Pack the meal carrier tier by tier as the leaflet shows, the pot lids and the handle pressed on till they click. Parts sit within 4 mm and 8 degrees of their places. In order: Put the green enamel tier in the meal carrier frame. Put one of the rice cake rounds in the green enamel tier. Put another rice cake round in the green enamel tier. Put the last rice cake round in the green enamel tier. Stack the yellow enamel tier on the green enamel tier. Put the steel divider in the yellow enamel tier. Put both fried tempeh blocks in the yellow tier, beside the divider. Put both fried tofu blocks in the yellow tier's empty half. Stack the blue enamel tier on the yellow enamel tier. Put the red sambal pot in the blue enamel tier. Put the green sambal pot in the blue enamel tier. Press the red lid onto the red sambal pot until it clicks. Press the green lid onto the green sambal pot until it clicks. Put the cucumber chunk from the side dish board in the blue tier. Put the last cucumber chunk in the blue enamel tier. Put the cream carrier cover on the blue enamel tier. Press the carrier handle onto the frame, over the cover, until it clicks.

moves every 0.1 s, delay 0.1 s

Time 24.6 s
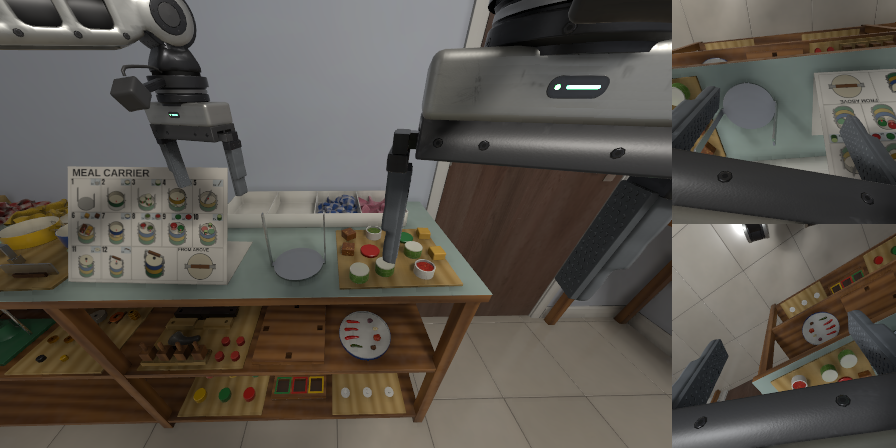C531 R524531281500600500405500531110e590498262 L446539340500600500405500531110e400493285 E518531

hold
R500498500 L500498500
R500492500e500492500 L500492500e500492500
R500484500e500483500 L500483500e500483500
R500477500e500478500 L500477500e500478500
R500473500e499477499 L500473500e501477500
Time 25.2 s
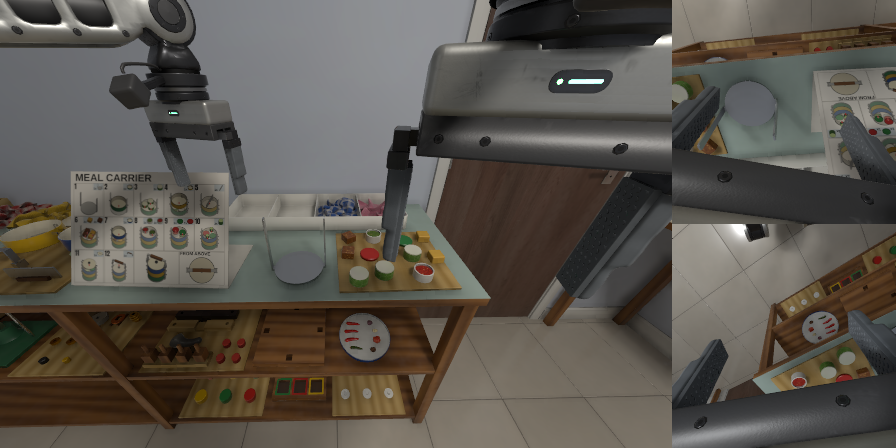C531 R524531281500600500405500531110e590499262 L446538340500600500405500531110e401494285 E518531

R500476500e499478500 L500476500e501478500
R500479500e500479500 L500479500e500479500
R500480500e500479500 L500480500e500479500
R500479500e500479500 L500479500e500479500
R500479500e500479500 L500480500e500479500
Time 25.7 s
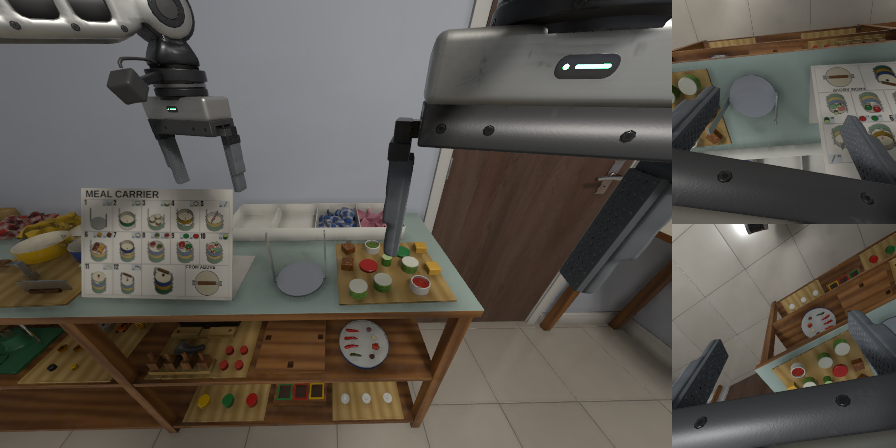C531 R524530281500600500405500531110e590498262 L446537340500600500405500531110e401493284 E518531

R500482500e501480500 L500482500e499480500
R500488500e502484501 L500488500e498484501
Le499492501
hold
hold
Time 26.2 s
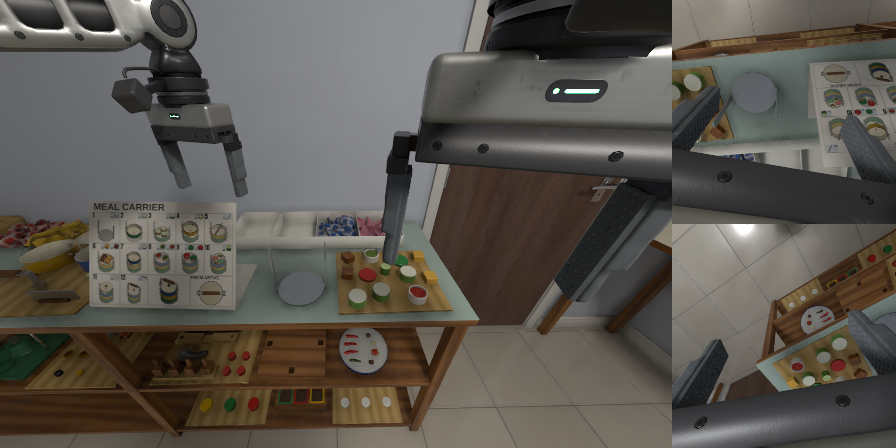C531 R524532281500600500405500531110e591498262 L446539340500600500405500531110e400493285 E518531

hold
hold
E504500
E523500
E553500
E587500
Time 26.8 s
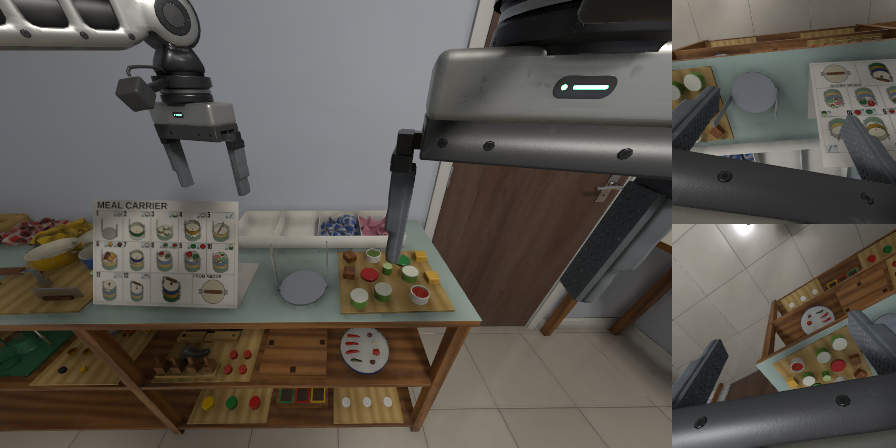C531 R526531280500600500406500533110e591498260 L449539341500600500406500533110e402493287 E519531

E613500
E624500
E617500
E593500
E557500
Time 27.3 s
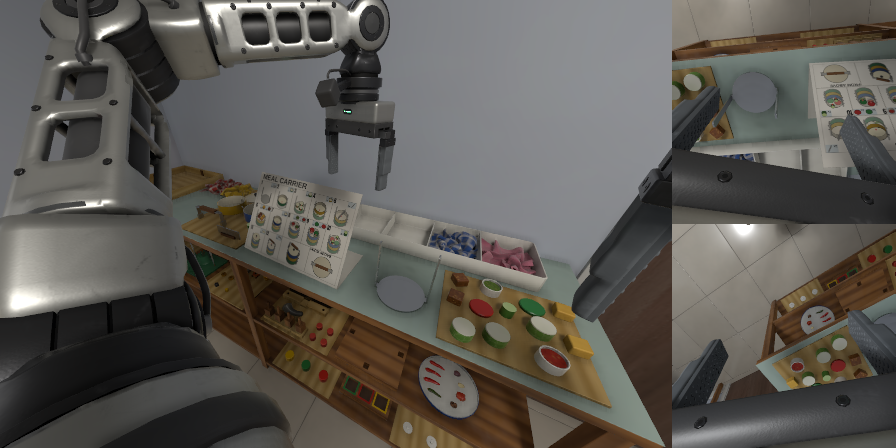C531 R549531258500600500437500578110e595498206 L516539350500600500437500578110e448493329 E551531

hold
hold
hold
hold
hold
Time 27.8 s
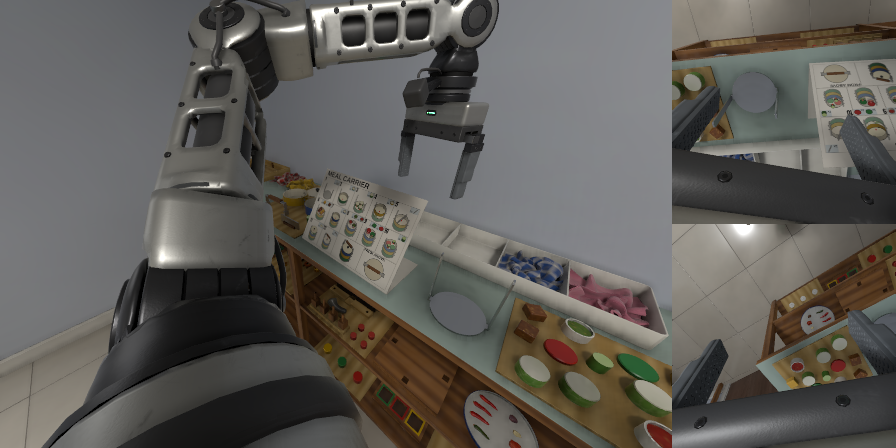C531 R555531247500600500454500589110e589498188 L540539344500600500454500589110e469493337 E562531

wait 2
L500500501
L501501503502500499500
L503503506504500499500
L505504509506499498500
L507505513508499497500
L508505516510500496500e500497497
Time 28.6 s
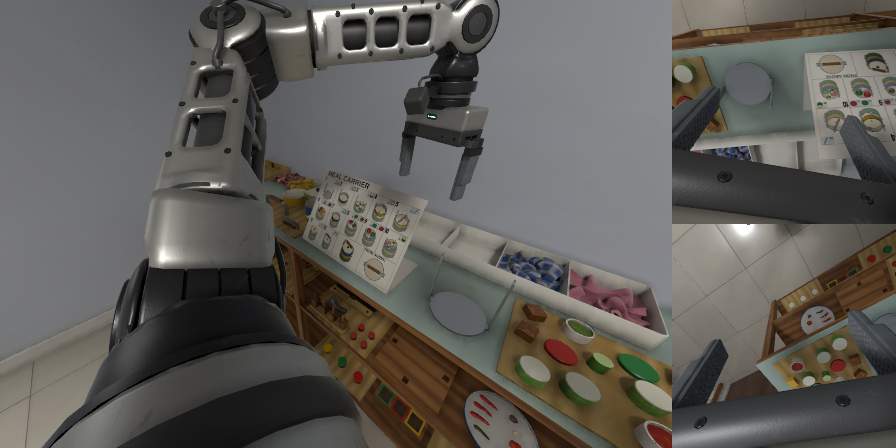C531 R555531247500600500454500589110e589498188 L541540347502600507453495588110e469493337 E562531

L509506519512501496500e500496497
L511505522513501495500e500496497
L512504524515502494500e500496497
L514502526517504494500e500496497
L515500527519506493500e500496497
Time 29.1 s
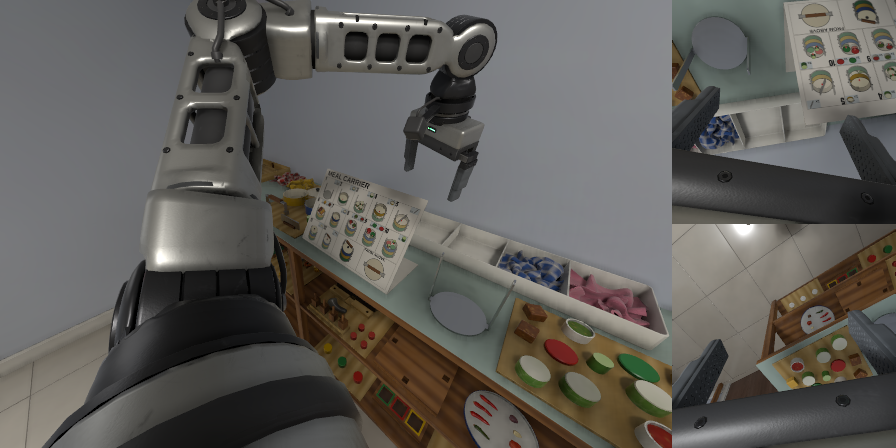C531 R555531247500600500454500589110e589498188 L547543359512595530454478586110e469491335 E562531

L517499527520508493500e499496496
L518497525520510493500e499495496
L520494522520512493500e499495495
L522493518521516493500e499494495
L523493512521519495500e499494495
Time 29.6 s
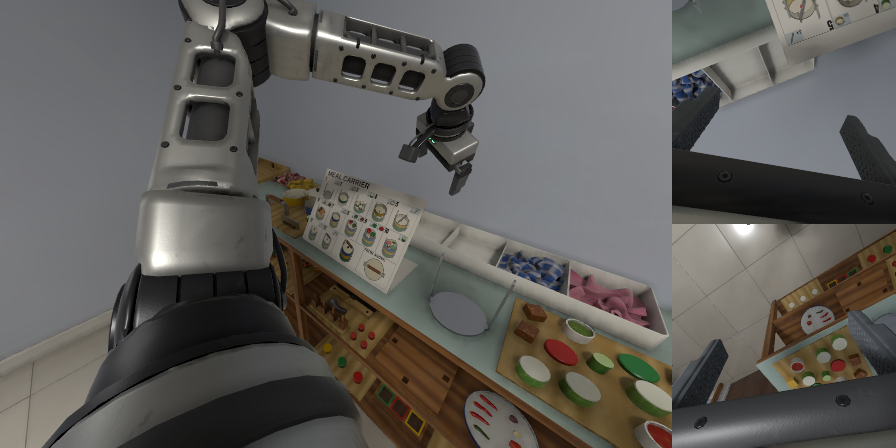C531 R555531247500600500454500589110e589498188 L557541372531575558465453581110e469488333 E562531

L523493505520522496500e499494495
L523496497519525497500e498494494
L522498490518527499500e497494494
L517498485517529501500e493496494
L510494485517531501500e485498495
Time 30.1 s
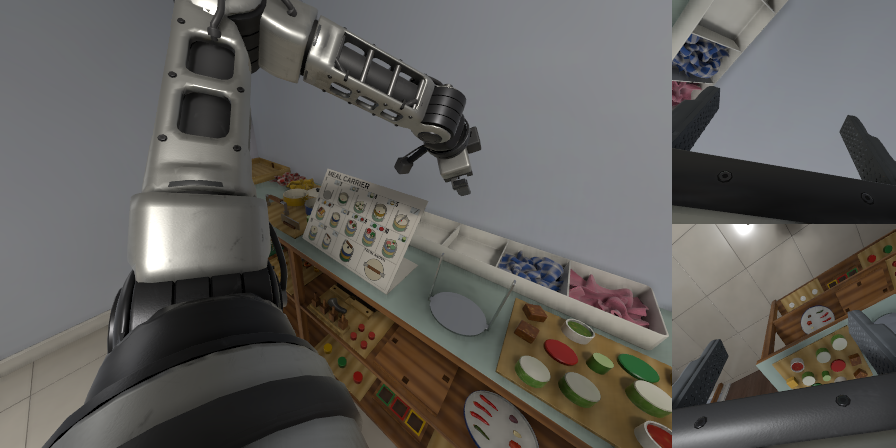C531 R555531247500600500454500589110e589498188 L569539371562551559496427568110e469485330 E562531

L499485492519530501500e474501496
L487474504523527500500e464508498
L479469511525524499500e458515500
L474472512525522499500
L473480509525521500500
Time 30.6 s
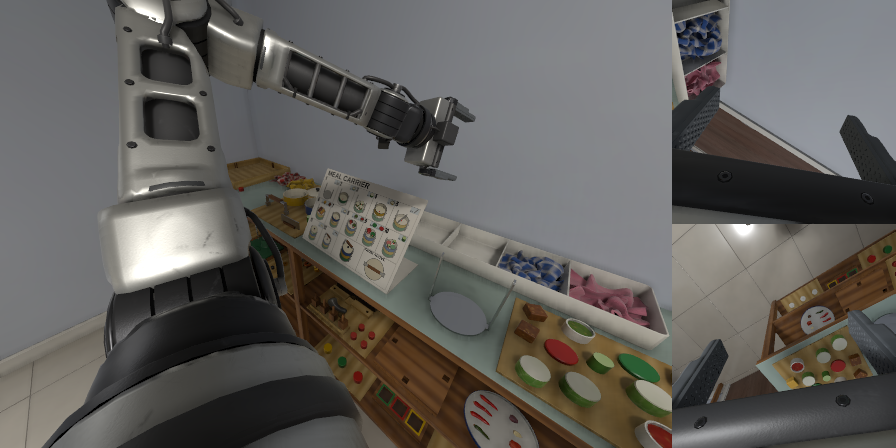C531 R555531247500600500454500589110e589498188 L564528371587532537523407528110e454488328 E562531

L474490505525521501500
L475500499525521503500
L477509495525521504500e474534506
L480517491525522505500e478538508
L483525488525523506500e484537509
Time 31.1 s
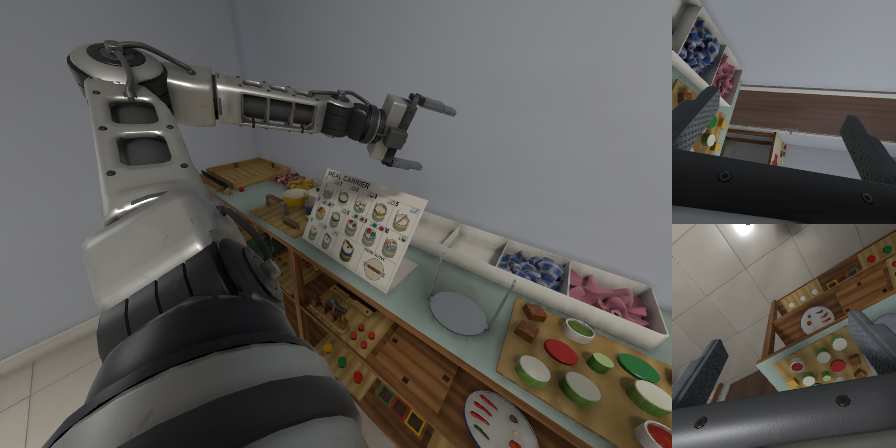C531 R555531247500600500454500589110e589498188 L550527371597524510526409466110e433507331 E562531

L486531485525524507500e490535509
L489536482525524508500e496533510
L491539481524525509500e501531511
L492541481523526509500e505530512
L493542482523526510500e508528512
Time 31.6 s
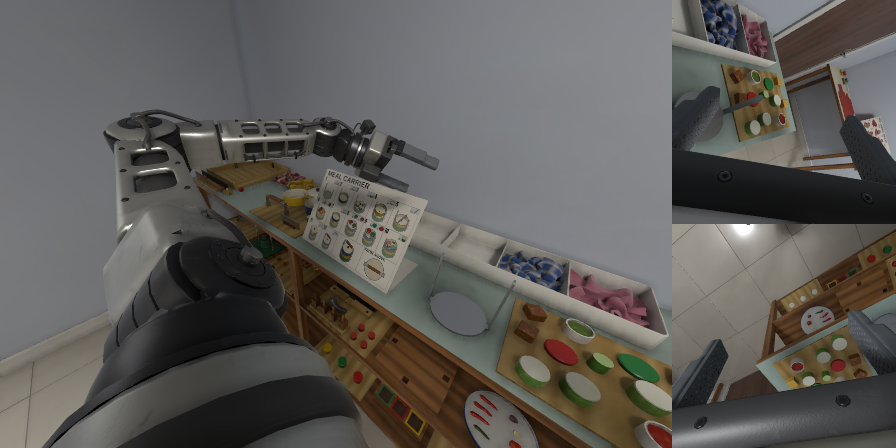C531 R555531247500600500454500589110e589498188 L544545363591538483513436425110e431522335 E562531

L494541483523526510500e511525512
L494539485522526510500e514520512
L494537488522526511500e516517513
L493535493522525512500e518513512
L492530496521524512500e519509511
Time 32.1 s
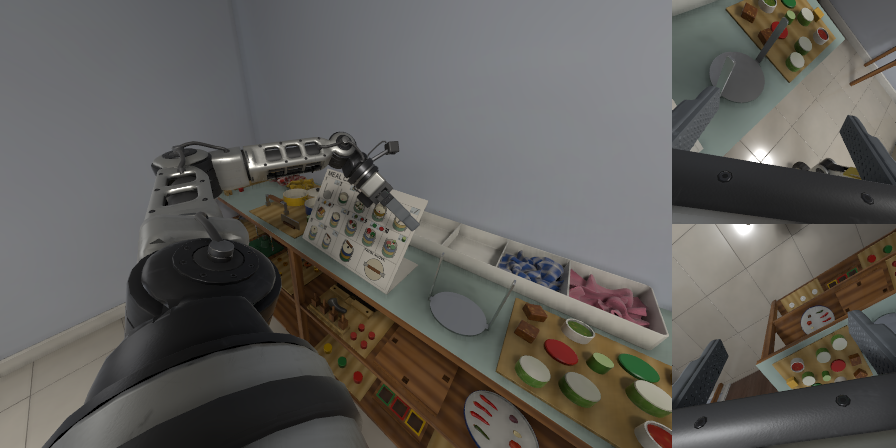C531 R555531247500600500454500589110e589498188 L541566355568564465478472406110e437534342 E562531

L491526500519523512500
L491522504518522512500
L491518507518521512500e519504508
Re500498500 L491513509517519512500e518499507
L491508511516516512500e517497506
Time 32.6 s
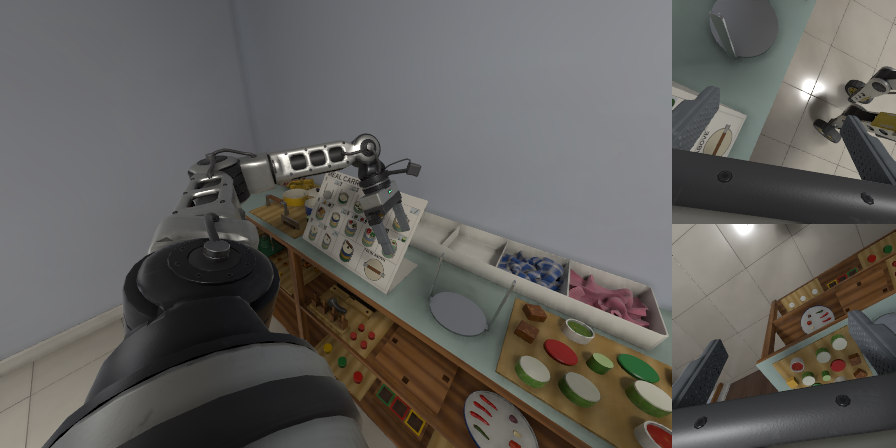C531 R555532247500600500454500589110e589498188 L535579357535589471441497419110e449538347 E562531

Re499500500 L491504513515515512500e516496505
L491503513513513512500e514496504
L492499514512511510500e512496503
L493498513511510509500e511495502
L494496511509508508500e509494501
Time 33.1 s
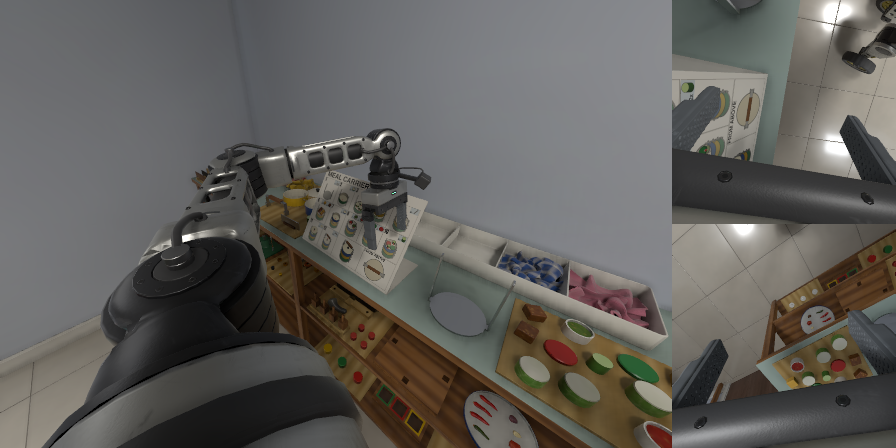C531 R555532247500600500453500589110e589498187 L531580363513598488425502434110e455536349 E562531

L495496509507506507500
L495496509506505506500
L496497507505504505500
L498497504503502503500
L499498502502501502500
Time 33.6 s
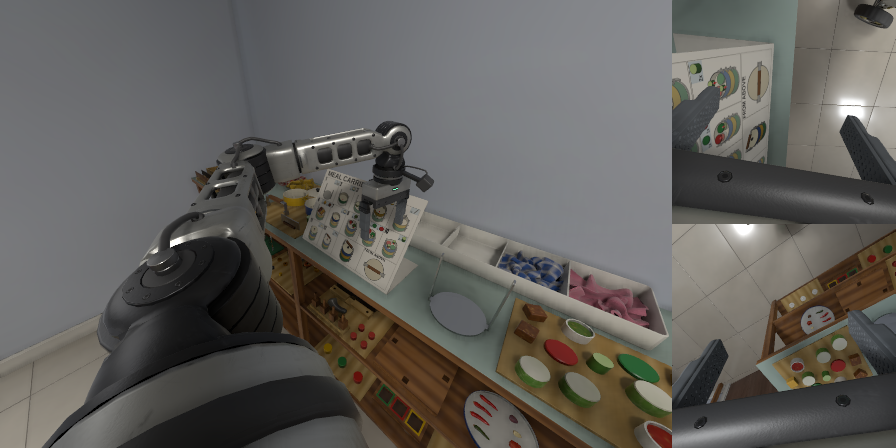C531 R555531247500600500454500589110e589498187 L529578368501600499419500442110e459534350 E562531

hold
hold
hold
B500500498
B500500494
B500500488
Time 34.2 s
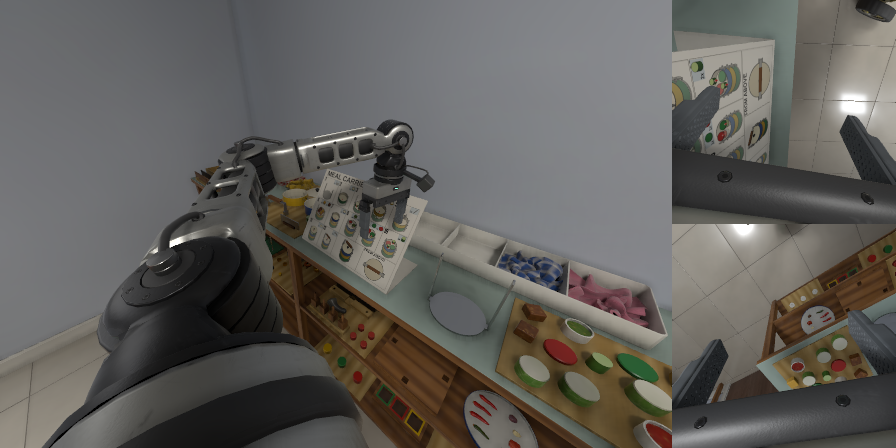C531 R555531247500600500454500589110e589498188 L528577368500600500418500442110e459534350 E562531

B500500482
B500500476
L501500500 B501500471
B501500465
B501500460
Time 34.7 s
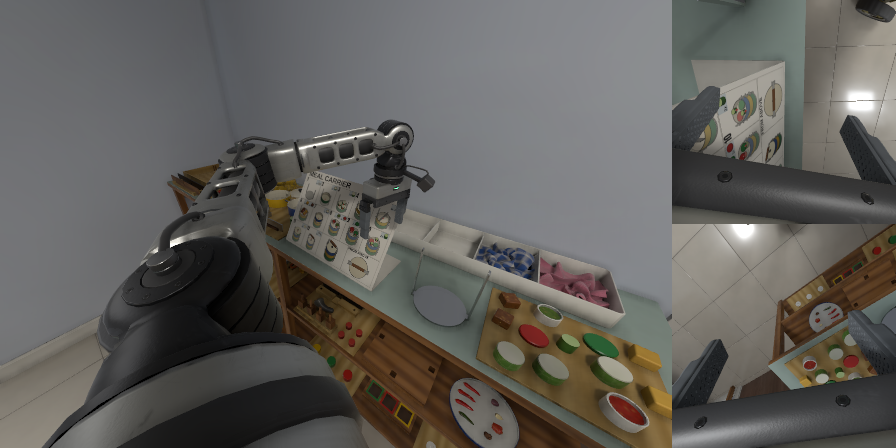C531 R555531247500600500454500589110e589498189 L529577368500600500418500442110e458534350 E562531

B500500455
R500500499 L500500499 B500500450
B501500445
B501500441
L501500500 B501500437
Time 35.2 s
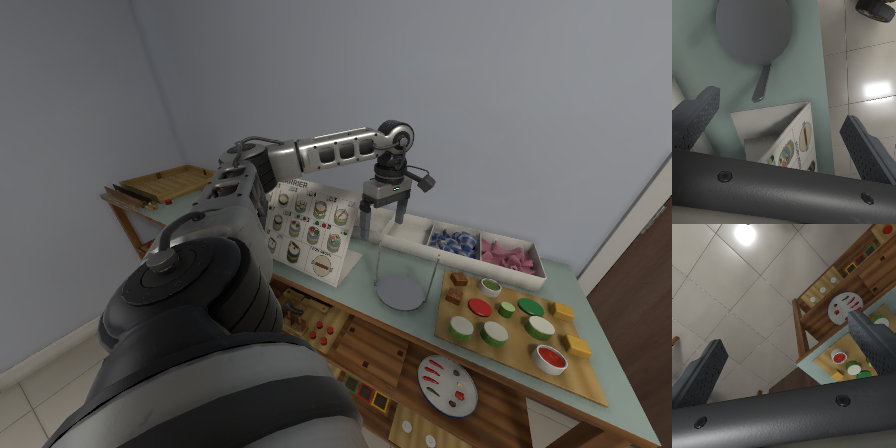C531 R555531247500600500454500589110e590498189 L529577368500600500418500442110e457534349 E562531

B501500433
B501500429
B501500426
B501500423
B501500420
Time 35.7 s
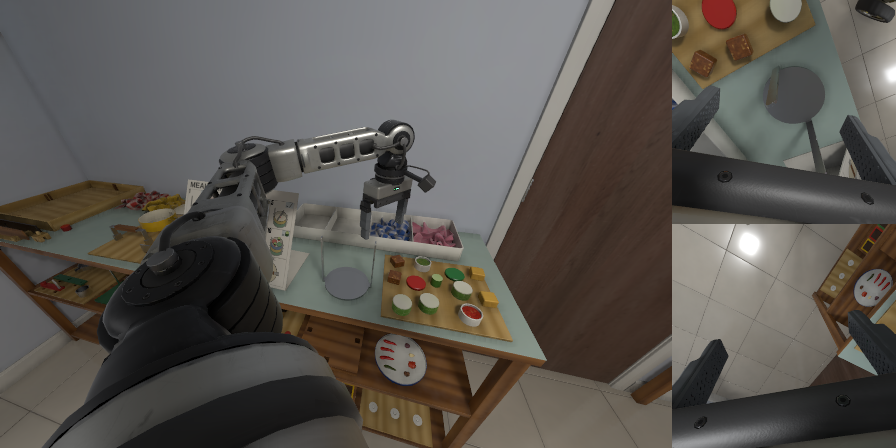C531 R555531247500600500454500589110e589498187 L529577368500600500418500442110e460534350 E562531

L501500500 B501500418
B501500417
B501500416
B501500414
B501500413
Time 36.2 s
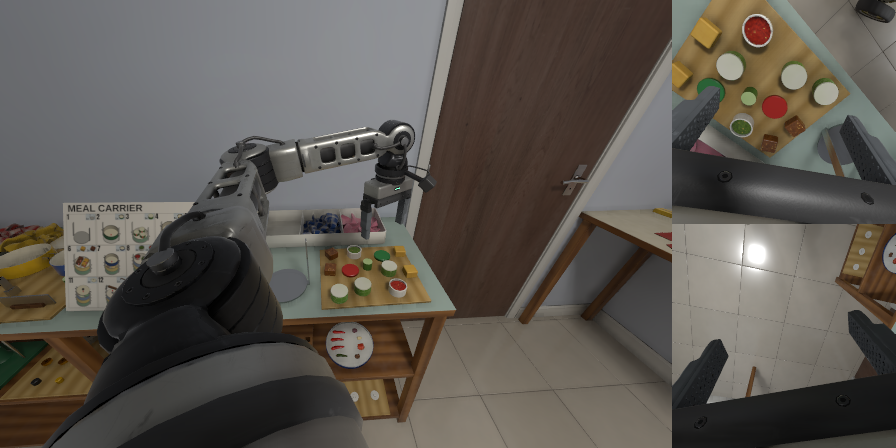C531 R555531247500600500454500589110e590498190 L529577368500600500418500442110e456534349 E562531

B502500413
B502500414
B501499415
B501499415
B501500416
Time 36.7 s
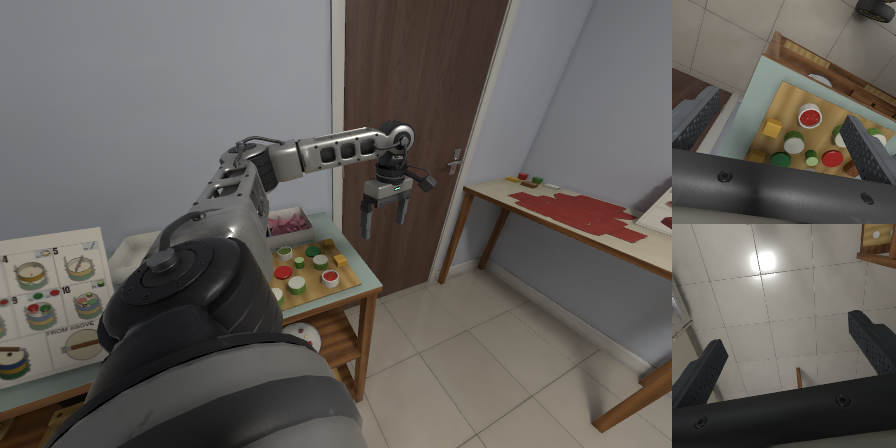C531 R555531247500600500454500589110e589498187 L529577368500600500418500442110e460534350 E562531

B501500418
B501500421
B501500423
B501500426
B501500429
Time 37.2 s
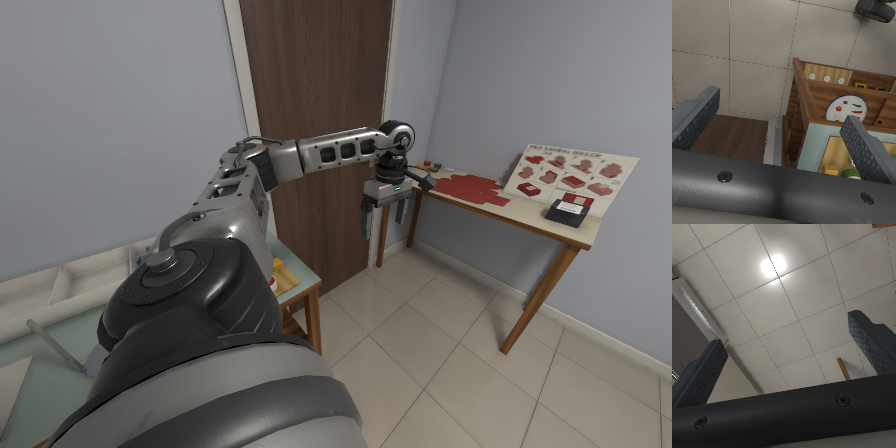C531 R555531247500600500454500589110e590498190 L529577368500600500418500442110e456534349 E562531

L499500500 B501500432
B501500436
B501500440
B501500445
B500500449
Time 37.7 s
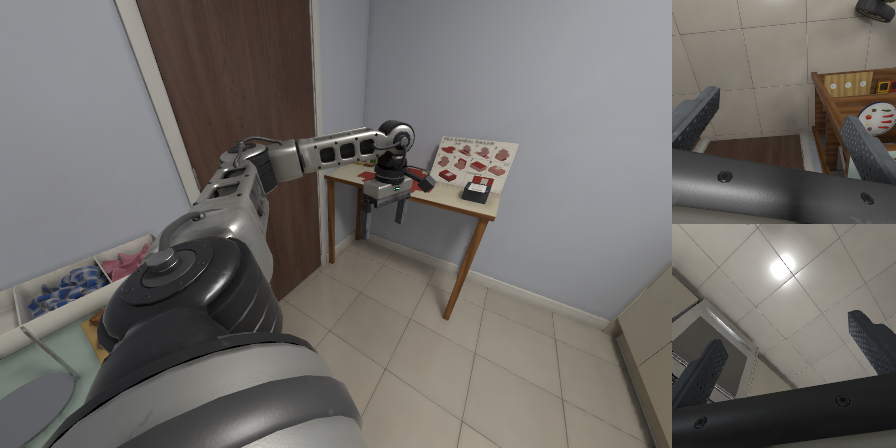C531 R555531247500600500454500589110e589498189 L529577368500600500418500442110e457534350 E562531

B500500454
L499500500 B500500459
B501500465
B501500470
B501500476
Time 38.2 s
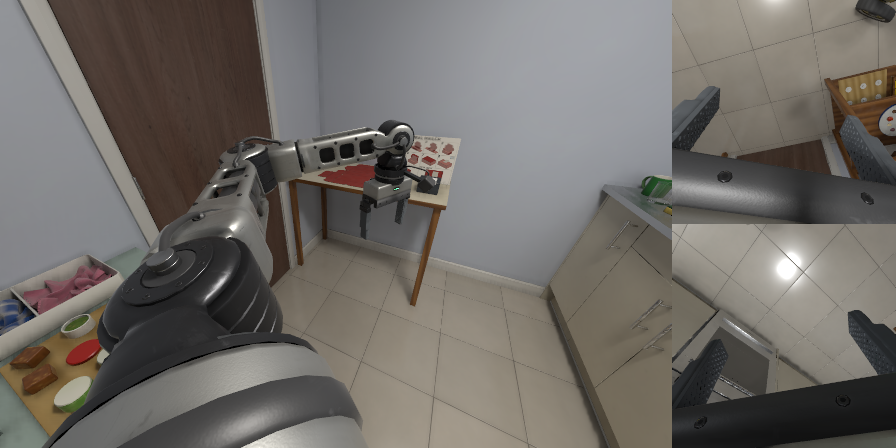C531 R555531247500600500454500589110e589498188 L529577368500600500418500442110e458534350 E562531

L499500500 B500500481
B500500487
R499500501 B500500493
B499500499
B494500504
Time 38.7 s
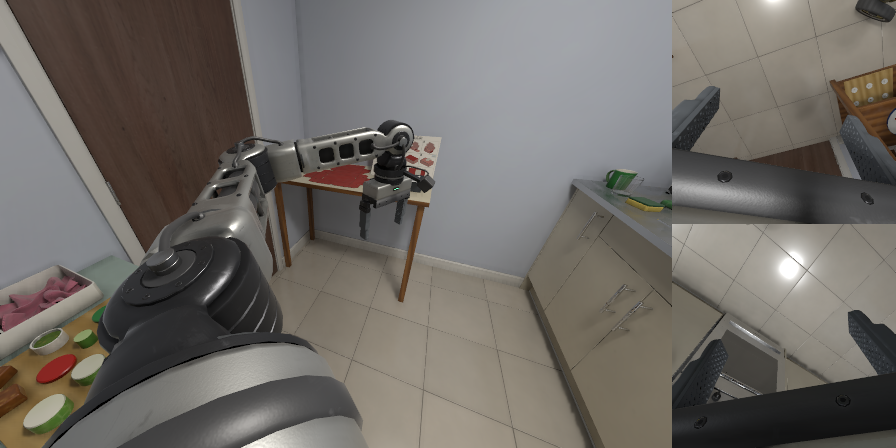C531 R554531247500600500454500589110e589498187 L529577368500600500418500442110e460534350 E562531

L499500500 B486500510
B477500516
B469499521
L498499500 B462499526
B456499531
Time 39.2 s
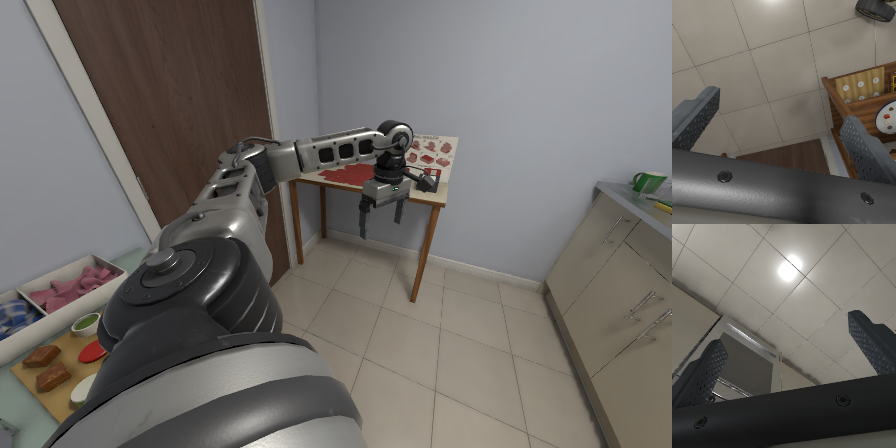C531 R554531247500600500454500589110e590498187 L528578368500600500418500442110e462534351 E562531

B450499535
B444498539
B440497542
B436497545
B433497547
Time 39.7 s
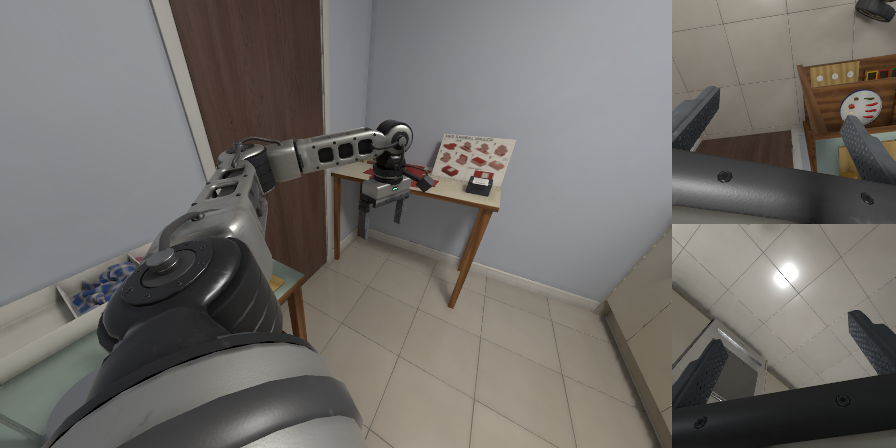C531 R554531247500600500454500589110e591498187 L528577368500600500418500442110e464534352 E562531

L499500500 B430497549
B428497550
B428497551
R500500500 B429497550
B430496549
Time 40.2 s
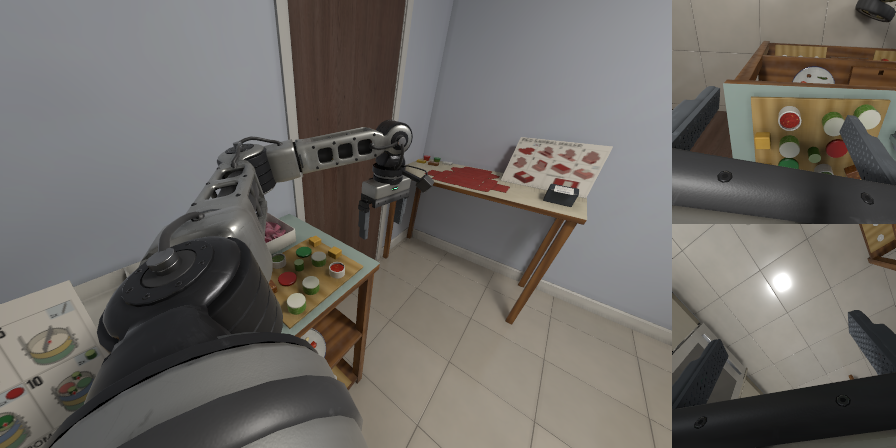C531 R555531247500600500454500589110e592498187 L528577368500600500418500442110e465534352 E562531

B432497548
B435497546
B439498543
B443498540
B449498536
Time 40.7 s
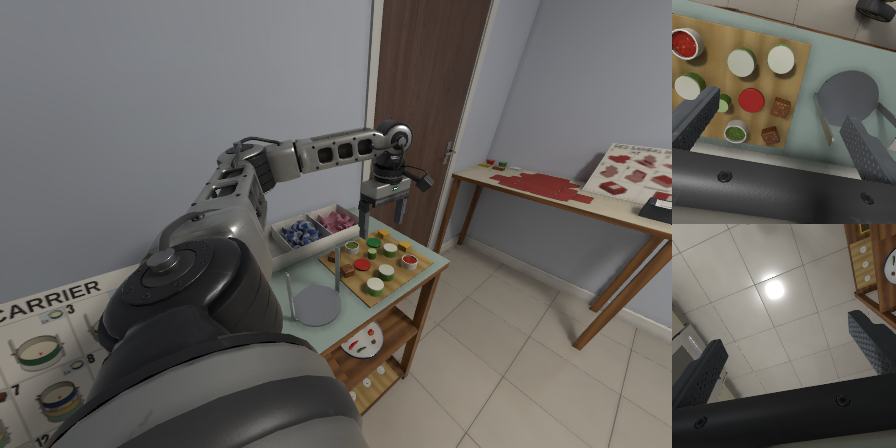C531 R555531247500600500454500589110e589498188 L528577368500600500418500442110e459534350 E562531

L501500500 B455498531
B462499527
B469500522
B476500517
R501500500 L502501500 B483500511
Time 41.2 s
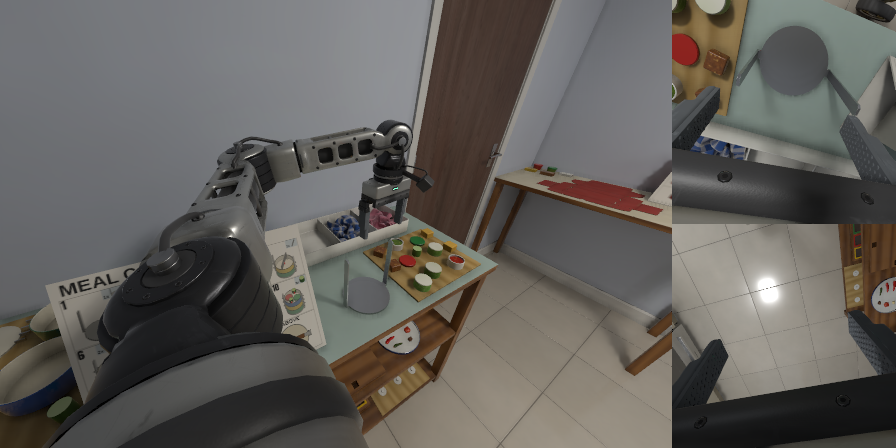C531 R555531247500600500454500589110e590498188 L528577368500600500418500442110e461534351 E562531

B492500506
hold
hold
hold
hold
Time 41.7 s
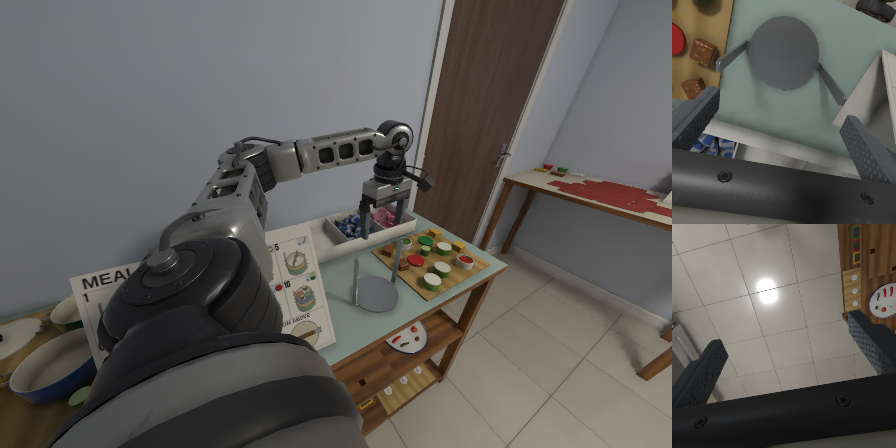C531 R554531247500600500454500589110e588498187 L528578368500600500418500442110e459534350 E562531

hold
hold
L500502500500500500460
L500510502500501500460
L499519503500503500460
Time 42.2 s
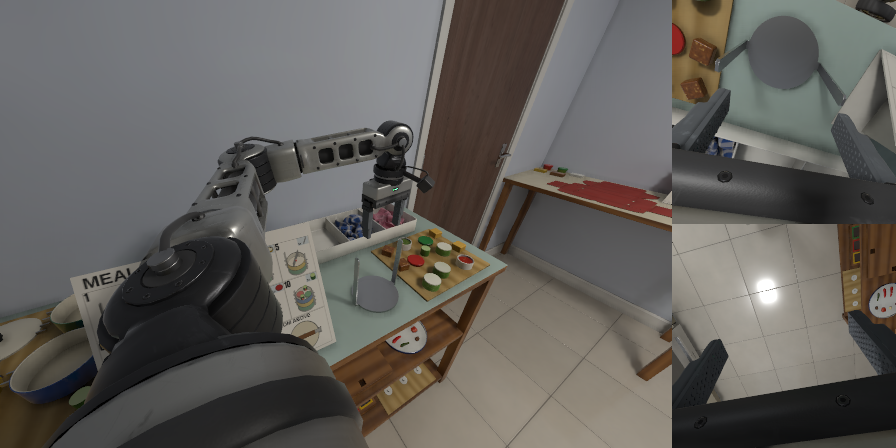C531 R554531247500600500454500589110e589498188 L528578368500600500418500443077e459534350 E562531

L499521504500503500460
L499518503500503500460
L500510502500502500489
L500504500
hold
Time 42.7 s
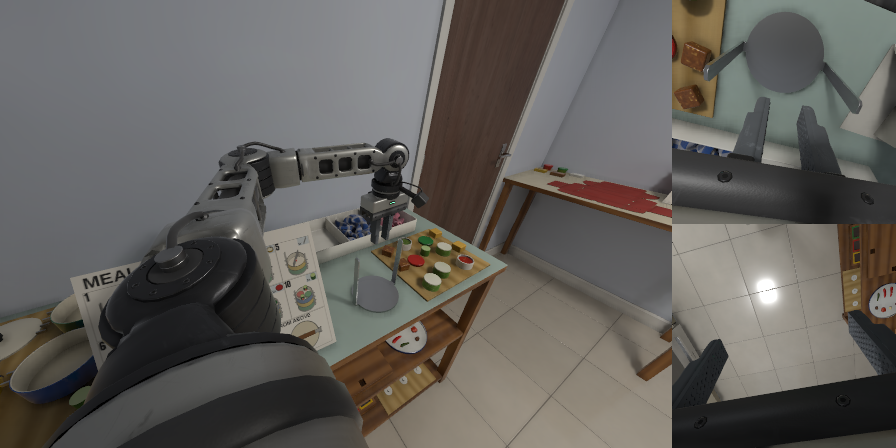C531 R554531247500600500454500589110e589498188 L528587370499600500416500446026e459536350 E562531

hold
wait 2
L500491500
L500482500
L500470500
L500461500
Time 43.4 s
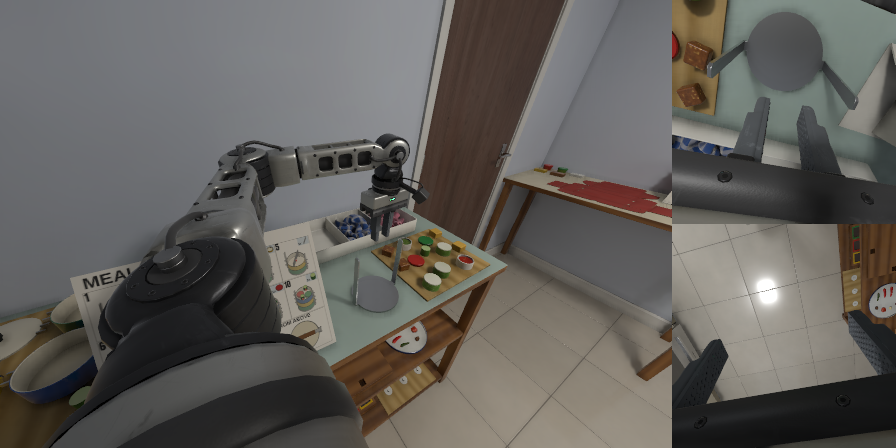C531 R554531247500600500454500589110e589498188 L528582370500600500416500446026e459534350 E562531

L501459500
L500463500500500500500
L500473500
L500482500
L500492500
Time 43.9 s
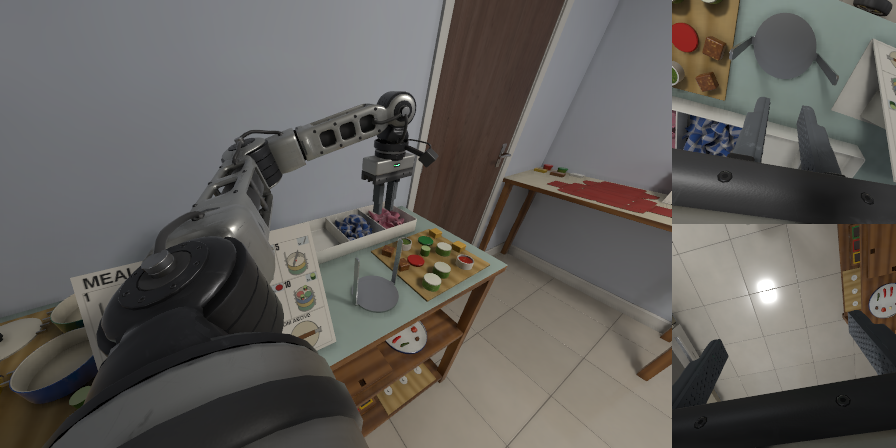C531 R554531247500600500454500589110e589498188 L528564370500600500416500446026e462531350 E562531

hold
L500500500
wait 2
B495500500
B485500500
B474500500
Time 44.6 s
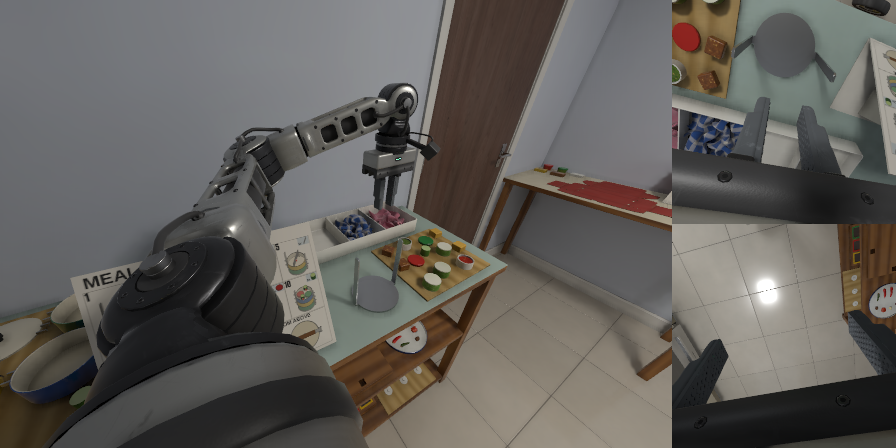C531 R554531247500600500453500589110e587498187 L528562370500600500416500446026e461531350 E562531

B464500500
B455500500
B447500500
B441500501
B436500501
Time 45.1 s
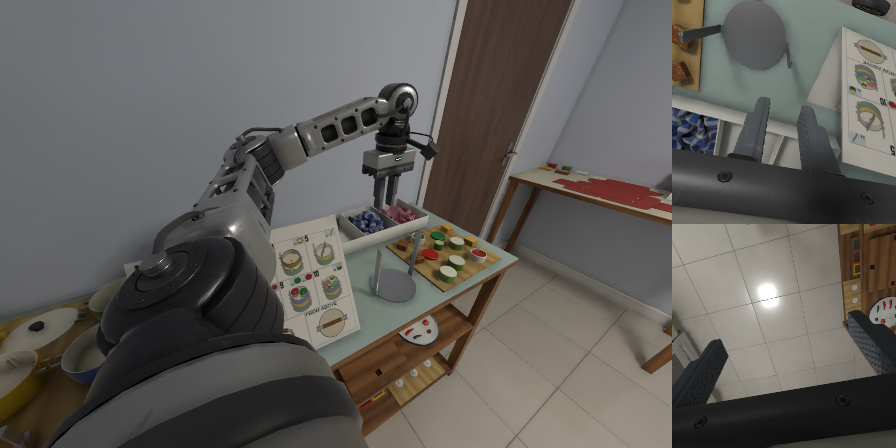C531 R554531247500600500453500589110e588498187 L528562370500600500416500446026e462531350 E562531

B433500500
B432500500
B433500500
B435500500
B439500500
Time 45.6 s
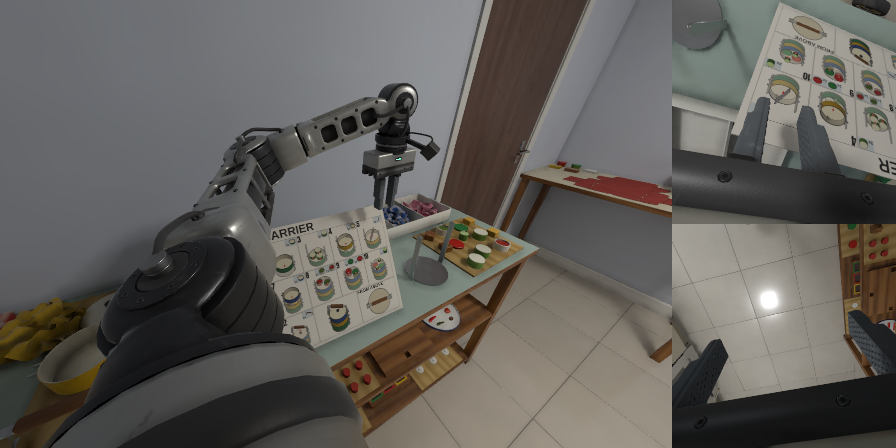C531 R554531247500600500454500589110e589498188 L528562370500600500416500446026e463531351 E562531

B445500501
B452500501
B460500500
B469500500
B479500500
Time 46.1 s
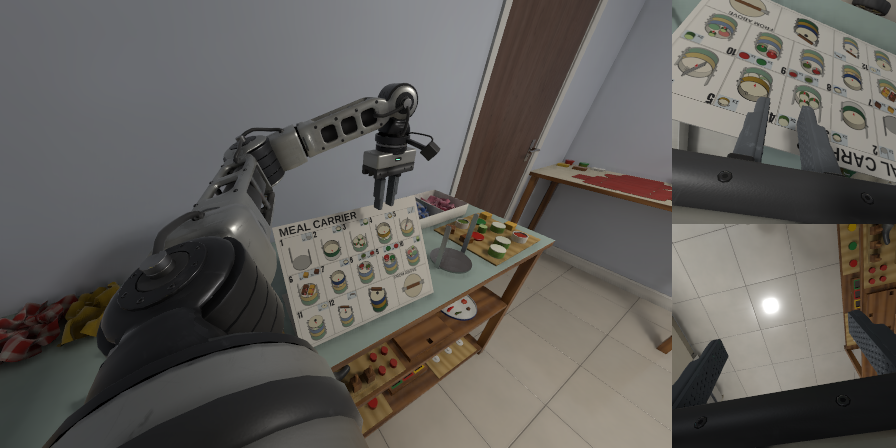C531 R554531247500600500454500589110e588498187 L528562370500600500416500446026e462531350 E562531

B490500500
hold
hold
L494501502500496500500 B500500500
L484500503500492500500
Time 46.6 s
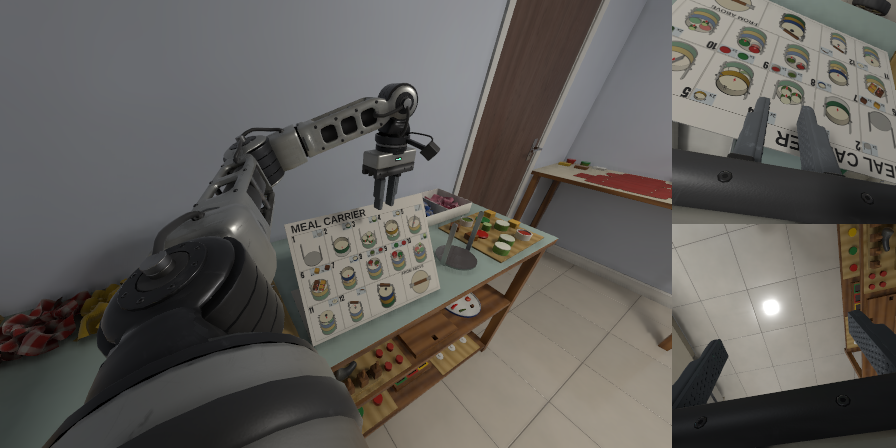C531 R554531247500600500454500589110e588498187 L528562370500600500416500446026e462531350 E562531

L474500505500487500500
L469501506500484500500
L466502507500482500500
L465502507500481500500
L464502508500481500500
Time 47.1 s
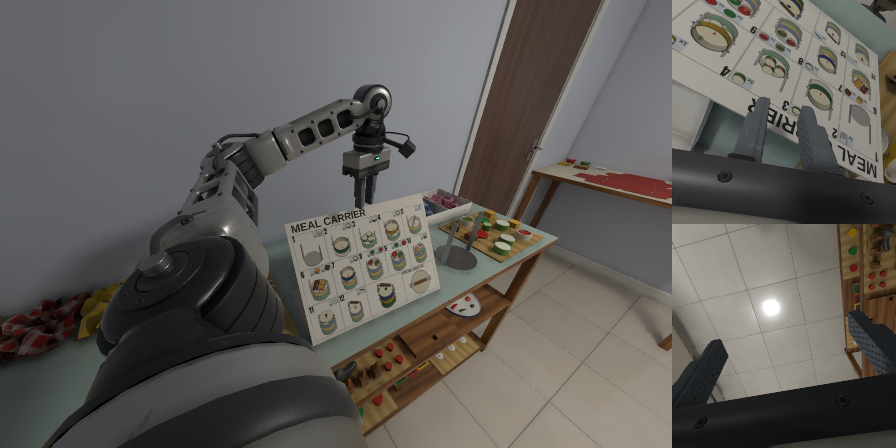C531 R554531247500600500454500589110e589498187 L513562373500600500434500425026e449534347 E562531

L465502508500481500500
L465501508500481500500
L465501507500481501500
L464502507500481501500
L464502508500482500500
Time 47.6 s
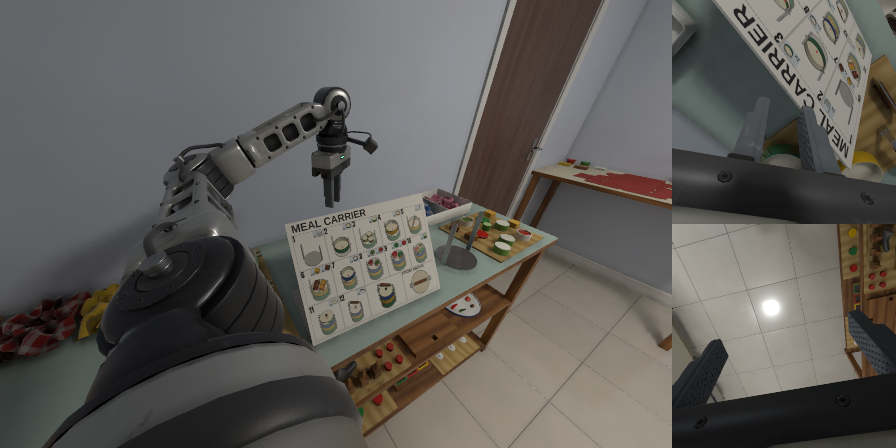C531 R554531247500600500454500589110e589498188 L496563377500600500461500408026e439537343 E562531

L465502508500482500500
L465502507500481500500
L465502507500481500500
L465502507500481501500e484499488
L464502508500481501500e483493487
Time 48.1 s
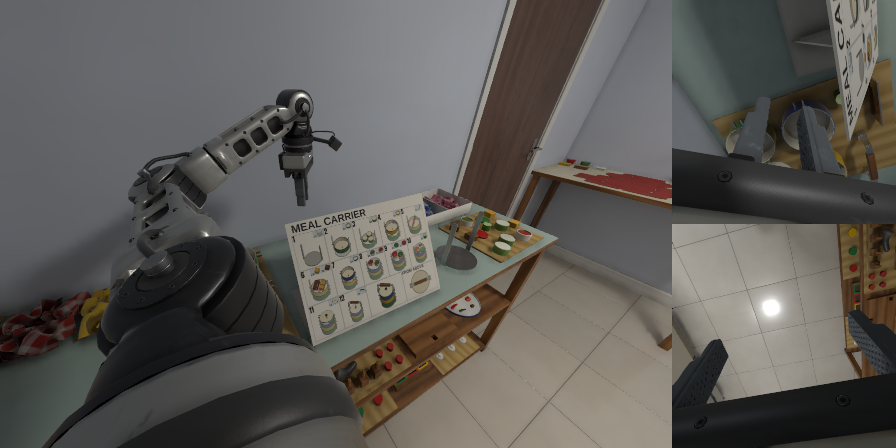C531 R554531247500600500454500589110e589498188 L477564381500600500495500400026e429540336 E562531

L464501508500481500500e483491486
Re499499500 L465501507500482500500e485489485
L465502507500482500500e486486485
L465502508500481500500e488484486
L465502508500481500500e490484487
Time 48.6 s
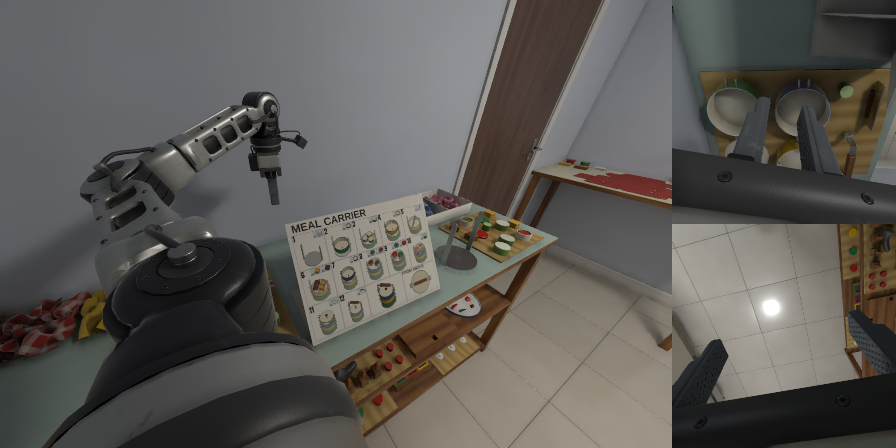C531 R554531247500600500454500589110e589497187 L456566386500600500534500406026e419533327 E562531

L465507507500481500500e491483487
L466515507501482500500e492488489
L473530506501486501500
L482545504500491501500
L492554502500496500500
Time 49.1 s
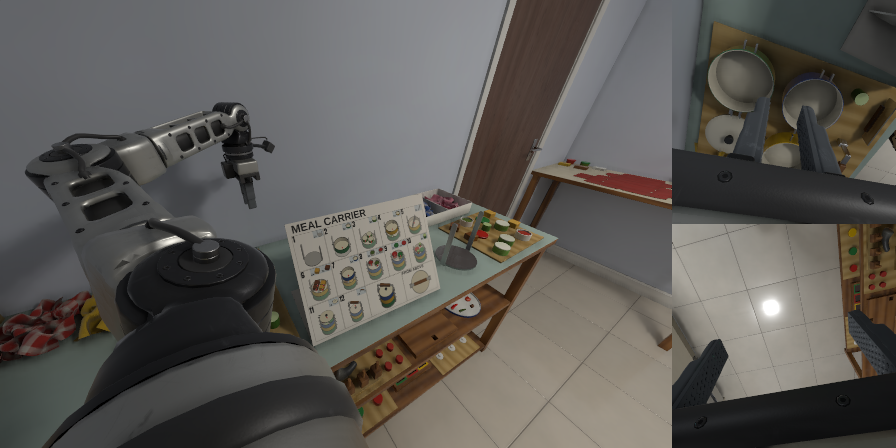C531 R554531247500600500454500589110e589497187 L440573389500600500559500420026e416529322 E562531

L498555501
L500553500e500510501
L500548500e501511502
L500536500e502507503
L500523500e502504503
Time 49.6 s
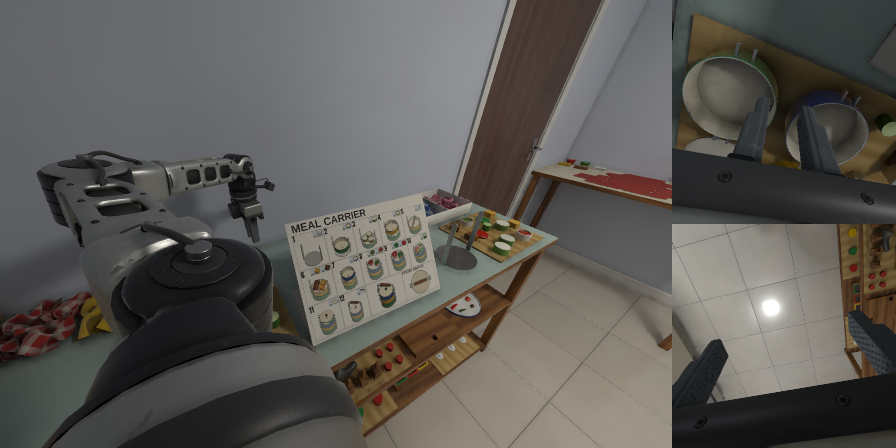C531 R554531247500600500454500589110e589497187 L438601390500600500562500422026e415533322 E562531

L500511499e501503502
hold
hold
hold
L500500500
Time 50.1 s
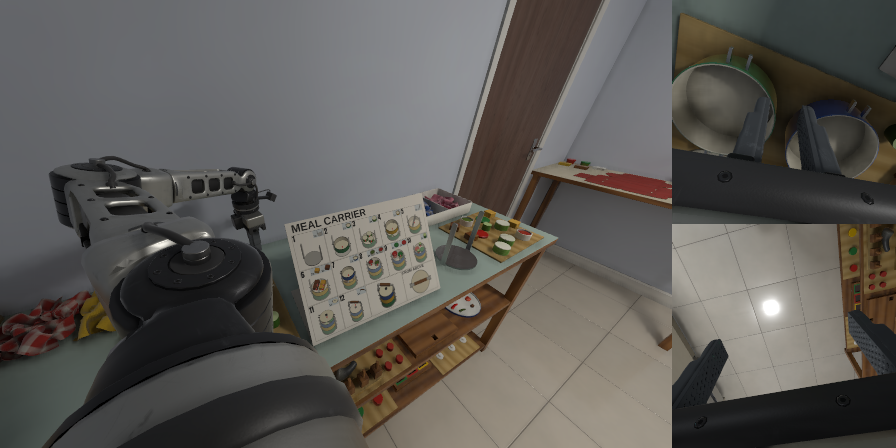C531 R554531247500600500454500589110e589497187 L438607390500600500562500422026e416534323 E562531

hold
L497504498500499500500
L491511493
L485520488500498500500
L480528484500498500500
L480530484500498500500
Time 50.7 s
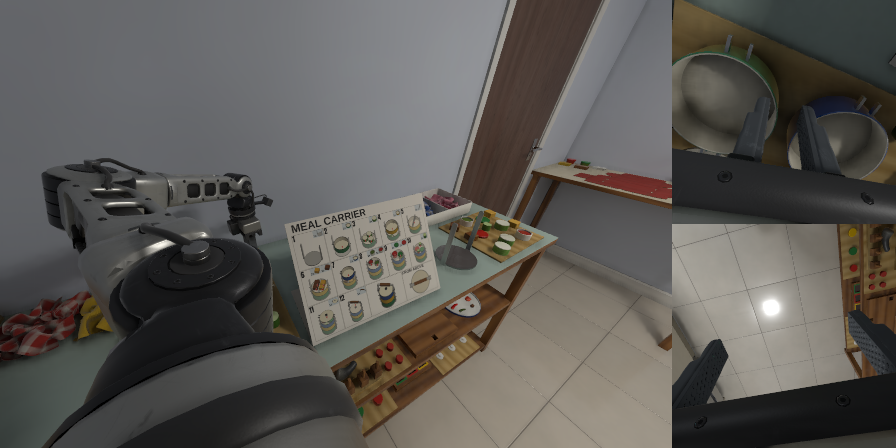C531 R554531247500600500454500589110e588497187 L434612387500600500564500423026e415534321 E562531

L485527488e495507493
L491523493500499500500e497508497
L497520497e502508501
L500514500
hold
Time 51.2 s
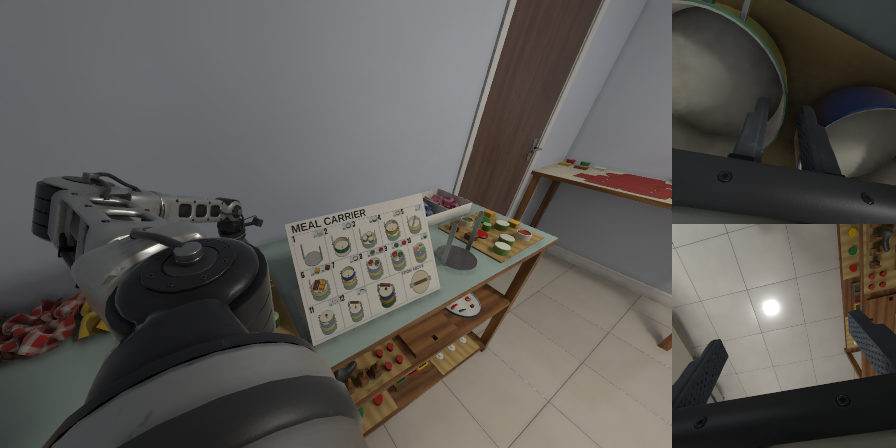C531 R554531247500600500454500589110e589497187 L427626382500600500565500424026e413538319 E562531

L500501500
hold
L500500500500500500474
hold
hold
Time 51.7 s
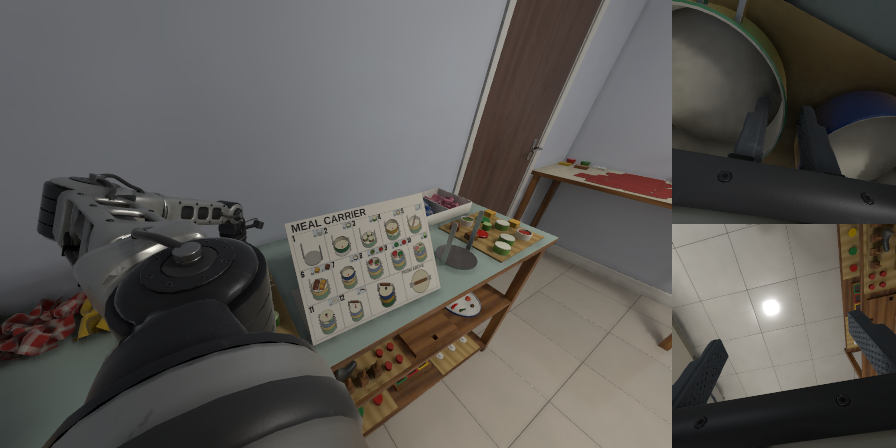C531 R554531247500600500454500589110e588497187 L427627382500600500565500424026e413538319 E562531

hold
hold
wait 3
L500496500
L500489500
L500478500
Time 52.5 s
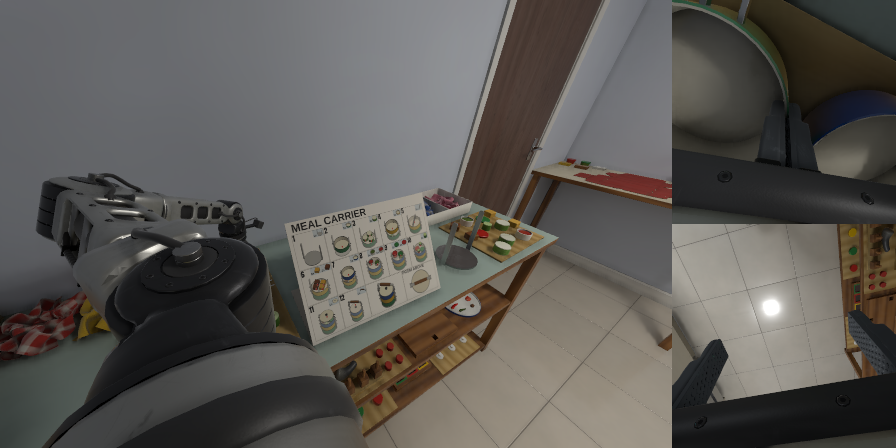C531 R554531247500600500454500589110e589497187 L428626381500600499565499424001e413538319 E562531

L500466500
L500459500
L500461501e494491489
L500469501e496494493
L500479501
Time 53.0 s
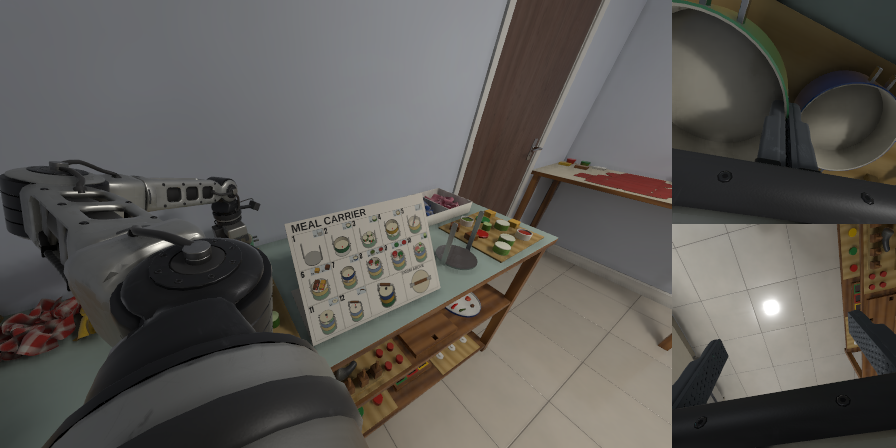C531 R554531247500600500454500589110e589497187 L428608381500600499565499424001e411533315 E562531

L500487500
hold
hold
L500498500502500501500
L500498500
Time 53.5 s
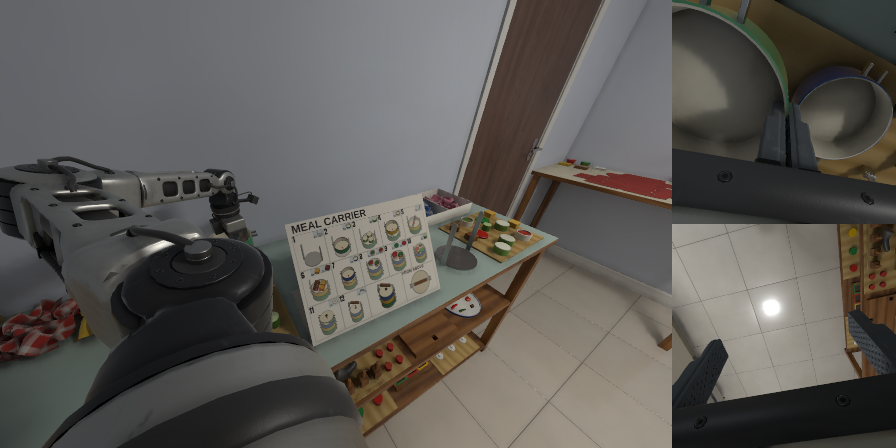C531 R554531247500600500454500589110e589497187 L428606381501600499565499424001e410532314 E562531

hold
B501500500
B507500500
B516500500
L501498501501500502500 B525500500
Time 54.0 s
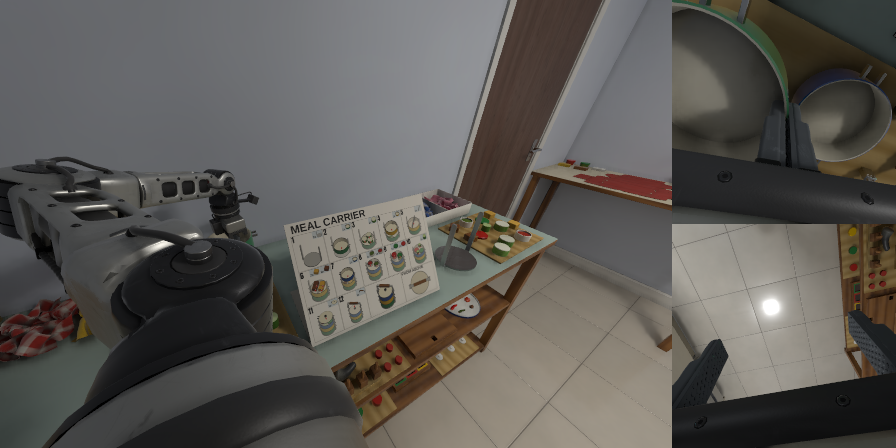C531 R555531247500600500454500589110e589498187 L428606381501600500565499424001e410532314 E562531

B534500500
B541500500
B548500500
B554500500
B559500500
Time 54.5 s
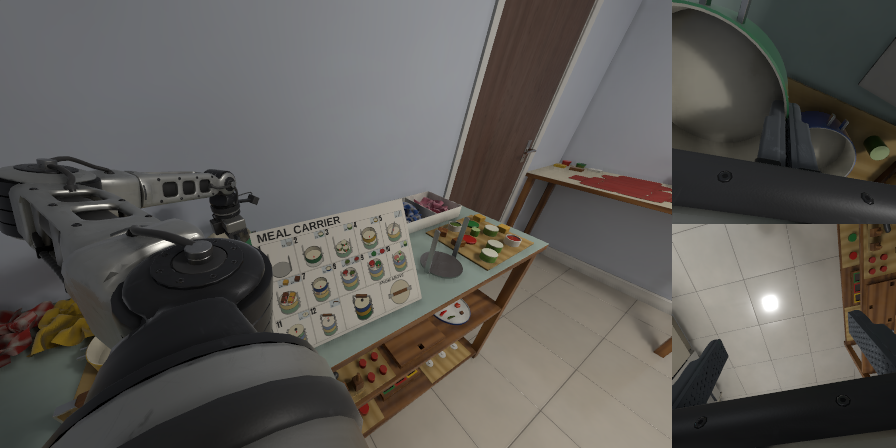C531 R555531247500600500454500589110e589497187 L428606381500600499565500424001e411532314 E562531

B563500500
B566500500
B569500500
L500497500502500501500 B571500500
B571500500
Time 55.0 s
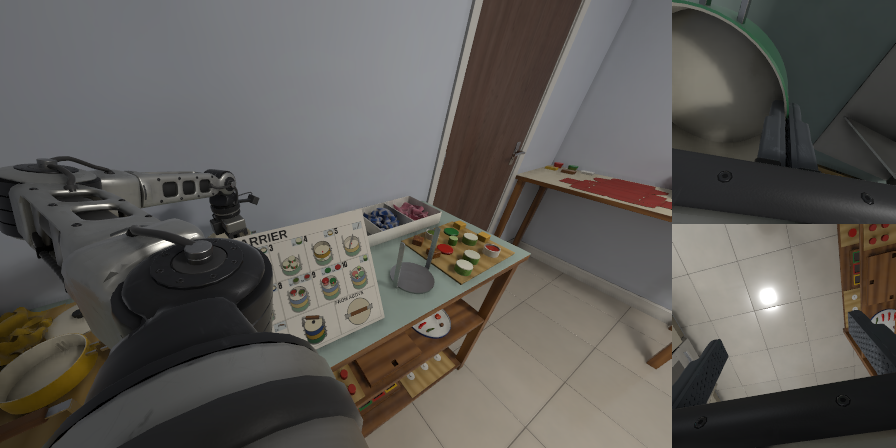C531 R554531247500600500454500589110e585497185 L428606381500600500565500424001e407532312 E562531

B570500499
B568500499
B566500500
B562500500
B557500500
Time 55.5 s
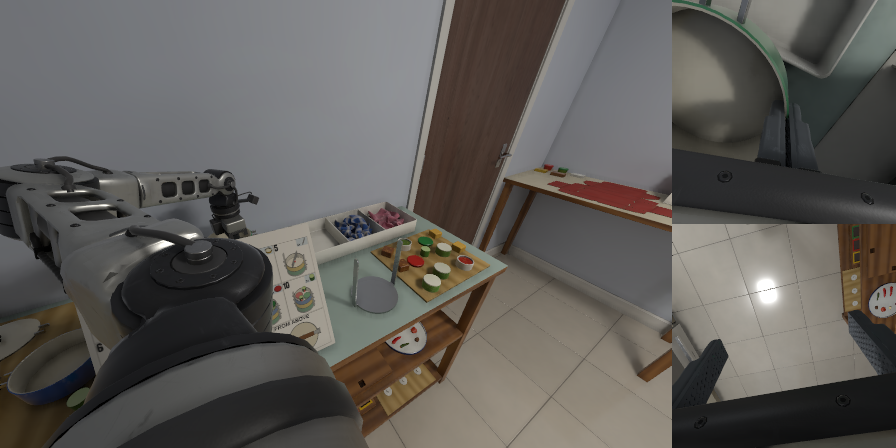C531 R554532247500600500454500589110e588497187 L427606381500600500565500424001e410532313 E562531

B551500500
B544500500
B537500500
B530500500
B522500500
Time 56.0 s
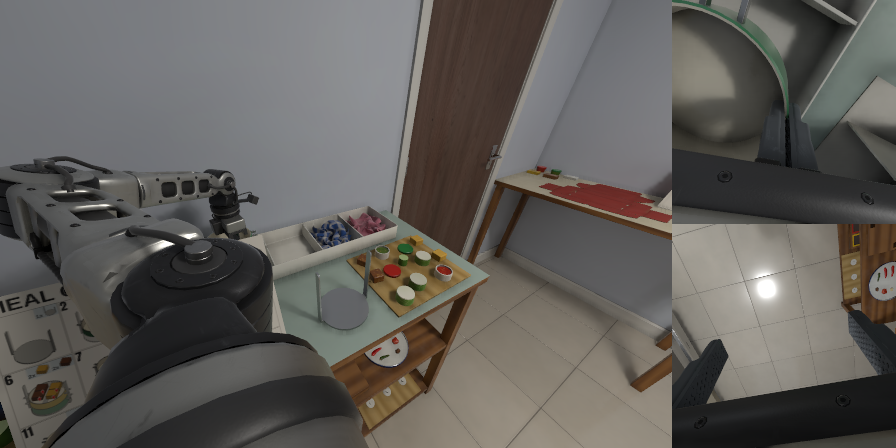C531 R554532247500600500454500589110e587497186 L427606381500600500565500424001e408532313 E562531

B513500500
hold
hold
hold
hold
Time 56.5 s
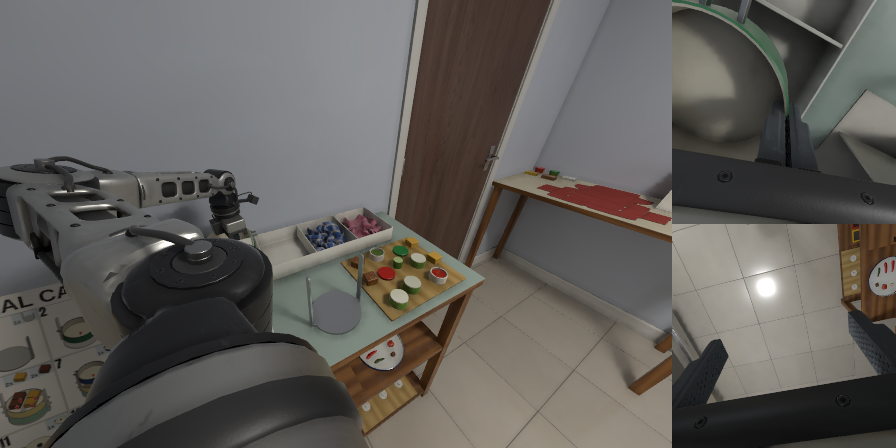C531 R554531247500600500454500589110e589498187 L428606381500600500565500424001e410532314 E562531

hold
hold
hold
L500487499
L500475499
L500461500
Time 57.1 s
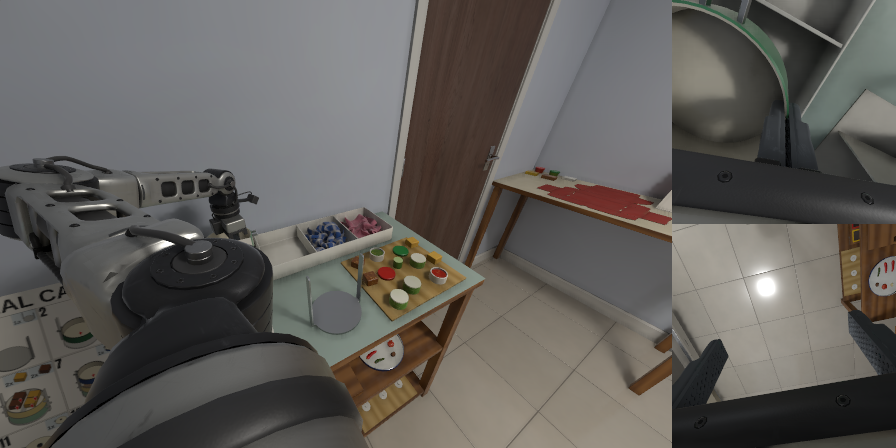C531 R554531247500600500454500589110e589497187 L428603381500600500565500424001e410530312 E562531

L500451500e499489496
L500445501
L500444500
L500444500
L502445499e504486503
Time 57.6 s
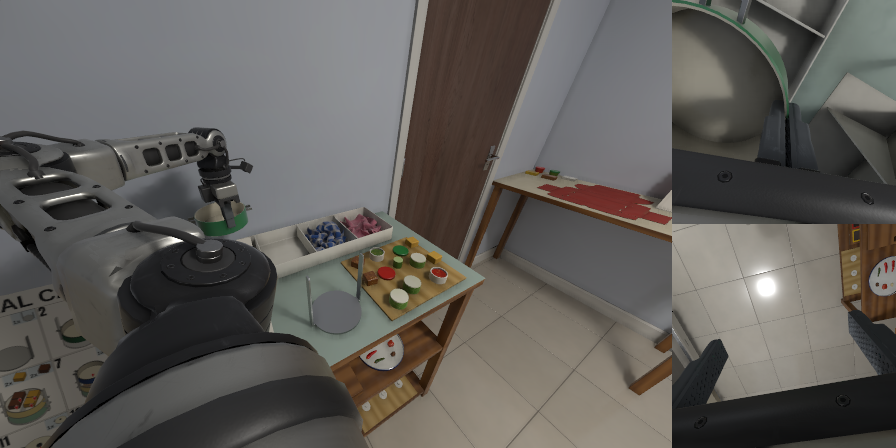C531 R554531247500600500454500589110e589497187 L428579381500600500566500424001e410524311 E562531

L512452495
L524462489
L536477483
L545491479
L549498477501499501500
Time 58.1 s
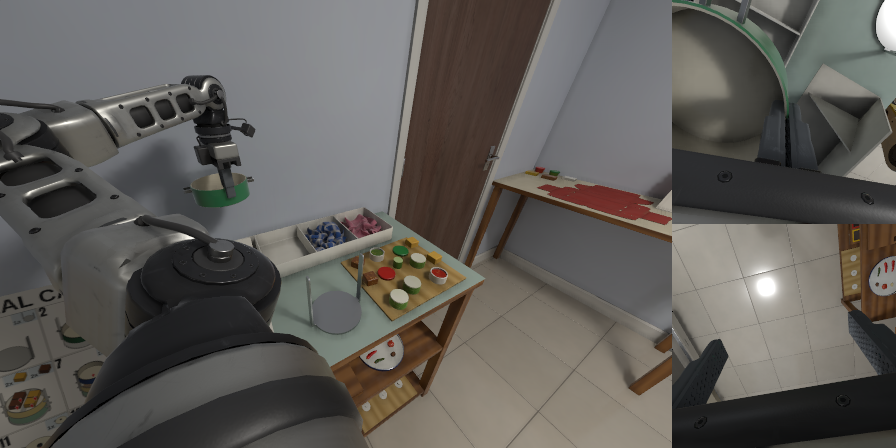C531 R554531247500600500454500589110e589497187 L439558376500600500566501424001e411518311 E562531

L549499476e502502505
L549498476501499500500e504503509
L549498477e507498511
L549498477e511487511
L550498476e514487515
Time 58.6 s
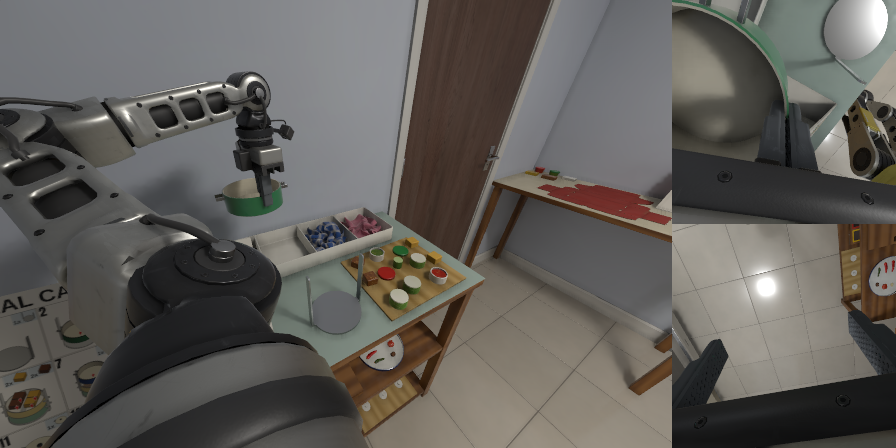C531 R554531247500600500454500589110e589497187 L463558364499600500567501426001e413518314 E562531

L550498476e516494521
L550499477501499500500
L549499477
L549499476
L549501477
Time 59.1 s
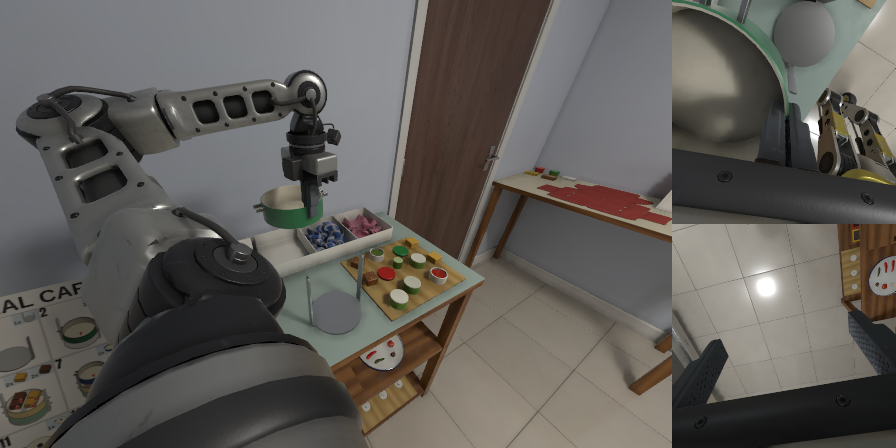C531 R554532247500600500454500589110e589498187 L489558351499600500568501426001e423515326 E562531

L547505478e540525539
L537519483501499500500e531519527
L525535488e518511514
L513543493e505501504
L504543497e499499500
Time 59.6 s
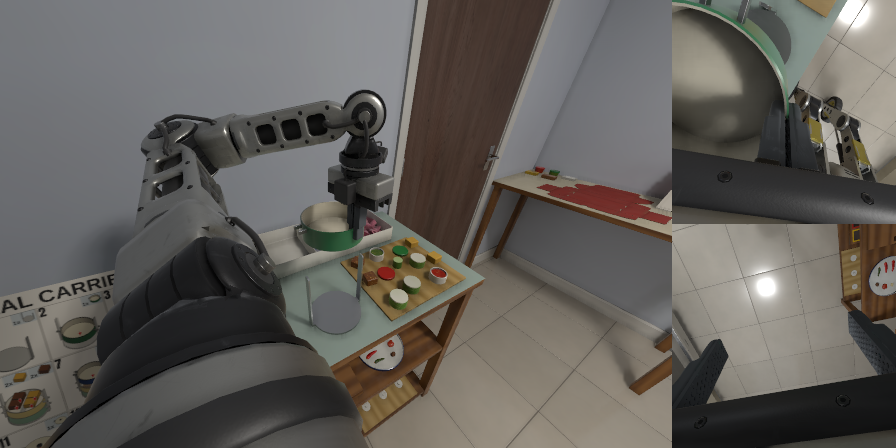C531 R554532247500600500454500589110e588497187 L510567341500600501568501427001e439524341 E562531

L499533501501500501500
L498521501
L499509501
L499501500
hold
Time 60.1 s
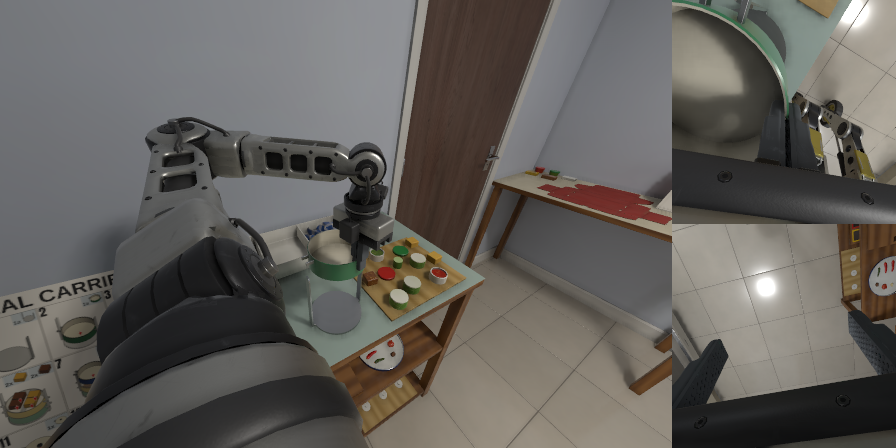C531 R554531247500600500454500589110e589497187 L511583340500600500568500427001e439524341 E562531

hold
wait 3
L498497500
hold
hold
hold
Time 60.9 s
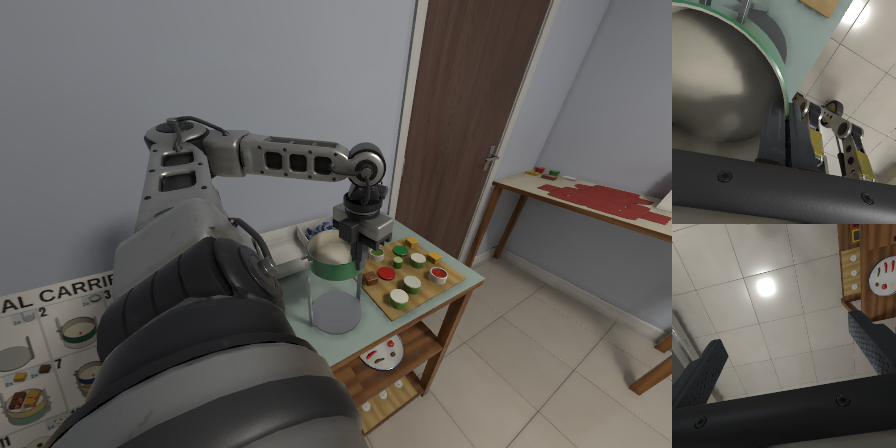C531 R554532247500600500454500589110e589498187 L511583340500600500568500427001e439524341 E562531

L498508500
L498518500
L498523499
L499522500
L499518500
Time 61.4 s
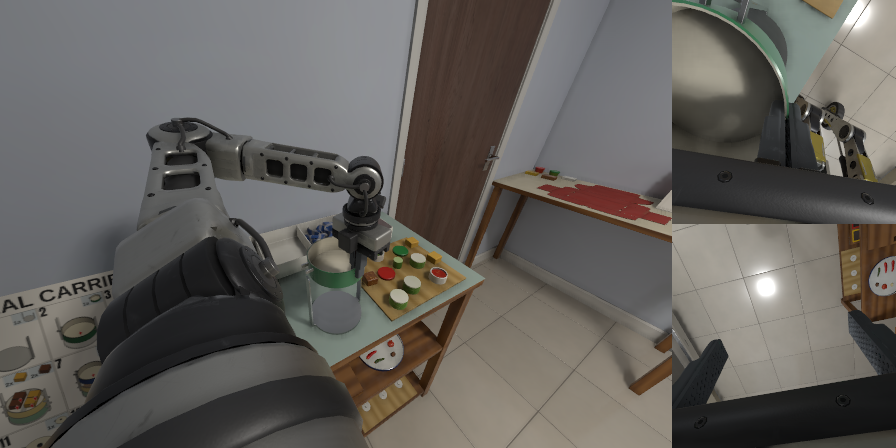C531 R554531247500600500454500589110e589497187 L511591340500600500568500427001e440525342 E562531

L499514500501500501500
L499514499
L499518500
L499526500
L499533500
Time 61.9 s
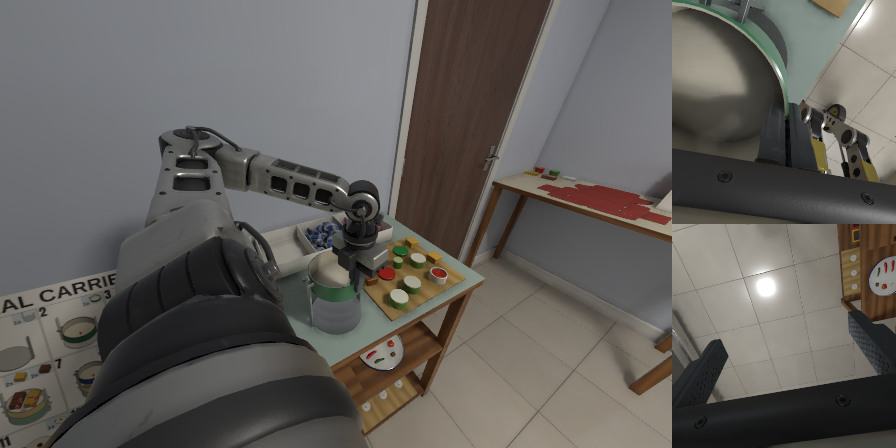C531 R554531247500600500454500589110e589497187 L511601340500600500568500427001e441527343 E562531

L499536500
L499536500
L499534500
L499529500
L500520500
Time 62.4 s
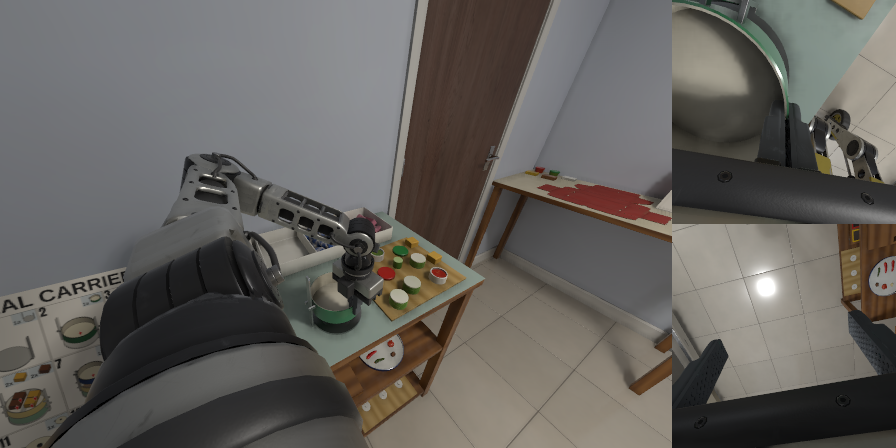C531 R554531247500600500454500589110e589497187 L511621340500600500568500427001e444538345 E562531

L499512499
L499504500
hold
hold
L500500500500500500514
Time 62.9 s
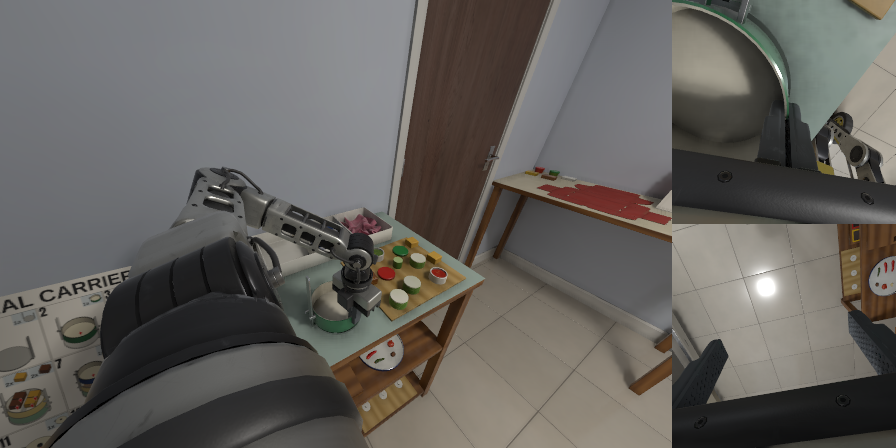C531 R554532247500600500454500589110e589497187 L511628340500600500568500427001e445543345 E562531

L500500500500500500511
L500499500
L500492500
L500482500
L500471500
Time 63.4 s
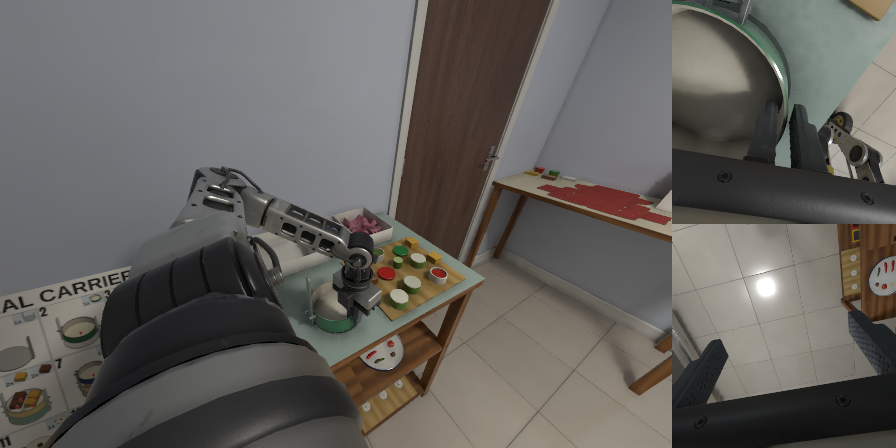C531 R554532247500600500454500589110e589498187 L511625340500600500568500427012e444541345 E562531

L500462499
L500455500
L499450500
L500451500
L500456500
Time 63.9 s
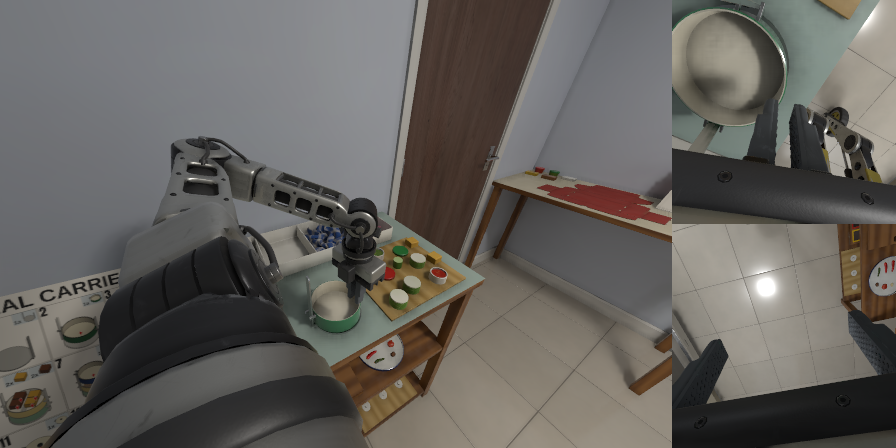C531 R554532247500600500454500589110e589498187 L511605340500600500568500427012e442529343 E562531

L500467500
L500478500
L500490500
hold
hold
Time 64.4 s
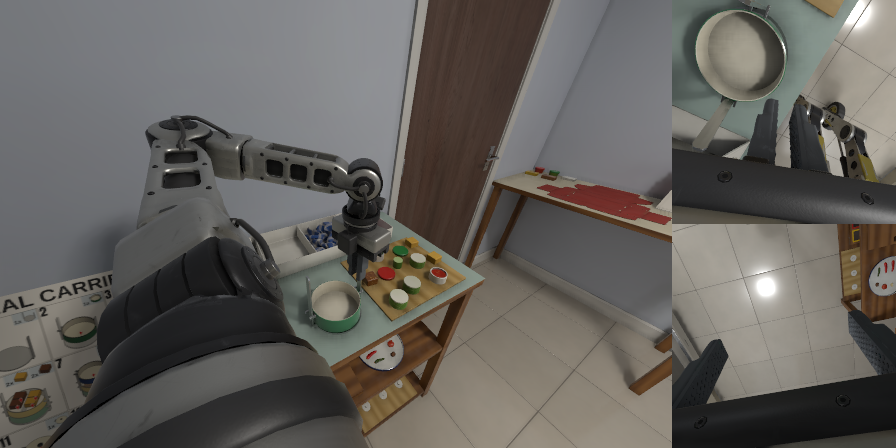C531 R554532247500600500454500589110e589498187 L511589340500600500568500427012e439523341 E562531

hold
hold
hold
L501501500
hold
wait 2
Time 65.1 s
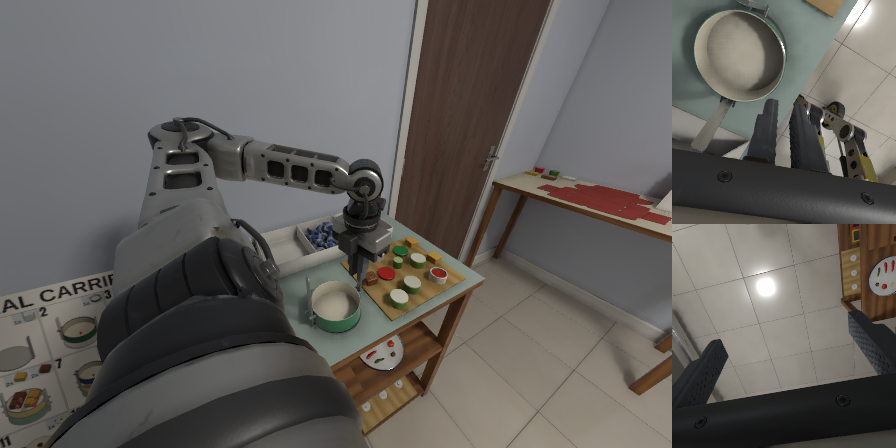C531 R554532247500600500454500589110e589497187 L511590340500600500568500427012e440524342 E562531

Le498504500
Le497511501
Le497515502
Le498514502
L500500500e499510501
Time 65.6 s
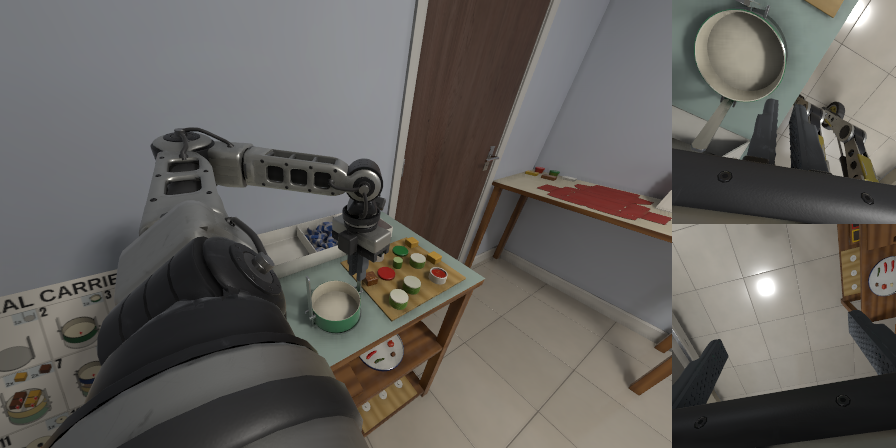C531 R554532247500600500453500589110e589498187 L511590340500600500568500427012e439528342 E562531

L500500500500500500500e499510501
Le499509501
hold
Le498506501
hold
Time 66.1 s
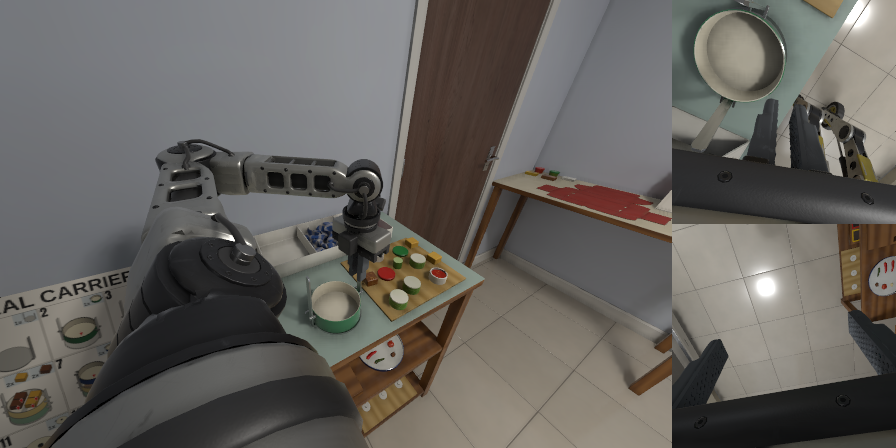C531 R554532247500600500454500589110e589498187 L511590340500600500568500427012e439532342 E562531

Le500505501
hold
Re500500501 Le499506500
hold
Le499505501
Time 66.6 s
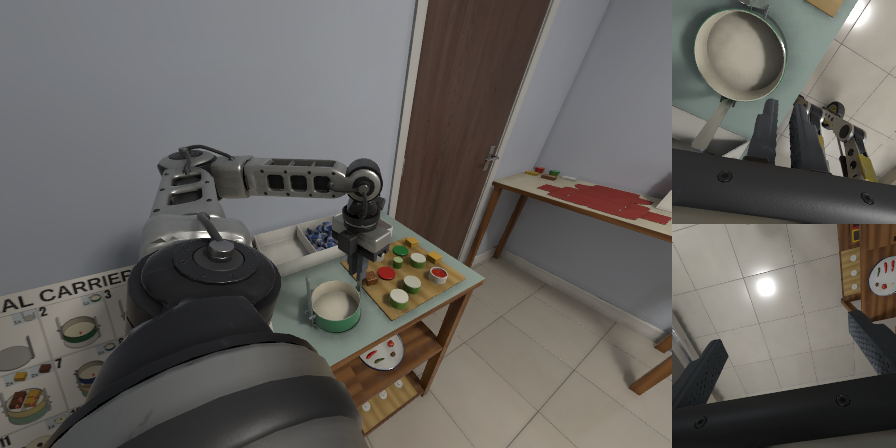C531 R554531247500600500454500589110e589498187 L511590340500600500568500427012e439535342 E562531

hold
hold
hold
hold
L505503502500504500540
L511507506500508500540
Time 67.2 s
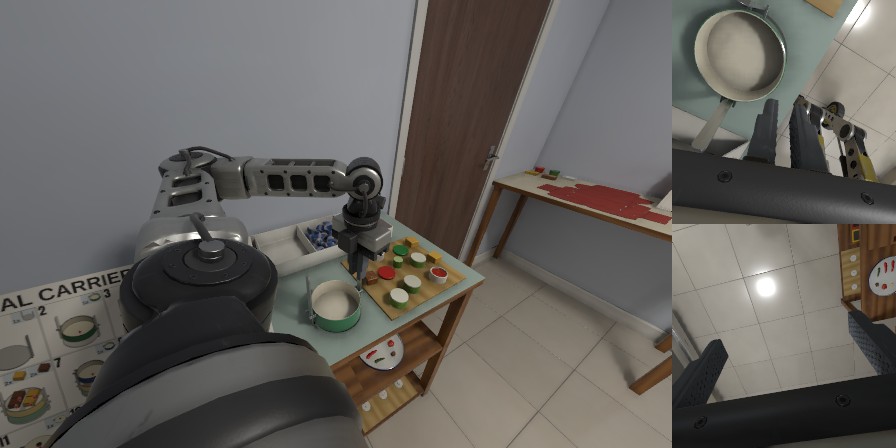C531 R554531247500600500454500589110e589497187 L511589340500600500568500427012e439535342 E562531

L518511509500512500540
L523514512500516500524
L525516513500518500500
L525516513500518500500
L525515514500518500500
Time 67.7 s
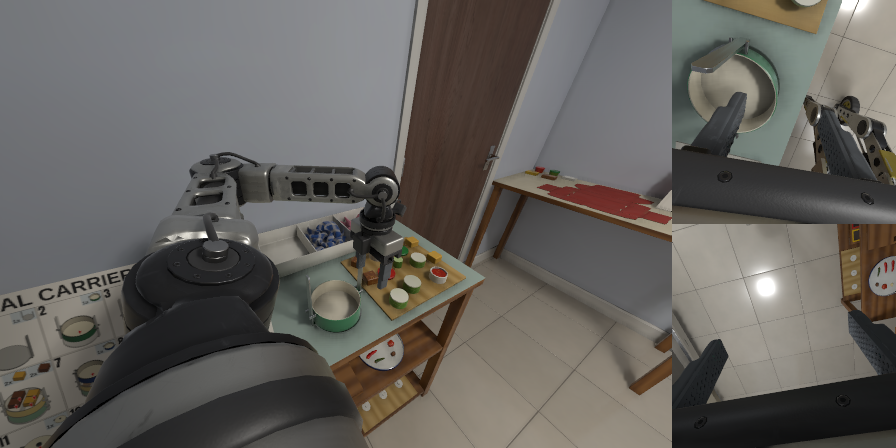C531 R554531247500600500454500589110e588497187 L521595345500600500548500412066e449539347 E562531

L526515514500518499500
L526515513500518499500
L526516513500518499500
L526518514501518500500
L525521513501518500500
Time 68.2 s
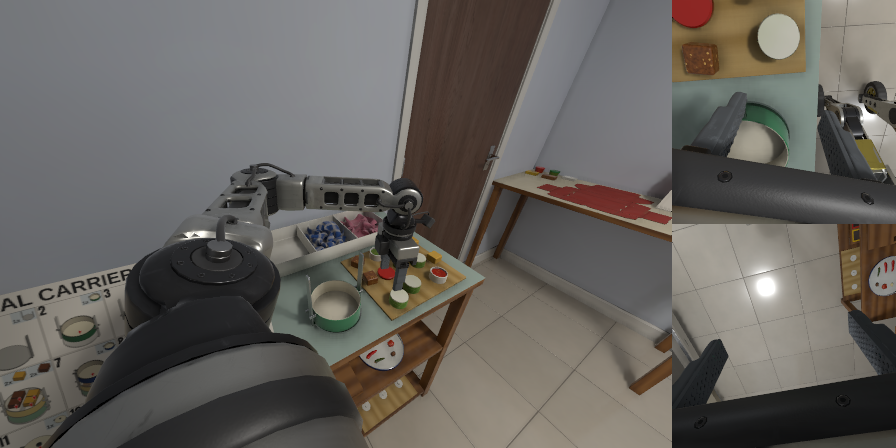C531 R554531247500600500454500589110e588497187 L535603352500600499516499401066e462545350 E562531

L522528511500516500500
L518534509500513499500
L511530506501508499500
L504521503
L501511500
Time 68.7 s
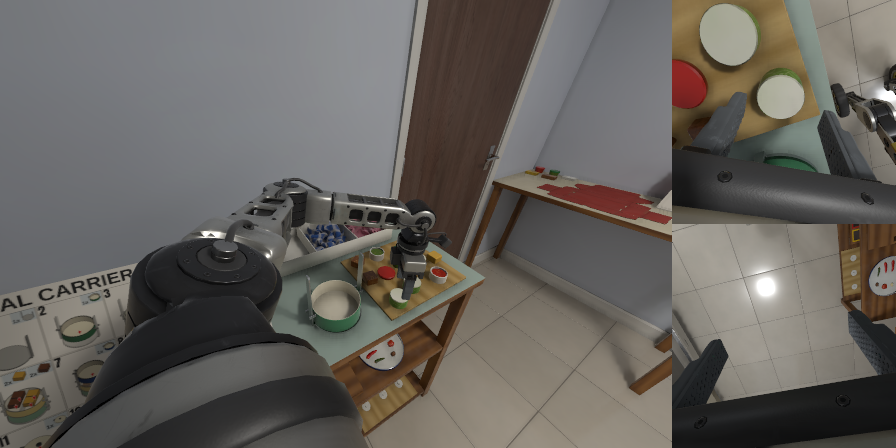C531 R554531247500600500454500589110e588497187 L545618358500600499490499400066e474552350 E562531

hold
hold
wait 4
L500499501
hold
hold
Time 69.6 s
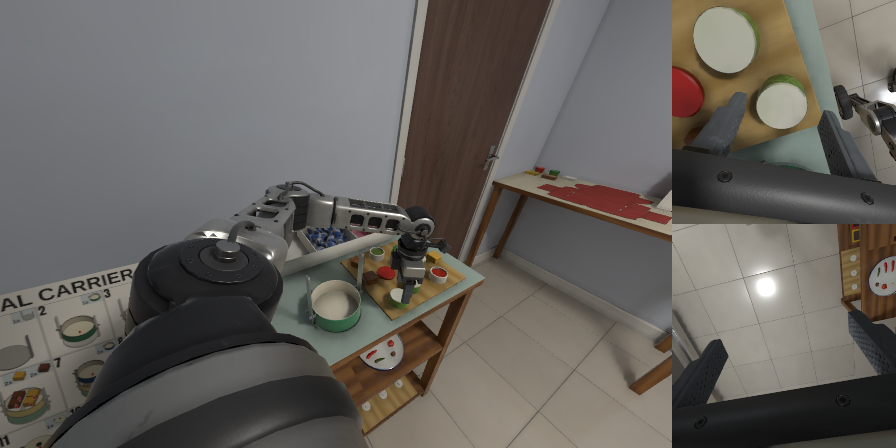C531 R554531247500600500454500589110e589497187 L545621358500600500490500400066e475553350 E562531

hold
L498506500
L496513500e499500500
L496518500
L498518500
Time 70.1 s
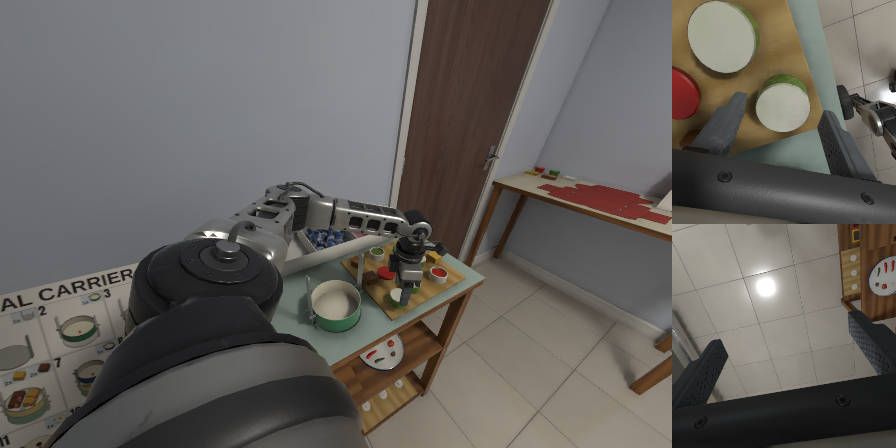C531 R554531247500600500454500589110e589497187 L544625358500600500490500400066e474553350 E562531

L499516499
L500513500
L500507500
hold
hold
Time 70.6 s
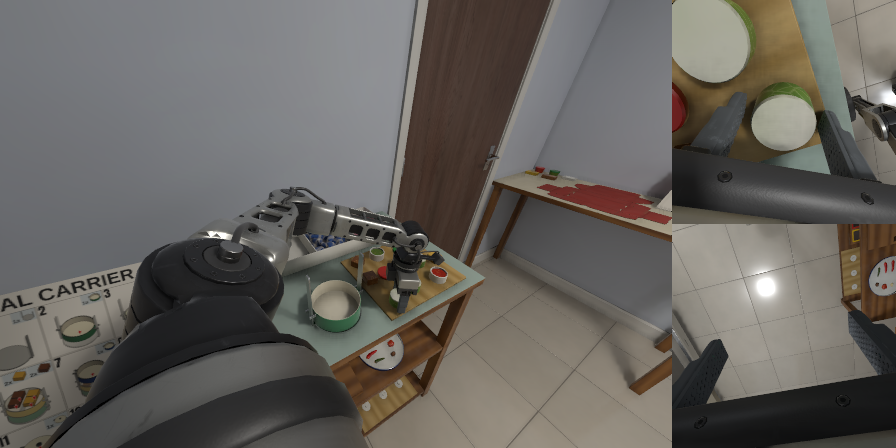C531 R554531247500600500454500589110e588497187 L544631358500600500490500400066e475555350 E562531

hold
L500500500499500500478
hold
hold
hold
hold
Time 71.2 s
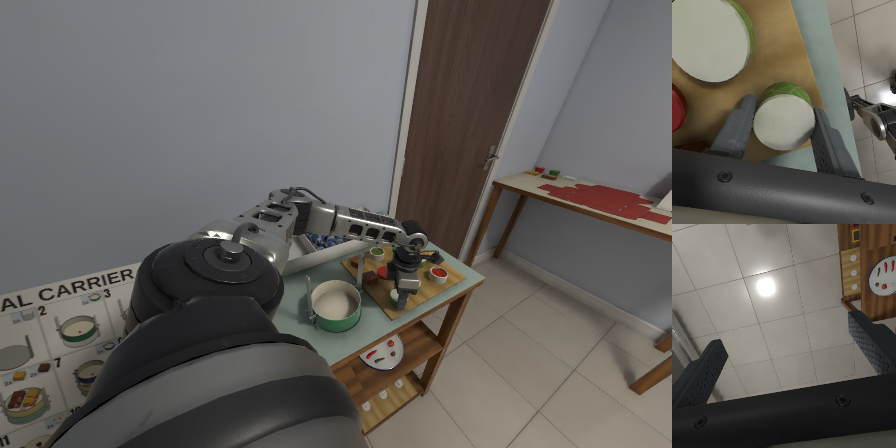C531 R554531247500600500454500589110e589497187 L544631358500600499490499400047e475555350 E562531

hold
hold
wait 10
L500492500
L500482500
L498469500501502500500
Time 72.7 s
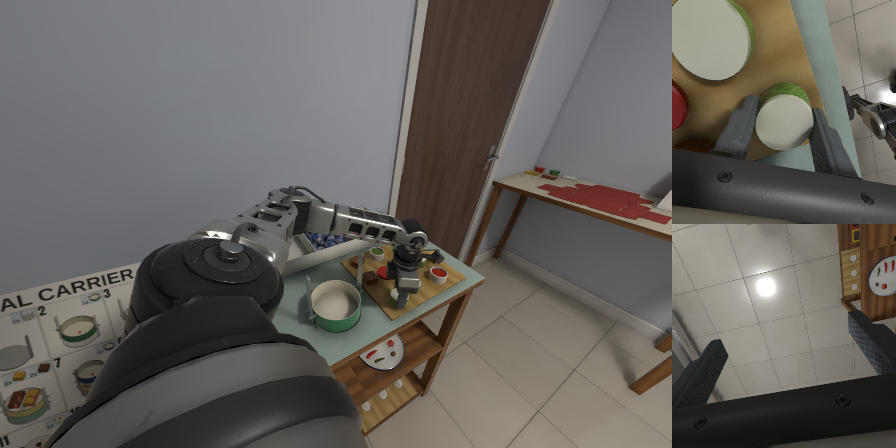C531 R554531247500600500454500589110e588497187 L544629358500600499490499400045e475555350 E562531

L494458500500504500500
L488450500500506500500
L483448500500508501500
L481447500500510501500
L480449500500511500500
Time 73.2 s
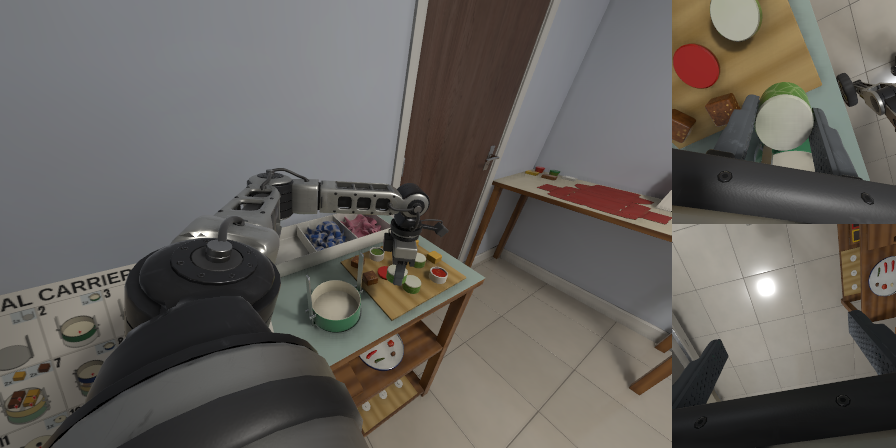C531 R554531247500600500454500589110e589497187 L538605358500600500480500402045e468547351 E562531

L475456501500514500500
L469466501499517501500
L466480501499519501500
L465492500500519500500
L465498501500519500500
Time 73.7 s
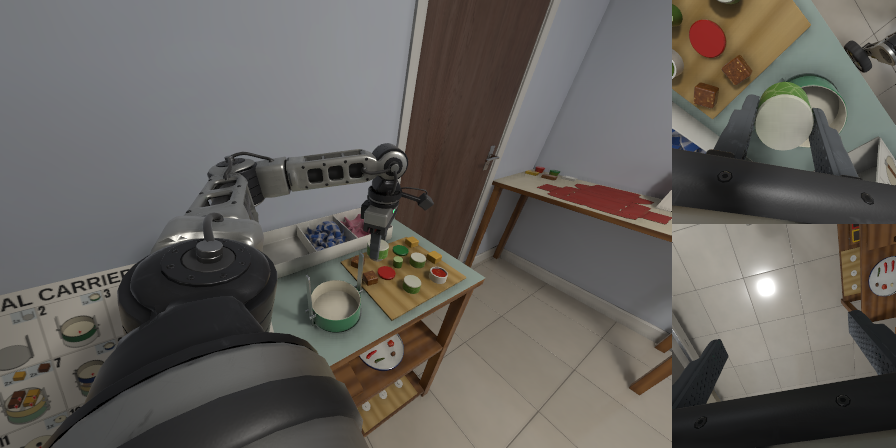C531 R554531247500600500454500589110e589497187 L523587358500600500452500412045e454540349 E562531

L465499501500519500500
L465500501500518500500
L465500500500518501500
L467500501500518501500
L470500501500517500500e476495483
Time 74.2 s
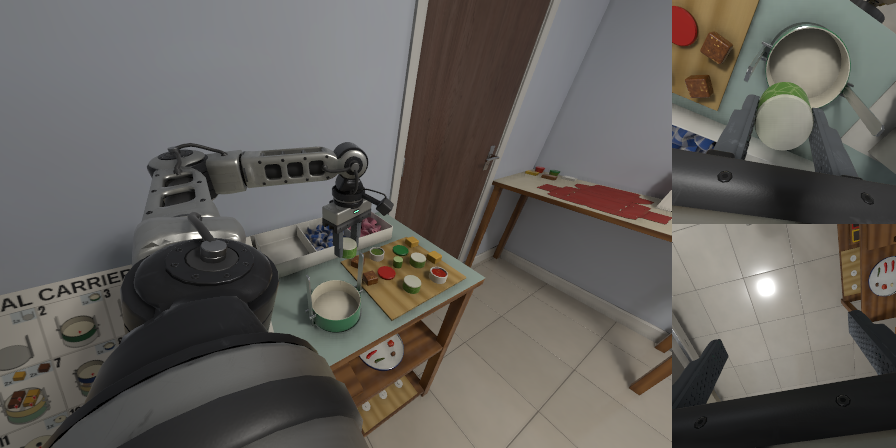C531 R554531247500600500454500589110e589497187 L504586359500600501425500434045e436534341 E562531

L477499500500513500500
L485499500500508500500
L493500500
hold
hold
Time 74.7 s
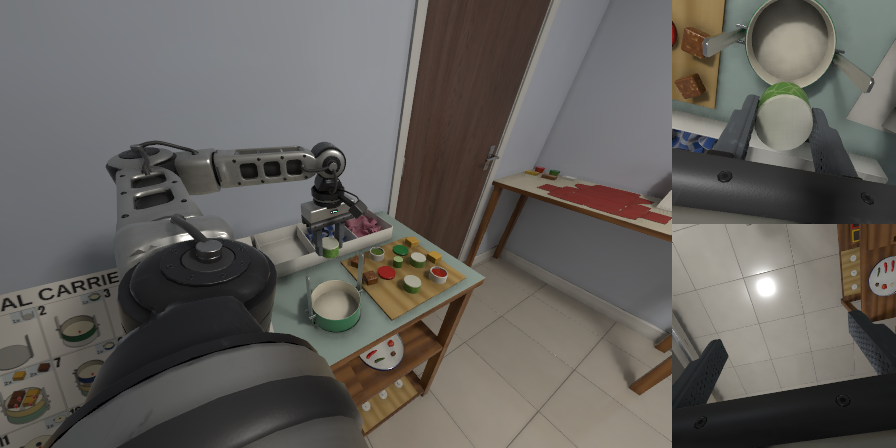C531 R554531247500600500454500589110e588497187 L495586359500600501415500447045e427532334 E562531

L500499500500500501500
hold
hold
L500509501
L500521501
L499535500499500499500
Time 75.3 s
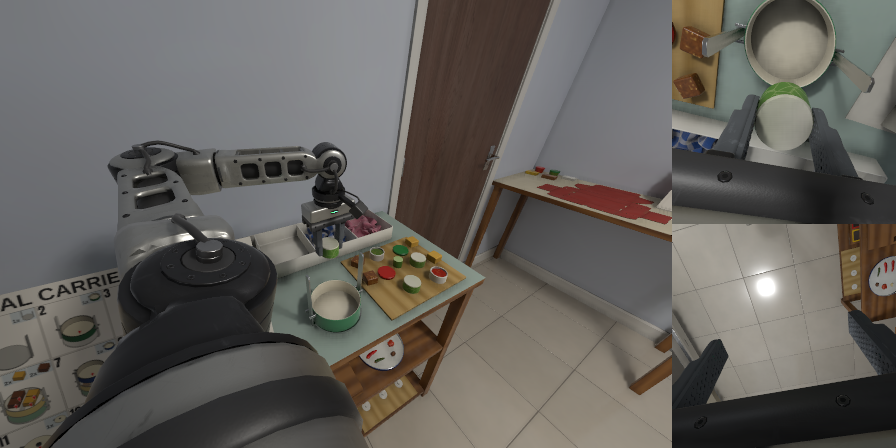C531 R554531247500600500454500589110e588497187 L495588359499600501415500448045e428532335 E562531

L499544500
L499549500
L500550500
L500545500
L500539500
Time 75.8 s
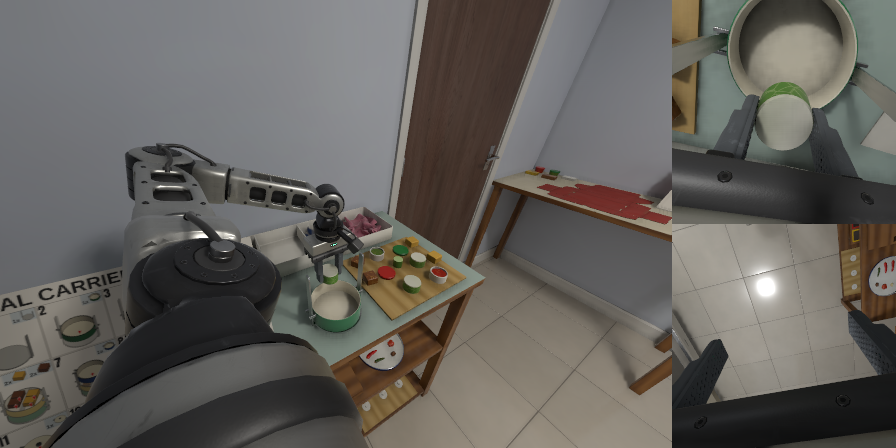C531 R554531247500600500454500589110e588497187 L495611359500600500415500447045e431532337 E562531

L499533500
L499528500
L500520500
L501513500
L500506500
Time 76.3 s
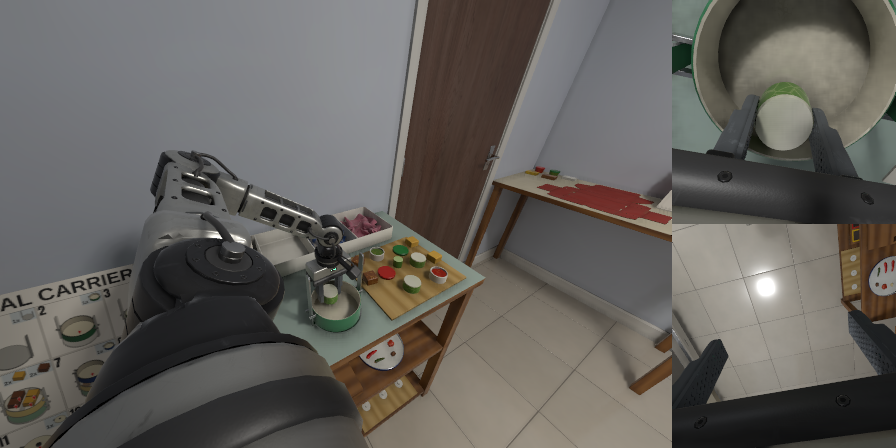C531 R554531247500600500454500589110e588497187 L495628359500600500415500447045e436535341 E562531

hold
hold
L500500500500500500510
hold
hold
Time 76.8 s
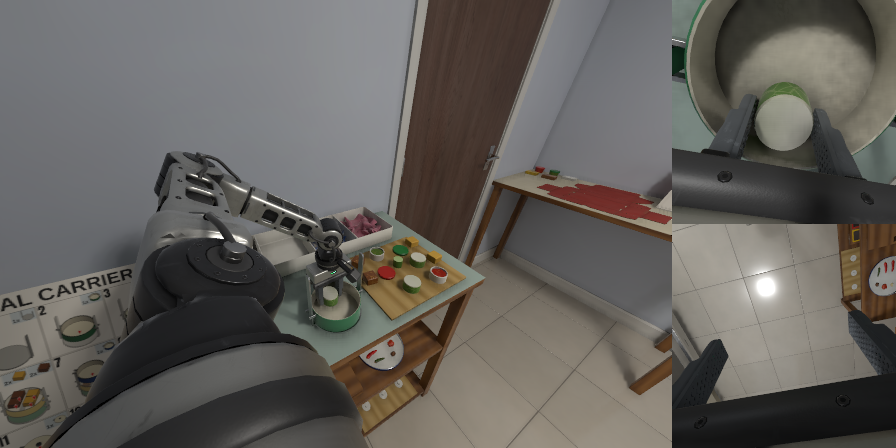C531 R554531247500600500454500589110e588497187 L495630359500600500415500448055e437536341 E562531

hold
L500495500
L500486500
L500474500
L500464500e486495491
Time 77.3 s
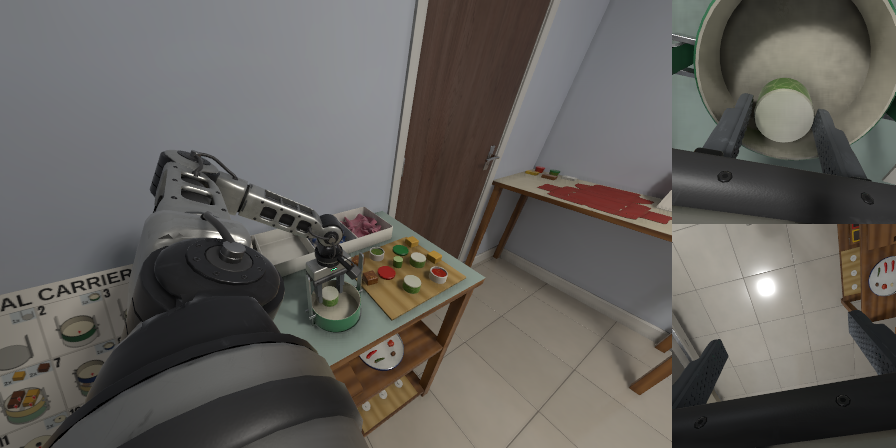C531 R554531247500600500454500589110e588497187 L495626359500600500415500448055e436535341 E562531

L500455500e485495489
L500449500e485496489
L499447499
L500449500
L500458500
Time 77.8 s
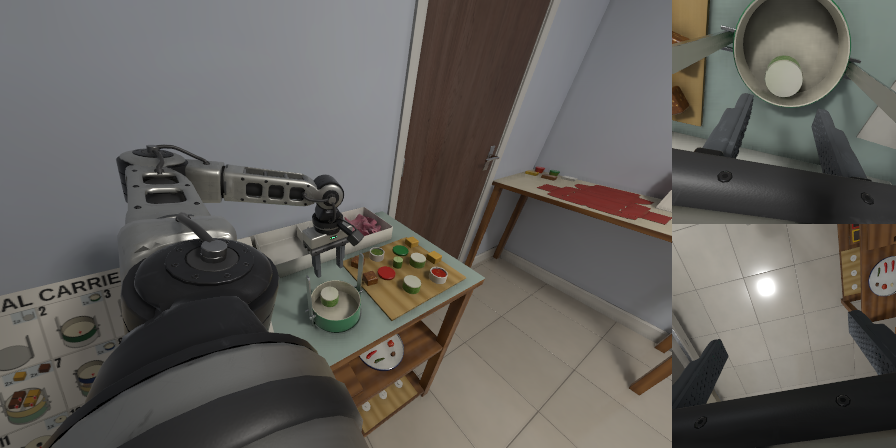C531 R554531247500600500454500589110e589497188 L495598359501600500415501448055e427532335 E562531

L500470500
L500483500
L500493500
hold
hold
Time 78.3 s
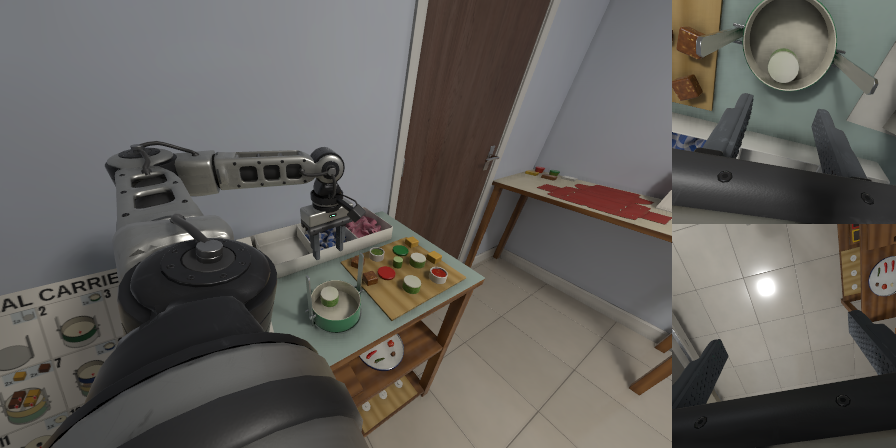C531 R554531247500600500454500589110e589497187 L495589359500600500415500448055e427532334 E562531

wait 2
L506494501500497500511
L513488503500494500500
L523490505500489500500
L531495507500485500500
L536498507500482500500
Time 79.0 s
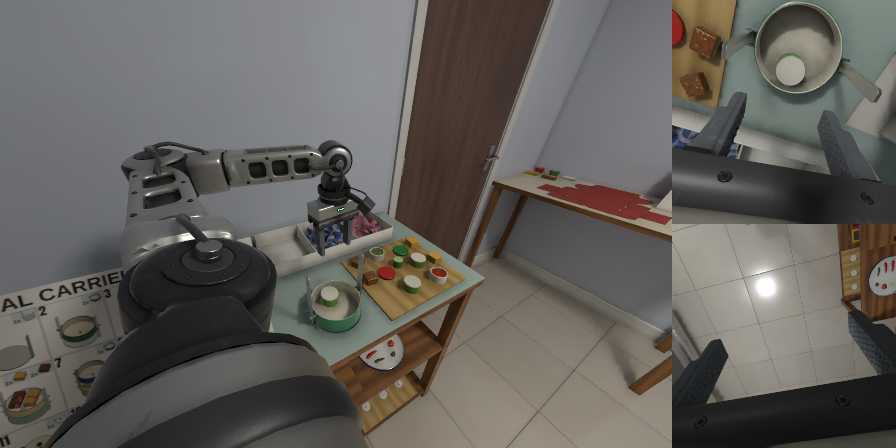C531 R554531247500600500454500589110e589497188 L500585360500600500420500440066e431533338 E562531

L537499507500482500500
L536500507500482500500
L537500508500482500500
L537500508500482500500
L537500508501482500500
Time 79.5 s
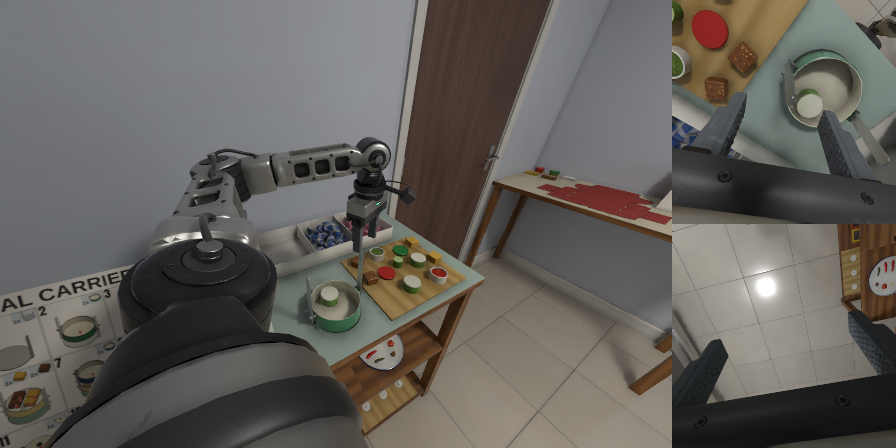C531 R554531247500600500454500589110e589497187 L522585365500600499447499415066e454540349 E562531

L537500507501482500500
L537500507501482500500
L537500507501482499500e535502504
L537500507500482499500
L536502508500482500500
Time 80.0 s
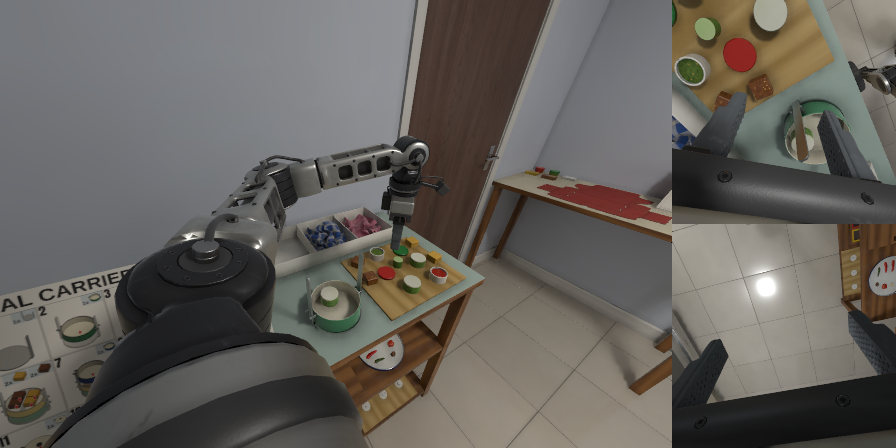C531 R554531247500600500454500589110e589497187 L540585368500600500475500403066e470542351 E562531

L536507507500482500500
L532521507501484500500
L525537505501488500500
L514548503501493500500
L505552502
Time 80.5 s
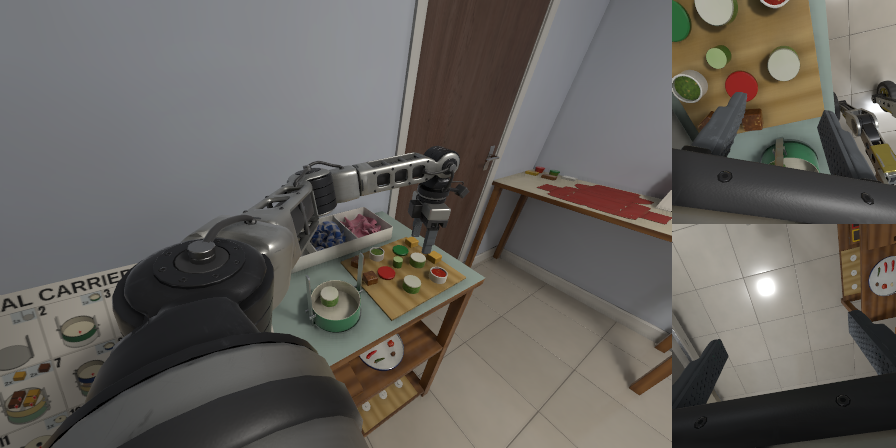C531 R554531247500600500454500589110e588497187 L558596371500600500507500400066e490547350 E562531

L500552501
L499548500
L500535500
L499522500
L499510500
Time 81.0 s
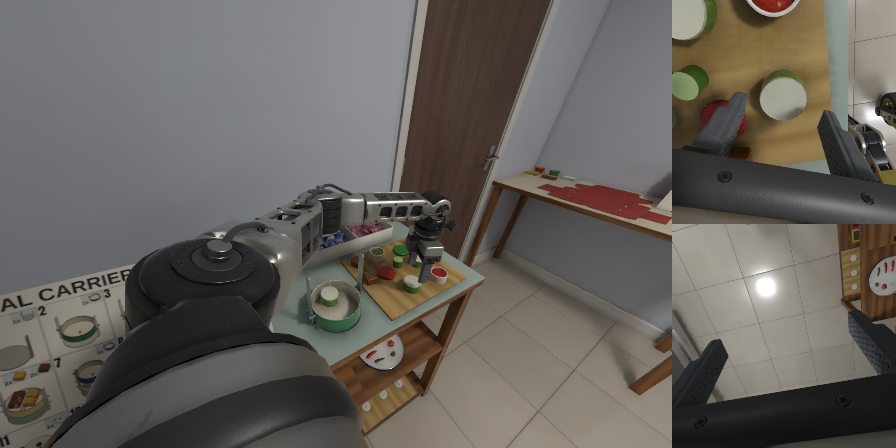C531 R554531247500600500454500589110e588497187 L559618372500600500508500400066e491555348 E562531

L500504500
hold
hold
L498505499
L496512498
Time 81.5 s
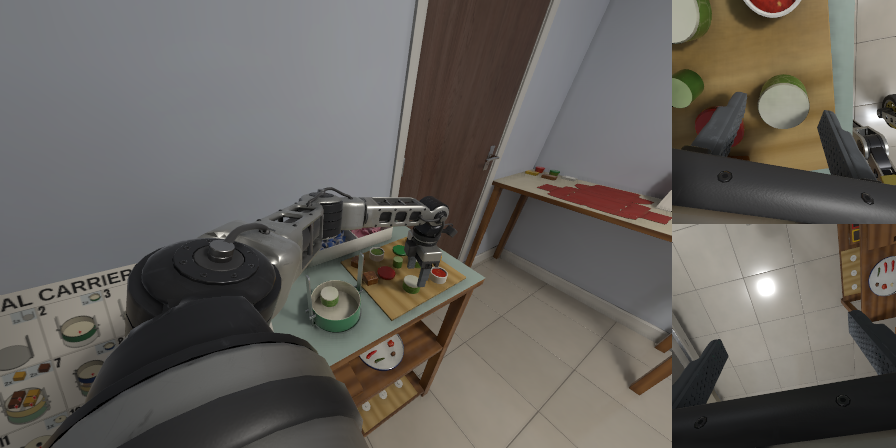C531 R554531247500600500454500589110e589497187 L559621372500600500508500400066e491556348 E562531

L496517499499500500500
L498518500
L500516499
L500513499
hold
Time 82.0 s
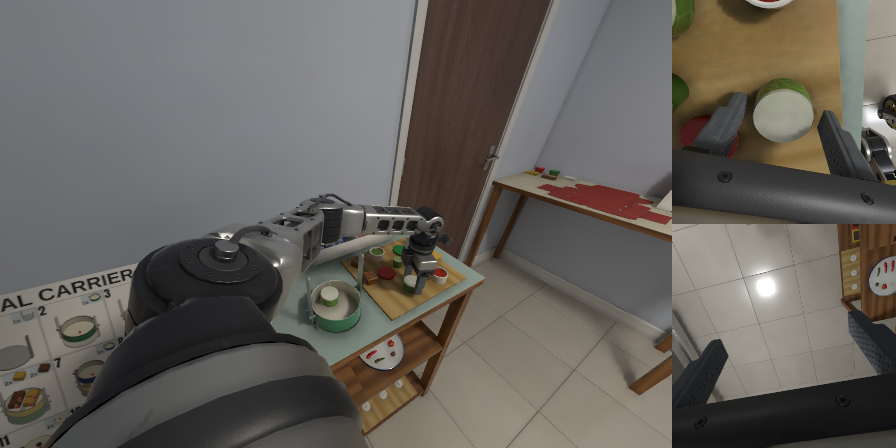C531 R554531247500600500454500589110e589497187 L557630371500600499508499400066e492559347 E562531

L500502501
hold
L500500500500500500478
hold
hold
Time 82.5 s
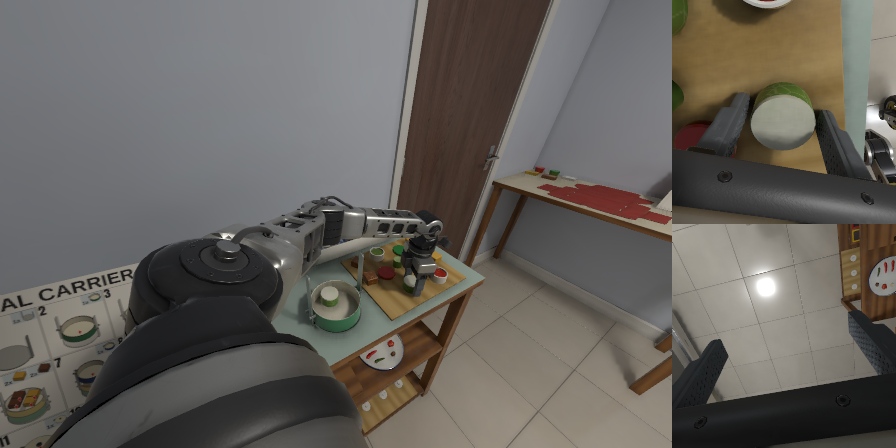C531 R554531247500600500454500589110e589497187 L557631371500600499508499400049e492559346 E562531

hold
hold
hold
hold
hold
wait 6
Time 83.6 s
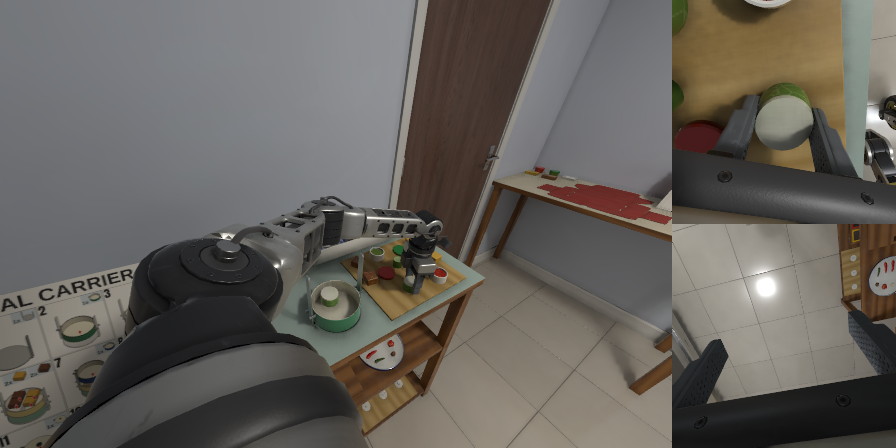C531 R554531247500600500454500589110e589497187 L557631371500600499508499400045e492559346 E562531

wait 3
L500493500
L500484500
L498472499500499500500
L494463497500498500500
L488457494500495500500
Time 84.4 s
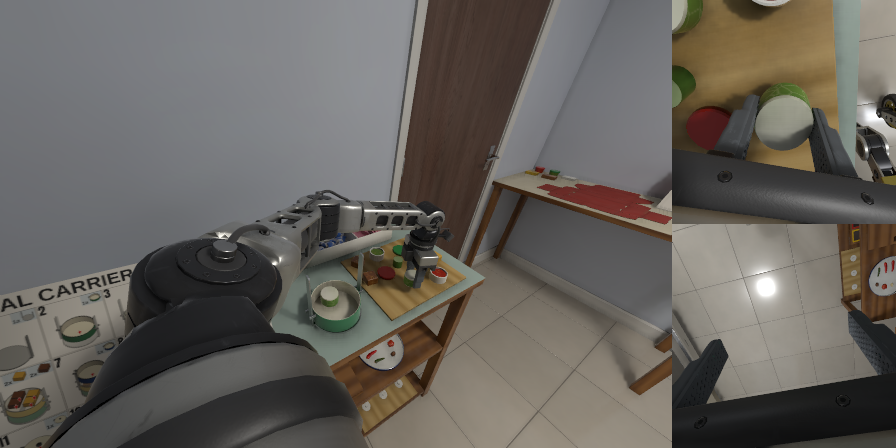C531 R554531247500600500454500589110e588497187 L557622371500600499509499400045e490557348 E562531

L483454492500492500500
L480453491500491500500
L478454490500491500500
L476455489500490500500
L473459488499489501500
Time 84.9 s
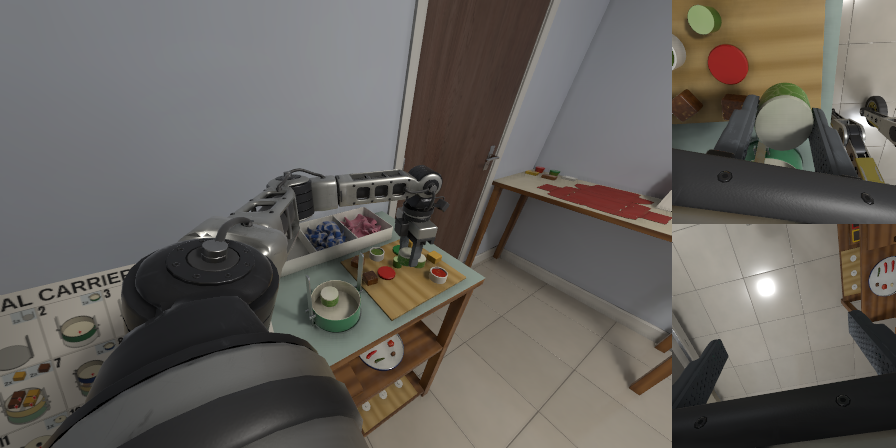C531 R554531247500600500454500589110e589497187 L547598366501600501523500403045e477548351 E562531

L467470485499486501500
L462482483499483500500
L458492482500482500500
L458498482500483500500
L459500481499483500500
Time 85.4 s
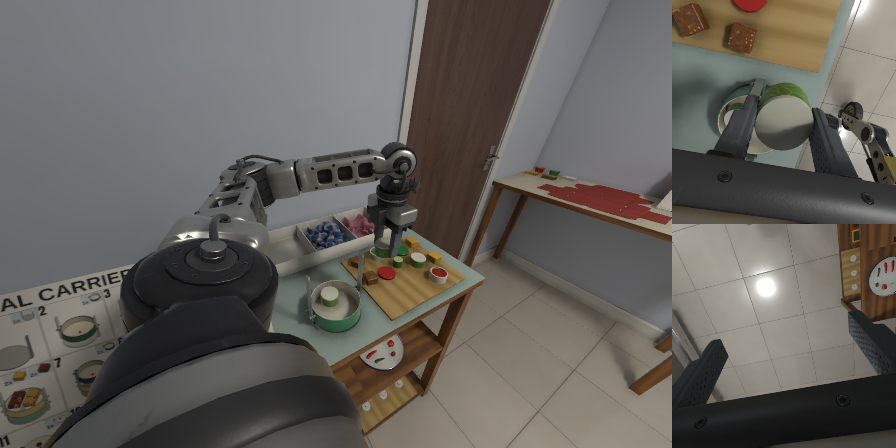C531 R554531247500600500454500589110e589497187 L527586358501600501549501413045e458541350 E562531

L459501481499482500500
L458501482499482501500
L459500482499483501500e461488479
L462500483500484500500e462489475
L466500484500485500500
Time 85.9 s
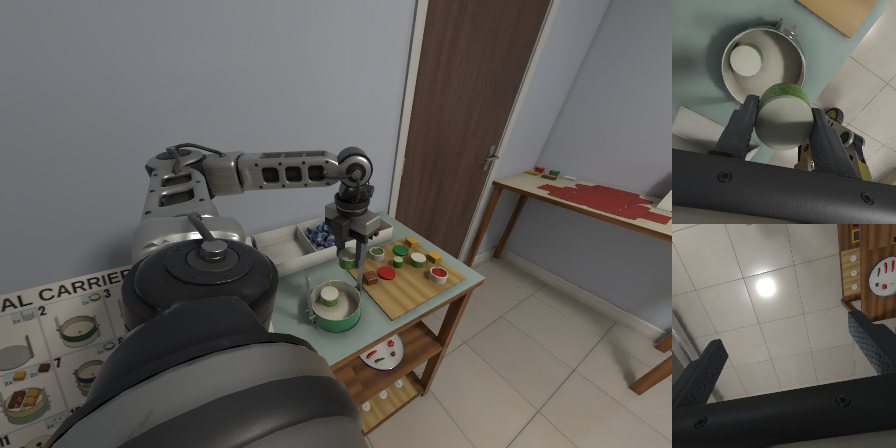C531 R554531247500600500454500589110e589497187 L505587349500600501574500433045e435534340 E562531

L474500488499489501500
L484500493499493500500
L492500497
hold
hold
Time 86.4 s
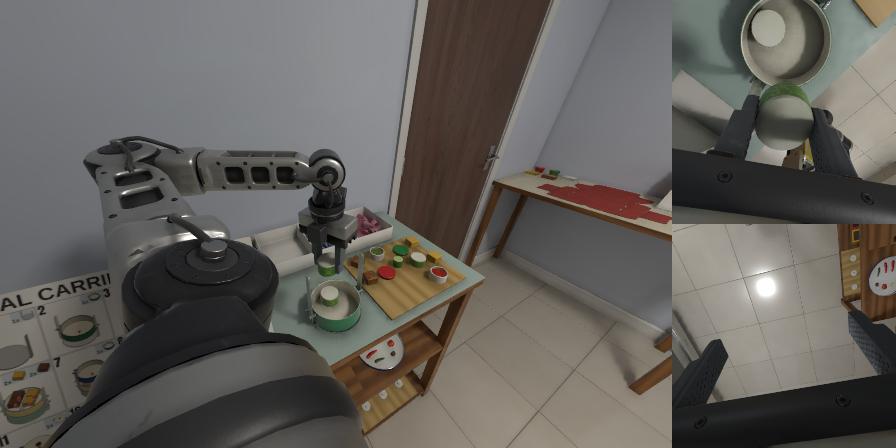C531 R554531247500600500454500589110e588497187 L495586344501600500583500445045e424529331 E562531

hold
L500509501
L500520501500499501500
L501534501
L501544501
L500549501
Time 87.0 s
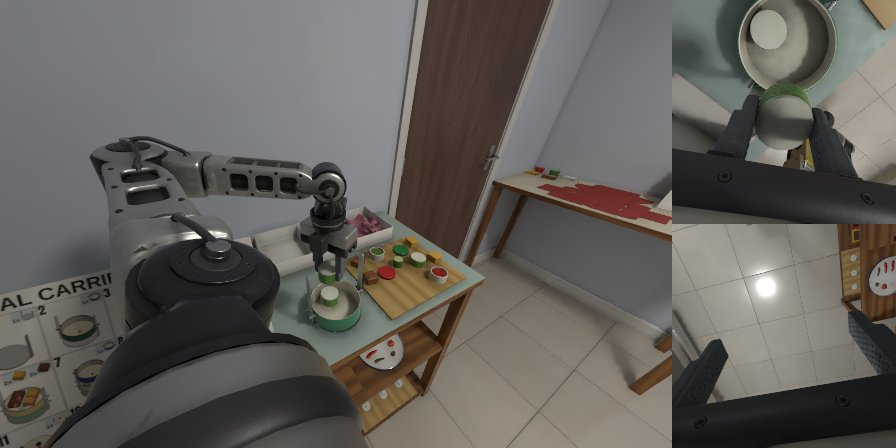C531 R554531247500600500454500589110e588497187 L496597345499600500584500445045e426529333 E562531

L500549501
L500545500
L500539499
L500532500
L499527500
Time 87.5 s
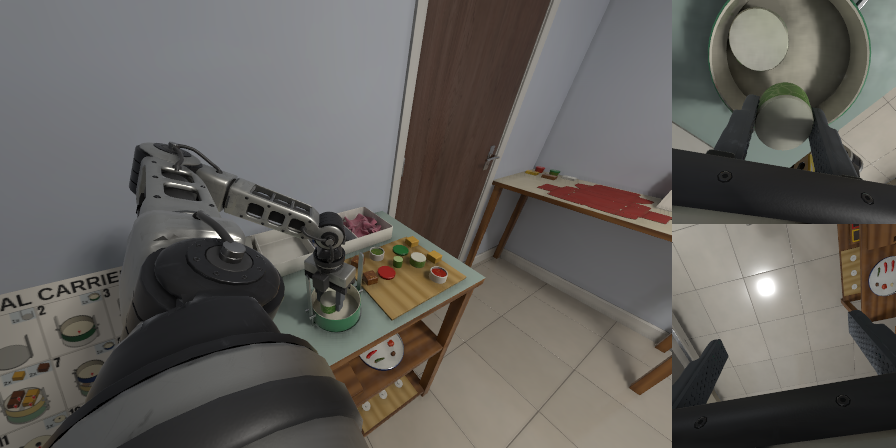C531 R554531247500600500454500589110e588497187 L496620345499600500584500445045e432532338 E562531

L499520500
L500513500
L501506500
hold
hold
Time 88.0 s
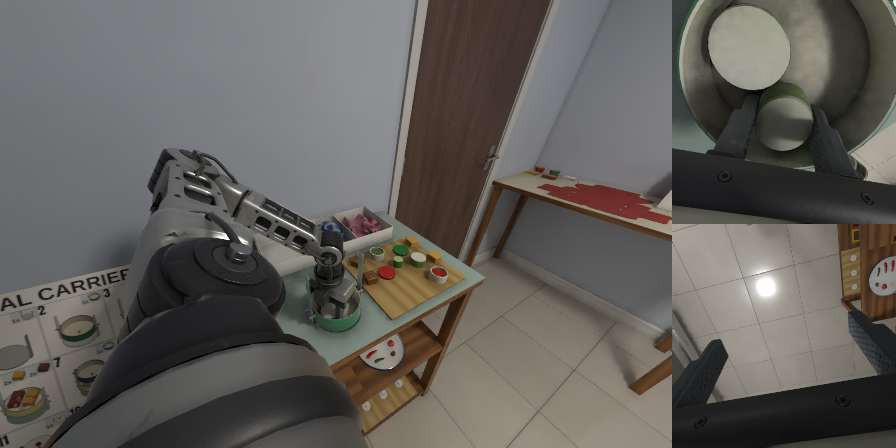C531 R554531247500600500454500589110e588497187 L495630345500600500584500445045e436534341 E562531

L500500500500500500510
hold
hold
hold
L500495500
L500486500
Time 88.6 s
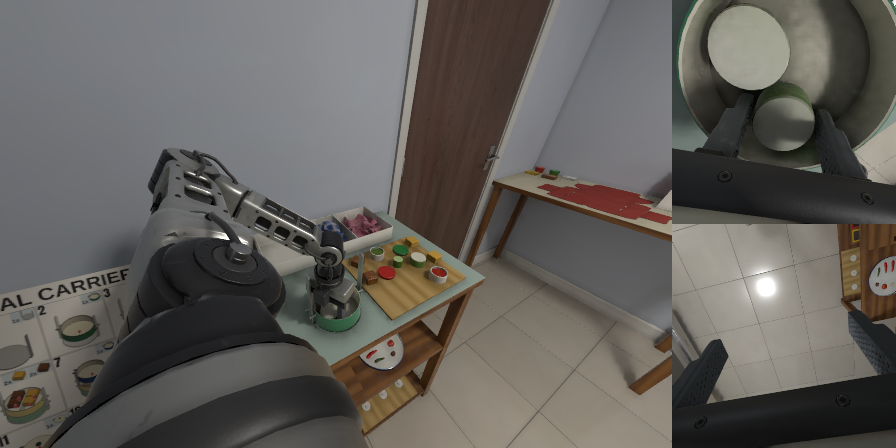C531 R554531247500600500454500589110e588497187 L495630345500600500584500445055e435534341 E562531

L500474500
L500464500e484493489
L500455500e483494487
L501449500e483494487
L500447500
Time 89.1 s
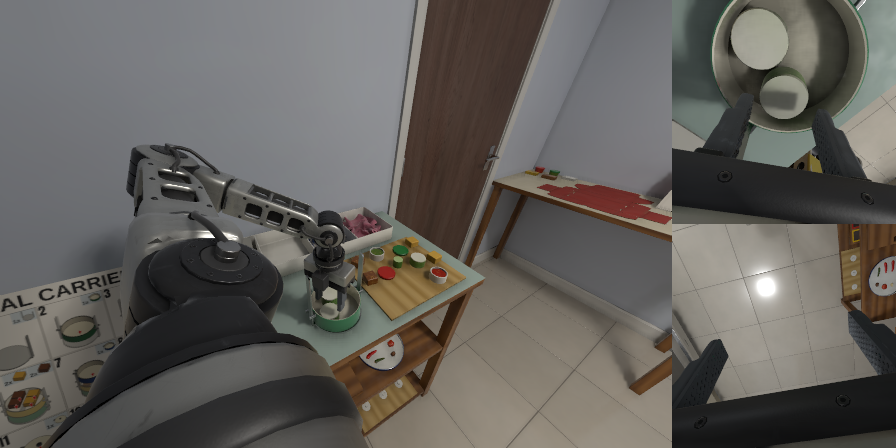C531 R554531247500600500454500589110e589497187 L496612345500600500584500445055e428531335 E562531

L500449499
L500458500
L500470500
L500483500
L501493500
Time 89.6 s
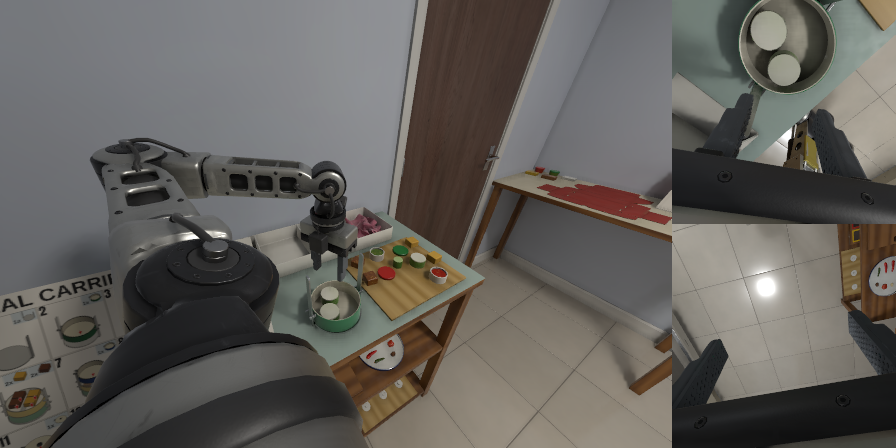C531 R554531247500600500454500589110e589497187 L495591345500600500584500445055e425530332 E562531

hold
hold
hold
hold
hold
B509500500
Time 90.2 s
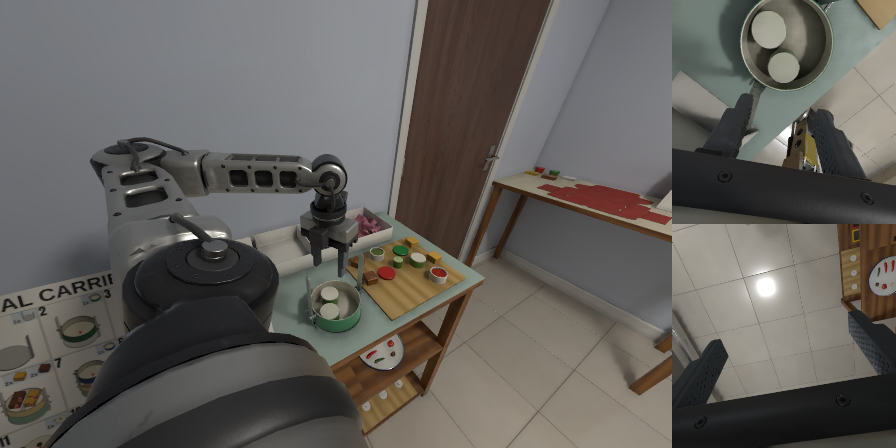C531 R554531247500600500454500589110e589497187 L496589345500600500584500445055e425530332 E562531

B525500500
B540500500
B549500500
B551500500
B545500500
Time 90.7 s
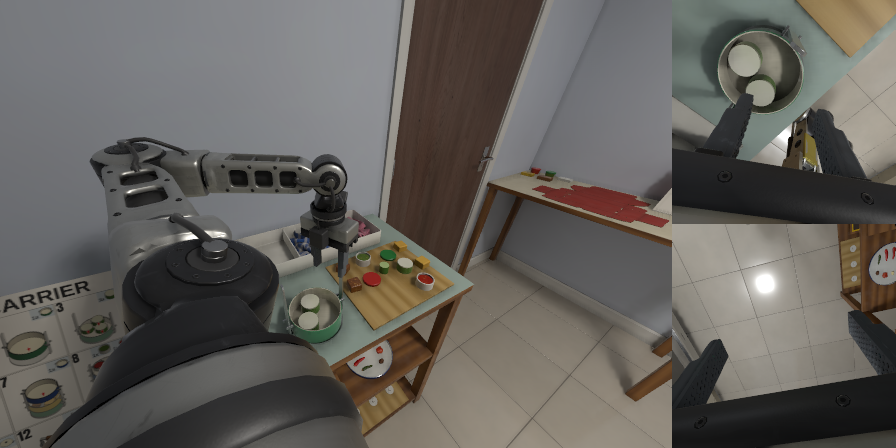C531 R554531247500600500454500589110e588497187 L496589345500600500584500445055e425530332 E562531

B531500500
B514500500
hold
hold
hold
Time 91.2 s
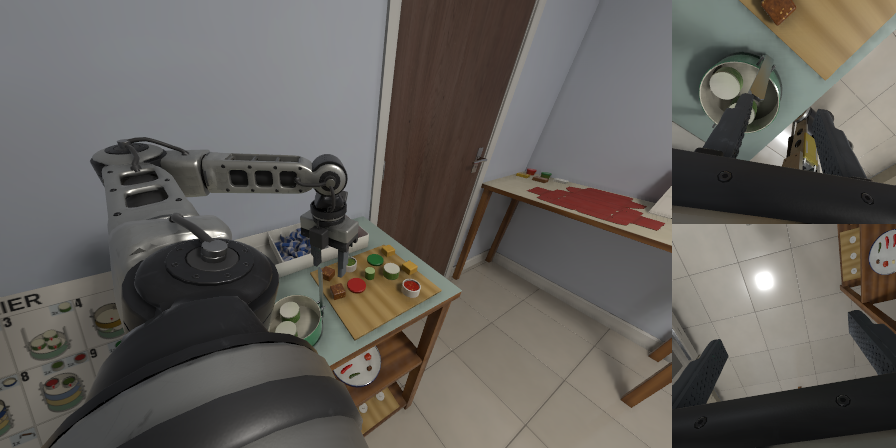C531 R554531247500600500454500589110e589497188 L496589345500600500584500445055e425530332 E562531

hold
hold
hold
L505493504500500500511
L512488510
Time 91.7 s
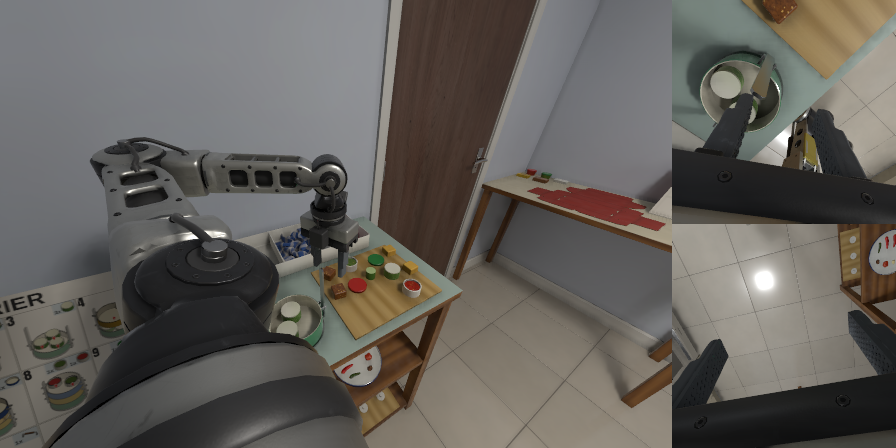C531 R554531247500600500454500589110e589497187 L496589345500600500584500445055e425530332 E562531

L524490520500501500500
L534495529
L540499534500501500500
L541500535
L540500534500501500500
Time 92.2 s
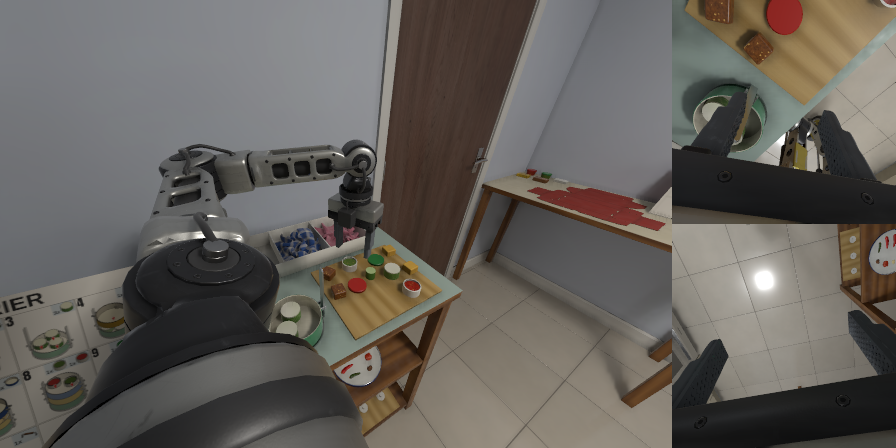C531 R554531247500600500454500589110e589497187 L514585360500600499583500444066e444537345 E562531

L540500535
L541500535501501500500
L541500535e549507510
L540503535501501499500
L538508534
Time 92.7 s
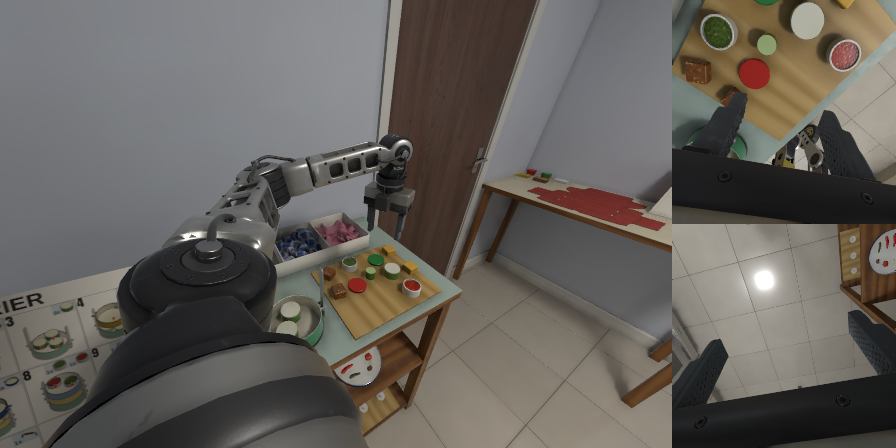C531 R554531247500600500454500589110e589497187 L534585377499600499582500443066e465542351 E562531

L532523528501501500500
L523538521
L512548512
L503552505
L500551501
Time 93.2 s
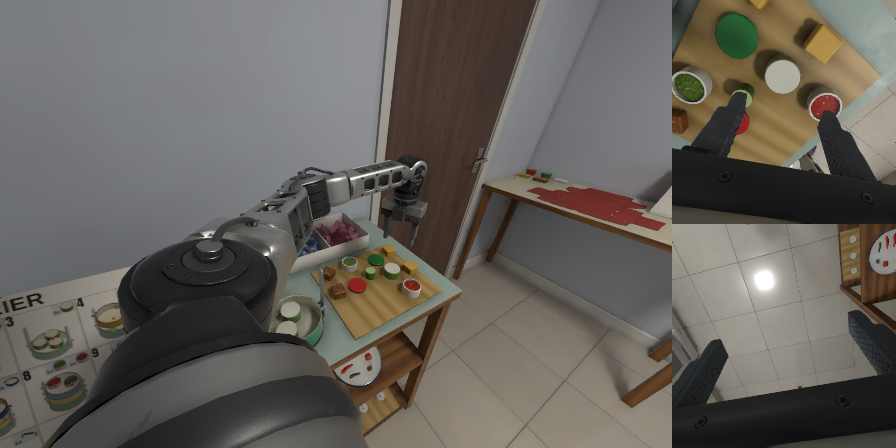C531 R554531247500600500454500589110e589497187 L546602387499600499582500442066e485547350 E562531

L499545501
L500534500
L500522500
L499510500
hold
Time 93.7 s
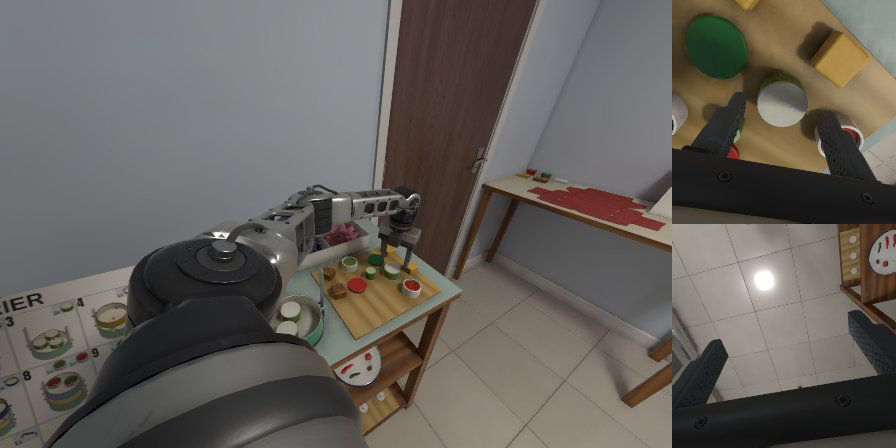C531 R554531247500600500454500589110e589497187 L546621387500600499582500442066e486555349 E562531

L500500500
hold
L500501500
L499506499
L498512497501501500500
L499517497
L499518499
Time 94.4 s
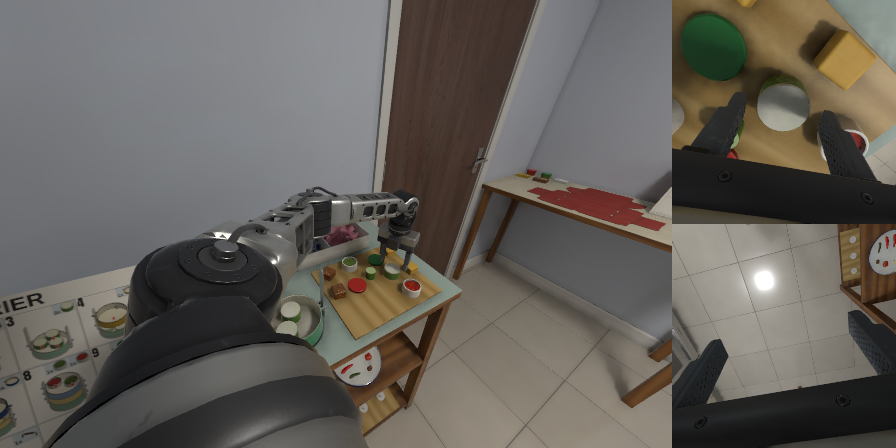C531 R554531247500600500454500589110e589497187 L546624387500600500581500442066e486556349 E562531

L500516500
L500512500
L500507500
hold
hold
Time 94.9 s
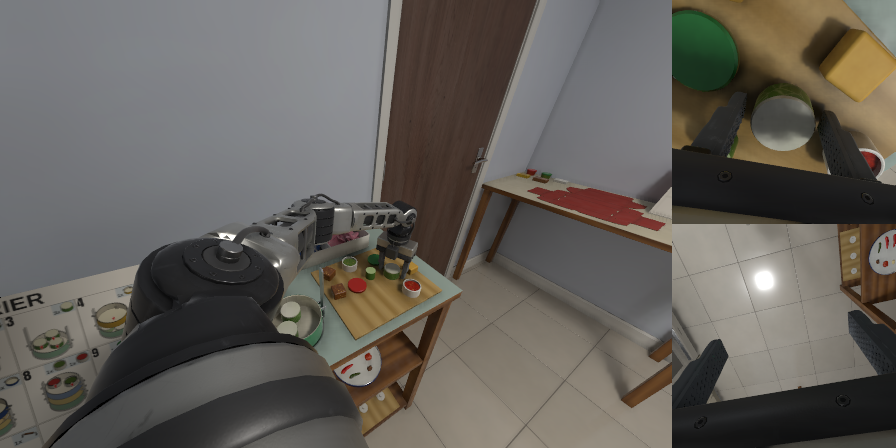C531 R554531247500600500454500589110e589497187 L546631386500600500581500441066e487559348 E562531

L500499500500500499478
hold
hold
L500500500
hold
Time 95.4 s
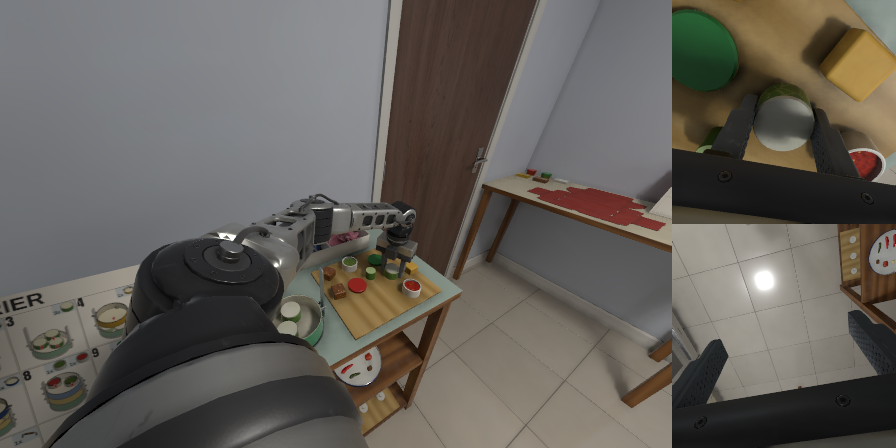C531 R554531247500600500454500589110e589497187 L546631386501600500581500441046e487559348 E562531

hold
hold
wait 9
L500493500
L500485500
L500474500
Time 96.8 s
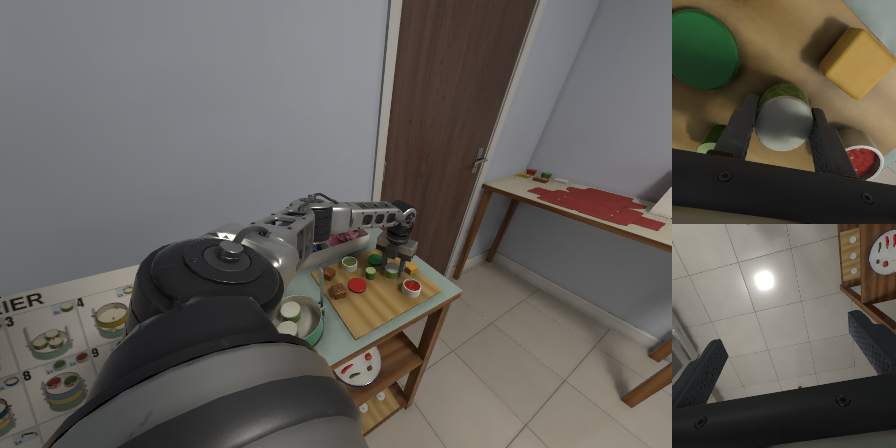C531 R554531247500600500454500589110e589497187 L546629386501600500581500441045e486559348 E562531

L501468500
L500471500
L500480500
L500490500
hold
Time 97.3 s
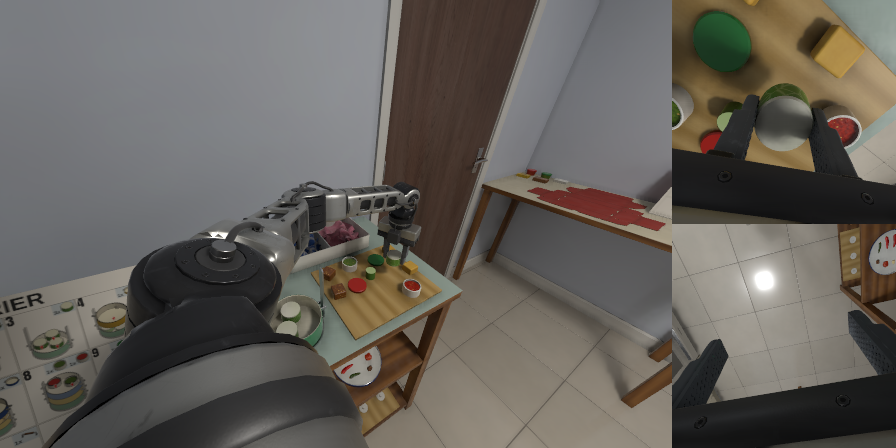C531 R554531247500600500454500589110e589497187 L546616386501600501581500441045e483553350 E562531

hold
hold
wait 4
B495500500
B484500500
L499499499 B473500500
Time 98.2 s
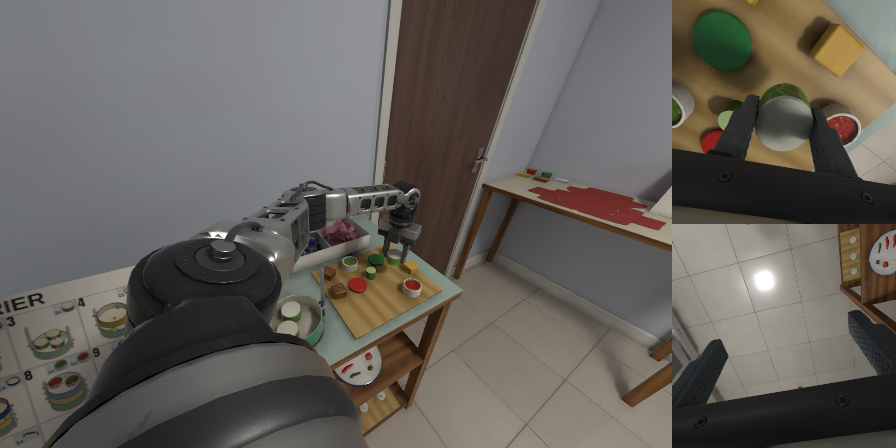C531 R554531247500600500453500589110e589497187 L545617386500600500581500441045e483553350 E562531

L498498499500500500500 B470500500
B478500500
hold
hold
hold
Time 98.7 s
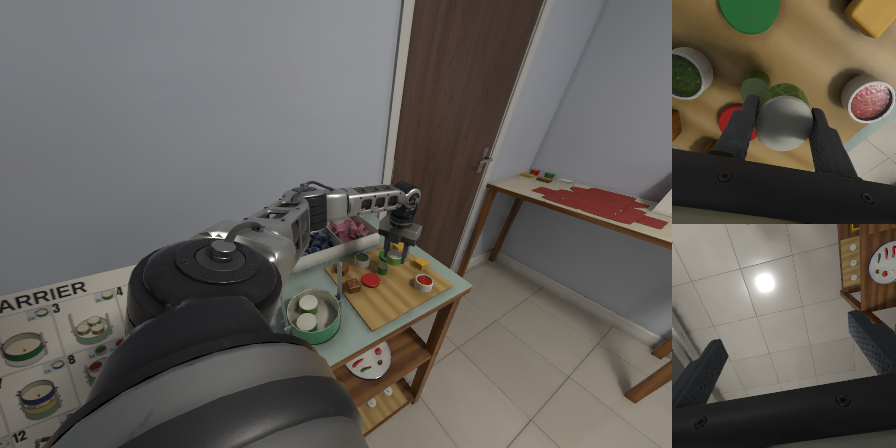C531 R554531247500600500454500589110e588497187 L546616386500600500581500441045e484553349 E562531

hold
hold
hold
L500500500
hold
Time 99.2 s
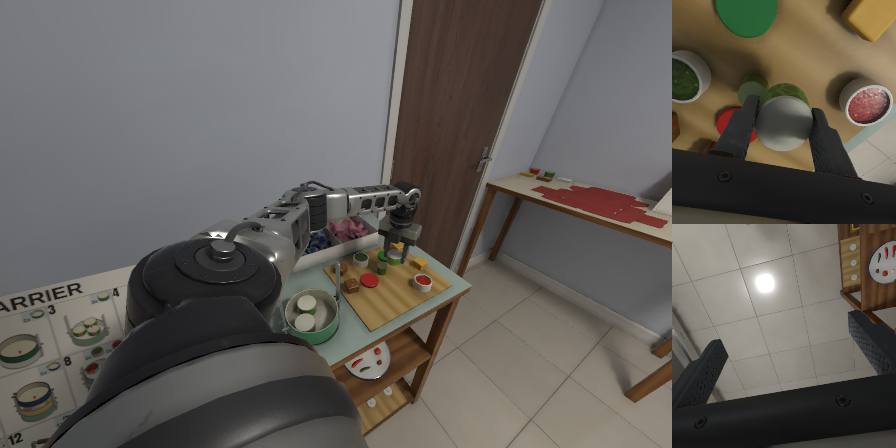C531 R554531247500600500454500589110e588497187 L546616386500600500581500441045e484553349 E562531

hold
hold
L495494496500503500500
L488486490500506500500
L480477484500510500500
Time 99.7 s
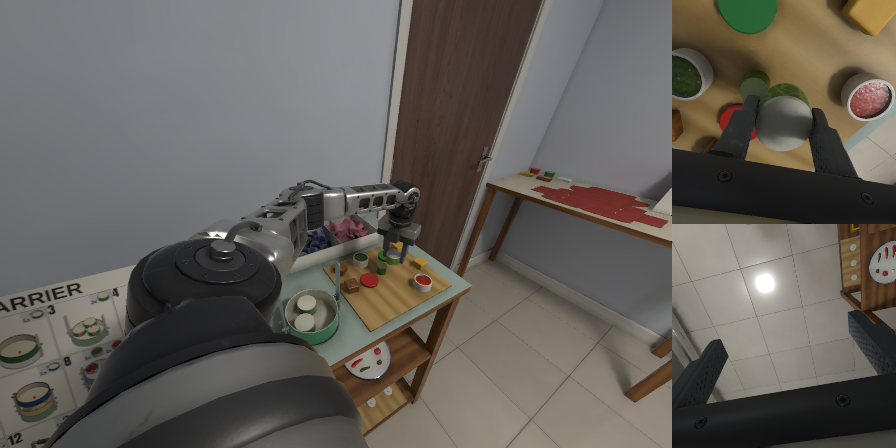C531 R554531247500600500454500589110e588497187 L544615385500600500579500439045e482553350 E562531

L474471479500513500500
L471467477500514500500
L470466476499515500500
L470466475499515500500
L470467475499515501500
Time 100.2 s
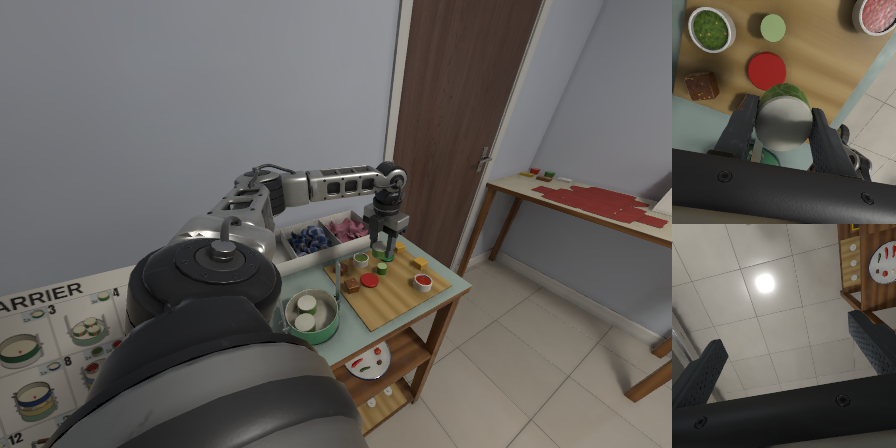C531 R554531247500600500454500589110e589497187 L530599374501600501562500422045e463545350 E562531

L469472474499516501500
L467478473499517500500
L465486472499517500500
L465493472499517500500
L466498472499517501500
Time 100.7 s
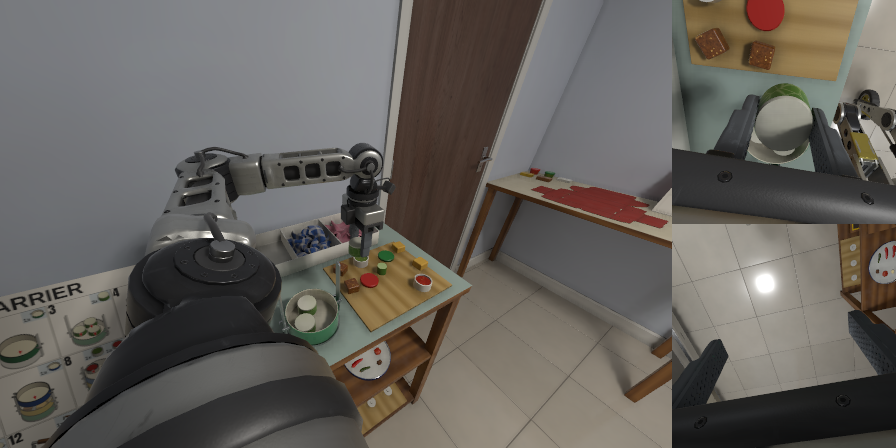C531 R554531247500600500454500589110e589497187 L512587360500600501536500407045e443537345 E562531

L466500473500517501500
L468500474500516500500e467487475
L472499477499515500500
L480499483499511500500
L487500489499507500500
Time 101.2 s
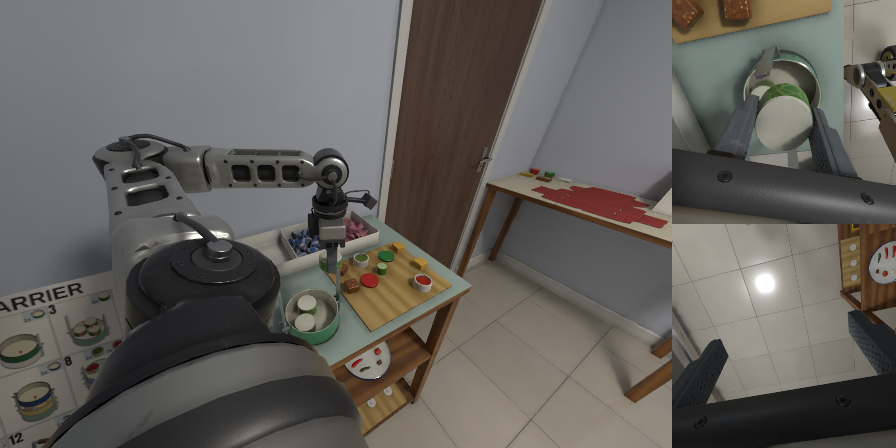C531 R554531247500600500454500589110e589498187 L495587346500600500506500400045e424528331 E562531

L493500495
hold
L500500500
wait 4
L500499501
hold
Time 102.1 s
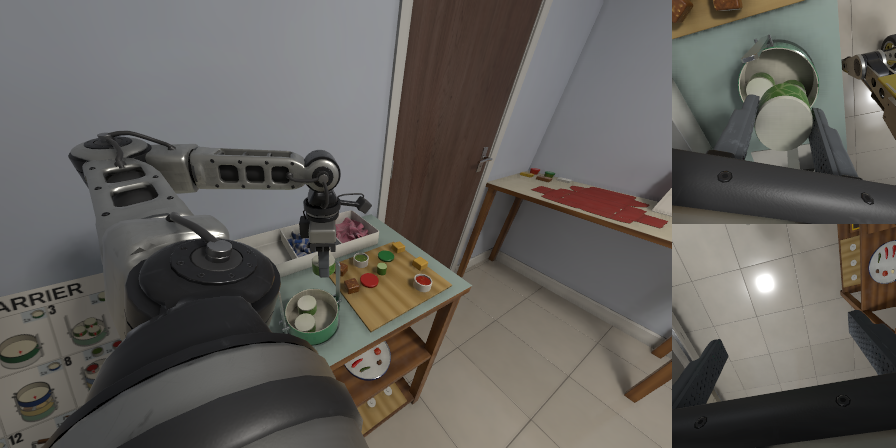C531 R554531247500600500454500589110e589497187 L493587344500600500503500400045e422527329 E562531

hold
hold
L500509500
L500520500
L500534500
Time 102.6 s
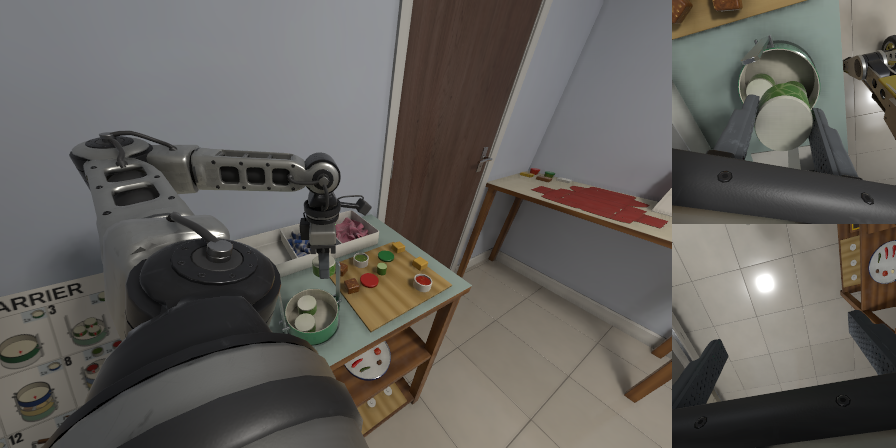C531 R554531247500600500454500589110e589497187 L493590345500600500503500400045e422527329 E562531

L500544500
L500550500
L500550499501500500500
L499545499
L499539500
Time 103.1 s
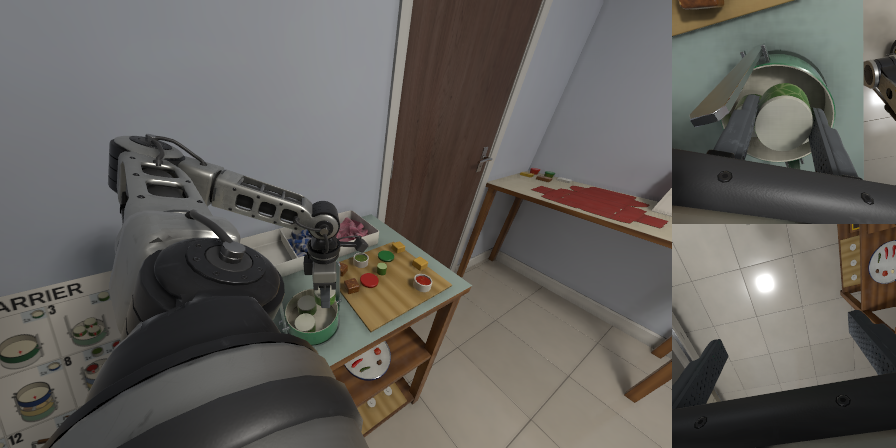C531 R554531247500600500454500589110e589497187 L493614344500600500503500400045e427528334 E562531

L500532500
L500527500
L500520500
L500513500
L500506500
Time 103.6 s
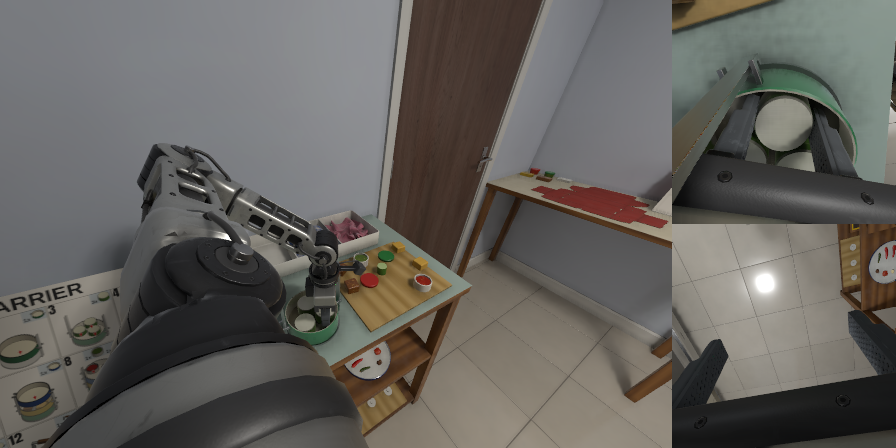C531 R554531247500600500454500589110e589497187 L493629344500600500503500400045e434532339 E562531

hold
L500500500
hold
L500500500500501500510
hold
hold
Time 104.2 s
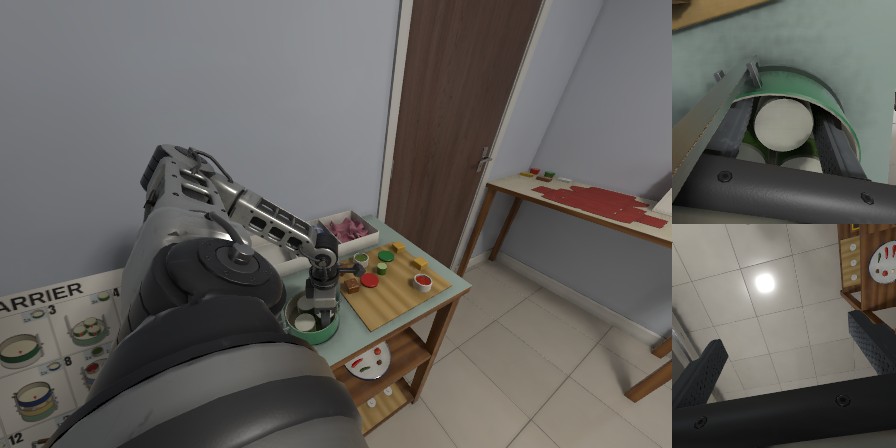C531 R554531247500600500454500589110e589498187 L493630344500600500502500400055e434533340 E562531

hold
L500499500
L500491500
L500480500
L500468500e486494489
L500459500
L500452500
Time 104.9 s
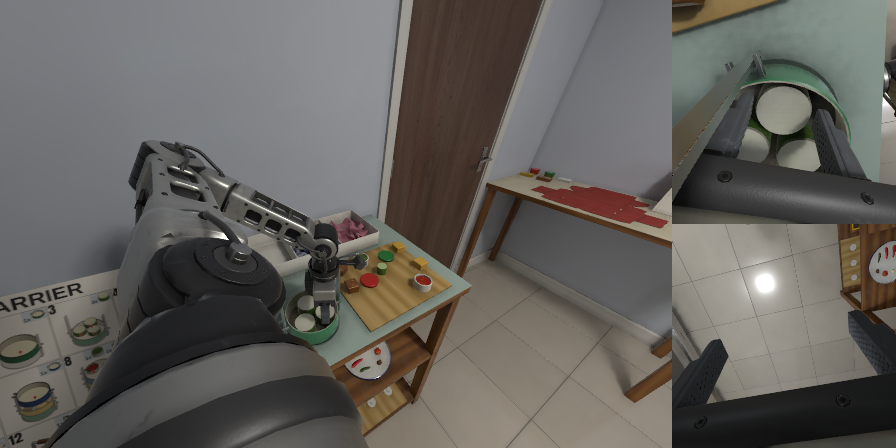C531 R554531247500600500454500589110e589498187 L493620345500600501502501400055e429530335 E562531

L500448500
L500448500
L500452500
L500463500
L500476500
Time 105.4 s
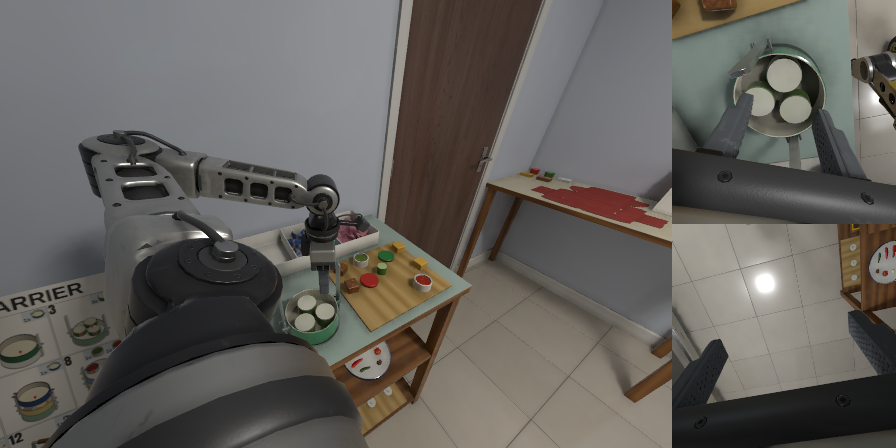C531 R554531247500600500454500589110e589497187 L493593345500600501502501400055e423526329 E562531

L501489500e499503500
L501497500e500503501
L500500500e501502501
hold
hold
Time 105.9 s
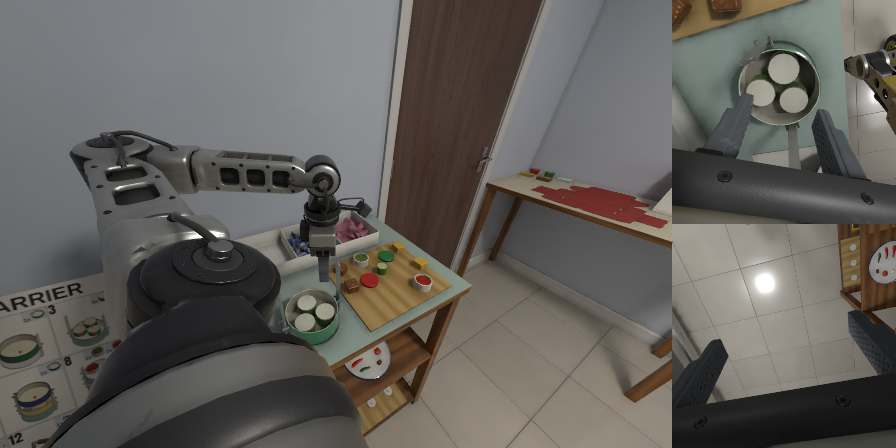C531 R554531247500600500453500589110e589497187 L493589344500600501502501400055e422527329 E562531

L500491500
L500480500
L500467500
L500458500
L501456500
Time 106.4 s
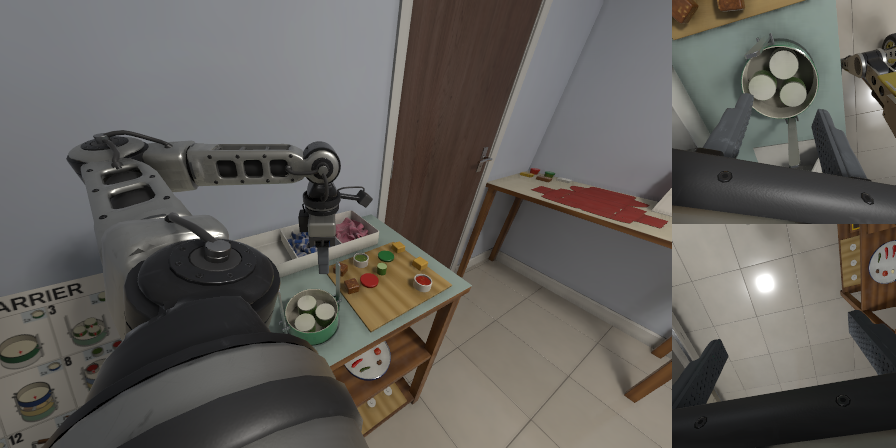C531 R554531247500600500454500589110e589498187 L493581345500600501502501400055e422527329 E562531

L500459500
L500469500
L500480500
L501491500e503497502
hold
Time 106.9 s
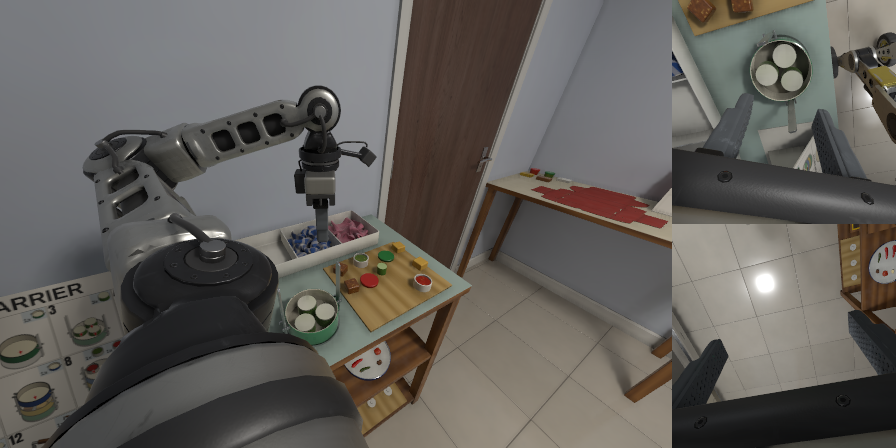C531 R554531247500600500454500589110e589498187 L493562345500600501502501400055e425528332 E562531

hold
hold
B499500500
B495500500
B489500500
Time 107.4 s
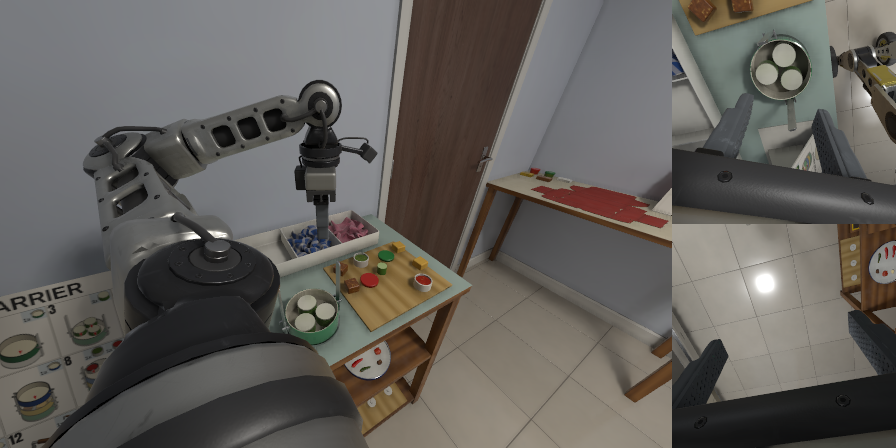C531 R554531247500600500454500589110e588497187 L493562344500600500502500400055e424527331 E562531

B483500500
B477500500
B472500500
B466500500
B461500500
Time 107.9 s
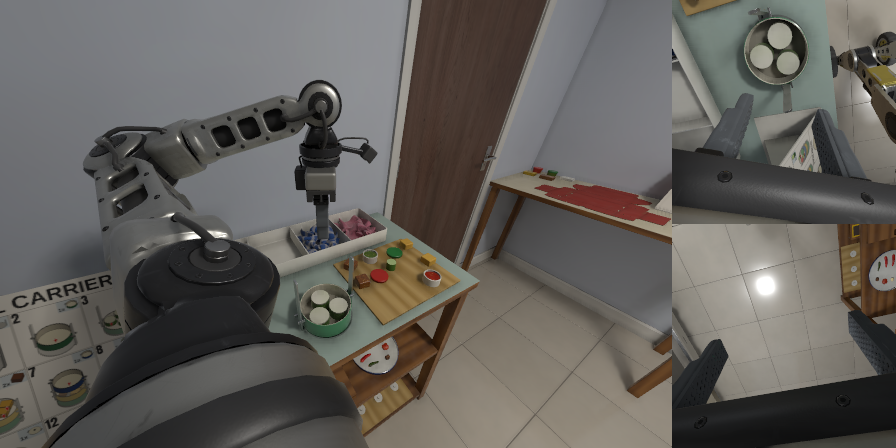C531 R554531247500600500454500589110e588497187 L493562344500600500502500400055e425527332 E562531

B457500500
B452500500
B448500500
B443500500
B440500500
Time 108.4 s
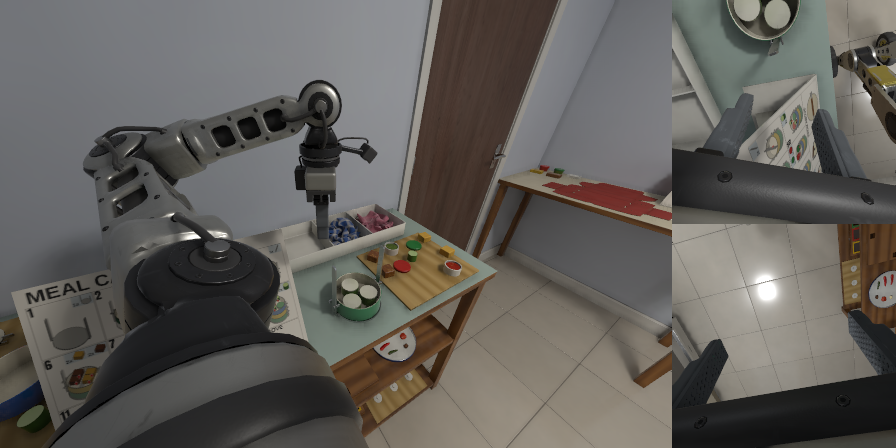C531 R554531247500600500454500589110e591497189 L493562344500600501502501400055e427527333 E562531

B437500500
B434500500
B431500500
B429500500
B427500500
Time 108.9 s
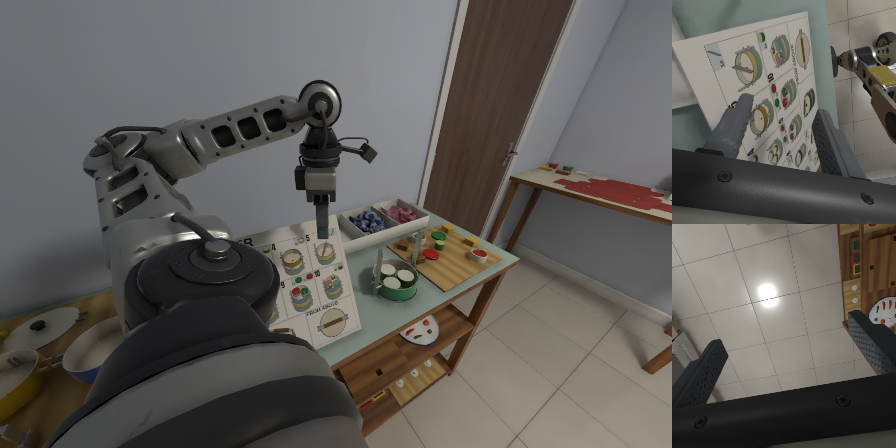C531 R554531247500600500454500589110e592497189 L493562345500600501502501400055e428527333 E562531

B426500500
B426500500
B426500500
B426500500
B426500500
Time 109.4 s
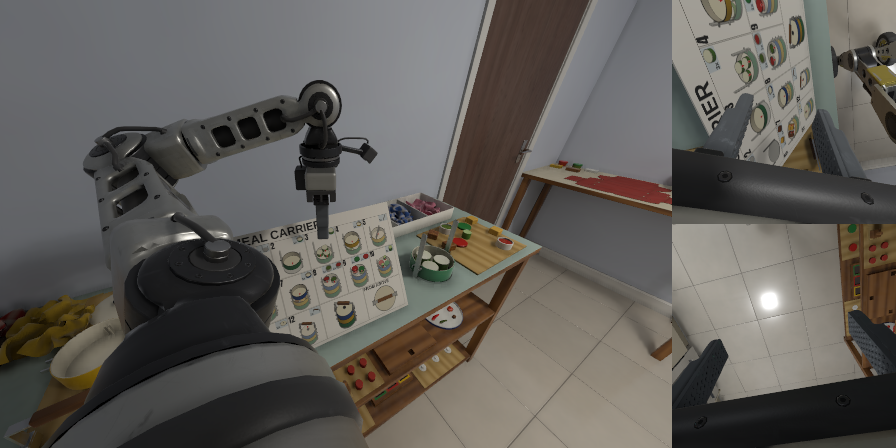C531 R554531247500600500454500589110e589497187 L493562345500600501502501400055e425527332 E562531

B427500500
B429500499
B431500499
B433500500
B436500501
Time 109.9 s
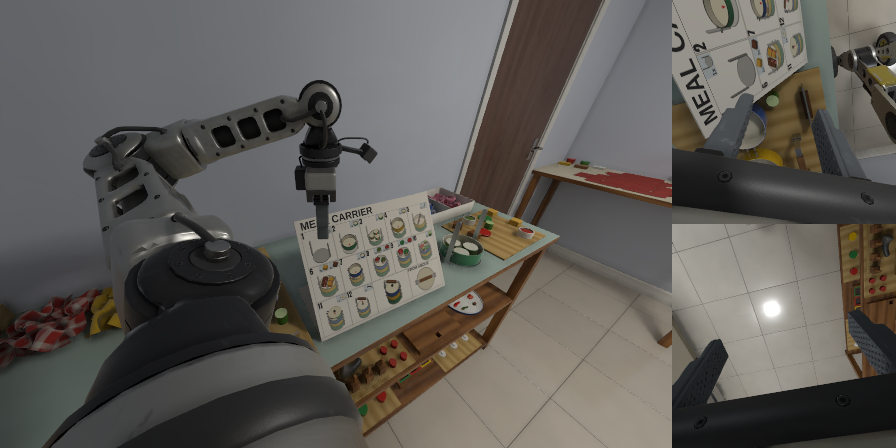C531 R554531247500600500454500589110e592497189 L493562345500600501502501400055e428527333 E562531

B440500500
B443500500
B447500500
B451500500
B456500500
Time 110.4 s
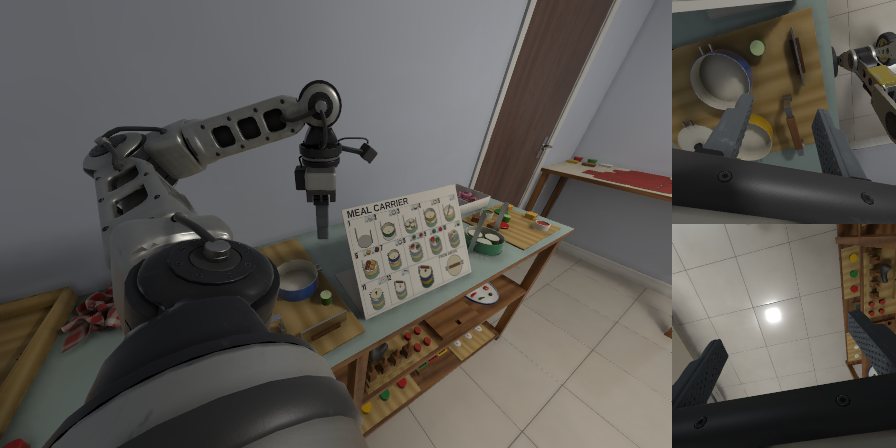C531 R554531247500600500454500589110e591497189 L493562345500600501502501400055e427527333 E562531

B461500500
B466500500
B472500500
B477500500
B482500500
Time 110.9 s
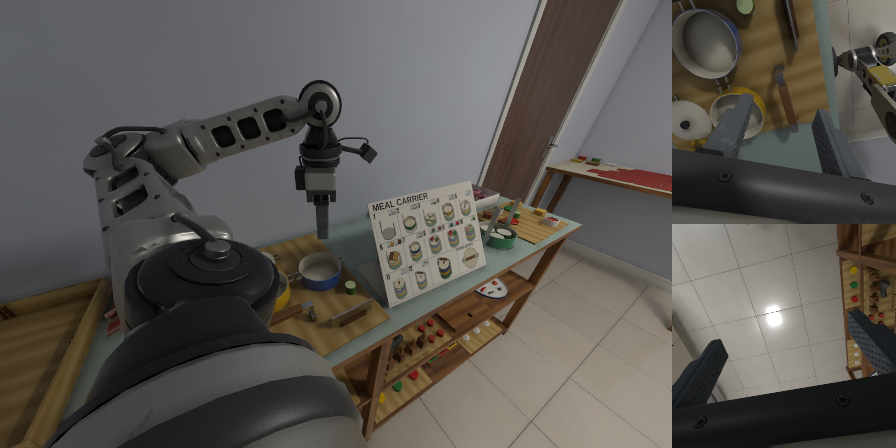C531 R554531247500600500454500589110e590497188 L493562345500600501502501400055e426527332 E562531

B488500500
B494500500
hold
hold
hold
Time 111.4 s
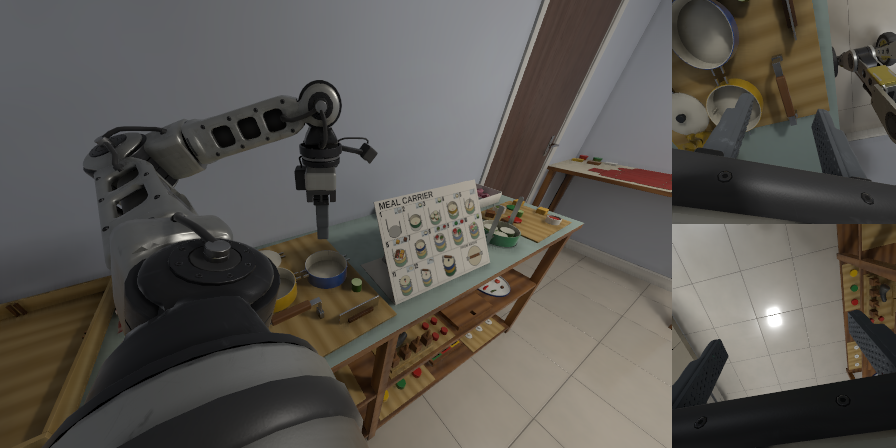C531 R554531247500600500454500589110e588497187 L493562344500600501502501400055e425527332 E562531

hold
L499501501500500500471
L493506506500497500500
L485512512500494500500
L474520520500491500500
L467527526500488500500
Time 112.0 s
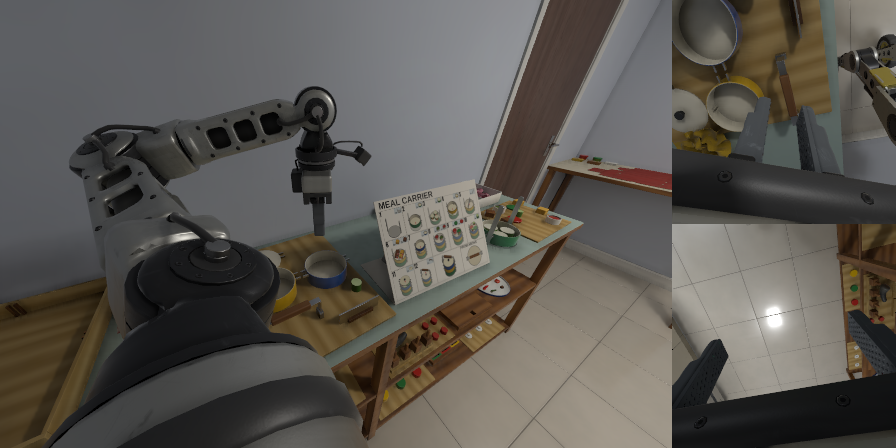C531 R554531247500600500454500589110e588497187 L490564347500600501507501400026e422526329 E562531

L463530530500487500500
L463530530500487500500
L463530530500486500500e491499487
L463530530501486500500e494503492
L463530530501486500500
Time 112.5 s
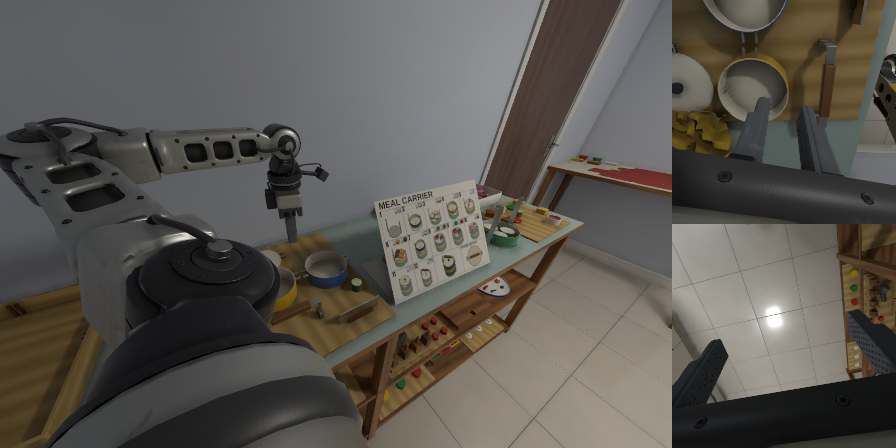C531 R554531247500600500454500589110e589497187 L471580363500600499530499405026e414523318 E562531

L464530530500487500500
L464531529500487500500
L466533528501487500500
L473537523501490500500e505510510
L481540516500493501500e507512513
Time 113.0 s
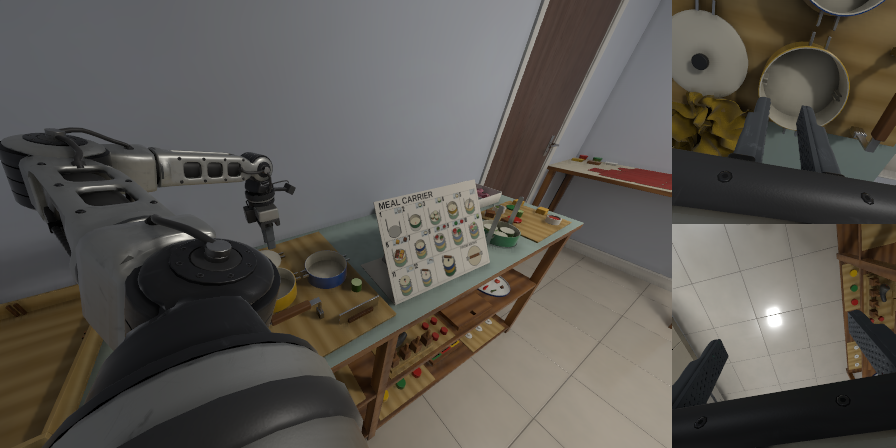C531 R554531247500600500454500589110e589497187 L452597378500600500553499415026e414525319 E562531

L491533509500496501500e506509510
L497522504501498500500
L500511501
hold
hold
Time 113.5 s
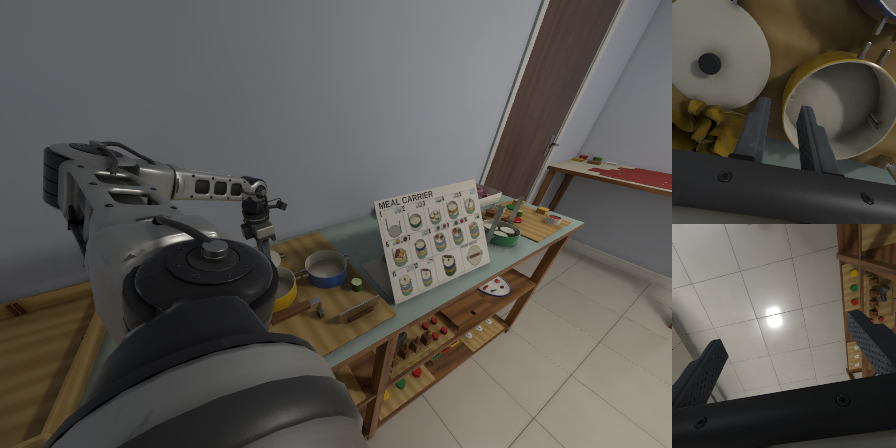C531 R554531247500600500454500589110e588497187 L446611383500600500559500419026e417528323 E562531

hold
hold
L502494500500503500500
L504488500500506500500
L507489500500511500500
L511493500500515500500
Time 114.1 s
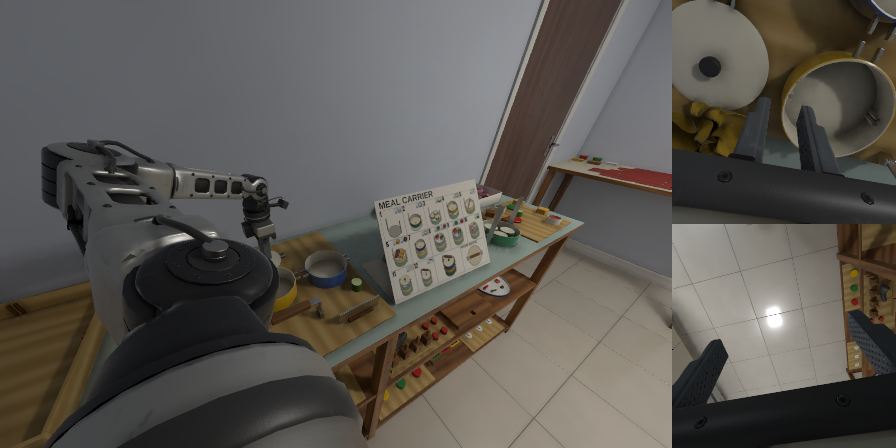C531 R554531247500600500454500589110e588497187 L447609383500600500555500417026e417528323 E562531

L513497499500517500500
L513499499500517500500
L512500500500517500500
L512500500500517500500
L512501499500517500500
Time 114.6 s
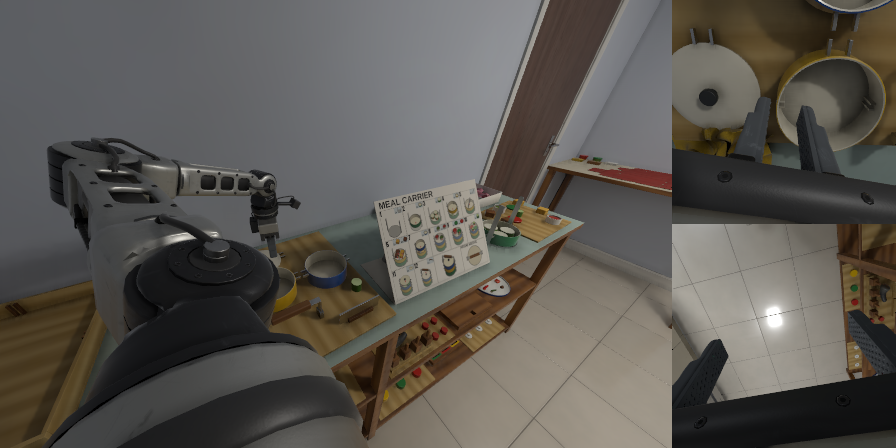C531 R554531247500600500454500589110e588497188 L453607383500600500528500404026e418528325 E562531

L513502499500517500500e504505506
L512504500500516500500e504506506
L510506500500514500500e505505507
L507509500500510500500
L504510499500506500500
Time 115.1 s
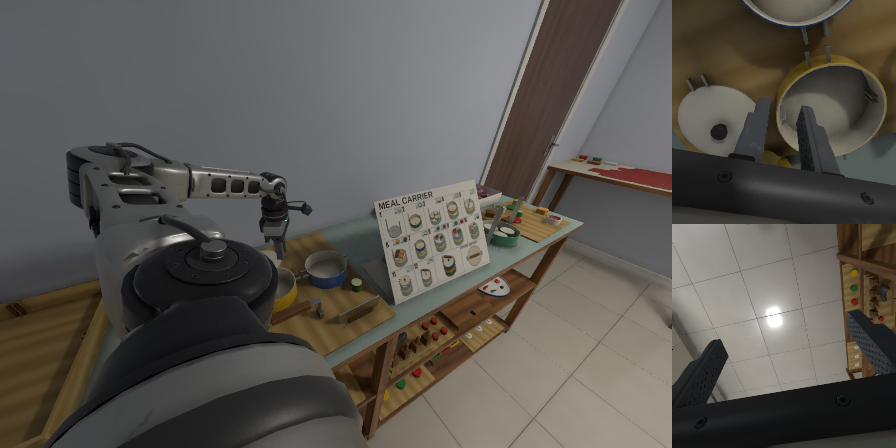C531 R554531247500600500454500589110e589497187 L460609383500600500498500400026e420530327 E562531

L502506500500503500500
L501502500
hold
hold
L496506500
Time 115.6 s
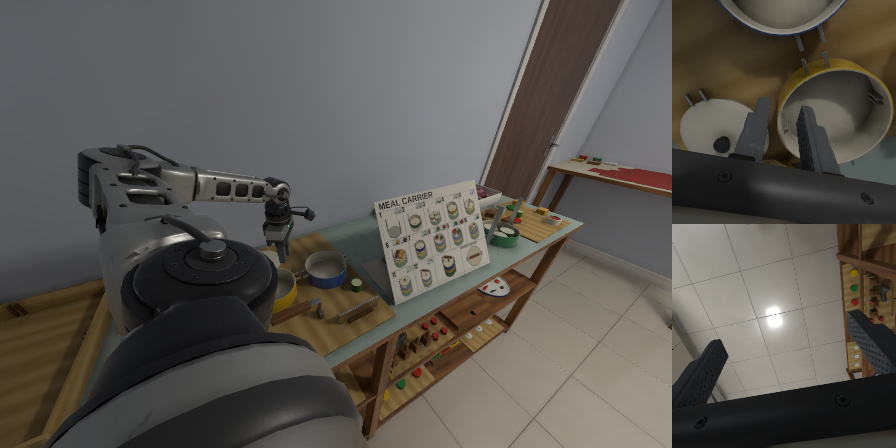C531 R554531247500600500454500589110e589498187 L461612383500600500492500400026e421531328 E562531

L491513500
L487520501
L485523501
L489523500
L495520500
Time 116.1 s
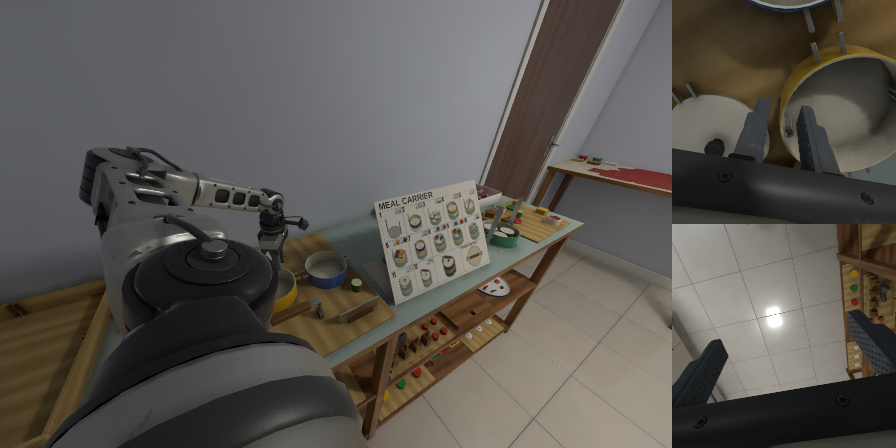C531 R554531247500600500454500589110e589498187 L455622383500600500492500400026e422531329 E562531

L498516500500499500500
L500513500
L500507500
hold
L500500500
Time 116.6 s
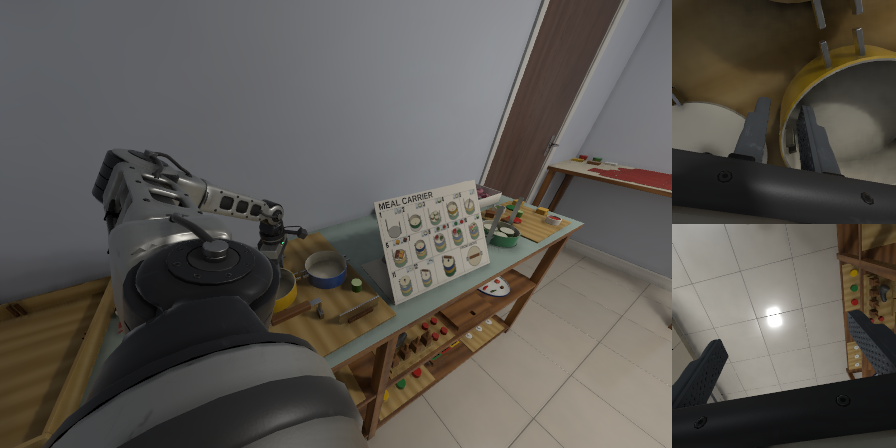C531 R554531247500600500454500589110e589498187 L455628383500600500493500400026e424532331 E562531

L500500500500500500474
hold
hold
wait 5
L500495500
L500486500e494500494
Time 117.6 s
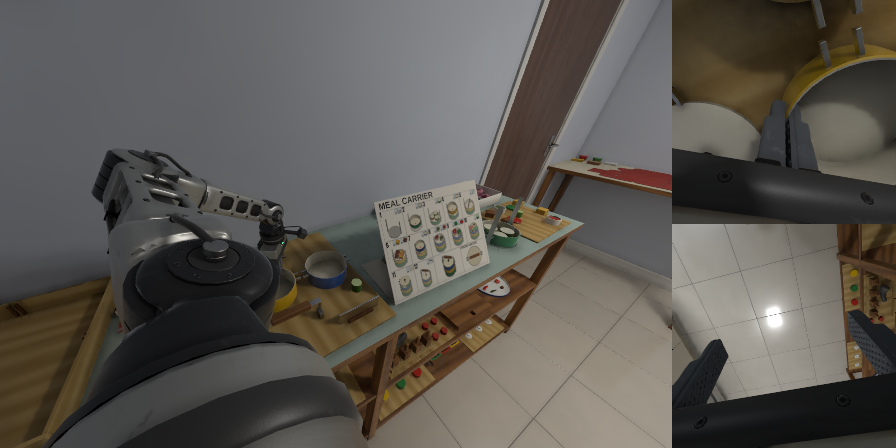C531 R554531247500600500454500589110e589498187 L455628383500600500493500400001e423532331 E562531

L500472500e491498491
L500458500e488493486
L500449499e489493487
L500447499
L501447500
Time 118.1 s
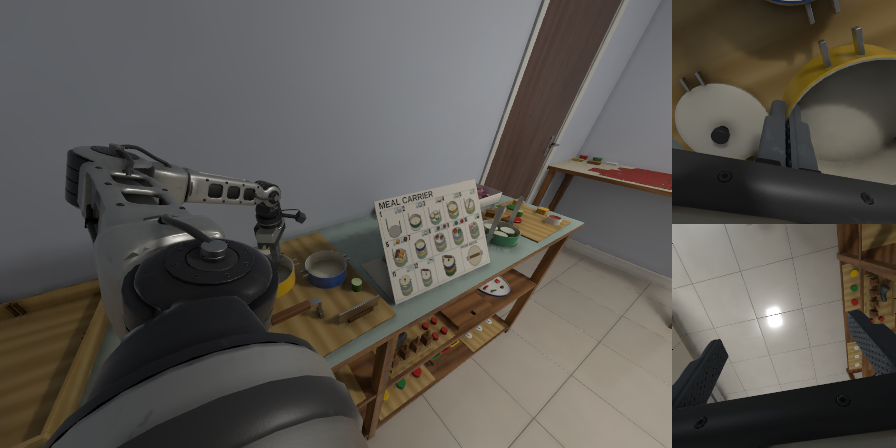C531 R554531247500600500454500589110e589497187 L454611383500600501493501400001e419530326 E562531

L500448499
L500448499
L500448500e499496498
L500448500e501498501
L501448500
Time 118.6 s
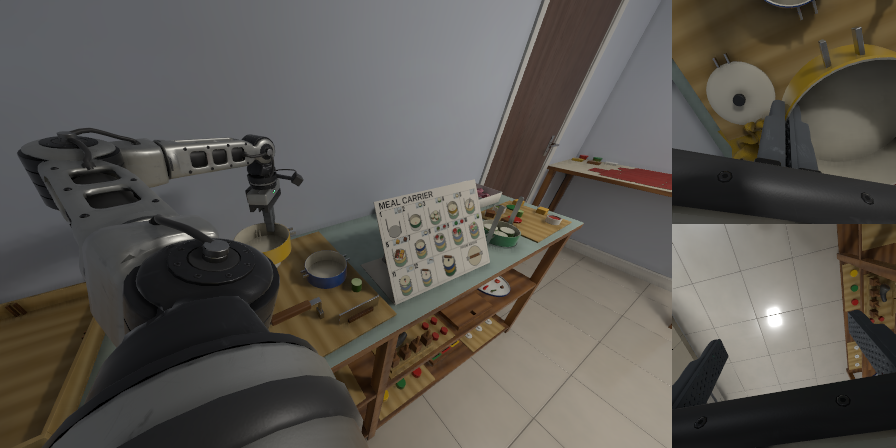C531 R554531247500600500453500589110e589497187 L454584383500600501493501400001e416526321 E562531

L501451499
L501454499e506488504
L500462499e506483502
L500473500e506481500
L500484500e504486499
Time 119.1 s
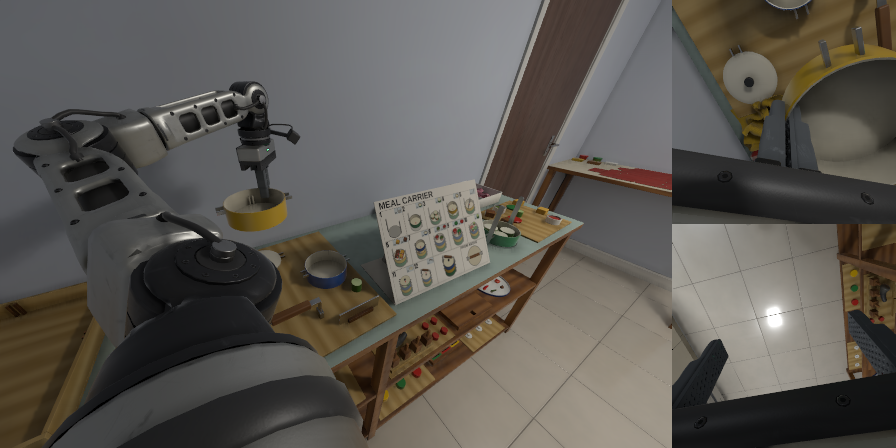C531 R554531247500600500454500589110e589498187 L454558383500600501493501400001e418519322 E562531

L500492499
hold
hold
L500498499498500500500
hold
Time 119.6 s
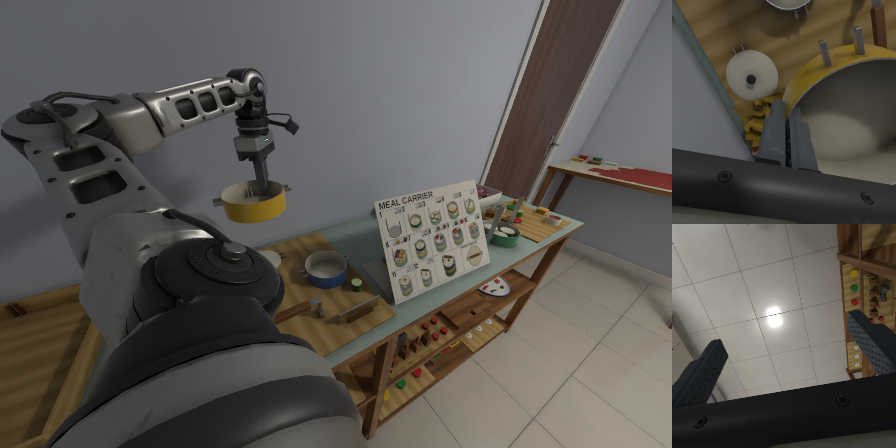C531 R554531247500600500454500589110e589497187 L454556383500600501493501400001e419517322 E562531

B502500500
L500498499498500500500 B506500500
B513500500
B520500500
B526500500
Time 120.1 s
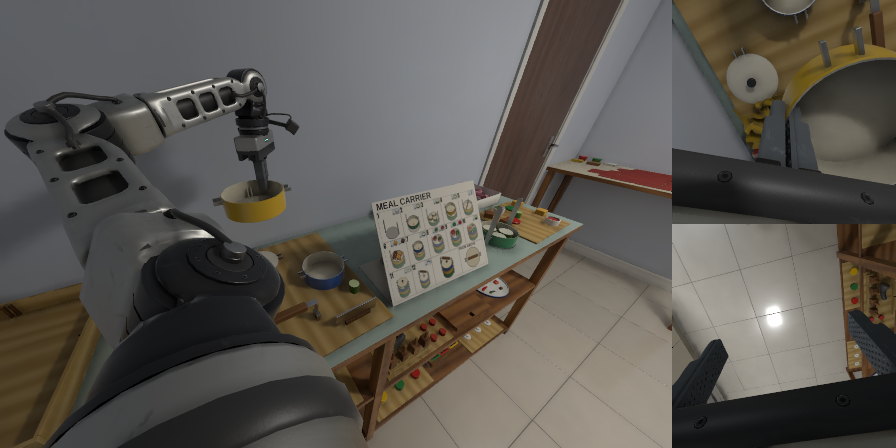C531 R555531247500600500454500589110e588497187 L454556383500600500493500400001e418517322 E562531

B532500500
B539500500
B545500501
B549500501
B554500500
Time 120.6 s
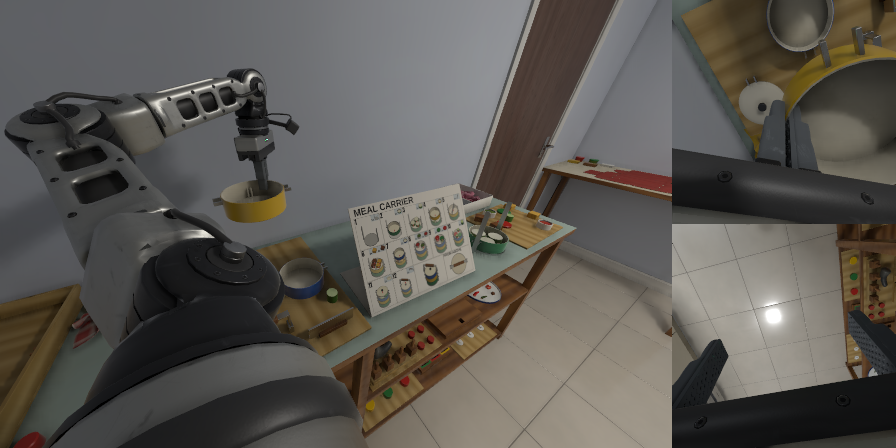C531 R554531247500600500454500589110e586497186 L454556383500600500493500400001e417517321 E562531

B558500500
B562500501
B566500501
B569500500
B571500500
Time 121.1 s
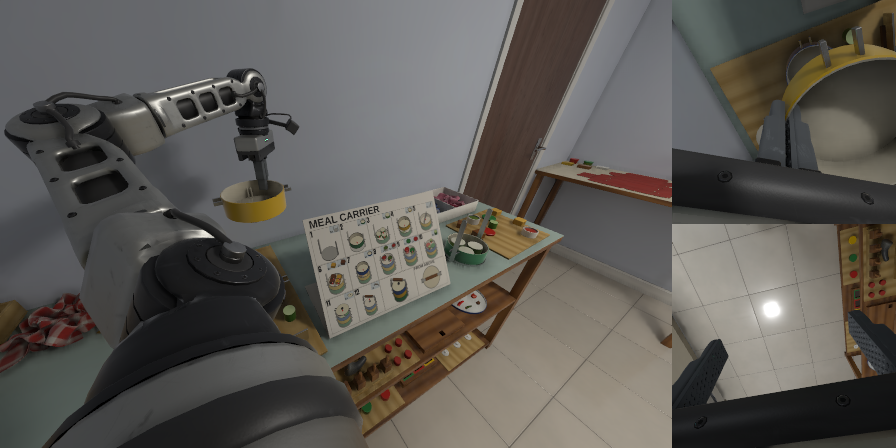C531 R554531247500600500454500589110e585497186 L454556383500600500493500400001e416517320 E562531

B572500501
B573500501
B573500500
B573500500
B572500501
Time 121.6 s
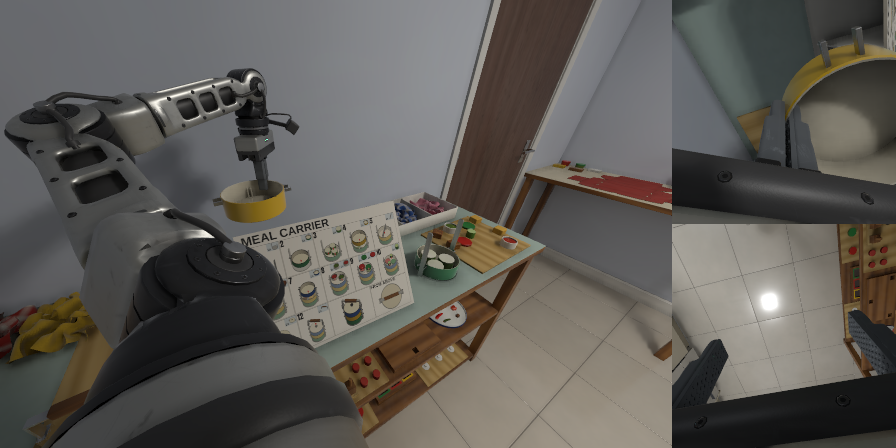C531 R554531247500600500454500589110e585497185 L454556383500600500493500400001e415517320 E562531

B571500501
L500498499 B569500500
B566500500
B562500500
B558500501
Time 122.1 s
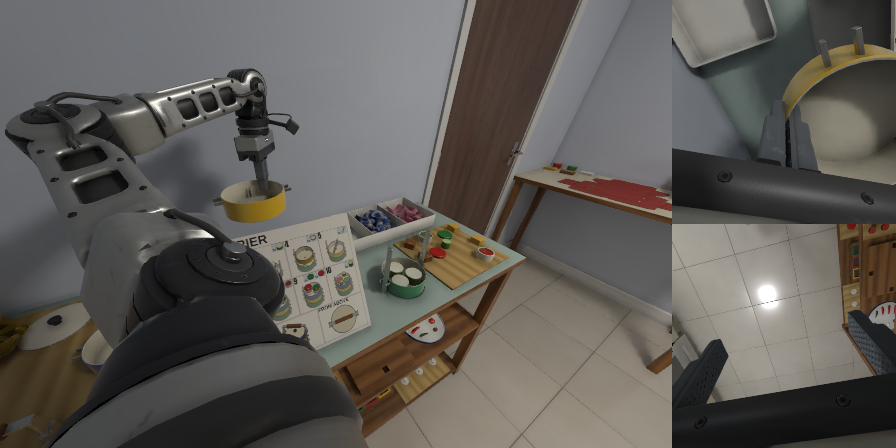C531 R554531247500600500454500589110e585497186 L454556383500600500493500400001e416517320 E562531

B554500501
B549500500
B544500500
B539500500
B533500501
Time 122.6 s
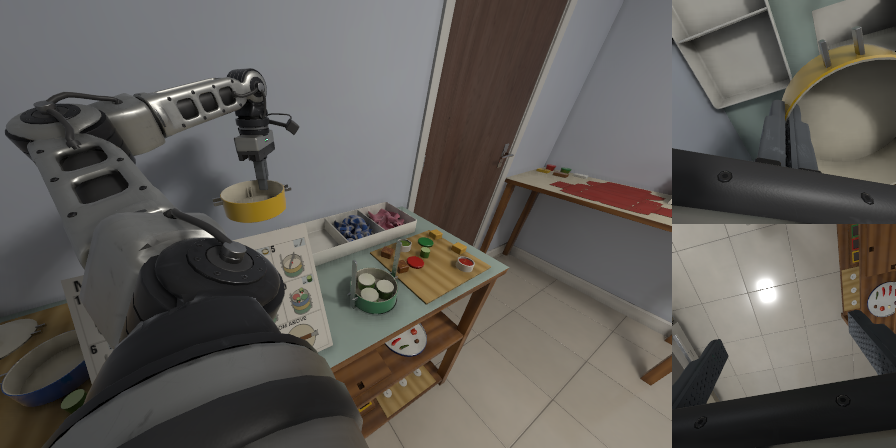C531 R554531247500600500454500589110e587497186 L454556383500600500493500400001e417517321 E562531

B526500500
B519500500
B513500500
hold
hold
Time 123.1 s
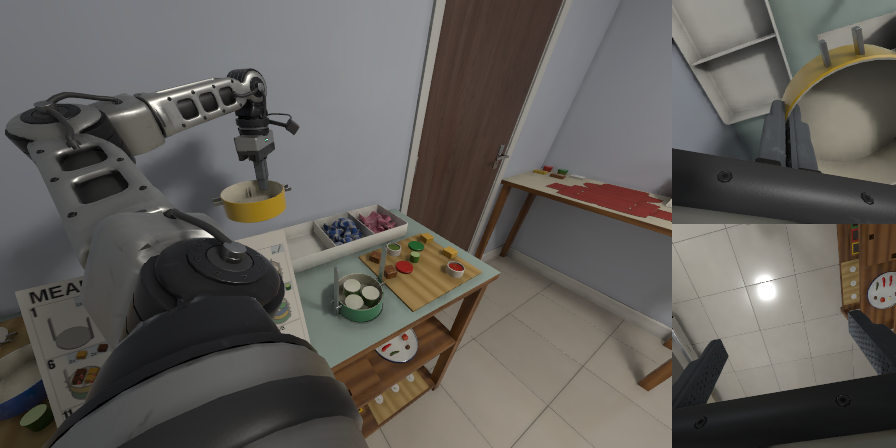C531 R554531247500600500454500589110e588497187 L454556383500600500493500400001e419517322 E562531

hold
hold
hold
hold
Le499506502
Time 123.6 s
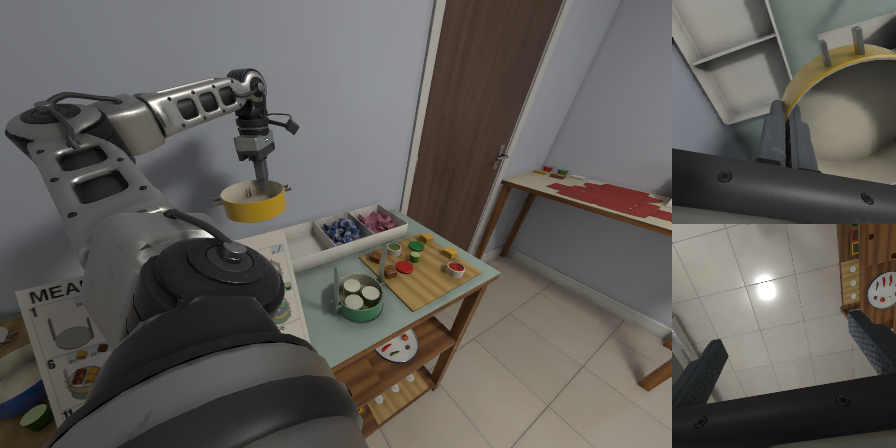C531 R554531247500600500454500589110e589497187 L454556383500600500493500400001e419517322 E562531

Le499515505
Le500521507
Le500528510
Le501536513
Le502544516
Le504551519
Le504553520
Le504554520
Le504554520
Le504554520
Le504554520
Le504554520
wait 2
L510498498e503496501
L522498497e507491504
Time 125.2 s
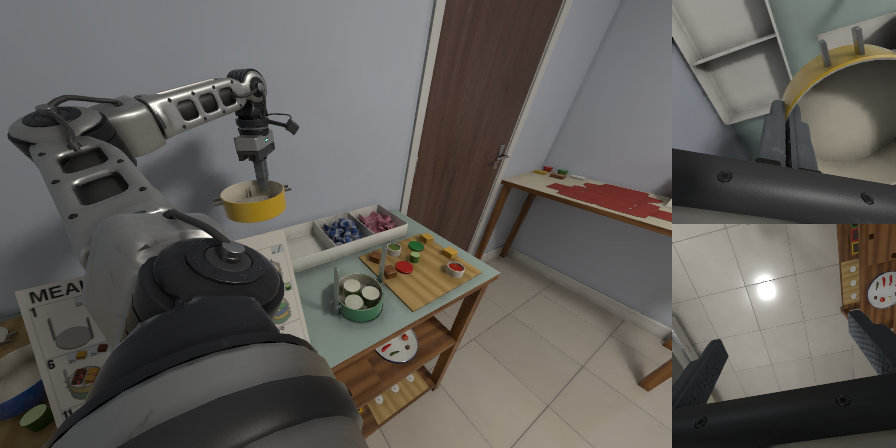C531 R554531247500600500454500589110e589497187 L454556383500600500493500400001e419518322 E562531

L537498495
L547497494e517495516
L552498493498499500500e521495519
L553498493e524500522
L554498493499499500500e527499522
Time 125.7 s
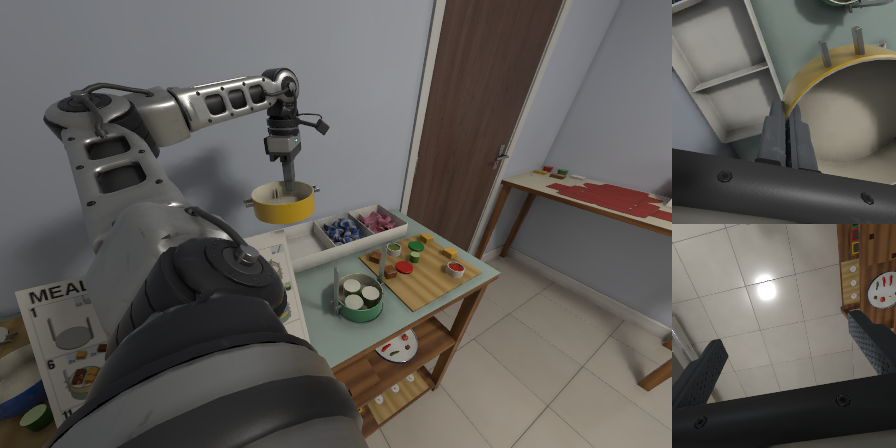C531 R554531247500600500454500589110e589497187 L474556381500600500494500400001e426514329 E562531

L553500494e528496519
L550509494e528498518
L546518494e526506518
L539529495
L532538496
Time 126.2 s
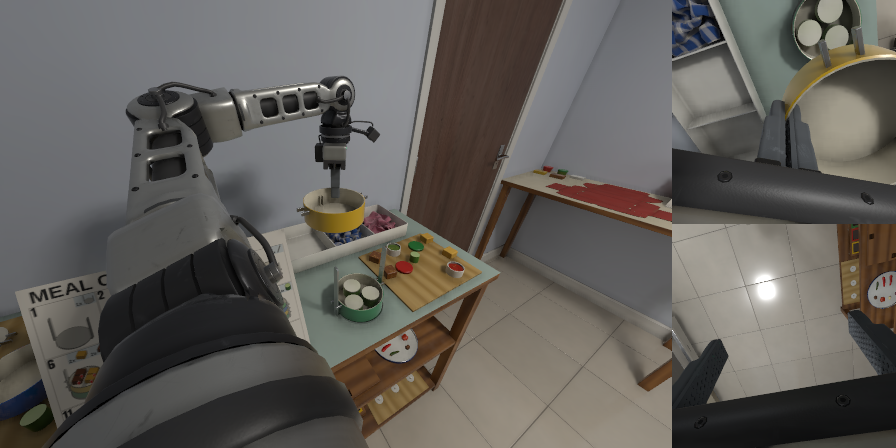C531 R554531247500600500454500589110e588497187 L504562377500600500495500400001e443516341 E562531

L526540496499500500500
L523537497
L518528498
L512517498
L506506499
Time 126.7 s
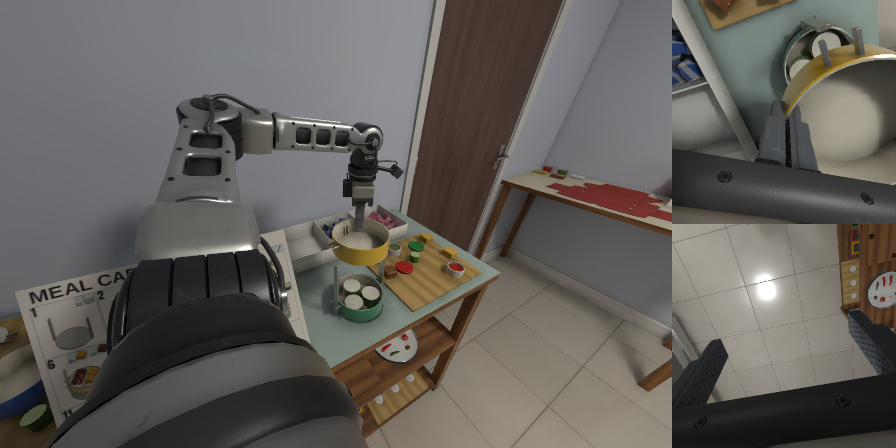C531 R554531247500600500454500589110e588497187 L516582376499600500496500400001e452516345 E562531

hold
hold
hold
hold
L499498498
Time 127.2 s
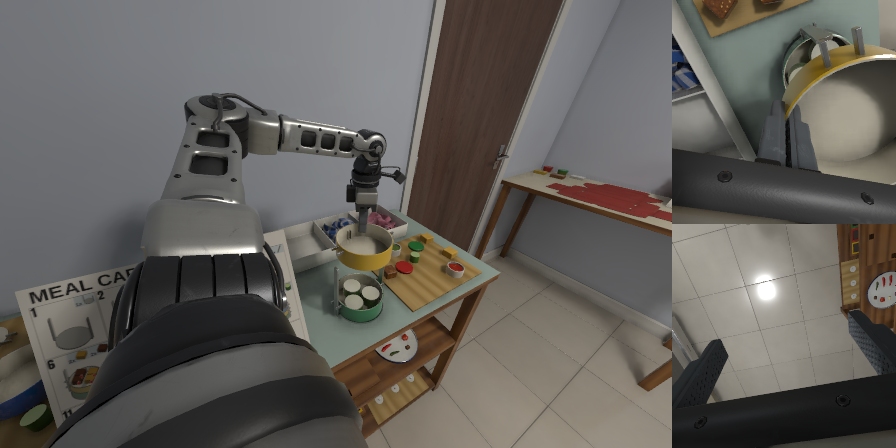C531 R554531247500600500454500589110e589497187 L517583376500600500495500400001e453516345 E562531

hold
L499497498
hold
hold
hold
L499507499
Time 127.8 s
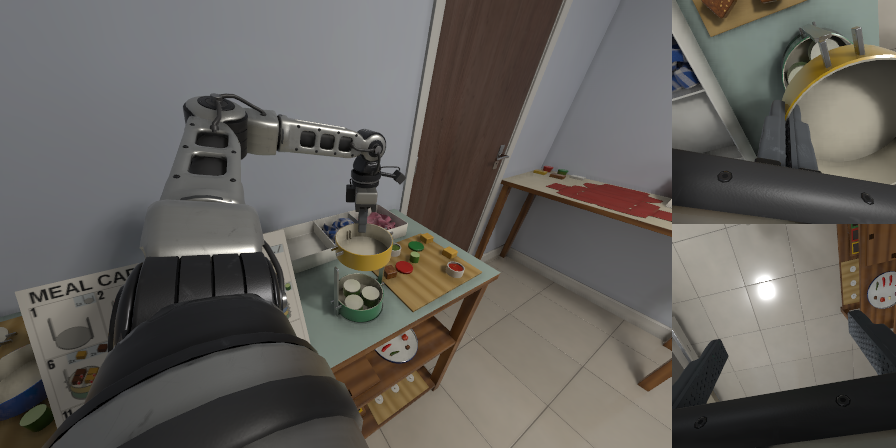C531 R554531247500600500454500589110e589497187 L517583376500600500495500400001e453516345 E562531

L499516499498499500500
L498522499
L499521499
L500518498
L500513499
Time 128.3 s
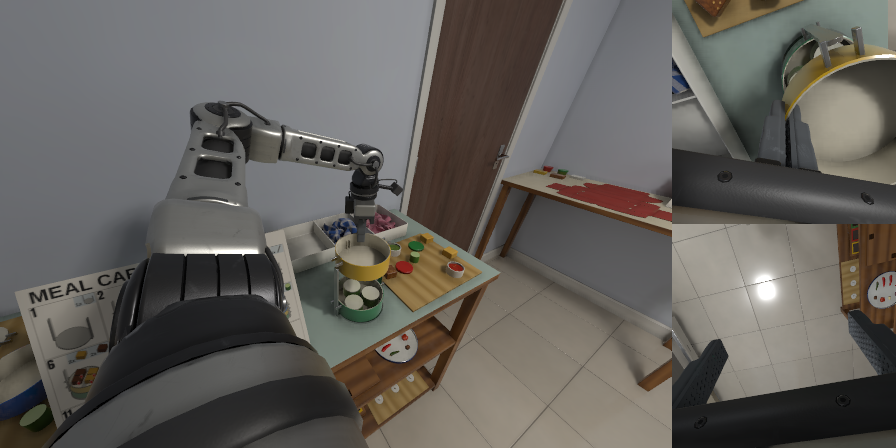C531 R554531247500600500454500589110e589497187 L516592376500600500496500400001e453518346 E562531

L500512499
L500514499
L500522499
L500528499
L499530499
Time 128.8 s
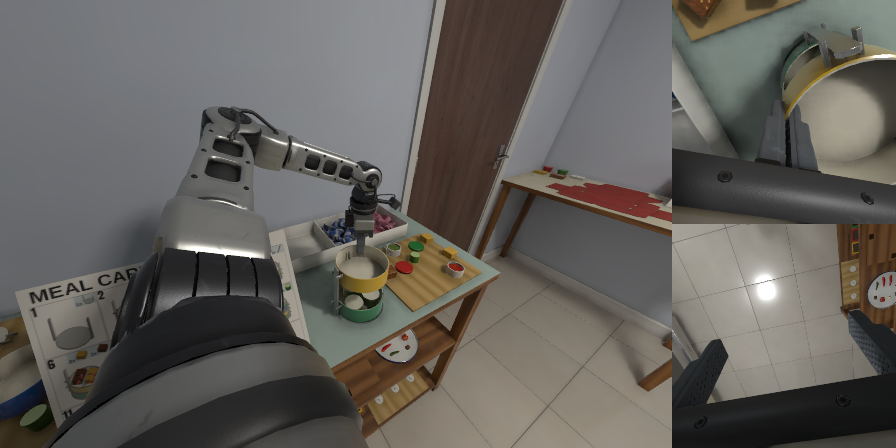C531 R554531247500600500454500589110e589497187 L517602376500600500496500400001e456520347 E562531

L500526499
L500518499
L500511499
hold
L500499498
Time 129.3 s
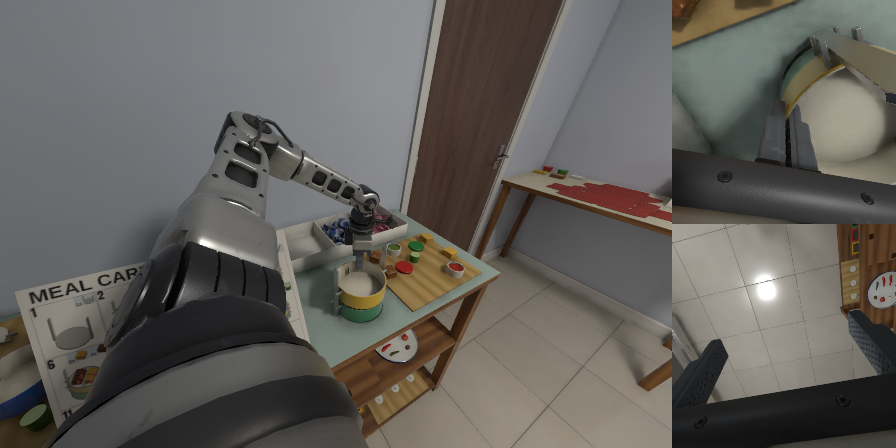C531 R554531247500600500454500589110e589497187 L516616376500600500496500400001e462522349 E562531

hold
hold
L499500499500500500515
L500500499500500500511
hold
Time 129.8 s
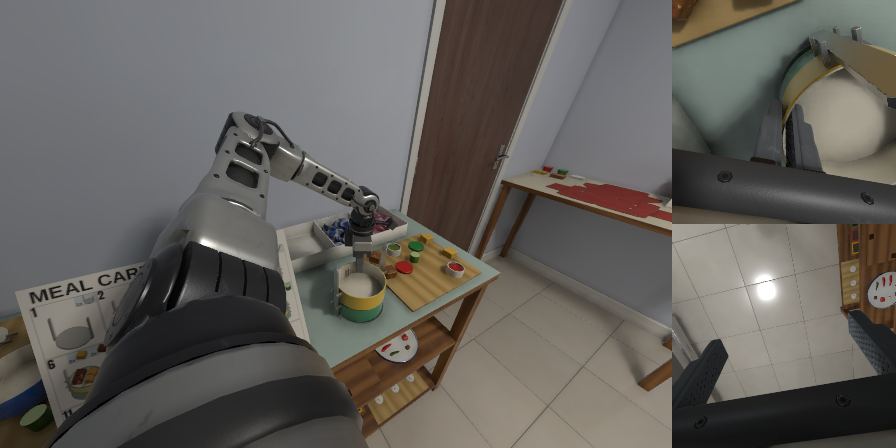C531 R554531247500600500454500589110e589497187 L517616375500600500496500400017e462522349 E562531

L499500500
L499499500500500500500
L499491500
L500482500
L500471500e486497496
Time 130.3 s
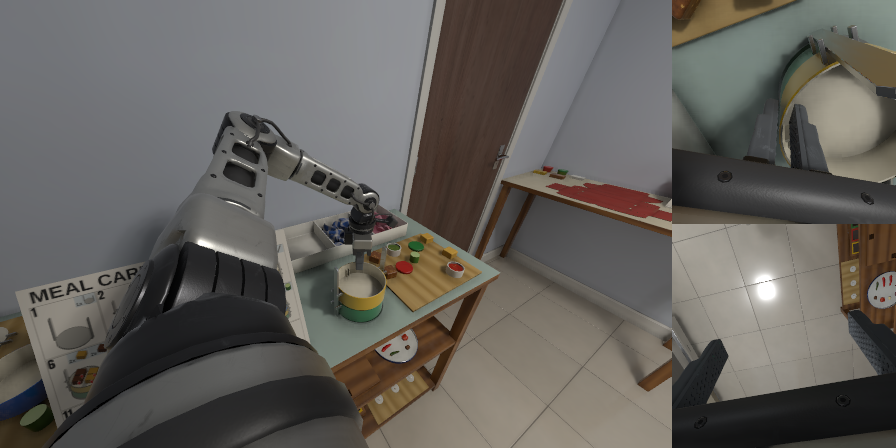C531 R554531247500600500454500589110e589497187 L516613375500600500496500400012e461522349 E562531

L499463500e483498495
L499458500
L500458500
L500467499500500500500
L500479499
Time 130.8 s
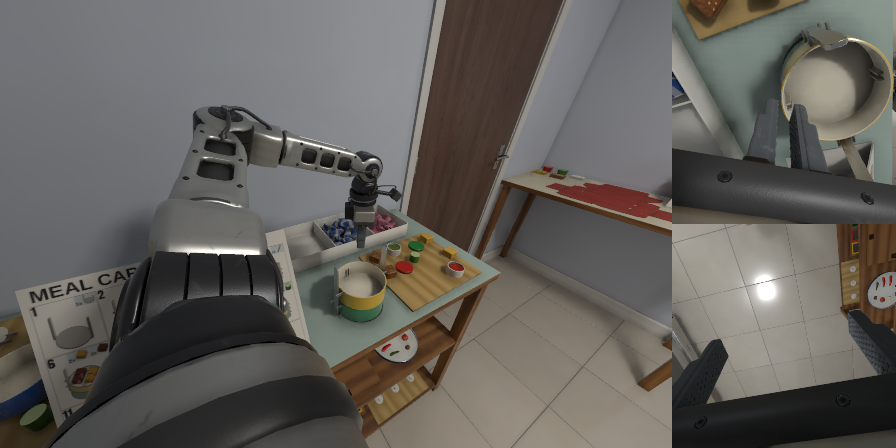C531 R554531247500600500454500589110e589497187 L517593376501600500496500400012e453519346 E562531

L499490500
hold
hold
hold
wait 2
L501501501
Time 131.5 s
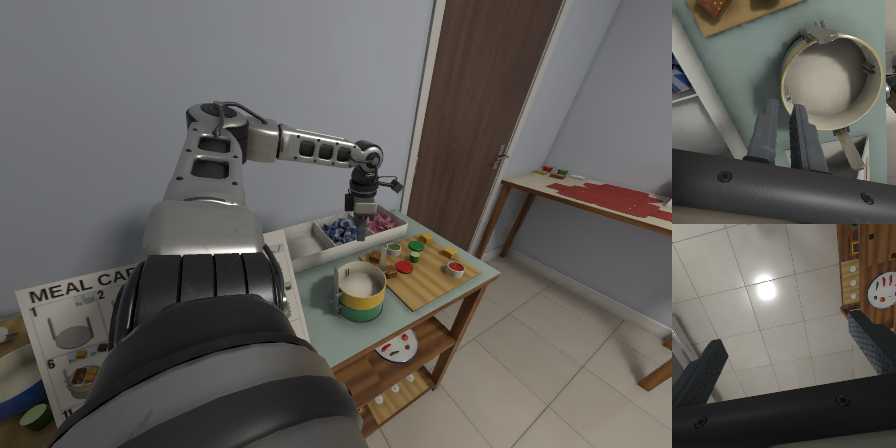C531 R554531247500600500454500589110e589497187 L516589375500600500496500400012e452518346 E562531

hold
hold
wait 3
L499499499
L498498498500499500500
L497497498500498500500
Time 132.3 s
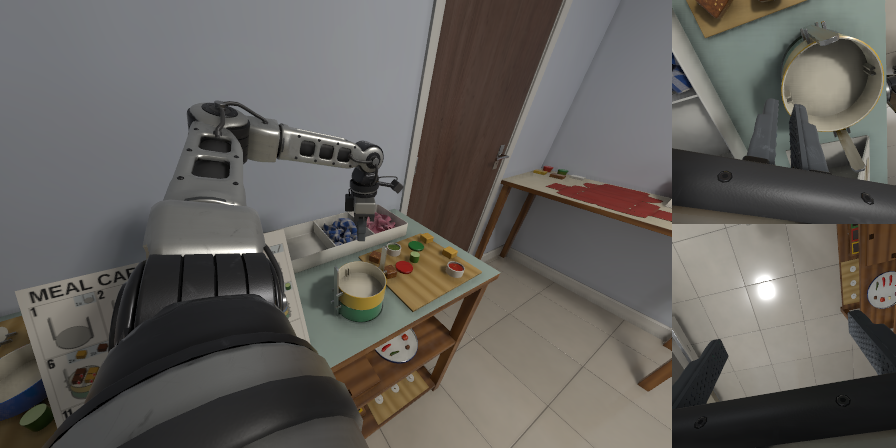C531 R554531247500600500454500589110e589497187 L516589376500600500496500400012e452518346 E562531

L496496497500497501500
L495495496500497501500e497496498
L494495495500496501500e494496497
L494494494500496500500e491498496
L493494493500495500500
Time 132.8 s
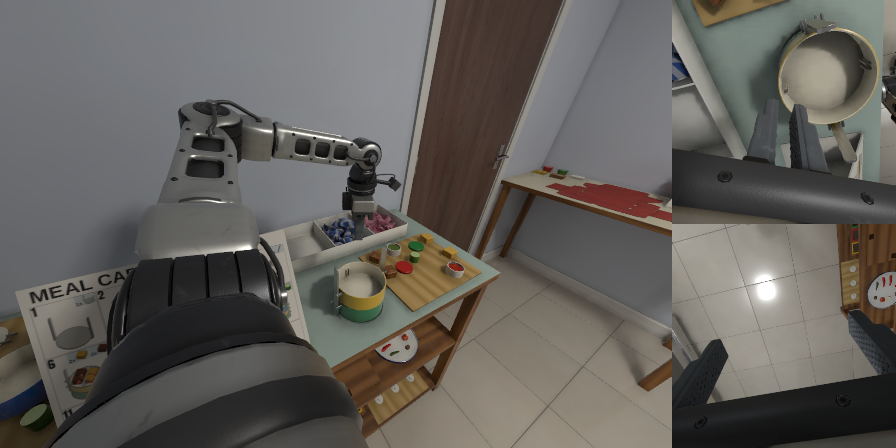C531 R554531247500600500454500589110e589498187 L514587373499600500502500400012e449518344 E562531

L492493492500495501500
L491494491500495501500
L491494490500494501500e489503496
L491494489499494501500e488505496
L490495489499494501500e488503495
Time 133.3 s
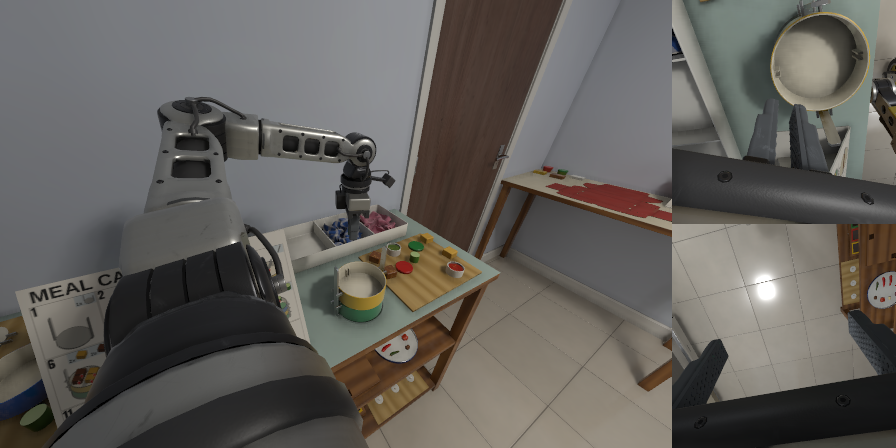C531 R554531247500600500454500589110e589497187 L510583369499600501511501401012e444517342 E562531

L491495488499493500500e488504495
L491495486499493500500e488506495
L492497485499494501500e489508496
L493497485500494501500e490508496
L494497485500494500500e490509496
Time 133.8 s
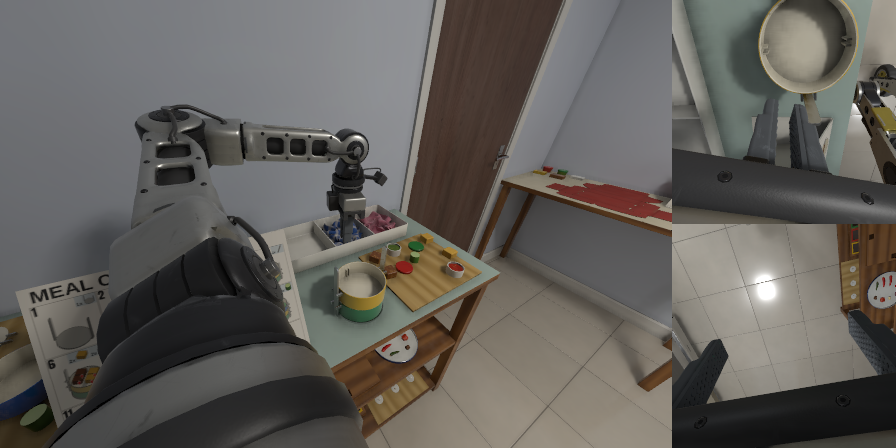C531 R554531247500600500454500589110e589498187 L505581362498600499524499403012e437521339 E562531

L494498484499494500500e490509496
L495499484499495500500e492510497
L496499484499495500500e494512498
L497498484499495500500e494511498
L498499485499496500500e494510498
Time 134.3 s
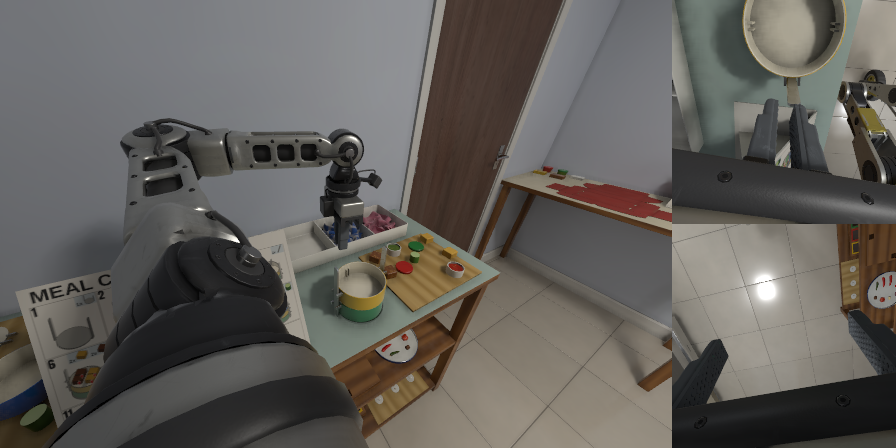C531 R554531247500600500454500589110e589497187 L502580354498600498533499406012e433525338 E562531

L499499485500496500500e496511499
L499499486500497500500e496510499
L499499487500497500500e496509499
L500499488500497500500e497509500
L500499488500498500500e500510501
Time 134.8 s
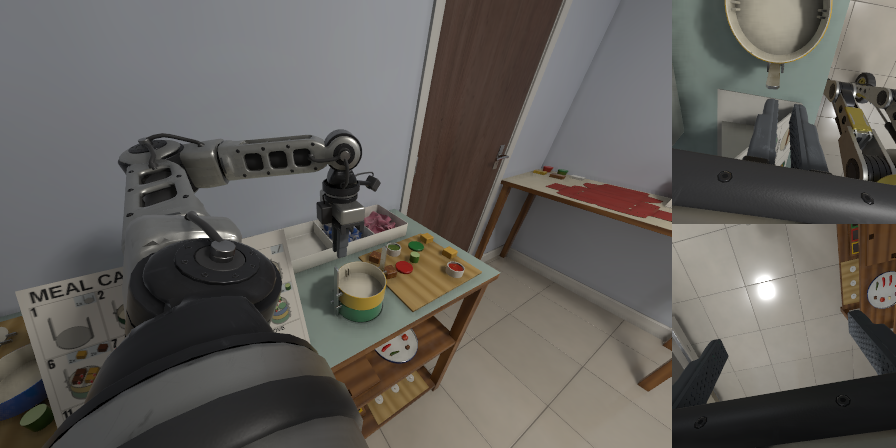C531 R554531247500600500454500589110e589497187 L501579345499600498540499408012e430531337 E562531

L500499489501498500500e498508500
L500500491e500508501
L500500492500499500500e500507501
L501499493500499499500e500505500
L501499494e501504501
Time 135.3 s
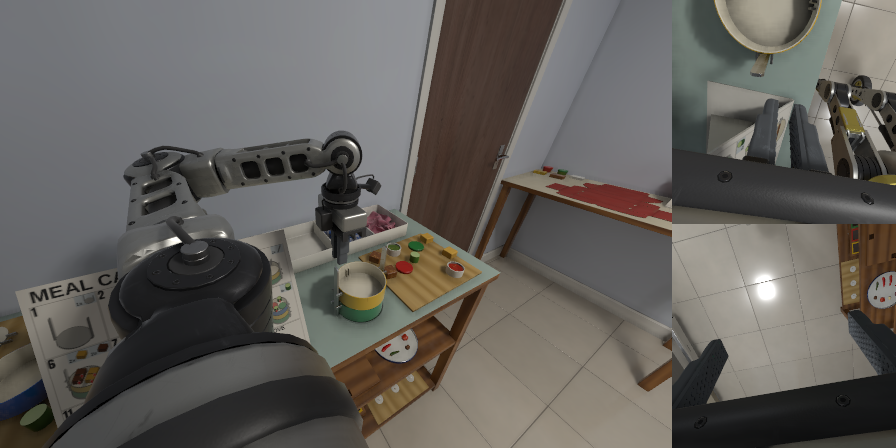C531 R554531247500600500453500589110e589498187 L501579340500600499543499410012e430535337 E562531

L500499496501499500500e500504501
L500500497
hold
L500500499
hold
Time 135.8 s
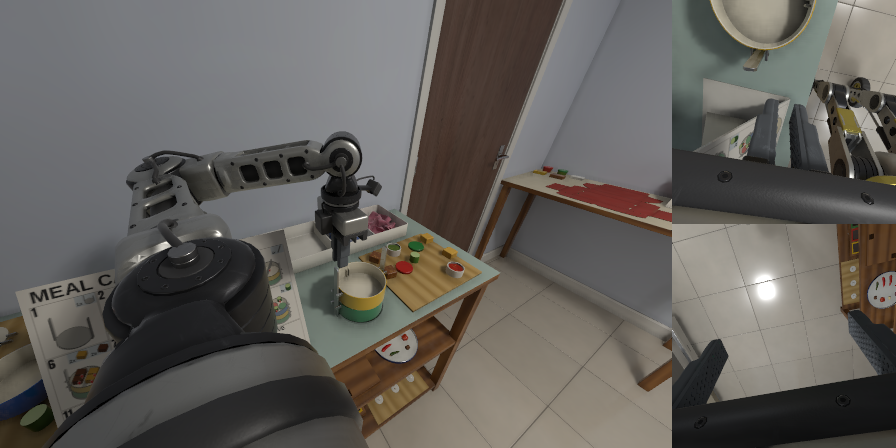C531 R554531247500600500454500589110e589497187 L501578338500600500544500410012e430536337 E562531

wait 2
B497500500
B491500500
B484500500
B477500500
B470500500
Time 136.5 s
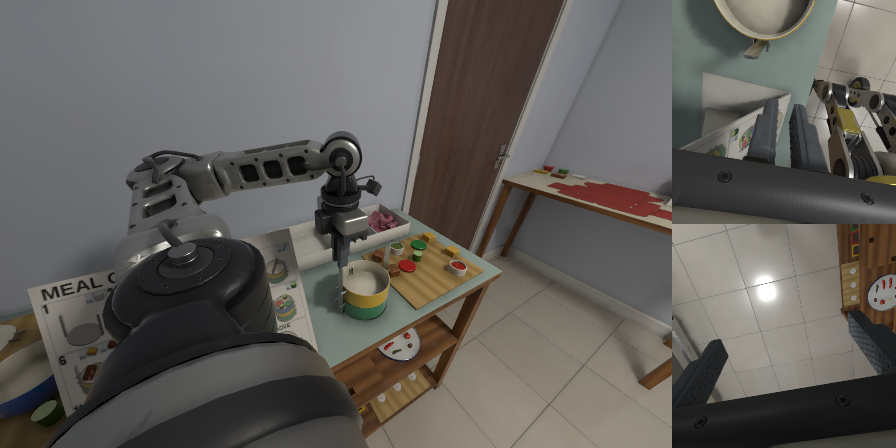C531 R554531247500600500454500589110e590497188 L501578338500600500544500410012e431536338 E562531

B462500500
B456500499
B450500499
B445500500
B441500500
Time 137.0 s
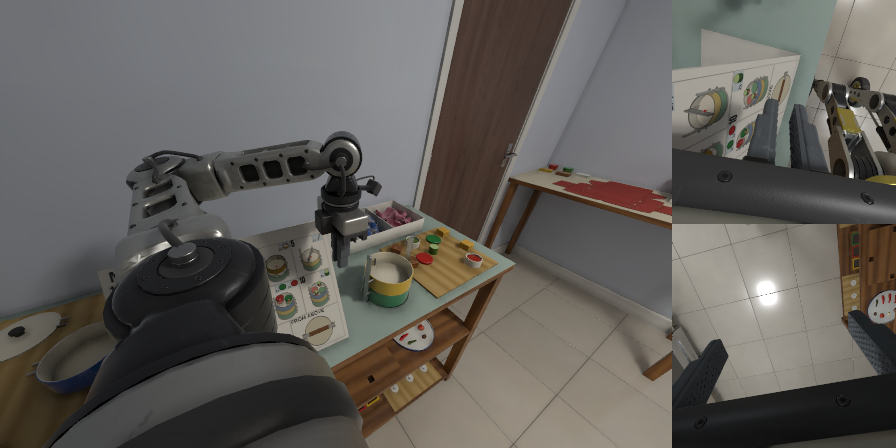C531 R554531247500600500454500589110e588497187 L501578338500600500544500410012e430536337 E562531

B437500499
B433500499
B430500500
B429500500
L500500500 B428500499
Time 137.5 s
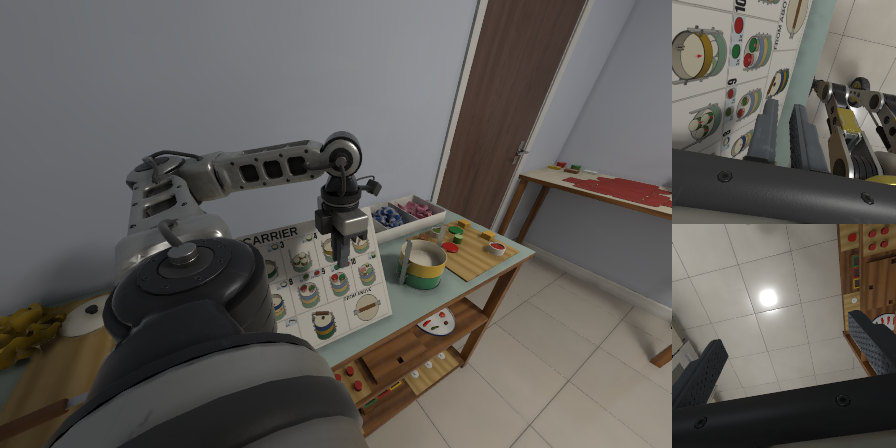C531 R554531247500600500454500589110e592498189 L501578338500600500544500410012e434536339 E562531

B427500499
B428500499
B429500500
B431500500
B434500500
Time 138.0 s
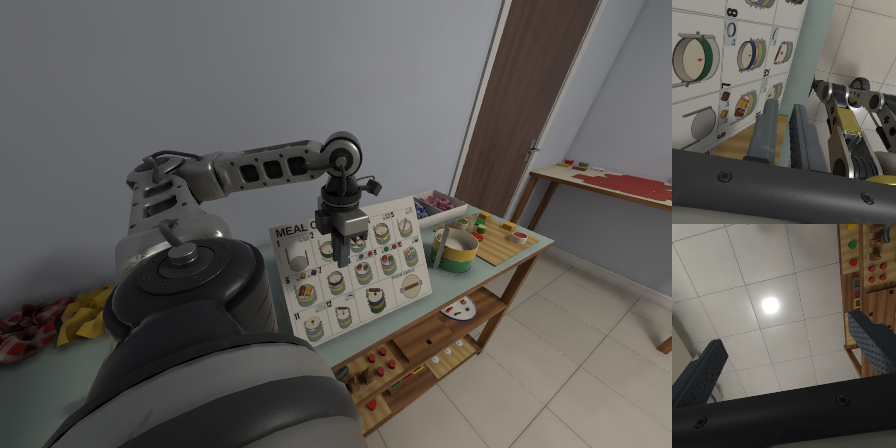C531 R554531247500600500454500589110e592497189 L501578338500600500544500410012e434536339 E562531

B438500499
B443500499
B448500499
B453500500
B459500500
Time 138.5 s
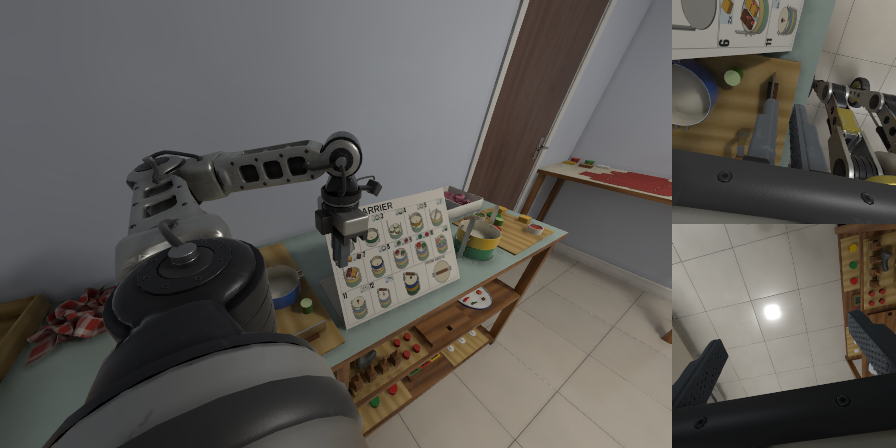C531 R554531247500600500454500589110e589498188 L501578338500600500544500410012e431536337 E562531

B465500500
B472500500
B480500500
B487500500
hold
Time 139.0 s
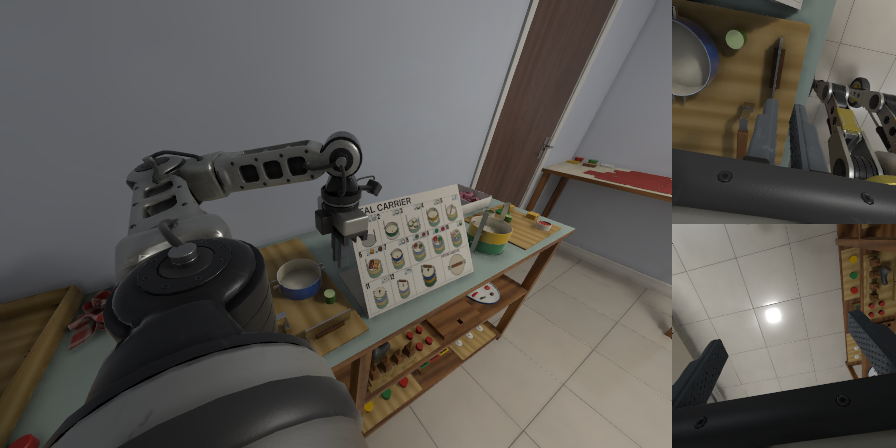C531 R554531247500600500454500589110e590498188 L502578339500600500544500410012e431536338 E562531

hold
hold
hold
hold
L500509501500500500512
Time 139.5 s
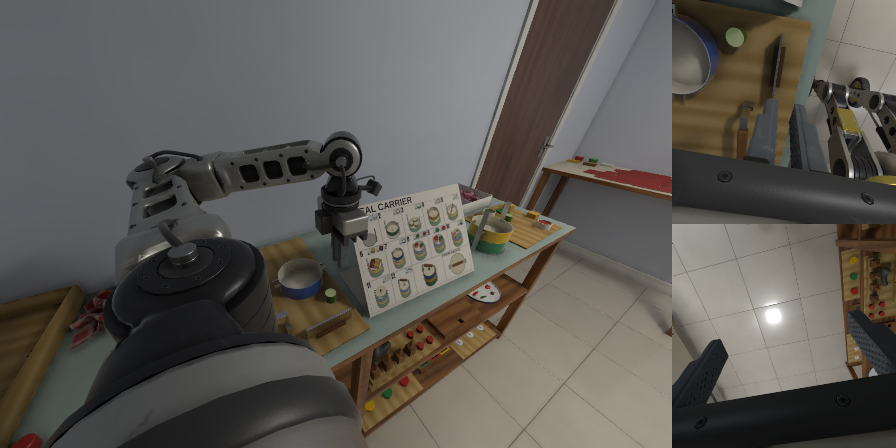C531 R554531247500600500454500589110e589497187 L501578338500600500544500410012e430536337 E562531

L501521503
L502534504
L503543506
L503549506
L503550506
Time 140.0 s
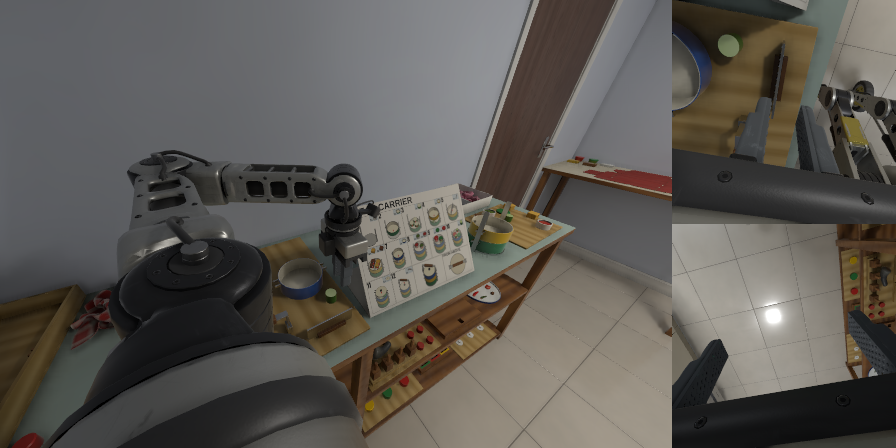C531 R554531247500600500454500589110e589497187 L503595341500600500544500410024e430536337 E562531

L503547506500499499500
L503542506
L502531504
L501520502
L500509501
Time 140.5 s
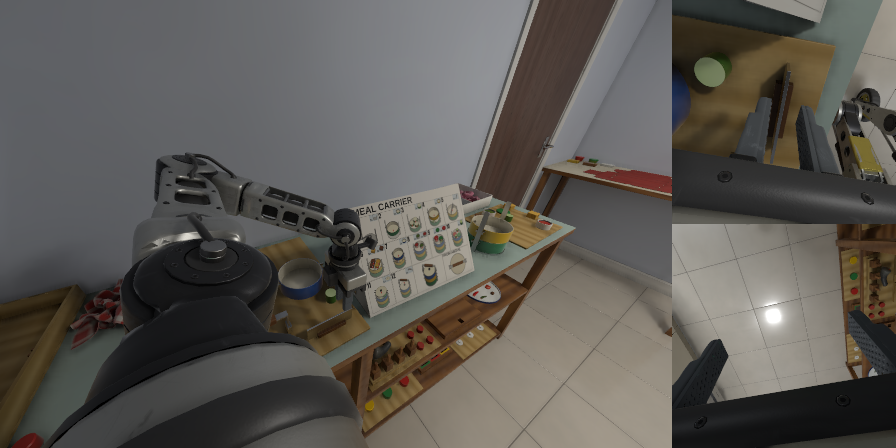C531 R554531247500600500454500589110e589497187 L504616343500600500544500410024e436536341 E562531

L500503501
hold
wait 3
L501499500
hold
hold
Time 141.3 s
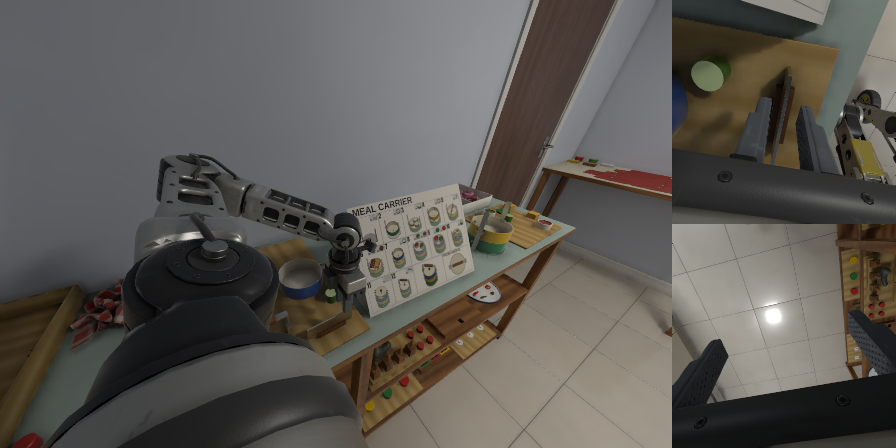C531 R554531247500600500454500589110e589497187 L504618343500600500544500410024e436537341 E562531

hold
L495506497500498500500
L491513494500496501500
L490518493500496501500
L492520494
L495518496500499500500
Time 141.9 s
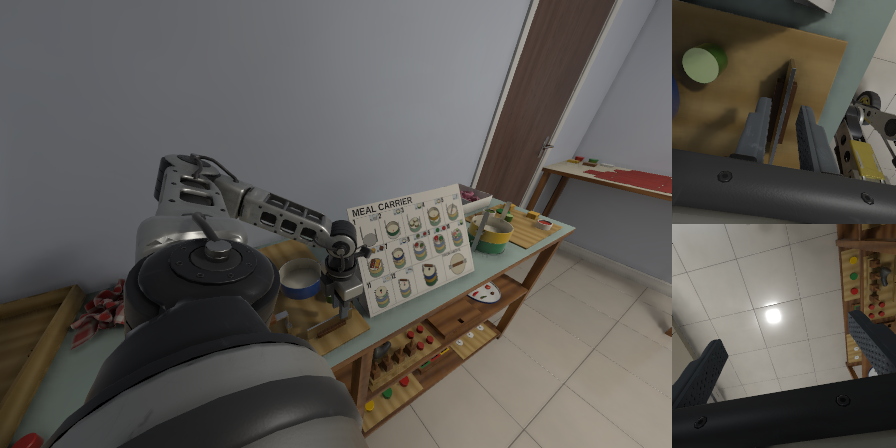C531 R554531247500600500454500589110e589497187 L501623341500600500549500413024e436537341 E562531

L498514499
L499508500
L500503500
hold
hold
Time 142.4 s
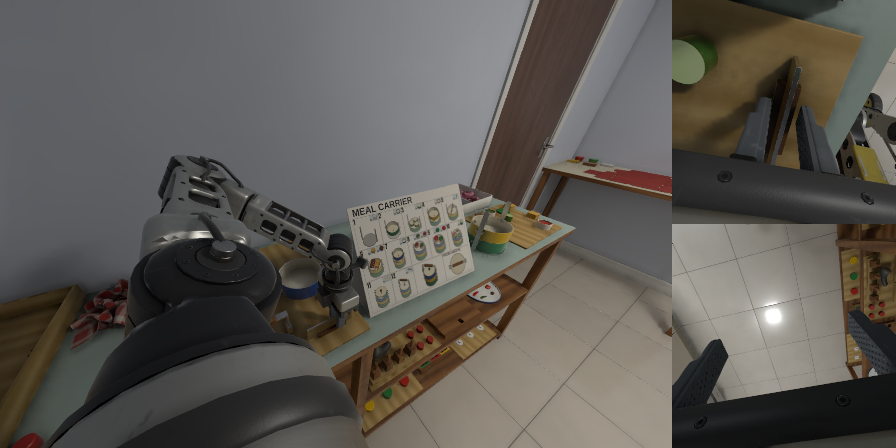C531 R554531247500600500454500589110e589497187 L500628341500600500549500413024e438537342 E562531

L500500500501500500476
hold
hold
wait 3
L500498500
L500489500
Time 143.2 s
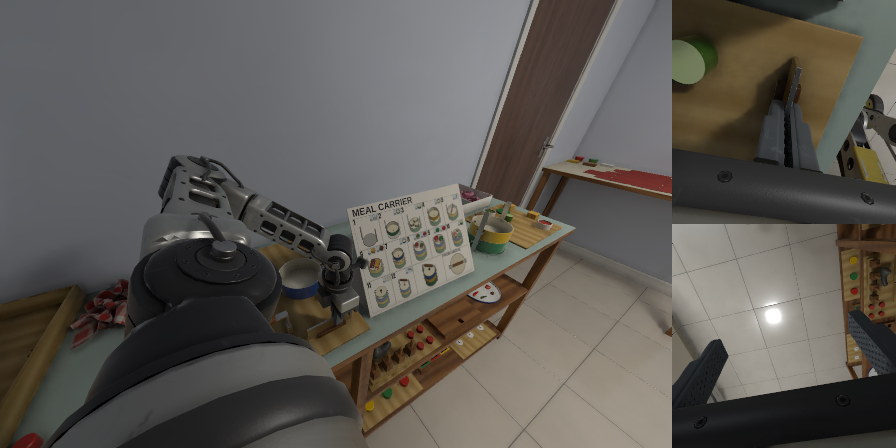C531 R554531247500600500454500589110e589497187 L500629341500600501549501413003e438537342 E562531

L501477500
L501462500e485496491
L500451500499500500500e482498488
L500445500
L500445500
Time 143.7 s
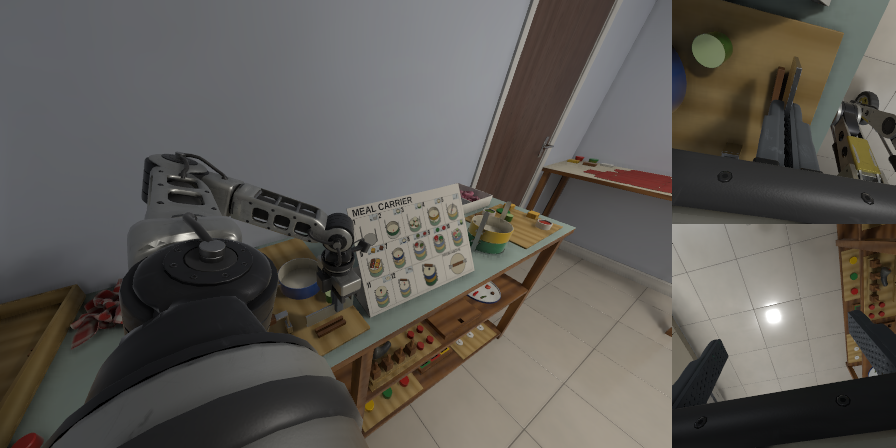C531 R554531247500600500454500589110e589497187 L500613341500600501549500413003e431536338 E562531

L500448500
L500452500
L500463499
L500476500
L501488500
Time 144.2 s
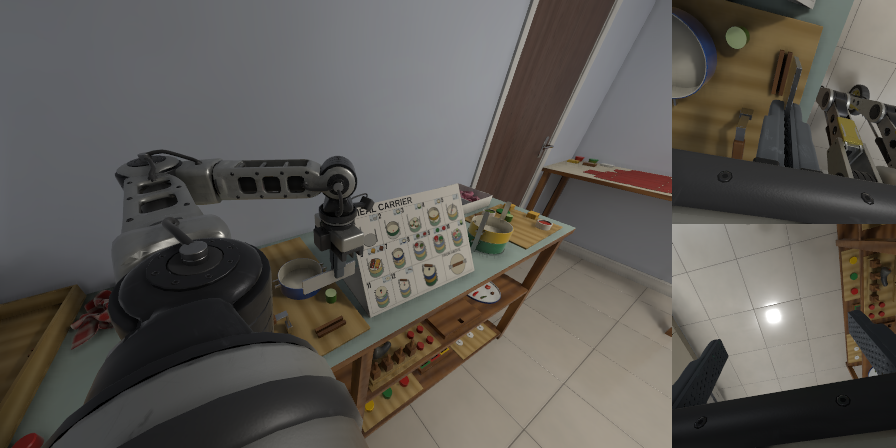C531 R554531247500600500454500589110e589498187 L500586340500600500549500413003e428535335 E562531

hold
hold
hold
hold
B501500500
B504500500
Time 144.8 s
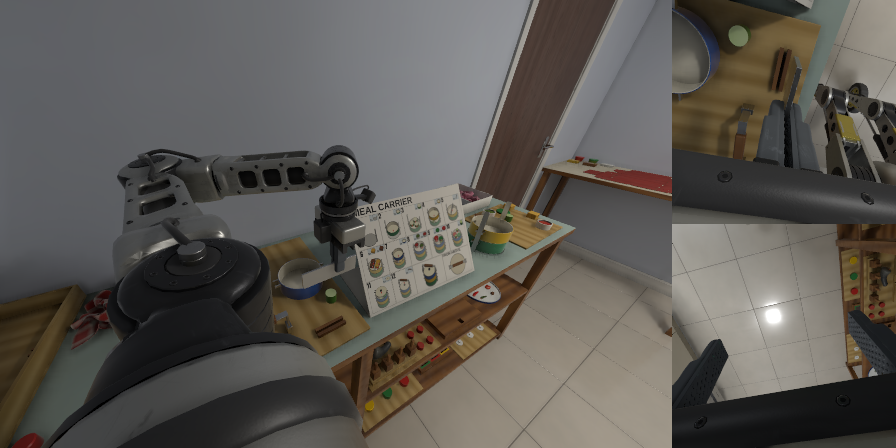C531 R554531247500600500454500589110e589498187 L500584340500600500549500413003e429535336 E562531

B509500500
B516500500
B524500500
B531500500
B537500500
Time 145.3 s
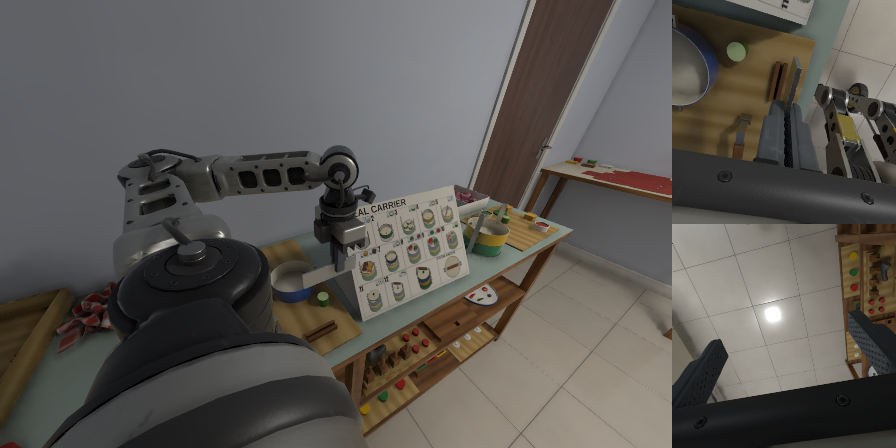C531 R554531247500600500454500589110e587498187 L500584340500600500549500413003e427535335 E562531

B542500501
B548500501
B553500501
B558500500
B561500500
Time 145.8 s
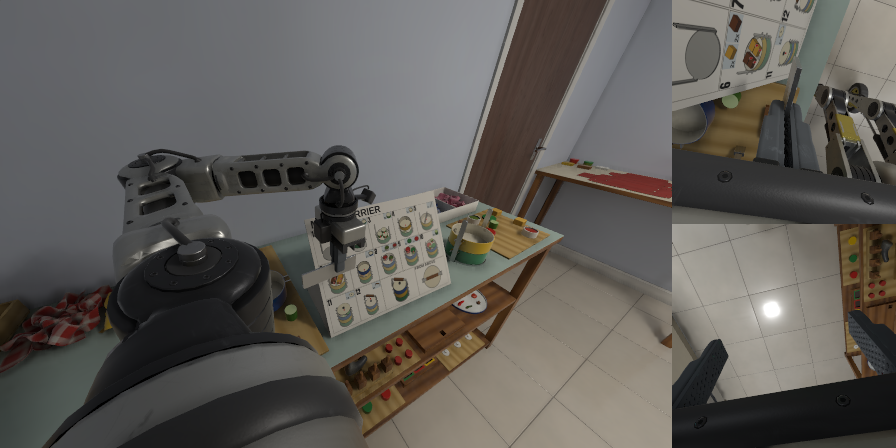C531 R554531247500600500454500589110e586498186 L500584340500600500549500413003e426535334 E562531

B565500500
B568500501
B571500501
B572500501
B573500500
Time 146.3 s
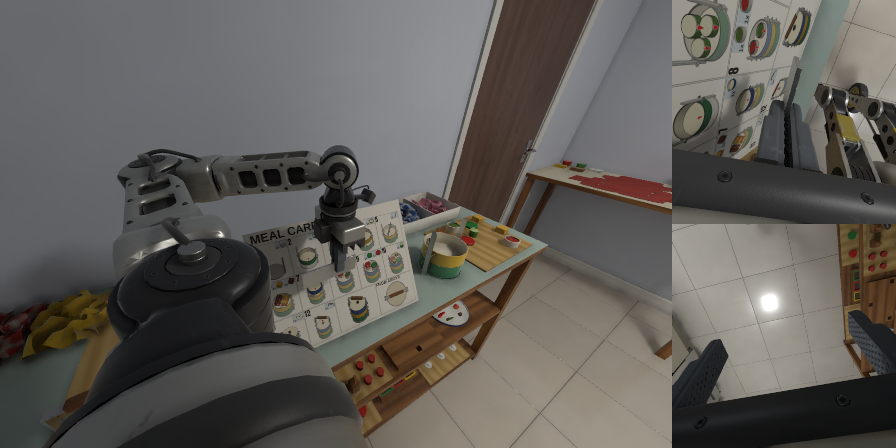C531 R554531247500600500454500589110e585498186 L500584340500600500549500413003e425535334 E562531

B573500500
B573500501
B572500501
B570500501
B568500500
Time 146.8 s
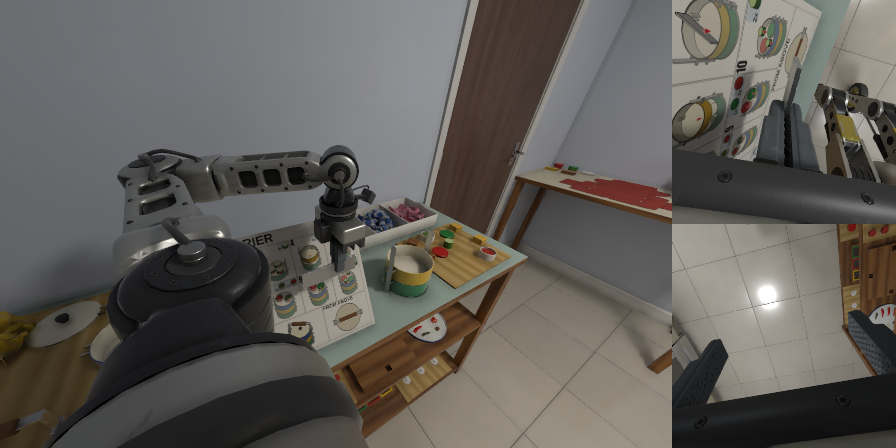C531 R554531247500600500454500589110e588497187 L500584340500600500549500413003e428535336 E562531

B565500500
B562500501
B558500501
L499500500 B553500500
B547500500
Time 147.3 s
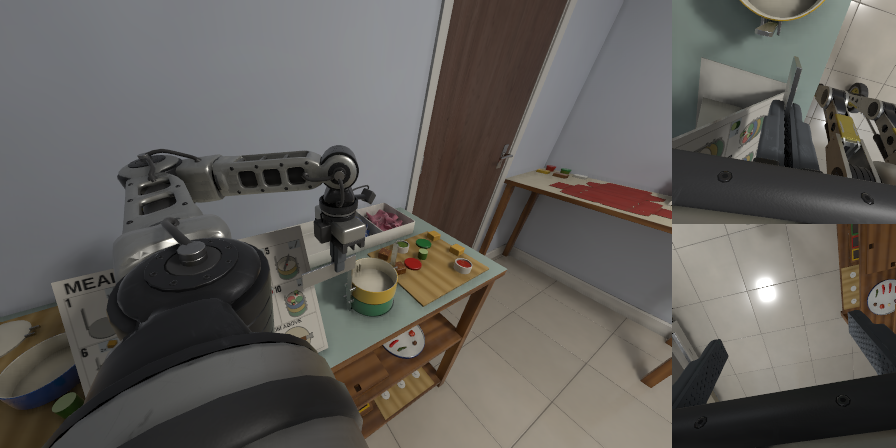C531 R554531247500600500454500589110e588498187 L500584340500600500549500413003e428535336 E562531

B542500501
B536500501
B530500500
B524500500
B517500500
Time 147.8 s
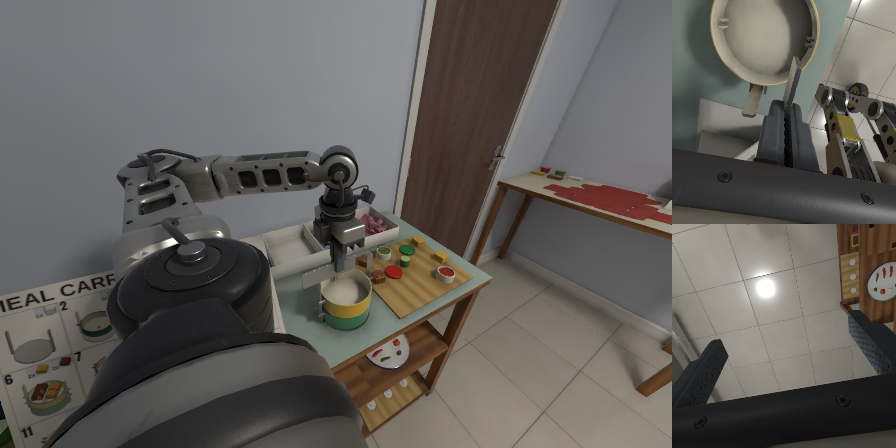C531 R554531247500600500454500589110e587498187 L500584340500600500549500413003e427535335 E562531

B510500500
hold
hold
L500500500500503500500
L501500501500507500500
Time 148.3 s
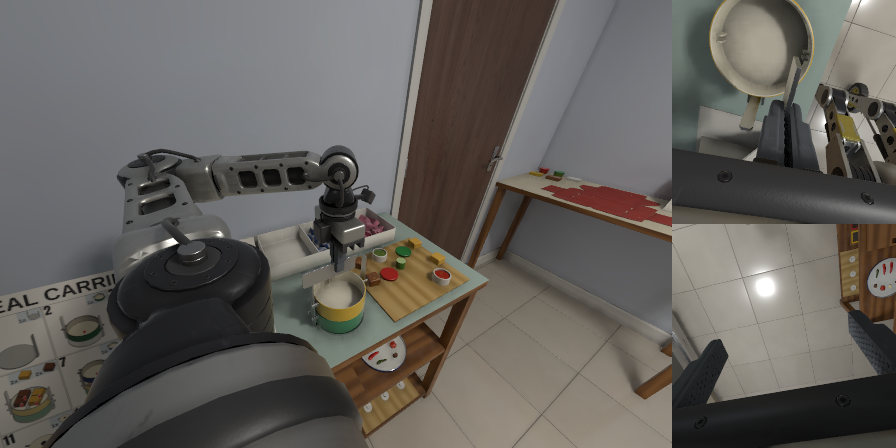C531 R554531247500600500454500589110e589498188 L500584341500600500549500413003e429535336 E562531

L501500502500512500500
L501500503500515500500
L501500503500517500500
L502499503500518500500
L502499503500518500500
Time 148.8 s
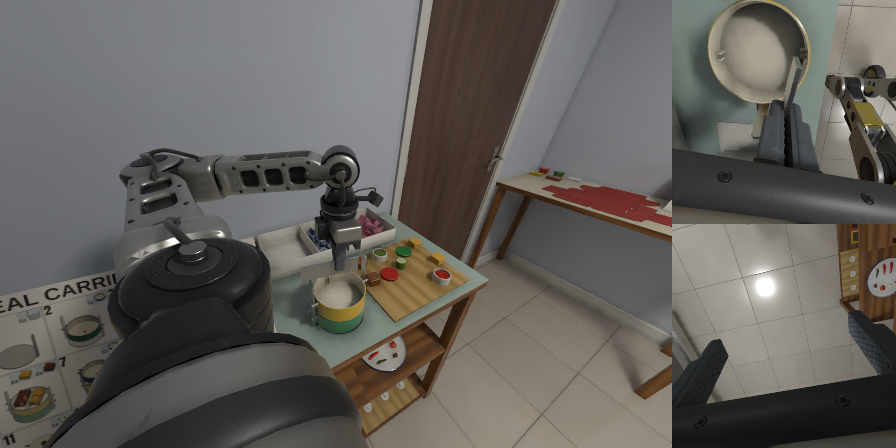C531 R554531247500600500454500589110e589498187 L501584342500600500522500402003e429535336 E562531

L501500502500517500500
L501500502500517500500
L501500503500518500500
L501500503500518500500
L501500503500517500500
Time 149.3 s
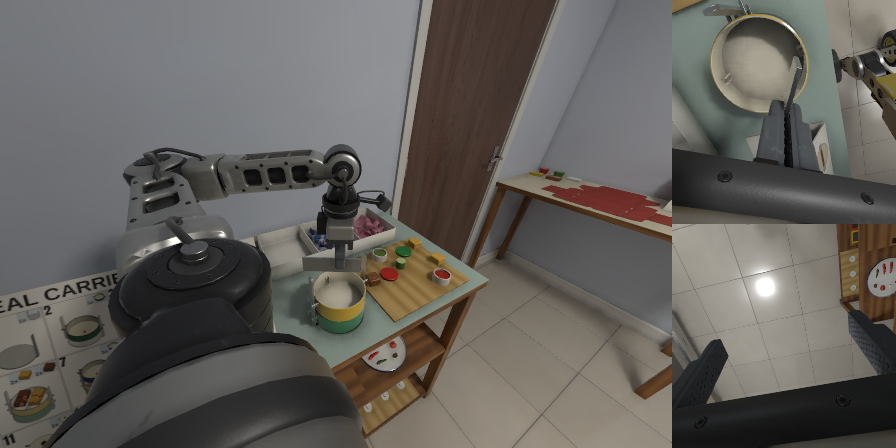C531 R554531247500600500454500589110e589498187 L501584343500600500492500400003e430535337 E562531

L502500503500517500500
L502500503500518500500
L501500502500518500500
L501500502500517500500
L501499503500517500500
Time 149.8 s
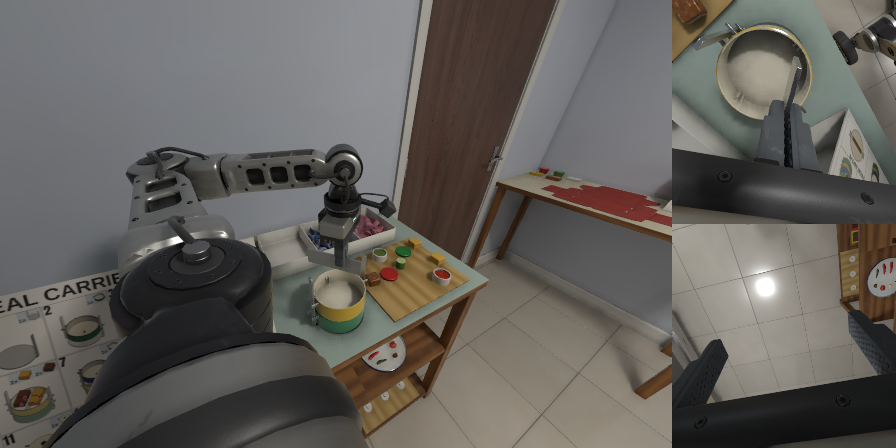C531 R554531247500600500454500589110e589498187 L502584344500600500460500408003e431535337 E562531

L502499503500518500500
L501500503500518500500
L501500503500517500500e501504502
L501500503500517500500
L502500502500517500500
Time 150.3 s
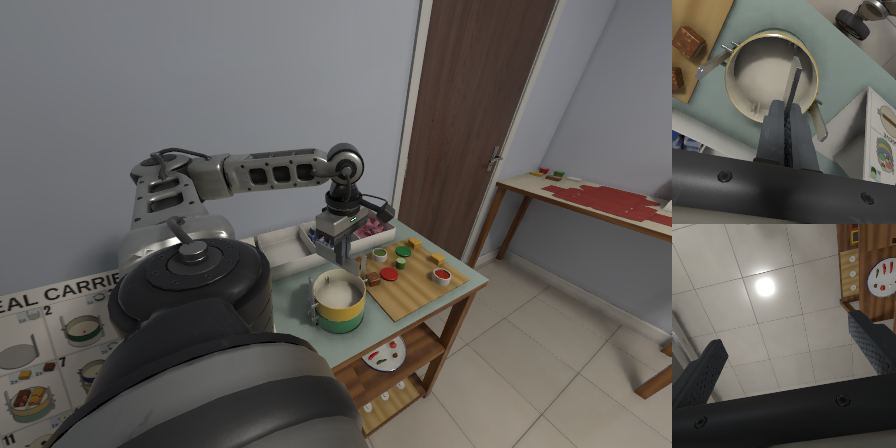C531 R554531247500600500454500589110e589498187 L503584346500600500432500426003e431535338 E562531

L501500502500517500500
L501500502500515500500
L501500502500511500500
L501500501500507500500
hold
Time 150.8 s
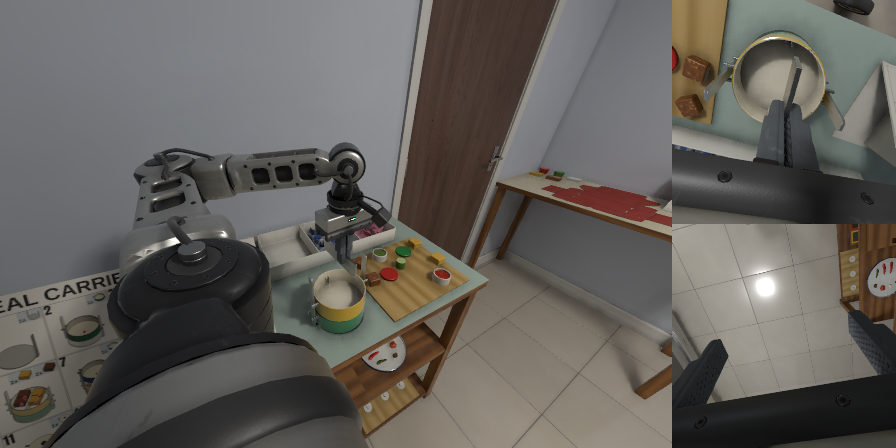C531 R554531247500600500454500589110e589498187 L504584347500600500415500447003e432536338 E562531

L500500500500501500500
hold
hold
L500509501
L500520501500500499500
L500532500
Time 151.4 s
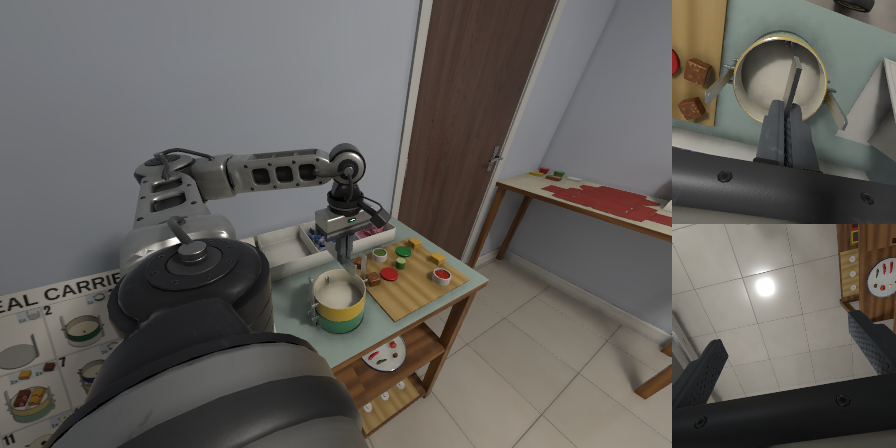C531 R554531247500600500454500589110e589498187 L504586347500600500415500448003e432536338 E562531

L500538500
L500532500
L500520500
L500509500
L500503500
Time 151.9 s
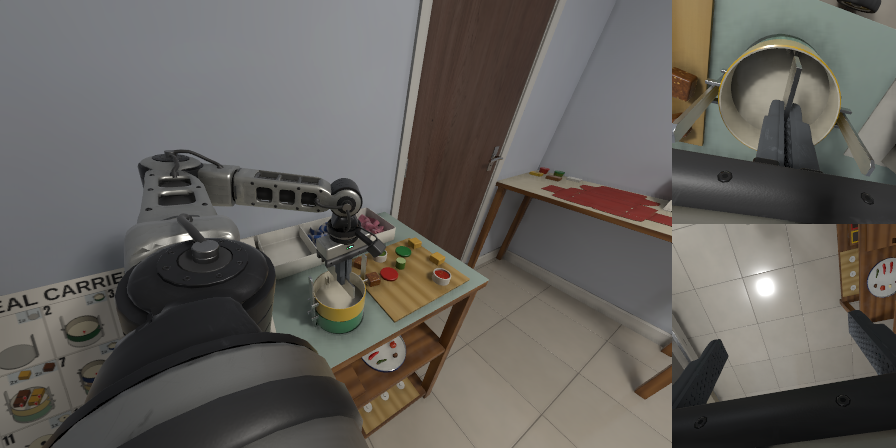C531 R554531247500600500454500589110e589498187 L504602347501600500414500448003e433535339 E562531

hold
hold
L500501499499501495500
L501503499498501490500
L500505500499500491500
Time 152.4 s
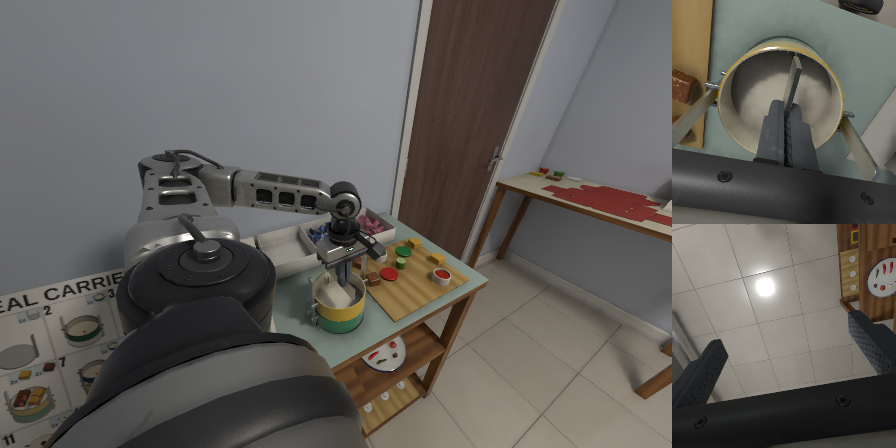C531 R554531247500600500454500589110e588498187 L504603347506600499414504449003e430534337 E562531

L499505500501500495500
L499505501
L499505501501500500500
L499506501501500501500
L500507500502500501500
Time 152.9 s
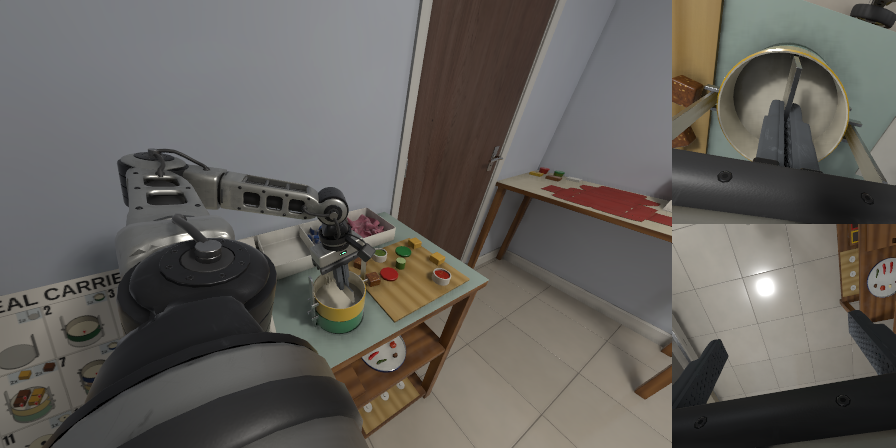C531 R554531247500600500454500589110e589498187 L504605348512599499415510449003e428534335 E562531

L501507499504499502500
L501506498505499502500
L501505499503500502500
L500504500
L500503500
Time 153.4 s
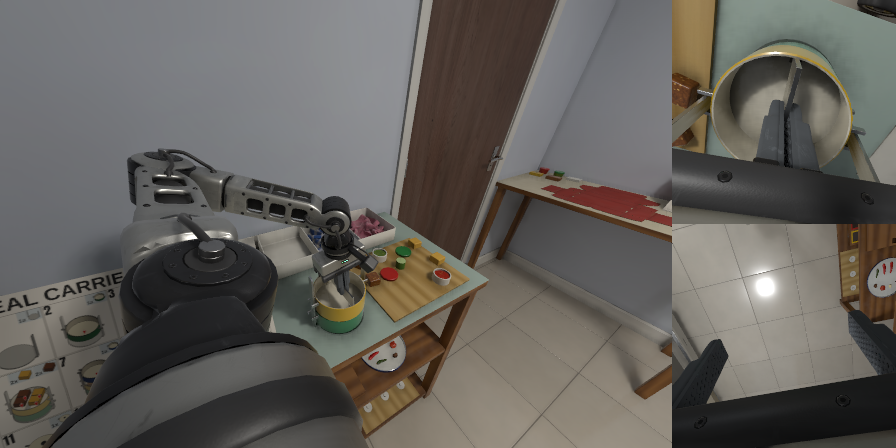C531 R554531247500600500454500589110e589498187 L504609347509599505415510449003e430534337 E562531

hold
L499501499
hold
L498501499
hold
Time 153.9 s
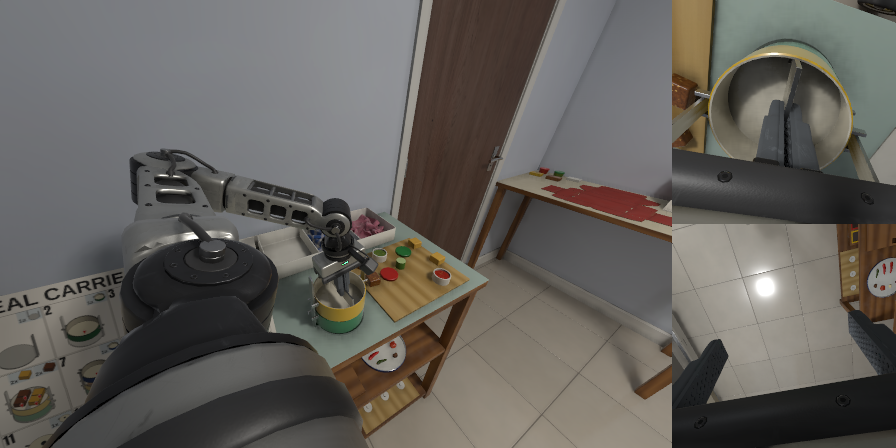C531 R554531247500600500454500589110e589498187 L504610347509599505415510449003e430534337 E562531

hold
L499500499
L499502499499500502500
L500503500498500503500
L500502500498500503500
hold
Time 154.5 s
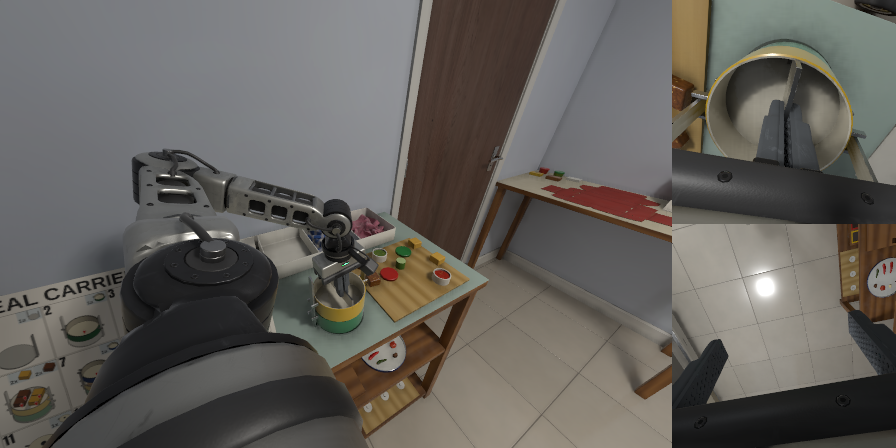C531 R554531247500600500454500589110e589498187 L503611347506600504414507449003e431534338 E562531

hold
L500505500498500503500
L501509501496500506500
L501512501497500505500
L501512500
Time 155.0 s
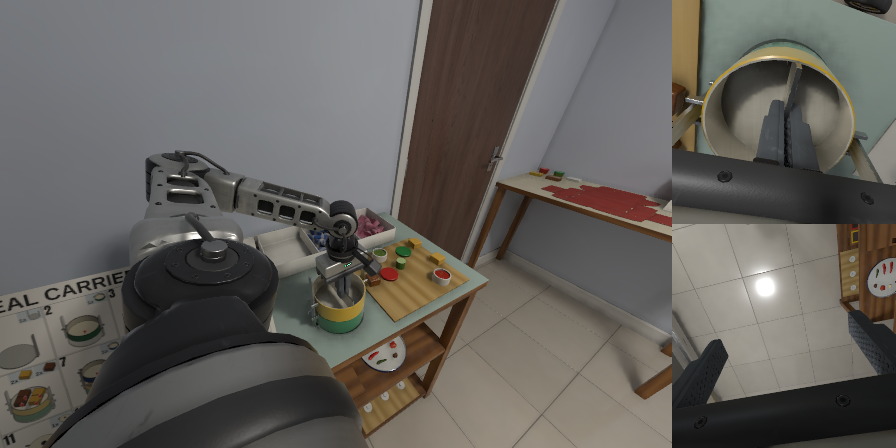C531 R554531247500600500454500589110e589498187 L504613347501600500414501449003e434535340 E562531

L500507500
L500502500
hold
hold
L500500500500500500515
L500500500500500500511
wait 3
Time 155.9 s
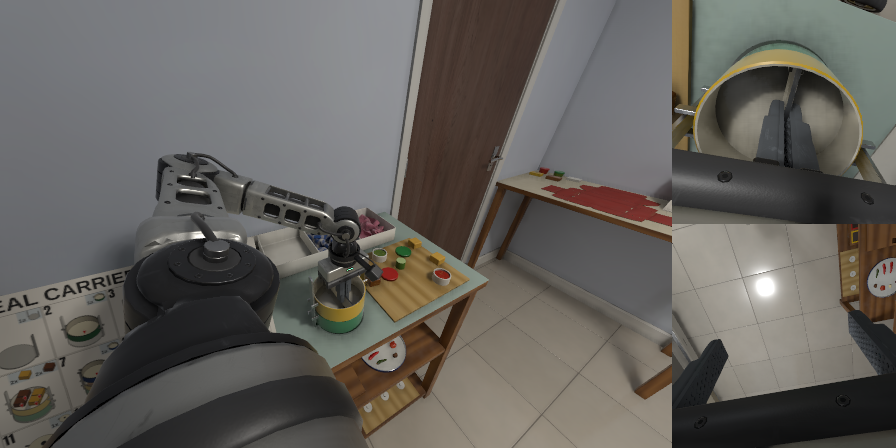C531 R554531247500600500454500589110e589498187 L504616347500600500414500449003e436536341 E562531

hold
L500495500
L500487500
L500476500
L500466500
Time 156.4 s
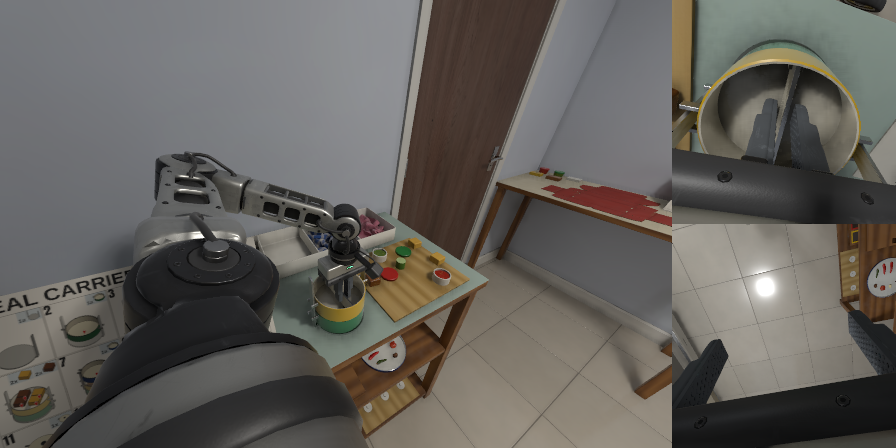C531 R554531247500600500454500589110e589498187 L504613347500600500414500449014e435536341 E562531

L500460500e492502496
L500457500
L500462500
L500473500
L501485500
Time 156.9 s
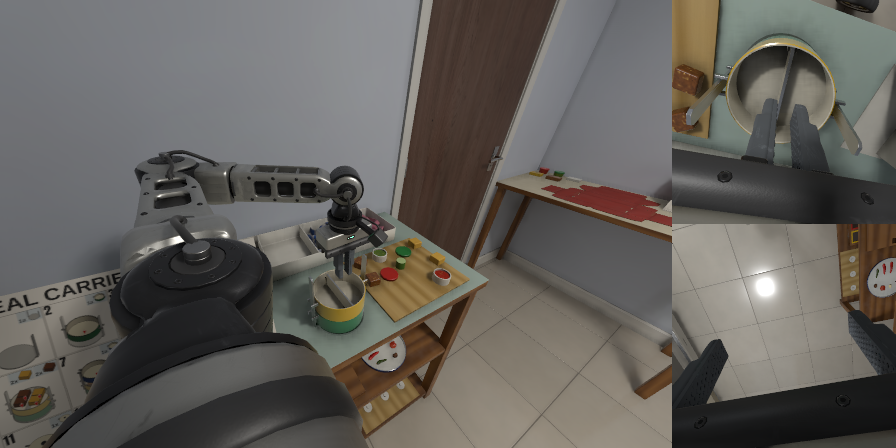C531 R554531247500600500454500589110e589498187 L504592347500600500414500449014e432536338 E562531

L501494500
hold
hold
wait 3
L500501500
hold
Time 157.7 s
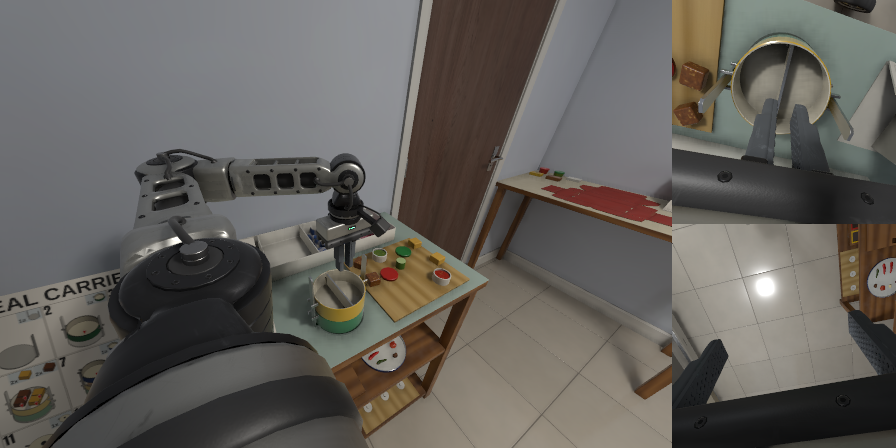C531 R554531247500600500454500589110e589498187 L504589347500600500414500449014e432536338 E562531

hold
hold
L502493506500499500538
L505488514500497500500
L511490528500493500500
L516494541500489500500
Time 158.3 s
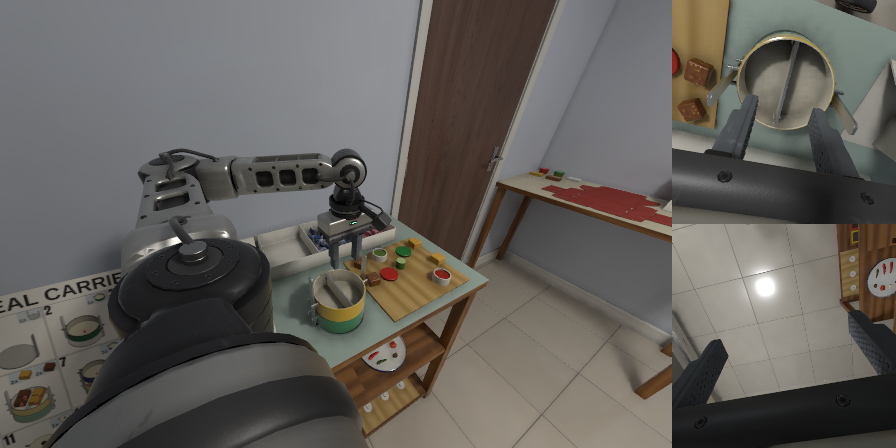C531 R554531247500600500454500589110e589498188 L506586351500600500416500446052e435536341 E562531

L518498548500487501500
L518499549501487500500
L518500549501487500500
L518501549501487500500
L518504549501487500500
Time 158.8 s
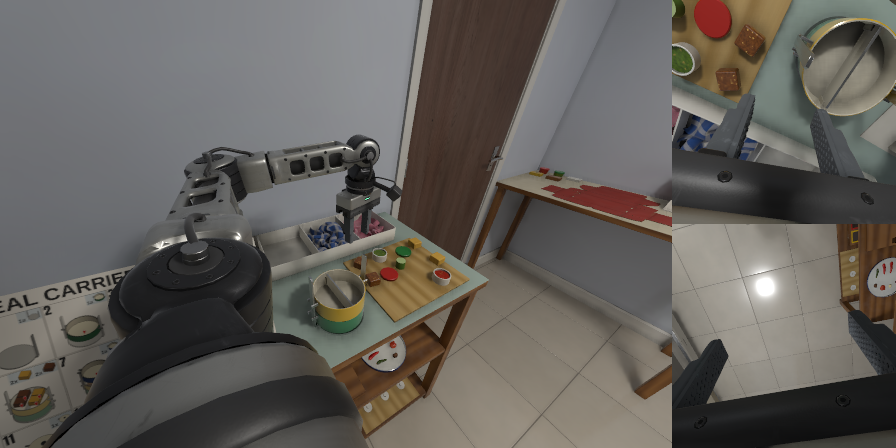C531 R554531247500600500454500589110e589498187 L515585377500600499431499427052e452538348 E562531

L518510547501488500500
L514524537501490500500
L509539526501493500500
L504548514e512509501
L501551506e505509499
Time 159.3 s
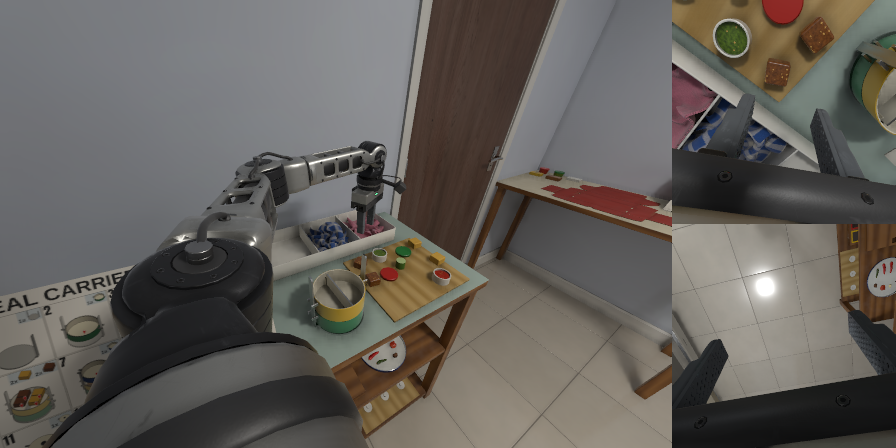C531 R554531247500600500454500589110e589497187 L523598396500600499445499416052e467542351 E562531

L500549501
L500545500501500500500
L500534500
L500521500
L500509500
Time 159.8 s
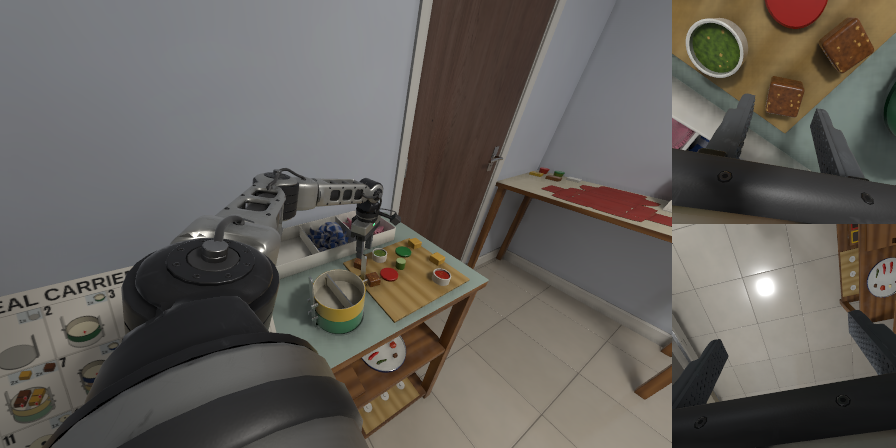C531 R554531247500600500454500589110e589498187 L523619396499600500445499416052e470547351 E562531

L500503500
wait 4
L500499500
hold
hold
hold
L498506500500499500500
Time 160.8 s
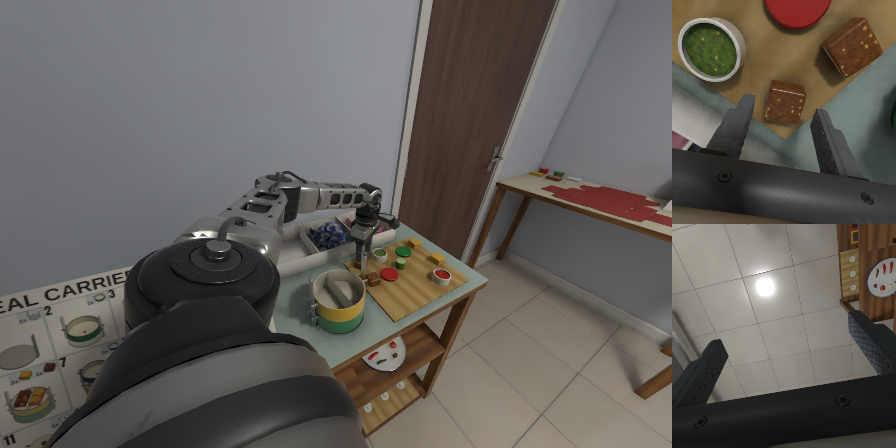C531 R554531247500600500454500589110e589498187 L523622396500600500445500416052e470548351 E562531

L495513501500498500500
L495518501500498499500
L497519501
L498516501500499500500
L499512500
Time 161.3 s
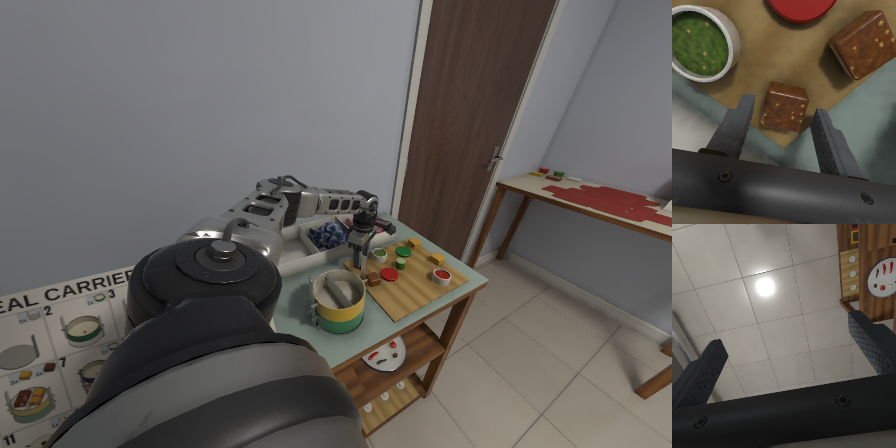C531 R554531247500600500454500589110e589498187 L521628397501600500447500415052e470550351 E562531

L500507500
hold
L500500500
L500500500500500500483
hold
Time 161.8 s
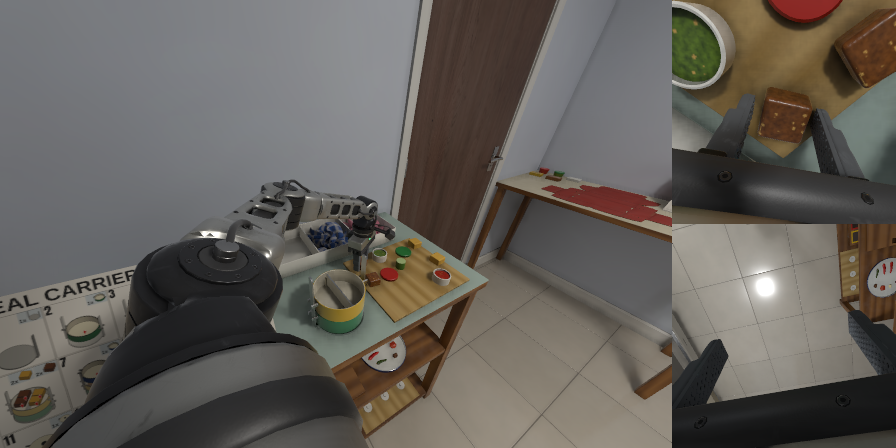C531 R554531247500600500454500589110e589498187 L521632397500600500448500415052e472552350 E562531

L500500500
hold
hold
hold
L500493500
L500485500
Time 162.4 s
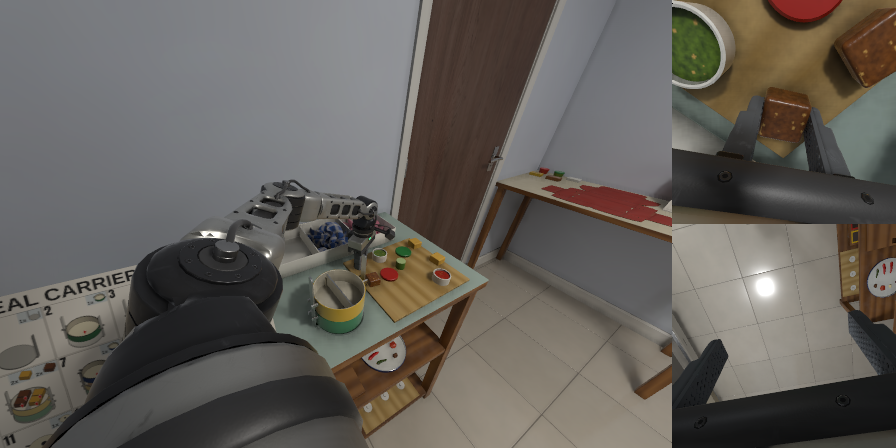C531 R554531247500600500454500589110e589498187 L521631397500600500448500415036e471551350 E562531

L501478499500496500500
L501476498500491500500
L502482497500487500500
L502492496500484500500
L502497495500483500500
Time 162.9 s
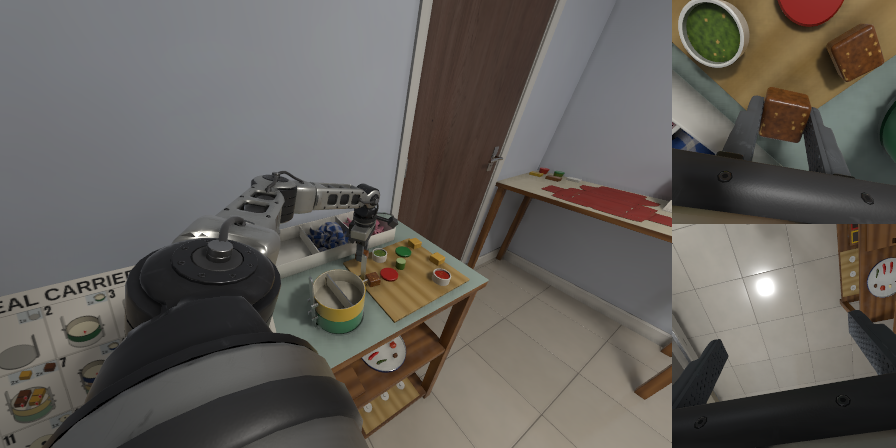C531 R554531247500600500454500589110e589498187 L522621396500600500464500407036e468548351 E562531

L502499495500483500500
L502499496500483500500
L502499496500483500500
L502499496500483500500
L502499496500483500500
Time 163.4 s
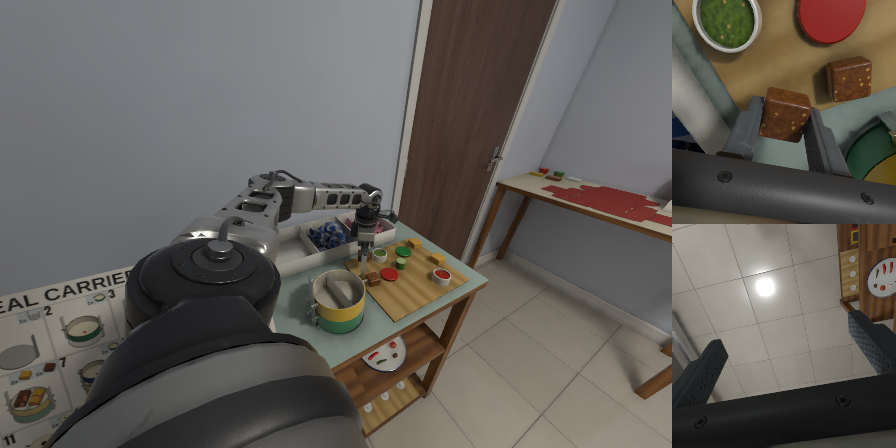C531 R554531247500600500454500589110e589498187 L523621393500600500492500400036e467548351 E562531

L503499495500483500500
L503499495500483500500
L502499496500484500500
L502499497500486500500
L501499498500489500500
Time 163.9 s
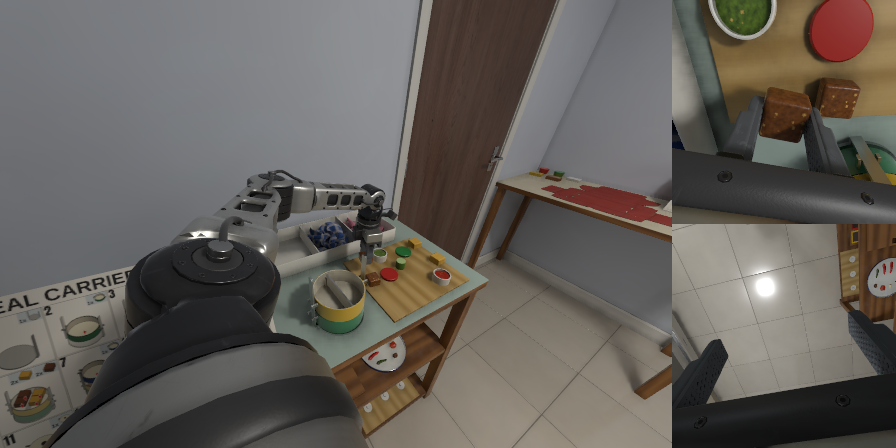C531 R554531247500600500454500589110e589498187 L524620391500600501525500403036e467547351 E562531

L501500498500493500500
hold
L500500500500499500500
hold
hold
L501507500
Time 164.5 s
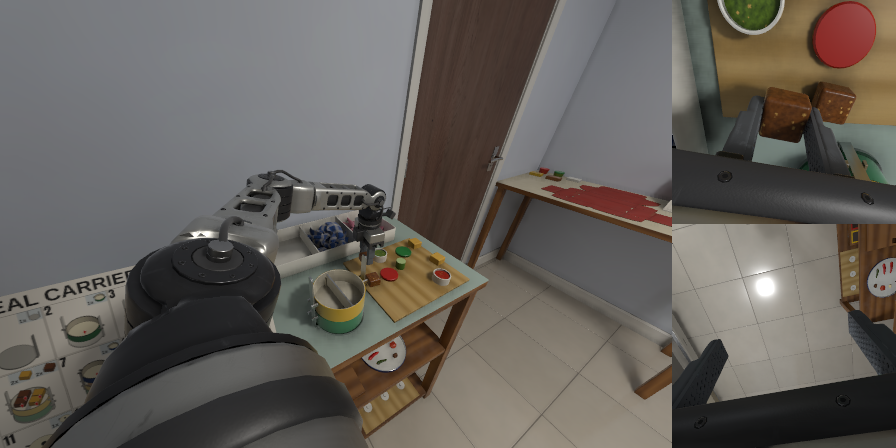C531 R554531247500600500454500589110e589498187 L524620391500600500532500405036e466547351 E562531

L501515500499500500500
L500521500
L500523500
L500519500
L500512500
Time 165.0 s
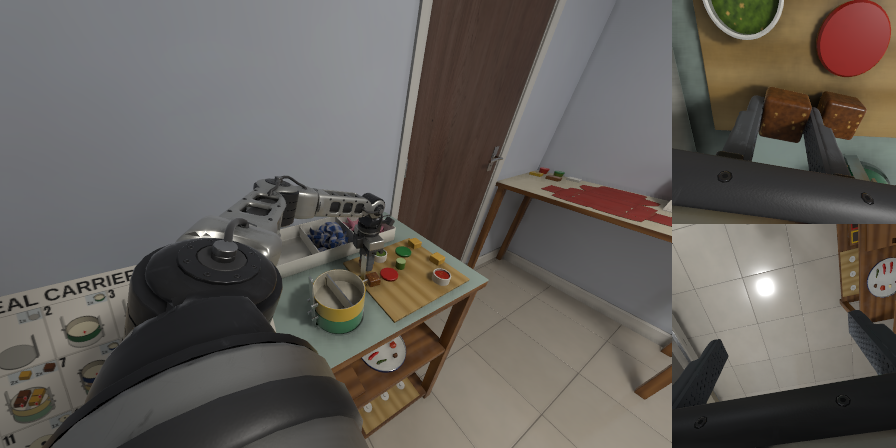C531 R554531247500600500454500589110e589498187 L524628391500600499532499405036e469550350 E562531

L500506500
hold
hold
L500500500500500500505
hold
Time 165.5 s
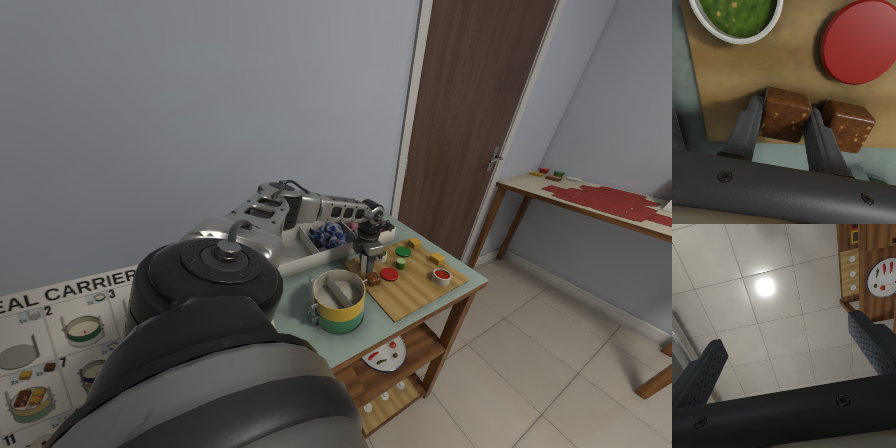C531 R554531247500600500454500589110e589498187 L525632391500600500532500405036e470552350 E562531

L500498500
L500491500
L501483499e495490501
L505478495
L510479490500500500540
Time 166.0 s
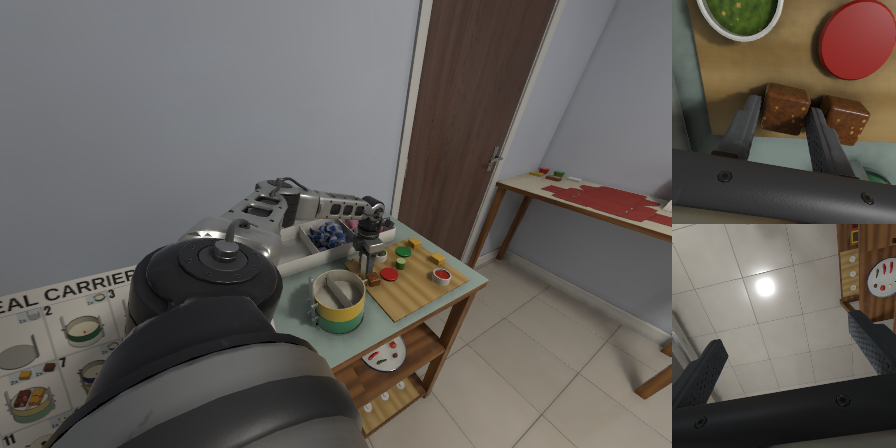C531 R554531247500600500454500589110e589498187 L525627390500600500532500405041e469549351 E562531

L512486488500500500540
L511493489500500500540
L507498493500500500532
hold
L500500500
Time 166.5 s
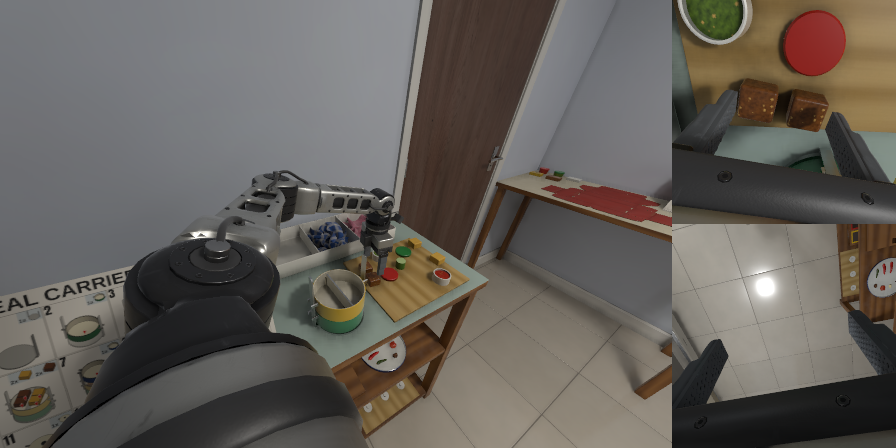C531 R554531247500600500454500589110e589498187 L530621385500600500532500405083e469548351 E562531

hold
hold
hold
L499507499
L497514499
L497518499
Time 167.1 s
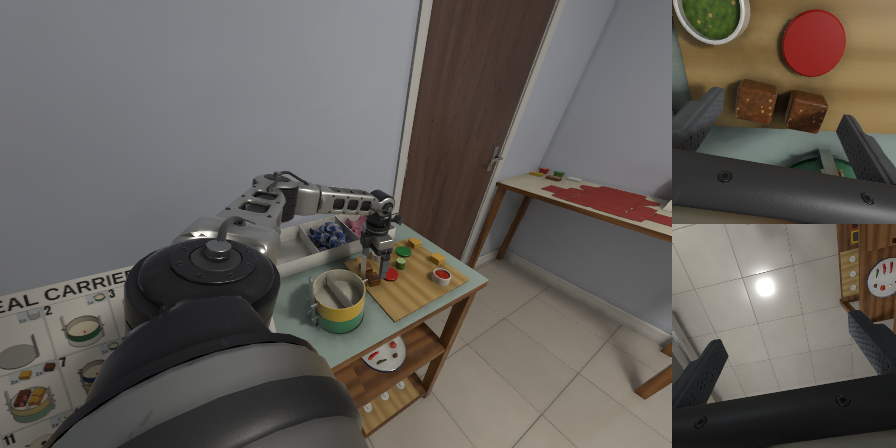C531 R554531247500600500454500589110e589498187 L529623385500600500532500405103e469548351 E562531

L498519499500501500500
L499516499
L500512500
L500507500
hold
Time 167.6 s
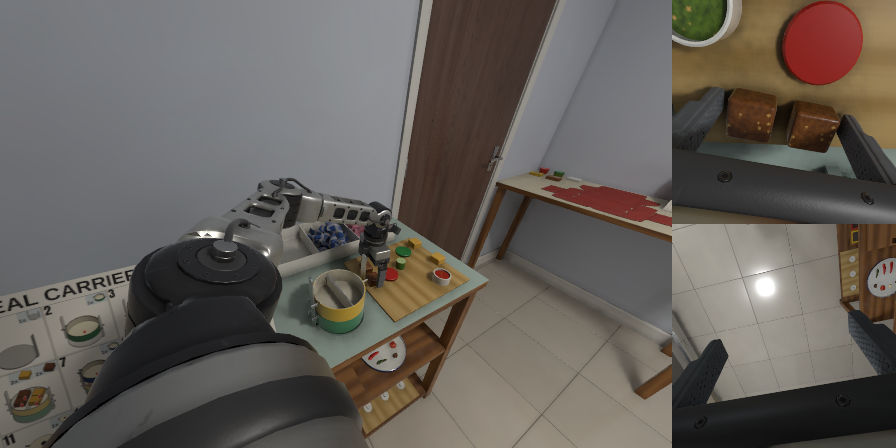C531 R554531247500600500454500589110e589498187 L529632385500600500531500405103e470551350 E562531

hold
L500499500500500500466
hold
hold
hold
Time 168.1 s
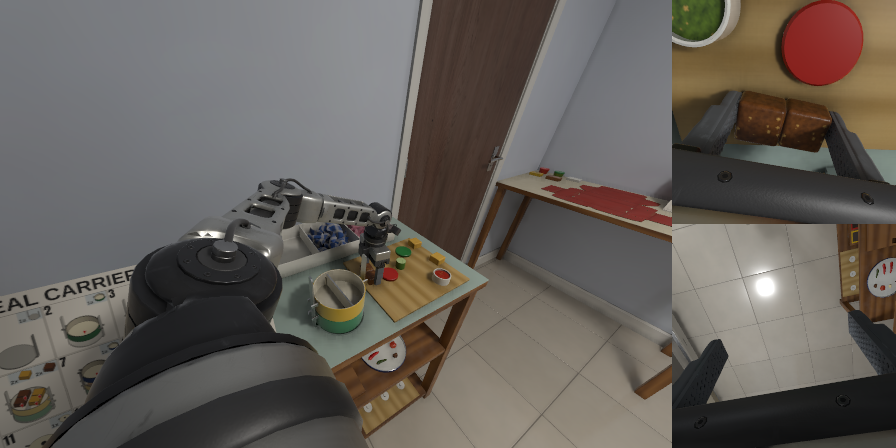C531 R554531247500600500454500589110e589498187 L529632385500600500531500405073e470551350 E562531

hold
hold
L500493500
L500484500
L500470500
L500459500
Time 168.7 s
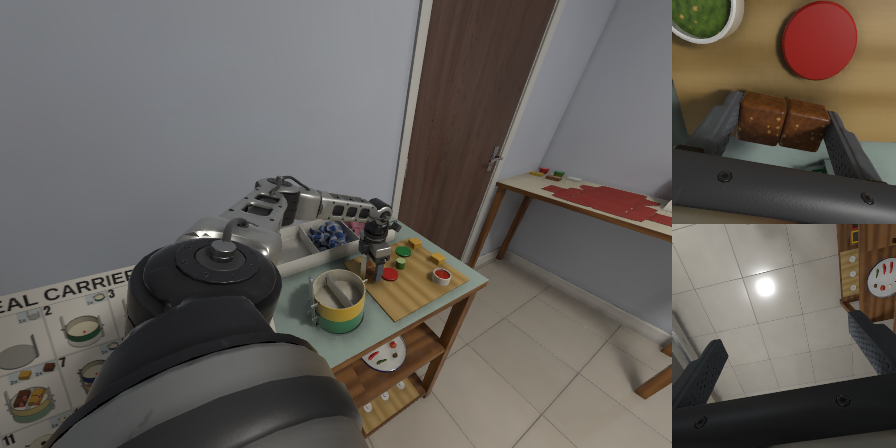C531 R554531247500600500454500589110e589498187 L529625385500600500531500405072e468549351 E562531

L500451500
L500448500
L499446499
L497448496499499500500
L488457485499497500500
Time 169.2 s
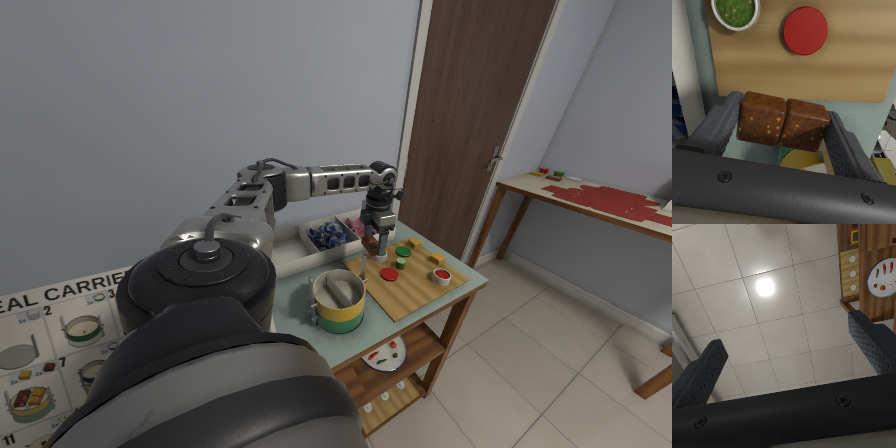C531 R554531247500600500454500589110e589498187 L528597384500600500531500405072e463541351 E562531

L477468473500495500500
L468481465500494500500
L465491460499493500500
L465498458499492501500
L465500458499493501500
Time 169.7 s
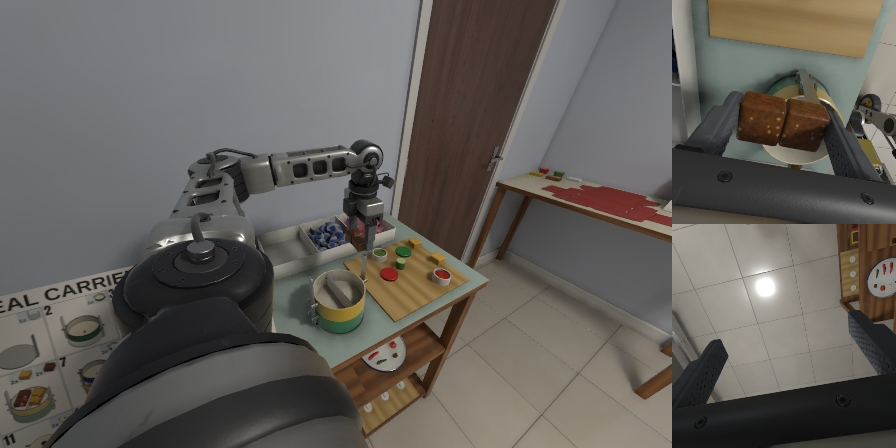C531 R554531247500600500454500589110e589498187 L514587368501600500541500409072e447538346 E562531

L466501460499493500500e461495478
L469501463499493500500e464498477
L477501472499495500500
L485501482499497500500
L493501491
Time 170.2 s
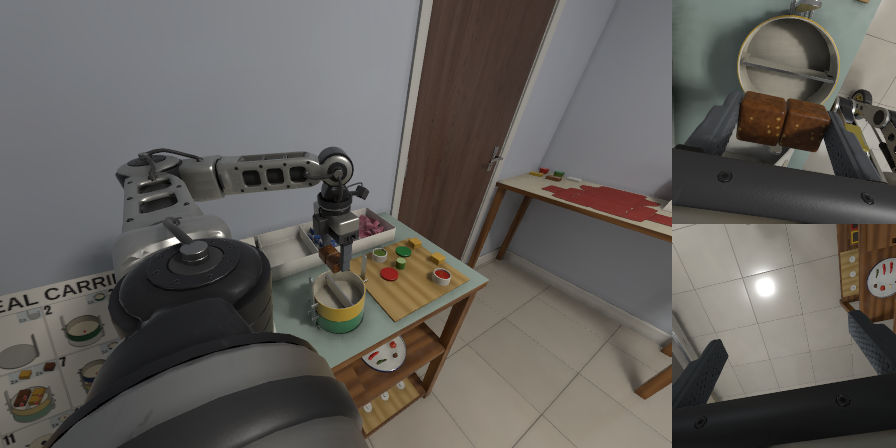C531 R554531247500600500454500589110e589497188 L498587351501600500550500414072e428535335 E562531

hold
hold
L500500500
L500502500
L499509500500500501500
L500519500
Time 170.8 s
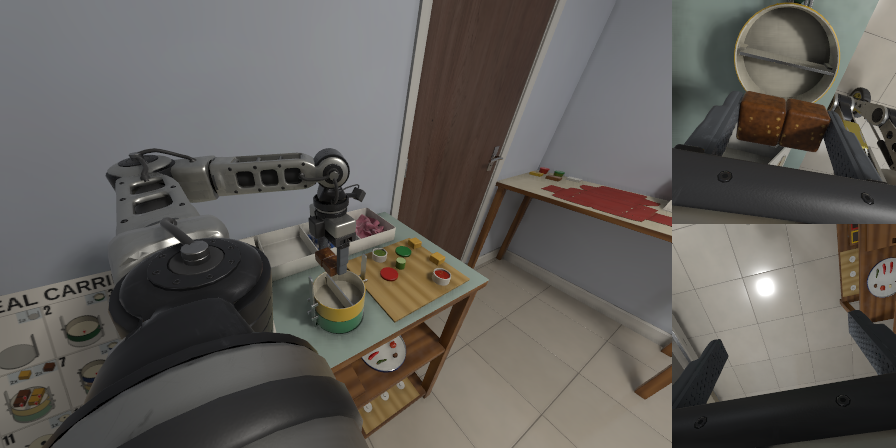C531 R554531247500600500454500589110e589497187 L497588349500600500551500414072e426534334 E562531

L500533500
L500543500
L500543500
L500539500
L499533500
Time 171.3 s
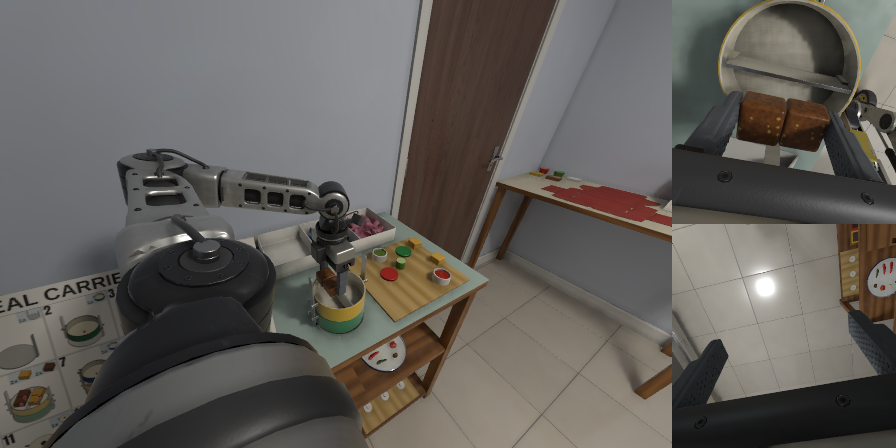C531 R554531247500600500454500589110e589497187 L497605349499600499551500414072e428534335 E562531

L499527500
L500519500
L500513499
L500506500
hold
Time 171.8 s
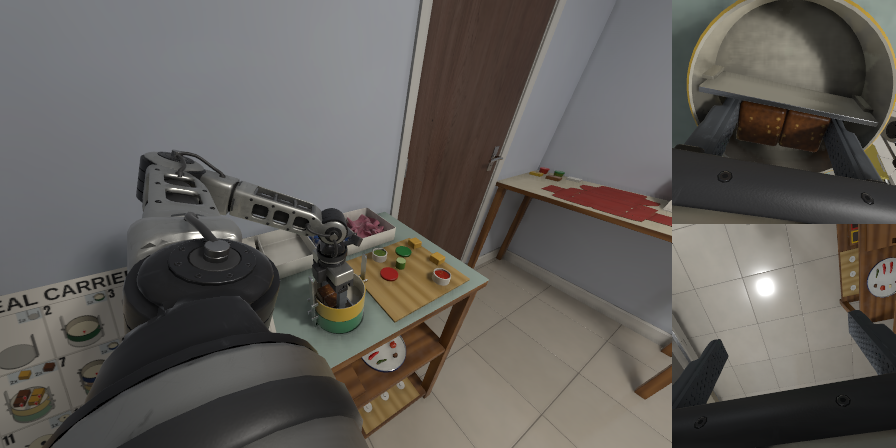C531 R554531247500600500454500589110e589497187 L497619349500600500551500414072e432535338 E562531

L500501500500500500507
hold
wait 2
L500501500500500500514
L500501500500500500508
hold
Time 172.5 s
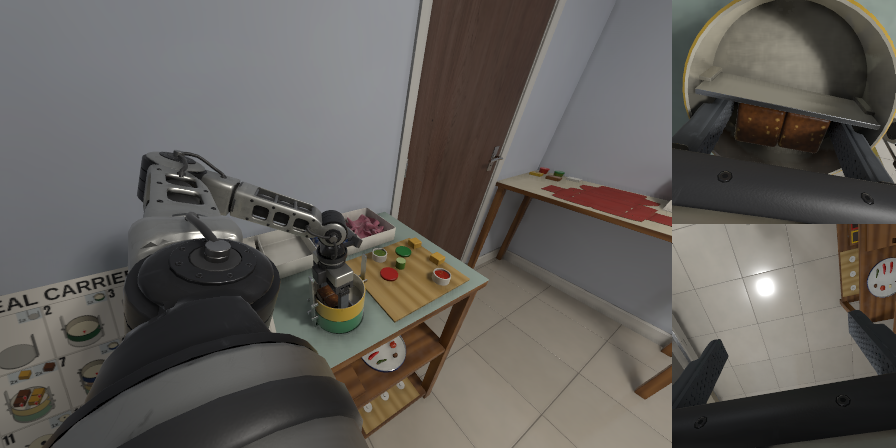C531 R554531247500600500454500589110e589498187 L497619349500600500551500414086e432535338 E562531

hold
L500494500
L500485500
L500474500e492502494
L500463500
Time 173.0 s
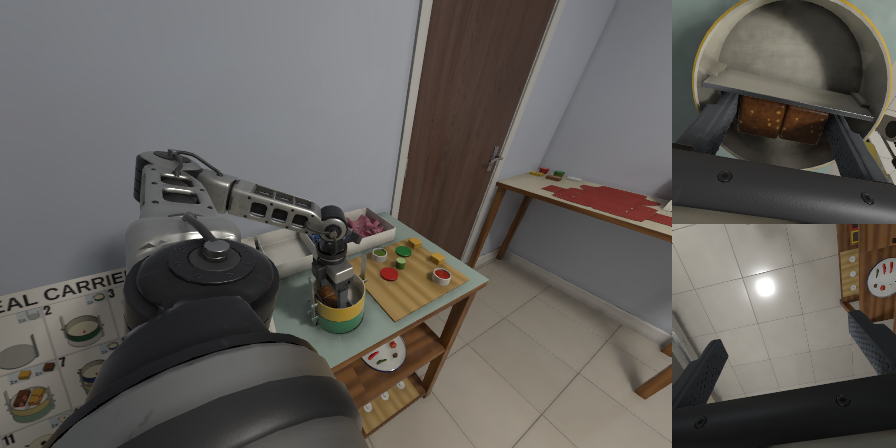C531 R554531247500600500454500589110e589498187 L497615349500600500551500414080e431534337 E562531

L501455500
L501452500
L500457500
L500469500
L500483500
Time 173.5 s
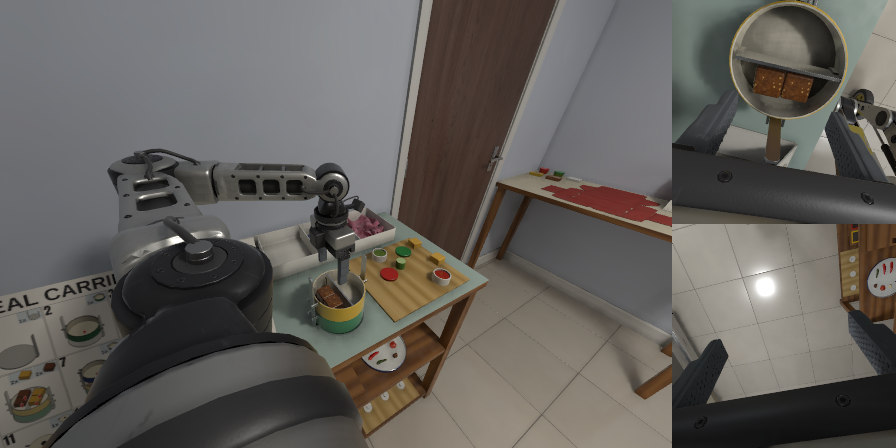C531 R554531247500600500454500589110e589498187 L497592349500600500551500414080e426534334 E562531

L500493500
hold
hold
hold
B504500500
B513500500
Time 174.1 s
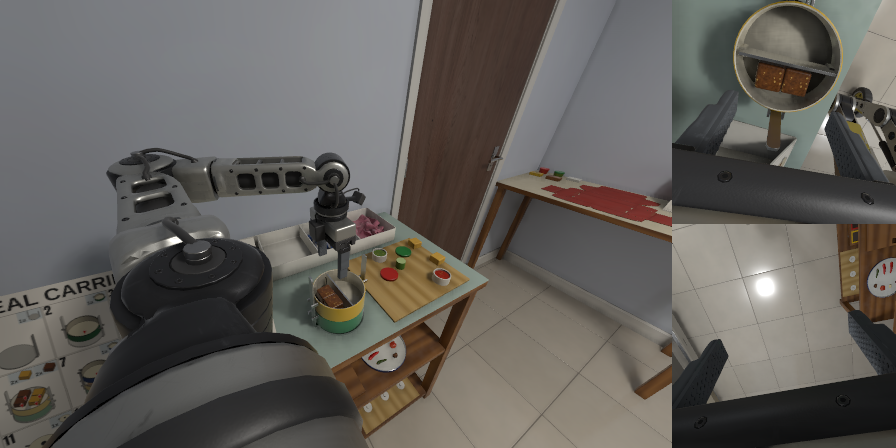C531 R554531247500600500454500589110e589498188 L497589349500600500551500414080e427534334 E562531

B526500499
B540500498
B551500498
B558500498
B561500498
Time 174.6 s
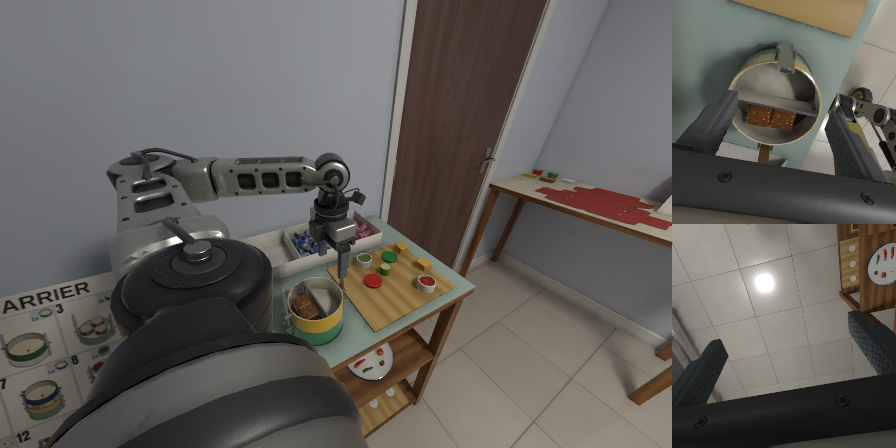C531 R554531247500600500454500589110e586498186 L497589349500600500551500414080e424534332 E562531

B561500498
B559500499
B553500499
B543500499
B531500498
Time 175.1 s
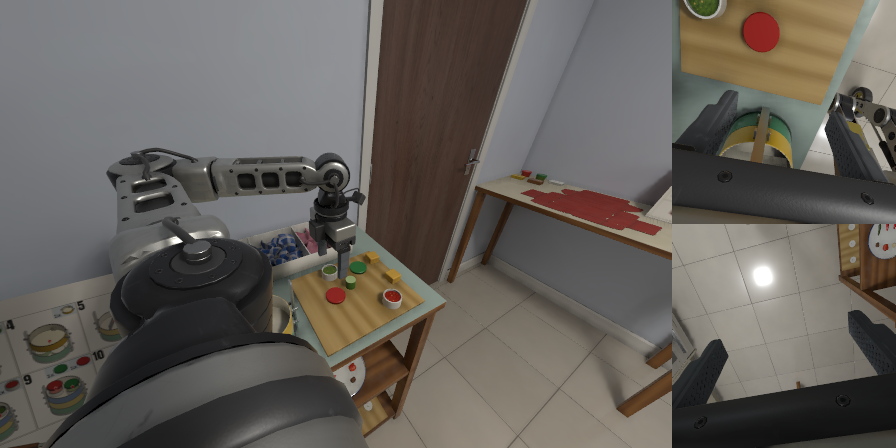C531 R554531247500600500454500589110e588497187 L497589349499600500551500414080e426534334 E562531

B518500499
hold
hold
hold
hold
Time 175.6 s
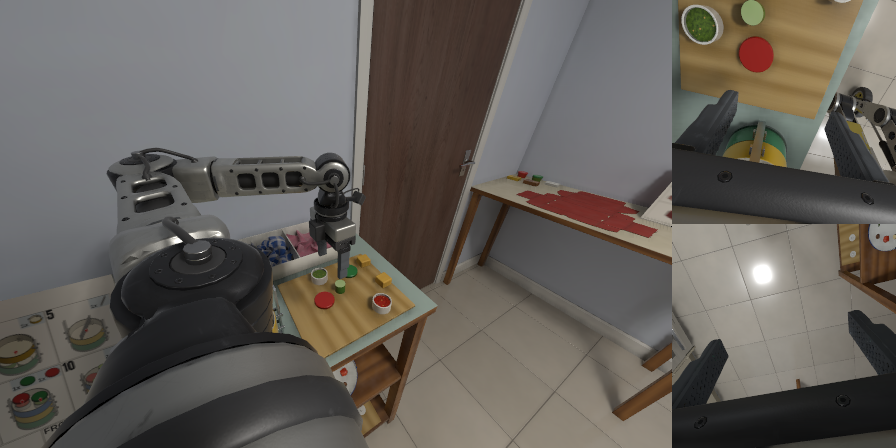C531 R554531247500600500454500589110e589498188 L497589349500600500551500414080e427534334 E562531

hold
hold
hold
L504503507500502500472
L509507516500503500500
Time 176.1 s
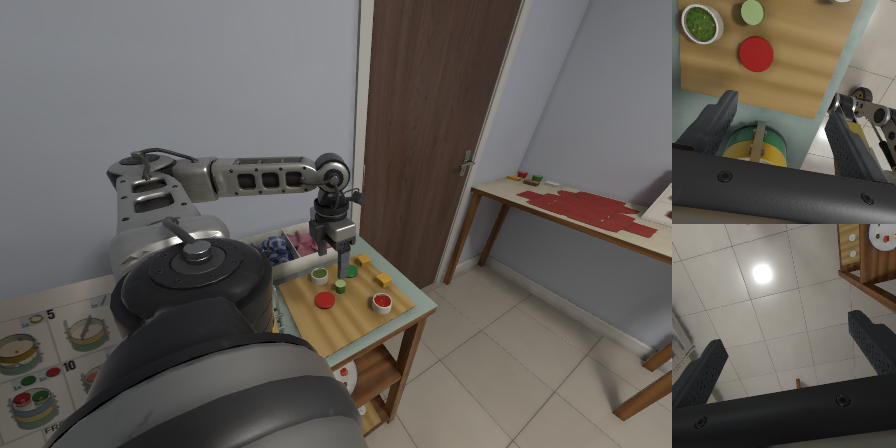C531 R554531247500600500454500589110e589498187 L497589349500600500551500414080e426534334 E562531

L515511527500505500500
L519514536500507500500
L522517540500509500500
L523517541500509500500
L523517541501509499500
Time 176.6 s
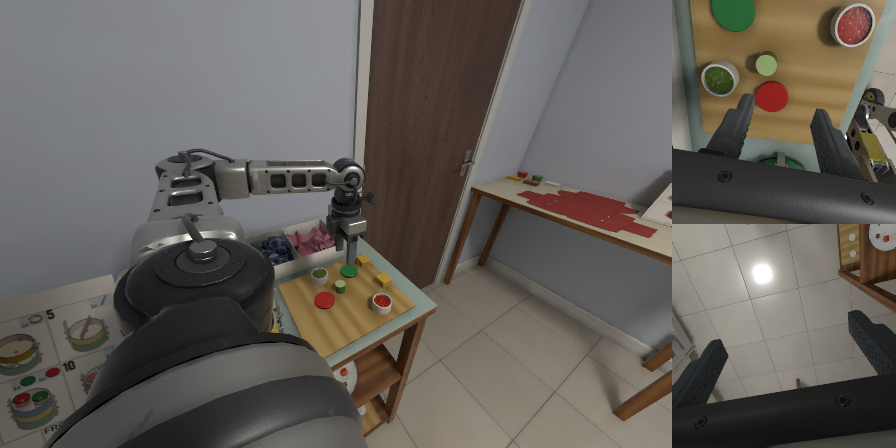C531 R554531247500600500454500589110e589498187 L507596366499600499540499408052e437536342 E562531

L523517542501509499500
L523517542501508500500
L523517542501508500500
L522519541501509500500
L521523538501508499500
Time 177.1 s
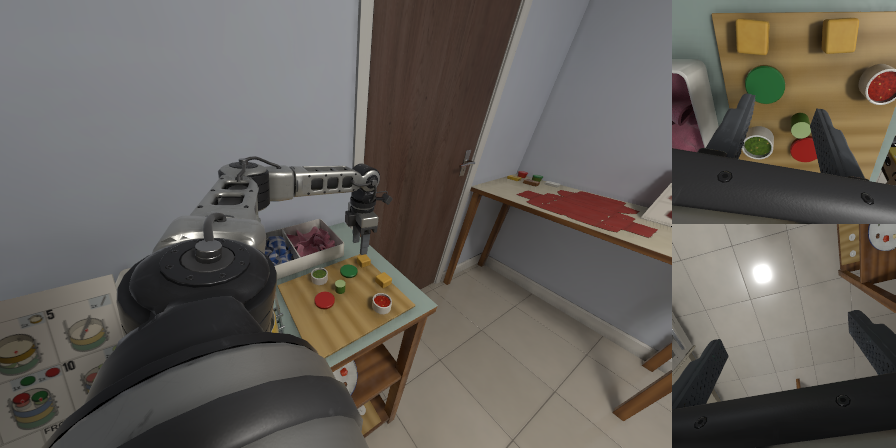C531 R554531247500600500454500589110e589498187 L519606388499600499525499403052e456541349 E562531

L517528529501506499500
L511532520501504500500
L506527512
L503518505501501500500e510504499
L501509502
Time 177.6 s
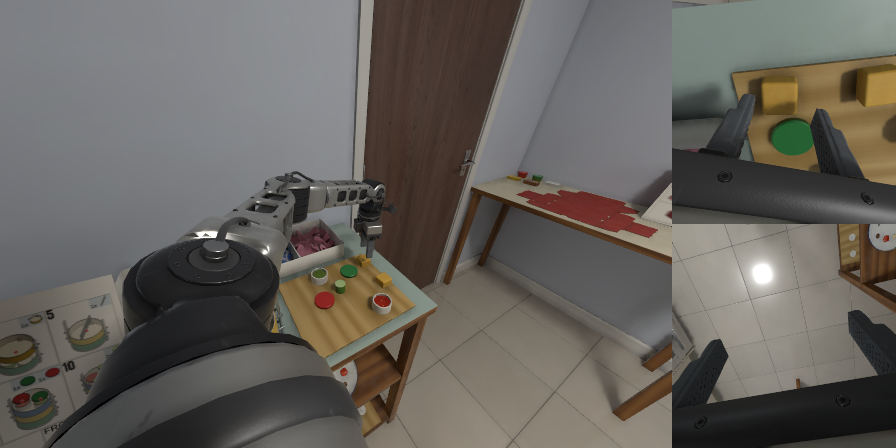C531 R554531247500600500454500589110e589498187 L525620400500600499517499401052e475549351 E562531

hold
hold
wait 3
L499500499
hold
L499500500
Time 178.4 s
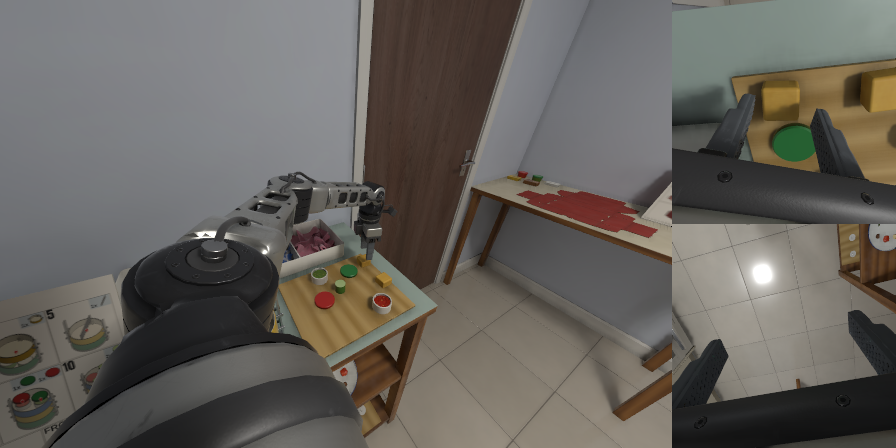C531 R554531247500600500454500589110e589498187 L525621400500600500517500401052e475549351 E562531

hold
hold
L500502500500497500500
L499505500500493500500
L498508500500488499500
L498510501500486499500
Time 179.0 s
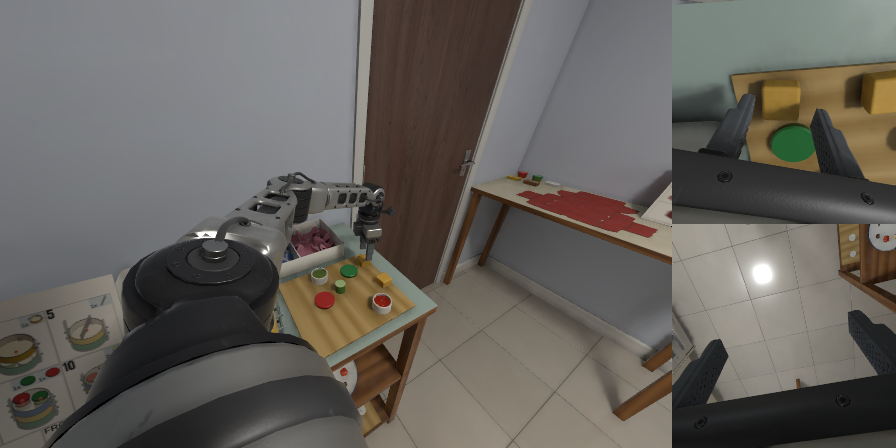C531 R554531247500600500454500589110e589498187 L525623400500600500524500403052e475549351 E562531

L498512501500488500500
L499515500500492500500
L499515500500495500500
L500514500
L500508500
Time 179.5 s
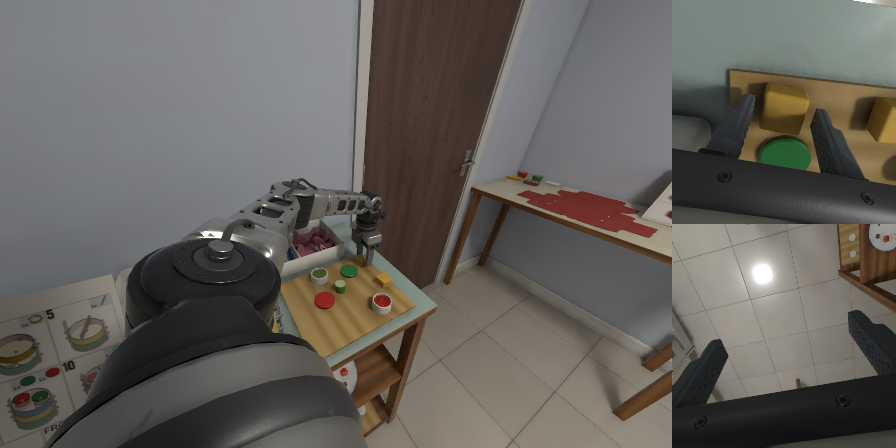C531 R554531247500600500454500589110e589498187 L524630400500600500540500408052e477552350 E562531

L500503500
hold
L500500500500501500481
hold
hold
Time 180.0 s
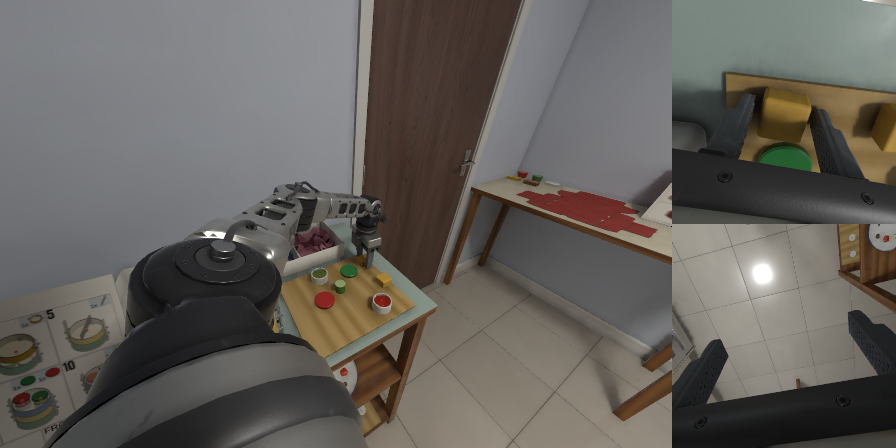C531 R554531247500600500454500589110e589498187 L524632400500600500539500408037e478553350 E562531

hold
hold
hold
hold
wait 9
L500494500
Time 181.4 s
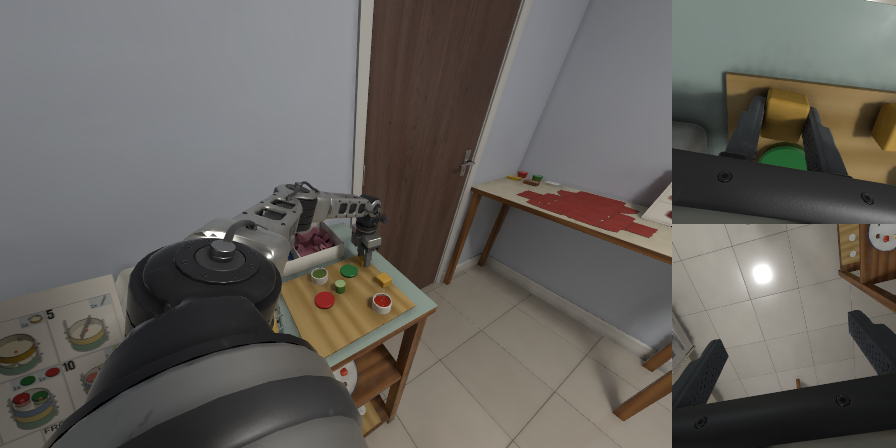C531 R554531247500600500454500589110e589498187 L524632400500600500539500408034e478553350 E562531

L501486499500499500500
L503478495500498500500
L505475490500496500500
L510480481500493500500
L513488474500490500500
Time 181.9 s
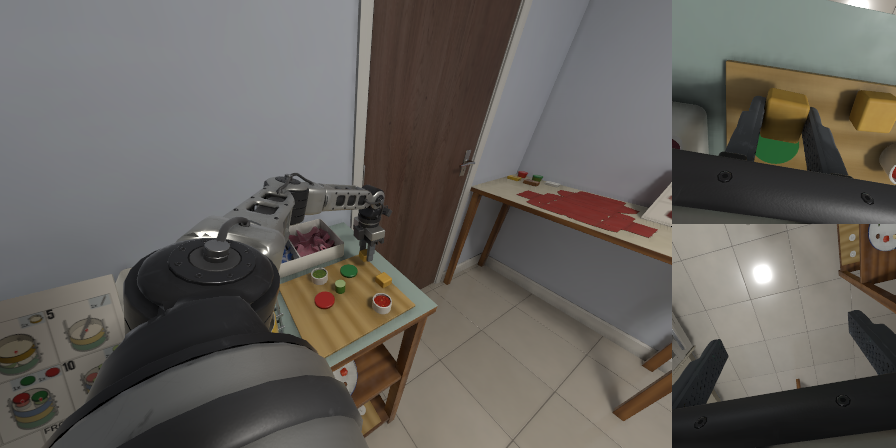C531 R554531247500600500454500589110e589498187 L527621396500600500545500411034e473548351 E562531

L511494477500491500500
L507497485500494500500
L504499493500497500500
L502500497
hold
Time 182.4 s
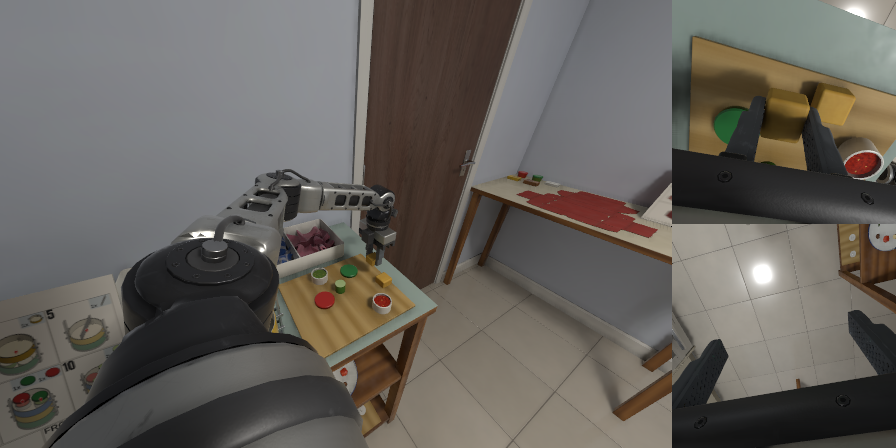C531 R554531247500600500454500589110e589498187 L530620388500600501553500415034e470547351 E562531

hold
L500508500499501500500
L500516500
L499522501499501501500
L499523501
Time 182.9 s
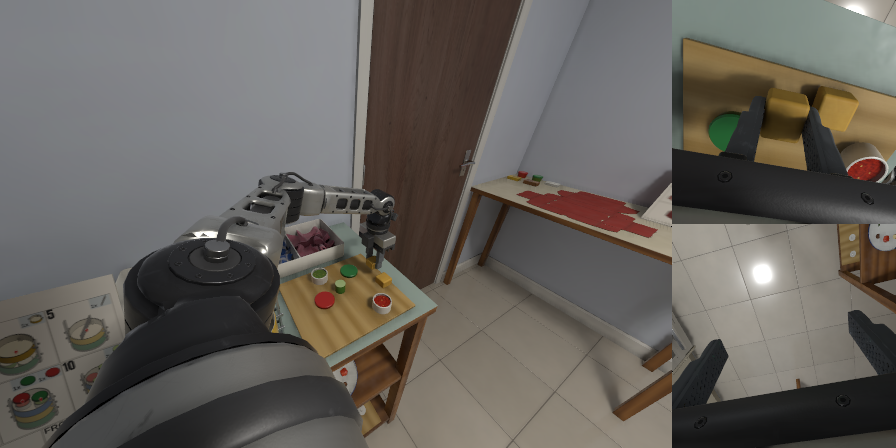C531 R554531247500600500454500589110e589498187 L530624388500600500553500415034e471548351 E562531

L500519500
L500513500
L500506500
hold
hold
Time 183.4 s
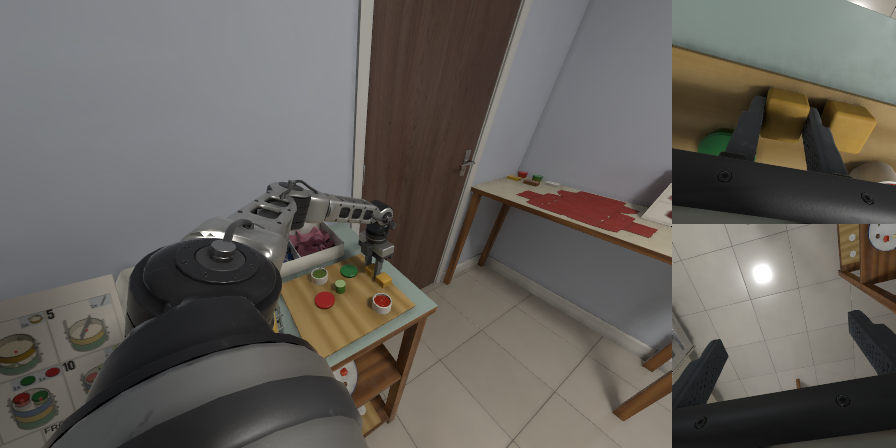C531 R554531247500600500454500589110e589498187 L530632388499600499552500415034e474552350 E562531

L500500500500500500508
hold
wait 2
L500496500
L500487500
L502480497
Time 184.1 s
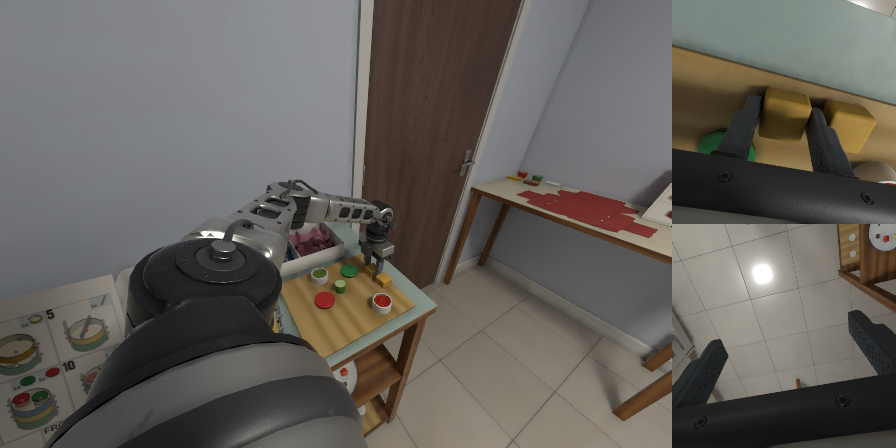C531 R554531247500600500454500589110e589498187 L530631388499600499552500415042e474552350 E562531

L505478491
L507482488500500500540
L508489487500500500540
L507495490500500500540
L503499495500500500526
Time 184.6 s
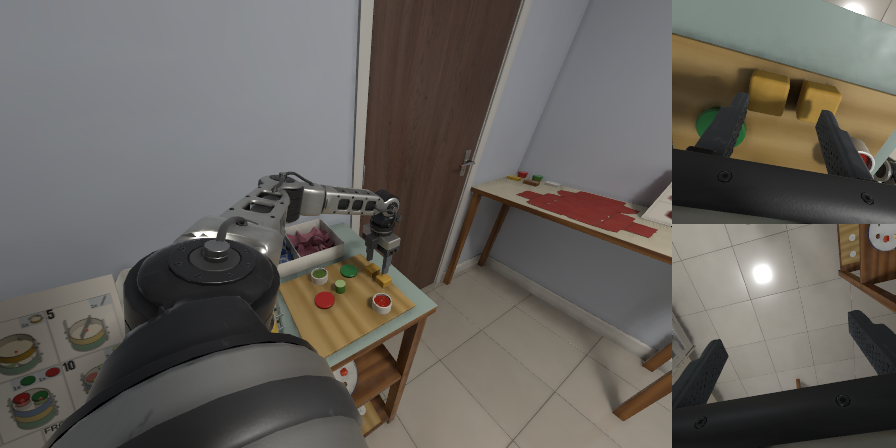C531 R554531247500600500454500589110e589498187 L533621383500600500552500415082e471548351 E562531

hold
hold
hold
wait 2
L498507499
L497513498500499500500
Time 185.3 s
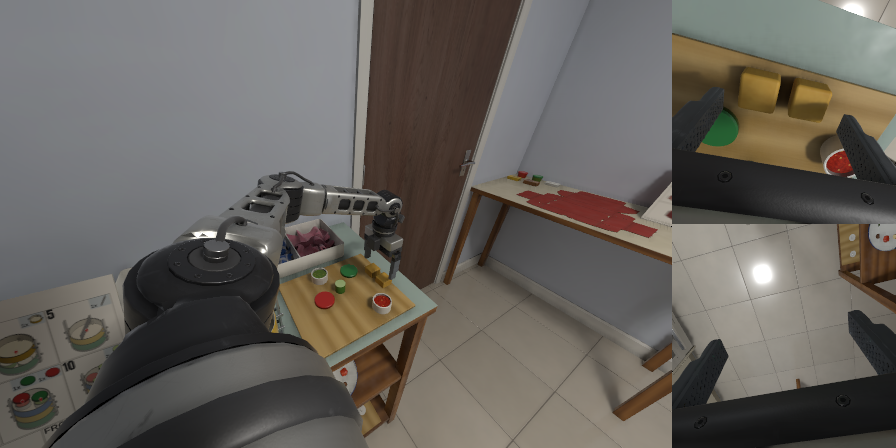C531 R554531247500600500454500589110e589498187 L533621383500600500552500415103e471548351 E562531

L497517498
L499518498
L499517499
L500512500
L500506500
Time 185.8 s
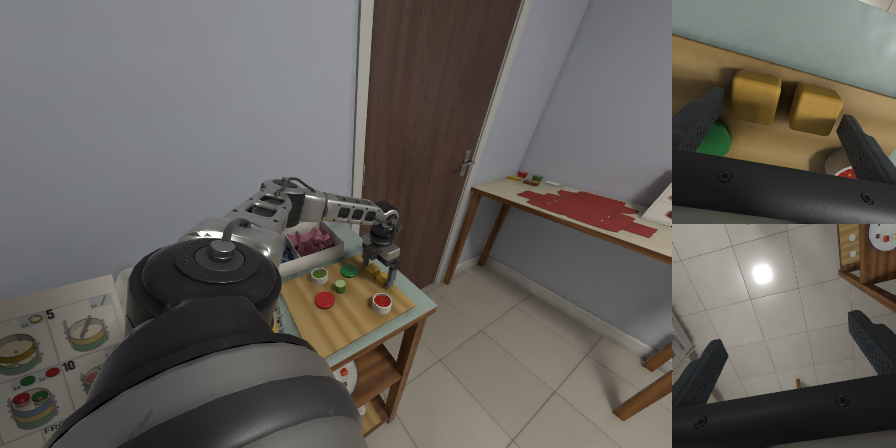C531 R554531247500600500454500589110e589498187 L532630382500600500553500415103e472551351 E562531

L500502500
hold
L500500500500499500463
hold
hold
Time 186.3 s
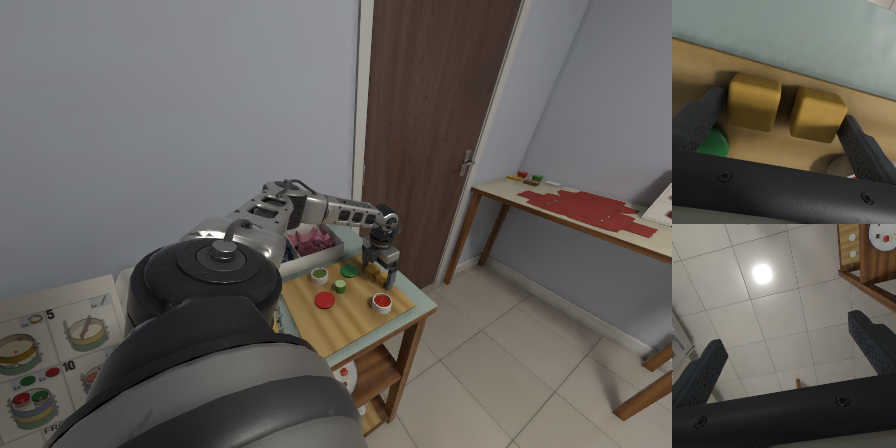C531 R554531247500600500454500589110e589498187 L532632382500600500553500415089e472551350 E562531

hold
hold
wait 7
L500496500
L500489500
L500480500e494489501
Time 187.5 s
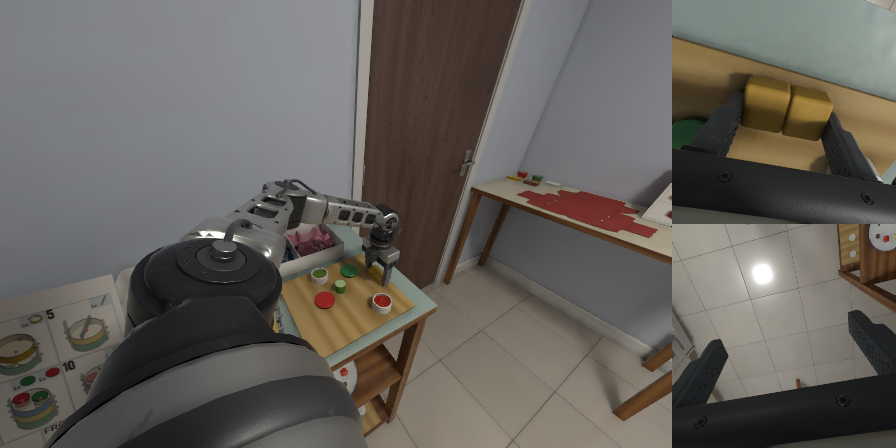C531 R554531247500600500454500589110e589497187 L532630382500600499554500416067e472551350 E562531

L500471500
L500470500
L500476500
L500485500
hold
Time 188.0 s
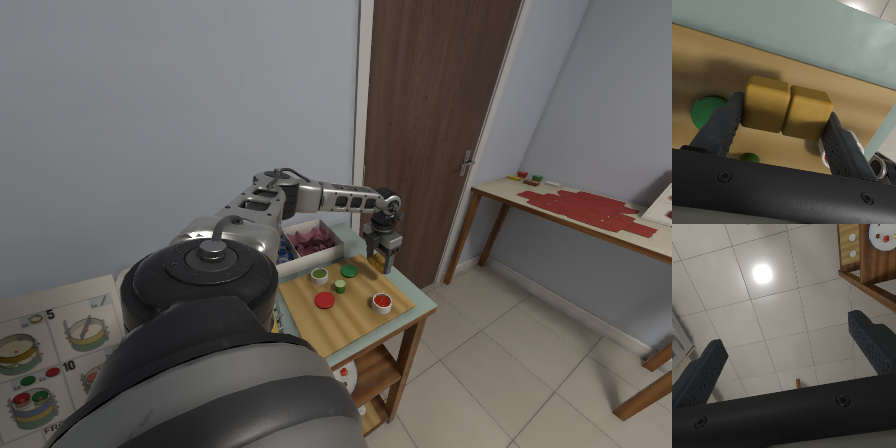C531 R554531247500600500454500589110e589498187 L532618382500600500554500416067e469546351 E562531

hold
hold
hold
B499500500
B491500500
B477500500
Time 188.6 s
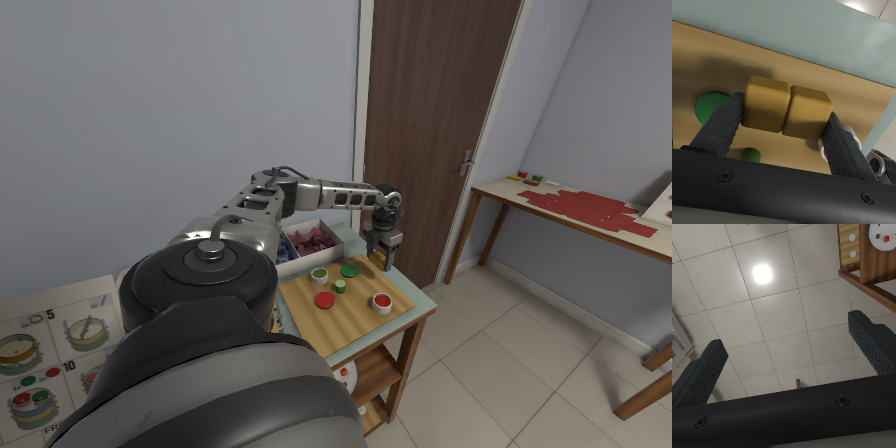C531 R554531247500600500454500589110e588497187 L532617382500600499554500416067e468546351 E562531

B462500500
B450500500
B444500500
L500499500 B444500500
B450500500
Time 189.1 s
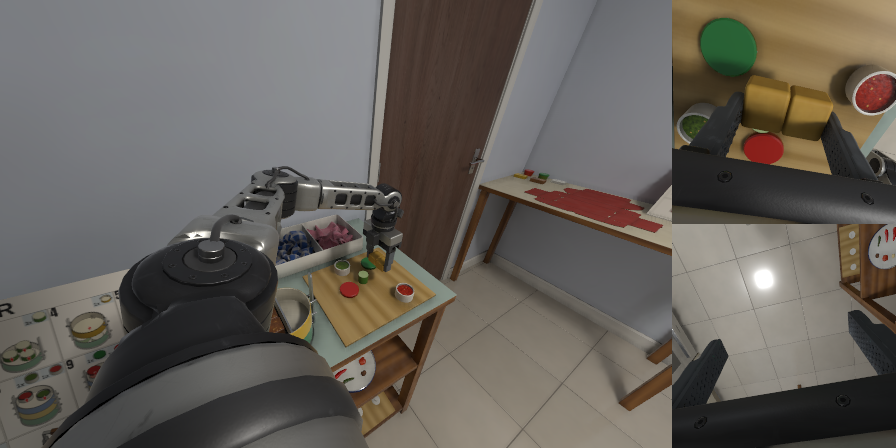C531 R554531247500600500454500589110e589498188 L532617382500600500554500416067e469546351 E562531

B460500500
B473500500
hold
hold
hold
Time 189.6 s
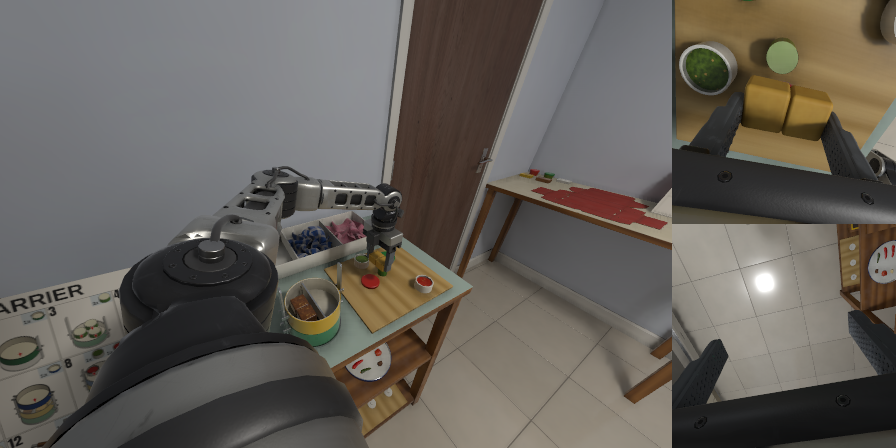C531 R554531247500600500454500589110e589498187 L532616382500600500554500416067e469546351 E562531

hold
hold
hold
hold
L494492495
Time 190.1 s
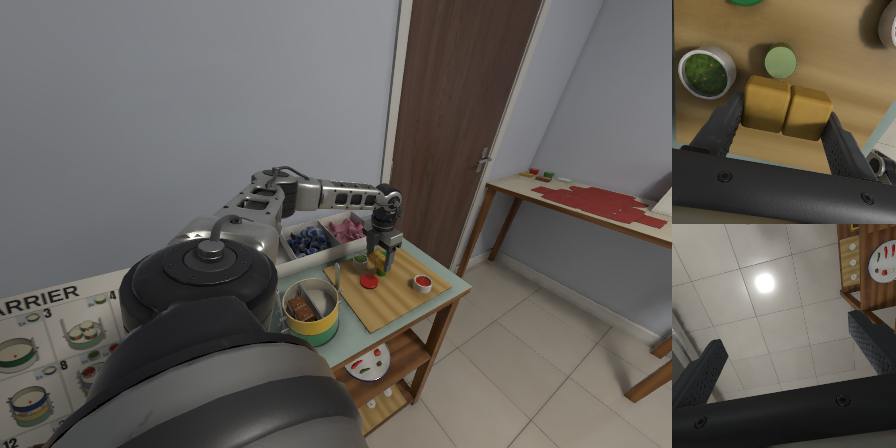C531 R554531247500600500454500589110e589498187 L532617382500600500554500416067e469546351 E562531

L487483489
L480472483
L474465478
L471461476
L469461474
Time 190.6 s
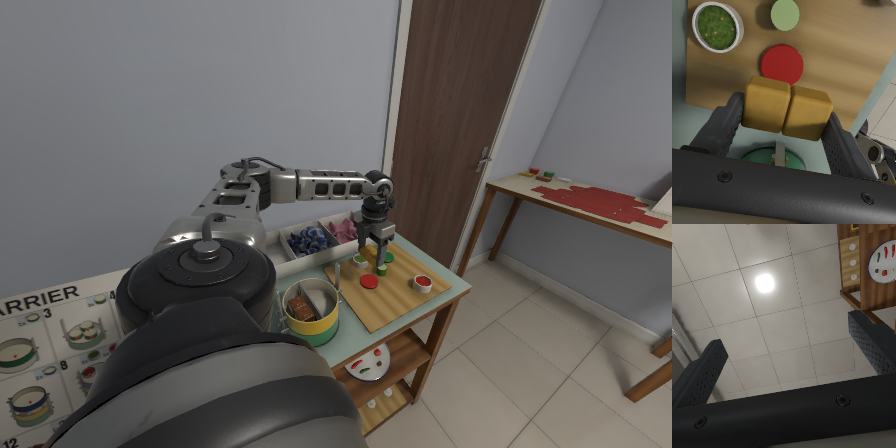C531 R554531247500600500454500589110e589498187 L523604374500600500554500416067e457541350 E562531

L468463472
L466468470
L462479468
L459489466
L459495466e459495470
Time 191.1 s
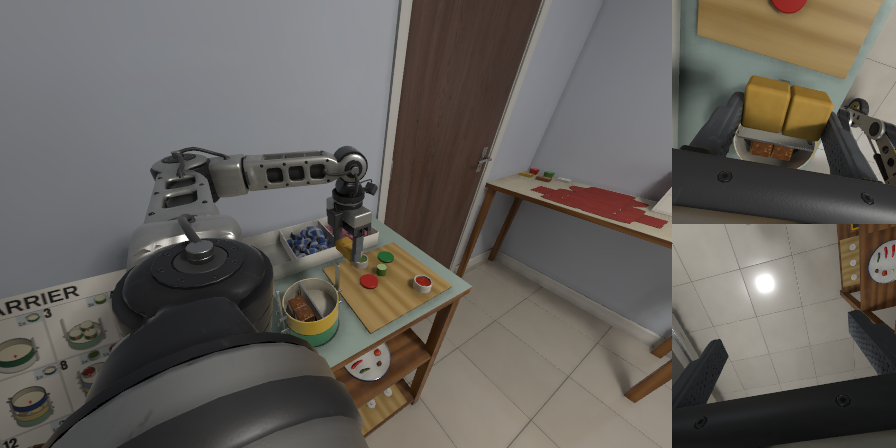C531 R554531247500600500454500589110e589498187 L504588358500600501554500416067e436536341 E562531

L462498468e462497468
L472500475e472499474
L482500484
L492500493
hold
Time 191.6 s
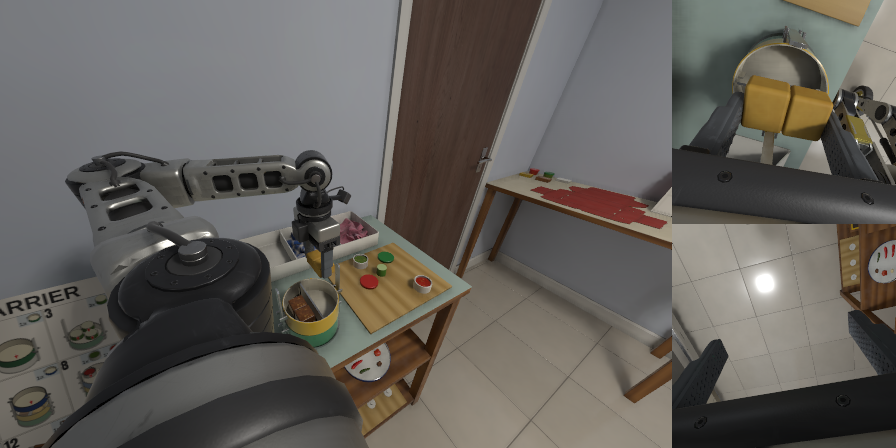C531 R554532247500600500454500589110e589498187 L489587346500600500554500416067e419534327 E562531

L500500499
hold
L500502500
L499509501
L499519500
L499533500
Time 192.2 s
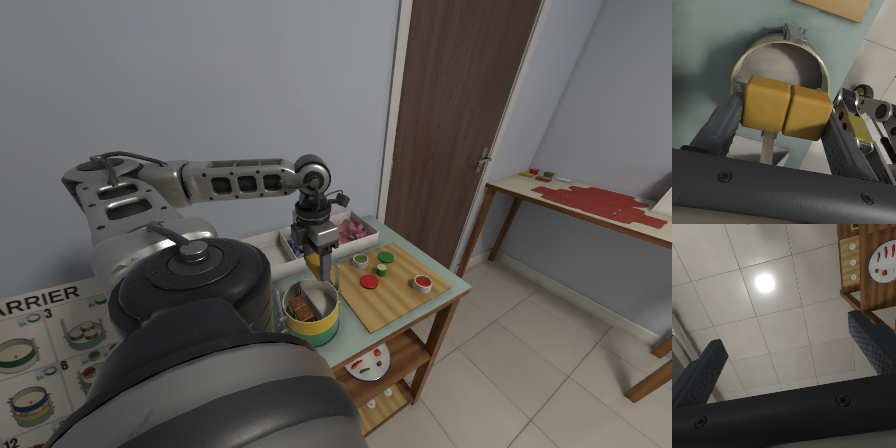C531 R554532247500600500454500589110e589498187 L488590346500600500554500416067e419534326 E562531

L500543500
L500543500
L500538500
L500532500501500499500e505502506
L500527500e504504505
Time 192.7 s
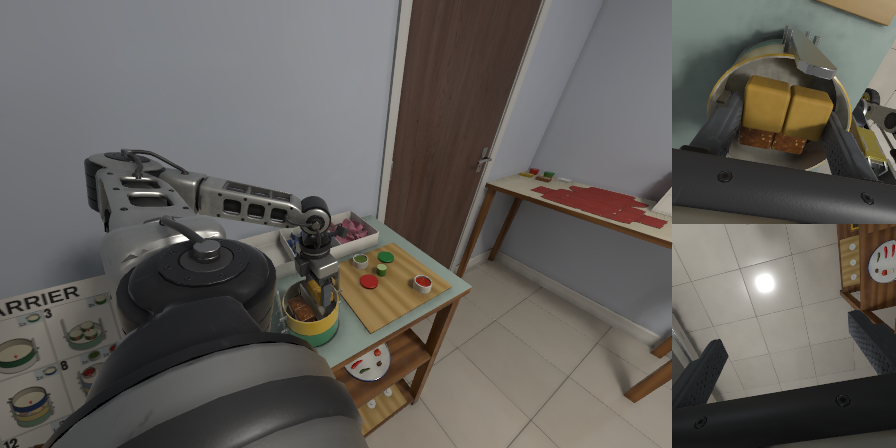C531 R554532247500600500454500589110e589498187 L488611346500600499554500416067e422532329 E562531

L500520500
L500513500
L500506500
hold
hold
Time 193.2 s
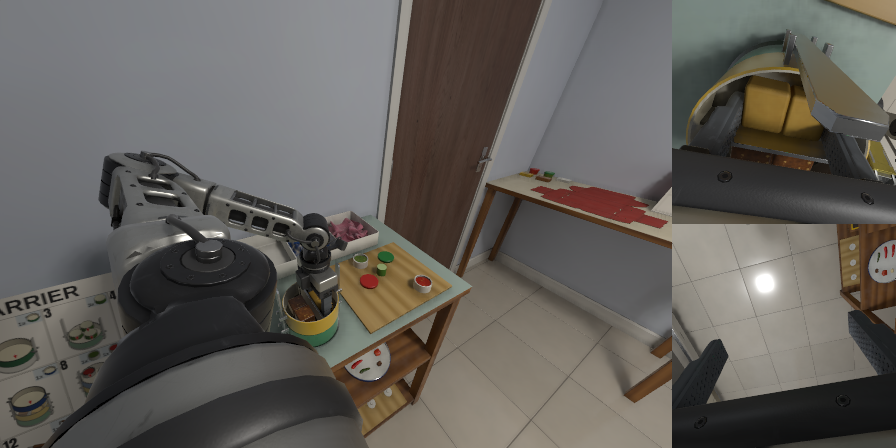C531 R554531247500600500454500589110e589498187 L488619346500600500554500416067e424533332 E562531

L500500500
hold
L501500501
hold
hold
L501500500
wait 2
L500500500500500500513
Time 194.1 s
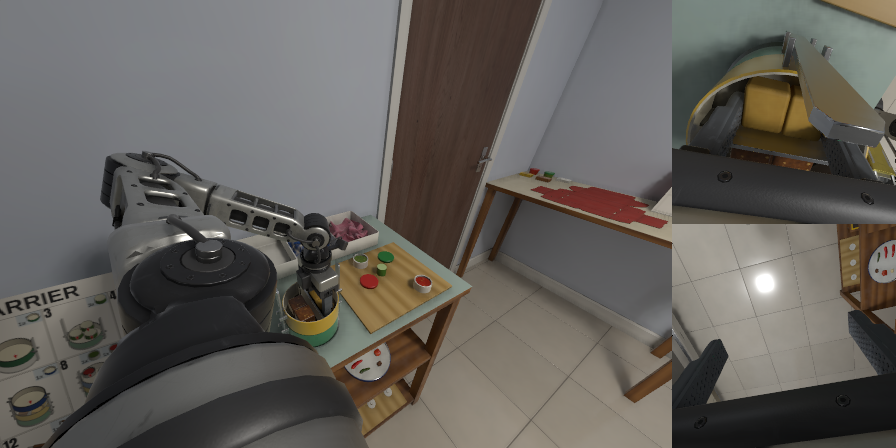C531 R554531247500600500454500589110e589498187 L489619346500600500554500416067e424534332 E562531

hold
hold
hold
L500499500
L500491500
L500480500
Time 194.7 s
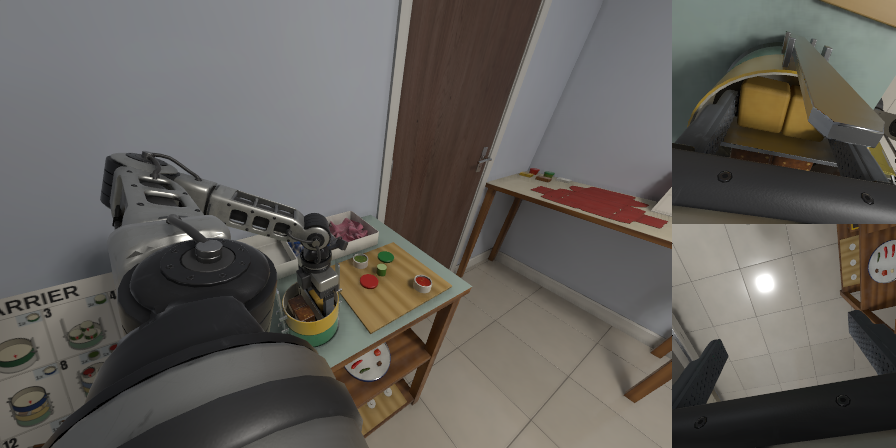C531 R554531247500600500454500589110e589498187 L489619346500600500554500416080e424534332 E562531

L500468500
L500459500
L500453500e490502490
L500453500e494503493
L500463500e498502497
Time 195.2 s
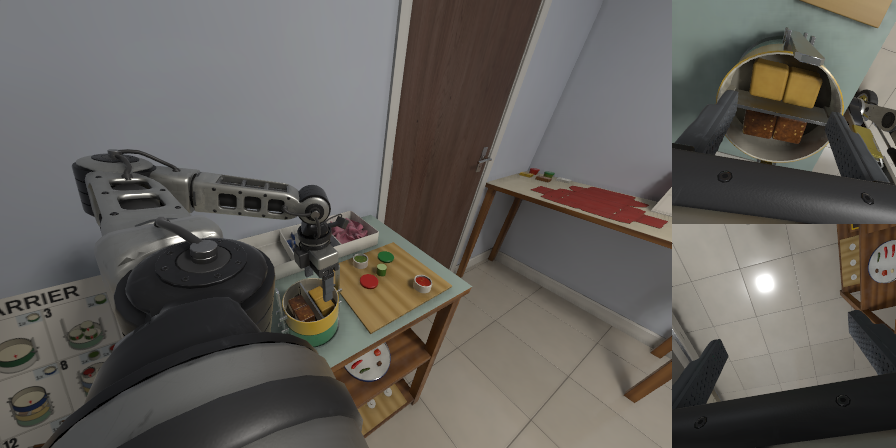C531 R554531247500600500453500589110e589498187 L489601346500600500554500416080e420533327 E562531

L499476499e500501499
L500488500e500501500
Le501501501
hold
hold
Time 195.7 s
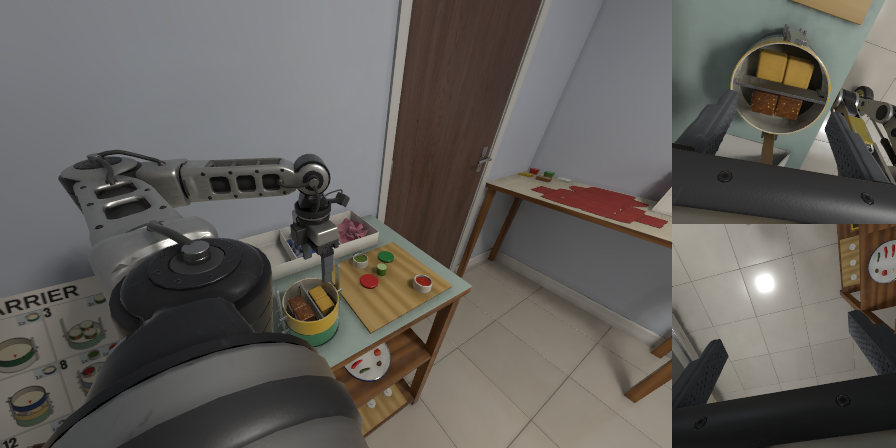C531 R554531247500600500454500589110e589497187 L488589346500600500554500416080e419534326 E562531

L500491500
L500480500
L500467500
L500458500
L500456500
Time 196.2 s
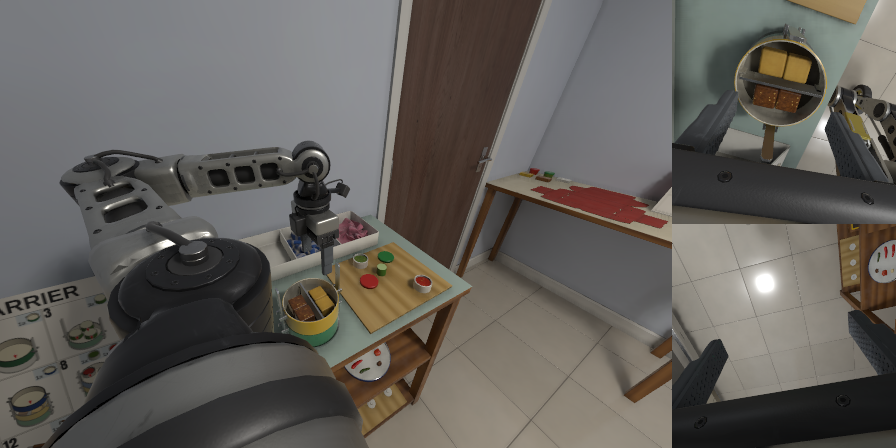C531 R554531247500600500454500589110e589497187 L488581346500600500554500416080e419534327 E562531

L500459500
L500469500e508494507
L500481500e505489503
L500491500e503491501
hold
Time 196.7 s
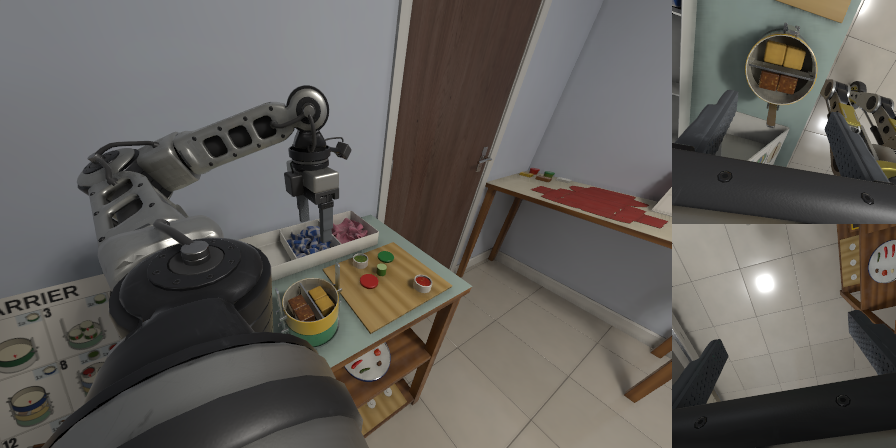C531 R554531247500600500454500589110e589497187 L488563346500600500554500416080e422532330 E562531

hold
hold
hold
B497500500
B491500500
B483500500
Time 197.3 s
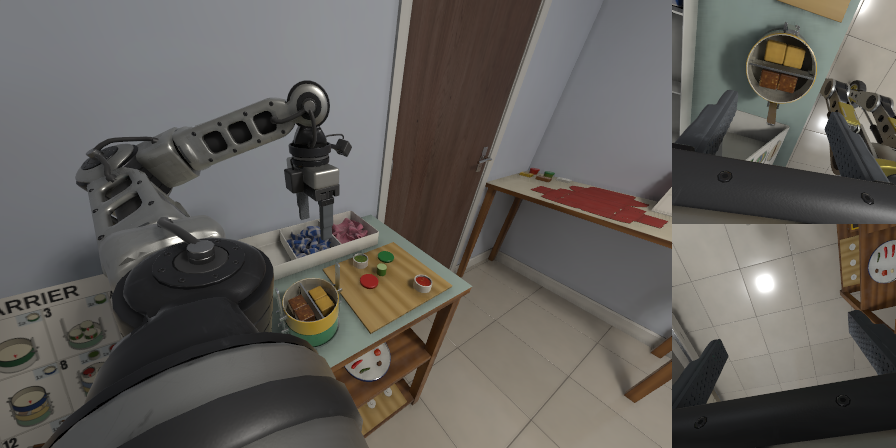C531 R554531247500600500454500589110e588497187 L488562346500600500554500416080e422531330 E562531

B475500500
B468500500
B462500500
B456500500
B451500500
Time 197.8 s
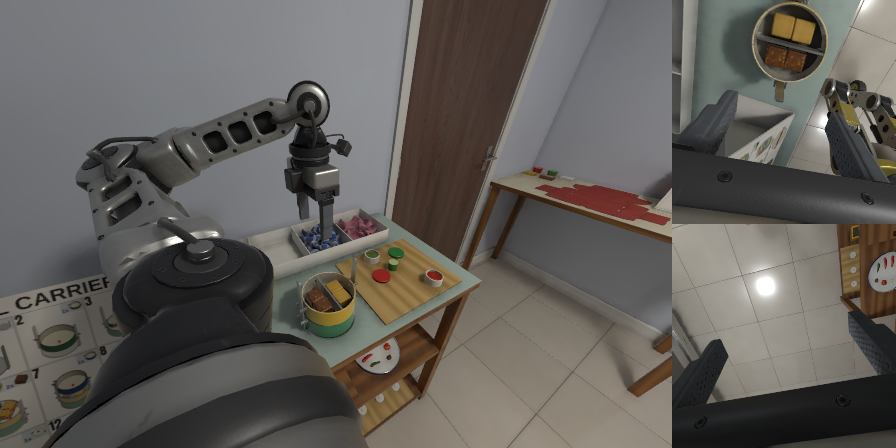C531 R554531247500600500454500589110e586497186 L488562346500600500554500416080e420531328 E562531

B446500499
B441500499
B437500500
B434500500
B431500500
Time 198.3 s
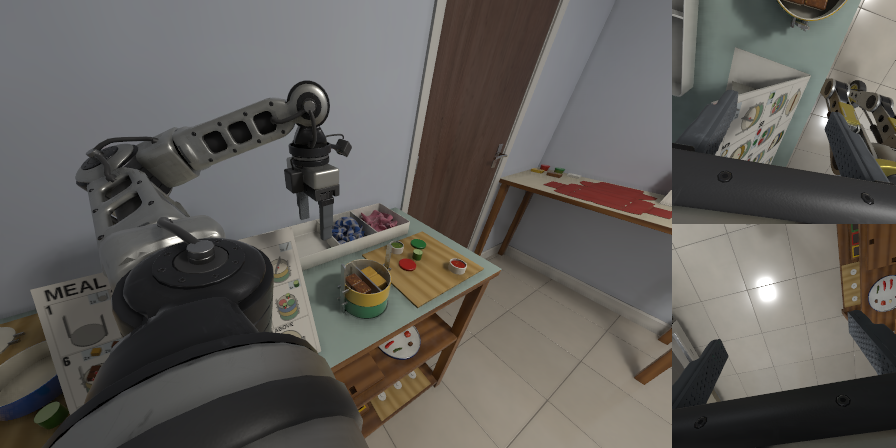C531 R554531247500600500454500589110e585497186 L488562346500600500554500416080e419531328 E562531

B429500500
B428500500
B427500499
B427500499
B428500500
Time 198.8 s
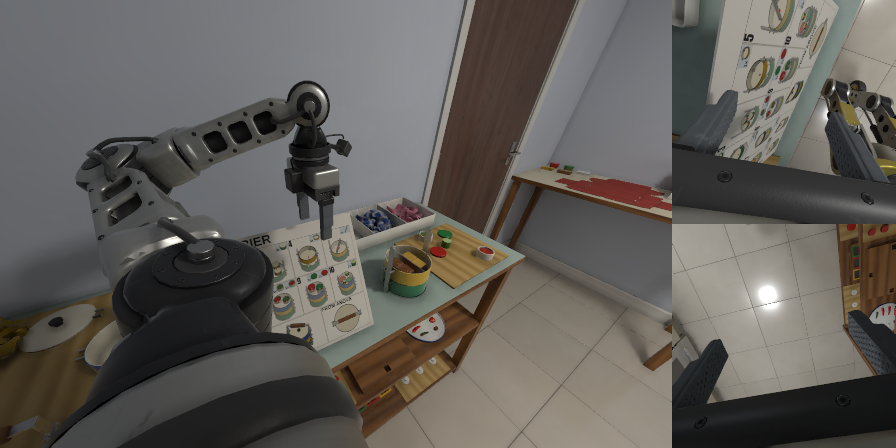C531 R554531247500600500454500589110e585497186 L489562346500600500554500416080e419531328 E562531

B430500500
B432500500
B435500499
B439500500
B443500500
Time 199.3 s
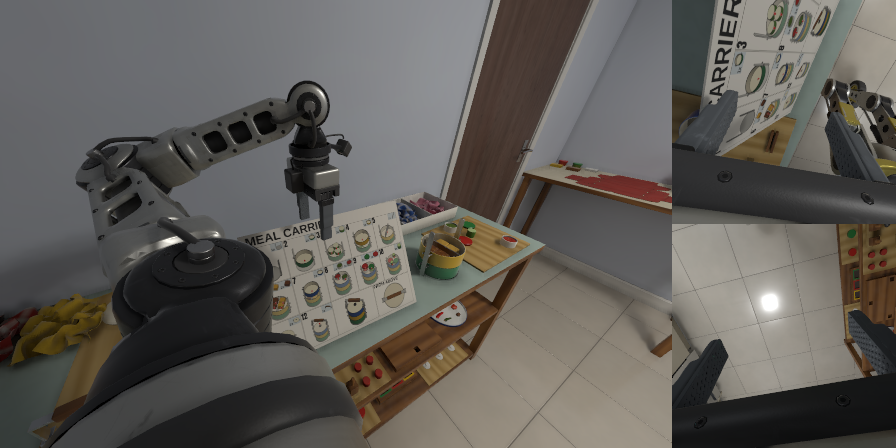C531 R554531247500600500454500589110e586497186 L489562346500600500554500416080e420531328 E562531

B448500500
B453500499
B459500500
B465500500
B471500500
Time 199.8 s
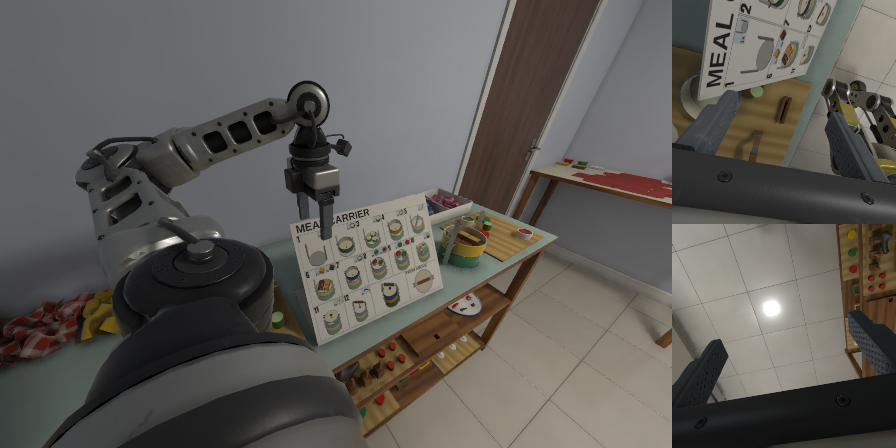C531 R554531247500600500454500589110e587497187 L489562346500600500554500416080e421531329 E562531

B478500500
B486500500
B493500500
hold
hold
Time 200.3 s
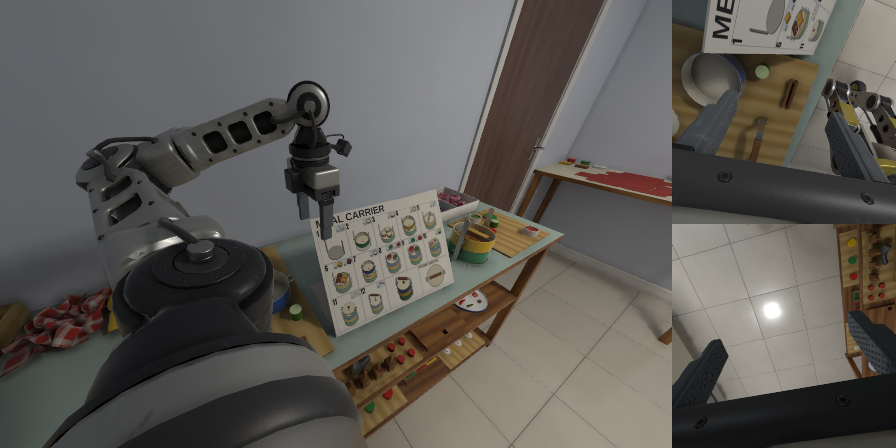C531 R554531247500600500454500589110e589497188 L489562346500600500554500416080e422531330 E562531

hold
hold
L499501501500500500460
L493505506500499500460e493495492
L484511512500498500460e486489483
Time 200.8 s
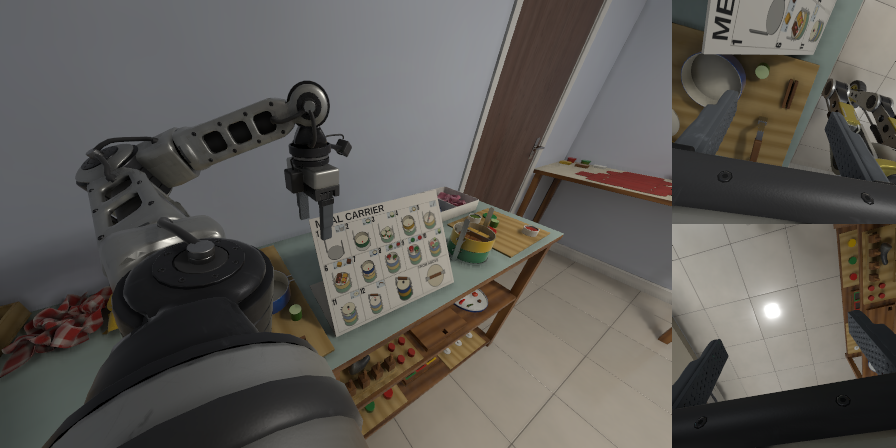C531 R554531247500600500454500589110e589497187 L488562346500600500554500416072e422531330 E562531

L474518520500497500484
L467524527500497500500
L463527531500496500500
L463527531500496500500
L462526530501496500500
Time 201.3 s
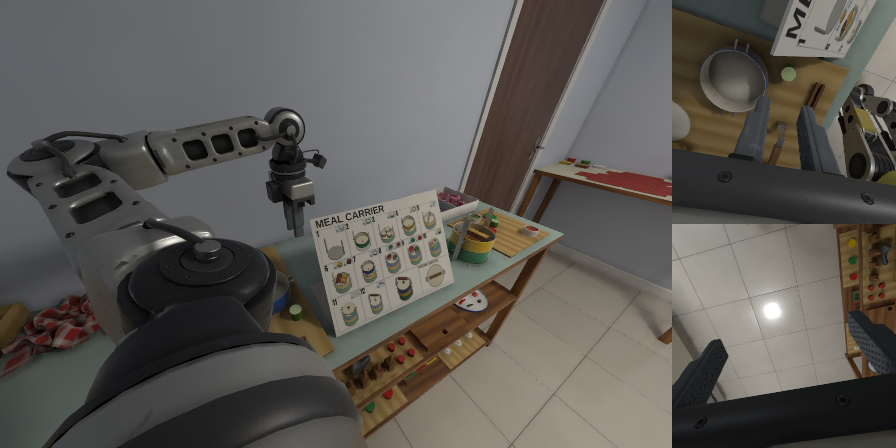C531 R554531247500600500454500589110e589498187 L472574359500600499559500419026e413526318 E562531

L462527531501496500500e495505493
L464529530501496500500
L466531529500496500500
L472535523
L480538516501498500500
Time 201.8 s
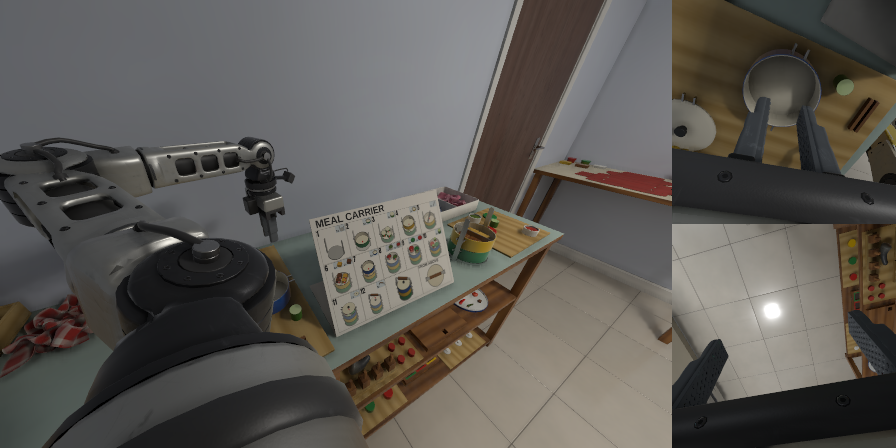C531 R554531247500600500454500589110e589498187 L455588374500600499564499423026e412528316 E562531

L490532509
L496521504
L499510501
L500503500
L501500500
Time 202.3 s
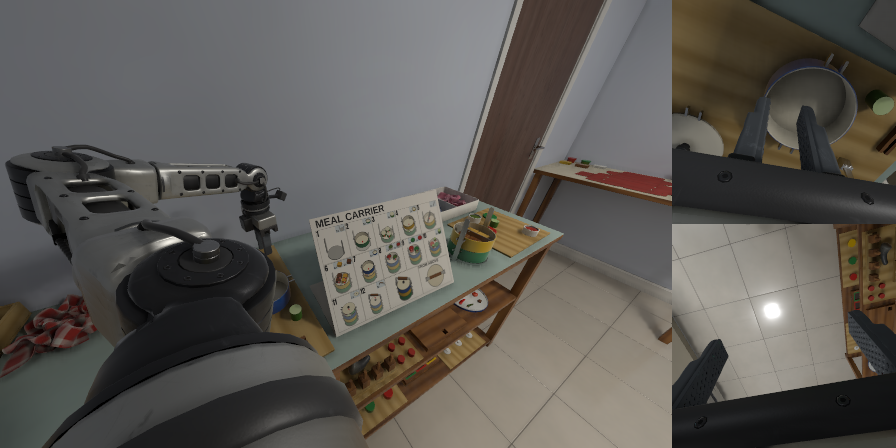C531 R554531247500600500454500589110e589497187 L449602379500600500565500424026e413529318 E562531

hold
L500501500
L496507499e499503499
L492515498e498506498
L487524497
L483530496
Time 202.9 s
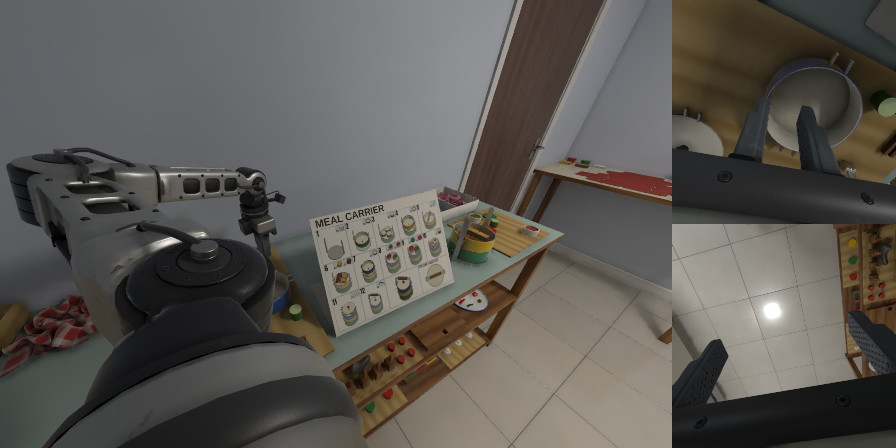C531 R554531247500600500454500589110e589497187 L447605378500600500565500424026e413530318 E562531

L481532496499500501500
L483531496
L489527497e500508501
L494522498
L498518500
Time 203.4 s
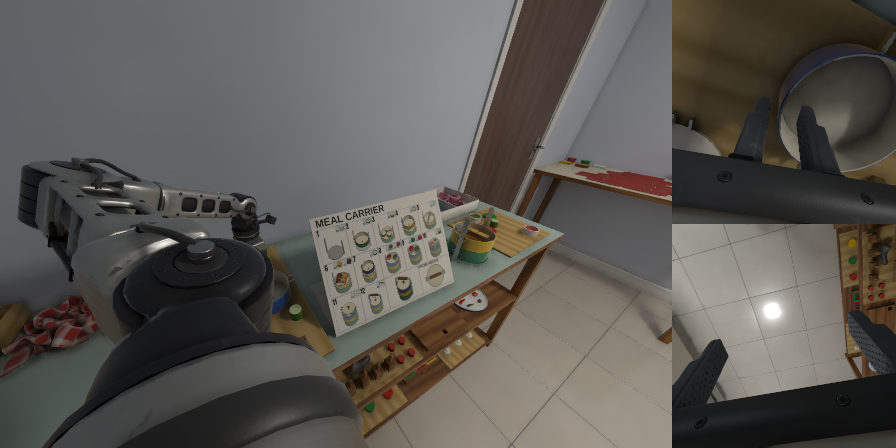C531 R554531247500600500453500589110e589497187 L439621376500600499566500424026e413533318 E562531

L500514500
L500508500
hold
hold
L500500500500500500474
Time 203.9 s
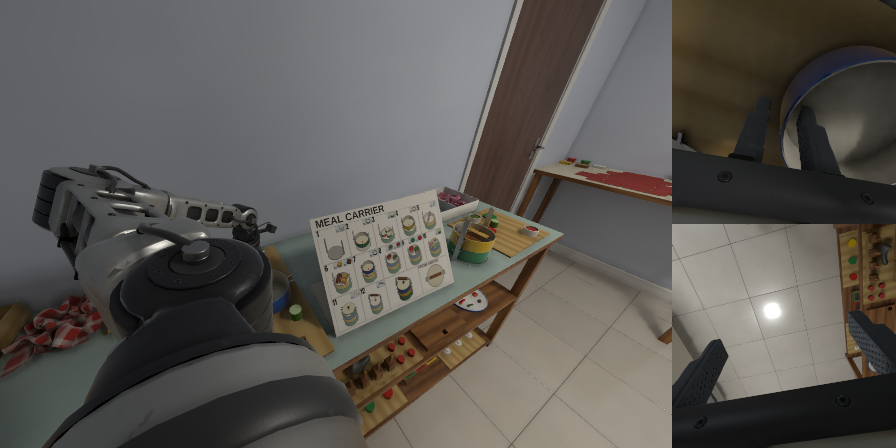C531 R554531247500600500454500589110e589498187 L438627376500600499566500424026e414535320 E562531

hold
hold
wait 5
L500498500
L500491500
L500480500
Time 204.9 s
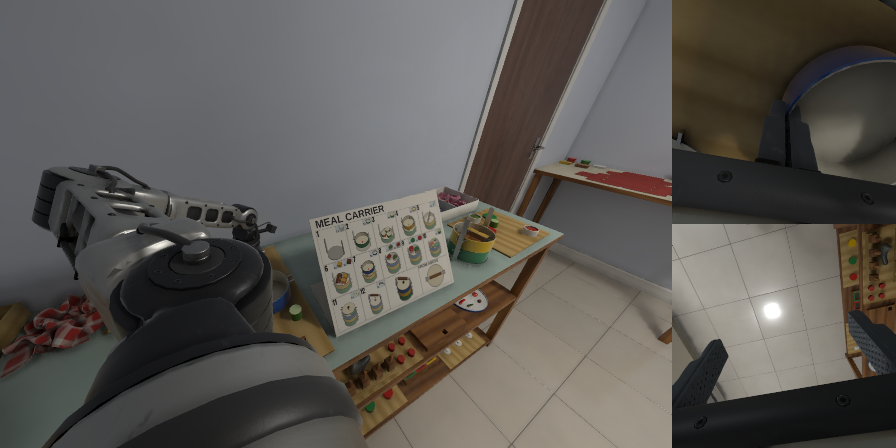C531 R554531247500600500454500589110e589498187 L438627376499600499566500424001e413535319 E562531

L501464500
L501451499500500499500e492490486
L501447499e492491485
L501448500e495490489
L501448500e497489492
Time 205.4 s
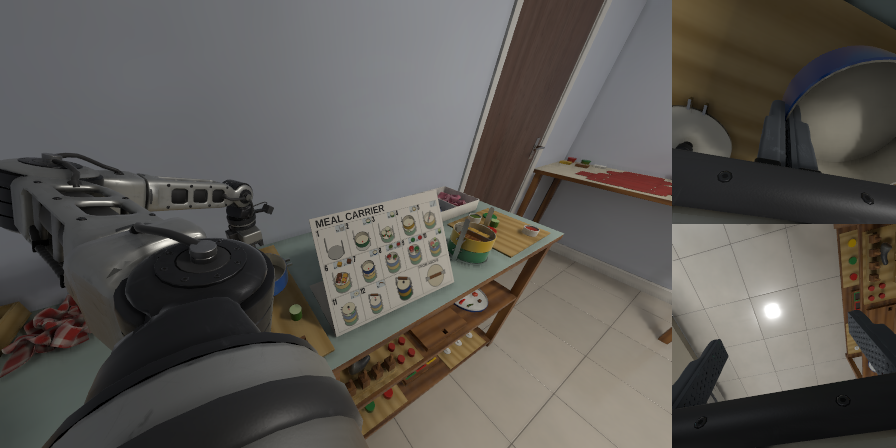C531 R554531247500600500454500589110e589497187 L438608376499600500565501424001e410530314 E562531

L501448500e498490493
L500448499e499491495
L501448499
L501447500
L501448500
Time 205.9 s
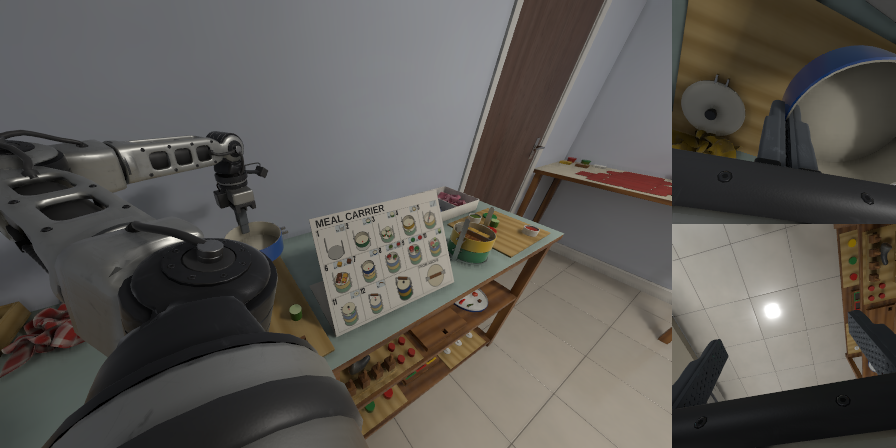C531 R554531247500600500454500589110e589497187 L439581376499600500565501424001e409524310 E562531

L500452500
L501457500
L501468500
L501479500e504488500
L500489499e503489499
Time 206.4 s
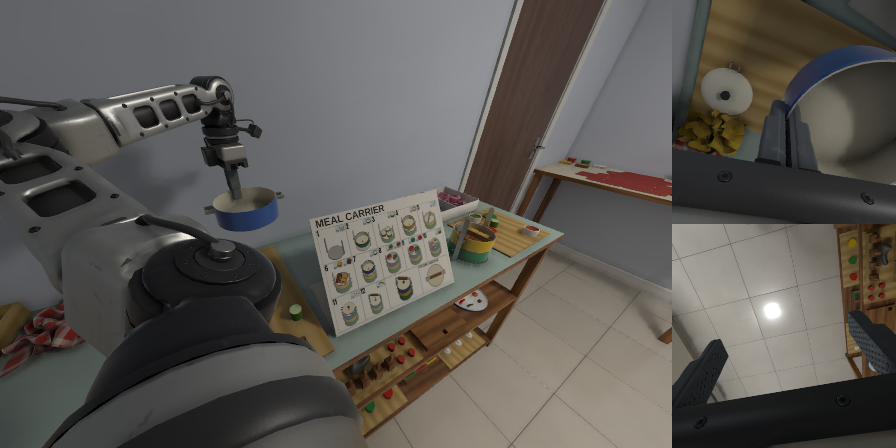C531 R554531247500600500454500589110e589497187 L439557376499600500565501424001e412516311 E562531

hold
hold
L501498500
L501498500498500499500 B501500500
B504500500
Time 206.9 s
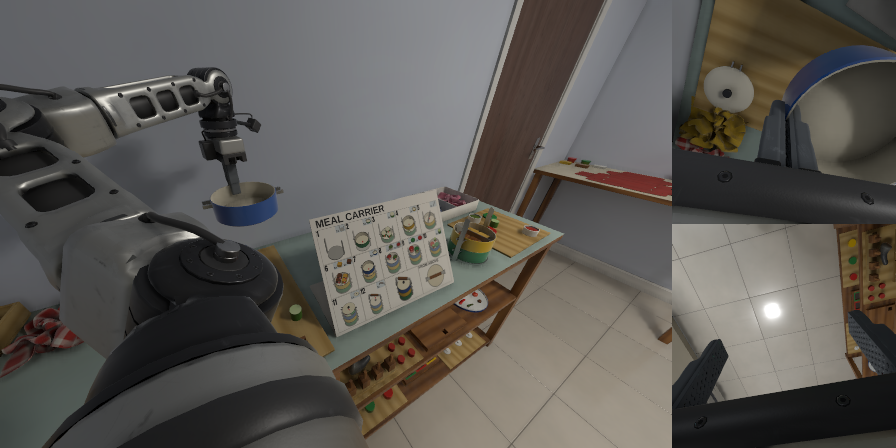C531 R554531247500600500454500589110e589498187 L439556376499600501565501424001e412515310 E562531

B509500500
B517500500
B524500500
B531500500
B537500500
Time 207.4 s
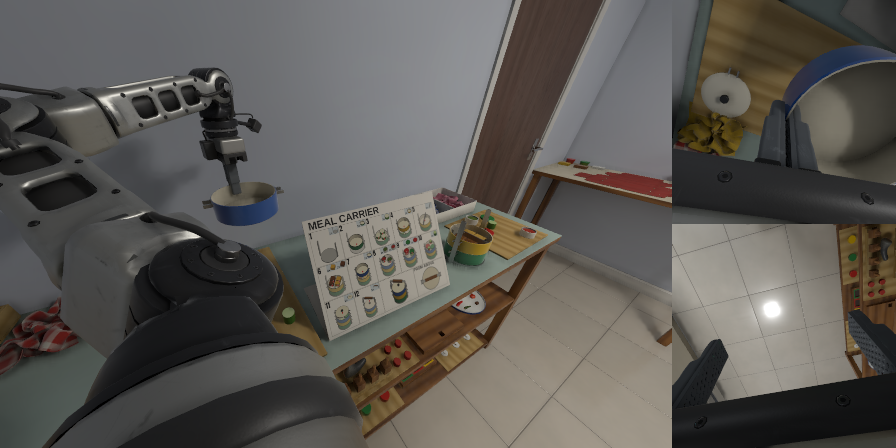C531 R554531247500600500454500589110e589498187 L439556377499600500565500424001e413515311 E562531

L501498499499500498500 B543500500
B548500500
B553500500
B557500500
B562500500
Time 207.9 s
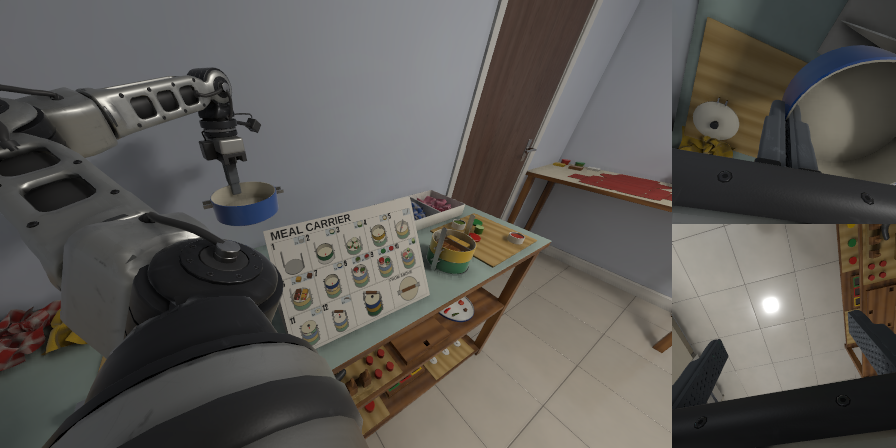C531 R554531247500600500454500589110e592498189 L439556377500600500565500424001e415515312 E562531

B565500500
B568500501
B570500501
B572500500
B573500500
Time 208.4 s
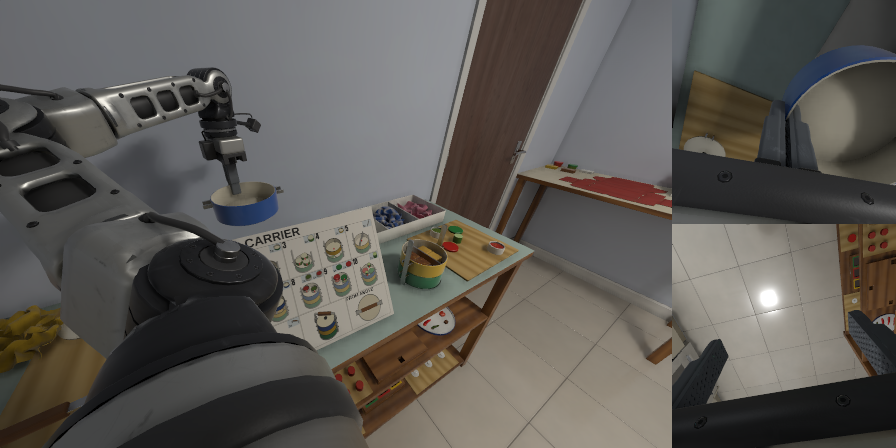C531 R554531247500600500454500589110e589498187 L439556377500600500565500424001e412515311 E562531

B573500500
B573500500
B572500500
L500497499 B570500500
B567500500
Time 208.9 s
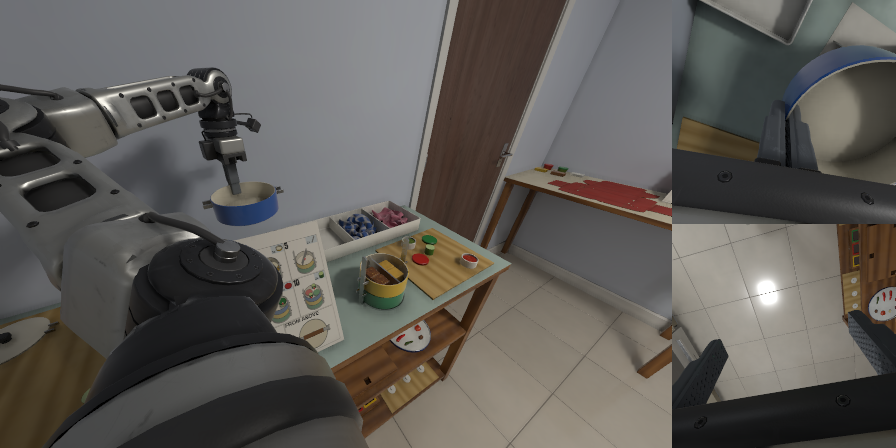C531 R554531247500600500454500589110e592497189 L439556377500600500565500424001e415515312 E562531

B564500500
B560500500
B556500500
B551500501
B546500501
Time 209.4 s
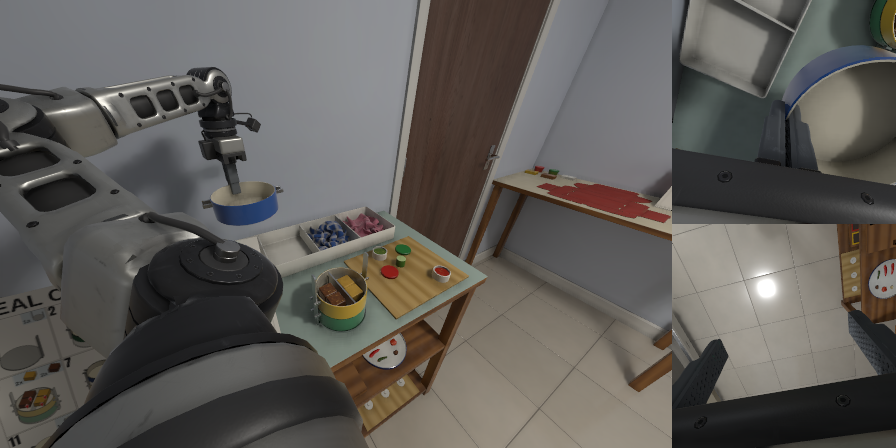C531 R554531247500600500454500589110e588498187 L439556377500600500565500424001e412515311 E562531

B540500500
B534500500
B527500500
B521500500
B514500500
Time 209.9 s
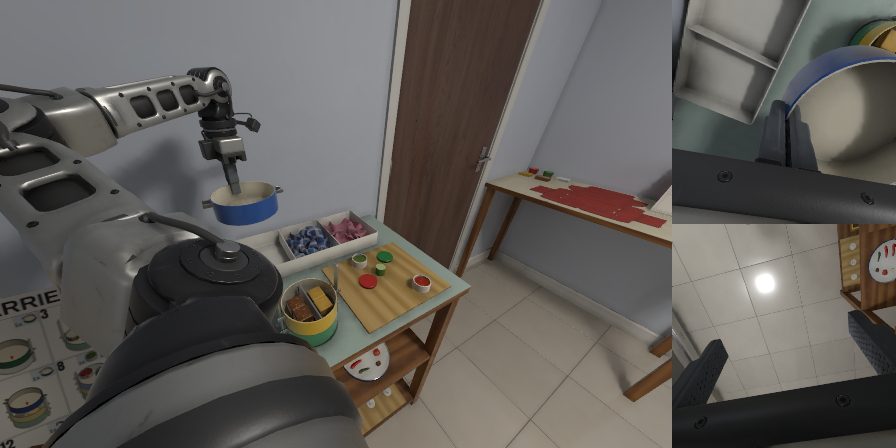C531 R554531247500600500454500589110e588497187 L439556377500600500565500424001e412515311 E562531

B507500500
hold
hold
hold
hold
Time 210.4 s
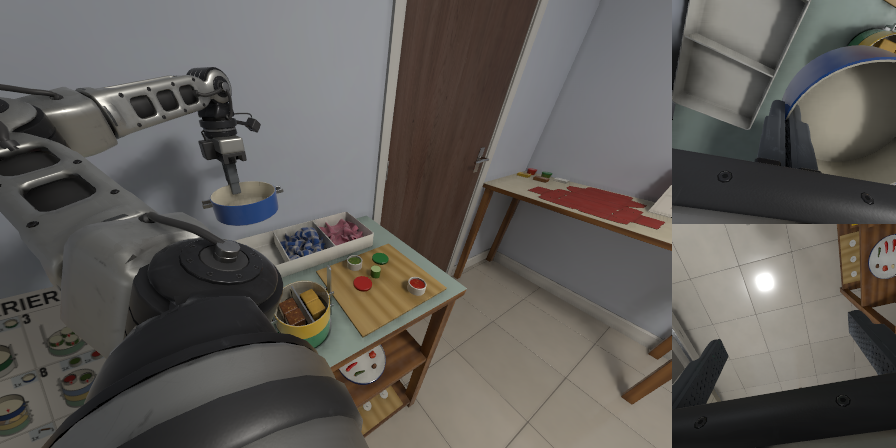C531 R554531247500600500454500589110e589498187 L439556377500600500565500424001e412515311 E562531

L501498499
L505502495
L512508490
L520516484499499499500
L526522478
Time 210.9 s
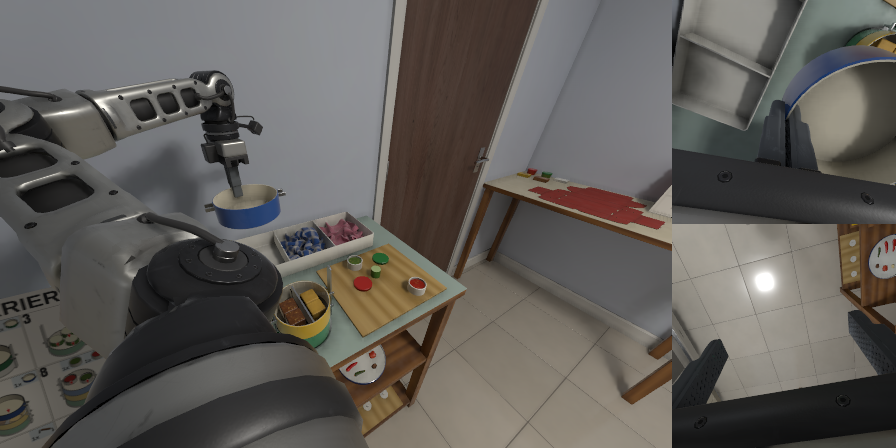C531 R554531247500600500454500589110e589498187 L442559374500600500566500425001e411516309 E562531

L529525475499499499500
L531525475498499499500
L531525475498499499500
L531525475498499499500e499505502
L528524476e500506504
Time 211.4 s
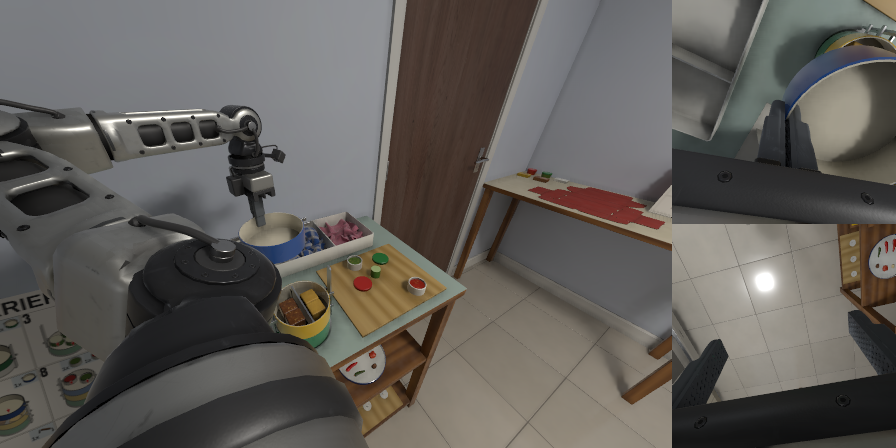C531 R554531247500600500454500589110e589498187 L456572362500600500567500426001e410517307 E562531

L525521479499499499500e502504506
L519514484
L512508490
L505502495498500498500
L502499498
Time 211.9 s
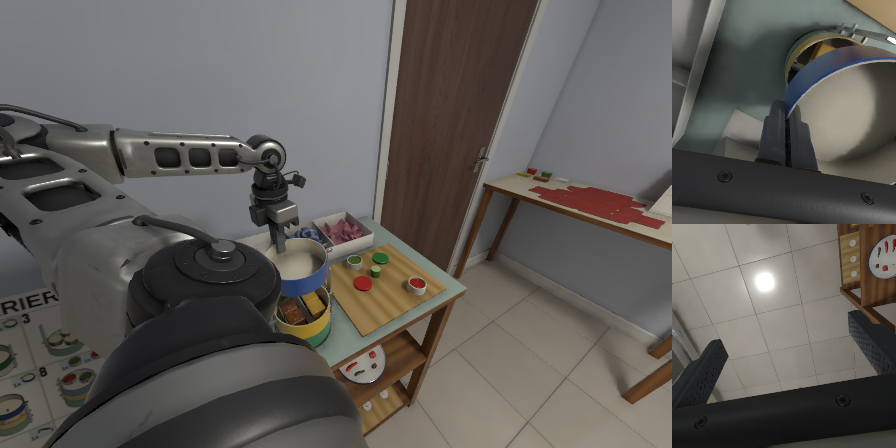C531 R554531247500600500454500589110e589497187 L467583353499600501568501427001e410518309 E562531

hold
hold
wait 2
L500498498
hold
hold
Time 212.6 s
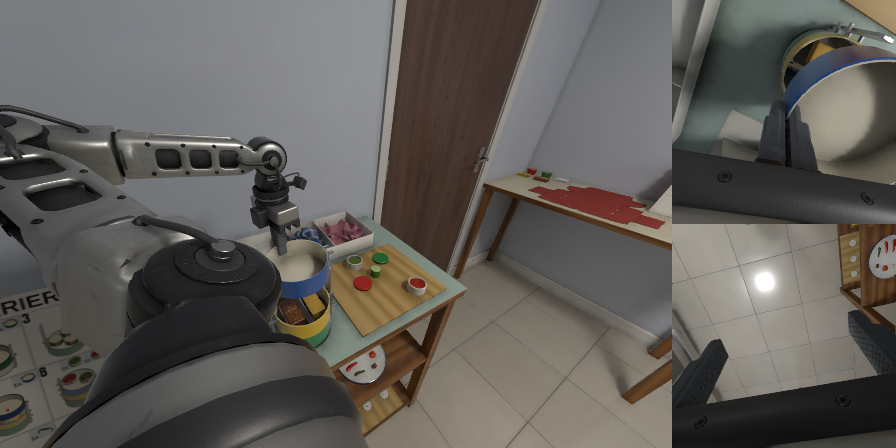C531 R554531247500600500454500589110e589497187 L468583352500600500568500427001e410518309 E562531

hold
L500508500
L501519501
L501523500
L501521500
L500517499
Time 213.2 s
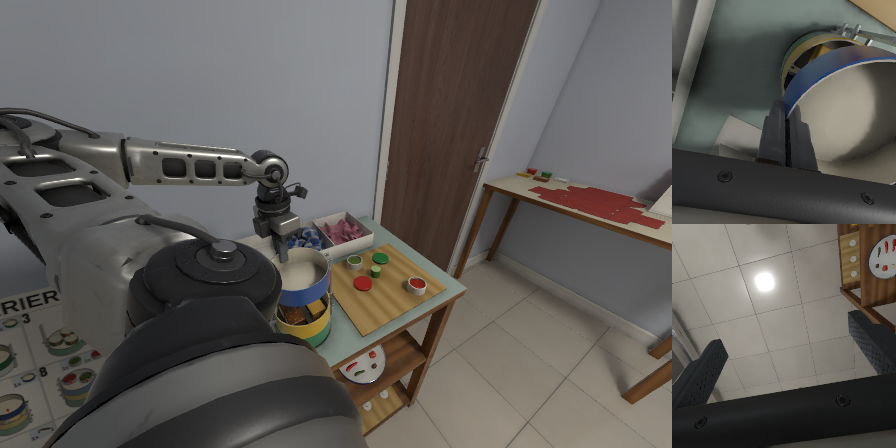C531 R554531247500600500454500589110e589497187 L468590353500600500569500427001e411518311 E562531

L500515499
L500516499
L500517499e502506506
L500515499e503505506
L501511499499500499500e503502505
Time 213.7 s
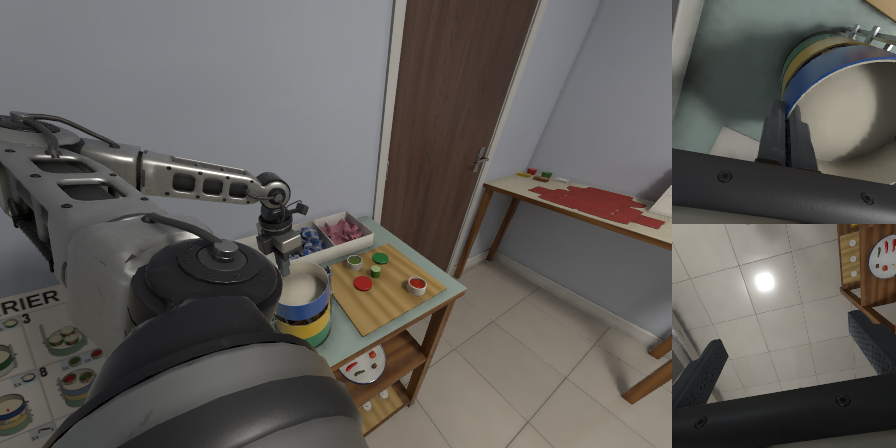C531 R554531247500600500454500589110e589498187 L468602353500600500569500427001e413520314 E562531

L501505499e502501503
Le500501500
L500498499
hold
L500500499500500500514
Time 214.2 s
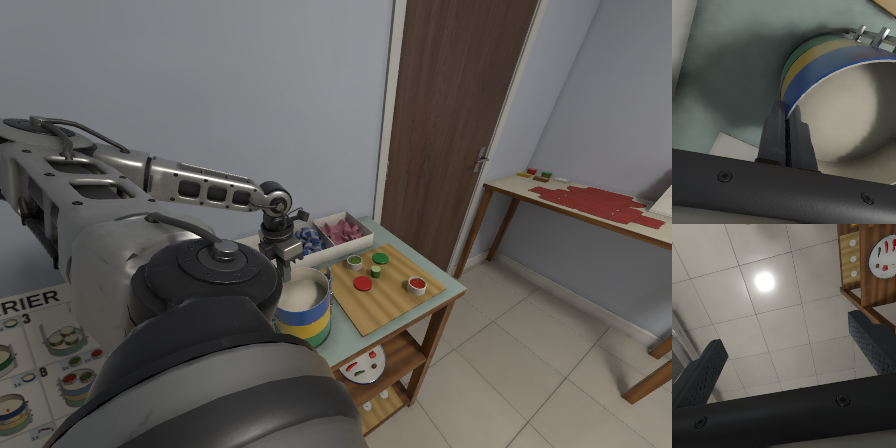C531 R554531247500600500454500589110e589497187 L468604353500600500569500427001e413520315 E562531

L500500499500500500511
L500499499
L500492500
L500483500
L500474500e495499491
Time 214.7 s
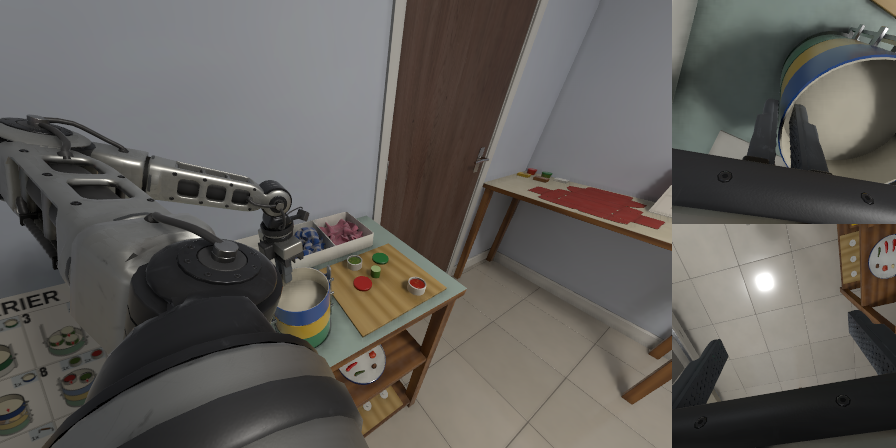C531 R554531247500600500454500589110e589497187 L468602353500600500569500427012e412519314 E562531

L500470500
L500474500
L500482500
L500491500
hold
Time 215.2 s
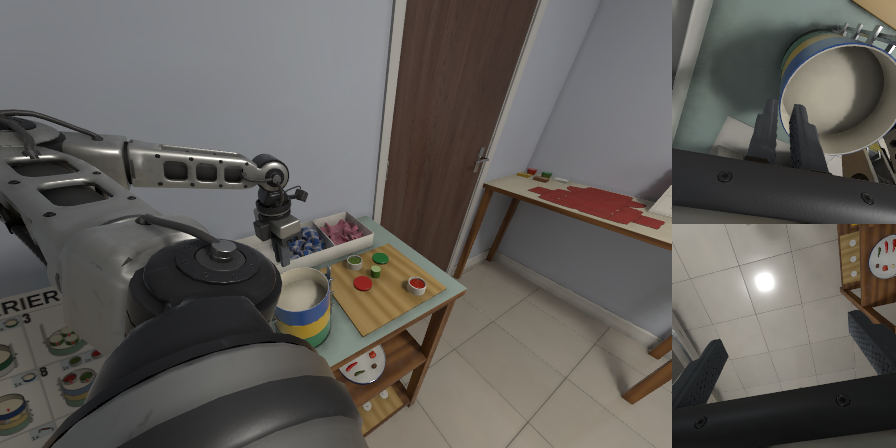C531 R554531247500600500454500589110e589497187 L468589353500600500568500427012e411519311 E562531

hold
hold
L500500500501500500500
hold
L500500500500500500500e496513500
Le495521501
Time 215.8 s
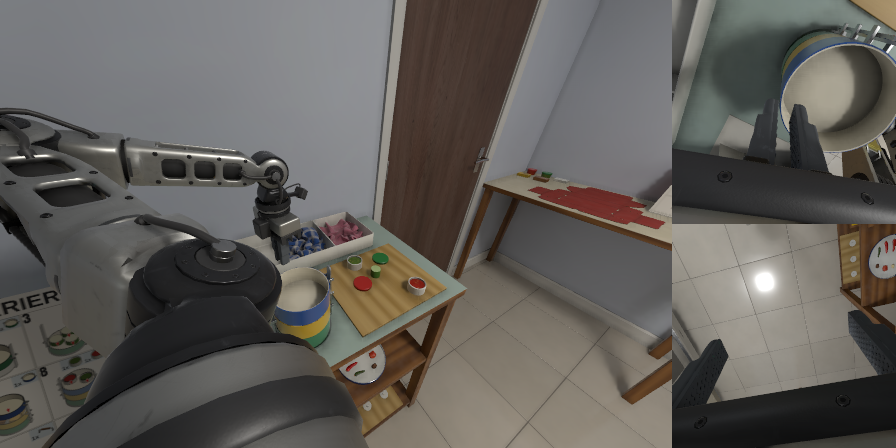C531 R554531247500600500454500589110e589497187 L468589353500600501569501427012e411518311 E562531

Le495524501
Le496525501
Le497525501
Le498525501
Le500522502
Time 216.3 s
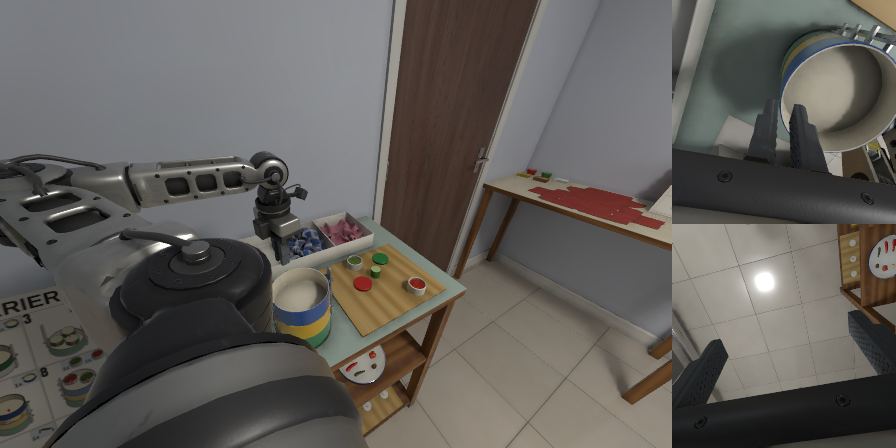C531 R554531247500600500454500589110e589498187 L468589353500600500568500427012e408534311 E562531

hold
Le499506501
hold
hold
L501499500500500500540
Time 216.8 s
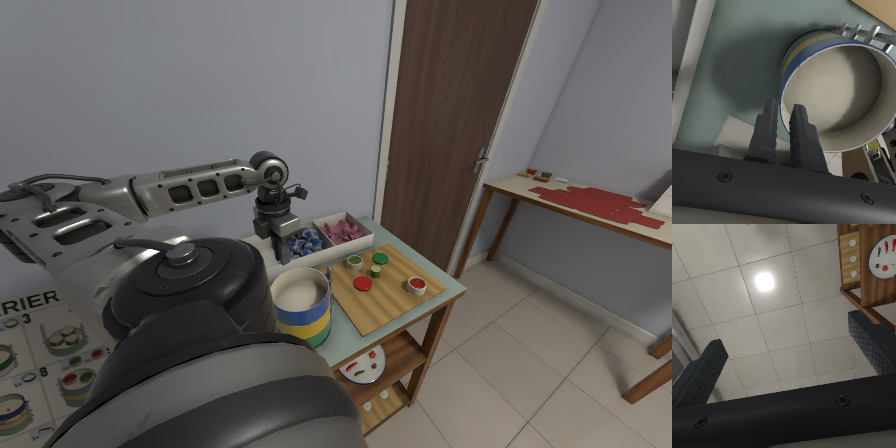C531 R554531247500600500454500589110e589497187 L468589353500600500569500427012e408538311 E562531

L508494501500500500540
L517489503500500500540
L533490507500501500518
L546495511
L554498512500501500500e536501546
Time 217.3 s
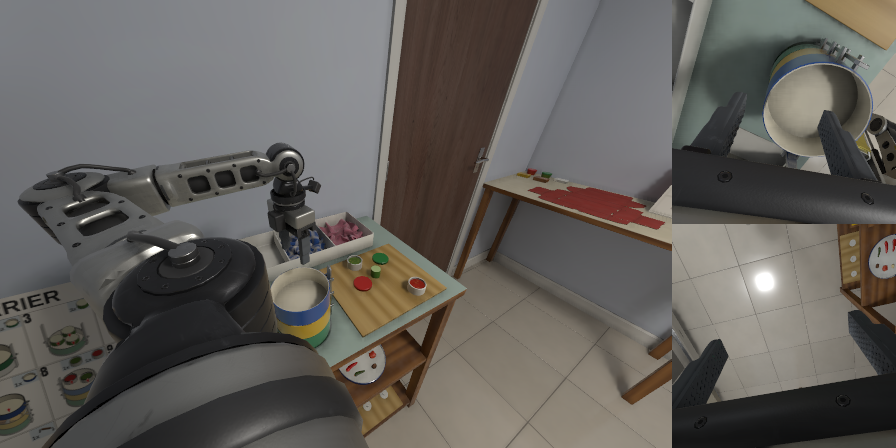C531 R554531247500600500454500589110e589498188 L478585355500600500568500427066e413537319 E562531

L555500511500501500500e541503543
L555500511500501500500
L555500511500501500500
L555500512
L554500512500501499500
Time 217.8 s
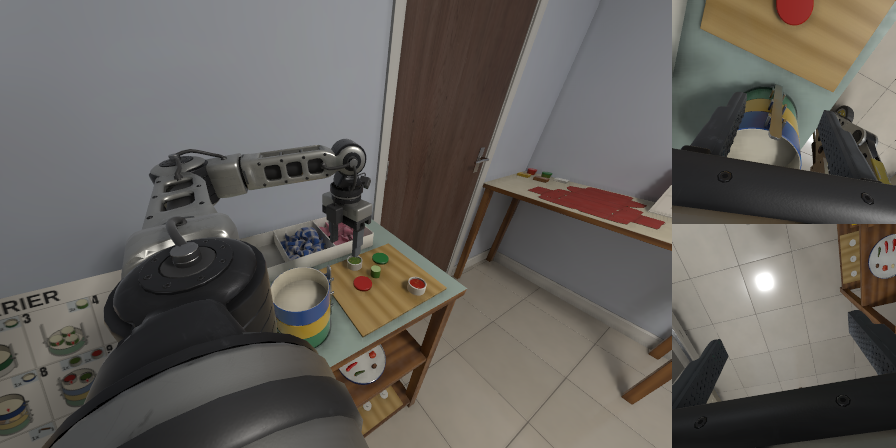C531 R554531247500600500454500589110e589497187 L511585361499600500567500426066e441537344 E562531

L554500511
L555500511501501499500
L555500512501502500500e553499513
L554500512e554498509
L554501512e555499504
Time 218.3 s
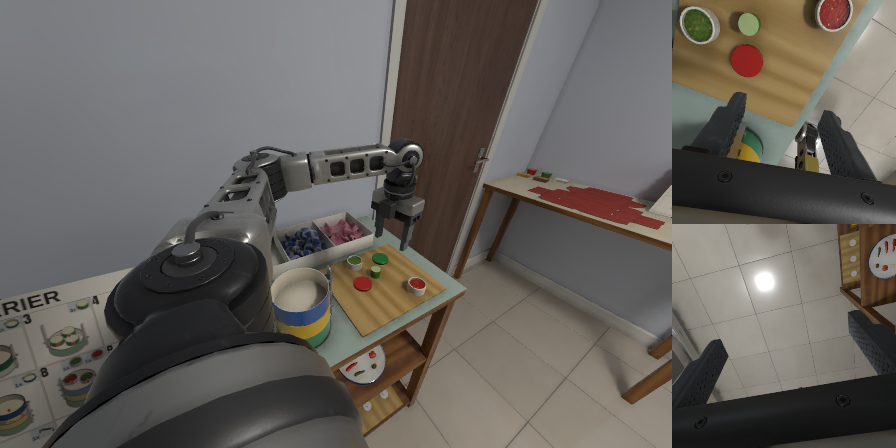C531 R554532247500600500454500589110e589498187 L540586367499600499565500424066e470538352 E562531

L553505512501501499500e554501499
L546518510e547504496
L536534508
L520547506
L507553504500501499500
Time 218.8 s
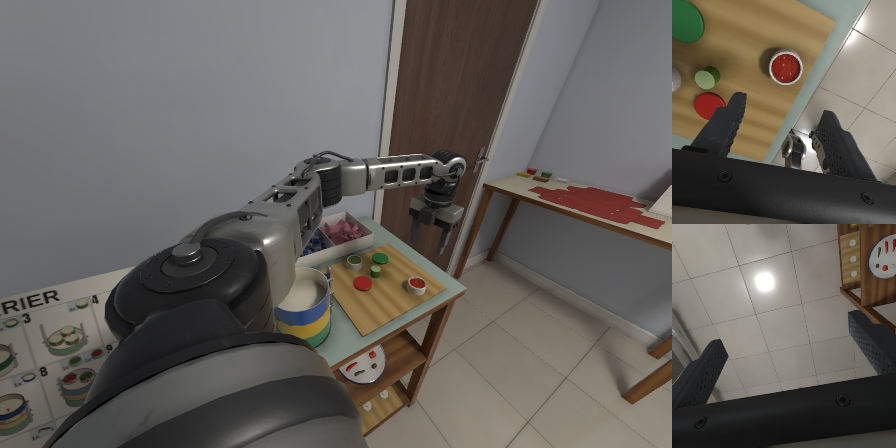C531 R554531247500600500454500589110e588497187 L562598371500600500564500423066e493541349 E562531

L500553502
L499549501
L499537500501500500500
L499524501
L500511501
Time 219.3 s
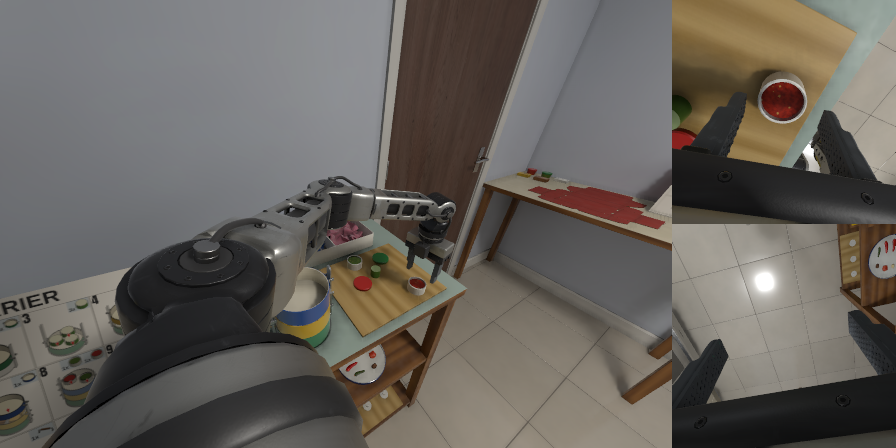C531 R554531247500600500454500589110e588497187 L562620371500600500564500423066e495550348 E562531

hold
hold
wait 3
L499500501
hold
hold
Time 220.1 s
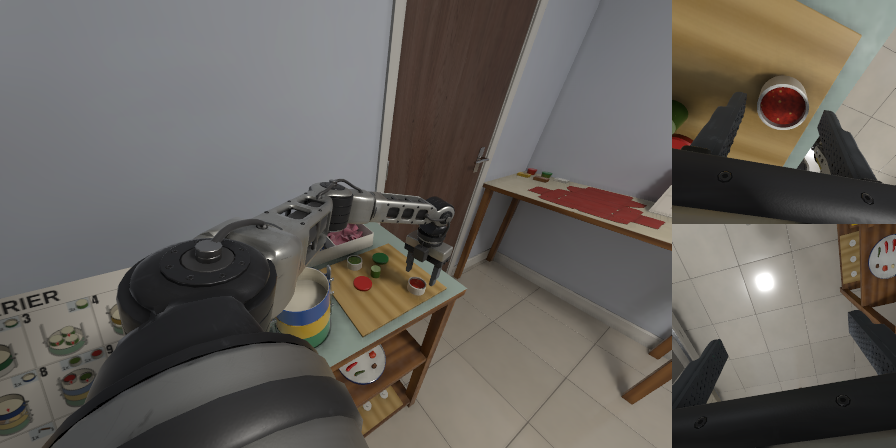C531 R554531247500600500454500589110e589497187 L562621372500600500564500423066e496551348 E562531

hold
L499505497
L498512495
L497517496
L498518498
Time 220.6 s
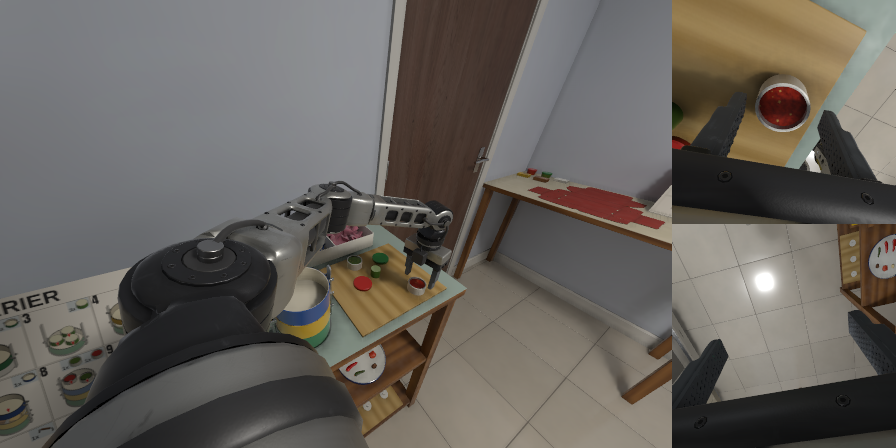C531 R554531247500600500454500589110e589497187 L561626370500600500564500423066e495552347 E562531

L499516499
L500512500
L500507500
hold
hold
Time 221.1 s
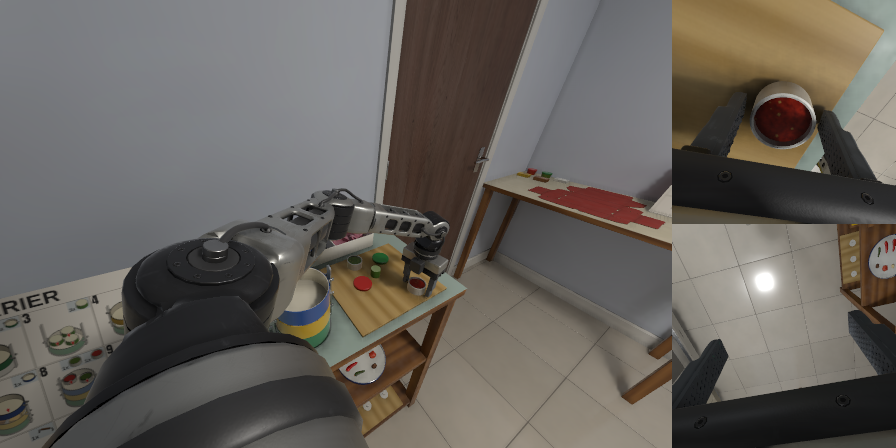C531 R554531247500600500454500589110e589497187 L561631370500600500564500423066e496555347 E562531

L500500500500500500480
hold
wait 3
L500499500500500500494
L500498500
L500491500
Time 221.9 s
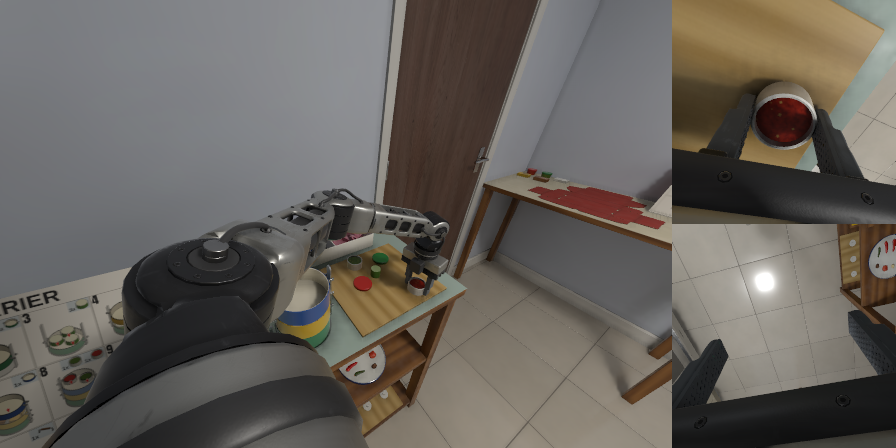C531 R554531247500600500454500589110e589497187 L561631370500600500564500423051e496555347 E562531

L500483500
L500473500
L500469500
L500473500
L500482500
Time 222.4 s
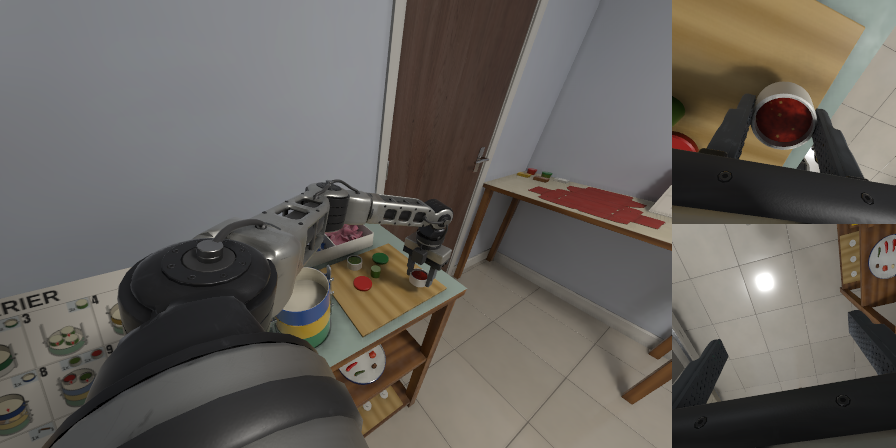C531 R554531247500600500454500589110e589497187 L561619370500600500564500423051e493549349 E562531

L500492500
hold
L500500500
hold
B498500500
B490500500
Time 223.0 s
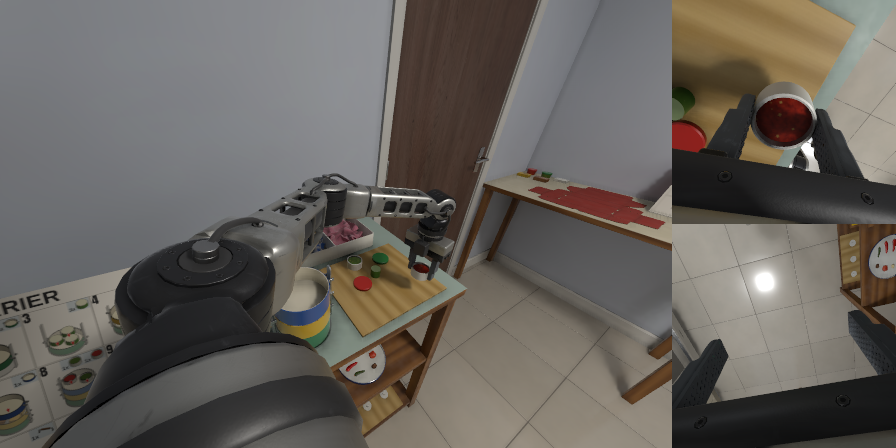C531 R554531247500600500454500589110e589497187 L561616370500600500564500423051e493549349 E562531

B475500500
B462500500
B457500500
B463500500
B479500500
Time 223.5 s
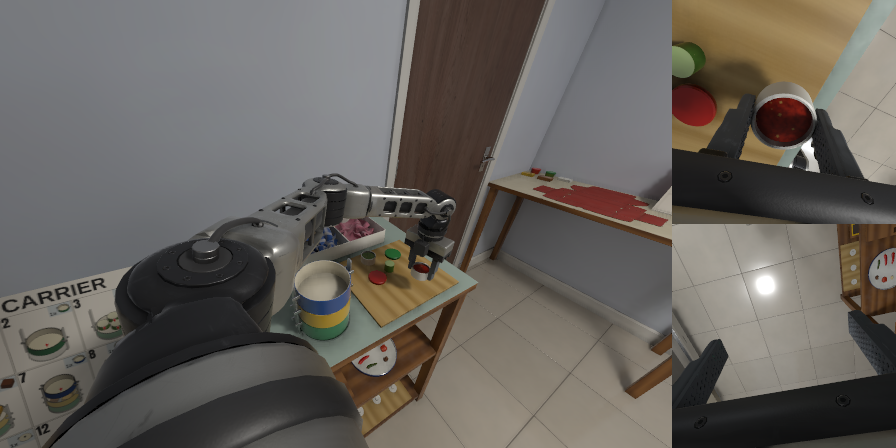C531 R555531247500600500454500589110e589498188 L561616370500600500564500423051e494549349 E562531

hold
hold
hold
hold
hold
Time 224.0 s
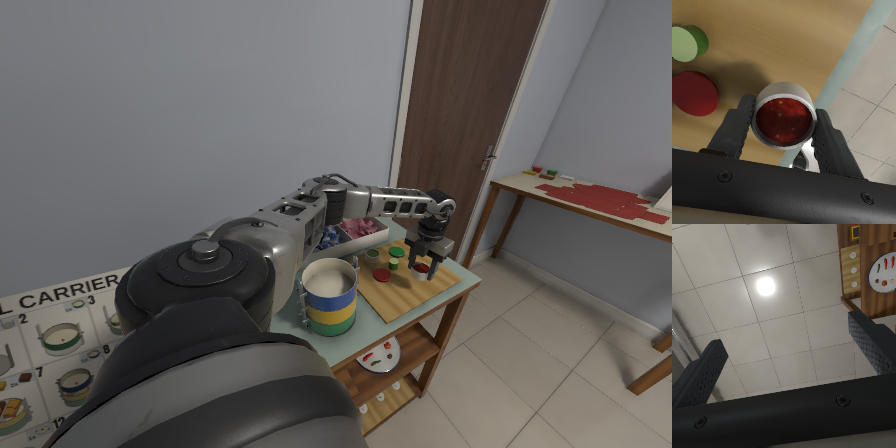C531 R554531247500600500454500589110e588497187 L561616370500600500564500423051e493549349 E562531

hold
L499499500
L493494497
L485487494500501500500
L474479491
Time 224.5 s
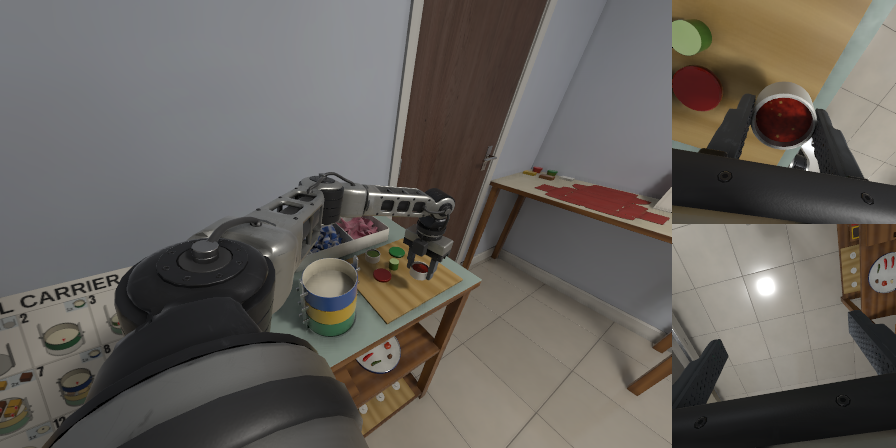C531 R554531247500600500454500589110e589497187 L559614369500600500564500423051e491548349 E562531

L466473489499502500500
L462469487499502500500
L461468486500502500500
L461468486500502501500
L460468486499502501500
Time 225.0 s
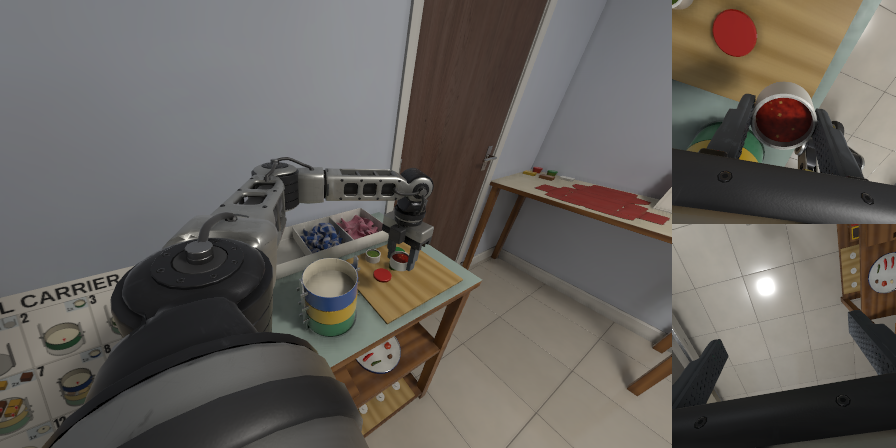C531 R554531247500600500454500589110e589497187 L538597362500600501561500421051e466541351 E562531

L459472485499503501500
L456477484
L453484483499502500500
L452491483499503500500
L451497483499503501500
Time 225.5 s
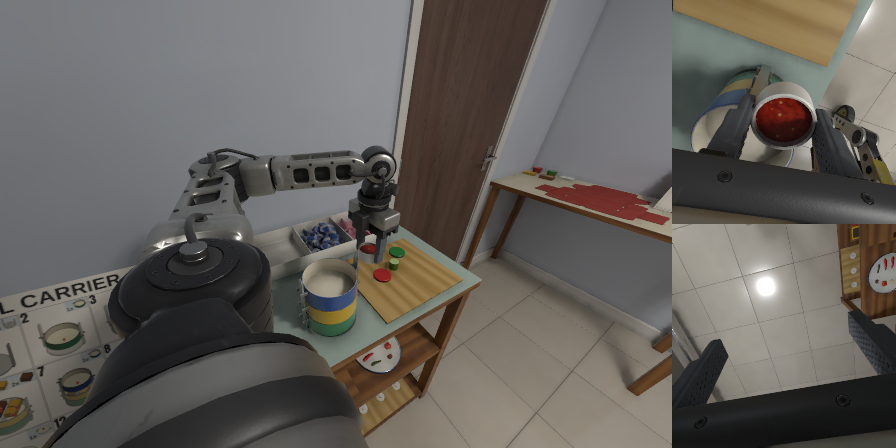C531 R554531247500600500454500589110e589497187 L514587354501600501557500418051e442537344 E562531

L451500483499503501500
L453500483e458498470
L458499485500502500500e462499468
L469500489500502500500e474500475
L481500493
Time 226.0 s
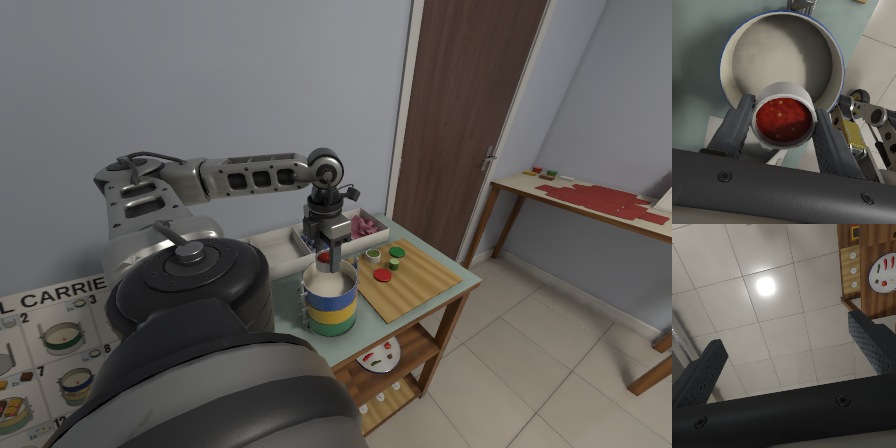C531 R554531247500600500454500589110e589497188 L491587346500600501554500416051e421535329 E562531

L491500497
hold
hold
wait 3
L501500500
hold
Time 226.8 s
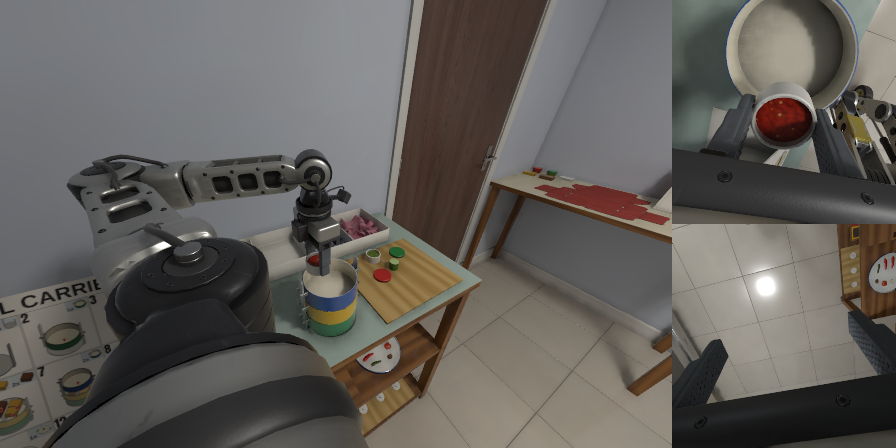C531 R554531247500600500454500589110e589498187 L489587346500600500553500415051e419535327 E562531

hold
hold
L499509500499501500500
L499519500
L499527500
L500531499
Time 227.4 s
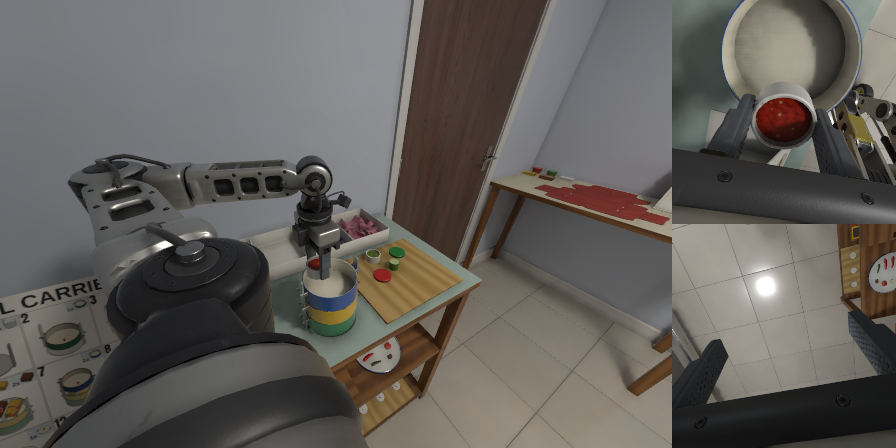C531 R554531247500600500454500589110e589497187 L489591346500600499553499415051e419535327 E562531

L500531499
L500526500
L500519500
L500513500e502504502
L500507500
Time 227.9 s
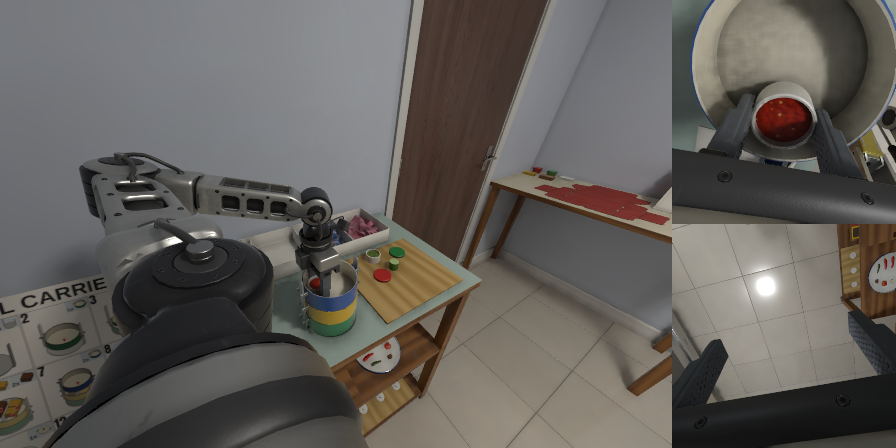C531 R554531247500600500454500589110e589498187 L489606345500600499553499415051e421534329 E562531

hold
hold
hold
L500500500500500500515
L500500500500500500506
hold
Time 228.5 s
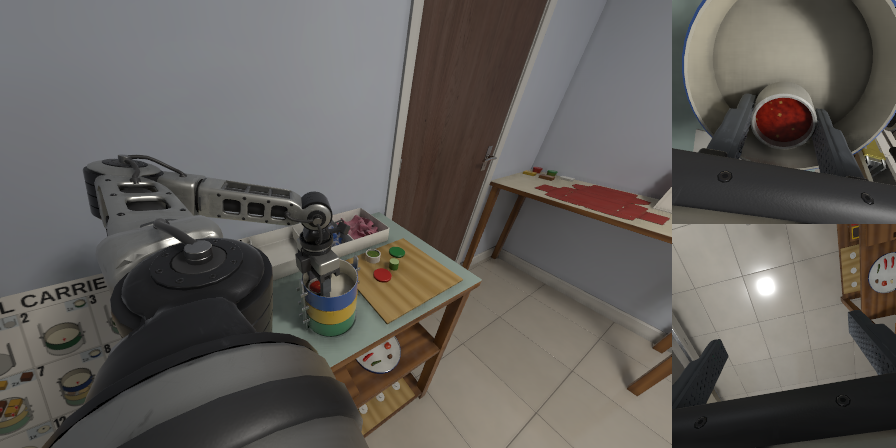C531 R554531247500600500454500589110e589497187 L489607345500600500553500415062e421535329 E562531

hold
L500495500
L500486500
L500475500
L500466500
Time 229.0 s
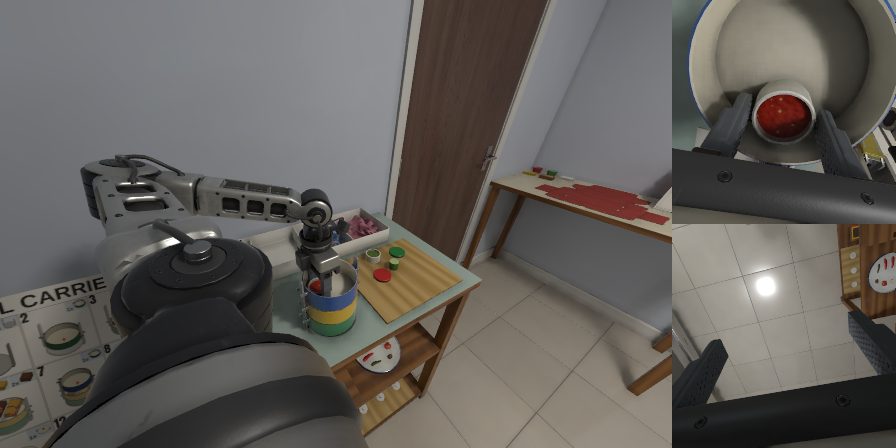C531 R554531247500600500454500589110e589497187 L489604345500600500553500415057e420534328 E562531

L500466500
L500473500
L500483500
hold
hold
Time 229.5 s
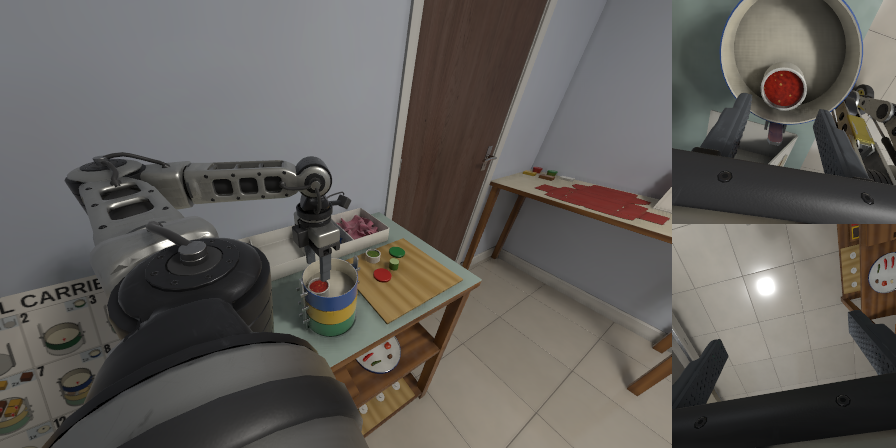C531 R554531247500600500454500589110e589497187 L489589345500600500553500415057e419534327 E562531

L500500500
hold
B505500500
B516500500
B529500500
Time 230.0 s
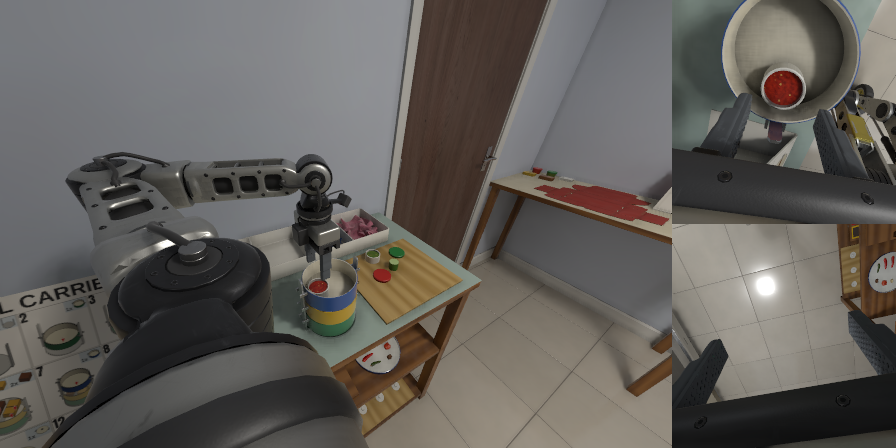C531 R555531247500600500454500589110e589497188 L489589346500600500553500415057e420534327 E562531

B533500500
B525500500
hold
hold
hold
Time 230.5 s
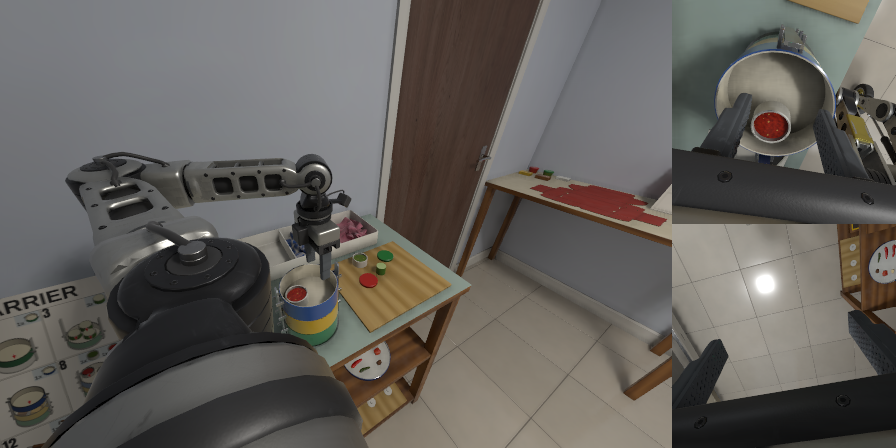C531 R554531247500600500453500589110e588497187 L489589345500600500553500415057e419534327 E562531

hold
hold
hold
hold
L503493505500500500509
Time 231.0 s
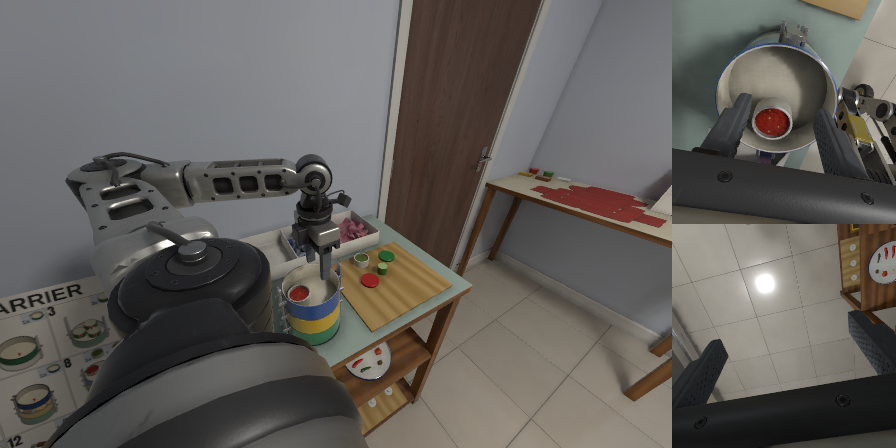C531 R554531247500600500454500589110e589497187 L489589345500600500553500415057e419534327 E562531

L508488513
L517490526500501500500
L523495538
L527498544
L527499545500501500500
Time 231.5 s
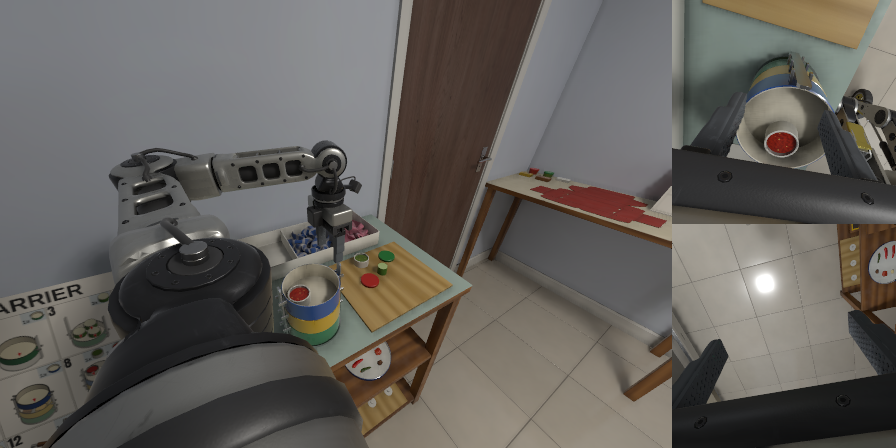C531 R554531247500600500454500589110e589497187 L498585361500600499552499415066e430535337 E562531

L527500545
L527500545501501500500
L528500546
L528501546501501500500
L527504545
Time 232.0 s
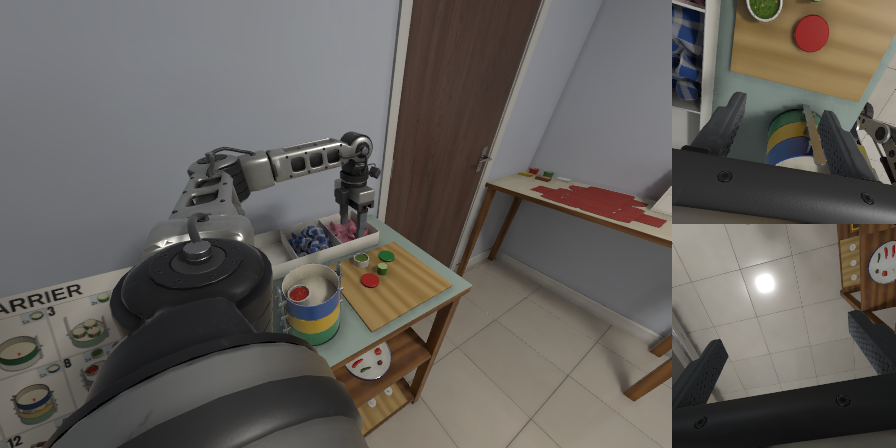C531 R554531247500600500454500589110e589497187 L512585382500600499551499414066e447537347 E562531

L526509543502501500500e544503511
L521523535e538504507
L515537526e529509503
L507548514e518513502
L502552506
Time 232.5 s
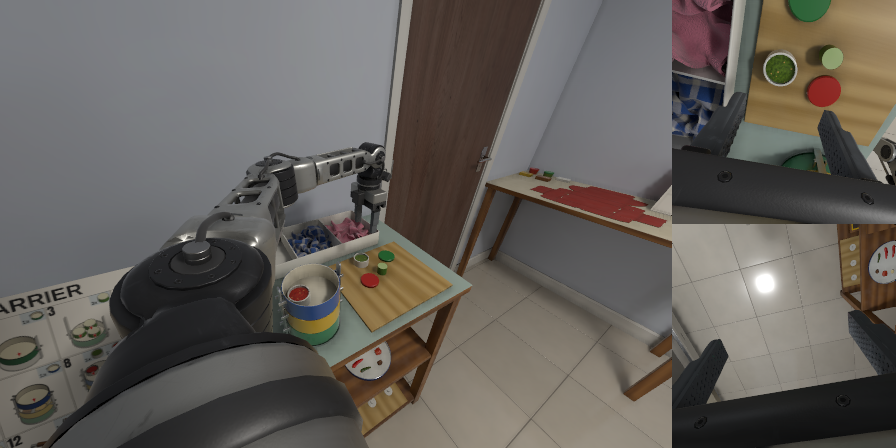C531 R554531247500600500454500589110e588497187 L523600400499600499550500413066e471542351 E562531

L500550502
L499545500
L499534500
L500522500500501499500
L500510500
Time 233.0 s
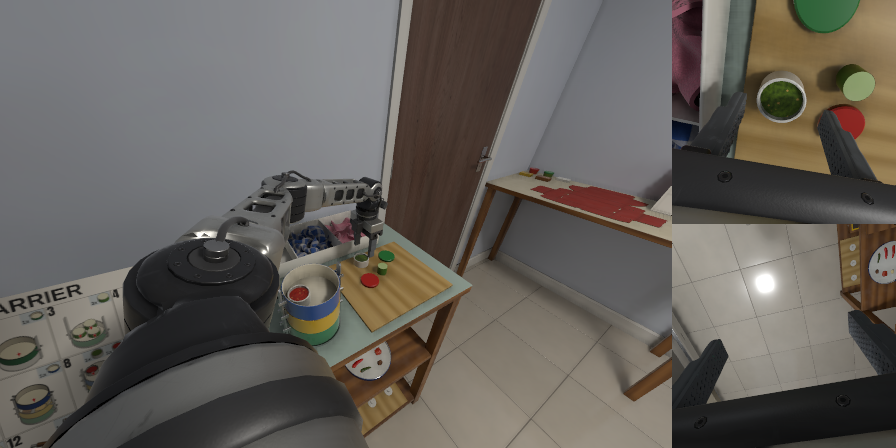C531 R554531247500600500454500589110e589497187 L523620401500600500550500413066e473548351 E562531

hold
hold
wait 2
L498506500
L497512499
L497517499
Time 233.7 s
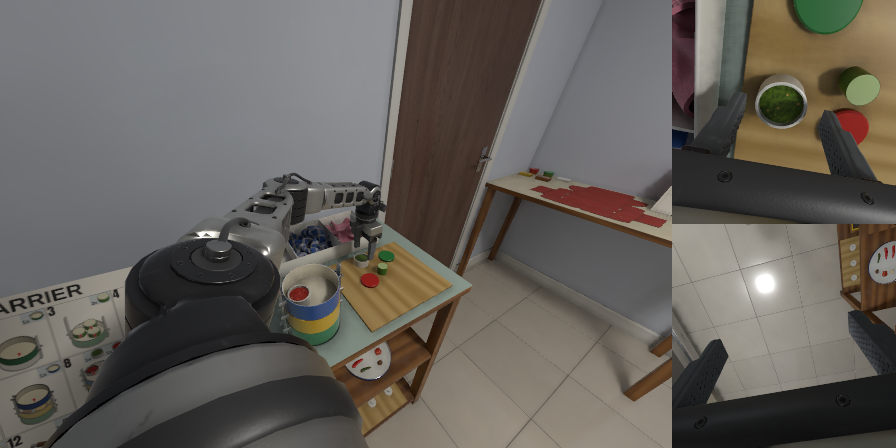C531 R554531247500600500454500589110e589497187 L523623401500600500549500413066e474550351 E562531

L498518499
L499516500
L500512500
L500507500
hold
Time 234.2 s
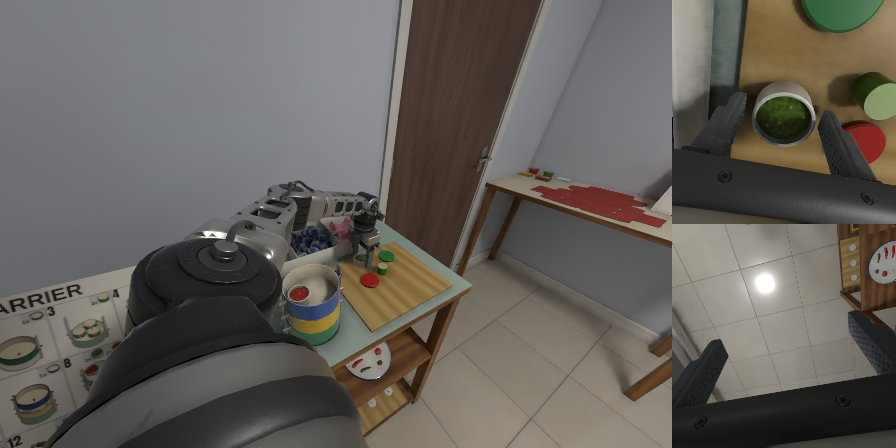C531 R554531247500600500454500589110e589497187 L522630400500600500549500413066e475553350 E562531

L500500500
L500499500500499500480
hold
hold
L500500500
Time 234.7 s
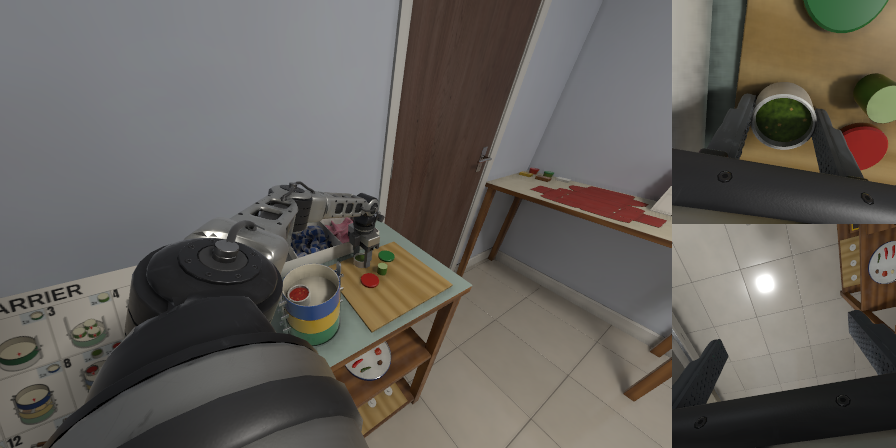C531 R554531247500600500454500589110e589497187 L522631400500600500550500413050e475553350 E562531

hold
L500500500500500500495
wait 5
L500500499
hold
hold
hold
L499491500
L499480499
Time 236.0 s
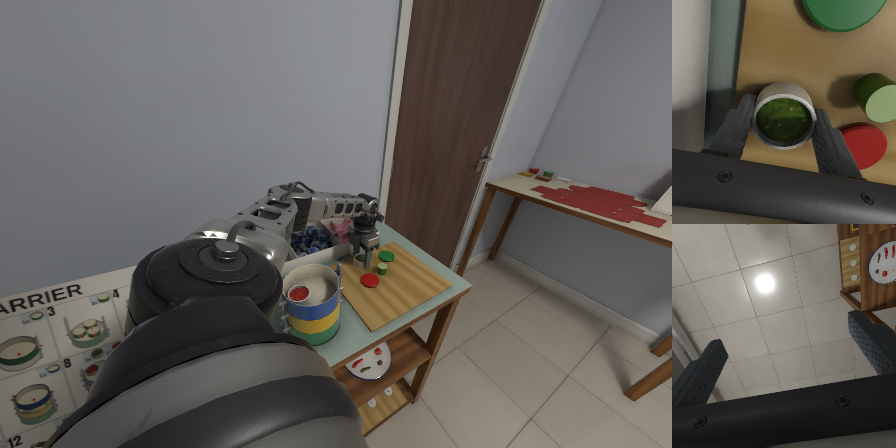C531 R554531247500600500454500589110e589497187 L522630400500600500550500413050e474552350 E562531

L496467494
L493459486
L488458478
L484460473
L483461470
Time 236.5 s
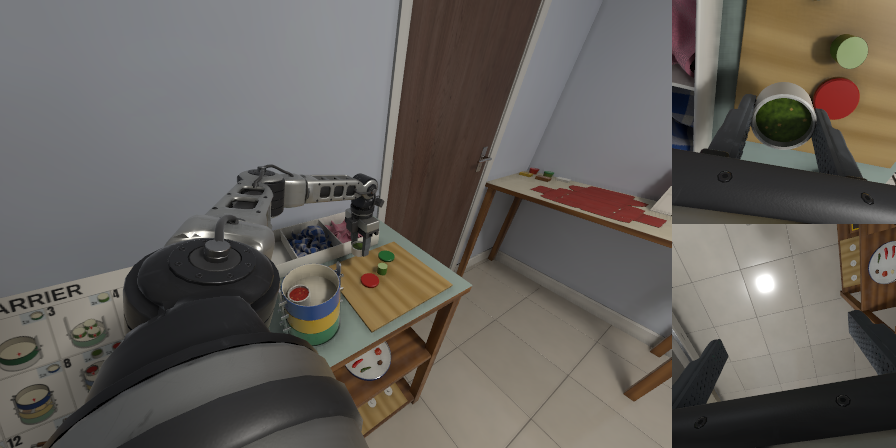C531 R554531247500600500454500589110e589497187 L517610392500600501550500413050e459543350 E562531

L483461470499499501500
L483462469
L483464468499499500500
L480470464
L478477461499499500500
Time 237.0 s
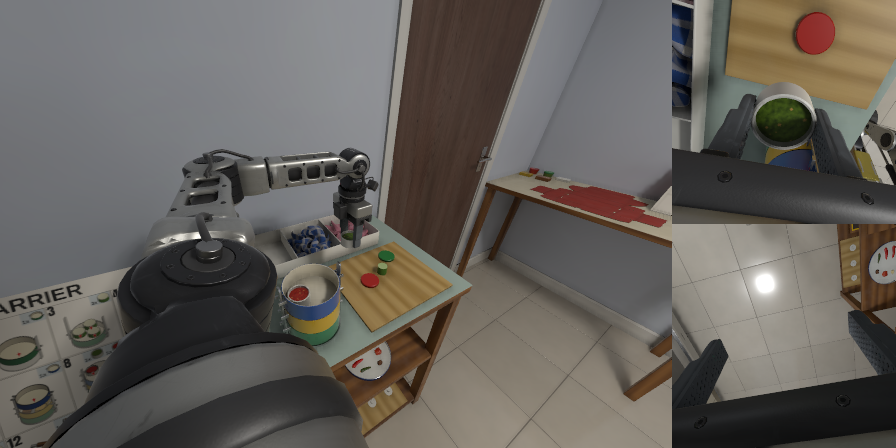C531 R554531247500600500454500589110e589497187 L507590375500600501551501414050e441537344 E562531

L476486457
L475494456499499500500e468496479
L476499458e472496478
L479500462499499500500e476495479
L484500471e482495483
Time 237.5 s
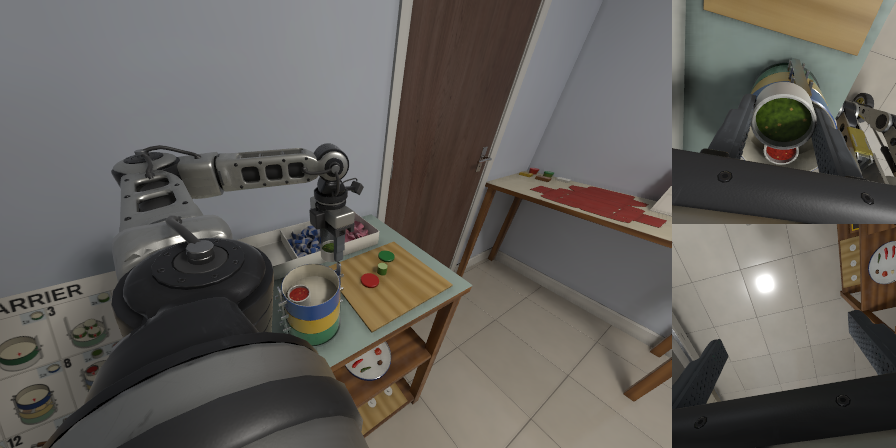C531 R554531247500600500454500589110e589497187 L496587355500600501552501415050e428534335 E562531

L490500481499499500500e489499489
L496501491
hold
L500500500
hold
L500501500
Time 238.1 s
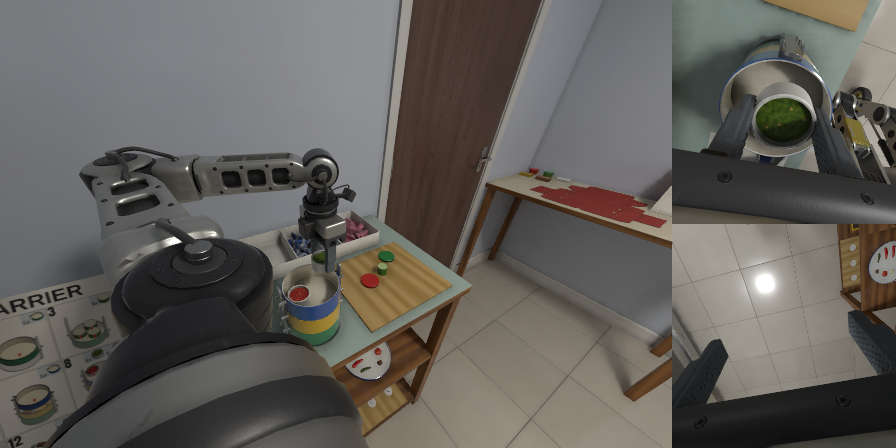C531 R554531247500600500454500589110e589498187 L492587348500600500553500415050e422533330 E562531

L499509501
L499518501500501501500
L499526500
L500531500
L500530500
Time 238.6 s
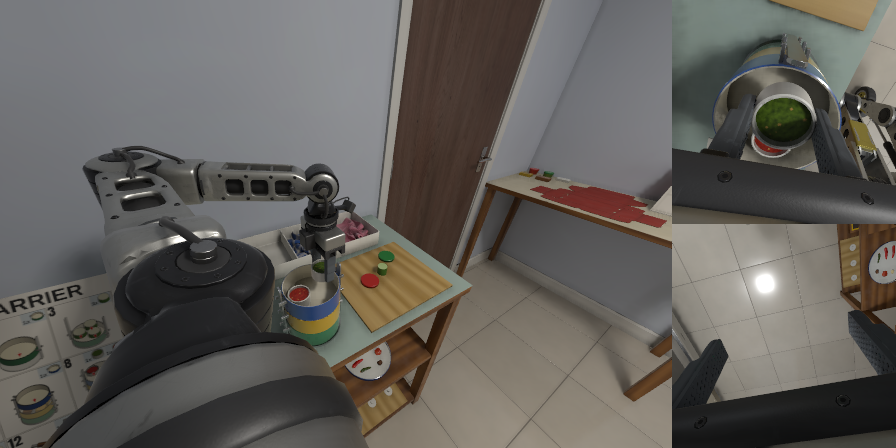C531 R554531247500600500454500589110e589498187 L492596348499600500553500415050e422532330 E562531

L499526500
L499520500
L500513500
L500506500
hold
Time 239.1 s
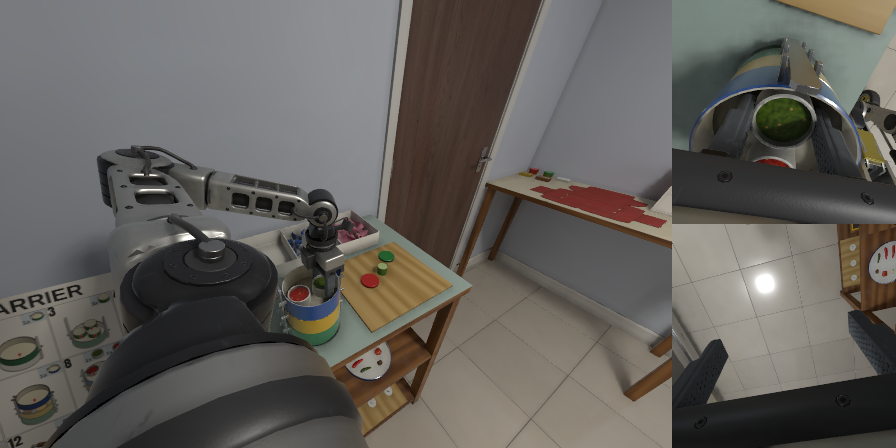C531 R554531247500600500454500589110e589498187 L491607348499600500553500415050e424532332 E562531

L500500500
hold
L500500500500500500514
L500501500500500500507
hold
L500500500
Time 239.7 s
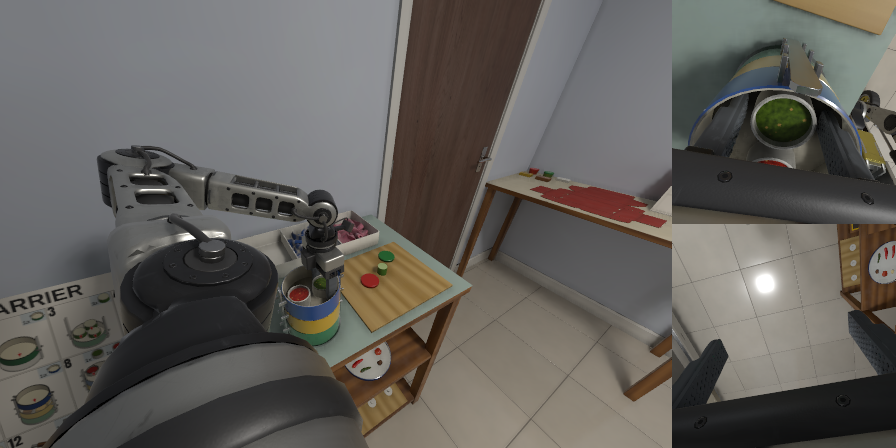C531 R554531247500600500454500589110e589498187 L491607348499600500553500415057e424532332 E562531

L500498500
L500490500
L501480500
L501470500e494503495
L500464500
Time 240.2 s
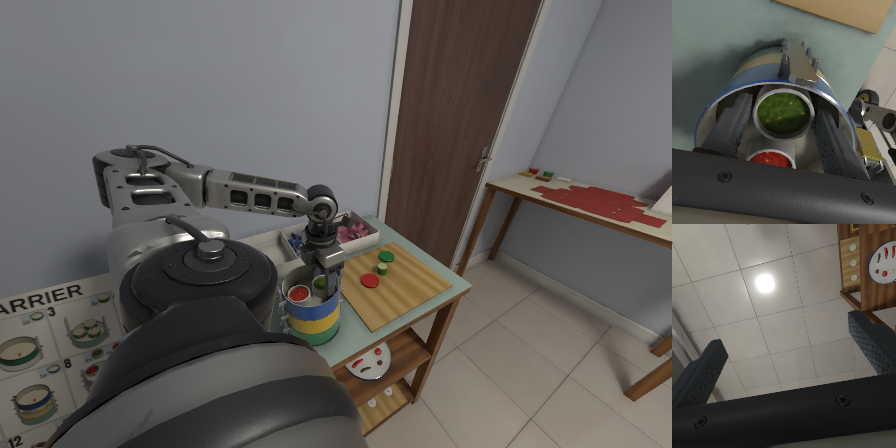C531 R554531247500600500454500589110e589498187 L492603348500600500553500415057e423532331 E562531

L500468500
L500478500
L500489500
hold
hold
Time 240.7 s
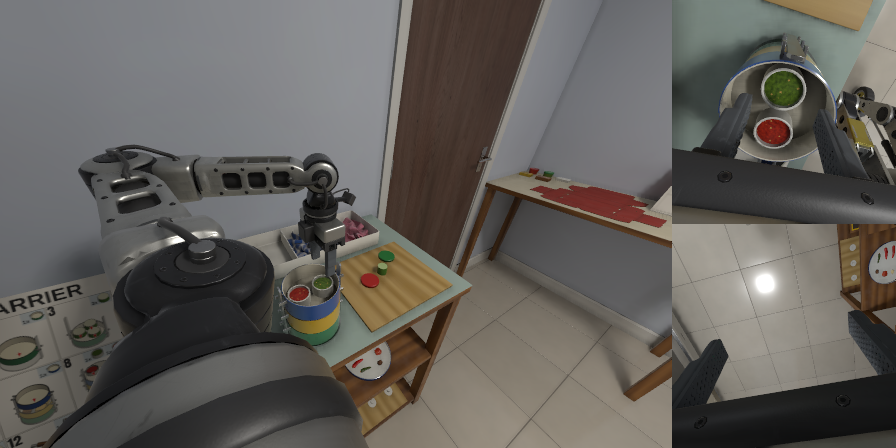C531 R554531247500600500454500589110e589497187 L492589348499600500553500415057e422532330 E562531

hold
L507504505500500500515
L514508512
L523514521
L530518527500501500500
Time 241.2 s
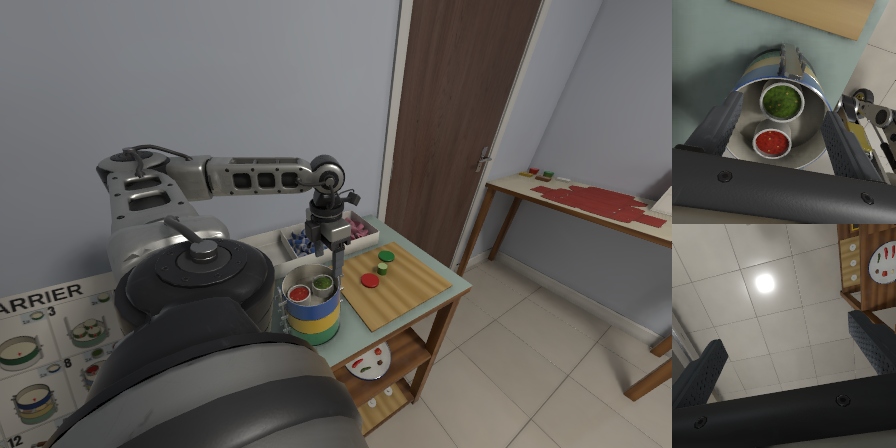C531 R554531247500600500454500589110e589497188 L497592353499600500553500415072e428533335 E562531

L535520530
L536521531
L536521531501501499500
L535521531501502499500
L534523530
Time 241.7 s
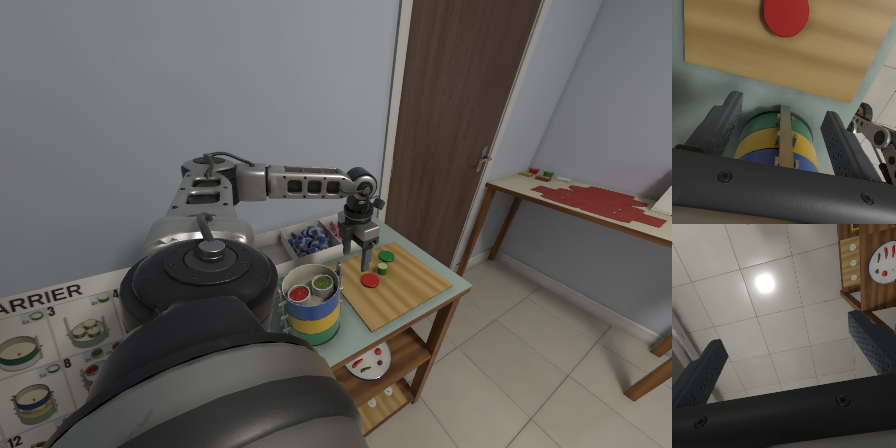C531 R554531247500600500454500589110e589497187 L516603369500600500551500414072e448539347 E562531

L533526528
L526531522
L518533516501501499500e526508505
L509528509e515505502
L504518504
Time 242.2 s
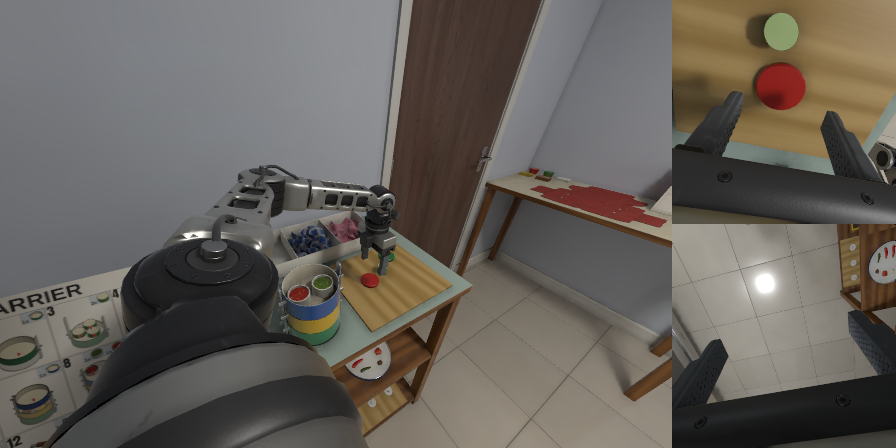C531 R554531247500600500454500589110e588497187 L528619379500600500550500413072e464545351 E562531

L500510501
hold
hold
hold
L499506499
L497513499500500501500
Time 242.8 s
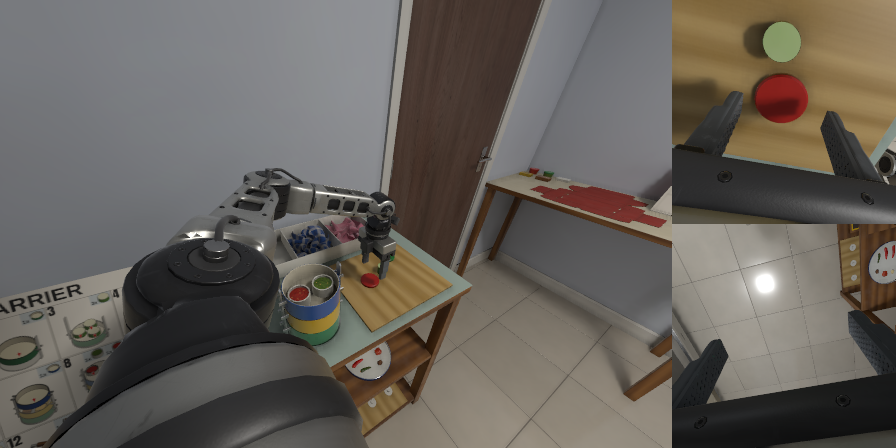C531 R554531247500600500454500589110e589497187 L529621379501600500550500413072e465546351 E562531

L496519498
L497521498
L497519499
L499513500
L500507500
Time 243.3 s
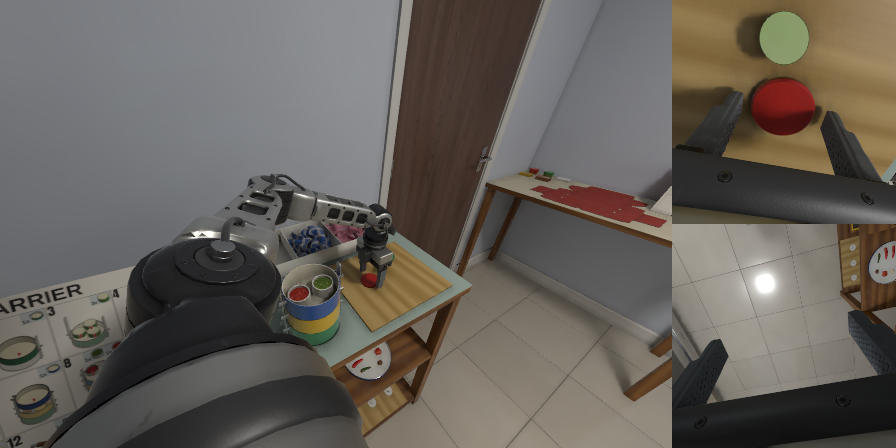C531 R554531247500600500454500589110e589497187 L527631379500600500550500413072e466549350 E562531

L500502500
hold
L500500500500500500477
L500500500
hold
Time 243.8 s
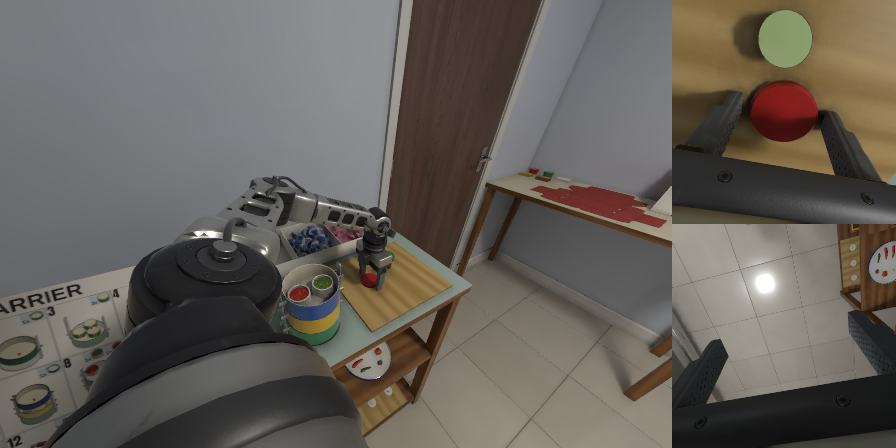C531 R554531247500600500454500589110e589497187 L527632379500600500550500413058e467549350 E562531

hold
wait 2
L500498500
L500489500
L500477500
L500462500
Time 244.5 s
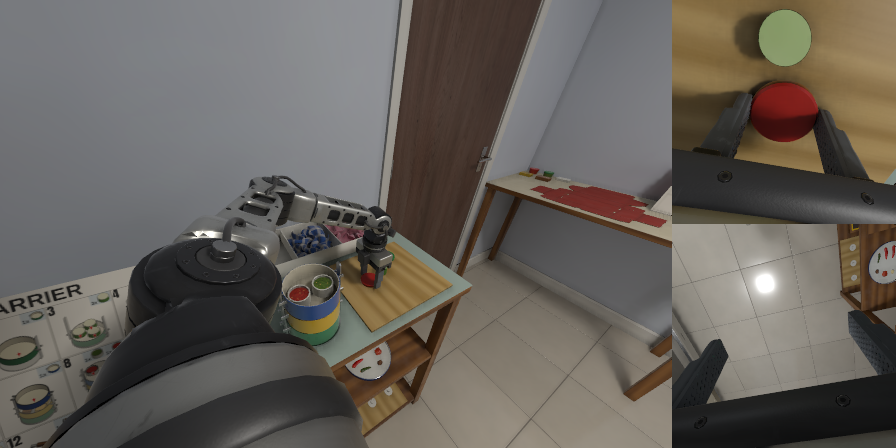C531 R554531247500600500454500589110e589497187 L527629379500600500550500413057e465548350 E562531

L500451500
L500445500
L500445500
L501447500
L501452500
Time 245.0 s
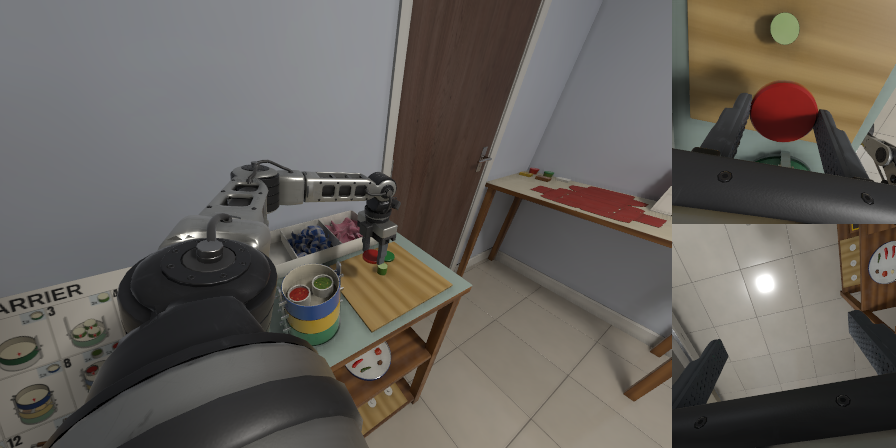C531 R554531247500600500454500589110e589497187 L527602379500600500550500413057e461541350 E562531

L500464500
L500477500
L500489500
hold
hold
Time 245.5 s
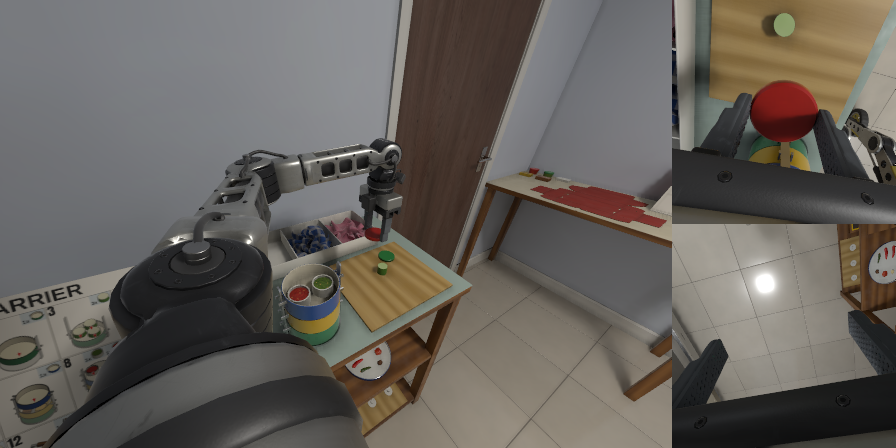C531 R554531247500600500454500589110e589497187 L527588379500600500550500413057e461539350 E562531

B499500500
B490500500
L500500500 B477500500
B468500500
B470500500
B483500500
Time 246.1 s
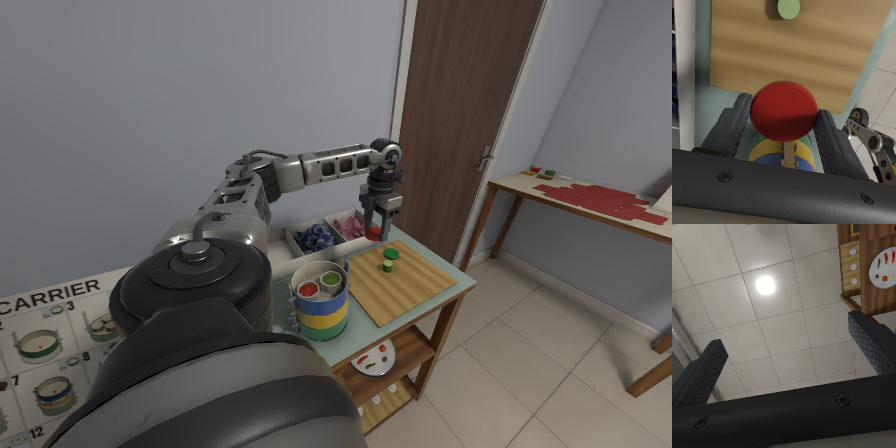C531 R555531247500600500454500589110e588497187 L527588379500600500550500413057e460539350 E562531

hold
hold
hold
hold
hold
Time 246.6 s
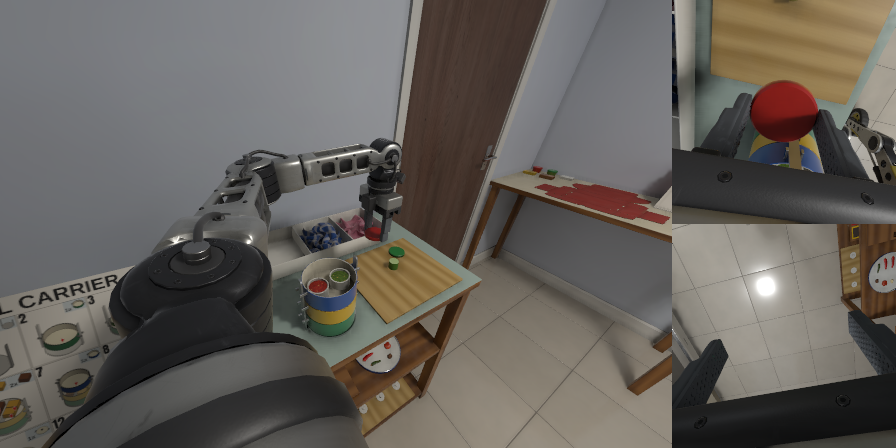C531 R554531247500600500454500589110e589497187 L527588379499600500550500413057e461539350 E562531

hold
L493500494
L484500486
L474500477500499500500
L467500470
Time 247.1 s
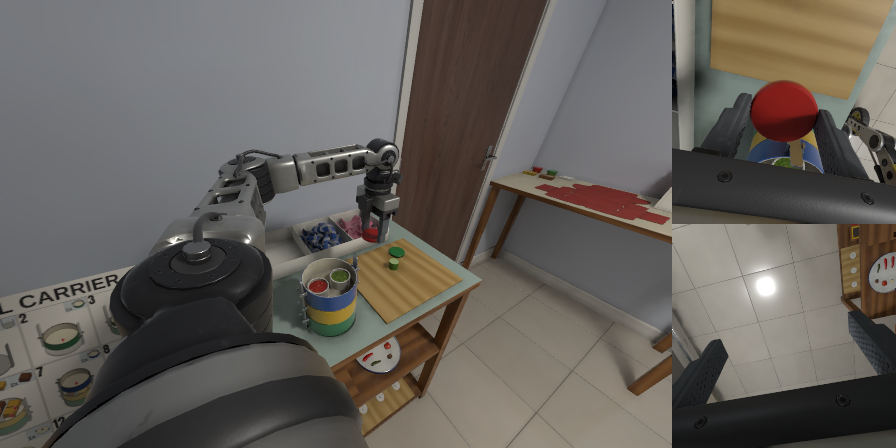C531 R554531247500600500454500589110e589497187 L522588375500600501550501413057e453539349 E562531

L463500467499499500500
L462500466499499500500
L461500465499499500500
L462500466499499500500
L464500467499498500500e464494472
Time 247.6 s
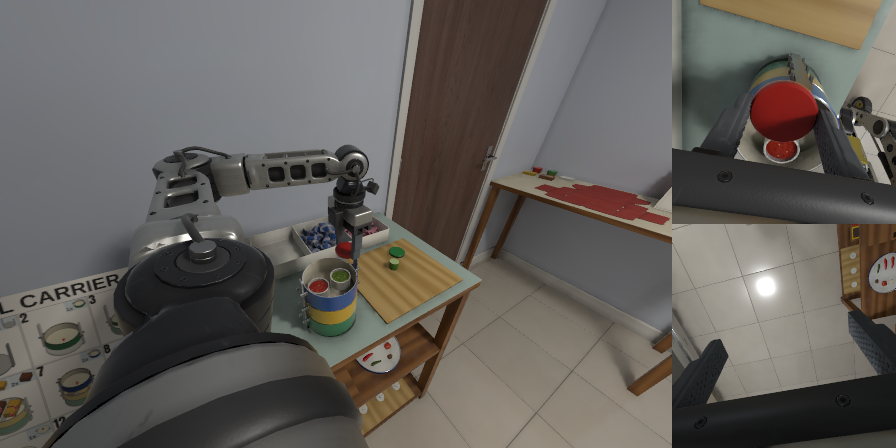C531 R554531247500600500454500589110e589497187 L502588357500600501552501414057e430534337 E562531

L468501471e468497472
L476500479
L484500486
L493500493
hold
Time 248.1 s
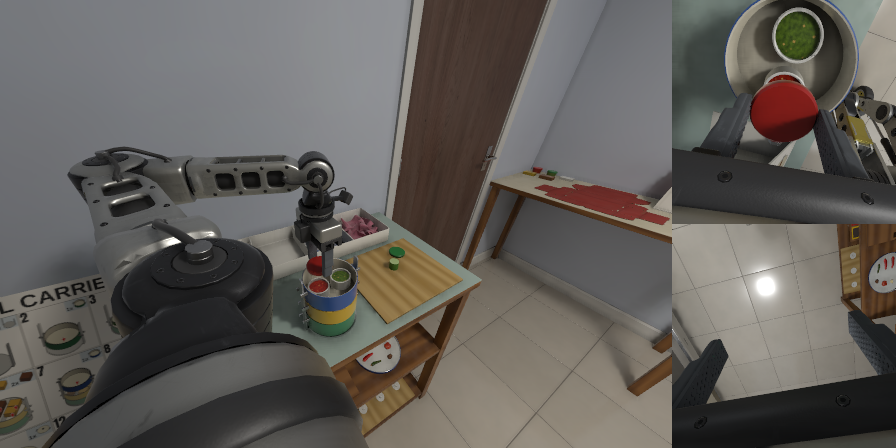C531 R554531247500600500454500589110e589497187 L489588346500600500553500415057e420532327 E562531

hold
hold
hold
L500509500
L500518501
L500523501
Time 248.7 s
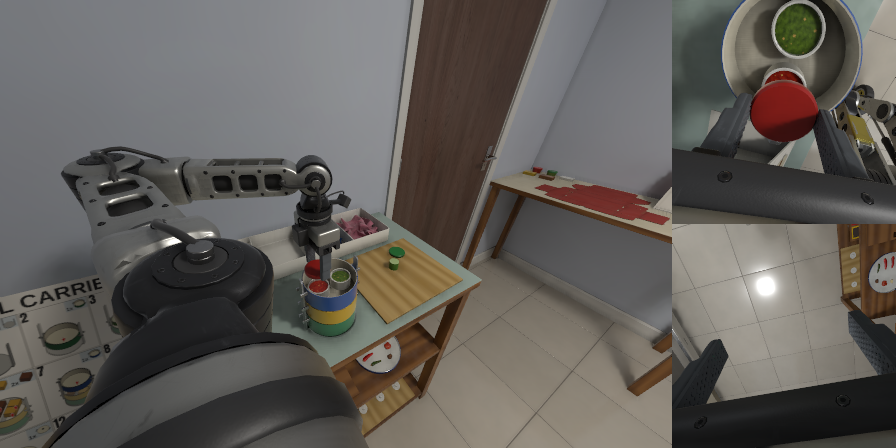C531 R554531247500600500454500589110e589497188 L489591345500600500553500415057e419532327 E562531

L500522500
L499518499
L499513499
L499509500
L499507500
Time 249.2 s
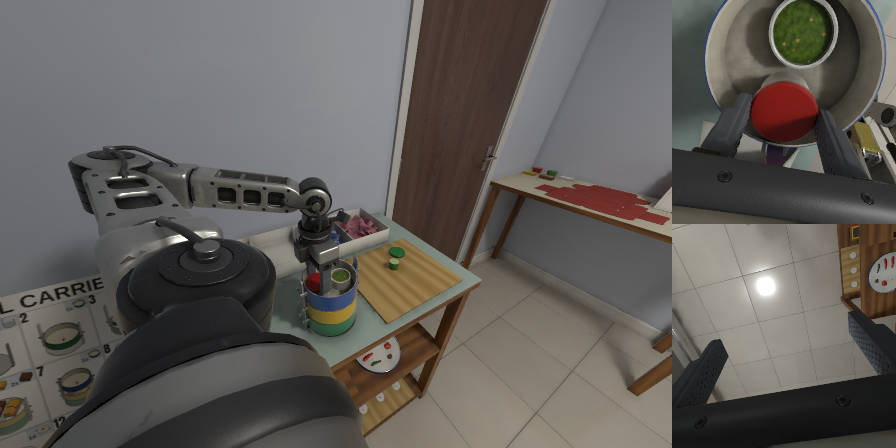C531 R554531247500600500454500589110e589497187 L489600345500600500553500415057e420531328 E562531

L500507500
L500508500
L500512500
L500513501
L499509500
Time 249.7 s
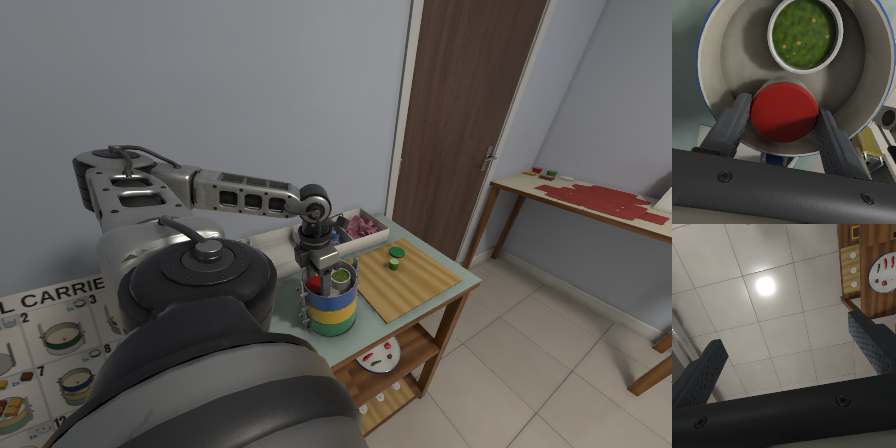C531 R554531247500600500454500589110e588497188 L489603346500600500553500415058e421531328 E562531

L499509500500500500500
hold
hold
L499503500
L499497500
L499492500e498503498
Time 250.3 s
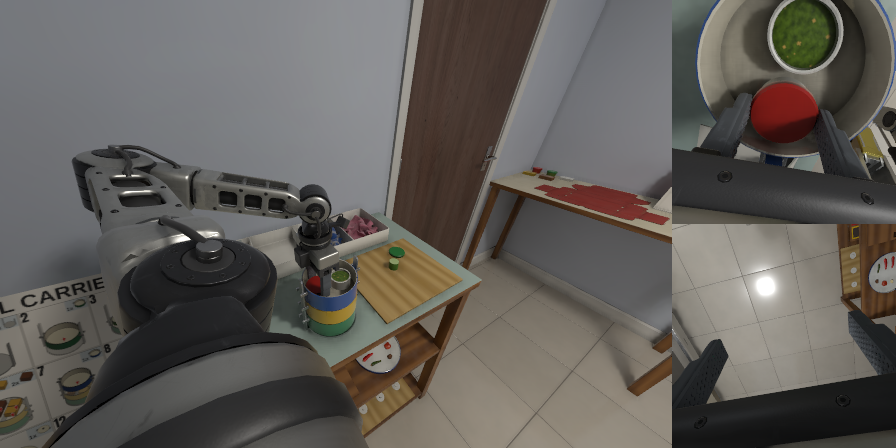C531 R554531247500600500454500589110e588497187 L489603345500600500553500415057e420531328 E562531

L500488499
L500492499
hold
L500499501
hold
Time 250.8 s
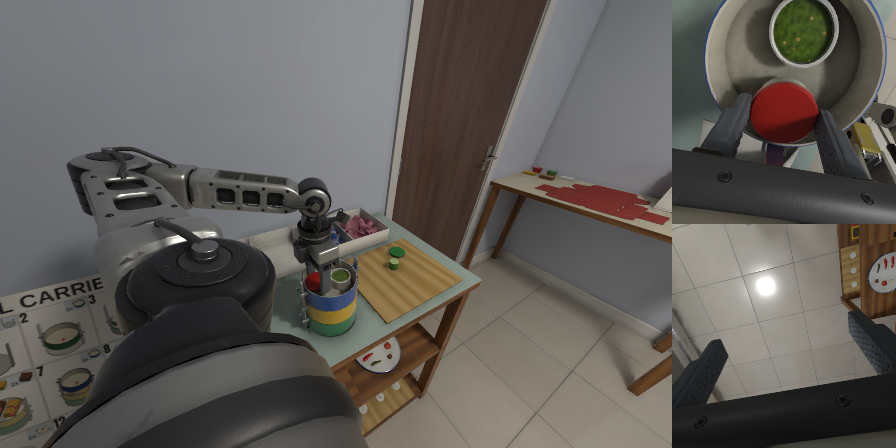C531 R554531247500600500454500589110e588497187 L489600345500600500553500415057e420532327 E562531

hold
L501505500
L501509499
L500509499499500500500
L500507500499500500515
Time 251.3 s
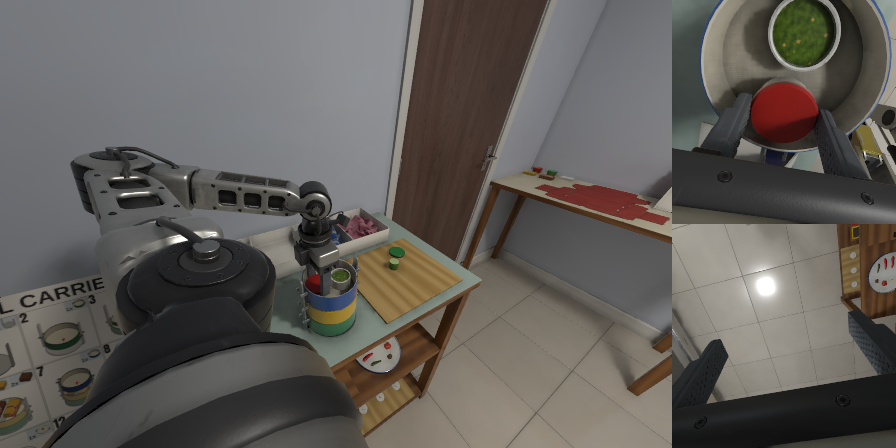C531 R554531247500600500454500589110e588497187 L489602345500600500553500415057e420532328 E562531

L500504500500500500507
hold
hold
L500498500
L500492500
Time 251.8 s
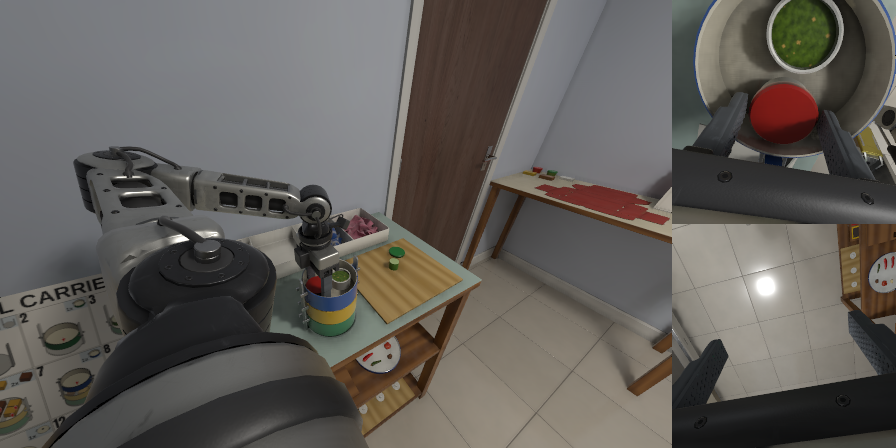C531 R554531247500600500454500589110e589497187 L489603345500600500553500415064e421531328 E562531

L500484500
L500476500
L500472500
L500475500e498504498
L500482500
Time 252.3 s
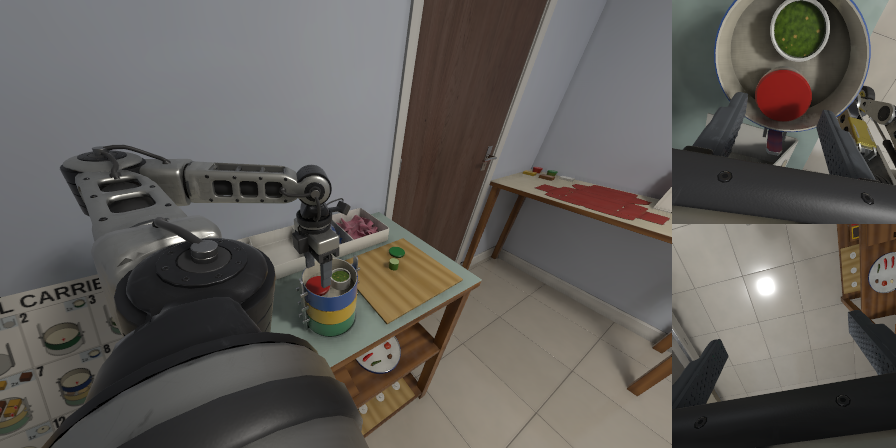C531 R554531247500600500454500589110e589497188 L489591345500600500553500415064e419532327 E562531

L500491501
hold
hold
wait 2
B501500500
B509500500
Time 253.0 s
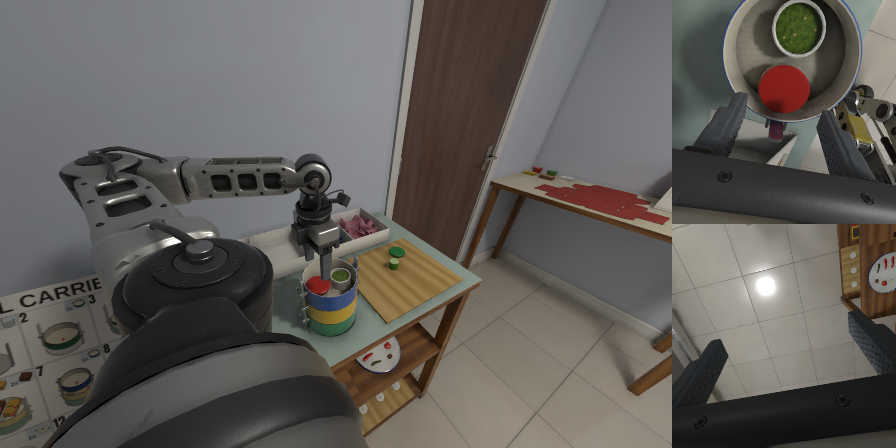C531 R554531247500600500454500589110e588497187 L489589345500600500553500415064e419532326 E562531

B523500500
B539500500
L503501501 B550500500
B555500500
B552500500
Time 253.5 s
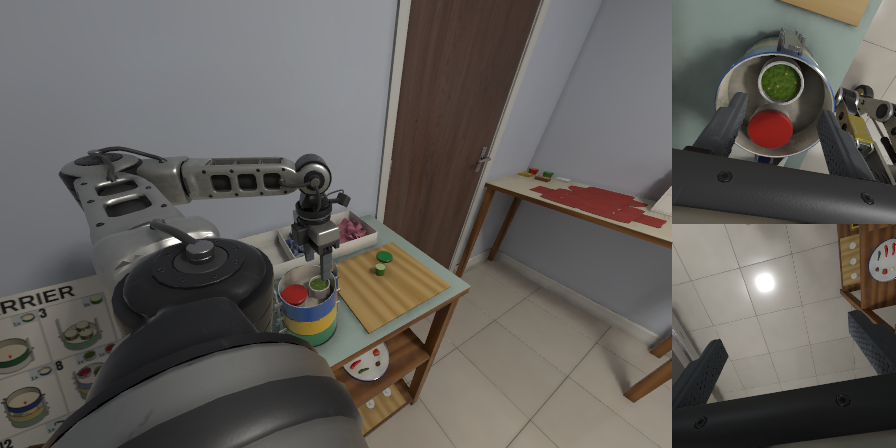C531 R554531247500600500454500589110e588497187 L489589345500600500553500415064e419532326 E562531

B545500500
B532500500
B516500500
hold
hold
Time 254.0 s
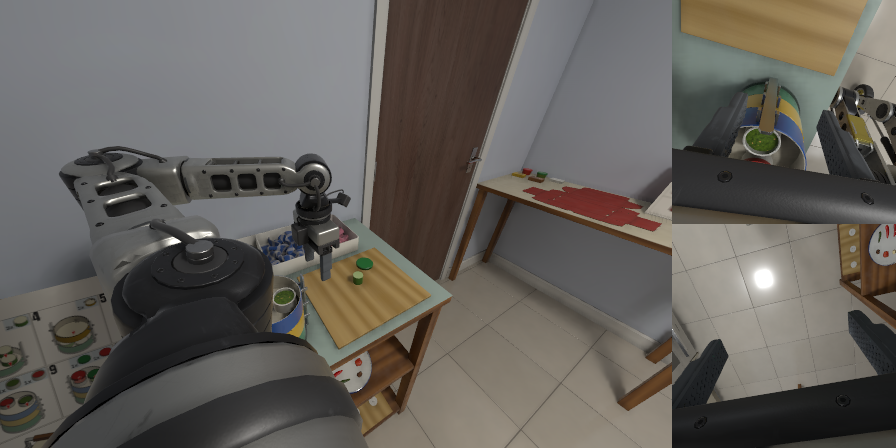C531 R554531247500600500453500589110e588497187 L488589345500600500553500415064e418532326 E562531

hold
hold
hold
hold
L505503508500500500508
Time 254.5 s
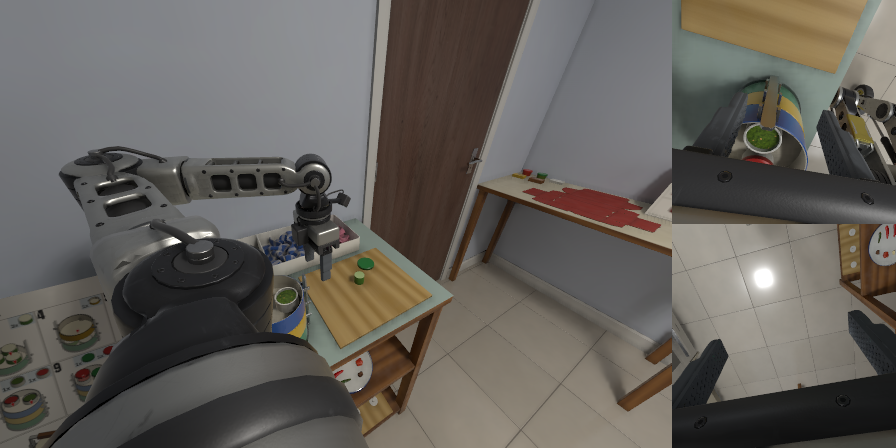C531 R554531247500600500454500589110e589497187 L489589345500600500553500415064e419532327 E562531

L513507518
L521512529500501500500
L526514537
L529516541500501500500
L530516542
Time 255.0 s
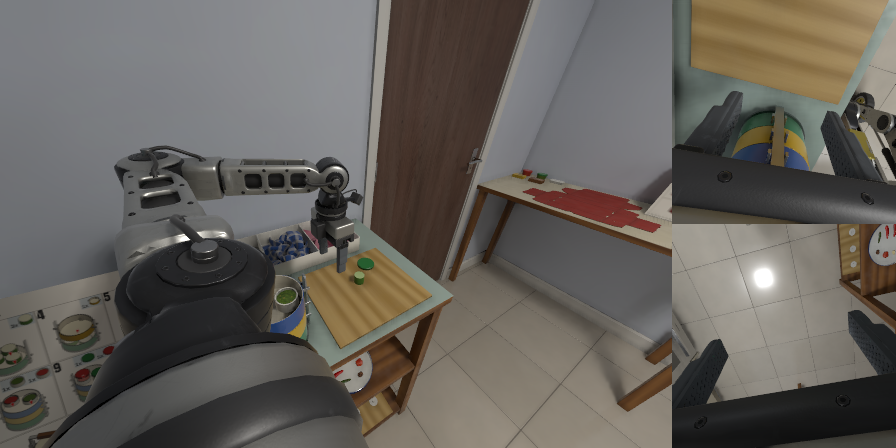C531 R554531247500600500454500589110e589497187 L498594359500600499552500415072e428534335 E562531

L530516542501501500500
L530516542
L530516543501501499500
L530516543
L530518542501501500500
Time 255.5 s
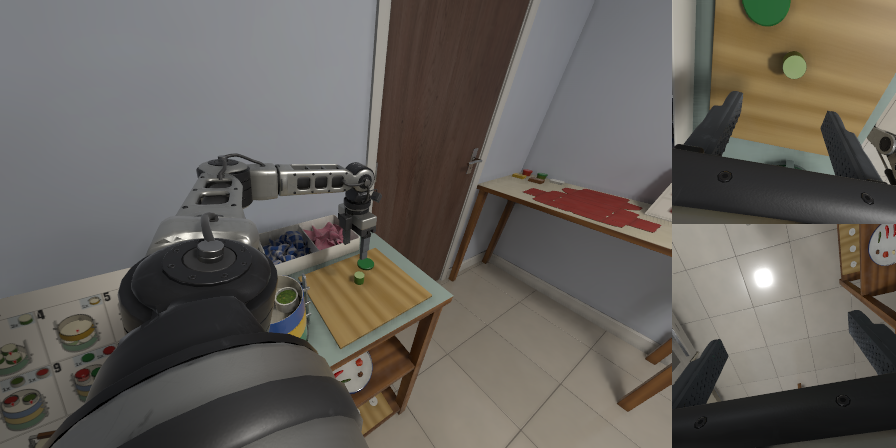C531 R554531247500600500454500589110e588497187 L515603381500600499551499414072e449539347 E562531

L529521540501502500500e548511509
L523528533
L517532525
L509529515
L504521507
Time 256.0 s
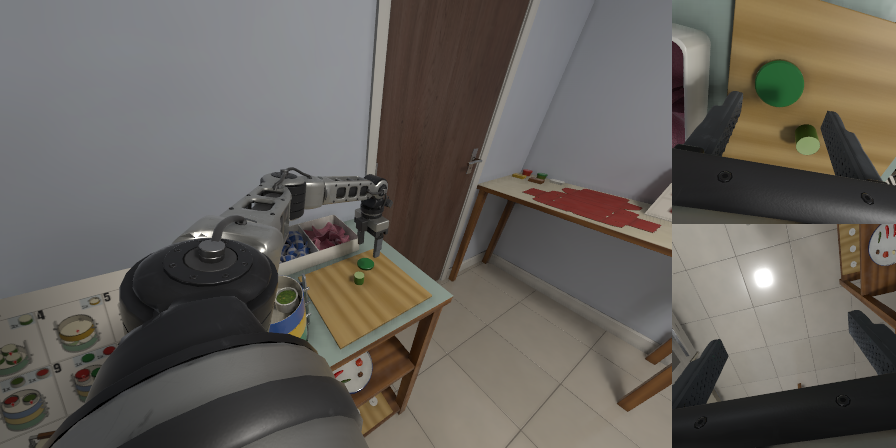C531 R554531247500600500454500589110e588497187 L527618398500600499550499413072e475548351 E562531

L501511502
hold
hold
L499506500
L497513499
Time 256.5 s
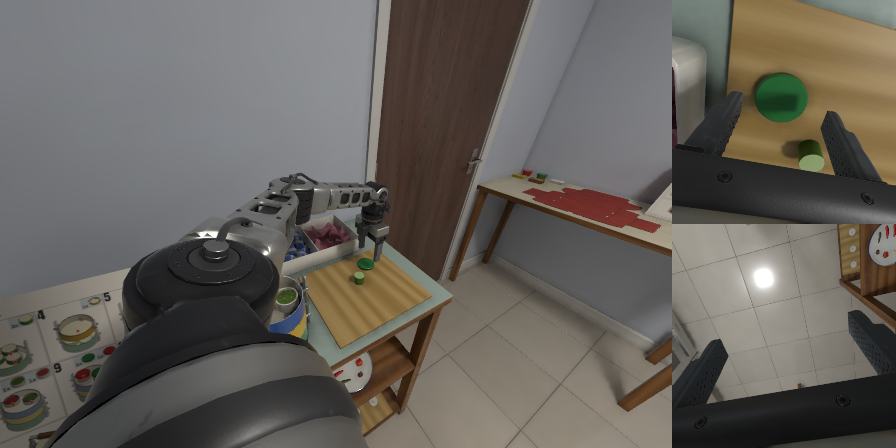C531 R554531247500600500454500589110e589497187 L528621399500600500550500413072e477549351 E562531

L496520498
L497522498
L498519499
L499513500501500500500
hold
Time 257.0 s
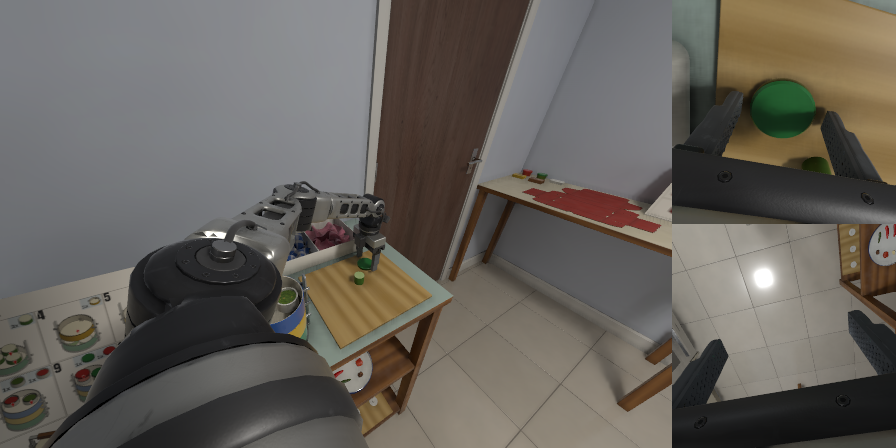C531 R554531247500600500454500589110e589497187 L526631398500600500550500413072e477553350 E562531

hold
L500500500
L500500500500500500477
hold
hold
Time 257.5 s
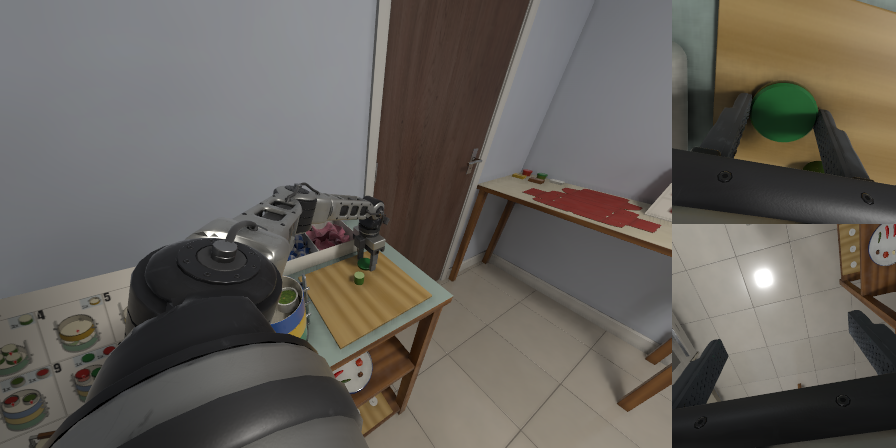C531 R554531247500600500454500589110e589497187 L526632398500600500550500413057e477553350 E562531

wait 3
L500499500
L500492500
L500483500
L500473500
L500469500
L500474500
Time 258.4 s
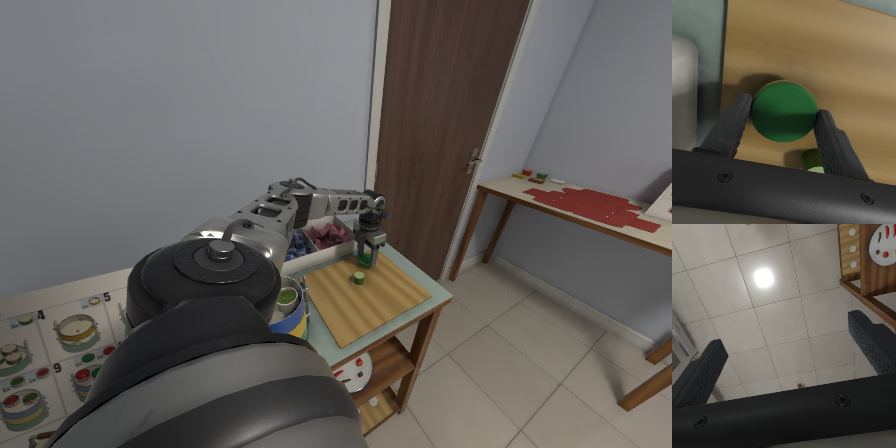C531 R554531247500600500454500589110e589497187 L526625398500600501550501413057e475551351 E562531

L500483500
L500492500
L500497500
hold
hold
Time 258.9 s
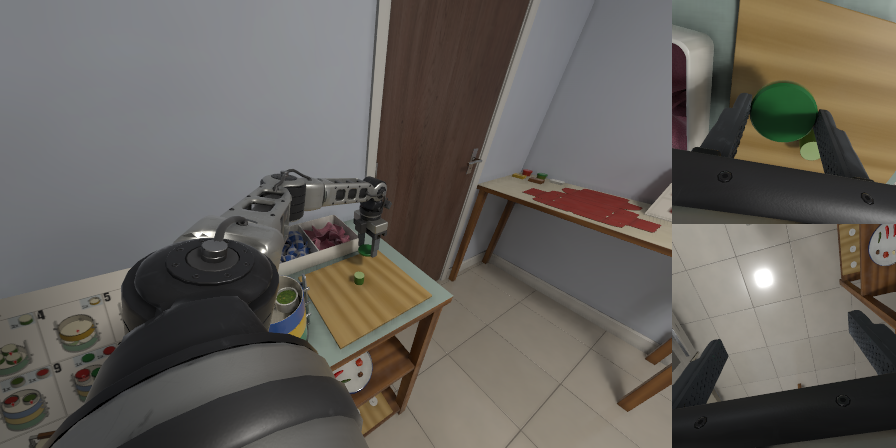C531 R554531247500600500454500589110e589497187 L526617398500600500550500413057e473548351 E562531

B498500500
B490500500
B475500500
B462500500
B458500500
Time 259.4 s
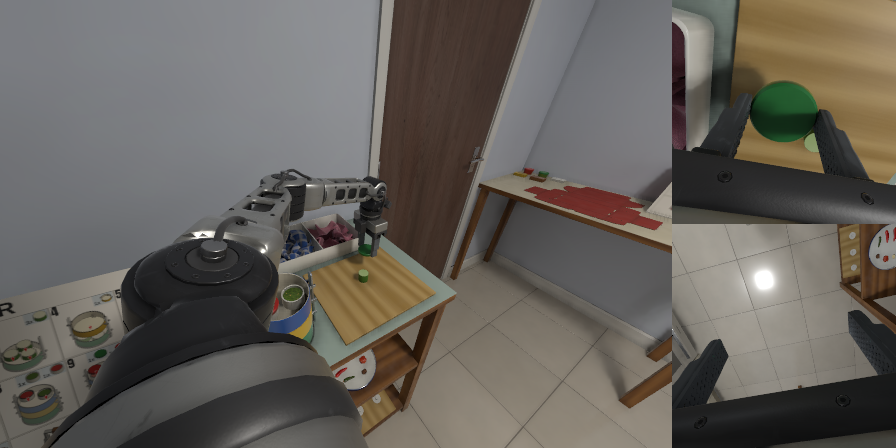C531 R554531247500600499453500589110e590497188 L525617398500600500550500413057e474548352 E562531

B465500500
B480500500
hold
hold
hold
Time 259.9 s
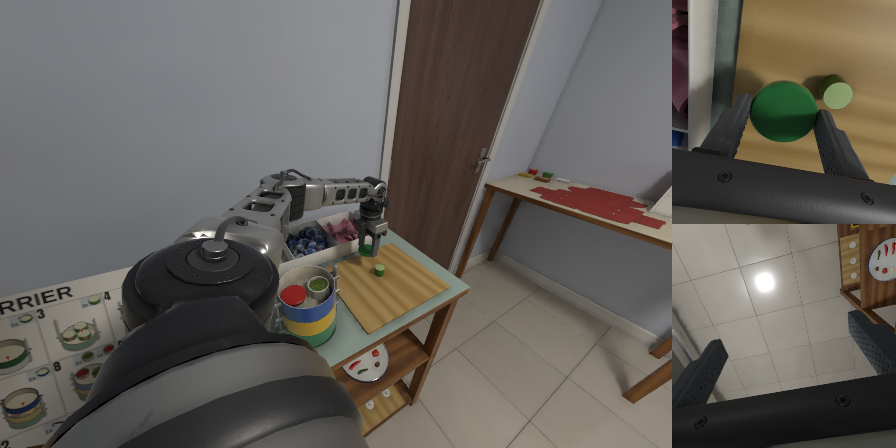C531 R554531247500600500454500589110e588497187 L526617398500600501550500413057e473548351 E562531

hold
hold
hold
L500499499
L496493494
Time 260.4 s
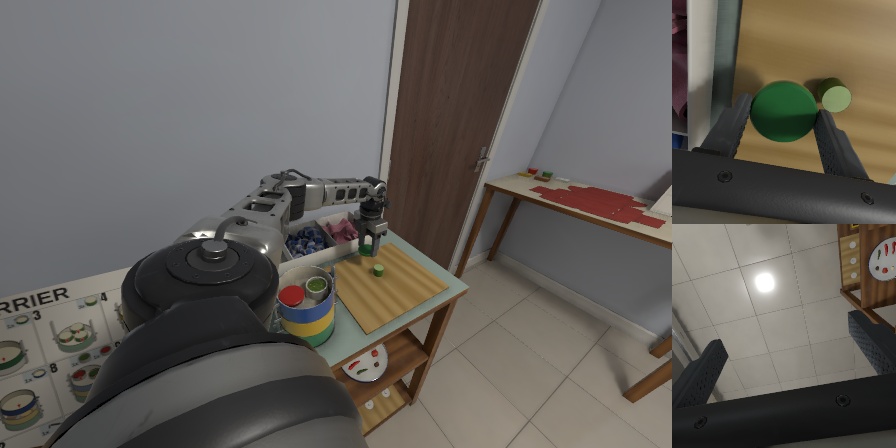C531 R554531247500600500454500589110e588497187 L526617398500600500550500413057e473548351 E562531

L491486488
L484477479
L480470472499499500500
L478466469
L477465468
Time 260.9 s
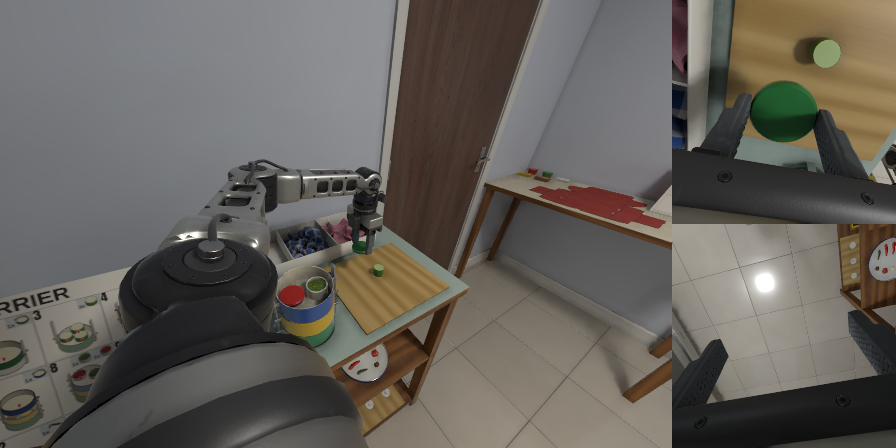C531 R554531247500600500454500589110e589497187 L518604387500600501550501414057e456541349 E562531

L476466467
L476467466499499500500
L474474463
L471481461499499501500
L470489459
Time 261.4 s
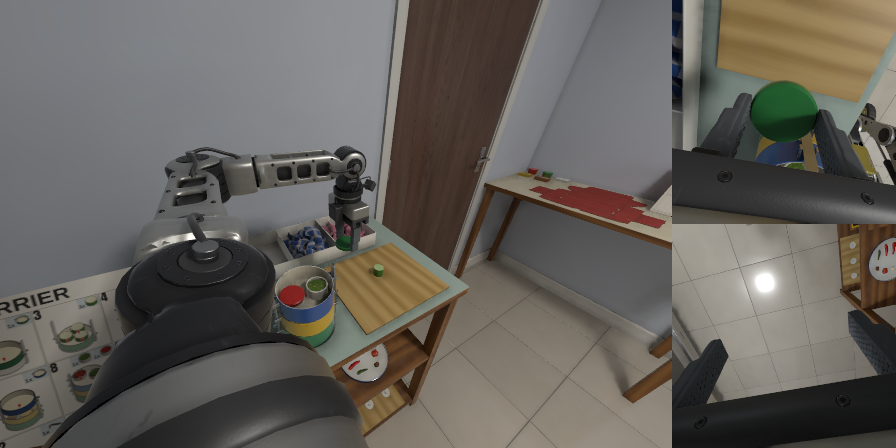C531 R554531247500600500454500589110e589497187 L505590370500600501551501414057e440536343 E562531

L470496458499499500500e464493474
L471500459e468495473
L473500463499499500500e472495473
L480500472e480497479
L488500482e487499486
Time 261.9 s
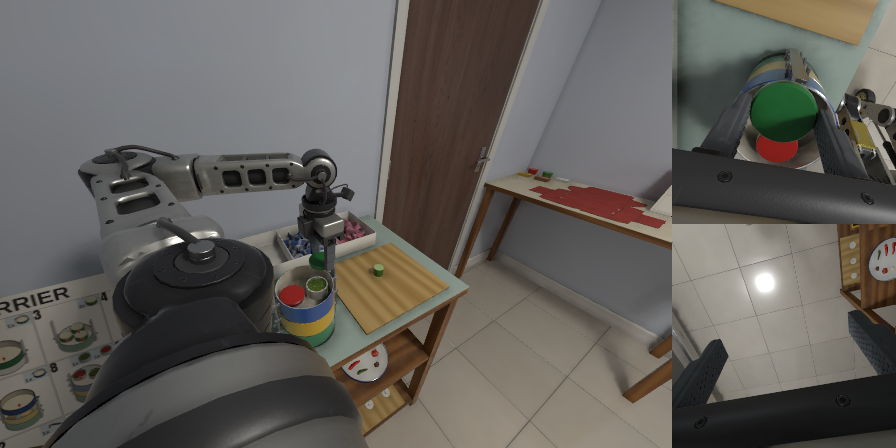C531 R554531247500600500454500589110e589497188 L490588349500600501553501415057e422532330 E562531

L494501492e496499494
L498501497e499499498
hold
hold
hold
hold
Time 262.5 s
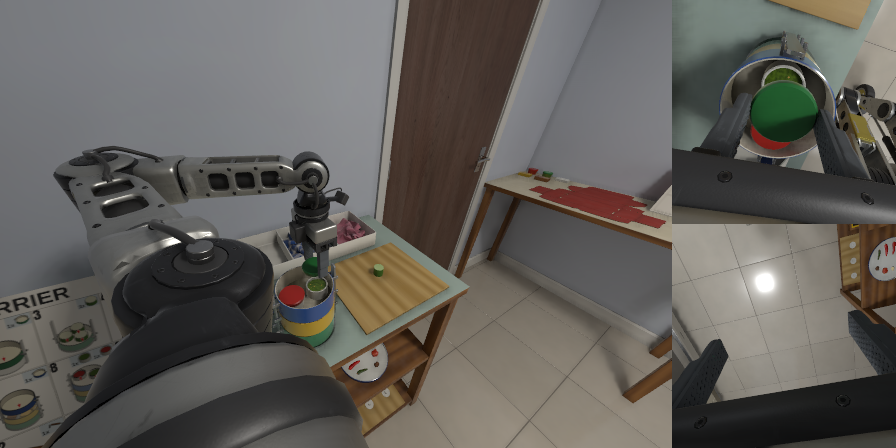C531 R554531247500600500454500589110e589497187 L488588346500600500553500415057e418532326 E562531

L500500501
hold
L500500501
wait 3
L500509499
L499518498499499500500
L499522498
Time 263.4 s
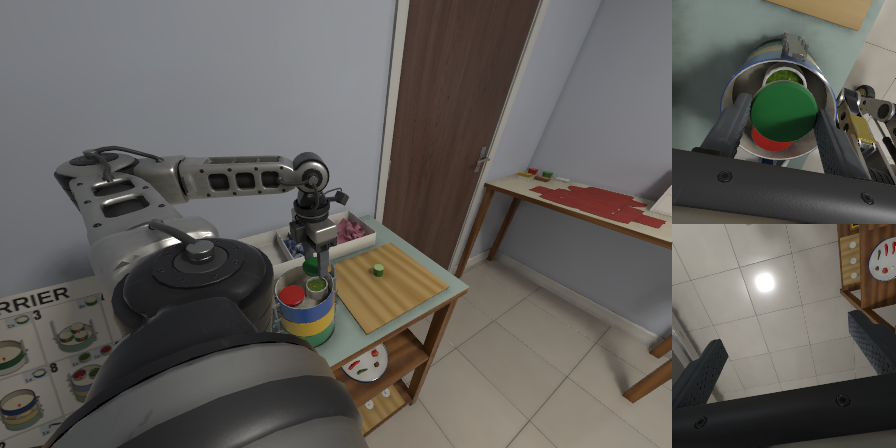C531 R554531247500600500454500589110e589497188 L488591346500600500553500415057e418531326 E562531

L500522499
L501519500
L501514501
L500509501
L500507500
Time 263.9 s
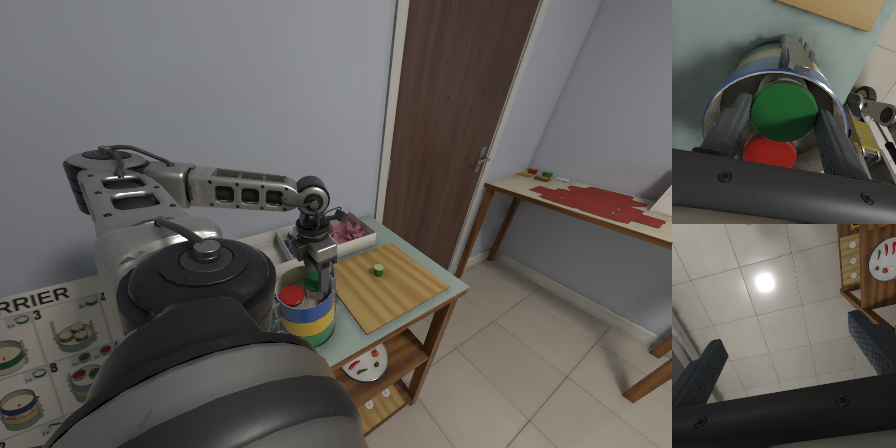C531 R554531247500600500454500589110e588497187 L488600346500600499553499415057e420531327 E562531

L500507500
L500508499
L500510500
L500510500
L499510500500500500500
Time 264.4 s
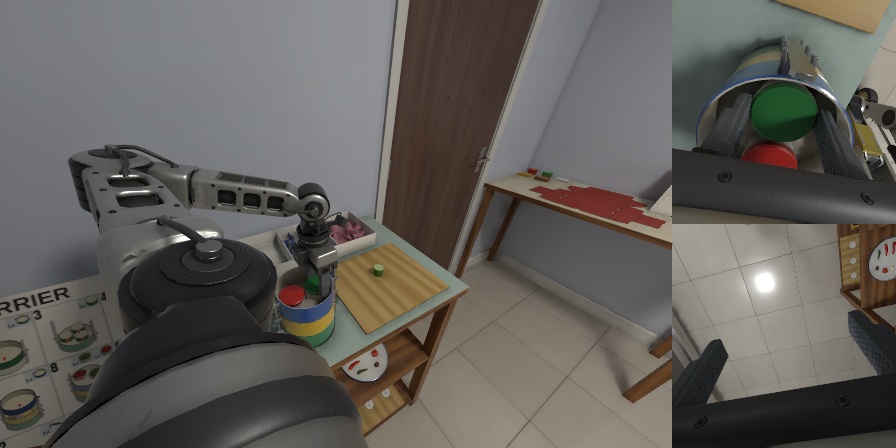C531 R554531247500600500454500589110e588497188 L488603346500600500553500415057e420531328 E562531

hold
hold
hold
L499502500
L499497500
L499492499
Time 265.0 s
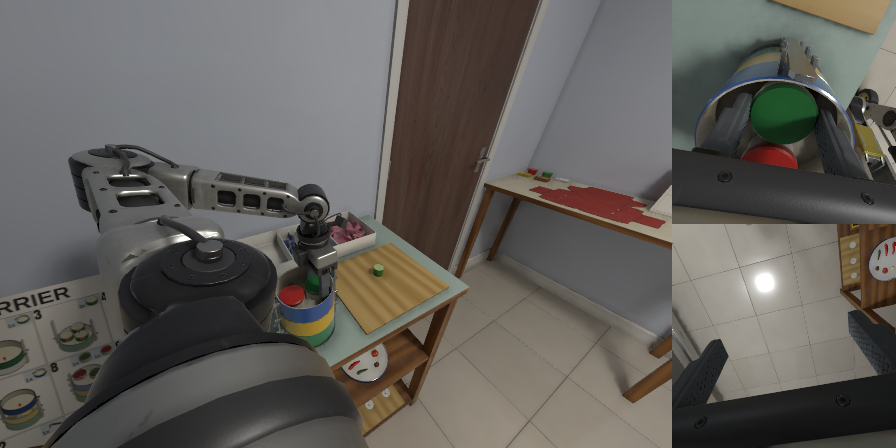C531 R554531247500600500454500589110e589497187 L488603346500600500553500415057e420531328 E562531

L500488499
hold
L500497500
hold
hold
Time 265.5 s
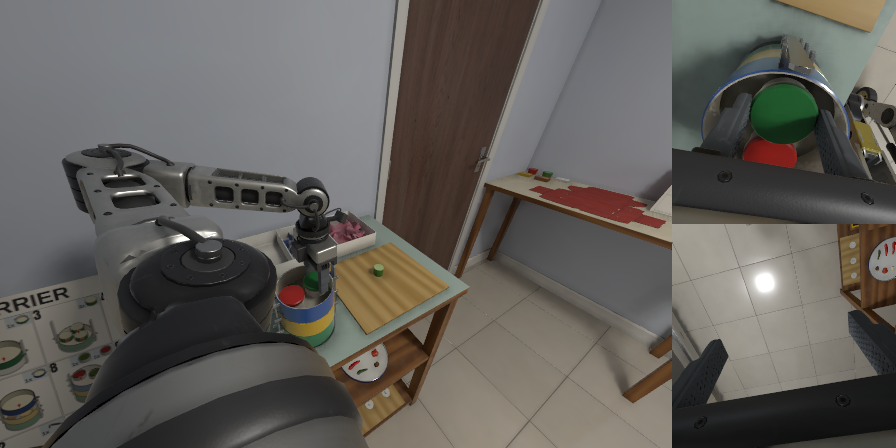C531 R554531247500600500454500589110e588497187 L488600346500600500553500415057e419530327 E562531

L502504501e503504503
L503509502e505505505
L502509502
L500507501500501500514
L500503500500501500507
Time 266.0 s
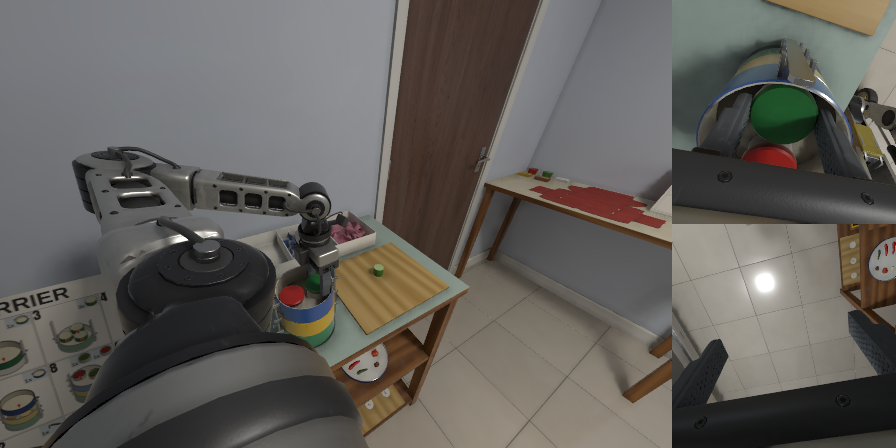C531 R554531247500600500454500589110e588497187 L488603346500600500553500415057e420532328 E562531

hold
hold
L500499500
L500492499
L500484500
L500476500
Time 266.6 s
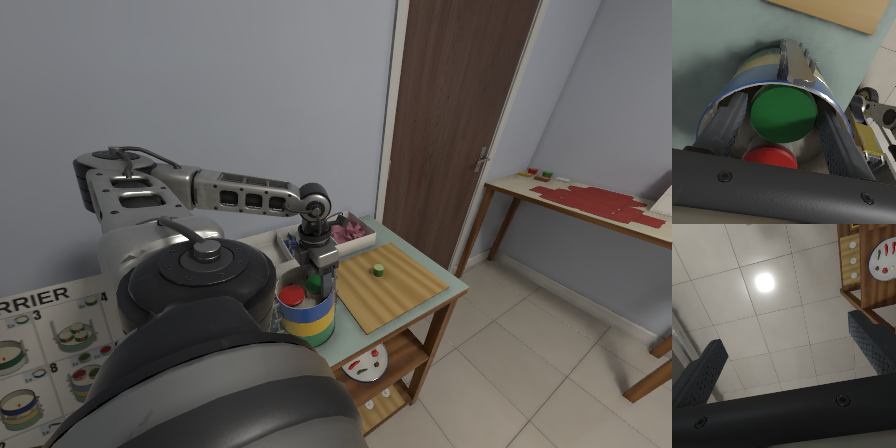C531 R554531247500600500454500589110e589497187 L489602346500600500553500415064e420531328 E562531

L500471500
L500474500
L500482500
L500491500
hold
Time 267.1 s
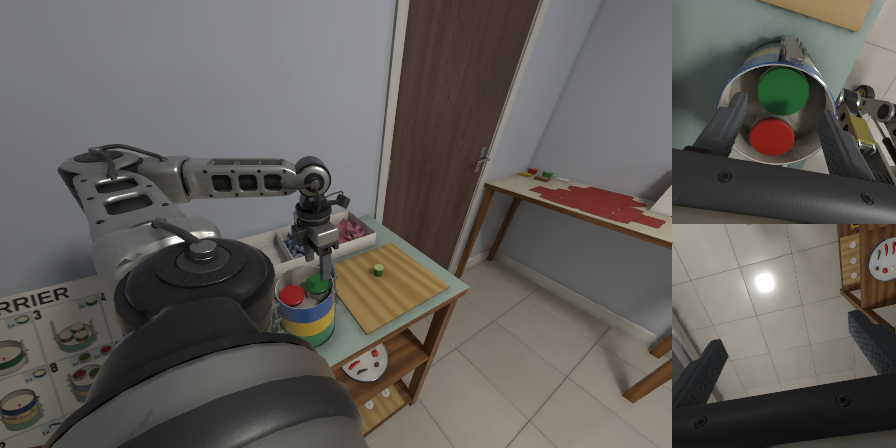C531 R554531247500600500454500589110e589497187 L489589346500600500553500415064e419531326 E562531

hold
hold
L507504506500502500482
L515507513500506500500
L525512522500510501500
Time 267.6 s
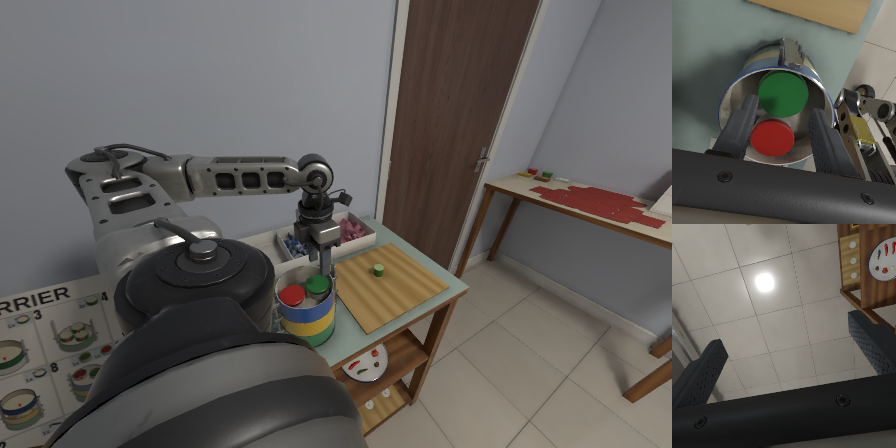C531 R554531247500600500454500589110e589497188 L491590348500600500551500414046e420531328 E562531

L533515529501513500500
L537516532501514500500
L537517533500514500500
L537517533500515500500
L537517533501515500500
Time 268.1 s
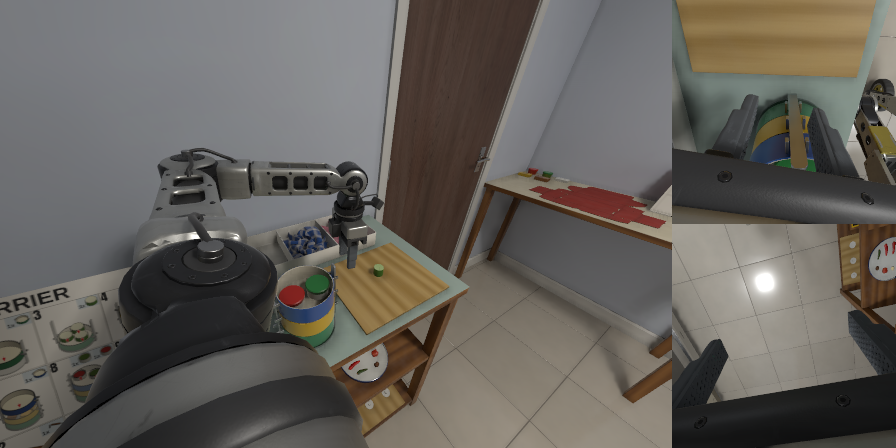C531 R554531247500600500454500589110e589497187 L511599365499600499526499403046e442537344 E562531

L538516533501515499500
L538516533501515499500e544509515
L537519533501515500500e547510511
L535521532501514500500e546513507
L527529525501511500500e538513503
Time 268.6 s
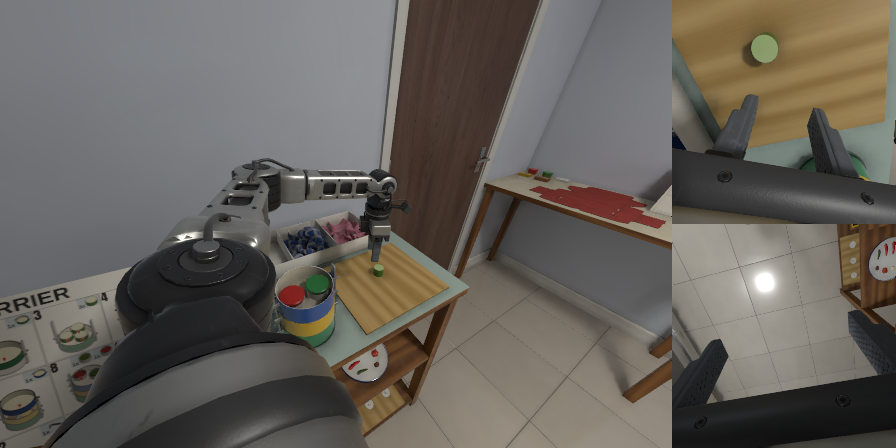C531 R554531247500600500454500589110e589497187 L529608381499600500501500400046e462542350 E562531

L519532518501507499500
L511528511501504499500
L504520505
L500510502
hold
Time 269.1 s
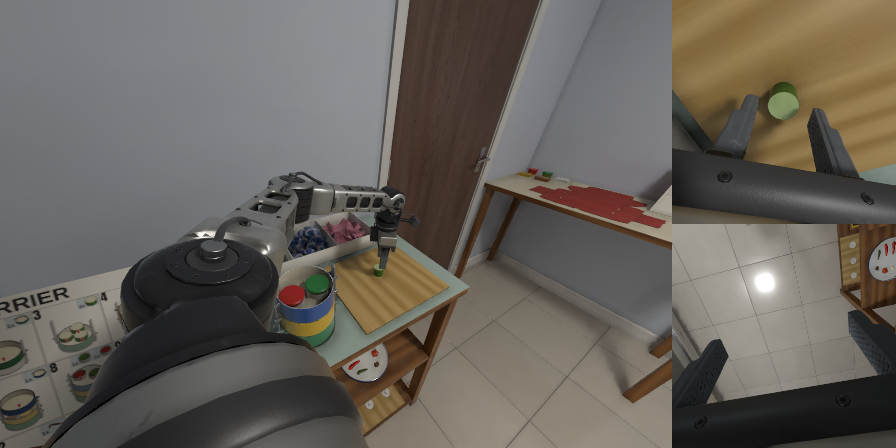C531 R554531247500600500454500589110e588497187 L536621387499600500491500400046e476548351 E562531

L500500500
hold
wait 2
L498505500500501500500
L496511500
L496516500
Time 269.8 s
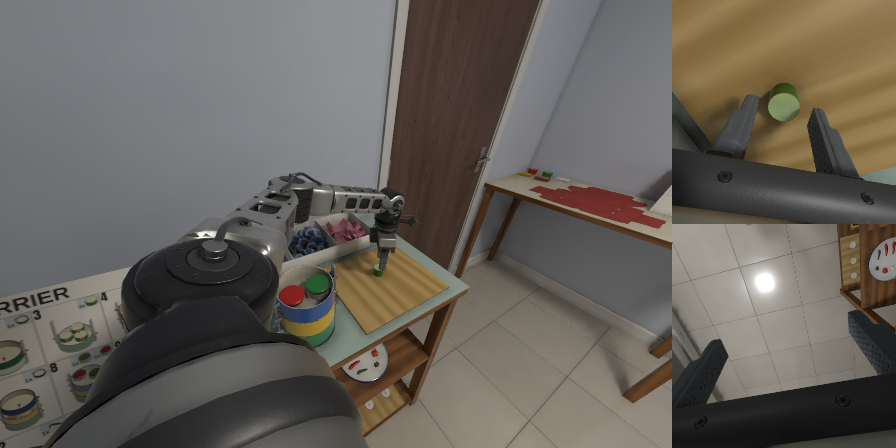C531 R554531247500600500454500589110e588497187 L536622387500600501491501400046e476549351 E562531

L498517499
L499515499
L500511500
L500506500
hold
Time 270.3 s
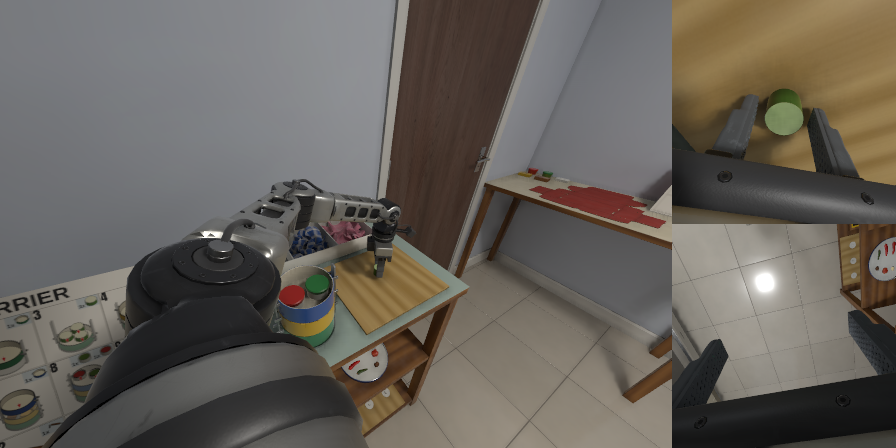C531 R554531247500600500454500589110e589497187 L535630387500600500491500400046e477552350 E562531

hold
L500500500500500500480
hold
hold
hold
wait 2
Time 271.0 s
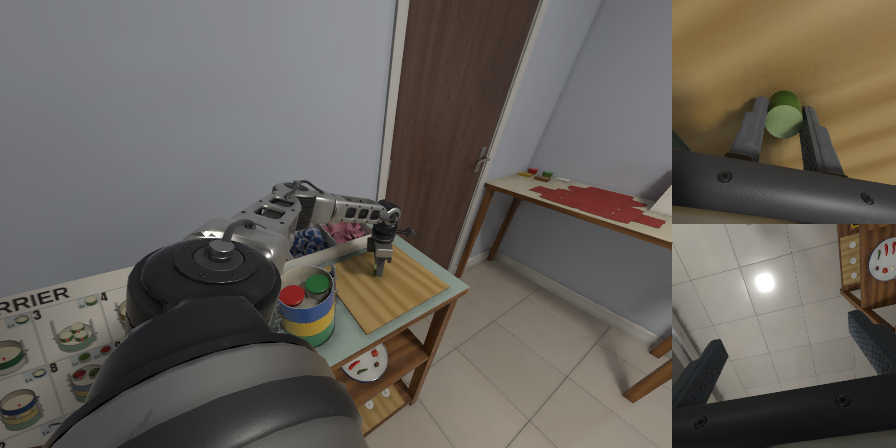C531 R554531247500600500454500589110e589497187 L535630387500600500490500400029e477552350 E562531

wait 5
L500492500
L499483499499501500500
L493471496500503500500
L484464491500507500500
L473463484500512499500
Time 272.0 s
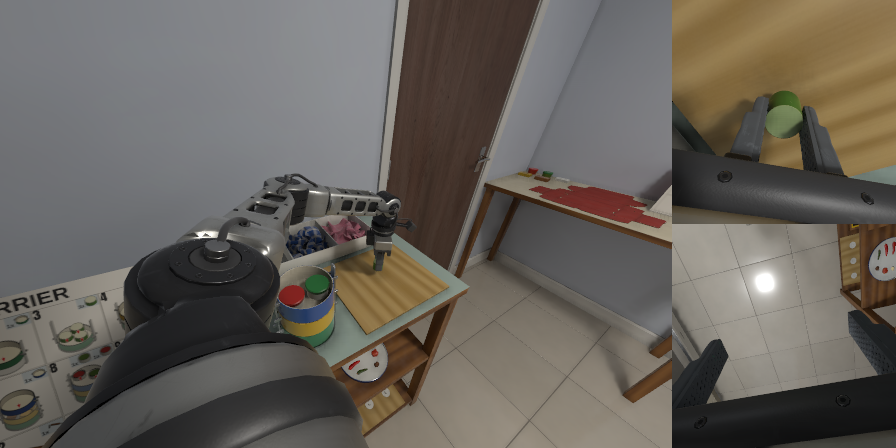C531 R554531247500600500454500589110e588497187 L533621386500600500487500401029e474549351 E562531

L464467478499516500500
L460469475499517500500
L459469475499518500500
L459469475499518500500
L460469475499518500500
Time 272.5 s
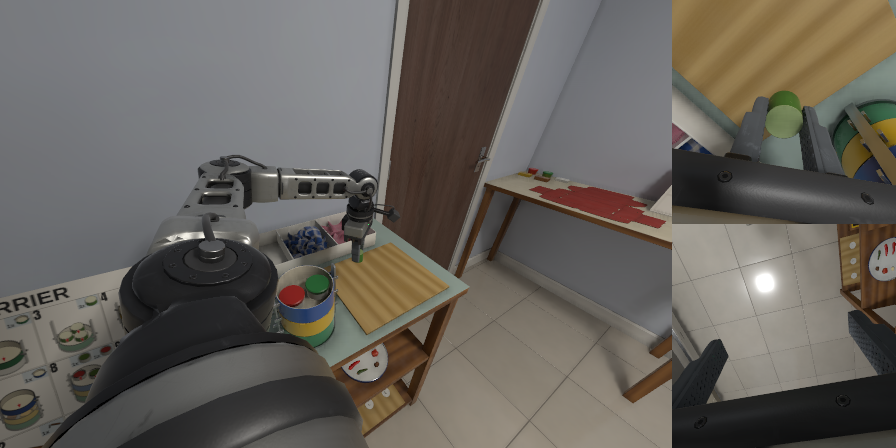C531 R554531247500600500454500589110e589497187 L511602373501600500455501410029e444538345 E562531

L460469474499519501500
L459470474499519501500
L458475474499519500500e460491469
L458481474499519500500e462494466
L459489475499518500500e465497464
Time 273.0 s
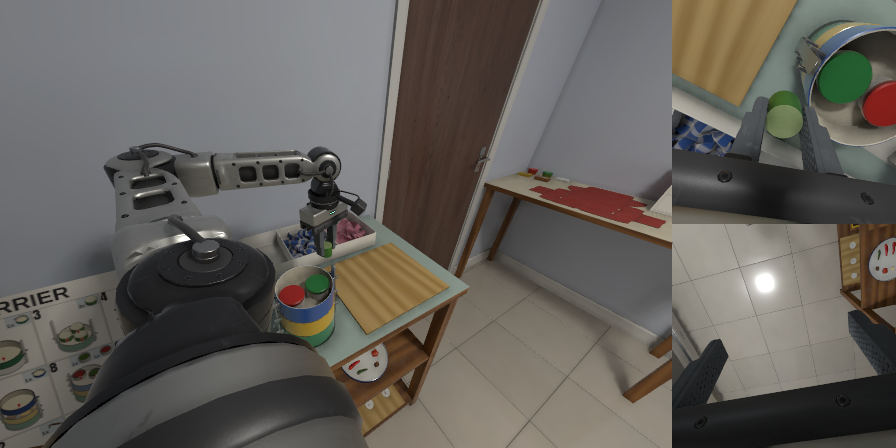C531 R554531247500600500454500589110e589497187 L491588361501600500430501429029e426532334 E562531

L463495477499516500500
L472498482499513500500
L482500488499509501500
L492500495
L497500499
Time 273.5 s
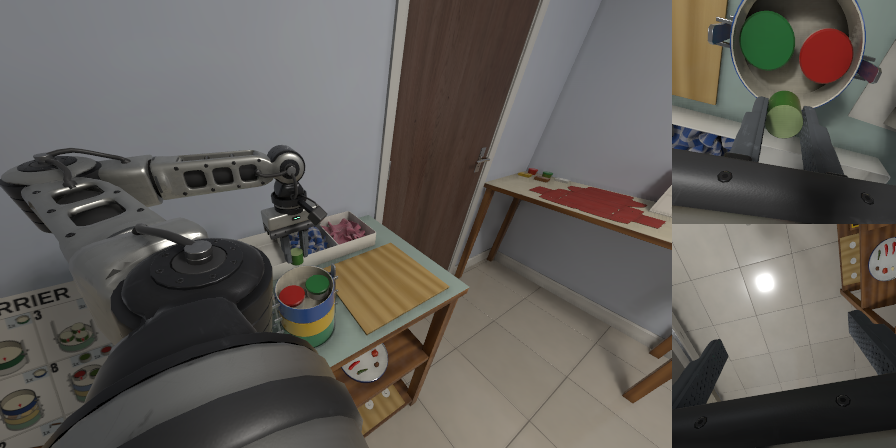C531 R554531247500600500454500589110e589497188 L476586351500600499415500447029e412531317 E562531

L499500500500500500500
hold
L501502500
L501509500
L501518499501500500500
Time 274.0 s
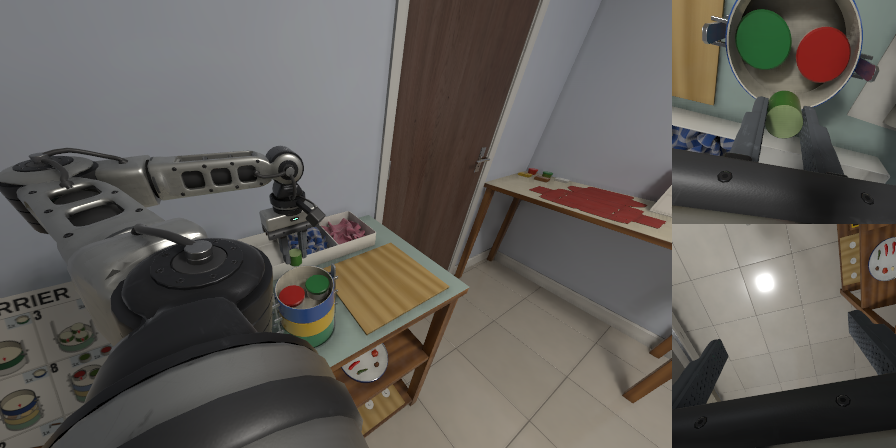C531 R554531247500600500454500589110e589497187 L476588351500600499415500447029e412531317 E562531

L500527499
L500531500
L500530500e502503504
L500526500
L500520500
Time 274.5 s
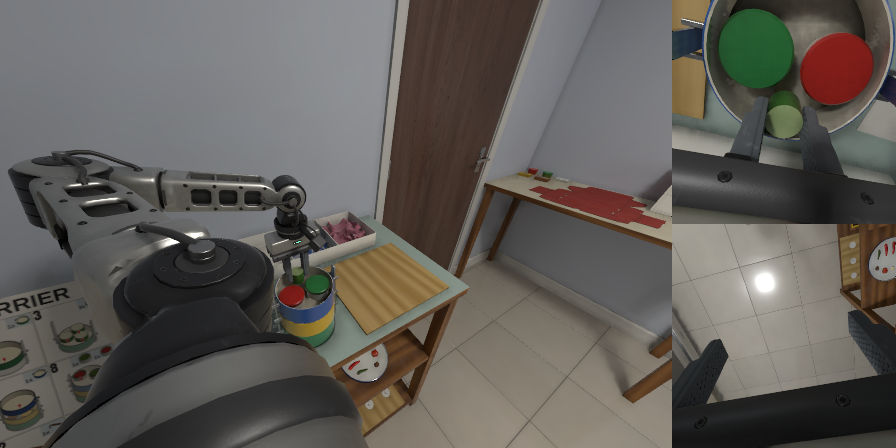C531 R554531247500600500454500589110e589497187 L476603351500600500415500447029e413531319 E562531

L499514500
L500506500
hold
hold
L500501500500500500505
hold
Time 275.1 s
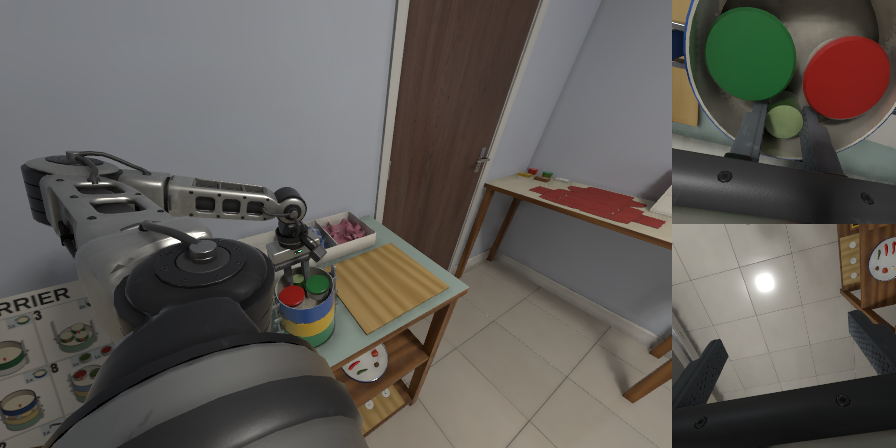C531 R554531247500600500454500589110e589497187 L476607351500600500415500447029e414531320 E562531

hold
hold
L500494500
L500485500
L500475500
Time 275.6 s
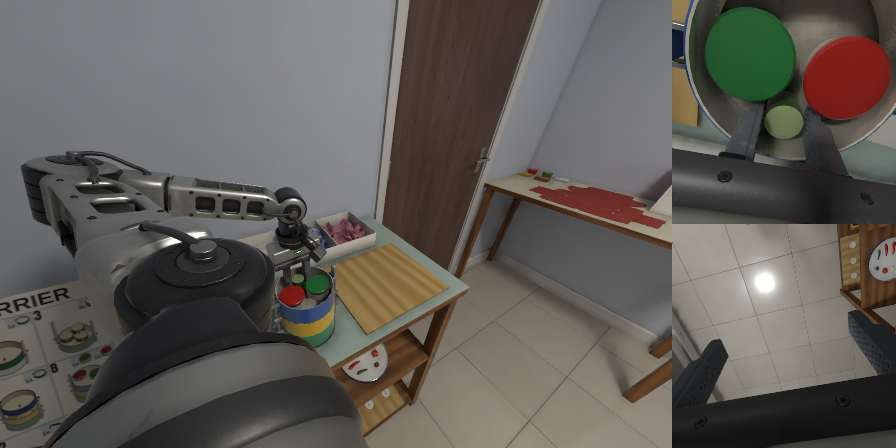C531 R554531247500600500454500589110e589497187 L476605351500600500415500447034e413531319 E562531

L500467500e495501493
L500467500e498503496
L500474500
L500484500
L500493500
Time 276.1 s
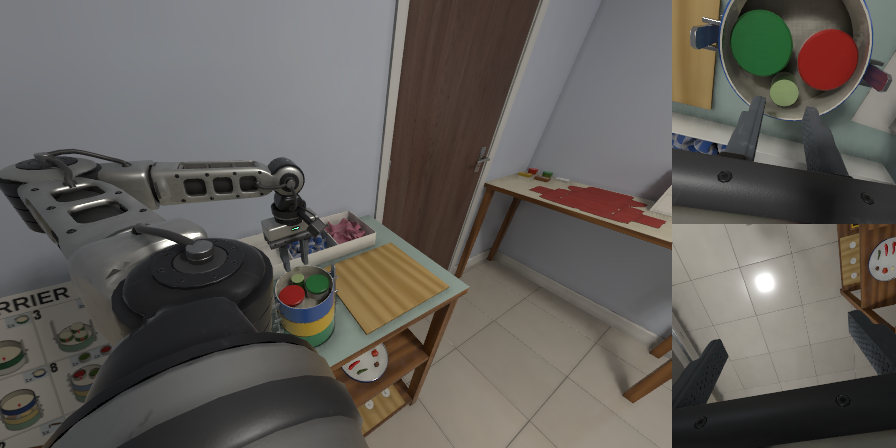C531 R554531247500600500454500589110e589497187 L476591351500600500415501447034e412531317 E562531

hold
hold
L500491500
L500480500
L500467500
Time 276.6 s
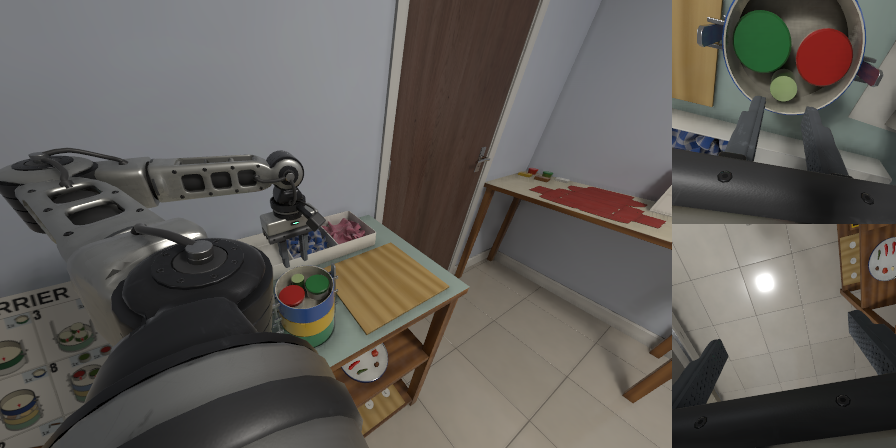C531 R554531247500600500454500589110e589497187 L476587351500600500415500447034e412531317 E562531

L500458500
L500456500e503494504
L500459500e504485503
L500469500e503481500
L500480500e503483499
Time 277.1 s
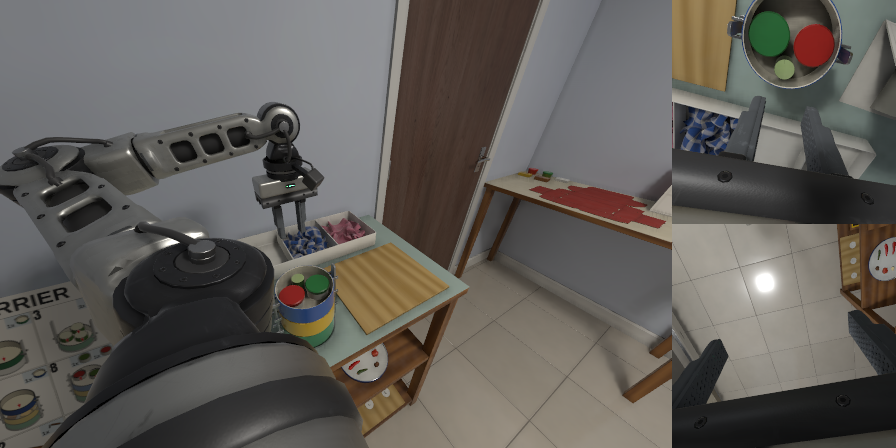C531 R554531247500600500454500589110e589497187 L476567351501600501415501447034e413527318 E562531

L500491500e502490499
hold
hold
hold
B497500500
B491500500
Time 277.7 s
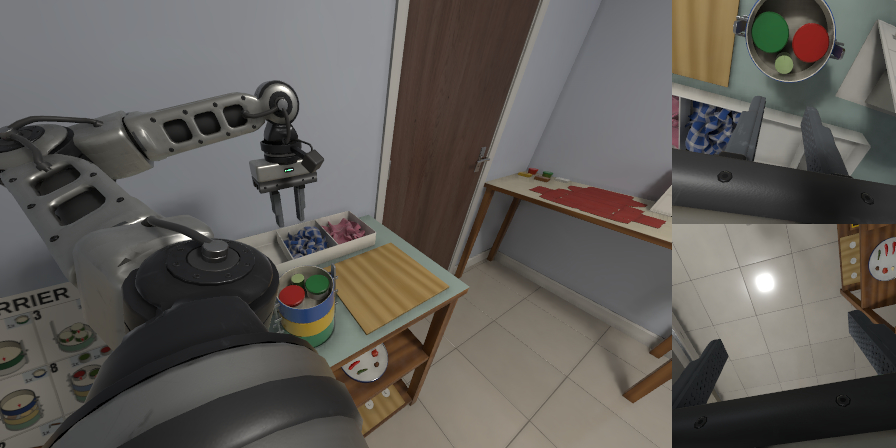C531 R554531247500600500454500589110e589497187 L476561351500600500415500447034e414523317 E562531

B484500500
B477500500
B470500500
B464500500
B458500500
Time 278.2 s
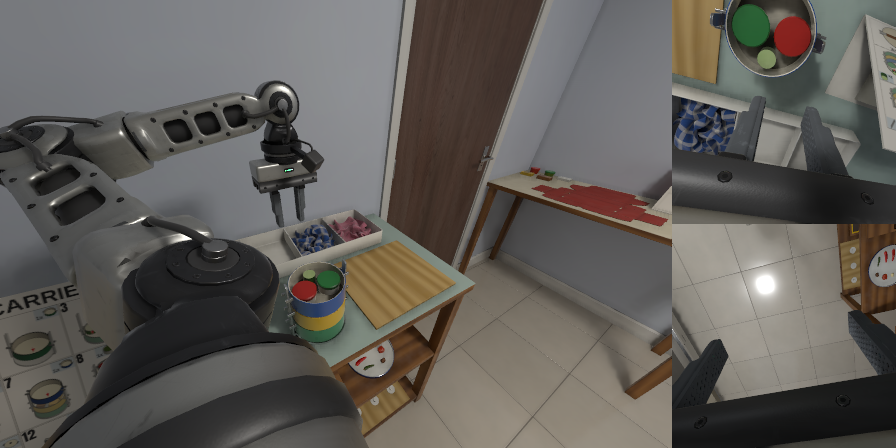C531 R554531247500600500454500589110e588497187 L476562351500600500415500447034e413523317 E562531

B453500500
B448500500
B444500500
B439500500
B436500500
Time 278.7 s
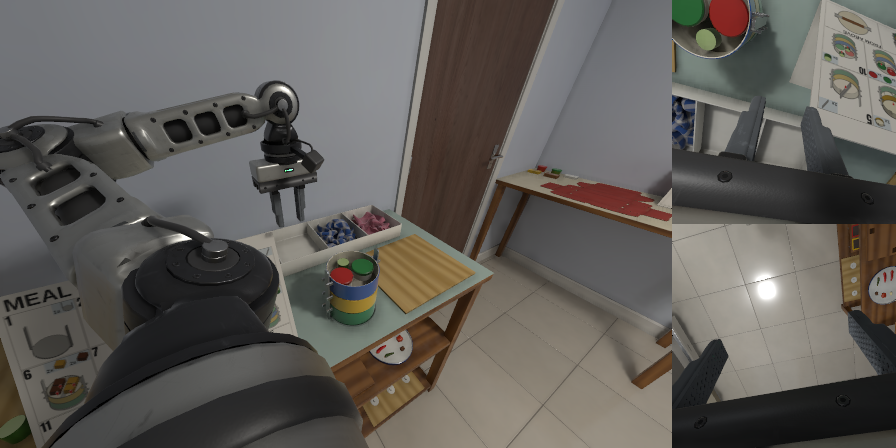C531 R554531247500600500454500589110e588497187 L476562351500600500415500447034e413523317 E562531

B433500500
B430500499
B428500499
B427500500
B427500500
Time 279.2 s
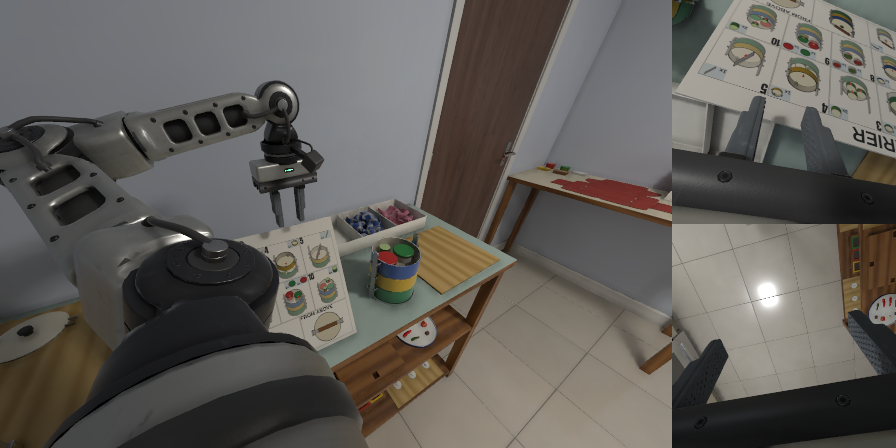C531 R554531247500600500454500589110e585497186 L476562351500600500415500447034e410523315 E562531

B427500500
B427500500
B429500500
B431500500
B433500500
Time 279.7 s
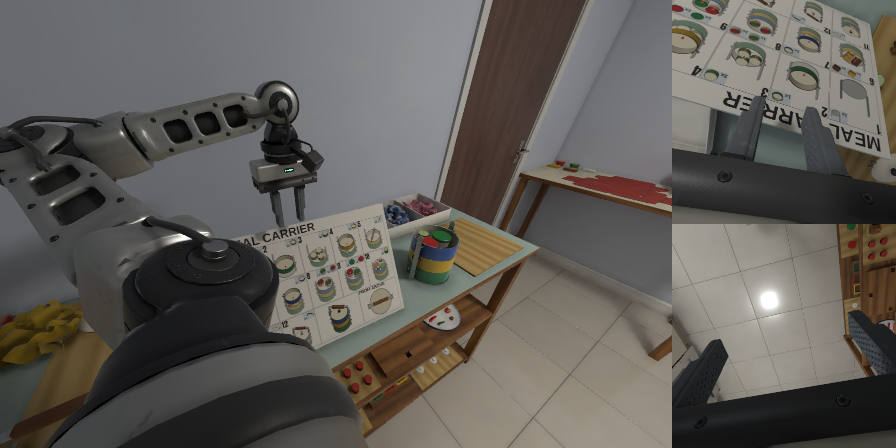C531 R554531247500600500454500589110e589497188 L476561351500600500415500447034e414523317 E562531

B436500500
B440500500
B444500500
B449500500
B454500500
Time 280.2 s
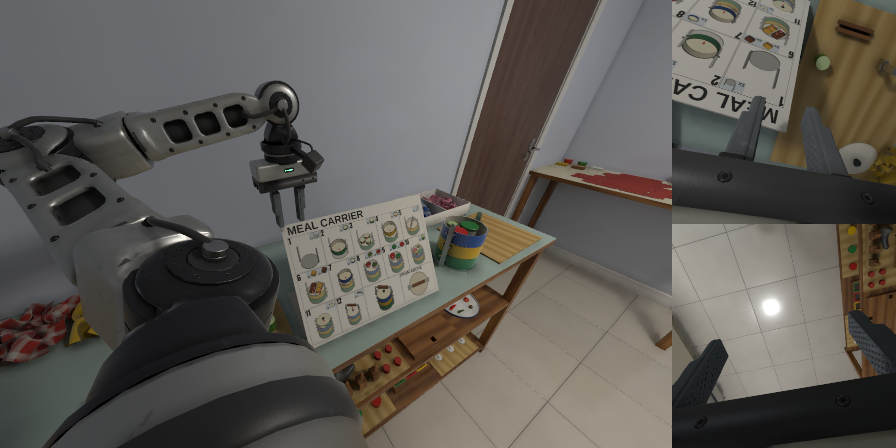C531 R554531247500600500454500589110e589497188 L476562351500600500415500447034e414523317 E562531

B460500500
B466500500
B472500500
B478500500
B485500499
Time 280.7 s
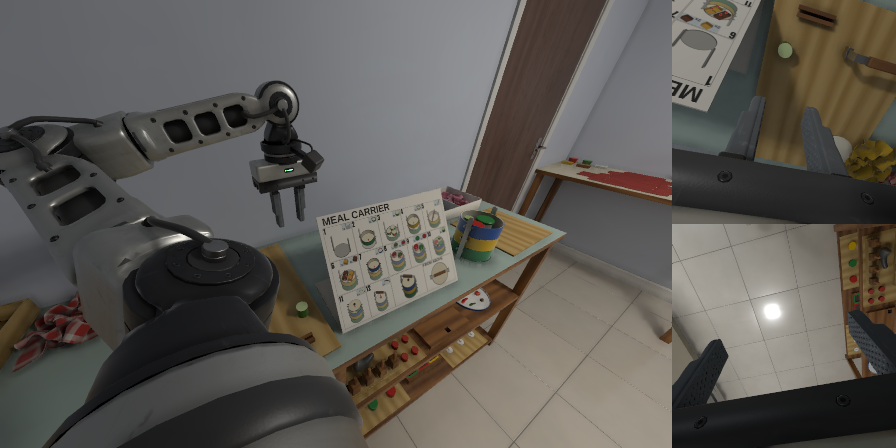C531 R554531247500600500454500589110e589497188 L476561351500600500415500447034e414523317 E562531

B492500500
hold
hold
hold
hold
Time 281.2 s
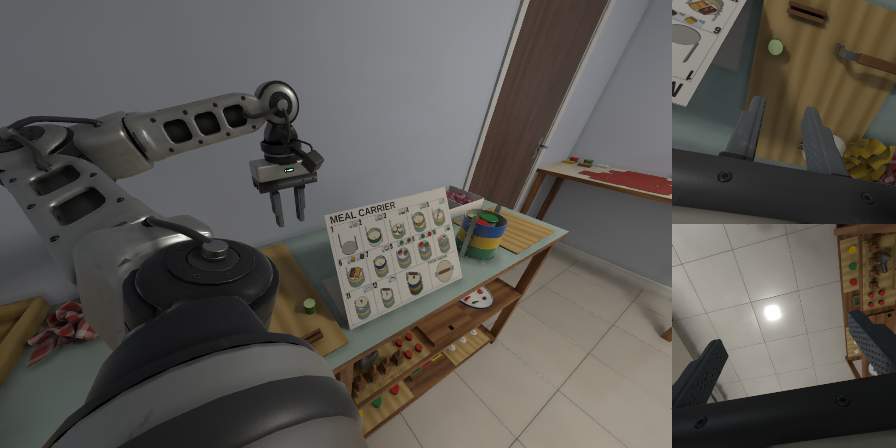C531 R554531247500600500454500589110e588497187 L476562351500600500415500447034e413523317 E562531

hold
L500506500500503500512
L501513500500508500500
L502521500500512500500
L502527500500516500500
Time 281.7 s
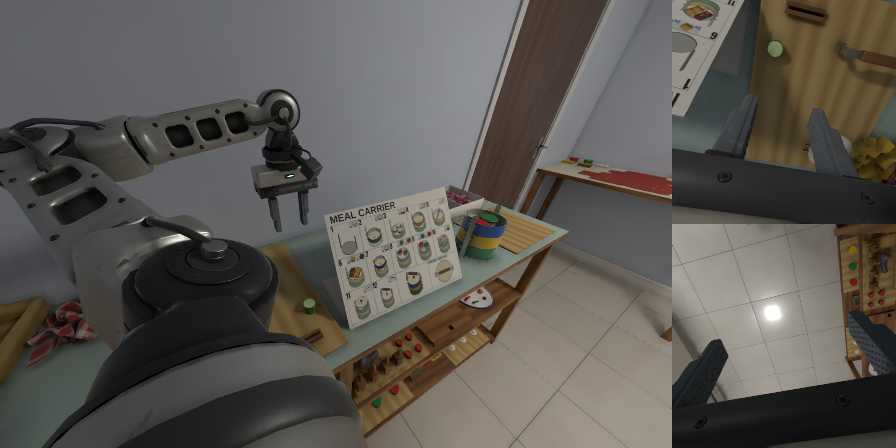C531 R554531247500600500454500589110e589497187 L476567351500600500410500456046e413523317 E562531

L502531500500518500500
L503531500500518500500
L503531499500518500500
L502531499500518500500
L502531500500518500500
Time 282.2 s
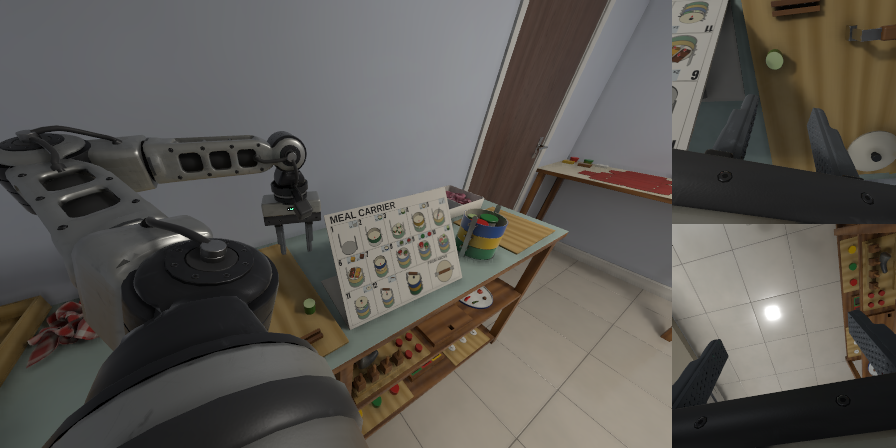C531 R554531247500600500454500589110e589497187 L477582351500600500401500485046e413524317 E562531

L502531500500518500500e502505505
L503531500501518500500
L503530500501518500500
L502530500500518500500
L502531500500518500500
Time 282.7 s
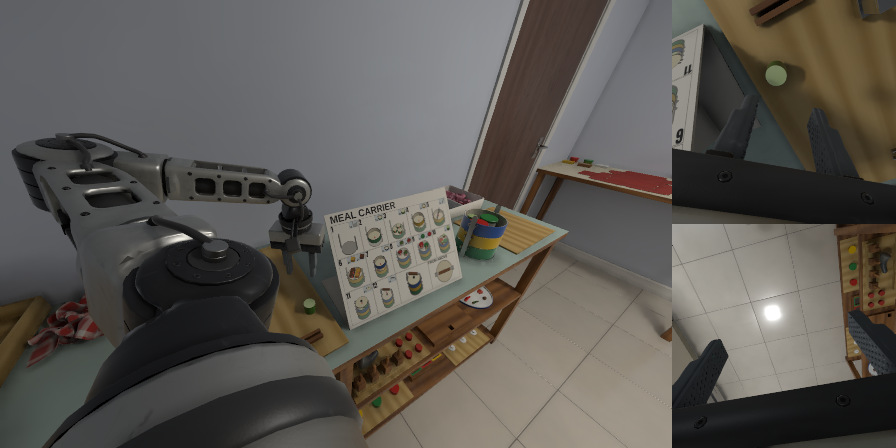C531 R554531247500600500454500589110e589497187 L479599351500600500402500519046e415526320 E562531

L502531500500518500500
L503531500500517500500
L503530500500517500500e507505511
L502528500500516500500e507508510
L501522500500511500500e506506508
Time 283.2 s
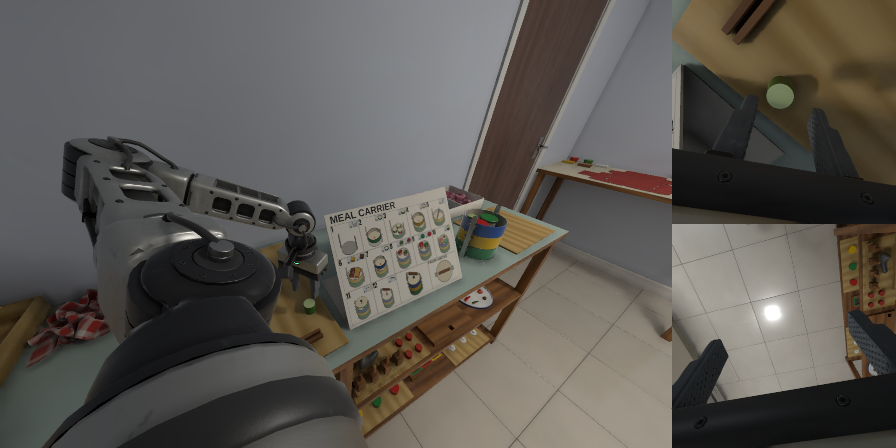C531 R554531247500600500454500589110e589497187 L480616351500600500413500550046e420527326 E562531

L501515500500507500500e506502507
L501507500
hold
L500500500
hold
L500501500
L501506502
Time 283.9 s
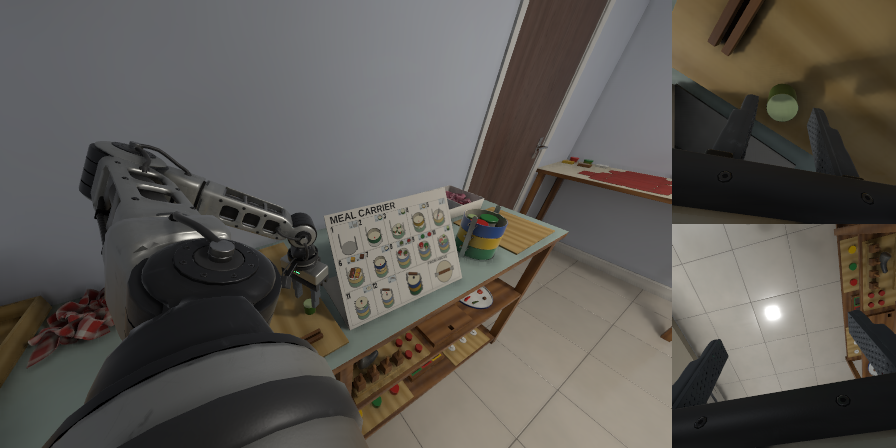C531 R554531247500600500454500589110e589497187 L480621351500600500418500558046e422529330 E562531

L502511504501500499500
L502515504
L502517502
L501515501
L500512500
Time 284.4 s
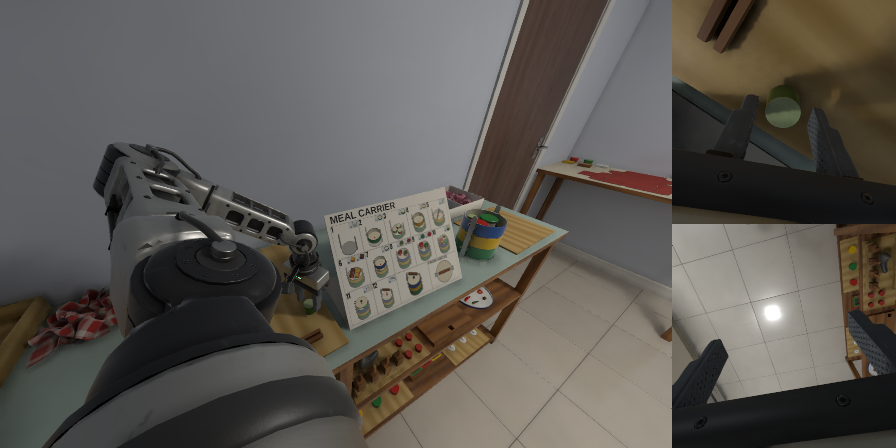C531 R554531247500600500454500589110e589497187 L481628352501600501418500558046e425531333 E562531

L500506500
hold
hold
L500500500500500500480
hold
hold
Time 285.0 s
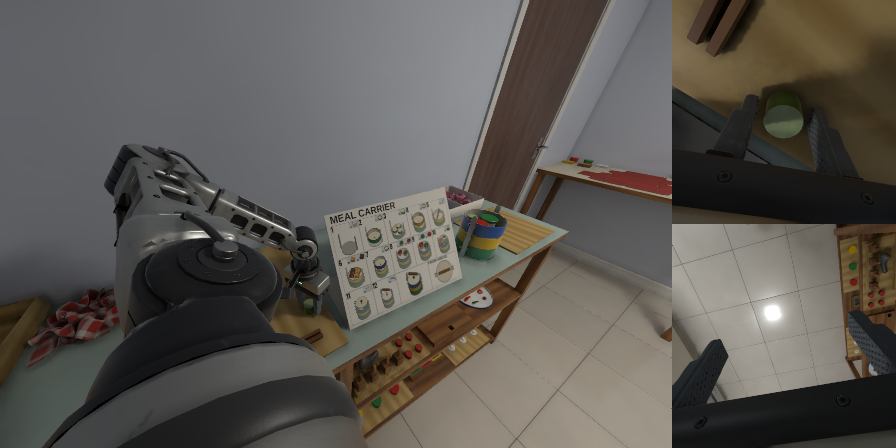C531 R554531247500600500454500589110e589497187 L481631352501600501418500558046e427531334 E562531

hold
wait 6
L500496500
L500489500
L500479500
L500467500
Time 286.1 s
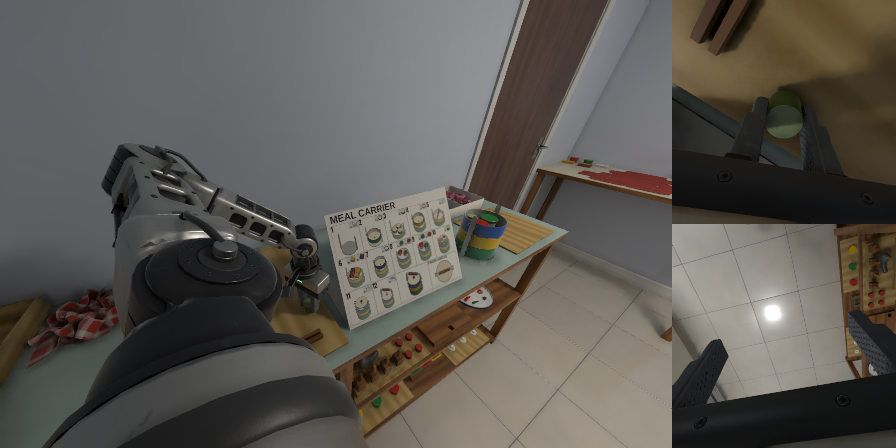C531 R554531247500600500454500589110e589497187 L481627352501600501418500558029e425530332 E562531

L500458500e484495483
L500452499e483496481
L500448499e486496483
L500447500e489497486
L500447500e493499490
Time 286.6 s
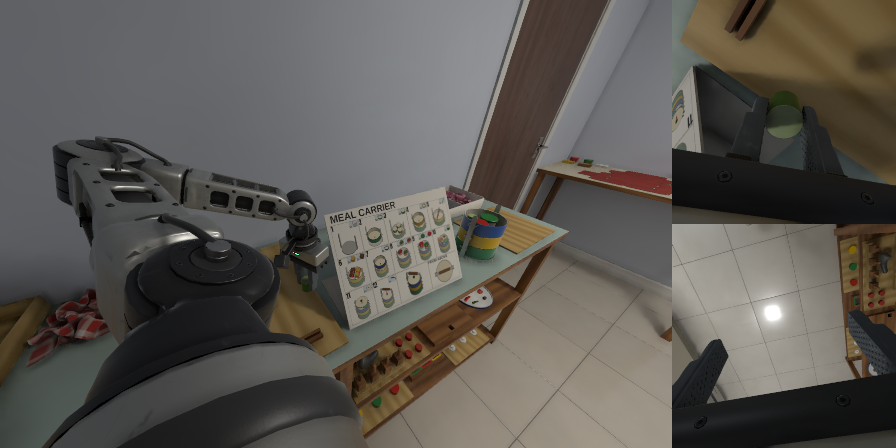C531 R554531247500600500454500589110e589497187 L481606352501600501418500558029e418527324 E562531

L500448500
L500448500
L500448500
L500449500
L500452500
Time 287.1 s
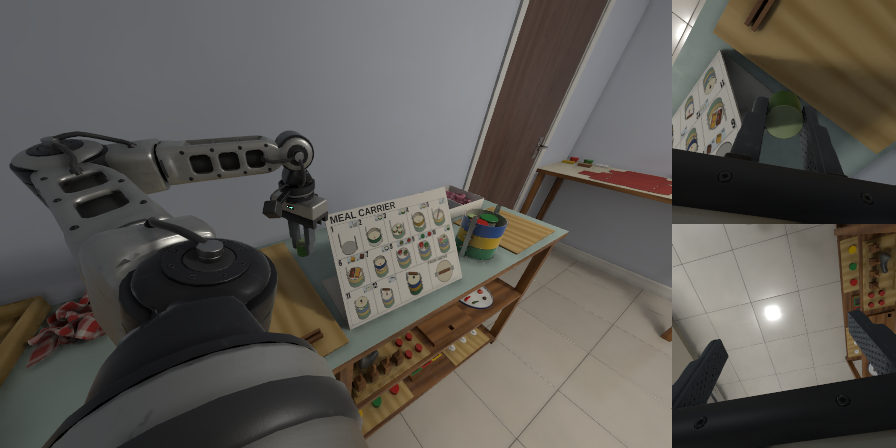C531 R554531247500600500454500589110e589497187 L481577352501600501418500558029e415527321 E562531

L500461500
L500473500e505490503
L501485500e503488500
L501494500e502493500
hold
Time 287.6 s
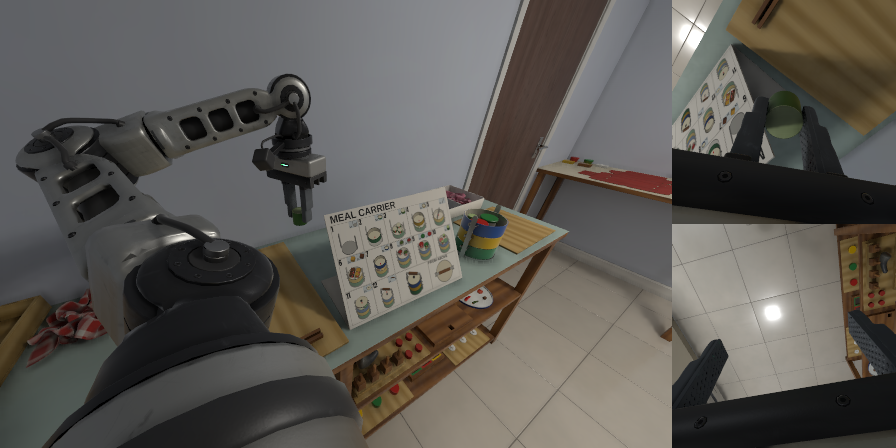C531 R554531247500600500454500589110e588497188 L481559352500600501418500558029e417523322 E562531

L500500501
hold
B502500500
B507500500
B515500500
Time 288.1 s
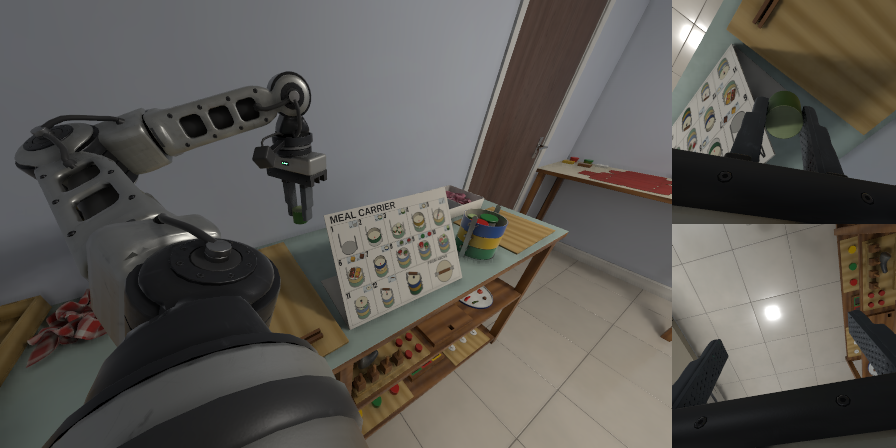C531 R554531247500600500454500589110e589497188 L481559352501600501418500558029e417523322 E562531

B522500500
B530500500
B537500500
B543500500
B549500500
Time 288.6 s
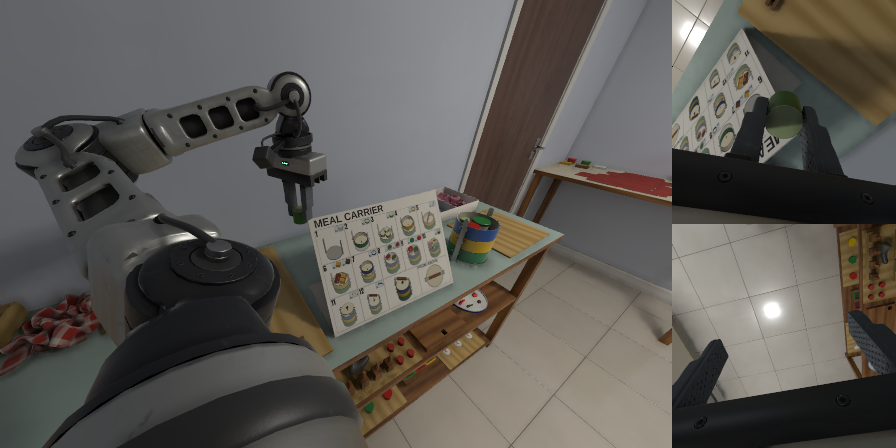C531 R554531247500600500454500589110e589497188 L481559352501600501418500558029e418523323 E562531

B554500500
B559500500
B563500501
B567500501
B570500500
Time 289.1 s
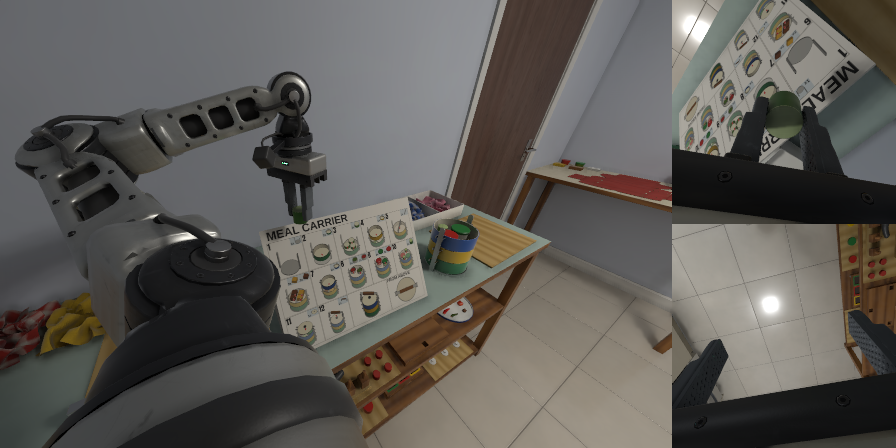C531 R554531247500600500454500589110e592497189 L481559352501600501418500558029e421523324 E562531

B571500500
B572500500
B572500500
B572500500
B570500500
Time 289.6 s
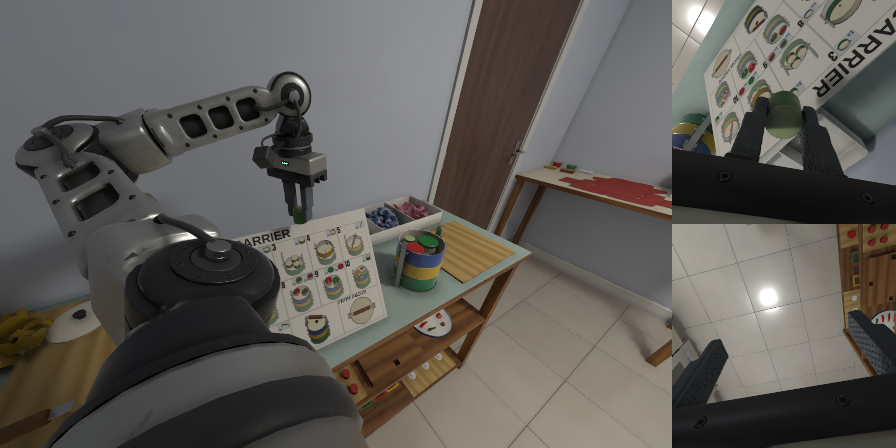C531 R554531247500600500454500589110e589497187 L481559352501600501418500558029e417523322 E562531

B568500500
B564500501
B561500501
B556500500
B551500500
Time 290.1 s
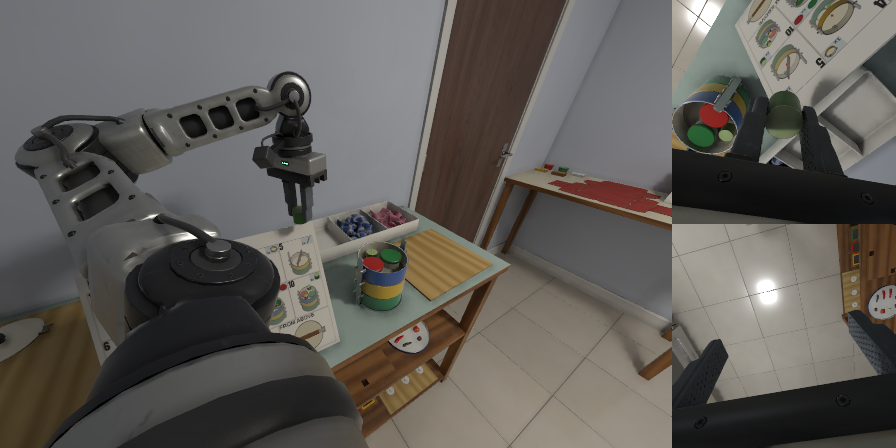C531 R554531247500600500454500589110e588497187 L481559352501600501418500558029e417523322 E562531

B545500500
B539500500
B532500500
B525500500
B518500500
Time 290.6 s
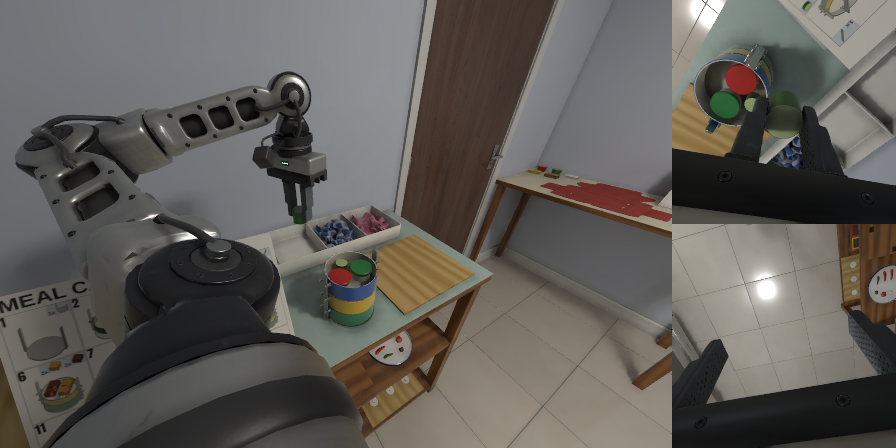C531 R554531247500600500454500589110e588497187 L481559352500600501418500558029e417523322 E562531

B510500500
hold
hold
L502502499500497500500
L506506498500493500500
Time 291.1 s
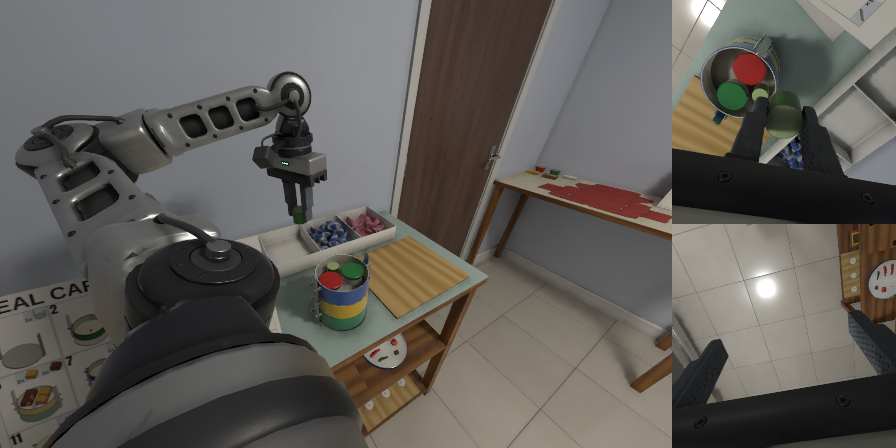C531 R554531247500600500454500589110e589497188 L481559352501600501418500558029e417523322 E562531

L511510497500488500500
L513513496500484500500
L515514496500482500500
L515514497500482500500
L515515496500482500500
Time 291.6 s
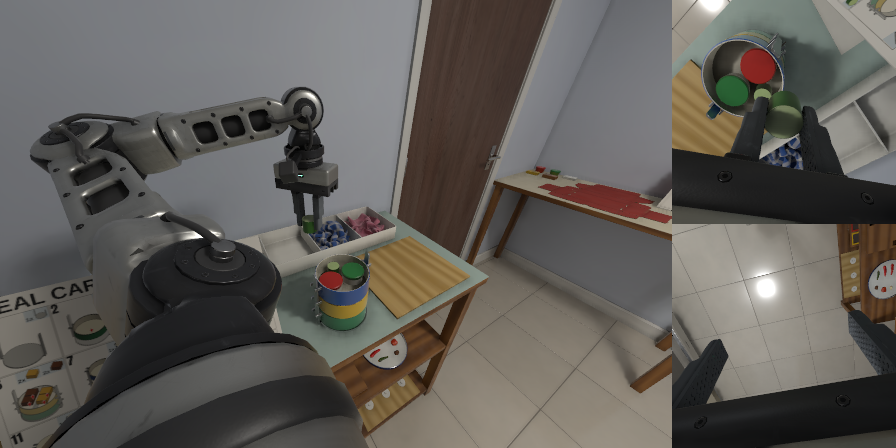C531 R554531247500600500454500589110e589497187 L486564350500600501407500537029e420522325 E562531

L515515496500482499500
L515514496500482499500
L514514496499482500500
L515514496499482500500
L515514496500482500500
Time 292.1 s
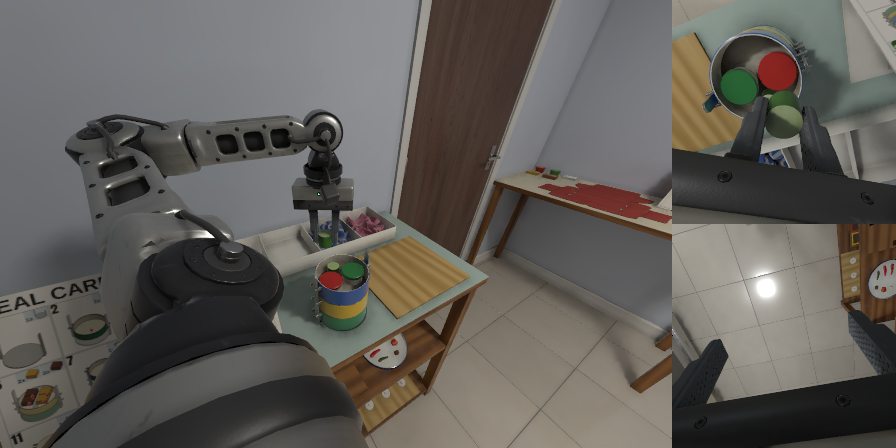C531 R554531247500600500454500589110e589497187 L495573348500600500400500500029e426523332 E562531

L515514496500482500500
L515514496500482500500
L515514496500482500500
L515514496500482499500
L514514496500483500500
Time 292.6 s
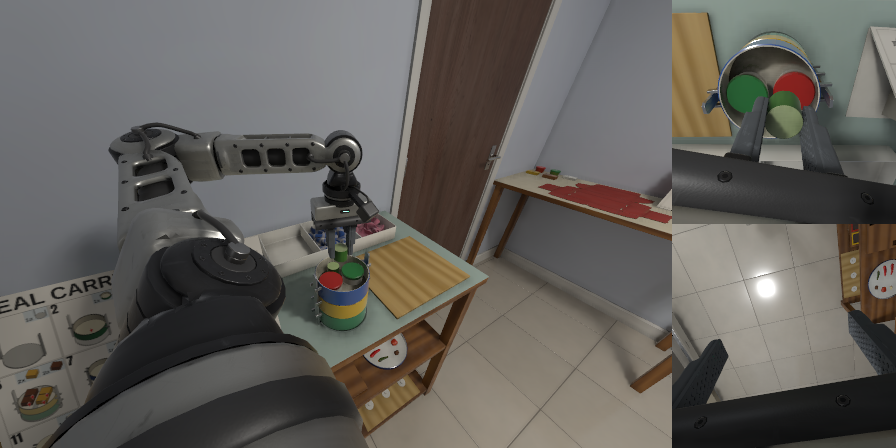C531 R554531247500600500454500589110e588497187 L503580346500600500405500470029e431526336 E562531

L512512496500485500500
L510509497500489500500
L506506498500493500500
L503502500500496500500
L501500500
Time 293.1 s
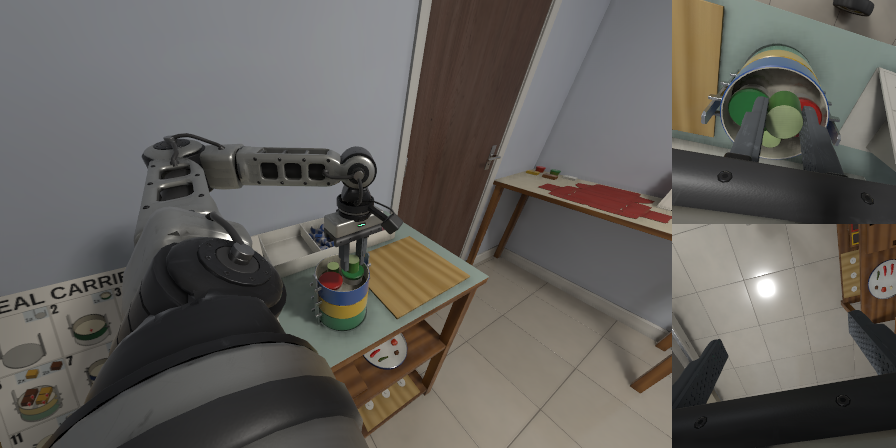C531 R554531247500600500454500589110e588497187 L508586344500600500414500448029e436530341 E562531

hold
hold
L500509500
L501519500
L501528500
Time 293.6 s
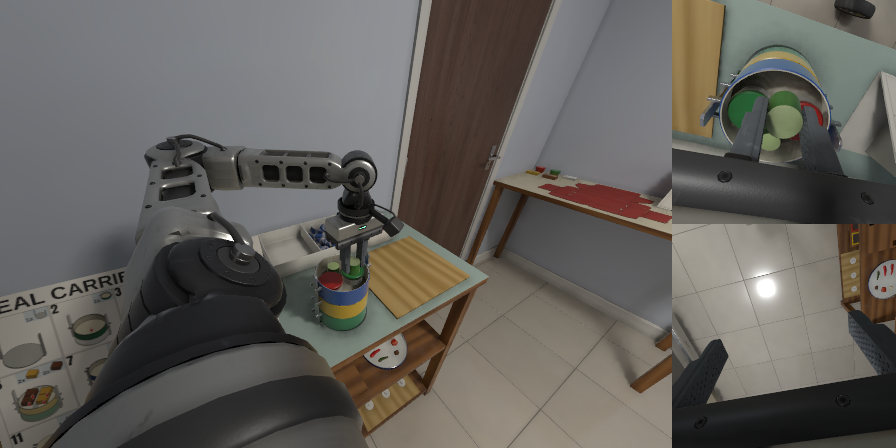C531 R554531247500600500454500589110e589497187 L509590344500600500415500447029e437530341 E562531

L500532500501500499500
L500531500
L500527500
L500520501
L500513501
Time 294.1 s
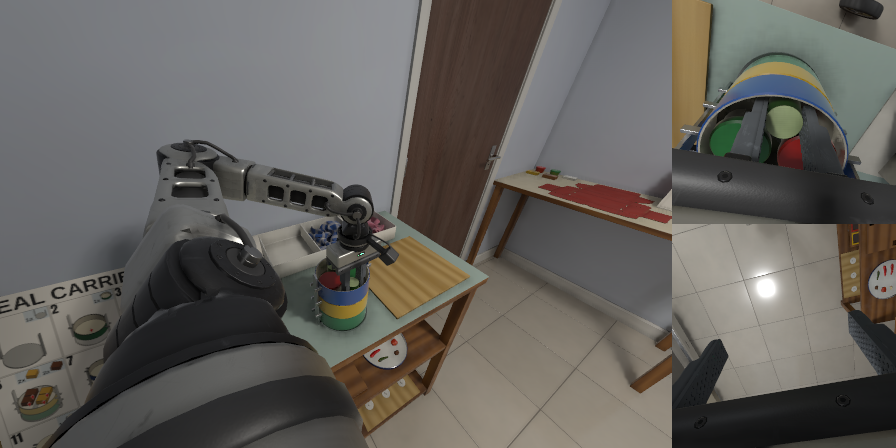C531 R554531247500600500454500589110e589497187 L509604344501600500415501447029e438532342 E562531

L500506500
hold
hold
L500500500500500500506
hold
hold
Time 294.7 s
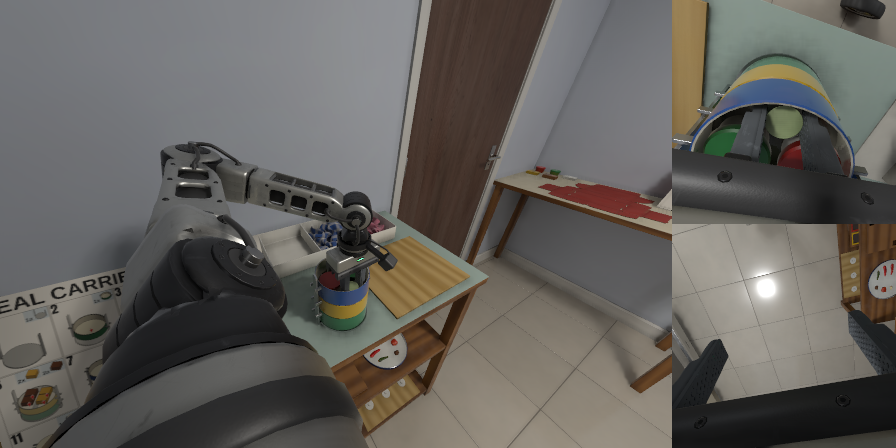C531 R554531247500600500454500589110e589497187 L509606344501600501415501447035e439532342 E562531

hold
L500499500
L500491500
L500481500
L500470500
L500465500
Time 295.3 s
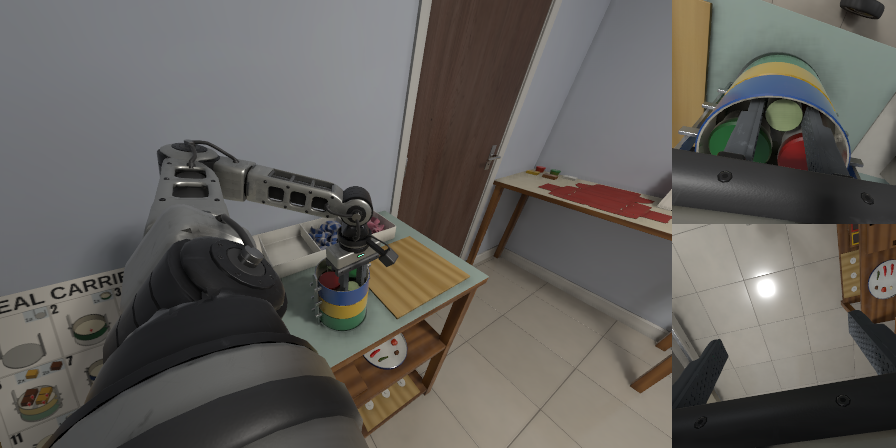C531 R554531247500600500454500589110e588497187 L509602344501600501415501447035e438531342 E562531

L500469500
L500478499
L500489500
hold
L500500500
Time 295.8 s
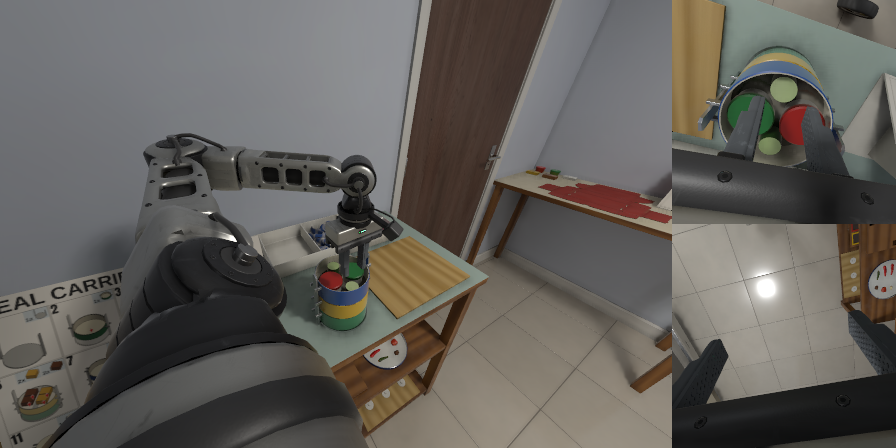C531 R554531247500600500454500589110e588497187 L509589344501600501415501447035e436530341 E562531

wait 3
B499500500
B494500500
B487500500
B480500500
B473500500
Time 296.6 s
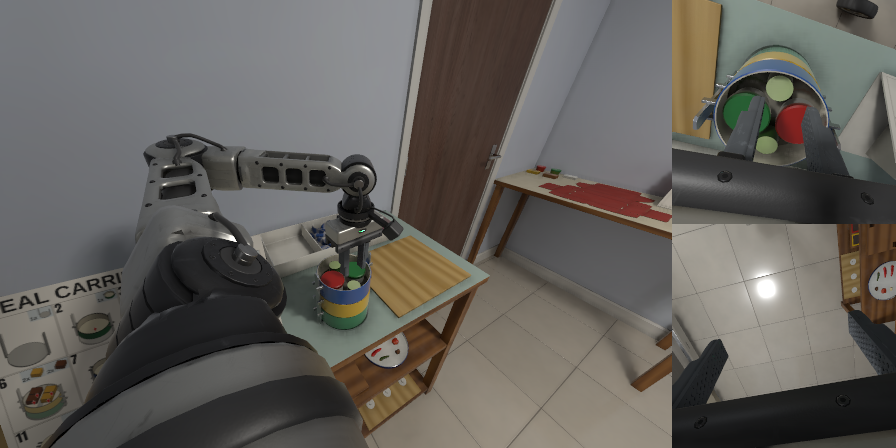C531 R554531247500600500453500589110e587497187 L509589344501600500415501447035e435530340 E562531

B466500500
B459500500
B454500500
B449500500
B444500500
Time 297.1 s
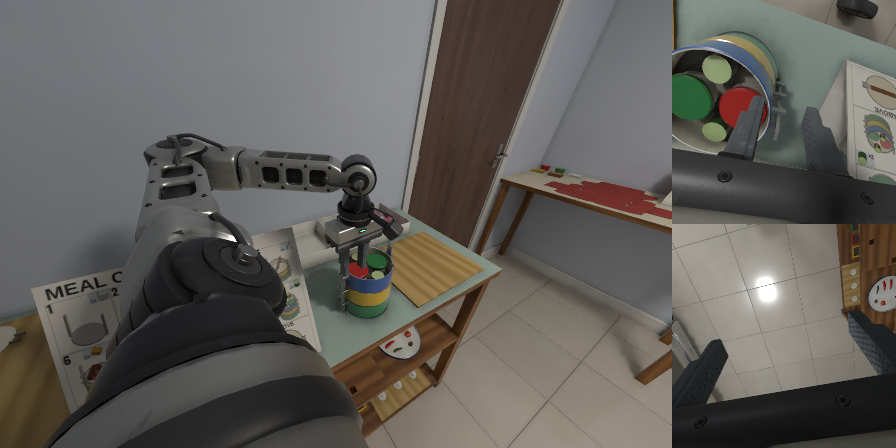C531 R554531247500600500454500589110e588497187 L509589344501600500415501447035e436530341 E562531

B439500500
B436500499
B433500499
B430500500
B428500500
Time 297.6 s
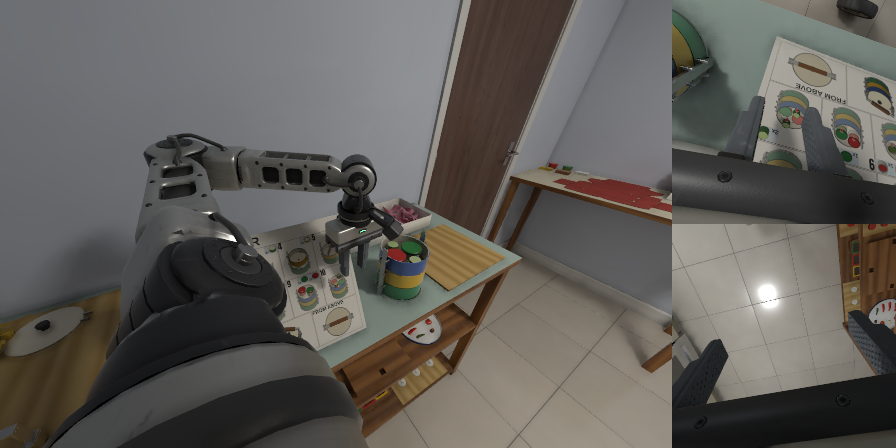C531 R554531247500600500454500589110e588497187 L509589344501600501415501447035e436530341 E562531

B428500500
B427500500
B427500500
B428500500
B430500500
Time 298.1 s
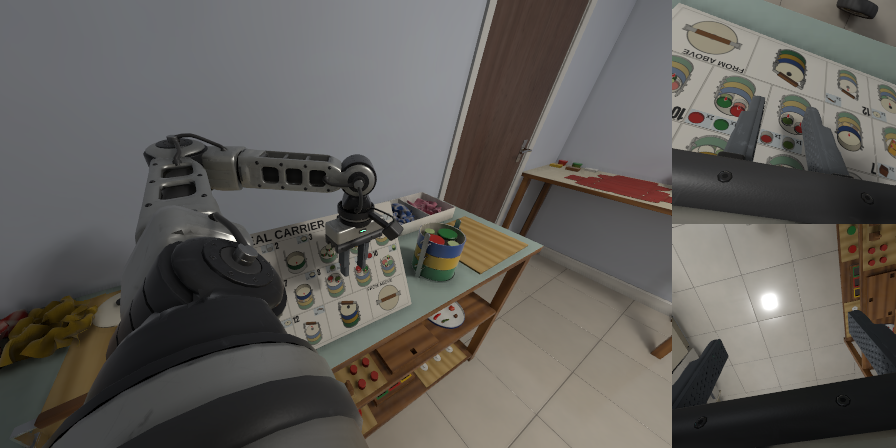C531 R554531247500600500454500589110e585497186 L509589344501600501415501447035e433530339 E562531

B432500500
B435500499
B439500499
B444500500
B448500500
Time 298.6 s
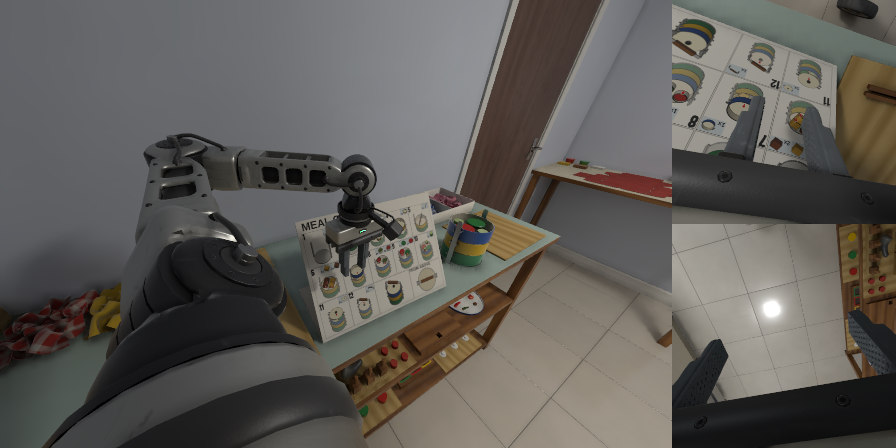C531 R554531247500600500454500589110e589497188 L509589344501600501415501447035e437530341 E562531

B453500500
B459500500
B465500500
B471500500
B478500500
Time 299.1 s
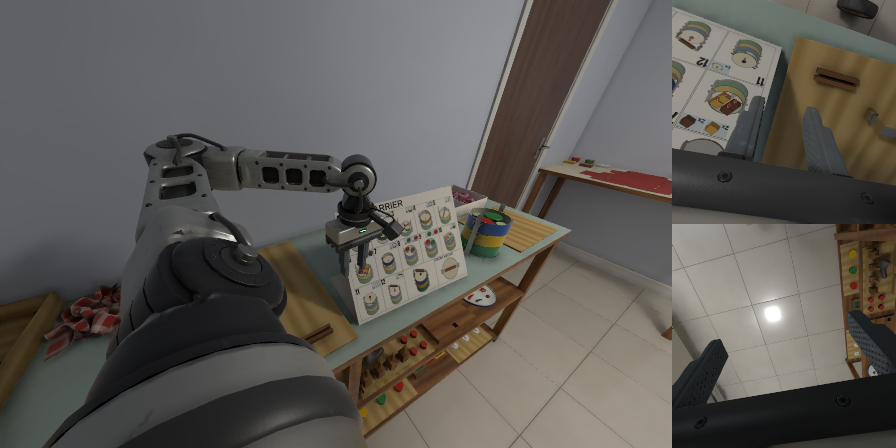C531 R554531247500600500454500589110e587497187 L509589344501600501415501447035e435530340 E562531

B485500500
B492500500
hold
hold
hold
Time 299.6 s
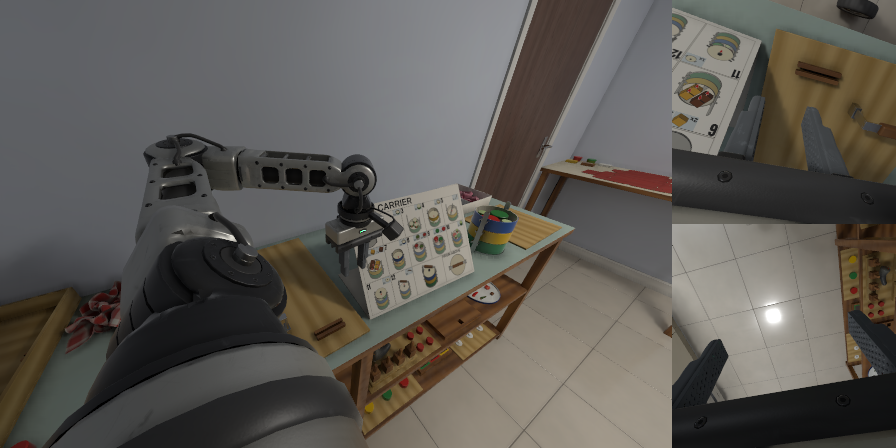C531 R554531247500600500454500589110e589497187 L509589344501600501415501447035e436530341 E562531

hold
hold
L491501504500500500507
L480503510
L466505516
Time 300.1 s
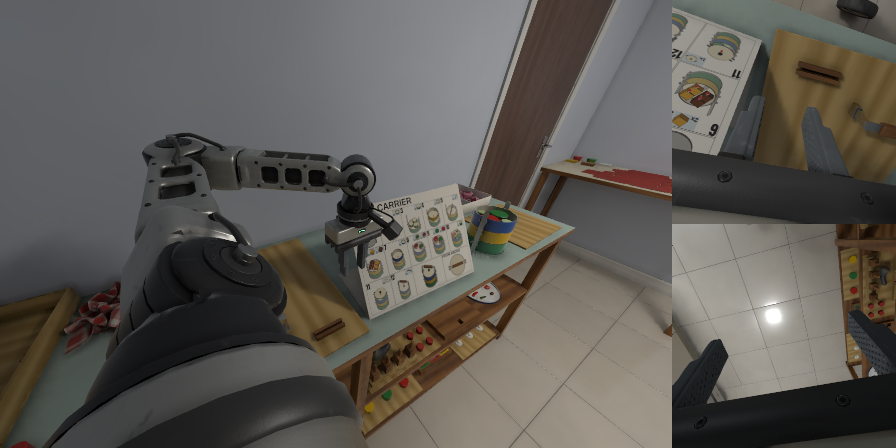C531 R554531247500600500454500589110e588497187 L508589345501600500415501447042e435529340 E562531

L457507519500501500500
L452508522
L451508523
L451507523
L451507523e485492478
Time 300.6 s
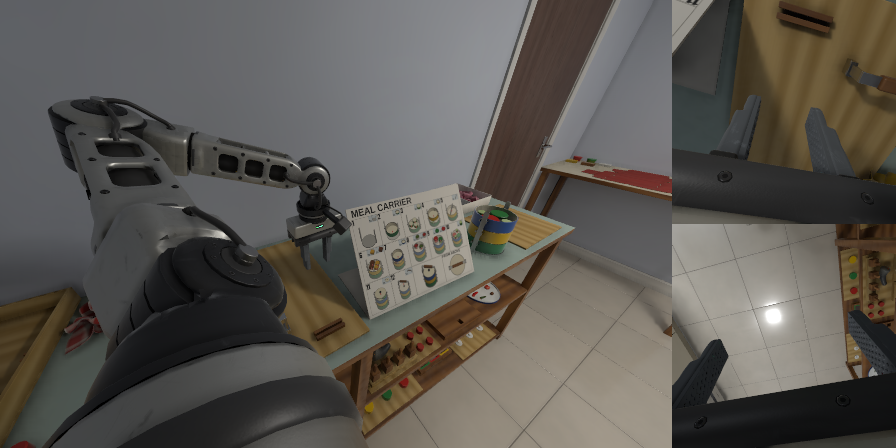C531 R554531247500600500454500589110e589497187 L485593355501600500415501448042e423515326 E562531

L451508523500501500500e487497482
L451508523e490499486
L450508523500501501500e493501490
L451508522
L451508522
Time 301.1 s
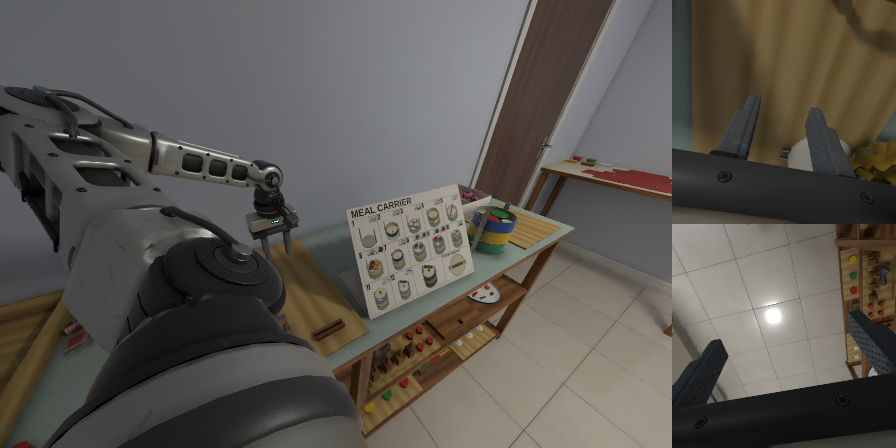C531 R554531247500600500454500589110e589497187 L459597368501600500414501449042e416513317 E562531

L451508523
L451508523500501500500
L452508523
L452509522500501501500
L453513521
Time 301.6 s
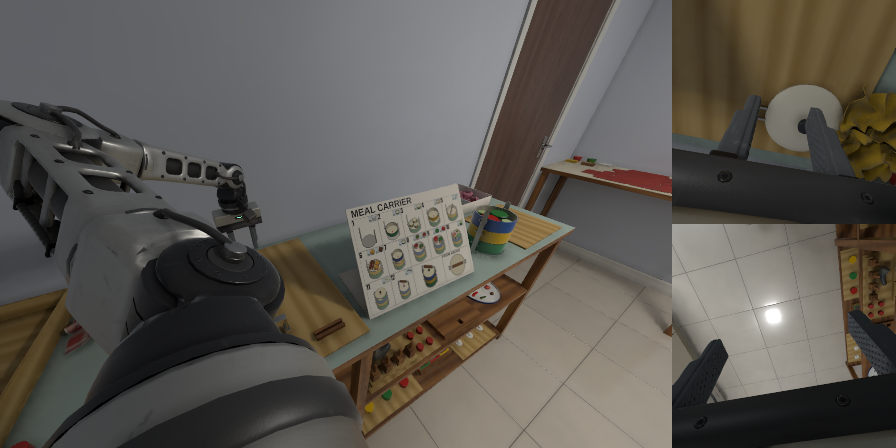C531 R554531247500600500454500589110e589497187 L430602382501600500413501450042e415519318 E562531

L461522518
L471529514
L483527508
L493520504
L499510501
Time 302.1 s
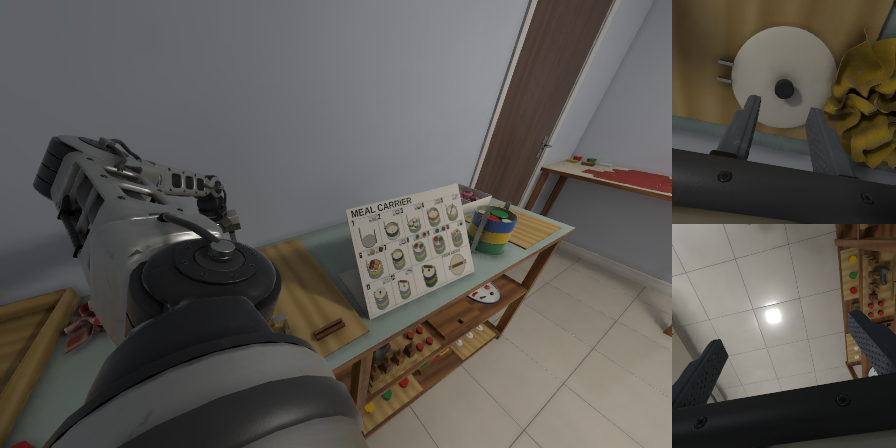C531 R554531247500600500454500589110e589497187 L414613389501600499413500450042e417527324 E562531

L500503500
hold
hold
L500509500
L500519500500501500500e502511504
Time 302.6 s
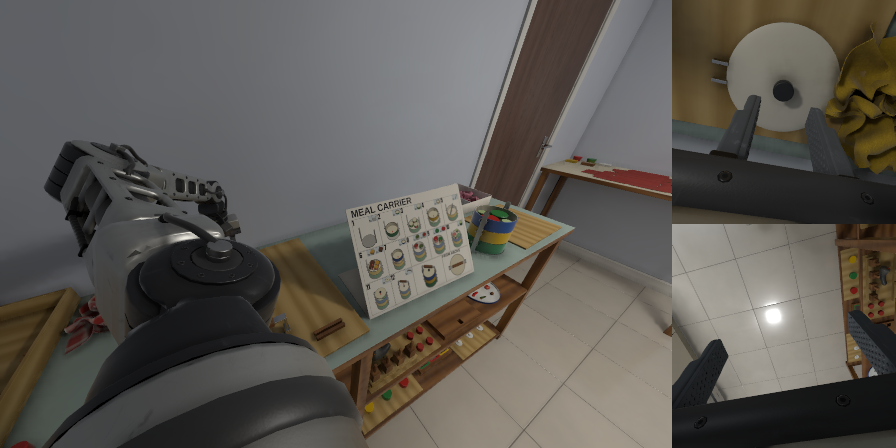C531 R554531247500600500454500589110e589497187 L414616389500600500413500450042e418528325 E562531

L501526500e504514507
L500527501e505515507
L500523500e505512506
L500516500
L500508500
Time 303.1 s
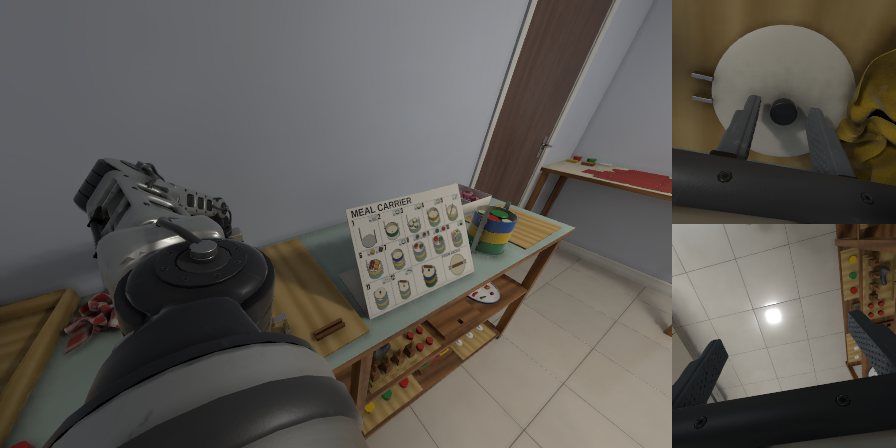C531 R554531247500600500454500589110e589497187 L414629389500600500413500451042e420535328 E562531

L500503500
hold
hold
L500500500500500501472
hold
hold
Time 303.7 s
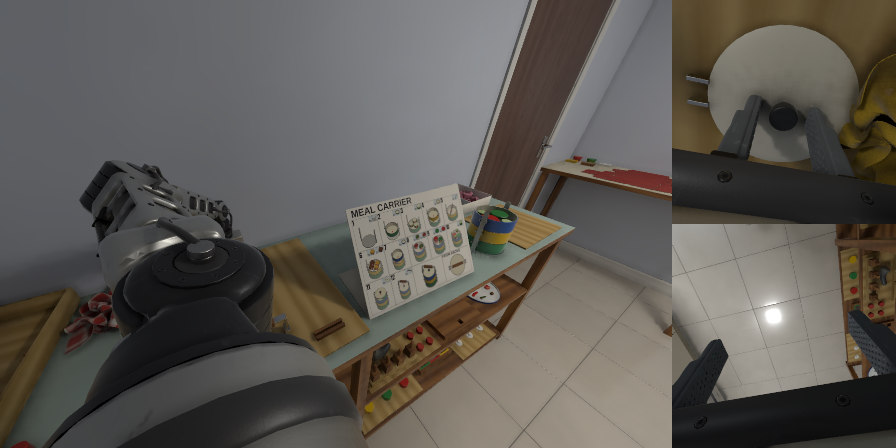C531 R554531247500600500454500589110e589497187 L414630389500600500413500451028e421536329 E562531

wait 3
L500499500
L500493500
L500484500
L500473500
L500465499
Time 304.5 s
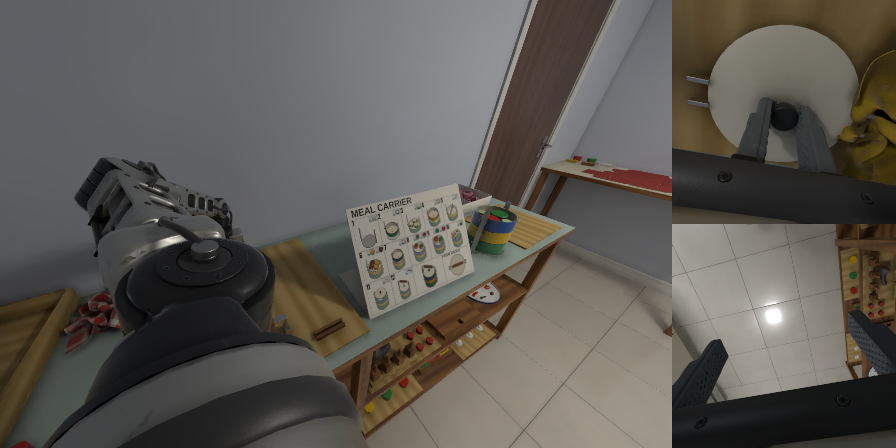C531 R554531247500600500454500589110e589497187 L414627389499600500413499451023e420534328 E562531

L500463499
L500467500
L500476500500500499500
L500485500
L500493500
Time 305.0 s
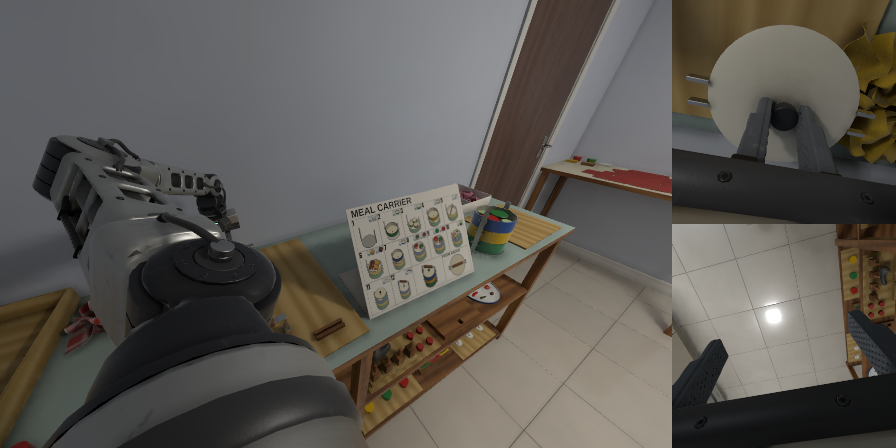C531 R554531247500600500454500589110e588497187 L414610389500600500413500451023e417526323 E562531

hold
hold
B501500500
B504500500
B509500500
B516500500
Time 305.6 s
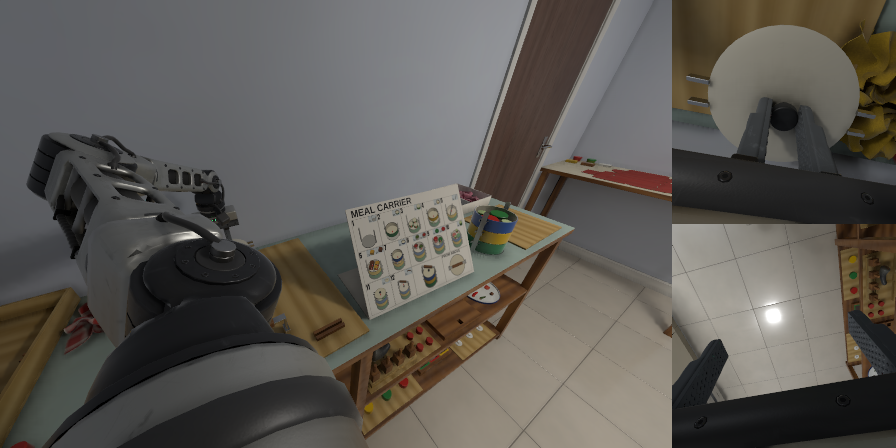C531 R554531247500600500454500589110e589497188 L414608389500600500413500451023e417526322 E562531

B523500500
B530500500
B536500500
B542500500
B547500500
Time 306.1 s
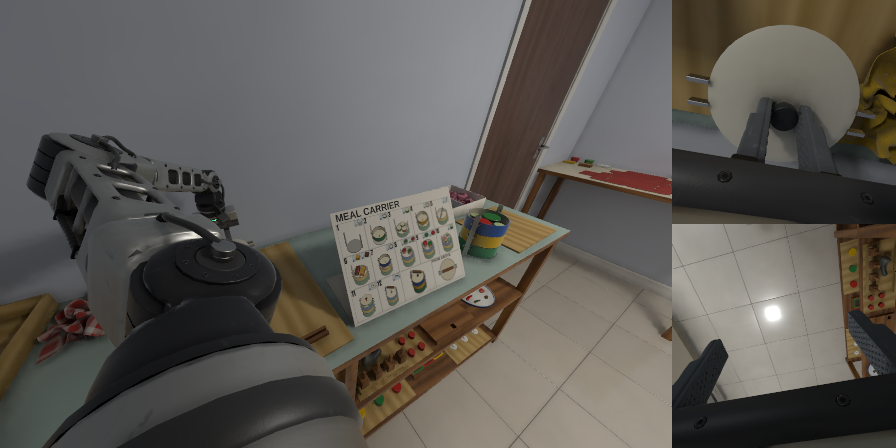C531 R554531247500600500454500589110e589497187 L414608389500600500413500451023e417526322 E562531

B552500500
B557500499
B561500499
B564500500
B567500500
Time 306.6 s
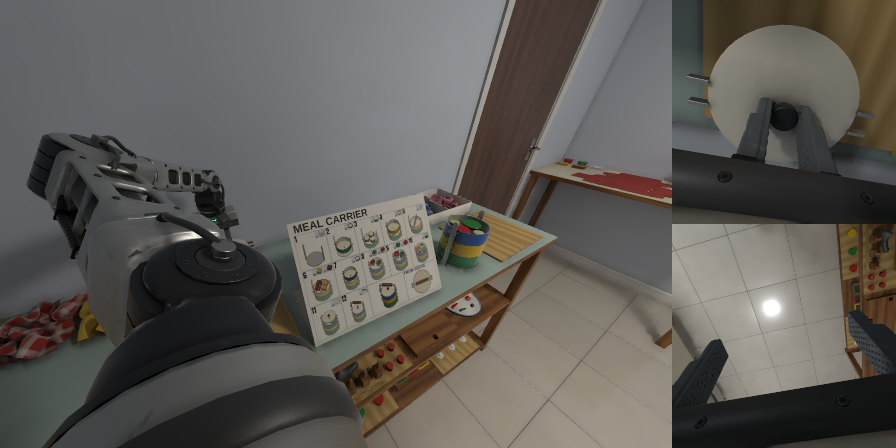C531 R554531247500600500454500589110e589497187 L414608389500600500413500451023e417526322 E562531

B570500500
B572500500
B573500500
B573500499
B573500499
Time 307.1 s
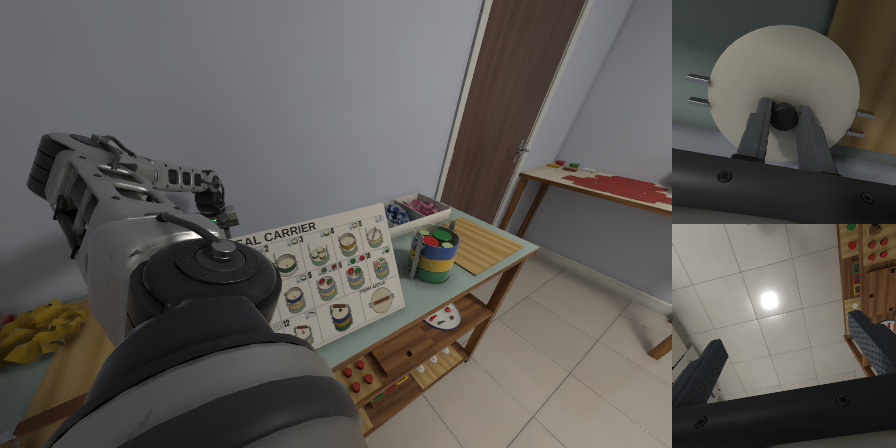C531 R554531247500600500454500589110e592497189 L414608389500600500413500451023e420526324 E562531

B572500500
B571500500
B569500500
B567500500
B563500500
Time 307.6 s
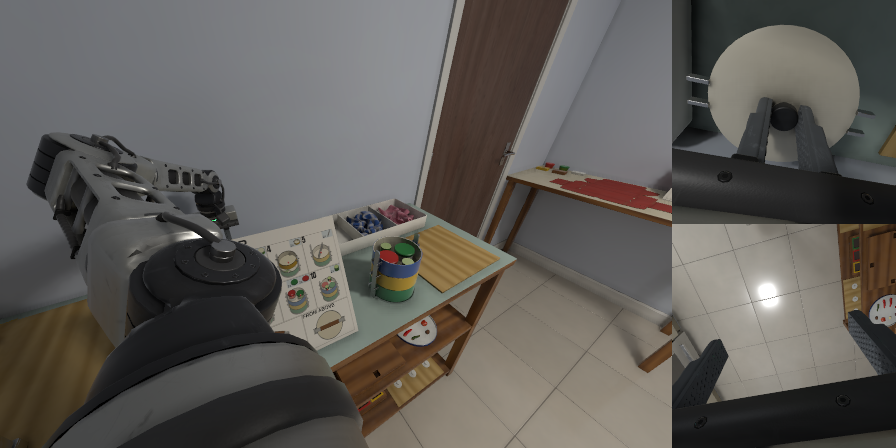C531 R554531247500600500454500589110e588497187 L414608389500600500413500451023e417526322 E562531

B559500500
B555500500
B551500500
B546500499
B540500499
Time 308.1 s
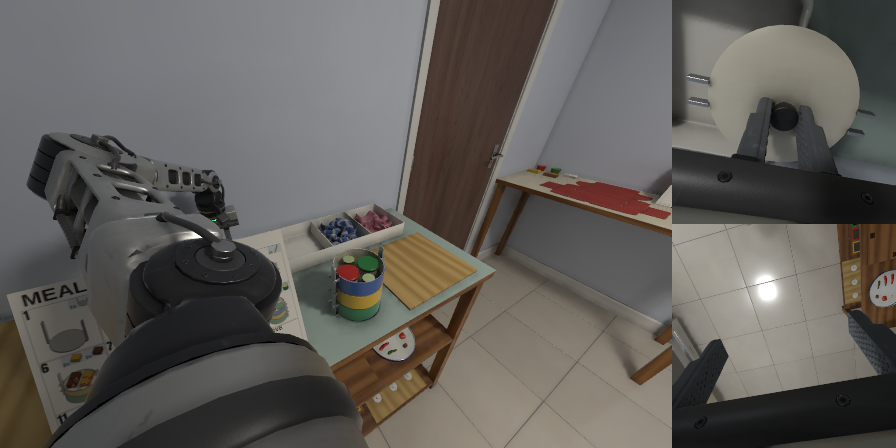C531 R554531247500600500454500589110e590497188 L414608389500600500413500451023e418526323 E562531

B534500500
B527500500
B521500500
B514500500
B508500500
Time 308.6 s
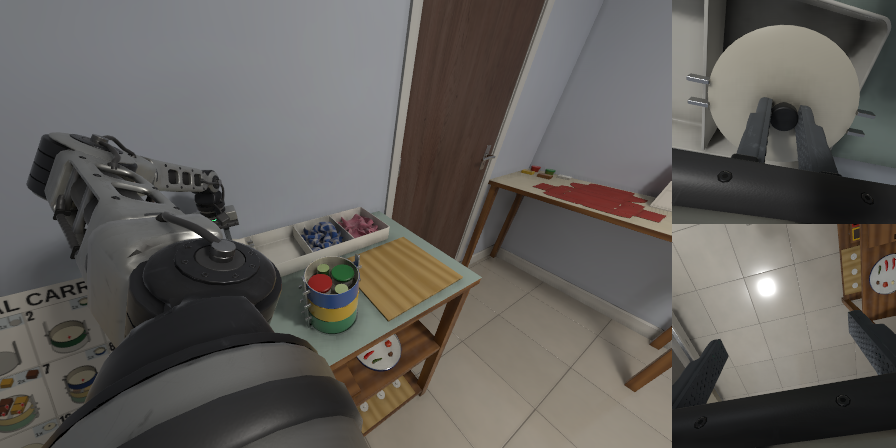C531 R554531247500600500454500589110e589497188 L414608389500600500413500451023e417526322 E562531

hold
hold
hold
hold
hold
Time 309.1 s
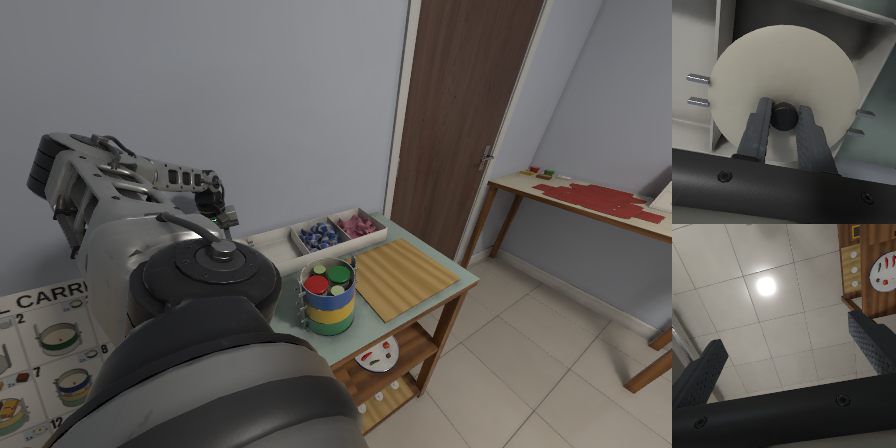C531 R554531247500600500454500589110e589497187 L414608389500600500413500451023e417526322 E562531

L500490500
L500478500
L500463499
L500454500
L500448500
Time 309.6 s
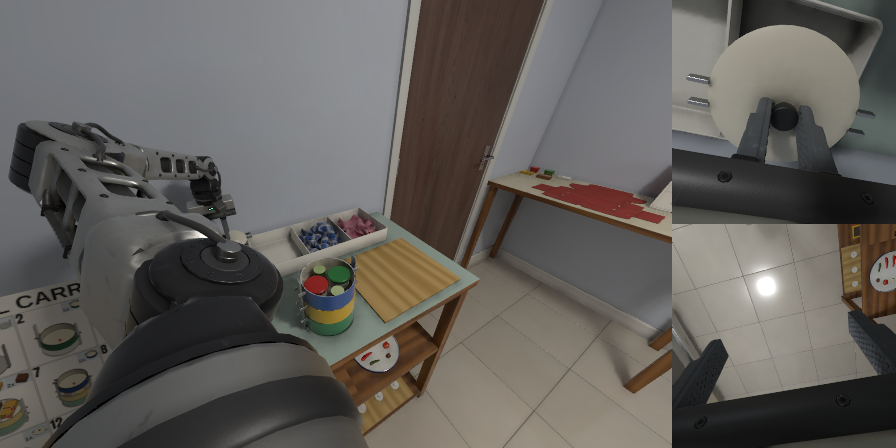C531 R554531247500600500454500589110e589497187 L414594389500600500413500451023e416520319 E562531

L500447500
L500447500
L502448499
L510453495
L521461490
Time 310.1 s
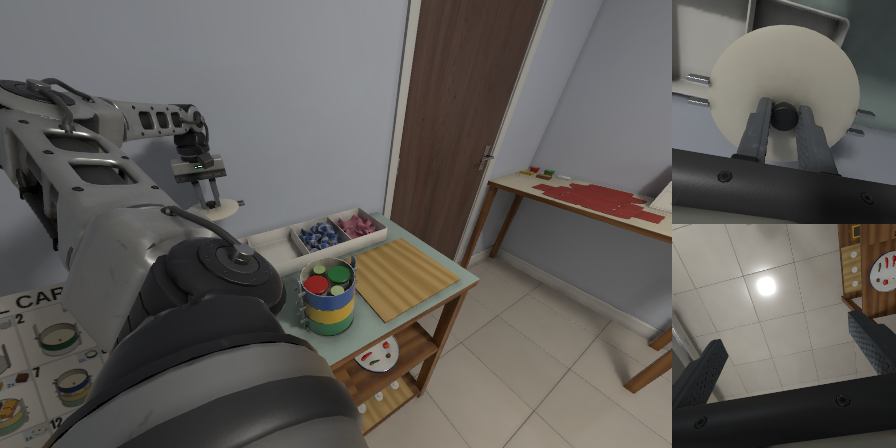C531 R554531247500600500454500589110e589497187 L414569389500600500413500451023e417512317 E562531

L534478484e498487486
L543492480500499500500
L547499478
L548500477500499499500
L549501477
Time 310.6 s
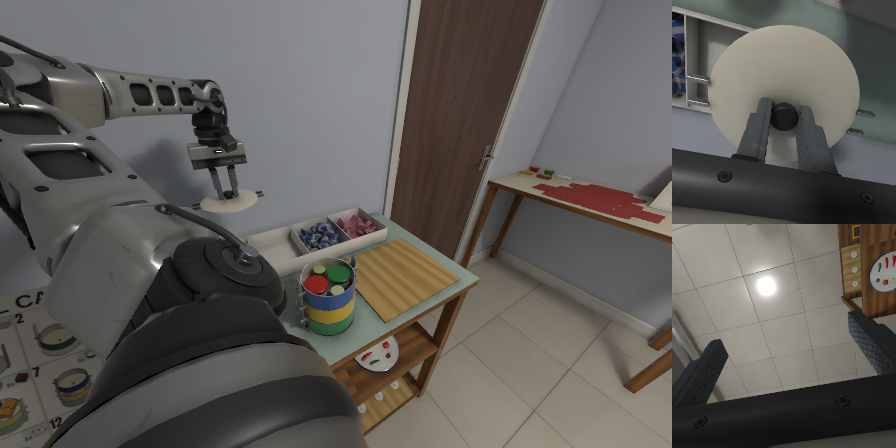C531 R554531247500600500454500589110e588497187 L437560378499600501413500450023e417503308 E562531

L549501477499499499500
L549501477
L548500477500499499500e500504505
L548500477e500507509
L548500478500499499500
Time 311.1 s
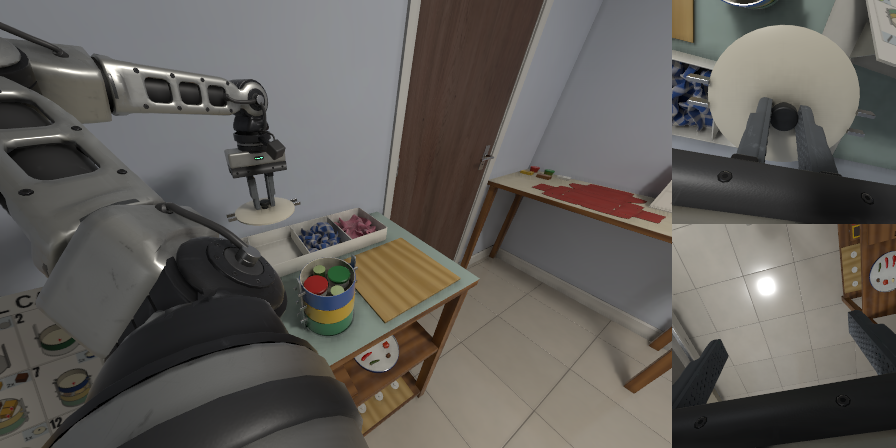C531 R554531247500600500454500589110e588497188 L461561366500600501414500449023e417501308 E562531

L548500478
L549500477499499500500
L548503477
L545509479500499499500
L535524484
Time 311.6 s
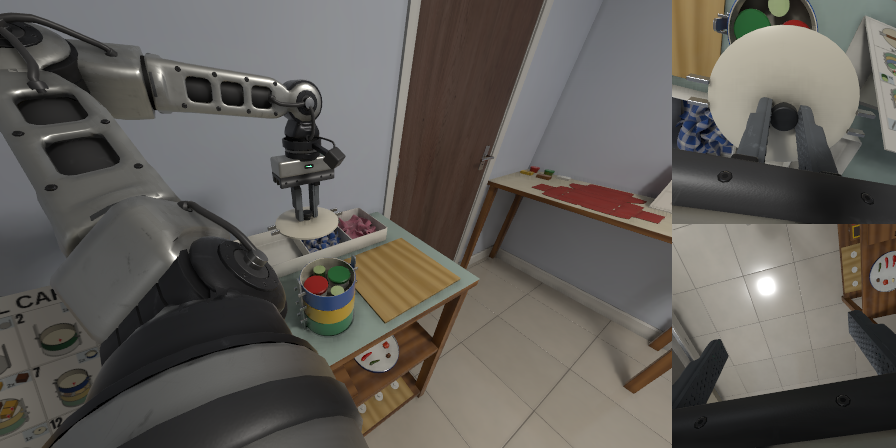C531 R554531247500600500454500589110e588497187 L488562353499600500415500447023e425500319 E562531

L523538489
L512545495
L504543499
L500533500
L499521500500500500500
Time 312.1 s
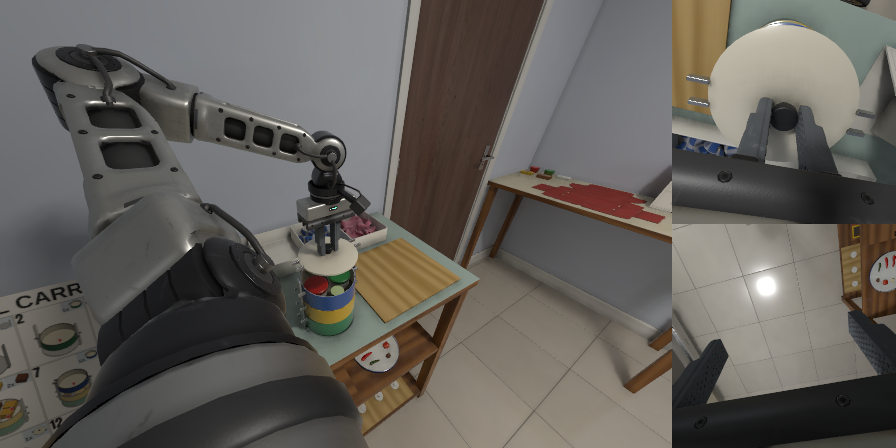C531 R554531247500600500454500589110e588497187 L495582350500600500415500447023e430504326 E562531

L500509500
L500502500
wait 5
L499499499
hold
hold
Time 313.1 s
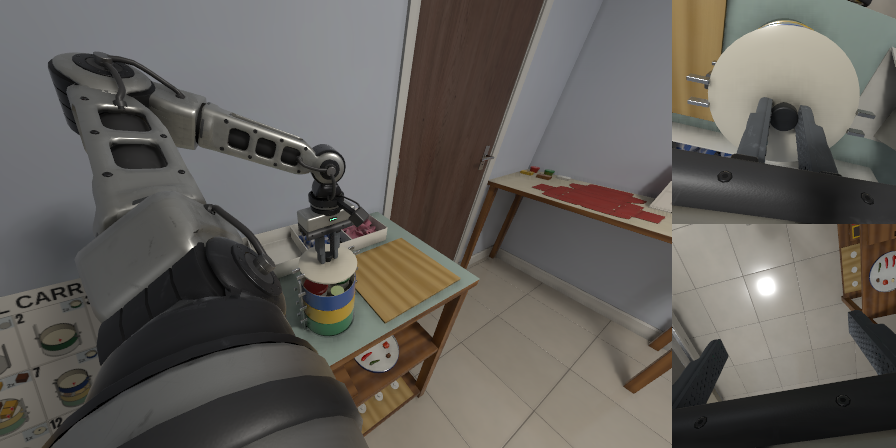C531 R554531247500600500454500589110e589497187 L495586350500600500415500447023e430505328 E562531

hold
L500505501500500501500
L500511501501500501500
L500514500501500501500
L500513499
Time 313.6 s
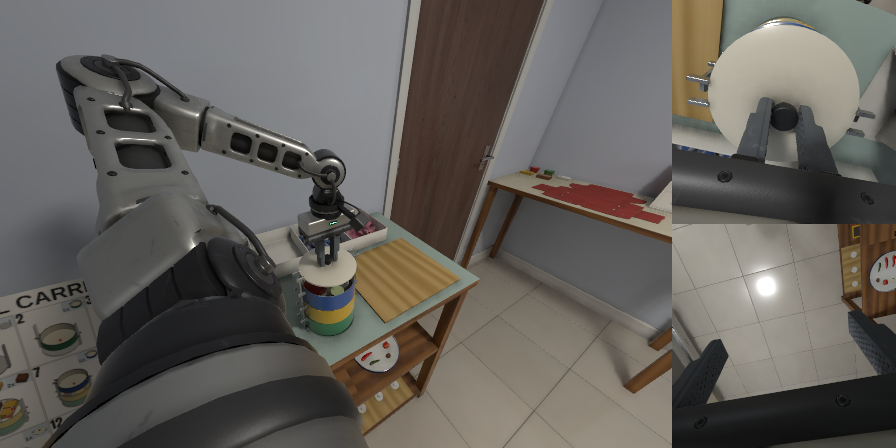C531 R554531247500600500454500589110e588497187 L494589350499600501415500447023e431506329 E562531

L500512500
L501511500
L500510500
L500508500
L500504500
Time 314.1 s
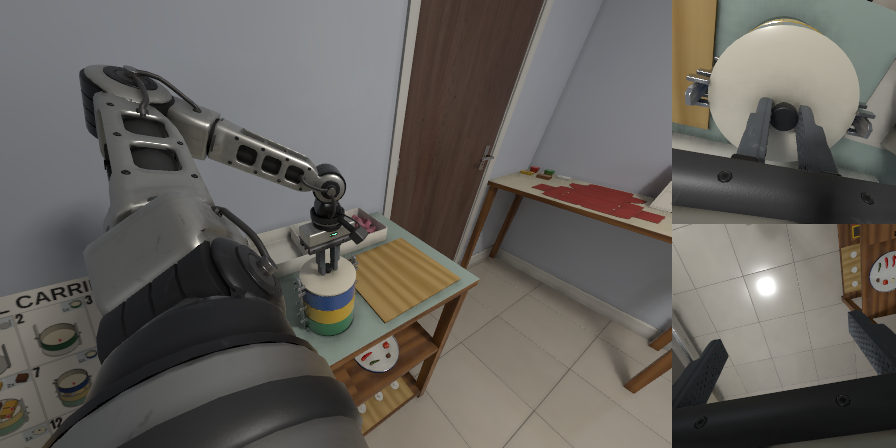C531 R554531247500600500454500589110e588497187 L494595350499600501415499447023e433508331 E562531

L500501500
hold
hold
L500500500500500500515
L500500500500500500510
hold
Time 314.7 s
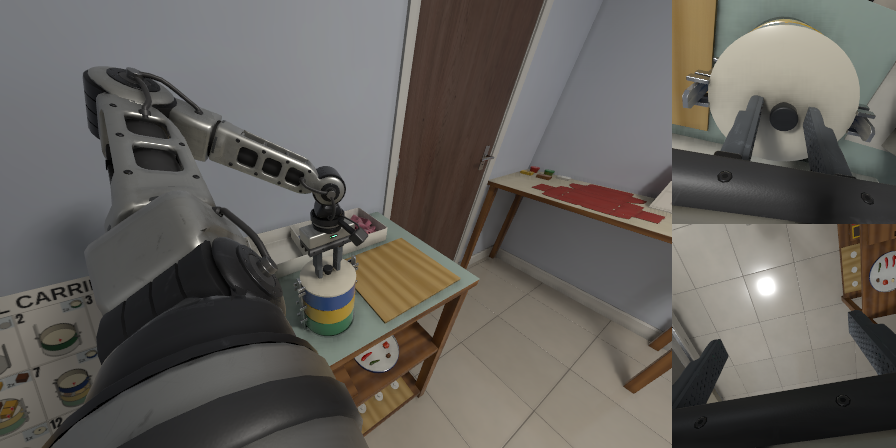C531 R554531247500600500454500589110e589497187 L495596350499600501415500447038e433508332 E562531

hold
L500497500
L500490500
L500483500
L500479499
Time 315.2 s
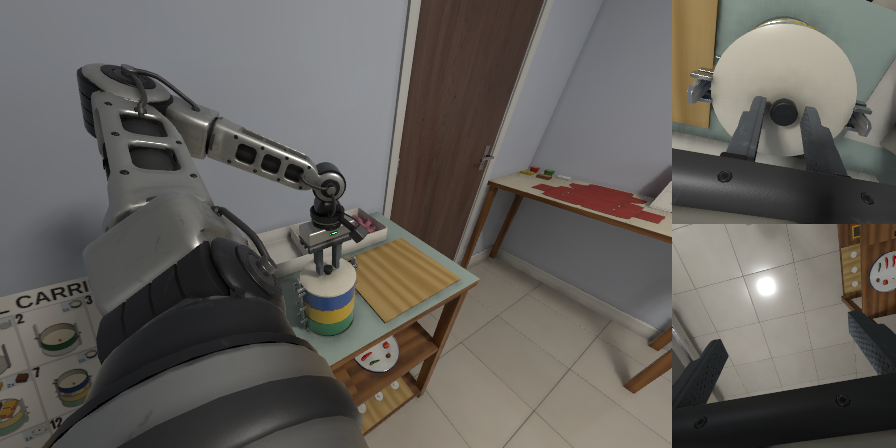C531 R554531247500600500454500589110e589497187 L495593350499600501415500447033e433508331 E562531

L500480499499500499500
L500484500
L500490500
hold
hold
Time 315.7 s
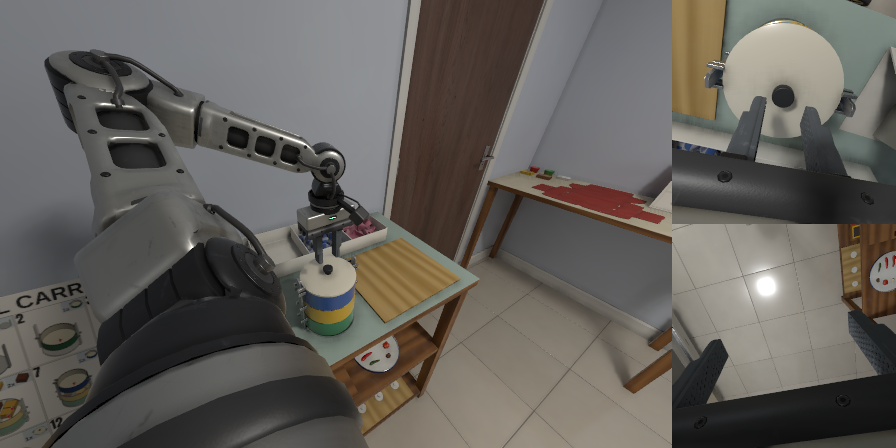C531 R554531247500600500454500589110e589497187 L495585350500600500415500447033e430505327 E562531

hold
L500500500 B498500500
B495500500
B489500500
B483500500
B478500500
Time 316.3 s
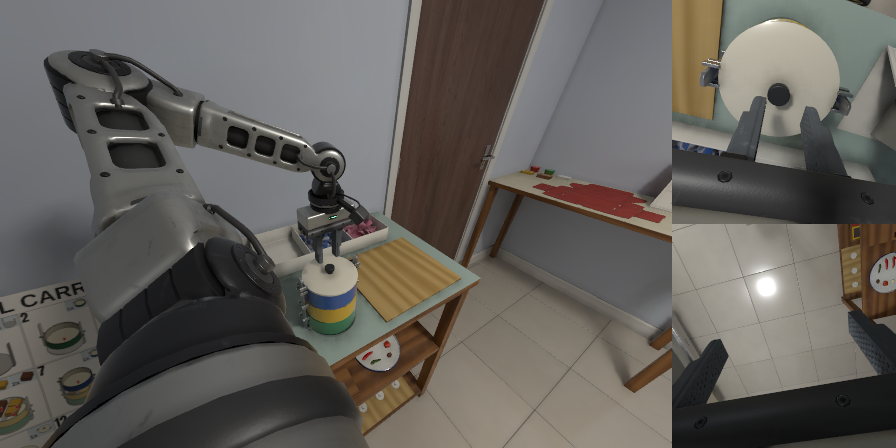C531 R554531247500600500454500589110e588497187 L494585349500600500415500447033e430505327 E562531

B472500500
B467500500
B462500500
B457500500
B452500500
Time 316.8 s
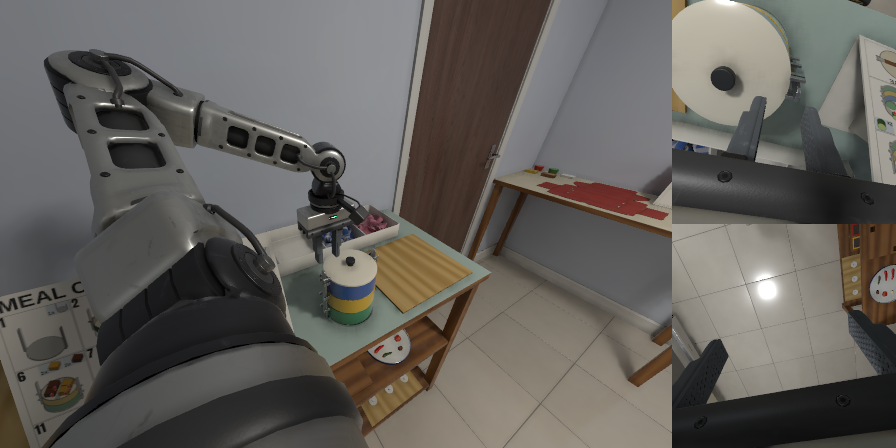C531 R554531247500600500454500589110e586497186 L494585350500600500415500447033e428505326 E562531

B448500500
B445500500
B441500501
B437500501
B434500500
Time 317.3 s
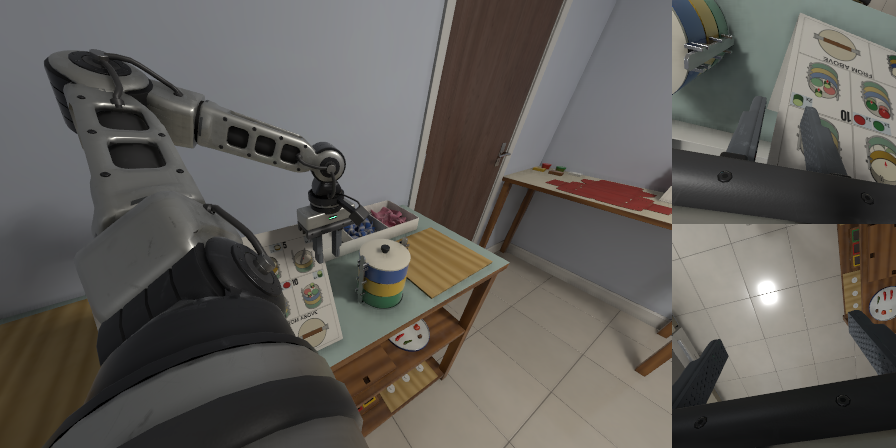C531 R554531247500600500454500589110e588497187 L494585349500600500415500447033e430505327 E562531

B432500500
B430500500
B428500500
B426500500
B425500500
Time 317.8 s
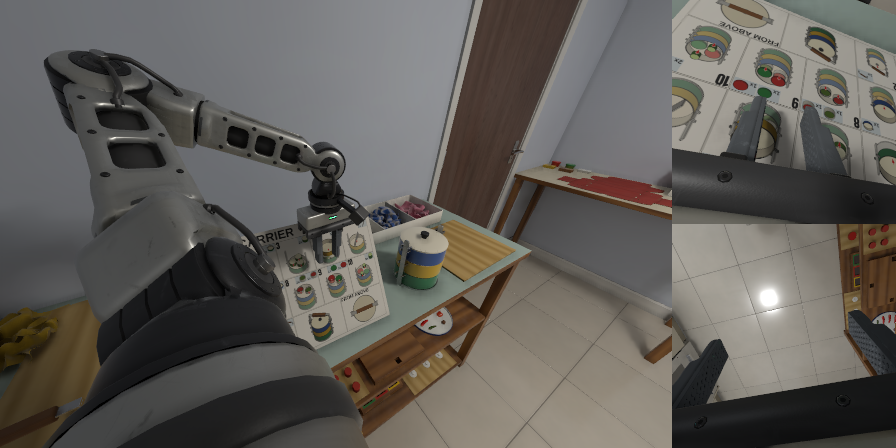C531 R554531247500600500454500589110e585497186 L494585350500600500415500447033e427505325 E562531

B425500500
B426500500
B426500500
B427500500
B428500501
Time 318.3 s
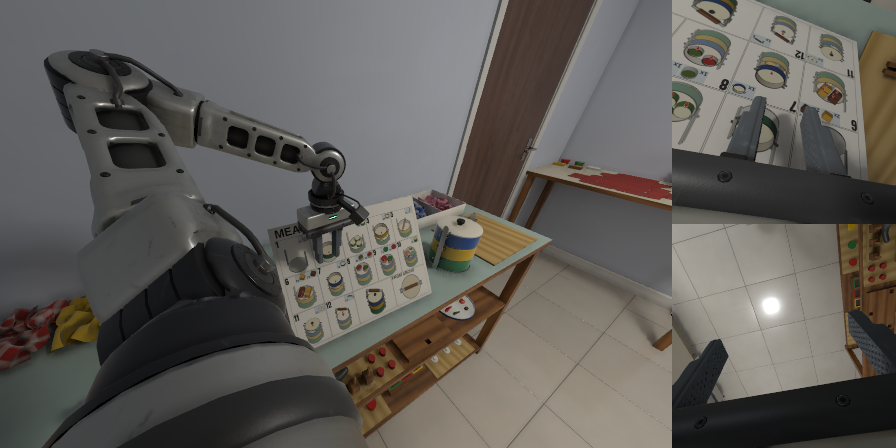C531 R554531247500600500454500589110e585497186 L495585350500600500415500447033e427505326 E562531

B429500501
B431500500
B434500500
B438500500
L501500501 B441500500
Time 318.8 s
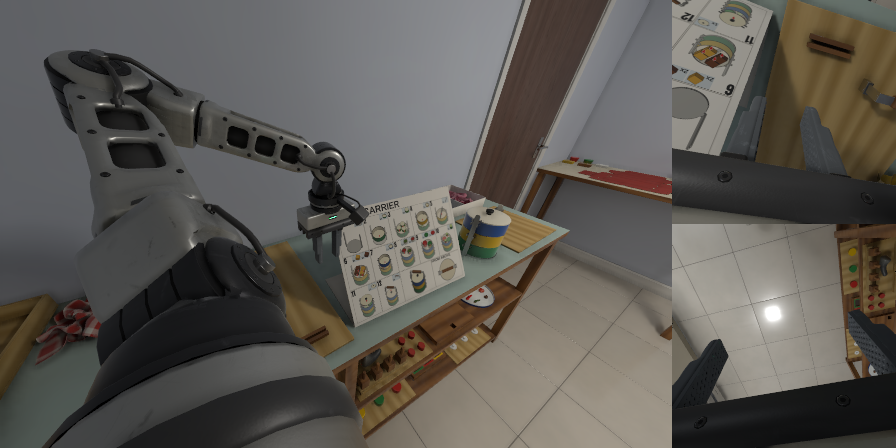C531 R554531247500600500454500589110e589497188 L495585350500600500415500447033e431505328 E562531

B444500500
B448500500
B453500500
B457500500
B462500500
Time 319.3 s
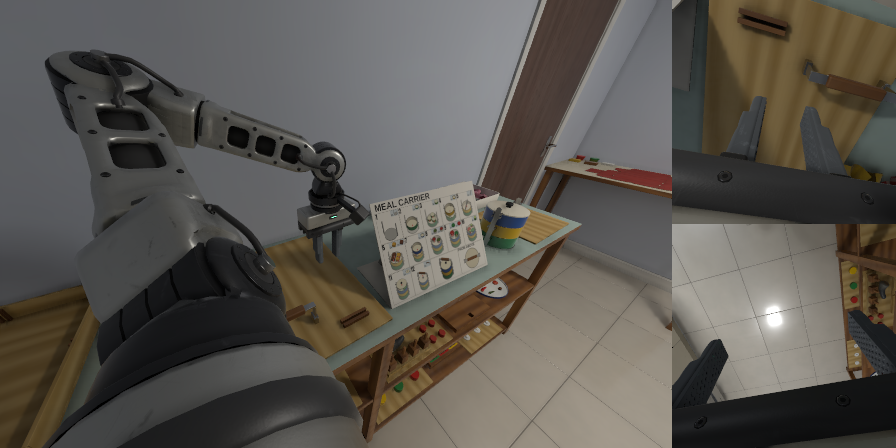C531 R554531247500600500454500589110e589497188 L495584350500600500415500447033e431505328 E562531

B467500500
B472500500
B478500500
B484500500
B489500500
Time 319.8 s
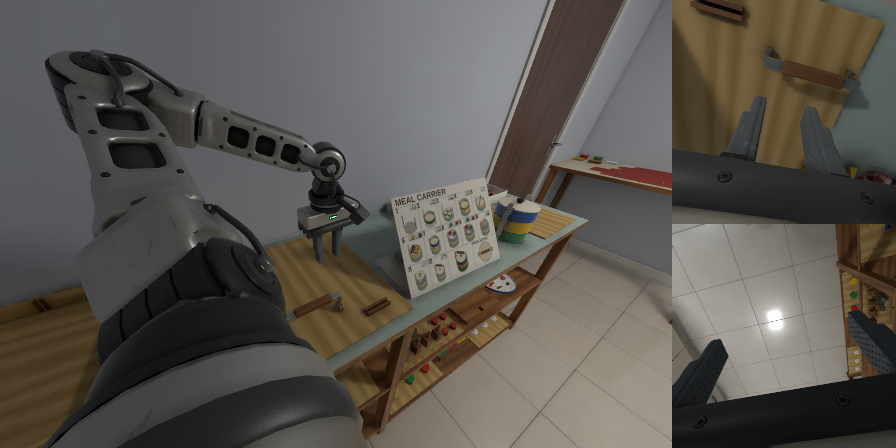C531 R554531247500600500454500589110e589497188 L495585350500600500415500447033e431505328 E562531

hold
hold
hold
hold
hold
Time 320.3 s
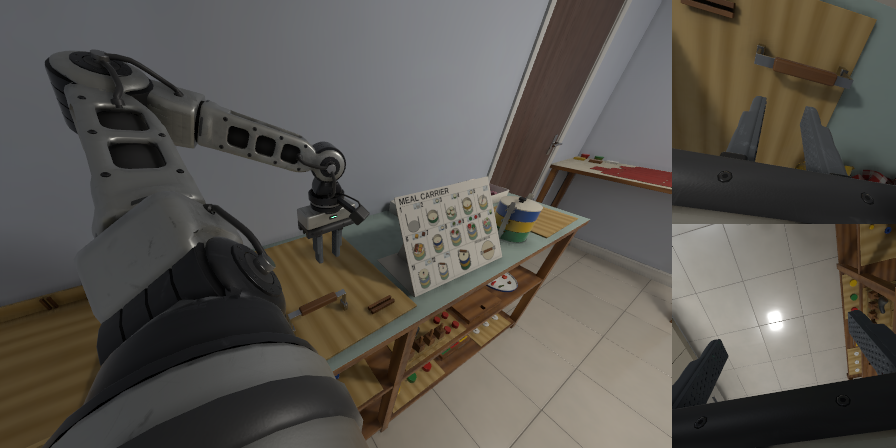C531 R554531247500600500454500589110e588497187 L495585350500600500415500447033e430505327 E562531

L500502500500497500507
L500504500500493500500
L500506499500488500500
L499508499500485500500
L499509499500483500500
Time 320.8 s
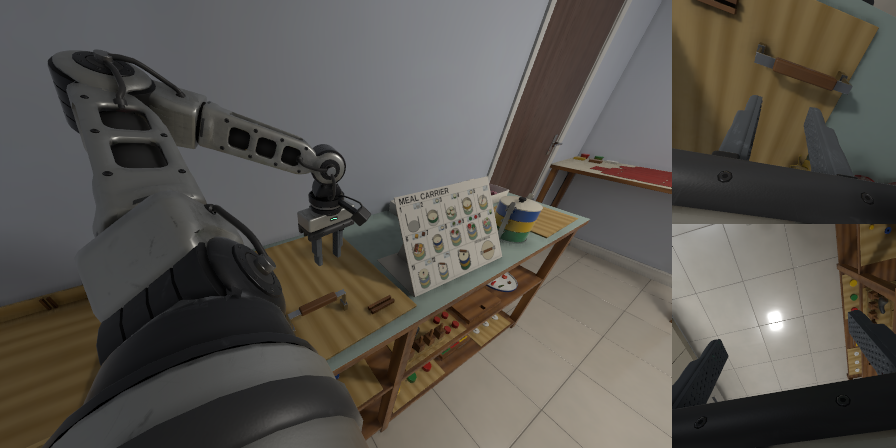C531 R554531247500600500454500589110e588497187 L495586350500600500421500439040e431505328 E562531

L499510499500482500500
L500510499500482500500
L500509499500483500500
L500509499500483500500
L499510499500482500500
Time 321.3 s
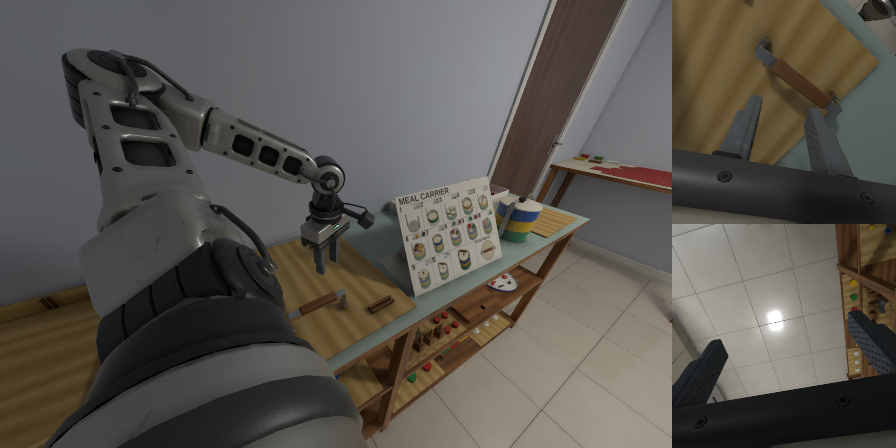C531 R554531247500600500454500589110e589497187 L494592349500600500447500415040e433504329 E562531

L500509499500482500500
L500509499500483500500
L500509499500483500500
L499510499500482499500
L499510499500482500500
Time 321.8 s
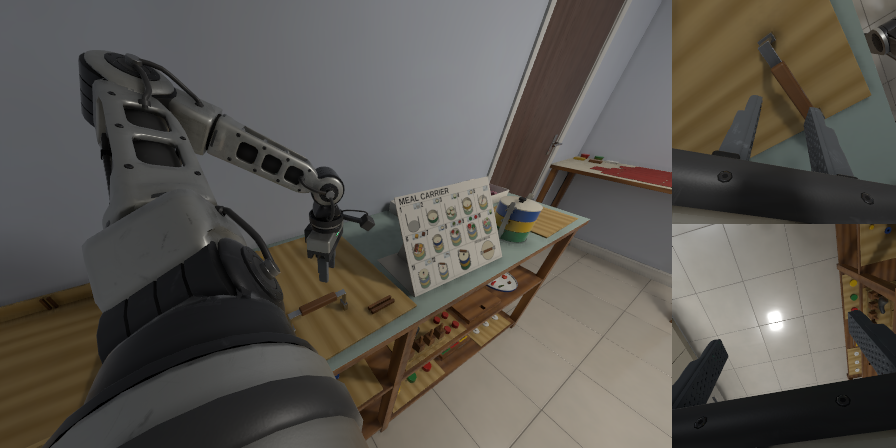C531 R554531247500600500454500589110e589497187 L494596349500600500475500403040e435505331 E562531

L499509499501483500500
L500509500501483500500
L500509499500482500500
L500509499500482500500
L499509499500483500500
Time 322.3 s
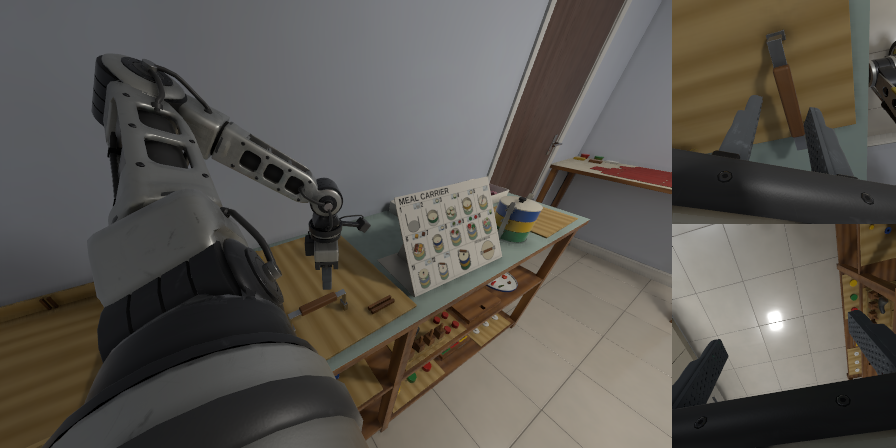C531 R554531247500600500454500589110e589497187 L494601348500600500508500400040e436506333 E562531

L499510499500483500500
L499510499500483500500
L500509499500483500500
L500509500500485500500
L500507500500489500500
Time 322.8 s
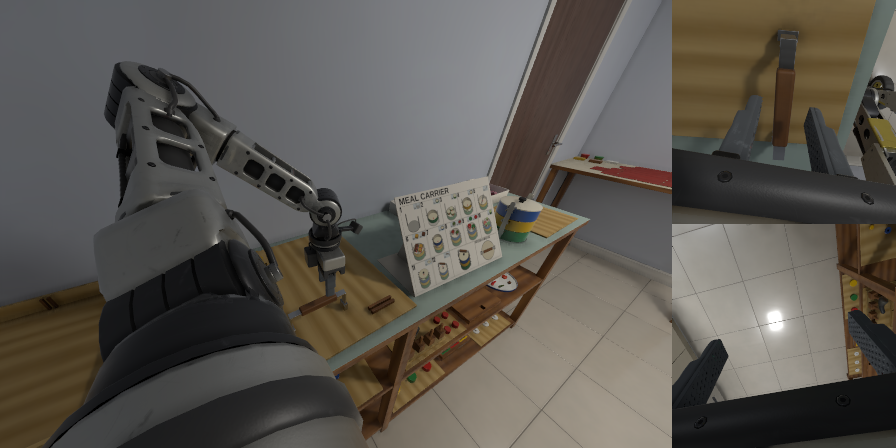C531 R554531247500600500454500589110e589497187 L494607347500600500542500409040e438508335 E562531

L499506499500493500500
hold
hold
hold
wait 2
L501500501
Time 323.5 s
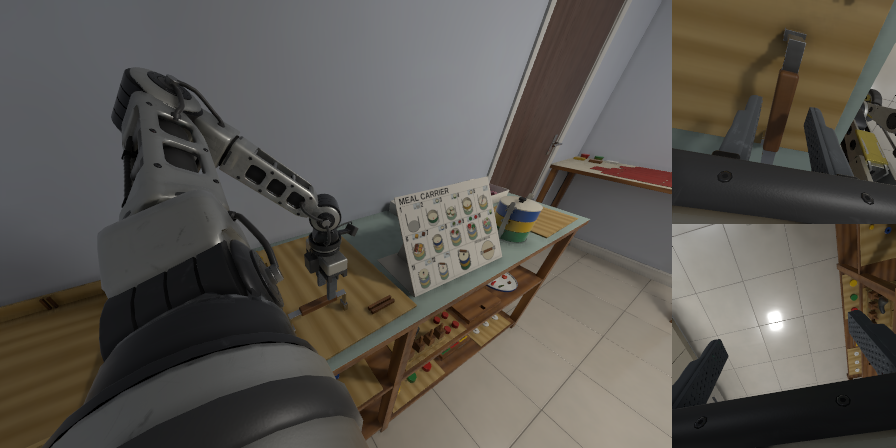C531 R554531247500600500454500589110e589497187 L493609347500600500550500413040e438509336 E562531

hold
L501500500
hold
hold
L493507496
L487514493
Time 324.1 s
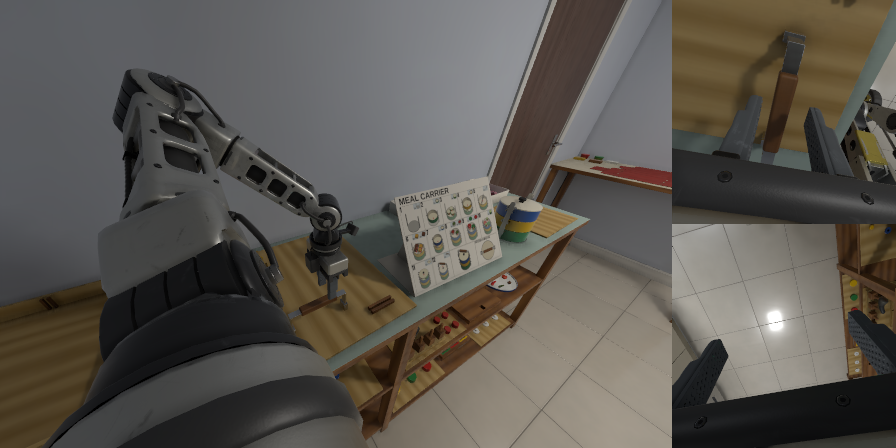C531 R554531247500600500454500589110e589497187 L494609347500600500550500413040e438509336 E562531

L487519493
L491521495
L495521497
L499517499
L500510500
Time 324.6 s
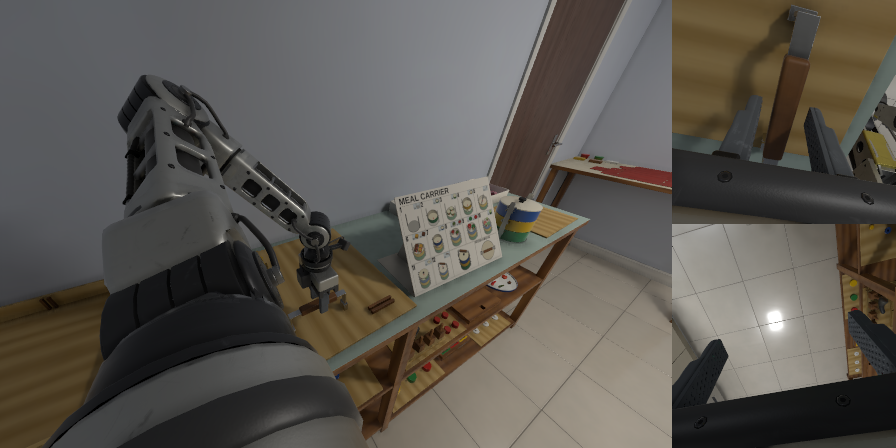C531 R554531247500600500454500589110e589497187 L489619344500600500550500413040e439511337 E562531

hold
hold
L500499500500500499470
hold
L500500500
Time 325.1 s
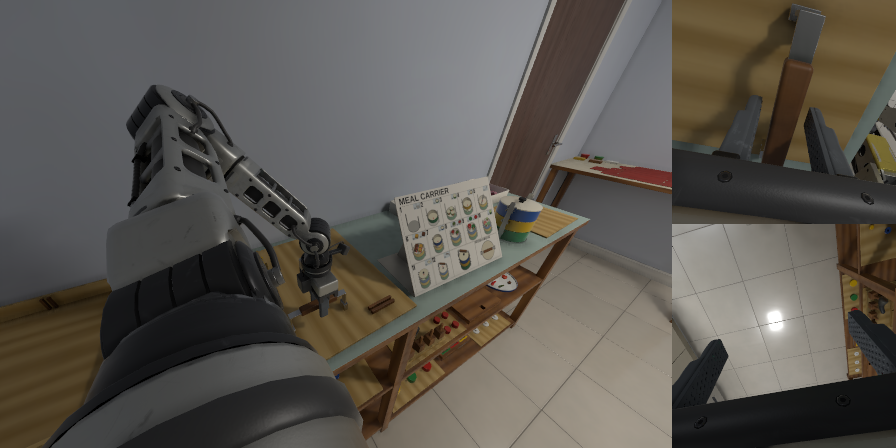C531 R554531247500600500454500589110e589497187 L489621345500600500550500413035e440513338 E562531

hold
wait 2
L500498500
L500489500
L500477500
L500462500
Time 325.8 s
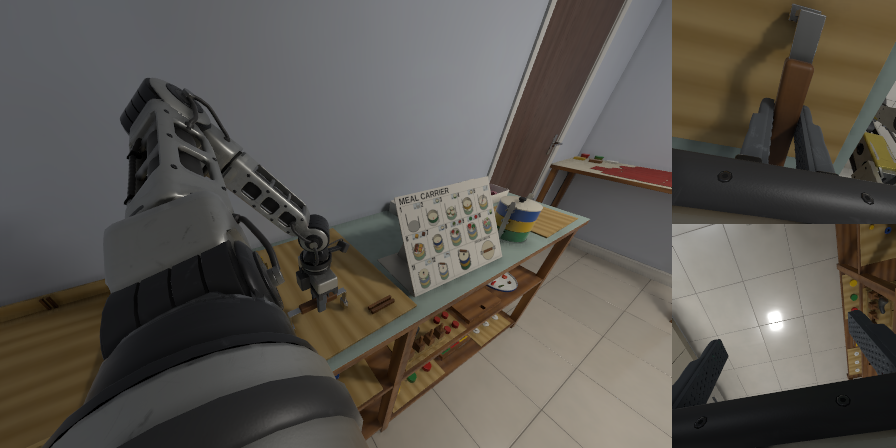C531 R554531247500600500454500589110e589497187 L489618344501600500550499413019e439511337 E562531

L500450500
L500444500
L500444499
L500444500
L500444500e483490473
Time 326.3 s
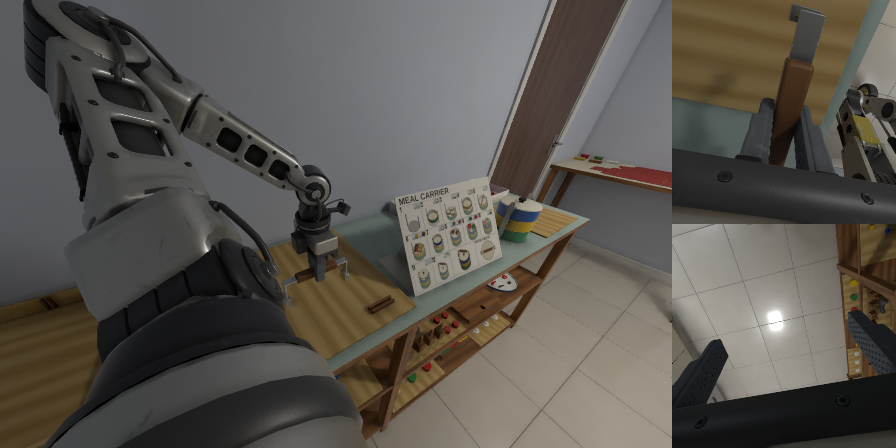C531 R554531247500600500454500589110e589497187 L489591344501600500550500413019e434496323 E562531

L500447500e480502480
L500452500e482511489
L500463501e487513496
L500476501e493508499
L500489501
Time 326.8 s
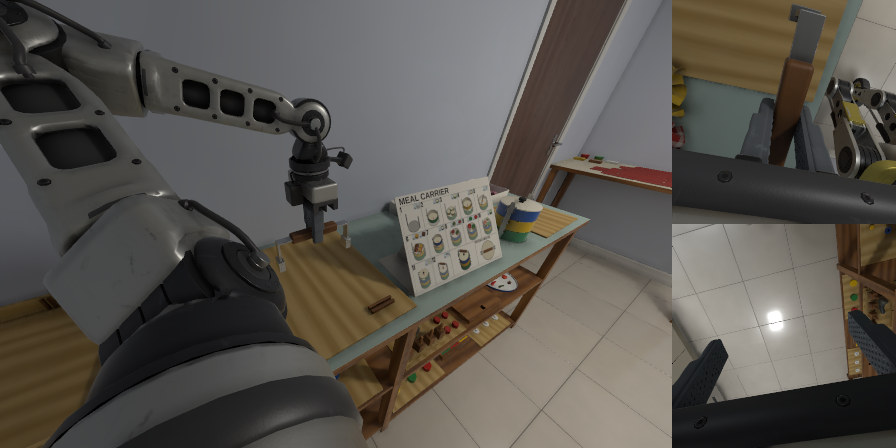C531 R554531247500600500454500589110e589497187 L488566344501600500550500413019e425496314 E562531

hold
L501500500
hold
hold
B503500500
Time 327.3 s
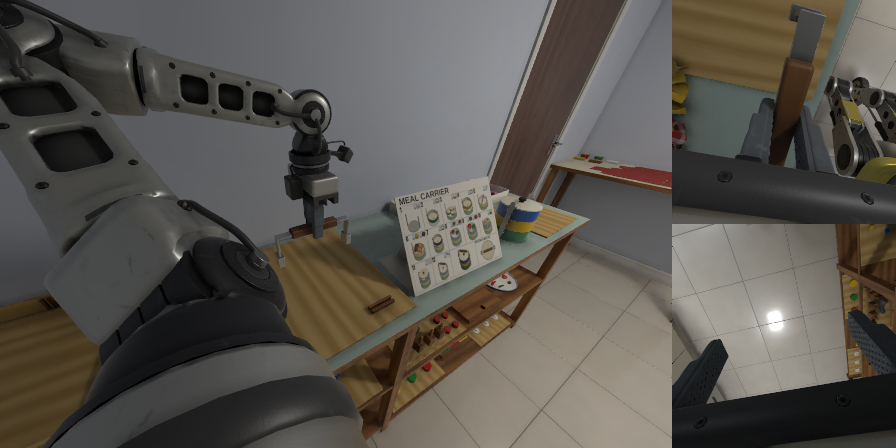C531 R554531247500600500454500589110e588497187 L489564344501600500550500413019e424497314 E562531

B508500500
B514500500
L501500501 B520500500
B525500500
B531500500
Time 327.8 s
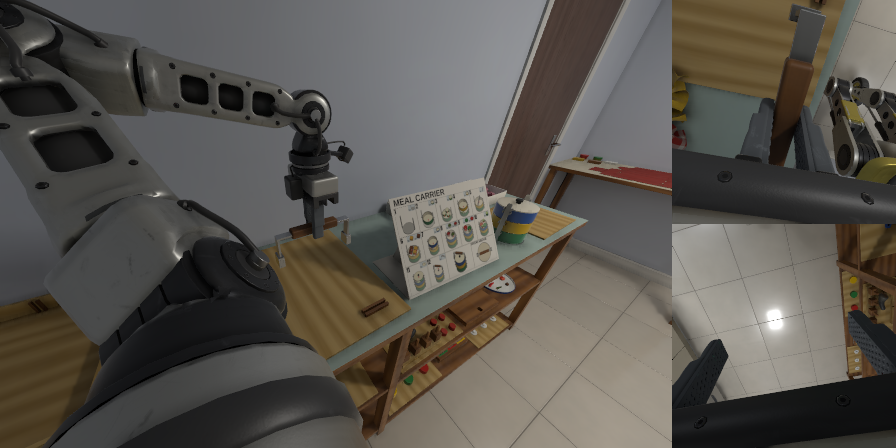C531 R554531247500600500454500589110e587497187 L489564345501600500550500413019e423497313 E562531

B536500500
B541500501
B545500501
B549500500
B554500500
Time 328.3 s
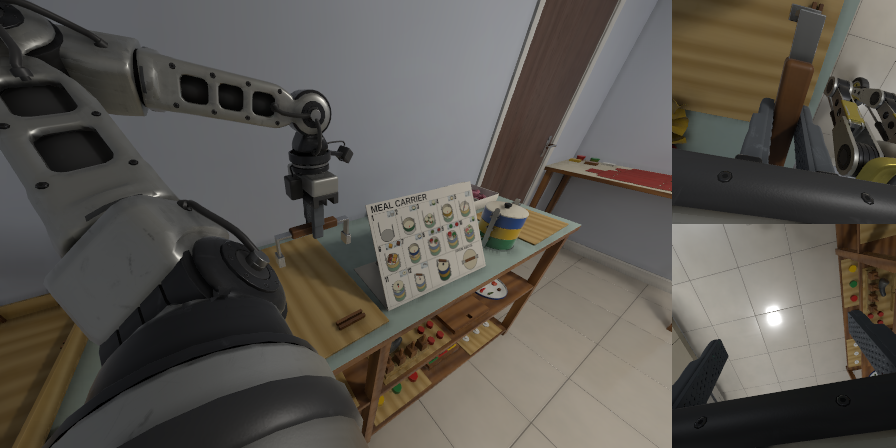C531 R554531247500600500454500589110e586497186 L489564345501600500550500413019e422497313 E562531

B558500500
B561500501
B564500501
B567500501
B569500500
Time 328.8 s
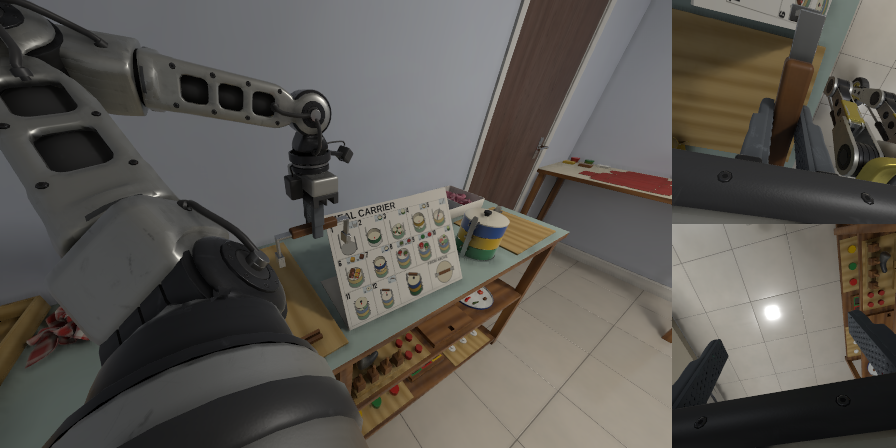C531 R554531247500600500454500589110e585497186 L489564345501600500550500413019e421497312 E562531

B571500500
B573500500
B574500501
B575500501
B575500501
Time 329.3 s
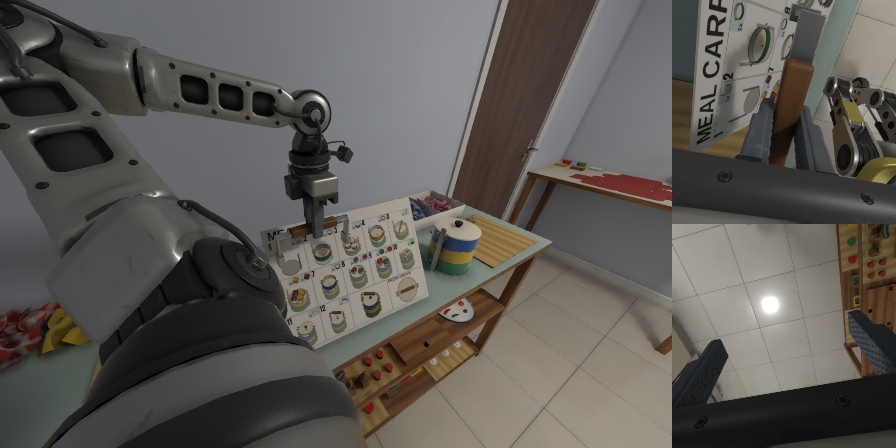C531 R554531247500600500454500589110e585497185 L489564345501600500550500413019e420497312 E562531

B574500500
B573500500
B573500500
B571500501
B569500501
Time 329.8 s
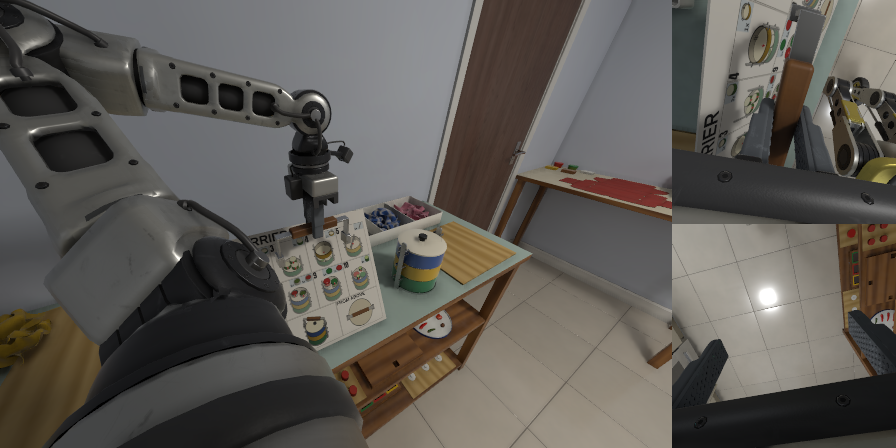C531 R554531247500600500454500589110e585497186 L489564345501600500550500413019e421497312 E562531

B567500501
B564500500
B560500500
B557500500
B553500501
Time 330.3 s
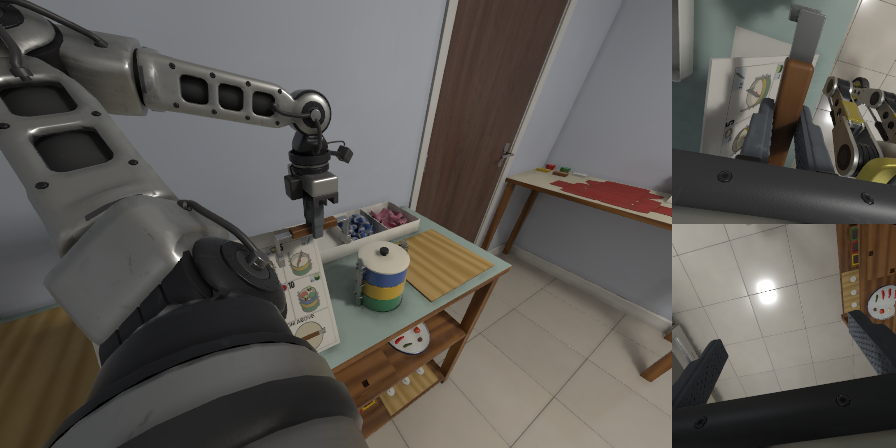C531 R554531247500600500454500589110e586497186 L488564344500600500550500413019e421497312 E562531

B549500501
B544500500
B540500500
B535500500
B529500500
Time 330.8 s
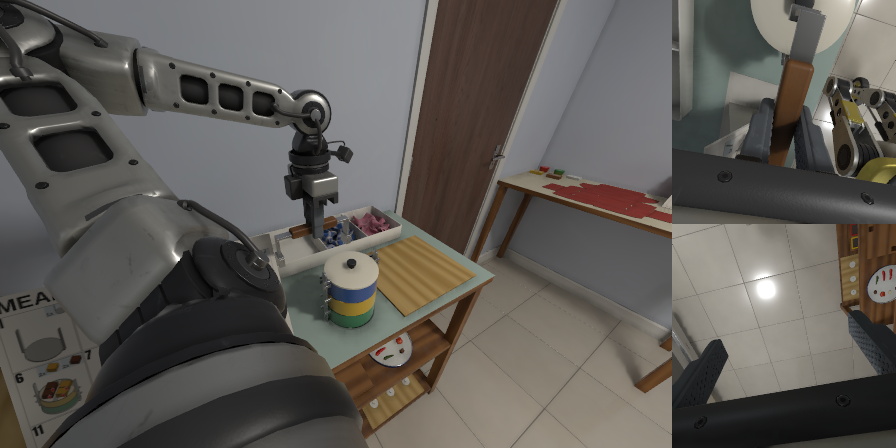C531 R554531247500600500454500589110e587497186 L488564345500600500550500413019e422497313 E562531

B523500500
B518500500
B513500500
B507500500
hold
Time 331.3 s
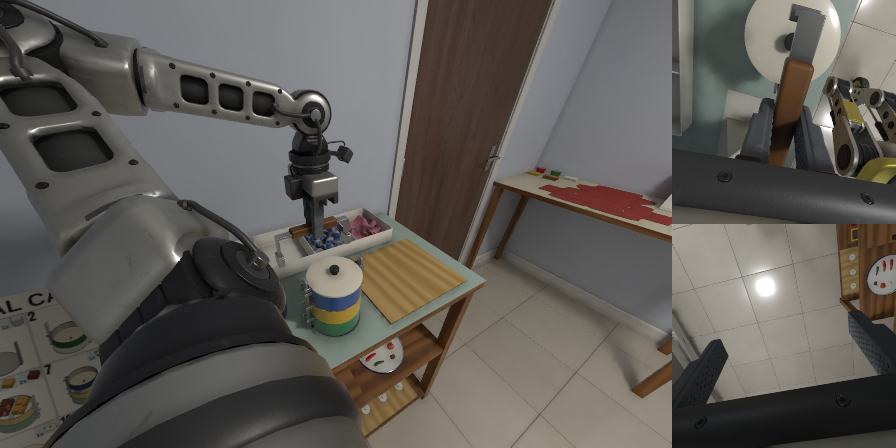C531 R554531247500600500454500589110e588497187 L488564344500600500550500413019e423497313 E562531

hold
hold
hold
hold
hold
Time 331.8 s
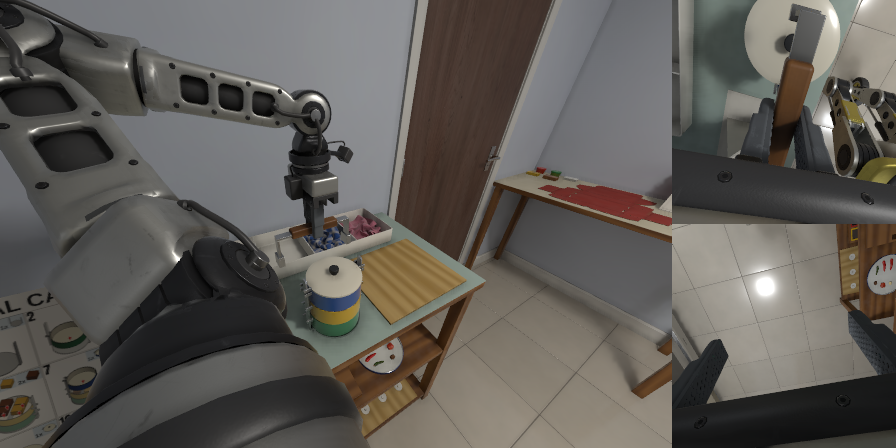C531 R554531247500600500454500589110e588497187 L489564345501600500550500413019e424497314 E562531

hold
L505506503
L511514506500499500500
L517522509500498500500
L520526510500498500500
L517522508
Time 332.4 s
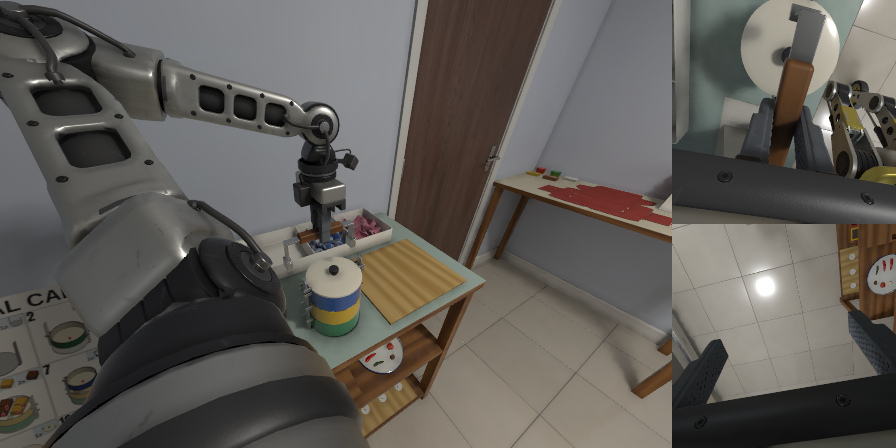C531 R554531247500600500454500589110e589497187 L493570347500600500551500414019e428498320 E562531

L512514505
L506506502
hold
L500499500500499500500
hold
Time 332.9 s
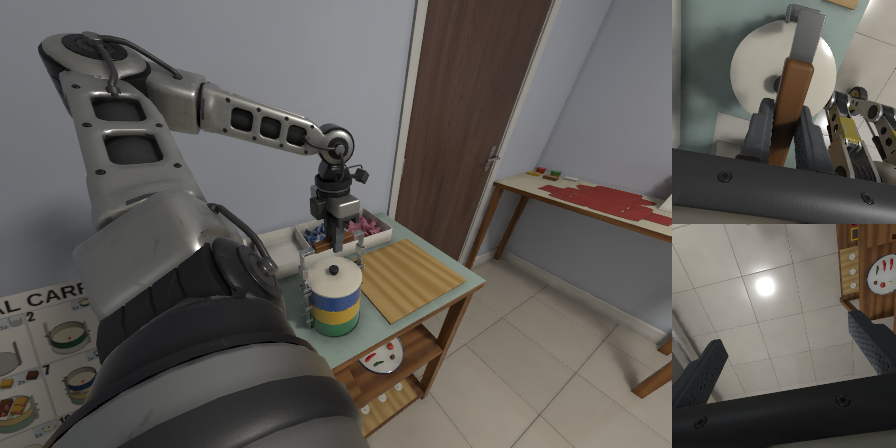C531 R554531247500600500454500589110e589497187 L498577349500600500552500414019e433501327 E562531

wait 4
L499500500
hold
hold
hold
L501505500
L501510500501501501500
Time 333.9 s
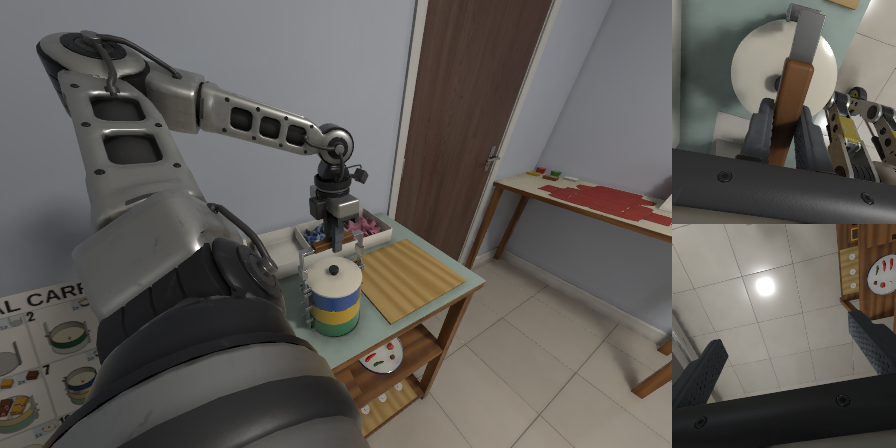C531 R554531247500600500454500589110e589497187 L498577349500600500552500415019e432501327 E562531

L501510500
L501507500500500500500
L500504500
hold
L500500500
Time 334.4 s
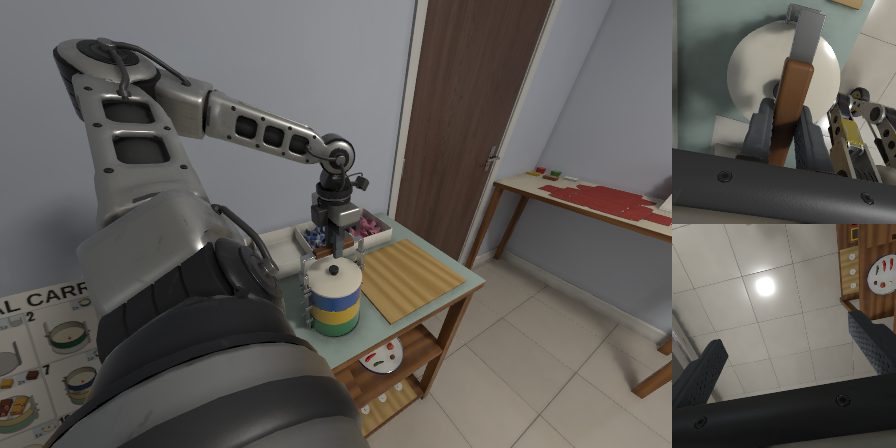C531 R554531247500600500454500589110e589497187 L498581349500600500552500415019e434502328 E562531

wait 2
L500504500
L500508500
L500508500
L500507500
L500506500
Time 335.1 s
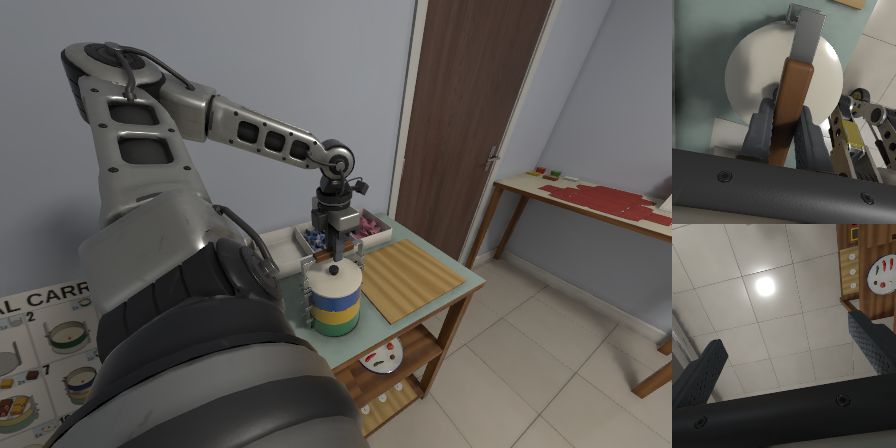C531 R554531247500600500454500589110e589497187 L498584349500600500552500415019e434503329 E562531

L500507500
hold
hold
hold
L500504500
L500501500
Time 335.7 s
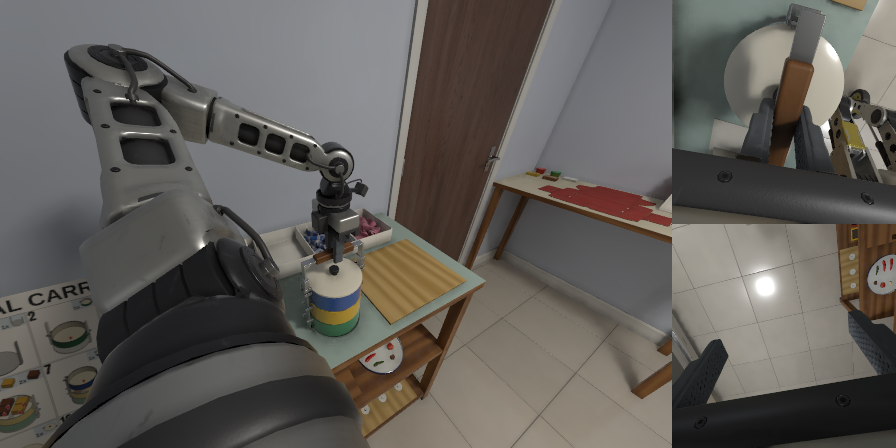C531 R554531247500600500454500589110e589497188 L498585350500600500552500415019e434503330 E562531

L500499499
L500496499
hold
hold
hold
L500497500
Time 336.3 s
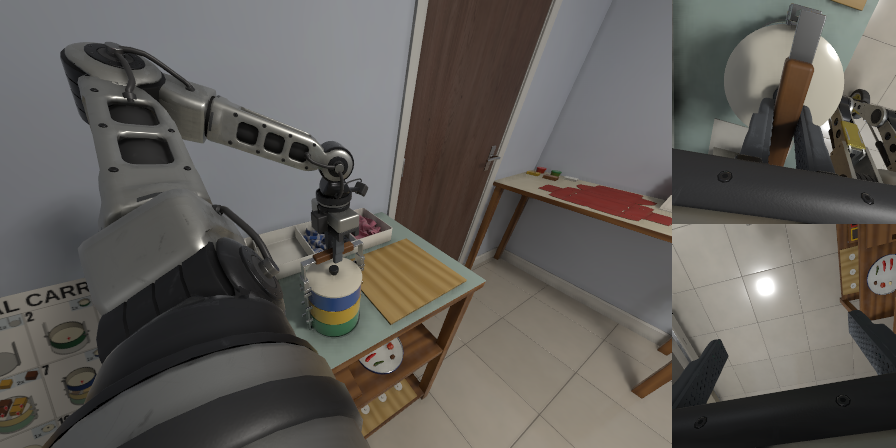C531 R554531247500600500454500589110e589497187 L498584349500600500552500415019e434503329 E562531

L500499500500500501514
L500500500500500501513
hold
hold
L500499500
L500491499
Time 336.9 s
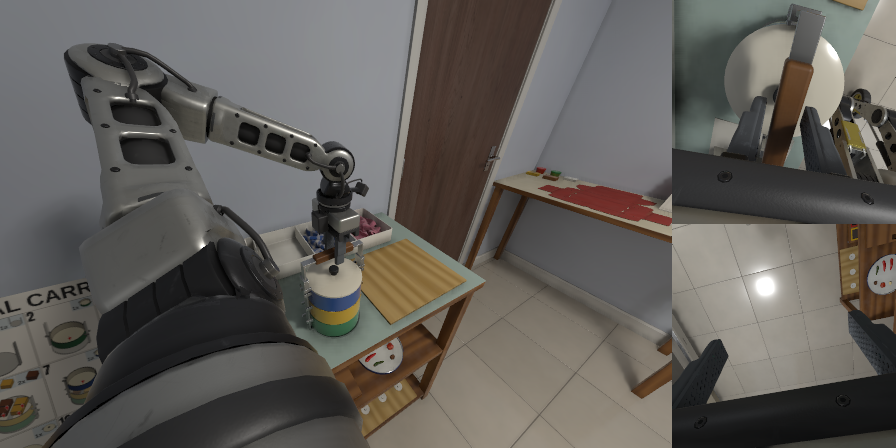C531 R554531247500600500454500589110e588497187 L498584349499600500552501415032e434503330 E562531

L500482498
L503473494
L507470488500500500540
L514475474500500500540
L520482461500500500540
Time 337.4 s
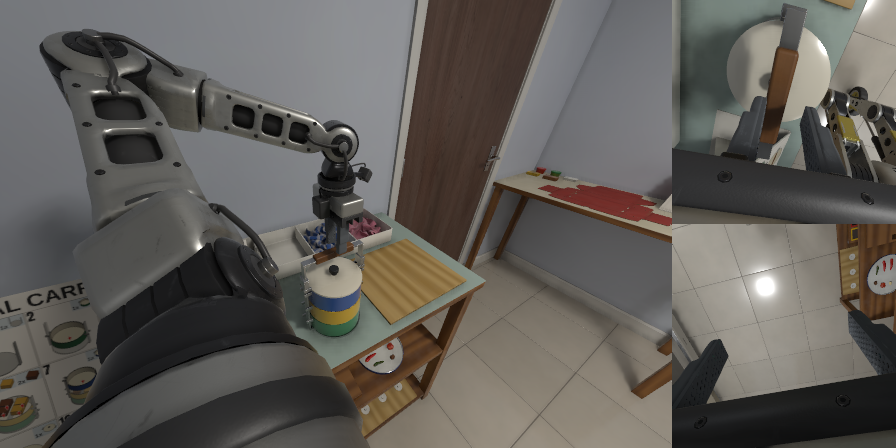C531 R554531247500600500454500589110e589497187 L501572346500600501552501415053e434500326 E562531

L522487457499500500522
L521489461
L516492470
L510495480
L505498490
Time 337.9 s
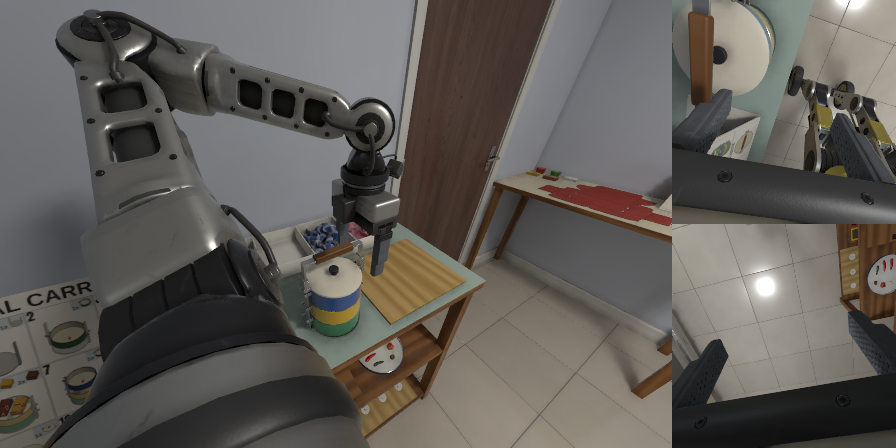C531 R554531247500600500454500589110e588497187 L510566326499600501552501415090e440496329 E562531

hold
hold
hold
hold
hold
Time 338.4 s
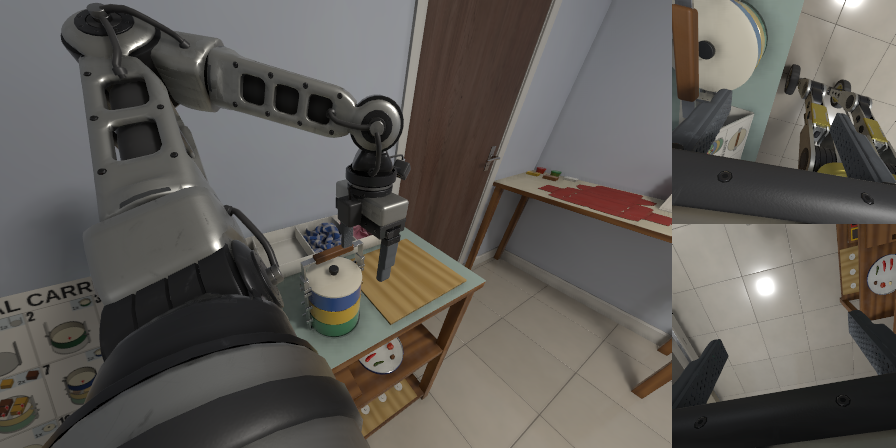C531 R554531247500600500454500589110e589497187 L511566325500600500552500415090e441496329 E562531

hold
hold
hold
hold
hold
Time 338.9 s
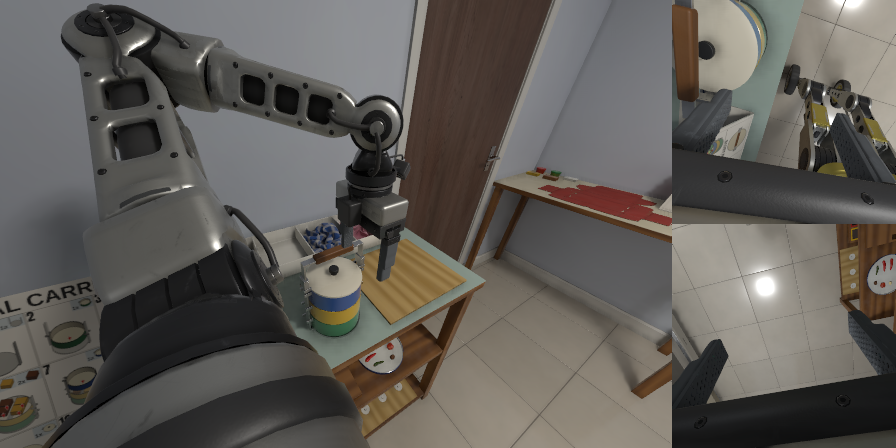C531 R554531247500600500454500589110e589497187 L511566325500600500552500415090e441496329 E562531

hold
hold
hold
hold
hold
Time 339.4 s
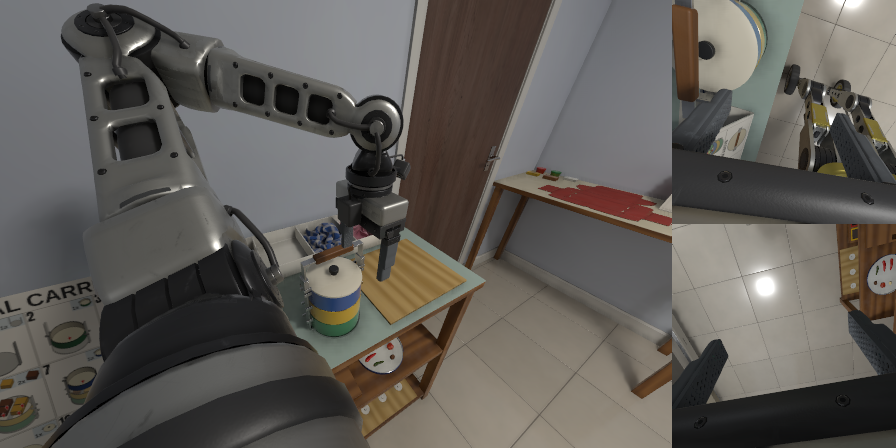C531 R554531247500600500454500589110e589497187 L511566325500600500552500415090e441496329 E562531

done
